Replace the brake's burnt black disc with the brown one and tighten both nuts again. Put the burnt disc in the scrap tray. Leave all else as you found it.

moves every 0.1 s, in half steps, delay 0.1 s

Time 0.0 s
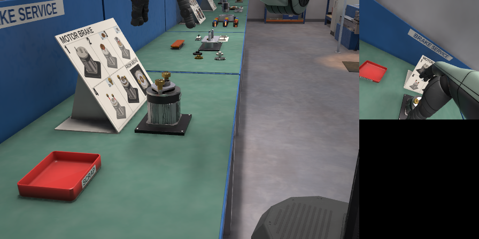C522 R490520465500600499411500545115t519487648i527625649m505626650r484626645e571510506

hold
Rm500498500
Ri497500500m500477498r500488501
Ri495500500m501448482r500451492
Ri493500499m502435455r502430465
Rm502453449r503439438
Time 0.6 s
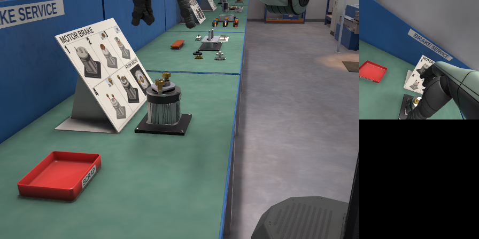C522 R491520465500600499411500545092t519487648i522623649m506573631r483577636e571510506

Rm502479464r504471444
Rm501495486
Rm500498492
Ri500501500m500500494
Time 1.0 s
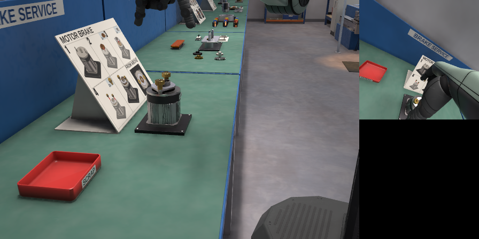C522 R491520465500600499411500545080t520487647i520621650m508552594r487548581e571510506

R500504503t500503501i500497500
R499508510500498500500t500507501i500494500
R498516517500494500500t500510501i500491500
R497522521500492500500t500511500i500490500
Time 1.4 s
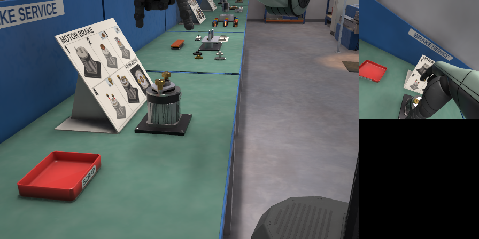C522 R490522467500600499410500543070t520494649i520614650m508553590r487548580e572513507

R497526527500492500500t500510500i500490500
R497528533500490500500t500510500i500489500
R497532533500490500500t500511500i500489500
R496532531500490500500t500512500i500489500
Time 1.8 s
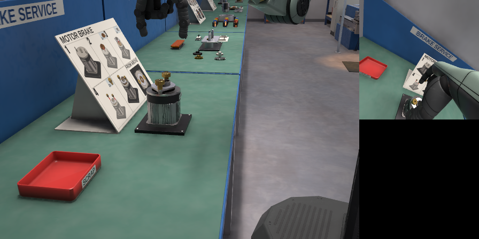C522 R490529473500600499407500536051t520507649i520601650m508553590r487548580e574519514

R494532533500490500500t500511500i500495500
R496532534500490500500t500503500i499500500
R497530533500490500500t500510500i500488499m500500498r500501498
R499530534500490500500t500499500i500498500m500500499r500500499
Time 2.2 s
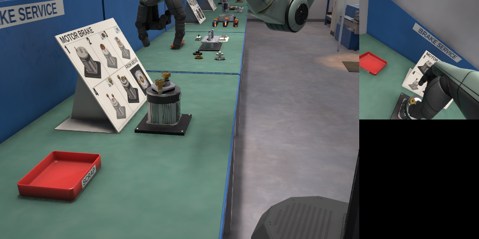C522 R489536480500600499404500529038t520516649i519594650m508553589r487548580e576525521

R499532534500490500500t500502500i500499500m500500501
R498530531499490501500t499500500m500500501r500500501
R498526526499492501500t500502500
R498520520500494500500
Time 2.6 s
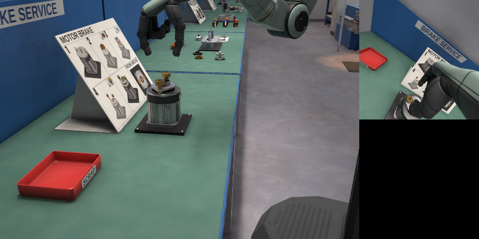C522 R488542487500600499402500521035t519519649i520593650m508553590r487548580e579530527

R499514513500494500500
R498510511
R496506507500498500500
hold
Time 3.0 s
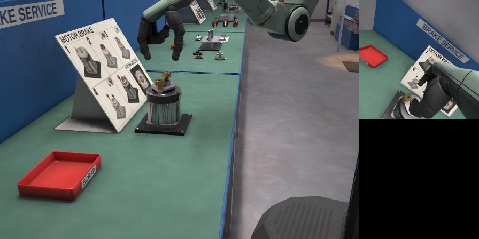C522 R488545489500600499402500518034t520519649i520593650m508553590r487549580e580532530

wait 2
R501500501
R500500503 B500500501
B500500502
R500500503 B500500503
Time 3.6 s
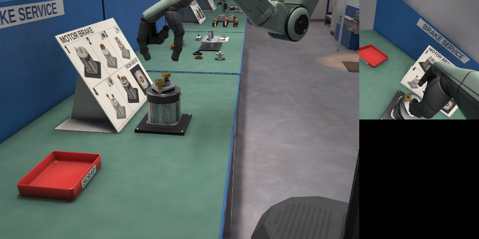C522 R488545489500600499402500518034t520519649i520593650m508553590r487549580e580532530

R499500504500502500500 B500500504
R497500506 B500500505
R496500507 B500500506
R496498510500502500500 B500500507
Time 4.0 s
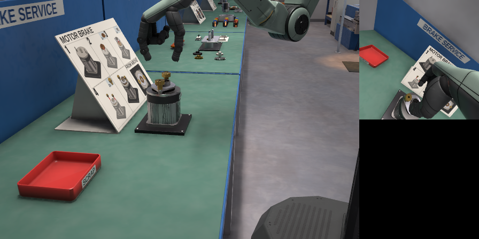C522 R488545488500600499402500518034t520519649i520593650m508553590r487549580e580532529

R496498513 B500500507
R495500514500502500500 B500500508
R494502516500504500500 B500500509
R492500517 B500500510
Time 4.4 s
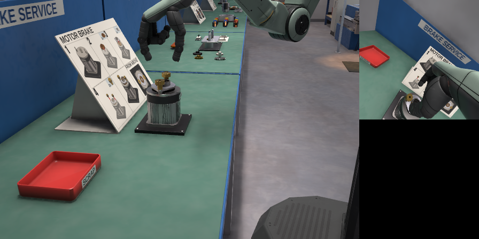C522 R488545487500600499401500517034t520519649i520593650m508553590r487549580e581532529

R492500520500504500500 B500500511
R491500522500504500500 B500500512
R491500524500504500500 B500500512
R490500526500504500500 B500500513
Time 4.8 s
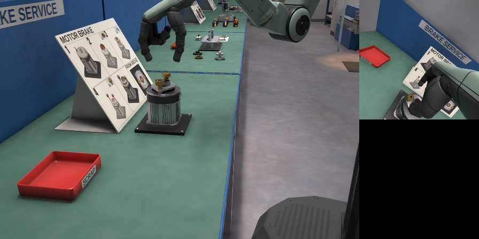C522 R489545486500600499401500517034t520519649i520593650m508553590r487549580e581532528

R490500526501504501500 B500500514
R488498527501506501500 B500500514
R488500530500506500500 B500500515
R487500532500506500500 B500500516
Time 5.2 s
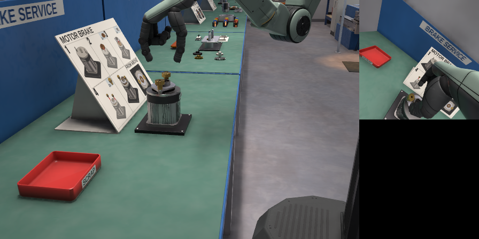C522 R489545486499600499401500516034t520519649i520593650m508553590r487549580e581533528

R486500533501506499500 B500500517
R484498535500506500500 B500500517
R484500535500506500500 B500500518
R484500537500508500500 B500500519
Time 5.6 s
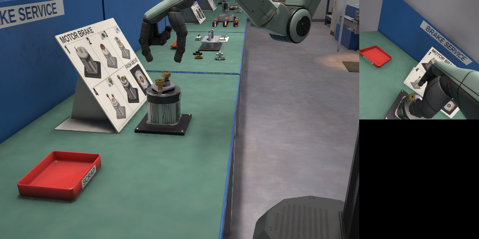C522 R489545485500600499401500515034t520519649i520593650m508553590r487549580e581533527

R484500537500508500500 B500500519
R483500542500508500500 B500500520
R482500543501508501500 B500500521
R482498543501508501500 B500500521
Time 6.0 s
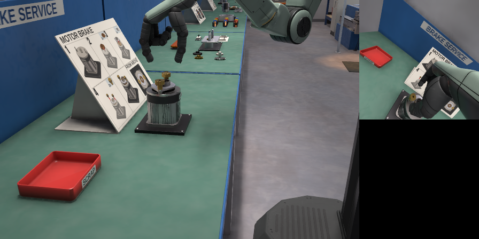C522 R490545484500600499401500515034t520519649i520593650m508553590r487549580e581533526

R482498543500508500500 B500500521
R481500545500508500500 B500500522
R479500546500508500500 B500500522
R479500549500508500500 B500500522
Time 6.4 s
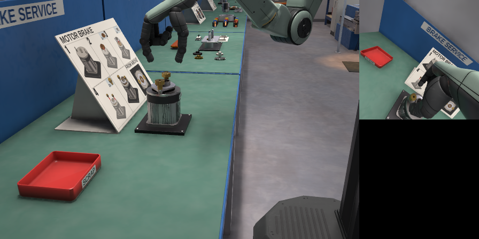C522 R490545484500600499401500515034t520519649i520593650m508553590r487549580e581534525

R479500549500508500500 B500500523
R479500549501510501500 B500500524
R479500549503510500500 B500500524
R479500549501510499500 B500500524
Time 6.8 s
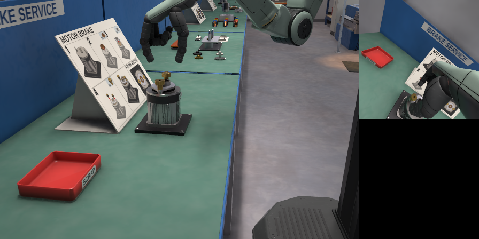C522 R490545483500600499401500515034t520519649i520593650m508553590r487549580e581534524

R477500552500510500500 B500500524
R478500553500510500500 B500500524
R478500553500510500500 B500500524
R478500553501510501500 B500500525
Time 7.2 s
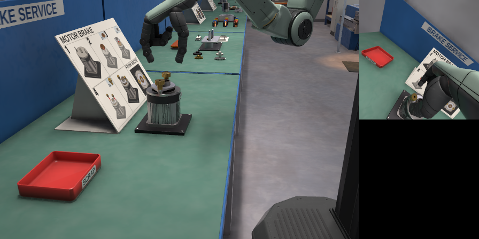C522 R490545483500600499401501515034t520519649i520593650m508553590r487549580e581534524

R477500552501508501500 B500500525
R477498552500508500500 B500500525
R478498553500510500500 B500500525
R478500553500510500500 B500500525
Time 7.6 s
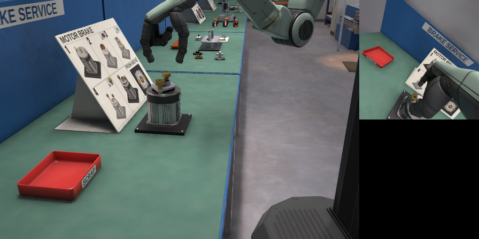C522 R490545483500600499401500514034t520519649i520593650m508553590r487549580e582535523

R477500555501510501500 B500500525
R477500555501510501500 B500500524
R475500553500510500500 B500500524
R475500553500510500500 B500500525
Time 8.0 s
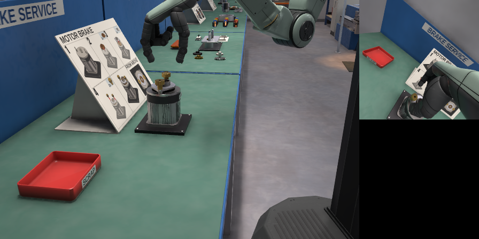C522 R490545483500600499401500514034t520519649i520593650m508553590r487549580e582535522

R478500553500510500500 B500500525
R479500552501510501500 B500500524
R477500552501510501500 B500500524
R477500552500510500500 B500500524
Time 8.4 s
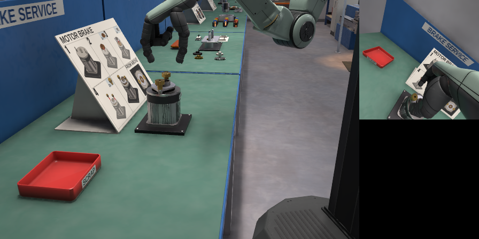C522 R490545483500600499401500514034t520519649i520593650m508553590r487549580e583535521

R478500553500510500500 B500500523
R478500553500510500500 B500500523
R478500550500510500500 B500500523
R479500549503510500500 B500500522
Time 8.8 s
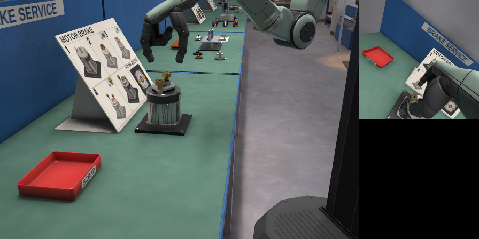C522 R490545483500600498401500514034t520519649i520593650m508553590r487549580e583536521

R479500549503510500500 B500500522
R478500548500508500500 B500500522
R478500548500508500500 B500500521
R481500547500508500500 B500500520
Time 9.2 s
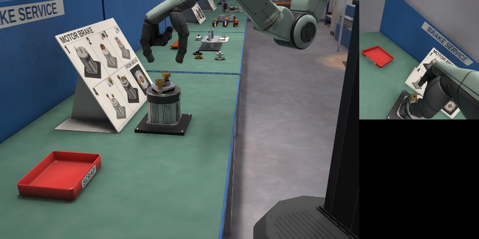C522 R490545483500600499401500514034t520519649i520593650m508553590r487549580e583536520

R482500546500508500500 B500500520
R481500545501508501500 B500500520
R482500543501508501500 B500500519
R482500543500508500500 B500500518
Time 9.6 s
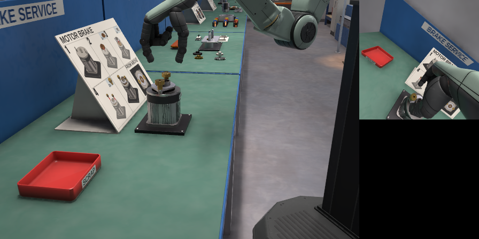C522 R490545484500600499401500514034t520519649i520593650m508553590r487549580e583536520

R482500540500508500500 B500500517
R482498540500508500500 B500500517
R483498539500508500500 B500500517
R486500536501508501500 B500500516
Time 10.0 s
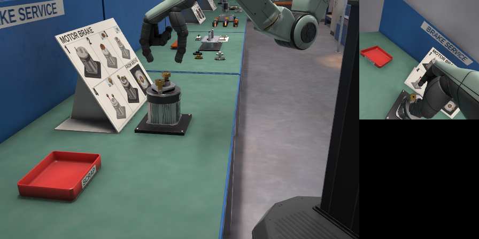C522 R490545485500600499401500515034t520519649i520593650m508553590r487549580e583536519

R486500533501506501500 B500500515
R484500535500506500500 B500500514
R484500535500506500500 B500500513
R487500532500506500500 B500500512
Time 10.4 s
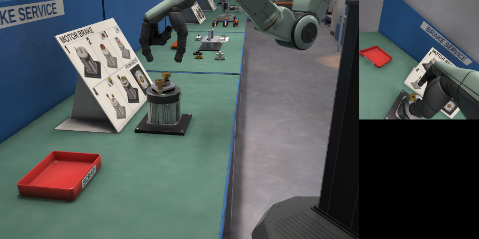C522 R489545485500600499401500516034t520519649i520593650m508553590r487549580e583536519

R488500527500506500500 B500500512
R488500527500506500500 B500500511
R490500526 B500500510
R491500524501504501500 B500500509
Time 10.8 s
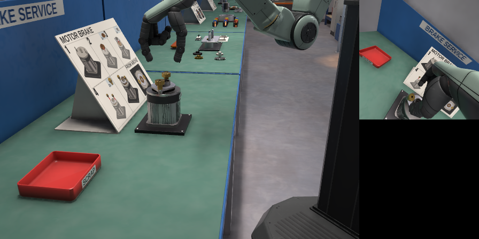C522 R489545486500600499401500516034t520519649i520593650m508553590r487549580e584536519

R491500522 B500500508
R491500519500504500500 B500500508
R492500517 B500500507
R494500516500504500500 B500500506
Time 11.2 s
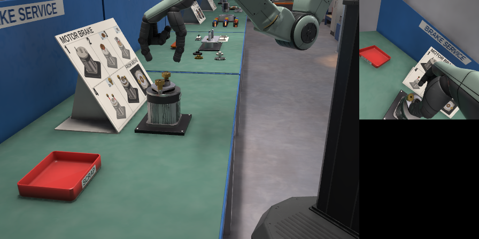C522 R489545486500600499401500516034t520519649i520593650m508553590r487549580e584536519

R494500516 B500500505
R495500514500502500500 B500500504
R495500512500502500500 B500500503
R498500509
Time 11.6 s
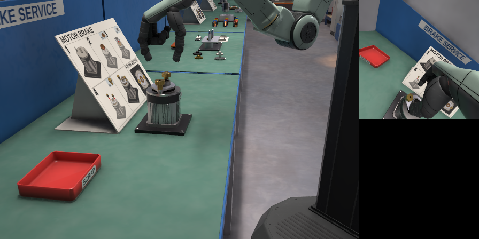C522 R488545488500600499401500517034t520519649i520593650m508553590r487549580e584536519

R496500507500502500500 B500500501
R498500509
R500498508 B501500500
R503500508 B503500500
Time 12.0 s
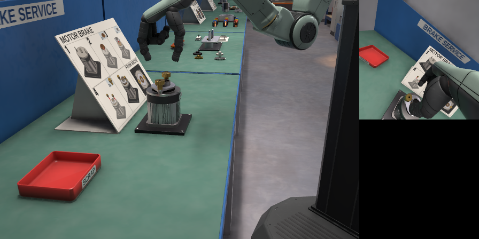C522 R488545489500600499402500518034t520519649i520593650m508553590r487549580e583536520

R506500505 B504500500
R509500505 B506500500
R512500508 B508500500
R515500511 B509500500
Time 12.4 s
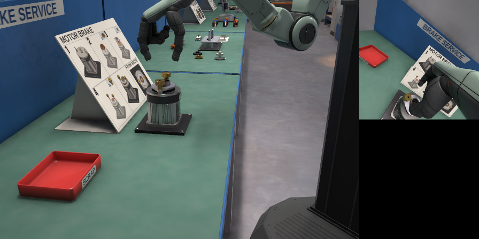C522 R488545489500600499402500518034t520519649i520593650m508553590r487549580e583537519

R517500511501502499500 B510500500
R519500512 B511500500
R519500512 B512500500
R522500515 B513500500
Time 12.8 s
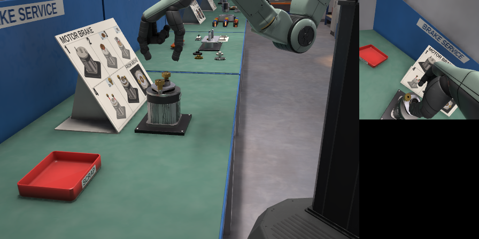C522 R488545489500600499402500519034t520519649i520593650m508553590r487549580e582539518

R523502516 B515500500
R523500516 B515500500
R526500516 B516500500
R528502517 B516500500
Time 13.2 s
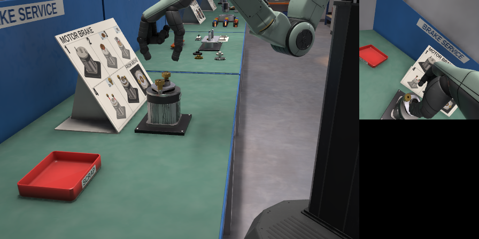C522 R488545489500600499402500519034t520519649i520593650m508553590r487549580e580541517

R525500517 B516500500
R525500517 B516500500
R528500517 B516500499
R528500517 B516500499
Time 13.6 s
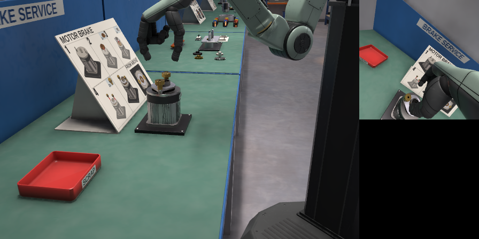C522 R488545489500600499402500519034t520519649i520593650m508553590r487549580e579543516

R525500517 B516500500
R523500516 B515500500
R522500515 B514500500
R522500515 B513500500
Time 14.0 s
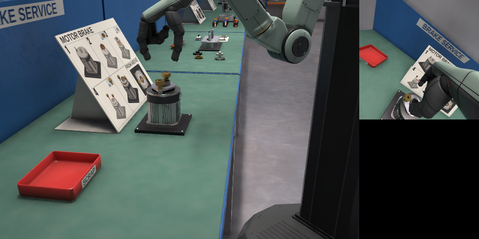C522 R487545489500600499402500519034t520519649i520593650m508553590r487549580e577545514

R520500513 B512500500
R517500511 B511500500
R516500509 B509500500
R513500509 B508500500
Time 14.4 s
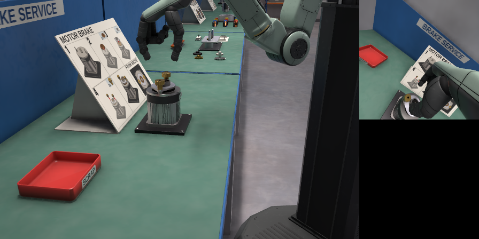C522 R487545489500600499402500519034t520519649i520593650m508553590r487549580e577546513

R512500508 B507500500
R509500505 B505500500
R504500504 B503500500
R503498503
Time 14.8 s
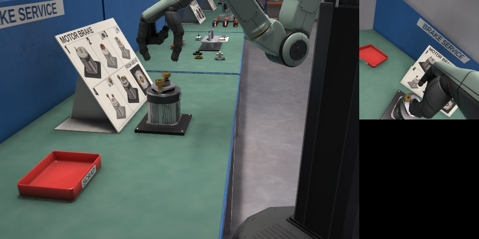C522 R487545489500600499402500519034t520519649i520593650m508553590r487549580e576546513

hold
hold
hold
R499508499t500502500i500499500
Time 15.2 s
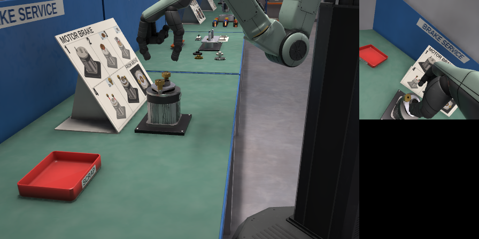C522 R487545489500600499402500519034t520519649i520593650m508553590r487549580e576546513

R499518499t500505500i500495500
R499530499t500505500
R497538497500498500500t500505500i500495500
R497542497t500504500i500495500
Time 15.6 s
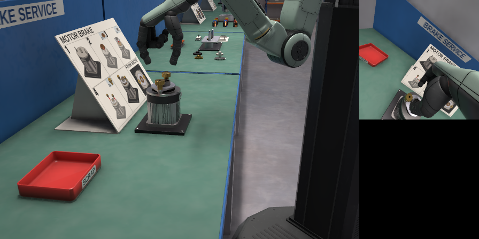C522 R487550489500600499402500519028t520523649i520589650m508552589r487549580e580547514

R499544499t500503499i500496499
R499538499t501514497i502485497m500500497r500500497
R499530499499498501500t500501500i500499500m500500501r499500500
R500522500t500506499i500494499m500500499r500500499
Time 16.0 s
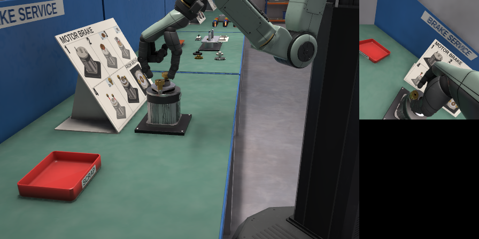C522 R486558488500600499402501518014t520532647i521579648m508552588r487549578e584548516

R501514501t499494501i499507501m500500502r500500502
R501508501i499504501r500500501
hold
R500500500
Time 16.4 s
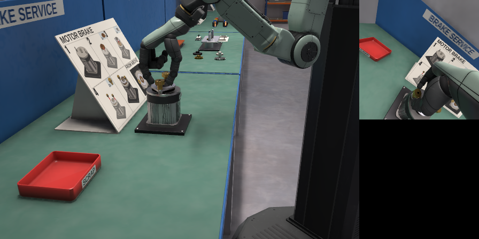C522 R487561489500600499401500517020t520529648i520584650m508552590r486549580e586549517

hold
Rt500502501i500498500
Rt500504501i500494500
Rt500505500
Rt500506500i501494500
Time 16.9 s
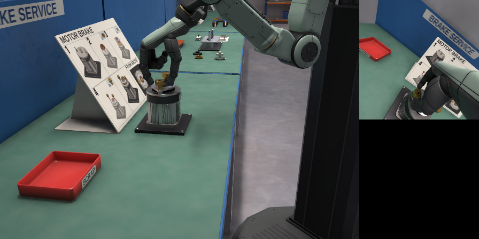C522 R487561489500600499401500517016t519531649i520580650m508552590r486549580e586549517

Rt500506500i501494500
Ri501494500
Rt500505500i500499500
Rt500502499i500496499
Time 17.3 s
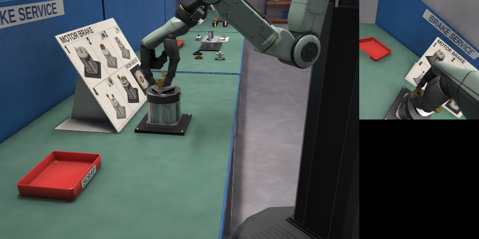C522 R487561489500600499401500517010t520536649i521578651m508552590r486549580e586549517

Rt500506498i501492498m500500498r500500499
Rt501509497i502488497m500499496r500500496
Rt501510497i502487496
Rm500500496r500500496
Rm500500496r500500497
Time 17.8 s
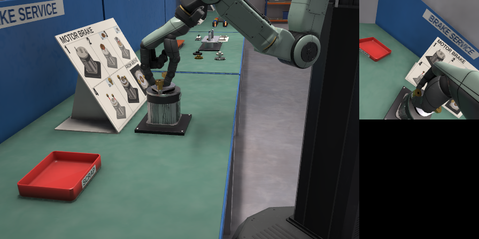C522 R486561489500600499401500517008t520537648i521576650m508552586r486549576e586549517

Rm500500496r500500497
Rm500500496r500501497
Rm500500496r500501497
hold
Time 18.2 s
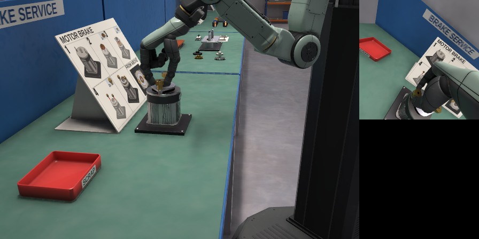C522 R486561489500600499401500517008t520537648i521576650m508552580r486549572e586549517

Rm500500497r500501497
hold
R500498500m500501498r500501497
hold
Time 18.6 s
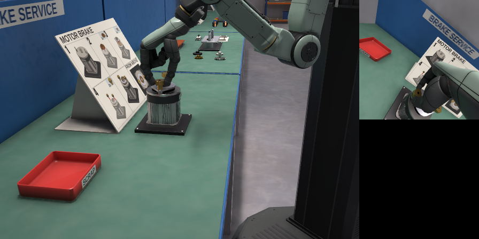C522 R486561489500600499401500517008t520537648i521576650m508552577r486551569e586549517

hold
R500500500500494500500m500501499r500501499
R500500500500480500500
R500498500500472500500
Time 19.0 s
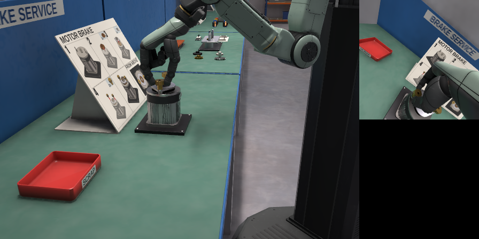C522 R486561489500600499401500510009t520537648i521576650m508554576r486552567e586549517

R500498500500470500500
R500500500500470500500
R501500499500470500500
R501498499500470500500
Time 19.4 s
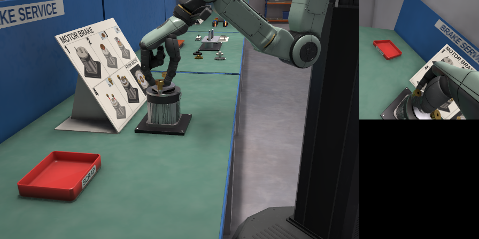C522 R486561488500600500401500487009t520537648i521576650m508554576r486552567e587549519

R500498500500470500500
R500500500499470499500
R500498500497470500500
R500498500499470501500
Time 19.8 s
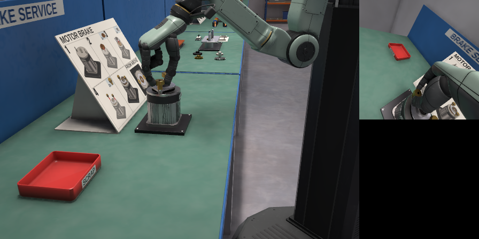C522 R486561488501600499407500464009t520536648i521576650m508554576r486552567e585549520

R500500500500470500500
R501500499500470500500
R501498499500472500500
R500498500499470499500t499510497i502489497
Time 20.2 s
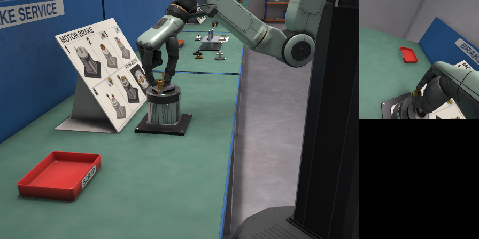C522 R487561488500600500417500444009t520536648i521576650m508554576r486552567e583548520

R500500500499470499500
R500500500500470500500
R500498500500470500500
R500498500500478500500
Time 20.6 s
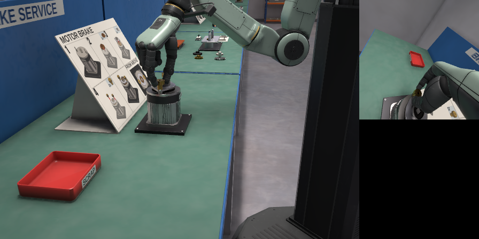C522 R487561488500600500432500426009t521536648i521576650m508554576r486552567e578547521

R500500500500490500500
hold
Rt496510498
hold
Rt498505499i501494499
Rt500500499i500499500
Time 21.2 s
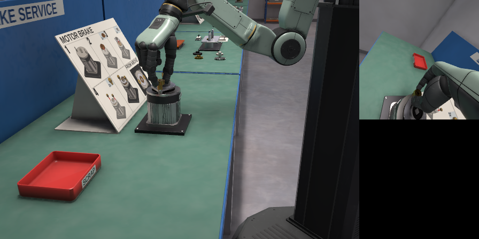C522 R487561488500600500436500423011t522536648i521577650m508554576r486552567e577547521

Rt500499500i500501500
Rt500499500
Rt500499500i500501500
Rt500498500i500501500
Rt499496500i499503500
Ri500502500
hold
Rt498497500
Rt498497500
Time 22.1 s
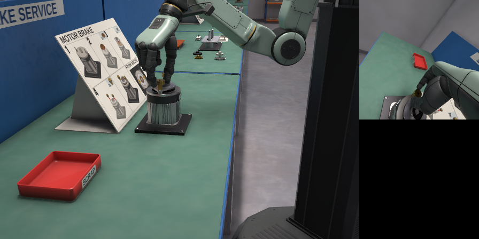C522 R487561488500600500436500423015t523533648i521580650m508554576r486552567e577547521

Rt498496500
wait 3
R501500501500508500500t498497501
R500500503500524500500
R500500500500534500500t498497501
R501500499500538500500
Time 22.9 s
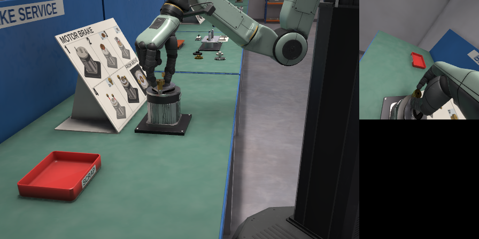C522 R487561488501600499427500432016t522531648i521580650m508554576r486552567e580548521

R500500500501538501500t499500500i500501499m500499503r500499502
R500500500501536501500t499502500i499501500m500499507r500498507
R500500500500532500500m500498509r500497508
R500500500500530500500t499501500m500500508r500498508
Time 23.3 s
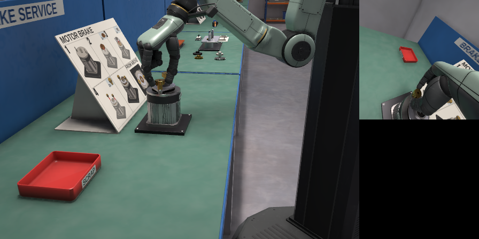C522 R486561488500600499411500455017t520531649i520581650m508553581r486550571e585549520

R501500499500532500500m500500506r500499506
R501500499500532500500m500500503
R500500500501532501500m500500503r500500502
R500500500501532501500r500500501
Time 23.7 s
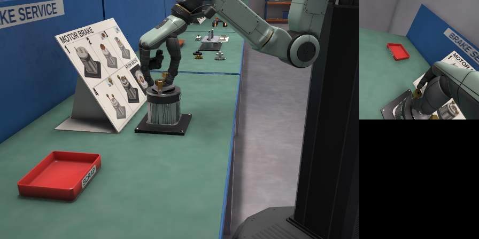C522 R486561488500600499402500478016t520532649i520581650m508552588r486548579e587549519

R500500500500532500500
R500500500500532500500
R500500500500532500500
R500500500501532499500
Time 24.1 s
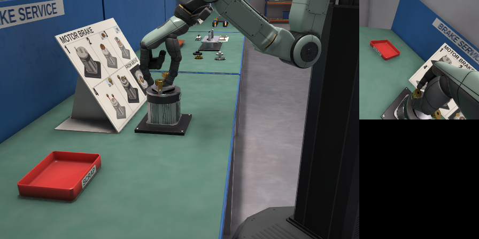C522 R486561489500600499400500503016t520532649i520581650m508552589r486548579e587549518

R500500497501524499500
hold
R500500500500502500500
hold
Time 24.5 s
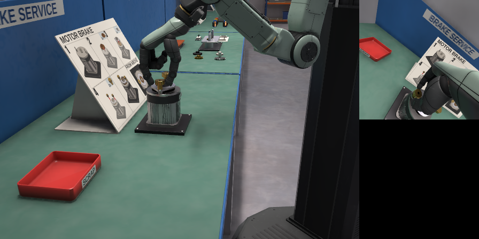C522 R486561488500600499401500517016t520532649i520581650m508552589r486548579e585549517

hold
R501500501
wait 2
Rt500501500i501497500
Rt500504500i501494500
Ri501494500
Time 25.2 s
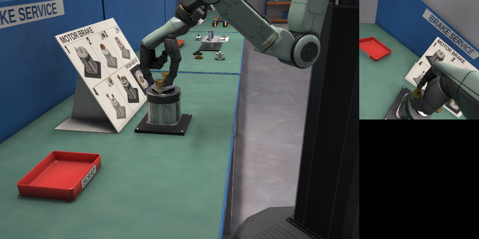C522 R487561489500600499401500517015t520532649i521580650m508552589r486548579e585549517

Rt500504500
R500500500t500504500i500499499
hold
Rt500502500i501494499
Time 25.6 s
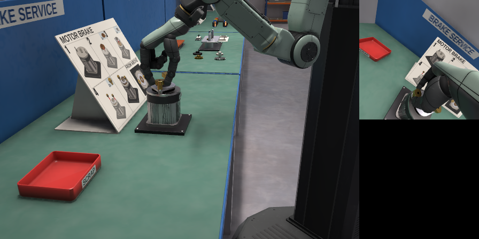C522 R486561489500600499401500517010t520536649i521578650m508552590r486548579e585549517

Rt500505498i501490498m500500497r500500498
Rt501509497i502486497m500499496r500500496
hold
Rm500500496r500500496
Rm500500496r500500497
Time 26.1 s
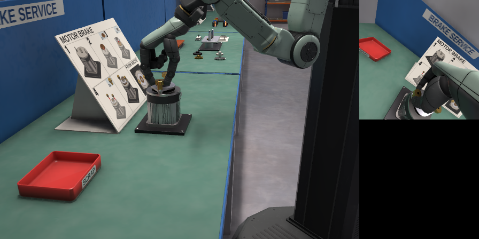C522 R486561489500600499401500517008t520536648i521575650m508551586r486548576e585549517

Rm500500496r500500497
R500500500m500500496r500501497
hold
Rm500500496r500501497
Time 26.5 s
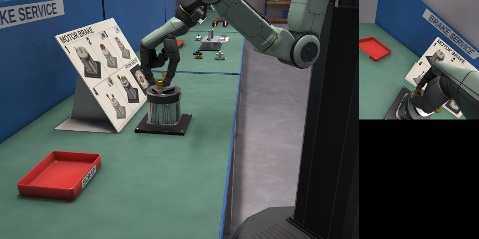C522 R486561489500600499401500517008t520536648i521575650m508552581r486549572e585549517

hold
Rm500501497r500501497
hold
hold
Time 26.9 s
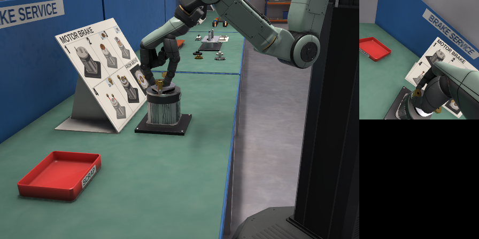C522 R486561489500600499401500517008t520536648i521575650m509552577r486550568e585549517

Rm500501499r500501499
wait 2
R500500500500496500500
R500500500500486500500
R501500499500480500500
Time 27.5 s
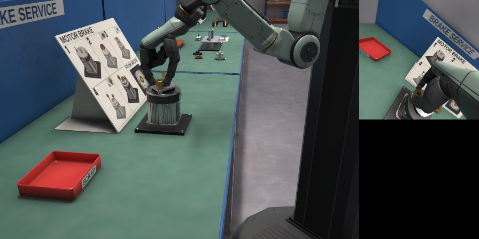C522 R486561489500600499401500514009t520536648i521575650m509554576r486551567e586549517

R501500499500480500500
R500500500500480500500
R500500500500478500500
R500500500500478500500
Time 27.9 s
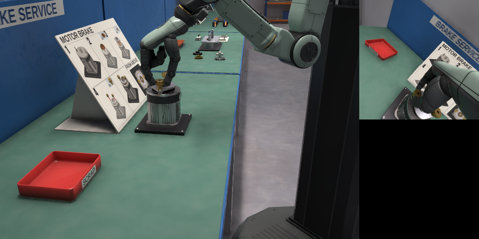C522 R486561489500600500400500499009t520536648i521575650m509554576r486551567e586549518

R500500500500480500500
R500500500500480500500
R500500500500478500500
R501500499500478500500
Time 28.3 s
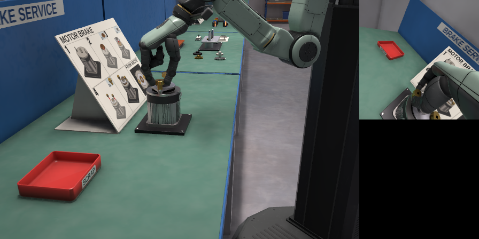C522 R486561488500600500402500482009t521536648i521575650m509554576r486551567e586549519

R500500500500480500500
R500500500499480499500
R501500499499478499500
R500500500500478500500
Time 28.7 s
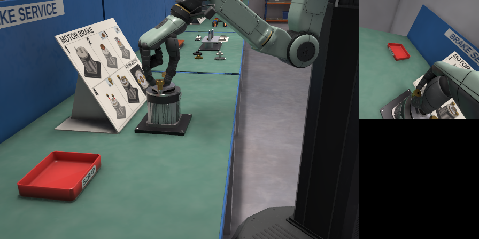C522 R486561488500600500406500467009t521536648i521575650m509554576r486551567e585549520

R500500500500480500500
R500500500500480500500
R501500499500478500500t499509498
R500500500500478500500
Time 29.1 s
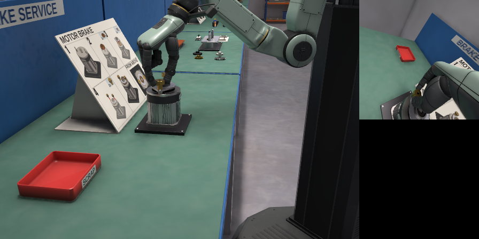C522 R486561488500600500412500452009t520536648i521575650m509554576r486551567e583548520

R500500500499480499500
R500500500499480499500
R500500500500480500500
R500500500500480500500
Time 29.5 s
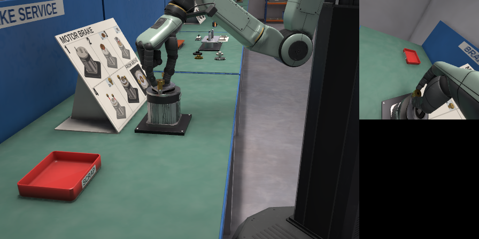C522 R486561488500600500421500438009t520536648i521575650m509554576r486551567e581548521

R500500500500478500500
R500500500500482500500
hold
hold
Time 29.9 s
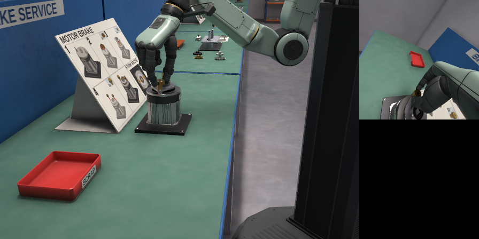C522 R486561488500600500431500428009t521536649i521575650m509554576r486551567e578547521

hold
R500498500
hold
R500496500
hold
R500500500
Rt497509497
hold
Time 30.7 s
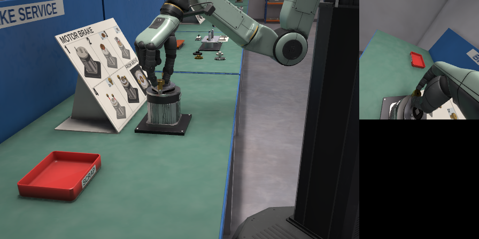C522 R486561488500600500430500428009t521535648i521574650m509554576r486551567e578547521

hold
hold
hold
hold
hold
hold
Rt499509498
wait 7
Rt499507499i501492498
Rt500502500i500498500
Rt500499500i500501500
hold
Rt500499500i500501500
Rt500498500i500501500
Rt500496500i500503500
Rt499495500
Rt499495500
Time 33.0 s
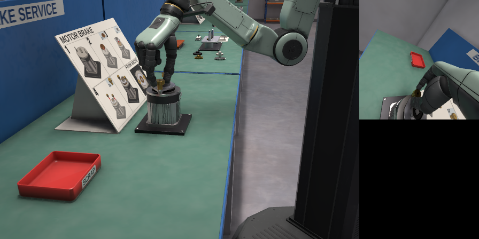C522 R486561488500600500431500428015t523532648i521578651m509554576r486551567e578547521

hold
Rt498496500
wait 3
R499500501500510500500
R501500501500524500500
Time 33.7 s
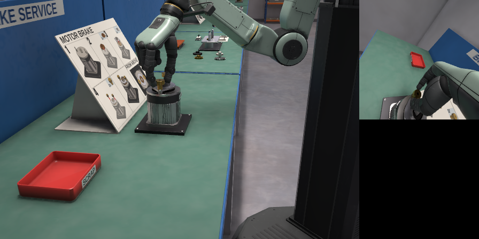C522 R486561488500600500428500430017t522530648i521579651m509554576r486551567e579548521

R501500501500534500500t497497500
R500500500500536500500t498499500i499501499m500500501r500500501
R501500499500536500500t499502500i499502499m500499506r500498506
R501500499501534501500t500504501m500498509r500499506
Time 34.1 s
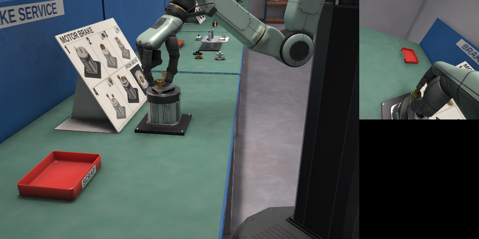C522 R486561488501600499412500452019t520528648i520580650m509553577r486551569e583548520

R500500500501532501500m500497506r500499506
R500500500500532500500t500502500m499500506r500499506
R501500499500532500500m499502504r500499506
R501500499501530501500m499502504
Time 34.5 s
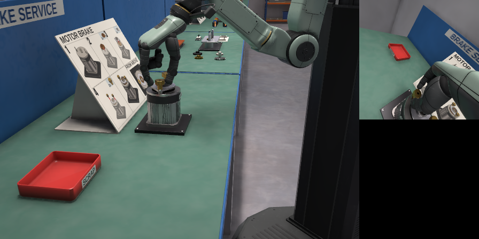C522 R486561488501600499403500475016t520531649i520582650m508552586r486549577e586549519

R501500499501530501500m500500503
R500500500500532500500m500500502
R500500500500534500500m500500502
R499500499500534500500
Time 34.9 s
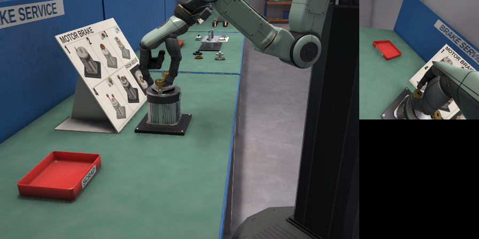C522 R486561488500600499400500500016t520531648i520582650m508552589r486549579e587549518

R499500499500534500500
R500500500501532499500
R501498499501524499500
hold
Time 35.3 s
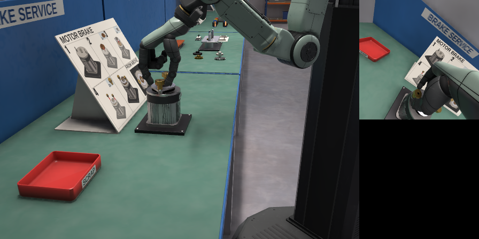C522 R486561488500600499403500523016t520531648i520582650m508552589r486549579e584548516

R500500500
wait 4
Rt499501500
Rt499504500i500496500
hold
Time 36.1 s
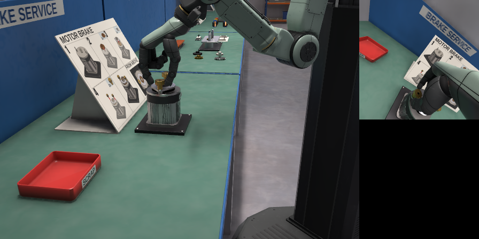C522 R486561488500600500403501524015t519533648i520581650m508552589r486549579e584548516

Rt500504500
Rt500504500i500496500
Ri500496500
Rt500498500
Rt500502499
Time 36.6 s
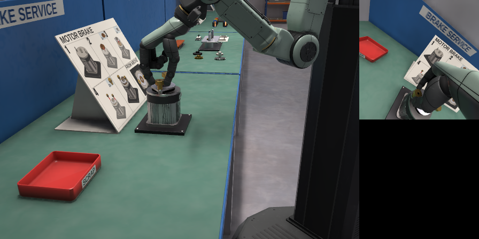C522 R486561488500600500403500524010t519535649i521577650m508552589r486549579e584548516

Rt501507498i501494498m500500497r500500498
Rt501511497i501491497m500500496r500500496
Rt501510498
Rt501510498i501491498m500500496r500500497
Rm500500496r500500497
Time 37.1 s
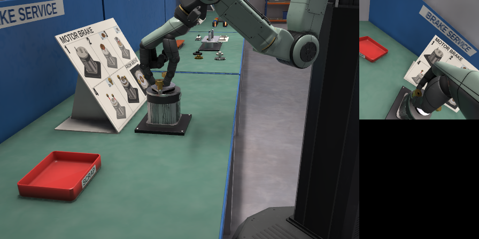C522 R486561488500600500403501524008t519537648i521576650m508553585r486549575e584548516

Rm500500496r500500497
Rm500500496r500501497
Rm500500496r500501497
hold
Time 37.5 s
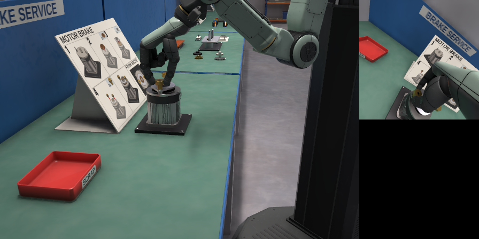C522 R486561488500600500403500524008t519537648i521576650m508553580r486550571e584548516

Rm500500497r500501497
hold
R500500500500492500500m500501498r500501498
R500500500500478500500
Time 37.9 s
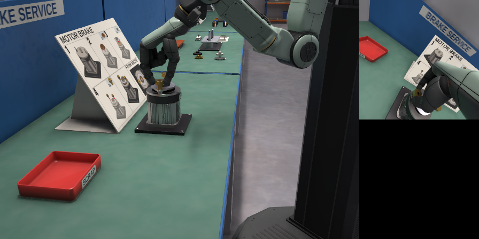C522 R486561488500600500402500521008t520537648i521576650m508553577r486551568e584548516

R500500500500468500500
R500500500500466500500
R501500501499466501500
R500500500499466501500
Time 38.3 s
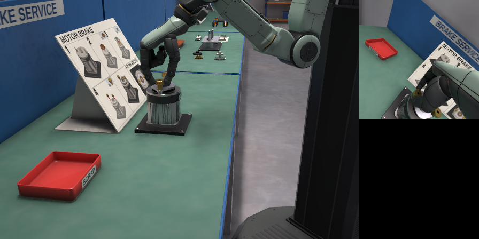C522 R486561488500600500400500496009t520537648i521576650m508554576r486551568e586549518

R500500500500466500500
R500500500500468500500
R500500500500468500500
R500500500500468500500
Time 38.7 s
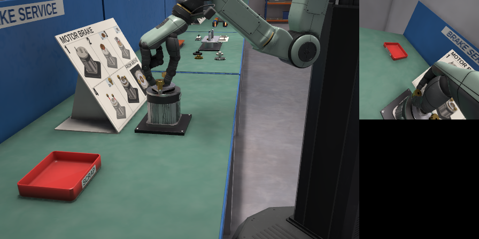C522 R486561488500600500404500471009t520537648i521576650m508554576r486551568e586549519

R500500500499470499500
R500500500499470499500
R500500500500466500500
R500500500500464500500
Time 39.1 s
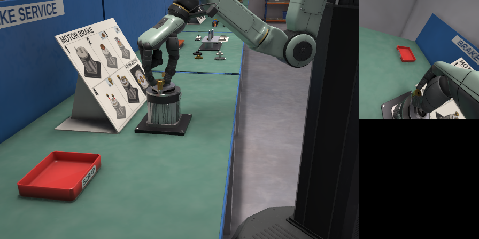C522 R487561488500600500414500448009t520537648i521576650m508554576r486551568e583548520

R500500500500464500500
R500500500500462500500
R499500499499462499500
R499500501499458499500
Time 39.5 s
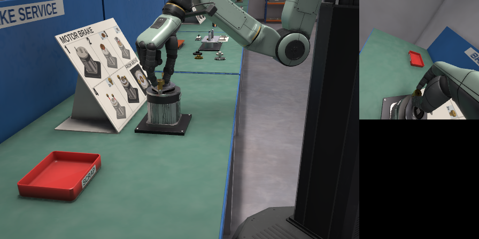C522 R487561488500600500433500426009t520537649i521576650m508554576r486551568e578547521

R499500501500452500500
R500500500500450500500t498509497m500500499r500501499
R500502500499456499500
R497502500500474497500
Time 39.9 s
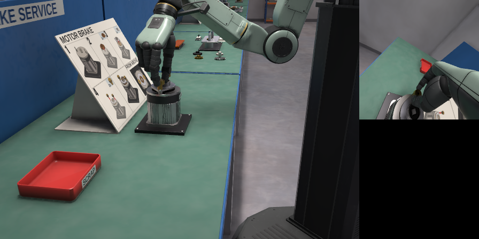C522 R487561488500600500463500407008t522537648i521576650m508554576r486552567e570545522

R497502500501492499500t496509498
hold
hold
R500500500500500500500
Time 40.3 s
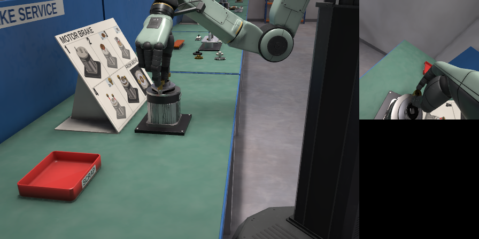C522 R487561488501600500466500406008t522537649i521576650m508554576r486552567e568545522

hold
R499500499
R499498499
hold
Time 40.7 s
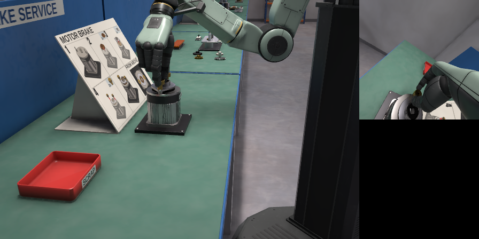C522 R487561488501600500467500406009t521537649i521576650m508554576r486552567e568545522

R500500500
hold
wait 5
Rt497509497i502491497
hold
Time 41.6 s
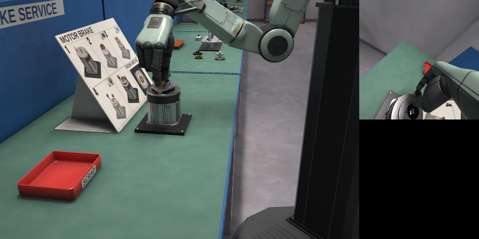C522 R487561488501600500466500406008t520537649i521576650m508554575r486552567e569545522

R499500499t500509497i501491497
hold
hold
hold
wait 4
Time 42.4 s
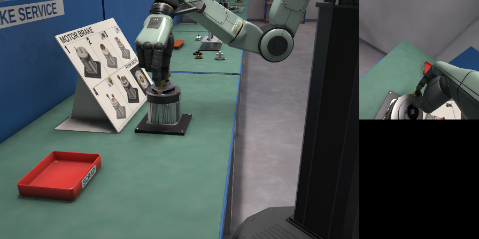C522 R487561488501600500466500406011t520535649i521577650m508554575r486552567e568545522

R500500500t500506499i501495499
Rt500501500i500499500
Rt500499500i500501500
hold
Rt500499500i500501500
Rt500499500
Rt500497500i500503500
hold
Rt500497500i500501500
Rt500497500
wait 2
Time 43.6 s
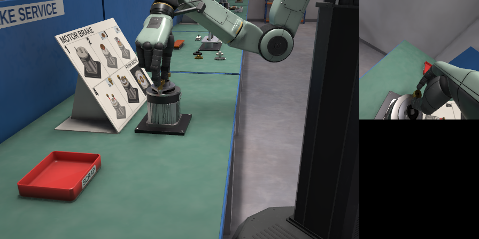C522 R487561488501600500466500406016t520532648i521579650m508554575r486552567e568545522

R500500500
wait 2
R500498500500512500500
R500500500500534500500t499500500
R500500500500548500500i500501500m500499505r500498504
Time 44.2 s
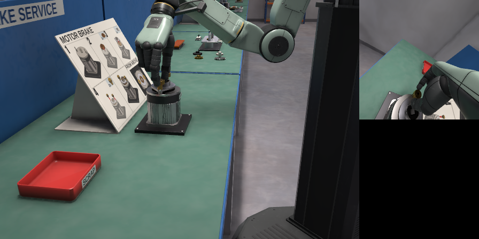C522 R487561488501600500455501411016t520531648i521579650m508554575r486552567e571546522

R500498500500550500500m500499507r500497507
R500500500500546500500i499501500m500500507r500497508
R500500500501540501500i499501500m500500505r500499507
R499500501501538501500m500501504r500499505
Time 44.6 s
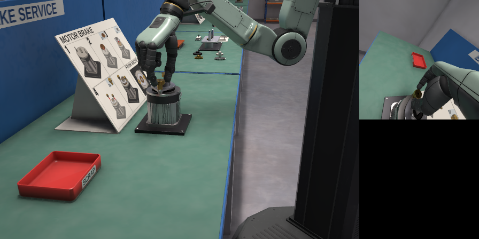C522 R487561488501600500427501432016t519531648i520580650m508553583r486549576e579548521

R500500500500538500500m500501504r500500504
R500500500500536503500m500500503
R500500500501534501500m500500503
R500500500500532500500
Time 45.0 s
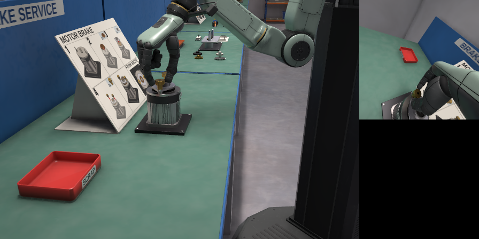C522 R487561488501600500411501455017t519531648i520581650m508553587r486549579e584548520

R500500500500532500500m500500502
R500500500500532500500
R500500500501532501500
R500500500501522501500
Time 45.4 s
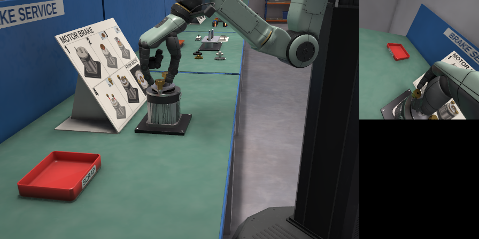C522 R486561488501600500402501478017t519531648i520581650m508553589r486549579e586549519

hold
R500500500500502500500
hold
hold
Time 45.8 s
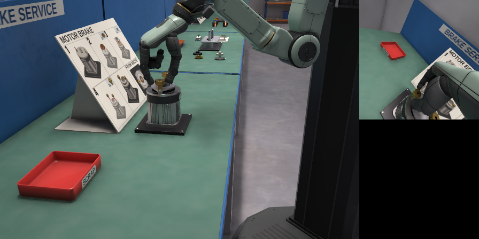C522 R487561488500600500402500482017t519531648i520581650m508553589r486549579e586549519

hold
R499500499
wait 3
Rt500501500i500498500
Rt500504500i500495500
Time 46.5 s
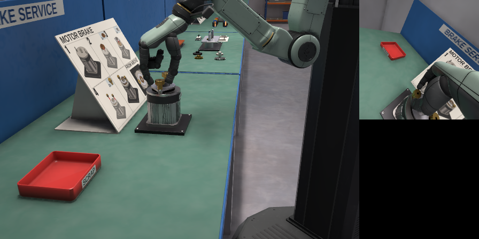C522 R486561488500600500402500482016t519531648i520581650m508553589r486549579e586549519

hold
Rt500504500i501495500
Rt500503500i500499500
Rt500499500i500498499
Rt501503499i501495498m500500499r500500499
Rt501507498i502491497m500500496r500500496
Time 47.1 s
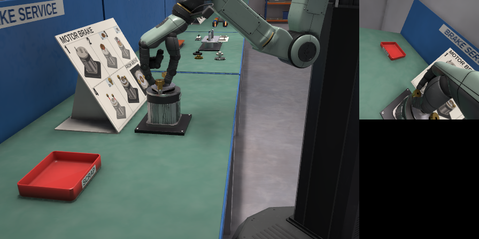C522 R486561488500600500402500482011t519535648i521577650m508553589r486549579e586549519

Rt501509498i502489498
Ri501490498m500500496r500500496
Rm500500496r500500497
Rm500500496r500500497
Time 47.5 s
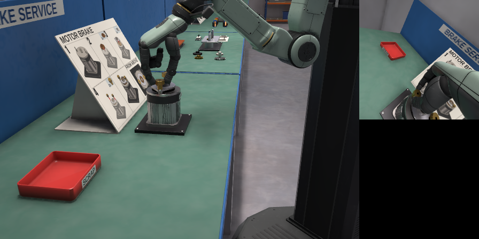C522 R486561488500600500402500482009t520536648i521575650m508553584r486549574e586549519

Rm500500496r500501497
hold
Rm500500496r500501497
hold
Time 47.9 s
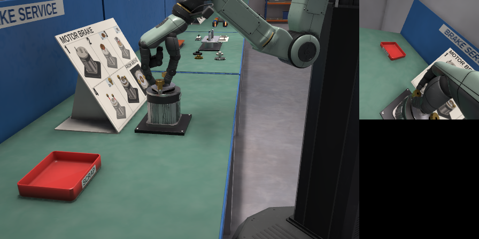C522 R486561488500600500402500482009t520536648i521575650m509553579r486550571e586549519

Rm500500497r500501497
Rm500501498
hold
hold
R501498499500496500500
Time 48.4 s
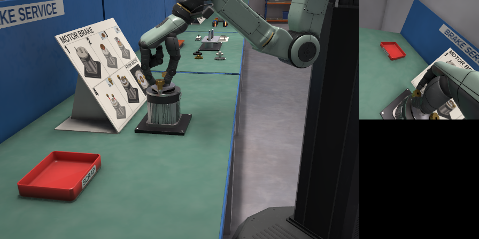C522 R486561488500600500402500482010t520536648i521575650m509554576r486551568e586549519

R501498499500484500500
R500500500500474500500
R500500500500468500500
R500498500500468500500
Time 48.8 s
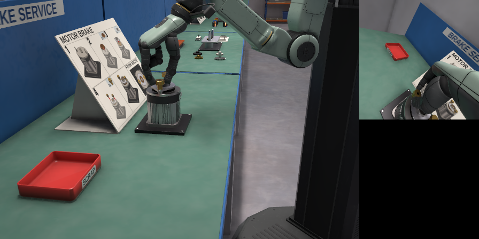C522 R486561488500600500405500469010t520536648i521575650m509554576r486551568e585549520

R500500500499468499500
R500500500499466499500
R500498500500464500500
R500500500500464500500
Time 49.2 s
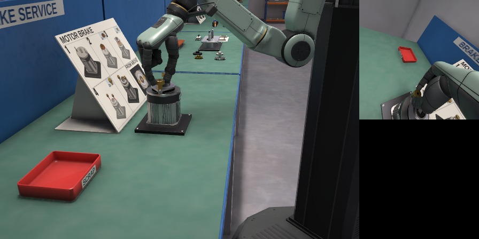C522 R486561488501600500416500445010t520536648i521575650m509554576r486551568e581548520

R500500500500462500500
R501498499500462500500
R500500500500458500500
R500500500500452497500
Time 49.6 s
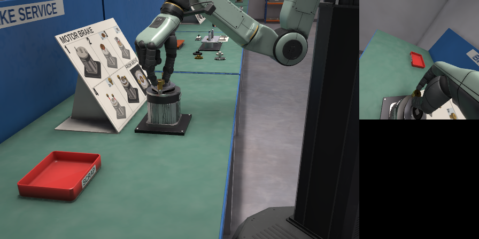C522 R487561488500600500436500423010t520535648i521575650m509554576r486551568e576547521

R500498500500450497500
R501500499500456500500
R501500501500476500500
hold
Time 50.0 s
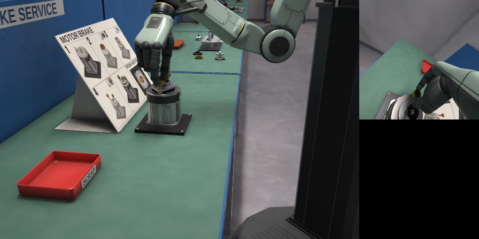C522 R487561488500600501465501406010t520535648i521575650m509554576r486551568e568545522

hold
R500500500500500500500
R500498500
hold
hold
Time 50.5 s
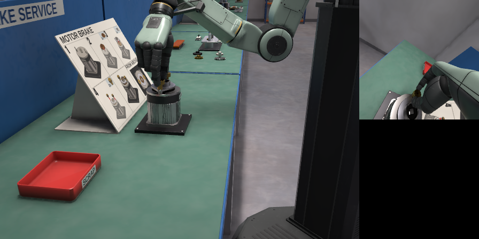C522 R487560488500600500466501406010t520535648i521575650m509554576r486551568e568545522

R500496500
hold
R500500500
hold
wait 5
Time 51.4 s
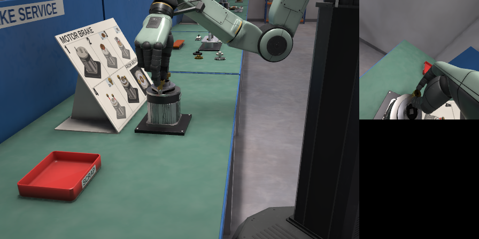C522 R487560488500600500466501406012t520534649i521577650m509554576r486551568e568545522

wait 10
Rt500505499i501495499
Rt500501500i500499500
Rt500499500i500501500
R500500500
Rt500499500i500501500
Rt500499500i500501500
Rt500497500i499503500
hold
Ri500503500m500500502r500499503
Rt499500500i500502500m500501505r500499506
Rm500499505r500499506
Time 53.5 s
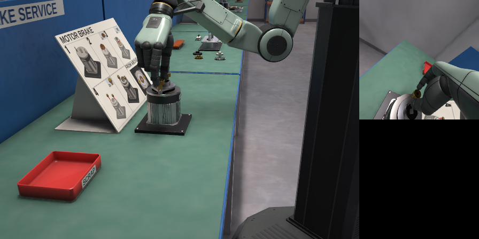C522 R487560488500600501466501406017t520531649i520580650m509554577r486550570e568545522

Rm499498509r500499507
Rr500499506
Rm499501504
Rm500500503
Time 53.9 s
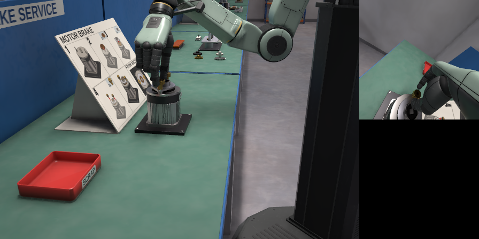C522 R487560488500600501466501406016t519531649i520581650m508552586r486549578e568545522

Rm500500503
R500500500500510500500m500500502
R500500500500532500500m500500502
R503500500500546500500
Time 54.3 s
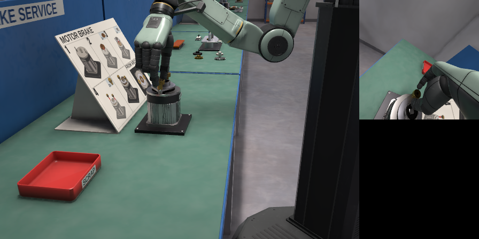C522 R487561488501600500456501410017t519531649i520582650m508552589r486549579e571545522

R503500500500550500500m500500501
R500500500500546500500
R500500500501540501500
R500500500501538501500
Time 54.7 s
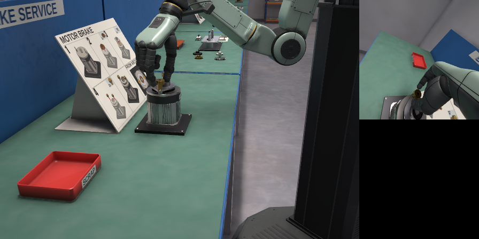C522 R486560488501600500428501431016t519531649i520581650m508552590r486549579e578547521

R501500499500538500500
R500498500499538501500
R500500500501534501500
R500500500501532501500
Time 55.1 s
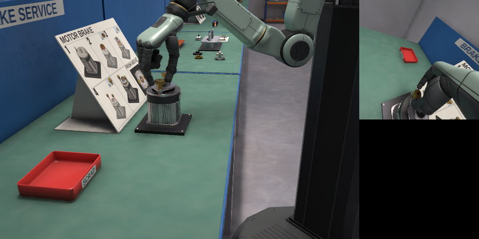C522 R486560488501600500411501454016t519531649i520581650m508552590r486549579e583548520

R500500500500532500500
R500500500500532500500
R500500500501532501500
R500500500501524501500
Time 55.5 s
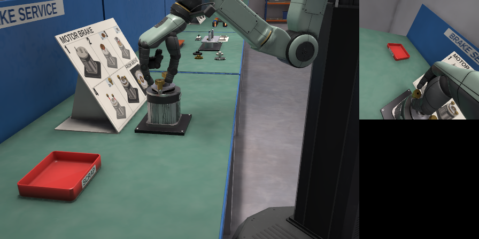C522 R486560488501600500403501478016t519531649i520581650m508552590r486549579e586549519

R501500499500510500500
hold
hold
hold
R500500500
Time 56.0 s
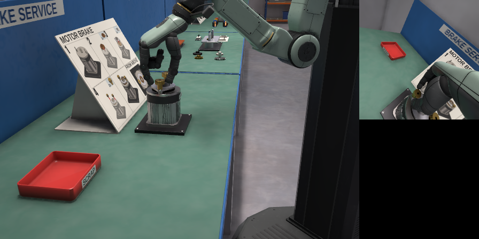C522 R486560488501600500402501482016t519531649i520581650m508552590r486549579e586549519

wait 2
Rt500503500i500495500
Rt500505500i500494500
Ri500494500
Rt500504500
Rt501500500i500496499
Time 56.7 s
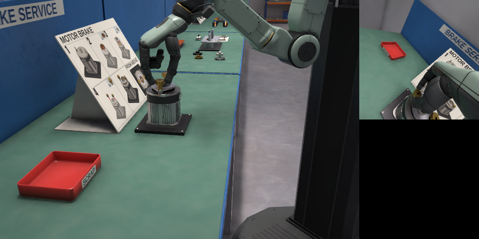C522 R486560488501600500402501482010t519535649i520577651m508552590r486549579e586549519

Rt501504499i501493498m500500499r500500499
Rt501508498i502489497m500499496r500500496
Rt501510498i502488497
Rm500500496r500500496
Ri502488497m500500496r500500497
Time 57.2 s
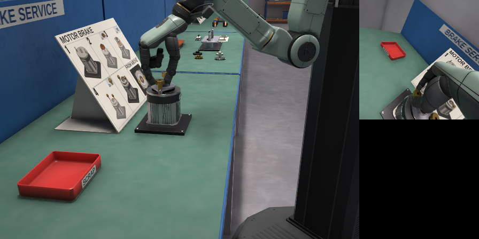C522 R486560488501600500402501482008t520536649i521576650m508552586r486549575e586549519

Rm500500496r500500497
Rm500500496r500501497
hold
R500500500t501508498i501490497m500500496r500501497
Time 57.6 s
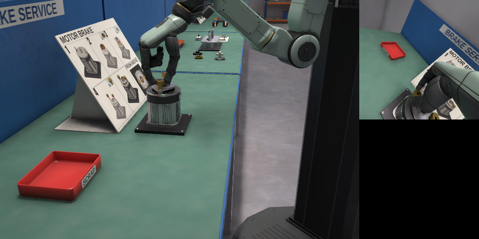C522 R486560488501600500402501482009t520536649i521576651m508552581r486550571e586549519

Rt500504499i500493498r500501497
Rt500503499i500494498m500501498r500501498
Rm500501500r500501500
Rm500501501r500500502
Rm500500502
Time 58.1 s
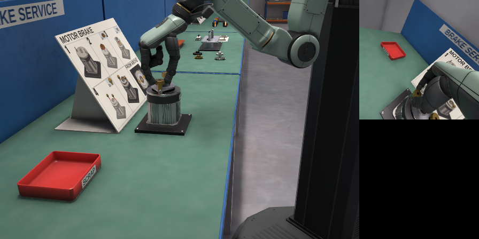C522 R486561488501600500402501482010t520535649i521576650m508553578r486551570e586549519

Rt500505499
R501500501500494500500i501493499
R501500501500480500500
R500500500500470500500i501492498m500501499
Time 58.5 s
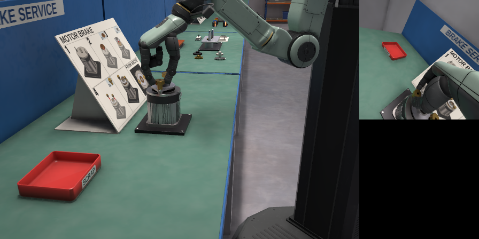C522 R486560488501600500403501475010t520536649i521576651m508553580r486551571e585549519

R500500500500468500500t500505499i501491498r500500499
R500500500500468500500t500506498m500501498
R500500500500468500500t500508498i501490497r500501498
R500500500500466500500m500500498r500501498
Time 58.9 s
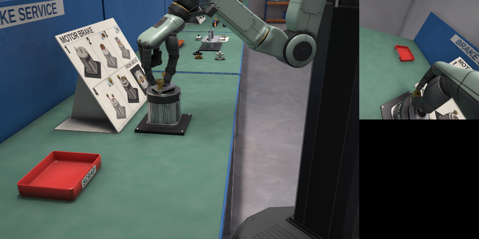C522 R486561488500600501412501452010t520535648i521575651m508554578r486551570e583548520

R500500500499462499500m500500498
R501500501499462499500t500509498r500500499
R501500501500464500500i502489497
R500498500500462500500t500510498
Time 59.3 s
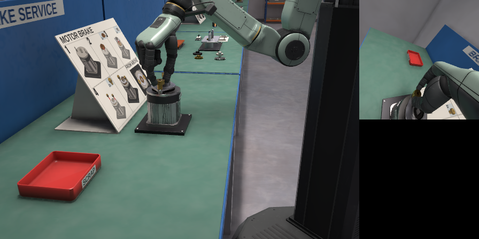C522 R487561488500600501430501429010t520536648i521575650m508554576r486551568e579547521

R500498500500456500500t500508498i502490497
R500500500500450500500t500507499i501491498
R500500500499448499500t500508498i501490497
R500498500500464497500t500509498i501489497
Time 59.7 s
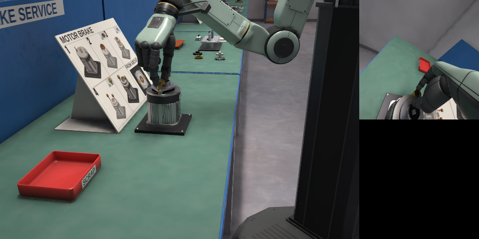C522 R487560488500600500460500408010t520535649i521575650m508554576r486551568e570545522

R500500500501484499500t501510497
R500500500500496500500t500510497
hold
R500500500500500500500t500507498i502491497r500501499
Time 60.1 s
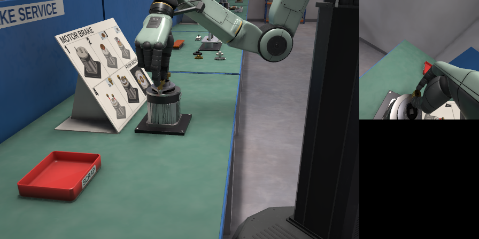C522 R487560488500600501467501406010t520535648i521575650m508554576r486551568e568545522

Rt500504499i501495498m500500501r500500501
R500498500i501495499m500500502r500499502
R500496500m500499503r500499503
Rm500499503r500499502
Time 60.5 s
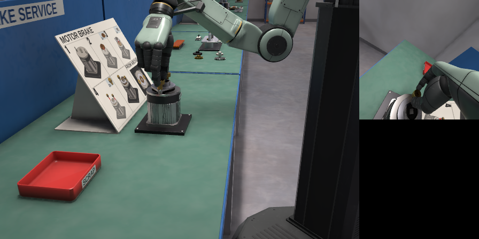C522 R487560488500600501467501406010t520535648i521576651m508553578r486551570e568545522

R500496500i501493498
Rt500506499
R500500500t500508498i501491497m500501499r500500499
Rt500509498m500501498r500501498
Rm500501497
Rr500501498
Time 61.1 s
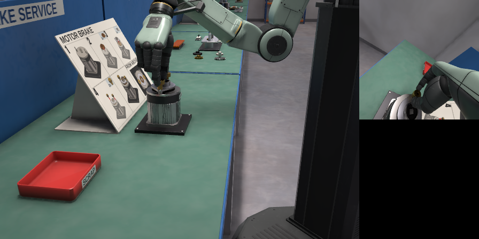C522 R487560488500600501467501406010t520535648i521575650m508554577r486551569e568545522

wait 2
Rt500507499i501493499m500500499
hold
Ri501493498m500500501
Rt500505498i501494498r500500501
Rt500504499m500500503r500499502
Rr500499503
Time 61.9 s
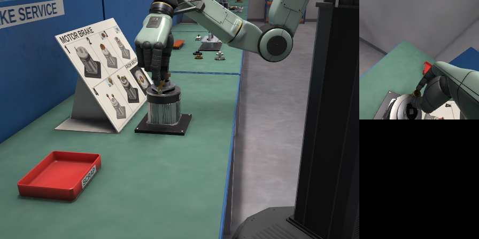C522 R487560488500600501467501406011t520535649i521575650m508554577r486551569e568545522

Rm500499503
Rt500505499
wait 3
Rt500503499i500497499
Rt500501500i500499500
Rt500499500i500501500
R500500500t500499500
Rt500499500i500501500
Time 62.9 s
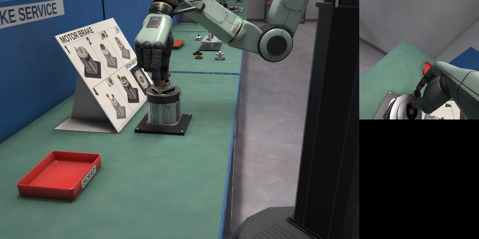C522 R487560488500600501467501406013t520533649i521577650m508553580r486551571e568545522

Rt500498500i500501500
Rt500496500i499503500
Rt500497500
Rt500499500i499503500m500500503r500499503
Rt500501500r500499506
Rr500499506
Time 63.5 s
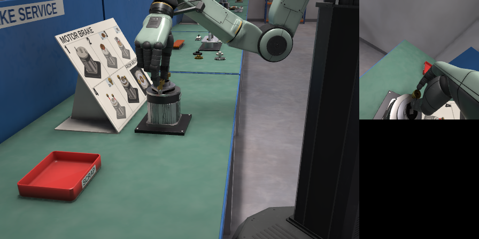C522 R487560488500600501467501406017t520530649i520580650m508553582r486550572e568545522

Rm500500503r500499505
Rr500499503
Rm499500503r500499502
Rm499500503
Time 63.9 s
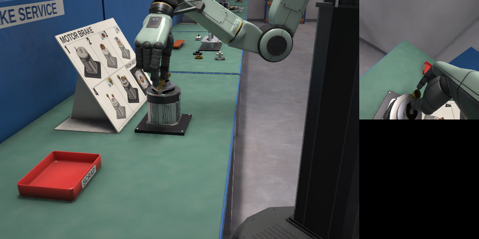C522 R487560488500600501467501406017t520531649i520581650m508552586r486548579e568545522

Rr500500501
R500500500500510500500m500500503
R500500500500530500500
R503500500500546500500
R503498500500552500500
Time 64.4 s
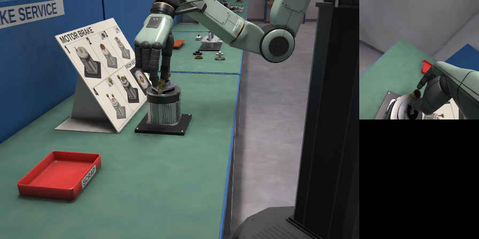C522 R487561488501600501453501412016t520531649i520581650m508552589r486548580e573546521

R500500500500546500500
R500500500501540501500
R500500500501538501500
R500500500500538500500
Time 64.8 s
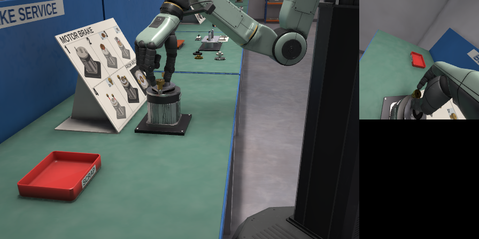C522 R487560488501600501426501433016t520531649i520581650m508552589r486548580e580548520

R500500500500536500500
R501500499501534501500
R500500500501532501500
R500500500500532500500
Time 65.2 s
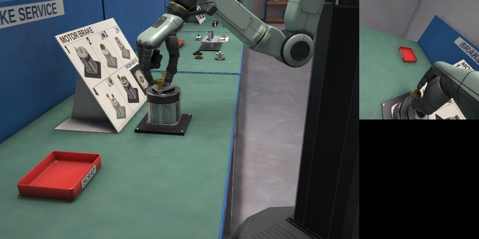C522 R486560488501600501410501456016t520531649i520581650m508552589r486548580e584548520

R500500500500532500500
R500500500501532501500
R501500499501524501500
hold
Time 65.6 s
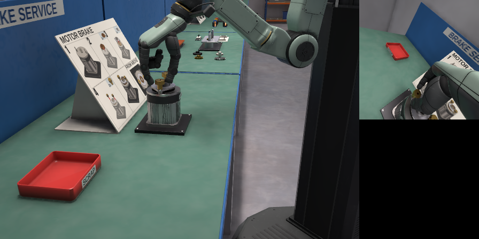C522 R486560488501600500402501479016t520531649i520581650m508552589r486548580e585549519

R500500500500502500500
hold
hold
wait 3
Rt500504500i501495500
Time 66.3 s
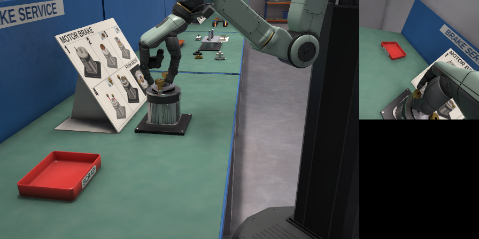C522 R486560488501600501402501482016t520531649i520581650m508552589r486548580e586549519

Rt500506500i501493500
hold
Rt500505500i500498500
Rt499502499i500495499
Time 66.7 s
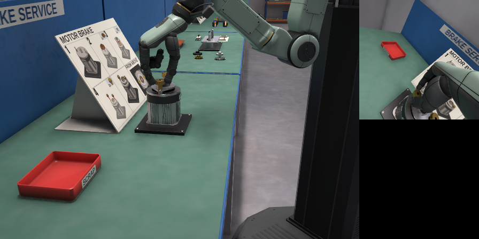C522 R486560488501600501402501481010t520536649i521577651m508552589r486548580e585549519

Rt500506498i501491497m500500498r500500498
Rt501509497i502488496m500500496r500500496
Rt501510497i502488496
Rm500500496r500500496
Rm500500496r500500497
Rm500500496r500500497
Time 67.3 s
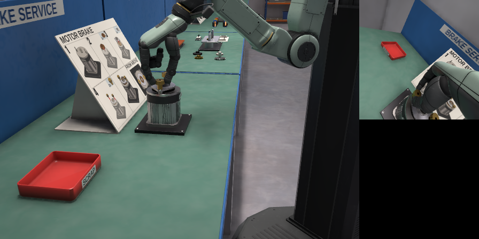C522 R486560488501600501402501481008t520536648i521575650m508552584r486548575e586549519

Rm500500496r500501497
hold
Rm500500496r500501497
hold
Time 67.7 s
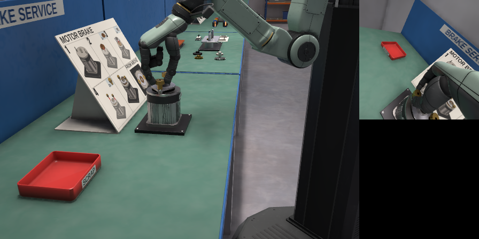C522 R486560488501600501402501481009t520536648i521575650m508553580r486549571e586549519

Rm500501497r500501497
hold
hold
R501498501500492500500m500501499r500501499
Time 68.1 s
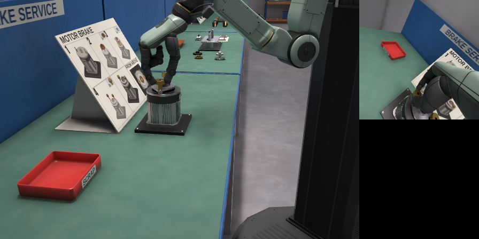C522 R486560488501600501402501481009t520536648i521575650m508553577r486550568e586549519

R501498501500480500500
R500500500500470500500
R500500500500468500500
R500498500500468500500
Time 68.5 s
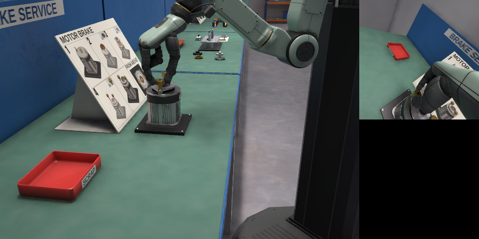C522 R486561488501600501406501465009t520536648i521575650m508554576r486551568e584549520

R500498500500466500500
R500498500499464499500
R500498500499464499500
R500498500500464500500
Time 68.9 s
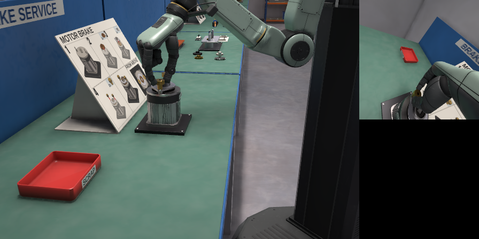C522 R486560488501600501419501442010t520536648i521575650m508554576r486551568e581548520

R500498500500462500500
R500498500499466499500
R500498500499480499500
hold
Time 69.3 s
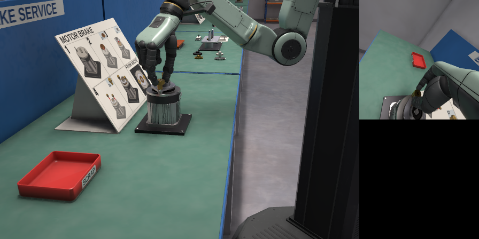C522 R487560488501600501436501423010t521536648i521575650m508554576r486551568e576547521

R500498500
hold
R500500500
R500498500
hold
R500496500
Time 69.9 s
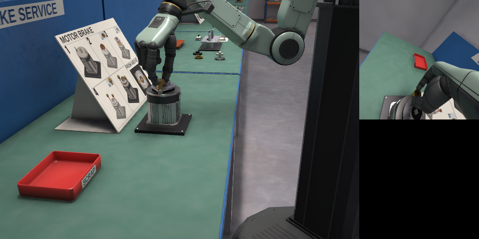C522 R487560488501600501437501422010t521536648i521575650m508554576r486551568e576547521

hold
R500500500
hold
Rt499510498
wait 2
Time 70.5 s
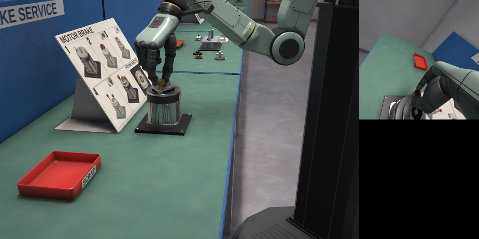C522 R487560488501600501437501422010t520536649i521575650m508554576r486551568e576547521

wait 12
Rt500506499i501493499
Rt500501500i500499500
Rt500499500i500501500
hold
Rt500499500i500501500
Rt500499500
Rt500497500i500503500
hold
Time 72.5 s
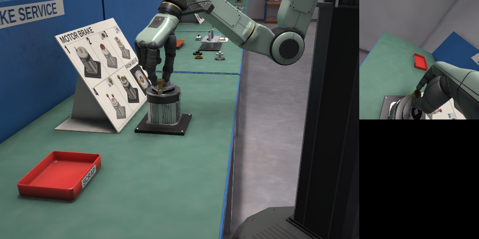C522 R487560488501600501437501422014t520533649i521578650m508554576r486551568e576547521

Rm500500502r500499502
Ri499501500m500499507r500498506
Ri499501500r500499506
Rr500499507
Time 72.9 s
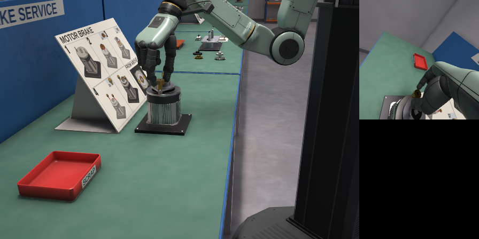C522 R487560488501600501437501422016t520531649i520580650m508553581r486550572e576547521

Rm500500503r500499506
Rr500499505
Rm500500503
Rm500500503r500500502
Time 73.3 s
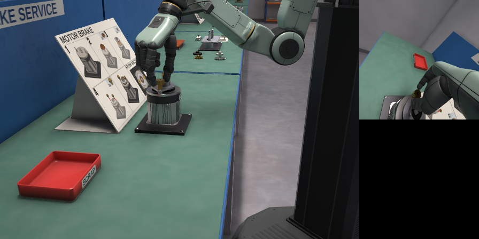C522 R487560488501600501437501422017t520531649i520581650m508553584r486549579e576547521

R500500500500502500500
R500500500500506500500m500500503
R500500500500512500500t499500500
R500500500500518500500m500500502
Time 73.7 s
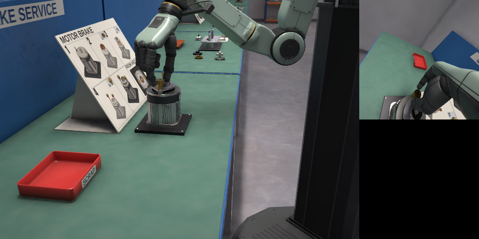C522 R487560488501600501433501426016t520531649i520581650m508553588r486549580e577547521

R500500500500524500500m499500502
R503500500500528500500
R503500500500530500500
R500500500500530503500
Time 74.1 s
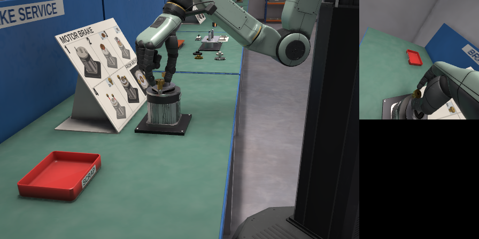C522 R487560488501600500419501441016t519531649i520581650m508553589r486549580e581548520

R500502500501530501500
R500502500500530500500
R500502500500530500500
R500500500500530500500
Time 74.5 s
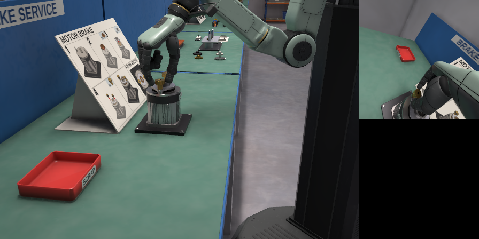C522 R487561488501600500408501461016t519531649i520581650m508553589r486549580e585549520

R501500501500530500500
R501500501501530501500
R500502500501530501500
R500500497500530500500
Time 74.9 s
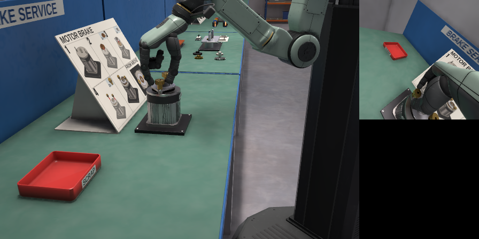C522 R487561488500600500401500484016t519531649i520581650m508553589r486549580e586549519

R500500500500530500500
R500500500500530500500
R500500500500530500500
R500500500500530500500
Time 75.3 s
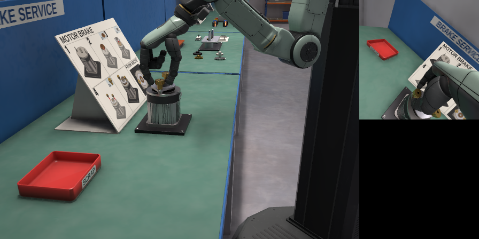C522 R487561489500600499400501507016t519531649i520581650m508553589r486549580e586549518

R500500500500528500500
R500500500501526501500
R500500500501524501500
R500500500500522500500
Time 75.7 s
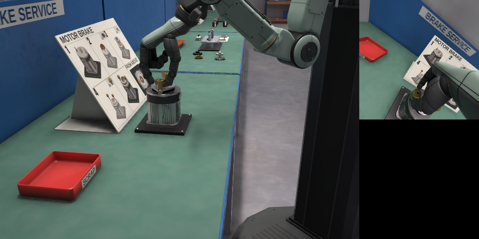C522 R487561489500600499404500528016t519531649i520581650m508553589r486549580e585548516

R500500500500518500500
R500500500500512500500
R501500501500508500500
hold
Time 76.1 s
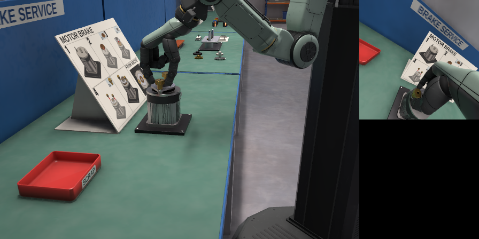C522 R487561489499600499408500538016t519531649i520581650m508553589r486549580e583548515

R500500500
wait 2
Rt500503500i500496500
Rt500506500i500494500
hold
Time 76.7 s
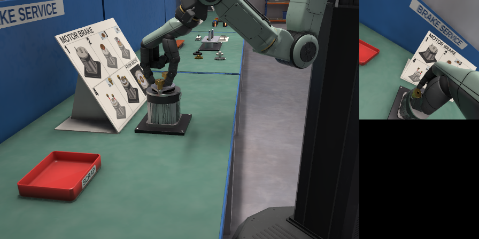C522 R487561489499600499408500538013t519534649i520578650m508553589r486549580e583548515

Rt500505500i500496500
Rt500500499
Rt501504499i501494499m500500499r500500499
Rt501508498i502490497m501500496r500500496
Rt501510497i502488496
Rm500500496r500500496
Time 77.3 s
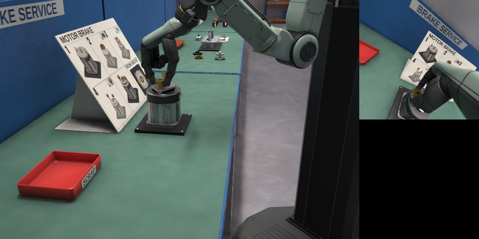C522 R486561489499600499408500538009t519537649i521576651m508553587r486549578e583548515

Rm500500496r500500497
Rm500500496r500500497
Rm500500496r500500497
Rm500500496r500501497
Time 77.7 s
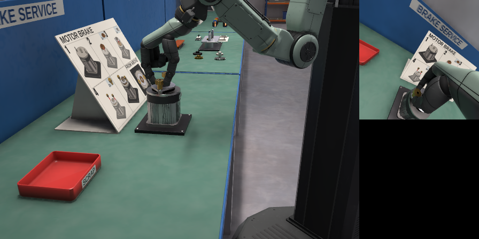C522 R486561489499600499408500538008t520537648i521576650m508553582r487549573e583548515

hold
Rm500500497r500501497
Rm500501497r500501497
hold
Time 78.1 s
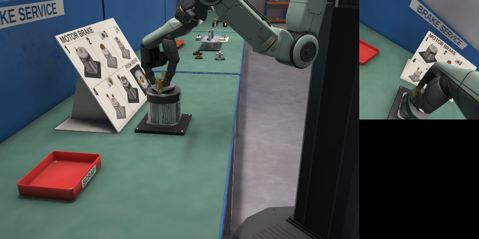C522 R486561489499600499408500538008t520537648i521576650m508553578r486550570e583548515

hold
R500500500501494499500t501509498m500500499r500501499
R500500500501482499500
R501498499500474500500
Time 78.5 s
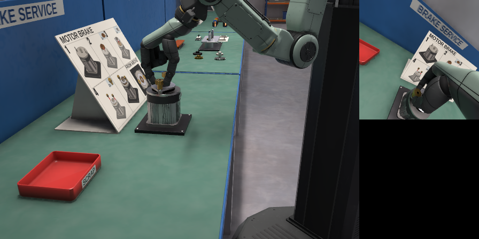C522 R486561489500600500406500535009t520537648i521576650m508554576r486551568e584548515

R500498500497470500500
R500500500497470500500
R501500499500470500500
R501500499500470500500
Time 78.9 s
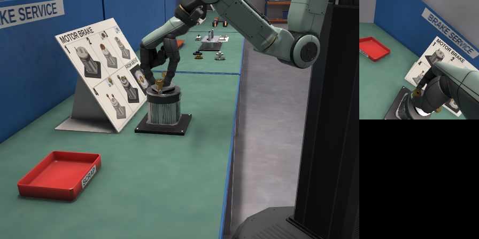C522 R486561489500600499401500513009t520537648i521576650m508554576r486551568e586549517

R500500500500470500500
R501498501500470500500
R501498501500470500500
R500500500499470501500
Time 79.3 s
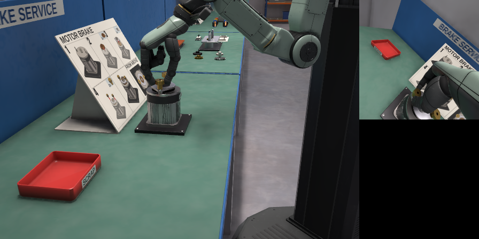C522 R486561489501600500401500490009t520537648i521576650m508554576r486551568e586549519

R500500500499470501500
R500498500500470500500
R500500500500470500500
R500500500499470499500
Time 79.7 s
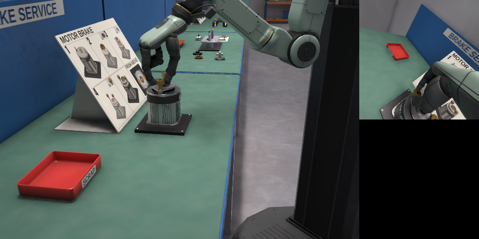C522 R486561489500600500406500467009t520537648i521576650m508554576r486551568e586549520

R500498500499470499500
R501500499500470500500
R500500500500472500500
R500498500500476500500
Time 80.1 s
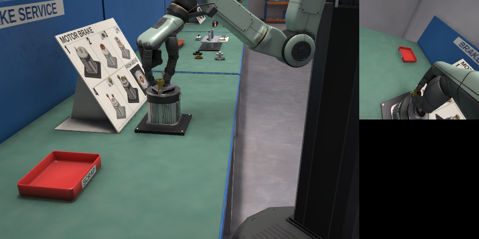C522 R486561488500600500416500446009t520537648i521576650m508554576r486551568e582548521

R500498500500486500500
hold
hold
R500500500500494500500
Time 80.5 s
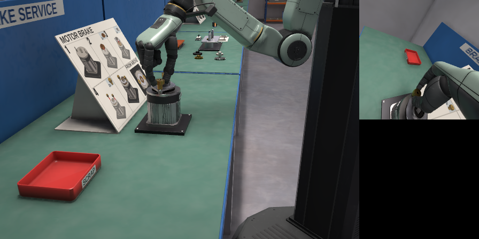C522 R486561488500600500421500439009t520537648i521576650m508554576r486551568e581548521

R500500500500478500500
R500500500500464500500t499509497
R500500500499458499500t498508498i502490498
R500500500499456499500t497509498i502489498
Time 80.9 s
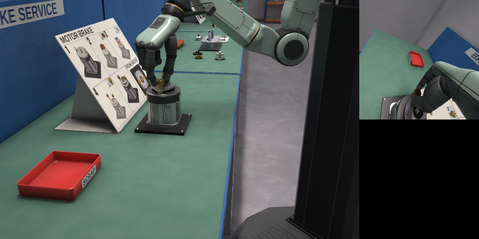C522 R486561488500600500434500425009t522537648i521576650m508554576r486551568e576547521

R500500500500456500500t496507498i502490497
R500500500500458500500t496508498i502488497
R500500500500474500500t498509498
hold
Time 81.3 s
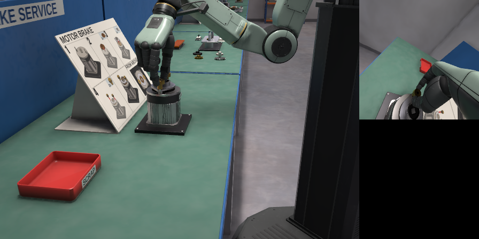C522 R487561488500600500461500408009t520537648i521576650m508554576r486551568e569545522

hold
hold
R500500500t500504499i501494499
Rt501500500i500499500
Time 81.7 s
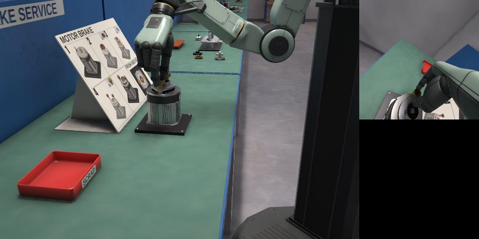C522 R487561488500600500462500408010t520537649i521577651m508554576r486551568e569545522

Rt500499500i500501500
Rt500499500
Rt500499500i500501500
Rt500498500
Rt500495500i499505499m500500501r500500501
Rt499493500i499504499m500500502r500498505
Rt499493500i499503499m500498509r500499506
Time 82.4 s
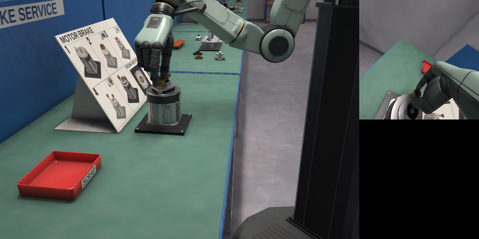C522 R487561488500600500462500408016t520532648i520581650m508554577r486551569e569545522

Rt500494500m500499510r500499506
Rt500501500i500499500r500499506
Rm499501506r500499506
Rm499500503r500499504
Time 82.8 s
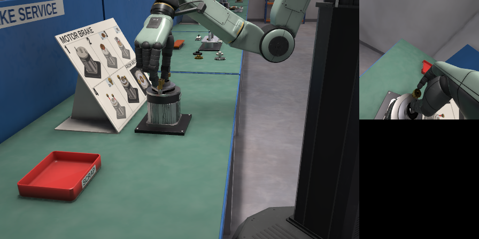C522 R487561488500600500462500408019t520529648i520582650m508552587r487549577e569545522

Rm500500502
Rm500500501
hold
R500500500500512500500r500500501
R500500500500532500500
R501500499500544500500
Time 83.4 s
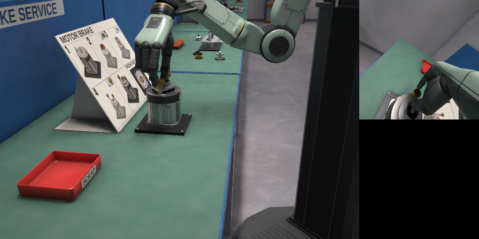C522 R486561488500600500455500411017t519530648i520582650m508552589r486549580e572546522

R503500497500548500500
R503500497500544500500t503502500
R504500498500540500500t506502501
R503500500500538500500t508502501
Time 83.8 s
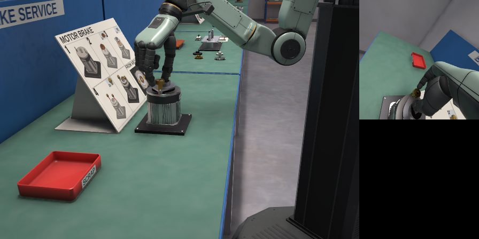C522 R486561489500600500428500430018t513530648i520582650m508552589r486549580e579548521

R503500497500538500500t511501501
R501500499500496500500t513501501
Rt515501501
Rt515500500
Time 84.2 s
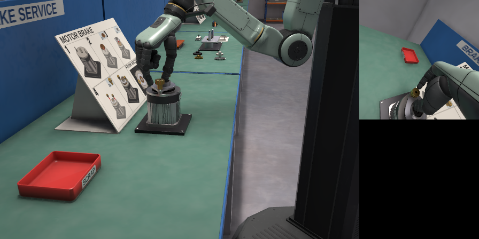C522 R485561490500600500422500437017t515531649i520582650m508552589r486549580e580548521

R505500494t514501500
hold
Rt515501500
R505500494499490499500
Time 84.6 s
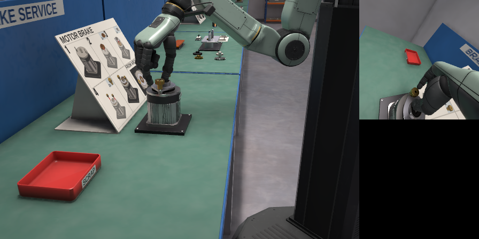C522 R485561490500600500423500437017t516531649i520582650m508552589r486549580e580548521

R507500493499474499500t516501500
R507500493499464499500t516501499
R505500494499462499500
R507500495500464497500t514502499
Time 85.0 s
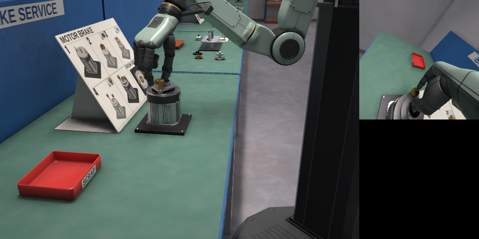C522 R485561489499600500440499420018t521530648i520582650m508552589r486549580e575547522

R507498495500464497500
R501498499499476499500t497500501
R497500503t489499501
Rt488499501
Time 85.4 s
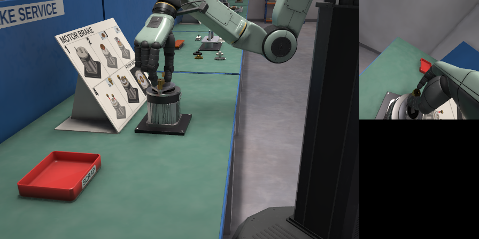C522 R486561489500600500456500410017t528531649i520582650m508552589r486549580e571546522

R501498501500500500500t492500500
R501500499t496500500i500499500
Rt498504500i500495500
Rt499505500
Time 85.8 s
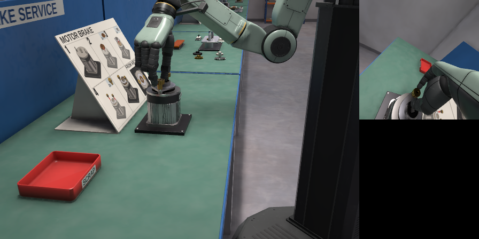C522 R486561489500600500456500410016t519532649i520581650m508552589r486549580e571546522

Rt500505500i501494500
Rt500505500i500499500
Rt500504500
Rt501505500
Rt501506500
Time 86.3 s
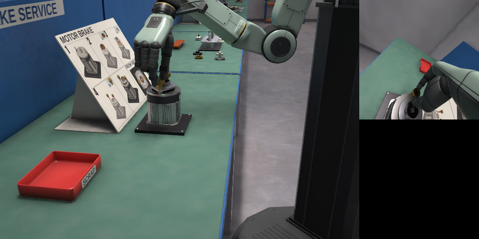C522 R486560489500600500456500410009t519538649i520579651m508552589r486549580e571545522

Rt501503499i501496499
Rt501506498i501492498m500500499r500500498
Rt501509497i501488497m500500496r500500496
R501500499t502511497i502487497
Rt501508498i501491498m500500496r500500496
Rt501505499i501494499m500500496r500500497
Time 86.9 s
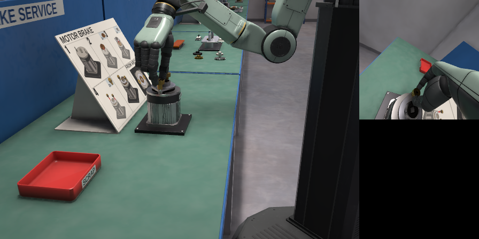C522 R486560489500600500456500410007t519538649i521577650m508553586r487549576e571545522

Rm500500496r500500497
Rm500500496r500501497
hold
hold
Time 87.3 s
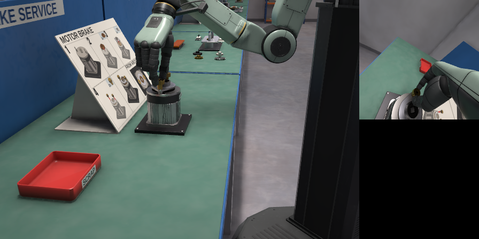C522 R486560489500600500456500410008t519538649i521578651m508553581r486549572e571545522

R500500500500498500500
R500500500500494500500
R500500500500492500500
R500500500500492500500
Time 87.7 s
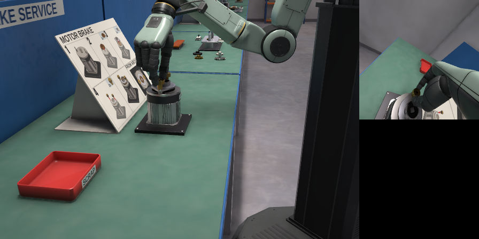C522 R486560489500600500458500409008t519538649i521578651m508553580r486550572e570545522

hold
R500500500500498500500
hold
hold
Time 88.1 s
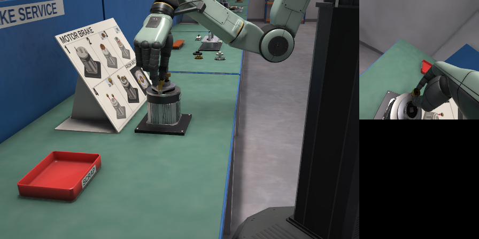C522 R486560489500600500461500408010t520537649i521579651m508553580r486550572e569545522

Rt500503499i501496499
Rt500501500i500499500
Rt500499500i500501500
hold
Rt500499500i500501500
Rt500499500i500501500
Rt500496500i499504500
Rt500494500m500500503r500499503
Ri499502499m500500506r500499505
Ri500499499m500500506r500499506
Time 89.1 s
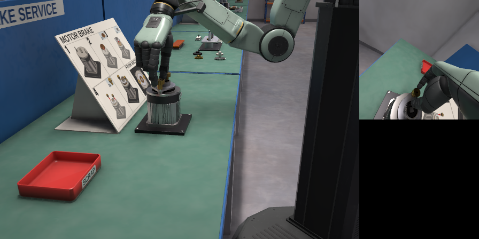C522 R486560489500600500461500408017t519531649i520583651m508552583r487549574e569545522

Rm500500506r500500505
Rm500500503r500500503
Rm500500503
Rt500500499
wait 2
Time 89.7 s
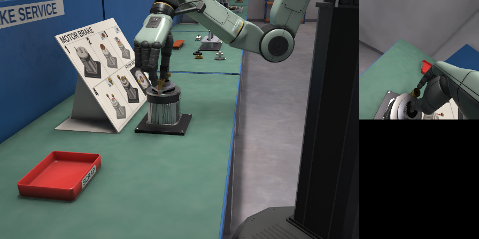C522 R486560489500600500461500408017t519531648i520582650m508552589r487549579e569545522

hold
R500500500500508500500
R501500499500528500500
R503500497500542500500
R503500497500548500500
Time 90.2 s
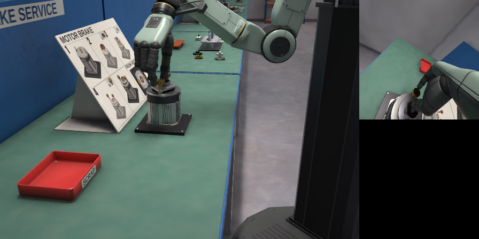C522 R486560489500600500448500414017t519531648i520582650m508552589r487549579e574546522

R501500499500544500500
R501500499501538501500
R500500500501536501500
R501500499500536500500
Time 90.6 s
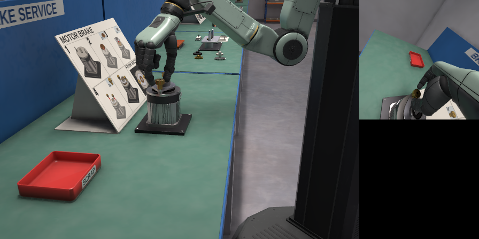C522 R486561488500600500424500435017t519531648i520582650m508552589r487549579e581548521

R501500499500536500500
R501500499501534501500
R501500499501532501500
R499500499500530500500
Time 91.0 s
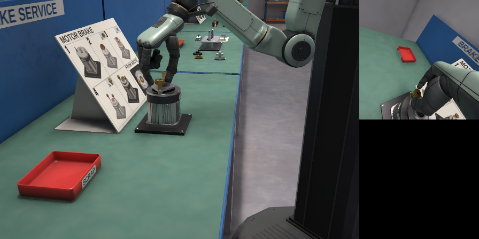C522 R486560488500600500409500458017t519531648i520582650m508552589r487549579e585549520

R500500500500530500500
R501500499500530500500
R501500499500526500500
R500500500501516501500
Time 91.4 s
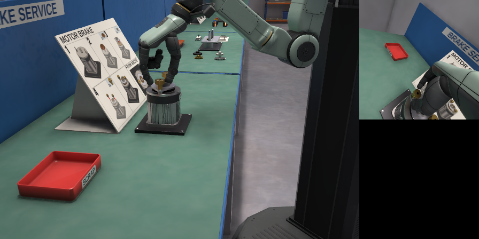C522 R486560488500600499402500480017t519531648i520582650m508552589r487549579e586549519

R500500500
hold
hold
hold
hold
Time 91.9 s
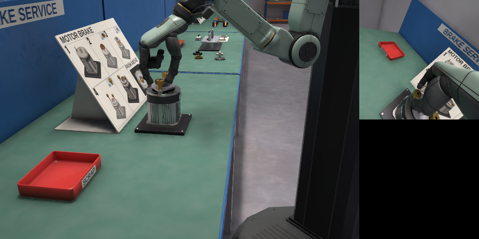C522 R486560488500600500401500485017t519531648i520581650m508552589r487549579e586549519

hold
Rt500501500i500498500
Rt500503500i500496500
hold
Rt500503500i500496500
Rt500503500i501496500
Ri501496500
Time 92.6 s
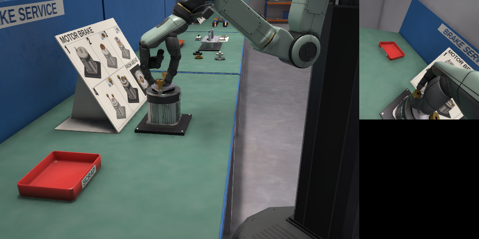C522 R486560488500600500401500485011t520534648i521577650m508552589r487549579e586549519

Rt500503500i500498500
Rt500501500
Rt500504499i500494498m500500498r500500499
Rt500508498i501490497m500499496r500500496
Rt501508498
Rt501509498i502490497m500500496r500500496
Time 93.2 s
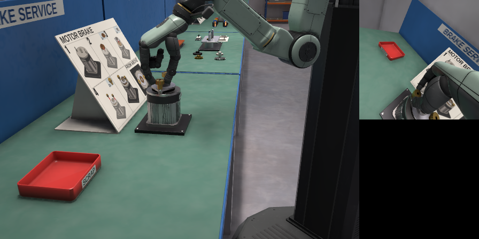C522 R486560488500600500401500485009t520536648i521575650m508552586r487549576e586549519

Rm500500496r500500497
Rm500500496r500500497
Rm500500496r500501497
hold
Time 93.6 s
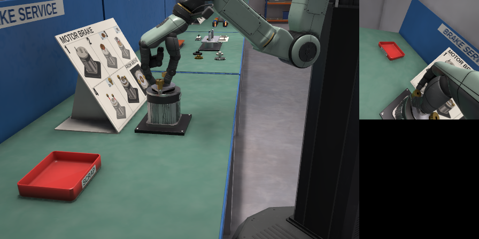C522 R486560488500600500401500485008t520536648i521575650m508552582r487549572e586549519

Rm500500496r500501497
hold
Rm500501497r500501497
hold
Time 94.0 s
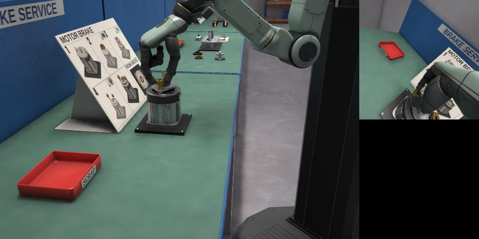C522 R486560488500600500401500485009t520536648i521575650m508552578r487550569e586549519

hold
R500500500500496500500m500501499r500501499
R500500500500484500500
R500498500500472500500
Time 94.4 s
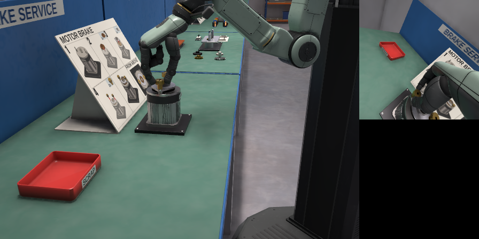C522 R486560488500600500402500479009t520536648i521575650m508554576r486551567e586549519

R500498500500468500500
R500500500500468500500
R501500499499468499500
R501500499499466499500
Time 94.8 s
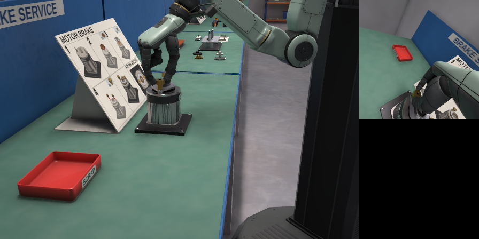C522 R486560488500600500410500456009t520536648i521575650m508554576r486551567e584548520

R500500500500464500500
R500498500500464500500
R500498500500464500500
R500500500500464500500
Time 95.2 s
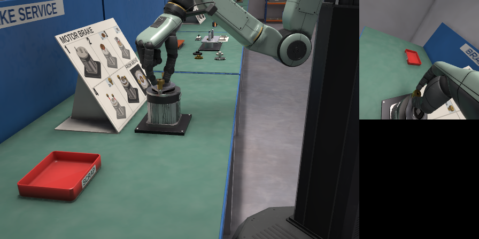C522 R486560488500600500426500433010t520536648i521575650m508554576r486551567e580548521

R500500500499460499500
R501500501499454499500
R500498500500452500500
R500498500500460500500
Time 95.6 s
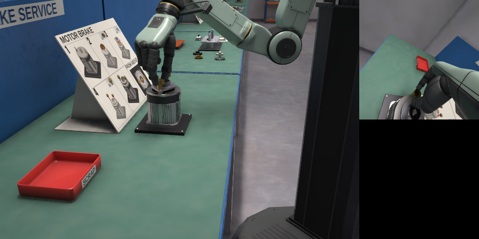C522 R487560488500600500453500412009t520536648i521575650m508554576r486551567e572546522

R500498500499480499500
hold
R500500500500500500500
hold
hold
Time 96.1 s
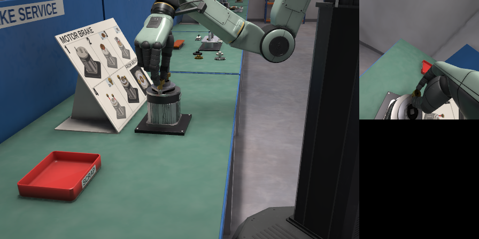C522 R487560488500600500461500408010t520536648i521575650m508554576r486551567e570545522

hold
hold
R500498500
hold
R500496500
hold
R500500500
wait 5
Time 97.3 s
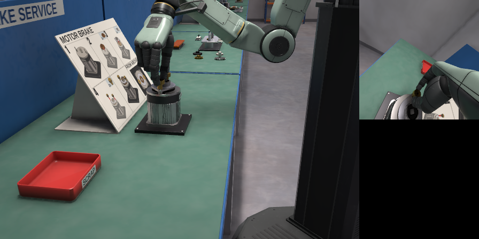C522 R487560488500600500461500408012t520534649i521576650m508554576r486551567e570545522

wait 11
Rt500505499i500495499
Rt500501500i500499500
Rt500499500i500501500
hold
Rt500499500i500501500
Rt500499500
Rt500497500i500503500
Ri500502500
Ri500502500m500499503r500499502
Ri499502500m500499507r500499506
Rm500500507r500497508
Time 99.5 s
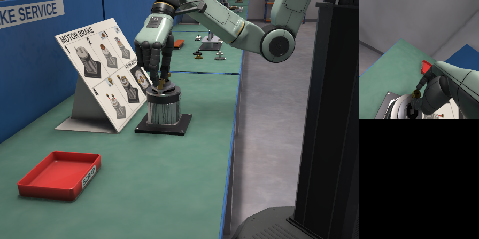C522 R487560488500600500461500408016t520531649i521579650m508553578r487551568e570545522

Rm500500504r500498508
Rm500500503r500499506
Rr500500504
Rm499500503
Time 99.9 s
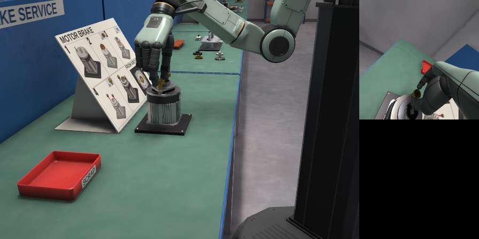C522 R487560488500600500461500408017t520531648i520581650m508553584r487549578e570545522

Rm499500503
R500500500500510500500
R500500500500528500500m500500503
R500500500500542500500
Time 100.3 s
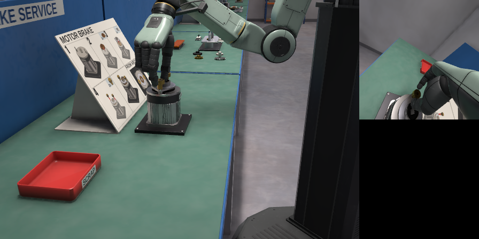C522 R486560488500600500452500412016t520531648i520581650m508552587r487549579e572546522

R503500500500548500500m500500502
R503500500501544501500
R501500499501538501500m500500501
R500500500500536500500
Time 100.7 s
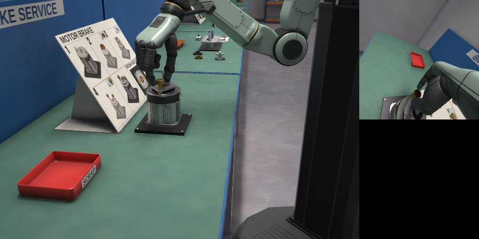C522 R487560488500600500426500433016t520531648i520581650m508552589r487549579e580548521

R500500500500536500500
R501502499500536500500
R500500500501534501500
R500500500501532501500
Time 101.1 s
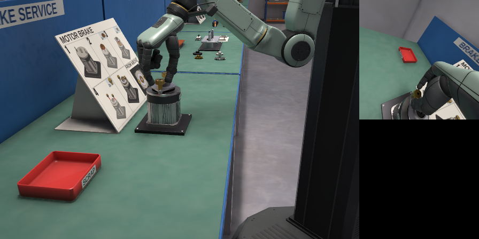C522 R486560488500600500410500456016t520531648i520581650m508552589r487549579e584548520

R500500500500532500500
R501500501500530500500
R500500500501530501500
R500500500501530501500
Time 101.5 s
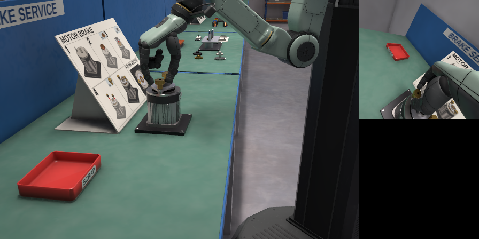C522 R486560488500600500402500479016t520531648i520581650m508552589r487549579e586549519

R501500499500520500500
R501500499500508500500
hold
hold
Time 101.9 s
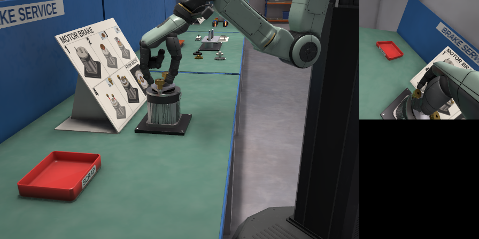C522 R486560488500600500401500488016t520531648i520581650m508552589r487549579e586549519

R499500501
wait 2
Ri500499500
Rt499504500i500496500
Ri500495500
Rt499504500i500495500
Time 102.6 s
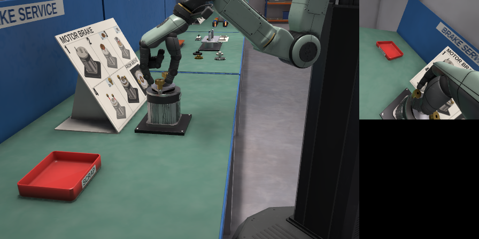C522 R486560488500600500401500488012t519534649i520578650m508552589r487549579e586549519

Rt500504500i501495500
Rt500504500i500499500
Rt500501499i500497499
Rt501505498i501493498m500500498r500500498
Rt501509497i502489497m500500496r500500496
hold
Rm500500496r500500497
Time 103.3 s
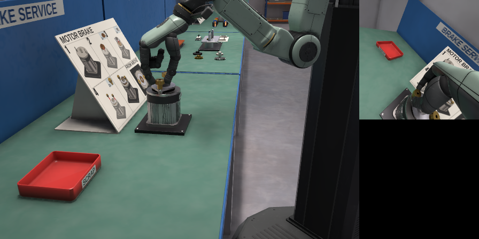C522 R486561488500600500401500488009t520536648i521575650m508552587r487549576e586549519

Rm500500496r500500497
Rm500500496r500500497
Rm500500496r500501497
Rm500500496r500501497
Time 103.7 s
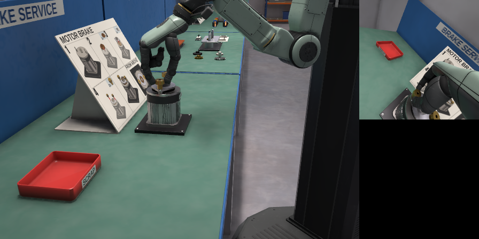C522 R486561488500600500401500488009t520536648i521575650m508553582r487549573e586549519

hold
Rm500500497r500501497
hold
Rm500501497r500501498
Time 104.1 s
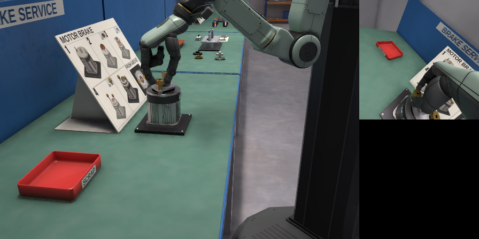C522 R486561488500600500401500488009t520536648i521575650m508553578r487550569e586549519

hold
hold
R500498500500494500500
R500498500500482500500
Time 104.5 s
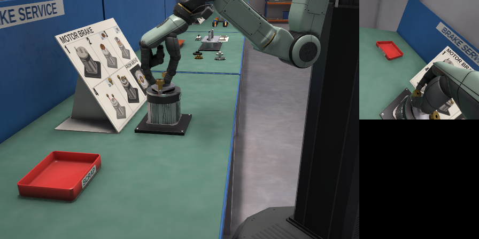C522 R486561488500600500401500488009t520536648i521575650m508554576r487551568e586549519

R500500500500472500500
R500500500500468500500
R500498500500468500500
R500498500500468500500
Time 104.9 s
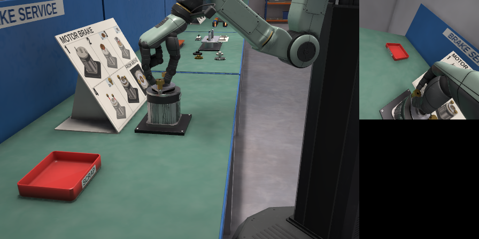C522 R486561488500600500406500467009t520536648i521575650m508554576r487551568e585549520

R501500499499468499500
R500500500499466499500
R500498500500464500500
R500498500500464500500
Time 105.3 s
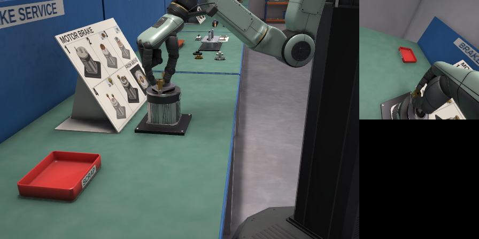C522 R486561488500600500417500444009t520536648i521575650m508554576r487551568e582548521

R500500500500464500500
R500500500500460500500
R500498500499456499500
R500500500500452497500
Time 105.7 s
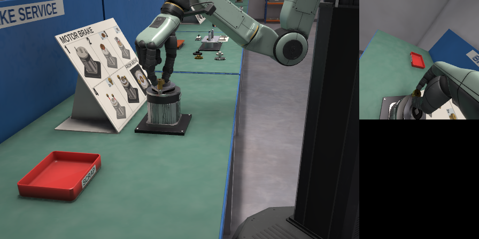C522 R486561488499600500438500422009t520536648i521575650m508554576r487551568e575547521

R499500499501454499500
R500498500500472500500
R500498500499490499500
hold
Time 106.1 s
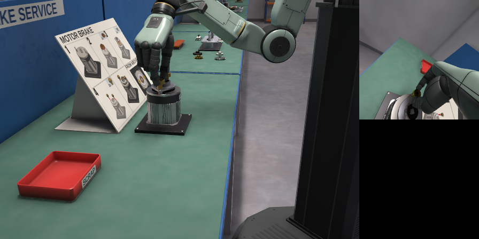C522 R487560488500600500461500408009t520536648i521575650m508554576r487551568e570545522

R500498500500500500500
R500500500
hold
R499498499
hold
R499496499
R500500500
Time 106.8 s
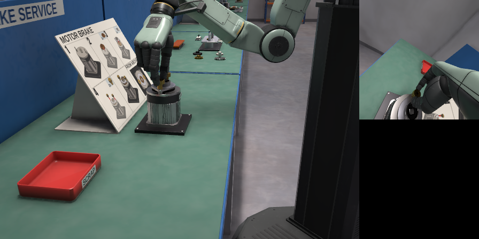C522 R486560488500600500461500408010t520535648i521575650m508554576r487551568e569545522

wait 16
Rt500505499i500495499
Rt501500500i500499500
Rt500499500i500501500
Rt500499500
Rt500499500i500501500
Rt500499500i500501500
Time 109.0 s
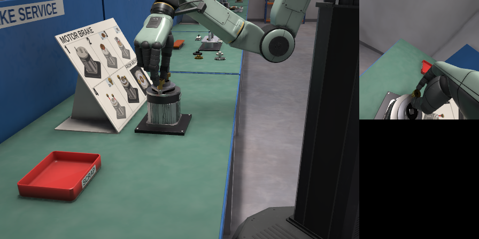C522 R486560488500600500461500408013t520533648i521577650m508554576r487551568e569545522

Rt500497500i500503500
hold
Ri500503500m500499503r500499503
Rt499500500i499502500m500499508r500499506
Ri499502500m500499510r500499506
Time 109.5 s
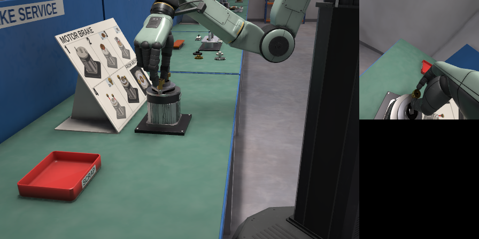C522 R486560488500600500461500408016t520531648i521580650m508553579r487550571e569545522

Rm500499508r500499507
Rm500500506r500499506
Rm500500503
Rm500501502
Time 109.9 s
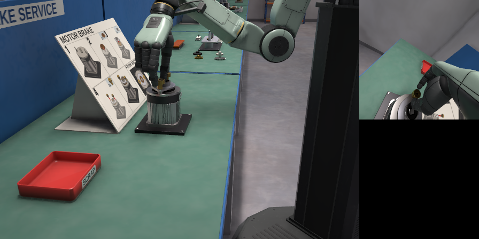C522 R486560488500600500461500408016t519531648i520581650m508552588r487549579e569545522

Rm500501502r500500501
R500500500500512500500
R500500500500530500500
R503500500500542500500
R503500500500548500500
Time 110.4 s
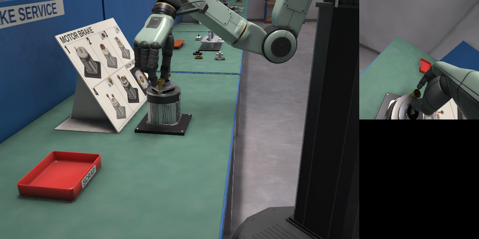C522 R486561488500600500448500415017t519531648i520581650m508553590r487549580e574546521

R501500499501544501500
R501500499501538501500
R500500500500536500500
R500500500500536500500
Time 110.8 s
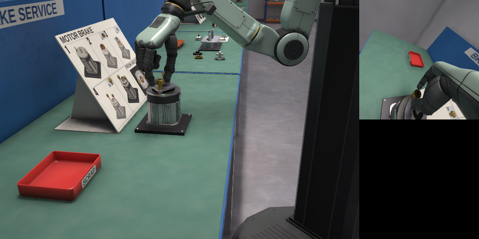C522 R486560488500600500423500436017t519531648i520581650m508553590r487549580e581548521

R503500500500536500500
R501500501501534501500
R500500500501532501500
R499500499500530500500
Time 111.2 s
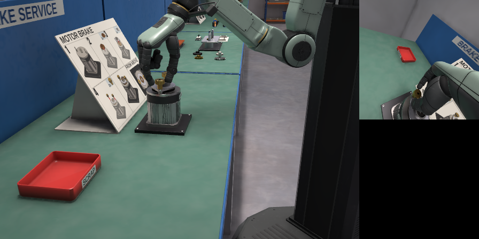C522 R486560488500600500409500459017t519531648i520581650m508553590r487549580e585549520

R500500500500530500500
R501500499501530501500
R501500499501530501500
R500500500500520500500
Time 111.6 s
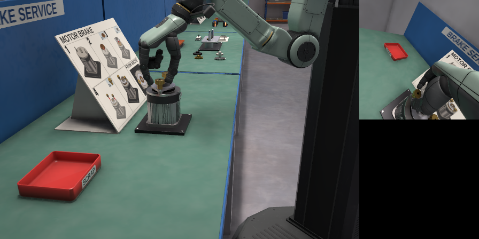C522 R486560488500600500402500482017t519531648i520581650m508553590r487549580e586549519

hold
hold
hold
hold
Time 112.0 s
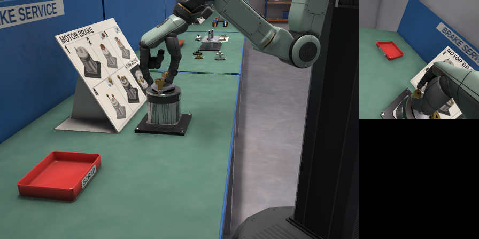C522 R486560488500600500401500488017t519531648i520581650m508553590r487549580e586549519

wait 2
Rt500502500i500497500
Rt500504500i500495500
Ri500495500
Rt500504500i501494500
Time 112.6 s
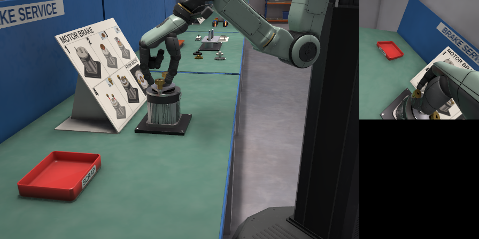C522 R486560488500600500401500488012t519534648i520577650m508553590r487549580e586549519

Rt500503500i501494500
Rt500499500i500498499
Rt500503499i500495498m500500499r500500499
Rt501507498i501491497m500499496r500500496
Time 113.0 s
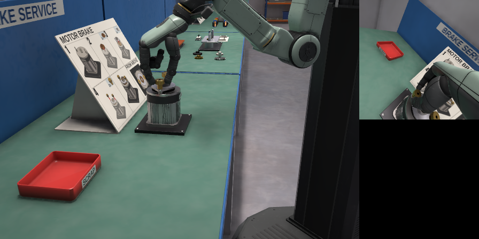C522 R486560488500600500401500488011t519534649i521576650m508553590r487549579e586549519

Rt501510498i502489497
Rt501509498m500500496r500500496
Rm500500496r500500497
Rm500500496r500500497
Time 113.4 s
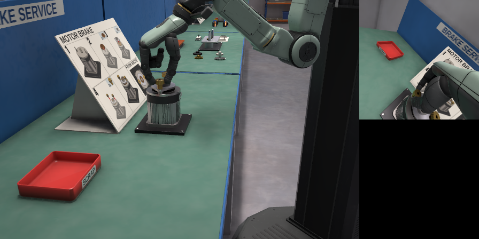C522 R486561488500600500401500488009t520536648i521575650m508553585r487549574e586549519

Rm500500496r500501497
hold
Rm500500496r500501497
hold
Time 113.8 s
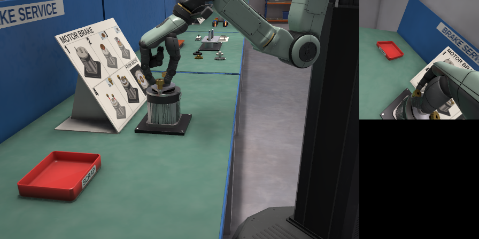C522 R486561488500600500401500488009t520536648i521575650m508553580r487550571e586549519

Rm500500497r500501497
Rm500501497
hold
Rr500501499
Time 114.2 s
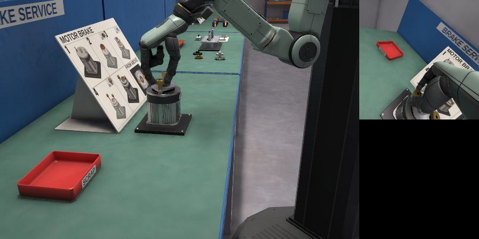C522 R486561488500600500401500488009t520536648i521575650m509553576r487551568e586549519

hold
hold
R501500501500490500500
R503500500500476500500
R500500500500468500500
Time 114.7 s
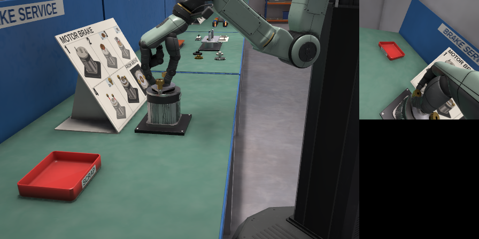C522 R486561488500600500402500479009t520536648i521575650m509553576r487552568e586549519

R500500500500468500500
R500498500500468500500
R500500500500468500500
R500500500500466500500
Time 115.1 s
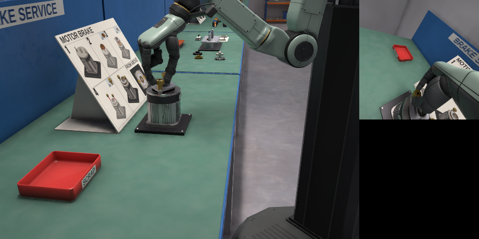C522 R486561488500600500410500456009t520536648i521575650m509553576r487552568e584549520

R500498500499464499500
R500500500499464499500
R500500500500464500500
R500500500500464500500
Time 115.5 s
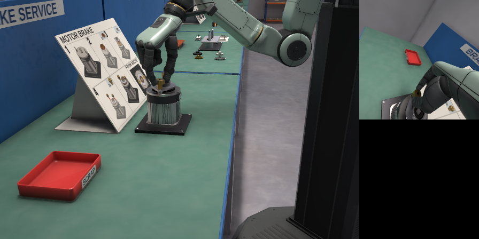C522 R486561488500600500426500433009t520536648i521575650m509553576r487552568e580548521

R500500500500458500500
R500500500500454500500
R500498500499452499500
R500500500499460499500
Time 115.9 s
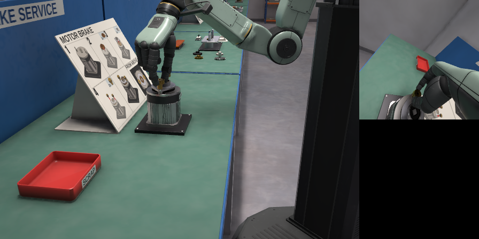C522 R487560488500600500453500412009t520536648i521575650m509553576r487552568e572546522

hold
hold
R500498500500500500500
hold
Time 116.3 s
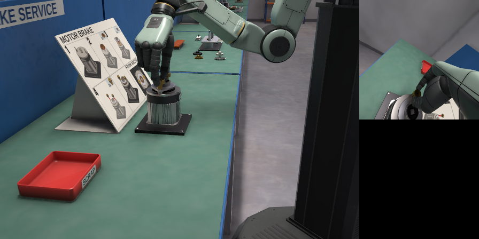C522 R487560488500600500461500408009t520536648i521575650m509553576r487552568e570545522

R500500500
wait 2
R500498500
hold
R500496500
hold
R500500500
Rt499509498m500501500
hold
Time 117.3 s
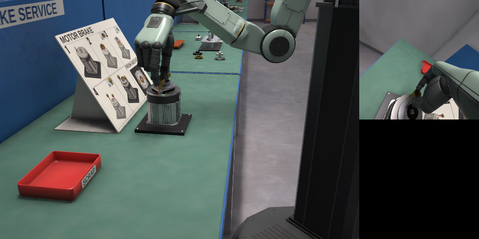C522 R487560488500600500461500408009t520536648i521575650m509553576r487552568e570545522

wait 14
R500500500t500505499i500494499
Rt500501500i500499500
Rt500499500i500501500
hold
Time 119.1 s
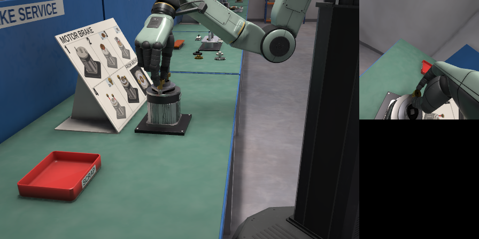C522 R487560488500600500461500408012t520534649i521576650m509554576r487552568e570545522

Rt500499500i500501500
Rt500499500i500501500
Rt500496500i500504500
Rt500496500i500503500
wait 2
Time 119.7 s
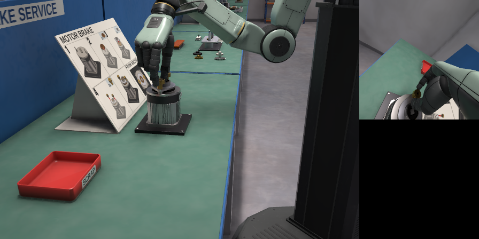C522 R487560488500600500461500408018t520530649i521580650m509554576r487552568e570545522

Rt500501500i499501500m500499505r500498505
Rt500501500m500499507r500499506
Rm499500507r500499506
Rm499500503r500499506
Rm500500503r500498505
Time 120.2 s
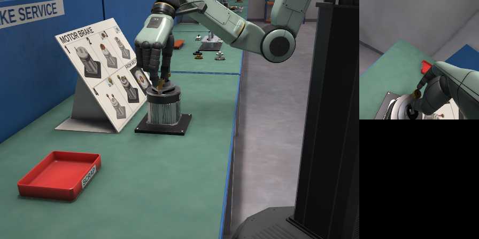C522 R487561488500600500461500408017t520531649i520581650m508554583r487550574e570545522

hold
R500500500500510500500m500500503
R500500500500528500500m500500503
R501500499500542500500
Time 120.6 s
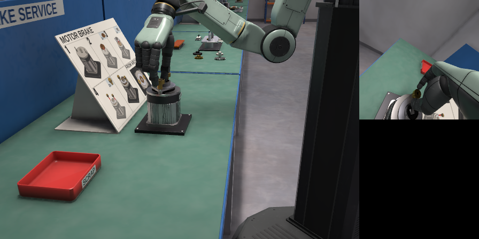C522 R486560488500600500455500411017t519531649i520581650m508553585r487548578e572546522

R503500500500548500500
R501500501501544501500m500499502
R500500500501538501500r500500501
R500500500500536500500
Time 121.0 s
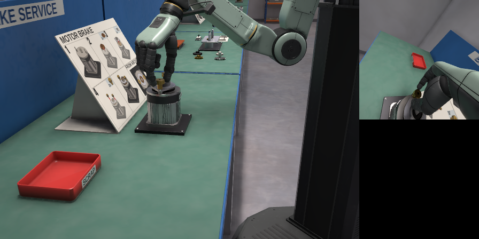C522 R487560488500600500428500431017t519531649i520581650m508552588r487548578e580548521

R500500500500536500500m500500501r500500501
R501500499500536500500
R500500500500534503500
R500500500501532501500
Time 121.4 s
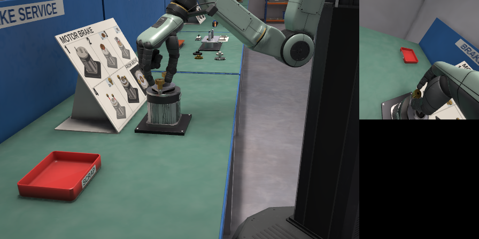C522 R486560488500600500412500453016t519531649i520581650m508552589r487548579e584549520

R500500500500530500500
R500500500500530500500
R501500499500530500500
R500500500501530501500
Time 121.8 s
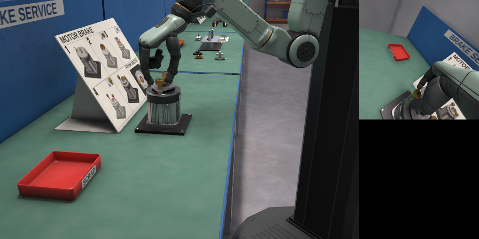C522 R486560488500600499403500476016t519531649i520581650m508552589r487548579e586549519

R500500500501522501500
hold
hold
hold
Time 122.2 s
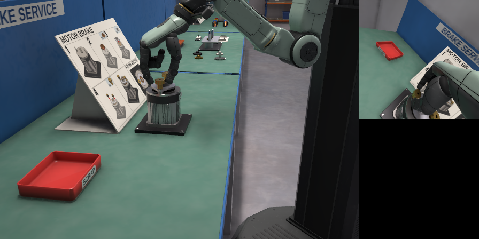C522 R486560488499600500401499488016t519531649i520581650m508552589r487548579e587549519

hold
hold
R500500500
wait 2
Rt500502500i500496500
Rt500505500i501494500
Ri501494500
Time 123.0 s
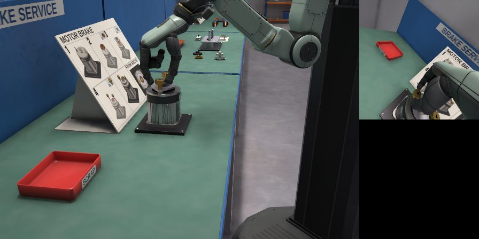C522 R486560488499600500401499488013t520533649i520578650m508552589r487548579e587549519

Rt500505500i501494500
Rt500501500i500499500
Rt500503499i500495498
Rt500507498i501491497m500500497r500501497
Rt501510497i502488496m500500496r500500496
Ri502489497
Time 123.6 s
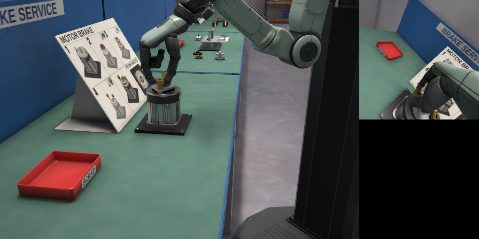C522 R486561488499600500401499488009t520536648i521575650m508552587r487549577e587549519

Ri502489497m500500496r500500497
Rm500500496r500500497
Rm500500496r500500497
Rm500500496r500501497
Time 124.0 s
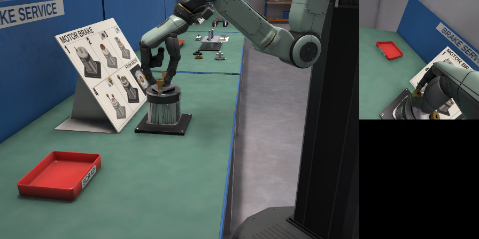C522 R486561488499600500401499488009t520536648i521575650m509552582r487548573e587549519

Rm500500496r500501497
hold
Rm500501497r500501497
hold
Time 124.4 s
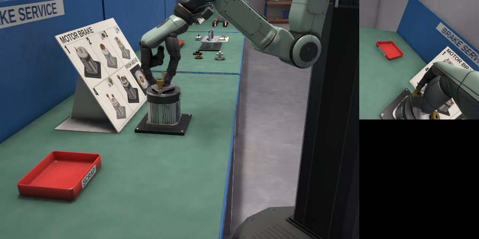C522 R486561488499600500401499488009t520536648i521575650m509553578r487550570e587549519

hold
R500500500500496500500m500501499r500502499
R500500500500484500500
R500498500500474500500
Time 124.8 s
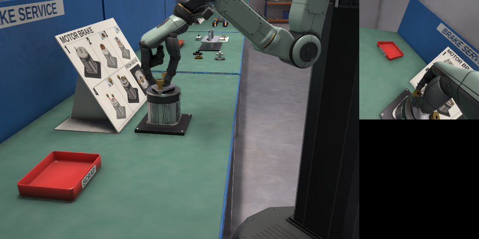C522 R486561488499600500402499483009t520536648i521575650m509554576r486552568e587549519

R501498499500470500500
R500500500500468500500
R500500500499468499500
R500498500499468499500
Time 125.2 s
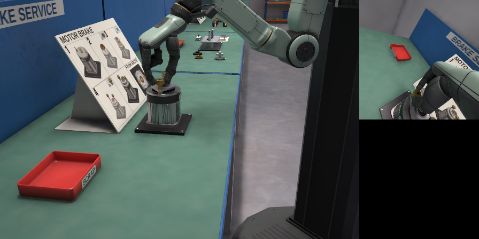C522 R486561488499600500408499460010t520536648i521575650m509554576r487552568e585549520

R500500500500466500500
R500500500500464500500
R500498500500464500500
R500498500500464500500
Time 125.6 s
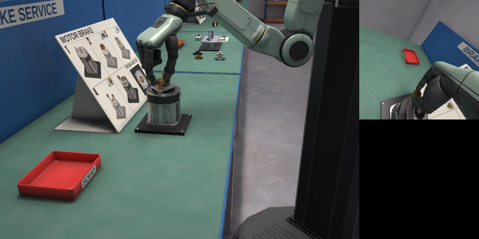C522 R486561488499600500423499437010t520536648i521575650m509554576r486552568e581548521

R500500500500462500500
R500500500499458499500
R500500500500454497500
R500498500501454499500
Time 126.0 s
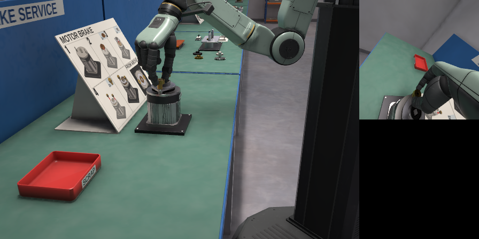C522 R486561488500600500447500415010t520536648i521575650m509554576r486552568e574546522

R500498500500466500500
hold
hold
R500500500500500500500
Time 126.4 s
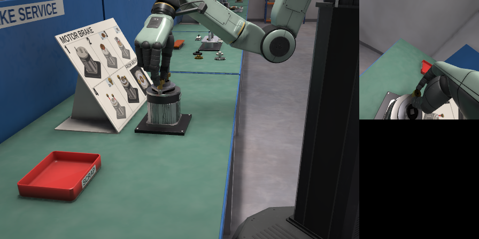C522 R487560488500600500460499408010t520536648i521575650m509554576r486552568e570545522

hold
R501498499
hold
R503498500
hold
R500500500
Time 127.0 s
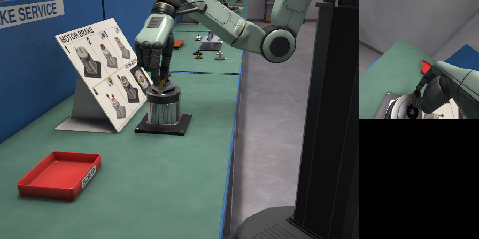C522 R487560488499600500460499408010t520536648i521575650m509554576r486552568e570545522

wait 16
Rt500506499i500494499
Rt500501500i500499500
Rt500499500i500501500
hold
Rt500499500i500501500
Rt500499500
Rt500496500i500503500
hold
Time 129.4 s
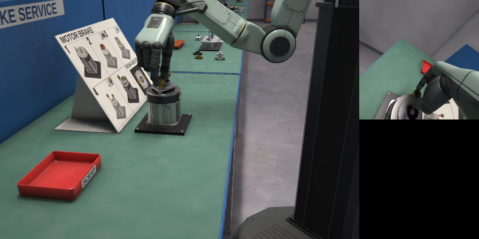C522 R487560488499600500460499408013t520533648i521577650m509554576r486552568e570545522

Rt500498500i499503500m500500502r500499502
Ri499502500m500499506r500498506
Rt500501500i499502500m500498509r500499506
Rm499499504r500499507
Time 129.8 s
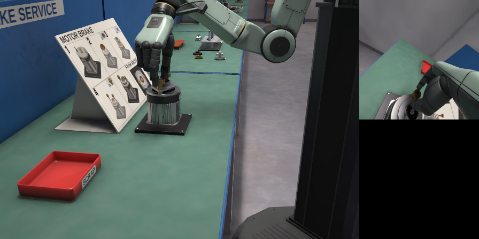C522 R487560488499600500460499408017t520530648i520580650m509553580r487550571e570545522

Rm499498505r500499506
Rm500499504r500498505
Rm500499504
Rm500501502
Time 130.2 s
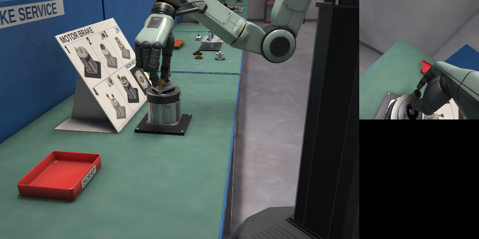C522 R487560488499600500460499408016t520531649i520582650m508551586r487549579e570545522

R500500500500508500500m500501502
R500500500500526500500
R500500500500542500500
R503500500500548500500
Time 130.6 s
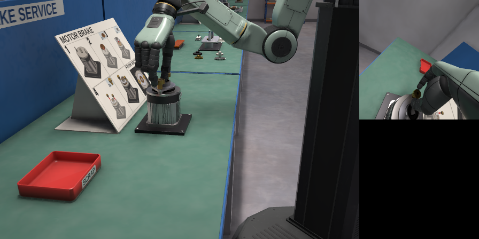C522 R486561488500600500448500414016t520531649i520582650m508552589r487548579e574546521

R503500500501544501500
R501500499501538501500
R500500500500536500500m500501501
R500500500499536501500
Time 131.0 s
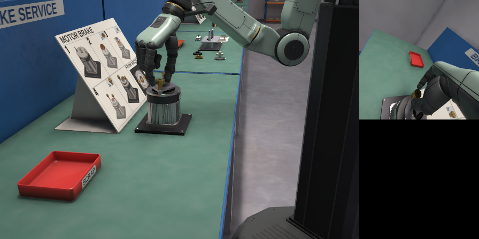C522 R487560488500600500424500436016t520531649i520582650m508552589r487548579e581548521

R501502499500536500500
R500500500501534501500r500500501
R500500500501532501500
R500500500500530500500
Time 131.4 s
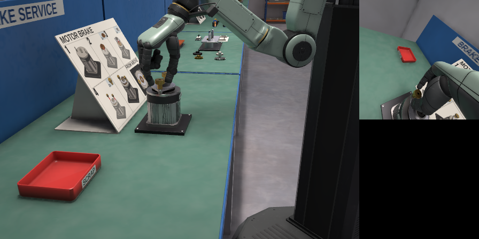C522 R486560488499600500409499458017t520531648i520582650m508553590r487548580e585549520

R500500500500530500500
R500500500500530500500
R500500500500532500500
R501500499501522501500
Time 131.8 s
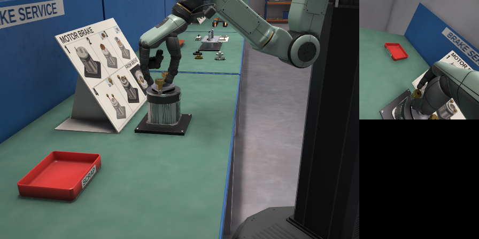C522 R486561488500600500402500481017t520531649i520582650m508553590r487548580e586549519

R501500499501508501500
R500500500500502500500
hold
hold
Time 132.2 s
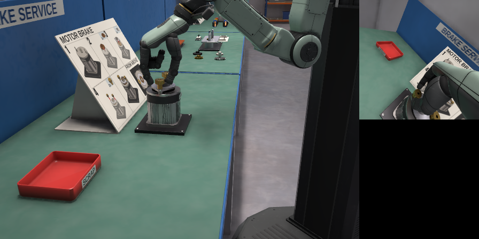C522 R486561488499600500401499489017t520531649i520582650m508553590r487548580e587549519

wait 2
Rt500502500i501496500
Rt500504500i501494500
Rt500504500i501494500
Rt500504500i501494500
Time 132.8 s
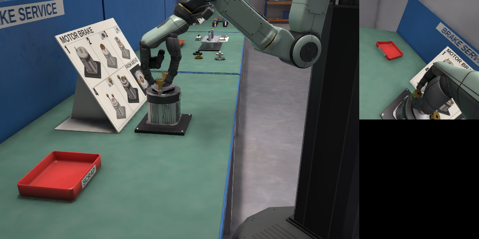C522 R486561488499600500401499488011t520534648i521577651m508553590r487548580e587549519

Rt500504500i500499499
R500500500t499500500i500497499
Rt500503499i500493498m500500499r500500499
Rt500507498i501489498m500499496r500500496
Rt501509498i502488497
Rt501509498m500500496r500500496
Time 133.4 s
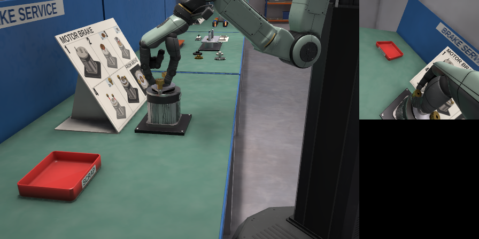C522 R486561488499600500401499488009t520536648i521575650m508552587r487549578e587549519

Rt501510498i502488497m500500496r500500497
Rm500500496r500500497
Rm500500496r500500497
Rm500500496r500501497
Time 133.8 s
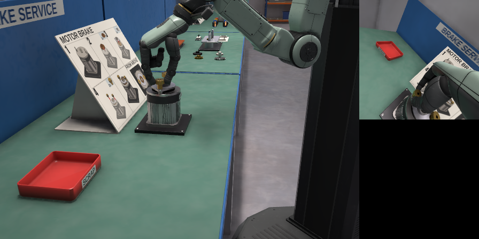C522 R486561488499600500401499489009t520536649i521575651m508552582r487549574e587549519

hold
Rm500500496r500501497
R500500500
Rm500501497r500501497
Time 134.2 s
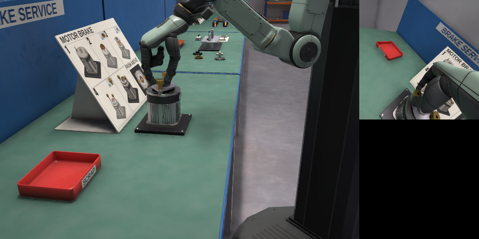C522 R486561488499600500401499488009t520536649i521575651m509553578r487550570e587549519

hold
hold
R500500500500496500500r500501499
R500500500500486500500
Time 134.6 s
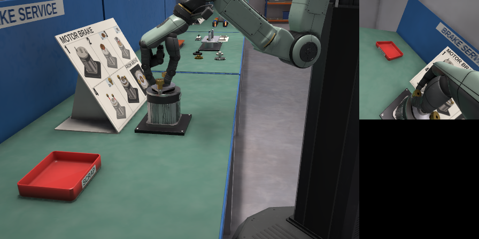C522 R486561488499600500401499488009t520536649i521575651m509553576r487551568e587549519

R500500500500474500500
R500500500500468500500
R500500500500468500500
R500500500500470500500
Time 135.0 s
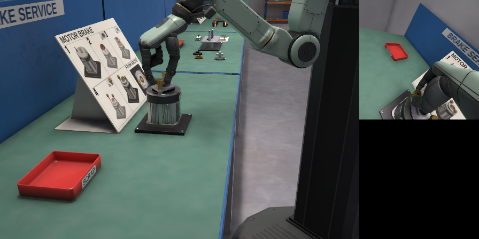C522 R486560488499600500405499469009t520536649i521574651m509553576r486551567e586549520

R500500500500470500500
R500500500500466500500
R501500501499464499500
R500500500499466499500
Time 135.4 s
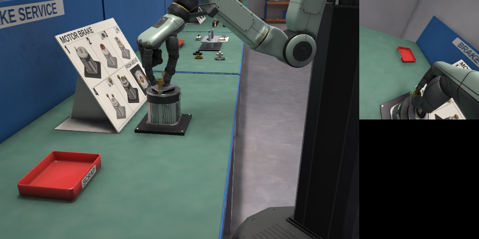C522 R486560488499600500416499446009t520535649i521574651m509553576r486551567e583548520

R500500500500466500500
R500500500500464500500
R500500500500458500500
R500500500500454500500
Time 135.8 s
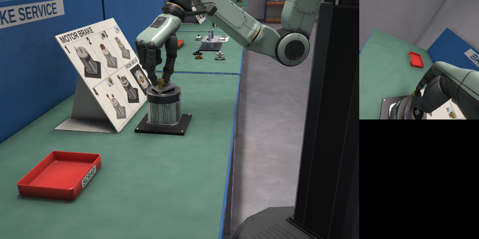C522 R486560488499600500434499425009t520535649i521574651m509553576r486551567e577547521

R500500500500452497500
R500500500500462497500
R500500500500482500500
hold
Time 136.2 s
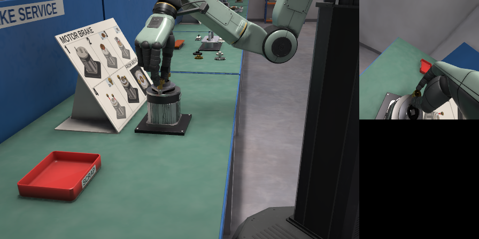C522 R487560487499600500460500408009t520535649i521574651m509553576r486551567e570545522

hold
hold
R500500500500500500500
hold
R500498500
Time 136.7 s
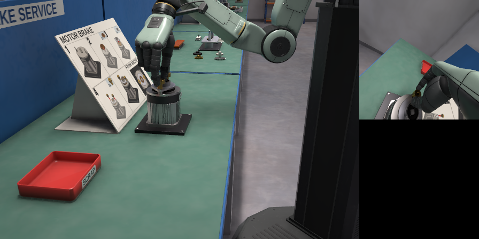C522 R487560487499600500460500408009t520535649i521574651m509553576r486551567e570545522

hold
hold
R500496500
hold
R500500500
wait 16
Rt500505499i501494499
Rt500499500i500499500
Ri500501500
hold
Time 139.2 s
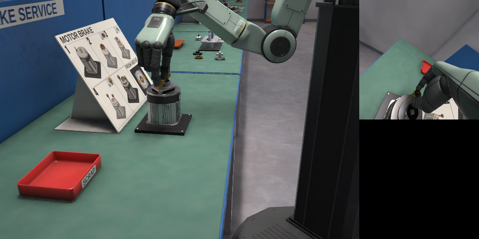C522 R487560487499600500460499408012t520533649i521576651m509553576r486551567e570545522

Rt500499500i500501500
hold
Rt500495500i499505500m500500501r500500501
Ri499506499m500497504r500498506
Rt500497500i499505499m500499509r500497508
Rt500501499i500502499m500500506r500497508
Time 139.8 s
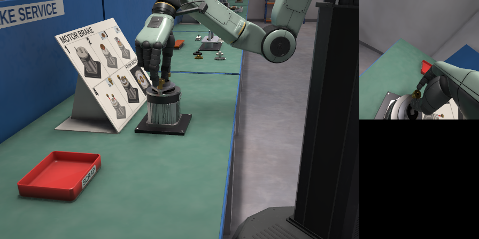C522 R487560488499600500460499408018t520529649i520581650m509551580r487549572e570545522

Rm499501506r500499506
Rm499499504r500500504
Rm500499504
Rm500500503r500500502
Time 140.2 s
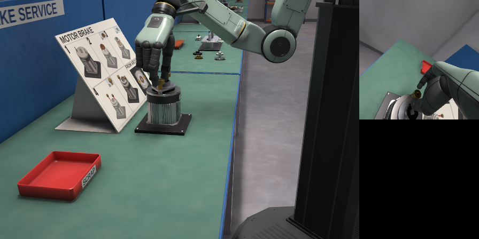C522 R487560487499600500460499408017t520531648i520582650m508551587r487548579e570545522

Rm500501502
Rm500501502
hold
Rt499499500i499501500
hold
R500500500500502500500
R500500500500506500500
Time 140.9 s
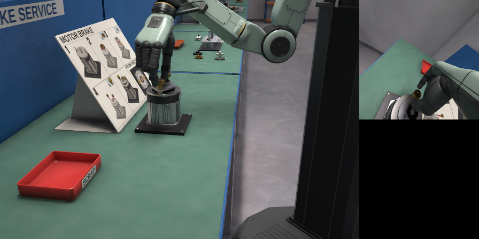C522 R487560488499600500460499408018t519530648i520583650m508552589r487548580e570545522

R500500500500514500500
R500500500500524500500
R500500500500530500500
R500500500500532500500
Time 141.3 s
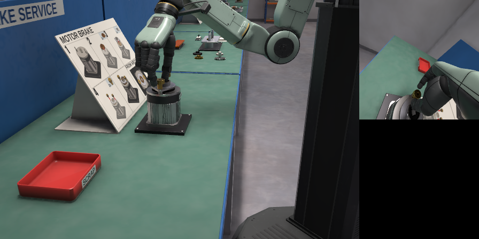C522 R487560488499600500445500416018t519530648i520583650m508552589r487548580e574546521

R501500499500530500500
R501500499499530501500
R500498500499532501500
R501500501500532500500
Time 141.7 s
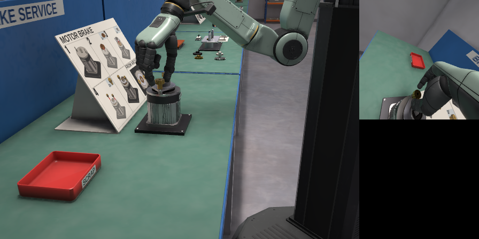C522 R486560488499600499427499432018t519530648i520583650m508552589r487548580e580548521

R500500500501530501500
R500502500500530500500
R500500500500530500500
R499500501500530500500
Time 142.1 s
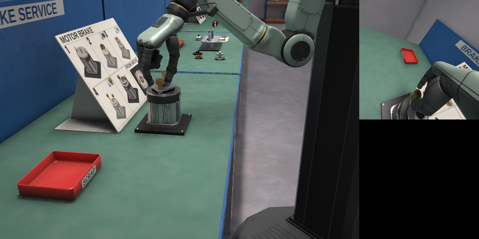C522 R486560488500600500413499451018t519530648i520583650m508552589r487548580e584548520

R500500500500530500500
R501500501500530500500
R501498501501530501500
R500498500501530501500
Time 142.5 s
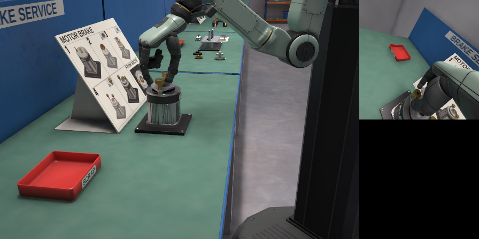C522 R486560488499600500404499473018t519530648i520583650m508552589r487548580e586549520

R500498500500532500500
R500500500500532500500
R499500499500530500500
R499500499500530500500
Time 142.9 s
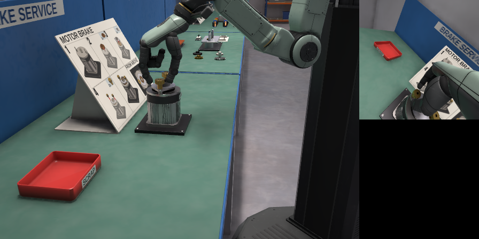C522 R486560488499600499400499497018t519530648i520583650m508552589r487548580e587549518

R500500500500530500500
R501500499501530499500
R500500500501530499500
R500500500500530500500
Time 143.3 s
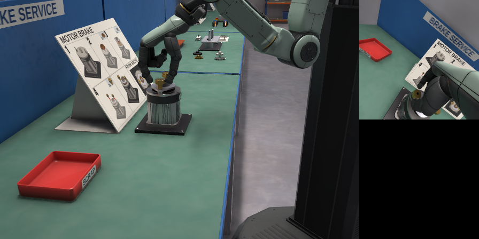C522 R486560489499600500402500520018t519530648i520583650m508552589r487548580e585548516

R500500500500530500500
R500500500500530500500
R500500500500530500500
R500500500501530499500
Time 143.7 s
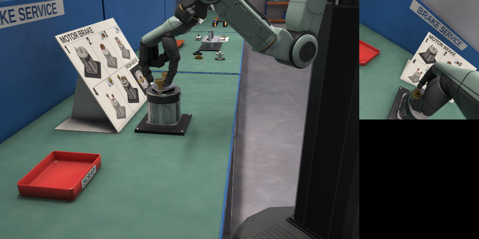C522 R486560489499600499410499543018t519530648i520583650m508552589r487548580e582548514

R500500500501530499500
R500500500500528500500
R500500500500524500500
R500498500500520500500
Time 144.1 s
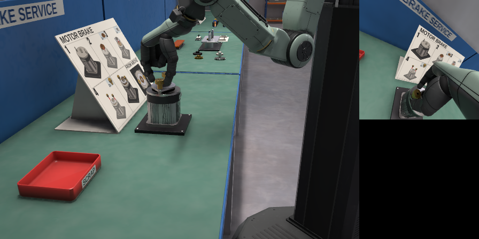C522 R486560489499600500421499561018t519530648i520583650m508552589r487548580e578547511

R501500499500516500500
R501500499501512499500
R500500500500506497500
R500500500
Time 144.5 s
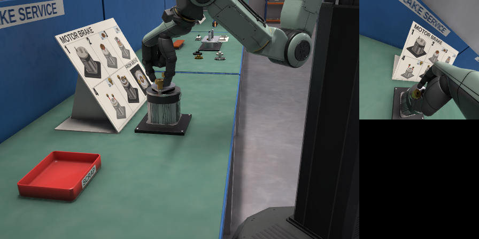C522 R487560489500600500427500568018t519530648i520583650m508552589r487548580e576546509

R500500500500502500500
hold
hold
hold
R501502501i500499500
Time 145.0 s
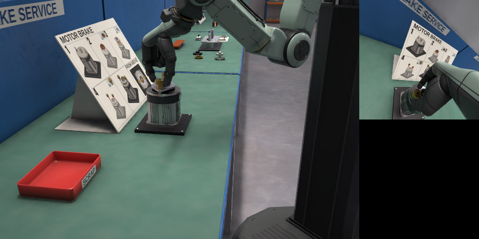C522 R486560489500600500428500569018t519530648i520583650m508552589r487548580e576546509

Rt500503500i500496500
hold
Ri500496500
Rt500503500i500497500
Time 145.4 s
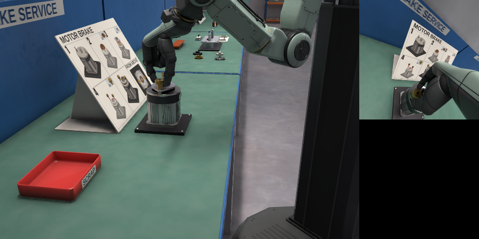C522 R487560489500600500428500569013t520533648i520579650m508552589r487548580e577546509

hold
Rt500506499i501493498m500500499r500500499
Rt502516496i503482495m500500497r500500497
Rt502520494i504479493m500500496r500500496
Rm500500496
Rm500500496r500500496
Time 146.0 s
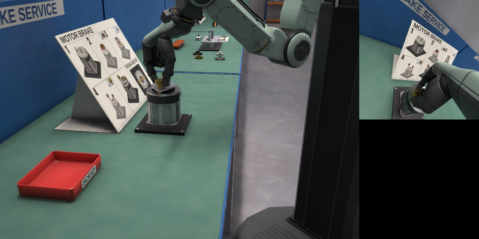C522 R487560489500600500428500569008t520537648i521575649m508552586r487548577e577546509

Rt502516495i502482494m500500496
Rt502514496i502484495m500500496r500500497
R499498499500498500500t501512497i501486496m500500496r500501497
R499498499500490500500t502511497i502487496m500500496r500501497
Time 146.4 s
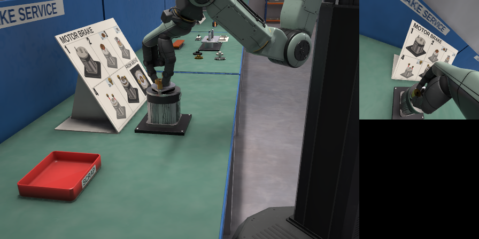C522 R487560489500600500427500569008t520537648i521576649m508552581r487548573e577546509

R500498497500482500500i502488497m500500496r500501497
R500498497500474500500t502510497i502489497m500501497r500501497
R499498499499466501500t501509498i501489497
R500498500499462501500t501508498i501490497m500502499r500501498
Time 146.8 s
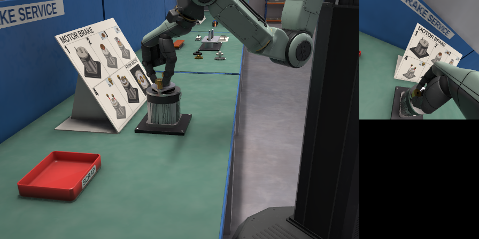C522 R486560489500600500417500556009t519537648i521576650m508553576r487550569e580547512

R500498500500462500500t501507499i501491498r500502499
R500500500500462500500i501492498
R500500497499462501500
R501500499499462501500t501506498i501493498
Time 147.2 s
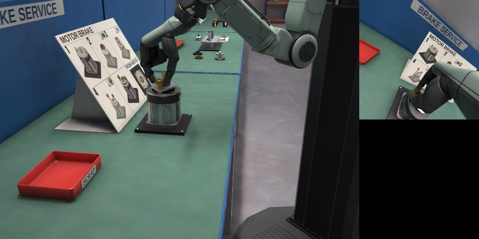C522 R486560489500600500405500530010t519536648i521576650m508554576r487552567e584548516

R500500500500462500500t502504499i501495499
R501500499500462500500t502503499m500499501r500499501
R501500499499462499500t501504499m500499502
R500500500499462499500
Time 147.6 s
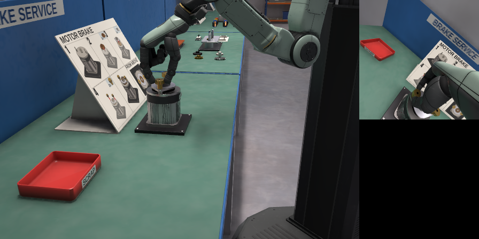C522 R486560488500600500400500501010t520536648i521577650m509554576r487551568e586549518

R500500500500462500500t500505499i501493498r500500501
R500500500499464501500
R500500500499464501500
R501500501500462500500t500506499
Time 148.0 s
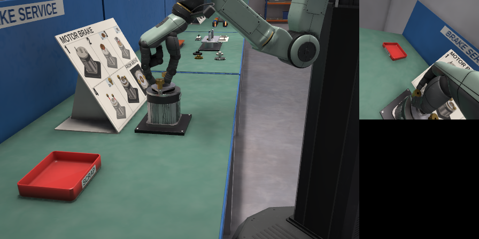C522 R486560488500600499404500472010t521536648i521576650m509553577r487551569e586549520

R501500501500462500500t500507498i501492498m500500499r500500499
R501500501499462499500
R500498500499464499500m500501499
R500500500500472500500t499505499i501493498
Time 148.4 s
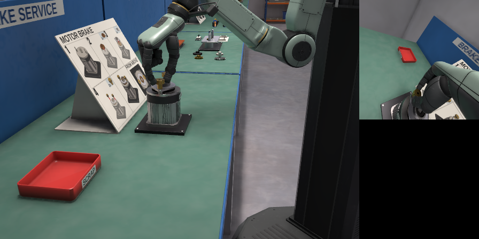C522 R487560488500600499416500445009t521537648i521576650m509553577r487551568e582548521

R500500500500480500500t499504499
R500500500500488500500i501494499
Rt499502500i500496500m500499502r500500501
Rm500499503r500499502
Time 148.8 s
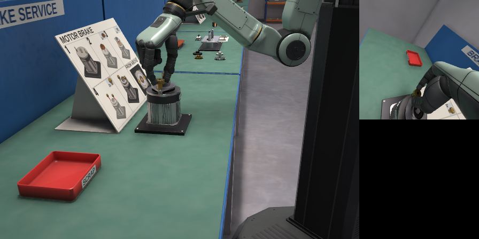C522 R486560488500600499424500435010t521536648i521576650m509554576r487551568e580548521

Rm500499504r500499503
Rt499502499i500497499m500500502
Rt500501500i500499500m500500499r500501499
Rt500499500i500501500m500500498r500501498
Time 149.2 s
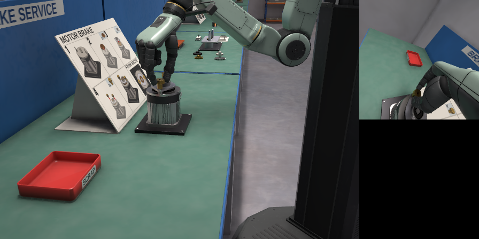C522 R486560488500600499424500435010t520535648i521576650m509553579r487550571e580548521

Rm500500498
Rt500499500i500501500
Rt500499500i500501500
Rt500497500i499503500
hold
Ri500503500m500500502r500499503
Rm499500505r500499506
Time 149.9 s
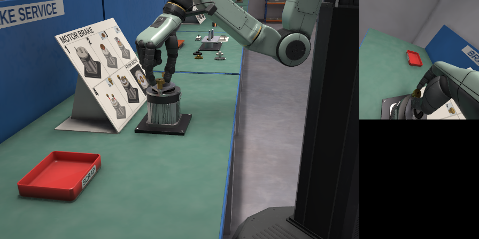C522 R487560488500600499424500435016t520532649i520580651m509553578r487551569e580548521

Rt499499500i500501499r500498508
Rm500497506r500499506
Rm500498505r500499504
Rm500499504r500499503
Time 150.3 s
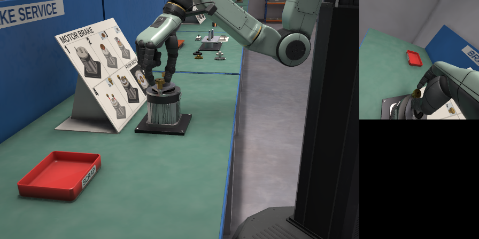C522 R487560488500600499424500435016t520531649i520582650m508551584r487549577e580548521

Rm500500503
Ri500499500m500501502r500500501
Rm500501502
R501500499500502500500
R501498499500510500500m500501502
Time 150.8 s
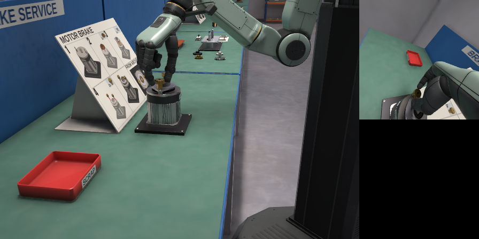C522 R486560488500600499424500435016t519531649i520582650m508551588r487548580e580548521

R500498500500522500500
R500500500500534500500
R501500499500542500500
R500500500500546500500
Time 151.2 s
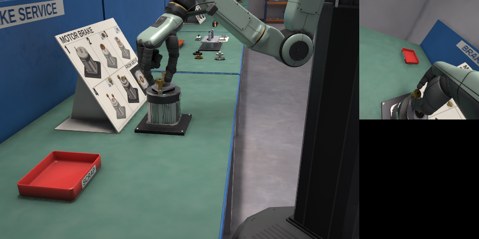C522 R487560488500600499413500451017t519531649i520581650m508552590r487548580e584548520

R500500500500548500500
R501500499500548500500
R501500499501546501500
R500500500501546501500
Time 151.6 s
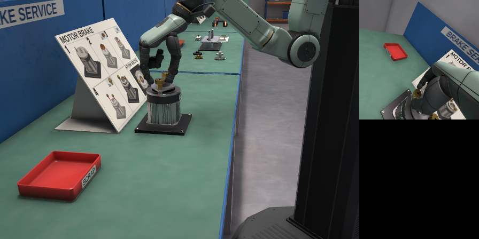C522 R487560488500600499401500486017t519531649i520581650m508552590r487548580e587549519

R499500499500548500500
R499500499501548499500
R500500500501546499500
R500500500500546500500
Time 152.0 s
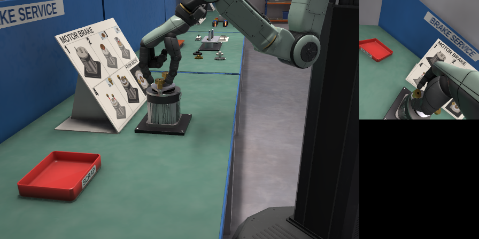C522 R486560489500600499403500523017t519531649i520581650m508552590r487548580e584548516

R500500500500546500500
R501498499501546499500
R500500497501546499500
R499500499501538499500
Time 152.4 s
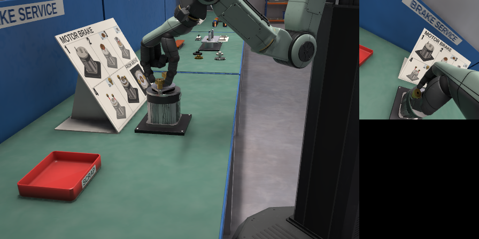C522 R487560489499600499417500555017t519531649i520581650m508552590r487548580e579547511

R500500500501526499500
R500500500500512500500
R500500500500504500500
hold
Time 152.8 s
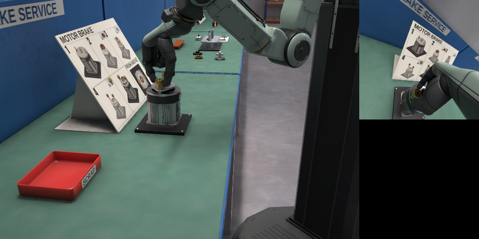C522 R487560489499600499427500569017t519531649i520581650m508552590r487548580e576546509

hold
Rt500501500
Rt500505500i500496500
hold
Rt500504500i500496500
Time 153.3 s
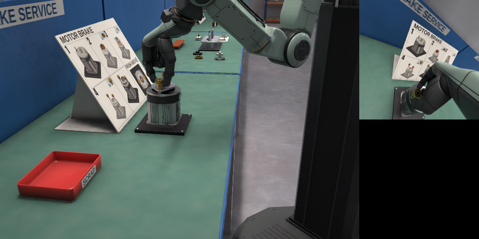C522 R487560489499600499427500569012t519535649i520579650m508552590r487548580e576546509

hold
Rt501512497i502487497m500500497r500500498
Rt502523492i504477492m500499496r500500496
Rt503526490i505474490
Rt502524492i504476491m500500496r500500496
Rt502521493i503478492m500500496r500500497
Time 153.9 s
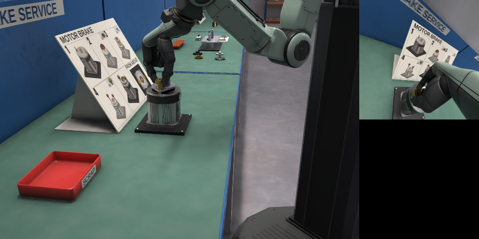C522 R487560489500600499427500569006t520538648i522576650m508551586r487548576e576546509

Ri502479493m500500496r500500497
Rt503519494i503481494m500500496r500501497
Rt503517495i503483495m500500496r500501497
R500498500500498500500t502515496i502484496m500500496r500501497
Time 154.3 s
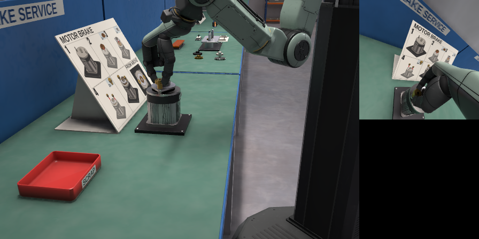C522 R487560489499600499427500569007t519538648i521576650m508552581r487549572e576546509

R500498500500490500500t502514496i502485496m500501497r500501497
R500498500500478500500t502513497i502486496m500501498
R500498500500466500500t502511497i502489496m500501498r500501498
R500498500500458500500t502509498i502491497m500502498r500502499
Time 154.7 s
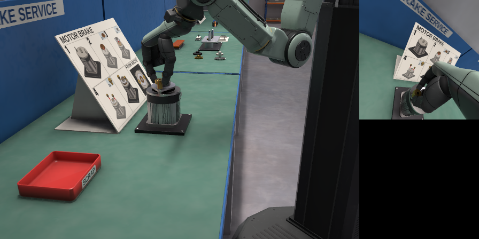C522 R486560489500600500420500560008t519537648i521576650m508553577r487550569e579547511

R500500500500454500500t501508498i501493498
R500500500499452501500t501509498i501491498m500501500
R501498501499452501500t501512497i501489497
R500498503499454501500i502488497
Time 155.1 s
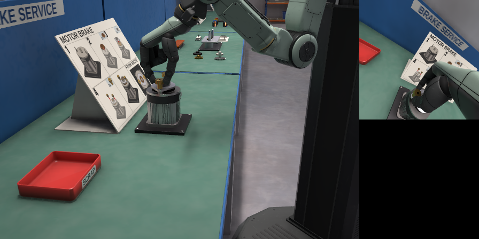C522 R486560489500600500404500527009t520537648i521576650m508554575r487552568e584548516

R499498501500454500500
R499498499500452500500t501510497i502489497
R500498500499452501500
R500498500497454500500t501509498i501491498
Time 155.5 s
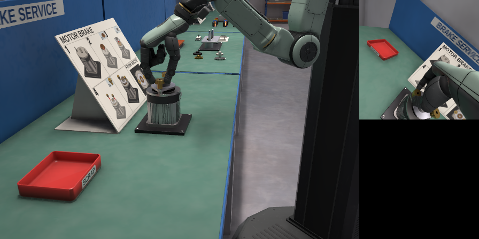C522 R486560488500600500400500491009t520537649i521576650m509554576r487552568e586549519

R500498500499454499500
R500496500500452500500
R500498500500452500500t500508498i501491498
R500498500500456500500t500507498i501493498
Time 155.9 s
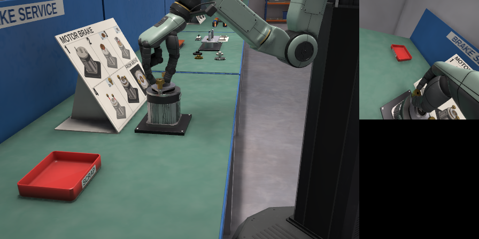C522 R486560488500600500410500456009t520537649i521576650m509554576r487552568e583548520

R500498500500464500500t500505499i501495499m500499501r500499501
R500498500499474499500t500504499i501496499m500499503r500499502
R500498500499486499500t500503499i501497499m500499504r500498503
Ri500497499m500499505r500498504
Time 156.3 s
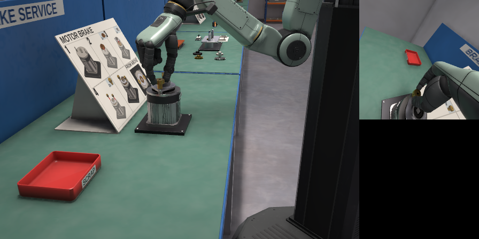C522 R487560488500600500424500435009t520536649i521577650m509553578r487551569e580548521

Rt500503499m500500504r500499504
Rt500506499i501494499
Ri501494499m499500500r500501500
Rt500502500i500498500m500500499r500500499
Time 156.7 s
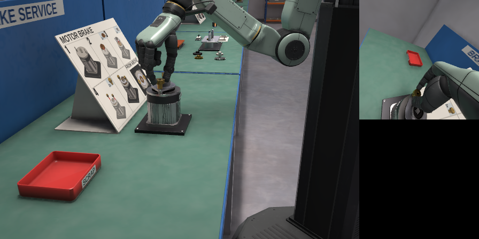C522 R486560488501600499424500435009t520536649i521577650m508553581r487550573e580548521

Rt500499500i500501500
hold
Rt500499500i500501500
Rt500499500i500502500
Rt500497500i499503500
hold
Rm500500502r500499502
Rm500498504r500499505
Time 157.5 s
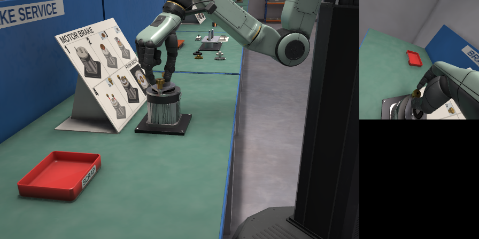C522 R487560488501600499424500435015t520532649i520581651m509553581r487550573e580548521

Rm499500506r500499506
Rm499500506
R500500500500502500500r500500503
R501500499500512500500m500500503
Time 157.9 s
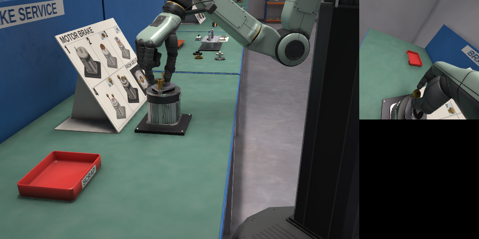C522 R486560488501600499424500435015t520532649i520581651m508552588r487549579e580548521

R501500499500524500500
R501500499500538500500
R503500500500548500500
R501500501501552501500
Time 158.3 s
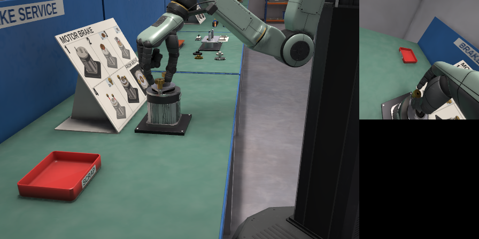C522 R487560488501600499409500458015t520532649i520581651m508552589r487549579e584548520

R500500500501554501500
R500502500500554500500
R500502500500554500500
R501500499501554501500
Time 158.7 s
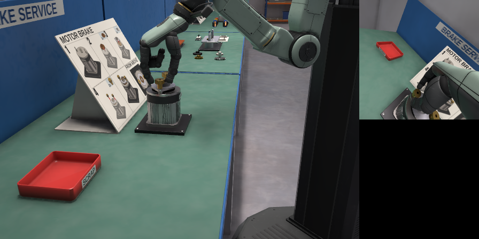C522 R487560489500600499400500499015t520532649i520581651m508552589r487549579e586549518

R501500499501554501500
R500502500500554500500
R499502499501554499500
R499500499501554499500
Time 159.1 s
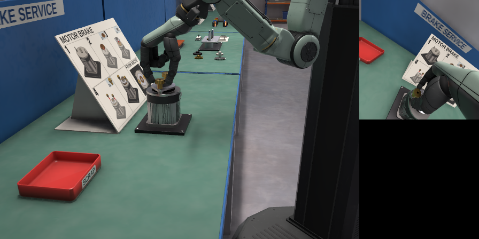C522 R487560489499600499408500540015t520532649i520581651m508552589r487549579e583548514

R499500499501552499500
R499502499501542499500
R499502499501530499500
hold
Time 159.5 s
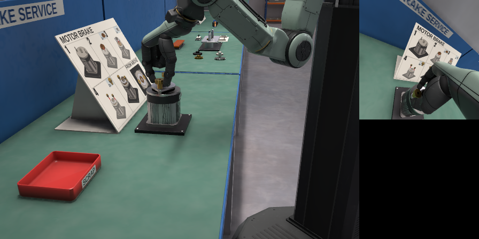C522 R486561489499600500426500567015t520532649i520581651m508552589r487549579e577546509

R500500500500504500500
hold
hold
Rt500503500i501496500
Rt500502499i501496499
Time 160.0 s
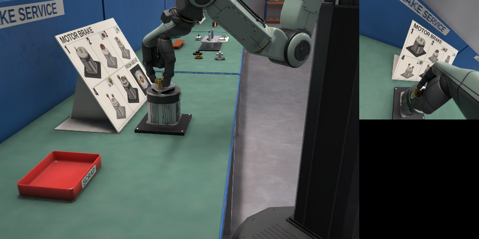C522 R486561489499600500427500569015t520532649i520581651m508552589r487549579e577546509

Rt500510497i501489497m500500498r500500499
Rt499501500i500497500m500501500r500500501
Rt500503499i500496499r500499500
Rt501515496i503484495m500500498r500500498
R500500500500498500500t503528490i505472489m500500496r500500496
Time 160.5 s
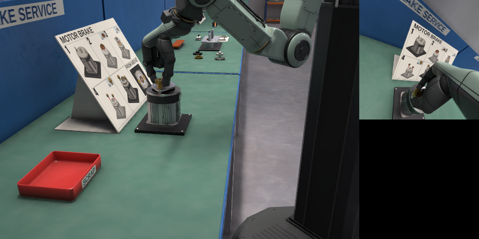C522 R486561489499600500427500569009t520536648i521576650m508553589r487548579e577546509

R500500500500490500500
R501498499500478500500m500500496r500500496
R501500499500466500500t503525492i504476491m500500496
R501500499500458500500t503523492i504477491r500500497
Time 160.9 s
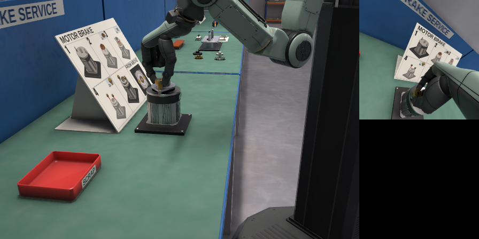C522 R486561489499600500417500556007t519537648i521575649m508553583r487549574e579547511

R500500500500454500500t503522493i503478492m500500496r500501497
R500500500500452500500t503520494i503480493m500500496r500501497
R500498500499452501500t503518495i503482494r500501497
R500500500497452500500t503517495m500500497r500501497
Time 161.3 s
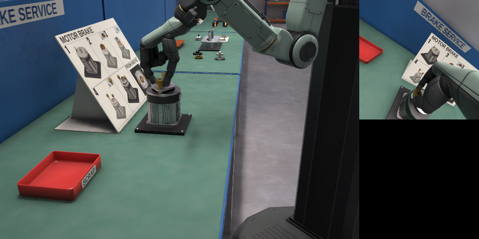C522 R486561489500600500403500523008t519537648i521575649m508553579r487550571e584548516

R501500499499452499500t503517495i503484495m500501497
R501500499500454500500t503516495i502484495r500501498
R500500500499454501500i502484495r500502499
R500500500499452501500
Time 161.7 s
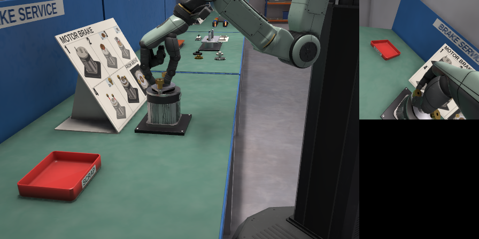C522 R486561488500600500401500487009t519537648i521575650m508554576r487551568e586549519

R501500499500452500500
R501500499500454500500
R500500500499454499500
R501500499499454499500
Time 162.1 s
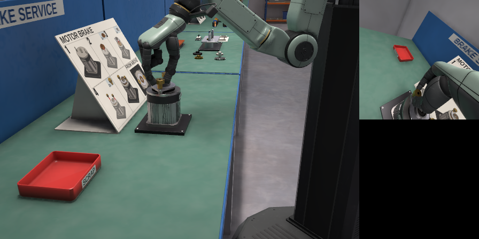C522 R486561488500600500412500452009t519537648i521575650m508554576r487552568e584548520

R501500499500464500500
R503500500500474500500
R503498500499486499500
R503496500
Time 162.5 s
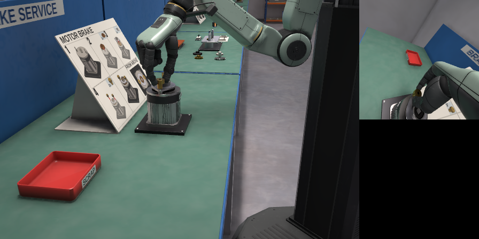C522 R487561488500600499424500435009t519537648i521575650m508554576r487552568e581548521

hold
R503496500
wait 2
R503500500500500500500
hold
R503498500
hold
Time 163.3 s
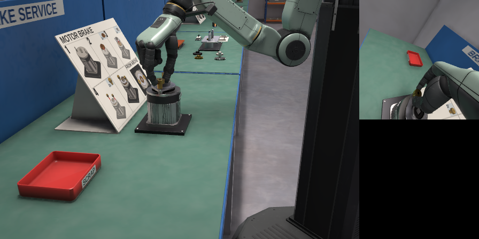C522 R487561488500600499425500434009t519537648i521576650m508554576r487552568e580548521

Rt502510498i501490497
Rt500502500i500498500
Rt500499500i500501500
hold
R500500500t500499499i500500499
Rt500499500i500500499
Rt501498500i500501500
hold
R500498500500504500500t500499500
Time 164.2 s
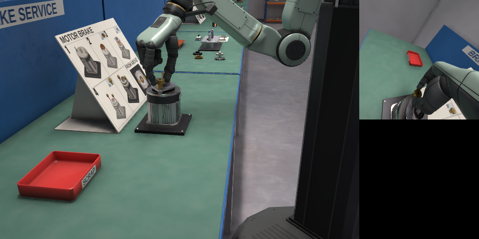C522 R487560488501600499424500435013t519534648i520579650m508554576r487552568e580548521

R500498500500516500500t500499500i500501500m500499504r500498503
R499500501500530500500m500499507r500497507
R499500501501542501500t500498501m500501508r500497508
R500498500501550501500m500500508r500498507
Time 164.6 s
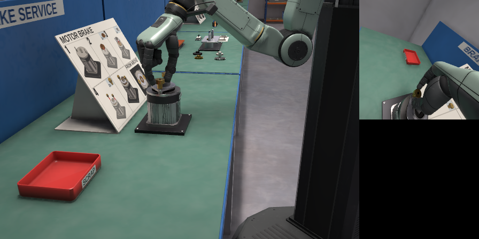C522 R486560488501600499415500448014t519533648i520580650m508553581r487549572e584548520

R501498499500554500500m500500506r500499505
R500500500500554500500m500499505
R500502500501554501500r500500502
R500500500501554501500
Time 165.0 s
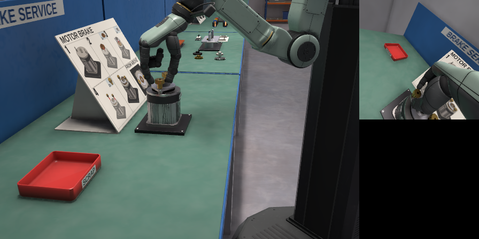C522 R486560489500600499401500486016t519532649i521580650m508552588r487548579e587549519

R500500500500554500500
R499500499500554500500
R499502499501554499500
R500502500501554499500
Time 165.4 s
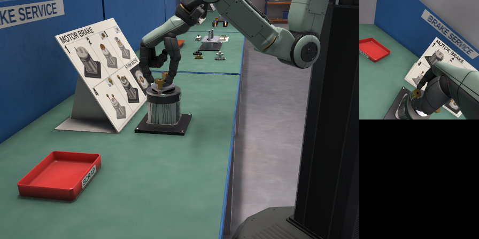C522 R486560489499600499404500528016t519532649i521580650m508552589r487548579e584548515

R501500499501554499500
R501500499501548499500
R500500497501538499500
R499500499500526500500
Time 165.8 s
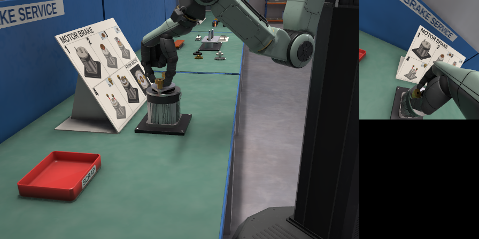C522 R487560489499600499422500562016t519532649i521580650m508552589r487548579e578546510

R500500500500512500500
hold
hold
Rt500502500
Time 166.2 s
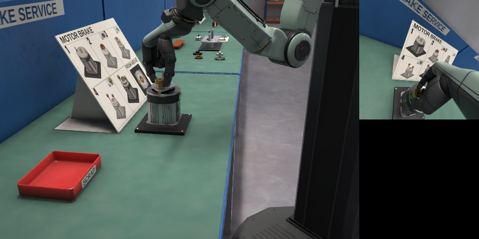C522 R487560489499600499427500569016t519532649i521580650m508552589r487548579e577546509

Rt500505500i500497500
Rt500505500i500496500
Ri500496500
Rt501505499i501496499
Rt501515496i502487496m500500497r500501497
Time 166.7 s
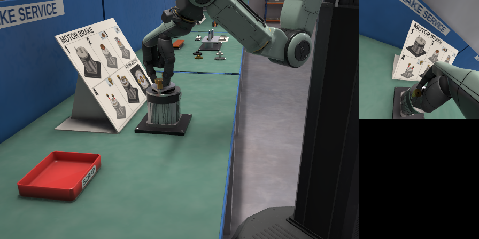C522 R487561489499600499427500569010t519536649i521577650m508552589r487548579e577546509

Rt502522493i503480494m500500496r500500496
R500500500500492500500t502520493i503482494
R500498500500482500500m500500496r500500497
R500498500500468500500t502518495i503483495m500500496r500500497
R499498499500458500500r500500497
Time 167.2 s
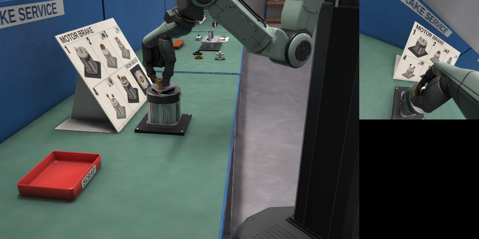C522 R487561489500600500421500561008t519538648i521576650m509553584r487549575e579547511

R499498499500454500500m500500496r500501497
R500500500499452501500t502517495i502484495m500500496r500501497
R500500500499452501500t502514496i501487496r500501497
R497500500500454500500t502513497i501488497m500500497r500501497
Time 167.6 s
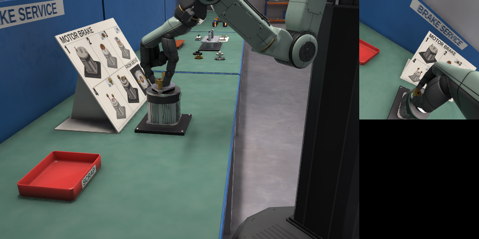C522 R486561489500600500404500529008t519537649i521576650m509553579r487549571e584548516

R497500500500454500500t502512497i502489497m500501497
R500498500499452501500t502511497i502491498r500501498
R500500500497452500500t502510497i501492498r500502499
R500500500499454499500i501493498
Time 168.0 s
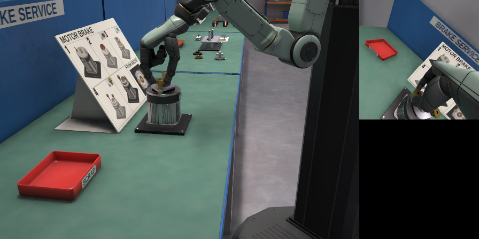C522 R486560488500600500400500493009t519537649i521576650m509554576r487551568e586549519

R500500500500454500500t501509498
R499500499500452500500t500510498i501492498
R499500499500452500500t501512497i502490497
R500500500500454500500t501513496
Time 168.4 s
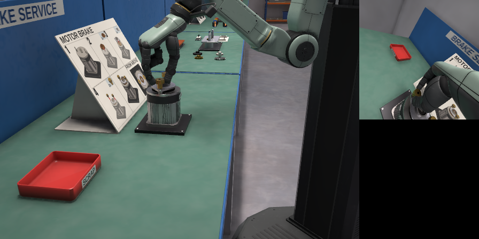C522 R486560488500600500409500458010t520536649i521576650m509554576r487552568e584548520

R500500500499462499500t501512497
R500500500499472499500
R501498499500484500500t501514496i501488497
R501496499500494500500t501515495i501487496
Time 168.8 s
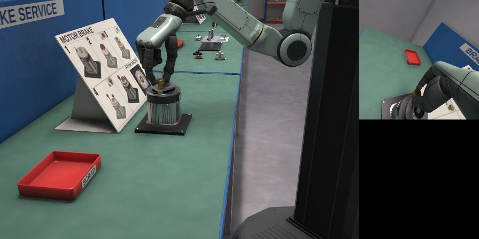C522 R486560488500600500423500436009t520537649i521576650m509554576r487552568e580548521

R500496497
Rt501514496
hold
Rt502517495i502486496
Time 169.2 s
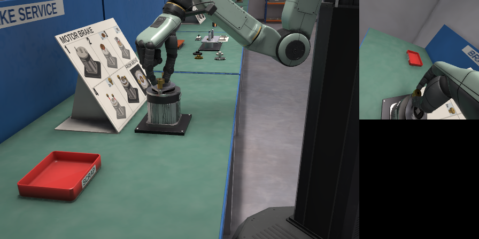C522 R486560488500600500424500435009t519537648i521576650m509554576r487552568e580548521

R500500500
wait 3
Rt502516496
Rt501508498i501493498
Rt500499500i500501500
hold
hold
Rt500499500i500501500
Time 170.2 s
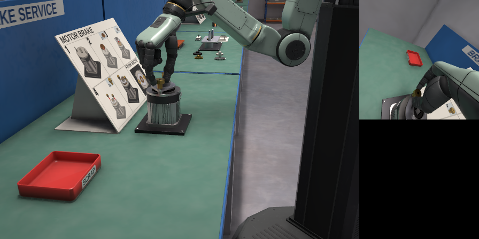C522 R487560488500600500424500435013t519534649i520579650m509554576r487552568e580548521

hold
Rt500498500i499502500
Ri500501500
Rm500500501r500500501
Rt500499500m500499506r500498505
R501498499500508500500t500499500i500501500m500498509r500499506
R501498499500518500500m499499510r500499506
R503498500500532500500m499500506r500499506
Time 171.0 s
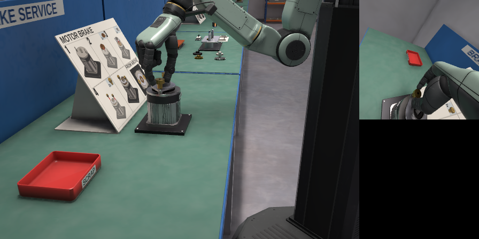C522 R486560488500600500421500438014t519532649i520580650m509552583r487551573e581548521

R501500499500546500500m499501504r500498505
R500500500500552500500m500500503r500498504
R500500500501554501500m500500503
R500500500501554501500
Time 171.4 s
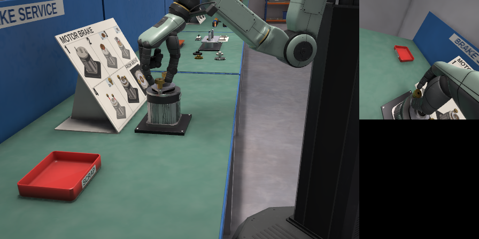C522 R487560488501600499405500469015t519532649i521581650m508552588r487549579e586549519

R500500500500554500500r500500501
R500500500500554500500
R499500499501554501500
R499500499501554501500
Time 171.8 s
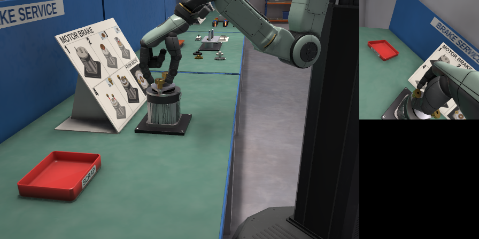C522 R486560489500600499401500511015t519532649i521581650m508552589r487548580e585549517

R500500500501554499500
R500500500501554499500
R500500497500552500500
R500502497500546500500
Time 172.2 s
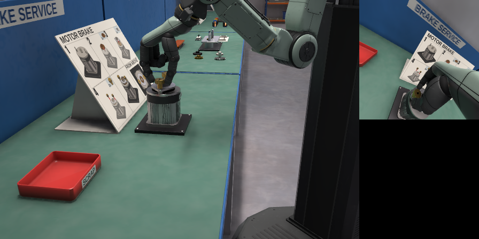C522 R486560489499600499414500550015t519532649i521581650m508552590r487548580e580547512

R500502500501536499500
R499500501501522499500
hold
hold
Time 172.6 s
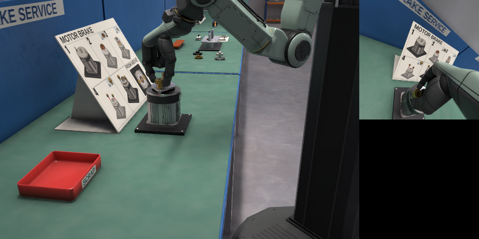C522 R486560489499600500428499569015t519532649i521581650m508552590r487548580e577546509

Rt501502500i500499500
Rt500505500i500496500
hold
Rt500503500i500496500
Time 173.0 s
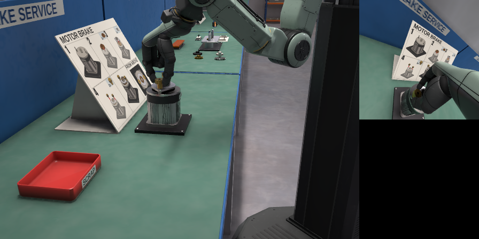C522 R486560489499600500427500569011t519535649i521578650m508552590r487548580e577546509

Rt500503499i500497499m500501500r500500499
R500500500t502512496i502489496m500500497r500500497
R500500500500498500500t502521493i503481493m500500496r500500496
R500500500500488500500t502522493i503480494
R500498500500478500500t503527490i504475491m500500496r500500497
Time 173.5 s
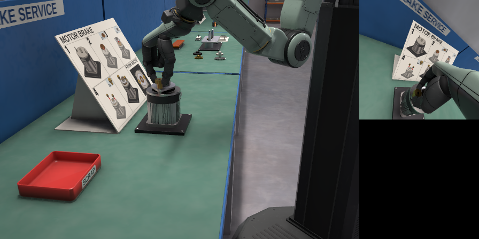C522 R486561489499600500425500566008t519537648i521575649m508552586r487548576e577546510

R501498501500466500500t504529489i505474490m500500496r500500497
R501498501500456500500i505473490m500500496r500500497
R500498500500452500500t503526491i504475491m500500496r500501497
R500500500497452500500t502524492i502477492m500500496r500501497
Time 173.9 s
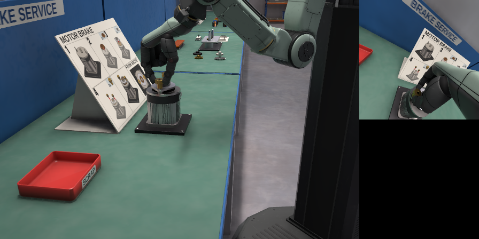C522 R487560489500600500408500540007t520538648i523575650m508552581r487549573e582548514

R500500500497454500500t502521493i502479493m500500496r500501497
R500500500500454500500t501519494i502482494m500500497r500501497
R500500500500452500500t501516495i502484495m500501497r500501497
R500500500499452501500t501515496i502486496r500501498
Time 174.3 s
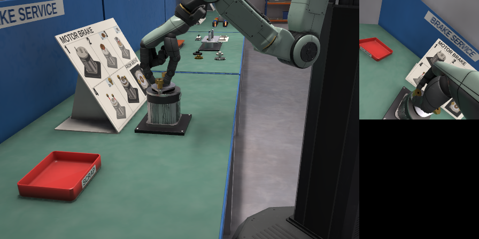C522 R486560488500600500400500504007t520538648i521576650m508553577r487550569e586549518

R500500500499454501500t501514496m500501499r500502499
R500500500499454499500t501514496i502487496
R500500500499452499500t501513496
R501500499500452500500i502488496
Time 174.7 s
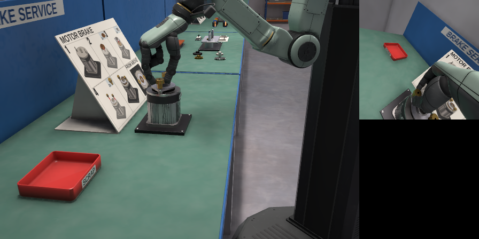C522 R486560488500600499405500468008t520537648i521576650m508554576r487552568e586549520

R501500499500454500500
R500500500500456500500t501514496i502486496
R500500500499464499500t502517495i503483495
R501500499499474499500t501519494i503481494
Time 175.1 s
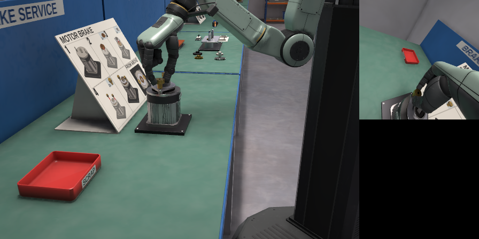C522 R487560488500600499421500439008t520538648i521576649m508554576r487552568e581548521

R501498499
R501496499
Ri503482494
hold
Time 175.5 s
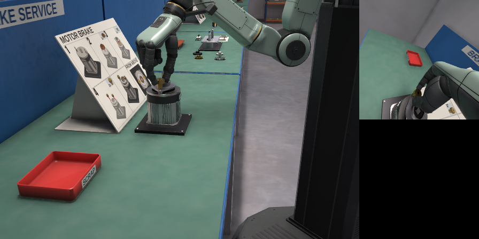C522 R487560488500600499424500435008t519538648i521576649m508554576r487552568e580548521

Rt502518495i503483495
hold
R500500500
hold
hold
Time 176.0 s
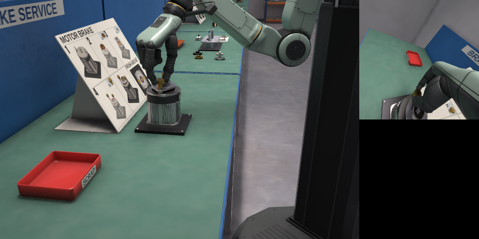C522 R487560488500600499424500435008t519538648i521576650m508554576r487552568e580548521

R501500499
Rt502514496i502486496
Rt501505499i501495499
Rt500499500i500501500
hold
Rt500499500
Ri500501500
Rt501498500i500502500
Rt501498500i500503500
Ri500501500
Rt500498500m500499505r500498504
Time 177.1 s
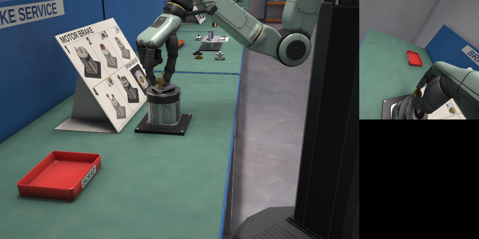C522 R487560488500600499424500435014t519534649i521580650m508554576r487552568e580548521

Ri499500500m500498508r500497507
R499498501500510500500m500499510r500497508
R497496500500522500500t500499500i499501500m500498505r500499507
R499498499500536500500m500499504r500499505
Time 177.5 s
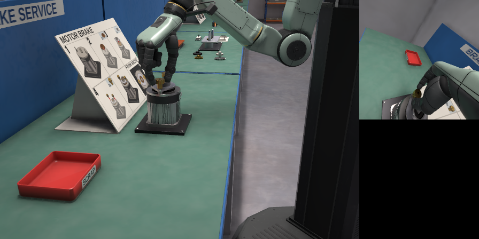C522 R486560488501600499419500442015t519532649i520580650m508551585r487549576e581548521

R501500499501548501500m500500503
R501500499501554501500
R500498500500554500500r500500501
R500500500500554500500m500501502
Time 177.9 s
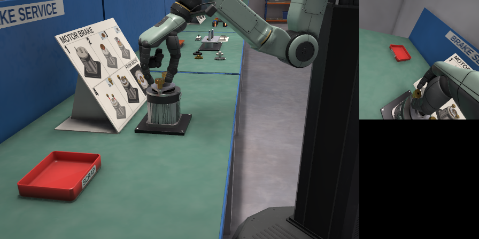C522 R486560488500600499403500477015t519532648i520581650m508551588r487548579e586549519

R500502500501554501500
R500502500501554501500
R500500497500554500500
R500500497501554499500
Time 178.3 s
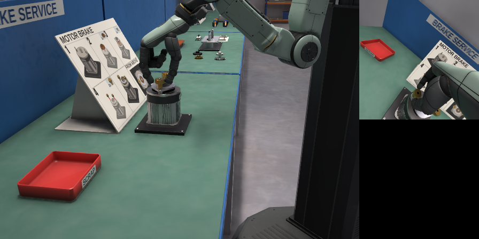C522 R486560488499600499402500519015t519532648i520581650m508552590r487548580e585549517

R500502500501554499500
R500500500501554499500
R500500500501552499500
R499500499500542500500
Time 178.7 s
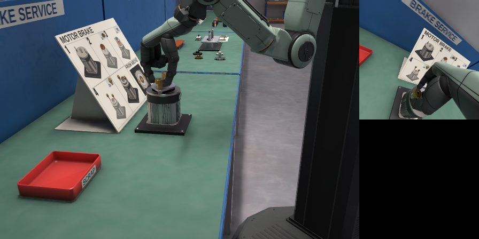C522 R487560489499600499418500557016t519532648i520581650m508552590r487548580e579547511

R499500499500532500500
R500500500501518499500
hold
hold
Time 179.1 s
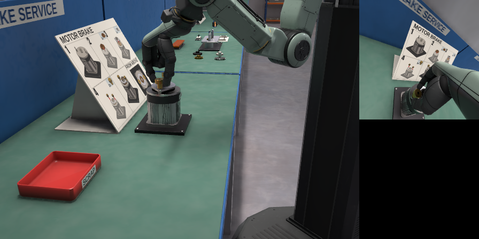C522 R486560489499600500428500569016t519532648i520581650m508552590r487548580e576546509

Rt500501500i500499500
Rt500504500i500495500
hold
Rt500501500i500498500
Rt501507498i501493498m500500499r500500499
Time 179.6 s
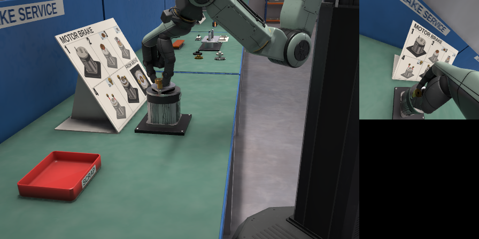C522 R486560489499600500427500569010t519535648i521577650m508552589r487548580e576546509

Rt502515496i503485495m500500496r500500496
Rt502523493i504477492
R500498500500490500500t502524492i504475491m500500496r500500496
R500498500500480500500m500500496r500500497
R500500500500468500500m500500496r500500497
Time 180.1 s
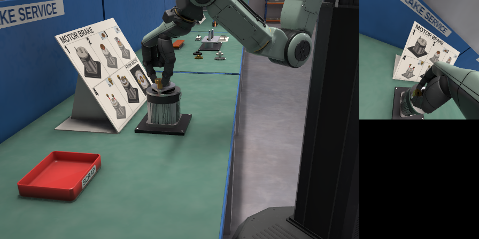C522 R486560489500600500422500563007t519538648i521575649m508552584r487548575e578546510

R501500501500458500500t503522493i504478493m500500496r500500497
R501500501499454501500t503520493i504480493m500500496r500501497
R500500500499452501500t502519494i503481494m500500496r500501497
R500500500500452500500t502516495i502483494m500500496r500501497
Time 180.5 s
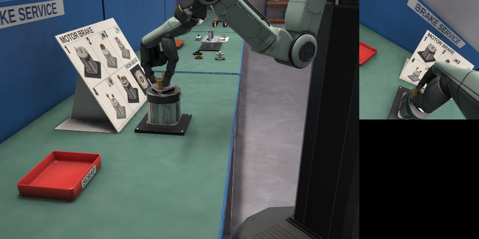C522 R486560489500600500406500533007t520538648i522575650m509552579r487549571e583548515

R500500500500452500500t501515496i501485495m500501497r500501497
R500500500499452501500t501513496i502486496
R500502500497454500500m500502499r500502499
R500502500499454499500i502487496
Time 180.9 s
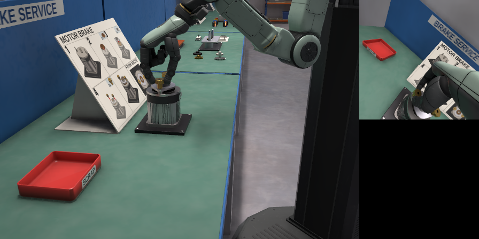C522 R486560488500600499400500497008t520537648i521576650m509554576r487550568e586549518

R500500500500452500500t501512496
R499500499500452500500
R499500499500454500500t501514496i502486496
R500500500500454500500t502517495i503484495
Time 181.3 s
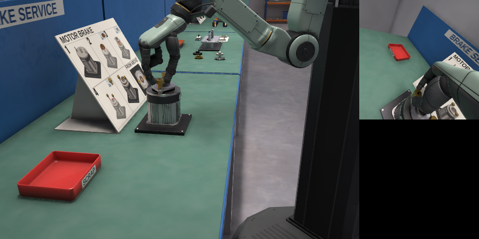C522 R486560488500600500408500461009t520537648i521575650m509554576r487552568e585549520

R500500500499454499500t502519494i503482494
R500500500499462499500t502519494
R500500500500472500500
R500498500500486500500
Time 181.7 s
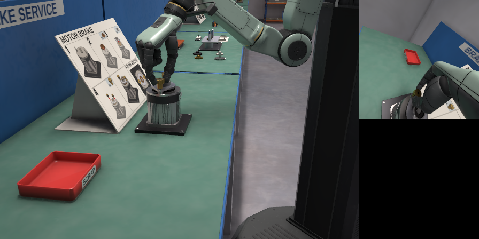C522 R486560488500600500423500436009t520537648i521575650m509554576r487552568e581548521

hold
R500498500
R500498500500500500500
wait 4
R500496500
hold
hold
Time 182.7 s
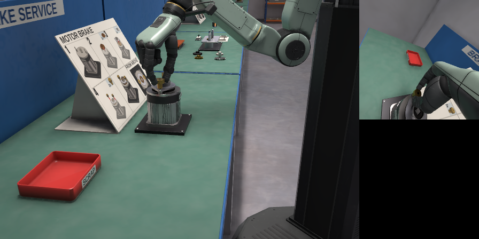C522 R486560488500600500424500435009t520537648i521575650m509554576r487552568e580548521

Rt501511497i502490497
Rt500501500i500499500
Rt500499500i500501500
hold
Rt500500499i500501500
Rt500499500
Rt500499500i500501500
Rt500499500
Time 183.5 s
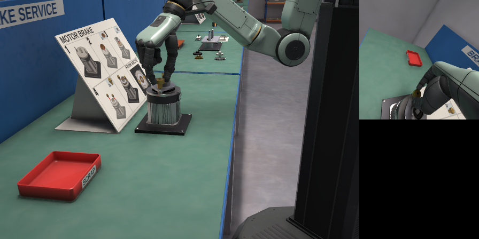C522 R486560488500600500424500435013t520534648i521578650m509554576r487552568e580548521

R500500500500504500500
R501500501500516500500t500499500i499502500m500499505r500498505
R501500501500530500500m500499507r500499506
R501500499500542500500t500498501m499500506r500499506
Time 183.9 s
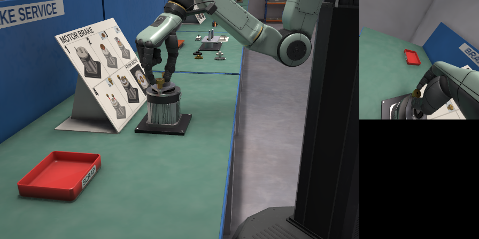C522 R486560488500600499417500445014t520533648i520580650m509553580r487550572e582548520

R501502499500552500500i500501500m499498506r500499506
R501502499500554500500m500499505r500498505
R501500499501554501500m500499505r500499504
R501500499501554501500
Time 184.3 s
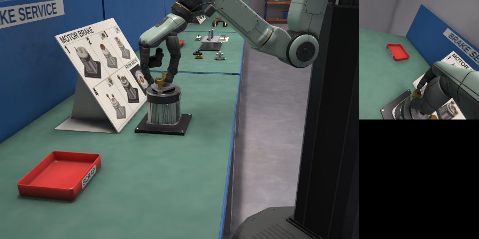C522 R486560488500600499402500483016t520531649i520581650m508552587r487548578e586549519

R501500499500554500500m500500503r500500501
R500500497500554500500r500500501
R499500499500554500500
R500500500501552499500
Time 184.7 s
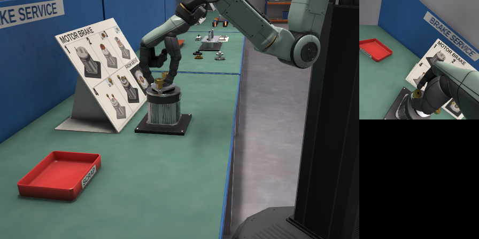C522 R486560488499600499403500524016t520531649i520581650m508552589r487549580e585548516

R500500500501552499500
R500500500501554499500
R500500500501550499500
R500500500501538499500
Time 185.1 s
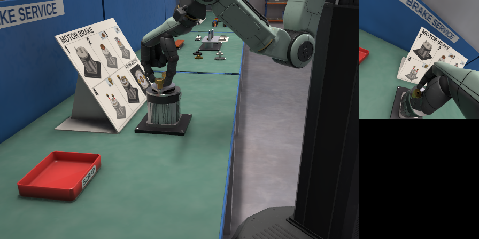C522 R487560489499600499420500560016t520531649i520581650m508552589r487549580e579547511

R497500500500524500500
R499500501
hold
R500500500501500499500
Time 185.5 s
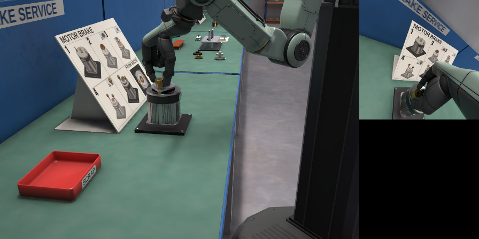C522 R486560489499600499427500569016t520531649i520581650m508552589r487549580e577546509

hold
hold
hold
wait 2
R500502500
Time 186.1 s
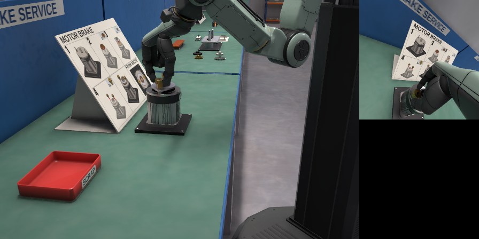C522 R486560489500600500427500569016t520531649i520581650m508552589r487549580e576546509

hold
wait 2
Rt500504500i500497500
Rt500506500i500495500
hold
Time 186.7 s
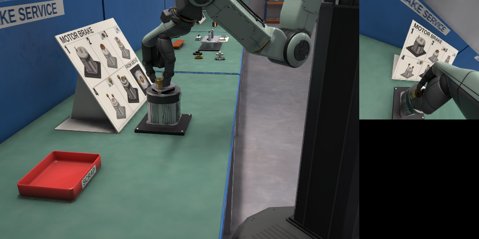C522 R486560489500600500427500569012t520534649i520578650m508552589r487549580e576546509

Rt500504499i500497499
Rt501510497i502491497m500500497r500500497
Rt501517495i502484495m500499496r500500496
R500498500500494500500t502518494i503483495
R500498500500486500500t502521493i503481494m500500496r500500497
R500498500500474500500t502520494m500500496r500500497
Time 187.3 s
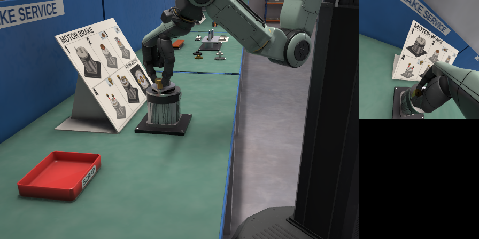C522 R486561489500600500425500566007t520537648i521575649m508551586r487549576e577546510

R500498500499462501500t502519494i503482494m500500496r500500497
R500498500499454501500t502518494i503483494m500500496r500500497
R499498499500452500500t501517495i502485495m500500496r500501497
R499498499500454500500t501516495m500500496r500501497
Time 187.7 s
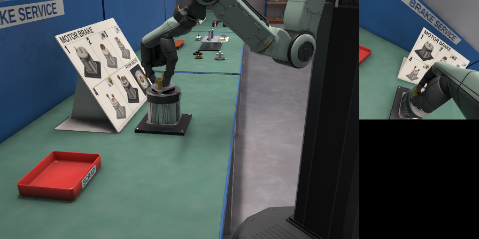C522 R486561489500600500409500541007t520537648i521575649m508552580r487549572e582548514

R500498500499454501500m500501497r500501497
R500500500499452501500t502515496i502486496r500501497
R500500500499452501500
R500500500500454500500m500502499r500502499
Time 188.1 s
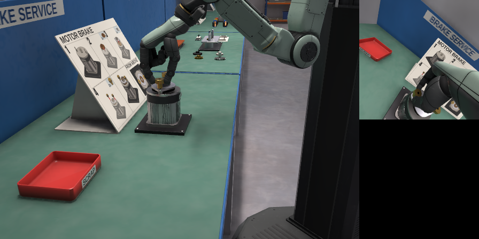C522 R486561489500600500400500506008t519537648i521575649m509553577r487550568e586549518

R500500500500454500500i502487496
R500500497499454499500t502514496
R501500499499452499500t502513496i502488496
R501500499500452500500
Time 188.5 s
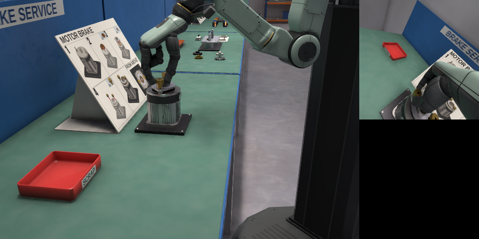C522 R486560488500600500405500470009t519537648i521576649m509554576r487552568e585549520

R501500499500454500500
R501500499499458499500t502516496i502485496
R501500499499466499500t503518495i503483495
R501498499500478500500t503519494i503482494
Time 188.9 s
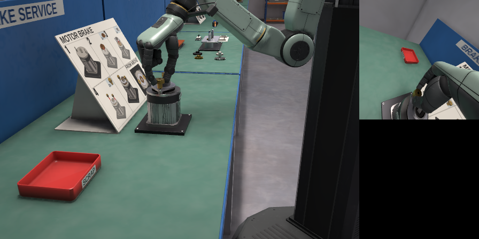C522 R487561488500600500420500440009t519537648i521576649m509554576r487552568e581548521

R500498497
R499496499t503517495i502484495
Ri502485496
Rt503516495
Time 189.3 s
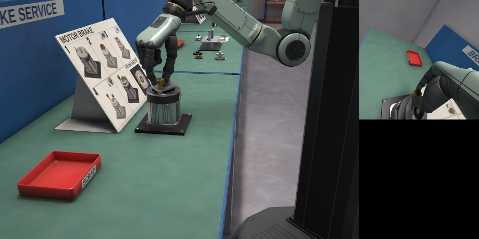C522 R486560488500600500424500435009t519537648i521575650m509554576r487552568e580548521

Ri502486496
Rt503514496i502487496
Rt502508498i501493498
Rt500501500i500499500
Rt500499500i500501500
hold
Ri500501500
Rt500500499i500501500
Rt500497500i499504500
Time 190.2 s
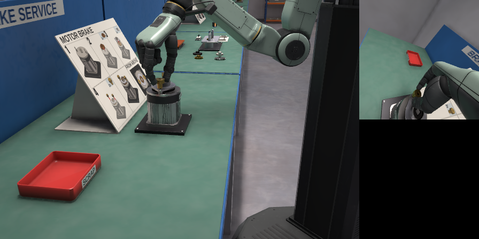C522 R486560488500600500424500435012t519534649i521577650m509554576r487552568e580548521

Rt500496500
hold
Ri500501500m500499505r500498505
R501500501500504500500m500499507r500497508
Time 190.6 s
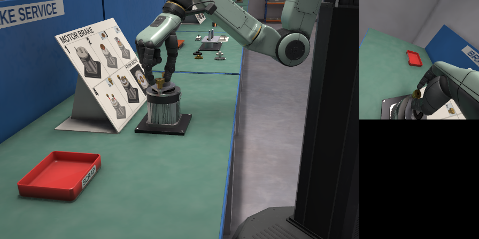C522 R486560488500600500424500435018t519531649i520581650m509554577r487552569e580548521

R501500501500516500500t501500500i500501500m499500507r500497508
R500500500500530500500m499500503r500499506
R501500499500544500500m500498505r500499504
R500500500500552500500m500498505r500500503
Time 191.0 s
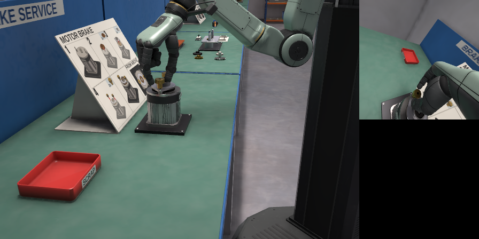C522 R486560488501600499412500453018t519531649i520582650m508553584r487549578e583548520

R500500500500554500500
R500500500501554501500m500500503
R501502499501554501500m500501502
R501502499500554500500
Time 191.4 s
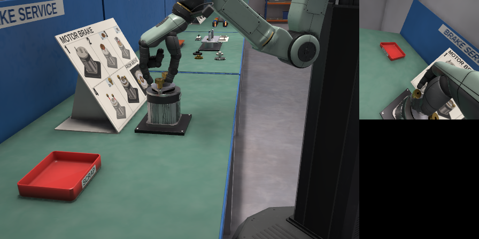C522 R486560488500600499400500493017t519531648i520582650m508551589r487549579e586549518

R500502500500552500500
R500500500500552500500
R500500500501554499500
R499500499501554499500
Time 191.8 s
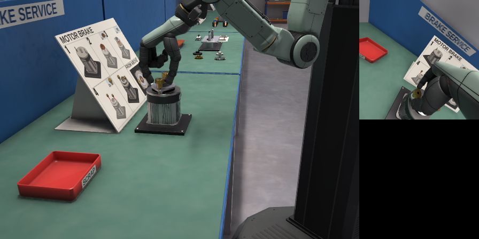C522 R486560489500600499406500534017t519531648i520582650m508552589r487549579e583548515

R499500499503554500500
R501500499503548500500
R501498499500538500500
R500498500500524500500
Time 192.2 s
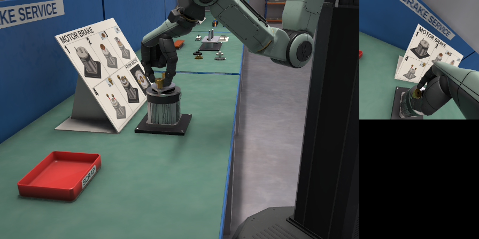C522 R486560489499600499424499565017t519531648i520582650m508552589r487549579e578546510

R500500500501510499500
hold
hold
Rt500501500i500499500
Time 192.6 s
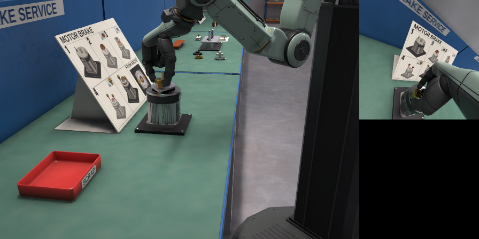C522 R487560489499600500427500569017t519531648i520582650m508552589r487549579e576546509

Rt500504500i500495500
hold
Rt500504500i501495500
Rt500499500i500499500
Rt500506499i501492498m500500499r500500499
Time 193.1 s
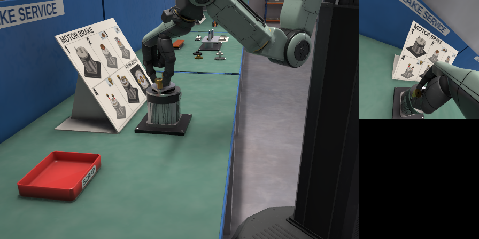C522 R486560489499600500427500568011t520535649i521578650m508552589r487549579e576546509

Rt501516496i502483495m500500496r500500497
Rt502525492i504474491r500500496
Ri504476491m500500496
R500498500500492500500t502522493i504477492m500500496r500500497
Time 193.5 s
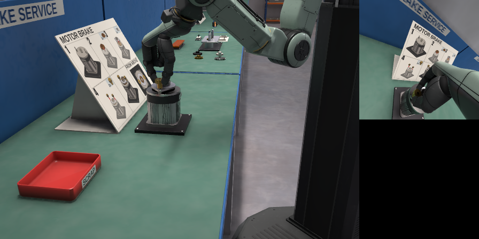C522 R486560489499600500427500568007t519537648i521575650m508552585r487549576e576546509

R501498501500480500500t502520494i503479493m500500496r500500497
R501500501499468499500t502518495i503481494m500500496r500500497
R501500501499458499500t502516495i503483495m500500496r500501497
R503500500499452501500t502513496i503485496m500500496r500501497
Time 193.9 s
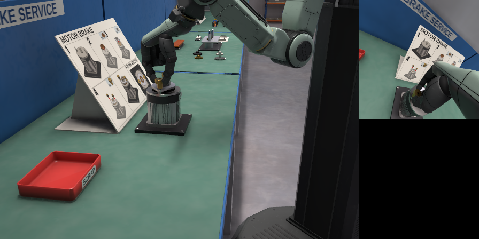C522 R486560489500600500414500550008t520537648i521575650m508552580r487549572e580547512

R501500499499452501500t501512497i502487496m500500496r500501497
R500498500500452500500t501510498i501488497m500501497r500501497
R500500500500452500500t501508498i501489497
R500500500499452501500i501490497m500501499r500501498
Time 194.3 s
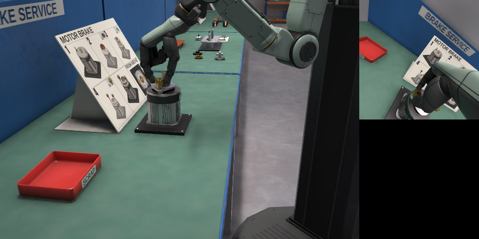C522 R486560489500600500401500515009t519537649i521576650m508553576r487550568e585548517

R501500501499452501500t501507498i501492498r499501499
R501502501500454500500t501506498i501493498
R500502500500454500500
R500502500499452499500t500508498i501491497
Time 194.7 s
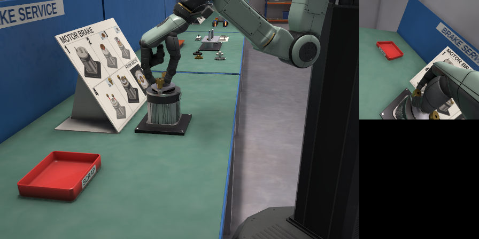C522 R486560488500600500402500479010t520536648i521576650m508554576r486551567e586549519

R500500500499452499500t501511497i502488496
R501500499500454500500t501515496i502484495
R503500500500454500500t502518494i503481494
R503500500499462499500t502520494i503480494
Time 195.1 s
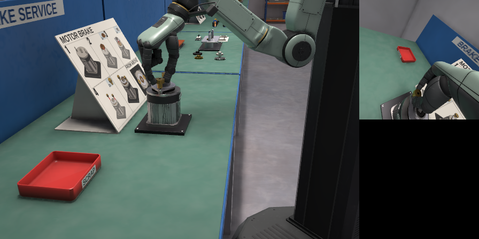C522 R487560488500600500416500445008t519537648i521575650m508554576r486551567e583548520

R503500500499472499500
R503498500500486500500t503518495
R503496500500496500500t503517495i503481494
Rt503514496i503483495
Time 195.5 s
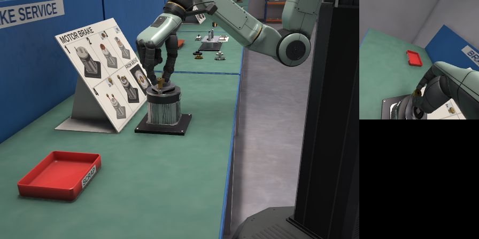C522 R487560488500600499424500435008t519538648i521576650m508554576r486551567e580548521

Rt502512497i502485496
Rt502510497i502487496
Rt503509498i502488497
R500500500500500500500t502508498i501489497
hold
R503498500
hold
Rt502507498i501491497
Rt501503499i501496499
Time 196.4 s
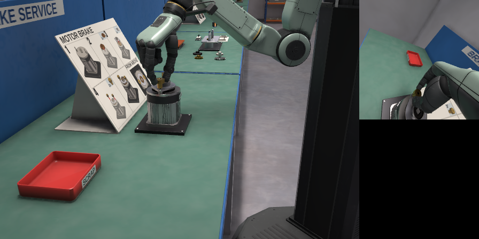C522 R487560488500600499424500434010t519537648i521577650m508554576r486551567e580548521

Rt500499500i500501500
hold
Rt500499500
R500500500t500499500i500500499
Rt500498500i500501500
Rt500496500i499504500
hold
Rm500499504r500499503
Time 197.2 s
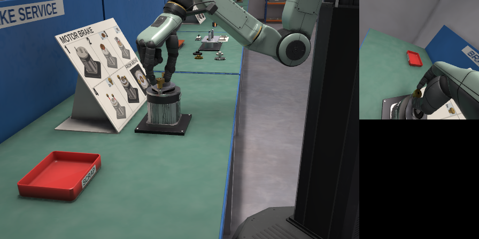C522 R487560488500600499424500435016t519532648i520582650m508554576r486551567e580548521

Rm500498508r501498507
R499498499500508500500m500499510r501497508
R497498500500520500500t501499501i500499500r501498508
R499500501500534500500m499501505
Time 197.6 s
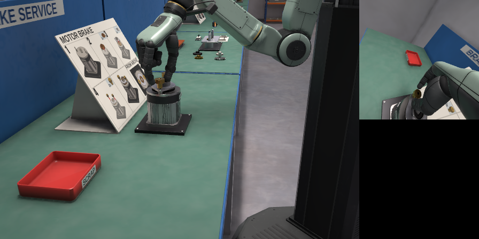C522 R486560488500600499420500440017t519531648i520583650m508552585r487548576e581548521

R500500500500548500500r500500503
R501500499500554500500m500500503r500500502
R501500499501554501500m500500502
R500502500501554501500
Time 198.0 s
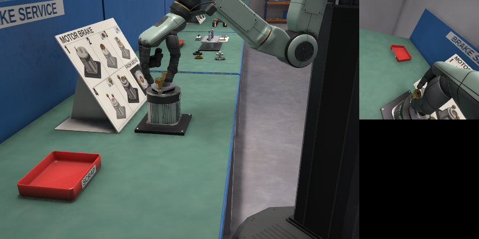C522 R486560488500600499403500475017t520531649i520582650m508552589r487548579e586549519

R500500500500554500500
R500500500500554500500
R500500500500554500500
R499500499501554499500
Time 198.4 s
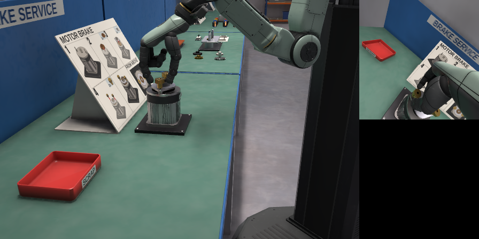C522 R486560489499600498401500517017t520531649i520582650m508552589r487548580e585549517

R499500499501554499500
R499500499503552500500
R500502497501552499500
R500500497500546500500
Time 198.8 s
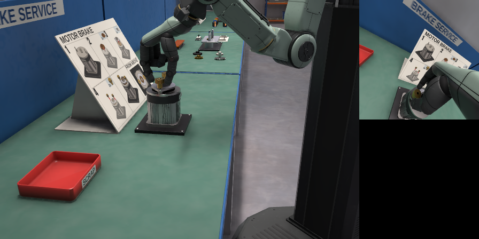C522 R486560489499600499417500555017t520531649i520582650m508552589r487548580e580547512

R500500500501534499500
R500500500501520499500
R500500500
hold
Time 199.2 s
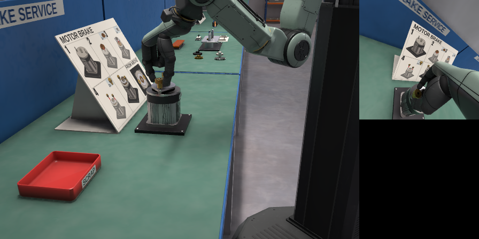C522 R486560489499600500428500569017t520531649i520582650m508552589r487548580e576546509

hold
Rt500502500i500498500
Rt500505500i501494500
Rt500502499i500497499
Rt501513497i502487497m500500499r500501498
Rt500502500i500497500m500500501r499500500
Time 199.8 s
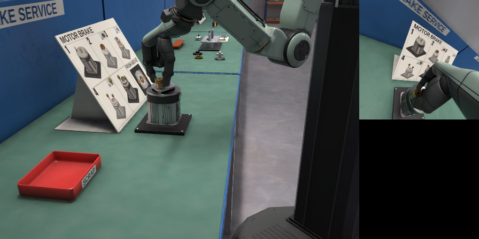C522 R486560489499600500427500569010t520536649i521577650m508552589r486548579e576546509

Rt500505499i501495499m500501500
Rt501516495i503483494m500500497r500500498
Rt502525491i504474490r500500496
Rt502522493i504478492m500500496
R500500500500492500500t502522493m500500496r500500497
R500500500500482500500m500500496r500500497
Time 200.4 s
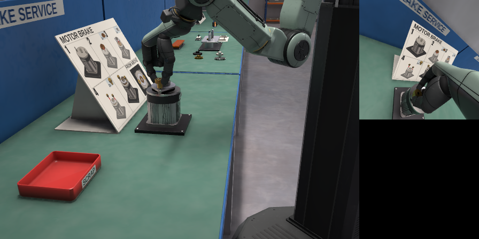C522 R486560489499600500426500567008t520537648i522575649m508553585r486548575e577546509

R500500500500470500500t502520493i502480493m500500496r500501497
R501500501500460500500t501512496i500487496m500500496r500501497
R501500501500454500500t501507498i499492498m500500496r500501497
R501500501500452500500t501510498i501490498m500500497r500501497
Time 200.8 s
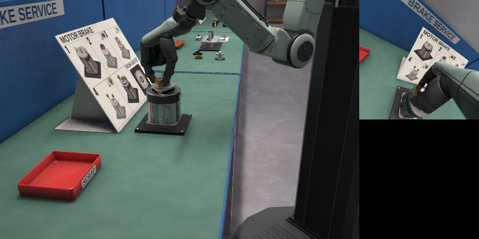C522 R486560489500600500410500543008t520537648i521576650m508553579r486549571e581548513

R501500501497452500500t501513497i502487497m500501497r500501497
R501500501497452500500t500515496i502484495
R501500501500454500500m500501498r500501498
R501500501500452500500i503485495r500501499
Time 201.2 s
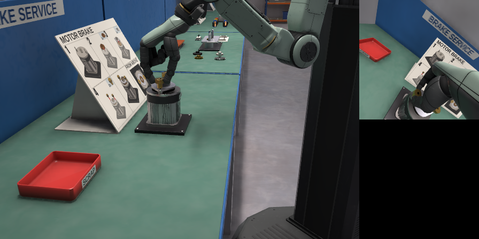C522 R486560488500600500400500508009t521537648i521575650m508554576r486551568e585549517

R501500501500452500500t499513496i502487496r500501499
R501500501499452501500t499512496
R501500501497452500500
R500500500499452499500t500512497
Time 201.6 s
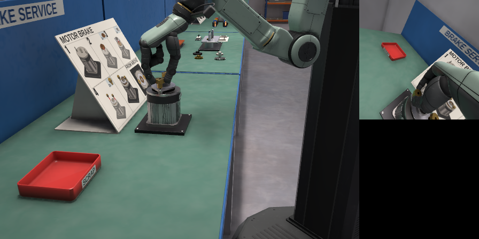C522 R486560488500600499404500472009t521537648i521576650m508554576r486552567e586549520

R500500500500452500500t500513496i502485495
R501500501500454500500t500515496i502484495
R501500501500460500500
R499502501499470499500t501516496i503484495
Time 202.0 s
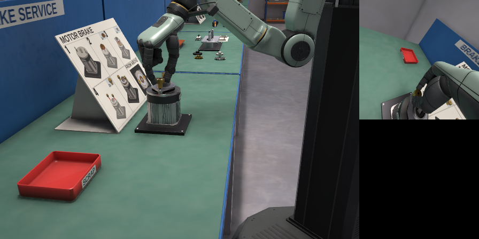C522 R487560488500600500419499441009t520537648i521575650m508554576r486552567e582548521

R499500501499482499500
R500496500
Rt501512497i501488497
Rt500506498i500494498
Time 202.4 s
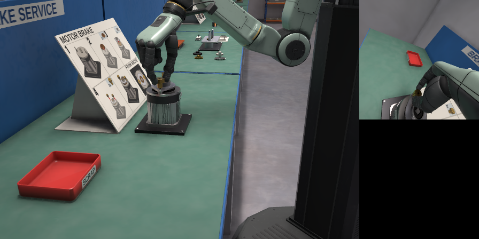C522 R487560488500600499424499435009t520537648i521575650m508554576r486552567e580548521

Rt500504499i500495499
Rm500500501r500500501
Rt501504499i501495499
Rt500502499i500498499
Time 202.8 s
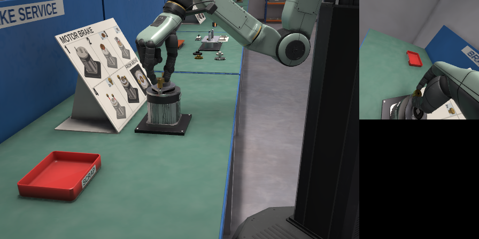C522 R487560488500600499424500435010t520536648i521576650m508554576r486552568e580548521

Rt500501500i500500499m500500499r500500499
Rt500499500i500501500m500500499r500500499
hold
Rt500499500i500501500
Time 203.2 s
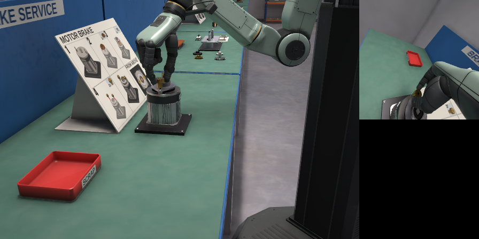C522 R487560488500600499424500435012t520535648i521578650m508554576r486552567e580548521

Rt500498500i500502500
Rt500497500i499503500
Rm500500501r500500501
Rt500498500m500499506r500498506
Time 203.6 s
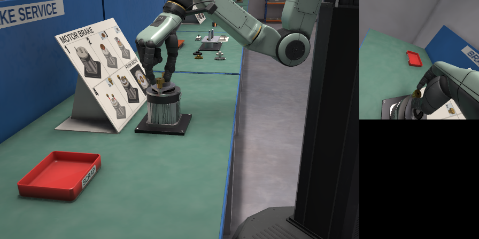C522 R487560488500600499424500435016t519532648i520580650m508554576r486552567e580548521

Ri500501500m500498509r500497508
R500500500500508500500t500499500i500501500m500499510r500497508
R500500500500520500500r500499506
R501500501501534499500m500501505r500500504
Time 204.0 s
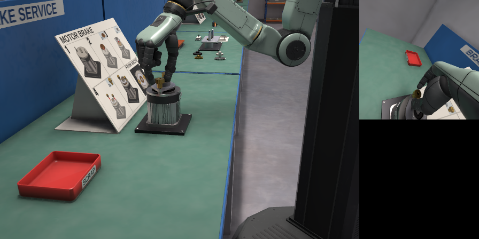C522 R486560488500600499420500440017t519531648i520582650m508552586r486548577e581548521

R503500500500546500500r500500503
R501500499501554501500
R500500500501554501500
R499502499500554500500
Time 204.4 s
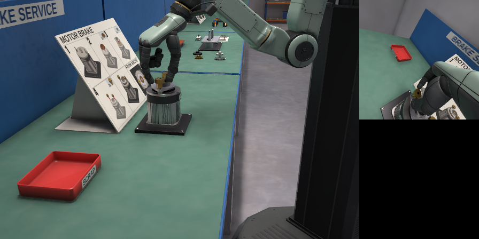C522 R487560488500600499403500475017t519531648i520582650m508553589r486548579e586549519

R500502500500554500500
R500500500501554501500m500500501
R499500499501554501500
R499500499501554499500
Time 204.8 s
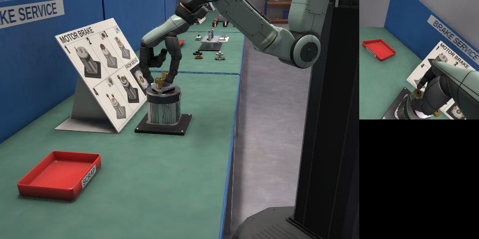C522 R486560489499600499401499517017t519531648i520582650m508553589r486548580e585549517

R500502500501554499500
R500500500500554500500
R500500500500554500500
R500500500501546499500
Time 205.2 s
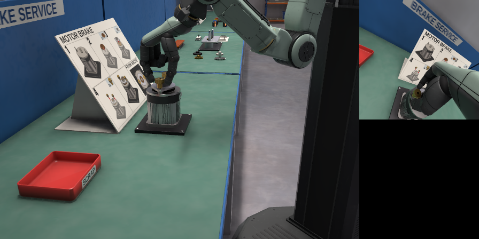C522 R486560489499600499417500556017t519531648i520582650m508553590r486548580e580547512

R500500500501534499500
R499500499501518499500
R500500500501506499500
hold
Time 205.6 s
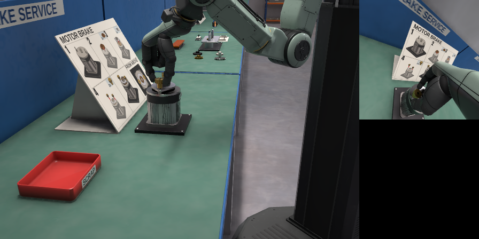C522 R486560489499600500427500569017t519531648i520582650m508553590r486548580e576546509

hold
hold
Rt500504500i500496500
Ri500495500
Rt500504500
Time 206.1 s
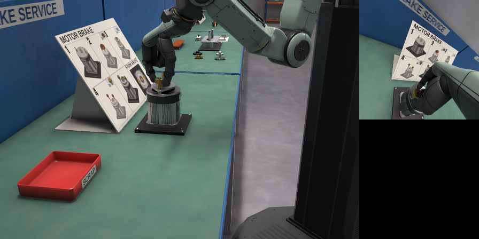C522 R486560489499600500427500569013t519533648i520579650m508553590r486548580e576546509

Rt500501500i500498500
Rt501510497i502489497m500500498r500500499
Rt502522493i504477492m500499496r500500496
Rt503528490i505472489
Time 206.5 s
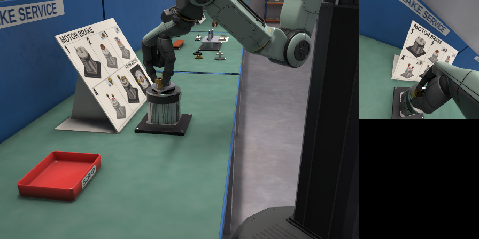C522 R486560489499600500427500569008t520537648i521576650m508553588r486548578e576546509

Rm500500496r500500496
R500500500500492500500t502526491i504475490m500500496r500500497
R499500499500482500500t502524492i504476491m500500496r500500497
R500500500500470500500t502523493i504477492m500500496r500501497
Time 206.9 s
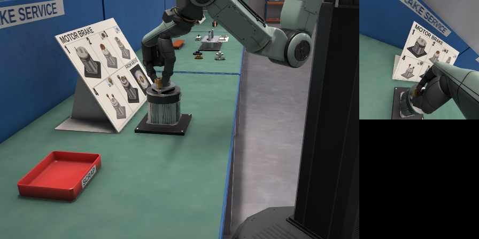C522 R486560489500600500423500564007t520537648i521575649m509552583r486548574e578546510

R500498500500460500500t502521493i504479492m500500496r500501497
R501500499499454501500t502520494i503480493m500500496r500501497
R501500499499452501500t502517495i503482494m500500496r500501497
R500500500500452500500m500501497
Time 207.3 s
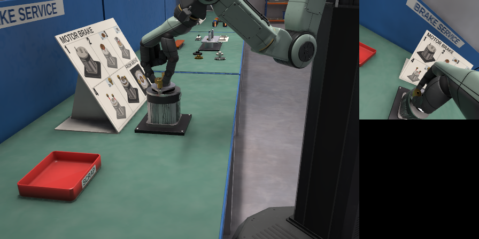C522 R486560489500600500406500534008t520537648i521575649m509552578r486550570e583548515

R500500500500454500500t502516495i503483495r500501498
R500500500497454500500i502484495m500501499r500502499
R500500500497454500500r500502499
R500502500500454500500
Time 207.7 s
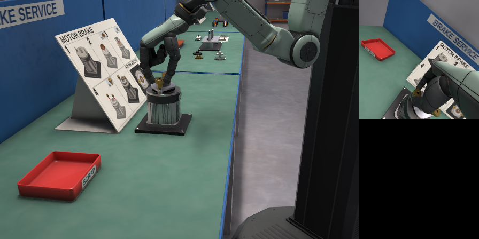C522 R486560488500600499400500499008t520537648i521576650m509554576r486552568e586549518

R501502499500452500500i503483495
R501500499499452501500
R500500500500454500500
R500502500499454499500
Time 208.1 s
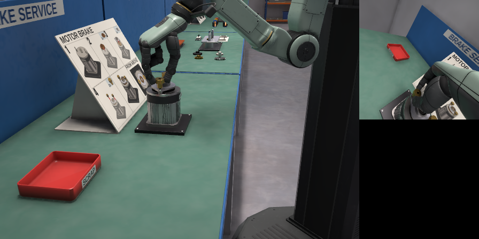C522 R486560488500600500407500463008t520537648i521576650m509554576r486552568e585549520

R500502500499454499500
R500500500500460500500
R501500499500470500500t502515496i502484495
R501500499499482499500
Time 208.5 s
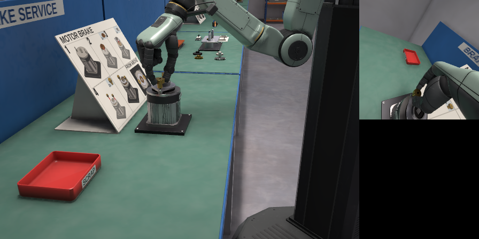C522 R486560488500600500422500437008t520537648i521576650m509554576r486552568e581548521

R500498500
hold
R500498500t502514496i503485495
hold
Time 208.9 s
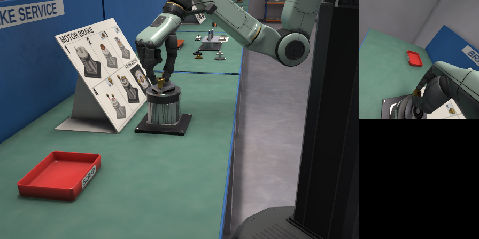C522 R487560488501600499424500435008t520537648i521576650m509554576r486552568e580548521

Ri502485495
Rt502516496i502484495
R500496500t502516495i502483494
R500494500
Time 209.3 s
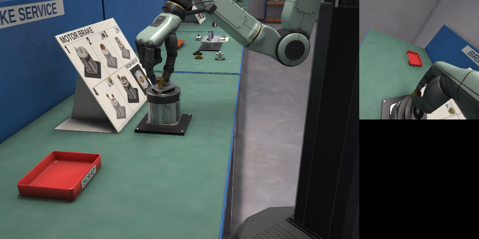C522 R486560488501600499424500435009t520537648i521575650m509554576r486552568e580548521

R501492499i503484495
R501492499i503483495
R500492500t502518495
R500492500
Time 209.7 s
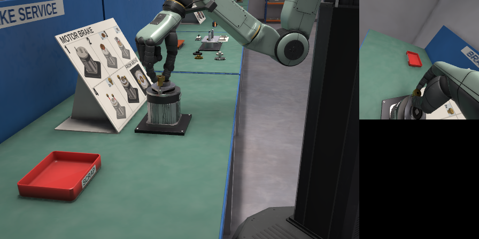C522 R487558488500600499424500435008t520537648i521575650m509554576r486552568e579548521

Rt501516495
Rt501515496i502484495
Rt501513496i502485495
hold
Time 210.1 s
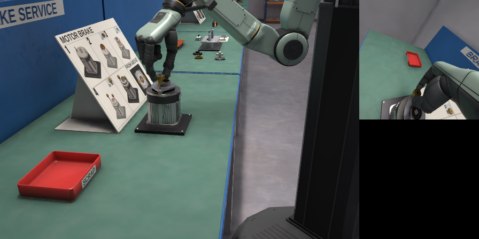C522 R487558488501600499424500435008t521537648i521576650m509554576r486552568e579547521

Rt500512497i502486496
R500494500t501514496
R500488500t501515496i503485496
R500482492
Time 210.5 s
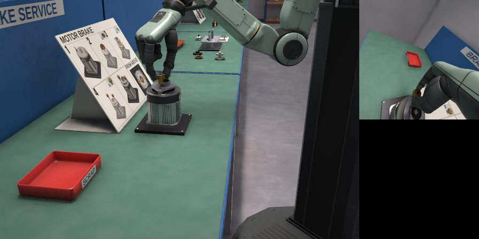C522 R487556488500600499424500435009t520537648i521575650m509554576r486552568e578547521

R498478482
R496484469500510500500t500512497i501487496
R494494459500522500500t501511497i501488496
R494502456500528500500t501510497i501489496
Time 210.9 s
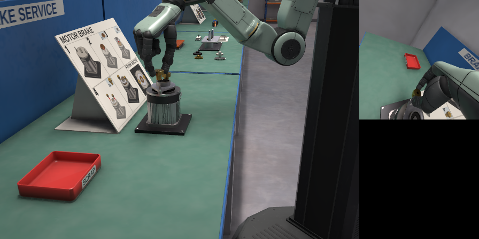C522 R486553482501600499419500441009t520536648i521575650m509554576r486552568e576547518

R493506458501528501500i501490497
R493506458501528501500i501489497
R493506458499530501500t501515496i503485496
R493508458499530501500t501517495i503482494
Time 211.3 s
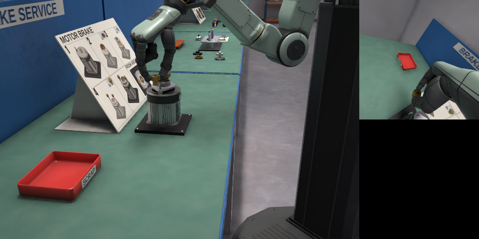C522 R484555472500600499408500461009t521537648i521575650m509554576r486552568e577547514

R493512458500528500500i503483494
R493520461500528500500
R492528468500528500500
R495534476500530500500t501518495i503482495
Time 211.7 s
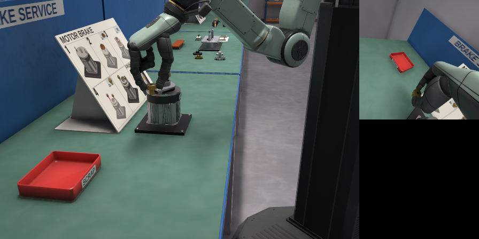C522 R482559464501600499402501482009t521537648i521575649m509554576r486552568e576546510

R498540482500530503500t501519494i503481494
R501544490500528503500
R503544497500528500500t501517495i502483494
R503544500500528500500t501515496i502485495
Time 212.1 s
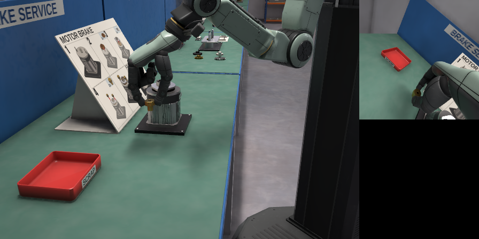C522 R482569462500600499400500505008t520537648i521575650m509554576r486552568e578546508

R500546500500528500500t501514497i502486496
R499546499500528500500t500513497
R499546499500528500500i502487496
R499544499500520500500t500511497i501489497
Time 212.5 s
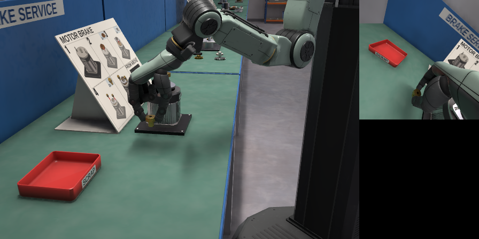C522 R482579462500600499404500527009t520537649i521575650m509554576r486552568e579546507

R499540499t500509497i501491497
R500532500t500507498i501492498
R501526501
R500520500t501510497i502490497
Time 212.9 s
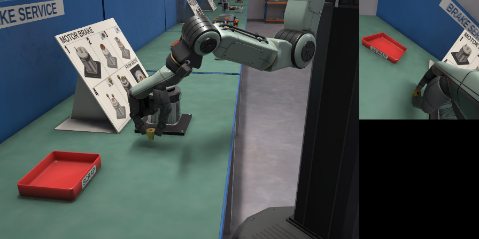C522 R481587462500600499405500530009t520536648i521576650m509554576r486552568e580546507

R499516501t501512497i502488496
R499508501
Rt501514496i502486496
Rt501517495i502483495
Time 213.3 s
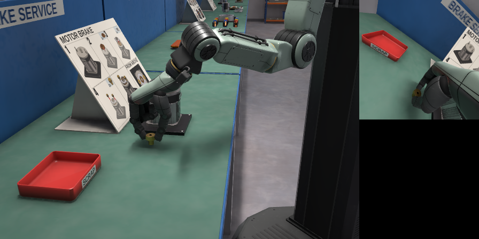C522 R481589462500600499405500530009t520536648i521575650m509554576r486552568e580547508

Rt502518495i503482495
Rt501517495i503483495
R500502500t501516496i503484495
R501504501t501514497i502486496
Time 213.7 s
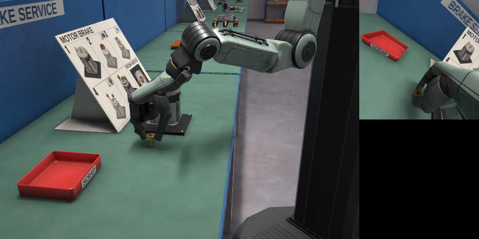C522 R481589462500600499405500530008t520537648i521575650m509554576r486552568e580547508

R501506501t501512497i502488496
R500506500t500510497i501489497
R500506500t501508498i501491498
R500506500t500507498i500493498
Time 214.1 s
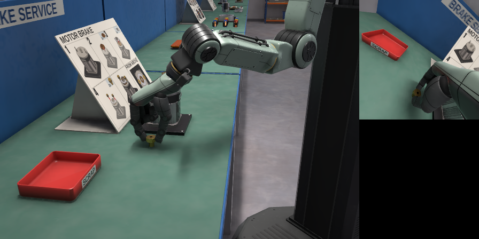C522 R481590462500600499405500530009t520536648i521576650m509554576r486552568e580547508

Rt500506498i501493498
R500502500i501494498
R500504500m500500501r500499501
R500504500t501510498i502491498
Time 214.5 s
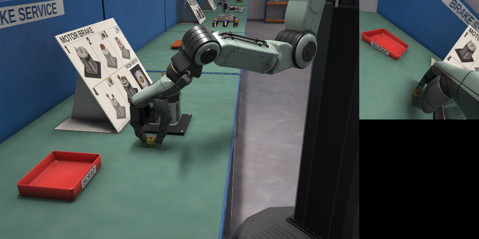C522 R481591462500600499405500530010t520536648i521576650m509554576r486552568e580547508

R500506500t501515496i502486496
R500500500t502519495i503482494
Rr500501499
Rt502518495m500501499
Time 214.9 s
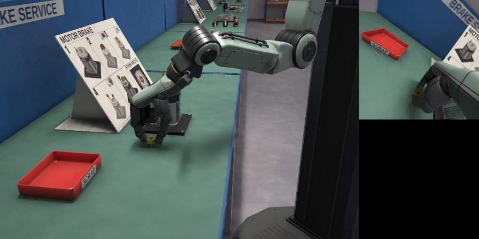C522 R481591462500600499405500530008t520537648i521575650m509554576r486551568e580547508

hold
hold
hold
Rt501509498i501491498
Rt500501500i500500501
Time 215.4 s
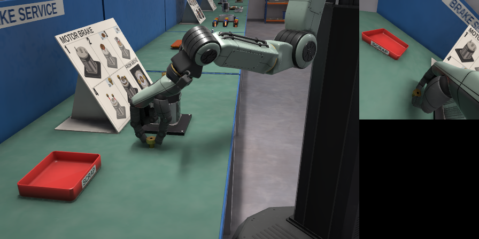C522 R481591462500600499405500530009t520537648i521575650m509554576r486552568e580547508

Rt500499500i500501500
hold
Rt500499500i500500499
Rt500499500i500501500
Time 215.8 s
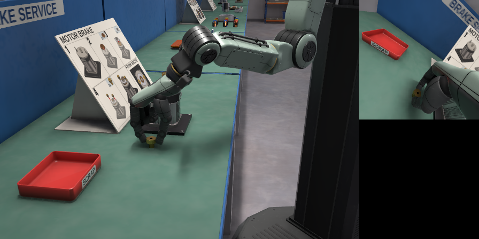C522 R481591462500600499405500530012t520534649i521577650m509554576r486552568e580547508

Rt500495500i499505500m500500501r500500501
Rt500492500i499508500m500499506r500498505
Rt500494500i499506500m500498509r500499506
Rm499498509r500499506
Rm499500507r500499506
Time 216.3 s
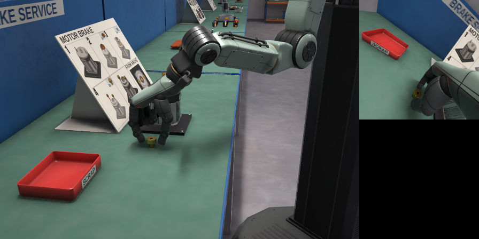C522 R481591462500600499405500530022t519528649i520584650m509553583r486551573e580547508

Rm500499504r500498505
Rm500500503r500498504
Rm500500502
hold
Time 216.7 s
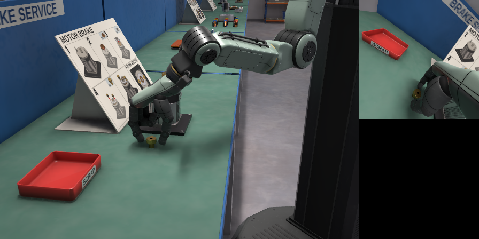C522 R481591462500600499405500530022t519527649i520584650m508552589r486548579e580547508

Rr500500501
hold
R500494500
R499482501
R499466501
R499452499
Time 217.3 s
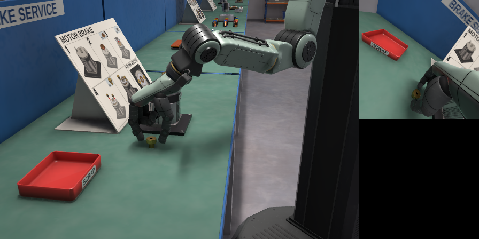C522 R481589462500600499405500530022t519527649i520584650m508552589r486548580e580547508

R499440499500502500500
R499432499500506500500
R499430499500510500500m500500501
R500430497501512499500
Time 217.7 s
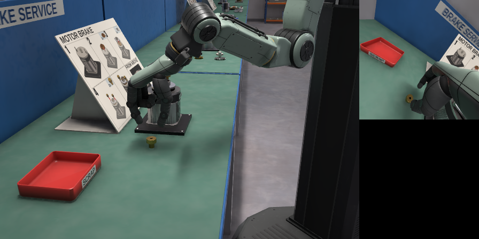C522 R481575462499600499405500533022t519527649i520584650m508552589r486548580e576545505

R501428499501514499500
R501428501501514499500
R505440515500514500500
R507458539500514500500
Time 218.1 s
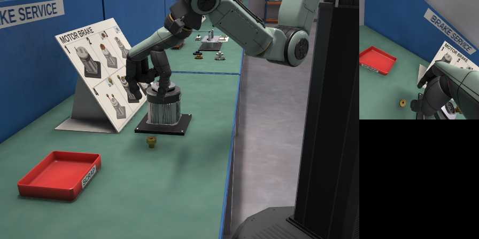C522 R481559462499600499409500542022t519527649i520584650m508552590r486548580e571543500

R511476559501514499500
R513490569501516499500
R513498572501516499500
R513500572501514499500
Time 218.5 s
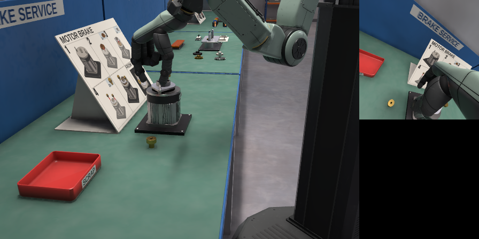C522 R484555475499600499415500553022t519527649i520584650m508552590r486548580e573544505

R513498572500514500500
R513500572500516500500
R513500572503516500500
R511498570503514500500
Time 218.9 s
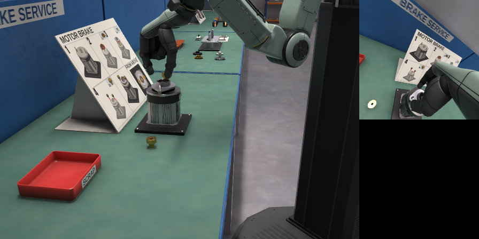C522 R487555492499600498421500562022t519527649i520584650m508552590r486548580e577546511

R508498568501514499500
R510502563501514499500
R509512549503512500500
R507524528501510501500
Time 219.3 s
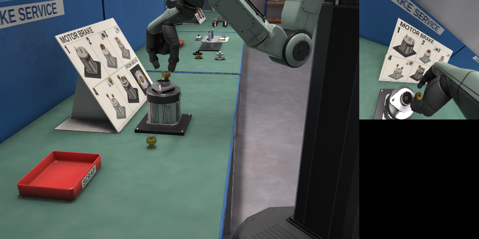C522 R489555506500600499428500570022t519527649i520584650m508552590r486548580e580548515

R506530511500508500500
R504526501
R501518499501504501500
hold
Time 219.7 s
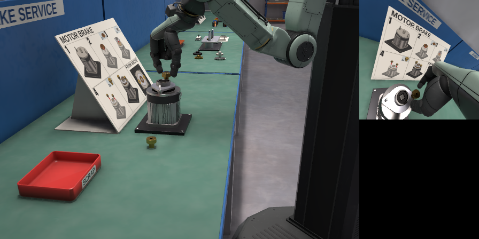C522 R490561509500600499432500573022t519527649i520584650m508552590r486548580e583548516

R500502500500500500500
R500500500
hold
Rt500503500i500496500
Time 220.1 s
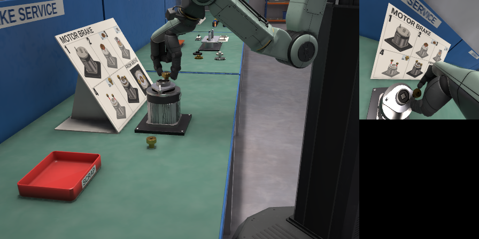C522 R490561509499600499432500573022t519527649i520584650m508552590r486548580e583548516

Rt500507500i500495500
Rt500510500i500495500
Rt500504500i500495500
Rt500504500i501495500
Rt500503499i500495499
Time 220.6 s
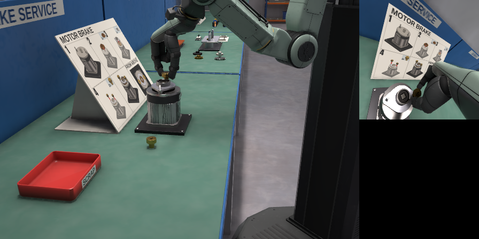C522 R490561509499600499432500573011t520535649i520578650m508552590r486548580e583548516

Rt501515496i502484495m500500497r500500497
Rt503526491i505473490m500499496r500500496
Rt503526491i505473490
Rm500500496r500500497
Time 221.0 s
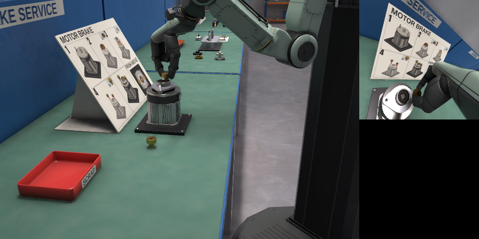C522 R490561509499600499432500574006t519538648i523576650m508551586r486548576e583548516

Rt503524492i503475491m500500496r500500497
Rt503522493i502477492m500500496r500500497
Rt503520494i502479493m500500496r500501497
R500500500500498500500t504518495i502482494m500500496r500501497
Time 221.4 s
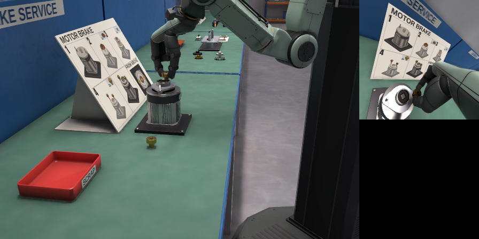C522 R490561509499600499432500574006t518538648i521576650m508552581r486549573e583548516

R500500500500496500500t504516495i502483495m500500496r500501497
R500500500500494500500t504515495i502485495m500501497r500501497
R500500500500494500500t503514496m500501498r500501497
R501500501500494500500t504513496i502486496m500502498r500501498
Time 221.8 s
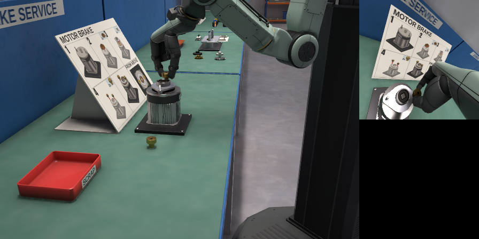C522 R490561509499600500429500571007t519538648i521576650m508553577r486550569e584548517

Rt503514496r500502499
Rt503516495i502484495
hold
R500500500
hold
R500500500500496500500
R499500499500494500500
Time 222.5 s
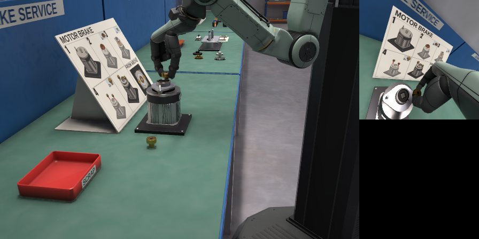C522 R490561509499600500428500569008t520538648i521576650m508554576r486552568e585549517

R499500499500494500500
R500502500500494500500
hold
hold
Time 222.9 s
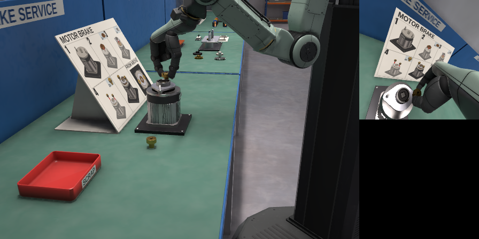C522 R490561509499600500425500566008t520538648i521576650m508554576r486552568e586549518

R499500499500496500500
R500500500500492500500
R500500500500492500500
R499500499500492500500
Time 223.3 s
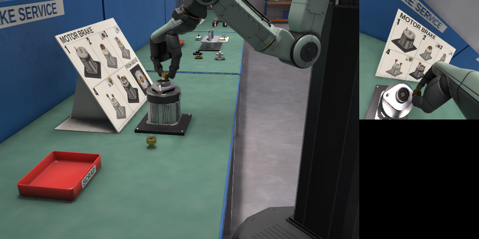C522 R490561509499600500423500563008t520538648i521576650m508554576r486552568e587549518

R499500499500494500500
hold
hold
R499500499500496500500
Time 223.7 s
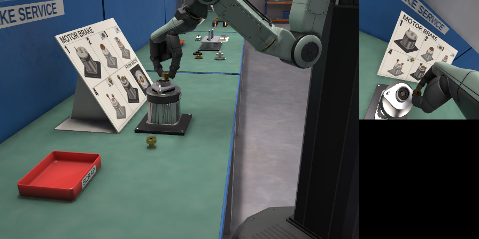C522 R490561509499600500421500561008t520538648i521576650m508554576r486552568e587549518

R499500499500490500500
R499500499500488500500
R499500499500490500500
R499500499500494500500
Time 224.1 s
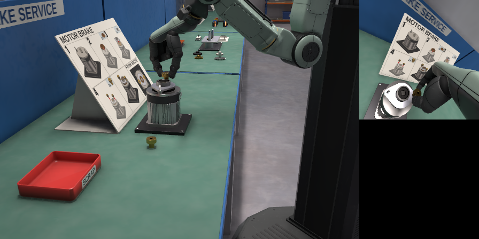C522 R490561509499600500417500555008t520538648i521576650m508554576r486552568e588549519

hold
hold
R499500499500490500500
R500500497500478500500
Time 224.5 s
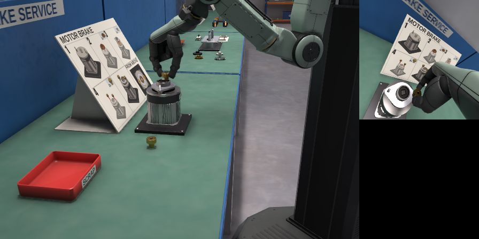C522 R490561509500600500415500553008t520538648i521576650m508554576r486552568e589549519

R501500499499466501500
R500500500497456500500t503517495i503483494
R499500499500452500500
R500500497500452500500
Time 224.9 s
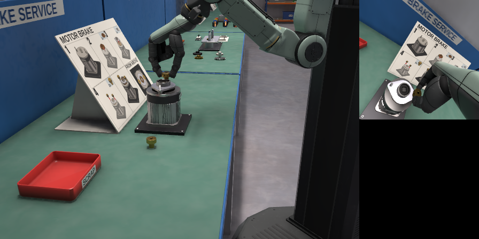C522 R490561508500600499404500527008t520538648i521576650m508554576r486552568e593550521

R500500497500454500500t503519494i502482494
R499500499499454501500t504520493i503479493
R499500499499452501500t504521493
R499500499500452500500
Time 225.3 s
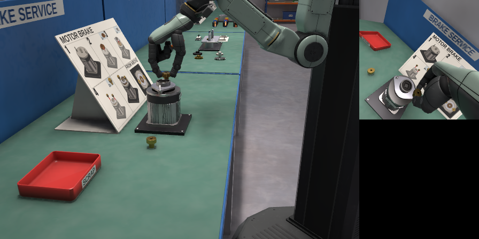C522 R490561508500600500400500491008t519538648i521576649m508554576r486552568e593550523

R499500499499454499500
R499500499499454499500
R500500497500454500500
R500500497500454500500
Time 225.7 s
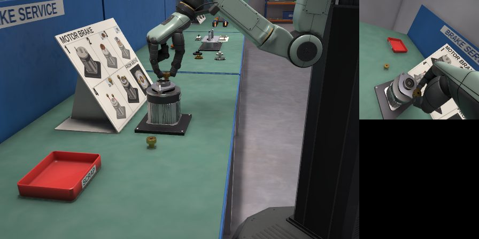C522 R490561508500600500410500456008t520537648i521575649m508554576r486552568e589549524

R501500499499462499500
R501500499499474499500
hold
R501500499500496500500
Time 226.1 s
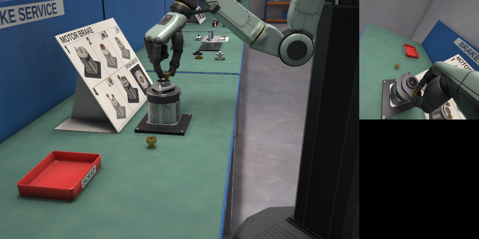C522 R490561508500600499424499435008t519537648i521575649m508554576r486552568e584549525

hold
Rt504520494i503481494
Rt503515496i502485496
Rt501505499i501495499
Rt500499500i500501500
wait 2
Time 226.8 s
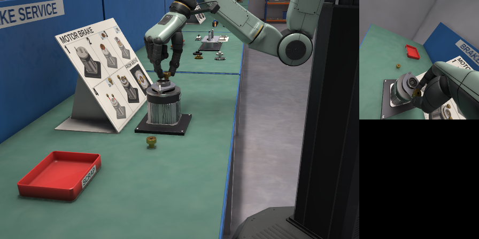C522 R490561508500600499424499435011t519535648i521577650m508554576r486552568e584549525

Rt501500500i500501500
Rt501498500i500503500
Rt500497500
hold
Rt500498500m500499505r500498504
R500500500501502499500t500498500m500499507r500497507
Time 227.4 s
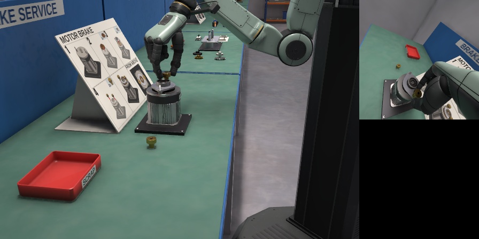C522 R490561508500600499424499435015t519532648i521580650m508553577r486552568e584549525

R500500500501512499500i499501500m500500507r500497508
R500498500500526500500m500500505r500499507
R500498500499540501500m500501504r500499505
R500500500500552500500m500500503
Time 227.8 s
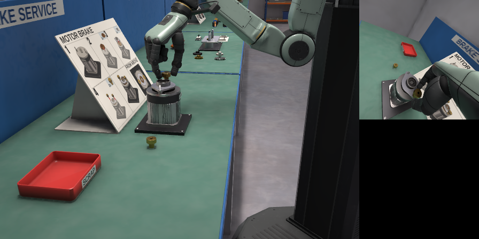C522 R490561508500600499413500450017t519531648i520581650m508553585r486549578e588549524

R501500499500556500500m500500503
R500500500501556501500m499500503r500500501
R500500500501556501500
R500500497501558501500m500500502
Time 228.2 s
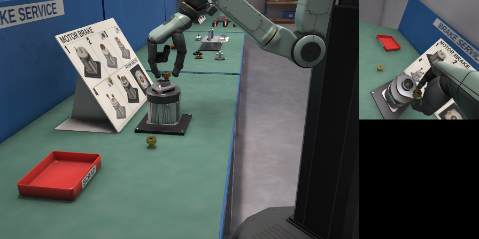C522 R490561508500600499400500491017t519531648i520582650m508553588r486548580e593550523

R501500499500556500500
R500500500500556500500
R499500499500556500500m500500501
R499500499500556500500
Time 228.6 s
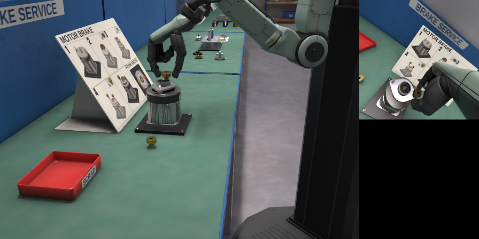C522 R490561508500600499406500534017t519531648i520582650m508553589r486548580e592549521

R499500499501556499500
R500500500501556499500
R500500500501544499500
R499500499501530499500
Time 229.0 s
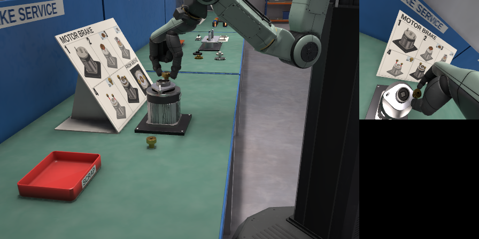C522 R490561509499600499427500568017t519531648i520582650m508553589r486548580e585549517

R500500500501516499500
R500500500500506500500
hold
hold
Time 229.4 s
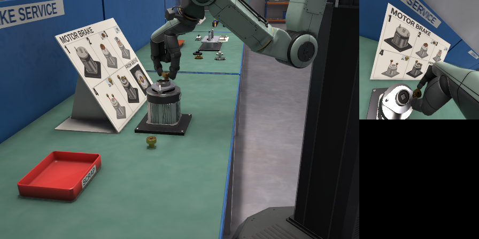C522 R490561509499600500433500574017t519531648i520582650m508553589r486548580e583548516

Rt500501500i500498500
Rt500504500i500495500
hold
Rt500504500i501495500
Rt500500501i500499500
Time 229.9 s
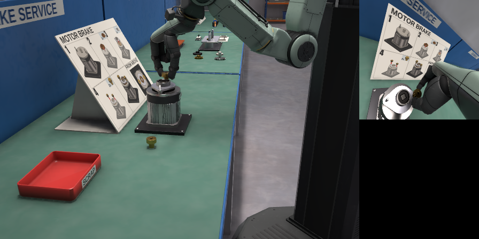C522 R490561509499600500432500574011t519534649i521577650m508553590r486548580e583548516

Rt500506499i501492498m500500499r500500499
Rt502517495i503482494m500499496r500500497
Rt502523492i504476491r500500496
R501500499500498500500t502519494i504480493m500500496
R500500500500488500500i503480493m500500496r500500497
R500500500500478500500m500500496r500500497
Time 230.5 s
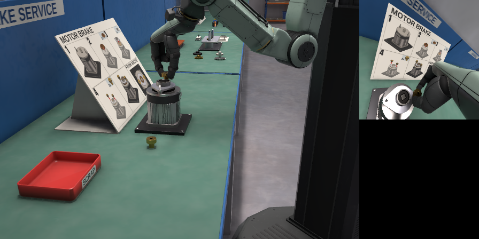C522 R490561509499600500431500573007t519537648i521575650m508552585r486548576e584548517

R500498500500466500500i502481494m500500496r500500497
R501500501500454500500t502517495m500500496r500501497
R503500500500450500500i503482495m500500496r500501497
R501498499500450500500t502515496i503483495m500500496r500501497
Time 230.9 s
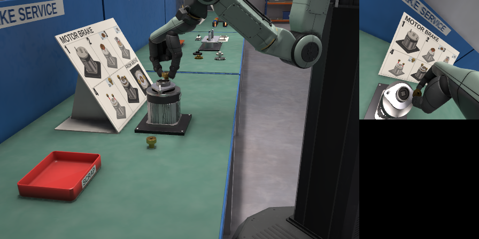C522 R490561509500600500413500550008t520537648i521575650m508552580r486549572e590549520

R501500499500450500500t501513496i502484495m500501497r500501497
R501500499499450501500t501512497i502486496
R503500500497450500500t501510498i502488497m500502499r500501498
R503500500499450499500t501508498i501490497r500502499
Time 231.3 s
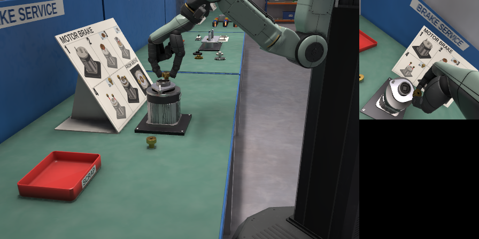C522 R490561508500600500401500513008t519537648i521575650m508553576r486550569e594550522

R501500499500452500500t501507498i501491497
R501500499500452500500t501505499i501492498
R503500500500450500500t501505499i501493499
R501500499499450499500t502508498i502490497
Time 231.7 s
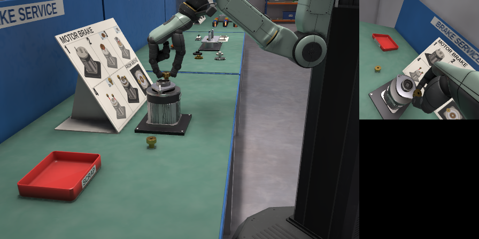C522 R490561508500600500403500476010t519536648i521576650m509554576r486552568e592549523

R500500500499450499500
R500500500500452500500t501506499i501492498
R500500500500462500500i501492498
R501500499499474499500t501510497i501489497
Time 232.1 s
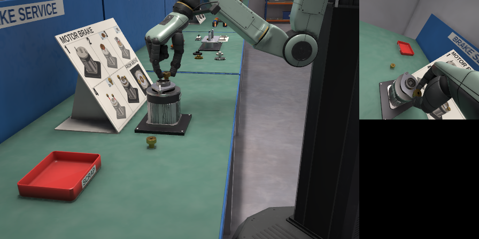C522 R490561508500600500418500442010t519536649i521575650m508554576r486552568e586549524

R500500500499486499500
R500500500t502508498i502490498
hold
Rt502510498i502489497
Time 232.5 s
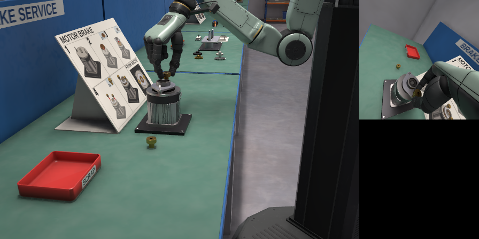C522 R490561508500600499424500435010t520536649i521575650m508554576r486552568e584549525

Rt501508498i501492497
Rt500503499i500497499
Rt500499500i500501500
hold
Rt500499500i500501500
Rt500499500i500501500
Rt500497500i499503500
Rt500496500i499504500
Ri499504500m500500502r500499502
Rt501499500m500498505r500498506
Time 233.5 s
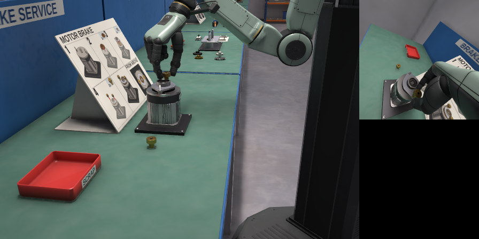C522 R490561508500600499424500435017t519531649i520580650m508554576r486552568e584549525

Rm500500507r500499506
R501500501500512500500m499499509r500499507
R501500501500526500500r500499506
R501500499500540500500t499500500m500500503r500498505
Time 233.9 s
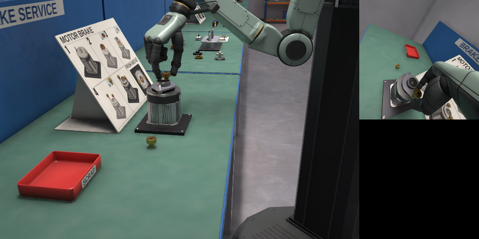C522 R490561508501600499420500440018t520531649i520582650m508553585r486550575e586549524

R500498497501550501500m500500503
R500498500501556501500
R500498500500558500500
R499500499500556500500m500500502
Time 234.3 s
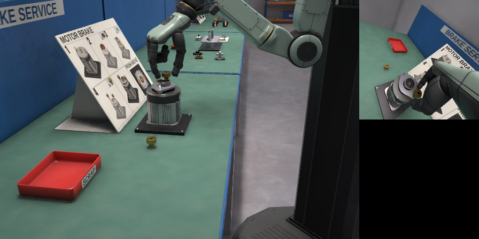C522 R490561508500600499403500475018t519531649i520582650m508553588r486548579e592550523

R499500499501556501500
R500500500501556501500m500500501
R500500500500556500500
R500500500500556500500
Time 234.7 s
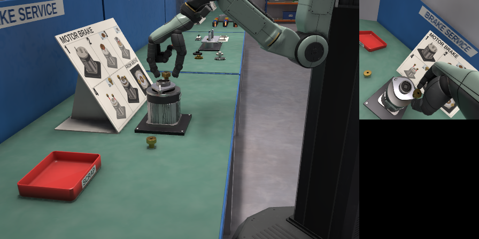C522 R490561508500600499402500519018t519531649i520582650m508552590r486548579e593550521

R500500500501556499500
R499500499501558499500
R499500499501556499500
R500500500501544499500
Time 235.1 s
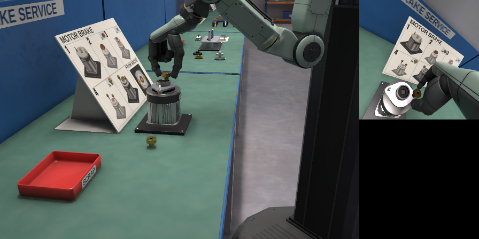C522 R490561509499600499419500559018t519531649i520582650m508552590r486548579e586549518

R500500500501530499500
R501500499500516500500
hold
R500500500
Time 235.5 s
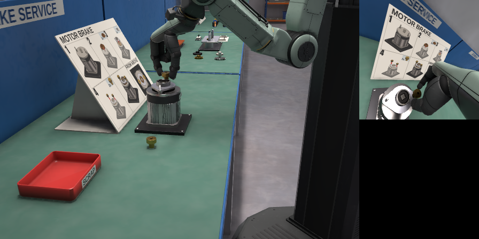C522 R490561509499600499432499574018t519531649i520582650m508552590r486548579e584548516

hold
Rt500501500i500497500
Rt501505500i501494500
Ri501494500
Rt500504500
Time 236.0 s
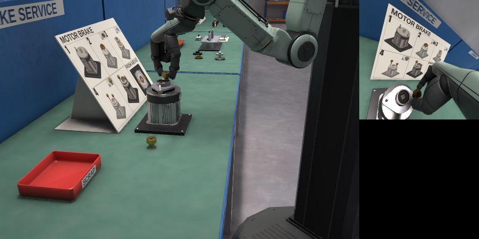C522 R490561509499600500432500573012t520534649i521578650m508552590r486548579e583548516

Ri500496499
Rt501509498i502488497m500500497r500500498
R500500500500498500500t502517495i503481494m500499496r500500496
R500500500500490500500t502518495i503481494
R500498500500478500500t501517495m500500496r500500496
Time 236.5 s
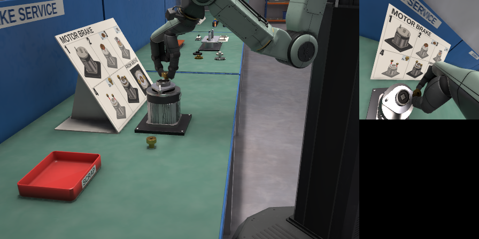C522 R490561509499600500430500571008t520536648i521575650m508552586r486548576e584548517

R500498500500464500500t501515496i502484495m500500496r500500497
R501500499500456500500t501513496i502486496m500500496r500501497
R501498499500452500500t501511497i502488497m500500496r500501497
R500498500500450500500t502509497i502489497m500500496r500501497
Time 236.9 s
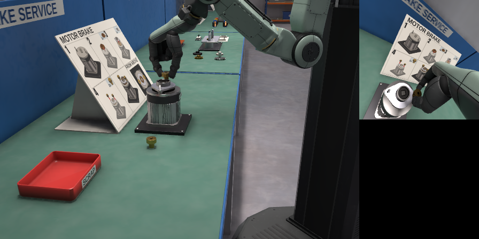C522 R490561508500600500411500546008t519537648i521575650m508552581r486549572e589549520

R500500500500450500500t501508498i501490497m500500496r500501497
R501500499499450501500t501507499i501492498m500500497r500501497
R501500499499450501500m500501498
R501500499500450500500t501508498m500501498r500501498
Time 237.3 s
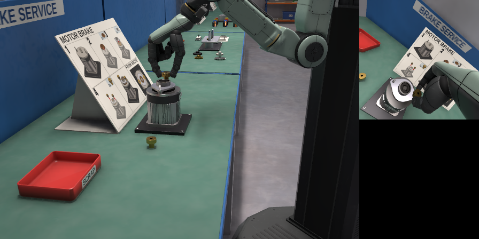C522 R490561508500600500400500509009t519536649i521575650m508552577r486550568e593550522

R503500500499450499500t501507498i501492498m500502499r500502499
R501502501499452499500t501505499i501494499m500501500r500501500
R500502500500452500500t501503499m500500502r500500502
R500502500500450500500m500499503r500499503
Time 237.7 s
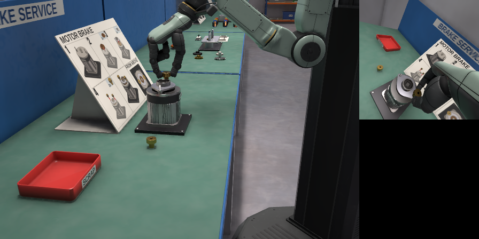C522 R490561508500600500404500471010t520536649i521576651m508554577r486552568e591549523

R500502500499450499500t500503499i501495498m500499503r500499503
R500502500499452499500t500502500i500496499m500500503r500499503
R500502500500462500500t500503500m500500503
R501500501500472500500t500507498i501492498
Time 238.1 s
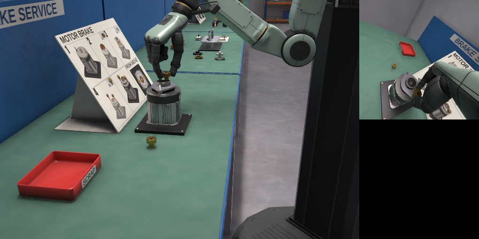C522 R490561508500600500420500440010t520535649i521576650m508553580r486550572e586549524

Rt501511497i502489497m500500499r500500499
Rt500508498i501490497m500500497r500501497
hold
R501500499500500500500m500501497r500501497
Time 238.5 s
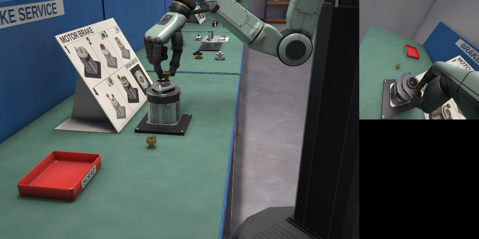C522 R490561508500600499424500435009t520536648i521576650m509553579r486551570e584549525

Rt500506498i501493498
Rt500502500i500498500m500500501r500500501
Rt501500500i500501500
Rt501499500
Ri500501500
Rt500499500
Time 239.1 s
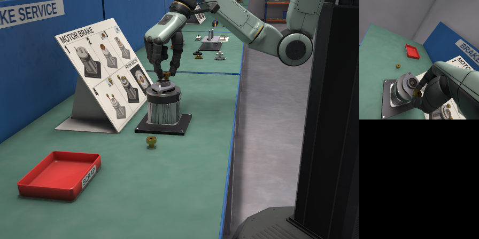C522 R490561508500600499424500435012t520534648i521578651m509553579r486551570e584549525

Rt500497500i500503500
Rt500496500i499504500
Rt500497500m500500501r500499501
Rt500499500m500498504r500498505
Rm500498505r500498507
R500500500500512500500m500498505r500499506
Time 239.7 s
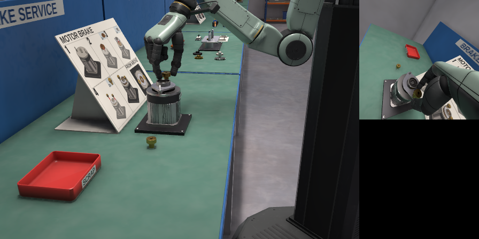C522 R490561508500600499424500435017t520531648i520582651m509552581r486550573e584549525

R500500500500526500500m500500503r500499505
R500500500500540500500m499500503
R500498500500550500500m499500503
R501498499500556500500
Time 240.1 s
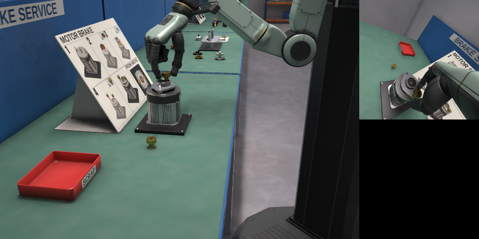C522 R490561508501600499411500455016t520531648i520582651m508551586r486548579e590549523

R501498499501558501500m500501502
R501500499501556501500
R501500499500556500500m500501502
R500500500500556500500m500501502
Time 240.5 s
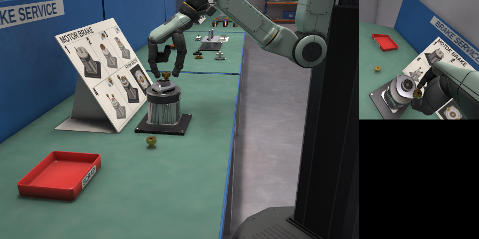C522 R490561508500600499400500497017t520531648i520582651m508551588r486548579e594550522

R500500500501556501500
R500500500500556500500
R500500500501556499500
R499500499501556499500
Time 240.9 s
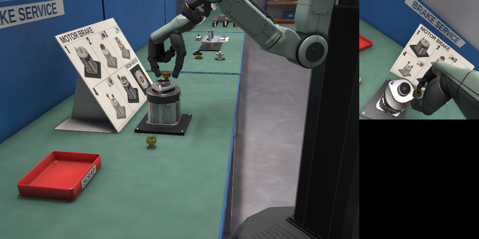C522 R490561509499600499408500540017t520531648i520582651m508552590r486548579e590549520

R499500499501556499500
R499500499501544499500
R499500499500530500500
R500500500500516500500
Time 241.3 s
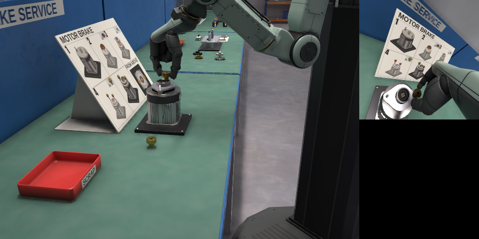C522 R490561508499600499429500570017t520531648i520582651m508552590r486548579e584548517

hold
hold
R500500500t500501500i501496499
Rt500504500i501493499
Ri501494500
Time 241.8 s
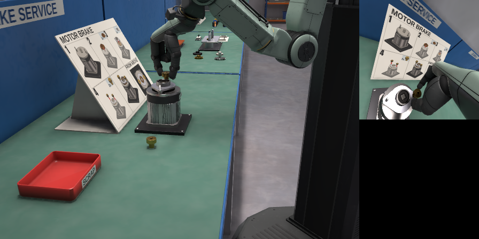C522 R490561509499600500432500573015t520532648i520580650m508552590r486548579e584548516

Rt499504500
Rt500499500i500499500
Rt500506499i501493498m500500498r500500499
Rt501514496i502485495m500499496r500500497
Rt502519494i503480493r500500496
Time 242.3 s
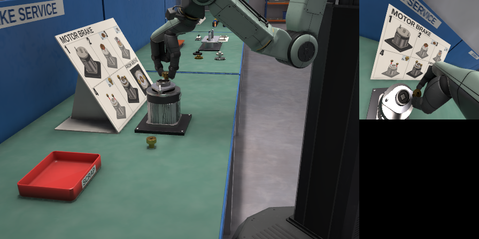C522 R490561509499600500432500573009t520536648i521576650m508552588r486548578e584548516

Rm500500496
R500498500500490500500t501518495i503480494m500500496r500500497
R500498500500478500500t501519494i503479493m500500496r500500497
R500500500500464500500m500500496r500501497
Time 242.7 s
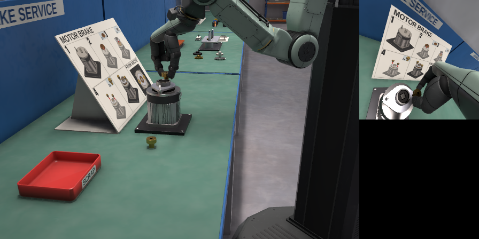C522 R490561509499600500426500568007t519537648i521575650m508552583r486548574e585549517

R500500500500454500500t502518495i503481494m500500496r500501497
R503498500500452500500t503516496i503483495m500500496r500501497
R500498500500452500500t502515496i502484495m500500497r500501497
R500500500500450500500t501513496i502485495m500501497r500501497
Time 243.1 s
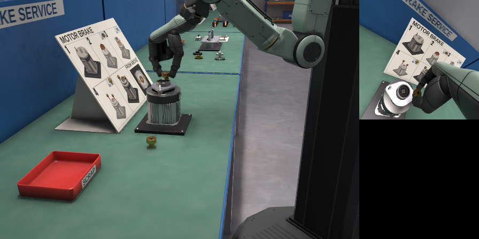C522 R490561508500600500407500537008t519537648i521575650m508552578r486550570e591549521

R500500500499450501500t501511497i502488496r500501498
R500500500497450500500t502509498i502490497m500502498r500502498
R501498499499450499500
R501498499500450500500t502511497i502488497
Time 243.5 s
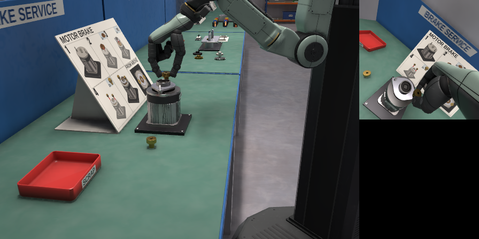C522 R490561508500600499400500499009t519536648i521576650m508554576r486552567e593550522

R500500500499450501500
R501500499499452501500
R501500499500452500500
R500500500500450500500
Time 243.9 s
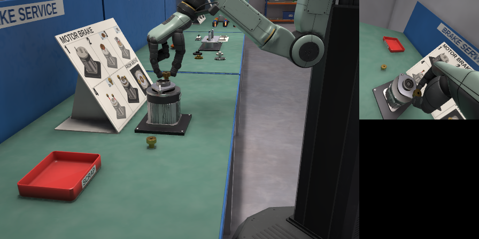C522 R490561508500600500407500462009t519537648i521576650m508554576r486552567e590549523

R500502500499452499500t502509498i502489497
R500502500499462499500i501490497
R503500500501472499500
R501500499501486499500t501509498
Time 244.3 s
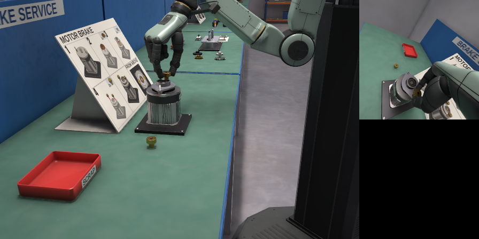C522 R490561508500600500423500436009t520537648i521576650m508554576r486552567e584549525

R501502499500496500500
hold
Rt502510497i502489497
Rt501508498i501491498
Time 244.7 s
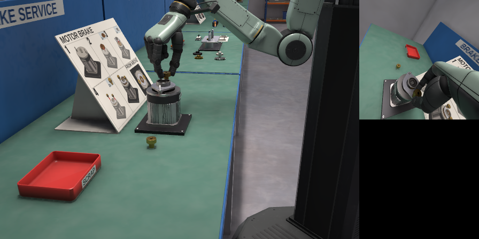C522 R490561508500600500424500435010t519536648i521576650m508554576r486552567e584549525

Rt500503499i500497499
Rt500499500i500501500
hold
Rt500499500i500501500
Rt500499500
Rt500497500i499503500
Rt500496500i499504499
Ri500503500m500500501r500500501
Rm500499506r500498505
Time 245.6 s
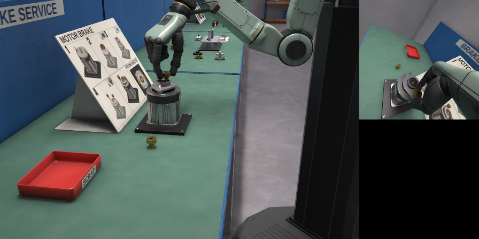C522 R490561508500600500424500435016t519532648i520581650m508554576r486552567e584549525

R500500500500502500500m500498509r500499506
R499500501500512500500m500498509r500499506
R500498500500524500500m500500506r500499506
R503498500500540500500m499501505r500499505
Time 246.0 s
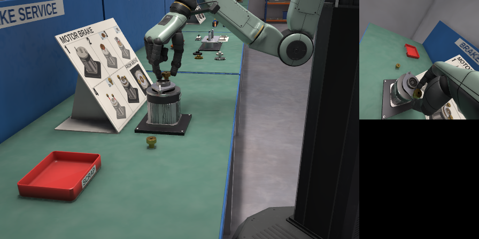C522 R490561508500600500420500440017t519531648i520582650m508552585r486550574e586549524

R503500500500552500500m500500503r500498505
R500500500500556500500m500500503
R500498500500556500500
R500500500501556501500
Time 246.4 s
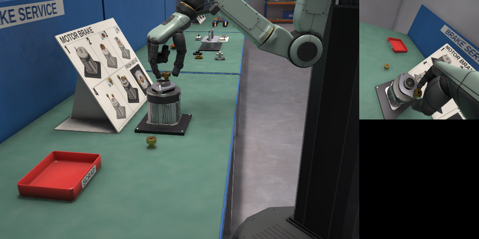C522 R490561508501600499403501475017t519531648i520582650m508552589r486548579e592550523

R499500499501556501500
R500500497500558500500
R501500499500558500500
R500500500501556501500
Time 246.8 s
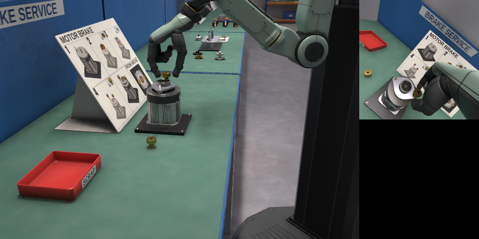C522 R490561508500600499402500519017t519531648i521582650m508552590r486548580e593550522

R499500499501556501500
R499500499501556499500
R499500499501554499500
R499500499501544499500
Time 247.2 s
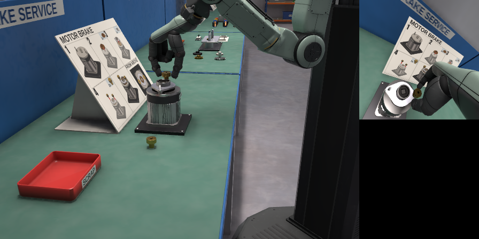C522 R490561509499600499419499559017t519531648i521582650m508552590r486548580e587549518

R500500500500532497500
R499500501499516499500
R500500500500504500500
hold
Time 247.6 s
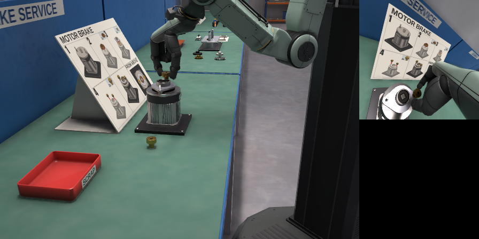C522 R490561509499600499432500574017t519531648i521582650m508552590r486548580e583548516

hold
Ri500498500
Rt501504501i500495500
Ri500495500
Ri500495500
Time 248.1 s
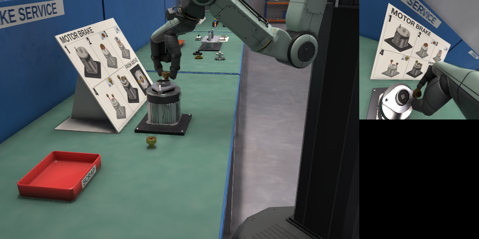C522 R490561509499600500432500574014t519532649i521579650m508552590r486548580e583548516

Rt500502499i500497499
Rt501509497i502490497m500500497r500500498
R500500500500498500500t501509497i502490497m500499496r500500496
R500500500500490500500t501510497i502489497
R499498499500478500500t501515496i502484495m500500496r500500496
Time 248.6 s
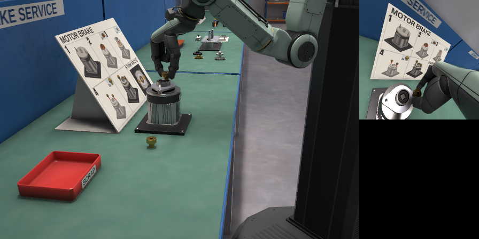C522 R490561509499600500431500572009t520536648i521576650m508552587r486548577e584548517

R500498497500464500500t501517495i502482494m500500496r500500497
R501498499500454500500t502517495i503482494m500500496r500500497
R500498500500450500500t503518495i503481494m500500496r500501497
R500498500499450501500t503519494i503479493m500500496r500501497
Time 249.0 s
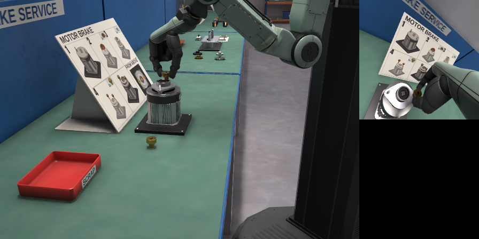C522 R490561509500600500413500550008t519537648i521575650m508552582r486548573e590549520

R500496500499452501500t503521493i503478492m500500496r500501497
R500498500500452500500t503520494i503479493m500501497r500501497
R501498499500450500500t503519494i503480493m500501498
R501498499499450501500i503481494m500501498r500501498
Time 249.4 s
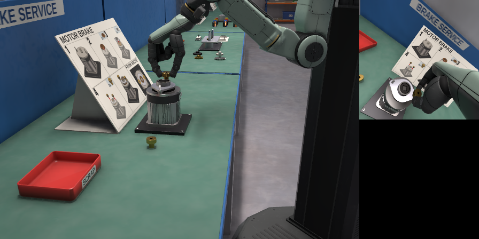C522 R490561508500600500401500514008t519537648i521575650m508552577r486550569e593550522

R501498499499450501500t503517495i503482494m500501498r500502499
R501498499500452500500i503483495
R500500500499452499500t503516496i502484495
R501500499499450499500t503515496
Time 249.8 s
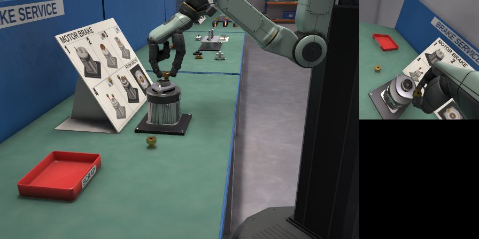C522 R490561508500600500403500476009t519537648i521575650m509554575r486552568e592549523

R501498499500450500500t503514496i502485495
R500500500500452500500i502486496
R500498500499462499500t503513497i502487496
R503498500499472499500t503513497
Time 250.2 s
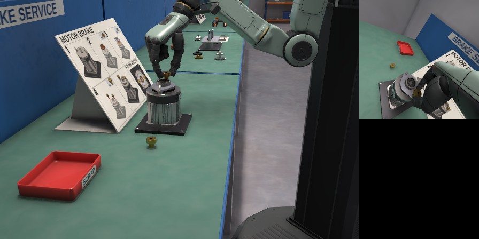C522 R490561508500600500418500442009t519536648i521575650m509554575r486552568e585549524

R503498500500486500500
Rt503512497
Rt502511497i502488497
hold
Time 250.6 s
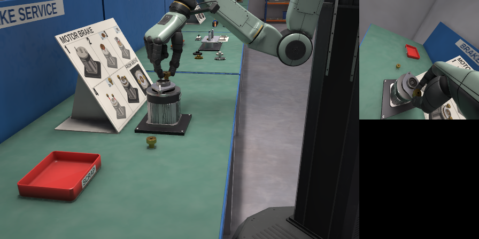C522 R490561508500600499424499435009t520536648i521576650m509554575r486552568e584549525

R500500500500500500500t502510497i502489497
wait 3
Rt501509498i501490497
Rt501504499i501496499
Rt500499500i500501500
hold
Rt500499500i500501500
Rt500499500
Rt501498500i500502500
Rt500497500i499503500
hold
Ri500502500m500499506r500498505
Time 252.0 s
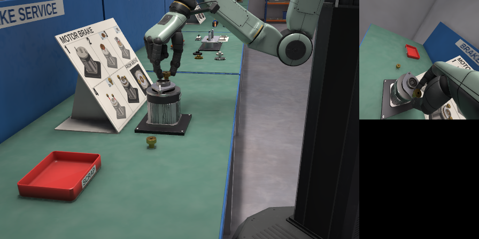C522 R490561508500600499424499435015t520532648i520580650m509554575r486552568e584549525

Ri500501500m500498509r500497508
R501500499500510500500t500499500i500501500m499499510r500497508
R501500499500522500500r500499506
R501498499500536500500m500501505r500500504
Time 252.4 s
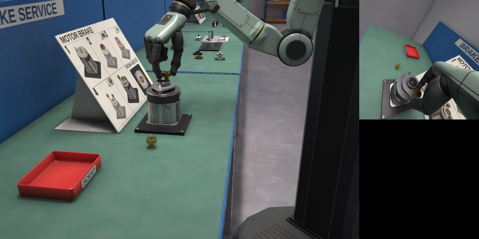C522 R490561508500600499421500439016t520531648i520582650m508552585r486549576e586549524

R500498497500550500500m500500503r500500503
R499500499500556500500m500500503
R500500500500556500500
R500500500500556500500
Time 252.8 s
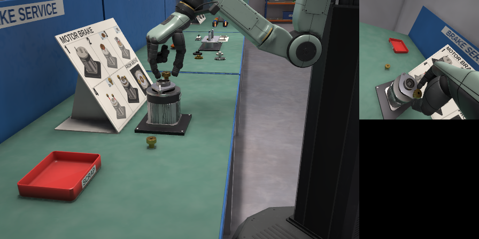C522 R490561508500600499404500473017t520531648i520582650m508552589r486548579e592549523

R500500500501558501500
R500500500501556501500
R501500499500556500500
R500500500500556500500
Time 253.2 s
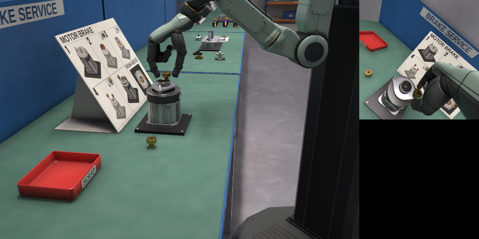C522 R490561508500600499401500516017t520531648i520582650m508552589r486548579e593550522

R500500500501556499500
R500500500501556499500
R500500500501556499500
R499500499501548499500
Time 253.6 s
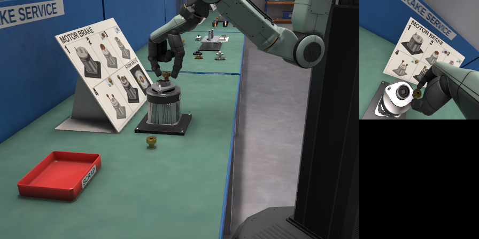C522 R490561509499600499418500557017t520531648i520582650m508552589r486548579e587549518

R499500499501534499500
R500500500500518500500
R500500500500506500500
hold
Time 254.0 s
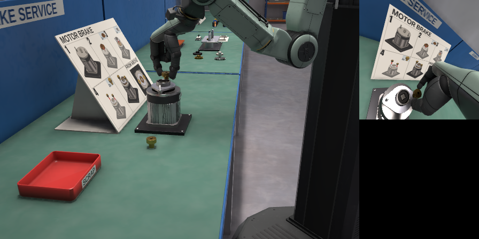C522 R490561509499600499432500573017t520531648i520582650m508552589r486548579e583548516

hold
Ri500498500
Rt500503501i500494500
Rt500504501
Rt500504500i500495500
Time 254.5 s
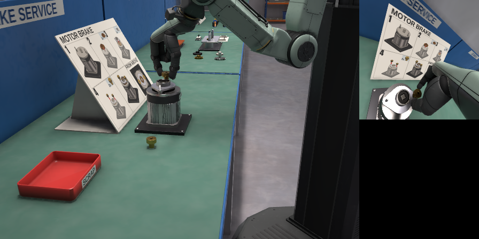C522 R490561509499600500432500573014t520532649i520579650m508552589r486548579e583548516

Ri501497499
Rt500506498i501492498m500500499r500500499
Rt501510498i502489497m500500496r500500496
R501500499500492500500t501514496i502485495
R501500499500480500500t501516496i502483495m500500496r500500496
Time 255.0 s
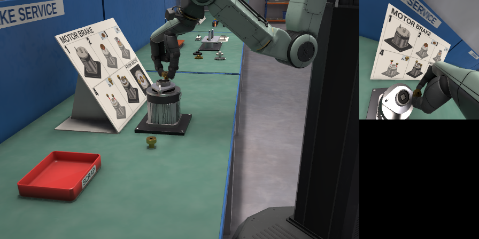C522 R490561509499600500430500572009t520536648i521575650m508552586r486549576e584548517

R500500500500468500500t501515496m500500496r500500497
R500498500500456500500t501514496i502484495m500500496r500500497
R500498500500450500500t501513497i502486496m500500496r500501497
R500498500500450500500t501511497i502488496m500500496r500501497
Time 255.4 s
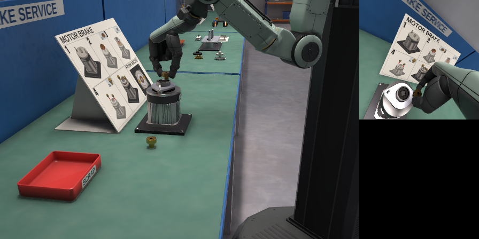C522 R490561509500600500412500547009t520536648i521575650m508552581r486549572e589549520

R501498501499450501500t501509497i502490497m500500496r500501497
R501500501499450501500t501508498i501491498m500500497r500501497
R503500500500450500500m500501497
R503498500500452500500t501510498i502489497r500501498
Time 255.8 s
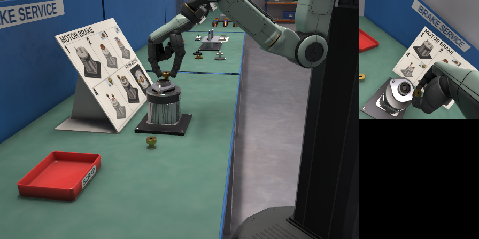C522 R490561508500600500401500510009t520536648i521576650m508553577r486550569e593550522

R503500500499452499500m500501499r500501499
R501500499499450499500t500507498i501490497r500501499
R501500499500450500500t500506499i501491498
R503500500500450500500t500505499i501492498
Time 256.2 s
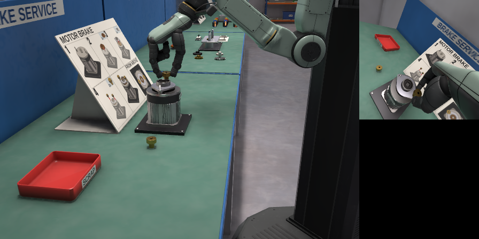C522 R490561508500600500404500473010t520536648i521576650m508554576r486551568e592549523

R503500500499450499500
R501500501499452499500t501504499i501493498
R500500500499460499500m500500501r500500501
R500500500499470499500t501503499i501494498m500500502r500499502
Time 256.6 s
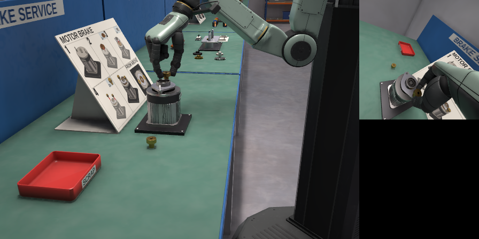C522 R490561508500600499419500441010t520536649i521576650m508554576r486551568e586549524

R501500501500482500500t500504499m500500503r500499503
Ri501494499
Rt500506498i501492498
Rt500506499m500500499r500500499
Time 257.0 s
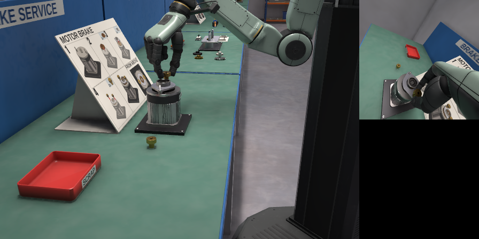C522 R490561508500600499424500435010t520536648i521576650m508553578r486550570e584549525

Rt500504499i501493498
Rt500502500i501497500m500500499r500500499
Rt500499500i500501500m500500501r500500501
hold
Rt500499500i500501500
Rt500499500i500501500
Rt500497500i500502500
Rt500496500i499504500
Rt500497500
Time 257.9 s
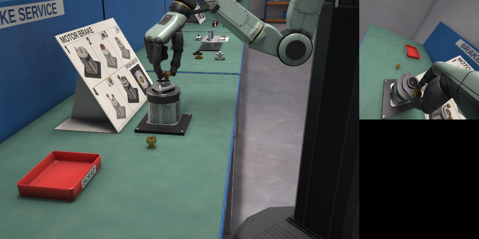C522 R490561508500600499424500435015t520532649i521580651m508553579r486551570e584549525

Rm500500502r500499504
Rm500502505r500499506
R500498500500510500500i500500499m500499508r500499506
R499498499500522500500r500499505
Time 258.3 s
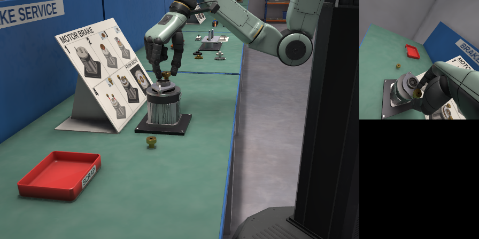C522 R490561508500600499422500437018t520531648i520583650m508554584r486549576e585549525

R500500497500536500500m499500503
R500500497500550500500i500499500m499500502r500499502
R501500499500556500500m500500502r500500501
R503500500500558500500
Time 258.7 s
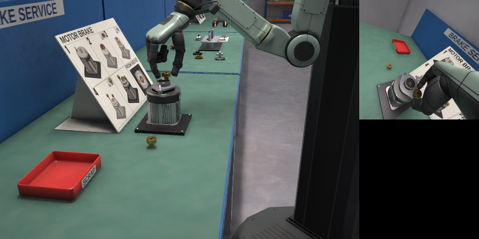C522 R490561508501600499405500468017t520531648i520582650m508553588r486548579e591549523

R501500501501556501500m500500502
R500500500501556501500
R499500499501556501500
R500500500500556500500
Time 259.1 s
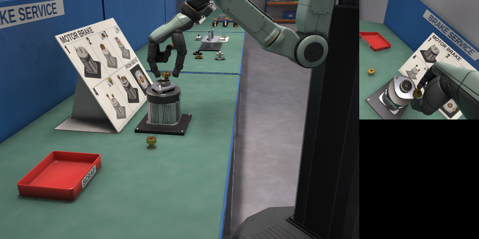C522 R490561508500600499401500511017t520531648i520582650m508553590r486548579e593550522

R500498500500556500500
R497498500501556499500
R497500500501556499500
R499502499500556500500
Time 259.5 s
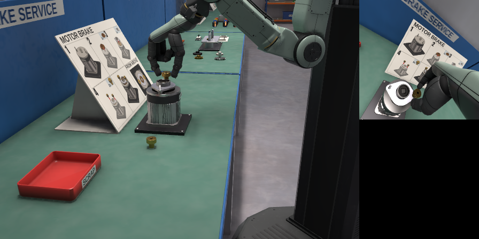C522 R490561509499600499415500552017t520531648i520582650m508553590r486549579e589549519

R501500499500548500500
R501500499501534499500
R501500499501518499500
hold
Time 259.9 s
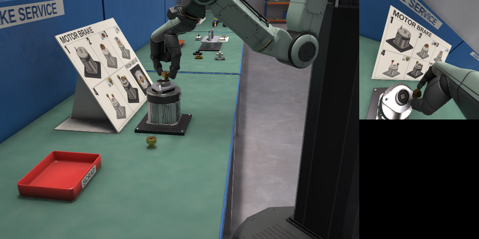C522 R490561509499600500432500573017t520531648i520582650m508553590r486549579e584548516

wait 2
Rt499504500i500496500
hold
Rt499504500i500496500
Rt500501500
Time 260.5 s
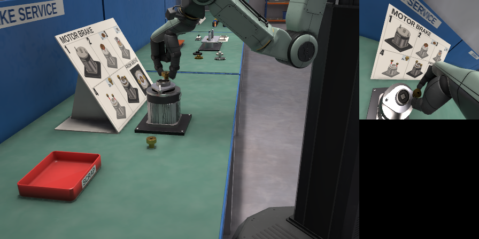C522 R490561509499600500432500573012t519535649i520579650m508553590r486549579e583548516

Rt501512497i502488497m500500498r500500498
Rt503524492i504476492m500499496r500500496
R500500500t503530489i505470488
Rt503526490i505473489m500500496r500500496
R500498500500492500500t503526491i505474490m500500496r500500497
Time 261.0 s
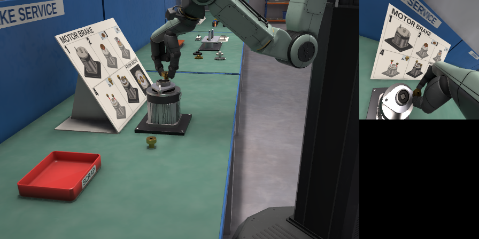C522 R490561509499600500432500573007t519538648i521576649m508552586r486549575e583548516

R500498500500482500500t503524492i504476491m500500496r500500497
R500498500500468500500t503522493i503477492m500500496r500501497
R501498499500456500500t503520494i502479493m500500496r500501497
R501498499500452500500t502518494i503481494m500500496r500501497
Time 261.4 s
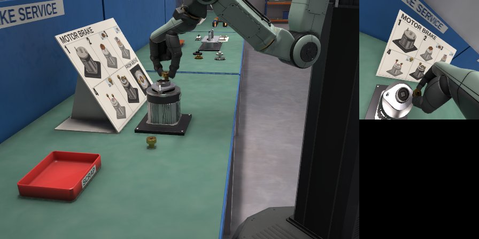C522 R490561509500600500417500555007t520538648i521576650m508552580r486549571e588549519

R500500500499450501500t502516495i503482494m500500496r500501497
R500500500499450501500t501515496i503484495m500501497
R501500499500450500500t501514496r500501498
R500500497500450500500m500502499r500501499
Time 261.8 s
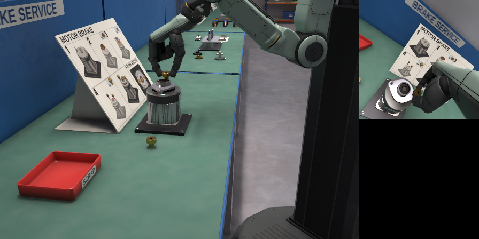C522 R490561508500600500402500520008t520538648i521576650m508553576r486551568e593550522

R499498499499452501500t501513496i502485495r500501499
R501498499497452500500
R501500499500450500500
R500498497500450500500t501515496i502484495
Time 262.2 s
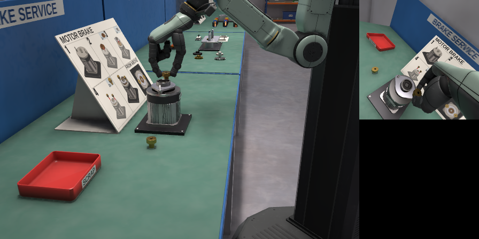C522 R490561508500600500402500482009t520537648i521576650m508554576r486551567e593550523

R500498497499450499500t501517495i503482495
R500498497499450499500t502518495i503481494
R500498497500452500500i503482494
R500498497500460500500t502516495i503483495
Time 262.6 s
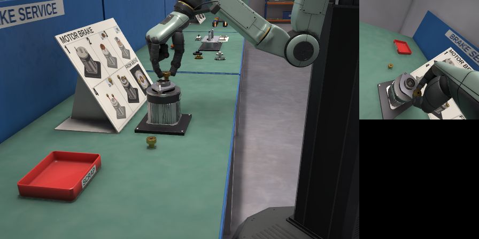C522 R490561508500600500415500447009t519537648i521576650m508554576r486551567e587549524

R501498499500470500500t502515495i502485495
R501500499499482499500t502514496i502486496
hold
Rt501515496
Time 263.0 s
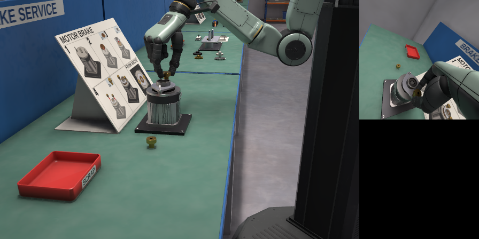C522 R490561508500600499425500434009t520537648i521576650m508554576r486551567e584548525

hold
Rt501512497i502488497
Rt501505499i501495499
Rt501500500i500501500
Rt501500500
Rt501499500i500501500
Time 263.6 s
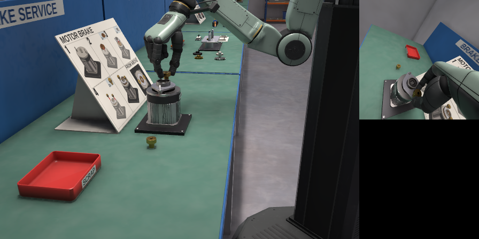C522 R490561508500600499424500435012t519535649i521577650m508554576r486551567e584548525

Ri500501500
Rt500498500i499502500
R500500500t500497500i499503500
hold
Rt500498500m500500502r500498504
Ri500501500m500498508r500497507
R500500500500510500500t500499500m500500507r500498509
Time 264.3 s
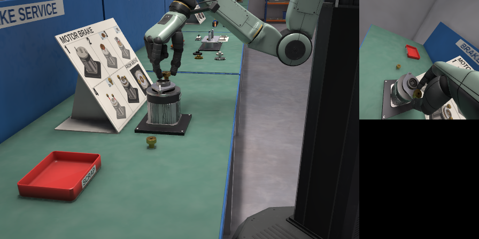C522 R490561507501600499424500435017t519532649i520581650m508554578r486549571e584548525

R500500500500522500500m500499508r500499507
R500502500501538501500m500501504r500500505
R500502500501550501500r500500503
R501500499500556500500m500500503
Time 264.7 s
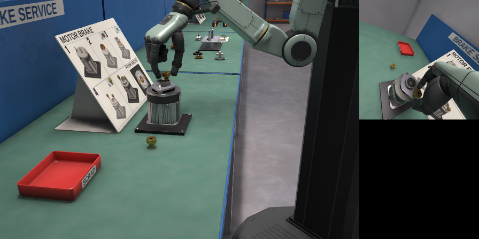C522 R490561508500600499410500457017t519531649i520581650m508553586r486549579e589549523

R501498499500558500500r500500501
R500500500501556501500
R500500500501556501500m500500502
R500498500500556500500
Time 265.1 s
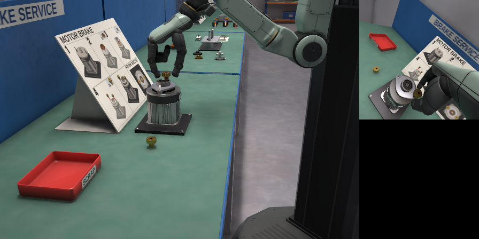C522 R490561508500600499400500500017t519531649i520581650m508553588r486549579e593550522

R501500501500556500500
R500500500500556500500
R500500500501556499500
R499500499501556499500
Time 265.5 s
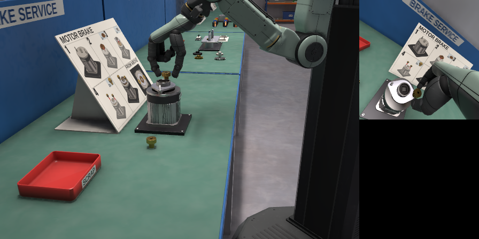C522 R490561509500600499409500542017t519531649i520581650m508553589r486549579e590549520

R499500499501556499500
R499500499501548499500
R500500500500534500500
R500500500500518500500
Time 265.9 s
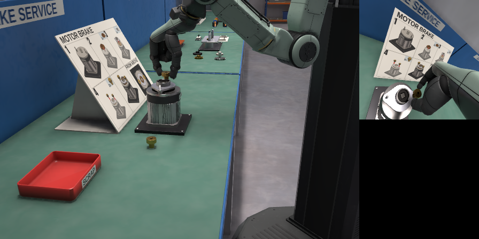C522 R490561509499600499430500572017t519531649i520581650m508553589r486549579e584548517

R500500500501506499500
hold
hold
Rt500503500i500497500
Rt500505500i500495500
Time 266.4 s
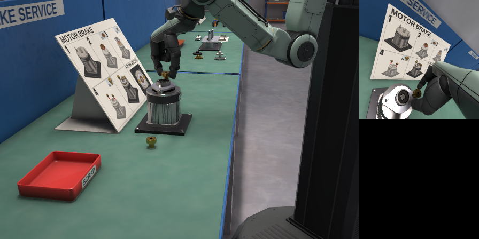C522 R490561509499600500432500573017t519531649i520581650m508553589r486549579e583548516

Ri500495500
Rt500501500i500499500
Rt501505498i501493498m500500499r500500499
Rt501514496i502485495m500500496r500500497
Rt502522493i504477492r500500496
Rt503525492i505475491m500500496
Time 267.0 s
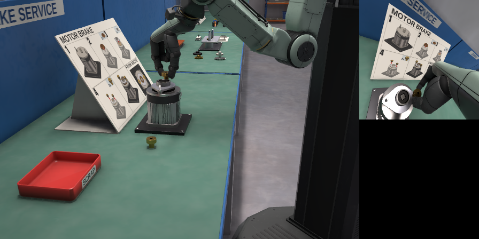C522 R490561509499600500432500573009t519536648i521575649m508553587r486549578e583548516

R501498499500496500500t503525492i504475491m500500496r500500497
R501498499500486500500m500500496r500500497
R499500499500474500500t503522493i503477492m500500496r500500497
R500500500500462500500t503520494i504479493m500500496r500501497
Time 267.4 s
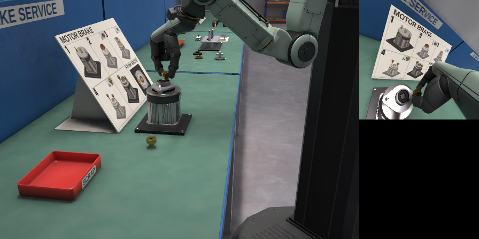C522 R490561509500600500427500568008t519538648i521575650m508553582r486549573e585549517

R500500500500454500500t502518494i503482494r500501497
R499500499499452501500t502515496i502484495m500500497r500501497
R499500499499450501500t501513496i501486495m500501497r500501497
R500500500500450500500t502512496i502487496
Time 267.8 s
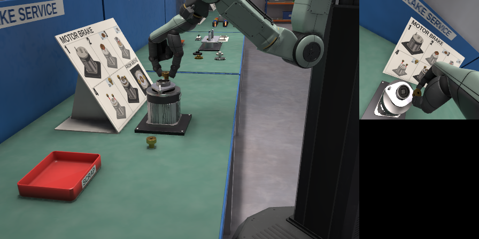C522 R490561509500600500408500539008t520537648i521575650m509553578r486550570e591549521

R500502500500450500500t502512497r500501498
R499502499499450501500t501513496r500501499
R501500499497452500500t501516495i502484495r500501499
R501500499499452499500t501517495
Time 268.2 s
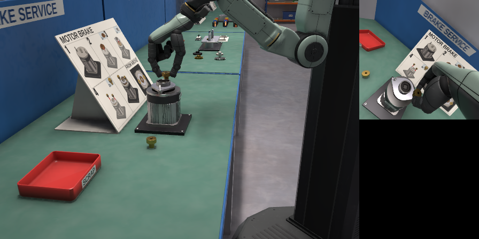C522 R490561508500600500400500501009t520537648i521575650m509554576r486551568e593550522

R501500499500450500500t502517495i503482494
R501498499500450500500
R500500500500452500500
R500500500500450500500
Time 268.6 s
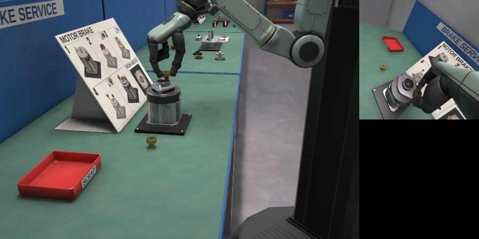C522 R490561508500600500407500464009t520537648i521575650m509554576r486552567e590549523

R501498499499454499500
R501500499499464499500
R501500499500476500500
hold
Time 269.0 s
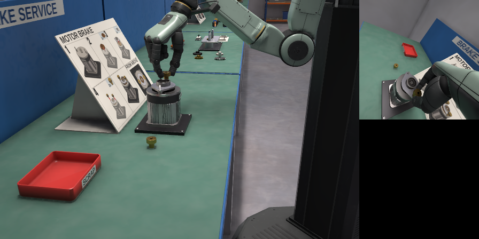C522 R490561508500600499423500437008t520537648i521575650m509554576r486552567e584549525

hold
Rt501514496i502485496
Rt501506499i501494499
Rt500499500i500501500
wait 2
Rt501500500i500501500
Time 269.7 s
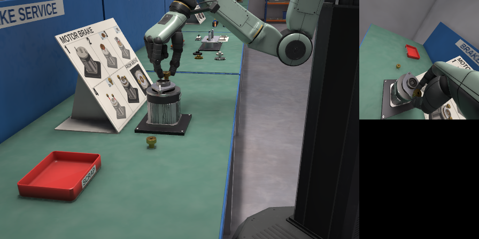C522 R490561508500600500424500435012t519535648i521578650m509554576r486552567e584549525

Rt501498500i500502500
Rt501497500i500503500
hold
Rt500498500m500499505r500498504
Ri499501500m500500507r500499506
R500500500500510500500t499499500m499500507r500499506
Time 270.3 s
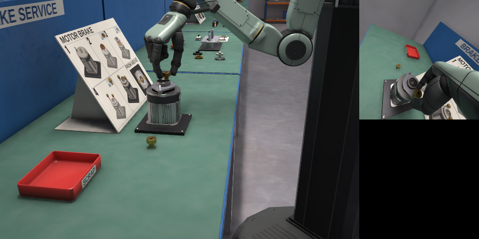C522 R490561508500600500424500435016t520532648i521580650m509553579r486550569e584549525

R500500500500522500500i499501500m499500504r500499507
R501500499500536500500i500501500m500500503r500499506
R501500499500550500500m500500503r500499505
R500500500500556500500
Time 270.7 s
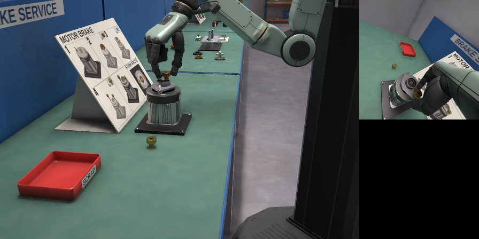C522 R490561508501600499412500453017t519531648i520582650m508553585r486549578e589549523

R500498500500556500500m500500503
R500498500501556501500
R499500499501558501500m500500502
R499500499500558500500m500500502
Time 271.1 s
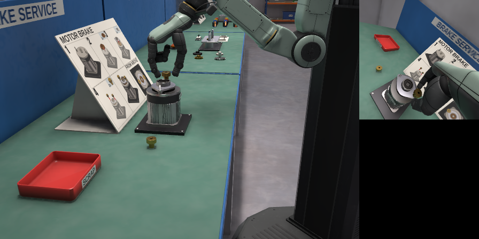C522 R490561508500600499400500495017t519531648i520582650m508553588r486549579e593550522

R500500500500556500500m500499502
R500500500501556501500
R499500499501556501500
R499500499501556499500
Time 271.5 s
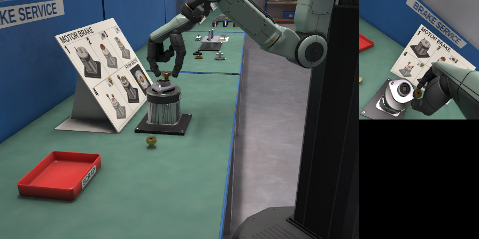C522 R490561508499600499407499538017t519531648i520582650m508552590r486549579e591549520

R499500499500556497500
R499500499501546499500
R500502500501534499500
R501500499500520500500
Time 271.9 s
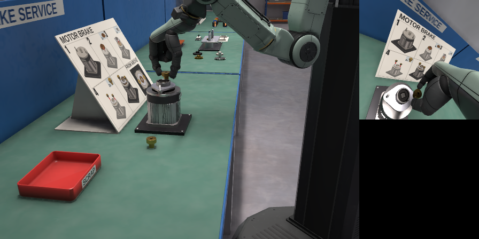C522 R490561508499600500428500570017t519531648i520582650m508552590r486549579e584548517

hold
R500500500
hold
hold
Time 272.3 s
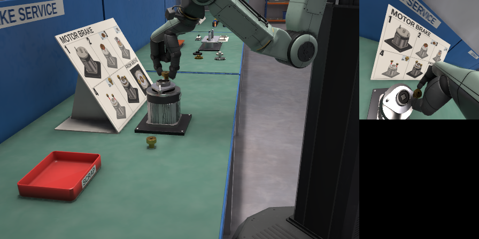C522 R490561508499600500432499574017t519531648i520582650m508552590r486549579e583548516

Rt500503500i500496500
hold
Rt500503500i500495500
Rt500503500i500496500
hold
Rt500501500i500497499
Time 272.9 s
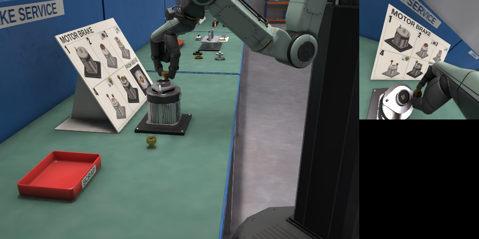C522 R490561508499600500432500574010t519535648i521577650m508552590r486549579e583548516

Rt501512497i502486496m500500497r500500498
Rt502522493i504476492m500499496r500500496
R500500500500492500500t502523492i504475491
R500498500500480500500m500500496r500500497
R501498501500466500500t502520494i503479493m500500496r500500497
R501498501500456500500t502518495i503480494m500500496r500500497
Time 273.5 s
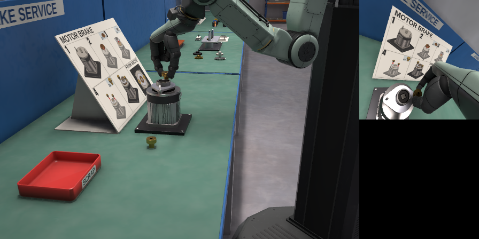C522 R490561508499600500425500566007t519537648i521575650m508552585r486549575e586549518

R501498501500452500500t502517495i503482494m500500496r500501497
R501500501500450500500t501514496i503485495m500500496r500501497
R501500499500450500500t500511497i502488496m500500496r500501497
R501500499500450500500t500509498i502490497m500500497r500501497
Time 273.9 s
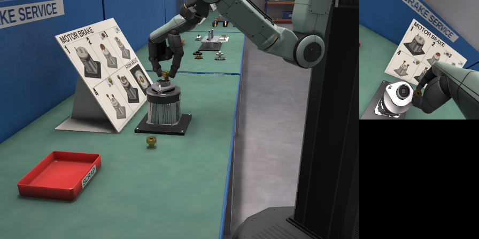C522 R490561508500600500406500534008t520537648i521575650m508552580r486550571e592549521

R501500499497450500500i501490497m500501498r500501497
R500500500497450500500m500501498r500501498
R500500500500450500500m500502498r500501499
R500500500500450500500
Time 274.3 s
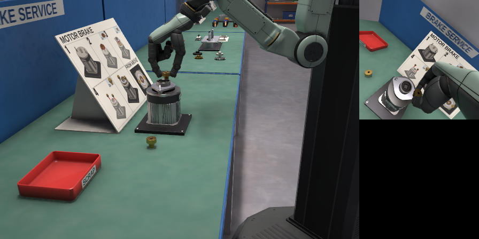C522 R490561508500600499400500496009t520536648i521575650m509553577r486551568e593550522

R500500500500452500500
R500498500500452500500
R500500500500450500500
R500500500499450499500
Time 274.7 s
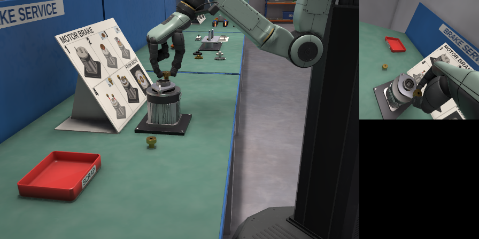C522 R490561508500600500409500459009t520536648i521575650m509554575r486551567e589549524

R500500500499460499500
R500500500500470500500
R500500500500484500500
hold
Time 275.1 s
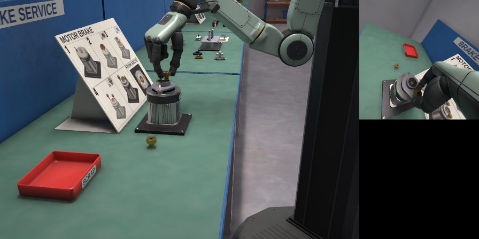C522 R490561508500600500424500435009t520536648i521575650m509554575r486551567e584549525

hold
Rt500506499i501494499
R500500500t500501500i500499500
R500500500500498500500t500499500i500501500
hold
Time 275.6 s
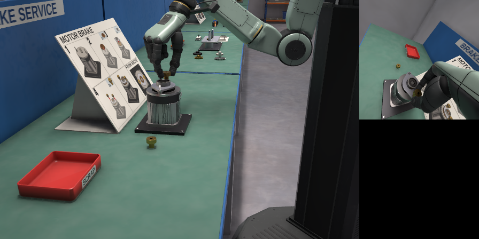C522 R490561508500600500424500435011t520535649i521576650m509554575r486551567e584548525

Rt500499500i500501500
Rt500499500
Rt500496500i499504500
hold
Rm500500502r500499503
Rm500499507r500499506
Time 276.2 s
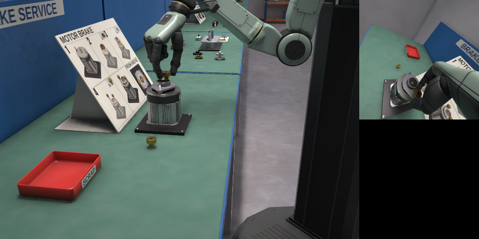C522 R490561508500600500424500435017t520531649i520580650m509554576r486551568e584548525

R500500500500506500500i500501500r500499506
R500500500500516500500t499500500r500499507
R500500500500530500500m500498505r500499506
R500498500500544500500m499498505r500498505
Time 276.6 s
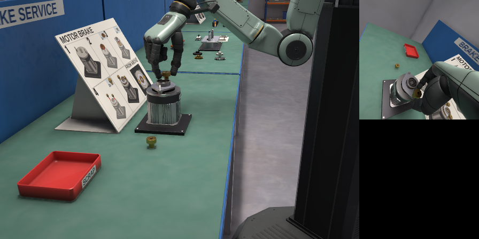C522 R490561508501600500419500442018t520530649i520582650m509553582r486550576e586549524

R503498500500552500500r500499503
R501498499500556500500m500500503
R499498499501558501500m500501502
R500500500501556501500m500501502
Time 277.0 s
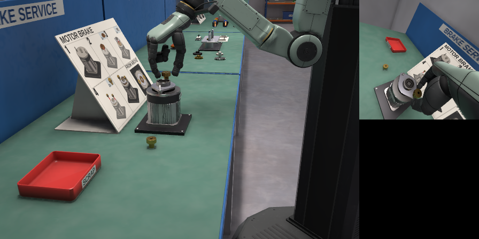C522 R490561508501600499402501479017t519530649i520582650m508551587r486548580e592549523

R500500500501556501500m500501502
R500500500500556500500
R501500499500556500500m500501501
R499500499500556500500
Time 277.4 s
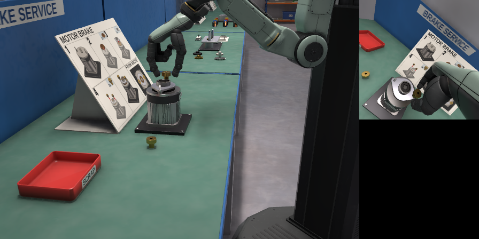C522 R490561508500600499402500522017t519530649i520582650m508552589r486548580e592549521

R499500499500556500500
R501502499501558499500
R500500497501552499500
R499500499501540499500
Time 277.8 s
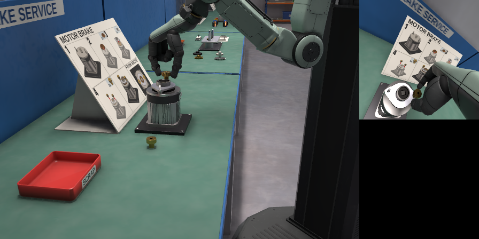C522 R490561508499600499421500561018t519530649i520582650m508552590r486548580e586549518

R500502500501526499500
R501502501501512499500
R500500500
R500498500500500500500
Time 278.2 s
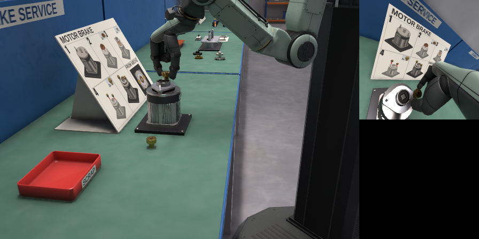C522 R490561509499600500432500574018t519530649i520582650m508552590r486548580e583548516

R500500500
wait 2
Rt500501500i500498500
Rt500505500i500495500
Ri500494500
Rt500505500
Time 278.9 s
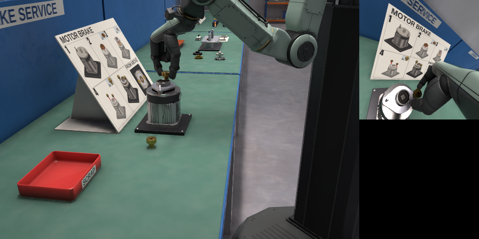C522 R490561509499600500432500574014t519533649i520579650m508552590r486548580e583548516

Rt500505499i501494499m500500499
Rt501512497i502486496m500500496r500500497
Rt502517495i503482494r500500496
R500500500500492500500t501514496i502485495m500500496
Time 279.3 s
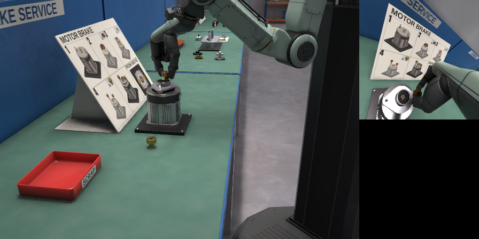C522 R490561509499600500432500574008t520537648i521575650m508553586r486549577e583548516

R499498499500480500500i502486496m500500496r500500497
R501498499500466500500t501512497i502487497m500500496r500500497
R501500499500456500500i502488497m500500496r500500497
R500500500500452500500t502510498i502489497m500500496r500501497
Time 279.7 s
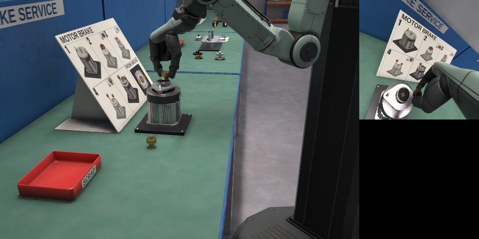C522 R490561508500600500417500555008t519537648i521575650m508553582r487549573e588549519

R500500500499450501500t501507498i501492497m500500496r500501497
R500500500499450501500t501505499i501494498m500500497r500501497
R500500500500450500500t500504499i500495499m500501498r500501498
R500498500500450500500t500506499i501493499m500501500r500501499
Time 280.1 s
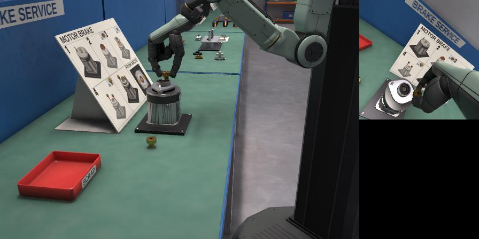C522 R490561508500600500402500520009t520536649i521576650m508553578r486550570e592550521

R500498500499452501500t500508498i501491498r500501499
R500500500497452500500t500507498i501492498m500500499r500501499
R500500500499450499500i501493498m500500499
R500498500500450500500t500505499i501495499m500500501
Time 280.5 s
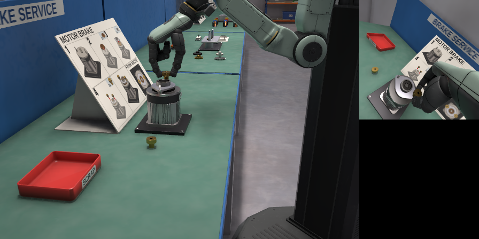C522 R490561508500600499402500482009t520536648i521576650m508554577r486551569e592550523

R500498500500452500500t500504499m500499503r500499502
R501500501500452500500m500499504r500499503
R501500501500450500500t500504499i500496499r500499503
R501500501499458499500t500503500m500500503r500499503
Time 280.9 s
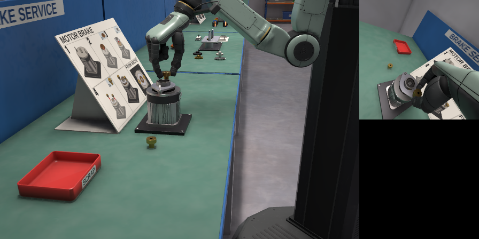C522 R490561508500600500415500447009t520536649i521576651m509553581r486550571e587549524

R501500501499470499500m500500503r500499503
R500500500500484500500t500502500
Ri501496499m499500502r500500502
R501500501m499500502r500500502
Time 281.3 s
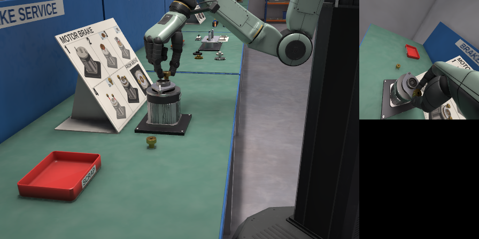C522 R490561508500600500424500435010t520536649i521576651m508552584r486549575e584549525

Rm500500502
Rt499501499i500497499m500500502
Rt500501500i500499500m501500500
Rt500499500i499500500m500500499r500500499
Ri500501500
Rt500499500
Rt500498500i500501500
Rt500497500i500502500
Rt500495500i499506500m500500501r500500501
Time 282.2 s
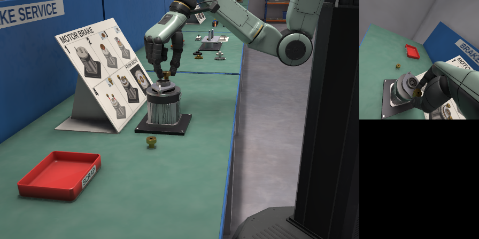C522 R490561508500600499424500435012t520534649i521579651m508552585r487549575e584549525

Ri499504500m500500503r500500503
Rt500498500r500499504
Ri500499500m500500503
Rm500500502
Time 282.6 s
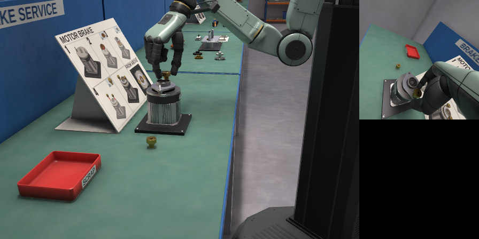C522 R490561508500600499424500435018t520530649i520583651m508552587r487549578e584549525

Ri500499499r500500501
R500500500500510500500m500500501
R500500500500522500500
R501500499500536500500
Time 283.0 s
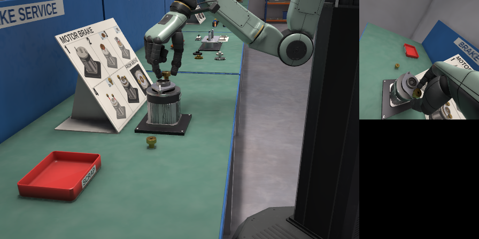C522 R490561508500600499419500441018t520530649i520582650m508552589r487548580e586549524

R500500497500550500500
R501500499500556500500
R501500499500556500500
R501500499501556501500
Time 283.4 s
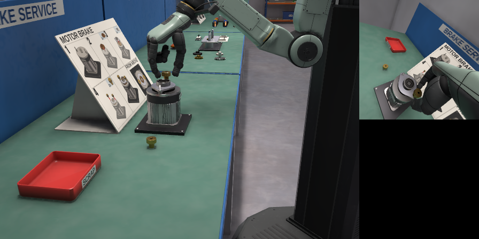C522 R490561508501600499402500478018t520530649i520582650m508552589r487548580e592549523

R500500500501556501500
R501498499500556500500
R501498499500556500500
R499500499501558501500
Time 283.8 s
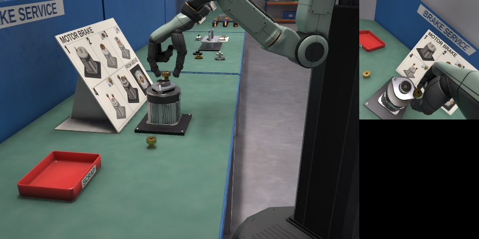C522 R490561508500600499402500522018t520530649i520582650m508552589r487548580e593550522

R499502499501558499500
R499500499501556499500
R500500500500554500500
R500500500500546500500
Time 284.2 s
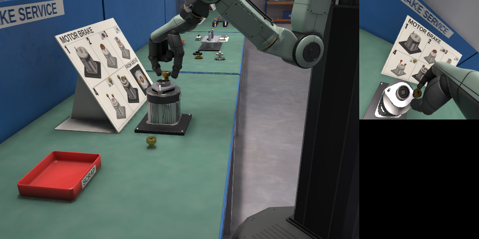C522 R490561509499600499421500561018t520530649i520582650m508552589r487548580e587549518

R499500499501534499500
R499500499501520499500
hold
hold
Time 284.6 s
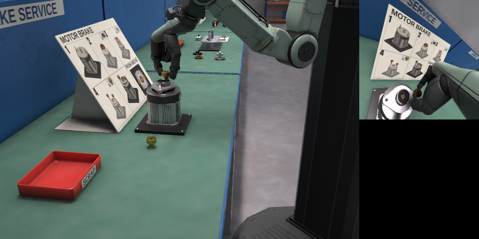C522 R490561509499600500433500574018t520530649i520582650m508552589r487548580e583548516

hold
Rt500504499i500498500
Rt500506499i501496500
Rt500505500
Ri500496500
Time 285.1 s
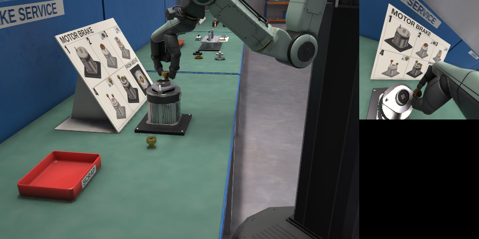C522 R490561509499600500432500573012t520535648i521579650m508552589r487548580e583548516

Rt499500500i500499500
Rt501513496i502486496m500500498r500500498
Rt502526491i504474491m500500496r500500496
Rt503530489i505470488
R501498499500496500500t503527490i505472489m500500496r500500496
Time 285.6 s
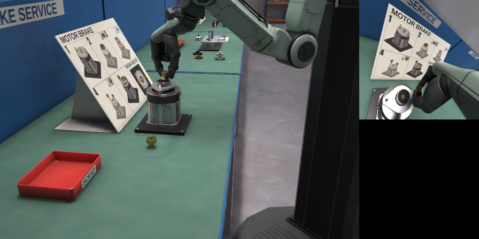C522 R490561509499600500432500574007t520538648i521575649m508552586r487548576e583548516

R500498500500486500500i505473490m500500496r500500497
R500498500500474500500t503524492i505475491m500500496r500500497
R500500500500462500500t503522492i504477492m500500496r500501497
R500500500500454500500t503520494i502480493m500500496r500501497
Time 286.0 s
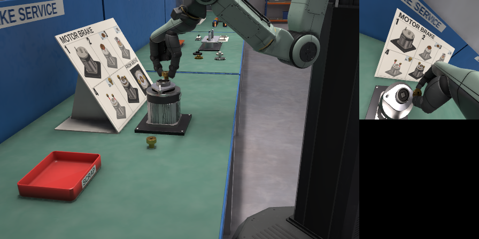C522 R490561509499600500420500560007t518538648i523575650m508552581r487549572e587549518

R499498499500450500500t504517495i500483494m500500496r500501497
R500498500499450501500t504515496i501484495r500501497
R500498500497450500500t503514496i501486496m500501498
R500498500500450500500t503514496i502487496r500501498
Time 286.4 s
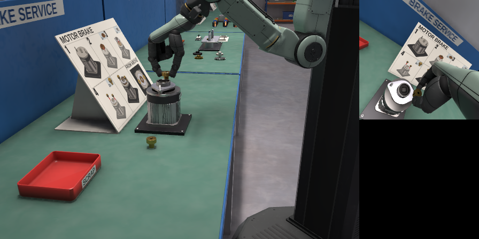C522 R490561508500600499403500525008t520537648i521576650m509553577r486550569e592549521

R500498500500450500500t502513496i502487496m500501499r500502499
R501498499499452501500t502512497i502488497
R500500500499452501500
R500500500500450500500
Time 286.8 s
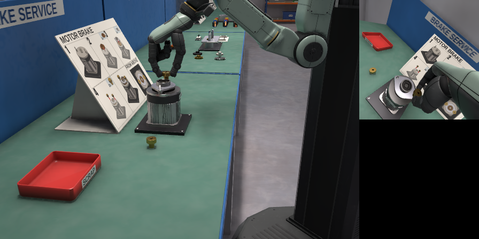C522 R490561508500600500401500487009t520537648i521576650m509554576r486552568e593550523

R501498499500450500500
R501498499499450499500t501511497i501489497
R501500499499450499500t501509497i501490497
R501500499500454500500i501491497
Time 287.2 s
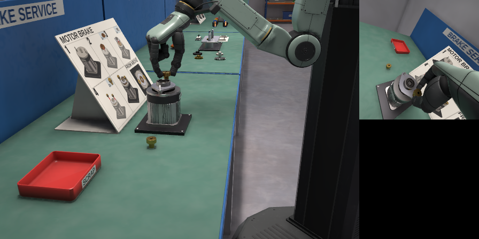C522 R490561508500600499413500450009t519537648i521576650m509554576r486552568e588549524

R501500499500466500500t502508498
R501500499499478499500t502511497i502490497
R501498499499488499500t503516495i503484495
Rt503520494i503482494
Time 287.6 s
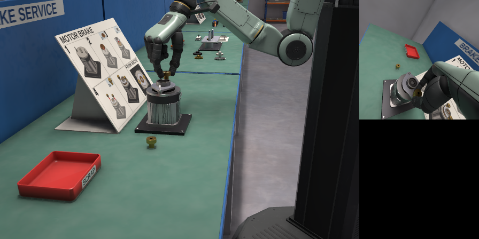C522 R490561508500600499424499435009t519537648i521576650m509554576r486552568e584549525

Rt503520494i503481494
hold
Rt502512497i502488497
Rt500502500i500498500
Rt500499500i500501500
hold
Rt501499499i500501499
hold
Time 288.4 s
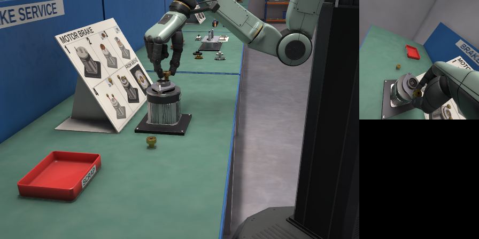C522 R490561507500600499425500434012t519535648i521578650m509554576r486552568e584548525

Rt501498500i500502500
Ri500502500
R500500500500506500500
R499500501500516500500t500498500i500501500m500499506r500498505
R500500500500530500500t500498500i500502500m500498509r500499506
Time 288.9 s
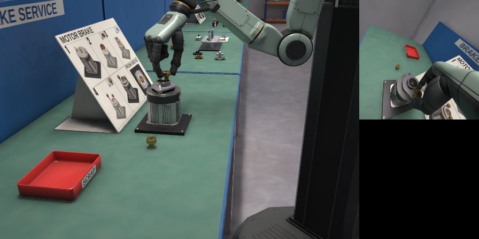C522 R490561508500600499421500439014t520533648i521580649m509553577r487552569e585549525

R500500500500544500500i499502501m500498509r500499506
R500500500503554500500t500498501m499500506r500499506
R500500500501556501500m499501504r500498505
R499498499501556501500m500500503r500498505
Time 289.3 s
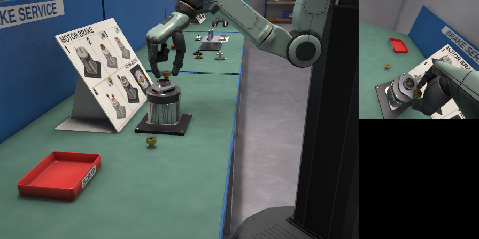C522 R490561508500600499404500473017t519530649i520582650m508552587r487549577e591549523

R500500500500556500500m500501503
R500498500500556500500
R501500499501556501500
R501500499501558501500
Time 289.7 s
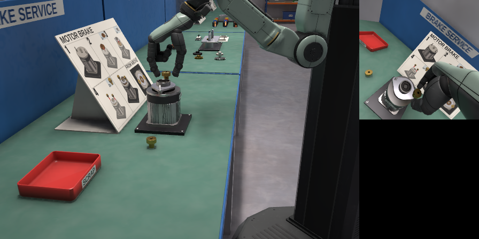C522 R490561508500600499401500516018t519530649i520582650m508553590r487548580e593550522

R500500500500558500500
R499500499500556500500
R499502499501556499500
R500500497501552499500
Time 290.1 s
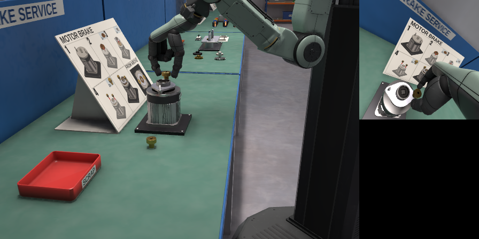C522 R490561509499600499418499557018t519530649i520582650m508553590r487548580e588549519

R500500497501540499500
R499500499500526497500
R499500501500512497500
hold
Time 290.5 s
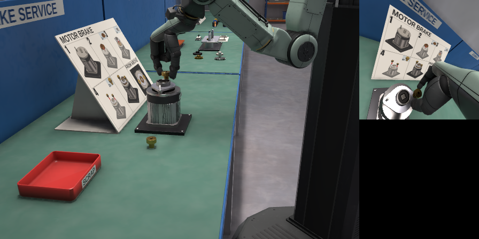C522 R490561508499600499432500574018t519530649i520582650m508553590r487548580e583548516

R500500500500500500500
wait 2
Rt500504500i500495500
Rt500506500i501493500
Rt500506500
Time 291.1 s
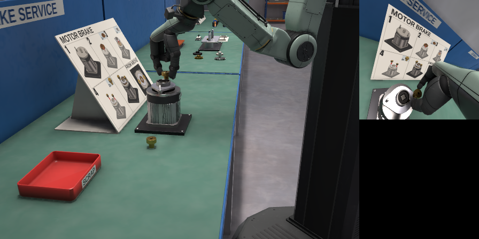C522 R490561508499600499432500574015t519532649i520580651m508553590r487548580e583548516

Rt500506498i501493498m500500499r500500499
R501500501500496500500t500502500i500498500m500499500r500501500
R501500501500486500500t500502500i500498500m500499500r500501500
R500500500500474500500t500502499i500496499
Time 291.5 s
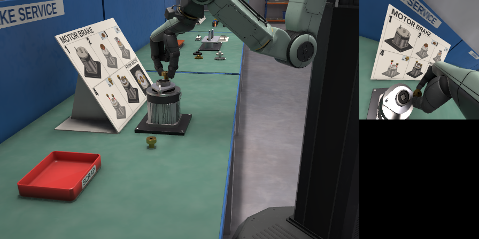C522 R490561509499600500430500572010t520535649i521577651m508552589r487549579e584548517

R500500500500462500500t500507498i501491497m500500497r500500498
R501500501500452500500t500508498m500499496r500500496
R501500501500450500500
R503500500499450501500t500510498i502490498m500500496r500500497
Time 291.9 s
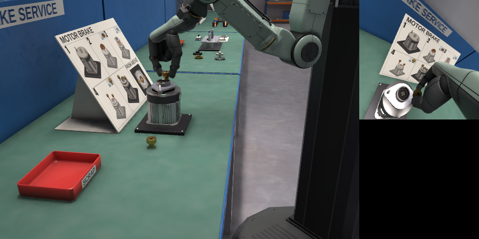C522 R490561509500600500412500547009t520536649i521576650m508552587r487549577e589549520

R501500499499450501500i502490497m500500496r500500497
R500500500499450501500t500509497m500500496r500500497
R500500500500450500500t500506498i501492497m500500496r500500497
R500500500500450500500t500505498i501493498m500500496r500501497
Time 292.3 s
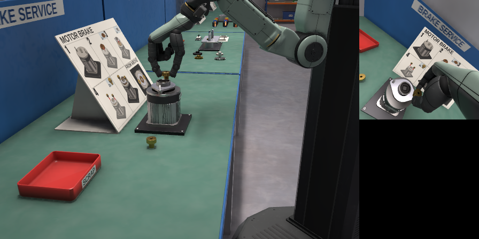C522 R490561508500600499401500511008t520536648i521576650m508551582r487549573e593550522

R500500500499450501500t500508498i501490498r500501497
R500498500499450501500t500514496i502485496m500501498r500501497
R500498500500452500500t501518495i503481494m500501498
R500500500499452499500t501516495i503483494r500501498
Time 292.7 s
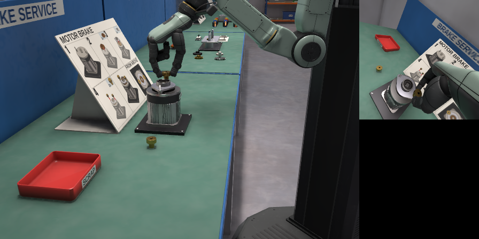C522 R490561508500600500404500472008t520536648i521575650m508552578r487550569e591549523

R500500503499450499500t501515496i502485495m500501498
R500498503500454500500t501513497i501487496r500501499
R501498501500464500500m500501499
R501498501500478500500
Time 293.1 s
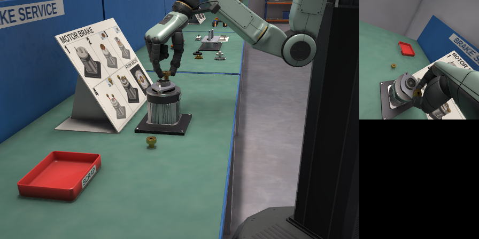C522 R490561508500600500420500440009t520536648i521575650m508553576r487551568e585549524

R499500501500490500500t501511497i502488497
Rt501510497i502489497
Rt500509498i501490498
Rt500508498i501491497
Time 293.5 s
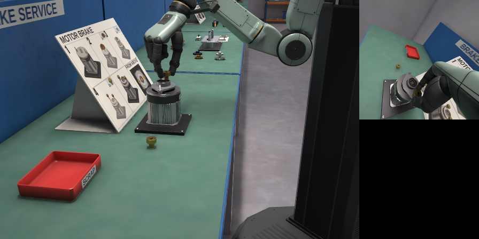C522 R490561508500600499424499435009t520536648i521575650m508554576r487552568e584548525

Rt500505499i501494499
Rt500501500i500499500
Rt500500499i500501500
Rt500499500
Ri500501500
Rt500499500i500501500
Rt500496500i500504500
hold
Rm500499503r500499503
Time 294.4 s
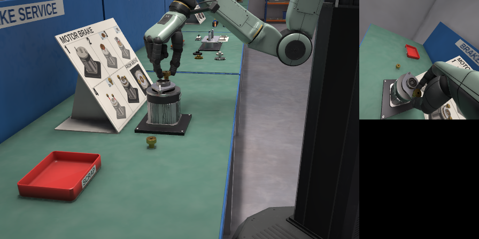C522 R490561508500600499424500435015t520532648i521579650m508554576r487552568e584548525

Ri499502500m500500507r500499506
R500498500500504500500i499501500m500500507r500499506
R500498500500516500500t499500500m500499504r500499507
R501500499500530500500m500500503r500499505
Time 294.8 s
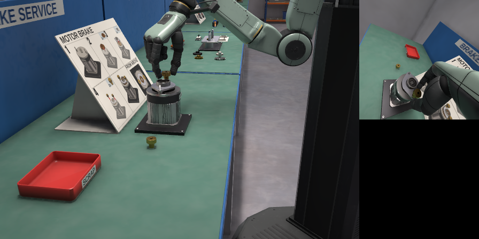C522 R490561508500600499422500437018t520531648i520582650m508553582r487550574e585549525

R503500497500544500500m500500503r500498505
R501498499500554500500
R501500499500556500500m499500503
R499500499500556500500m499500503
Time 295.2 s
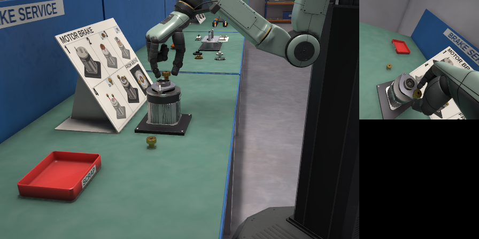C522 R490561508500600499405500468018t519531648i520582650m508553585r487548579e591549523

R500500500500556500500
R500498500501556501500m500500502
R501500499501556501500m500500502
R500500497500556500500
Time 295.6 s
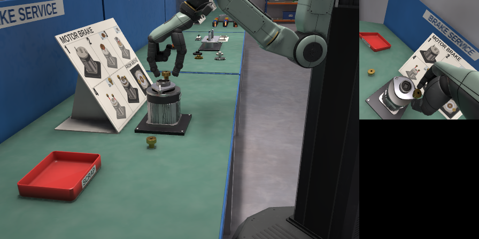C522 R490561508500600499401500511018t519531648i520582650m508552588r487548580e593550522

R499500499501556499500
R497500500501556499500
R500502500501558499500
R501500499500552500500
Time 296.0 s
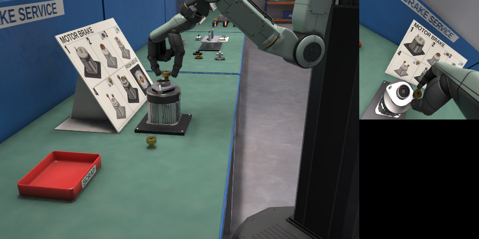C522 R490561508499600499415500552018t519531648i520582650m508552589r487548580e587549519

R501500499500540500500
R500500500501526499500
R500500500501512499500
hold
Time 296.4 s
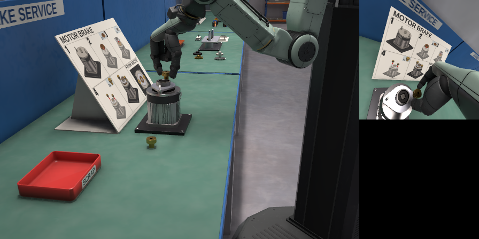C522 R490561509499600500432500573018t519531648i520582650m508552589r487548580e583548516

hold
Ri500497500
Rt500504500i500494500
Ri501493500
Rt500504500
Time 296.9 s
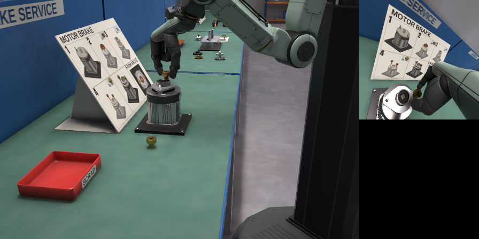C522 R490561508499600500432500573014t519532648i520579651m508552589r487548580e583548516

Rt500504500i500498499
Ri501493498m500500499
Rt501507498i502488497m500500496r500501497
Rt501512496i502483495r500500496
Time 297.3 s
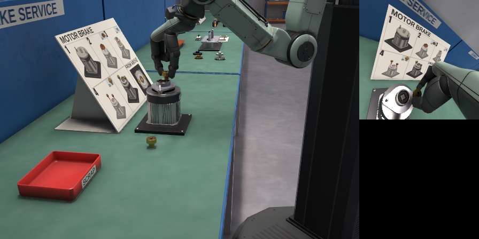C522 R490561509499600500432500573009t519536649i521576650m508553588r487548579e583548516

Ri502485496m500500496
R501500499500492500500t501511497i502485496m500500496r500500497
R500500497500480500500m500500496r500500497
R501498499500466500500i502486496m500500496r500500497
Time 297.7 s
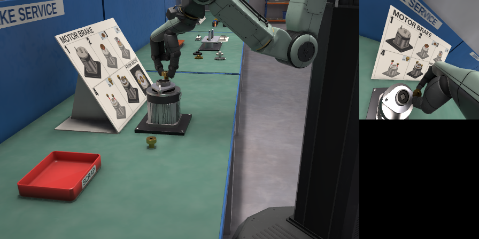C522 R490561509499600500427500569009t519536648i521575650m508553583r487549574e584548517

R501500499500456500500t501509498i502487496m500500496r500501497
R501500499500452500500t501508498i502488497r500501497
R501498499499450499500t501507498i502489497m500500497r500501497
R501500499499448499500i501490497m500500497r500501497
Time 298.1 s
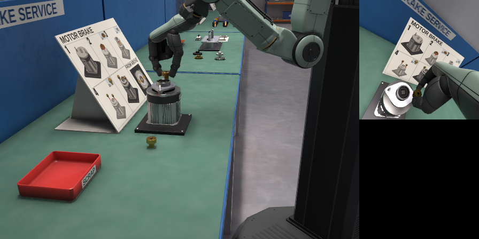C522 R490561508500600500408500539009t519536648i521575650m508553579r487549570e590549520

R501500499499448501500t501506499m500501497
R503500500499450501500i501491498r500501498
R501500501499450501500t501508499i501490498r500502499
R501500499500448500500t501508498
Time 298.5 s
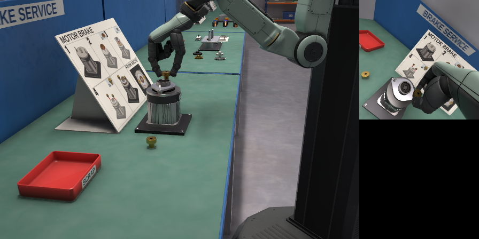C522 R490561508500600499400500502010t520536648i521575651m508554576r487551568e593550522

R501500499500450500500t500506499i501491498
R500502500500450500500t500504499i501493498
R500502500499450499500t500502499i501494498m500500502r500499501
R500502500499450499500i501495499m500499504r500498503
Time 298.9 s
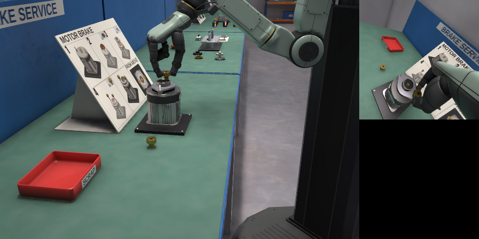C522 R490561508500600500407500464010t519535649i521575651m508554576r487552568e590549523

R501502501500452500500t500501500i500496499m500499505r500498504
R501500501500460500500t501505499i501494498m500499504r500499504
R501500501499470499500t500507499i501492498m500500501r500500501
R501502501499482499500t500506499m500501498r500501498
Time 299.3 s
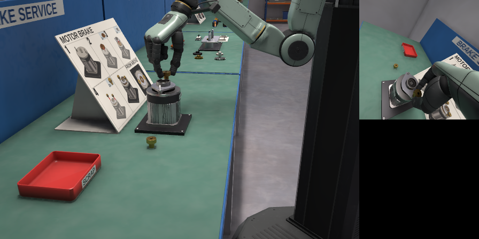C522 R490561508500600500422500437010t520535648i521576650m508552581r487550572e584549525

Rt500508498i501490497
Rm500501497r500501497
Rt500506499i501491498m500500497
Rt500505499i501492498m500500498
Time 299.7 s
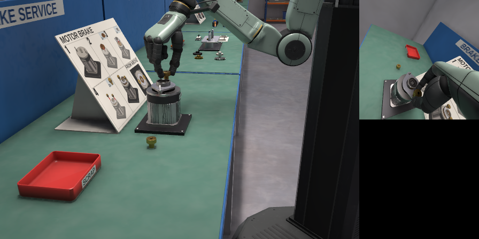C522 R490561508500600499424500435010t520536648i521576650m508554577r487551569e584548525

R500500500t500502499i500497499m500500501
Rt500500499i500500499r500500501
Rt500499500i500501500
hold
Rt500499500i500501500
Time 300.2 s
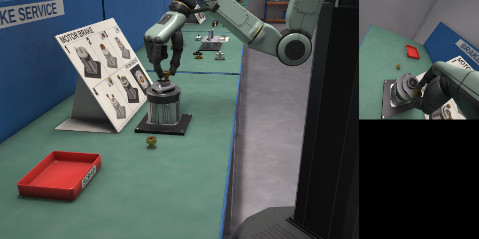C522 R490561508500600499424500435013t519534648i521578650m508554578r487551569e584548525

Rt500498500i500502500
Rt500496500i499504500
Rt500497500m500500501r500499501
Rm500499506r500498505
Rm500500505r500498507
R500500500500510500500m500501505r500499507
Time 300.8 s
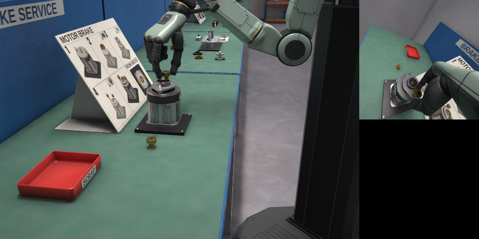C522 R490561508500600499424500435017t519531648i520582650m508553583r487549574e584548525

R500500500500522500500m500501504r500499505
R503500500500536500500m500500503
R501500499500550500500m500500503r500500502
R500500500501556501500r500500501
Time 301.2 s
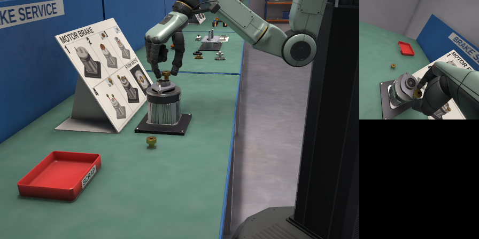C522 R490561508501600499410500457018t519531648i520582650m508553586r487548579e589549524

R500498500501558501500m499500502
R500498500500558500500
R499500499500556500500
R499500499501556501500m500499501
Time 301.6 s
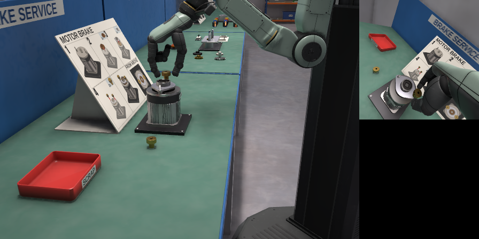C522 R490561508500600499400500500018t519531648i520582650m508553588r487548579e593550522

R501500499501556501500
R501500499500556500500m500499501
R499500499501556499500
R499500499501556499500
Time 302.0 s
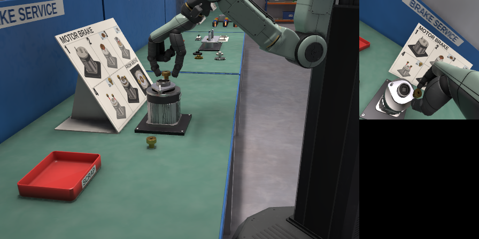C522 R490561508499600499410500543017t519531648i520582650m508552589r487548579e590549520

R499500499500556500500
R499500499501546499500
R499500499501534499500
R500500500501520499500
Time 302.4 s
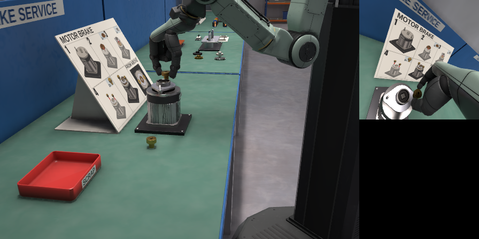C522 R490561508499600500430499572017t519531648i520582650m508552589r487548579e584548516

hold
hold
Ri500497500
Rt500503501i501494500
Ri501494500
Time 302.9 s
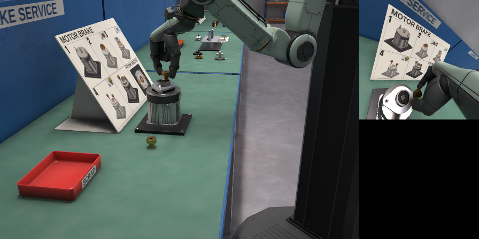C522 R490561509499600500432500574016t519531648i520581651m508552589r487548579e583548516

Rt500504500
Rt500501499i500497499
Rt501505499i501492498m500500499r500500499
Rt501508498i502489497m500500496r500500496
R500500500500492500500t501509498
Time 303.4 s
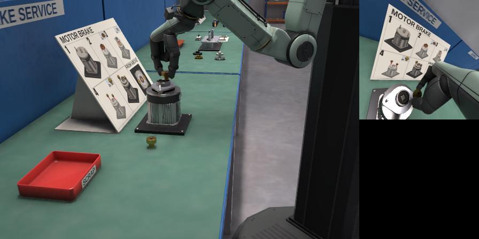C522 R490561509499600500432500574010t520535648i521576650m508552589r487548579e583548516

R500500500500480500500i501489497m500500496r500500496
R503498500500466500500m500500496r500500497
R503500500499456501500i501490497r500500497
R503500500499452501500t500509498i502489497m500500496r500501497
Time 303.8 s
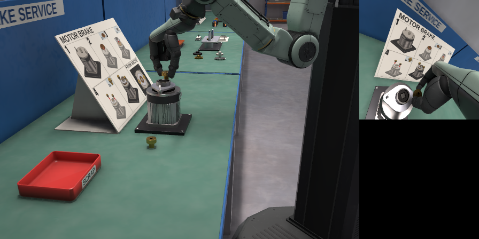C522 R490561508500600500420500559009t521536648i521575650m508552583r487549574e587549519

R503498500500450500500i502488497m500500496r500501497
R503500500500450500500t499510497r500501497
R501500501500450500500t499510497i502487496m500500497r500501497
R501500501500450500500t499509498m500501497r500501497
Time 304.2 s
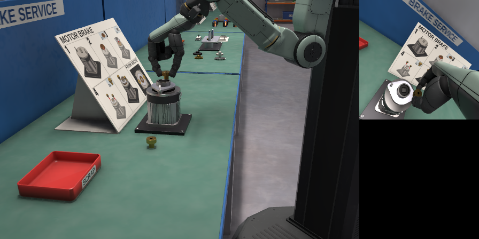C522 R490561508500600500403500525009t520536648i521575650m508553579r487550570e592549521

R501500501497450500500t499508498i501489497r500501498
R501500501497450500500m500501498r500502499
R501500501500450500500
R501500501500450500500i502490497
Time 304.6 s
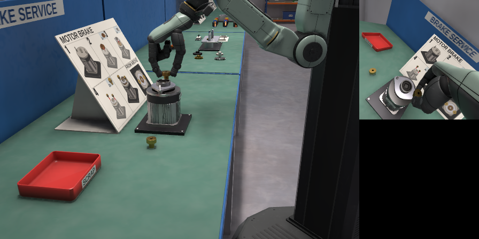C522 R490561508500600499401500487009t520536648i521575650m508554576r487552568e592550523

R501500501500450500500t499507498
R501500501500448500500
R501500501499450499500
R501500501499458499500t500509498i501488497
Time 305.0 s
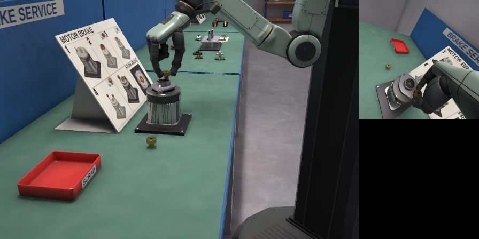C522 R490561508500600500413500451010t520536648i521575650m508554576r487552568e587549524

R501500501499468499500t500510498
R501500501500482500500
Rt500509498
Rt500507498i502490497
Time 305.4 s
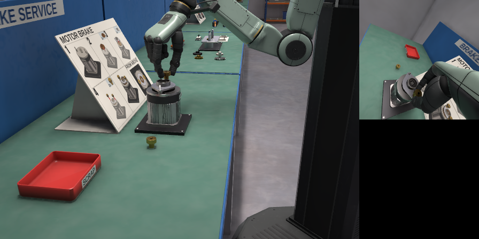C522 R490561507500600499424499435009t520536648i521575650m508554576r487552568e584549525

Rt499505499i501492498
Rt499504499i501493498
Rt500502500i500497500
Rt500501500i499500500
Rt500499500i500501500
hold
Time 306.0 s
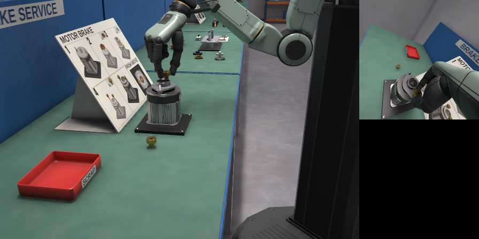C522 R490561508500600499424500435012t520535649i521578651m508554576r487552568e584549525

Rt500499500
Rt500498500i500502500
Rt500495500i499506499m500500502r500499502
Rm500499506r500497507
Rt500497500i499503499m500499505r500497508
Rt500500501m500499508r500498508
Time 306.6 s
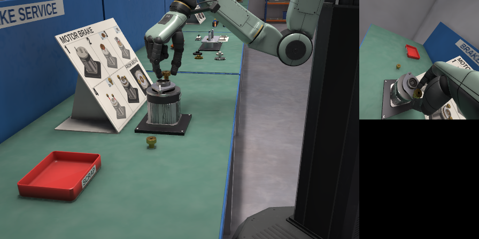C522 R490561508500600499424500435019t519530649i520583650m508553580r487549574e584549525

R500498500500510500500t500501500i500499500m500500505r500499505
R500498500500522500500m500501505r500500503
R500500500500536500500m500500503r500500502
R500500500500550500500i500499500m500500503
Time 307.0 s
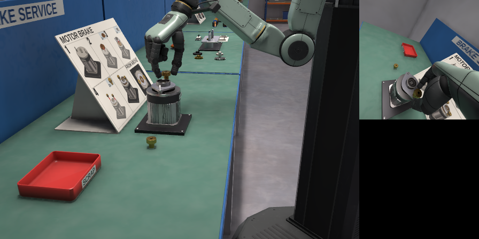C522 R490561508500600499415500448018t520531649i520583650m508553586r487549579e587549524

R500500500500556500500m500500503
R499500499500556500500
R501500499501558501500
R501500499501558501500
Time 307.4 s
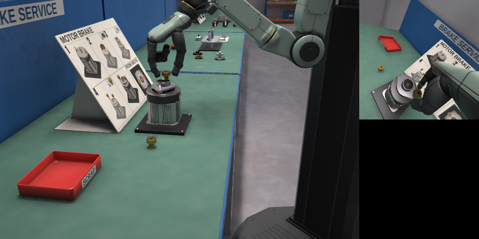C522 R490561508500600499401500490017t520531649i520582650m508553589r487549579e593550523

R501498499500556500500
R500500500500556500500
R499502499500556500500
R499502499501556499500
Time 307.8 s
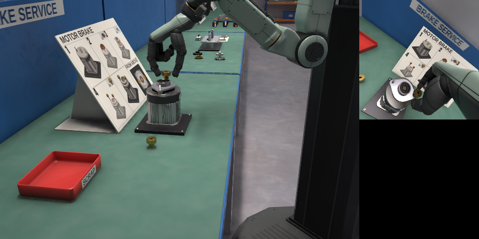C522 R490561508499600499405500533017t520531649i520582650m508553589r487549579e592549521

R499500499501556499500
R499500499501556499500
R500500500501546499500
R500500500500534500500
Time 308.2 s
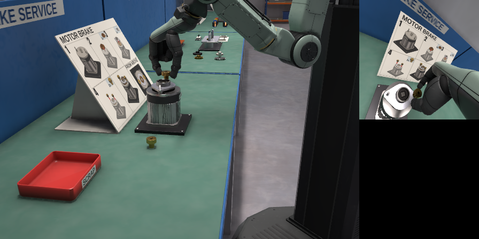C522 R490561509499600499426500567017t520531649i520582650m508553589r487549579e585549517

R500500500500520500500
hold
hold
hold
Rt500502500i500498500
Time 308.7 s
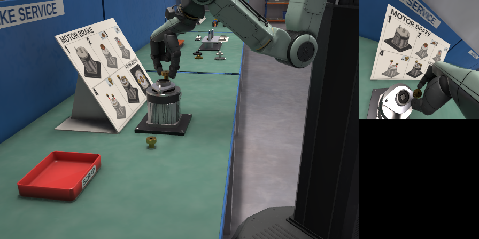C522 R490561509499600499432500574017t520531649i520582650m508553589r487549579e583548516

Rt500504500i501496500
Rt500504500
Rt500504500i501496500
Ri500496500
Rt500506498i500494498
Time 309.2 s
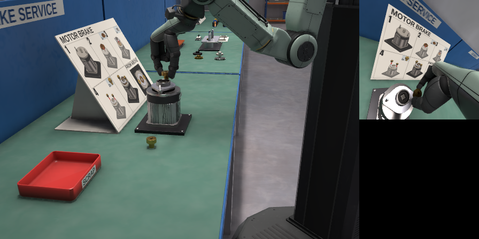C522 R490561509499600499432500574010t520536649i521577650m508553589r487549579e583548516

Rt502520494i503481494m500500497r500500497
Rt503530489i505472489m500500496r500500496
R500498500500496500500
R500498500500486500500m500500496r500500497
R500498500500474500500t503526491i503475491m500500496r500500497
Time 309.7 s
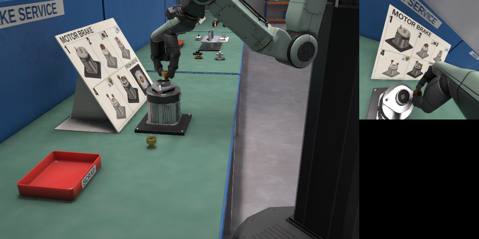C522 R490561508499600499429500570007t520538648i523575649m508553585r487549575e584548517

R500498500500462500500t503524492i502477492m500500496r500500497
R500498500500454500500t503522492i501479492m500500496r500501497
R500498500500450500500t503520494i501481494m500500496r500501497
R500498500499450501500t503517495i502483495r500501497
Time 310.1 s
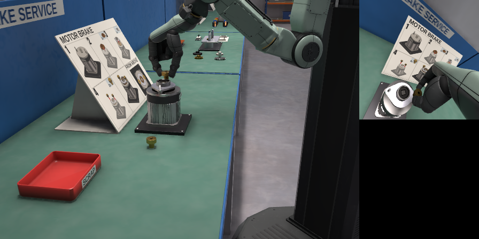C522 R490561508500600500410500543007t520538648i521576649m508553579r487550571e590549520

R500498500499450501500t502516495i503485495m500501497r500501497
R500500500500450500500t501515496i502486496
R500500500500450500500t501513496i502488496m500501498r500501498
R500500500499452501500r500501499
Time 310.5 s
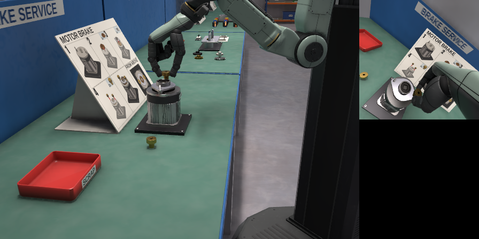C522 R490561508500600500400500506009t521537648i521576650m508554576r487551568e593550522

R500500500499452501500i502489497
R500498500500450500500t501514496i502487496
R500498500500450500500t501517495i503484495
R499500499499450499500
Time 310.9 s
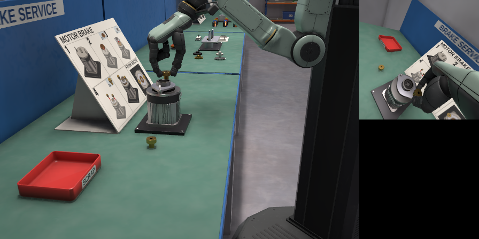C522 R490561508500600500405500468009t521537648i521576650m508554576r487551568e591549523

R500500500499452499500t501518495i503483495
R500500500500456500500
R500500500500464500500
R500500500499476499500t501517495i502485495
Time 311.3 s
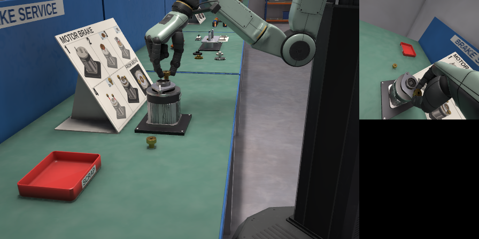C522 R490561508500600500421500439008t520537648i522576650m508554576r487551568e585549524

R499500499499488499500t500515496i501486496
Rt501514496i501487496
Ri501488496
Rt501513496
R500500500t500508498i501493498
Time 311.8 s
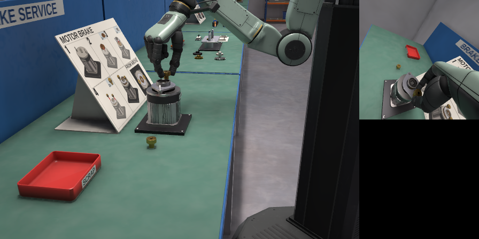C522 R490561508500600499424500435011t520535649i521577650m508554576r487551568e584548525

Rt500501500i500499500
Rt500499500i500501500
hold
Ri500501500
Rt500499500i500501500
Rt500497500i499504500
Rt500496500
Ri500502500m500500501r500499501
Rm500499506r500498506
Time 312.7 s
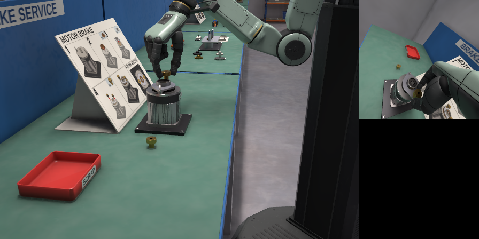C522 R490561508500600499424500435017t520531649i520581650m508554576r487551568e584548525

R500500500500506500500m500499507r500497508
R500500500500516500500i500501500m500500507r500498508
R501500499500530500500m500501505r500499506
R501500499500544500500m500501504r500500504
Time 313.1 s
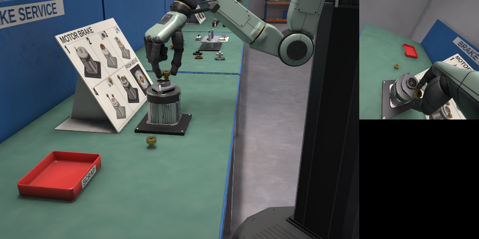C522 R490561508501600499417500445018t520531649i520582650m508553584r487548577e586549524

R503500500501552501500
R500500500501556501500m499500502
R500498500500558500500m499500502
R500500500500556500500
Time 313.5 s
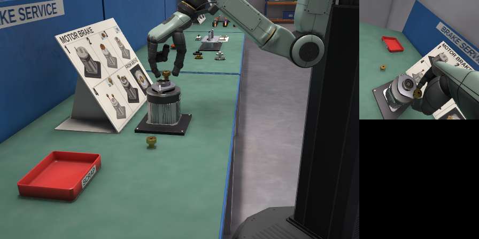C522 R490561508500600499401500484018t520531649i520582650m508554587r487548579e593550523

R499500499501556501500m500499502
R499500499501556501500
R501500499500556500500
R500500500501556499500m500500501
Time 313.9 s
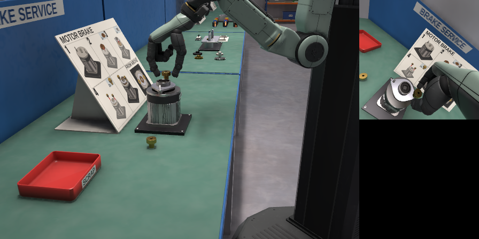C522 R490561508499600499404500527018t520531649i521582650m508553589r487548579e593550521

R497500500501556499500
R499500499501558499500
R500500500500552500500
R500500500500540500500
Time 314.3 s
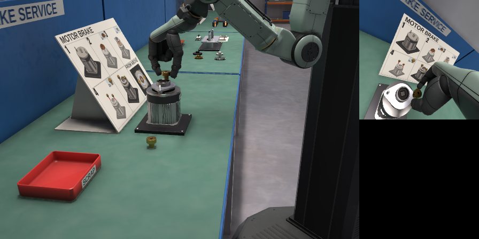C522 R490561509499600499424499565018t520531649i521582650m508553589r487548579e586549518

R500500500501526499500
R500500500501512499500
hold
hold
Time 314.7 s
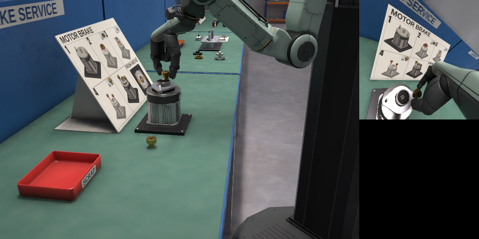C522 R490561509499600500432499573018t520531649i521582650m508553589r487548579e583548516

Rt500502500i500498500
Rt500505500i500496500
hold
Rt500504500i500496500
Rt500499500i500496500
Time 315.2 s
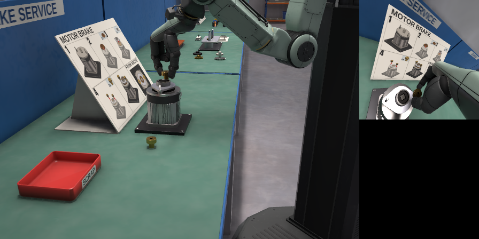C522 R490561509499600500432500573011t520535649i521578650m508553589r487548579e583548516

Rt500506499i500494499m500500499
Rt501518495i502483495m500500496r500501497
Rt503529489i505473489r500500496
R500500500500496500500t503527490i504475490m500500496
R500500500500488500500t503526491i504476491m500500496r500500497
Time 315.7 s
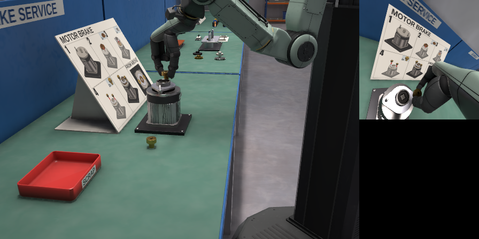C522 R490561509499600500431499572007t519537648i521575649m508553586r487548576e584548516

R500498500500476500500t503525492m500500496r500500497
R500498500499462499500t503524492i504478492m500500496r500500497
R500498500500452500500t502522493i503480493m500500496r500501497
R501498499500450500500t502520494i503481494r500501497
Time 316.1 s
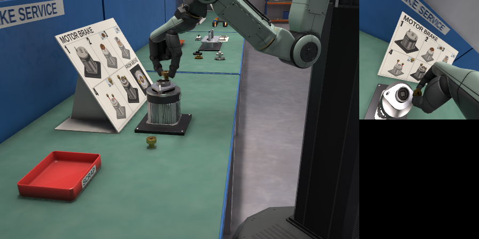C522 R490561509500600500414500551008t520537648i521575649m508553580r487549572e588549519

R503498500499450501500t502519494i503483494m500500497r500501497
R501500499499450501500t502517495i503483495m500500497r500501497
R501500499500450500500t501516495i503484495m500501497
R501500499500450500500r500501498
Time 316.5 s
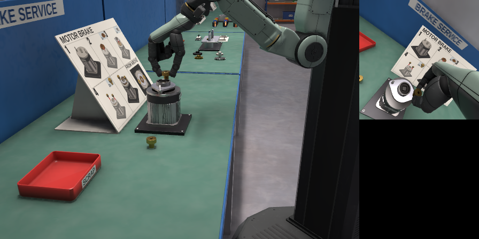C522 R490561508500600500401500515008t520538648i521576650m508553577r487550569e593550522

R501500499499452501500t500515496i502485495r500502499
R501500499497452500500t501514496
R501500499499450499500
R500500500500450500500
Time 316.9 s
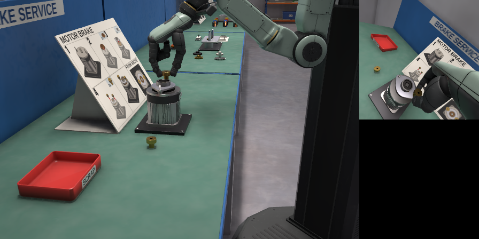C522 R490561508500600499403500477008t519538648i521576650m508554576r487552567e592550523

R499500499500450500500t502516496i503483495
R500500497500450500500
R501500499499456499500t502517495i503483495
R500500500499466499500
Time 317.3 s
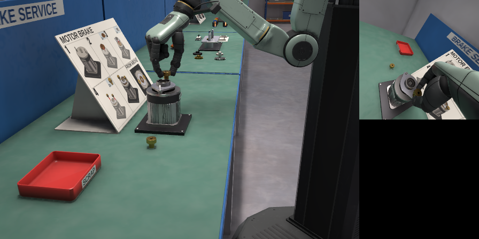C522 R490561508500600499417499444008t520537649i521576650m508554576r487552567e586549524

R501500499500476500500t502515495i502485495
Rt501511497i501490497
hold
R501500499500500497500t501513496i502487496
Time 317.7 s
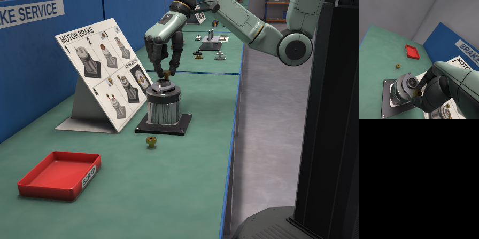C522 R490561508500600499424499435009t520537648i521576650m508554576r487552567e584549525

Rt502516495i503484495
hold
Rt501510498i501490498
Rt500502500i500499500
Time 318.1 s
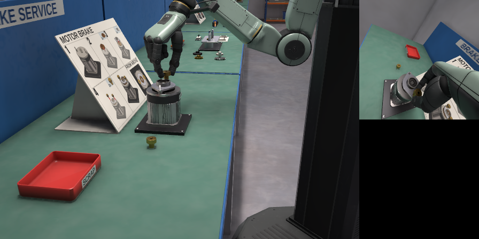C522 R490561508501600499424500434009t520537648i521576650m508554576r487552567e584548525

Rt500499500i500501500
hold
R500500500t501499500i500501500
hold
Rt500496500i499504500
Rt500497500
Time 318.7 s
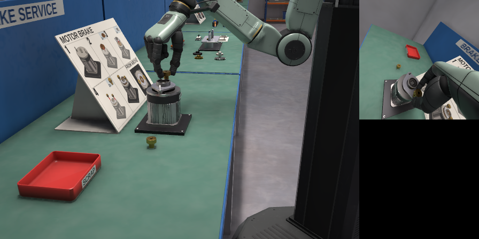C522 R490561508501600499424500435012t520535649i521578650m508554576r487552567e584548525

Rt500497500i500502500m500500501r500499501
Rt500498500m500499506r500498505
R500500500500504500500m500500507r500497508
R500500500500516500500m500499505r500497508
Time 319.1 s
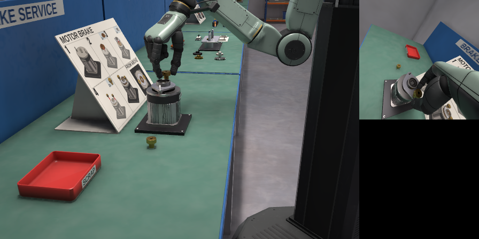C522 R490561508501600499424500435017t519531649i520581650m508553579r487550570e584548525

R500500500500530500500i499500500m500497506r500499506
R500500500501544501500m500498505r500500504
R500498500501554501500m500499504r500500503
R501498499500556500500m500501502
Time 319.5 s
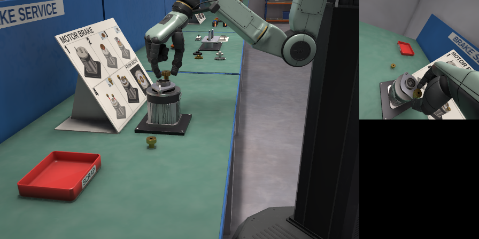C522 R490561508501600499409500458016t519531649i520581650m508551586r487549578e590549523

R499500499500556500500m500501502
R499500499501556501500
R499500499501556501500m500501502
R501500499501558501500
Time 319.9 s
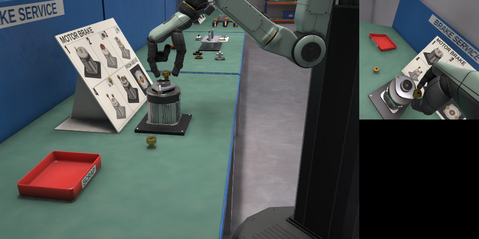C522 R490561508500600499400500500017t519531649i520581650m508552588r487548580e593550522

R503500500500558500500
R500500500500556500500
R499500499501556499500
R499500499501556499500
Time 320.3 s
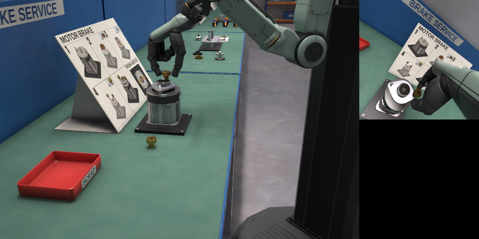C522 R490561508499600499410500543017t519531649i520581650m508552589r487548580e589549520

R499500499500552500500
R501500499501540499500
R501498499501526499500
hold
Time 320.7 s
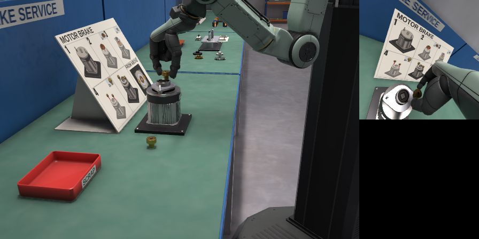C522 R490560508499600500430499571017t519531649i520581650m508552589r487548580e583548516

R500500500
R501500501500500500500
hold
R500500500
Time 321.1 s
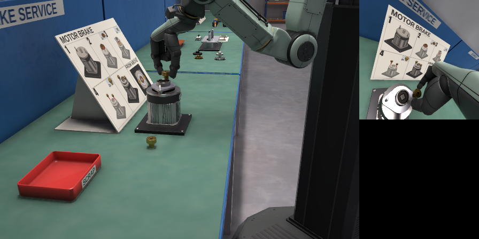C522 R490560509499600500432500573017t519531649i520581650m508552589r487548580e583548516

Rt500503500i500497500
Rt501505500i501494500
hold
Rt500504500i501496500
Rt500505499i501494498r500500499
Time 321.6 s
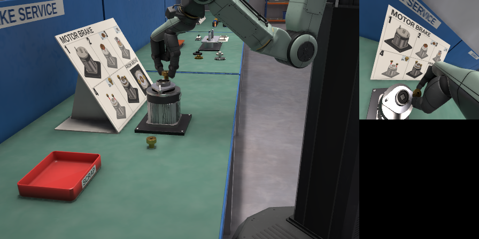C522 R490560509499600500432500573010t520536649i521577650m508552589r487548579e583548516

Rt501514496i502485495m500500497r500500497
R500500500500498500500t502520494i503479493m500500496r500500496
R500500500500488500500t502518494i503481493
R500500500500476500500t502519494i503479493m500500496r500500497
R500500500500464500500i503480494m500500496r500500497
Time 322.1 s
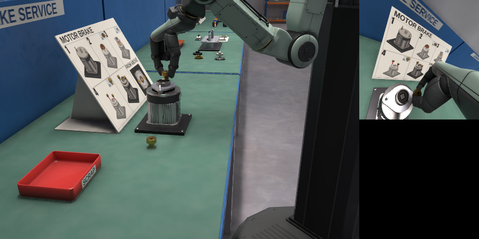C522 R490561509499600500425500567007t520537648i521575650m508552585r487548575e585549517

R500500500500458500500m500500496r500500497
R500502500500456500500t501518494i503481494m500500496r500501497
R500502500500454500500t501516495i503483494m500500496r500501497
R500502500500454500500t501514496i502486495r500501497
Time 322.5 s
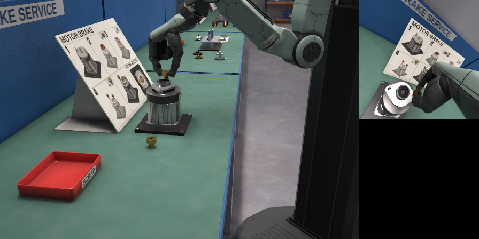C522 R490561508500600500408500538008t520537648i521575650m508553580r487549571e590549520

R500502500499456501500t501512497i502487496m500500497r500501497
R500502500497456500500t501513496m500501497
R501502499499454499500t501515496i502485496r500501498
R501502499500454500500i503484495r500502499
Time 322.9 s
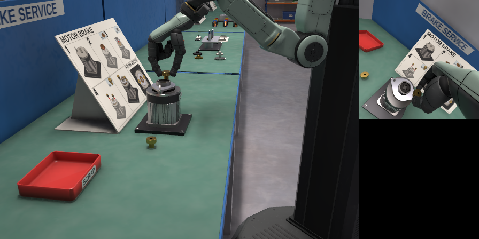C522 R490561508500600499400500504008t520537648i521576650m509553576r487550568e593550522

R500500500500456500500
R500500500500456500500t501514496i502485495
R500500500500456500500
R501500501500456500500
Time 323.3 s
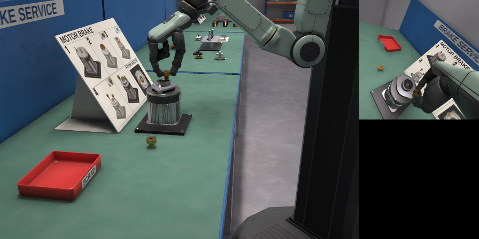C522 R490560508500600500405500470008t520537648i521575650m509554576r487552568e591549523

R501500501499458499500
R500500500499468499500
R500498500500478500500
R500496500500490500500
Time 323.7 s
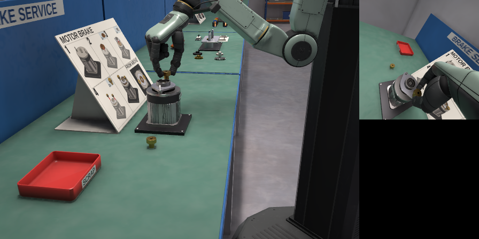C522 R490560508500600500415500447008t519537648i521575650m509554576r487552568e587549524

R500494500
hold
hold
hold
R500498500
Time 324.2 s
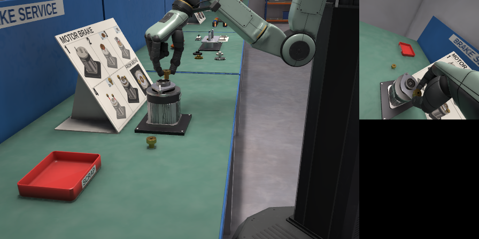C522 R490560508500600499416500446008t519537648i521575650m509554576r487552568e586549524

R500496500
R500494500
R500494500
R500494500
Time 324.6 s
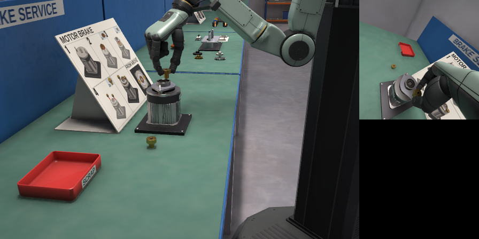C522 R490559508500600499416500446008t519537648i521575650m509554576r487552568e586549524

R500492500t502515495i502484495
hold
R500498500
Rt502516496i503483495
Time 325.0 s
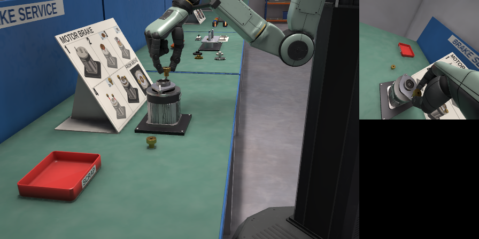C522 R490558508500600499416500446008t520537648i521575650m509554576r487552568e585549524

Rt502518495i503481494
Rt502519495
Rt502518494i503482494
R500496500t502516495i503484495
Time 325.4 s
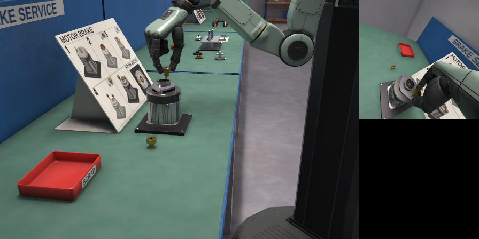C522 R490558508500600499416500446008t520537648i521575650m509554576r487552568e585549524

R500486500t501515496i502485496
R501478496t501514496
R505480477i502486495
R511486456500504500500t501512497i502487496
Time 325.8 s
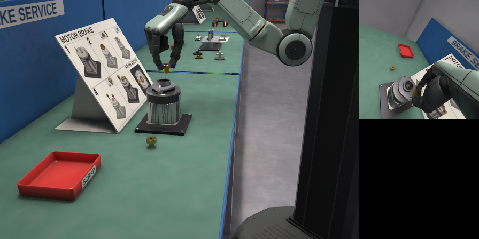C522 R490554506500600499416500446008t520537648i521575650m509554576r487552568e583548524

R515494437500514500500t501511497i502488496
R514500429500522500500t501512497
R513504427500526500500t501513496i502487496
R511504432500528500500t501514496i502486496
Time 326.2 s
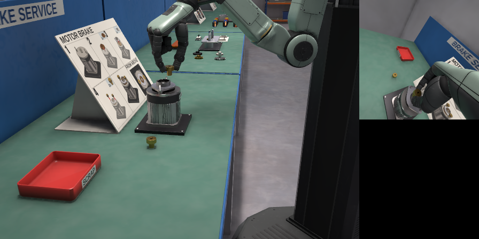C522 R493554491500600500409500459009t520537648i521575650m509554576r487552568e587549521

R512504434499528501500
R512504434499528501500i502485496
R514508434499526499500
R516510433499526499500
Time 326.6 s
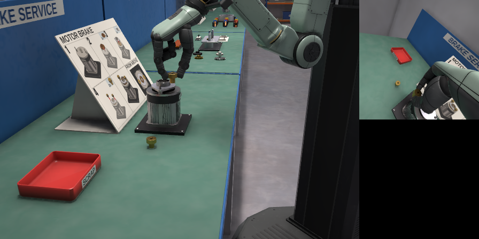C522 R496555477500600500402500480008t520537648i521575650m509554576r487552568e588549517

R519510433499526501500i502486496
R517510434499526501500t501512497i502488496
R512522443500526500500t501511497
R508538453500528500500t501510498i502489497
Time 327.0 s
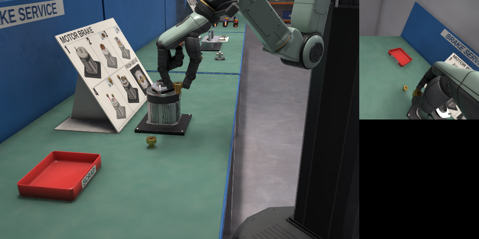C522 R499559463500600499400500501009t520537648i521575650m509554576r487552568e587548512

R506554470499528499500t501511497
R504562484499526499500t501513496i502487496
R503566494500526500500
R501568499500524500500t501512497i501488497
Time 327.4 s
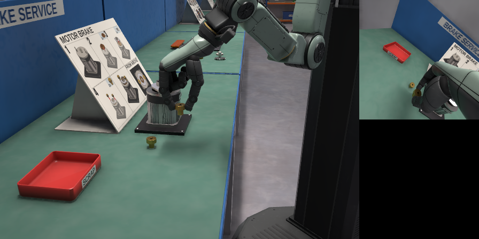C522 R500572458500600499402500522008t520537648i521575650m509554576r487552568e588548511

R501564499500516500500
R501558499t501514496i502486496
R503550500499502501500t501512497i502486496
R503542503t501511497i502488496
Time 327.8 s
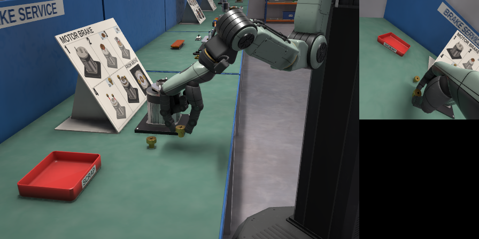C522 R500585458500600499404500530008t520537648i521576650m509554576r487552568e590549513

R501530501t501510498i502489497
R500520500t501509498i502490497
R500510500t501510497
Rt501510497i501490497
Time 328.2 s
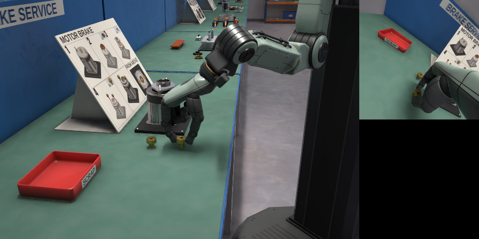C522 R500590458500600499404500530009t520536648i521575650m509554576r487552568e591549514

hold
Rt501511497i501489497
Rt501513496i502487496
R499502499
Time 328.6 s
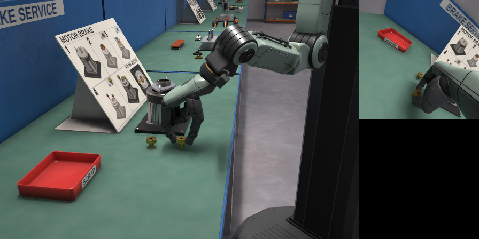C522 R500590458499600499404500530009t520537648i521575650m509554576r487552568e591549514

R499504499
R499504499t501514497i502486496
R500504500t501515496i502485495
R500504500
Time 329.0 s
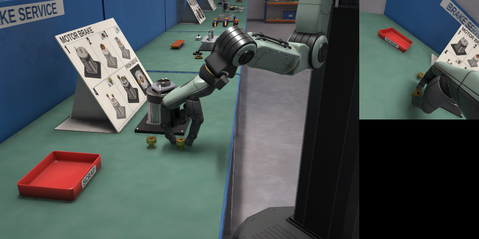C522 R500591458499600499404500530008t520537648i521575650m509554576r487552568e591549514

R500504500t501514496i502486496
R499504501t501513496i502487496
R499506501
R500500500t501512497i502488497
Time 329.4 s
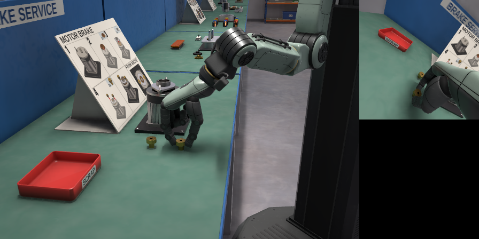C522 R500592458499600499404500530009t520537648i521575650m509554576r487552568e591549514

Rt501513497
hold
hold
hold
hold
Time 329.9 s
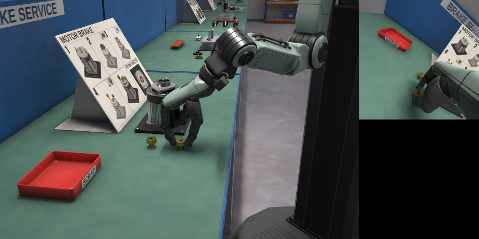C522 R500591458499600499404500530008t520537648i521575650m509554576r487552568e591549514

Rt501510497i501489497
Rt500504499i500496499
Rt500499500i500501500
hold
Rt500499500i500501500
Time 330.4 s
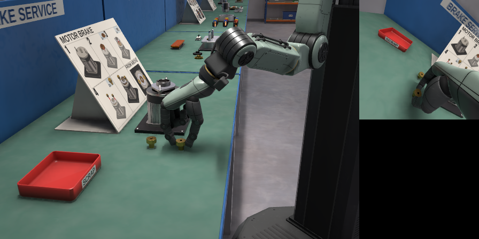C522 R500591458499600499404500530011t520535649i521577650m509554576r487552568e591549514

Ri500501500
Rt500498500i500503500
Rt500493500i499506500m500500502r500499503
Rt500491500i499507500m500499507r500498506
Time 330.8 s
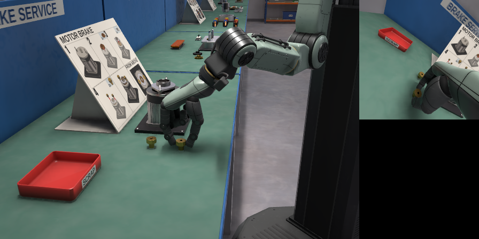C522 R500592458499600499404500530015t520533649i521580650m509554576r487552568e591549514

Rt500495500m499501508r500499506
Rm499500507r500499506
Rm500500503r500499506
Rm500500503r500498505
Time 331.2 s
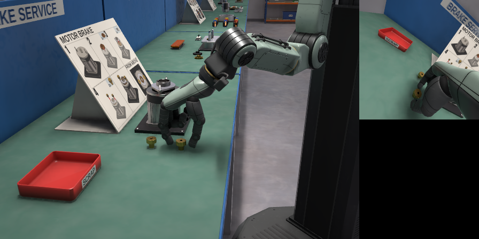C522 R500592458499600499404500530023t520527649i520585650m508553584r487550576e591549514

Rm500500503
hold
Rm500500503
hold
R500498500m500500502
R500484503
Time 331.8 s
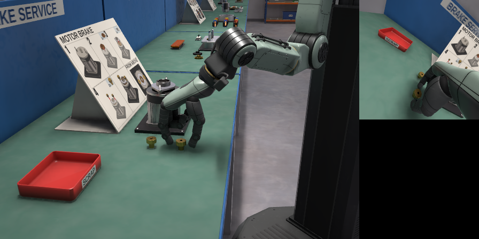C522 R500592458499600499404500530023t520527649i520585650m508553588r487548579e591549514

R500466503
R501450501
R501444501501500499500
R500452500
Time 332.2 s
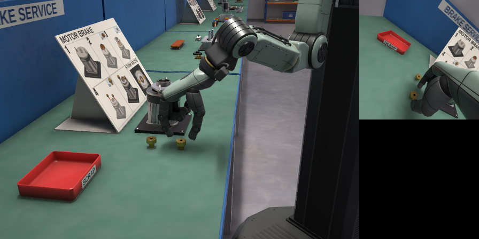C522 R500583459499600499404500530022t520527649i520585650m508553589r487548579e590549512

R499464499
R499482499
R500494500
hold
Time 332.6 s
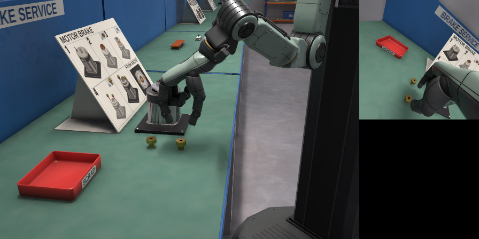C522 R500577458500600499404500530022t520527649i520585650m508553589r487548579e588548511

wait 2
Rt500497501i500504501m500500504
Rt500485502i500517502m499504523
Rt500471502i503528501m498529550
Rt500468499i507530499m498553554
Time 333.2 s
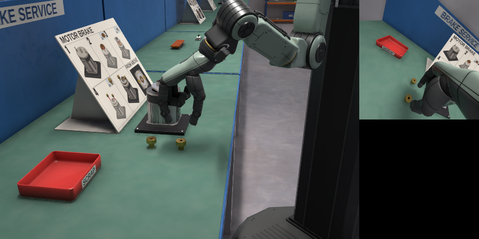C522 R500577458500600499404500530037t519519650i520596652m508553604r487548579e588548511

Rt500474496i507522497m500560535
Ri508513497m502544512
Rm502526501
hold
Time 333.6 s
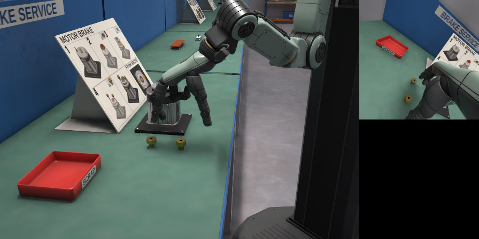C522 R500577458500600499404500530113t519488648i529624650m507617651r487548579e588548511

hold
R500492500t500508502i500498500m500497500
R500480500t500512502i500495500m500492500
R500468500500498500500t500514501i500493499m500489499
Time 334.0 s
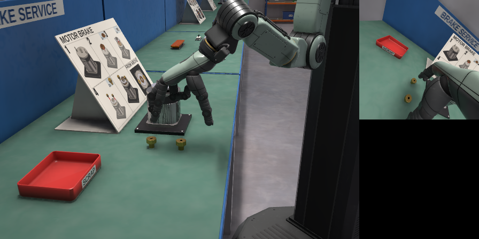C522 R500575458500600499404500530112t519491648i530619651m508624650r487548579e588548511

R501460499t500512500i501495498m500489500
R500454500500498500500t500510500m500489500
R499450501500496500500t500509500i501496499m500489500
R497450506500496500500t500510500i500493500m500489500
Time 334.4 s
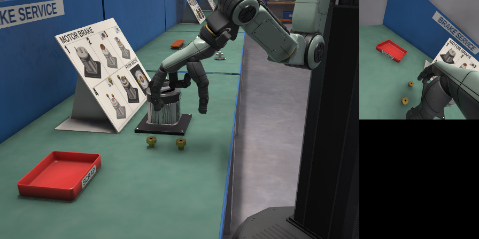C522 R500566458500600499404500528085t519506649i531612650m508609650r487548579e585548508

R496452510t500511500i500490500m500489500
R494460524501498499500t500509500i500489500m500489500
R490472537501496499500t500502500i500489500m500495500
R483484545500496500500t500501500i500495500m500496500
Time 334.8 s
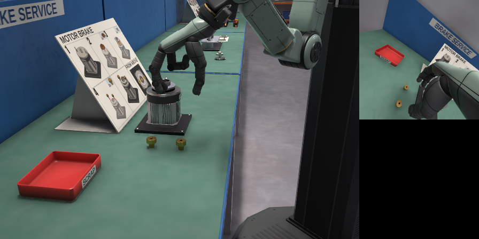C522 R499557462500600499403500526061t519518649i531600650m508596650r487548579e583547508

R482494549t500502500i500495500
R484498550500498500500i500499500m500497500
R484500550500496500500t501513498i499493499m500493498r500500498
R485500549501496501500t500501500i500498500m501500500r500500501
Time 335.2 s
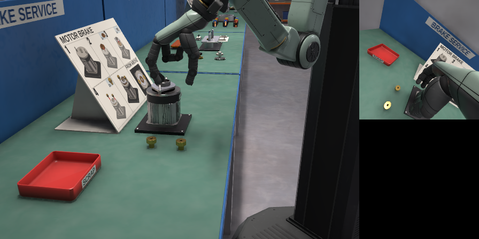C522 R495555473500600499403500523055t519520649i531594650m508593650r487548579e584548512

R486500550501498501500t500498500r500500501
R486500550500498500500
R484500550500496500500m500501500
R482498549
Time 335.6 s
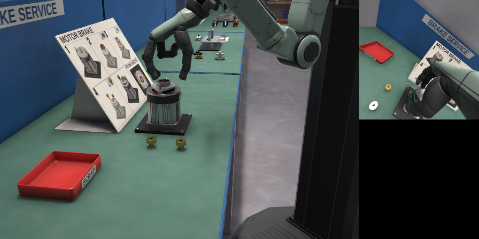C522 R492555484500600499402500521053t520520649i531592650m509593650r487548580e585548516

R483496547501498501500
R486502544
R489508539500498500500
R493514529500498500500
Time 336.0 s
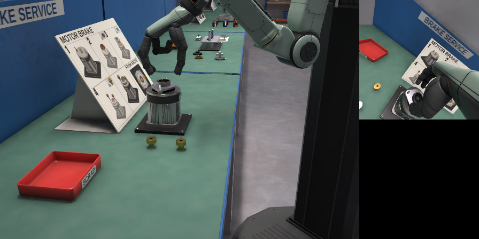C522 R489555494500600499402500519054t519520649i531592650m508593650r487548580e586549518

R495518520501498501500
R498518511501498501500
R500514503
R501508501
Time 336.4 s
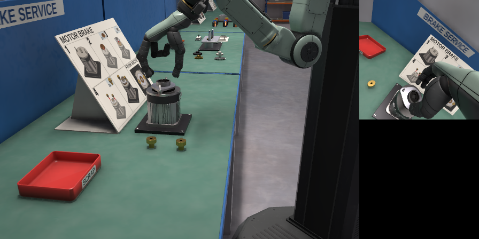C522 R488559498500600499401500517054t519520649i531592650m508593650r487548580e588549519

hold
hold
hold
R500502500
R501506499
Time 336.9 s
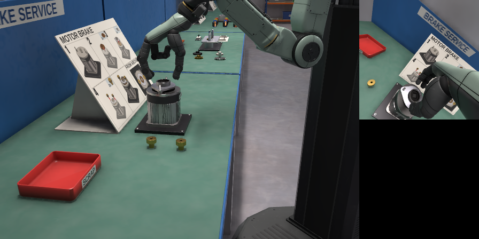C522 R488560498500600499401500517054t519520649i531592650m508593650r487548580e589549520

R503508500
R501508501
R499508501
R500506500
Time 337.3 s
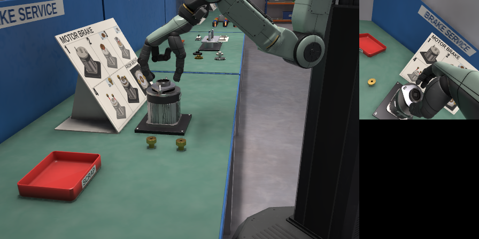C522 R488562498500600499401500517054t519520649i531592650m508593650r487548580e590549520

R500506500
R500508500
R500508500
R500508500
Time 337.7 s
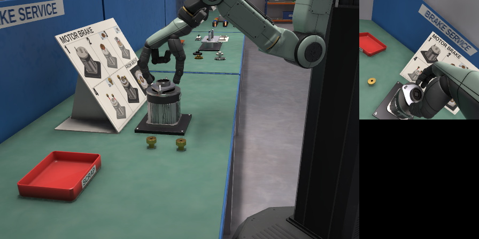C522 R488563498500600499401500517054t519520649i531592650m508593650r487548580e591549520

R500506500
hold
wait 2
Rt500504500i500497500m500497500
Rt500507500i500493500m500493500
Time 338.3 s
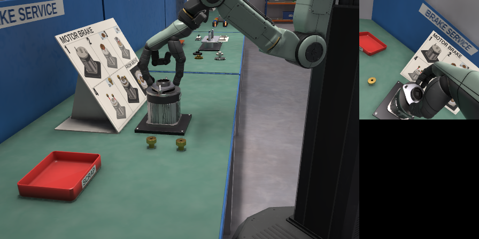C522 R488564498500600499401500517053t520520649i531592650m508593650r487548580e591549520

Rt500510500i500490500m499500500
Rt500506499i500498500m500497499r500500499
Rt502521495i499492498m499489497r500500497
Rt503536488i498484495m500481494r500500496
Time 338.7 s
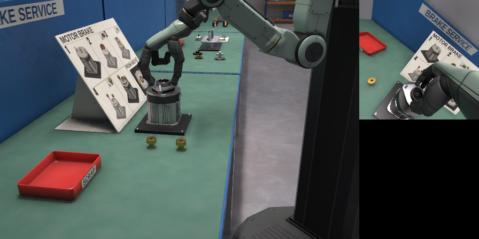C522 R488564498499600499401500517045t519526649i531588650m508592650r487549579e591549520

Rt504540486i498481495m499479493
Rr500500497
Rr500500497
Rr500500497
Rr500501497
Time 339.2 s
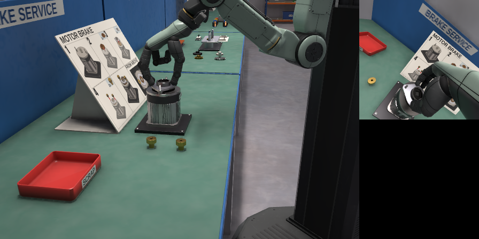C522 R488564498499600499401500517044t519526649i531587650m508592650r487549574e591549520

Rr500501497
R501498499
R501496499t504538486i498482495r500501497
R500494500
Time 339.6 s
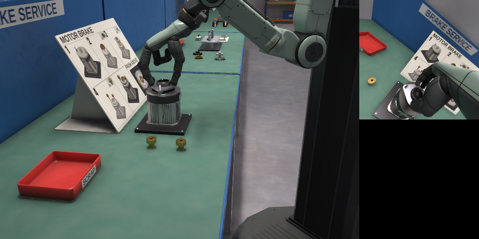C522 R488564498500600499401500517044t519527649i531588650m508592650r487550571e591549520

R501492501
R501492501t504537487m500480494r500501498
hold
hold
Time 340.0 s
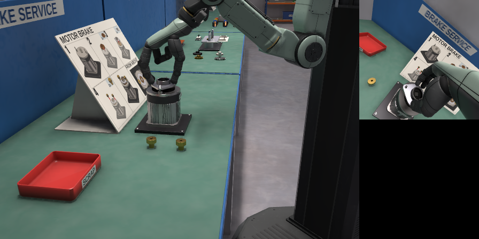C522 R488563498499600499401500517044t519527649i531588650m508592650r487551568e591549520

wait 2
R501496501
R501494501
R500492500
R500492500
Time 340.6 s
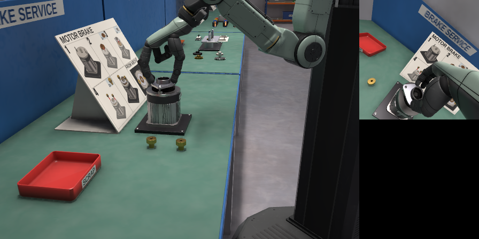C522 R488562498500600499401500517044t520527649i531588650m508592650r487551567e590549520

R500492500
R499492501
R499492501
R500494500
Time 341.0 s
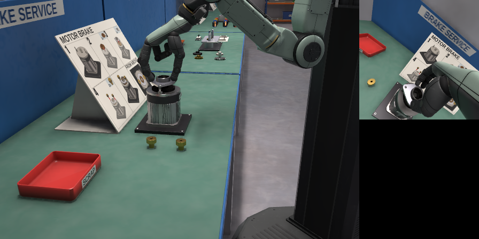C522 R488561499500600499401500517044t520527649i531588650m508592650r487551567e589549520

hold
hold
R500498500
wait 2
R500490497
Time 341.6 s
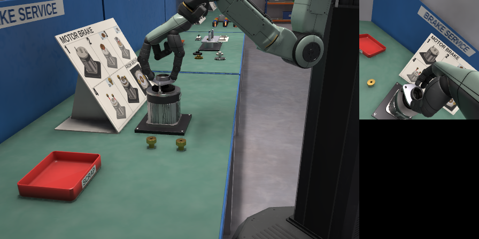C522 R488560498500600499401500517044t519527649i531588650m508592650r487551567e589549520

R498484493
R496486480
R496492466
R495498455
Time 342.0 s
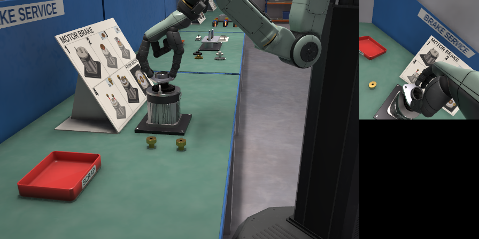C522 R487558494499600499401500517044t519527649i531588650m508592650r487551567e586549518

R494502451
R494504451
R494502448
R494502448
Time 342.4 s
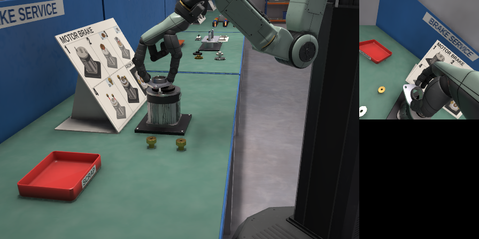C522 R486558483500600500402500517044t519527649i531588650m508592650r487551567e582548514

R495504449
R494506451
R494508451
R494512451
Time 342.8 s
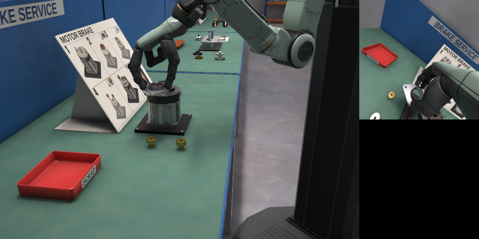C522 R484560472500600500401500517044t519527649i531588650m508592650r487551567e579547510

R495514452
R495518452
R494520454
R493522455
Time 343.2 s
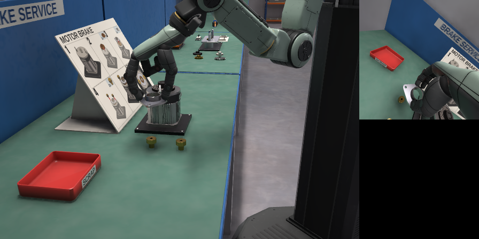C522 R483564461500600500401500517044t519527649i531588650m508592650r487551567e577546506

R493524458
R493522458
R496522458
R498524458
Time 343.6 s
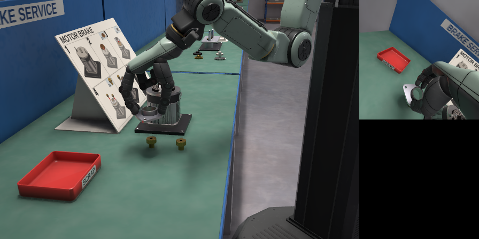C522 R482570452500600500401500517044t519527649i531588650m508592650r487551567e575544502

R497526456
R497528459
R499532463
R499536466
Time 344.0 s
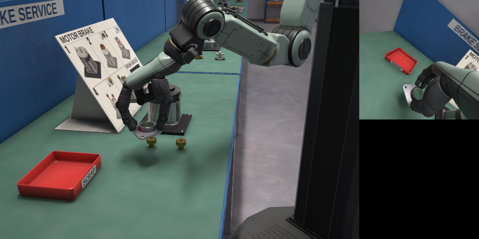C522 R481576443500600500401500517044t519527649i531588650m508592650r487551567e573543498

R498542473
R499544486
R501540496
R500536500
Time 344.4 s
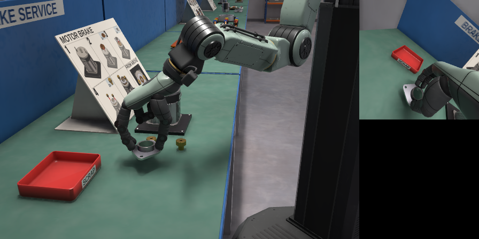C522 R481586439500600500401500517044t519527649i531588650m508592650r487551567e573543497

R500530500
R500522500
R500514500
R500506500
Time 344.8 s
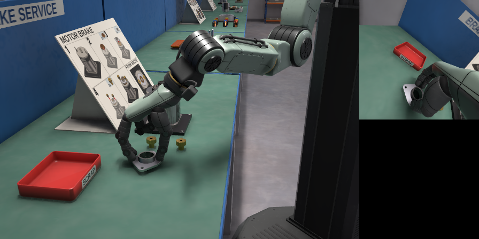C522 R480591438500600499401500517044t519527649i531588650m508592650r487551567e573543497

R500500500
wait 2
R500500500
R501502499
R500502500
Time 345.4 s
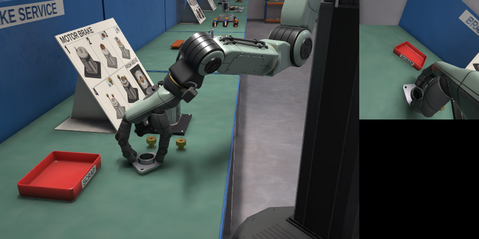C522 R480592438500600499401500517044t519527649i531588650m508592650r487551567e574543497

R499502501
R499502501
R500504500
hold
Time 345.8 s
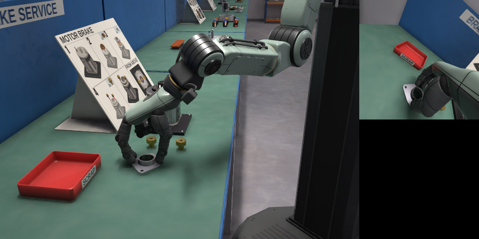C522 R480593438500600499401500517044t519526649i531588650m508592650r487551567e573543497

R500502500
R500500500
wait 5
Rt503533489i498484496m500482494r500500501
Rt502518495i498493498m500489497r500499505
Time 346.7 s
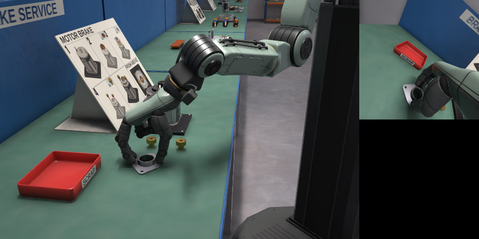C522 R480593438499600499401500517044t519526649i531588650m508592650r487551567e573543497

Rt500500499i499502499m500498499r500499508
Rt500493500i499505500m500501500r500500509
Rt500492501i500506501r500499507
Rt500493501i500504501r500498505
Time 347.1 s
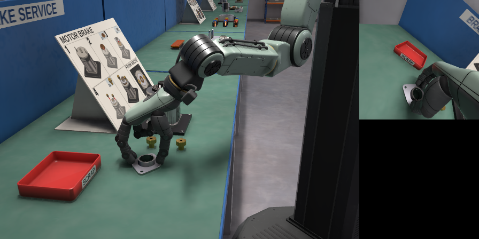C522 R480593438499600499401500517052t519521648i530592650m508592650r487550577e573543497

Rt500498500
hold
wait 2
R500484500
R500468500
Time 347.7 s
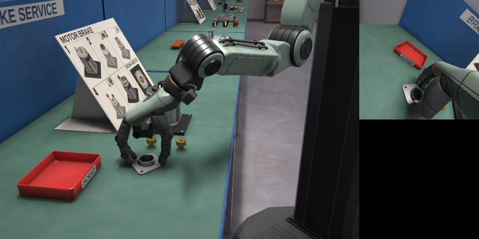C522 R480592438500600499401500517054t519519649i530593650m508593650r487548580e573543497

R501450501
R503438506
R502432521
R502434542
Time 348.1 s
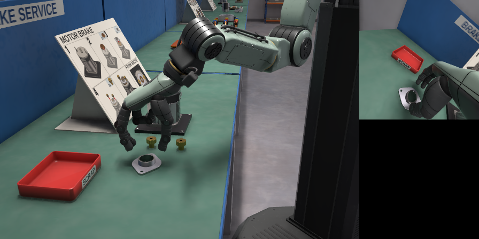C522 R481580439499600499401499517054t519519649i530593650m508593650r487548580e573543497

R505444559
R508452568t500502500i500498500m500498500
R507454569t500505500i500495500m500495500
R506454571i500495500
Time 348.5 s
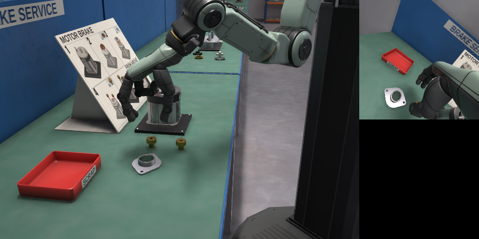C522 R482568453499600499401499517053t520520649i530592650m508592650r487548580e575545503

R506456571t500505500i500494500m500495500
R509458573t500504500i500494500m500495500
R510466580
R513478586t500503500
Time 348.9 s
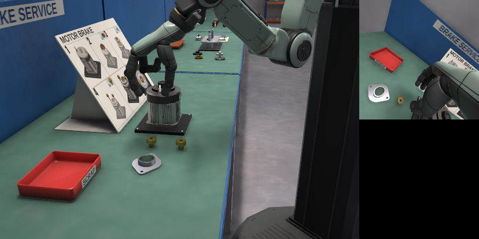C522 R484558468499600499401499517040t520526649i530585650m508585650r487548580e578546509

R513488586t500503500i500498500m500498500
R513496586t500509499i500495499m500495499r500501497
R515500582t500501500i501500500m501500500r500501500
R511504573i500502500m500501500r500500501
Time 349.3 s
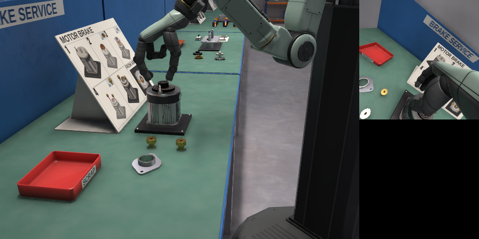C522 R487556488499600499401500517030t520532648i530580650m508581649r487549578e584548517

R508514556
R504524537i500501500m500501500
R502526518
R502524504
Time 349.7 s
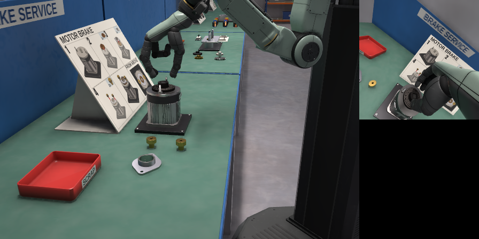C522 R489560499500600499401500517035t520529649i531583650m508583650r487548580e590549520

R500514500
hold
R500502500
hold
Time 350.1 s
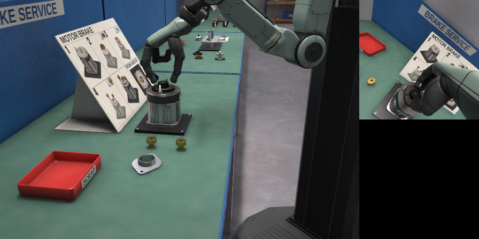C522 R489562499500600499401500517035t520529649i531583650m508583650r487548580e591549520

hold
R499502499
R499504499
R499504499
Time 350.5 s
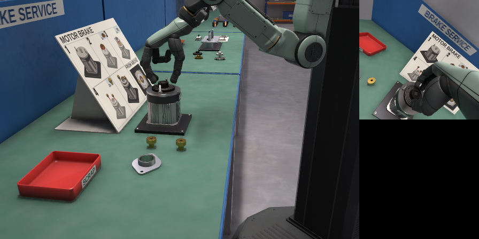C522 R488563499500600499401500517035t520529649i531583650m508583650r487548580e591549520

R500506500
hold
R500504500
R500504500
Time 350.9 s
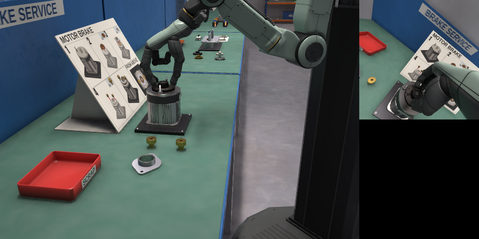C522 R488564499500600499401500517035t520529649i531583650m508583650r487548580e591549520

R500506500
R500506500
R500506500
hold
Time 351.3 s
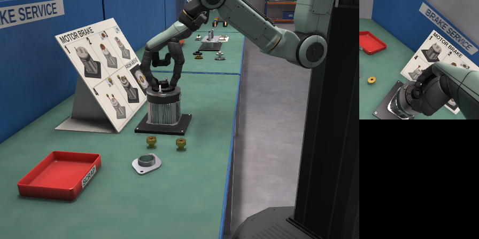C522 R488565499499600499401500517035t520529649i531583650m508583650r487548580e592549521

R500500500
hold
R500500500
hold
hold
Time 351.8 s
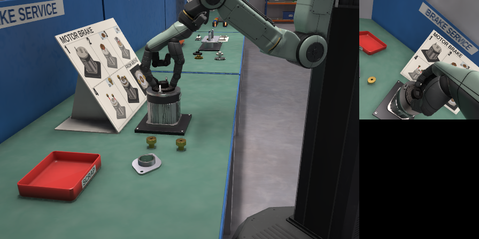C522 R488565499499600499401500517035t520529649i531583650m508583650r487548580e592549521

hold
R501500499
R501498499t500502500i500498500m500499500
Rt500505500i500495500m500495500
Rt500505500
R500500500t500505500i500495500m500495500
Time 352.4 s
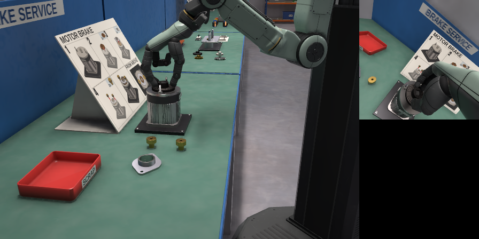C522 R489565498500600499401500517028t520532649i531579650m508580650r487548580e592549521

Rt500504500i500496500m500496500
Ri500498500m500499500
Rt501512497i499494498m500495498r500500497
Rt502521493i498490497m499491496r500500496
hold
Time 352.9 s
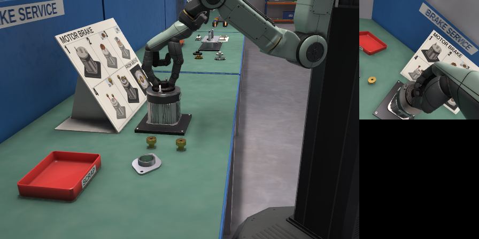C522 R489565498500600499401500517022t520536649i531577650m508577650r487548578e592549521

Rt501520494i498488497m499490497r500500496
Rt501518495
Rt501518494r500500497
Rt501518495i499489497r500501497
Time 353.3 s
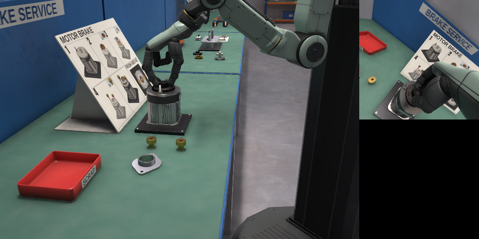C522 R488565498499600499401500517020t520537648i530576650m507576650r487548574e592549521

Rt501515496i499491497m500493497r500501497
R501498501t501513496i499492497m500494497r500501497
R501494501t500512497i499493498m500495498r500501497
R500492500t500511497i499494498
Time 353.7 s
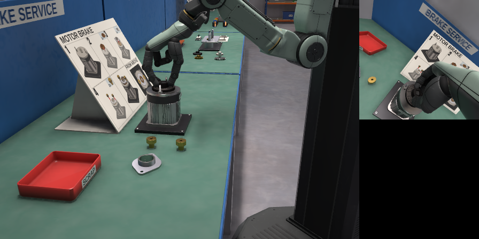C522 R489565498500600499401500517021t520536648i531576650m508576649r487550570e592549521

R499490499t500512497i499493498m500494498r500501498
R500490500r500502499
R500490500
R500490500
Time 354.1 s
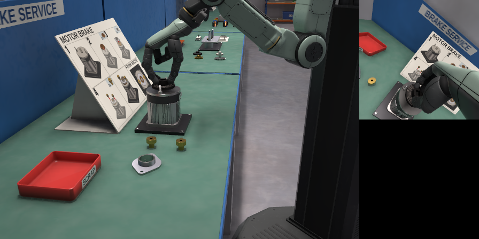C522 R488563498499600499401500517021t519536648i531576650m508576650r487552568e591549520

R500490500
R500490500
R500492500
R500492500
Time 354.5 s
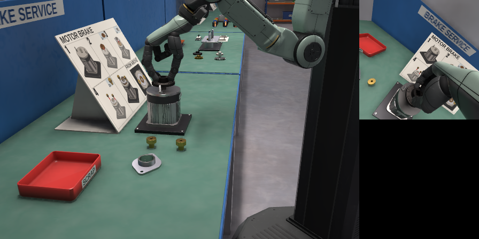C522 R488561498500600499401500517021t519536648i531576650m508576650r487552568e590549520

R500492500
R500494500
R500496500
hold
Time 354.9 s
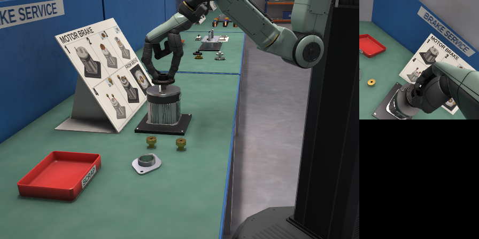C522 R488559498500600499401500517021t519536648i531576650m508576650r487552568e589549520

hold
hold
R500486500t502519494i498490497m500491496r500499500
R498474496t502525491i498487496m500488495
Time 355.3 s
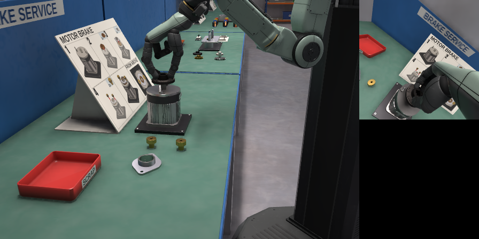C522 R488558498499600499401500517021t519536648i531576650m508576649r487552568e588549519

R488478478
R474490460t502526491i498485495m500487495
R464500448501494499500
R459506441500490500500m499487495r500501500
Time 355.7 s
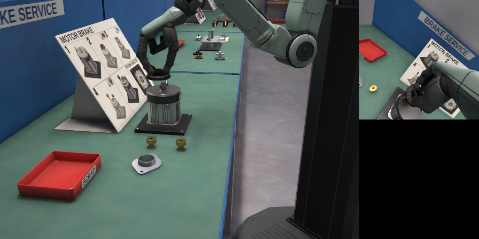C522 R483555491500600500401500515020t520537648i531576650m509576649r487551568e581548516

R458508439500488500500
R457510441500486500500t502525492i497486496m499488495
R458510439499486501500
R459510438499486501500t502524492i498487496
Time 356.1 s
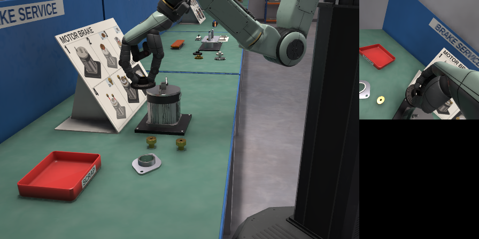C522 R474558477500600500400500506020t520537648i531576650m508576649r487552568e572545510

R458512439499486501500t502523493m500489496
R459514441499486501500t502522493i498488496
R459512441499484501500t502521493m500490496
R459510441499486501500
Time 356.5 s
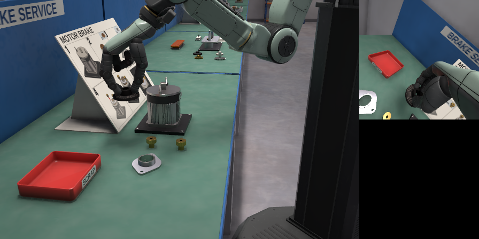C522 R465561464501600500400501494020t520537648i531576650m508576649r487552568e564541505

R459508441499486501500t502520494i498489497
R461506442499486501500
R460506444497486503500
R458510442497486503500
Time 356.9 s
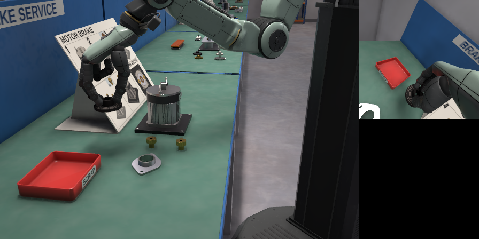C522 R456562451500600500401501484020t520537648i531576650m508576649r487552568e556536499

R459510441499486501500t501519494m499491496
R461508439499486501500m499491497
R459508441499486501500i499490497
R458510442499486501500
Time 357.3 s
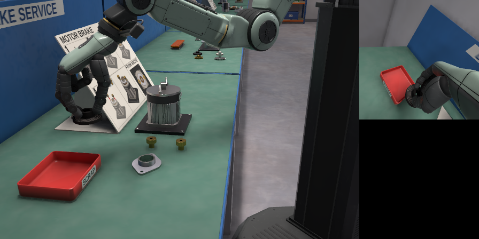C522 R447565437501600500404501473020t520537648i531576650m508576650r487552568e547529492

R458516445499486501500
R461524451499486501500
R472540460497488503500t502518495
R480556471497490503500
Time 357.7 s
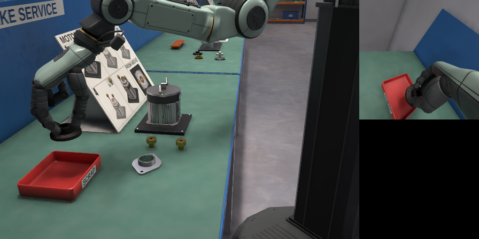C522 R438571426501600500407501464020t520537648i531576650m508576650r487552568e539520486

R489564485
R497562494
R501554499t501517495m500492497
R504544501
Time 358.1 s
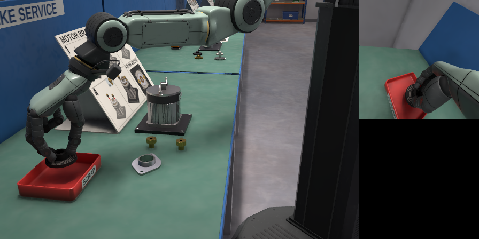C522 R437584424501600500408501462020t520536649i531576650m508576650r487552568e537518485

R503532500
R503522500
R500510500
hold
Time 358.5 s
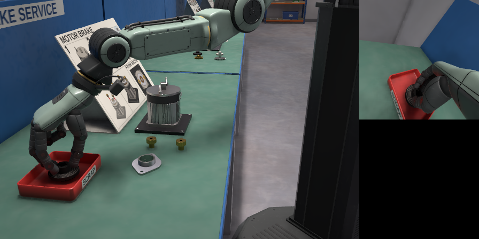C522 R438589424500600500408500462020t520536648i531576650m508576650r487552568e537518484

R500500500
hold
hold
R500502500
R499504499
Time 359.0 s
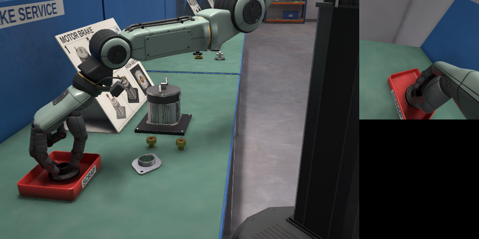C522 R438589424500600500408500462020t520536648i531576650m508576650r487552568e537518484

hold
R500502500
R501504501
R500506503
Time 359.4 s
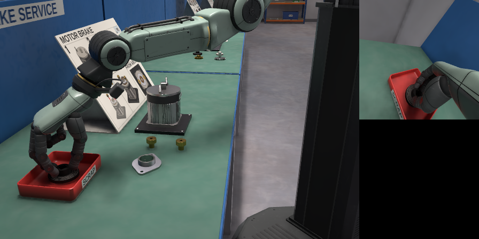C522 R437590424500600500408500462020t520536648i531576650m508576650r487552568e537518484

R499506501
R499504499
R500504497
R500500500
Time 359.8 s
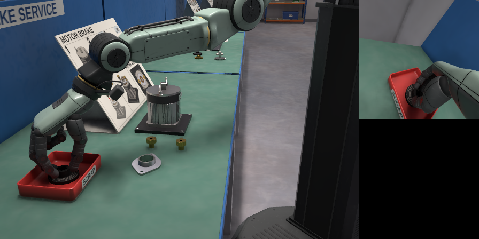C522 R437591424500600499408500462020t520536649i531575650m508576650r487552568e536517484

R500500500
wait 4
Rt502516495i498491497
Rt501508498i499496499m500496499
Rt499500500i501500500m500500501
Rt500499500i500501500m500501500
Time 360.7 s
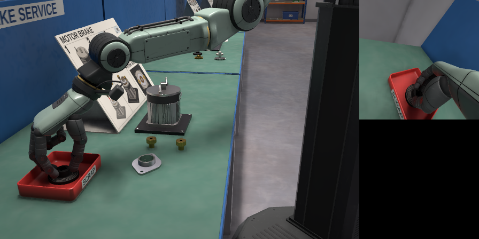C522 R437591424500600499408500462022t520535649i531576650m508576650r487552568e536517484

Ri500501500
Ri499501500m500501499
Rt500499500i500502500m500502500
Rt500495500i500506500m500506500r500499501
Rt500492500i500508500m500508500r500498505
Rt500492500i499505500m500505500r500497508
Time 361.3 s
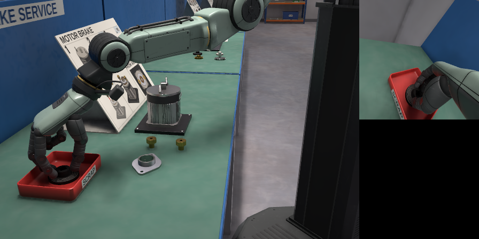C522 R437591424500600500408500462030t519532649i531581650m508581650r487552568e536517484

Rr500497508
Rt500500499r500499506
Rt500502500r500500504
hold
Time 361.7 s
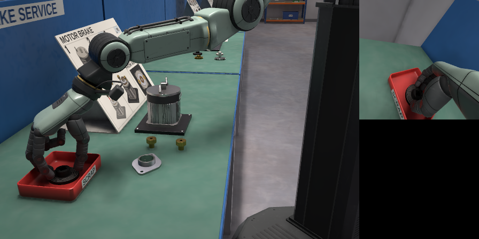C522 R437591424500600499408500462039t519526648i531584650m508585650r487548578e536517484

hold
hold
R501496499
R501482499
R503462500
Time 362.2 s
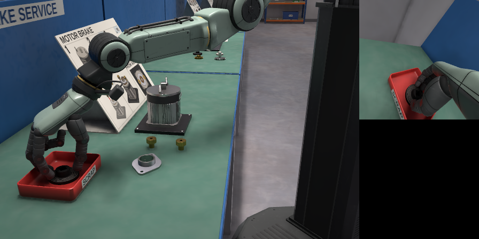C522 R437590424500600500408500462038t520528649i530584650m508585650r487549579e537518484

R507442504
R510432510
R518434525
R530442538500502497500
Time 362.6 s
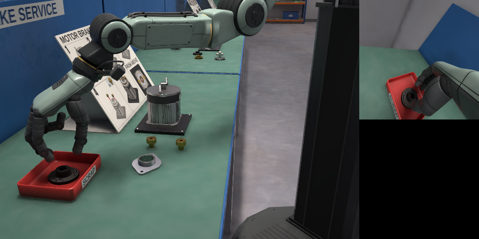C522 R439577425499600499408499462037t520528649i530584650m508585650r487549579e541523487

R537450548500506497500
R545454558501510499500
R551458566501514499500
R554460571501514499500
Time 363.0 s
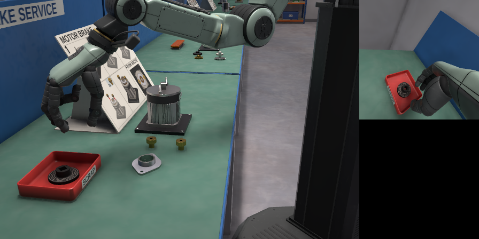C522 R448566436499600499406499467037t520528649i530584650m508585650r487549579e550532494

R554460577501514499500
R553460579503516497500
R550464582503516497500
R544472587501514496500
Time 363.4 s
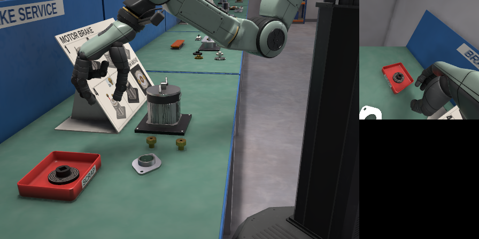C522 R460557453499600499402499478037t520528649i530584650m508585650r487549579e559539502

R539480593501514496500
R534486599501516499500
R528490602501516499500
R519494600503516497500
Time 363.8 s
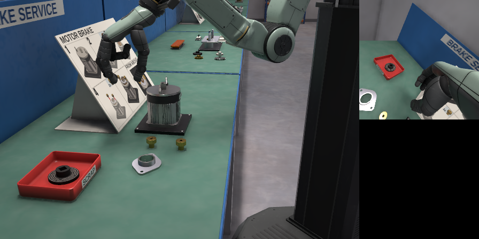C522 R469553474499600498401499489037t520528649i530584650m508585650r487549579e567544510

R515498598503516497500
R515500598501516499500
R515498601501514499500
R517498603503514500500
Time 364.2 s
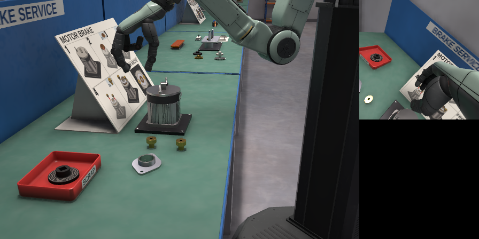C522 R473552496500600498400500501037t520528649i530584650m508585650r487549579e572546517

R515500604503516500500
R514502603501516499500
R512502601501516499500
R515502601501516499500
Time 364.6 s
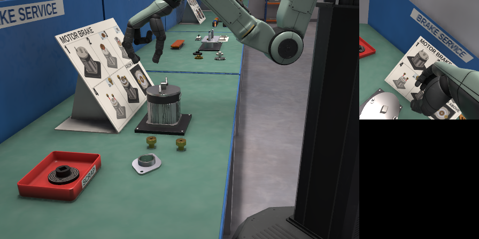C522 R476552519500600498401500513037t520528649i530584650m508585650r487549579e576547523

R517498600503516500500
R515496601503514500500
R512498601501514499500
R512500601501516499500
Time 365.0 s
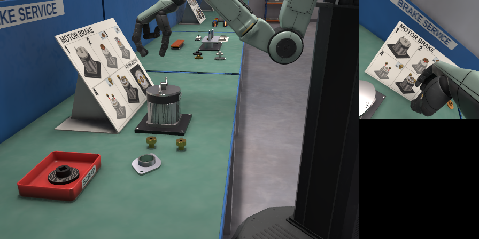C522 R480551541500600499403500524037t520528649i530584650m508585650r487549579e578547528

R514500600501516501500
R517498600501516501500
R517498600503516500500
R511502603503516500500
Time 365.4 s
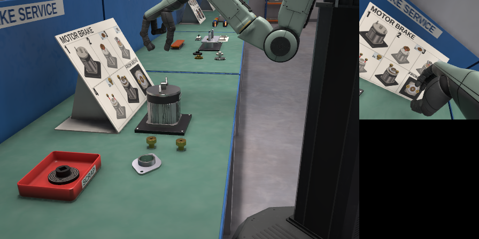C522 R483551564499600498406500535037t520528649i530584650m508585650r487549579e577547533

R503508603501516499500
R491516601501514499500
R477522596503514500500
R464528589503516500500
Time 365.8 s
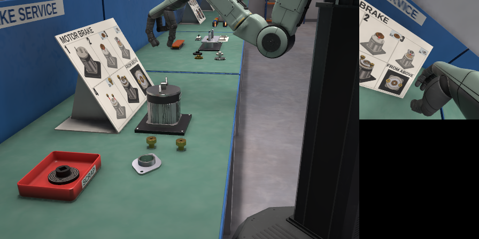C522 R483554586500600498411501545037t520528649i530584650m508585650r487549579e572544541

R454532582501514501500
R446534579501510501500
R441534576
R438536576
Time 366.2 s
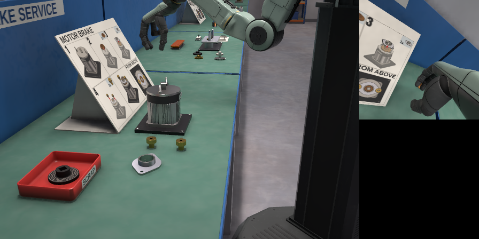C522 R473561605500600498415501553037t520528649i530584650m508584650r487549579e563539550

R438538576
R442538574
R446538570
R450540560
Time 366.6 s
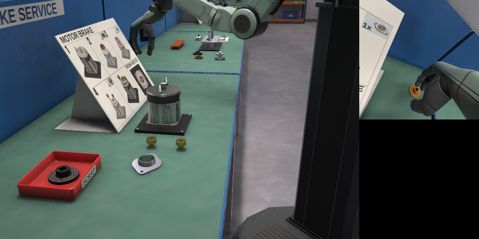C522 R460569622501600498415502553037t520528649i530584650m508584650r487549579e553530560

R454542553
R467546535
R479552516
R490548505
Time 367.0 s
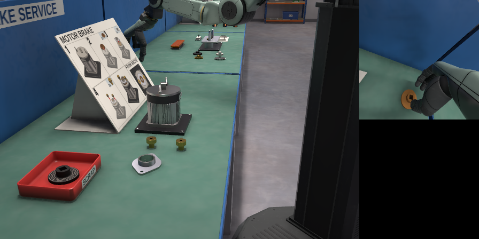C522 R452579633501600498415502553037t520528649i530584650m508585650r487549579e547523567

R496534499
R500518497
R500508497
hold
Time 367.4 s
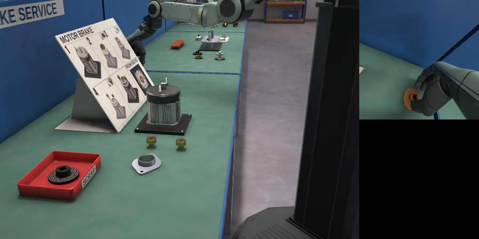C522 R451586633500600499415500553037t520528649i530584650m508584650r487549579e547523567

hold
hold
hold
R501502499
R503506500
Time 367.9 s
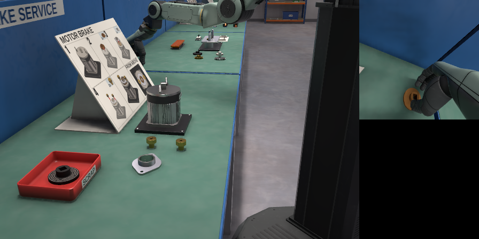C522 R451586633500600499415500553037t520528649i530584650m508584650r487549579e547523566

R506510503
R506514503
R504516501
R503512500
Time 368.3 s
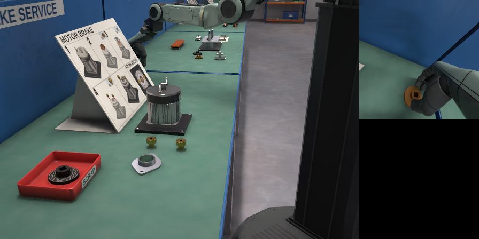C522 R452589633500600499415500553037t520528649i530584650m508584650r487549579e547523567

R500506500
R500504500
hold
hold
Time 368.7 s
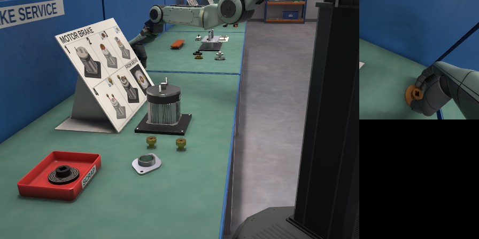C522 R452590633500600499415500553037t520528649i530584650m508584650r487549579e547523567

R500500500
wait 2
R500502500
R501504501
R501504501
R501504501
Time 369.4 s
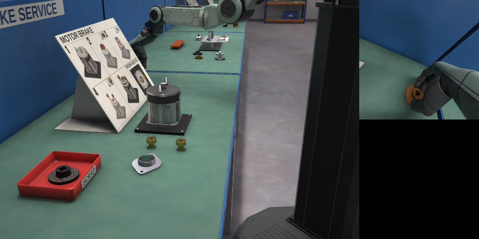C522 R453591634500600499415500553037t520528649i530584650m508584650r487549579e547523567

R500504500
R500504500
R501504499
R501506499
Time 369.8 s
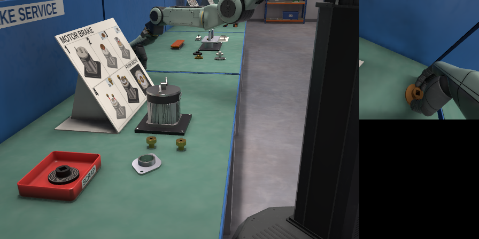C522 R453592634500600499415500553037t520528649i530584650m508584650r487549579e547523567

R501506499
R501500499
hold
R500500500
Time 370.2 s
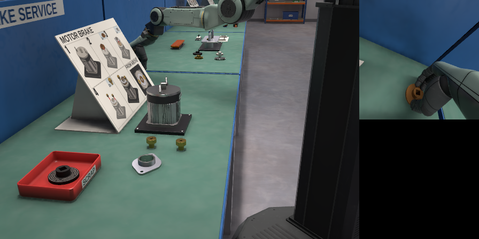C522 R453592634499600499415500553037t520528649i530584650m508584650r487549579e547523567

hold
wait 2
R499498499
R499496499t500501500i500497500m500498500
Rt500505500i500494500m500495500
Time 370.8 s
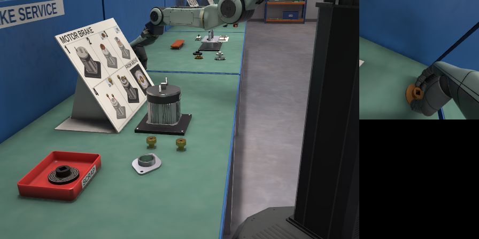C522 R452592633500600499415500553037t520528649i530584650m508584650r487549579e547523567

Rt500508500i500494500m500491500
Rt500506500i500494500m500495500
Rt500504500i500494500m500495500
Rt500500499i500499500m500499500
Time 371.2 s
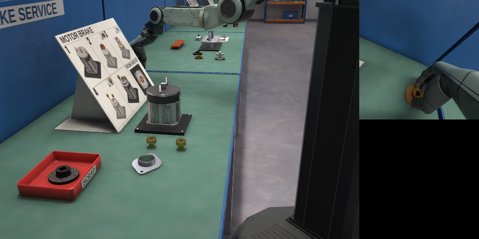C522 R452591633500600499415500553024t520534649i531577650m508578650r487549579e547523567

Rt501515496i499493498m500492497r500500499
Rt503530490i498487495m499486494r500500496
Rt504535486i498483493m499484492
Rt503532488i498484494m499485493r500500496
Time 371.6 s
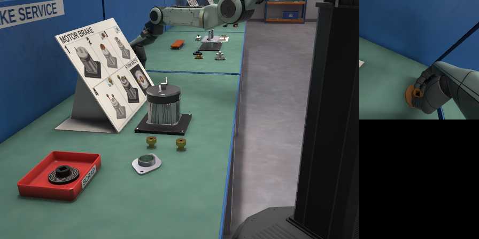C522 R452591633500600499415500553020t520537648i530576650m508576650r487549577e547523567

Ri498483494m499484493r500500497
R500498500t502529489i497484495r500500497
Rt502528490i497485495m500485494r500501497
Rt502525491i498486496m500487495r500501497
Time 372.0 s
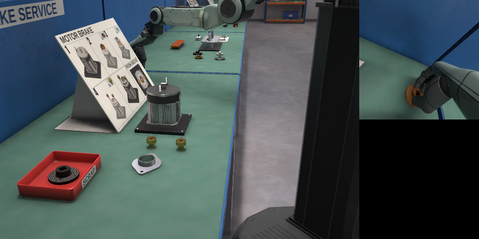C522 R452591633500600499415500553019t520537648i531576650m507575649r487549573e547523567

Rt502524492i498487496m500488495r500501497
R500492500t501522493m500488495r500501497
R499480501t501520494i498488497m500489496
R499462499t501519494i498489497r500501498
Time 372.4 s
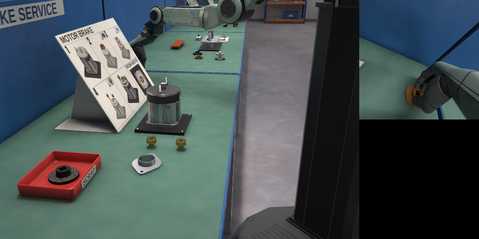C522 R452590634500600499415500553020t520537648i531576650m508576650r487550569e547523567

R500446497m499490496
R508436488t501518495i499490497
R522432476m500491497
R532440462
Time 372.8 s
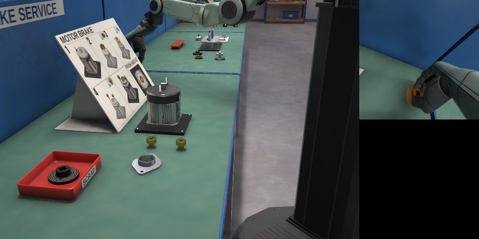C522 R453578632499600500415500553020t520536648i531575650m507575650r487551567e550527564

R538450450t501517495i498491497
R540462445499496499500
R544470443499492499500t501516495i498492497m499492496
R547474443499492499500
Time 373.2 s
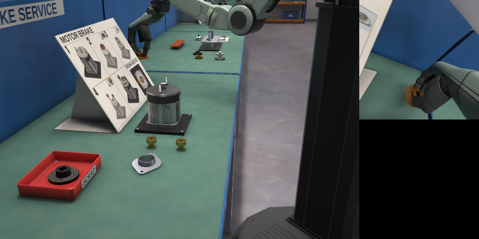C522 R462567621499600500414499552020t520536648i531575650m508575650r487551567e558534557

R549476441500492497500
R549476441500492497500t501520494i499490497m500491496
R549474441497492497500t501523493i498488497m500489496
R549474441497492497500t502525492i498488496m500488495
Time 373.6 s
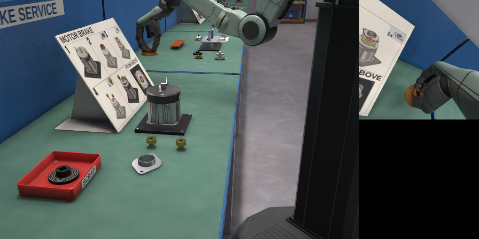C522 R472562608499600501412499547020t520536648i531575650m508575649r487551567e566540549

R547474440499492499500
R543476436499492499500t502523493
R540478433497492497500t501522493m500489496
R533480429497492497500
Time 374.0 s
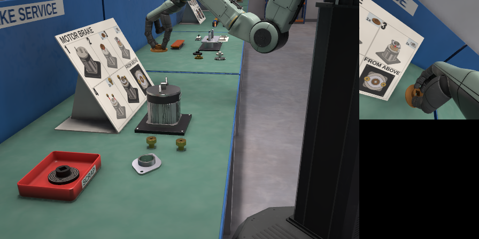C522 R482556595499600500409499541020t520536648i531575650m508575650r487551567e573544542

R525486423499492499500
R518492421499492499500t501521494i498489497
R510496422499492499500
R505500421499490499500i498490497m499490496
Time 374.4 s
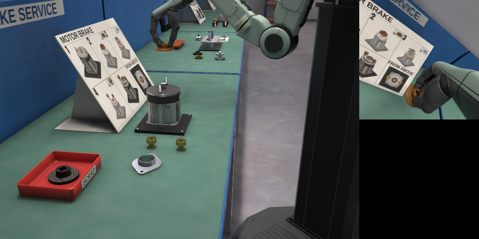C522 R487553578499600500407499536020t520536648i531575650m509575650r487551567e579547535

R503506421499492499500t501520494
R501506422499492499500t501519494
R501502419499492499500t501518495i499491497m500491497
R502498418499492499500
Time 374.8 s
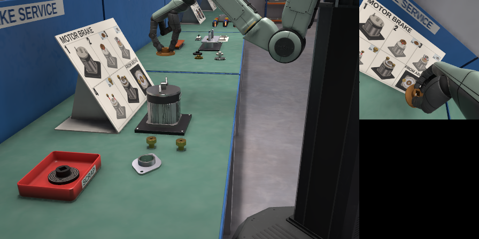C522 R488553561500600500405500530020t519536648i530575650m508575650r487551567e583548529

R504496416497492500500
R502496415499492501500
R502500415500492500500t501517495
R501500416499492499500
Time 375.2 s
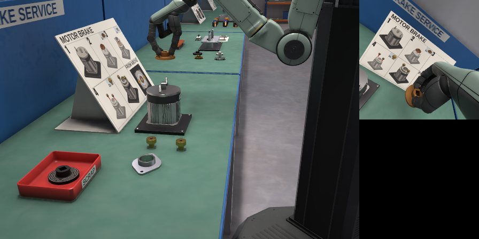C522 R488553542500600500403500525020t520536649i531575650m508576650r487551567e587549525

R501498419497492500500t501516495i498492497
R501498422497492500500m499492496
R503500423499492499500
R501500425500494500500t502519494i499491497m499491496
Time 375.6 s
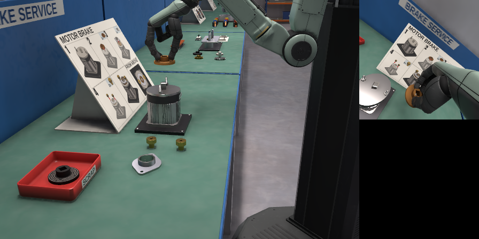C522 R488553524500600500402500519020t520536648i530575650m508575650r487551567e587549523

R500498424t502523493i499489497m500489496
R498500425t502525491i498487496m500488495
R497506429t502525491
R498512438t502525492
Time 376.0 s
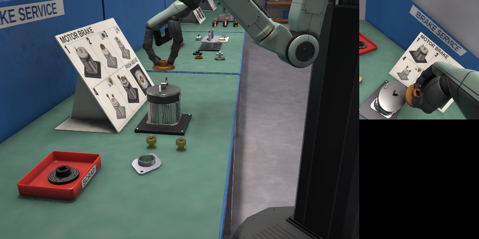C522 R488553507500600500402500517020t520536648i531575650m508575650r487551567e586549520

R500516453t502524492
R503520473
R504522490t502523492i498488496
R501518499
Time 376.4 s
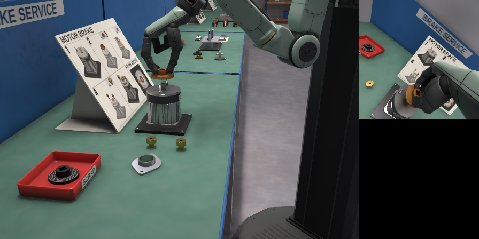C522 R488557498500600500401500517020t520536648i530575650m508575650r487551567e587549519

Rt502522493m500489495
hold
Ri499489497m499489496
Rm499489496
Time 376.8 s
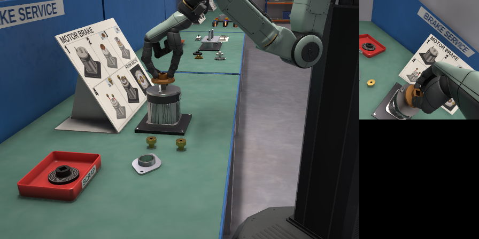C522 R488559498500600500401500517020t520536648i530575650m508575649r487551567e588549519

R501500501500496500500
R500502500500492500500
R501502499499492501500t501520494
R501502499
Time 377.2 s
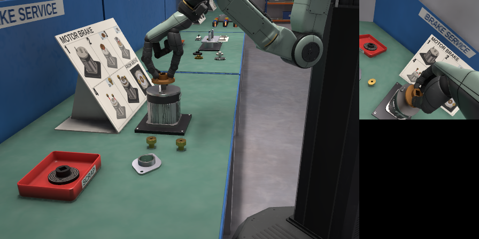C522 R488559498500600500401500513020t520536648i531575650m508576650r487551567e589549520

R500504500t501519494m500490496
R500506500i498490497
R500506500
hold
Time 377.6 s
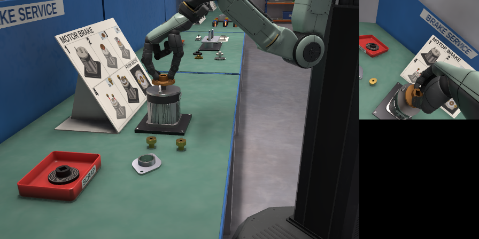C522 R488560498499600499401499513020t520536648i531575650m508575650r487551567e590549520

R500502500
R500504503
R500506503
R501506501
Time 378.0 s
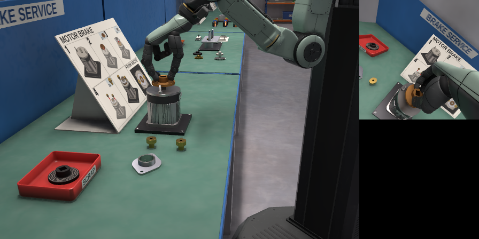C522 R488561499499600499401499512020t520536648i531575650m508575650r487551567e590549520

R501506501
hold
R500504500
R500504500
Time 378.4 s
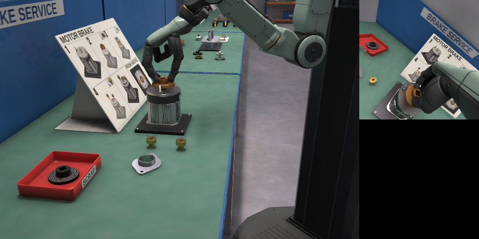C522 R488562499499600499401499513020t520536648i531575650m508575650r487551567e591549520

R500504500
R500506500
R500506500
R500504500
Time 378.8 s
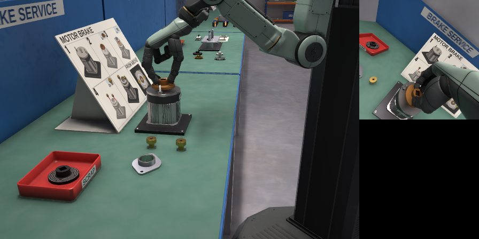C522 R488563498499600499401499513020t520536648i531575650m508575650r487551567e592549521

R500504500
R501504499
R503504500
R501504501
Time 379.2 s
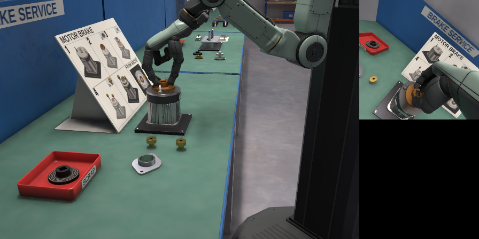C522 R488564498499600499401499513020t520536648i531575650m508575650r487551567e592549521

R501504501
R503504500
R503506500
R500500500
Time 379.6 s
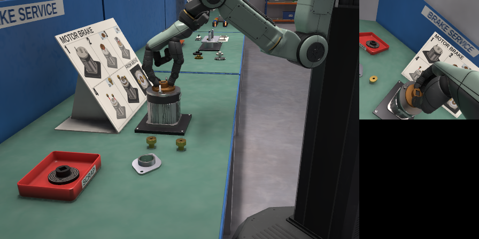C522 R488565498499600499401499513020t520536648i531575650m508576650r487551567e593549521

Rt502520494i498489496
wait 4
Rt501517495i498490497m500491496
R503500500t500507498i499496499m500496499
Rt500499500i500501500m499500500
Rm500501500
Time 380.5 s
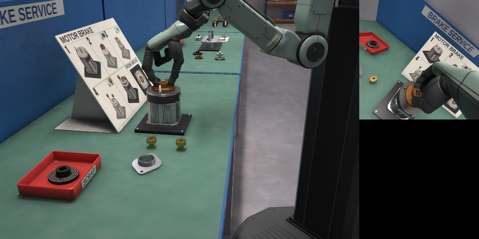C522 R488565498499600499401499513022t520536648i531576650m508577650r487551567e593550521

Rt500499500
Rt500499500i500500499
Rt500498500i500502500m500501500
Rt500495500i500505500m500505500r500499502
Ri499506500m500506499r500499506
Ri499503500r500498509
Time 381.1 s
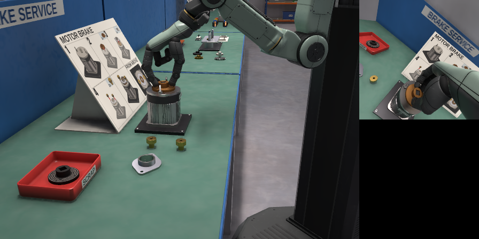C522 R489565498499600499401499513030t520532648i531581650m508581650r487551568e593550521

Rm500501500r500498508
Rr500499506
hold
Rr500500502
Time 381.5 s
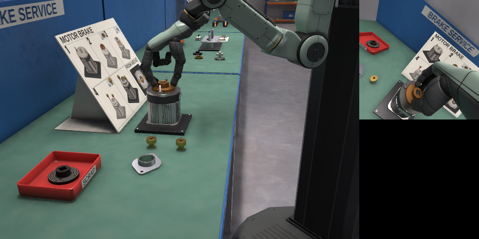C522 R489565498499600499401499513034t520530648i530583650m508583650r487548578e593550521

hold
Rt500498500i500502500m500502500
R500488500t500494500i500505500m500505500
R500476497t500491500i500508500m500508500
R500464489t500490500i500509500m500509500
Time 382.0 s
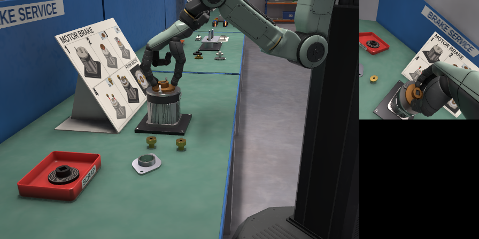C522 R489563498499600499401499513041t520526648i530586650m508586650r487548579e591549520

R496458478
R491466456500502497500
R487484434
R487496423
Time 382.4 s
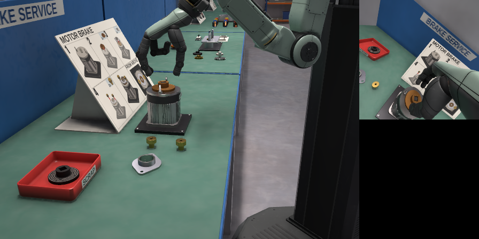C522 R487555491500600499401500513056t520518648i530594650m508594650r487548579e583548516

R488502421500500500500
R489508424
R486512427500502500500
R486522430
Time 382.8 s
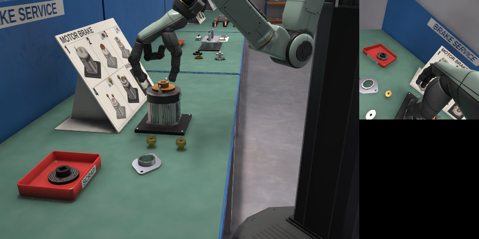C522 R485556474500600500401500514057t520518648i530594650m508594650r487548579e577546509

R487534431
R492540432499500501500
R492540432
R493540434499502501500
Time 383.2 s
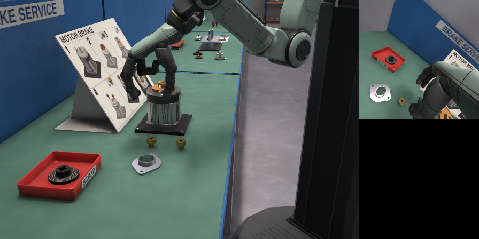C522 R482564459500600500401500515057t520518648i530594650m508594650r487548579e575545504

R493542437
R493542437
R493546439
R494552454
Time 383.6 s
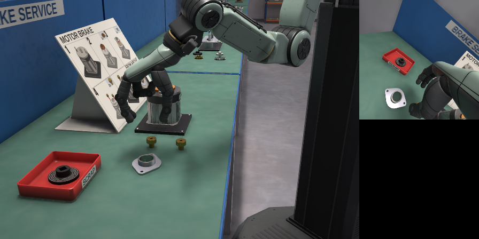C522 R480573444500600500401500516057t520518648i530594650m508594650r487548579e572542497

R497558468497502500500
R501554484
R501548496
R501538501
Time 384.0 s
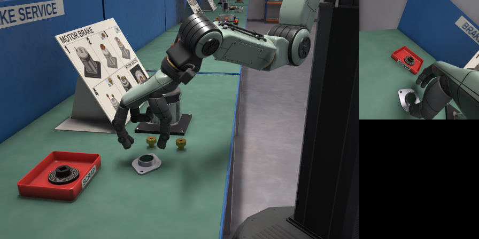C522 R480585438500600500401500517057t520518648i530594650m508594650r487548579e572542496

R500526503
R500514503
hold
hold
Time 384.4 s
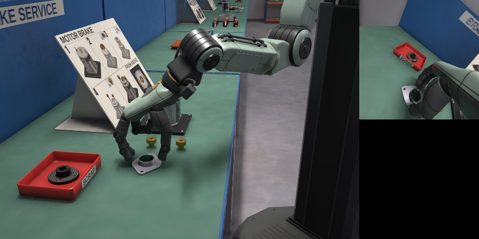C522 R480590438500600499401500517057t520518648i530594650m508594650r487548579e573543497

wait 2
R500502500
R500504500
R500506500
R500508500
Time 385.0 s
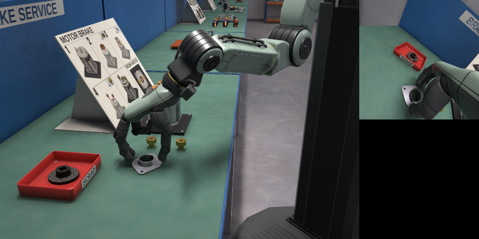C522 R480591438500600499401500517057t520518648i530594650m508594650r487548579e573543497

R500506500
R500504500
R500504500
R501504501
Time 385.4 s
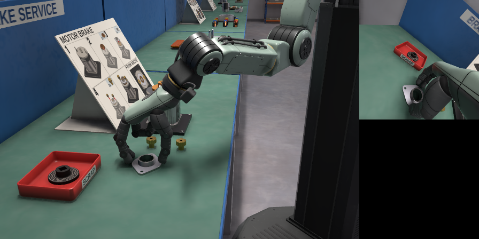C522 R480592438500600499401500517057t520518648i530594650m508594650r487548579e573543497

hold
hold
Rt500502500i500499500m500499500
Rt500505500i500496500m500495500
Rt500509500i500492500m500492500
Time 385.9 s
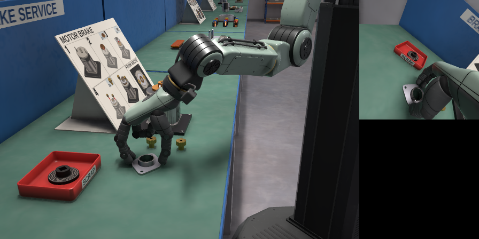C522 R480593438500600499401500517054t520520648i530593650m508592650r487548579e573543497

Rt500511500i500490500m500490500
Rt500501500i500500499m500499499
Rt501515497i499496499m499493497r500500498
Rt502531491i499489497m499485494r500500496
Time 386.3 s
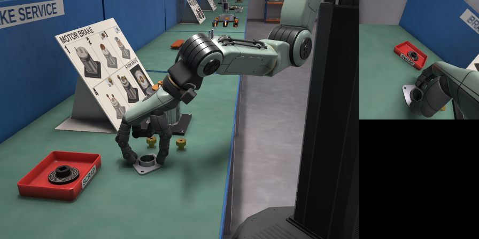C522 R480593438500600499401500517046t520524649i530587649m508590650r487548579e573543497

Rt504541486i498482496m499479493
Rr500500496
Ri499488497r500500497
Rr500500497
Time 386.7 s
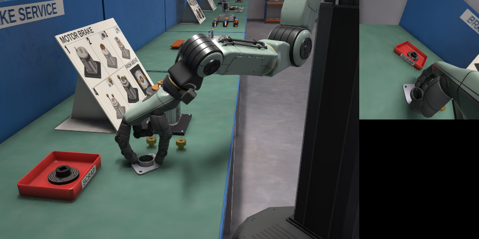C522 R480593438500600499401500517041t520526648i530581649m507592650r487549574e573543497

Rr500501497
Rt503533489i499491497m500480493r500501497
Rt502526493i499495499m500484495r500501497
R499498501t501522494i499497499m500486496r500501497
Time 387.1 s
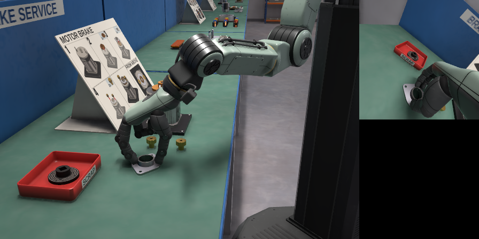C522 R480593438500600499401500517041t521527648i530581648m507592650r487550570e573543497

R499494501
R500492500t501525494i499489498m500479495r500501498
R500490500t502530491i499485497m500476493r499502499
R500490500t502535488i498483495m500473491
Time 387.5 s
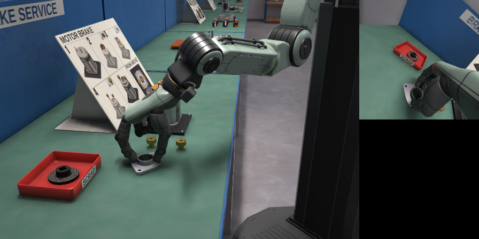C522 R480591439500600499401500517037t521529648i530580649m507590651r487551568e573543497

R500490500t502532490i498487496m500477492r500501499
Rt501525493i499491498m501480494
Rt501524494i499492498m501481494
Rt501523494i499493498m501482494
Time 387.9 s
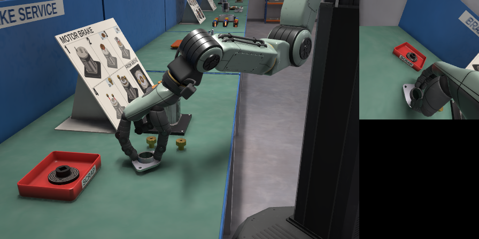C522 R480590439500600499401500517037t520529648i531580649m508590652r486552567e573543497

Rt501521495i499493498m500483494
Rt502519496i499494499
R500500500i499495499m500484495
R500502500
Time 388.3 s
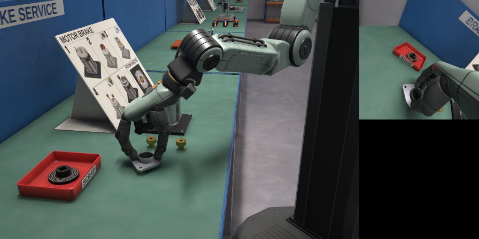C522 R480590439500600499401500517038t520528649i530580649m508590651r487552567e573543497

R500504500
R500504503
R499504501t502518496
R499504499t502517496i499496499m500485495
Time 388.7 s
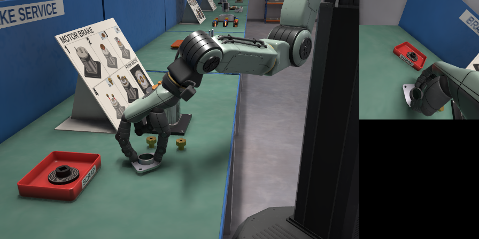C522 R480592439500600499401500517038t520528649i530580649m508590651r487552567e573543497

R499504499t502519496i499495499m500484495r500500501
R500504500t501511497m500496499
R501504501
R501506501t500511497m500497499
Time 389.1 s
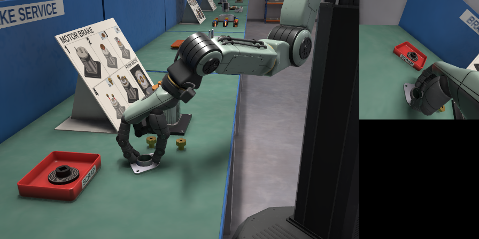C522 R480592439500600499401500517032t521530648i530582650m508582649r486552568e573543497

Rt500511498i500494499m500497500
R500500500500500500500t500513497i500494498
Rt500514496i499493498m500496499
Rt500516496i499491498m500494499
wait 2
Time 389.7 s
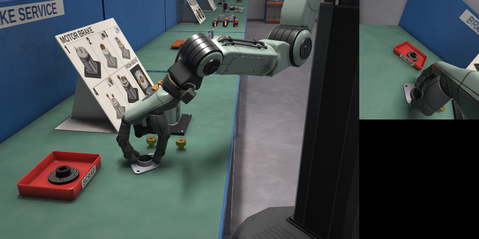C522 R480592439499600499401499517032t521530648i531581649m508582650r486552568e573543497

hold
Rt501513498i499493499m500495499
Rt500505499i500497499m500498499
Rt500500499i500501500m500501500
Rt500500499
Rt500499500i500501500m500501500
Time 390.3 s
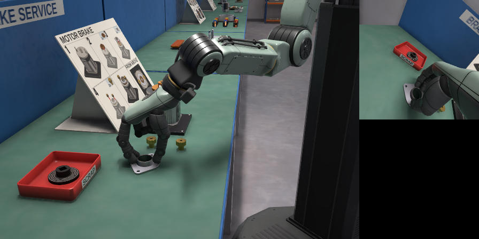C522 R480592439499600499401500517034t521529648i531582650m508582650r486552568e573543497

Ri500501500m500501500
Rt500498500i500503500m500503500
Rt500494500i500507500m500508500r500499503
Rt499491500i500510500m500510500r500498506
Rt499492500m500508500r500499506
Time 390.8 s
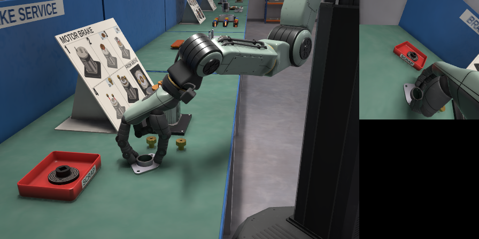C522 R480592439500600499401500517044t520525648i531588650m508588650r487551569e573543497

Ri500505500r500499506
Rr500499506
Rm500501500r500498505
hold
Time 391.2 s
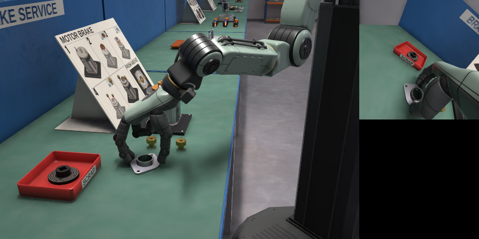C522 R480592439500600499401500517057t519518648i531594650m508594650r487549577e573543497

hold
Rr500500501
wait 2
R501500501501506499500
R501500501500520500500
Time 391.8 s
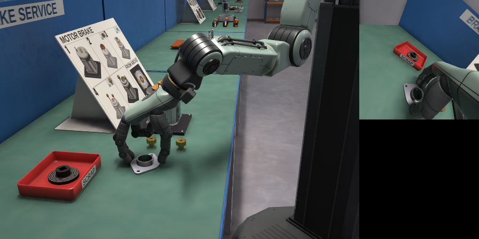C522 R480592439500600499402500519057t519518648i531594650m508595650r487549580e573543497

R500500500500522500500
R499500499500512500500
R499502499
hold
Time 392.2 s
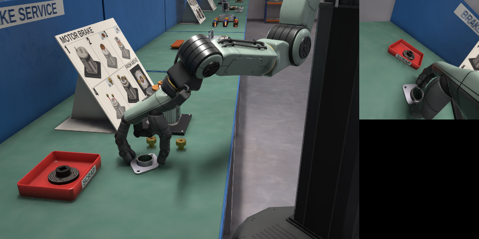C522 R480593439500600499404500529057t519518648i531594650m508595650r487549580e572542495

R501502501
R500504500
R500504500
R500504500
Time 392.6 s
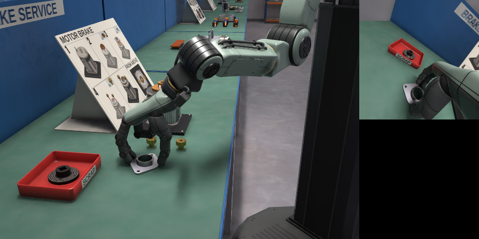C522 R480593439500600499404500529057t519518648i531594650m508595650r487549580e572542495

R499504501
R499504501
hold
R500500500
Rt500500501
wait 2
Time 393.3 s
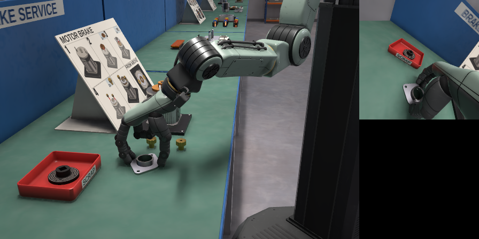C522 R480593439500600499404500528058t519517649i531594650m508595650r487549580e572542495

hold
Ri499501501
hold
R500500500
R501496499i500499500
R501494499
R500494500
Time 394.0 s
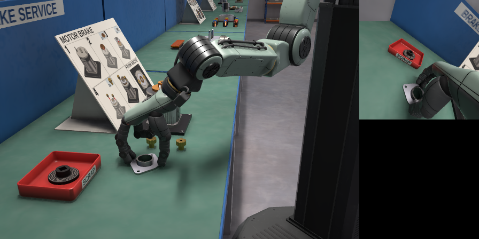C522 R480593439500600499404500528058t519518649i530595651m508595650r487549580e572542495

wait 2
Rt500501499i500498499m500499500
Rt500505499i500495499m500496500
Rt500508500i500495500m500492500
Rt500504500i500496500m500495500
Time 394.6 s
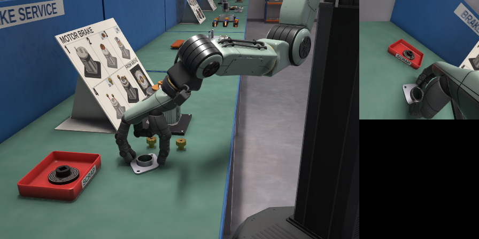C522 R480592439500600499404500528053t519520648i530592650m508593650r487549580e572542495

Rt500503500i500496500m500495500
Rt500503500i500495500m500496500
hold
Rt500499500i501500500m499500500
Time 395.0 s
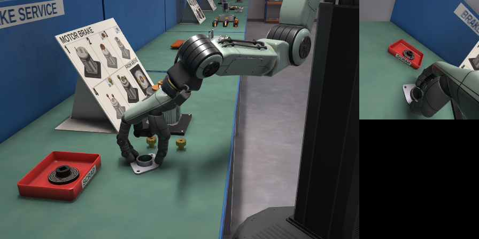C522 R480592439500600499404500528041t520525649i530586650m508586650r487549580e572542495

Rt500505499i500498499m500497499r500500499
Rt499500500i500499500m500499500r500499500
Rt500501500i500499500r500499500
Rt501507499i500497500m500497500r500500498
Rt501515497i499493499m500493498r500500496
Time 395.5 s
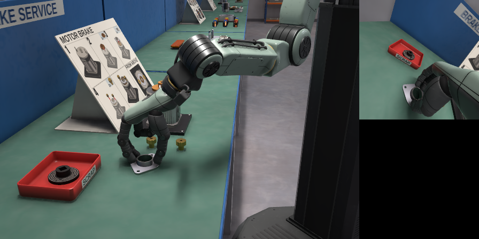C522 R480592439500600499404500528038t519527648i531584650m508584650r487548580e572542495

Rt501513497m500494498
Rt500508499i500495499m500496499r500500496
Rt500505499i500497499m500497499r500500497
Rt500503500i500498500m500498500r500500497
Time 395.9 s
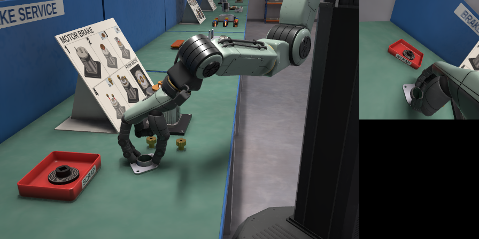C522 R480592439500600499404500528033t520530648i531583650m508582649r487548575e572542495

Rt500502500i500499500m500499500r500501497
Rt500501500
R500502500t500501500i500499500m500499500r500502500
R500504500r500501502
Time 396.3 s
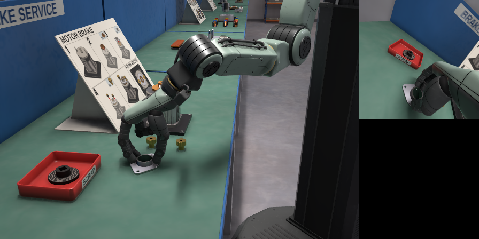C522 R480592439500600499404500529035t519529649i531583650m508583650r487549572e572542495

R500506500t500501500r500500503
R500500500t500501500r500499503
Rt501500500r500499503
hold
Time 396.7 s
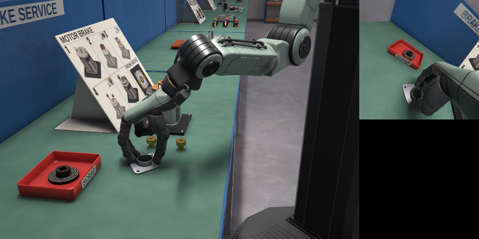C522 R479592439500600499404500529035t519528649i531583650m508583650r487549575e572542495

Rt500501500m500500499
hold
Rr500500501
Rt500504499m500498500
Rt501516496i499493498m500493498r500500499
Rt503531491i498485496m499486496r500501497
Rt505541484i497479493m499480492
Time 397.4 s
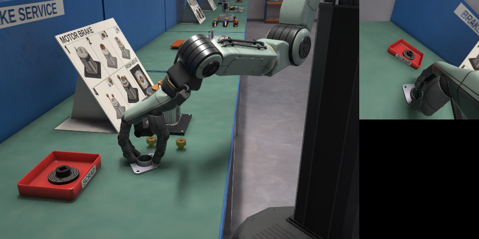C522 R480592439500600499404500528032t520531648i531582650m508582649r487549576e572542495

Rr500500497
Rt504540484i497478493m500480492r500501497
Rt504538485r500501497
Rt503536486i497479494m500482493r500501497
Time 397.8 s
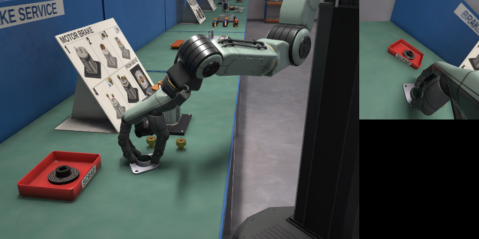C522 R480592439500600499404500528030t520532648i531582650m508581649r487550572e572542495

Rt503533488i498481494m500484494r500501497
Rt502528491i498483496m500486496r500501497
R500498500t502526492i498484496m500487496
R500496500t502525493i497485497
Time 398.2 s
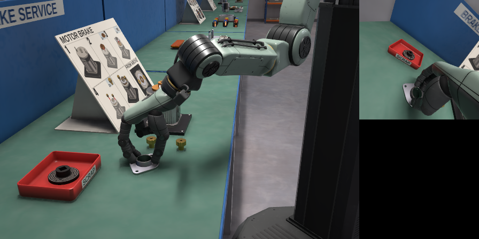C522 R480592439500600499404500529031t520532648i532582650m508581650r486551568e572542495

R500492500t501523493i497486496m499488495
R500488500t501521494i498488497m500489496r500500499
R500486500t501520494i498489497m500491497
R501492501i499491498
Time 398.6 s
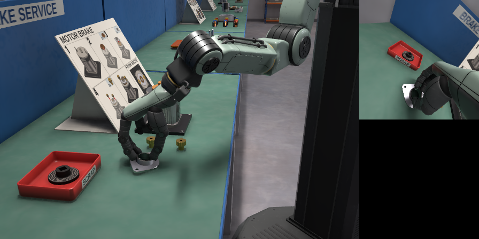C522 R480590439500600499404500529021t518537647i531578649m508577648r486551567e571541495

R500494500t503515496m500494498
R500492497t503514496
Rt503513496i499494498m500495498
R500496500t502510497i499495498
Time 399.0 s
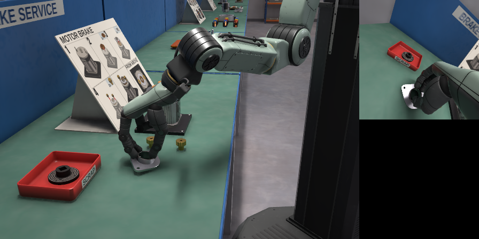C522 R480589438500600499404500529021t519537647i531578649m508577648r487551567e571541494

Rt502508498i499496499m500497499
Rt502507498i499497499
hold
R500500500m500498499
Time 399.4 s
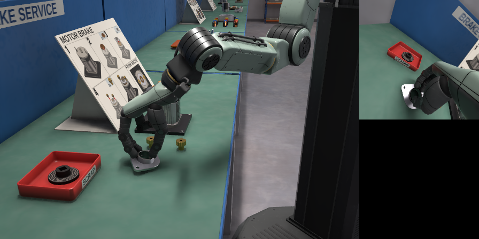C522 R480589438500600499404500528022t519537647i531578649m508577648r487551567e571541494

R500502500
R500504500m500497499
R501506501t501508498i499496499
R501506501t501509498i499495499
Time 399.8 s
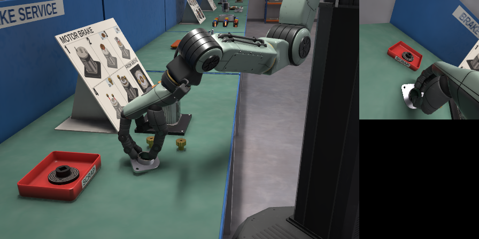C522 R479590439500600499404500528022t519537647i531579649m508578648r487551567e571541494

R500506500t502512497i499492498m500493498
R500506500
R500500500t502510497
Rt502510498i499493499m499494499
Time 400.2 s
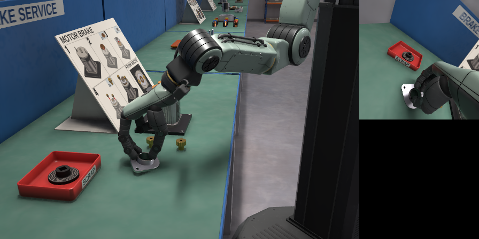C522 R479590439500600499404500529021t519537647i531578649m508577649r487551567e571541494

hold
hold
Rt502512497i499492498m500493498
hold
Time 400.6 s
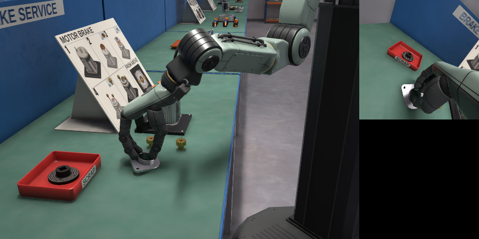C522 R479590439500600499404500528021t519537648i531578650m508576649r487551567e571541494

Rm500494498
R501502501t501505499i499497499m500497499
Rt500500499i500501500m500501500
Rt500499500
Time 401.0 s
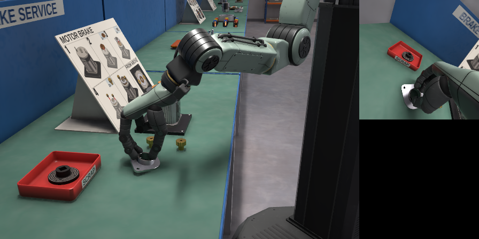C522 R480590439500600499404500528022t519537648i531578650m508577650r487551567e571541495

Ri500501500m500501500
Rt500497501i500502500m500503500r500499502
Rt500493501i499506500m500507500r500499506
Rt500490501i499509500m500510500r500499508
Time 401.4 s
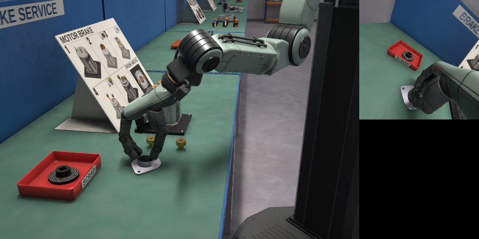C522 R480590439500600499404500528027t519534648i531581650m508580650r487550569e572541495

Rt500488500i500511500m500511500r500499507
Rt500488500i500511500m500511500r500499506
Rt500491500m500508500r500499505
Rr500499503
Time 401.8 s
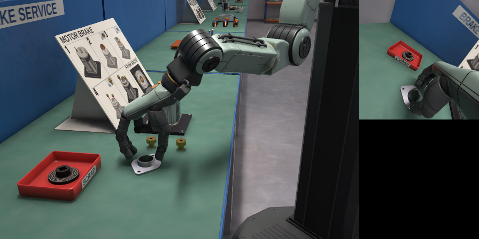C522 R480590439500600499404500528055t519520649i531594650m508593650r487549578e572541495

hold
hold
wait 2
R501504499500502500500
R501510496
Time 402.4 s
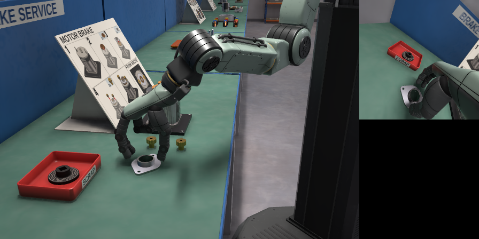C522 R480590439500600499404500529058t519518649i531595650m508595650r487549579e572541494

R500510497500502500500
R501508499
hold
hold
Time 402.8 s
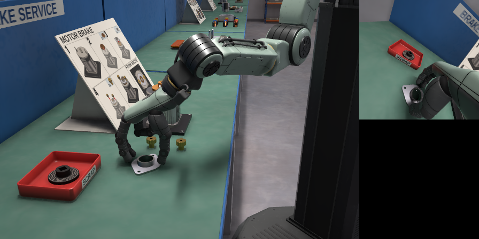C522 R480592438500600499405500530058t519518649i531595650m508595650r487549579e571541494

hold
hold
R500504500
R500506500
R500506500
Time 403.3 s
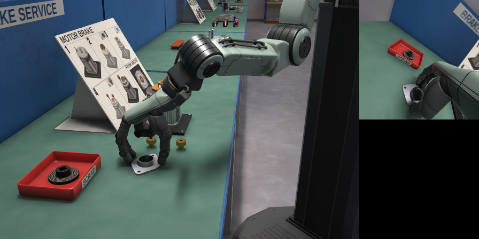C522 R480593438500600499405500530058t519518649i531595650m508595650r487549579e572541494

R500504500
R500502500
R500504500t501499500
hold
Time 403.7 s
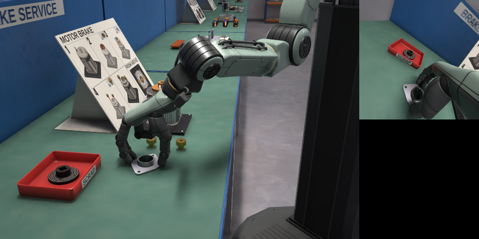C522 R480593438500600499405500530058t519518649i531595650m508595650r487549579e571541494

R500506500
hold
R500500500
hold
hold
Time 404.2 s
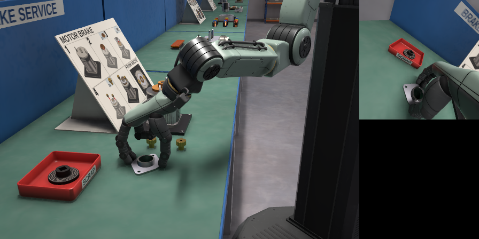C522 R480594438500600499405500530059t519517649i531595650m508595650r487549579e571541494

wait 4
R500502500
R500504500
R500506500
hold
hold
hold
R500506500i500496500m500496500
Ri500492500m500493500
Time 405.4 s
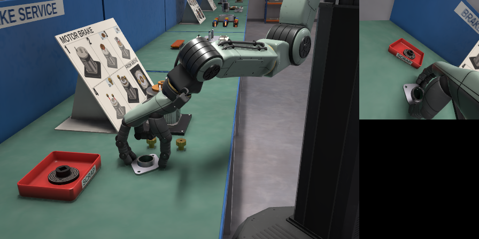C522 R480594438500600499405500530059t519516649i531594650m508594650r487549579e571541494

R500508500t500503500i500499500m500499500
Rt500508500i500499500m500499500r500500499
Rr500500498
R500506500t501509500i499498500m500498500
Rt501508499r500500498
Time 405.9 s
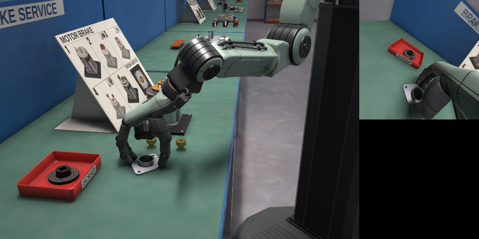C522 R480594438500600499405500530057t519517649i531593650m508594650r487549578e571541494

hold
hold
R500506500
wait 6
R500504500
hold
R500504500
hold
hold
hold
hold
R500502500
R500500500
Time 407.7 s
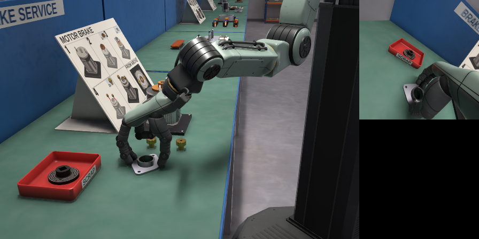C522 R480594438500600499405500530056t519519648i530593650m508594650r487549577e571541494

Ri500496499m500497499
Rt500506500m500496500
Rt500506500i500496500m500496500r500500499
Rt500506499i500497500m500496499
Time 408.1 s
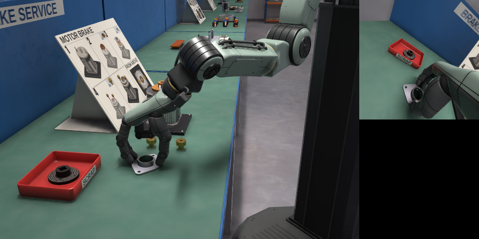C522 R480593438500600499405500530047t520524648i530590649m508592650r487549577e571541494

Rt500506499i500497500m500495499
Rt500507499r500501499
Rt501508499i500497500
Rt501509499m500494499
Rt501510498i500497499r500500499
Rt501511498i500496499m500493498
hold
Rt501513498m500492498r500500499
Rt501514497i499495499
Rt501515497i499494499m500491497
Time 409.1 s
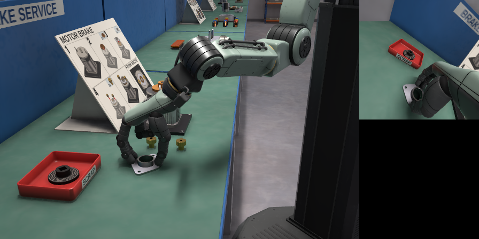C522 R480593438499600499405500530045t520525648i530588649m508591650r487549573e571541494

Rt501516497r500500499
Rt501517496i499493499m500490497
Rt501518496
Rt502519496i499492499m500489497
Rt502520496r500501499
Rt502521495i499491498m500488497
Rt502522495
Rt502523494i499490498m500487496r500500499
Rt502524494
Rt502525494i499489498m500486496
Rt502526493
R499502501t502527493i499488498m500485496r500500499
R500500500t503528492
R500496500t503530492i499487497m500484495
R501494499
R500492500t503531491i498486497m500483495r500501499
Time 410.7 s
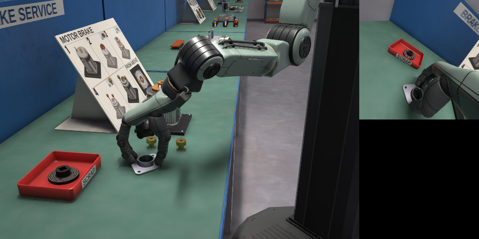C522 R480593438500600499405500530045t520525648i531587650m508591650r487550570e572541494

R499492499t503532490
R499492499t503533490i498485497
Rt503534489i498485496m500482494
R500494500
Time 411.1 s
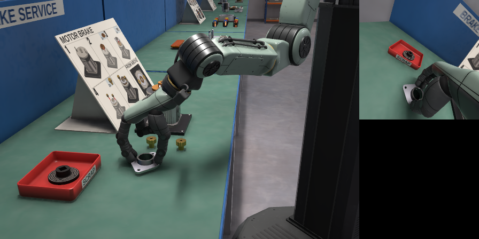C522 R480591438500600499405500530045t520526648i531587650m508591650r487551569e571541494

Rt503536489i498484496m499481494r500500499
Rt504537488i498483496m499480493
hold
Rt504539487i498482496m500479493
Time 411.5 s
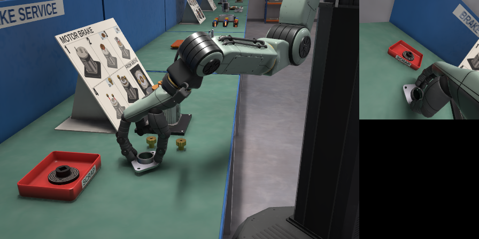C522 R480591438500600499405500530044t520526649i530587650m507591650r487551569e571541494

hold
hold
hold
Rt504539486i498482495r500501499
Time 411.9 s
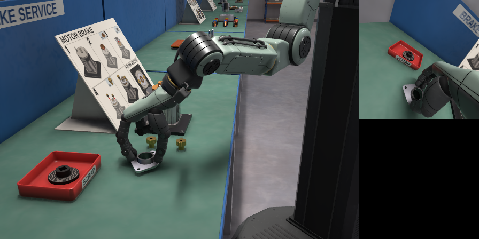C522 R480591438500600499405500530044t520526649i530587650m508591650r487552568e571541494

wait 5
Rt504538487
R500496500
R500488500
R501480499t504537487i498483495m500480493
R500468500
R499458501
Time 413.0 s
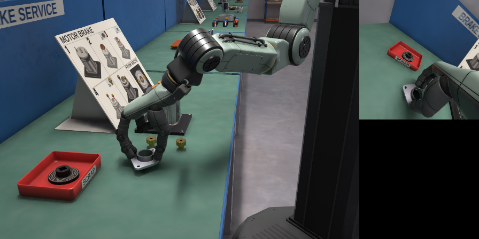C522 R480588438500600499405500530044t520526649i530587650m508591650r487552568e571541494

R499454510
R502454521501498499500
R504458528
R504462534500498500500t504538487
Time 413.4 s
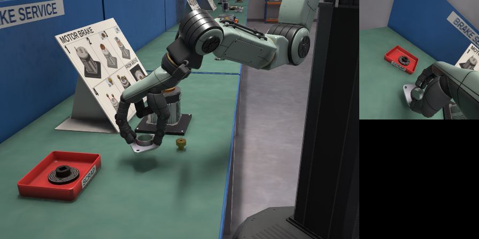C522 R480578441500600499404500529044t520526649i530587650m508591650r487552568e571541495

R506464541500496500500
R506466544
R504468542500496500500
R506470541
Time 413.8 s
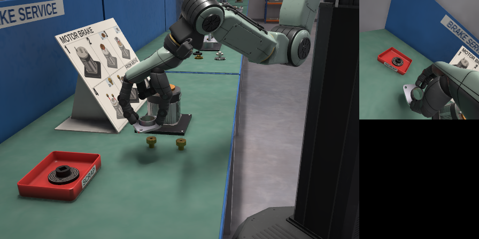C522 R481570450500600499404500527044t520526649i530587650m508591650r487552568e573543500

R506468541501498499500
R507470542503496500500
R506470544
R506468546500498500500
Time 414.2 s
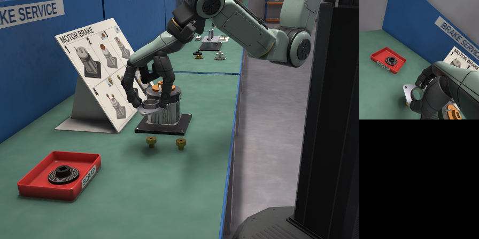C522 R483564459499600499403499524044t520526649i530587650m508591650r487552568e575545504

R505472545501496499500
R503476547501496499500
R505480548
R508482551500496500500
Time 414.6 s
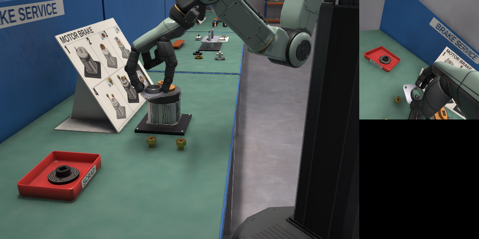C522 R484558469500600499402500522044t520526649i530587650m508591650r487552568e577546508

R509486555
R509490555500498500500
R508494553500498500500
R505496551500496500500
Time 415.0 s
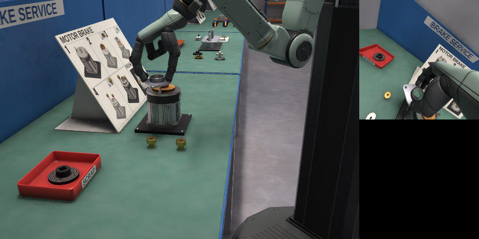C522 R486555481500600499402500519044t520526649i530587650m508591650r487552568e580547513

R506496552
R508496551503498500500
R508498548
R506502544
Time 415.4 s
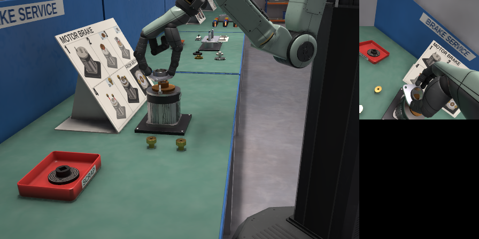C522 R487555492500600499401500517044t520526649i530587650m508591650r487552568e584548517

R503508532
R502514521
R500514511
R500512503
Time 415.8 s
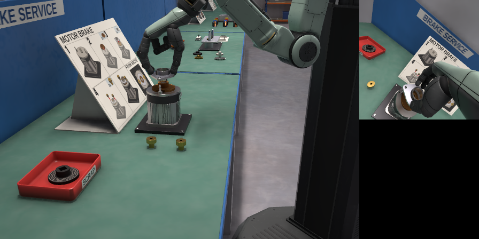C522 R488557499500600500401500517044t520526649i530587650m508591650r487552568e587549519

hold
R500502500
hold
hold
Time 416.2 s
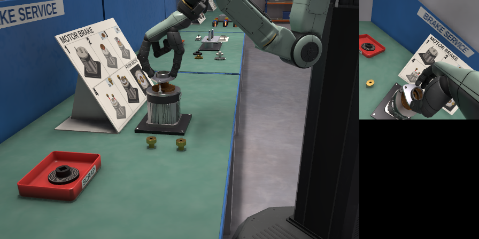C522 R488558499500600500401500517044t520526649i530587650m508591650r487552568e588549519

R501500499
R501502499
R501504499
R500504500500498500500
R500504500
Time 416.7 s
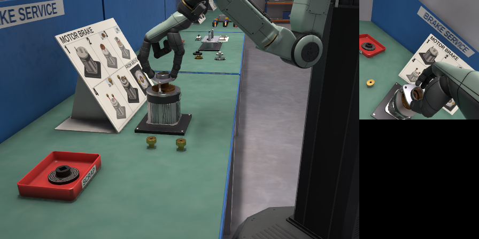C522 R488559499500600500401500517044t520526649i530587650m508591650r487552568e588549519

R501502499
hold
hold
hold
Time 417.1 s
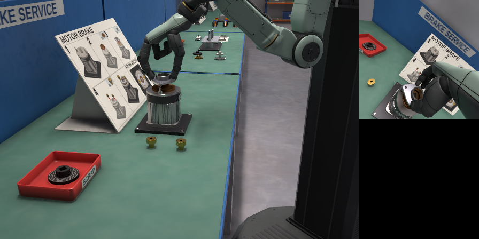C522 R488560498500600500401500516044t520526649i530587650m508591650r487552568e589549520

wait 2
R500500497
hold
R500502500
R500504500
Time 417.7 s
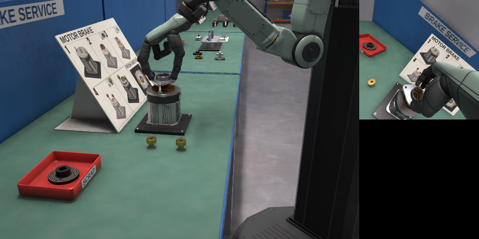C522 R488560498500600500401500516044t520526649i530587650m508591650r487552568e589549520

R500504500
R500502500
R499502501
R499504501
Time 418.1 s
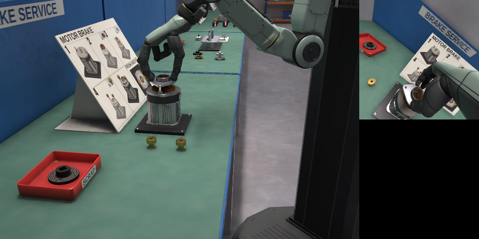C522 R488561498500600500401500516044t520526649i530587650m508591650r487552568e589549520

R500504500
hold
R500502500
R500502500
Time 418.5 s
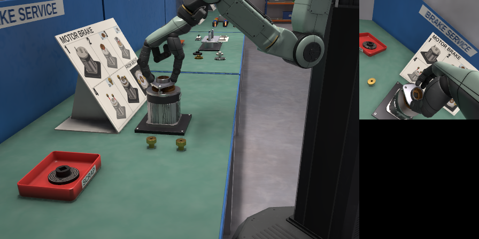C522 R488562498500600500401500516044t520526649i530587650m508591650r487552568e590549520

R500502500
R500502500
R500502500
R500504500
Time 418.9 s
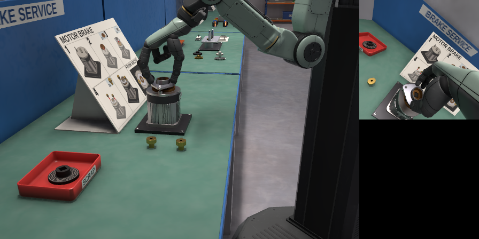C522 R488563498500600500401500516044t520526649i530587650m508591650r487552568e590549520

R500504500
R500504500
R500504500
hold
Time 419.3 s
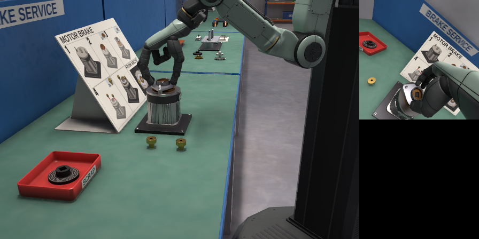C522 R488564498500600500401500516044t520526649i530587650m508591650r487552568e590549520

R500502500
R500502500
R500502500
hold
hold
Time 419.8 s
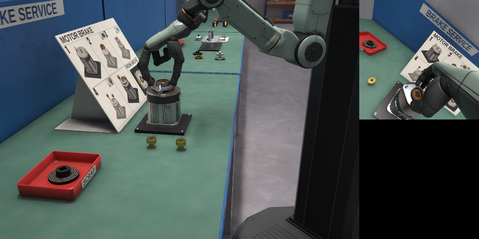C522 R488564498500600500401500516044t520526649i530587650m508591650r487552568e591549520

R500504500t503535489i499484496m500481494r500499501
Rt502519496i499493499m500490497r500498505
Rt500500499i500503500m500499499r500499506
Rt500493500i500506500m500502500r500497509
Rt500492500i500507500m501503500r500498508
Rt500491501i500507501
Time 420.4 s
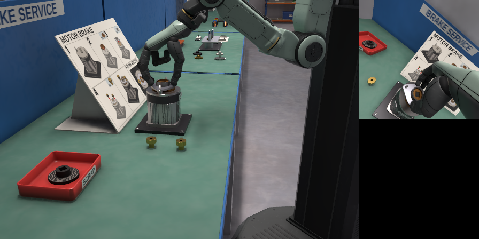C522 R488564498500600500401500516049t520524648i531591650m508592650r487549576e591549520

Rt500493500i500503500
Rt500495500i501500500
Ri500499500
Rt500501500i500499500m500499500
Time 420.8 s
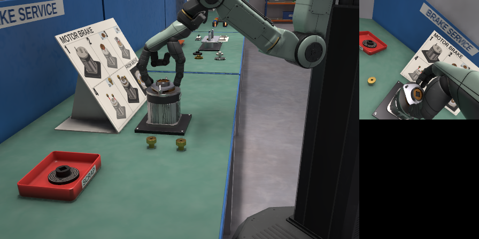C522 R488565498500600500401500516060t519515648i531594650m509594650r487548580e591549520

Rt500505500m500498500
Rt500509500i500497500m499496499r500500498
Rr500500496
R500492500t500507500
R499482499t500506500i500498500m500498500r500500496
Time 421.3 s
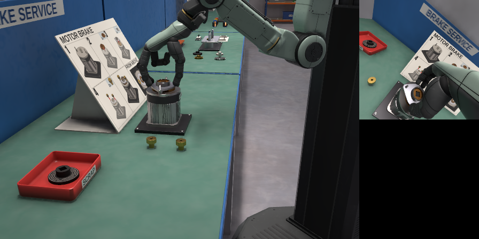C522 R488564498500600500401500516052t519521649i531592650m508592649r487548577e591549520

R499472499t500502500r500500497
R500464500t500494500i500502500m500503501r500500504
R500466500t500494500i500503500
R500482500r500500505
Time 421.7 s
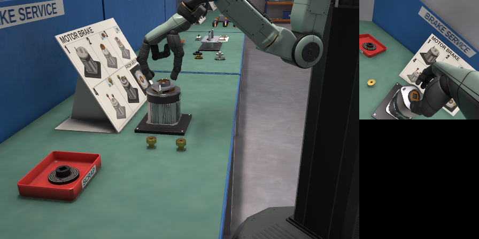C522 R488558498500600500401500516051t519522649i531592650m508592650r487548576e587549519

hold
hold
Rt500499500i500501500
Rt500495501i498507501m500493497
Rt500484502i495517502m499474482
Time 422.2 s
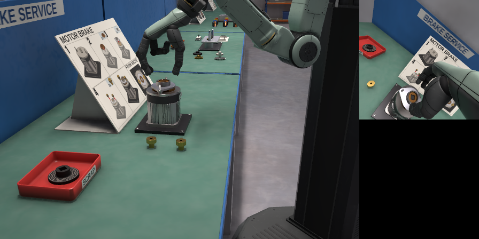C522 R488557498500600500401500516057t519518649i530595650m508592649r487548580e586549519

Rt500475500i492525500m499462459
Rt500474498i493523498m500470449
Ri493514496m501486460
Ri496505498m501496484
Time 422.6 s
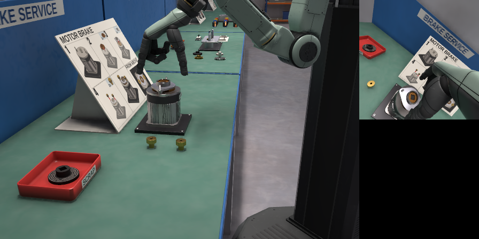C522 R488557498500600500401500516079t519490648i522623649m507554597r487548580e586549519

Rm501499493
hold
Rt500505501i500499500
R503498494t500508501i500495501m500500499
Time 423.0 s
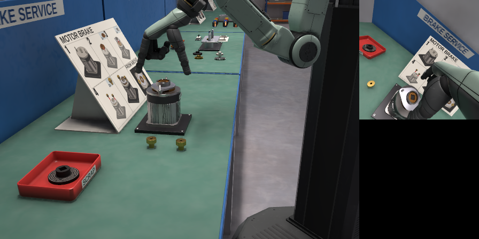C522 R488557498500600500401500516081t519488648i519623649m508553590r487548580e586549519

R505498488t500511501i500492501
R509498478500502500500t500511500i500493500
R512500470t500511500i500495499
R514500464500502500500t500511500
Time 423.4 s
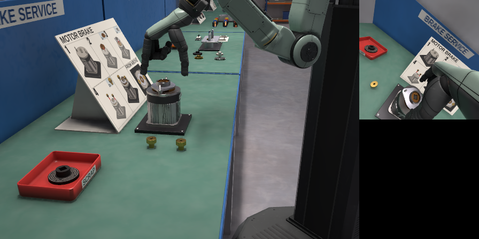C522 R489556494500600500401500517060t520502649i520611651m508553590r487548580e587549518

R515502460500504500500t500511500i500496499
R514502456t500511500i500493499
R512500454500502500500t500510500i500490500
R514498456500502500500t500510500i500490500
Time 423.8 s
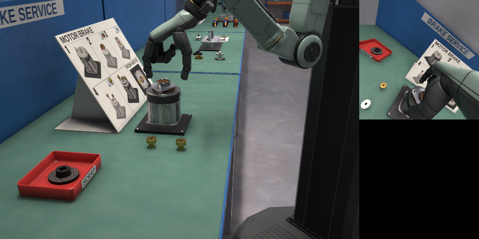C522 R492556484499600500402499520043t519515649i520603650m508553590r487548580e586549516

R515500457499502499500t500509500i500489500
R517500458499502499500t500508500i500489500
R514498458500502500500t500502500i500489500
R511500459500504500500t500502500i500495500
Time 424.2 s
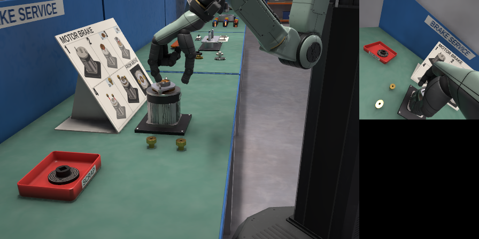C522 R496556475499600500402499521027t519525649i520589650m508552590r487548580e585548513

R511504459t500502500i500495500
R514508458499502499500t500500499
R515514460t501508498i501489498m500500498r500500498
R513522463500502500500t500501500i500499500m499500500r500500501
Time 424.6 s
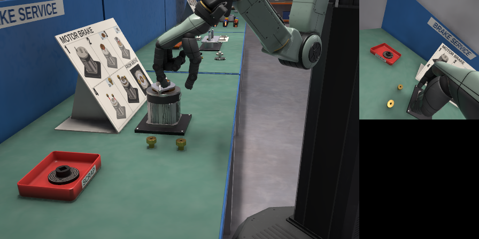C522 R499558466500600500403500523022t520527648i520583650m508552589r487548579e585548510

R510528466500504500500t500505500i500495499m500500499r500500499
R509534473t499498501i499505501m500500501r500500501
R508538480499502499500i499503500
R505542488
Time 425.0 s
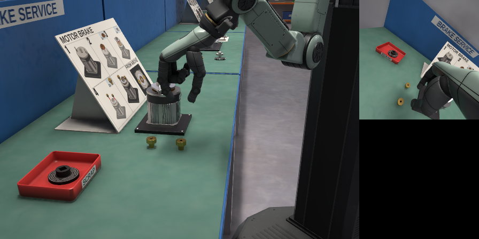C522 R501566459500600500403500526020t519529648i520583650m508552589r487548579e586548509

R501544496500502500500t500499500
R500546497499504501500
R500546497
R500544497500502500500
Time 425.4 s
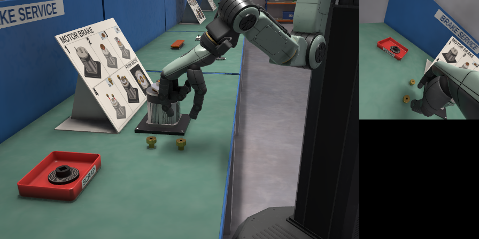C522 R501576458500600500404500528022t519528648i520585650m508552589r487548580e589548511

R501538499500502500500
R501532501500502500500
R501528501500502500500
R500522500
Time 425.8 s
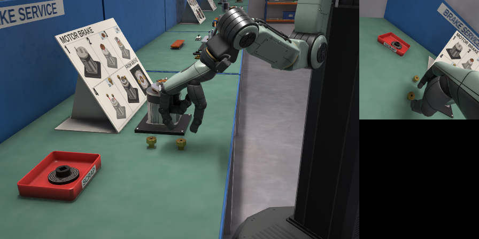C522 R501583458500600500404500529022t519528648i520585650m508552589r487548580e590549512

R500516500
hold
R499502501
hold
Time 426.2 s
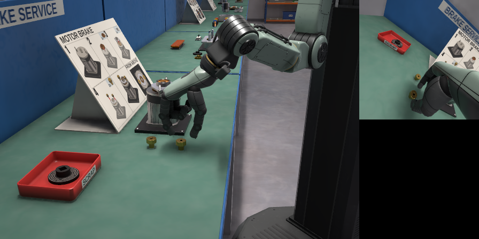C522 R501585458500600500404500529022t519528648i520585650m508552589r487548580e590549513

R500500500
hold
R500502500
R499506499500502500500
R497512497
R497518497499500501500
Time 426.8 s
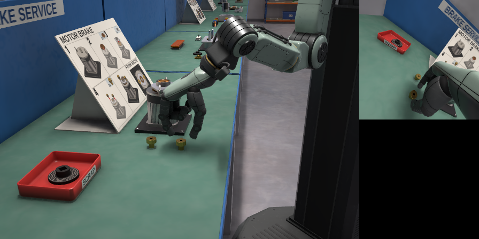C522 R501587458500600500405500530022t519528648i520585650m508552589r487548580e590549513

R499518501
R501514501
R501510501
R500508500
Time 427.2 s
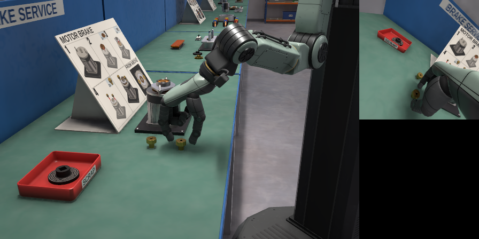C522 R500590458499600500405500530022t519528648i520585650m508552589r487548580e591549513

R500506500
hold
R500500500
hold
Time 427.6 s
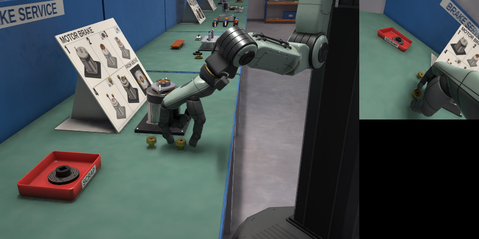C522 R500591458499600499405499530022t519528648i520585650m508552589r487548580e591549514

hold
Rt500504500i500497500
Rt500507500i501493500
Rt500505500i501491500
Rt500504500i500496500
Rt500503500i500496500
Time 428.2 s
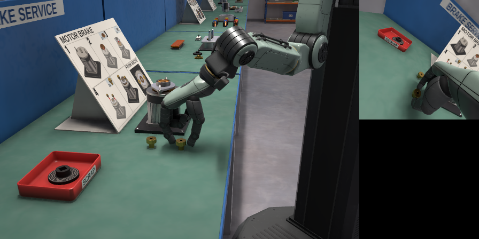C522 R500591458499600499405499530013t519533648i521578650m508552589r487548580e591549514

Rt500503500
Rt500501500
Rt501515495i502485495m500500498r500500498
Rt503527491i505474490m500500496r500500496
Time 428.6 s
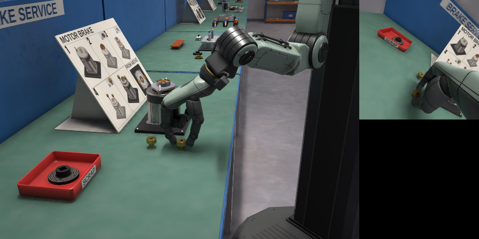C522 R500591458499600499405499530009t520536648i521575650m508552589r487548579e591549514

Rt503526491i505474490
Ri504475491m500500496r500500496
Rt503524492i503476491m500500496r500500497
Rt503522493i502478492m500500496r500500497
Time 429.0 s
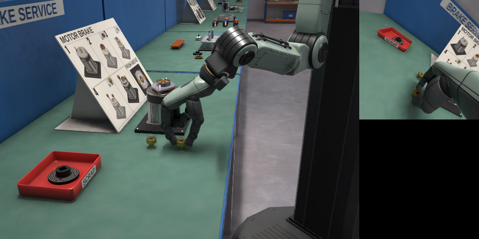C522 R500591458499600499405500530007t519537648i522574650m508553584r487548574e591549514

Rt503521494i503479493m500500496r500501497
Rt503518495i502482494m500500496r500501497
R500490500t502516495i502484495r500501497
R500478500t502515496i502485495m500500497r500501497
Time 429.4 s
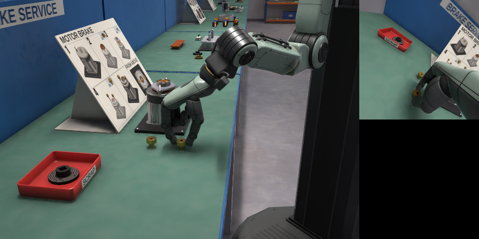C522 R500590458499600500405500530008t520537648i521575650m508553579r487549570e591549513

R499462499t502513496i502487496m500501497
R499450499499500499500i502488496r500501498
R497440500499496499500t502512497r500502499
R499432501500492500500t501513497
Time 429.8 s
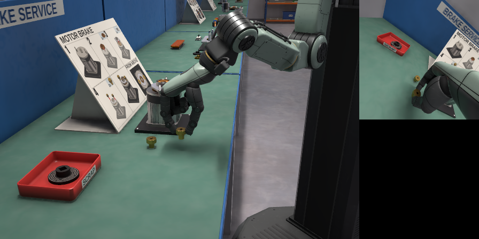C522 R500580458500600499404500529009t520536648i521575650m508554576r487551568e589549512

R499428501500490500500t501515496i502485495
R497426503501488499500t501518495i502483495
R496426510501488499500t502517495
R495428517500490500500t502517495i503484495
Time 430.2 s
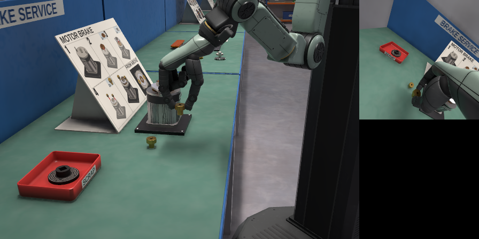C522 R500563459500600499402500520008t520537648i521575650m508554576r487552568e586548509

R496438531500490500500t502515496i503485495
R493450548501490499500t501514496i502486496
R490468558501490499500t501513496i501487496
R486484566500488500500
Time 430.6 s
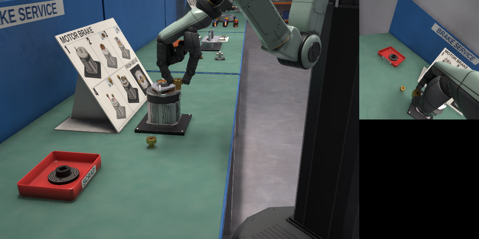C522 R498552469500600499401500513009t520537648i521575650m508554576r487552568e584548511

R483496569500488500500t501512497i502488496
R484500570501490501500
R484502570501490501500i502487496
R484502573500490500500t501514496i502486496
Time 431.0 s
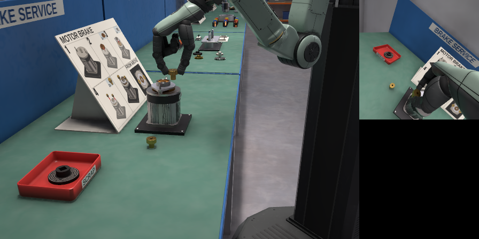C522 R495552484500600499400500504009t520536648i521575650m508554576r487552568e587549517

R484500573500490500500t502516495
R484500570501490501500
R484502567501492501500t502515496
R485504563t501514496i502485495
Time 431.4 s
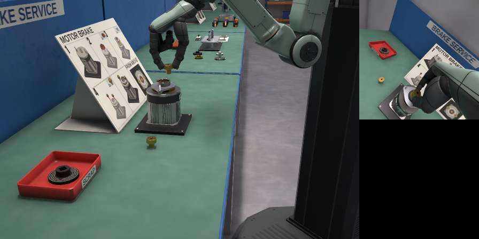C522 R491552500500600499400500496008t520537648i521575650m508554576r487552568e588549520

R489508553
R492512541
R497516524
R500518508
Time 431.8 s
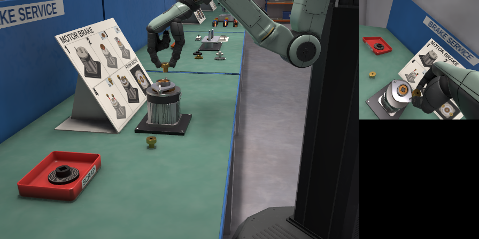C522 R489555509500600499400500496008t520537648i521575650m508554576r487552568e589549522

R501514501
R501506499
hold
hold
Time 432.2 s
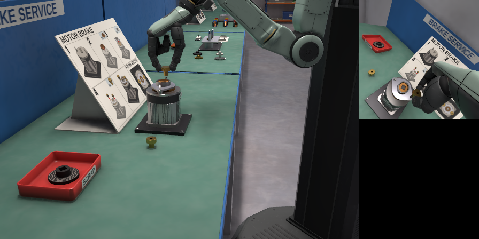C522 R489557509500600499400500496008t520537648i521575650m508554576r487552568e591549522

R500502500
hold
R501502499
R501502496t501515496i502484495
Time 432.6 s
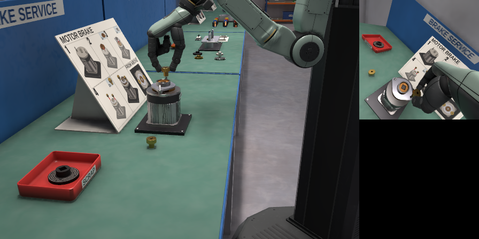C522 R490557509500600499400500496008t520537648i521575650m508554576r487552568e591549522

hold
hold
hold
R499500501
R500502503t501514496i502485495
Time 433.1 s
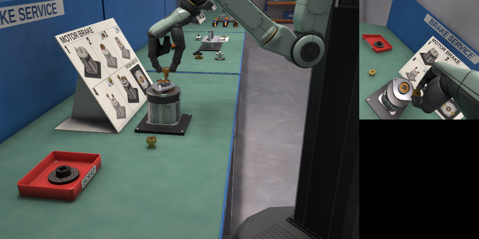C522 R490558508500600499400500496008t520537648i521575650m508554576r487552568e591549522

R501504501
R501504499
R500504497
hold
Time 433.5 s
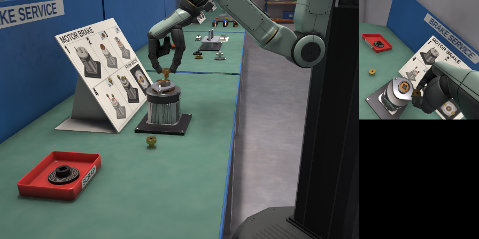C522 R490558508500600499400500496008t520536648i521575650m508554576r487552568e592549522

R499504501t502515496
hold
R501502501
R503502500
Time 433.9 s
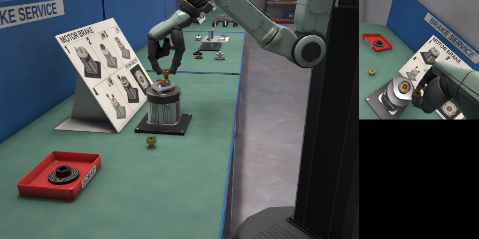C522 R489559509500600499400500496008t520537648i521575650m508554576r487552568e592549522

R500504500
hold
R500502500
R501502499
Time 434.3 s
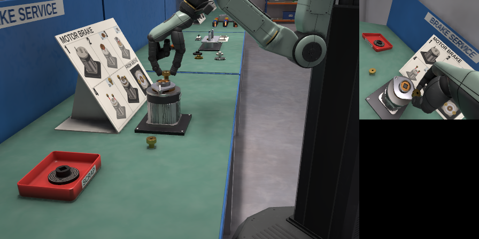C522 R490560509500600499400500496009t520536648i521574650m508554576r487552568e593550522

R501504499
R500506500
R500500500
hold
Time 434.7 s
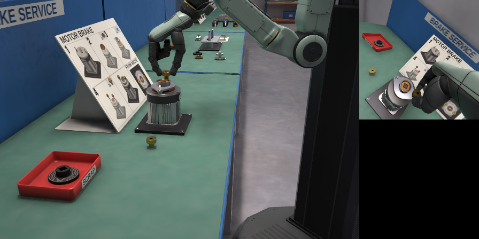C522 R490560509499600499400499496008t520536648i521575650m508554576r487552568e593550522

hold
hold
hold
hold
R501500499500508500500
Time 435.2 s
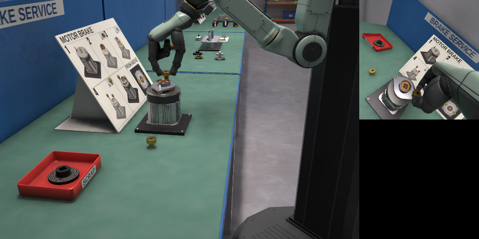C522 R490560508500600499400500496009t520536648i521575650m508554576r487552568e593550522

R503500500500518500500t501516495i502484495
R503500500500526500500
R503500500500534500500
R503500500500538500500t502515496i503484495
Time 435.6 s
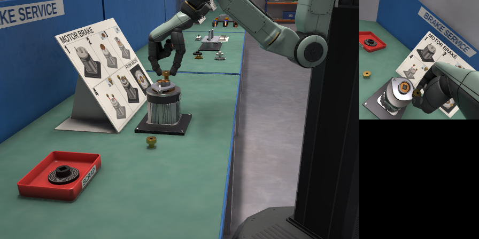C522 R490560509499600499401499515008t519537648i521575650m508554576r487552568e593550522

R500500500501538499500
R500500500501538499500
R500500500500538500500
R500500500500536500500
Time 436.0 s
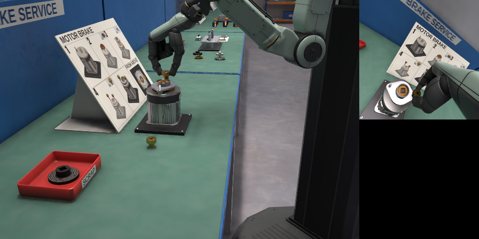C522 R490560509499600499410499544008t519537648i522575650m508554576r487552568e590549520

R500500500500536500500t503514496i502485495
R500500500499538499500
R500500500500536497500
R500500500501530499500
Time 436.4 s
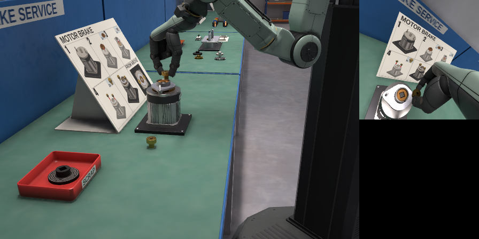C522 R490560509499600499426500567009t520536648i522574650m508554576r487552568e585549517

R500500500501520499500t502516495
R501500501500510500500
Rt503517495i502484495
hold
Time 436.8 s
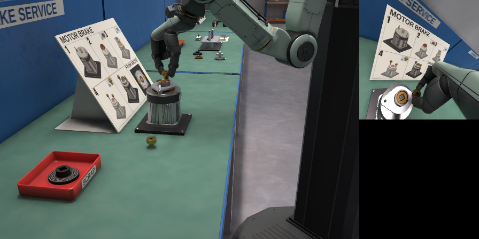C522 R490560509499600499433500574009t520536648i522574650m508554576r487552568e583548516

R500500500t502518495i502483495
Rt501514496i501487496
Rt500505499i500496499
Rt500499500i501500500
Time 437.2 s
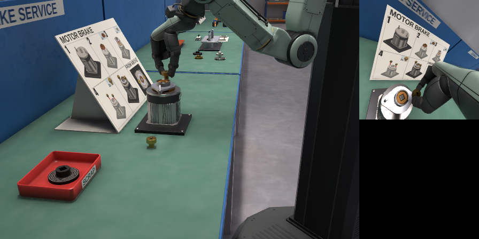C522 R490560509499600499432500574009t520536648i521575650m508554576r487552568e583548516

Ri501501500
Rt500499500
Rt500499500i500501500
Rt500497500i499503500
Rt500496500i499504500
Rt500497500m500500501r500499501
Ri499502500m500499507r500498505
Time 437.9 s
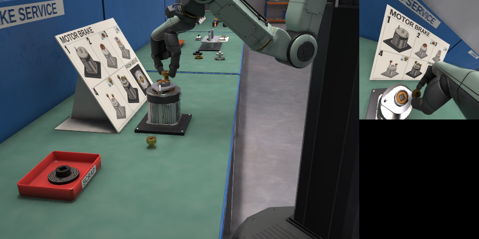C522 R490560509499600499432500574016t520531648i521580650m508554576r487552568e583548516

R500500500500498500500i499502500m500498509r500499506
R500502500500488500500m500498509r500499506
R500502500500476500500m500500506r500499506
R500500500500460500500m500501504r500498505
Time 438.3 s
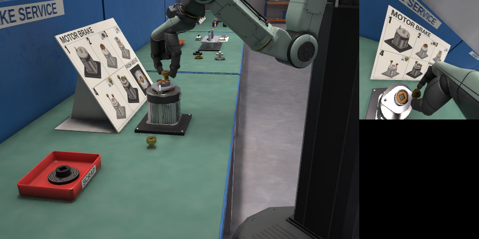C522 R490560509499600499428500569017t520531648i520582650m508551585r487550574e585549517

R500500500500448500500m500501502r500499504
R500500500500444500500m500501502
R501500499499444501500
R500500500499442501500r500500501
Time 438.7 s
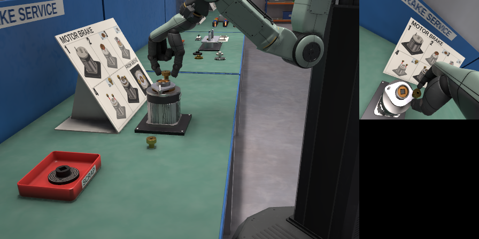C522 R490560509500600499407500537018t520530648i520582650m508552588r487549579e591549521

R501500501500442500500
R500500500499444501500
R500500500499444501500
R500500500500444500500
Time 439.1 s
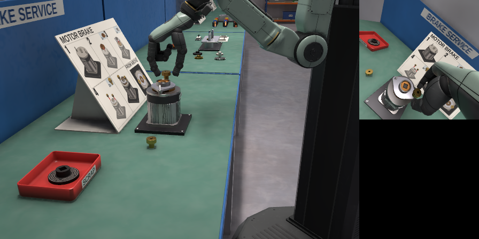C522 R490561508500600499400500493018t520530648i520582650m508553589r487549580e593550523

R500500500500444500500
R499500499499444499500
R500500497499446499500
R501500499500456500500
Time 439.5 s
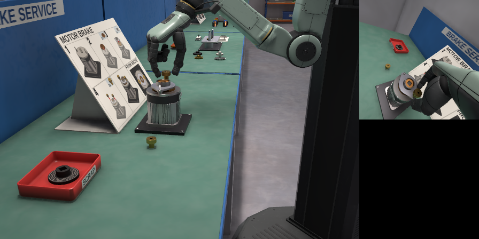C522 R490560508500600499412500452018t520530648i520582650m508553589r487549580e587549524

R500500500500468500500
R500500500499484499500
R500500500499496499500
R500500500
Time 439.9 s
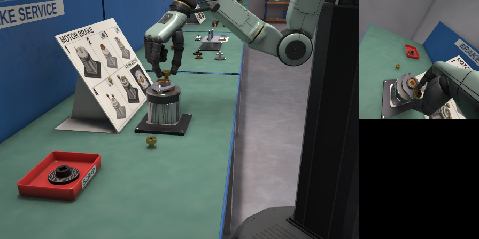C522 R490561508501600499424500435018t520530648i520582650m508553589r487549580e584549525

hold
Rt500501500i500498500
Rt500504500i501495500
hold
Rt500504500i501495500
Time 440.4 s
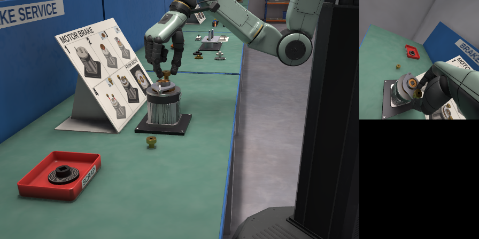C522 R490561508501600499424500435013t520533648i521578650m508553589r487549580e584549525

Rt500503500i500496500
Rt499500500i500499500
Rt500510497i501488496m500500499r500500498
Rt502522493i504477492m500500496r500500496
R500500500500502500500t503526491i505473490
R500500500500510500500t503524492i505475491m500500496r500500496
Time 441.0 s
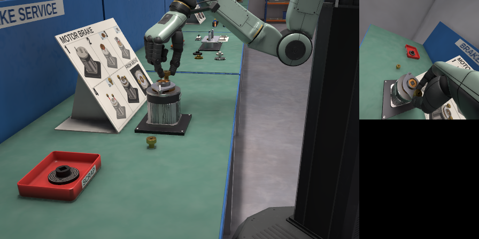C522 R490561508501600499423500436008t520537648i522575650m508553586r487549576e584549525

R501500499500522500500t502525492m500500496r500500497
R501498499500534500500t502524492i501477491m500500496r500500497
R500500500500544500500t504522493i500478492m500500496r500500497
R499500501501550501500t506519494i500481493m500500496r500501497
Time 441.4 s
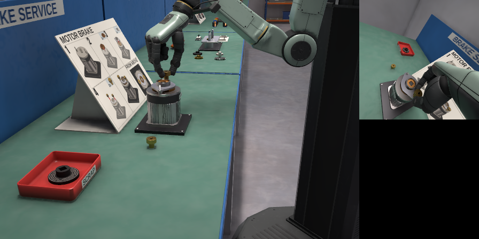C522 R490561507501600499410500456007t517537648i522574650m508553581r487549573e589549524

R499498504501550501500t506518495i502483494r500501497
R500500503500550500500t504516496i502484495m500500497r500501497
R501500501500550500500t503515496i502485496m500501497r500501497
R501500501500550500500t501514496i502486496
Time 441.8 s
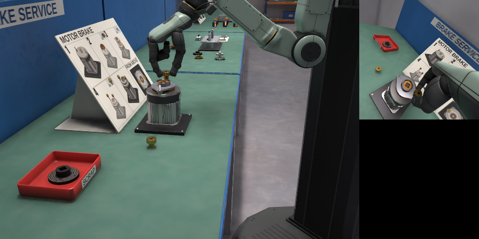C522 R490561508500600498400500494008t521537648i521575650m509553577r487550569e593550522

R501502501500550500500t501513496i502486496r499502499
R500502500503548500500t501511497i502487496
R500500500501548499500t501510497i502488496
R501500501500550500500t500509498i501489497
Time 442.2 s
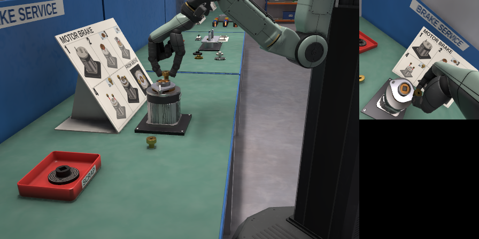C522 R490561508500600499405500531009t521537648i521576650m509554576r486552568e592549521

R501502501500550500500t500510497
R501502501501550499500t501513496i502486495
R501502501501548499500
R501502501501538499500t500514496i502485495
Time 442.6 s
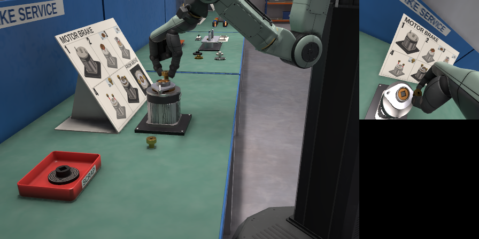C522 R490561509499600499424500565009t521537648i521575650m509554576r486552568e586549518

R501500501501526499500t500518495i503481494
R501500501500514500500t501523493i504476492
Rt501524492i504476491
Rt501523492
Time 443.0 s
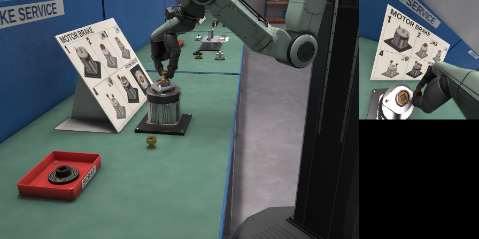C522 R490561509498600499433499574008t521537648i521575650m509554576r486552568e583548516

Rt501521493i504478492
R500500500500500500500t500519494i503480493
hold
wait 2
R500500500500500500500
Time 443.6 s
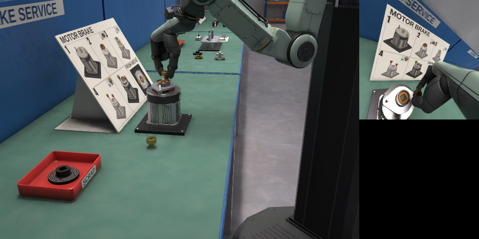C522 R490561509498600499433499575010t520536648i521576650m509554576r486552568e583548516

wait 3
Ri503481494
Rt500509498i501491498
Rt500499500i500499500
Ri500500499
Rt500499500i500500499
Ri500501500
Rt500499500i500501500
Rt500496500i500504500
hold
Rm500499502r500499502
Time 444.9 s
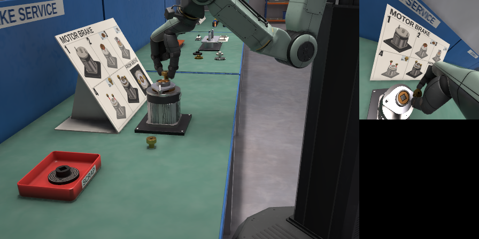C522 R490561509498600499433499575016t520532648i521580649m508554576r486552568e583548516

Ri499501500m500499507r500498506
R500500500500492500500t499499500i499501500m500498509r501497508
R501498501501478499500m500499509r501498508
R501498501500464500500m499500506r501499506
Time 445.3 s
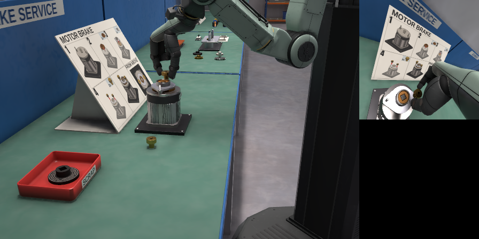C522 R490561509499600500428500569017t520531648i520582650m509552585r487549576e584548517

R501500501499452499500
R503500500500446500500m500501502r500500502
R500500500499444501500m500501502
R500500500499444501500
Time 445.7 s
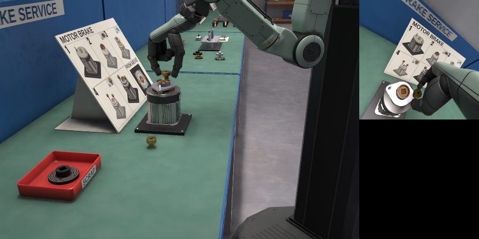C522 R490561508500600499407500536018t519530648i520582650m508552588r487549579e591549521

R500500500500442500500
R501500501500442500500m500500501
R499498501499444501500
R499498501499444501500
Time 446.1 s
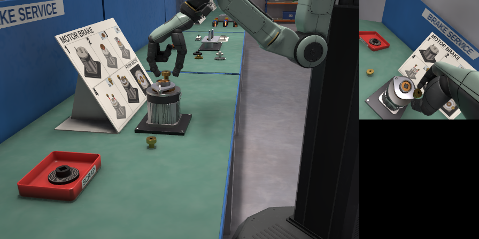C522 R490561508500600500400500492018t519530648i520582650m508553589r487549580e593550522

R500500500500444500500
R500500500499444499500
R499500501499444499500
R499500501500452500500
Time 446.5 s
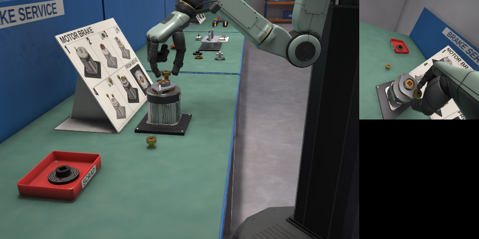C522 R490560508500600499413500451018t519530648i520582650m508552590r487549580e588549524

R499500501500464500500
R500500500499478499500
R500500500499490499500
hold
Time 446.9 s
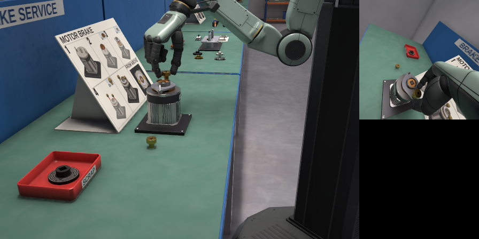C522 R490561508500600499424500435018t519530648i520582650m508552590r487549580e584548525

hold
Ri500501500
Rt500503500i500498500
Rt500504500i500497500
Rt500504500
Rt500504500i500497500
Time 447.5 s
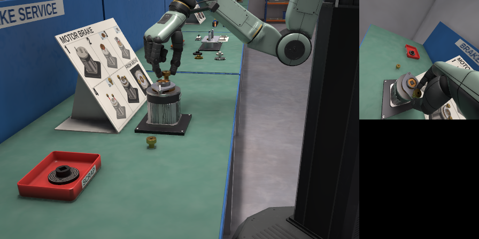C522 R490561508501600499424500435013t520534648i520580650m508553590r487549580e583548525

Rt500503500i500497500
Rt500503500i501497500
Rt500498500i501496500
Rt501507498i501494498m500500499
Rt502520494i503482494m500500496r500500497
Rt503531489i505472489r500500496
R501498499500508500500t503531488i505471488m500500496
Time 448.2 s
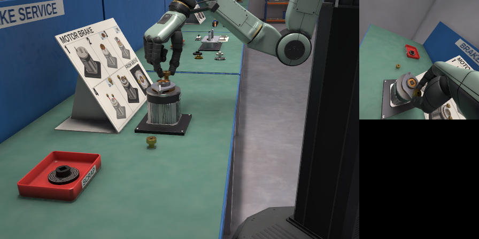C522 R490561508501600499424500435007t520538648i522575649m508553586r487549577e583548525

R501498499500518500500t504531488i504470488m500500496r500500497
R501498499500528500500i501472488m500500496r500500497
R501498499500540500500t507528490i501474490m500500496r500500497
R500498500500548500500t505526491i504476491m500500496r500500497
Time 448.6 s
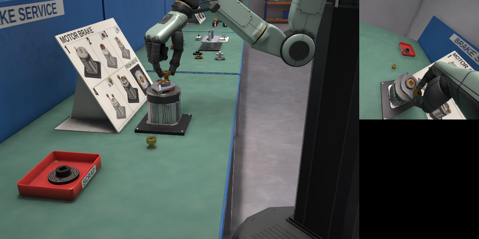C522 R490561508501600499412500453007t518538648i521575649m508553582r487549573e588549524

R500500500501550501500t505523492i504479493r500501497
R500498500501550501500t505520493i502481493m500500497r500501497
R500498500500550500500t504519494i503483495m500501497r500501497
R500498500500550500500t503517495i502484495
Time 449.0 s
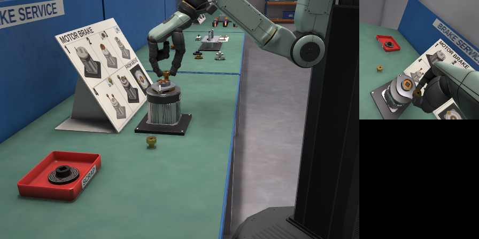C522 R490561508501600499401500490007t520538648i521575649m508553578r487550570e592550523

R500498500501550501500m500501498r499501498
R499500499501550501500r499502499
R500498500500550500500t503517495i502485495
R500498500500548500500
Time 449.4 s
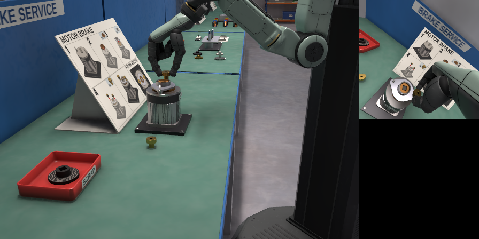C522 R490560509499600499404500528008t520537648i521576650m508554576r486552568e592549521

R499498499500548500500
R499498499501550499500
R500498500501550499500
R499498499500542500500
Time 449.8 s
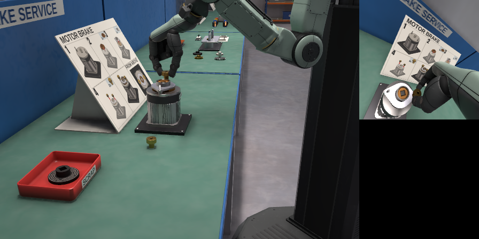C522 R490561509499600499422500562008t520537648i521575649m508554576r486552568e586549518

R497498500500532500500
R499498501501520499500
Rt504518494i502484495
hold
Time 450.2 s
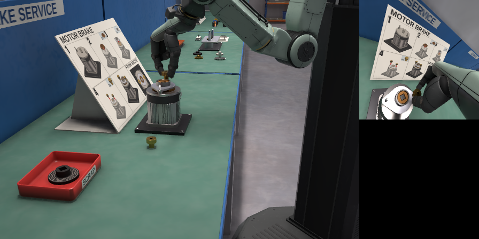C522 R490561509499600500433499574008t520537648i521575649m508554576r486552568e583548516

hold
Rt502513497i501489497
Rt500504499i500497499
Rt499500500i500501500
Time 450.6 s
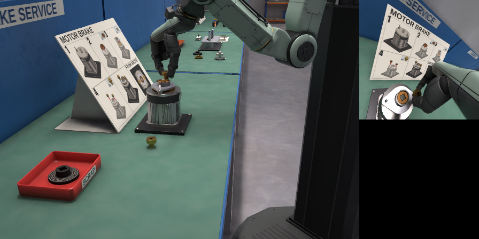C522 R490560509499600500433500574011t519535649i521576650m508554576r486552568e583548516

Rt500499500
Ri500501500
Rt501500500i500501500
Rt500498500i500503500
Rt500497500i500503500
Rt500497499i500502500
Ri500501500m500499504r500499503
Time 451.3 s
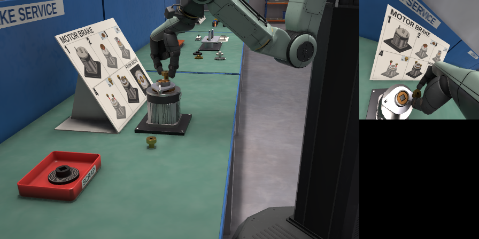C522 R490560509499600500433500574016t519532649i521580650m508554576r486552568e583548516

R501500499500498500500t500498500i499502500m500499507r500499506
R501500499500488500500m500500507r500499506
R500500500500474500500m500500504r500499506
R500500500499458499500m500500503r501498505
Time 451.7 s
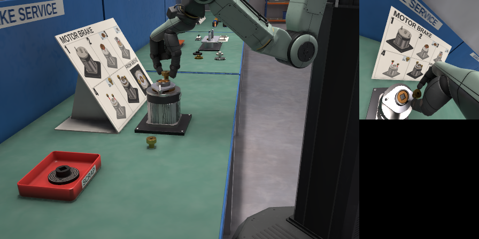C522 R490560509499600500426500567019t519530648i520582650m508553583r486550574e585548517

R500500500500448500500m500500503r501498505
R500500500499444501500
R500500500499442501500m500500503
R500500500499442501500
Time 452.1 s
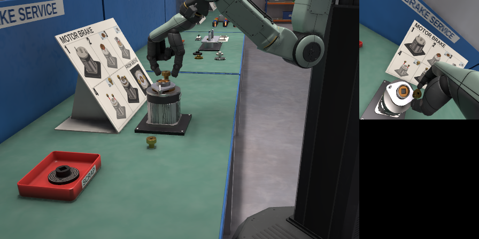C522 R490560508500600499405500530019t519530649i520582650m508553586r487548579e591549521

R501500501499442501500m499500503
R501500501500444500500
R500500500500444500500m500500502
R500500500499444501500
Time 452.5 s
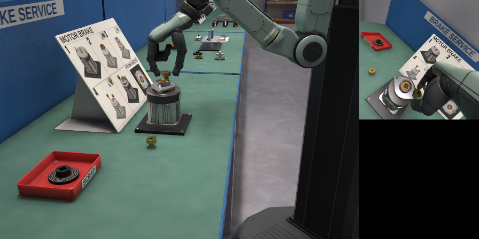C522 R490560508500600500401500487019t519530649i520582650m508553589r487548579e592550523

R499500501497444500500m500500501
R499500501499444499500
R500500500500446500500
R500498500500456500500
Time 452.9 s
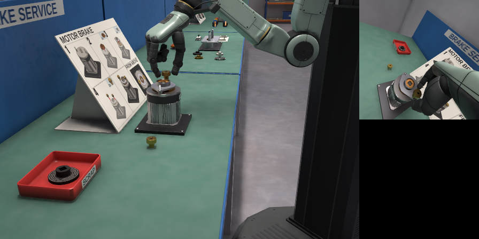C522 R490560508500600499415500447019t519530649i520582650m508552589r487548579e587549524

R500500500499470499500
R500500500499486499500
hold
R500500500500500500500
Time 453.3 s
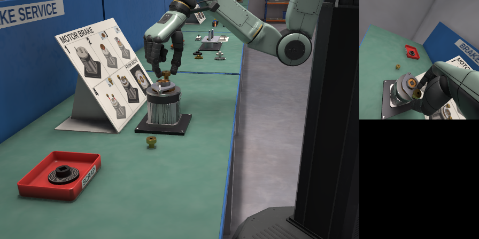C522 R490560508500600499424500435019t519530649i520582650m508552589r487548579e584548525

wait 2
Rt500502500
Rt500505500i500497500
hold
Rt500504500i500497500
Rt500504500i500496500
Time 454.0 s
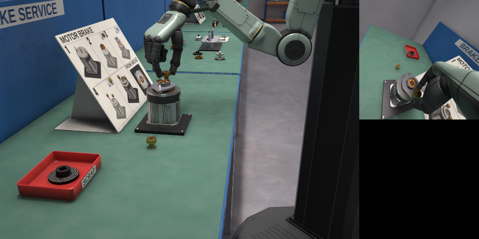C522 R490560508500600499424500435012t519534649i520579650m508552589r487548579e584548525

hold
Rt500499500i500496500
Rt501506498i501495498m500500499
Rt502518495i503484495m500500496r500500497
Rt503528490i504476490r500500496
R500498500500502500500t503529489i504475490m500500496
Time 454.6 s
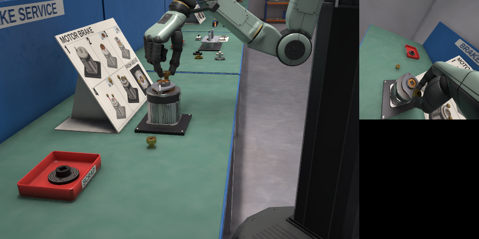C522 R490561508500600499424500435008t520537648i521575649m508553586r487549577e584548525

R501498499500512500500t503529489i504474490m500500496r500500497
R501498499500524500500m500500496r500500497
R501498499500536500500m500500496r500500497
R500498500500544500500t504526491i504476491m500500496r500500497
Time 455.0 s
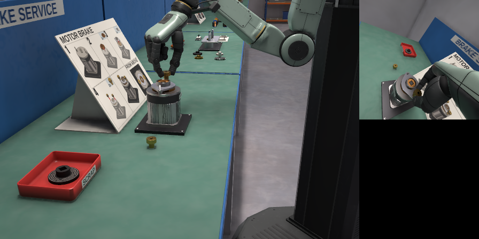C522 R490561508501600499414500450007t519538648i521575649m508553582r487549573e587549524

R501498501500548500500t504524492i504478492r500501497
R501500501501550501500t504523492i504479492m500500497r500501497
R500500500501550501500t503521493i503480493m500501497r500501497
R500500500500550500500t503520493i503481493r499501498
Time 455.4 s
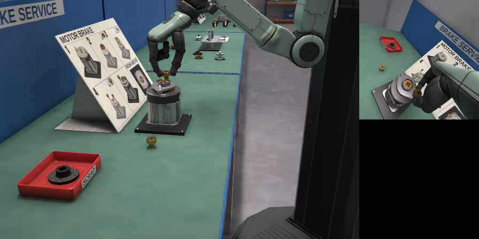C522 R490561508500600499401500485007t519538648i521575649m508553578r487550569e593550523

R500500500500550500500i503481494m500501498r499501498
R499500501501550499500r500502499
R499500501501550499500
R500498500500550500500
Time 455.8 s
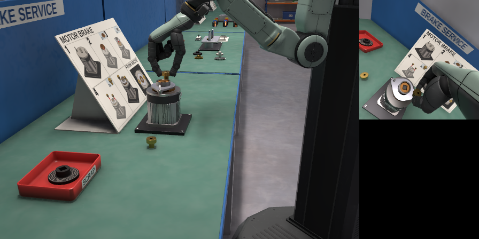C522 R490561509500600499403500524008t520538648i522575649m508554576r487552568e592549521

R500498500500548500500
R500498500501548499500
R500500500501550499500
R500500500500548500500
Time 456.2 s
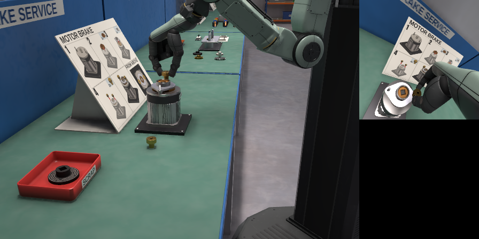C522 R490561509499600499419500558008t520537648i522575649m508554576r487552568e587549519

R500498500500538500500
R499498499501526499500
hold
R500498500t503520494i502482494
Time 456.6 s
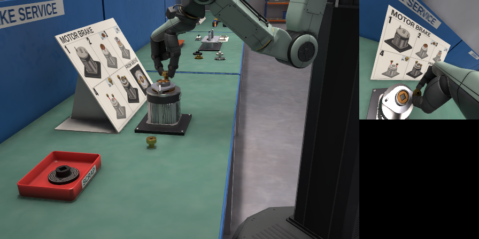C522 R490561509499600500433499574008t519538648i522575649m508554576r487552568e583548516

R500498500500500500500
Rt504519494
Ri502483494
Rt502514496i501488496
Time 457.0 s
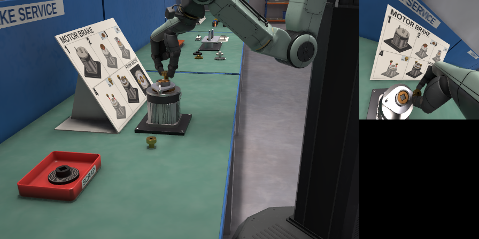C522 R490560509499600500433499574008t520537648i521575649m508554576r487552568e583548516

Rt500504499i500496499
Rt499500500i501500500
Rt500499500i501500500
Ri500501500
Rt500499500
Rt500497500i499503500
Rt500496500i500504500
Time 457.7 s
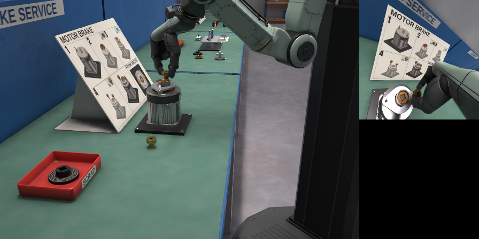C522 R490560509499600500433499574013t520534648i521578650m508554576r487552568e583548516

Ri500503500m500500501r500500501
Rt500498500m500499506r500498505
R500500500500498500500t500499500m500499507r500497508
R500502500500486500500t500499500i499501500m500500507r500497508
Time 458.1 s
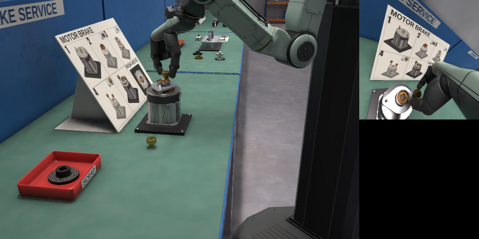C522 R490560509499600500432499573017t519531648i521581650m508553580r487550572e583548516

R500502500500474500500m500501505r500499506
R500500500499460499500m500501504r500500504
R499500501499448499500
R499500501500442500500m500500503r500500502
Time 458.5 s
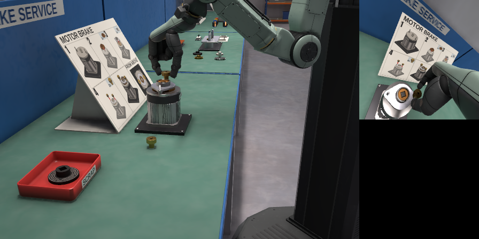C522 R490561508500600499414501551018t519531648i520582650m508554586r487549579e588549519

R501500501499442501500
R500500500499444501500
R500500500499444501500m500499502
R501500501499444501500
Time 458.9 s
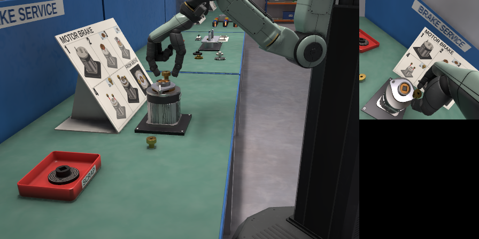C522 R490561508500600499400500509018t519531648i520582650m508553588r487549580e593550522

R500500503500444500500
R499500501500444500500
R499500501499444501500
R500500500499444501500
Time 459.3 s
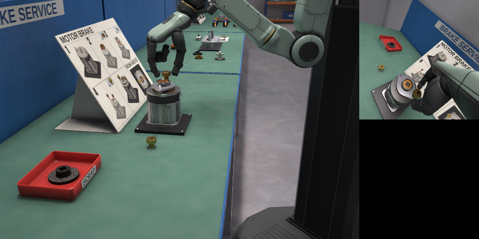C522 R490561508500600499406500466018t519530648i520582650m508553589r487549580e590549523

R500502500499446499500
R499500501499456499500
R500500500500470500500
R500500500500486500500
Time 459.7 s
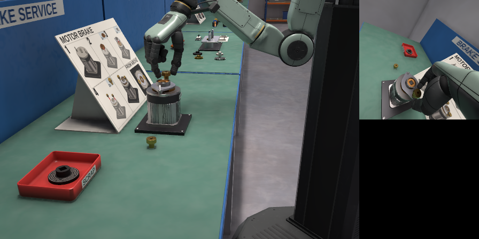C522 R490561508500600499423499437018t519530648i520582650m508553589r487549580e584549525

hold
hold
hold
R500500500t500501500i500499500
Rt500504500i500496500
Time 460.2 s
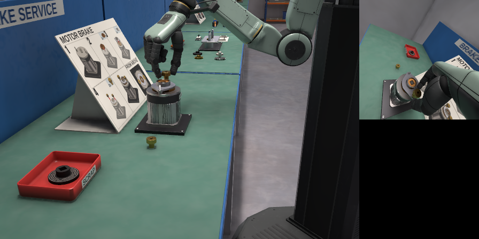C522 R490561508500600499424499436018t519531648i520582650m508553589r487549580e584548525

hold
Rt500504500i500496500
Rt500503500i500496500
Rt500501500i500499500
Rt501511497i502489497m500500499r500500498
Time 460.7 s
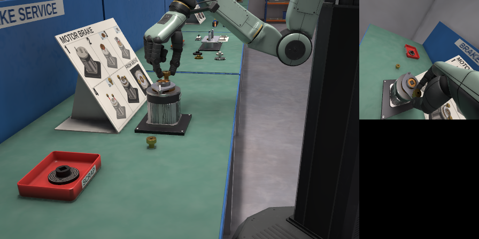C522 R490561508500600499423500436011t520535648i521577650m508553589r487549580e584548525

Rt502525491i504476491m500500496r500500496
R500500500500502500500t504534486i506467486
R500498500500510500500t504532488i506470487m500500496r500500496
R500498500500522500500i506469487m500500496r500500497
R501498501500536500500t504530488i506471488m500500496r500500497
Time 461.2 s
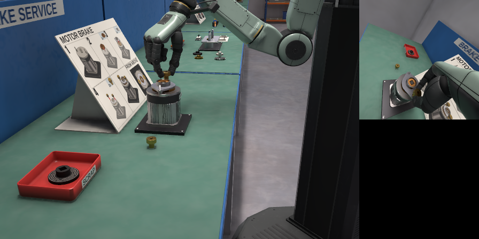C522 R490561508500600499420500440007t519538648i521575649m508553585r487549575e586549524

R503498500500546500500t503528489i505473489m500500496r500500497
R501498499500550500500t503525491i504475491m500500496r500501497
R500498500500550500500t503523492i504477492m500500496r500501497
R500498500501550501500t504522492i504478492m500500497r500501497
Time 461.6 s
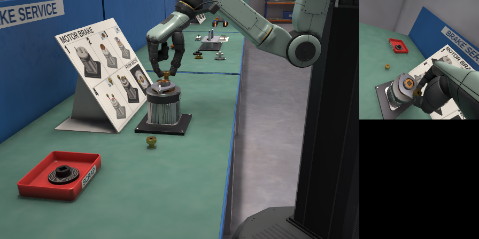C522 R490561508501600498404500471007t519538648i521575649m509553579r487549571e592549523

R499498499501550501500t503520493i504479493m500501497r500501497
R500498500500550500500t503519494i503481494
R500498500500548500500t503519494r499502499
R499498499501548499500t503518495i502482494
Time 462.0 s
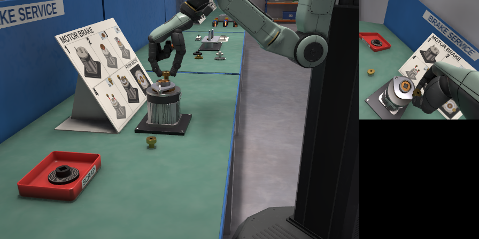C522 R490561509500600498400500509008t520537648i522575650m509554576r487550568e593550522

R499498499501550499500i502483494
R499498499500550500500
R499498499500550500500i503484495
R499498499501550499500
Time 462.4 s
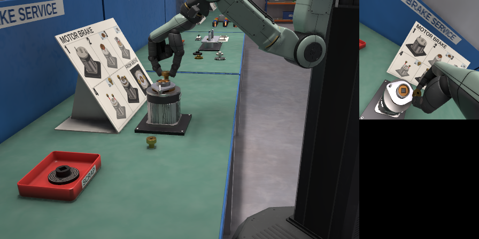C522 R490561509499600499411500546009t519537648i521575649m509554576r486552568e589549520

R499498499501546499500
R497498500500538500500
R497498500500526500500
R499498501501512499500t504517495i502486495
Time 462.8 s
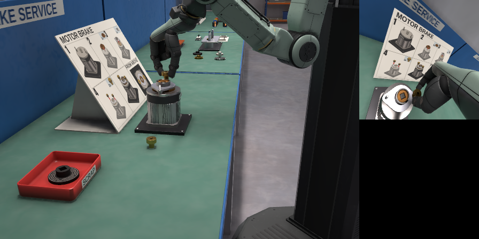C522 R490561509498600499430500572009t519536648i522575649m509554576r486552568e584548517

hold
Ri501486496
hold
Rt502513496i501490497
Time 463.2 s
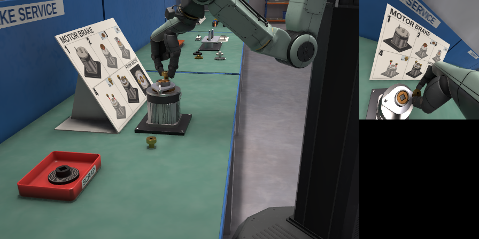C522 R490561509499600500433500574009t520536648i521575649m509554576r486552568e583548516

Rt500504499i501497499
Rt500499500i501500500
Ri501501500
Rt500499500
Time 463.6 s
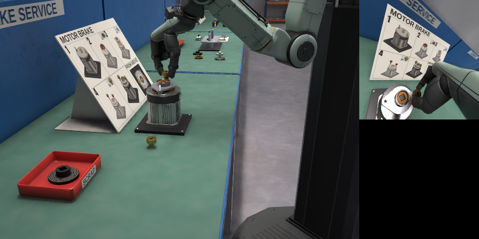C522 R490560509499600500433500574012t519534649i522576650m509554576r486552568e583548516

Ri500501500
Rt500498500i499503500
Rt500497500i499503500
hold
Ri500502500m500499504r500499503
Ri499502500m500499507r500499506
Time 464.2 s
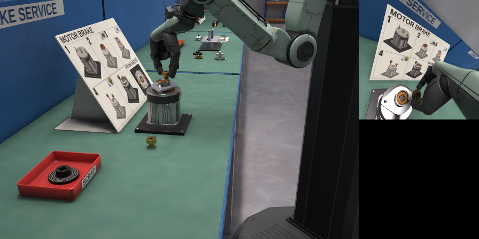C522 R490560509499600500432500574017t519531649i521579650m509554576r486552568e583548516

Ri499502500m499500507r500499506
R500500500500498500500i499502500m499500507r500499506
R501500499500488500500m499500506r501498505
R501500499500474500500m500499505r501498505
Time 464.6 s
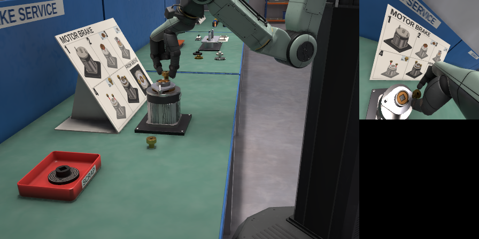C522 R490560509499600500431500572018t519530649i520582650m508553585r486550575e584548517

R501500501500458500500m500500503
R500500503500448500500m500500502
R501500501499444501500
R500500500499442501500
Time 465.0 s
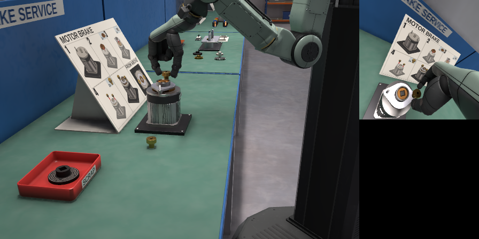C522 R490560509500600500411500546018t519530649i520582650m508552589r487548579e590549520

R500500500500442500500
R500502500500444500500
R500500500497444500500
R500500500497444500500
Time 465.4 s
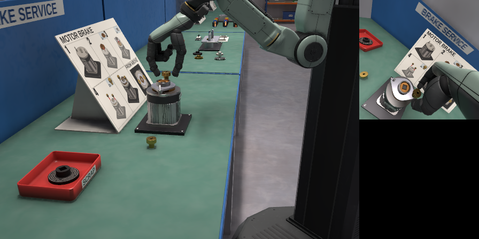C522 R490561508500600500400500503018t519530649i520582650m508552589r487548579e593550522

R500498500499444501500
R500500500500444500500
R500500500500444500500
R500500500499446499500
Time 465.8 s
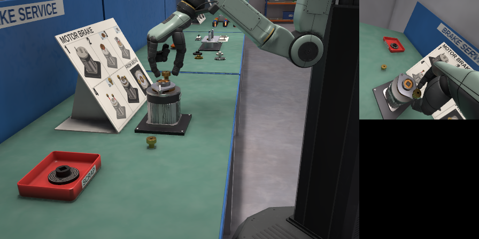C522 R490561508500600499408500460018t519530649i520582650m508552589r487548579e589549524

R500498500499458499500
R500500500500470500500
R501500499500484500500
R501500499
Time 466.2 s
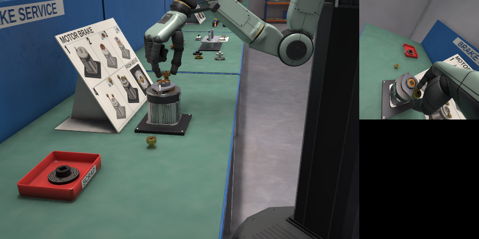C522 R490561508500600499424500436018t519530649i520582650m508552589r487548579e584548525

hold
hold
Rt501502500i500499500
Rt500505500i500496500
hold
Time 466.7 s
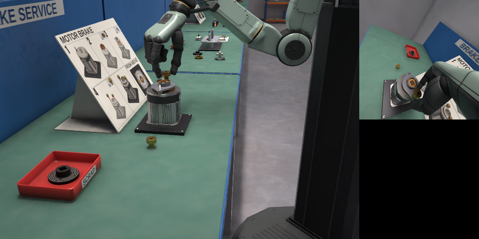C522 R490561508501600499424500435016t519532649i520582650m508552589r487548579e584548525

Rt500504500i500496500
Rt500503500i500496500
Rt501500500i500498500
Rt501510497i501491497m500500499r500500499
Rt502522493i503479493m500500496r500500497
R500500500500502500500t503529489i505473489r500500496
R500498500500512500500i505473490m500500496
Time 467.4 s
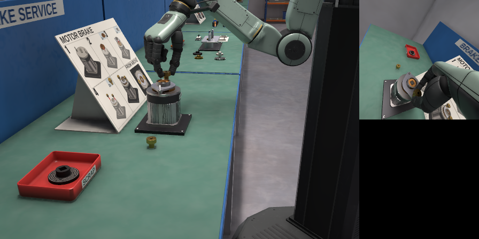C522 R490561508501600499424500435007t519537648i521576649m508552587r487549577e584548525

R500498500500524500500t504529489i505473489m500500496r500500497
R501498499500536500500i504473490m500500496r500500497
R500498497500546500500t504527490i503474490m500500496r500500497
R499498499500550500500t504526491i503475491m500500496r500501497
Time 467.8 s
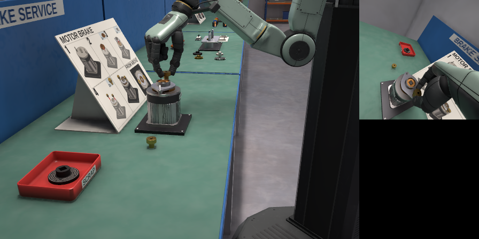C522 R490561508501600499412500453007t519538648i522575649m508552582r487549573e589549524

R500500500501550501500t504524492i503478492m500500496r500501497
R500500500501550501500t504522493i503480493r500501497
R500500500500550500500t503520494i502481494m500501498r500501497
R500500500500548500500t503519494i502483494m500501498
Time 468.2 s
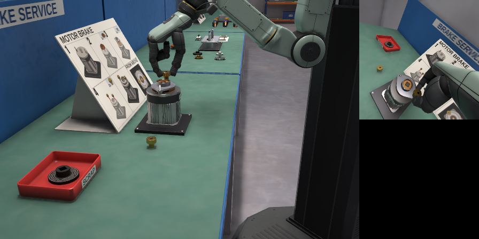C522 R490561508500600499400500490007t519538648i522575649m508552577r487550570e593550522

R500498500501548501500t503518494i502484495m500502498r499501498
R500500500500550500500t502517495m500501499r499502499
R500500500500550500500
R500500500501550499500
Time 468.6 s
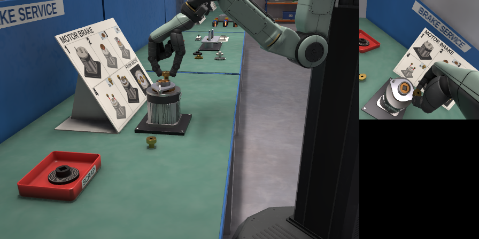C522 R490561508499600498404500528008t520537648i521576649m508554575r486552567e592549521

R500500500501550499500t502518495
R500500500500548500500
R500500500500546500500
R500500500501538499500
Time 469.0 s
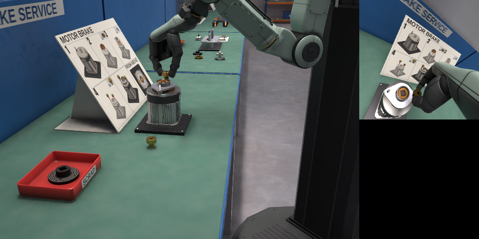C522 R490561509499600499421500562008t520537648i521576649m508554575r486552567e586549518

R500500500501526499500
R500500500501514499500t502517494i502485495
Rt502517495
hold
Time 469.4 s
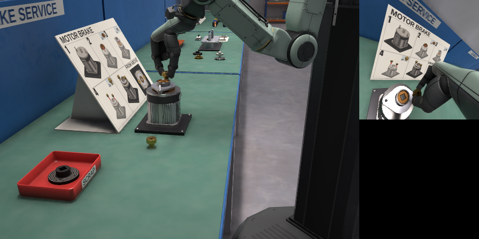C522 R490561509499600500433500574008t520537648i521576649m508554575r486552567e583548516

Rt502518495i502484495
Rt502513496i502488496
Rt500504499i500497499
Rt500499500i500501500
hold
Rt500499500i500501500
Rt500499500
Rt500497500i499503500
Rt500496500i499503500
Rm500500501r500499501
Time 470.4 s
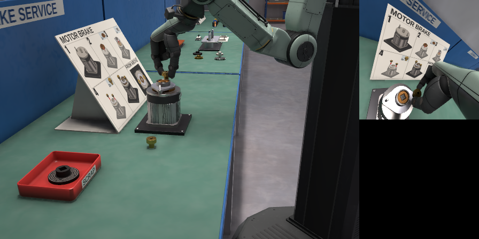C522 R490561509499600500433500574014t520534648i520579650m508554575r486552567e583548516

Rt500497500i500501500m500499506r500498505
R500500500499496501500i500501500m500498509r501497508
R500500500500486500500m500499508r501497508
R500500500500474500500m500501505r500499506
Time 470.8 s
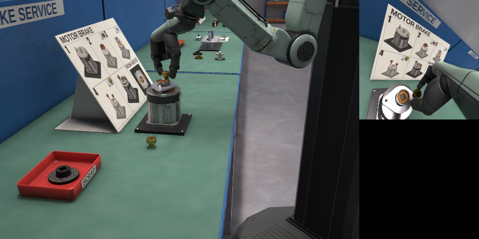C522 R490561509499600499431500572017t519531648i520582650m508552582r486549574e584548517

R500500500500458500500m500501504r500500504
R500500503500448500500r500500503
R499500501499444501500m500500503
R500500500499444501500
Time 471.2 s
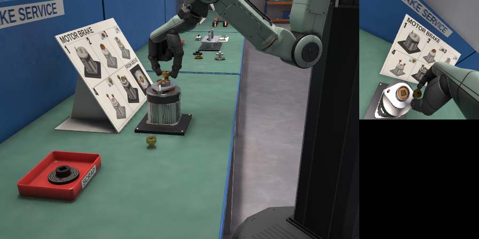C522 R490561509500600500411500546018t519530648i520582650m508553587r487549579e590549520

R500500500499444501500m500500502
R500500500500442500500
R499498501500442500500
R499498501497444500500
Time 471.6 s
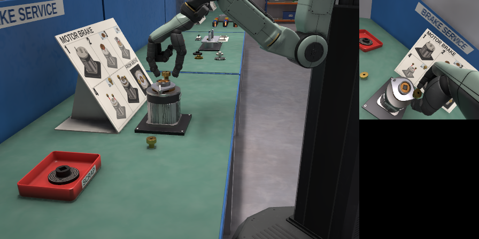C522 R490561508500600500400500503018t519530648i520582650m508553589r487548579e593550522

R499500501497444500500
R500500500500444500500
R500500500500444500500
R500500500500446500500
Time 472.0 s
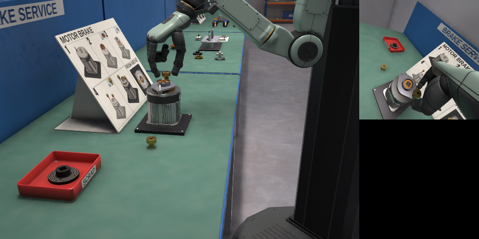C522 R490561508500600500408500460018t519530648i520582650m508553589r487548579e588549524

R500500500500458500500
R500500500499470499500
R500498500499484499500
hold
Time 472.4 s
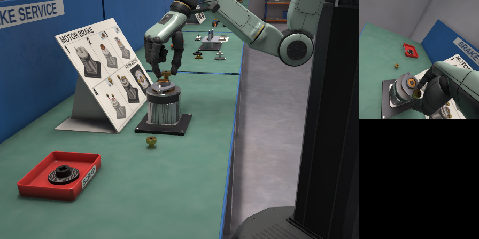C522 R490561508500600499424500435018t519530648i520582650m508553589r487548579e583548525

hold
Rt500502500
Rt500504500i500496500
Rt500504500
Rt500504500
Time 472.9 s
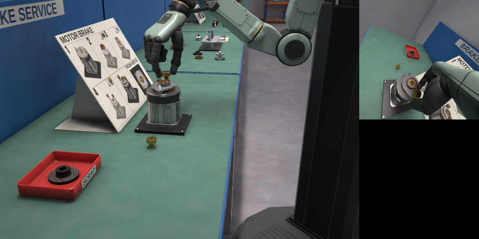C522 R490560508501600499424500435015t520533648i520580650m508553589r487548579e583548525

Rt500504500i501496500
Rt500501500i500499500
Rt501509498i502491498m500499499r500500499
Rt502522493i503479493m500500496r500500496
R500502500500502500500t503532488i505470488
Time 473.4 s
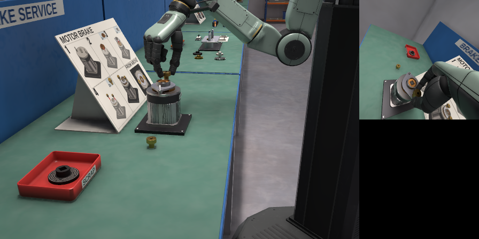C522 R490560508501600499424500435008t520537648i521575649m508552588r487548578e583548525

R500500500500512500500t503529489i504473489m500500496r500500496
R500500500500524500500t503529489i505473489m500500496r500500497
R500500500500536500500t503527490i504474490m500500496r500500497
R501498499500546500500t503525491i504476491m500500496r500501497
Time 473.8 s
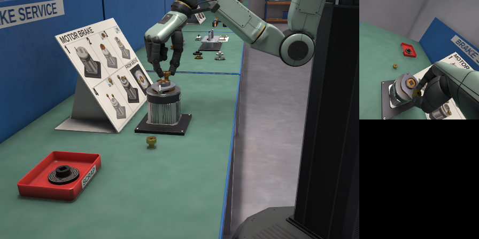C522 R490561508501600499414500449007t519538648i521575649m508553583r487548573e587549524

R501498499500550500500t503523492i504478492m500500496r500501497
R500500500501550501500t503522493i504479493r500501497
R500500500501550501500t503520494i503481494m500500497r500501497
R500500500500550500500t503519494m500501497
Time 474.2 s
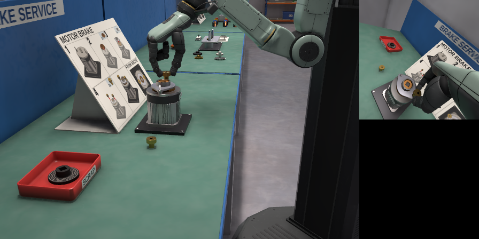C522 R490561508500600499401500486008t519538648i522575650m508553578r487550570e592550523

R500500500500548500500t503518494i502482494r500501498
R500500500500548500500t503517495i503483495r500502498
R500500500500550500500m500500499
R500500500501550499500t502517495i502484495
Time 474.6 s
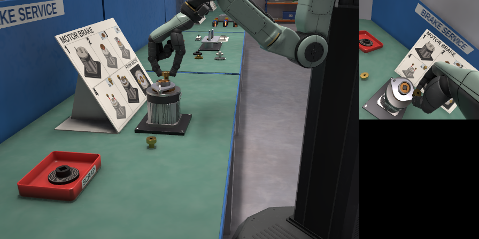C522 R490561509499600498403500524008t520537648i522575650m508554576r487552567e593550522

R499500499501548499500i502484495
R499500499501550499500t502516495
R499500501500550500500
R499502501500546500500t502515496i502485496
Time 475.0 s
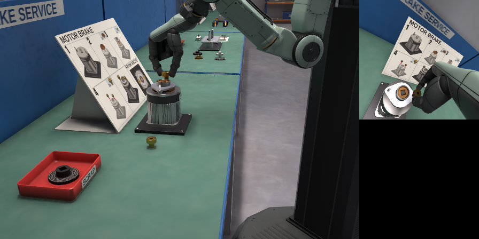C522 R490561509499600499419500558009t519537648i521575650m509554576r487552567e587549519

R500500500501538499500i502486496
R500500500501526499500
R499502501501512499500
Rt502514496i502488496
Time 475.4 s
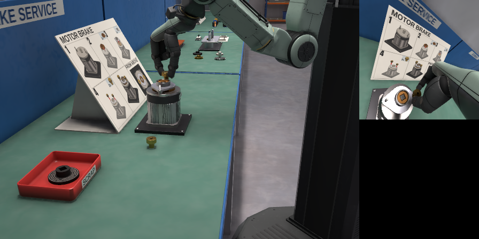C522 R490561509499600500432499574009t520536648i521575650m509554576r487552567e583548516

Ri501489496
Rt502513497i501490497
Rt501509498i501493498
R500500500t500503500i500498500
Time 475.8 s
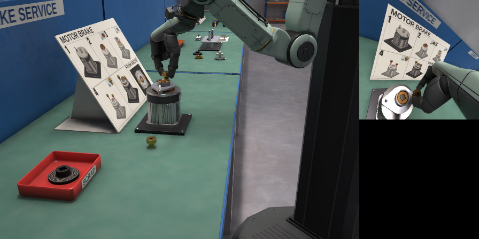C522 R490560509499600500432500574011t520535649i521576650m509554576r487552567e583548516

Rt500499500i501500500
Ri500501500
hold
Rt500499500i500501500
Rt500497500i500503500
Rt500495500i499505500
Rt500496500i499503500m500500501r500499501
Rt500498500i499502500m500499507r500498506
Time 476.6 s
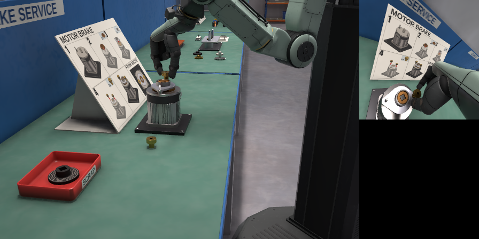C522 R490561509499600500432500574018t519530649i520581650m509554576r487552567e583548516

R500500500500498500500i500501500r500496508
R501500499500488500500i500501500m499500507r500497508
R501500499500474500500m499501505r500499506
R500498500500458500500m500501504r500500505
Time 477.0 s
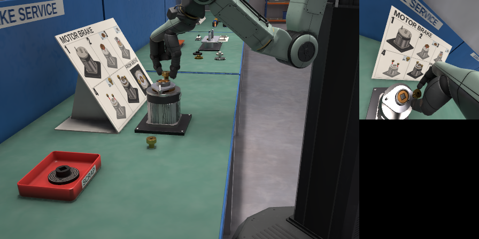C522 R490561509499600500425500566019t519530649i520582650m508553584r487548576e585549517

R500498500499448501500
R501500501497444500500m500500503
R501500501500444500500
R500500500499442501500
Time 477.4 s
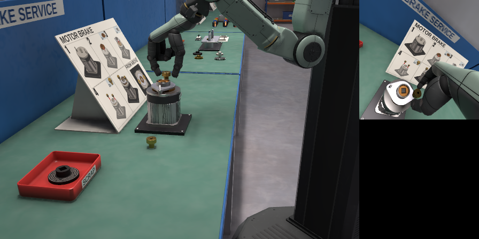C522 R490560508500600500405500531019t519530649i520582650m508553588r487548580e591549521

R500500500499442501500m500499502
R500498500499444501500
R500500500500444500500
R500500500500444500500
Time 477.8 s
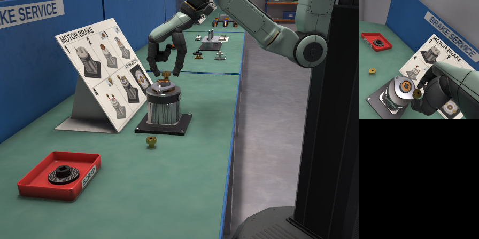C522 R490561508500600499401500487018t519530649i520582650m508552589r487548580e593550523

R497500500499444499500
R499500501499444499500
R500502503500446500500
R499500501500458500500
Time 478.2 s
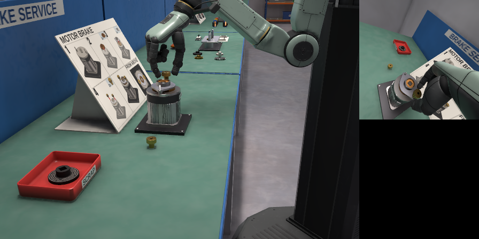C522 R490561508500600500415500447018t519530649i520582650m508552589r487548580e587549524

R500500500499470499500
R500498500499484499500
hold
R500500500
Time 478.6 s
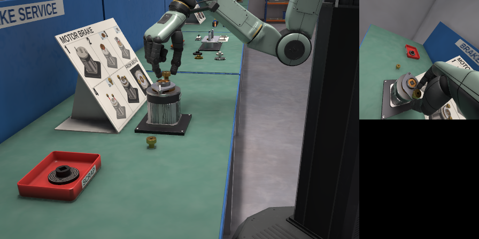C522 R490560508501600499424500435018t519530649i520582650m508552589r487548580e583548525

hold
Rt500503500i500499500
Rt500506500i500496500
hold
Rt500505500i500496500
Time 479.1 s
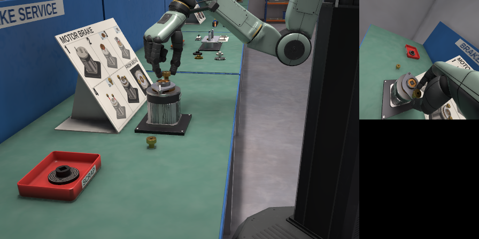C522 R490560508501600499424500435012t519534649i520579650m508552589r487548580e583548525

Ri500496500
Rt500504499i500496499m500500499
Rt501514496i502487496m500500497r500501497
Rt503523492i504478492m500500496r500500496
R500500500500502500500t503523492m500500496
R500500500500512500500t503524491i504478492m500500496r500500497
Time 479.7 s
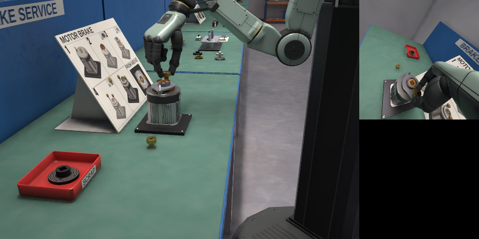C522 R490561508501600499423500436007t519538648i521575649m508552586r487548576e583548525

R500500500500524500500t503525492i504477492m500500496r500500497
R500500500500536500500m500500496r500500497
R500498500501546501500i503476491m500500496r500501497
R500500500501550501500t504524492i502478492m500500496r500501497
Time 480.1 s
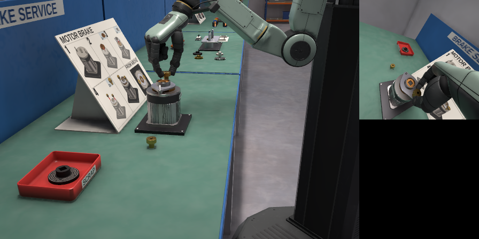C522 R490561508501600499409500458007t519538648i523575649m508552581r487549572e589549524

R500500500500550500500t504522493i501479493m500500496r500501497
R500500500500550500500t503520493i501481493m500501497r500501497
R499500499501550501500t503519494i501482494m500501498
R500500500501548501500t502518495i502483495m500501499r500501498
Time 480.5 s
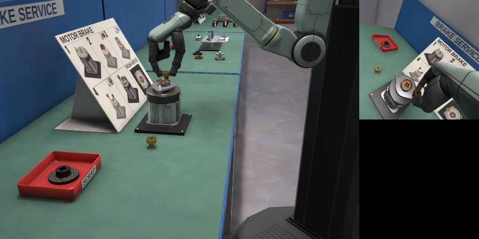C522 R490561508500600499400500495008t520537648i521575649m508553576r487550569e593550522

R500500500500548500500i502484495r500502498
R500500500500550500500
R500500500500550500500t502517495i502485495
R500500500500550500500t502516495i502486496
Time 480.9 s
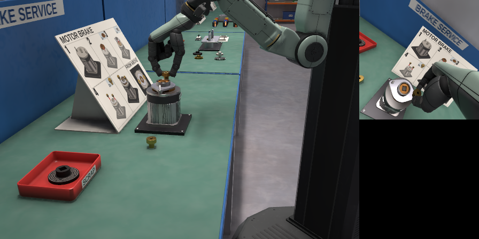C522 R490561508499600498406500533008t520537649i521576650m508554576r487552567e592549521

R500500500501550499500t502515495
R500500500501548499500i502487496
R499500501501546499500t501514496
R499500501500538500500t502515496i502486496
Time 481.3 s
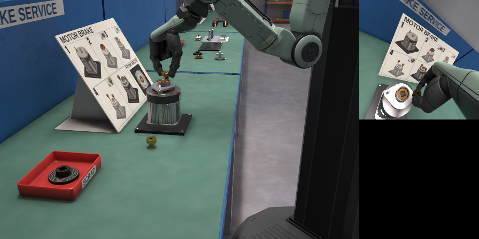C522 R490561509499600499424500565009t520537648i521575649m508554576r487552567e586549518

R500500500500526500500t502517495i503485495
R500500500501512499500t502518494i502484495
hold
R499498501t502519494i502484495
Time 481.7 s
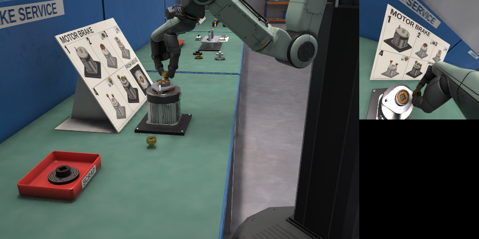C522 R490561509499600500433499574008t520537648i521575649m508554576r487552567e583548516

Ri503483495
Rt501514496i502488496
Rt500504499i500496499
Rt500499500i500501500
Ri500501500
Ri500501500
Rt500500499i500501500
Rt500498500i499503500
Rt500497500i499503500
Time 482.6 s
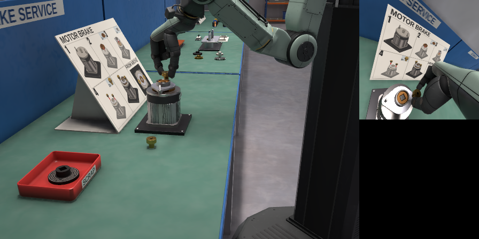C522 R490560509499600500432500574013t520534648i521578650m508554576r487552567e583548516

hold
Rt500498500i500501500m500499503r500499502
R501500499500498500500i500501500m500499507r500498506
R501502499500488500500t500499500i500502500m500498509r500499507
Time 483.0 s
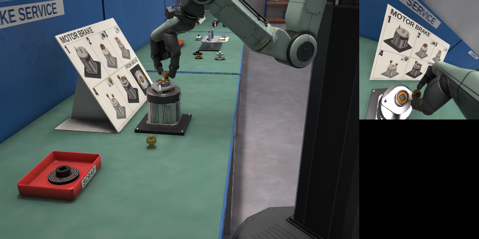C522 R490560509499600500432500573016t520531648i520580650m508553579r487551569e583548516

R500502500500474500500m500500506r500499506
R500500500499458499500r500499506
R500500500499448499500m500500503r500498505
R500500500499444501500t500499500m500500503r500498504
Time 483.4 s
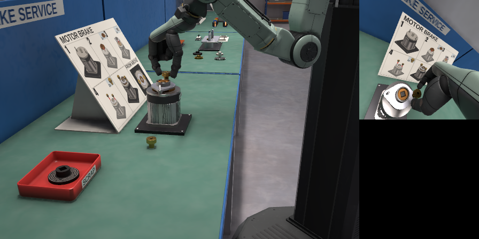C522 R490561509500600499414501551017t520531648i520582650m508552585r487549577e588549519

R501500501499442501500r500499502
R500500500499444501500m500501503
R500500500499444501500
R500498500499444501500
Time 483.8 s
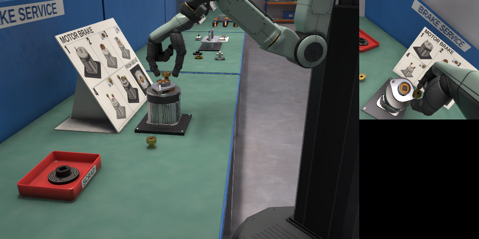C522 R490561508500600499400500509018t520530648i520582650m508552589r487548579e593550522

R501498501500444500500
R501500501500442500500
R499500501500442500500
R499500501499444501500
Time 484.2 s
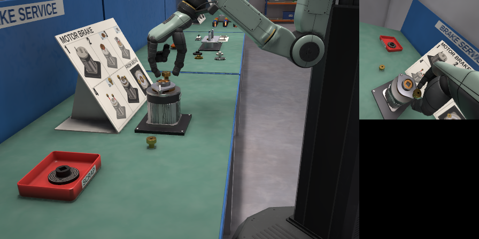C522 R490560508500600500406500465018t520530648i520582650m508553590r487548579e590549523

R500500500499448499500
R497500500499458499500
R497500500500470500500
R500500500500484500500
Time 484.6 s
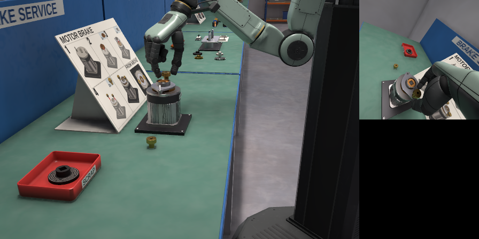C522 R490561508500600499422500437018t520530648i520582650m508553590r487548579e584549525

hold
hold
hold
Rt500501500i500499500
Rt500504500i500496500
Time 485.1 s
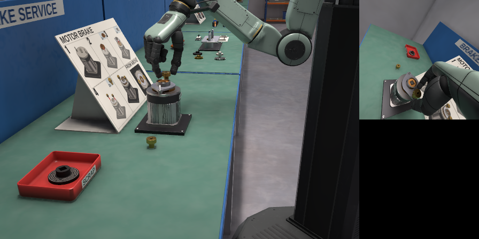C522 R490561508500600499424500435018t520530648i520582650m508553590r487548579e584548525

hold
Rt500504500i500496500
Rt500503500i500496500
Rt500503500
Rt500506498i501493498m499500499
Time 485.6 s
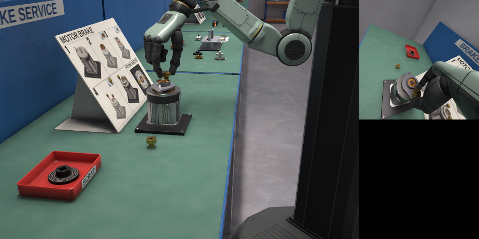C522 R490561508500600499424500435010t520535648i521577650m508553589r487548579e584548525

Rt502521493i504479493m500500496r500501497
R500500500500502500500t504533487i506467486r500500496
R500500500500512500500i506469487m500500496
R501500499500524500500m500500496r500500497
R503500500500536500500t503530489i505472488m500500496r500500497
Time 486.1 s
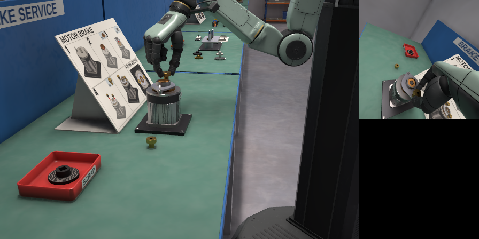C522 R490561508500600499418500443007t520537648i521575649m508553584r487548575e586549524

R500500500500546500500t503528490i505473489m500500496r500500497
R500500500500550500500t503526491i504475490m500500496r500501497
R501500499500550500500t503523492i504478492m500500496r500501497
R501500499500550500500t503521493i504480493m500500497r500501497
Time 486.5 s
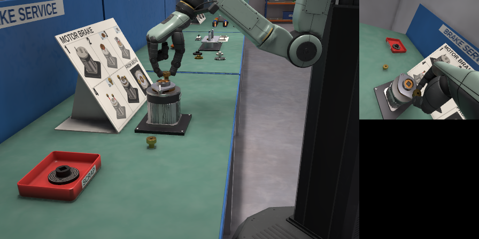C522 R490561508500600498403500476008t519537648i521575649m508553579r487549571e591549523

R500500500501548501500t503520494i503481494m500501497r500501497
R500500500501548501500t503519494i503482494
R500500500500550500500m500501498r500501498
R500500500500550500500t503518495r500501499
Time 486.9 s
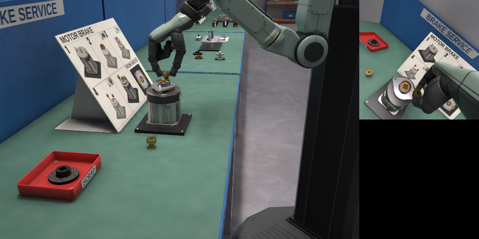C522 R490561508499600498401500514008t519537648i522575650m508554576r487551568e593550522

R500500500501550499500t503519495
R500500500501550499500
R500502500500548500500
R500502500500548500500
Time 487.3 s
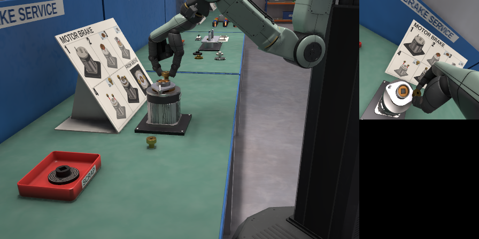C522 R490561509499600499413500550008t520537648i522575650m508554576r487551568e589549520

R499500499501548499500
R499502499501538499500t503518494i502483494
R499502499501526499500t503517495i502484495
hold
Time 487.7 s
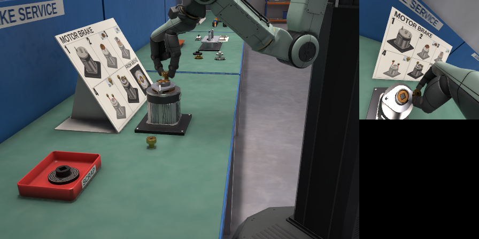C522 R490561509499600499432500573009t520537648i521575650m508554576r487551568e583548516

R500500500500502500500
R499500501500500500500i502483495
hold
Rt502512497i502488497
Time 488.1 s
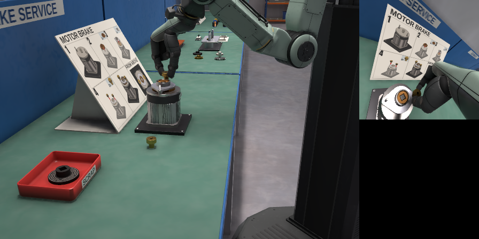C522 R490561509499600500433500574009t520537648i521575650m508554575r487551568e583548516

Rt501504499i501497499
Rt500499500i501500500
Ri500501500
Ri500501500
Rt500500499i500501500
Rt500497500i499504500
Rt500496500
hold
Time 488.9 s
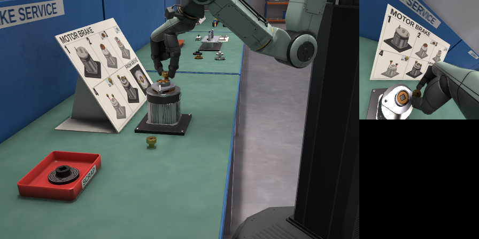C522 R490561509499600500433500574014t520533648i521579650m508554575r487551568e583548516

Rm500499505r500499504
R501500499500498500500i500501500m500499507r500499506
R501500499500488500500m500500507r500499506
R501500499500474500500i500501500m500500503r500499507
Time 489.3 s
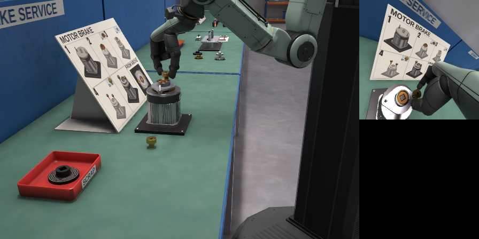C522 R490561509499600500431500573017t520531648i520581650m508553581r487550572e584548517

R500500500500458500500m500498505r500499506
R500500500500448500500m500498505r500499505
R500500500500444500500m499500506
R500500500499442501500m499500503
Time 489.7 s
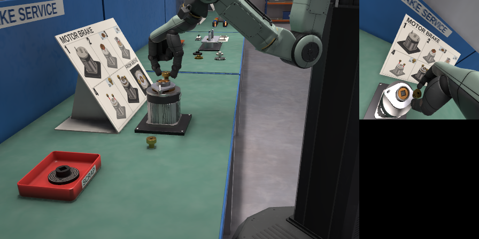C522 R490561508500600500411500546017t520531648i520582650m508551587r487549579e590549520

R500500500497442500500m500501502
R501500501499444499500
R499498501499444501500
R499500501499444501500
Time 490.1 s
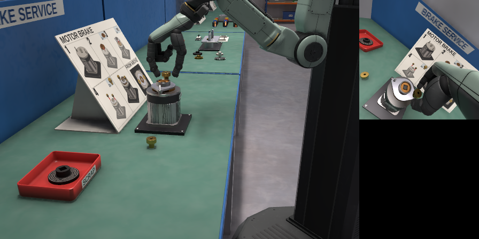C522 R490561508501600499400501503018t520531648i521582650m508552589r487549580e593550522

R501500501500444500500
R501500501500444500500
R500500500499444501500
R500500500499446499500
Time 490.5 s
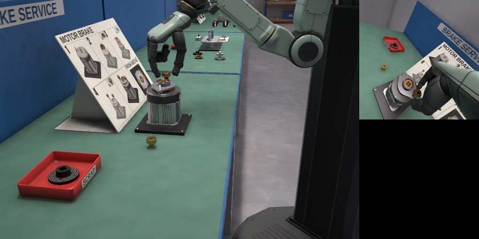C522 R490561508500600500408500461018t520531648i521582650m508552589r487549580e589549524

R499500501499456499500
R499500501500470500500
R499500501500484500500
hold
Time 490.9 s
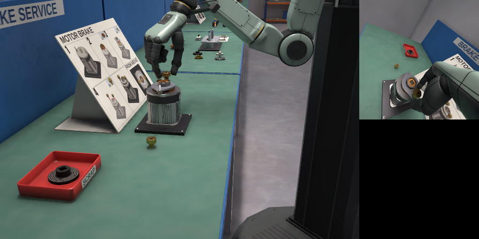C522 R490561508500600499423500436018t520531648i521582650m508552589r487549580e584548525

hold
hold
R500500500t500501500i500498500
Rt500504500i500495500
Ri500495500
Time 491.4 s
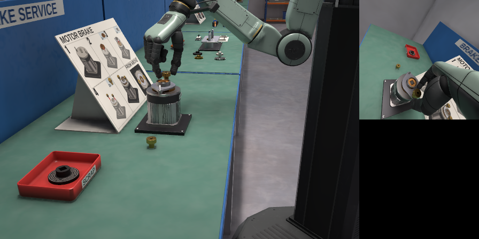C522 R490561508500600499424500435016t520532648i521580650m508552589r487549580e584548525

Rt499504500i500495500
Rt499503500i500496500
Rt500503501i500499500
Rt501506498i502491497m500500499r500500499
Rt502516495i503482494m500500496r500500496
R500500500500502500500t502519494i504478493
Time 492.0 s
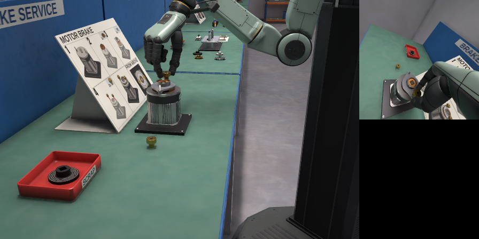C522 R490561508500600499424500435009t520536648i521576650m508552589r487549579e584548525

R501500499500512500500t502518494i503480493m500500496r500500496
R503500500500524500500t502520493i503478492m500500496r500500497
R503500500500536500500i503480493m500500496r500500497
R500500500500546500500t503518494i503480493m500500496r500500497
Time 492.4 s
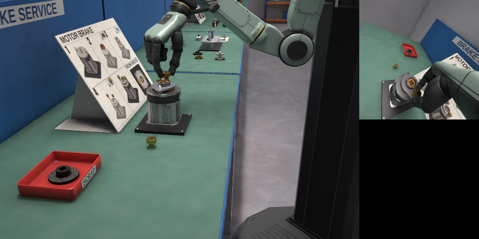C522 R490561508500600499416500446007t519537648i521575650m508553583r487549574e587549524

R500500500500550500500m500500496r500501497
R501500499500550500500
R501498499500550500500m500500497r500501497
R501498499501550501500m500501497r500501497
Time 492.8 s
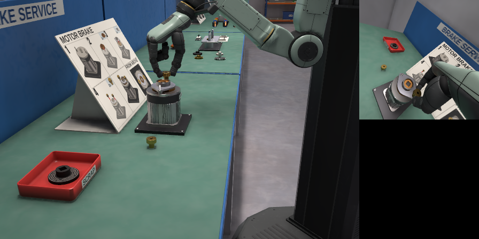C522 R490561508500600498402500480008t519537648i521575650m508553579r487550571e592550523

R501498499501550501500
R501500499500550500500
R501500499500550500500m500501499r500501499
R501498499501550499500
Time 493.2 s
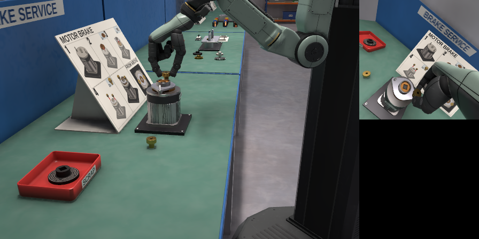C522 R490561509499600498402500519008t519537648i521575650m509554576r487551568e593550522

R500500497501550499500
R499500499500550500500
R500498500500548500500
R500500500501546499500
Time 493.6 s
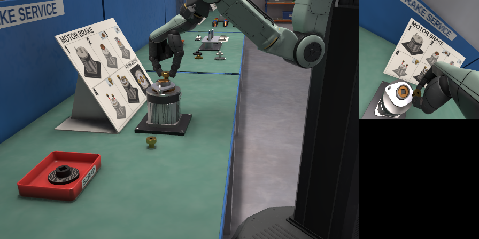C522 R490561509499600499416500554009t519537648i521575650m509555576r487552567e588549519

R499500499501538499500
R499500499501526499500
R500500500500514500500
Rt503520494
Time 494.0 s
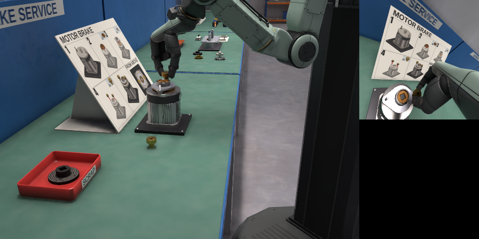C522 R490561509499600500432499574009t519537648i521575650m509555576r487552567e584548516

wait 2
Rt502514496i502486496
Rt501504499i501496499
Rt500499500i500501500
hold
Rt500499500i500501500
hold
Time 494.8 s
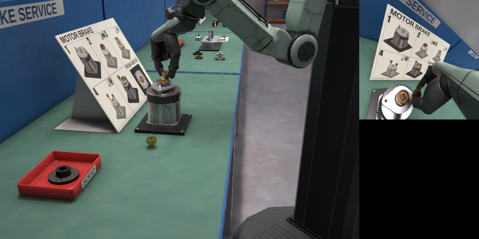C522 R490561509499600499433499574013t519534648i521577650m509555576r487552567e583548516

Rt500497500i499503500
Rt500497500
hold
Ri500502500m500499506r500498505
R500500500500498500500i500502500m500498509r500499506
R500500500500486500500t501499501r500499506
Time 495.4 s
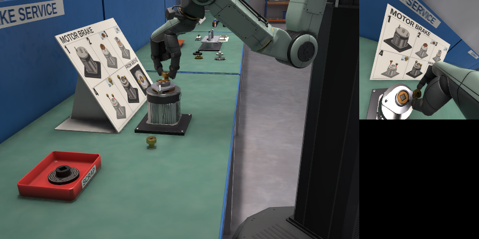C522 R490561509499600499432499574016t519532648i520581650m509553581r487550571e583548516

R500500500500474500500m499500503r500499507
R500500500499460499500m499500503r500499506
R501500501499448499500r500499505
R501500501500442500500
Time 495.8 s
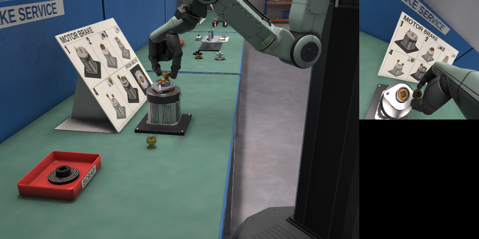C522 R490561509500600499414501551018t520531649i520582650m508552586r487549579e588549519

R500500500501442501500m500500503
R500498500499444501500
R500498500499444501500m500500503
R500500500499444501500
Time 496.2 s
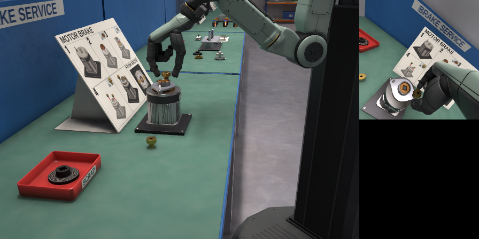C522 R490561508500600499400500509017t520530649i520582650m508552589r487549580e593550522

R501500501500444500500
R501500501500444500500
R500500500499444499500
R500500500499444499500
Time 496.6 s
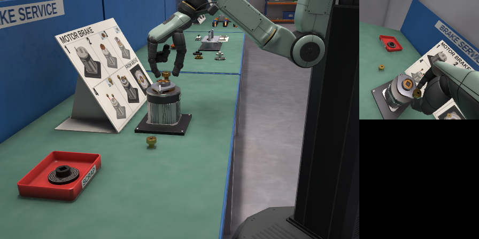C522 R490561508500600500406500466017t520530649i520582650m508552589r487549580e590549523

R500500500500446500500
R499498501499456501500
R499500501499470499500
R500500500499486499500
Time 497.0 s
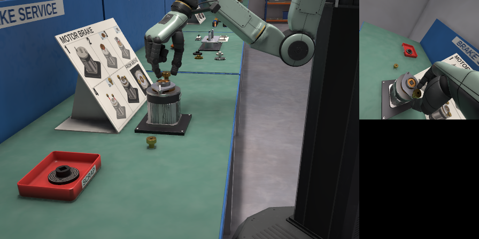C522 R490561508500600499423500437017t520530649i520582650m508552589r487549580e584549525

R500500500500496500500
hold
hold
Rt500503500i500498500
Rt500506500i500495500
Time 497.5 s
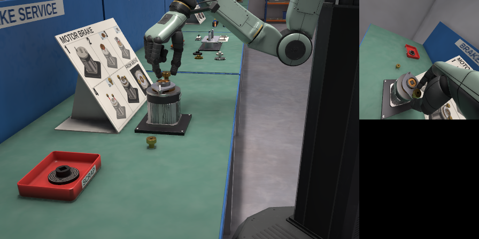C522 R490561508500600499424500435017t520531649i520582650m508552589r487549580e584548525

hold
Rt499505500i500495500
Rt500504499i501496499
Rt501514496i502487496m500500497r500500497
R500500500500502500500t502522493i503479493m500500496r500500496
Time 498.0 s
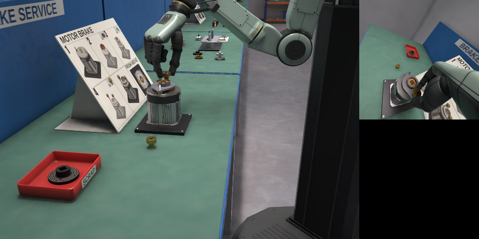C522 R490561508500600499424500435009t519536649i521577650m508552590r487549580e584549525

R501500499500512500500t502520493
R501500499500524500500t502520494m500500496r500500497
R501500499500536500500m500500496r500500497
R500500500500544500500t503519494i503481494m500500496r500500497
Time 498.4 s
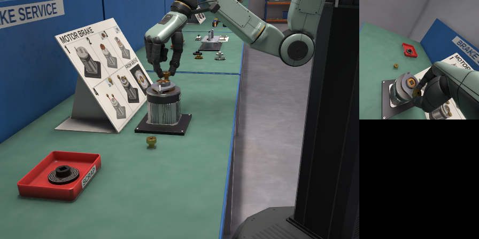C522 R490561508500600499416500446007t519538648i521576650m508552584r487549575e588549524

R499500499500548500500t503518494i503482494m500500496r500500497
R499500499500550500500t503517495i503483495m500500496r500501497
R500500500500550500500i503485496r500501497
R500500500501550501500t503517495m500500497r500501497
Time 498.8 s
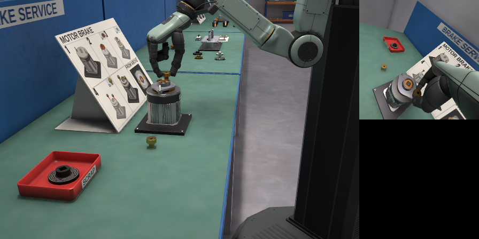C522 R490561508501600499402500480008t519537648i521576650m508552579r487549571e592550523

R499500499501550501500t503516495m500501497
R499500499500550500500i501486496r500501498
R497500500500550500500t503515496i501487496m500501498r499502499
R497500500500550500500t503514496i501488496
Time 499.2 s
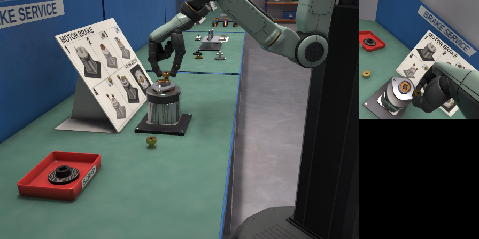C522 R490561509500600498402500519008t520537649i521575650m508553576r487550568e593550522

R500500500501550499500t502513496i501489497
R499500501501548499500i501490497
R497500500501548499500t502514496
R497500500501548499500t502515496i502488497
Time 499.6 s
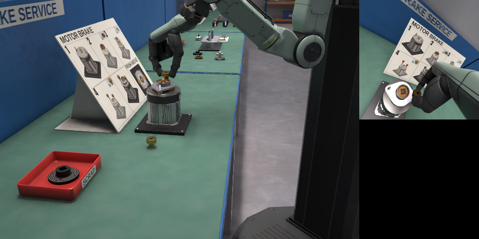C522 R490561509499600499416500554009t520536649i521575650m508554575r486552568e588549519

R499500499500538500500t502518495i502487496
R499500499500526500500i502486496
R499500501501514499500t503517495i502487496
Rt503516495
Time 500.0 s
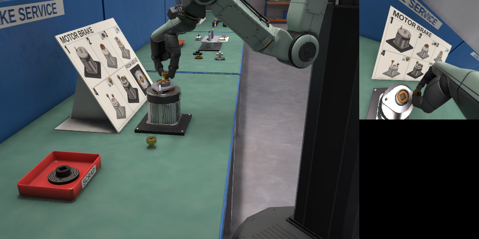C522 R490561509498600499432499574009t520537648i521575650m508554575r486552568e583548516

hold
Rt502515496i502488497
Rt501511498i501492498
Rt500503499i500498499
Rt500500499i500501500
Rt500500499
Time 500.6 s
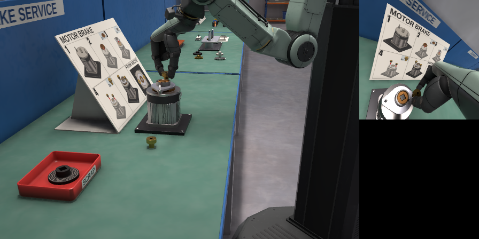C522 R490561509499600500433499574011t520535649i521576650m508554575r486552568e583548516

Rt501500500i500501500
Rt501500500
Rt500498500i499503500
Rt500496500i499504500
hold
Rt500498500i500502500m500499504r500499503
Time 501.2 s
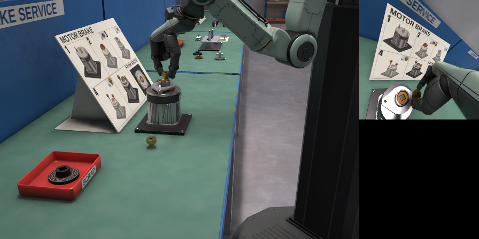C522 R490561509499600500433500574017t520530649i520580650m508554575r486552568e583548516

R500500500500498500500i500501500m500499507r500499506
R501500499500486500500i500501500m500500507r500499506
R501500499500472500500i500501500m500500505r500499506
R500498500500458500500r501498505
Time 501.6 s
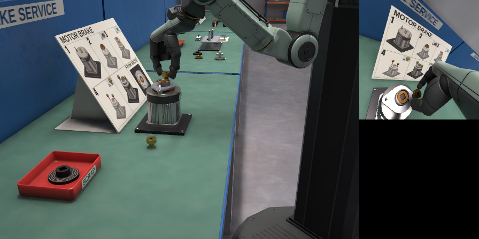C522 R490561509499600500425500566018t520530648i520582650m508553582r486550574e585549517

R501500501499448499500m500500503r501498505
R501500501497444500500
R500500500499444501500m500500503
R500500500499444501500m500500503
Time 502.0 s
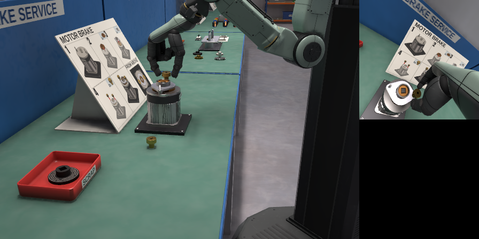C522 R490561509500600499405500530018t520530648i520582650m508553585r487548579e591549521

R501502501500444500500
R500500500499444501500m500500503
R500498500499442501500
R500498500500444500500
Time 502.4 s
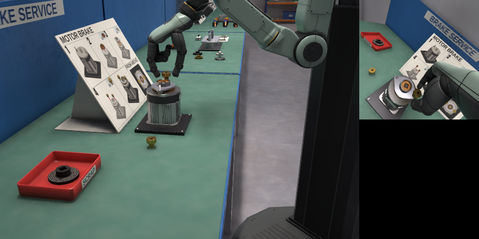C522 R490561508500600499401500486018t520530648i520582650m508552589r487548579e593550523

R500500500500444500500
R500500500500444500500
R500502500499446499500
R499500501499456499500
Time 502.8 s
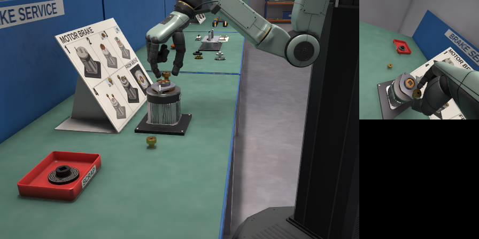C522 R490561508500600499415500447018t520530648i520582650m508552589r487548579e587549524

R499500501499470499500
R500500500500486500500
R501500499500496500500
hold
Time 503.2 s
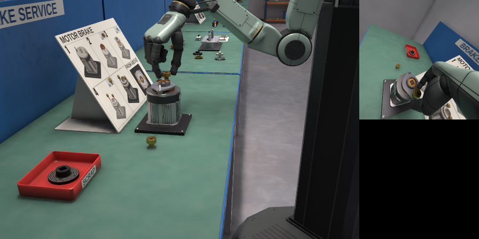C522 R490561508500600499424500435018t520530648i520582650m508552589r487548579e584548525

hold
Rt500501500i500499500
Rt499504500i500496500
hold
Rt500504500i500496500
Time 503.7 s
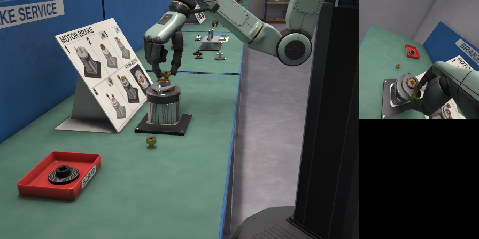C522 R490561508501600499424500435015t519532648i520580650m508552589r487548579e584548525

Rt500504500i500496500
Ri500496500
Rt501507498i501492498
Rt502520494i503480493m500500497r500500497
R500500500500502500500t503530489i505470488m500500496r500500496
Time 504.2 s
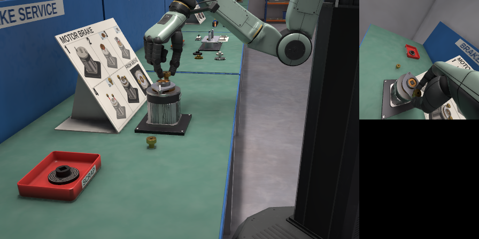C522 R490561508501600499424500435008t520537648i521576650m508552589r487548579e584548525

R500500500500512500500t503526491i505474490
R500498500500524500500t503526491m500500496r500500497
R501498501500536500500t502525491i504476491m500500496r500500497
R500500500500546500500t503523493i503478492m500500496r500500497
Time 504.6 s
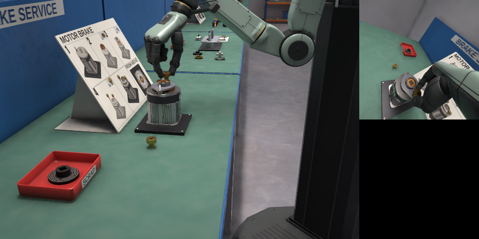C522 R490561508501600499414500449007t519537648i522575650m508552583r487549574e587549524

R501500499500550500500t503521494i502479493m500500496r500501497
R501500501501550501500t503520494i503481494m500500496r500501497
R500500500501550501500t503518494i502482494r500501497
R500500500500548500500t503516495i502483495m500501497r500501497
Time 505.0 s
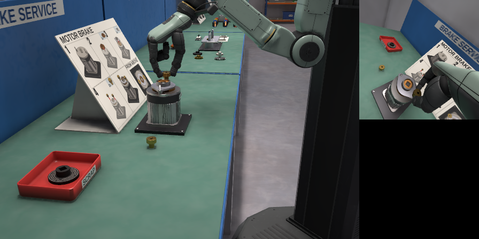C522 R490561508500600499401500486008t519537648i521575650m508553579r487550570e593550523

R500500500500548500500t502514496i501485495
R499500501500550500500t502513496i502486496m500501498r499501498
R499500499500550500500i502487496r499502499
R499500499503550500500
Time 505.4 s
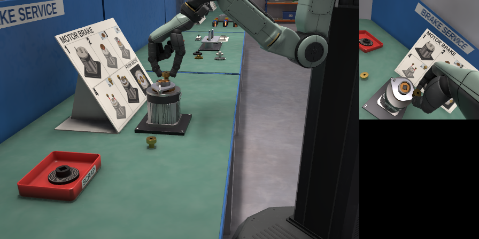C522 R490561508500600498403500524009t520537648i521575650m508554576r486551568e593550522

R499500499501550499500i502487496
R499500499500548500500t502516495i502485495
R499500499500548500500t502517495i502484495
R497500500501548499500t503518495
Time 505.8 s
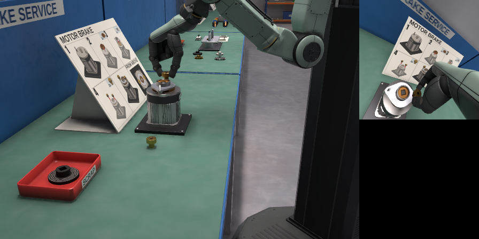C522 R490561509499600499418500558009t519536648i521575650m508554576r486552568e588549519

R499500501501538499500t503519494i503483494
R500500500500526500500
hold
R499498499500504497500
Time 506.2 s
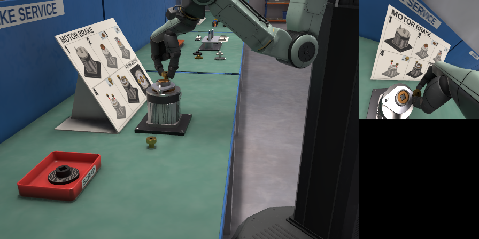C522 R490561509498600499432499574009t520537648i521575649m508554576r486552568e584548516

Rt503520494i503482494
hold
Rt502514496i502487496
Rt500504499i500496499
Rt500499500i500501500
R500500500
Rt500499500i500501500
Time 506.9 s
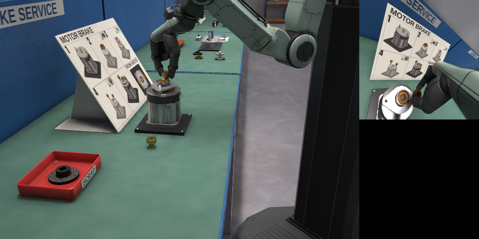C522 R490561509499600499433500574012t519534648i521577650m508554576r486552568e583548516

hold
Rt500497500i499503500
Rt501496500i500504500
Rt501497500i500503500m500500501r500500501
Ri500502500m500499506r500498505
R500500500500496500500i499501500m500500507r500499506
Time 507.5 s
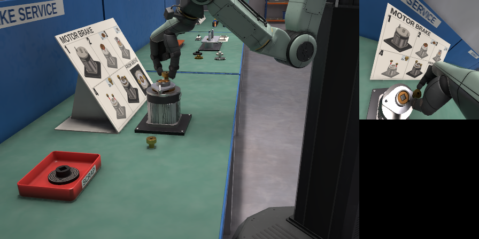C522 R490561509500600499433500574017t520531648i521580650m508554577r486552568e583548516

R500500500500486500500i499501500m500500507r500499506
R500500500500474500500t500499500m499500507r501499506
R501500501499460501500i500501500m500498505r501498505
R501500501499448501500m500499504r500498504
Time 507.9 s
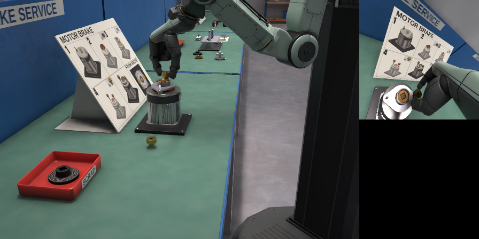C522 R490561509500600499423500563018t520531648i520582650m508553586r486550576e587549518

R501498501500444500500m500500503
R500498500500442500500
R500500500499442501500r500500501
R500502500499444501500
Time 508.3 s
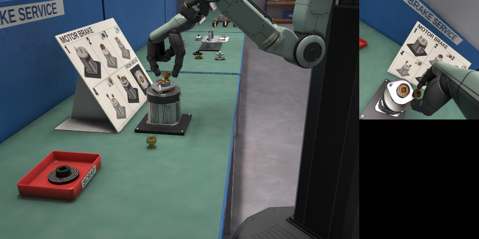C522 R490561508500600499403501525018t520530648i520583650m508552589r486548579e592550522

R500500500499444501500
R500498500499444501500
R499498501500444500500
R499500501500444500500
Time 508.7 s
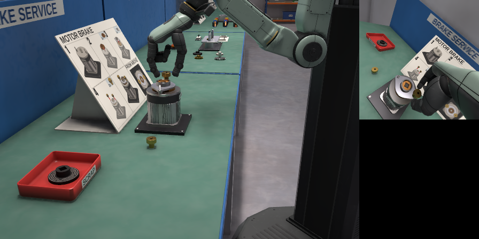C522 R490561508500600499402500482018t520530648i520583650m508552590r486548580e592549523

R499502501499444499500
R501502501499446499500
R500500500500456500500
R501500499500470500500
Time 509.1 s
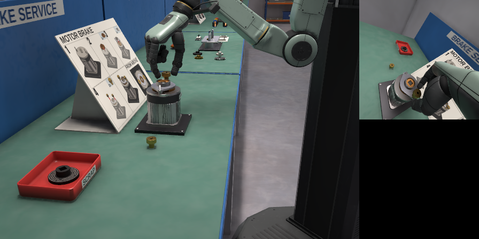C522 R490561508500600499418500443018t519530648i520583650m508552590r486548580e585549524

R500500500499486499500
R500500500499496499500
hold
hold
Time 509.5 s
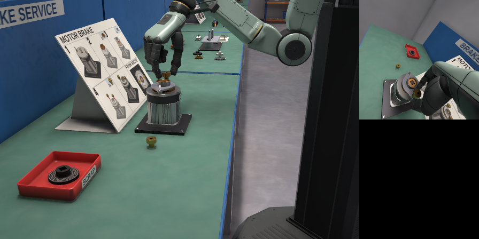C522 R490561508501600499424500435018t519530648i520583650m508552590r486548580e584548525

Rt500501500i500499500
Rt500504500i500496500
hold
Ri500496500
Rt500503500i501495500
Rt500503500
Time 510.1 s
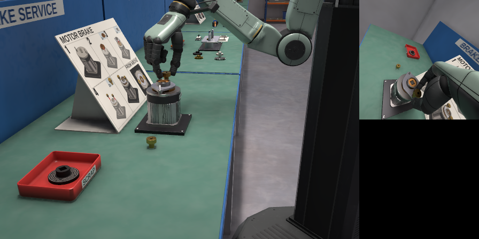C522 R490561508501600499424500435012t520534648i520579650m508552590r486548580e584548525

Rt500503500i500497500
Rt501506499i501492498m500500499r500500499
Rt502519494i503480493m500500496r500500497
Rt503528489i505471488r500500496
R500500500500502500500t502524491i504475490m500500496
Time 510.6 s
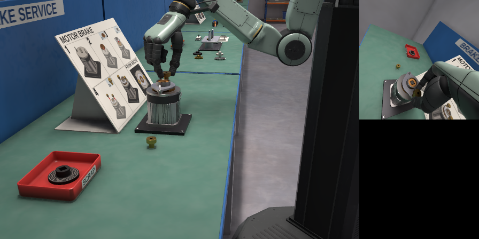C522 R490561508501600499424500435008t520537648i521575650m508552587r486548578e584548525

R501498501500512500500t502524492i504476491m500500496r500500497
R503498500500524500500t502523493m500500496r500500497
R501498499500536500500m500500496r500500497
R500498500501544501500t503522493i504478492m500500496r500501497
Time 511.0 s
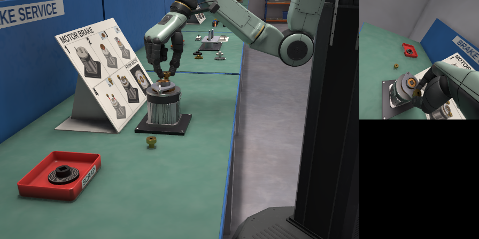C522 R490561508501600499416500446008t519537648i521575649m508553583r486548574e587549524

R500498500501550501500t503520494i503479493m500500496r500501497
R500498500500550500500t503519494i502481494m500500496r500501497
R500498500500550500500t503518495i502482494m500501497r500501497
R500498500501550501500t503517495i503483494m500501498r500501497
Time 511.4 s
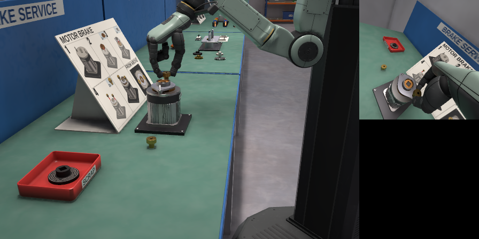C522 R490561508501600499402500480008t519537648i521575650m508553578r486550570e592550523

R500498500501550501500t502515496i502484495r500501498
R500498500500550500500t502515496i502485496r500502499
R501498499500550500500t502514496i502486496
R501498499500548500500
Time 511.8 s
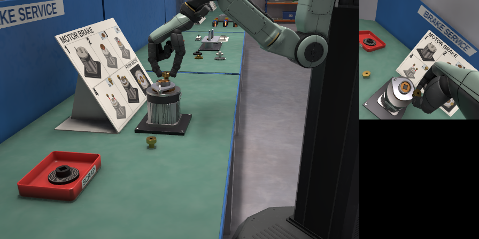C522 R490561508500600499402500519009t519536648i521575650m508554576r486552568e593550522

R500500500500548500500t502513497i502487496
R500500500501550499500t502511497i502488496
R500498500501550499500i502489497
R499500499501546499500
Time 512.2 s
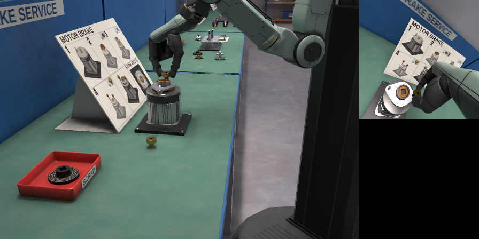C522 R490561509499600499416500554009t520536648i521575650m508554576r486552568e587549519

R499498499500538500500
R499498499500526500500t502513497i502488497
R500498500501512499500
Ri501488496
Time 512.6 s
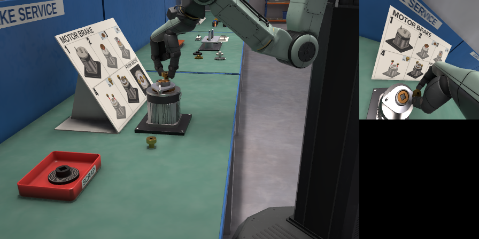C522 R490561509499600499433500574009t519536648i521575650m508554576r486552568e583548516

R499498499500500500500t502511497i501488496
Rt502510497i501490497
R500498500t502509498i501491498
Rt502506498i501494498
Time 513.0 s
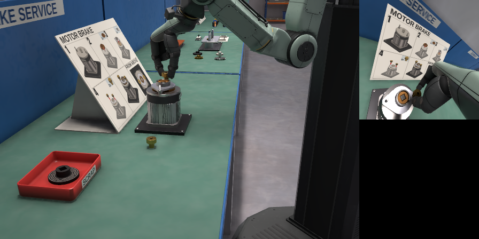C522 R490561509499600500433500574009t519536648i521575650m508554576r486552568e583548516

Rt500502500i500498500
Rt500499500i500500499
Ri500501500
R500500500
Rt500499500i500501500
Rt500497500i499503500
Rt500495500i499505500m500498503r500498504
Rt500496500m500500505r500499506
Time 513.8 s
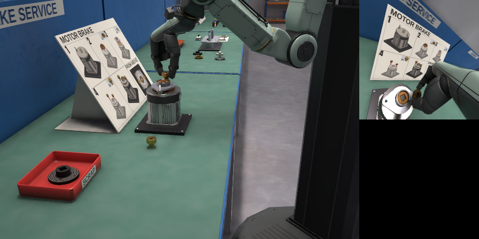C522 R490561509499600500433500574016t519532649i520580650m508553577r486552568e583548516

Rt501498500m500497507r500499506
R500500500500498500500m500500508r500499506
R500500500500486500500r500498505
R500500500500474500500m500502504r500498505
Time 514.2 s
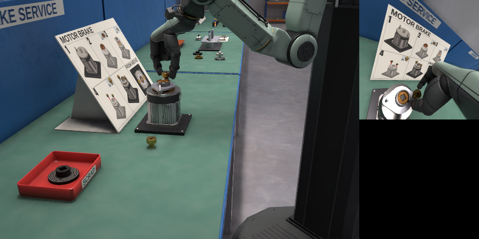C522 R490561509499600500429499571018t520530649i520582650m508552586r486550577e584548517

R500500500499458499500m500500503
R500500500500448500500m499500503
R500500500500444500500
R500500500499442501500
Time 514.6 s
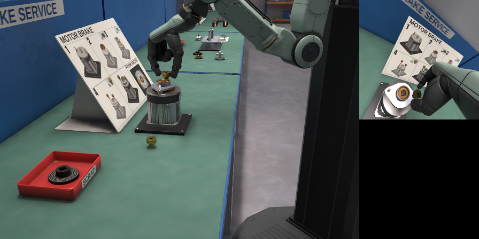C522 R490561508500600500409500541019t520529649i520582650m508552589r486548579e590549520

R501500501499444501500
R501502501500444500500
R501500501499444501500
R500500500499444501500
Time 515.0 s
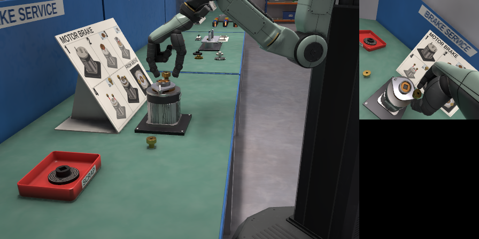C522 R490561508500600499400500498019t520529649i520583650m508552589r486548579e593550522

R499500501500442500500
R500500503499444499500
R500498503499444499500
R500498500500446500500
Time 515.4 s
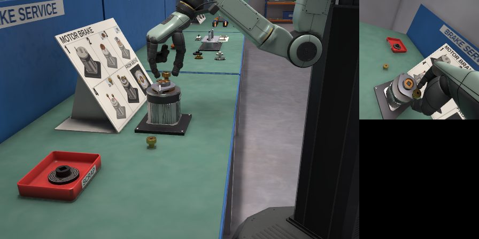C522 R490561508500600499410500456019t520529649i520583650m508552589r486548579e589549524

R500500500500456500500
R500500500499470499500
R499500501499486499500
hold
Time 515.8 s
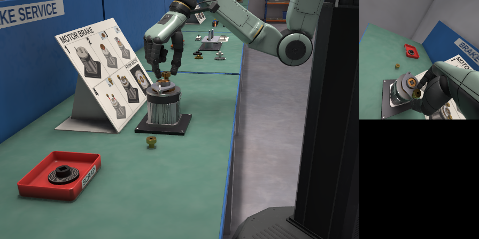C522 R490561508500600499424500435019t520529649i520583650m508552589r486548579e584548525

R500500500500500500500
hold
Rt500502500i500497500
Rt500505500i501494500
hold
Rt500504500i501495500
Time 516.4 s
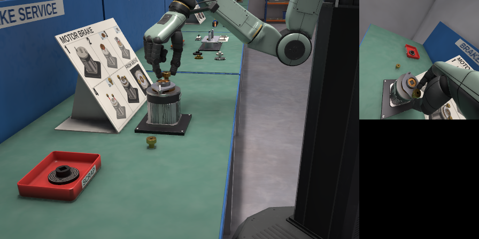C522 R490561508500600499424500435013t520533649i521578650m508552589r486548579e584548525

Rt500504500i500497500
Rt500503499i500495498
Rt501513496i502485495m500500497r500500497
Rt502521493i504477492m501500496r500500496
R500500500500502500500t502521493
R503500500500512500500t502523492i504476491m500500496r500500497
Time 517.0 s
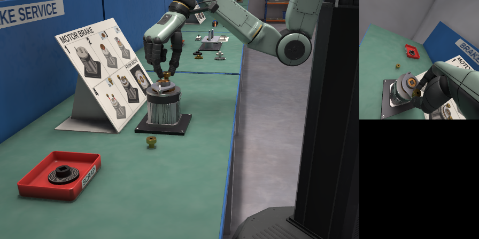C522 R490561508500600499423500436008t520537648i522575650m508552586r486548576e584548525

R503500500500524500500m500500496r500500497
R503500500500536500500t503521493m500500496r500500497
R503500500500546500500i503477492m500500496r500501497
R501500499500550500500t504520493i503478492m500500496r500501497
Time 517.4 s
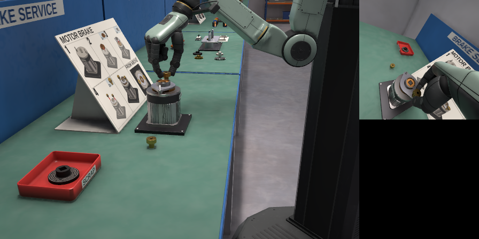C522 R490561508500600499409500458007t519537648i522575650m508552581r486549572e589549524

R501498499500550500500t504519494i503479493m500500496r500501497
R501498499500550500500t504518494i503480493r500501497
R501500499501550501500t503518495i503481494m500501498
R501498499501550501500t503517495r500501498
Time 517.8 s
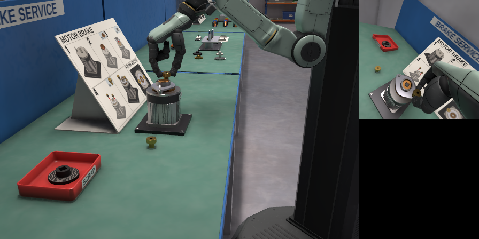C522 R490561509500600499400500495008t520537648i521575650m508553577r486550569e593550522

R501498499500550500500m500502499r500502499
R501500499500550500500i502482494m500501499
R500500497501550499500t502516495
R501500496501550499500i502483494
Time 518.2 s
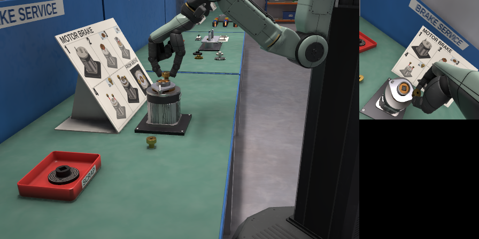C522 R490561509500600499405500532009t520537648i521575650m508554576r486552568e592549521

R500500497500550500500
R500500497500550500500t503515496
R500498497501548499500t503516495
R500498497501538499500t503518495i503481494
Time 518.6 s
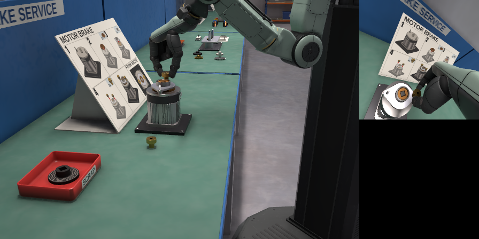C522 R490561509499600499424500565009t520537648i521575650m508554576r486552568e586549518

R498500496500526500500
R500500497500514500500t503519494
hold
Rt503517495
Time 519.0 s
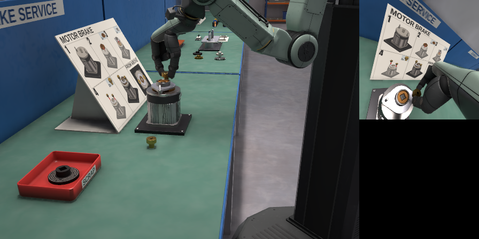C522 R490561509499600499433500574009t519537648i521575650m508554576r486552568e583548516

hold
Rt502511497i502487496
Rt501503499i501496499
Rt500499500i500501500
hold
Rt500499500
Ri500500499
Rt500497500i499503500
Rt500496500i499504500
Rt500497500
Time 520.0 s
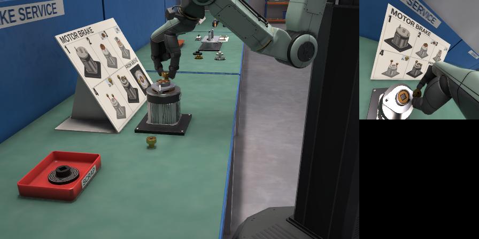C522 R490561509499600499433500574015t519533648i520580650m508554576r486552568e583548516

Rm500499506r500498505
R500500500500498500500t501499501m500498509r500499506
R500500500500488500500m500498509r500499506
R500500503500474500500m500498505r500499506
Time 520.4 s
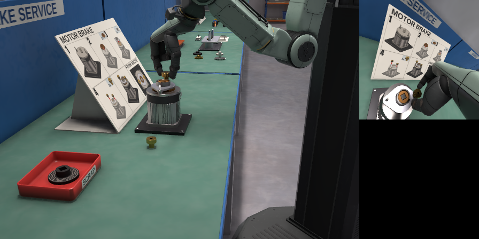C522 R490561508499600499430500571017t519531649i520582650m508552584r486551573e584548517

R500500503500458500500t500499500m500499504r500498505
R500500503500448500500m500500503r500498505
R500498500500444500500
R500498500499442501500m499501502
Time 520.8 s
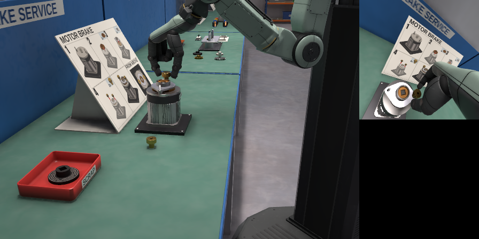C522 R490561509500600500409500541018t519530649i520582650m508551588r486548579e590549520

R501500501499444501500
R501502501500444500500m500501502
R499500501500444500500m500501501
R500500500497444500500
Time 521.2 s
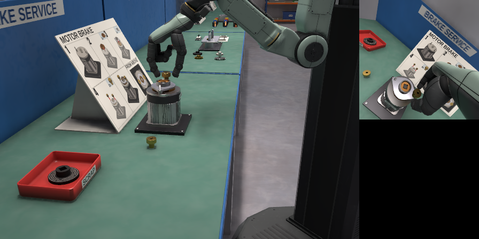C522 R490561508500600500400500498018t519530649i520582650m508552589r486548580e593550522

R500500500497444500500
R500500500500444500500
R499500501500444500500
R500500500500446500500
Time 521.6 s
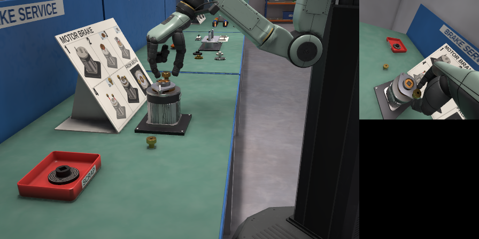C522 R490561508500600500410500456018t519530649i520582650m508552589r486548580e589549524

R500498500499456499500
R500498500499470499500
R500500500500486500500
R501500501500496500500
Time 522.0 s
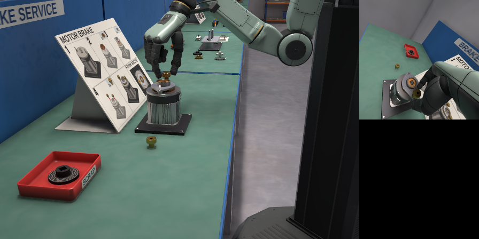C522 R490561508500600499424500435018t519530649i520582650m508552589r486548580e584549525

hold
R500500500
Rt500502500i500498500
Rt500505500i501495500
hold
Rt500505500i501495500
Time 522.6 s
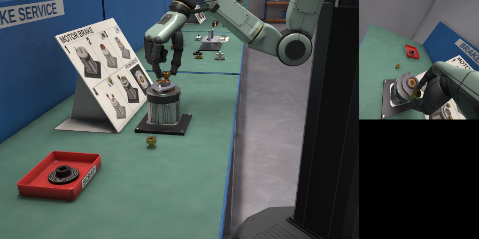C522 R490561508500600499424500435014t520533649i521579650m508552589r486548580e584548525

Rt500501500i500499500
Rt501508497i501490497m500500498r500500498
Rt502519494i503480493m500500496r500500496
Rt502525491i504474490
R500500500500502500500t503527491i505473490m500500496r500500496
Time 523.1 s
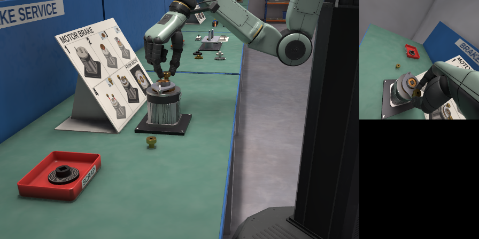C522 R490561508500600499424500435008t520537648i521576649m508552587r486548577e584549525

R500498500500512500500t503528489i505471488m500500496r500500497
R500498500500522500500t504529489m500500496r500500497
R501500499500536500500t504528490i503472489m500500496r500501497
R500500500500546500500t504526491i505474490m500500496r500501497
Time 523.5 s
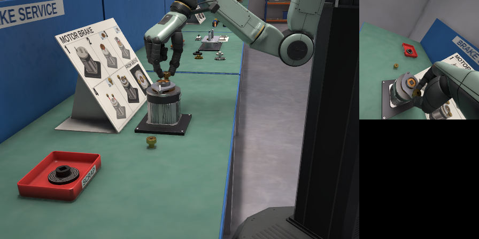C522 R490561508501600499416500445007t519538648i521575649m508553582r486548573e587549524

R500500500500550500500t503525491i504476491r500501497
R500500500500550500500t503522492i504478492m500500497r500501497
R501500499501550501500t503521493i503479493m500501497
R500500500501550501500t502519494i503480494r500501498
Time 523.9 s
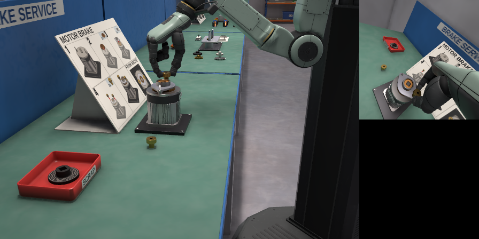C522 R490561508501600499402500481007t519537648i521575649m508553578r486550569e593550523

R500500500500548500500i503481494r500502498
R501500499500548500500t502518495
R500500500500550500500t502517495i502483494
R500500500500550500500t503516496i502484495
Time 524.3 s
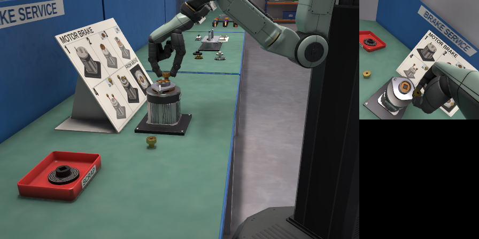C522 R490561508499600498402500519008t519537648i522575650m508554576r486552567e593550522

R500500500501550499500t503515496i502485495
R500500500501550499500
R500500500501548499500
R499500499500546500500i502486496
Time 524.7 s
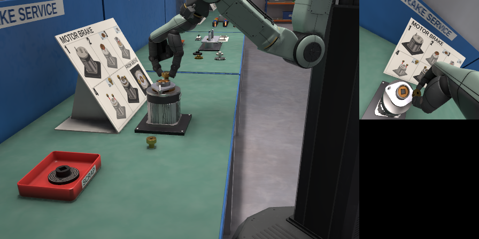C522 R490561509499600499416500554009t520537648i522575650m508554576r486552567e587549519

R499500499500538500500
R499500499501526499500
R500500500501512499500
hold
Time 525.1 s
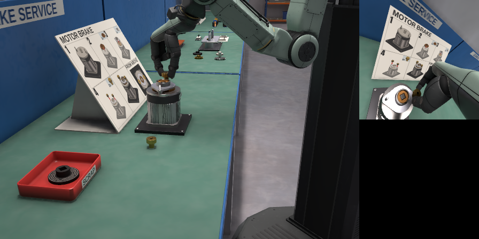C522 R490561509499600499432500574009t519537648i522575650m508554576r486552567e583548516

R500500500500500500500
Rt502514496i501487496
hold
Rt502510497i501491497
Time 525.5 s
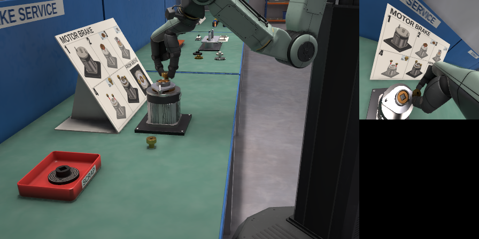C522 R490561509499600499433500574009t520537648i521575650m508554576r486552567e583548516

Rt501503499i501497499
Rt500499500i501500500
Ri501501500
Rt500499500i500501500
hold
Rt500497500i499503500
Rt500495500i500504500
Rt500496500i500503500m500500501r500500501
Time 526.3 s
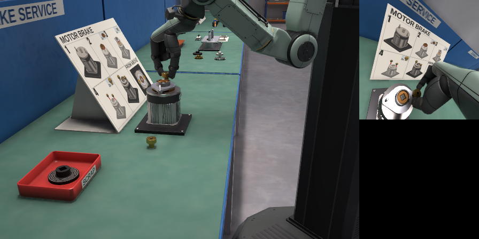C522 R490561509499600499433500574014t519533648i521579650m508554576r486552567e583548516

Ri499502500m500499506r500498505
R500500500500498500500m500500507r500499506
R500500500500486500500m500500507r500499506
R500500500500474500500m500501505r500499506
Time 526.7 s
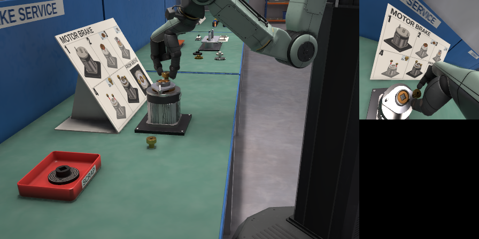C522 R490561509499600499431500572018t519530648i520582650m508553582r486551572e584548517

R500500500500460500500m500501504r500499505
R500502500500448500500m500500503r500498505
R500502500500442500500m500500502
R500500500499442501500m500500502
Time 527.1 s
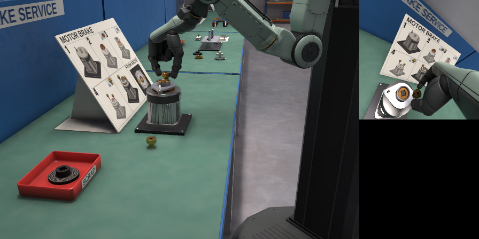C522 R490561508500600500411500546018t519530648i520582650m508553587r486549579e590549520

R500498500499444501500m500500502
R501500501500444500500
R500500500500442500500m500499501
R500500500497444500500
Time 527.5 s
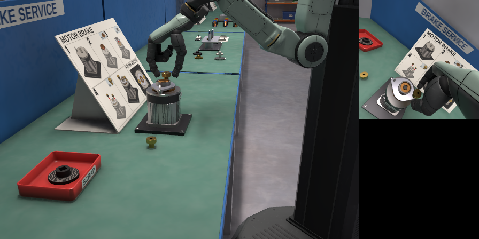C522 R490561508500600500400500503018t519530648i520582650m508553589r486548579e593550522

R499500501497444500500
R499500501500444500500
R500500500500444500500
R500500500499446499500
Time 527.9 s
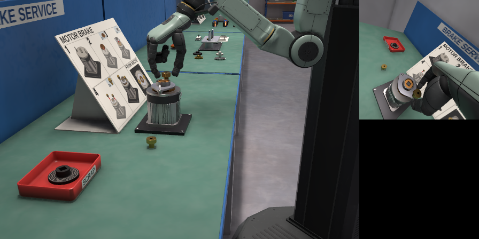C522 R490561508500600500408500461018t519530648i520582650m508552589r486548579e589549524

R499500501499456499500
R500500500500470500500
R500500500500486500500
hold
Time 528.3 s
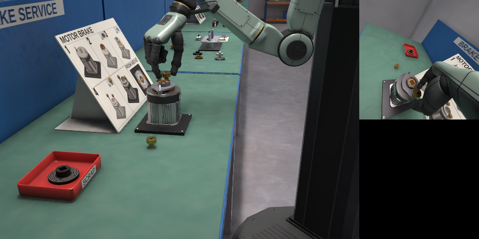C522 R490561508500600500423500436018t519530648i520582650m508552589r486548579e584549525

hold
Rt500501500i500499500
R500500500t500504500i500496500
hold
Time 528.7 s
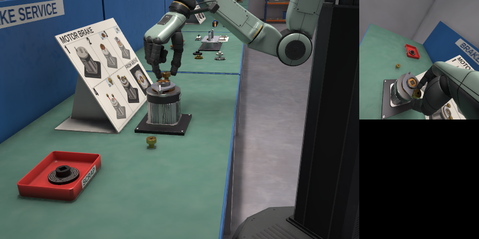C522 R490561508501600499424500436016t519531648i520581650m508552589r486548579e584548525

Rt500504500i500496500
Rt500503500i501496500
Rt500503500i501496500
Rt500499500i500499500
Rt501515496i502484495m500500498r500500498
Rt503530489i505470488m500500496r500500496
Rt504536485i506465484
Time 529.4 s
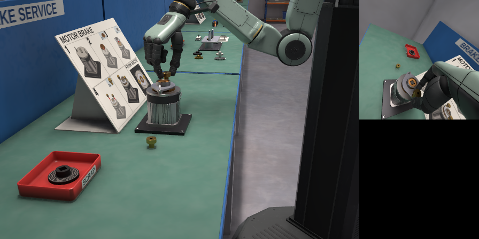C522 R490561508501600499424500436009t519536648i521575650m508552588r486548578e584548525

Rt504534486i506467485m500500496r500500496
R500498500500508500500t505533487i505468486m500500496r500500497
R500498500500520500500t504531488m500500496r500500497
R500498500500530500500t504529489i504471488m500500496r500501497
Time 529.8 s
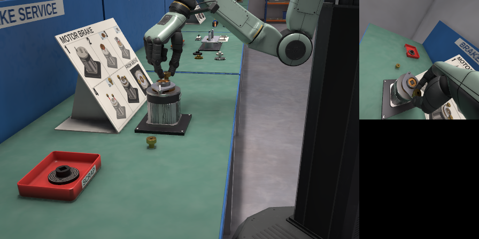C522 R490561508501600499421500439007t519537648i521574650m508553583r486548574e585549524

R500500500500536500500t504527491i505473490m500500496r500501497
R500500500500538500500t504525492i503475491r500501497
R501498499500540500500t504523492i500477491m500501497r500501497
R500500500501540501500t505521493i501478492
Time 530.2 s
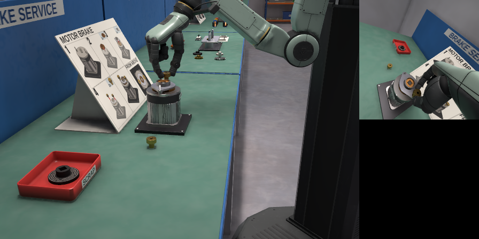C522 R490561508501600499407500463007t519537648i522575650m508553578r486549570e590549523

R501500501501540501500t504519494i503481493m500501498r500501498
R500500500500540500500t503518495i502482494r500502499
R500500500500540500500
R500500500500538500500
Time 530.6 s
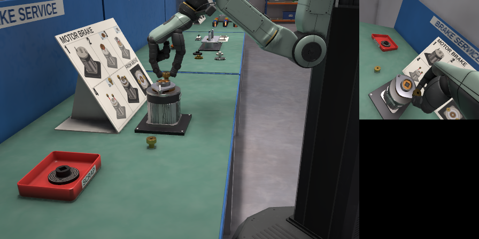C522 R490561508500600499400500494009t521537648i521575650m508554576r486551568e593550522

R500500500500538500500
R501498499500540500500
R501500499503540500500
R500500500503538500500
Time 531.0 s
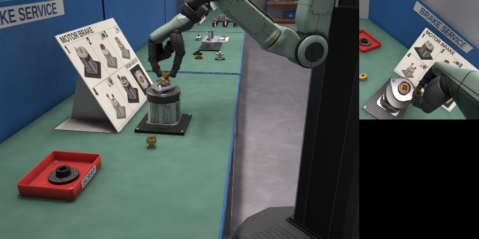C522 R490561509500600498403500524008t521537648i521575650m508554576r486552568e592550521

R500500500500538500500
R500500500500540500500
R500500500500540500500
R500500500500540500500
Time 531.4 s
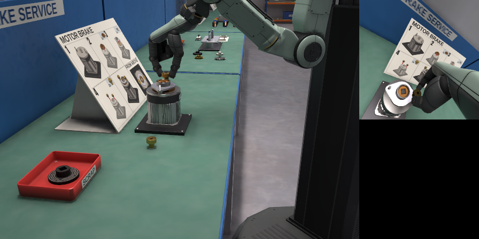C522 R490561509499600499415500552009t521537648i521575650m508554576r486552568e588549519

R501500499501536499500
R500500500501530499500t501518494
R500500500500520500500
R500500500500510500500
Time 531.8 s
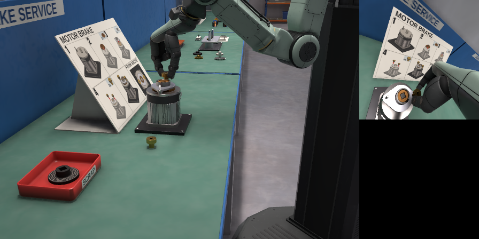C522 R490561509499600499431499572009t521537648i521575650m508554576r486552568e584548517

hold
Rt501520494i503480493
hold
Rt501515496i503485496
Rt500504499i500496499
Rt500499500i500501500
hold
Rt500499500i500501500
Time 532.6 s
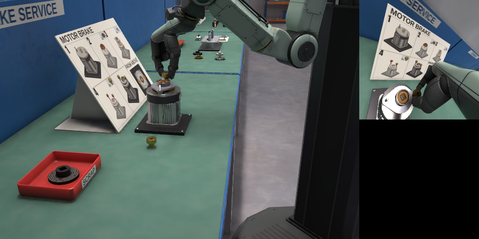C522 R490561509499600499433500574012t520534648i521577650m508554576r486552568e583548516

Rt500499500
Rt500497500i499503500
Rt500495500i499505500m500500502r500498504
Rm500499508r500499506
Rm500500507r500499506
R500498500500498500500t499500500m500500504r500499506
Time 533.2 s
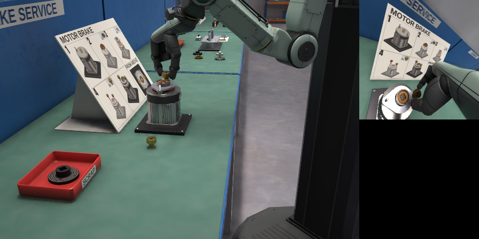C522 R490561509499600499433500574019t520530648i520582650m509553582r486551573e584548516

R500498500500488500500m500498505r500499505
R500500500500474500500m499498505r500498505
R500500500500458500500m499500506
R500500500500448500500m500501502
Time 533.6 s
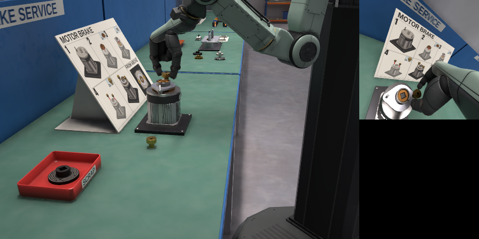C522 R490561509499600500420500559018t519530648i520583650m508551588r486548579e587549518

R500500500500444500500m500501502
R500500500500442500500
R500500500499442501500
R500500500497444500500
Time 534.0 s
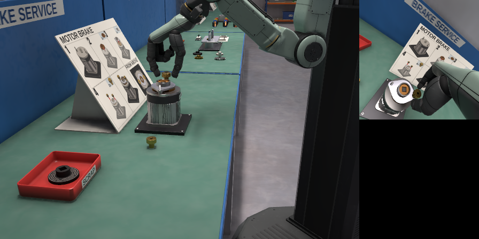C522 R490561508500600500402500519018t519530648i520583650m508552589r486548579e593550522

R500500500499444501500
R500500500500444500500
R501500501500444500500
R500500503499444499500
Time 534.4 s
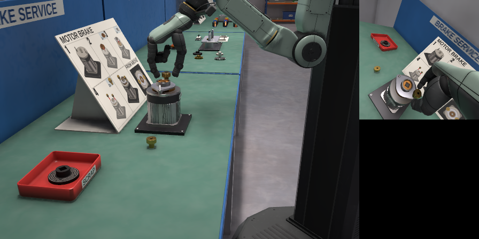C522 R490561508500600500403500476018t519530648i520583650m508552589r486548579e592549523

R499500501499444499500
R499500501500446500500
R499500501499456501500
R500500500499470499500
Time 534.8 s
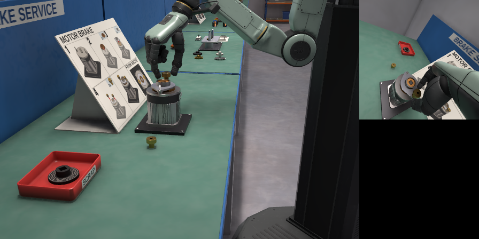C522 R490561508500600499420499441018t519530648i520583650m508552589r486548579e586549524

R501500499499486499500
R501500499500496500500
hold
hold
Rt500502500i500497500
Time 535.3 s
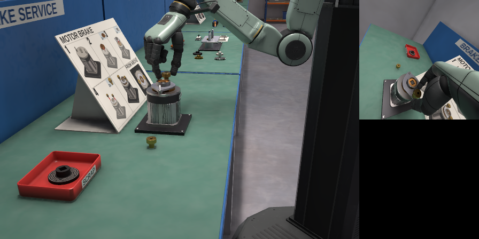C522 R490561508500600499424500435018t519530648i520583650m508552589r486548579e584549525

Rt500504500i501494500
Rt500504500i501494500
Rt500504500i501494500
Rt500504500i500496500
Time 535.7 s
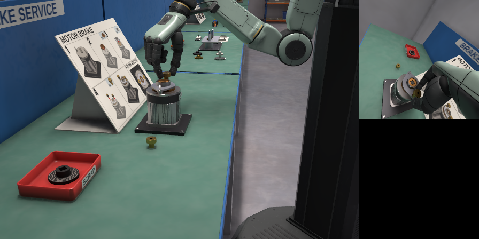C522 R490561508500600499424500435011t520535649i521577651m508552589r486548579e584549525

Ri500499499
Rt500505499i501492498
Rt501516495i503481494m500500497r500501497
Rt503525491i505472490m500500496r500500496
hold
Rt503523492m500500496r500500497
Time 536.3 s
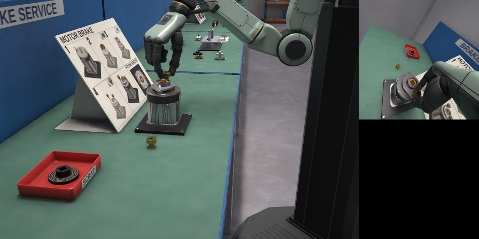C522 R490561508500600499424500435007t519537648i522575650m508552586r486549576e584549525

R501498501500504500500t502522493i502475491m500500496r500500497
R500498500500510500500t503520494i502477492m500500496r500500497
R500500500500516500500t502519494i502478492m500500496r500501497
R500500503500522500500t502517495i503480494m500500496r500501497
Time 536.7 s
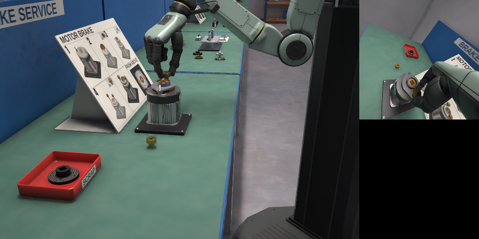C522 R490561508500600499420500440008t519537648i521575650m508552582r486548573e586549524

R500500503500522500500t502515495i502482494r500501497
R501500501500522500500t502514496i503483495m500500497r500501497
R501500501500522500500t501512496i502485495m500501497
R501500501500522500500t501512497r500501498
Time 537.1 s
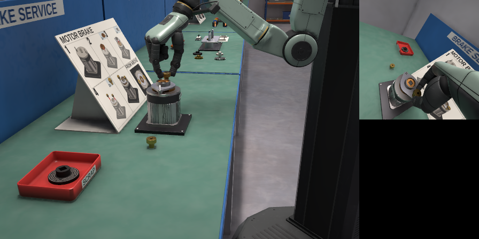C522 R490561508500600499411500454008t520537648i521575650m508553578r486550569e589549524

R501500501501522499500m500501499r500502499
R501500501501522499500t502514496i503484495
R501500501500522500500t502516495i503482494
R503500503501524501500i503481494
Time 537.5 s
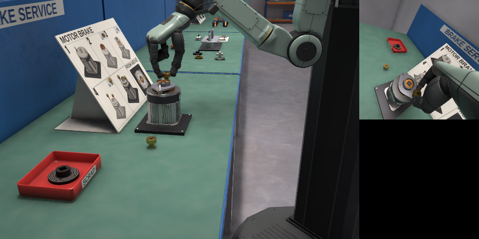C522 R490561508501600499405500469009t520536648i521575650m508554576r486552568e591549523

R503500503501522501500
R501500501500522500500t501517495
R501498501500522500500i503480493
R501498501500522500500
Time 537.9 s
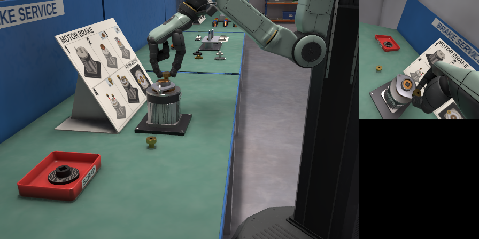C522 R490561508500600499401500486008t520537648i521575650m508554576r486552568e593550523

R501500501500522500500
R501500501501522499500
R501498501501522499500
R501498501500522500500
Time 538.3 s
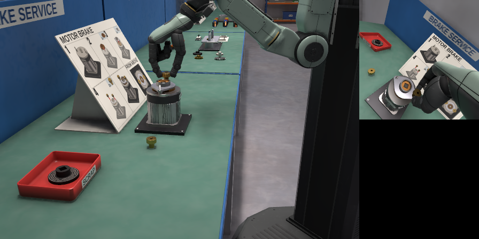C522 R490561508500600499400500503008t520537648i521575650m508554576r486552568e593550522

R501498501500522500500
R501498501500522500500
R501498501500522500500
R501498501500522500500
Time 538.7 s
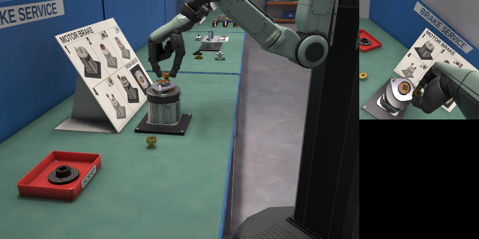C522 R490561509499600499402500520008t520537648i521575650m508554576r486552568e593550522

R500498500501522499500
R500498500501522499500
R501498501500522500500
R501500501500522500500
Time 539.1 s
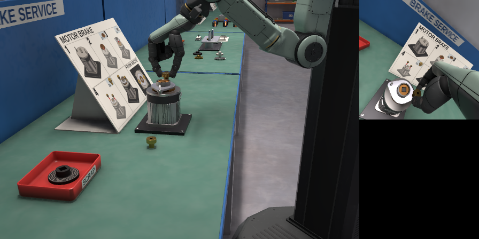C522 R490561509499600499407500536009t520536648i521574650m508554576r486552568e591549521

R501500501500522500500
R501500501500522500500
R500500500501522499500
R500500500501522499500
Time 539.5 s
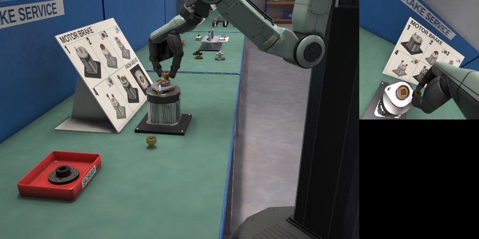C522 R490561509499600499414500552009t520536648i521574650m508554576r486552568e589549519

R500500500500522500500
R501500499500522500500
R501500499500522500500
R500500500499522499500
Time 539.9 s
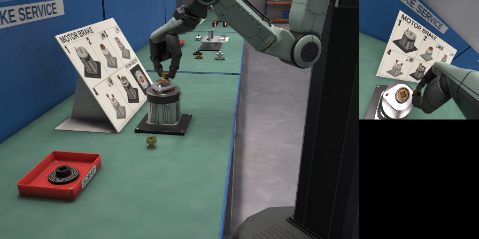C522 R490561509499600499425499566008t519537648i521575650m508554576r486552568e586549518

R500500500499516499500
R501500499501512499500
hold
hold
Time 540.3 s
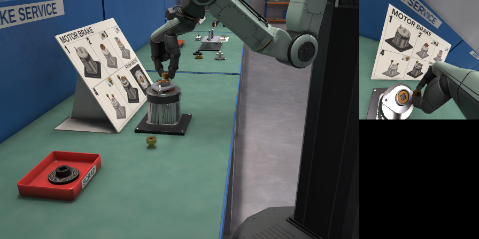C522 R490561509499600499433500574009t519536648i521575650m508554576r486552568e583548516

Rt502517495i503482494
Rt501508498i501491498
Rt500499500i500499500
Ri500501500
Rt500499500
Rt500499500
Rt500498500i500501500
Rt500495500i499505499m500500501r500499501
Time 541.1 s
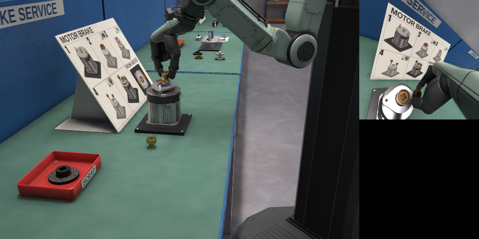C522 R490561509499600500433500574012t519534648i521577650m508554576r486552568e583548516

Ri499506499m500497504r500498505
Rt501497500m500499509r500497508
Ri500502500m500500507r500497508
R500498500500492500500m500500504r500499506
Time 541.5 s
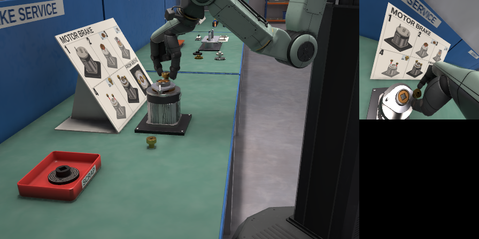C522 R490561509500600500433500574018t519530648i520583650m508552583r486549575e583548516

R499500501500478500500i500499500m500500503r500500504
R499500501499462501500r500500503
R500500500499448501500m500501504
R501500499500440500500m500500503
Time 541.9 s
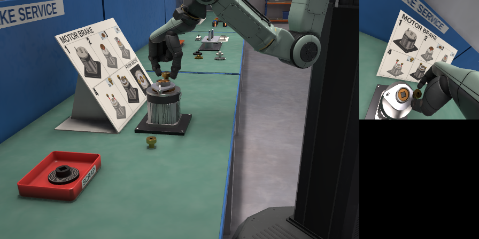C522 R490561508500600499415500553018t519530648i520583650m508552586r486548579e588549519

R501500501500438500500
R501498501499438501500m500500502
R501500501499438501500
R500500503499446501500
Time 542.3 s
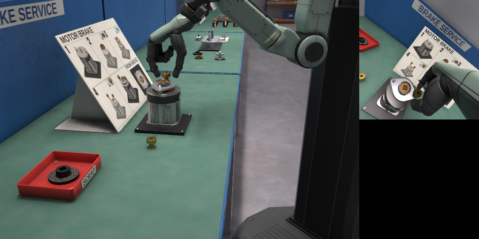C522 R490561508500600499400500508018t519530648i520583650m508552589r486548580e593550522

R500498503499460501500
R500500500499476501500
R500500500500490500500
hold
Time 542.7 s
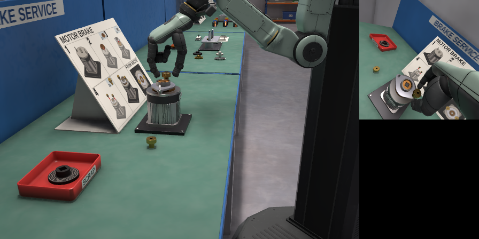C522 R490561508500600499401500487018t519530648i520583650m508552590r486548580e593550523

hold
Rt500499500i500501500
Rt500502500i500498500
Rt500506500i500494500
Rt500510501i501491501
Rt500504499i500496499m499500499
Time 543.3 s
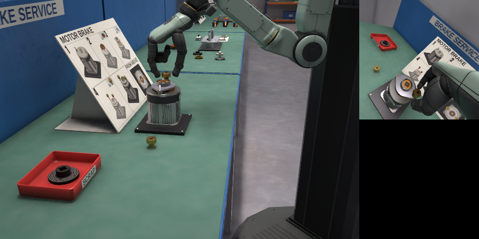C522 R490561508500600499401500487013t519533648i520579650m508552590r486548580e593550523

Rt502516495i503484495m500500497r500500497
Rt504530488i506470487m500499496r500500496
R500500500500502500500t505537484i507464483m500500496
R500498497500506500500t505537484i505463483m500500496r500500497
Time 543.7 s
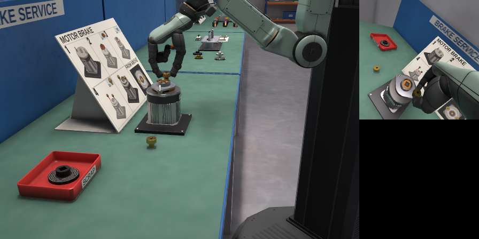C522 R490561509500600499401500488007t520538647i525576649m508552586r486548577e593550523

R501498496500510500500t505538483i502462482m500500496r500500497
R499498499500514500500t506533487i504468486m500500496r500500497
R500498500500518500500t508535485i506466484m500500496r500501497
R500500500500518500500t509538483i505464483m500500496r500501497
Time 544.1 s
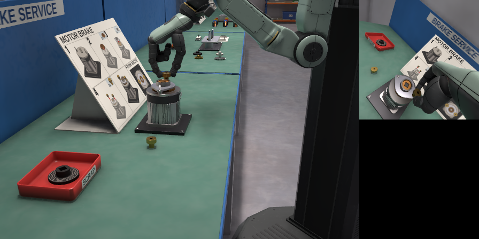C522 R490561509500600499400500497006t517538648i524575649m508552581r486548573e594550522

R499500499500518500500t509536484i505465484m500500496r500501497
R500500497500518500500t508535485i506467485m500501497r500501497
R500500497500518500500t509534486i506468486r500501497
R499500499500518500500
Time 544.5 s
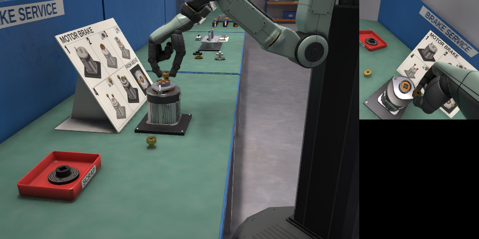C522 R490561509500600499401500510007t517538647i522575649m508553577r486550569e593550522

R500500497500518500500t509533487i504469487m500501499r500502499
R499498499500518500500t510532487
R499498499500518500500i504470487
R500500497500518500500i501470487
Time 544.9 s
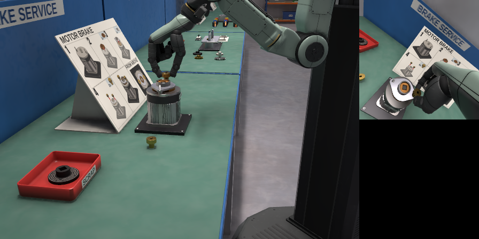C522 R490561509500600499403500524007t517538647i526575650m508554576r486552568e593550521

R500498497500518500500t511531488i503471488
R499498499500518500500
R499500499500518500500
R498500496500516500500
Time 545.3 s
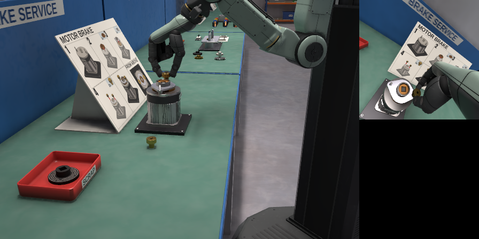C522 R490561509499600499407500537007t518538648i526575650m508554576r486552568e591549521

R497500494500516500500
R495498493500518500500
R497498494500518500500t511530488i499472488
R496498496500518500500
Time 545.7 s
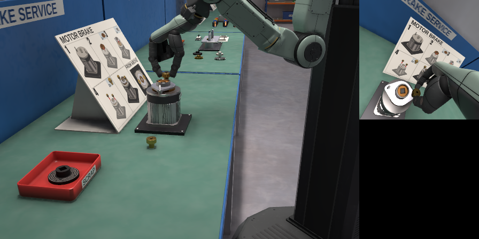C522 R490561509499600499413500550007t517538647i527574650m508554576r486552568e590549520

R496498496500518500500t514529489i499473489
R497498497500518500500i500474489
R497498497500518500500
R497498497500518500500t514529489i503476490
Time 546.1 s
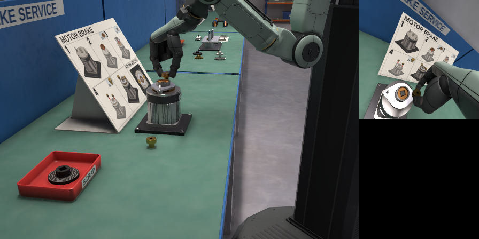C522 R490561509499600499421500561007t518538648i521575649m508554576r486552568e587549518

R497498497500514500500
R497498497500510500500i504477491
R497498497500508500500
R496498499500506500500
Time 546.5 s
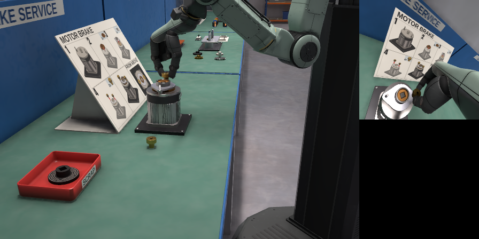C522 R490561509499600500427499568007t518538648i521575649m508554576r486552568e585549517

R496498499500506500500t514530488i504475490
R500500500500500500500
hold
hold
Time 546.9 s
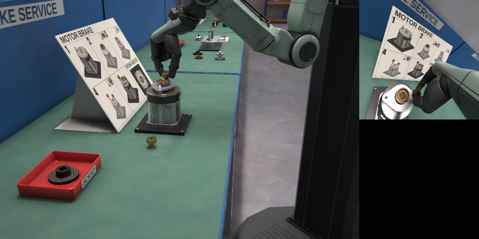C522 R490561509499600500427500569007t519538648i521575649m508554576r486552568e585549517

R499500499500500500500
hold
Rt508519494i502485495
Rt501503499i500497499
Rt500499500i500501500
hold
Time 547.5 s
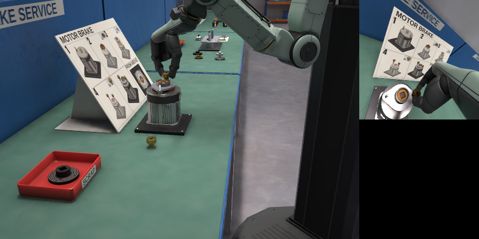C522 R490561509499600499427500568010t518536648i521576649m508554576r486552568e585549517

Rt501500500
Rt501500500i500501500
Rt501496500i499504500
Rt501491500i499509500m500500502r500498505
Rt501491500m500498509r500499506
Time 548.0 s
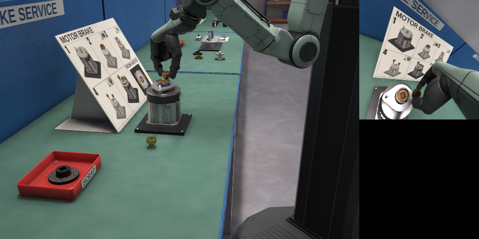C522 R490561509499600500427500569017t519532648i520581649m508554576r486552569e585549517

Rt500495500i499504500m500498509r500499506
Rm500499509r500499506
Rt500501501m500500503r500498505
Rm500500503r500498505
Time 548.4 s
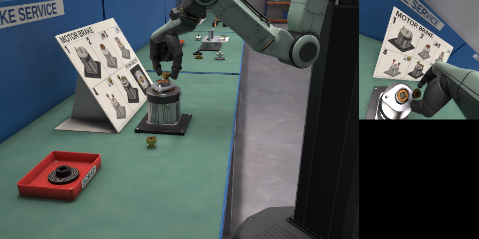C522 R490561509499600500427500569023t519527648i520586650m508552586r486549577e585549517

Rm500500503
hold
R500494500m500501502
R499482499
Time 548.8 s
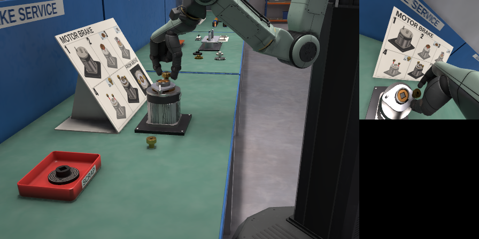C522 R490561509499600500427500569022t520528649i520586650m508552589r486548580e585549517

R495472493
R495464479500496500500
R494466462500492500500
R489482444500488500500
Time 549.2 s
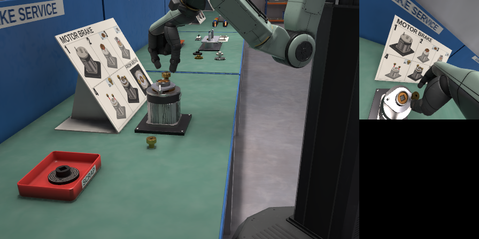C522 R489554504499600500425499566022t520528649i520586650m508552589r486548580e580547514

R486496430500484500500
R487502425500484500500
R487504425499484499500
R487506425499484499500
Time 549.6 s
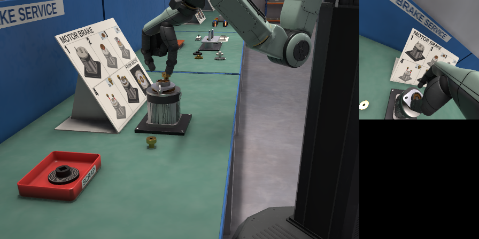C522 R486554488499600500418499557022t520528649i520586650m508552589r486548580e576546509

R486506427499484499500
R489504427500482500500
R490502428499482501500
R489504430497484500500
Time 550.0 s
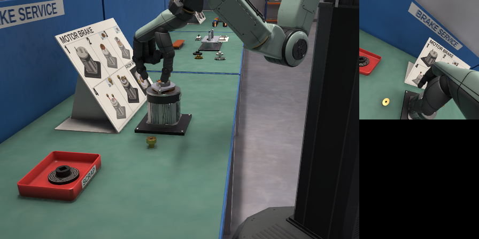C522 R483555472500600500411500546022t520528649i520586650m508552589r486548580e573544503

R489514438497484500500
R491540456499484501500
R493562478499484501500
R495570493497486500500
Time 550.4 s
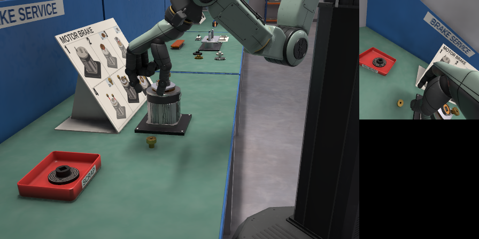C522 R481563462500600500406500535022t520528649i520586650m508552589r486548580e573544502

R500572500497490500500
R501568501499494501500
R501560501
R501552501
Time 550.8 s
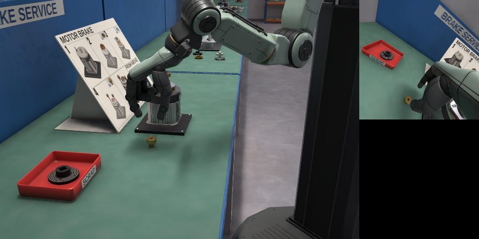C522 R481577461500600499405500530022t520528649i520586650m508552589r486548580e577546506

R502542504
R500530503
R500520500
hold
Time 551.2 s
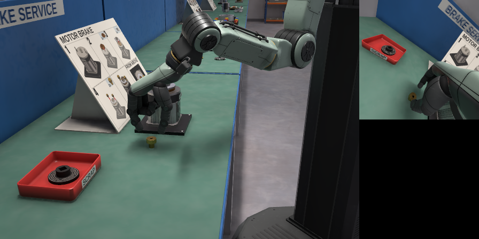C522 R481585461500600499405500530022t520528649i520586650m508552589r486548580e579546507

hold
hold
hold
R500504503
R500508503
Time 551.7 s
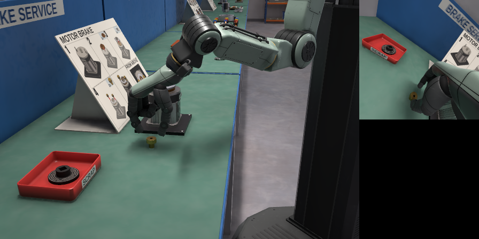C522 R481585462499600499405500530022t520528649i520586650m508552589r486548580e580546507

R501512501
R503514503
R503516503
R501516501
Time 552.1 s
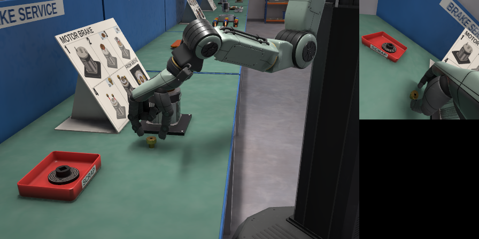C522 R482588462500600499405500530022t520528649i520586650m508552589r486548580e580547508

R500514500
R499512499
R499508499
R499506499
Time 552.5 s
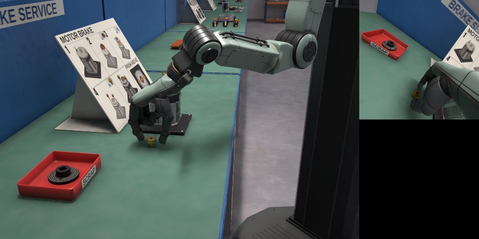C522 R481591462500600499405500530022t520528649i520586650m508552589r486548580e581547508

hold
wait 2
Rt500505500i500498501
Rt500506500i501495501
Rt500506499i501491500
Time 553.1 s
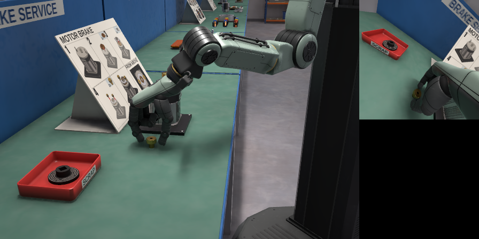C522 R481591462499600499405500530020t520530649i520585650m508552589r486548580e581547508

Rt500506500i501494500
Rt500502500i500496500
Rt500509498i501491498m500500499r500500499
Rt502521493i503479493m500500496r500500496
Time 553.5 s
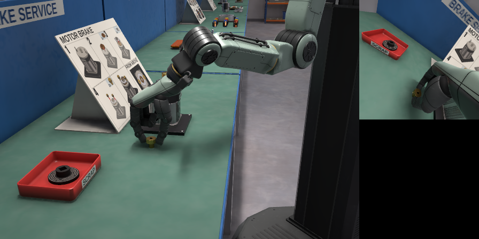C522 R481591462499600499405500530011t520535649i521578650m508552590r486548580e581547508

Rt503528490i505473489
Rt502523492i504476491m500500496r500500496
Rm500500496r500500497
Rt502522493i503478493m500500496r500500497
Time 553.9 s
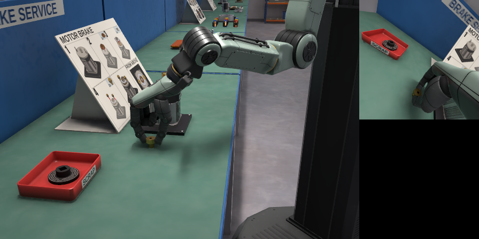C522 R481592462500600499405500530007t520538648i521575650m508553585r486548575e581547508

Rt502521493i504479493m500500496r500501497
Rt501519494i503480494m500500496r500501497
R501494499t501516495i503483494m500500496r500501497
R503482500t501515496i502484495m500500496r500501497
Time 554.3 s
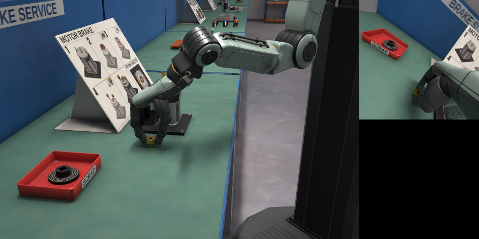C522 R481591462500600499405500530007t520538648i521576650m509553580r486549571e581547508

R503470500t501513496i502486495m500501497r500501497
R501458499500498500500i502486496r500501498
R499446499501494499500t501513496i502487496r500502498
R499438501501490499500t501514496i502486496
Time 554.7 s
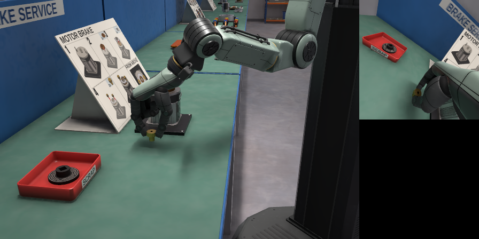C522 R482584461499600499404500529008t520537648i521576650m509554576r486551568e580546507

R499436501500486500500t501515496i502485496
R501434499500486500500i502484495
R501430499501488499500
R501430501501486499500t501514496i502485495
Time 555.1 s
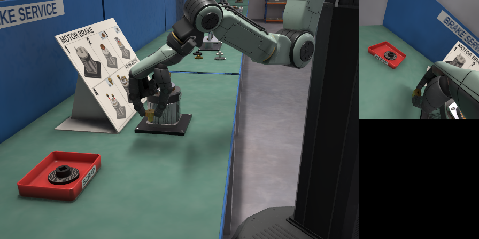C522 R482569462499600499402500519008t520537648i521576650m509554576r486552567e577546506

R502436510499486499500t501513496i502486496
R502440521499486499500
R503452535500486500500
R506470549501488499500
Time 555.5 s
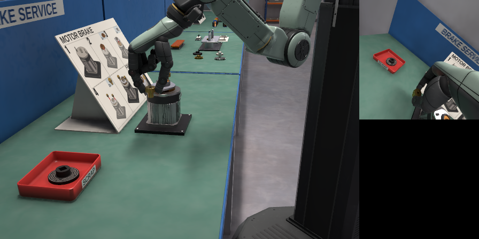C522 R482555465500600499400500508008t520537648i521576650m509554576r486552567e575545507

R509488560501488499500
R513498566500486500500
R513504566500488500500
R511502562501492499500
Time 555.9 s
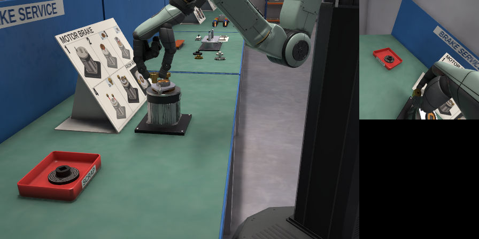C522 R485553478500600499400500498008t520537648i521576650m509554576r486552567e579547514

R508504553
R506512541
R504518522500500500500
R502520507
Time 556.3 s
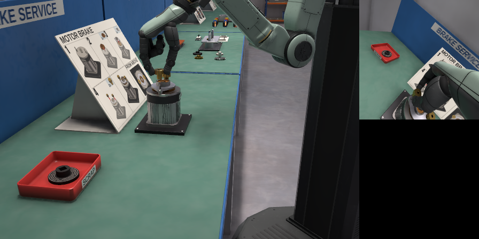C522 R486555489501600499400501496008t520537648i521576650m509554576r486552567e583548517

R501516499
R500508497
hold
hold
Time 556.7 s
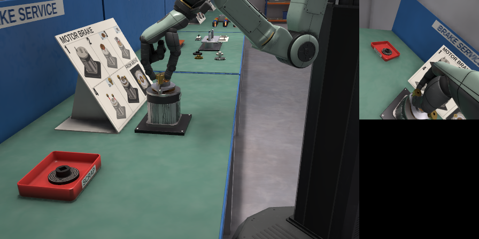C522 R487558489501600500400501496008t520537648i521576650m509554576r486552567e585548518

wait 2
R500502500
hold
R499502501
R499504501
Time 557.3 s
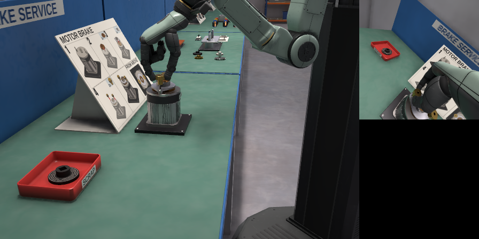C522 R487558489501600500400501496008t520537648i521576650m509554576r486552567e585549518

R499504501
hold
R500502500
hold
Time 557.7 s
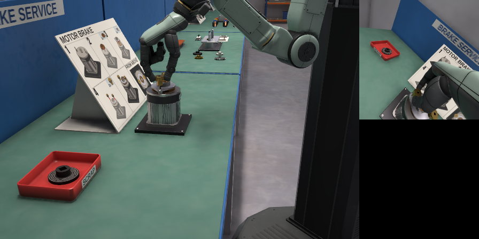C522 R486559489501600500400501496008t520537648i521576650m509554576r486552567e585549518

R500502500
R500502500
R500502500
R501502499
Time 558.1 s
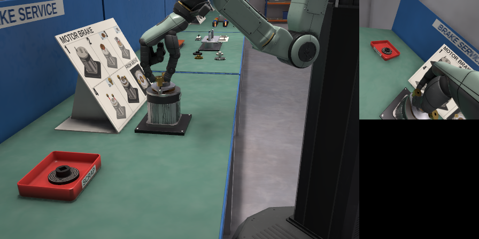C522 R486559489501600500400501496008t520537648i521576650m509554576r486552567e585549518

R501504499
R500504500
R501504501
R501504501
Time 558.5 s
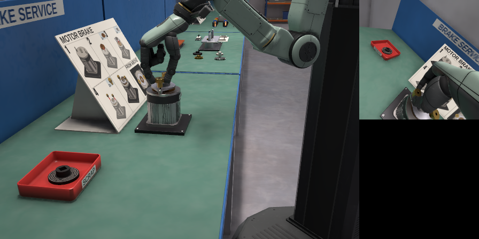C522 R486560489501600500400500496008t520537648i521576650m509554576r486552567e586549518

R500504503
R501498501
hold
hold
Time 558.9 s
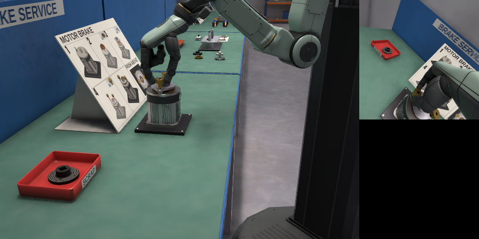C522 R486560489500600500400500496008t520537648i521576650m509554576r486552567e586549518

hold
hold
hold
R500500500500508500500
R500500500500518500500
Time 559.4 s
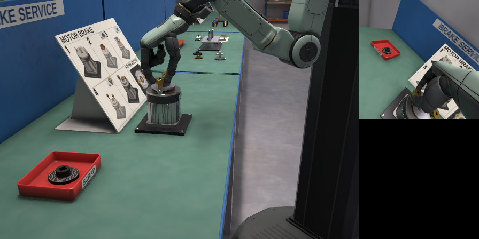C522 R486560489500600499400500496008t520537648i521576650m509554576r486552567e586549518

R500500500500528500500
R500500500500534500500
R500500500500536500500
R500500500501538499500
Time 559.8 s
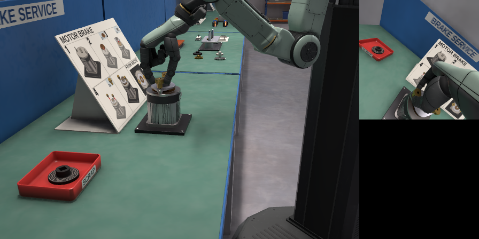C522 R486561489500600499402500519008t520537648i521576650m509554576r486552567e585548516

R500500500501538499500
R500500500501538499500
R501502499500536500500
R501502499500536500500
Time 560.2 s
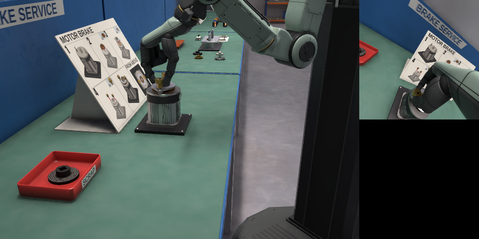C522 R486561489500600500411500546009t520537648i521575650m509554576r486552567e581547513

R500502500501538499500
R501502499501536499500
R501502499501528499500
R500500500500520497500
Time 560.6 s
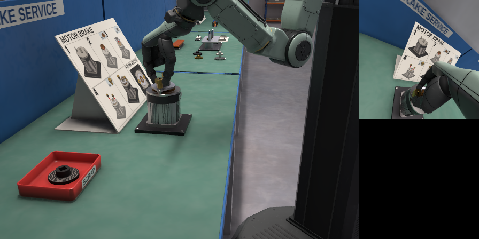C522 R487561489500600500427500569008t519537648i521576650m509554576r486552567e576546509

R500500500499512499500t502514496i502485495
R500502500500504500500
hold
Rt503516496i503484495
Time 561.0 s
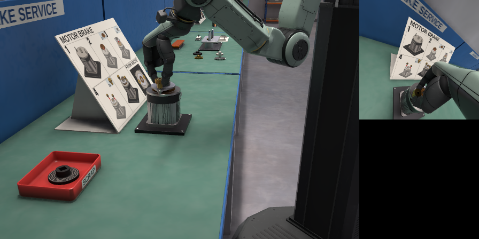C522 R487561489500600500433500574008t520537648i521575650m509554576r486552567e575545508

Rt502513497i502487496
Rt501504499i501496499
Rt499500500i499500500
Rt500499500i500501500
Rt500499500
Rt500499500i500501500
Rt500497500i499503500
Rt500496500i499504500
Rm500500501r500500501
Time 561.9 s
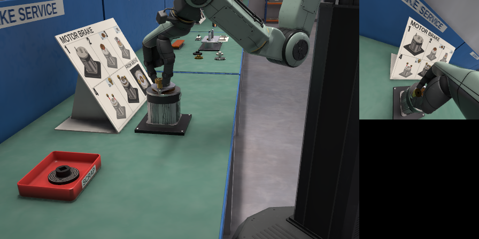C522 R487561489500600500433500574014t519534648i520579650m509554576r486552567e575545508

Rm500499506r500498505
R500500500500498500500t500499500m500500507r500499506
R500500500500488500500t500499500m499500507r500499506
R500500500500474500500m499500503r500499506
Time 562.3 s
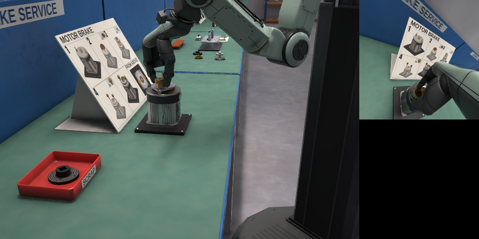C522 R487561489500600500431500573017t519531648i520582650m509553582r486551572e576546508

R500498500500460500500m500500503r500499505
R500498500499448501500m500500503r500498505
R500498500499444501500
R500498500499444501500m500500503
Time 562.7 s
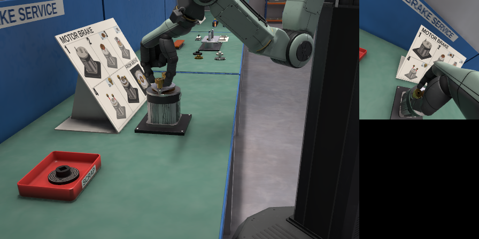C522 R486561489500600500411500546018t519531648i520582650m508553586r486549579e582548514

R500500500500444500500
R500502503500442500500m500500502
R500500503499442501500m500500502
R501498501497444500500
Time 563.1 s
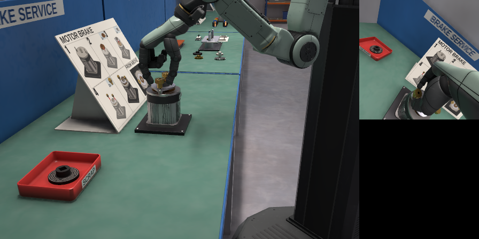C522 R486561489501600500400501504018t519531648i520582650m508553588r486548579e586549518

R500500500497444500500
R499500499499444501500
R499500499500444500500
R500500500500446500500
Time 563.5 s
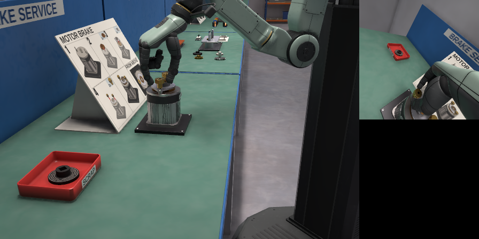C522 R486560488500600500408500461018t519531648i520582650m508552590r486548579e584548520

R499500501500456500500
R499500501499468499500
R500500500499484499500
hold
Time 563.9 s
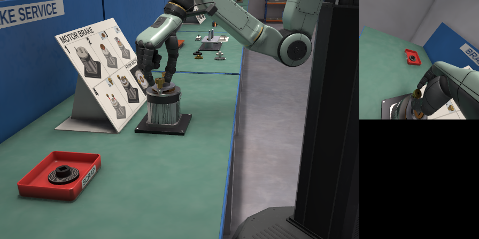C522 R486560488500600500424500435018t519531648i520582650m508552590r486548579e580548521

hold
Rt500501500i500498500
R499500501500500500500t500504500i500495500
hold
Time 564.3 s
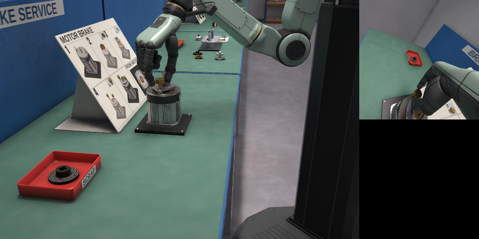C522 R486561488500600500424500435016t519532648i520580650m508553590r486548579e580548521

Rt500504500i501495500
Rt500504500
Rt501504499i501495499
Rt502516495i503483494m500500497r500500497
Rt503526490i505473489m500499496r500500496
R501500499500502500500t503525491i504475490
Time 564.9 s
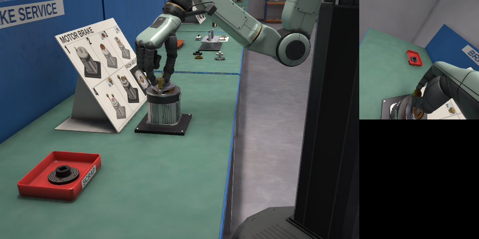C522 R486561488500600500424500435008t520536648i522574649m508552587r486548577e580548521

R501498499500510500500t503525492i503475491m500500496r500500497
R501498499500522500500t503526491i503474490m500500496r500500497
R500498500500536500500m500500496r500500497
R500500500500544500500t503524492i503477491m500500496r500501497
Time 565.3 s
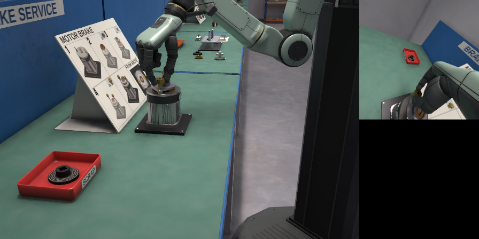C522 R486561488501600500414500449007t518537648i523574650m508552582r486548573e583548520

R500500500500548500500t504521493i501479492m500500496r500501497
R501500501501550501500t505519494i502481493m500500496r500501497
R501500501501550501500t504518495i503483495m500500497r500501497
R501500501500550500500t503517495m500501498
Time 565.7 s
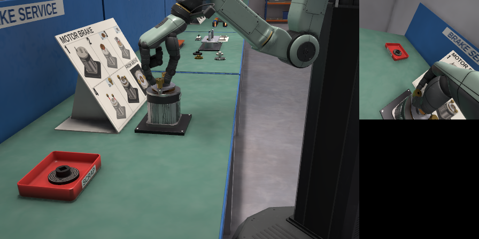C522 R486561488500600499401500484008t520536648i521574650m508552578r486550570e586549519

R501500501500550500500i502484494m500501498r500501498
R500500500501550499500t502515496i502484495m500502499r500502499
R500500500501550499500t502514496i502485495m500501499
R500500500500550500500t501516496i502484495
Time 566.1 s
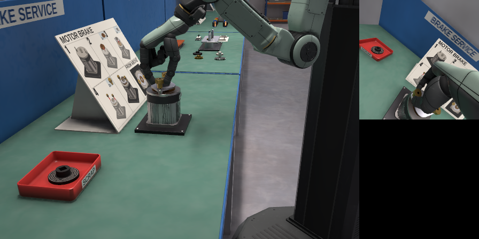C522 R486561489500600499403500523009t520536648i521575650m508554576r486552568e584548516

R499500499500548500500t502516495
R499500499501548499500t502517495i503483494
R500500500501550499500
R499500499501548499500
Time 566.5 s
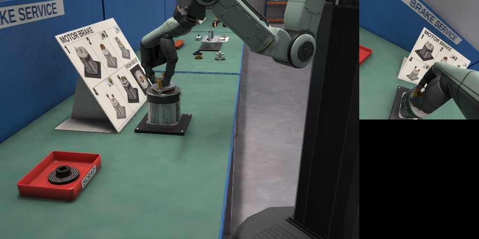C522 R486561489500600499418500557009t520536648i521574649m508554576r486552568e579547511

R500500500501538499500t502518494i503483494
R500500500500526500500t503519494i503482494
R500500500500514500500
Rt503520494i503481494
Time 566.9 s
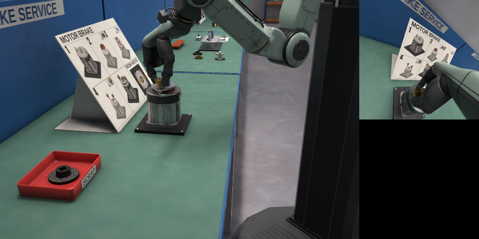C522 R486561489499600499432500574009t520536648i522574650m508554576r486552568e575546508

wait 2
Rt501510497i500490497
Rt499500500i499500500
Rt500499500i500501500
hold
Rt501500500i501501500
Rt500499500
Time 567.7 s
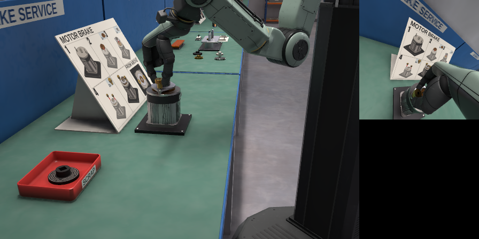C522 R486561489500600499432500574012t520534648i522577650m508554576r486552568e575545508

Rt500496500i499504500
hold
Rm500499502r500499502
Ri499502500m500499507r500498506
R501500499500494500500m500498509r500497508
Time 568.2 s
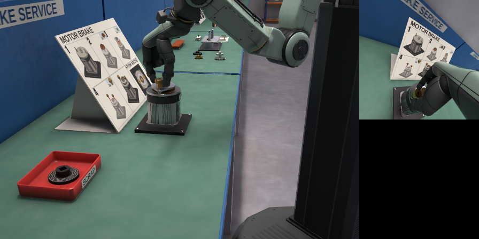C522 R486561489500600499432500574017t519531648i521581650m508553578r486551570e575546508

R501500499500482500500m500499509r500498508
R500500500500468500500i500501500r500499506
R501500501500454500500
R500498503500446500500m499500503
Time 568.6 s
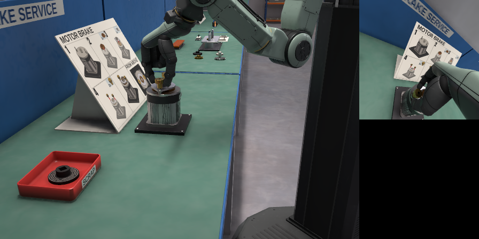C522 R486561489500600500417500556017t519530648i520582650m508552587r486549579e579547511

R499498501500442500500m499501502r500500501
R500498500499442501500m500501502
R501500501499444501500m500501501
R501500501499444501500
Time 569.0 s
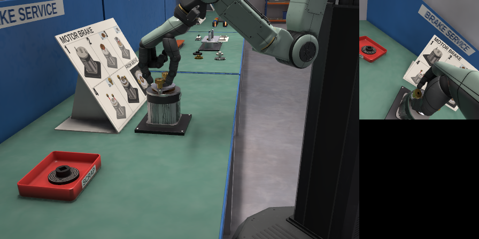C522 R486561489501600500401501515018t519530648i520583650m508553589r486549580e585548517

R500498500499444501500
R499498501500444500500
R499500501499444499500
R499500501499444499500
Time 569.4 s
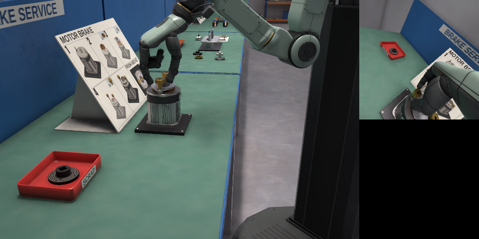C522 R486560488501600500404501472018t519530648i520583650m508553589r486549580e585549519

R500500500500444500500
R500498500499450501500
R500498500497462500500
R500500500499476499500
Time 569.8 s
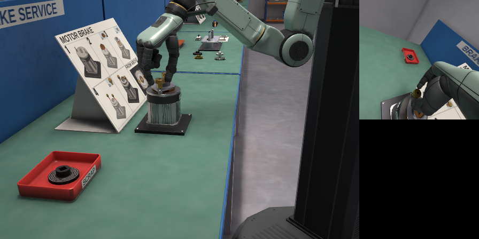C522 R486560488500600500421500439018t519530648i520583650m508553589r486549580e581548521

hold
R500500500500498500500
R500500500
hold
Rt500502501i500496500
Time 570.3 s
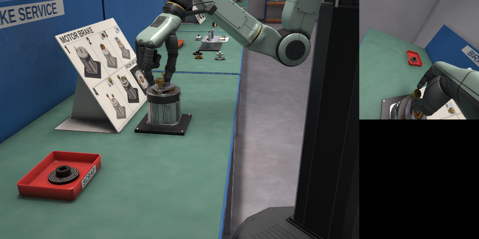C522 R486560488500600500424500435018t519530648i520583650m508553589r486549580e580548521

Rt500504501i500495500
Rt500504500i500495500
Rt500506500i500495500
Rt501509498i501491498m500500499r500500499
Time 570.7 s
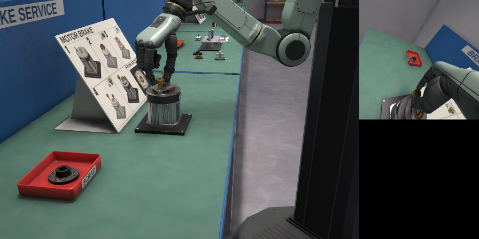C522 R486560488500600500424500435011t520535649i521577650m508553589r486549580e580548521

Rt502519494i503482494m500500496r500500496
Rt502524492i504476491
Rt502520493i503480493m500500496r500500496
R500500500500506500500t502520494m500500496r500500497
R501500501501516499500t502519494i503482494m500500496r500500497
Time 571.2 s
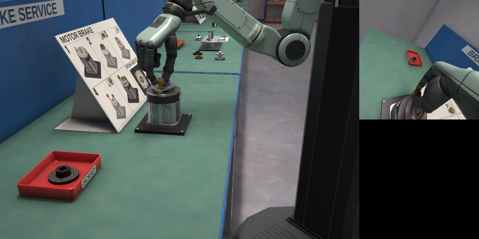C522 R486560488500600500424500435008t519537648i521575650m508553585r486549575e580548521

R501500501501528499500m500500496r500501497
R501500501500540500500t502517495i503483495m500500496r500501497
R501500501500548500500r500501497
R501500501500550500500t502516495m500500497r500501497
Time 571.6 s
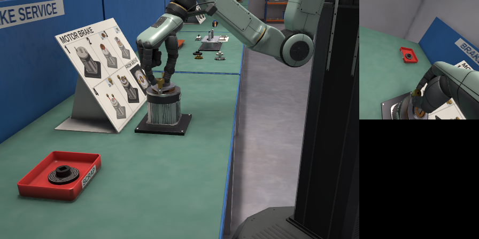C522 R486560488501600499410501456008t519537648i521575650m508553580r486550571e584549520

R500500500501550501500t502515496i502484495m500501497r500501497
R500500500501550501500i502485495r500501498
R500500500500550500500t502514496m500501498
R500500500500550500500t501514496i502486496r500501499
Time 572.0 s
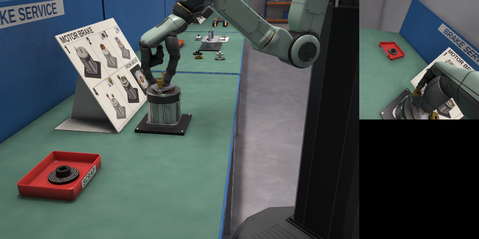C522 R486560489500600499400500494009t520537648i521575650m508554576r486551568e586549518

R500500500501550499500
R500500500501548499500
R499500499500548500500
R499500499500550500500
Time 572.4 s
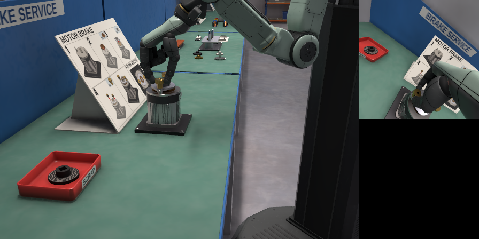C522 R486560489500600499405500531009t520537648i521575650m508554576r486552567e583548515

R500500500501550499500t502514496i502487496
R499498499501548499500
R499498499501544499500t502513496
R499498499500534500500
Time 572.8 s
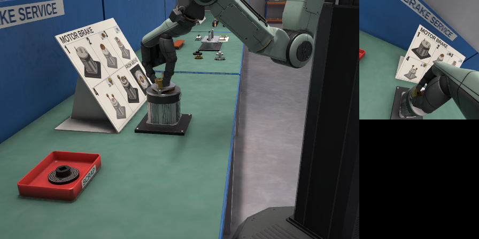C522 R486560489500600499423500564009t519536648i521575650m508554576r486552567e577546509

R499498501500520500500
Rt503515496
R499498499t503517496i502486496
Rt503518495i502485495
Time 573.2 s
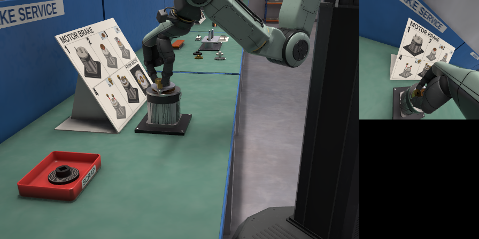C522 R486560489500600499432500574009t519536648i522575650m508554576r486552567e575545508

R499498499500500500500
Rt503516496i502486496
Rt502508498i501493498
Rt501500500i501500500
Rt500499500i500501500
hold
R500500500t500499500i499501500
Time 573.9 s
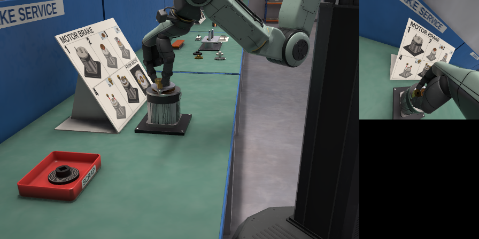C522 R486560489500600499432500574013t519534649i521577650m508554576r486552567e575545508

hold
Rt500496500i499505500m500500501r500500501
Rm500500502r500498505
Rm500498508r500499506
Rt501499500m500500507r500499506
Rm500499505r500499506
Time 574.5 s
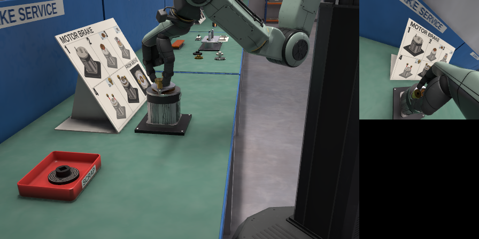C522 R486560489500600499432500574018t519530649i520582650m508553581r486550572e575545508

Rm500500503r500499506
R500500500500494500500m500500503r500498505
R500500500500482500500
R500500500500468500500m500500503
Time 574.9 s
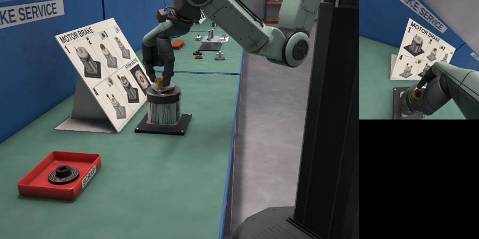C522 R486560489500600499430500571018t520530649i520582650m508553585r486549579e576546509

R501500501500454500500m500500503
R501500501500446500500
R501500501500444500500m500500502
R501500501500442500500
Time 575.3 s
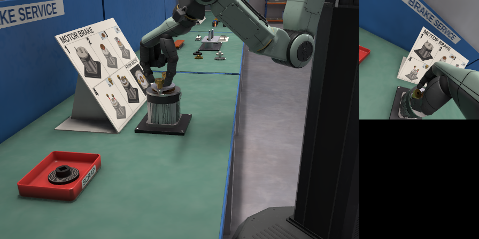C522 R486560489500600500409500542018t520530649i520582650m508553588r486548580e582548514

R500500500499442501500
R499500501499444501500
R499500501497444500500
R501500501499444499500
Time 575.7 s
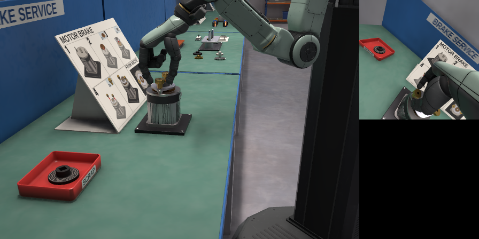C522 R486560489500600500400500499018t520530649i520582650m508553589r486548580e586549518

R501500501500444500500
R500500500499444501500
R500500500497444500500
R500500500499450499500
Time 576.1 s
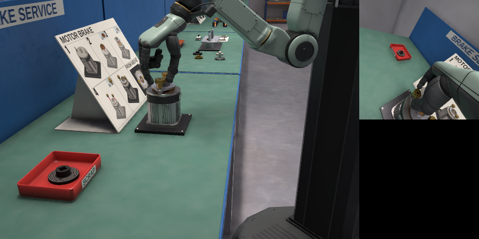C522 R486560488500600500410500456018t520530649i520582650m508553589r486548580e583548520

R499500501500462500500
R497500500500476500500
hold
hold
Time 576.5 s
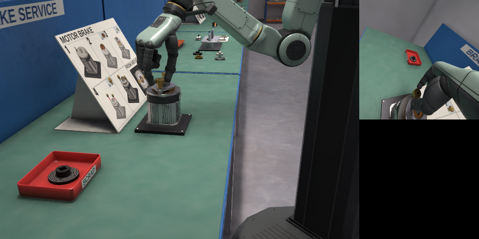C522 R486560488500600500424500435018t520530649i520582650m508553589r486548580e580548521

hold
Rt500502500i500498500
Rt500505500i500495500
Rt500505500i500495500
Rt500505500i500495500
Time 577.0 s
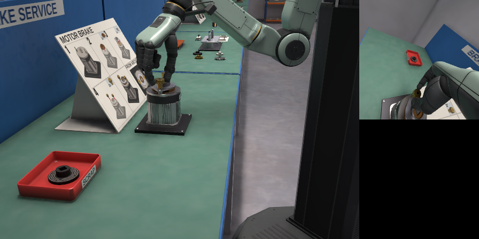C522 R486560488500600500424500435012t520534649i521578650m508553589r486548580e580548521

Rt500503499i500496499
Rt501513496i502486496m500500498r500501498
Rt502523492i504477491m500500496r500500496
R501500501500510500500t502524492i504476491
R501500501500522500500m500500496r500500496
R503498500500534500500t503524492i504476491m500500496r500500497
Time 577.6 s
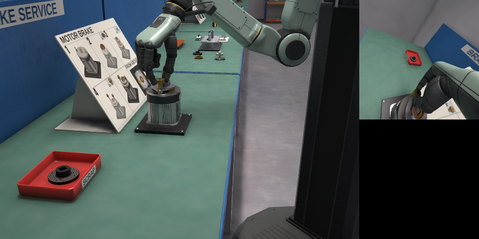C522 R486560488501600500420500440008t519537648i521575649m508553585r486548576e581548521

R503498500500546500500t503521493i504479493m500500496r500500497
R503500500500550500500t503522493i504478492m500500496r500501497
R503500500500550500500m500500496r500501497
R501500499500550500500i503478492r500501497
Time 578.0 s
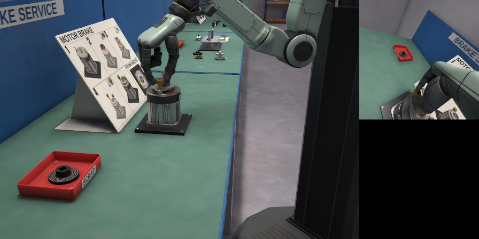C522 R486560489501600499405500470008t519537648i522575650m508553580r486549572e586549519

R501498499501550501500t504521494i503479493m500500497r500501497
R501498499501550501500t504520494m500501497
R499498499500550500500i503480493r500501498
R499498499501550499500t503519494i502481493r500502499
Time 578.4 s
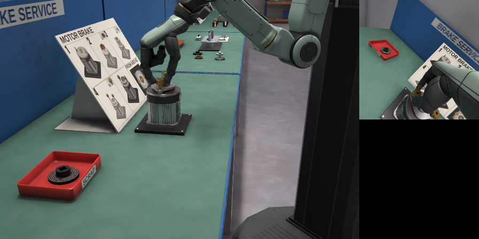C522 R486560489500600499400500508008t519537648i522575650m509554576r486550569e585549517

R499498499501550499500t503518495i502482494
R499498499500550500500t502517495i502483495
R500498500500550500500
R500498500501550499500t503517495i503484495
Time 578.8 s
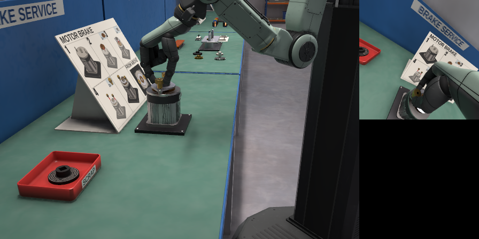C522 R486560489500600499411500545009t520536648i521575650m509554576r486552568e581547513

R499498499501548499500t503516495i503485495
R499498499500538500500t502514496i502486496
R499498499500528500500i501487496
R499498499501516499500t503514496
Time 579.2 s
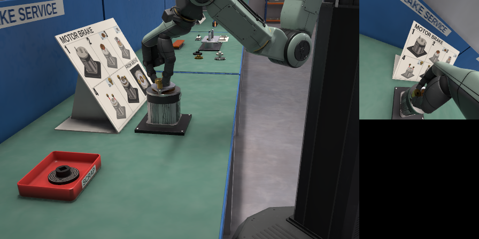C522 R486560489499600499429500571009t519536648i521575650m509554576r486552568e575546508

hold
hold
Rt502510497i501491497
Rt501503499i501497499
Rt500499500i500501500
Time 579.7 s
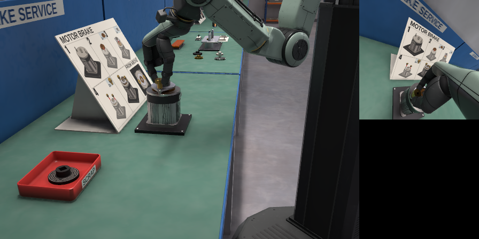C522 R486560489500600500433500574011t519535648i521576650m509554576r486552568e575545508

hold
Ri500501500
R500500500t500499500
Rt500497500i499503500
Rt500496500i499504500
Rm500500501r500499501
Ri500502500m500499506r500498505
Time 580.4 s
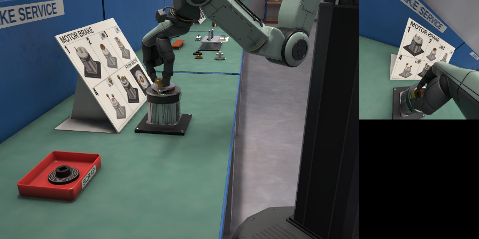C522 R486560489500600500433500574017t519531649i520580650m509554576r486552568e574545508

R500500500500498500500i500501500m500499507r500499506
R500500500500488500500i500501500m499500507r500499506
R500500500500474500500m499500503r500499506
R500500500500460500500m500500503r500498505
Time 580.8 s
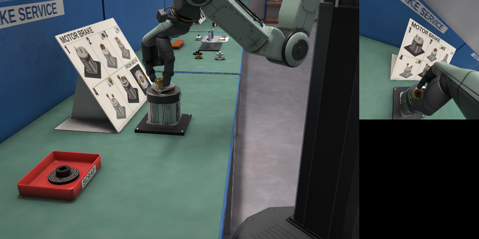C522 R486560489500600500428500569018t519530648i520582650m508553583r486550574e576546509

R501500501499448501500m500500503r500499504
R501500501499444501500
R501500501500444500500m500500503
R500500500500444500500m500500503
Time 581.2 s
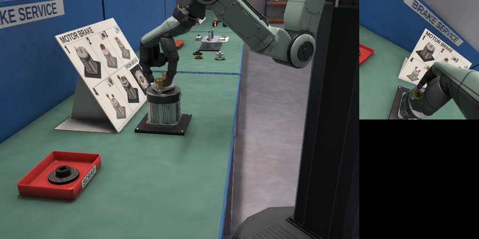C522 R486560489501600500407501536019t519530648i520582650m508553586r486549579e583548515

R500500500499444501500
R500500500499442501500m500500502
R501500501499442501500
R500500503499444499500
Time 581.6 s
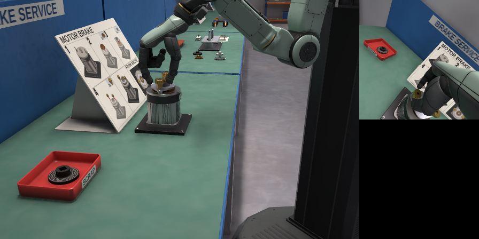C522 R486560488500600500400500493018t519530648i520582650m508553589r486549579e586549519

R499500501499444499500
R499500499499444501500
R500502500499446501500
R500500500499456499500
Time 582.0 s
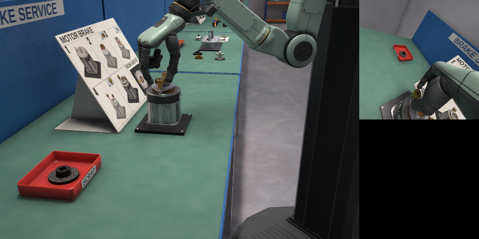C522 R486560488500600500412500452018t519530648i520582650m508552589r486549579e583548520

R500500500499468499500
R500500500500484500500
R500500500
hold
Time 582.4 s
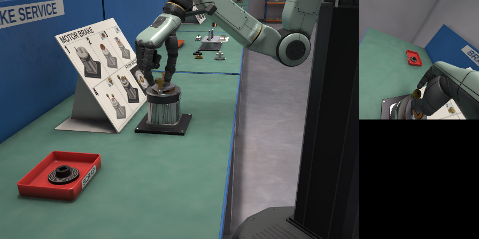C522 R486560488500600500424500435018t519530648i520582650m508552589r486549579e580548521

hold
Rt500503500i500497500
Rt500505500i500495500
hold
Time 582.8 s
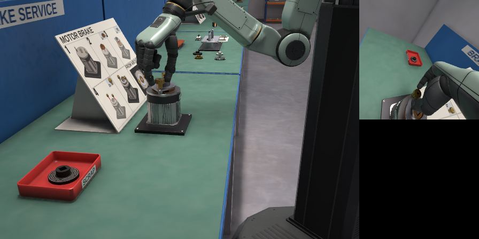C522 R486560488500600500424500435015t519532648i520580650m508552589r486549579e580548521

Rt500504500i500495500
Rt500504500
Rt501508498i501491498m500500499r500500499
Rt502520494i503480493m500500496r500500497
Rt503526491i505474490r500500496
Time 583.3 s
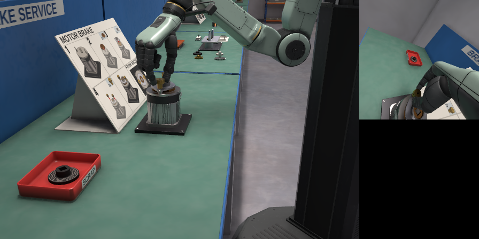C522 R486560488500600500424500435009t519536648i521576650m508553588r486549578e580548521

R500500500500504500500t503522493i504478492m500500496
R500500500500516500500m500500496r500500497
R501500499500528500500t502521494i502479493m500500496r500500497
R503500500500540500500t502520494i502480494m500500496r500500497
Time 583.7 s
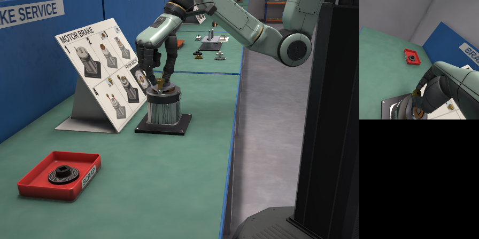C522 R486560488500600500417500445008t519537648i521575650m508553583r486549574e582548520

R501500501500548500500t503519494i503482494m500500496r500501497
R501500501500550500500t503516495i503483494r500501497
R500500500500550500500t502514496i502485495m500500497r500501497
R500500500500550500500t502512497i501487496m500501497r500501497
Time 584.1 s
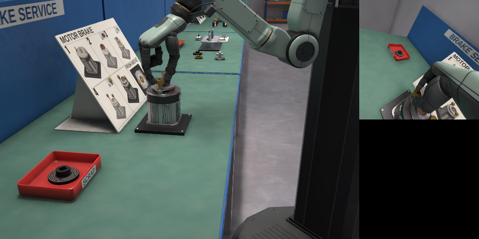C522 R486560489500600499402500479008t519536648i521575650m508553579r486550570e586549519

R501498499503550500500
R501498499503548500500t503514496i502486496m500501498r500501498
R500498500500548500500r500501499
R500498500500550500500
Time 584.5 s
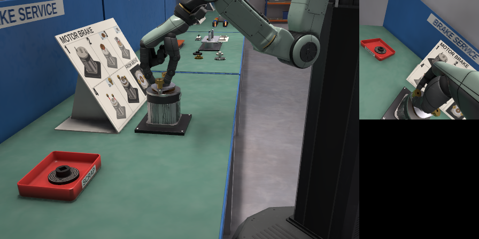C522 R486560489500600499401500517009t519536648i521575650m508554576r486551567e585548517

R500500500500550500500
R500500500500550500500
R499498499501550499500
R499500499501548499500
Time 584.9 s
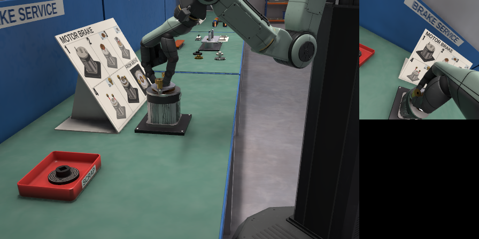C522 R486560489500600499416500553009t520536648i521575650m508554576r486552567e580547512

R499500499501542499500
R499498499501534499500
R499498499500522500500
hold
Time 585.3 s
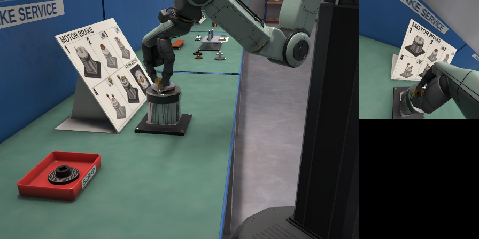C522 R486560489499600500432500574009t519536648i521575650m508554576r486552567e575546508

hold
Rt502511497i502490497
Rt501504499i501496499
Rt500499500i500501500
hold
Rt500499500
Ri499501500
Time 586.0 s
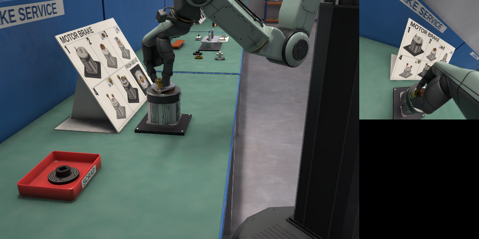C522 R486560489499600499432500574013t519534649i521577650m508554576r486552567e575545508

Rt500497500i499503500
Rt500496500i499505500
Rm500500501r500500501
Rt501498500m500499506r500498506
R500500500500498500500t501500500m500498509r500497508
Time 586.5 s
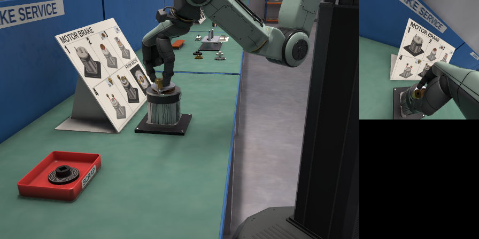C522 R486560489499600499432500574019t519530649i520582650m508554577r486551569e575545508

R501502501500488500500m500498509r500497508
R501502501500476500500m500498505r500499506
R501500501500460500500m500499504r500500504
R501500501500448500500m499500503
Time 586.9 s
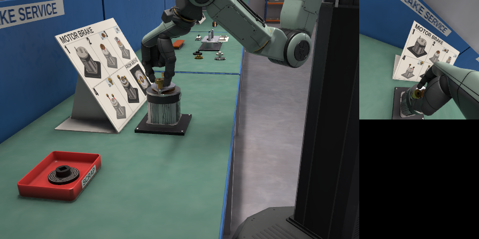C522 R486560489500600500420500560017t519530649i520582650m509551586r486548578e578547511

R501500501500444500500r500500502
R500500500500444500500m500501502r500500501
R500500500500442500500
R500500500499442501500m500501501
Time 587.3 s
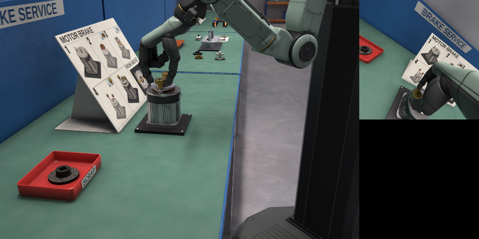C522 R486560489501600500402501520018t519530649i520583650m508551589r486548580e584548516

R500500500499444501500
R501500501497444500500
R501500501499444499500
R499500501500444500500
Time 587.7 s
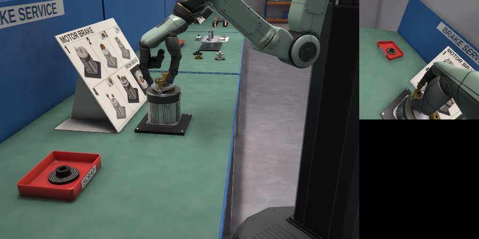C522 R487560488501600500403501477018t519530649i520583650m508552589r486548580e586549519

R499500501499444501500
R500500503497446500500
R501498501499456499500
R500500500500468500500
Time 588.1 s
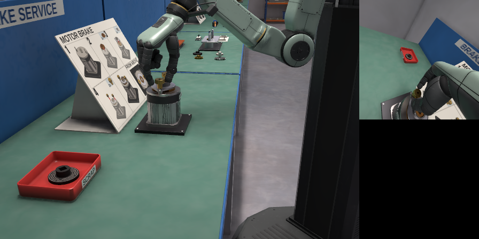C522 R487560488500600500419500441018t519530649i520583650m508552589r486548580e582548521

R499500499500484500500
hold
hold
R501500501500500500500
hold
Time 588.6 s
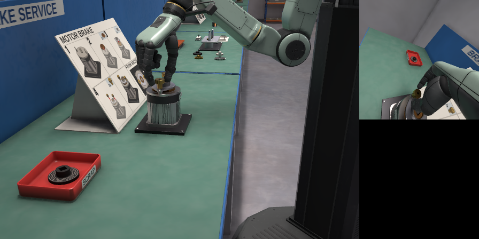C522 R487560488500600500424500435018t519530649i520583650m508552589r486548580e580548521

Rt500501500i500498500
Rt500505500i501494500
hold
Rt500504500i501494500
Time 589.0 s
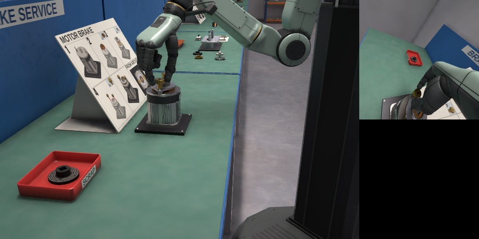C522 R487560488500600500424500435012t519534649i521579650m508552589r486548580e580548521

Rt500501500i500499500
Rt501507498i501491497m500500499r500500499
R500500500t502517495i503481494m500500497r500500496
Rt502524492i504474491m500500496
R500500500500502500500t502524491i504474490m500500496r500500496
R500500500500510500500m500500496r500500497
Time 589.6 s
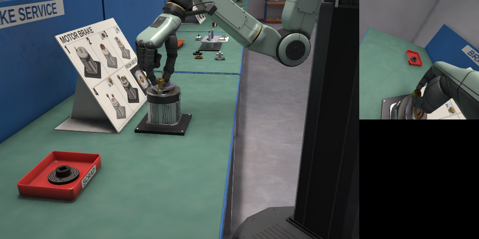C522 R486560488500600500424500435008t520537648i521575650m508552586r486548576e580548521

R500500500500522500500t502523492i504476491m500500496r500500497
R500500500500534500500t502522493i504477492m500500496r500501497
R500500500500544500500t503522493i504478492m500500496r500501497
R500500500500550500500t504521493i504479492m500500496r500501497
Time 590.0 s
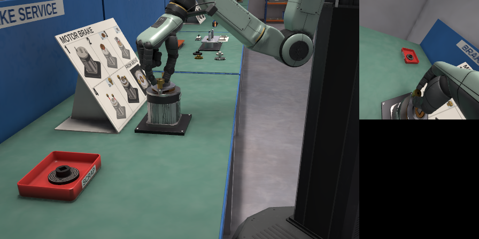C522 R486560488501600499412500452008t518537648i521575650m508552581r486549572e584548520

R500500500500550500500t505520494i503480493m500500496r500501497
R500500500501550501500t505519494i502481493m500501497r500501497
R500500500501550501500r500501498
R500500500500550500500m500501499r500502498
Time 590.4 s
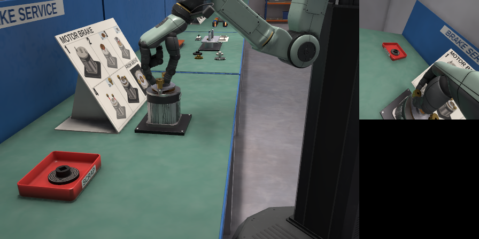C522 R486561488500600499401500489008t518537648i521575649m508553576r486550568e586549518

R500500500501548499500
R500498500501548499500
R500498500500550500500t505521493
R500498500500550500500
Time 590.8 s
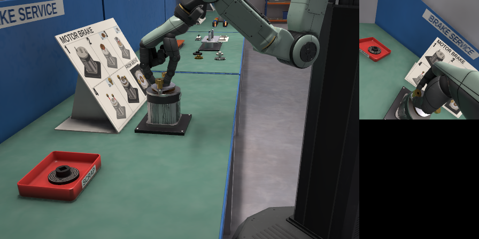C522 R486560489500600499404500527008t518537648i521575649m508554576r486552567e583548515

R500498500501548499500
R500500500501550499500
R500498500500548500500
R500498500500538500500
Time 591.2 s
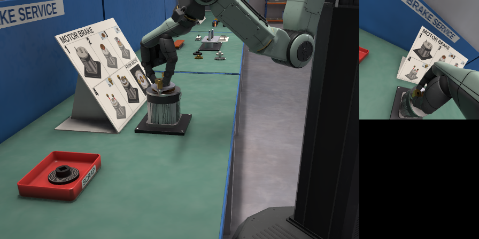C522 R486560489500600499421500561008t519537648i521575649m508554576r486552567e578546510

R500498500501528499500
R500498500501514499500
hold
hold
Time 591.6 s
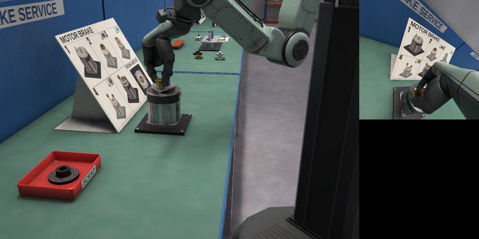C522 R486560489500600500432500574008t519537648i521575649m508554576r486552567e575545508

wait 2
Rt503511497i502490497
Rt501500500i500499500
Rt500499500i500501500
hold
Rt500500499i500501500
Rt500499500
Rt500497500i499503500
hold
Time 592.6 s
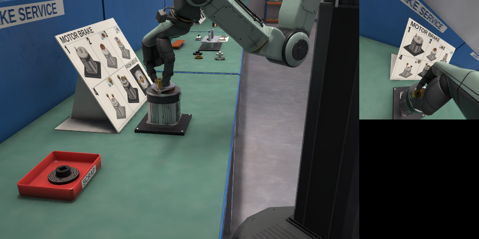C522 R486560489500600500432500574013t518533648i521578650m508554576r486552567e575545508

Rm500500502r500499502
Rt501499500i500502500r500498506
R500500500500494500500i500502500m500498509
R500500500500482500500t501499501m500499506r500499506
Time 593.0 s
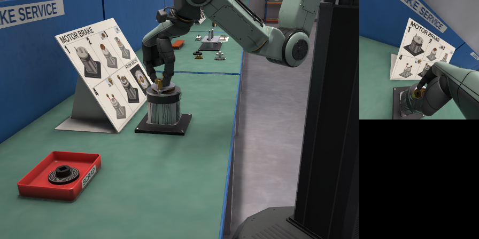C522 R486560489500600500431500572016t519531648i520581650m508553579r486550572e575546508

R500500500500464500500r500499506
R501500501500450500500m500499504r500499506
R500500503500442500500m500499504r500499504
R501500501499438501500m500499504r500499502
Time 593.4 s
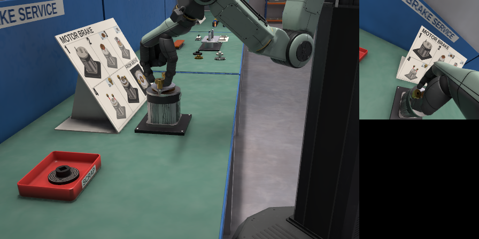C522 R486560489501600500410501544017t519530649i520582650m508551586r487549579e581547513

R500500500499438501500
R500500500499440501500m500501502
R499500501499440501500
R499500501500438500500
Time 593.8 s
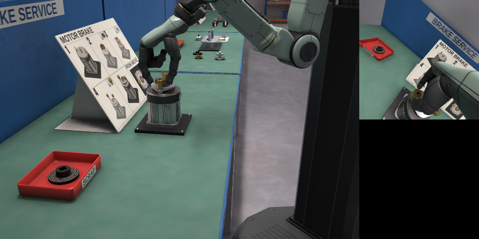C522 R486560489500600500400500499017t519530649i520582650m508552588r487548579e586549518

R500500500499438499500m499501501
R500500500497440500500
R499500501499448501500
R500500500500460500500
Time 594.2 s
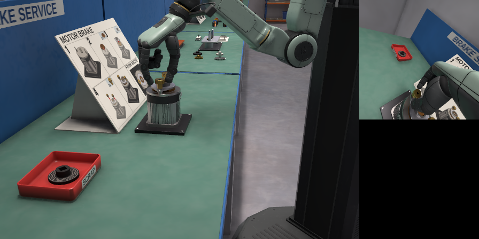C522 R486560488500600500411500455018t519530649i520582650m508552589r487548579e584548520

R500500500499474499500
hold
R501500501500498500500
hold
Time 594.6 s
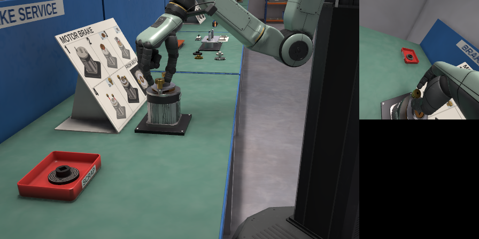C522 R486560488500600500417500445018t519530649i520582650m507552589r487548579e582548520

hold
Rt500504500i500498500
Rt500506500i500496500
hold
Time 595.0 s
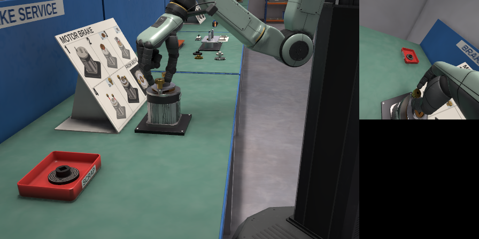C522 R486560488500600500417500445014t519533649i521581650m507552589r487548579e582548520

Rt500504500i500496500
Ri500496500
Rt501507498i501494498m500500499r500500499
Rt501517495i502485495m501500496r500500497
Rt502523492i503479493r500500496
R500498500500506500500i503480493m500500496
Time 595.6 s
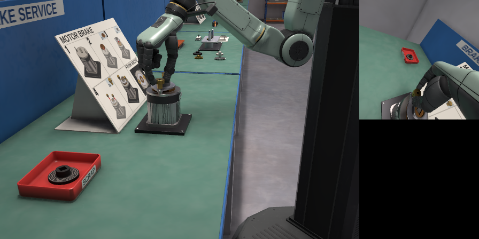C522 R486561488500600500417500445008t519538648i521576649m508552587r487548577e582548520

R500498500500516500500t503523492i504479493m500500496r500500497
R499498499500530500500m500500496r500500497
R499498499500544500500t503522492m500500496r500500497
R499498499500550500500i502481493m500500496r500501497
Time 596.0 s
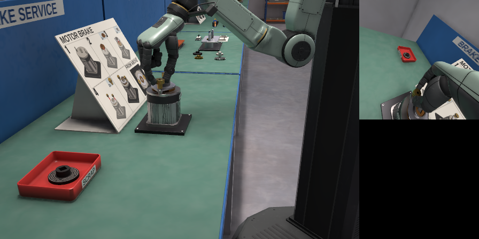C522 R486560489501600500408501460007t519538648i522575649m508553582r487548573e585549520

R499498499500552500500t504521493i502482494m500500496r500501497
R499498499501554501500
R500498500501554501500m500501497r500501497
R500498500500552500500
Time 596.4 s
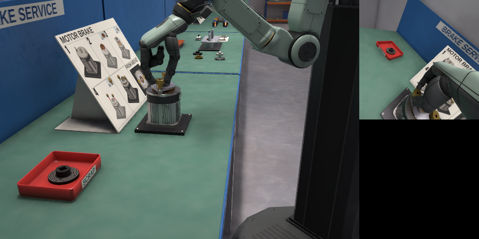C522 R486560489500600500400500499007t519538648i522575649m508553578r487549570e586549518

R499500499500552500500t504520493i502483494r500501498
R499500499500552500500r500502499
R499500499500554500500t504520494
R499500499501554499500t504521493
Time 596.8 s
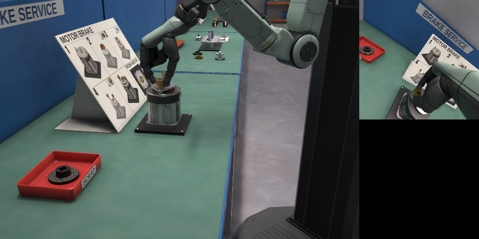C522 R486561489500600499408500538008t519538648i522575649m508554576r486551568e582548514

R499500499501552499500t504522493i502481494
R497500500501546499500
R497500500501536499500
R497500500501522499500
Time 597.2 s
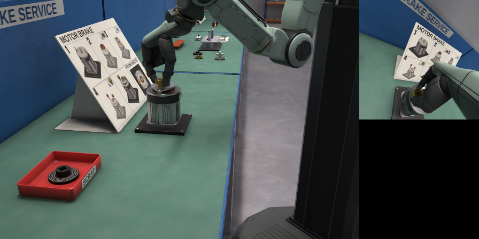C522 R487561489500600499427500569008t519537648i521575649m508554576r486552568e576546509

R497500500500510500500t504521493i503483494
hold
Rt504519494i502484495
hold
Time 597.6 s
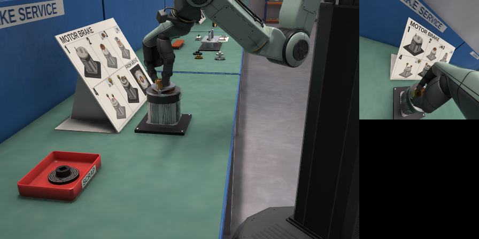C522 R487561489499600499433500574008t519537648i521575649m508554576r486552568e575546508

Rt502510498i501492498
Rt500501500i501500500
Rt500499500i500501500
hold
Rt501500500i500501500
Ri500501500
Rt501497500i500503500
hold
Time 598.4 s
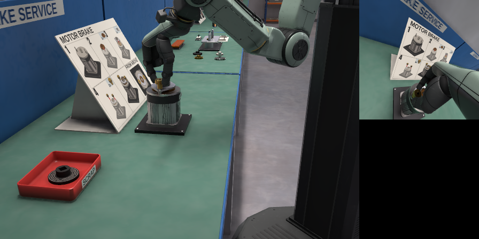C522 R486561489500600499433500574013t519534649i521578649m508554576r486552568e575545508

Rt500497499i499501500
Ri499501500m500499505r500498504
R500500500500492500500t500499500i499502500m500499507r500497507
R500498500500480500500m500501508r500497508
R501498501500466500500m500500507r500499507
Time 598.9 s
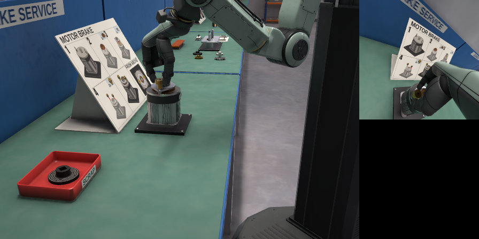C522 R486561489500600499429500571017t519531648i520581650m508552581r487549573e576546509

R501500501500450500500t501499500i500501500m500500506r500500505
R501500501500442500500r500500503
R501500501500440500500m499500503r500500502
R500500500499438501500
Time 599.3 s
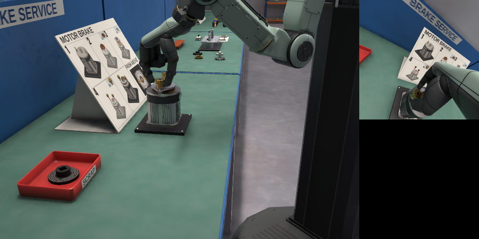C522 R486560489501600500408501539018t520530648i520582650m508552588r487549579e583548515

R500500500499438501500
R500500500499440501500m500500501
R499500501500440500500
R501500501500438500500
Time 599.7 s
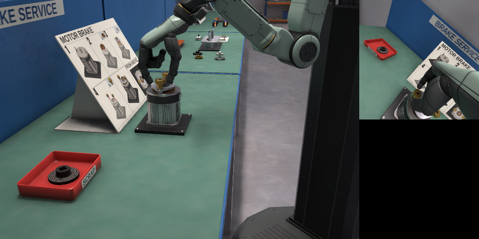C522 R486560488500600500400500493018t520530648i520583650m508552589r487549580e586549519

R501500501497438500500
R501500501497448500500
R501498501500460500500
R500498500500474500500
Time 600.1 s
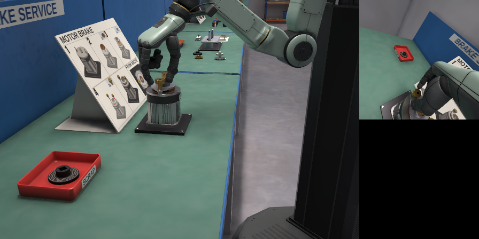C522 R487560488500600500412500452018t520530648i520583650m508552590r487549580e583548520

R500500500
R500500500499498499500
hold
hold
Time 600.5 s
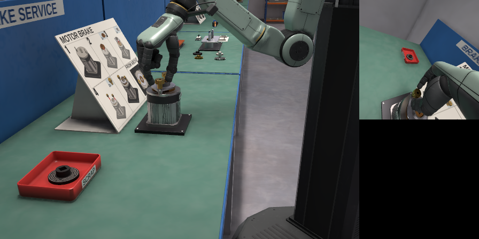C522 R487560488500600500417500445018t520530648i520583650m508552590r487549580e582548520

Rt500502500i500498500
Rt500504500i500497500
Ri500497500
Rt500503500i500497500
Rt500503500i500496500
Rt500503500
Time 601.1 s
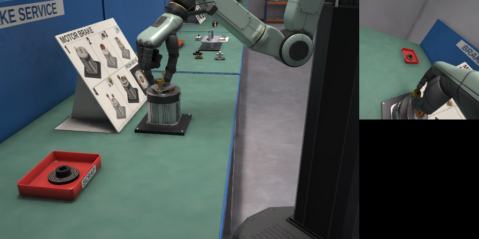C522 R486560488501600500417500445011t520535648i521579650m508552590r487549580e582548520

Rt499503500i500496500
Rt500508498i501491498m500500499r500500499
Rt502522493i504477492m500500496r500500496
Rt504532487i506468486
R501500501500506500500t503528489i505471488m500500496r500500496
R501500501500516500500t504528490m500500496r500500497
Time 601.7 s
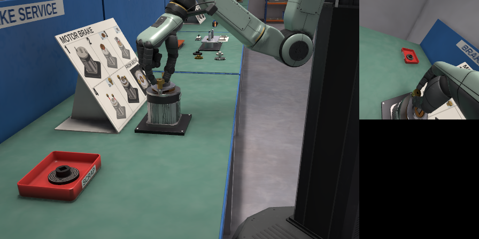C522 R486560488501600500416500445007t519538648i521576649m508552586r487549576e582548520

R500500500500530500500i505472489m500500496r500500497
R501500499500544500500t504526491i505473490m500500496r500501497
R501500499500550500500t504524491i504476491m500500496r500501497
R500502497501552501500t504522492i504477492m500500496r500501497
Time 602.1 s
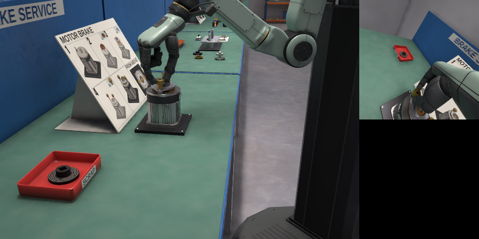C522 R486560489501600499405500469007t519538648i521576649m508552581r487549572e586549520

R499502499503554500500t504521493i503479493m500500497r500501497
R499500499500552500500i503480493m500501497r500501497
R499502499500552500500t504520494r500501498
R499502499500554500500i503481494m500501498
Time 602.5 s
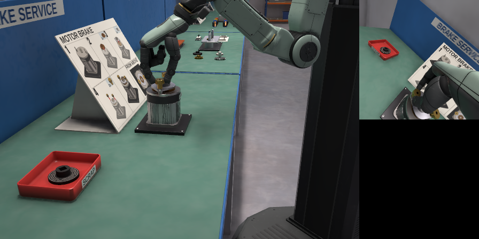C522 R486560489500600499400500509008t519537648i521576649m508553577r487551568e585549517

R499502499501552499500r500501499
R499502499501552499500
R499502499501552499500
R497502500501552499500
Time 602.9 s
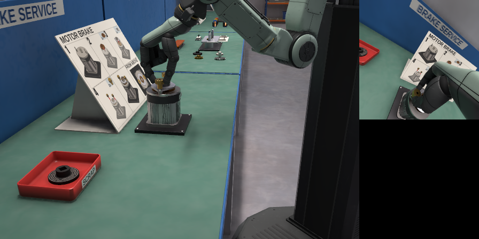C522 R486560489500600499412500547008t519537648i521575649m508554576r486552567e580547512

R497502500501548499500
R499500499500538500500t504520494i503483494
R497500500500522500500
R497502500501510499500
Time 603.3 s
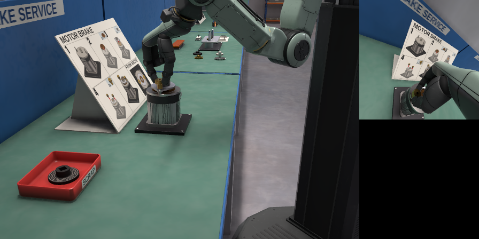C522 R487560489499600499431500572009t519537648i521575649m508554576r486552567e575546508

hold
hold
Rt503516495i502487496
Rt501505499i501496499
Rt500499500i500501500
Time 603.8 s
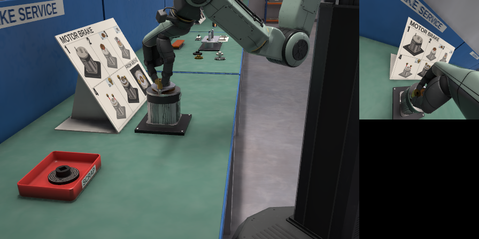C522 R486560489500600499433500574011t519535648i521576649m508554576r486552567e575545508

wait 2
Rt501500500i500501500
R500500500t500498500i499503500
Rt500497500i499504500
Rt501497500i500502500
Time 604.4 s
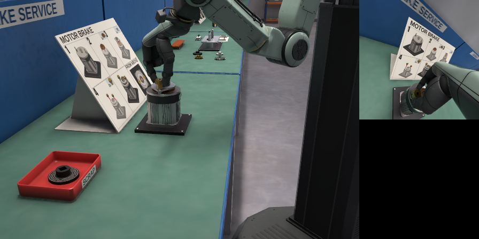C522 R486560489500600499433500574015t519532649i520579649m508554576r486552567e575545508

Rt501498500i500501500m500499503r500499502
R500500500500496500500t500499500i500501500m500499507r500497507
R500500500500486500500i500502500m500500508r500497508
R501500499500474500500m500500504r500498508
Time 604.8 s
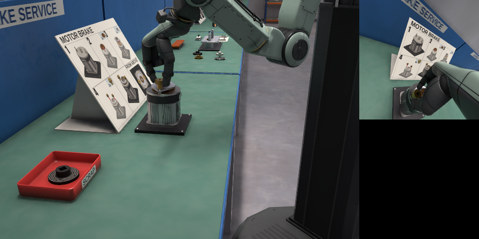C522 R486561489500600500429501571017t520530649i521581649m508553582r487549573e575546508

R501500499500458500500i499501500m500498505r500500506
R500500500499444501500m500498505r500500504
R500500503499440501500m500500506
R500498503499438501500m500501502
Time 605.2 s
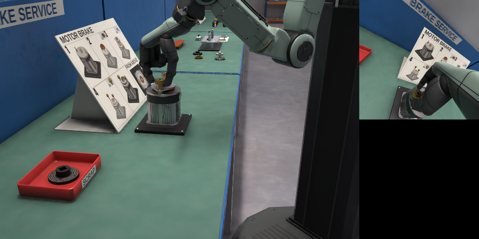C522 R486561489501600500408501539017t519530649i520582650m508551588r487549579e582548514

R500500500499438501500m500501502
R500502500500440500500
R500500500500440500500
R500498500499438501500
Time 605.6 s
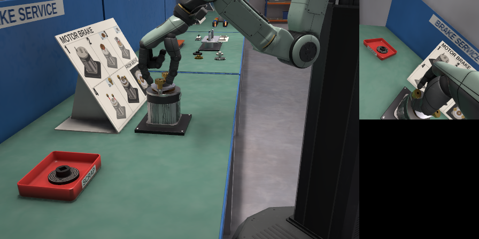C522 R486561489501600500400501493018t519530649i520582650m508552589r487549579e586549518

R500500500497438500500
R499500501499442499500
R499500501500452500500
R499498501499466501500
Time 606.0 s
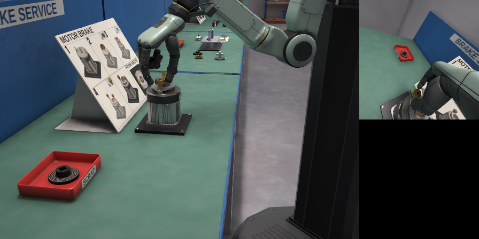C522 R486560488500600500413501451018t519530649i520582650m508552589r487549579e583548520

R500498500499482499500
hold
hold
Rt500501500
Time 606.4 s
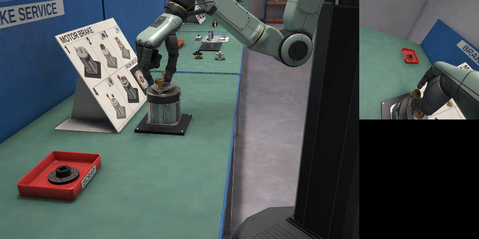C522 R486560488501600500417501444017t519530649i520582650m508552589r487549579e581548520

Rt500505500i500497500
hold
Rt500504500
Rt500504500i500497500
Rt500499500i500497500
Ri500497500
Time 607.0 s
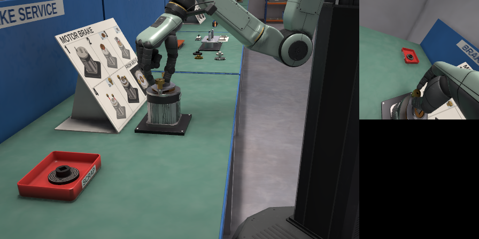C522 R486560488501600500417501445011t519534649i521578650m508552589r487549579e582548520

Rt500501500i500501500
Rt501514497i501489497m500501498r500500499
Rt503527491i504477492m500500496r500500496
R500500500499502501500t504534487i506470488
R500500500500512500500t503531488i505472489m500500496r500500496
R500500497500524500500t504529489i500473489m500500496r500500497
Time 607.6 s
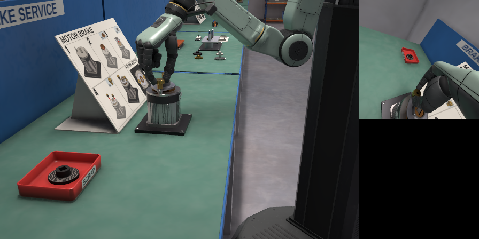C522 R486560489500600499416500446005t516539648i531573649m508552586r487549576e582548520

R501500496501536501500t511525491i493478490m500500496r500500497
R499500501501548501500t512524492i501480492m500500496r500501497
R499500501500552500500t511522493i503483494m500500496r500501497
R499500501500552500500t508519494i502486495m500500496r500501497
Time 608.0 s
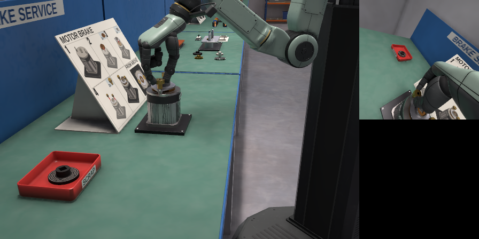C522 R486560488500600499403500474007t518537648i521575649m508552581r487549572e586549519

R499502499500552500500t505517495i501487496r500501497
R498502496500552500500m500501498
R500502497501552501500t503519494i502485495m500501498r500501498
R499502499503554500500t504520494i503483495m500502498r500501499
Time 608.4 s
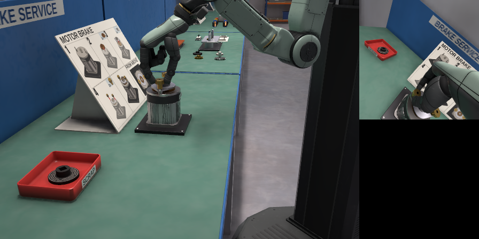C522 R486560489500600499401500514008t520537648i521575649m508553577r487550568e585548517

R499502499501554499500
R499502499500552500500t504521493i503482494
R499502499500552500500t504521494
R499502499501552499500t504520494i502483494
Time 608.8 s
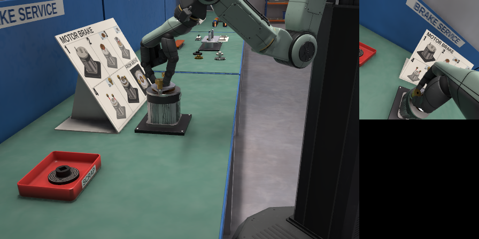C522 R487560489499600499414500551008t520537648i521575649m508554575r487551568e580547512

R499504499501542499500
R500502500501528499500
R500502500501516499500
hold
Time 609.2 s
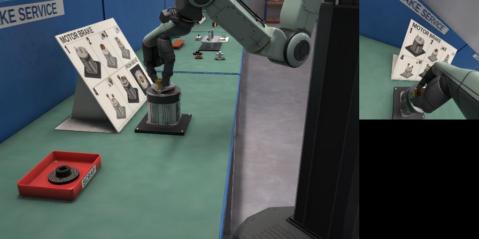C522 R487560489499600500432500573009t520537648i521575649m509554575r487551568e575546508

hold
Rt504515496i502487496
Rt501505499i500496499
Rt500499500i500501500
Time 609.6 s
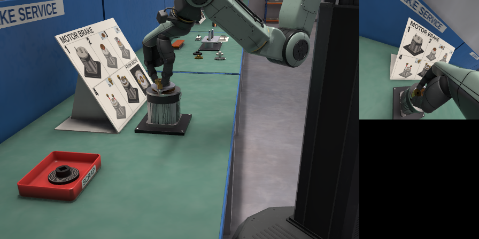C522 R487560489500600500433500574010t519536648i521576649m509554575r487551568e575545508

hold
Rt500499500
Ri500501500
Rt500497500i499503500
Rt500496500i499504500
Ri499502500
Ri500501500m500499506r500498505
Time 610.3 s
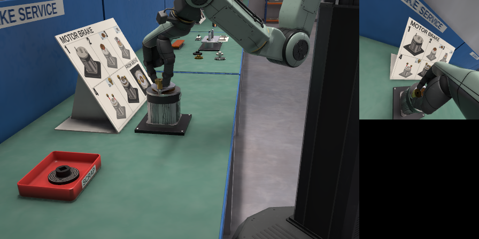C522 R487561489500600500433500574016t519532649i520580650m509554575r487551568e575546508

R500500500500498500500t500499500i500501500m500497509r500499506
R500500500500486500500m499499510r500499507
R499498499500472500500m500498505r500499507
R500498500499458499500i500501500m500499504
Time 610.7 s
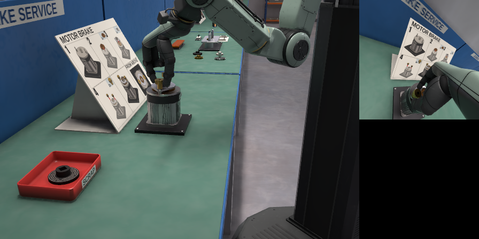C522 R486561489500600500427500569017t519531649i520582650m508552585r487550574e577546509

R500500500499446499500m500500503r500499504
R501500501499440501500
R500498500499438501500m500501502
R500498500499438501500m500501502
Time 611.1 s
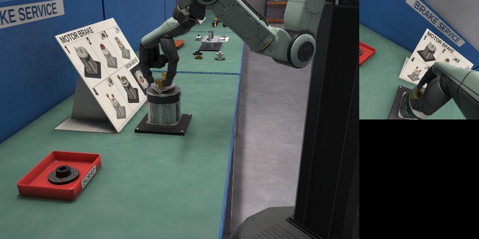C522 R486561489501600500406501533017t519531649i520583650m508552588r487548579e583548515

R500500500499440501500
R500500500499440501500
R501500501500438500500
R500500503500438500500
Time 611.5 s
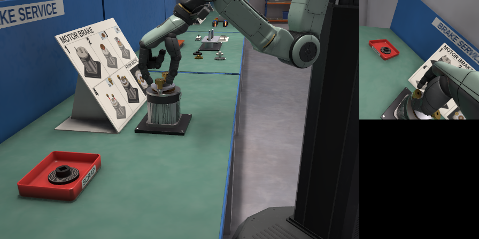C522 R486561488500600500401501487018t519531649i520583650m508552590r487548579e586549519

R499500501497442500500
R500500500497452500500
R501500501500466500500
R501500501500482500500
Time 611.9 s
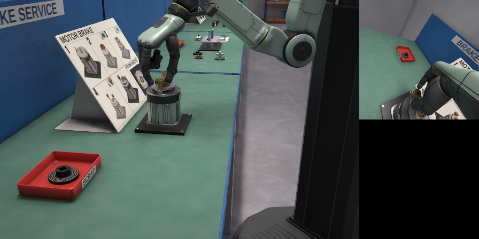C522 R486561488500600500414500449018t519531649i520583650m508552590r487548579e583548520

hold
hold
Rt500501500
Rt500505500i500497500
hold
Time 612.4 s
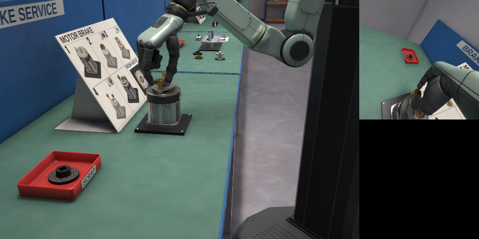C522 R487561488500600500417500445017t519531649i520583650m508552590r487548579e583548520

Rt500504500i500497500
Rt500503500i500497500
Ri500497500
Rt500502500i500497500
Rt500499500i500499500
Rt501512497i501489497m500500498r500500499
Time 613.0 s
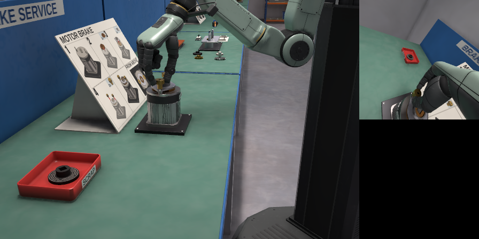C522 R487561488500600500417500445009t519537649i521577650m508553589r487548579e583548520

Rt503524492i504478492m500499496r500500496
R500500500500502500500t503530489i505472490
R500498500500512500500t503527490i504475491m500500496r500500496
R500498497500524500500t503527490i504475491m500500496r500500497
R500498497500536500500t503526491i504476491m500500496r500500497
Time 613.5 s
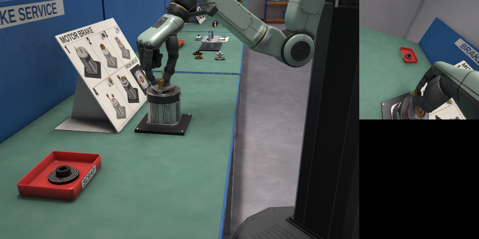C522 R487561488500600500412500453007t519538648i521576649m508552584r487548574e584548520

R500498500500546500500t504524492i504478493m500500496r500501497
R499498501500552500500t504522492i502480493m500500496r500501497
R499498501500554500500t504520493i502482494m500500496r500501497
R499498501501552501500t503518494i502484495m500500497r500501497
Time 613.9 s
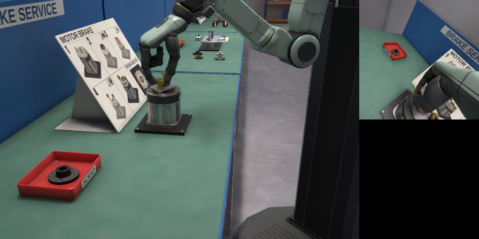C522 R486561488501600499401501489007t519538648i521576649m508552579r487550571e586549519

R499498501501552501500t502517495i502486496m500501497
R499500501500552500500t502516495r500501498
R499500501501552499500i502487496m500502499r500502498
R499500501501552499500t502516495m500501499
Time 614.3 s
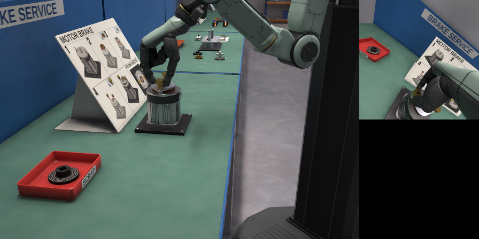C522 R486561489500600499404500529008t520538648i521576650m508553576r487551568e584548516

R499500501500552500500
R499500501500552500500
R499498501501550499500t502518495i501486496
R499498501501542499500t503519494i502485495
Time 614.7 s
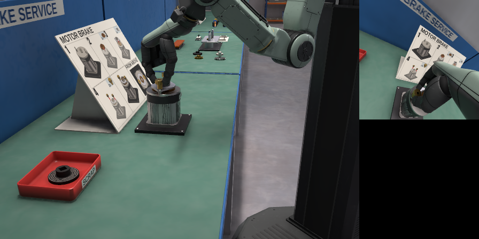C522 R486561489499600499423500564008t519537648i521575649m508554575r487552567e578547510

R500500503501530499500
R500498503501514499500
Ri502486496
R500500503499500499500
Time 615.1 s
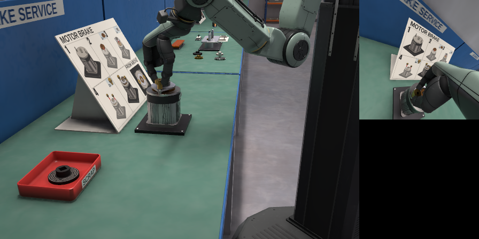C522 R487561489499600500432500574008t520537648i522575649m508554575r487552567e575546508

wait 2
Rt501514496i501489497
Rt500505499i500496499
Rt500499500i500501500
hold
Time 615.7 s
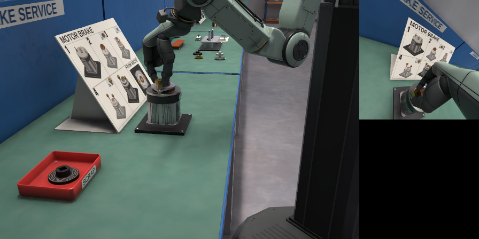C522 R486560489499600499433500574010t520536649i521576650m508554575r487552567e575546508

Ri500501500
R500500500t500500499i500501500
Rt500498500i500503500
Rt500497500i500504500
Rt500497500i500502500
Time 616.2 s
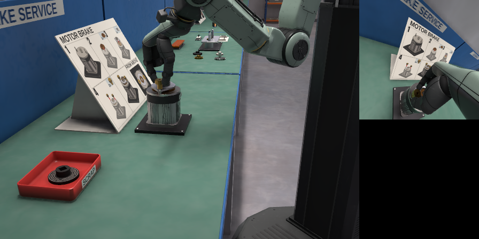C522 R486560489500600499433500574015t520533649i521579650m508554575r487552567e575546508

Rt500497500i500501500m500499503r500499503
R500500500500498500500i499501500m500498508r500498506
R500500500500488500500i499502500m500499510r500499507
R500500500500474500500m500499508r500499506
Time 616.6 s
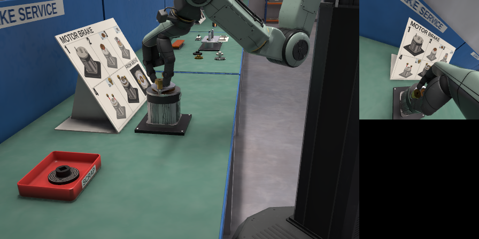C522 R486561489500600499430500571017t520530649i521581650m508552583r487550572e576546509

R501502501500456500500m499500506r500499506
R500502500500444500500m499500503r500498505
R500500500500440500500m500500503
R500498500499440501500m500501502r500499502
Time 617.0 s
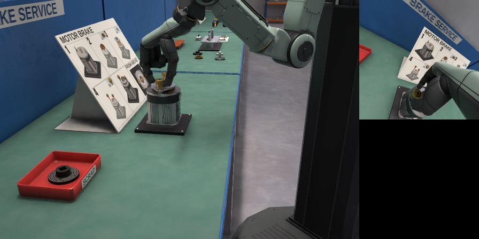C522 R486561489501600500408501539018t520530649i520582650m508552588r487549579e582548514

R501498501499438501500
R501500501499438501500
R499500501499438501500
R499500501500440500500
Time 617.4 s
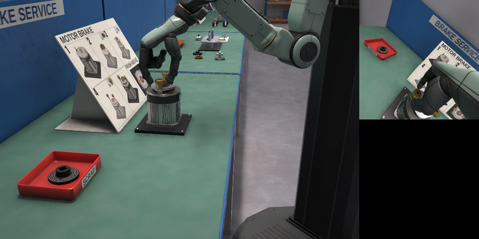C522 R486561489500600500400500492018t520530649i520582650m508552589r487548580e586549518

R500500500500440500500
R500500500497442500500
R500498500497452500500
R500498500500466500500
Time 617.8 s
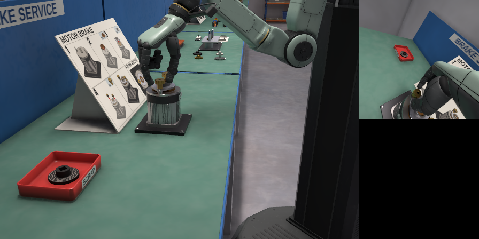C522 R486560488500600500412500452018t520530649i520582650m508552590r487548580e584548520

R500500500500482500500
hold
hold
hold
Rt500503500i500498500
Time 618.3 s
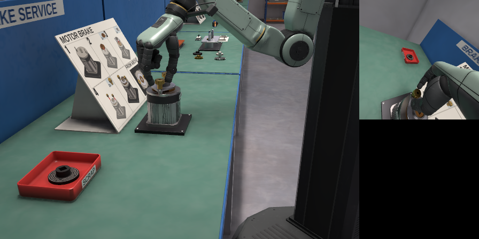C522 R486560488500600500417500445018t520530649i520582650m508552590r487548580e582548520

Rt500505500i500496500
hold
Rt499504500i500496500
Rt499503500i500496500
Rt499500500i500499500
Rt501514496i502486496m500500498r500500498
Rt503528490i505473490m500500496r500500496
R501500499500506500500t504532487i506469487
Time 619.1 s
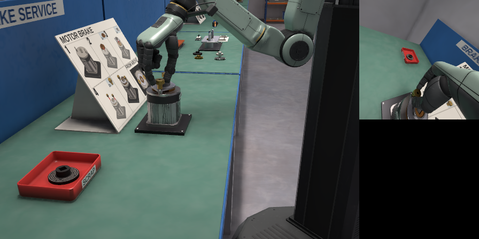C522 R486561488500600500417500445009t519537648i521576650m508553588r487548579e582548520

R501498499500516500500t504530488i505471488m500500496r500500496
R501498499500530500500t504528490i503472489m500500496r500500497
R500500497500544500500t505527490i500473489m500500496r500500497
R500500500500550500500t506525491i500475490m500500496r500501497
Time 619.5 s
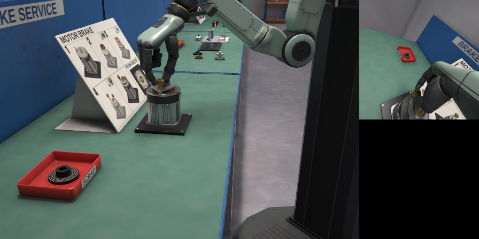C522 R486561489500600500408500460007t517538648i526575650m508553583r487548574e585549520

R500500500500552500500t508523492i499479492m500500496r500501497
R499500501500552500500t508520494i501481494r500501497
R500500500500552500500t507519494i502483494m500500497r500501497
R500500500503552500500i502484495m500501497
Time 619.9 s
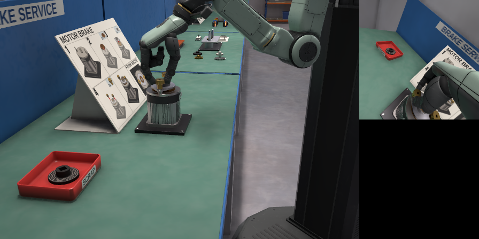C522 R486561489500600499400500499008t520537648i521575650m508553579r487549570e586549518

R500500497503552500500t503517495i502484495r500501498
R498500496500552500500t501518495r500502499
R497500497500552500500t501519494i503482494
R497500500501552499500
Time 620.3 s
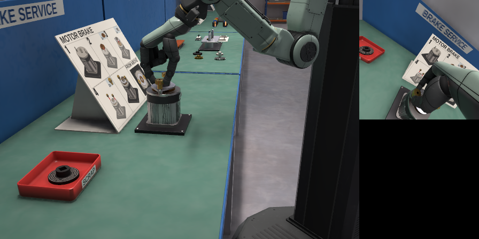C522 R486561489500600499408500538009t521537648i521575650m508554576r487551568e582548514

R497500500501552499500
R496500499501546499500
R496500499500536500500
R497500500500522500500
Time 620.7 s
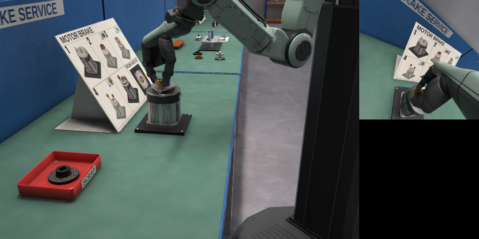C522 R486561489500600499428500569009t520537648i521575649m508554576r487552568e576546509

hold
hold
R500500500500500500500
hold
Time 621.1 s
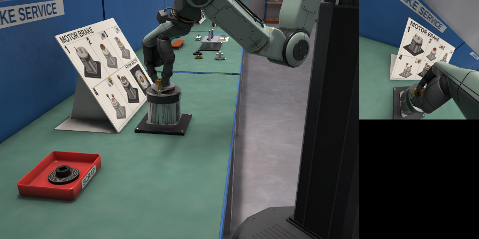C522 R487561489499600500433500574009t520537648i521575649m508554576r487552568e575546508

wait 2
Rt502517495i502485495
Rt501507498i501494498
Rt500499500i500501500
hold
Rt500499500
Ri500501500
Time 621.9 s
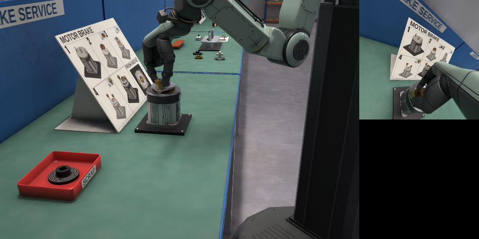C522 R486561489499600499433500574012t520534648i521578650m508554576r487552568e575546508

Rt500498500i499502500
Rt500497500i499504500
Rt501496500i500502500
Rt500497500i500501500m500499503r500499503
Ri500501500m500499508r500499506
R500500500500490500500m500498509r500499506
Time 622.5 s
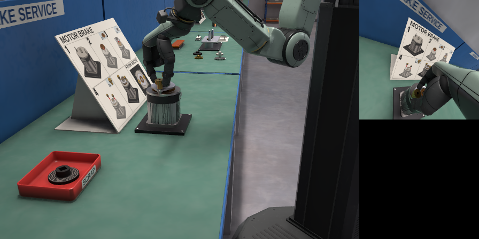C522 R486561489499600499433500574017t520530648i520580650m508553578r487551569e575546508

R499500501501476499500t499500500m500500505r500499506
R499500501500460497500i499501500m500500503r500498505
R500498500499446499500m500500503r500498505
R500500500499440501500m500499504
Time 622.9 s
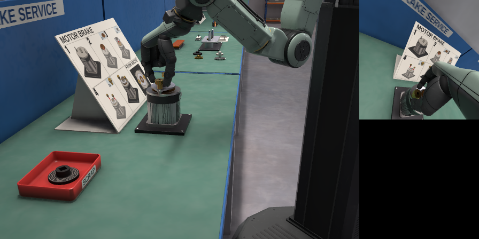C522 R486561489501600500417501556018t520530648i520582650m508552585r487549577e579547512

R501500501499438501500m500500503
R501500501499438501500m500501502
R500500500499440501500
R500500500499440501500m500501501
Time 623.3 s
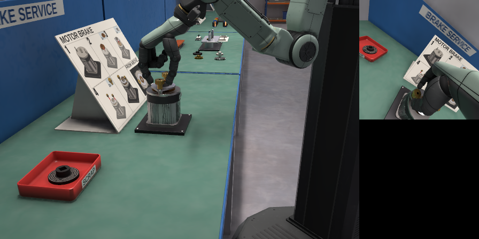C522 R486561489501600500401501512018t520530648i520583650m508552589r487548579e585549517

R500498500499438501500
R501498501500438500500
R500500500500440500500
R500502500499450499500
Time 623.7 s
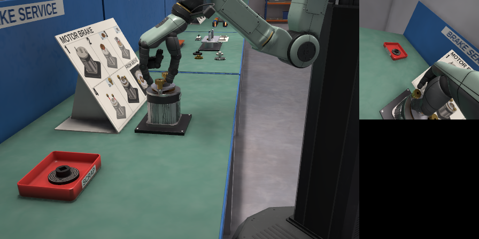C522 R486560488500600501406500466018t520530648i520583650m508552589r487548579e584549520

R499500501499464499500
R499498501497480500500
hold
R500500500500500500500
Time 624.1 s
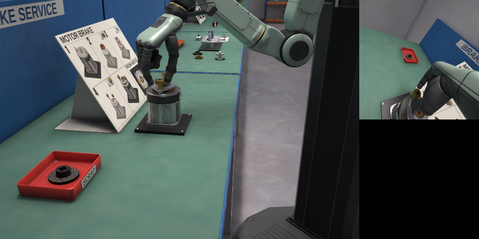C522 R486560488500600499417500445018t520530648i520583650m508552589r487548579e582548521

hold
hold
Rt500504500i500496500
hold
Rt500504500i501496500
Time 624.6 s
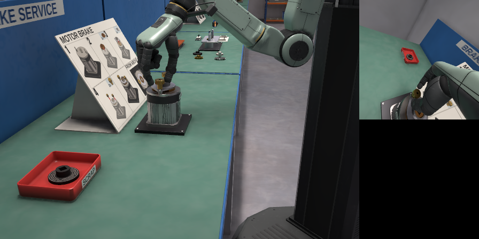C522 R486560488500600500416500445015t520532648i520581650m508552589r487548579e582548520

Rt500503500i501496500
Rt500503500i501496500
Rt500501500i500499500
Rt501513496i501488496m500500498r500500498
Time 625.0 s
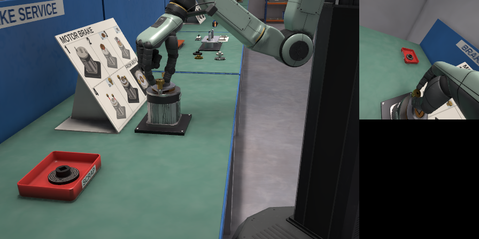C522 R486560488500600500416500445010t520535648i521576650m508552589r487548579e582548520

Rt503525491i504476491m500500496r500500496
R501500499500508500500t503530489i505472489
R501500499500520500500m500500496r500500496
R500500497500534500500t503529489i504471488m500500496r500500497
R500500497500546500500t504528490i503472489m500500496r500500497
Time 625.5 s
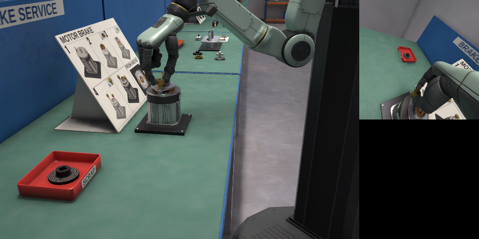C522 R486561488501600499409500458007t517537648i522574649m508553584r487549574e584549520

R500500500500552500500t506527491i504475491m500500496r500501497
R500500500500552500500t507525492i504478492m500500496r500501497
R500500500500552500500t507522493i503480493r500501497
R500500500503552500500t507520494i501482494m500500497r500501497
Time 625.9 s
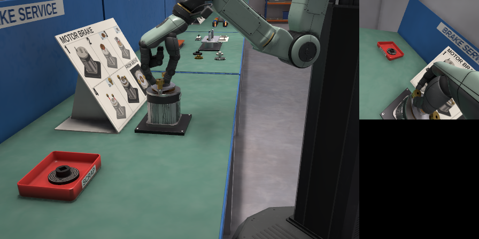C522 R486561489500600499400500497008t517537648i522574649m508553579r487550570e586549518

R500500500503552500500t507518495i502484495m500501497
R500500500500552500500t505517495i502485495r500501498
R500500500500552500500t505516495i502486495r500502499
R499500499501552499500t504516496i502487496
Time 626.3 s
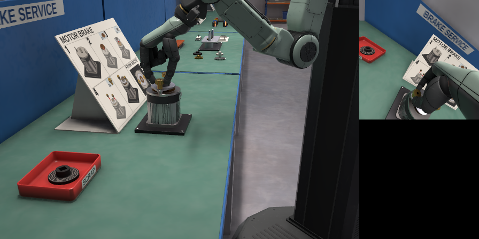C522 R486561489500600499407500537009t519536648i521575649m508554576r487551568e583548515

R499500499501552499500t504517495i502486495
R499498499500552500500t505520494i503483494
R499500499500542500500
R497500500501530499500t505522493i503481494
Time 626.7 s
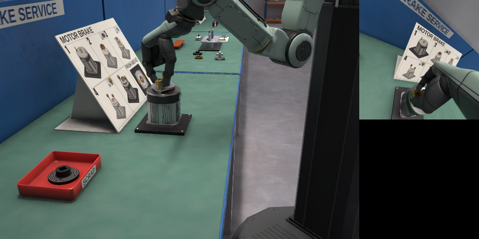C522 R486561489499600499427500568009t519536648i521575649m508554576r487552567e577546509

R497500500501518499500t505523493
Ri503481494
Rt505522493
R497500500t506521494i503482494
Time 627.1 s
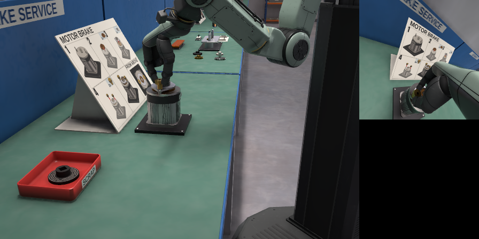C522 R486561489499600500433500574009t518536648i521574650m508554576r487552567e575545508

Rt505517495i502485495
Rt502507498i501494498
Rt499500500i500501500
hold
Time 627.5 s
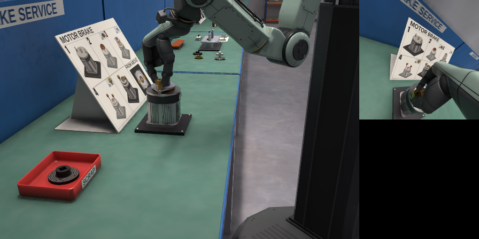C522 R486561489500600500433500574010t518535648i521575650m508554576r487552567e575545508

Rt501500500i500501500
Rt501500500i500501500
Rt501499500i500502500
Rt501497500i500504500
Rt501496499
Rt501497499
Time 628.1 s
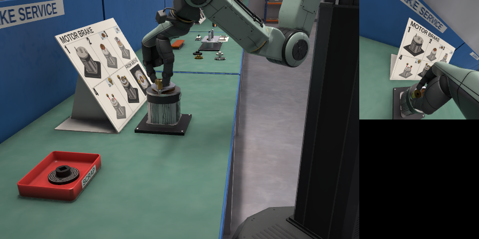C522 R486561489500600500432500574015t518532649i521579650m508554576r487552567e575545508

Rt500499500i499501500m500499506r500498505
R501500499500490500500i499501500m500498509r500497508
R500500500500476500500t500500501m500499510r500497508
R501500501499460499500i500501500m500498505r500499506
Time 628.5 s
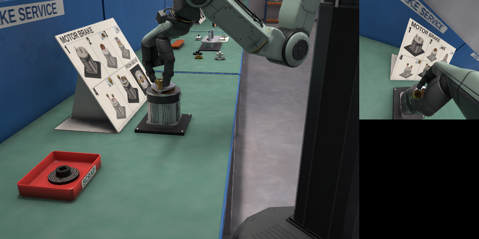C522 R486561489500600500428500570017t519530648i520581650m509552583r487550573e576546509

R503500503499446499500t501500500m499500503r500499504
R501500501499440501500i500501500m499500503r500500503
R501498501499438501500
R501498501500438500500m500501502r500500501
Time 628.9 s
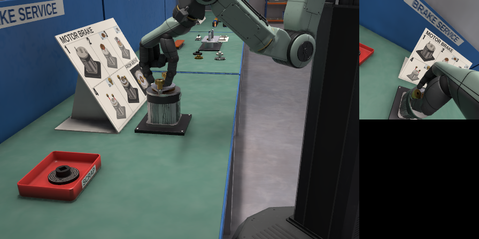C522 R486561489501600500406501535018t519530648i520582650m508551588r487549579e583548515

R500500500499440501500
R500502500499440501500m500501501
R501500501500440500500
R500500500500438500500
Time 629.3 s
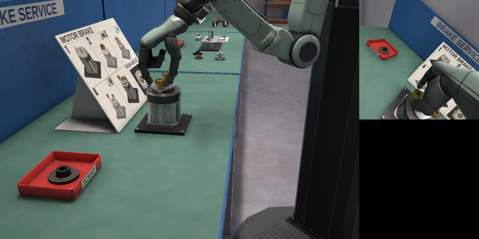C522 R486561489501600500401501489018t520530648i520583650m508552589r487548579e586549519

R499500499497440500500
R500500500497450500500
R500500500500464500500
R500500500500480500500
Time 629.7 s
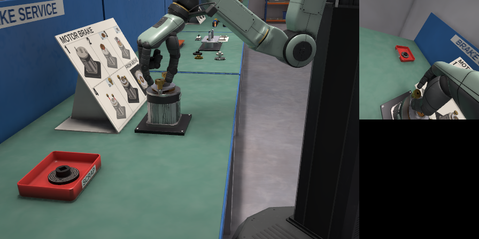C522 R486560488500600500413500450018t520530648i520583650m508552589r487548579e583548520

R500500500499492499500
hold
hold
Rt500502500i500498500
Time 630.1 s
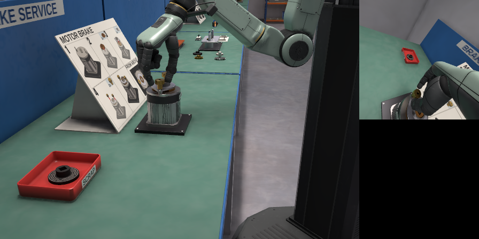C522 R486560488501600500417500445018t520530648i520583650m508552589r487548579e582548520

Rt500504500i500496500
hold
Rt500504500i500496500
Rt500503500i500496500
Rt500503500i500496500
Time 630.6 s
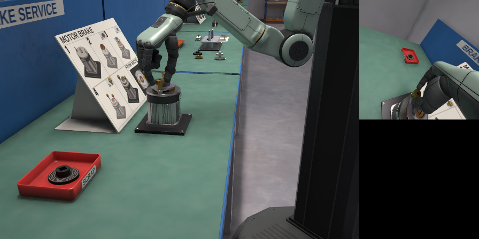C522 R486560488501600500417500445011t520535649i521577650m508552589r487548579e582548520

Rt500505499i500495499
Rt501517495i502484495m500500497r500500497
Rt503528490i505473489m500500496r500500496
Rt503526490i505475490
R500500500500504500500t503527491i505474491m500500496r500500497
R500500500500514500500t503526491i504475491m500500496r500500497
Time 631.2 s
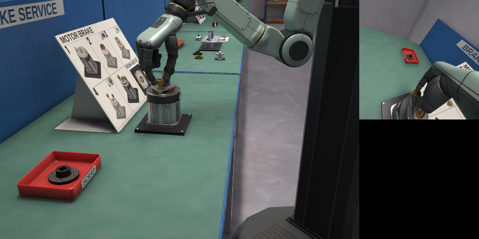C522 R486561488501600500416500446007t520538648i523575649m508552585r487548575e582548520

R501500499500528500500m500500496r500500497
R501502499500540500500t503523493i500478492m500500496r500501497
R500502500500550500500t505519494i500481493m500500496r500501497
R500502500501552501500t505517495i500484494r500501497
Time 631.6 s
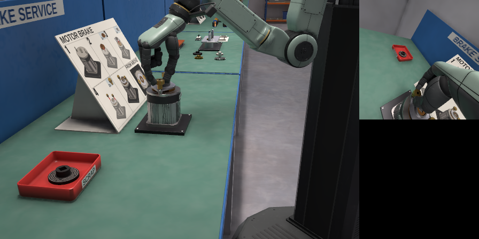C522 R486561488501600499404500472007t519537648i521575650m508553580r487549571e586549520

R500502503503552500500t504516495i502486495m500500497r500501497
R500500503501552499500t503515496i502487496m500501497
R499500501500552500500t502516495i503485495r500501498
R500500500500552500500t501519494i503482494m500501499r499502499
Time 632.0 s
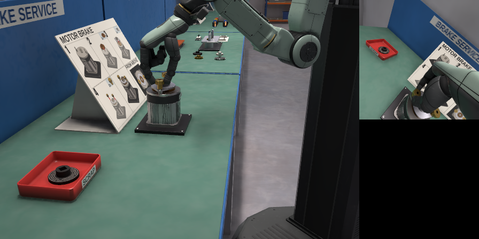C522 R486561489500600499401500512008t521537648i521575649m508553576r487550568e585549517

R499500499500552500500i503482494
R499500499500552500500t502521493i503480493
R499500499501552499500
R499500499501552499500
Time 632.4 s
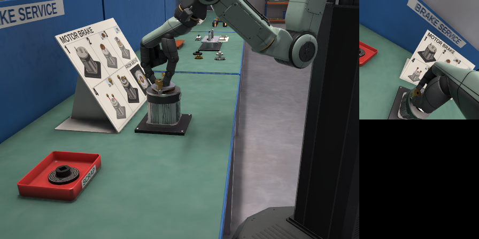C522 R486561489500600499413500550008t520537648i522575649m508554576r486552568e581547513

R499500499501548499500
R499500499501538499500
R497500500500524500500
R497500500500510500500
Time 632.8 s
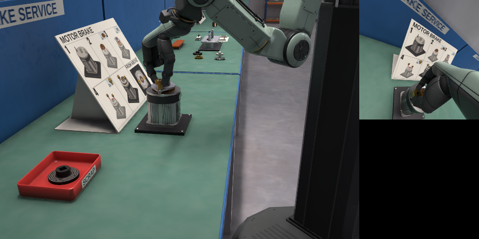C522 R486561489499600499432500573008t519537648i522575649m508554576r486552568e575546508

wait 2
Rt502512497i501489497
Rt500502500i500498500
Rt500499500i500501500
hold
Rt500500499i500501500
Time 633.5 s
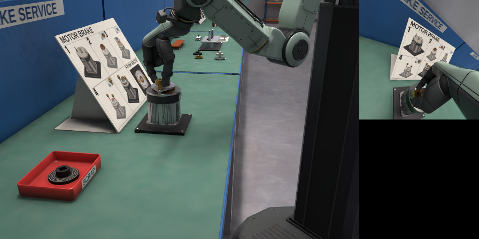C522 R486561489500600499432500574011t519535648i521576650m508554576r486552568e575545508

Rt501500500i500501500
Rt501497500i500503500
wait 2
Rt500498500i499501500m500499504r500498504
R500500500500496500500i499502500m500498508r500499506
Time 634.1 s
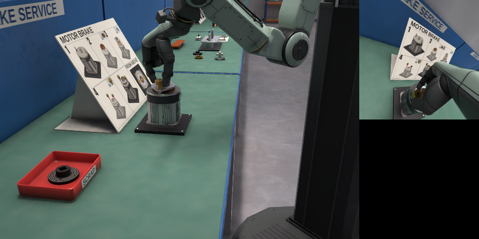C522 R486561489500600499432500574016t519532648i521579650m508554576r486552568e575545508

R500500500500484500500m500498509r500499506
R501500501500468500500i499502500m500498505r501499506
R501500501500452500500m500499504r501498505
R501500501500444500500m500500503r501498505
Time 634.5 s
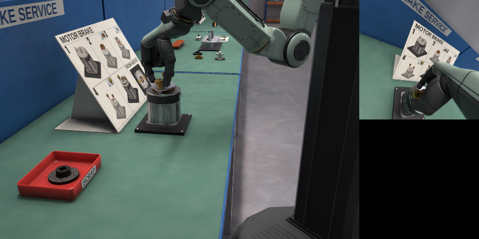C522 R486561489500600500420500560017t519531648i520582650m508551585r486550576e579547511

R501500501500440500500r500499503
R500500500499438501500m500501502
R500500500499438501500m500501502
R500500503499440501500
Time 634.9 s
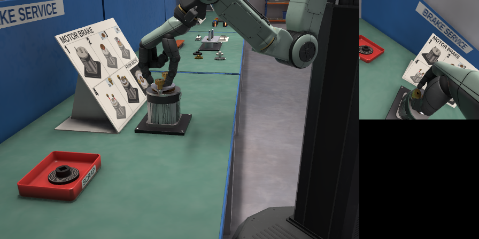C522 R486561489501600500402501518017t519531648i520582650m508551588r487548579e585549517

R499500501499440501500m500501502
R500500500499440499500
R500500500499438499500
R500500500499444501500
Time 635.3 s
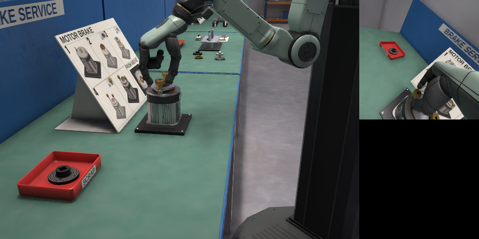C522 R486561488501600500404501472018t519531648i520582650m508552589r487548579e585549520

R500500500499456501500
R500500500499470499500
hold
R500500500500498500500
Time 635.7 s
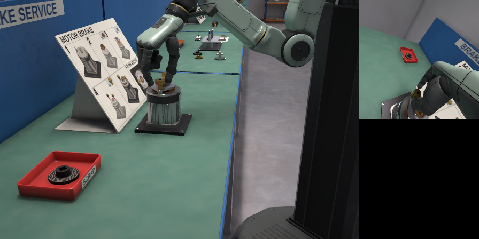C522 R486561488500600500417500445018t519531648i520582650m508552590r487548579e582548520

hold
hold
Rt500502500i500499500
Rt500504500i500496500
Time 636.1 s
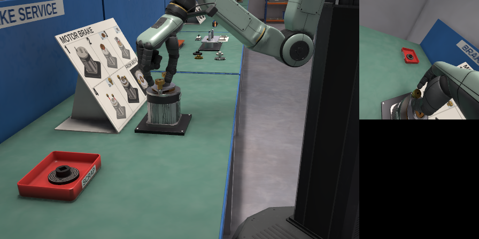C522 R486561488500600500417500445017t519531648i520582650m508552590r487548579e582548520

hold
Rt500503500i500496500
Rt500503500i500496500
Rt500503500i500496500
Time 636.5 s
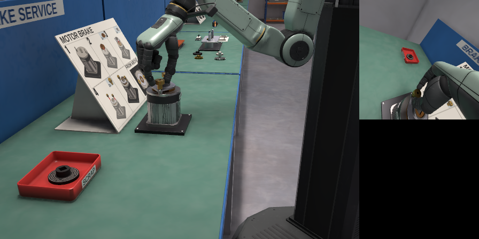C522 R486561488500600500417500445011t519535649i520577650m508552590r487548579e582548520

Rt501506498i501493498m500500499
Rt502520493i503480493m500500497r500500497
R500500500500504500500t504532488i506469487m500499496r500500496
R500498500500514500500i505471488m500500496
R500498500500528500500t504532488i506470487m500500496r500500497
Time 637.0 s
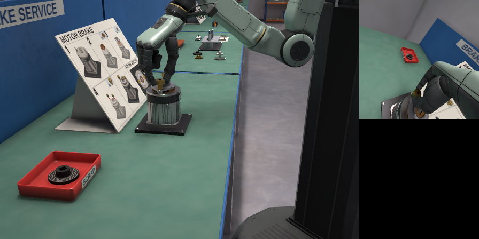C522 R486561488500600500414500449007t519537648i521575649m508552586r487549576e583548520

R501498499500540500500t504531488i506471488m500500496r500500497
R501498499500548500500t504526491i504476491m500500496r500500497
R500498500500552500500m500500496r500501497
R499498499500554500500t506524492i502477492m500500496r500501497
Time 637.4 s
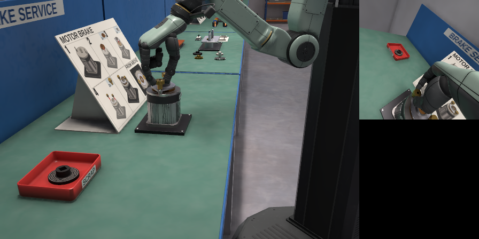C522 R486561488501600499402500482007t517537648i521575649m508552581r487549572e586549519

R500498500501552501500t506523493i504479493m500500496r500501497
R500498500501552501500t506522493i503480493m500501497r500501497
R500498500500552500500t506520494i502482494m500501498
R500498500501552499500t506518494i502483494m500502498r500501498
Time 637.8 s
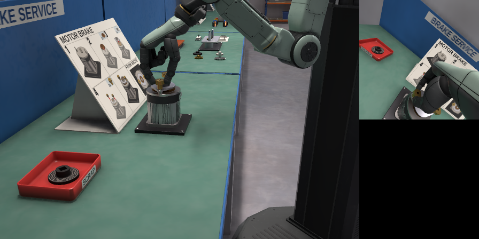C522 R486561489500600499402500522008t518537648i521575649m508553577r487550569e585548516

R500500500501552499500t505518495i502484495r500502499
R499498499500552500500t505517495i503485495
R499498499501552499500t505519495i503484495
R499498499501548499500t505519494
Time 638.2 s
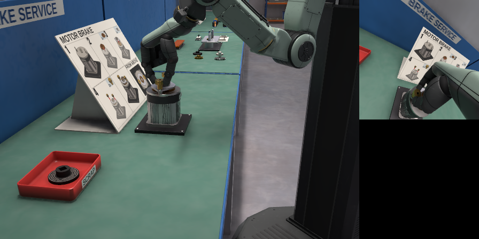C522 R486561489500600499419500559009t519536648i522575649m508554575r487552568e579547511

R499498499501538499500
R499498499500524500500
R499498499500510500500
hold
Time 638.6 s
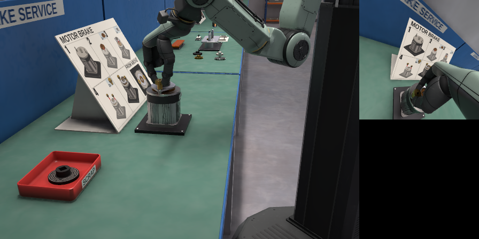C522 R487561489499600499433500574009t518537648i522575650m508554575r487552568e575546508

hold
Rt504511497i501490497
Rt501502500i500498500
Rt500499500i500501500
hold
Rt500500499i500501500
Rt501500500i500501500
Rt501497500i500504500
Rt501496500
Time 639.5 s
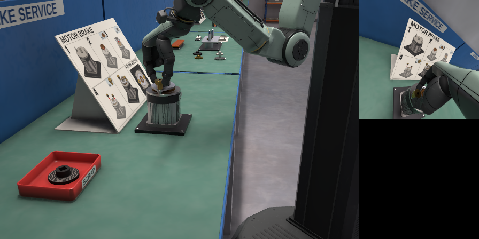C522 R486561489500600500432500574013t518534648i521578650m508554575r487552568e575545508

Rt500497500i500502500m500500501r500500501
Rt500498500i499501500m500499506r500498505
R500500500500496500500i499501500m500499507r500499506
R499500501500484500500m500500507r500499506
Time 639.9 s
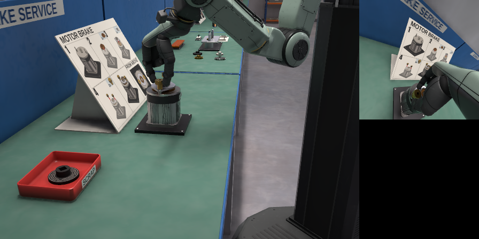C522 R486561489500600500432500573017t519531648i521581650m508554579r487551571e575546508

R500502503500468500500t501500500i499501500m499501505r500499506
R501502501500452500500m500500503r500498505
R501500501500444500500m500500503r500498504
R500500500500440500500m500500503
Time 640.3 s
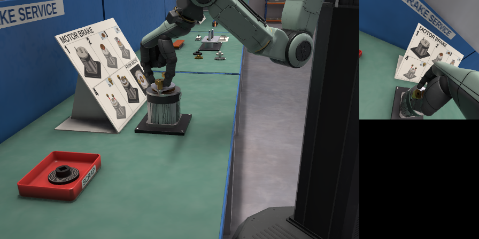C522 R486561489500600500414500551018t519530648i520582650m508554585r487549578e581547513

R500500500499438501500
R499500501499438501500m500500502r500500501
R500500503499440501500
R501500501499440499500m500499502
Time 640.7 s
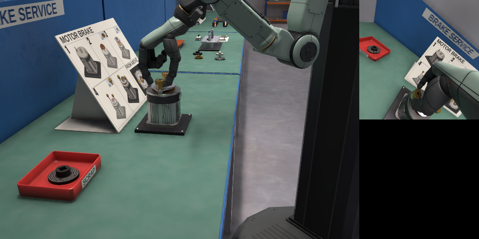C522 R486561489500600500400500507018t519530648i520582650m508553588r487548579e586549518

R503500500499438499500
R499498499499438501500
R497498500499444501500
R499500501500456500500
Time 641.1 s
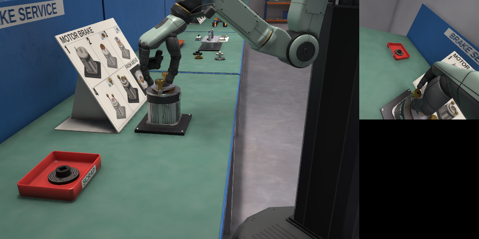C522 R486561488500600500408500461018t519530648i520582650m508552589r487548580e584548520

R501500501499472499500
R500500500499488499500
hold
R500500500500500500500
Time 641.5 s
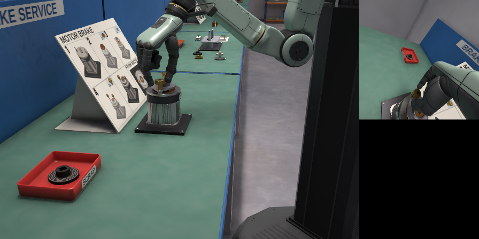C522 R486561488501600500417500445018t519530648i520582650m508552589r487548580e582548520

hold
Rt500501500i500498500
Rt500504500i501496500
Ri501496500
Ri501496500
Rt500503500i500496500
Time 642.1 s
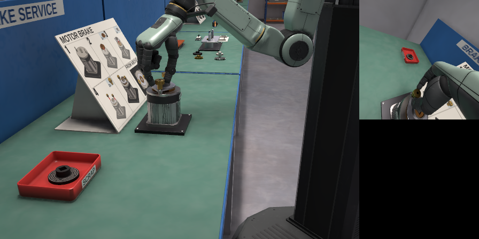C522 R486561488500600500417500445013t520534648i521578650m508552589r487548580e582548520

hold
Rt500503500i499500500
Rt501510498i502489497m500500499r500500499
Rt502523492i504476491m500500496r500500496
Rt503529489i505470488
R500500500500504500500t502525491i504475490m500500496r500500496
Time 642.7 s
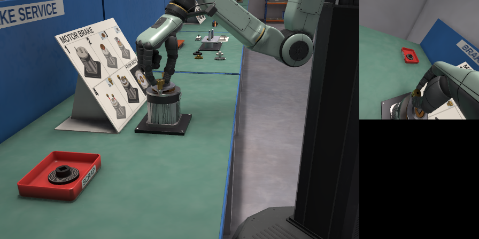C522 R486561488501600500417500445008t520537648i521575650m508553587r487549577e582548520

R500498500500514500500m500500496r500500497
R500498500500528500500t502523493i504477492m500500496r500500497
R500498500500542500500t503521493i504478492m500500496r500500497
R500498500500550500500t503519494i503480493m500500496r500501497
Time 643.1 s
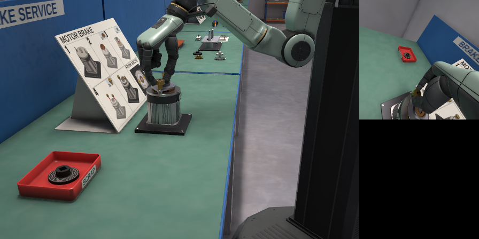C522 R486561488501600500409501458008t519537648i521574650m508553582r487549573e585549520

R501500499500552500500t503517495i503483495r500501497
R501498499501552501500t502516495i502484495m500500497r500501497
R500498500501550501500t502515496i502485496m500501497r500501497
R500500500500552500500t503513497i502486496
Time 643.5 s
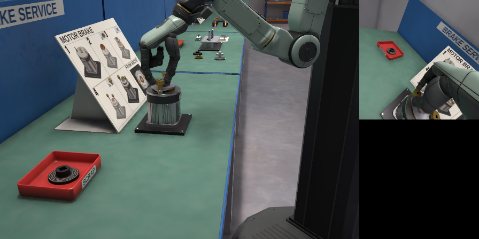C522 R486561489500600499400500497008t519537648i521575650m508553578r487550570e586549518

R500498500500552500500i502487496m500501498r500501498
R501500499501552499500t503511497i502488497r500502499
R500500497501552499500t502510497i501490497
R500500497501552499500t501509498i501491498
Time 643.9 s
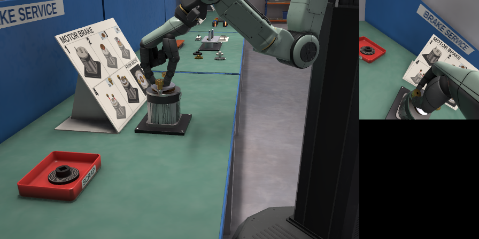C522 R486561489500600499407500537009t519536648i521575650m508554576r487552567e582548514

R500500497501552499500t502508498i501492498
R499500499500548500500t502509498
R499500499500538500500t502508498
R499500499501524499500t503508498i501492498
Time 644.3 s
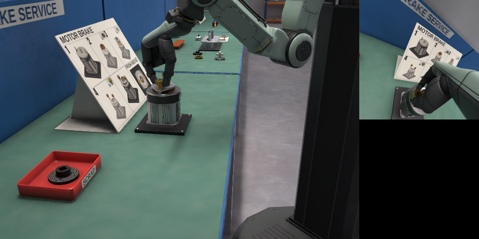C522 R486561489499600499427500568010t518536648i521575650m508554576r487552567e576546509

R499500499500510497500t503507498i501493498
hold
Rt503508498
R499500499500500500500t503510498i501491498
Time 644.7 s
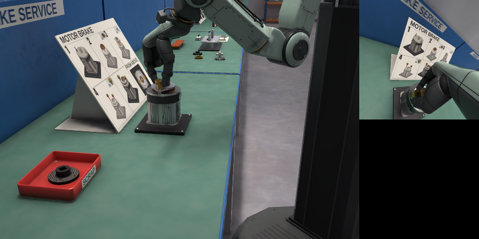C522 R486561489500600499432500574010t519535648i521575650m508554576r487552567e575545508

Rt504513497i502489497
hold
Rt502508498i501493498
Rt500501500i500499500
Rt500499500i500501500
Rt500499500i500501500
Rt501499500i500501500
Rt501499500i500501500
Rt500496500i499504500
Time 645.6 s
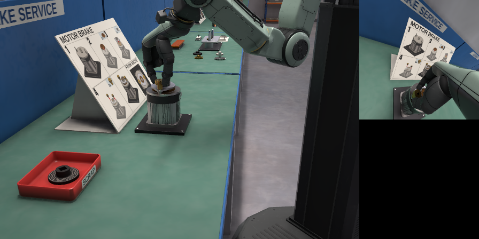C522 R486561489500600499433500574013t518534649i521577650m508554575r487552567e575545508

Rt501495500i499506500m500500502r500498505
Rt501496500m500498509r500499506
Rt501499500m500499507r500499506
Rm500499505r500499506
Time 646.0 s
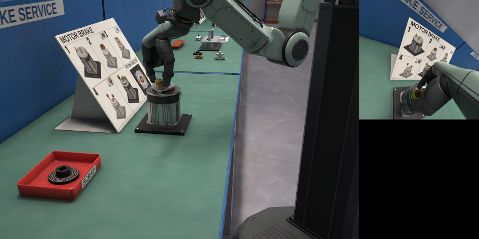C522 R486561489500600499433500574019t519529649i520583650m509552582r487551573e575545508

Rt500501500m499500503r500498505
R500500500500494500500r500498505
R501500501500482500500m500500503
R501500501500470500500m500500503
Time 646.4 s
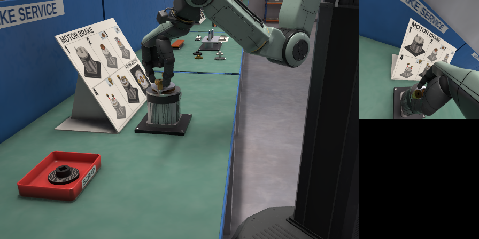C522 R486561489500600499428500569019t519530649i520583651m508552585r487548579e576546509

R501500501500454500500
R500500500500442500500m500500503
R500500500500440500500
R500500500500440500500m500501502
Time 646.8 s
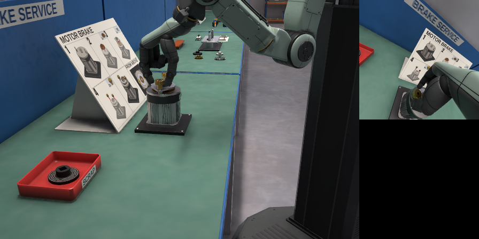C522 R486561489501600500407501535018t519530649i520583651m508552588r487548579e582548514

R500500500499438501500
R501500501499438501500
R500500503499440501500
R500502503497440500500
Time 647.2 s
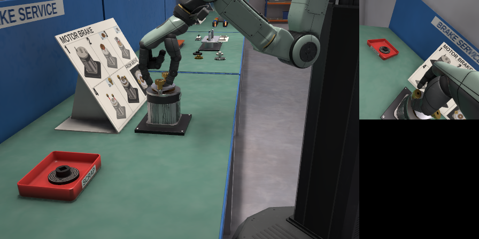C522 R486561489500600500401500489019t519530649i520583651m508553589r487548579e586549519

R501502501499440499500
R500500500500444500500
R500498500499456501500
R500498500497470500500
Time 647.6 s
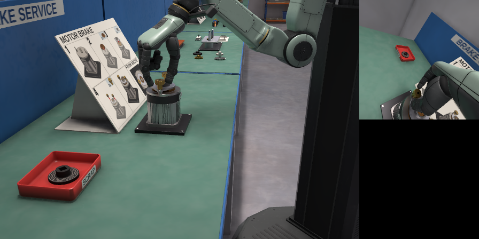C522 R486561488500600500413500450019t519530649i520583651m508553589r487548579e584548520

hold
hold
Ri500497499
Rt500504500i501493499
hold
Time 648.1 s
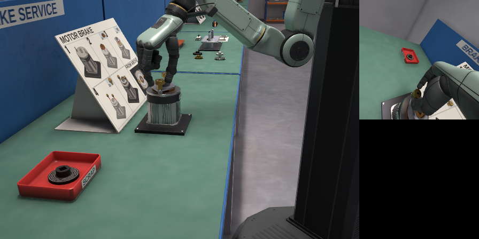C522 R486561488500600499416500445017t519531649i520580650m508553589r487548579e583548521

Rt500504500i500496500
Rt500504500i500500501
Rt500504500i499502500
Rt501509497i502490497m500500499r500500499
Rt502522493i504477492m500499496r500500497
R500500500t503529489i505470488r500500496
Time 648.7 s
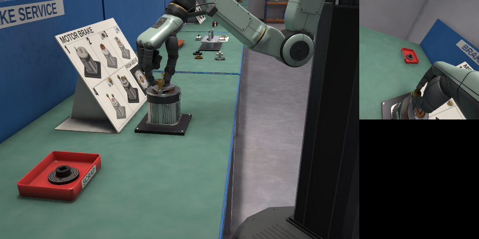C522 R486561488500600499416500445008t520537648i521576649m508553588r487548578e583548521

R500500500500508500500t503529489i505471488m500500496
R500500500501520499500i505471489m500500496r500500497
R500498500501534499500i505472489m500500496r500500497
R500500500501546501500t504527490i503473489m500500496r500500497
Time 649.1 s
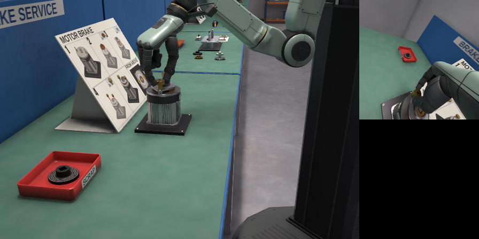C522 R486561488501600499409501458007t519537648i521575649m508552583r487548574e584548520

R499500501501552501500t503525492i504475491m500500496r500501497
R500500500500552500500t503523492i502478492m500500496r500501497
R500500500500552500500t503521493i502480493m500500496r500501497
R500500500500552500500t503519494i503481494m500501497r500501497
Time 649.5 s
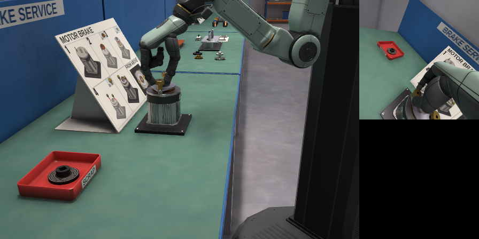C522 R486561489500600499400500497008t519537648i521575649m508552578r487550570e586549518

R500500500500552500500t503518494i503482494
R500500500501552499500t503517495i503483495m500501499r500501498
R500500500501552499500t502517495i503483495r500502499
R500500497501552499500t502519494i503482494
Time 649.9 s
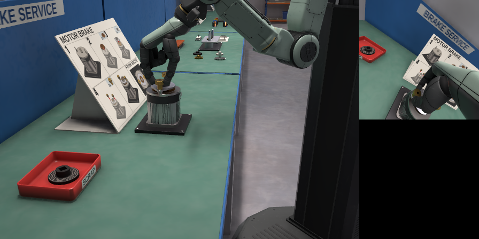C522 R486561489500600499407501537009t520536648i522575650m508554576r487551568e583548515

R500500497501552499500
R501500499500550500500
R500500500500542500500
R499500499501532499500
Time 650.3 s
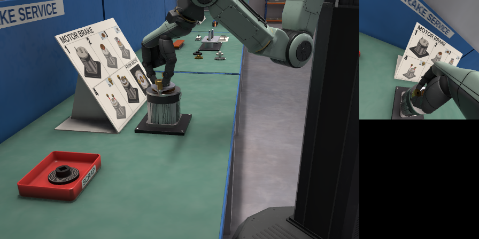C522 R486561489499600499427500568009t520537648i522575650m508554576r487552567e577546510

R499500499501518499500
hold
hold
Rt502512497i501489497
Rt500502500i500498500
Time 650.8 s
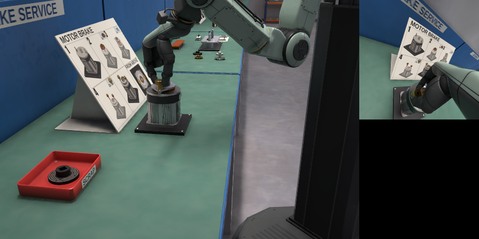C522 R486561489500600500432500573010t519536648i521576650m508554576r487552567e575546508

Rt500499500i500501500
R500500500
Rt500500499i500501500
Rt500499500i500501500
Rt501497500i500503500
Rt501496500
Rt500497500m500499502r500499502
R500500500500502500500i499502500m500499507r500498506
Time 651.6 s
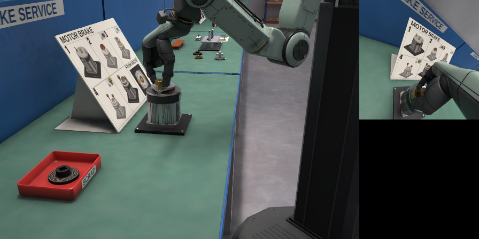C522 R486561489500600500432500573016t520531648i521580650m508554576r487552567e575546508

R500500500500496500500
R500500500500482500500i499502500m500500507r500499506
R500500500500468500500m500500506r500499506
R501500501500454500500m500500506r500499506
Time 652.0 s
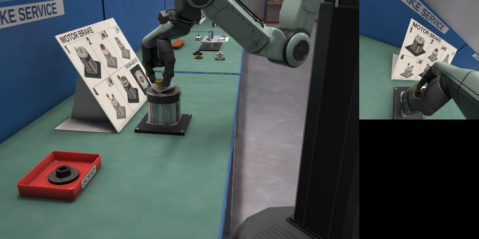C522 R486561489500600500426500567018t519530648i520582650m508552584r487550575e577546510

R500500503500444500500r500499504
R500500503500440500500
R500500500499438501500m499500501
R500500500499438501500
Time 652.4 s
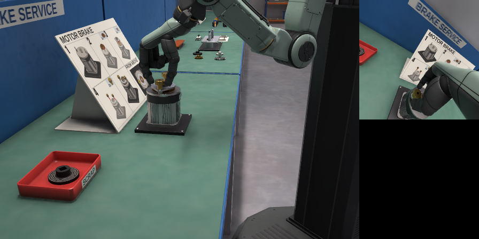C522 R486561489501600500405501530018t519530648i520582650m508552589r487549579e584548516

R501500501499440501500m500500501
R500500503497440500500
R499500501499438499500
R499500501500438500500
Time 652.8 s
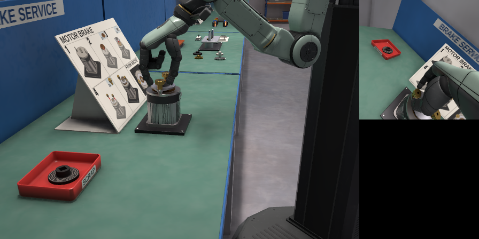C522 R486561489501600500401501483018t519530648i520582650m508552589r487549580e586549519

R500500500499444501500
R500502500497458500500
R501502501499472499500
R501500501500486500500
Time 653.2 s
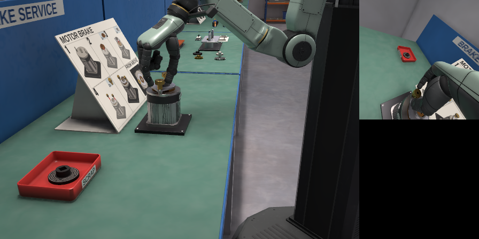C522 R486561488500600500415500448018t519530648i520582650m508552589r487549580e583548521

hold
hold
Ri500499500
Rt500503500i500496500
Rt500504500i500495500
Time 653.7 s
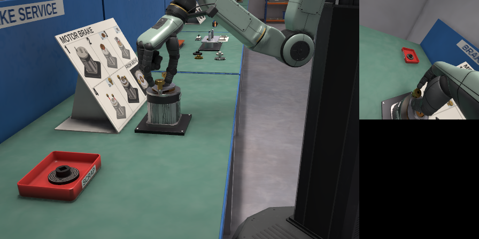C522 R487561489500600500417500445017t519531648i520581650m508552589r487549580e583548521

Ri500495500
Rt500503500i500495500
Rt500503501i500499500
hold
Rt500501500i501496499
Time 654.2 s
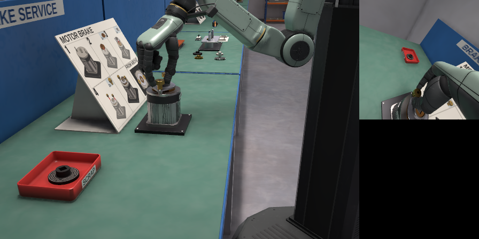C522 R486561488500600500417500445011t520535649i520578650m508552590r487549580e583548521

Rt501510496i502485496m500500498r500500498
Rt502519493i504477492m500499496r500500496
Rt502520493i504476492
R501500499500510500500t502522493i504476491m500500496r500500496
R501498499500520500500t502523492i504474490m500500496r500500497
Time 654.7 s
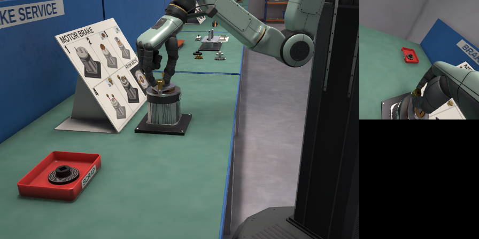C522 R486561488500600500416500446007t520537648i521575650m508552586r487549576e583548520

R500498500500534500500i504475491m500500496r500500497
R500500500500546500500m500500496r500501497
R500500500500552500500t504522493i504477492m500500496r500501497
R501500501500552500500t505521493i504478492m500500496r500501497
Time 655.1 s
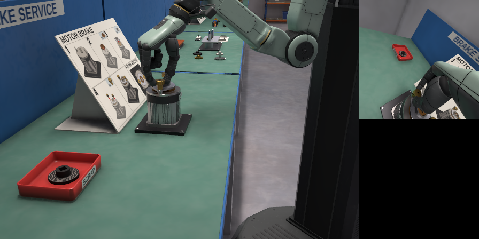C522 R486561488500600499404500472007t518537648i521575650m508552581r487549572e586549519

R501500501500552500500t504519494i503480493m500500497r500501497
R500500500501552499500t504517495i503481494m500501497
R500500500503552500500i502482494r500501498
R501498501501552501500t504516495i503483494m500502499r500501499
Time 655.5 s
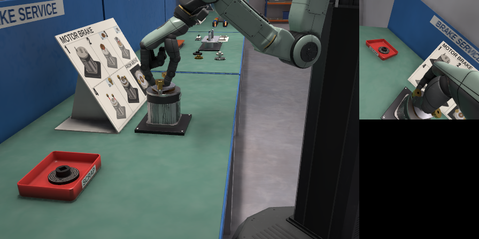C522 R486561489501600499401501512008t519537648i521575650m508553577r487551568e585549517

R500498500500552500500i502484495m500501499
R500498500501552499500t503516496
R500498500501552499500t503517495i503483495
R501498499500552500500t502518495i503482494
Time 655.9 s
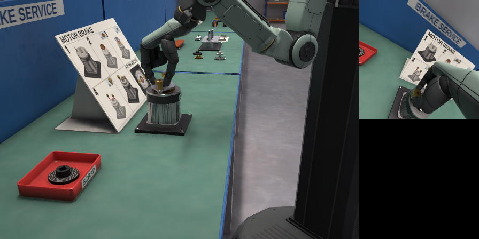C522 R486561489500600499414500550009t520536648i521575650m509554576r487551568e580547512

R500498500500542500500
R499498499501530499500t502516495i502484494
R500498500501518499500t503515496i502485495
hold
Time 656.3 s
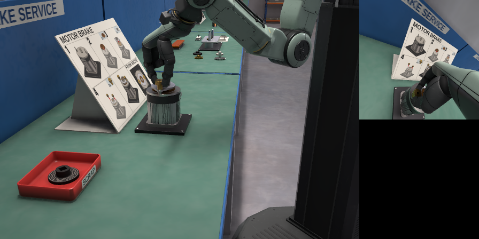C522 R486561489500600500432500573009t519536648i521574650m509554576r487551568e575546508

Rt504517495
hold
hold
hold
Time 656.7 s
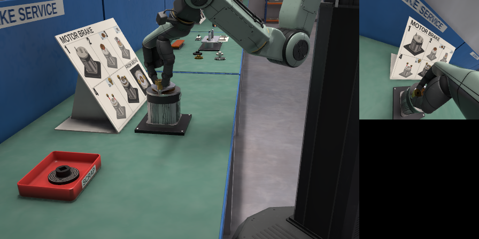C522 R486561489500600500432500574009t519536648i521574650m509554576r487551568e575546508

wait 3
Rt502510497i501490497
Rt500502500i500498500
Rt500499500i500501500
hold
Rt500499500i500501500
Ri500501500
Rt500496500i499504500
Ri499505500m500500502r500498505
Rm500499509r500499506
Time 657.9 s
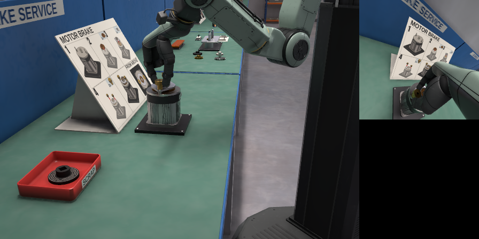C522 R486561489500600500432500574017t519531649i520580650m509554576r487551569e575546508

Rm499500509r500499506
Ri500501500m499499510r500499507
hold
R501500499500496500500m500499504r500499504
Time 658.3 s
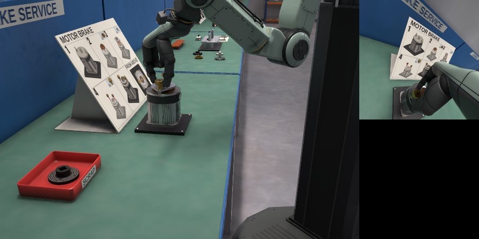C522 R486561489500600500432500574018t519530648i520582650m508552587r487549578e575546508

R501498499500484500500m500500502
R500498500500468500500r500500501
R499500501500452500500
R499500501499442499500
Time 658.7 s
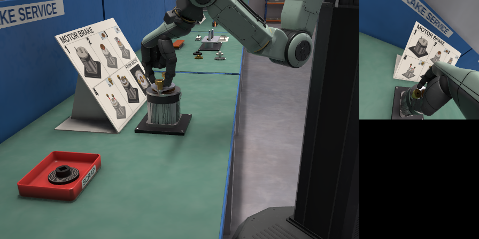C522 R486561489500600500417500556018t519530649i520582650m508552589r487549579e579547511

R501500501499440501500
R500500500499440501500
R500500500499438501500
R500500500499438501500
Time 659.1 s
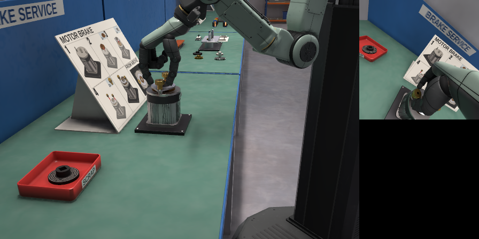C522 R486561489501600500401501512018t519530649i520582650m508552589r487549579e585549517

R501500501499440501500
R500500503500440500500
R499500501499438499500
R499500501499444499500
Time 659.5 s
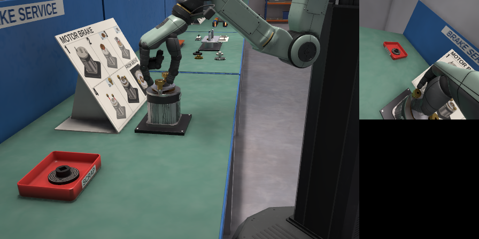C522 R486561488501600500406501466018t519530649i520582650m508552589r487549579e585549520

R499500501499456501500
R500500500499472501500
R500500500499488499500
hold
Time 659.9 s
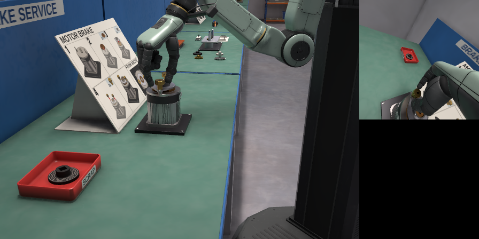C522 R486561488500600500416500445018t519530649i520582650m508552589r487549579e583548520

R500500500500500500500
hold
Rt500502500i500496500
Rt500505500i500494500
hold
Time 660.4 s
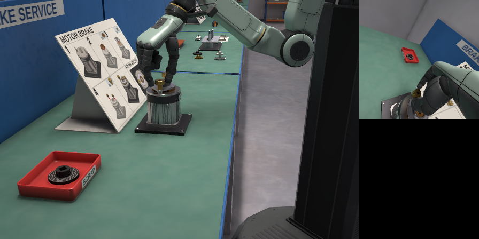C522 R486561488500600500417500445015t519532649i520580650m508552589r487549579e583548521

Rt500504500i500494500
Rt500504500i500498500
hold
Ri501494498
Rt502513496i503482495m500500498r500500498
R500500500500502500500t503522493i505474491m500500496r500500496
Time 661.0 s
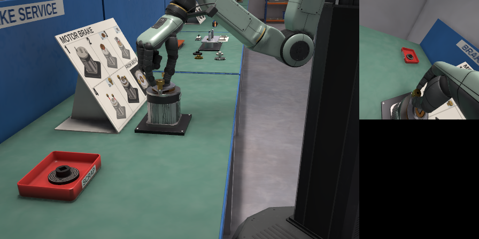C522 R486561488500600500416500445009t519536649i521576650m508552589r487549579e583548520

R503500500500508500500t502520493i504476492
R503500500500518500500t502519494i503478493m500500496r500500497
R503500500500526500500t502517495i502479493m500500496r500500497
R503498500500532500500t502516496i502481494m500500496r500500497
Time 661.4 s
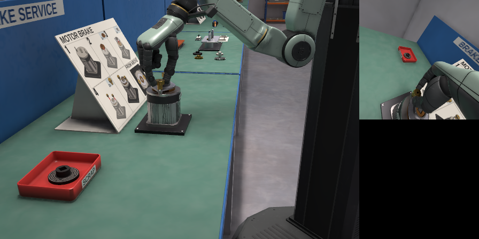C522 R486561488500600500410500456008t519537648i521575651m508552583r487549574e584549520

R503498500500534500500t502514496i502483495m500500496r500500497
R501498499501534499500t502512497i502485496m500500496r500501497
R501500499501534499500t502510497i502487496r500501497
R500500500500534500500t503508498i502489497m500500497r500501497
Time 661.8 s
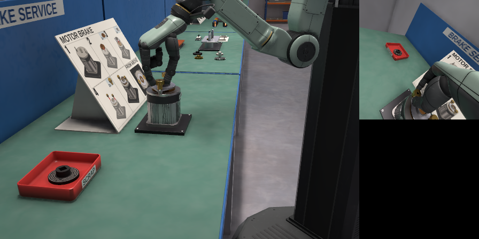C522 R486561488501600500402500480008t519536648i521575651m508552579r487550570e586549519

R500498500500534500500t502507498i501491497m500501497r500501497
R501498499500534500500
R501498499500534500500m500501499r499502499
R501498499500534500500t502511497i502489497
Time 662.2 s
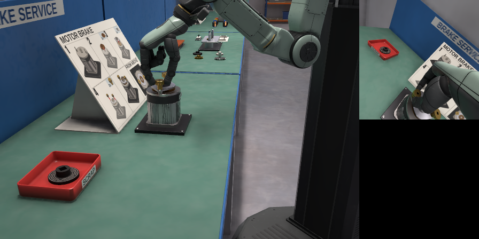C522 R486561489500600499400500506010t519535648i521575650m508553576r487551568e586549518

R501498499500532500500t503515496i503484495
R501498499500532500500t503516496i503483495
R500498497501534499500
R500500497501534499500
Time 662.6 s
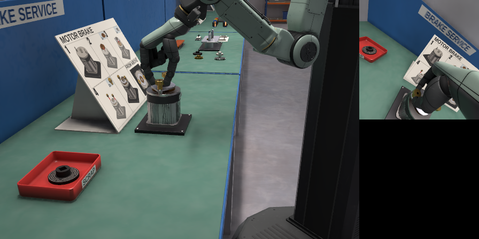C522 R486561489500600499405501531009t519536648i521575650m508554576r486552568e584548515

R500500497501534501500t503514496i502484495
R500500497500534500500t503513497i501486496
R500500497500532500500t503512497
R501500499501532499500t503511497i502487496
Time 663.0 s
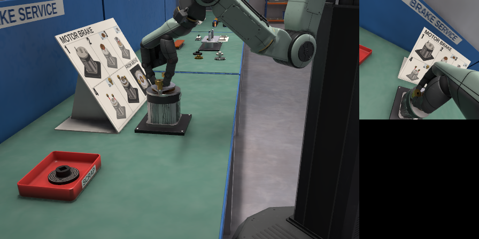C522 R486561489499600499416500554009t519536648i521574650m508554576r486552568e580547512

R501500499501534499500i502488496
R499500499500532500500t503510498i502489497
R499500499500524500500t503511497i502488496
R499500499500516500500t503514496i502486496
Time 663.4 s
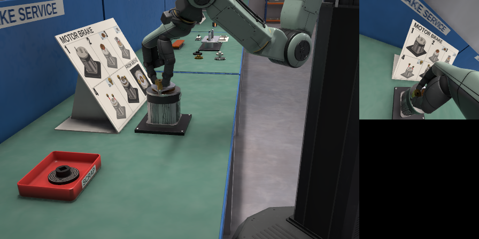C522 R486561489499600499430500571009t519536648i521575650m508554576r486552568e576546509

hold
Rt503516496i502485496
hold
Rt503515496
Rt502509498i501491497
Rt500501500i500498500
Rt500499500i500501500
hold
Rt501499500i500501500
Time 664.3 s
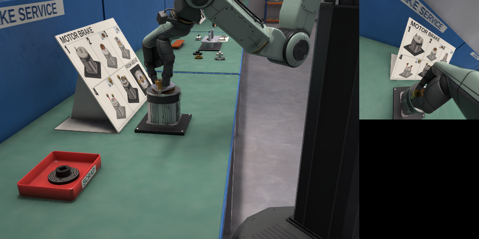C522 R486561489499600500432500574012t519534649i521576651m508554576r486552568e575546508

hold
Rt501496500i500504500
Rt501494499i499507499m500501504r500498505
Rt500495500i499506499m500500506r500499506
Rt500499500m500497507r500499506
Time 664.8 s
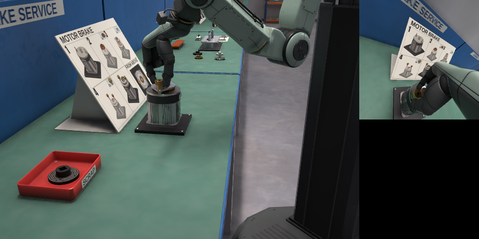C522 R486561489499600499432500574020t520529648i520582650m508554579r486550572e575546508

R500500500500496500500m500499507r501499506
R501500499500484500500t500502500i500499500m500501505r501498505
R501498499500468500500m500502504r501498505
R501498501500454500500m500500503
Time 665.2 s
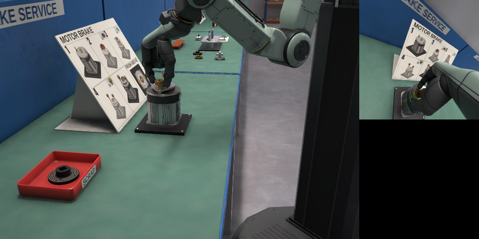C522 R486561489500600500423500564019t520530649i520583650m508553586r487549578e578546510

R501498501500444500500m500500502
R501500501500440500500m500500502
R500500500500438500500m500500502
R500500500499438501500
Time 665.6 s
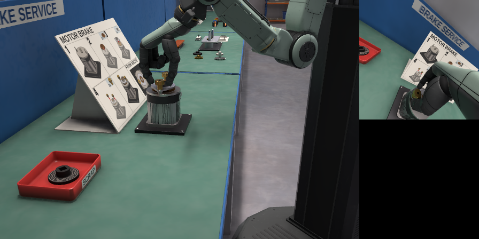C522 R486561489501600500403501524019t520530649i520582650m508553589r487548580e584548516

R499500501497440500500
R499500501499438499500
R500498500499438501500
R500500500499440501500
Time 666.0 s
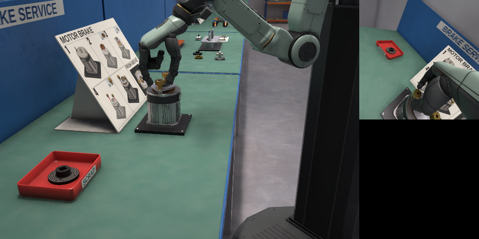C522 R486561488501600500403501477018t520530649i520582650m508553590r487548580e586549519

R501500501500444500500
R500500503499456499500
R500500503499472499500
R499500501500488500500
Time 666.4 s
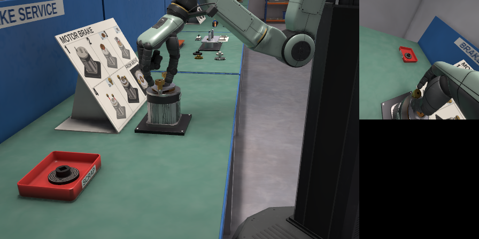C522 R486561488501600500416501446018t520530649i520582650m508553590r487548580e583548520

hold
hold
hold
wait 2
R500502500
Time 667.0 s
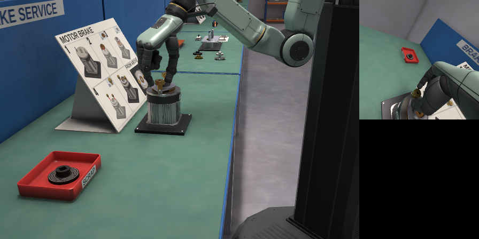C522 R486561488500600500416500445018t520530649i520582650m508553590r487548580e582548520

hold
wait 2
Rt500502500i500497500
Rt500506500i500495500
Rt500504500
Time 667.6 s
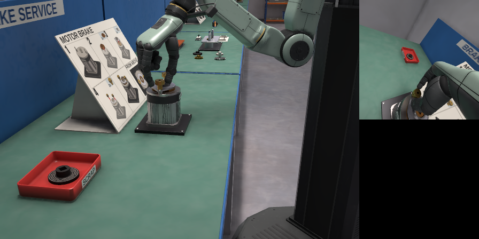C522 R486561488500600500416500445015t520532649i520580650m508553590r487548580e583548520

Rt500504500i501495500
Rt500504500i501495500
Ri500499500
Rt501510497i502488496m500500499r500500499
Rt502525491i504474490m500499496r500500497
Rt504535485i507464484r500500496
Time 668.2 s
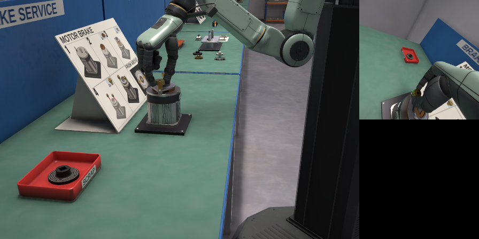C522 R486561488500600500416500445008t520537648i521576650m508553589r487548579e583548520

R501500499500504500500t504535485m500500496
R501500499500510500500t504534486m500500496r500500496
R500500497500516500500t504533486i506466485m500500496
R500500497500518500500t504532487i506467486m500500496r500500497
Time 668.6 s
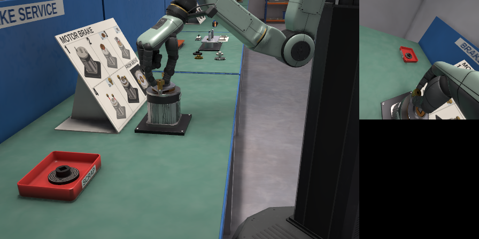C522 R486561488500600500413500451007t519538648i521575650m508552583r487548574e584548520

R500500497500518500500t504526491i504474490m500500496r500501497
R501500499500520500500t506525491i503475490m500500496r500501497
R500500500500520500500m500500496r500501497
R501500501500518500500t507524492i504476491r499501497
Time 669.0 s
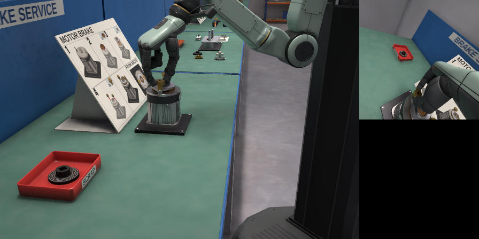C522 R486561488501600500406500465007t517537648i522575650m508552578r487549570e585549520

R501500501500518500500t508526491i504475490m500501498
R500500500500520500500
R500500500500520500500i504474490m500501499r500502499
R501500499500518500500
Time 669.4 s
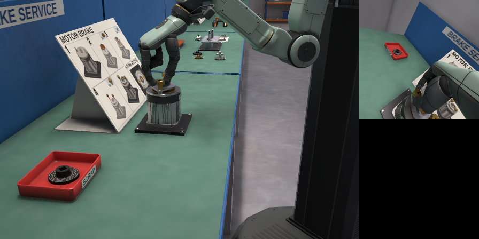C522 R486561489500600499402500479008t517537648i523575650m508553576r486551568e586549519

R501500499500518500500t508527490
R500500500500520500500
R500500500500520500500
R500500500501520499500
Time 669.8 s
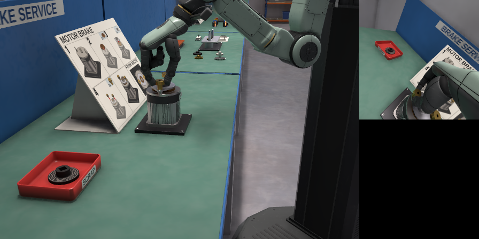C522 R486561489500600499400500494008t519537648i521575650m508554576r486552567e587549519

R501500499501518499500
R501500499500518500500
R501500499500520500500
R500500497500520500500
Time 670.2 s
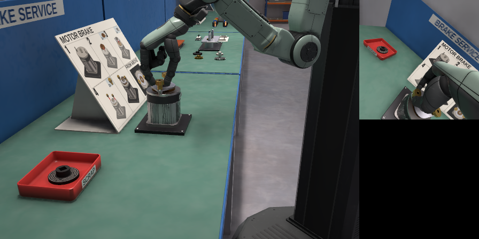C522 R486561489500600499400501509008t519537648i521575650m508554576r486552567e586549518

R500500497500518500500
R500500497500518500500
R500500497500520500500
R500500497500520500500
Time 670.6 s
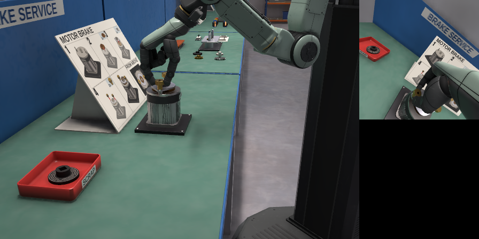C522 R486561489500600499403500524008t519537648i521575650m508554576r486552567e585548516

R499500499501518499500
R499500499501518499500
R499500499500520500500
R500500500500520500500
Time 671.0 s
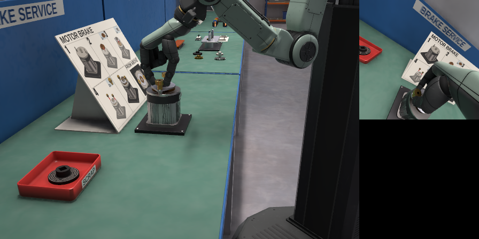C522 R486561489500600499407500538008t519537648i521575650m508554576r486552567e583548514

R500498500500518500500
R500498500500518500500
R500500500500520500500
R500500500500520500500
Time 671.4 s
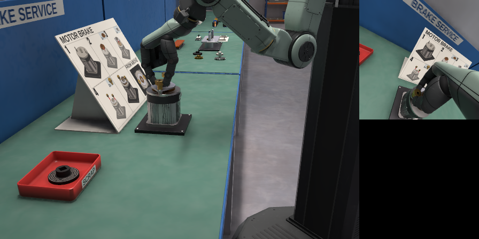C522 R486561489500600499414500551008t519537648i521575650m508554576r486552567e581547513

R499500499501520499500t508527490
R499500499501520499500
R499500499500518500500
R500500500500518500500
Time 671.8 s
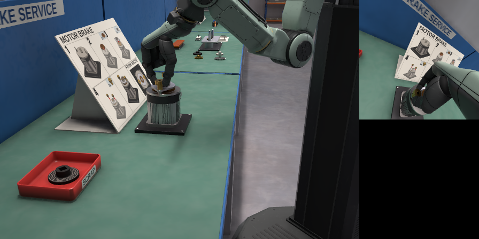C522 R486561489500600499422500563008t519537648i521575650m508554576r486552567e578547510

R499500499500520500500
R499500499500518500500
R499500499500514500500
R497500500500510500500
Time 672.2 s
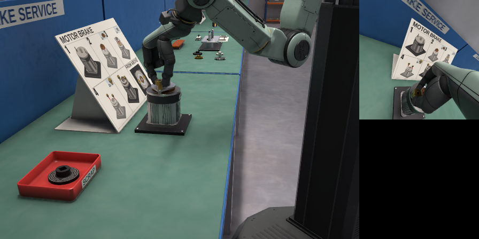C522 R486561489499600499431500572008t519537648i521575650m508554576r486552567e576546508

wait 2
Rt505517495i502485495
Rt501503499i500497499
Rt500499500i500501500
hold
Rt501500500i500501500
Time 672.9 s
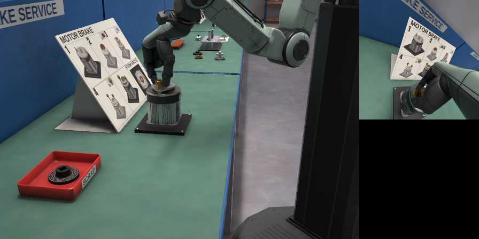C522 R486561489499600499432500574011t517534648i521576650m508554576r486552567e575546508

Rt501500500i500501500
Rt501497500i499504500
Rt502495500i499505500m500500502r500498505
Rm500499509r500499506
Rt501498500m500498509r500499506
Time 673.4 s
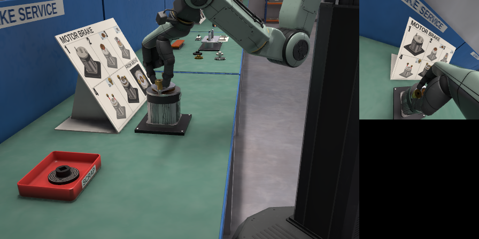C522 R486561489500600499432500574018t519530648i520581650m509553579r486550571e575546508

R501500499500496500500i500501500m499499508r500499506
R501502499500486500500m499500506r500499505
R501502501500472500500m500500503r500498505
R501500501500458500500m500500503
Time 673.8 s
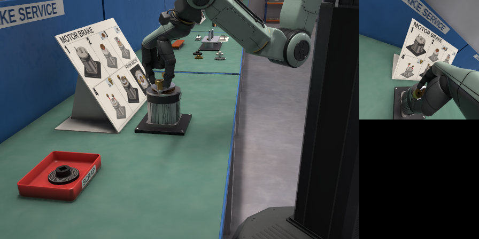C522 R486562489500600500424500565018t519530648i520582650m508552588r486549578e578546510

R500498500500450500500m500501502
R499498501500446500500
R500498500500446500500
R501498501499446501500
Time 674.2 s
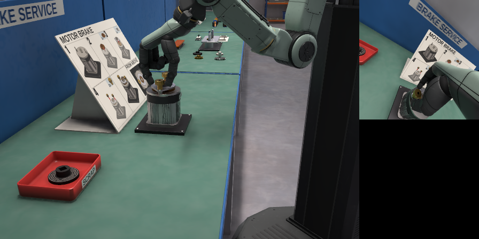C522 R486561489501600500405501531019t519530648i520582650m508552590r486548579e583548515

R501500501499446501500
R500500500499446501500
R500500500500450500500
R500500500499460499500
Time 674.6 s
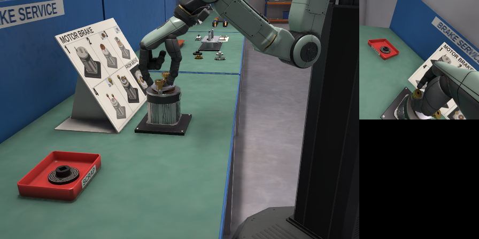C522 R486561488500600500400500490019t519530648i520582650m508552590r486548579e586549519

R500500500497474500500
hold
R501498501500498500500
hold
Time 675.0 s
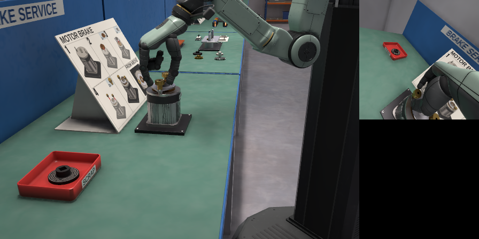C522 R486561488500600500402500478019t519530648i520582650m508552590r486548579e586549519

hold
Rt500502500i500498500
Rt500505500i500495500
Rt500508500i501491500
Rt500503500i500496500
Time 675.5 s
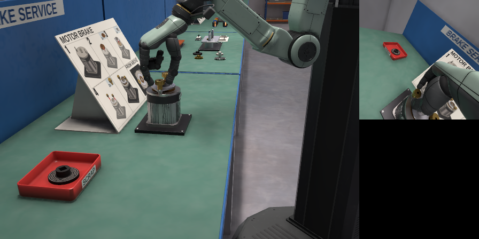C522 R486561488500600500402500478012t519534648i521578650m508553590r486548579e586549519

Rt500503500
Ri500495499
Rt502519494i504479493m500500497r500501498
Rt504534487i507465485m500499496r500500496
R500502500500502500500t505538483i508461481
R500500500500504500500m500500496r500500497
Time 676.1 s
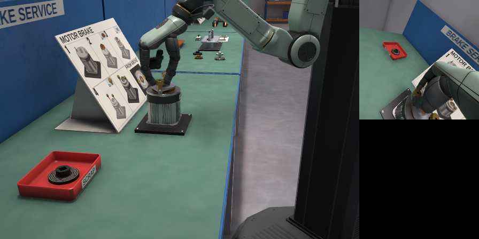C522 R486561488500600500402500479007t520538648i521574650m508552586r486548576e586549519

R500500500500508500500t504537484i507463482m500500496r500500497
R500500500500514500500t504534486i507464484m500500496r500500497
R500500500500516500500t504532487i506466485m500500496r500501497
R500502500500516500500t504529489i505469487m500500496r500501497
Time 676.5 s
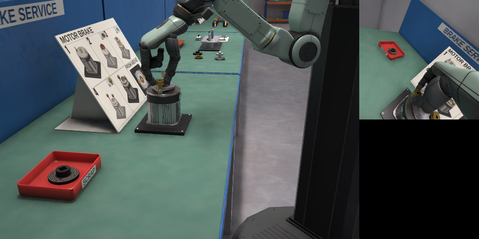C522 R486561488500600499401500488006t518538648i522574650m508552582r486549573e587549519

R500502500500516500500t505527490i505472489m500500496r500501497
R500502500500518500500t505525491i503474490m500500497r500501497
R499502499500518500500t505523492i499475490m500501497r500501497
R501500496501516499500t508521493i495477491r500501498
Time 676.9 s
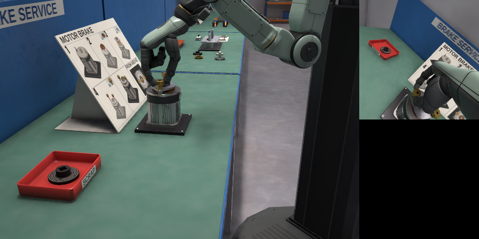C522 R486561489500600499400500502006t515538648i525574650m508553577r486550569e587549518

R501500499501516499500t510521493i500478492m500501498r500502499
R501502501500516500500i503479492m500501499r500501499
R501502501500518500500t510521494
R501500499500518500500
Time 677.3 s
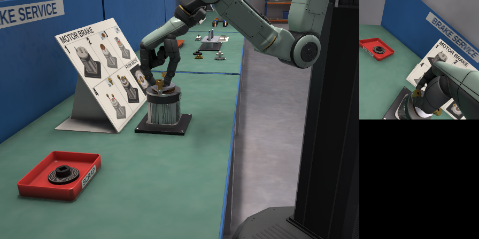C522 R486561489500600499401500514008t517537648i522574650m508554575r486552567e586549517

R501500499501516499500t509524492i503476491
R500502500501510499500
R500500500500506500500t510525491
R503500500500506500500
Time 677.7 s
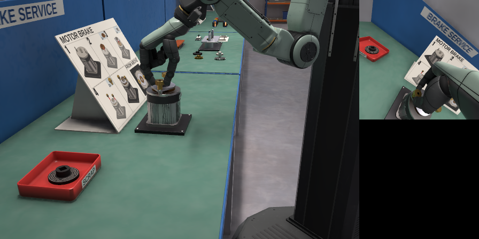C522 R486561489500600499402500522008t517537648i521574650m508554575r486552567e585548516

R501500501500508500500
R500500500500508500500
R500500500500506500500
R500500500500506500500
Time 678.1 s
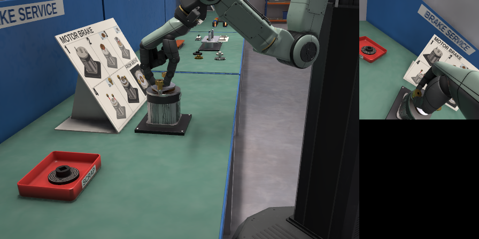C522 R486561489500600499404500526008t517537648i521574650m508554575r486552567e584548516

R500500500500508500500t511525491
hold
R500500500501506499500
R500500500500500500500
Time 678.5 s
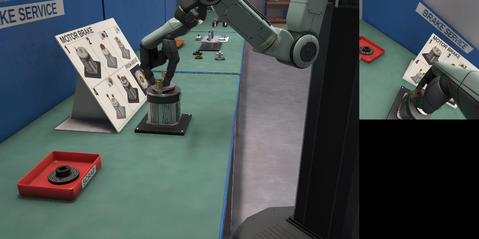C522 R486561489500600499405500530008t517537648i521574650m508554575r486552567e584548515

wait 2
Rt512526491
hold
Rt512524492i504477492
Rt505512497i501489497
Rt499500500i499500500
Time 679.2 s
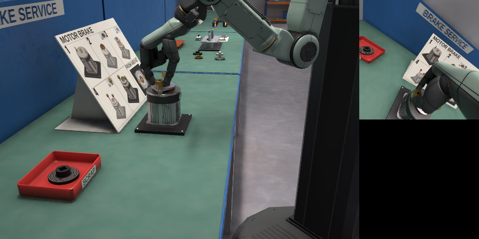C522 R486561489500600499404500529009t517537648i521575650m508554575r486552567e584548516

Rt500499500i500501500
hold
Rt501500500i500500499
Rt501499500i500501500
Rt501495500i499505500m500500501r500499501
Rt502490500i498510500m500499506r500498506
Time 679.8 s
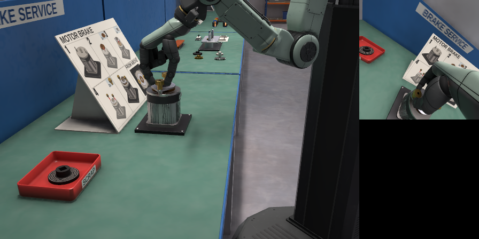C522 R486561489500600499404500529012t517534648i521577650m508554575r486552567e584548516

Rt502492501m500499505
Rt501496501i499505500m500498509r500499506
Rt501500500m500499509r500499507
Ri500499500m500500503
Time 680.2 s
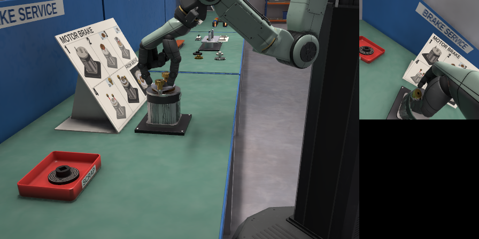C522 R486561489500600499404500529024t519526649i519586650m508552583r486549574e584548516

Rm500500503r500499504
Rm500501503r500500502
Rm500500503
Rm500501502
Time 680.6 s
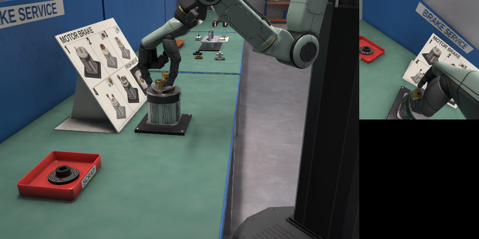C522 R486561489500600499404500529023t519527648i519586650m508552588r486548579e584548516

hold
R500496500
R500488500500498500500
R500478500500496500500
R501474501500496500500t500499500i500501500
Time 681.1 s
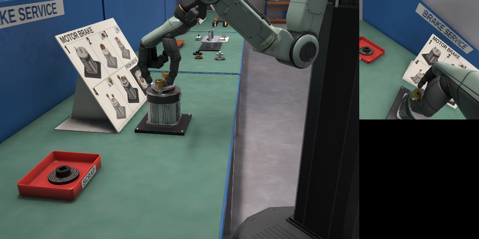C522 R486559489500600499404500528023t519527648i519586650m508553589r486549580e583548515

R501468499500494500500t500495500i500504500
R500464494500494500500t500492500i500507500
R501464490500494500500t500489500i500510500
R502464483500494500500t500489500i500511500
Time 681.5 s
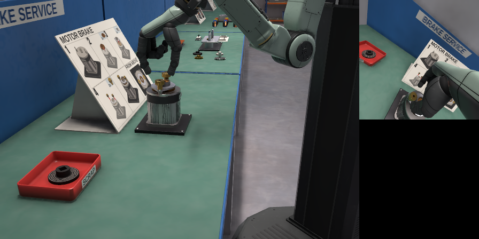C522 R486552488499600499403500524031t519521648i520591650m508553590r486549580e579547513

R505468477501494499500t500489500i500511500
R507474471501492499500t500489500i500511500
R510478466499492499500t501489500i500511500
R510480463499494499500i500507500
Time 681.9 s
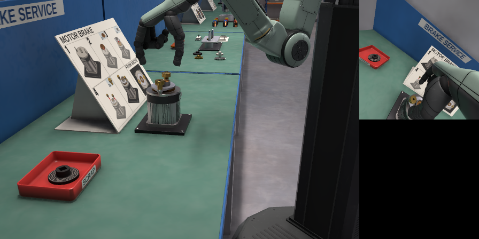C522 R488546482500600500402500519052t519508648i519605650m508553590r486549580e575546510

R510482463500494500500
R511482464500494500500t500498500
R510480466500494500500
R509482467500494500500
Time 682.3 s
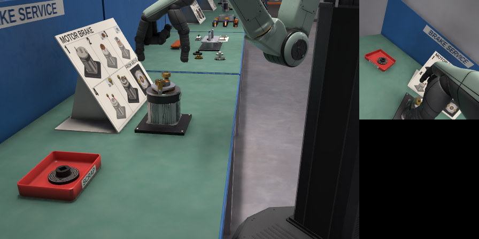C522 R490541474500600499401500515061t520502648i519610650m508553590r486549580e573545506

R507486471499494499500
R505486477499494499500
R505490483
R504494487500498500500
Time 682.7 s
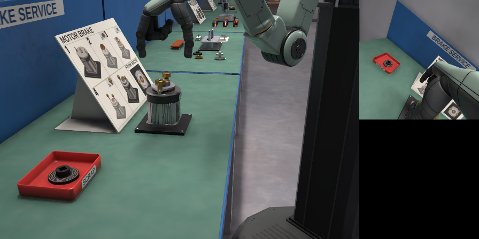C522 R491538468500600499401500510061t520501648i519610650m508553590r486549580e571544503

R502496491
hold
hold
hold
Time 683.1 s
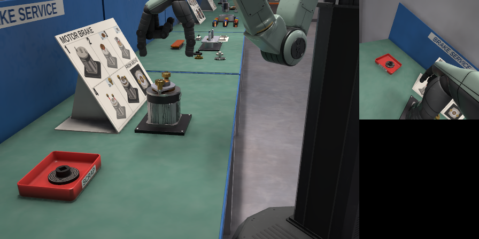C522 R492537467500600499400500510061t520501648i519610650m508553590r486549580e571543502

hold
hold
hold
hold
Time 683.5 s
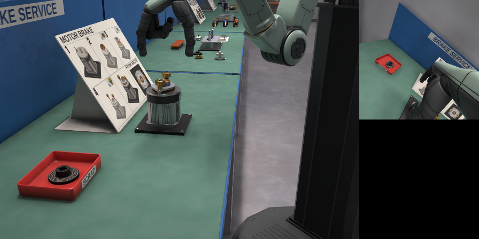C522 R492537467500600499400500510061t520501648i519610650m508553590r486549580e571543502

hold
hold
hold
hold
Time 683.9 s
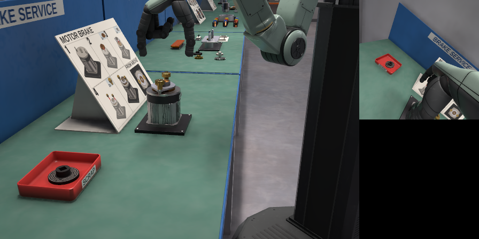C522 R492537467500600499400500510061t520501648i519610650m508553590r486549580e571543502

done
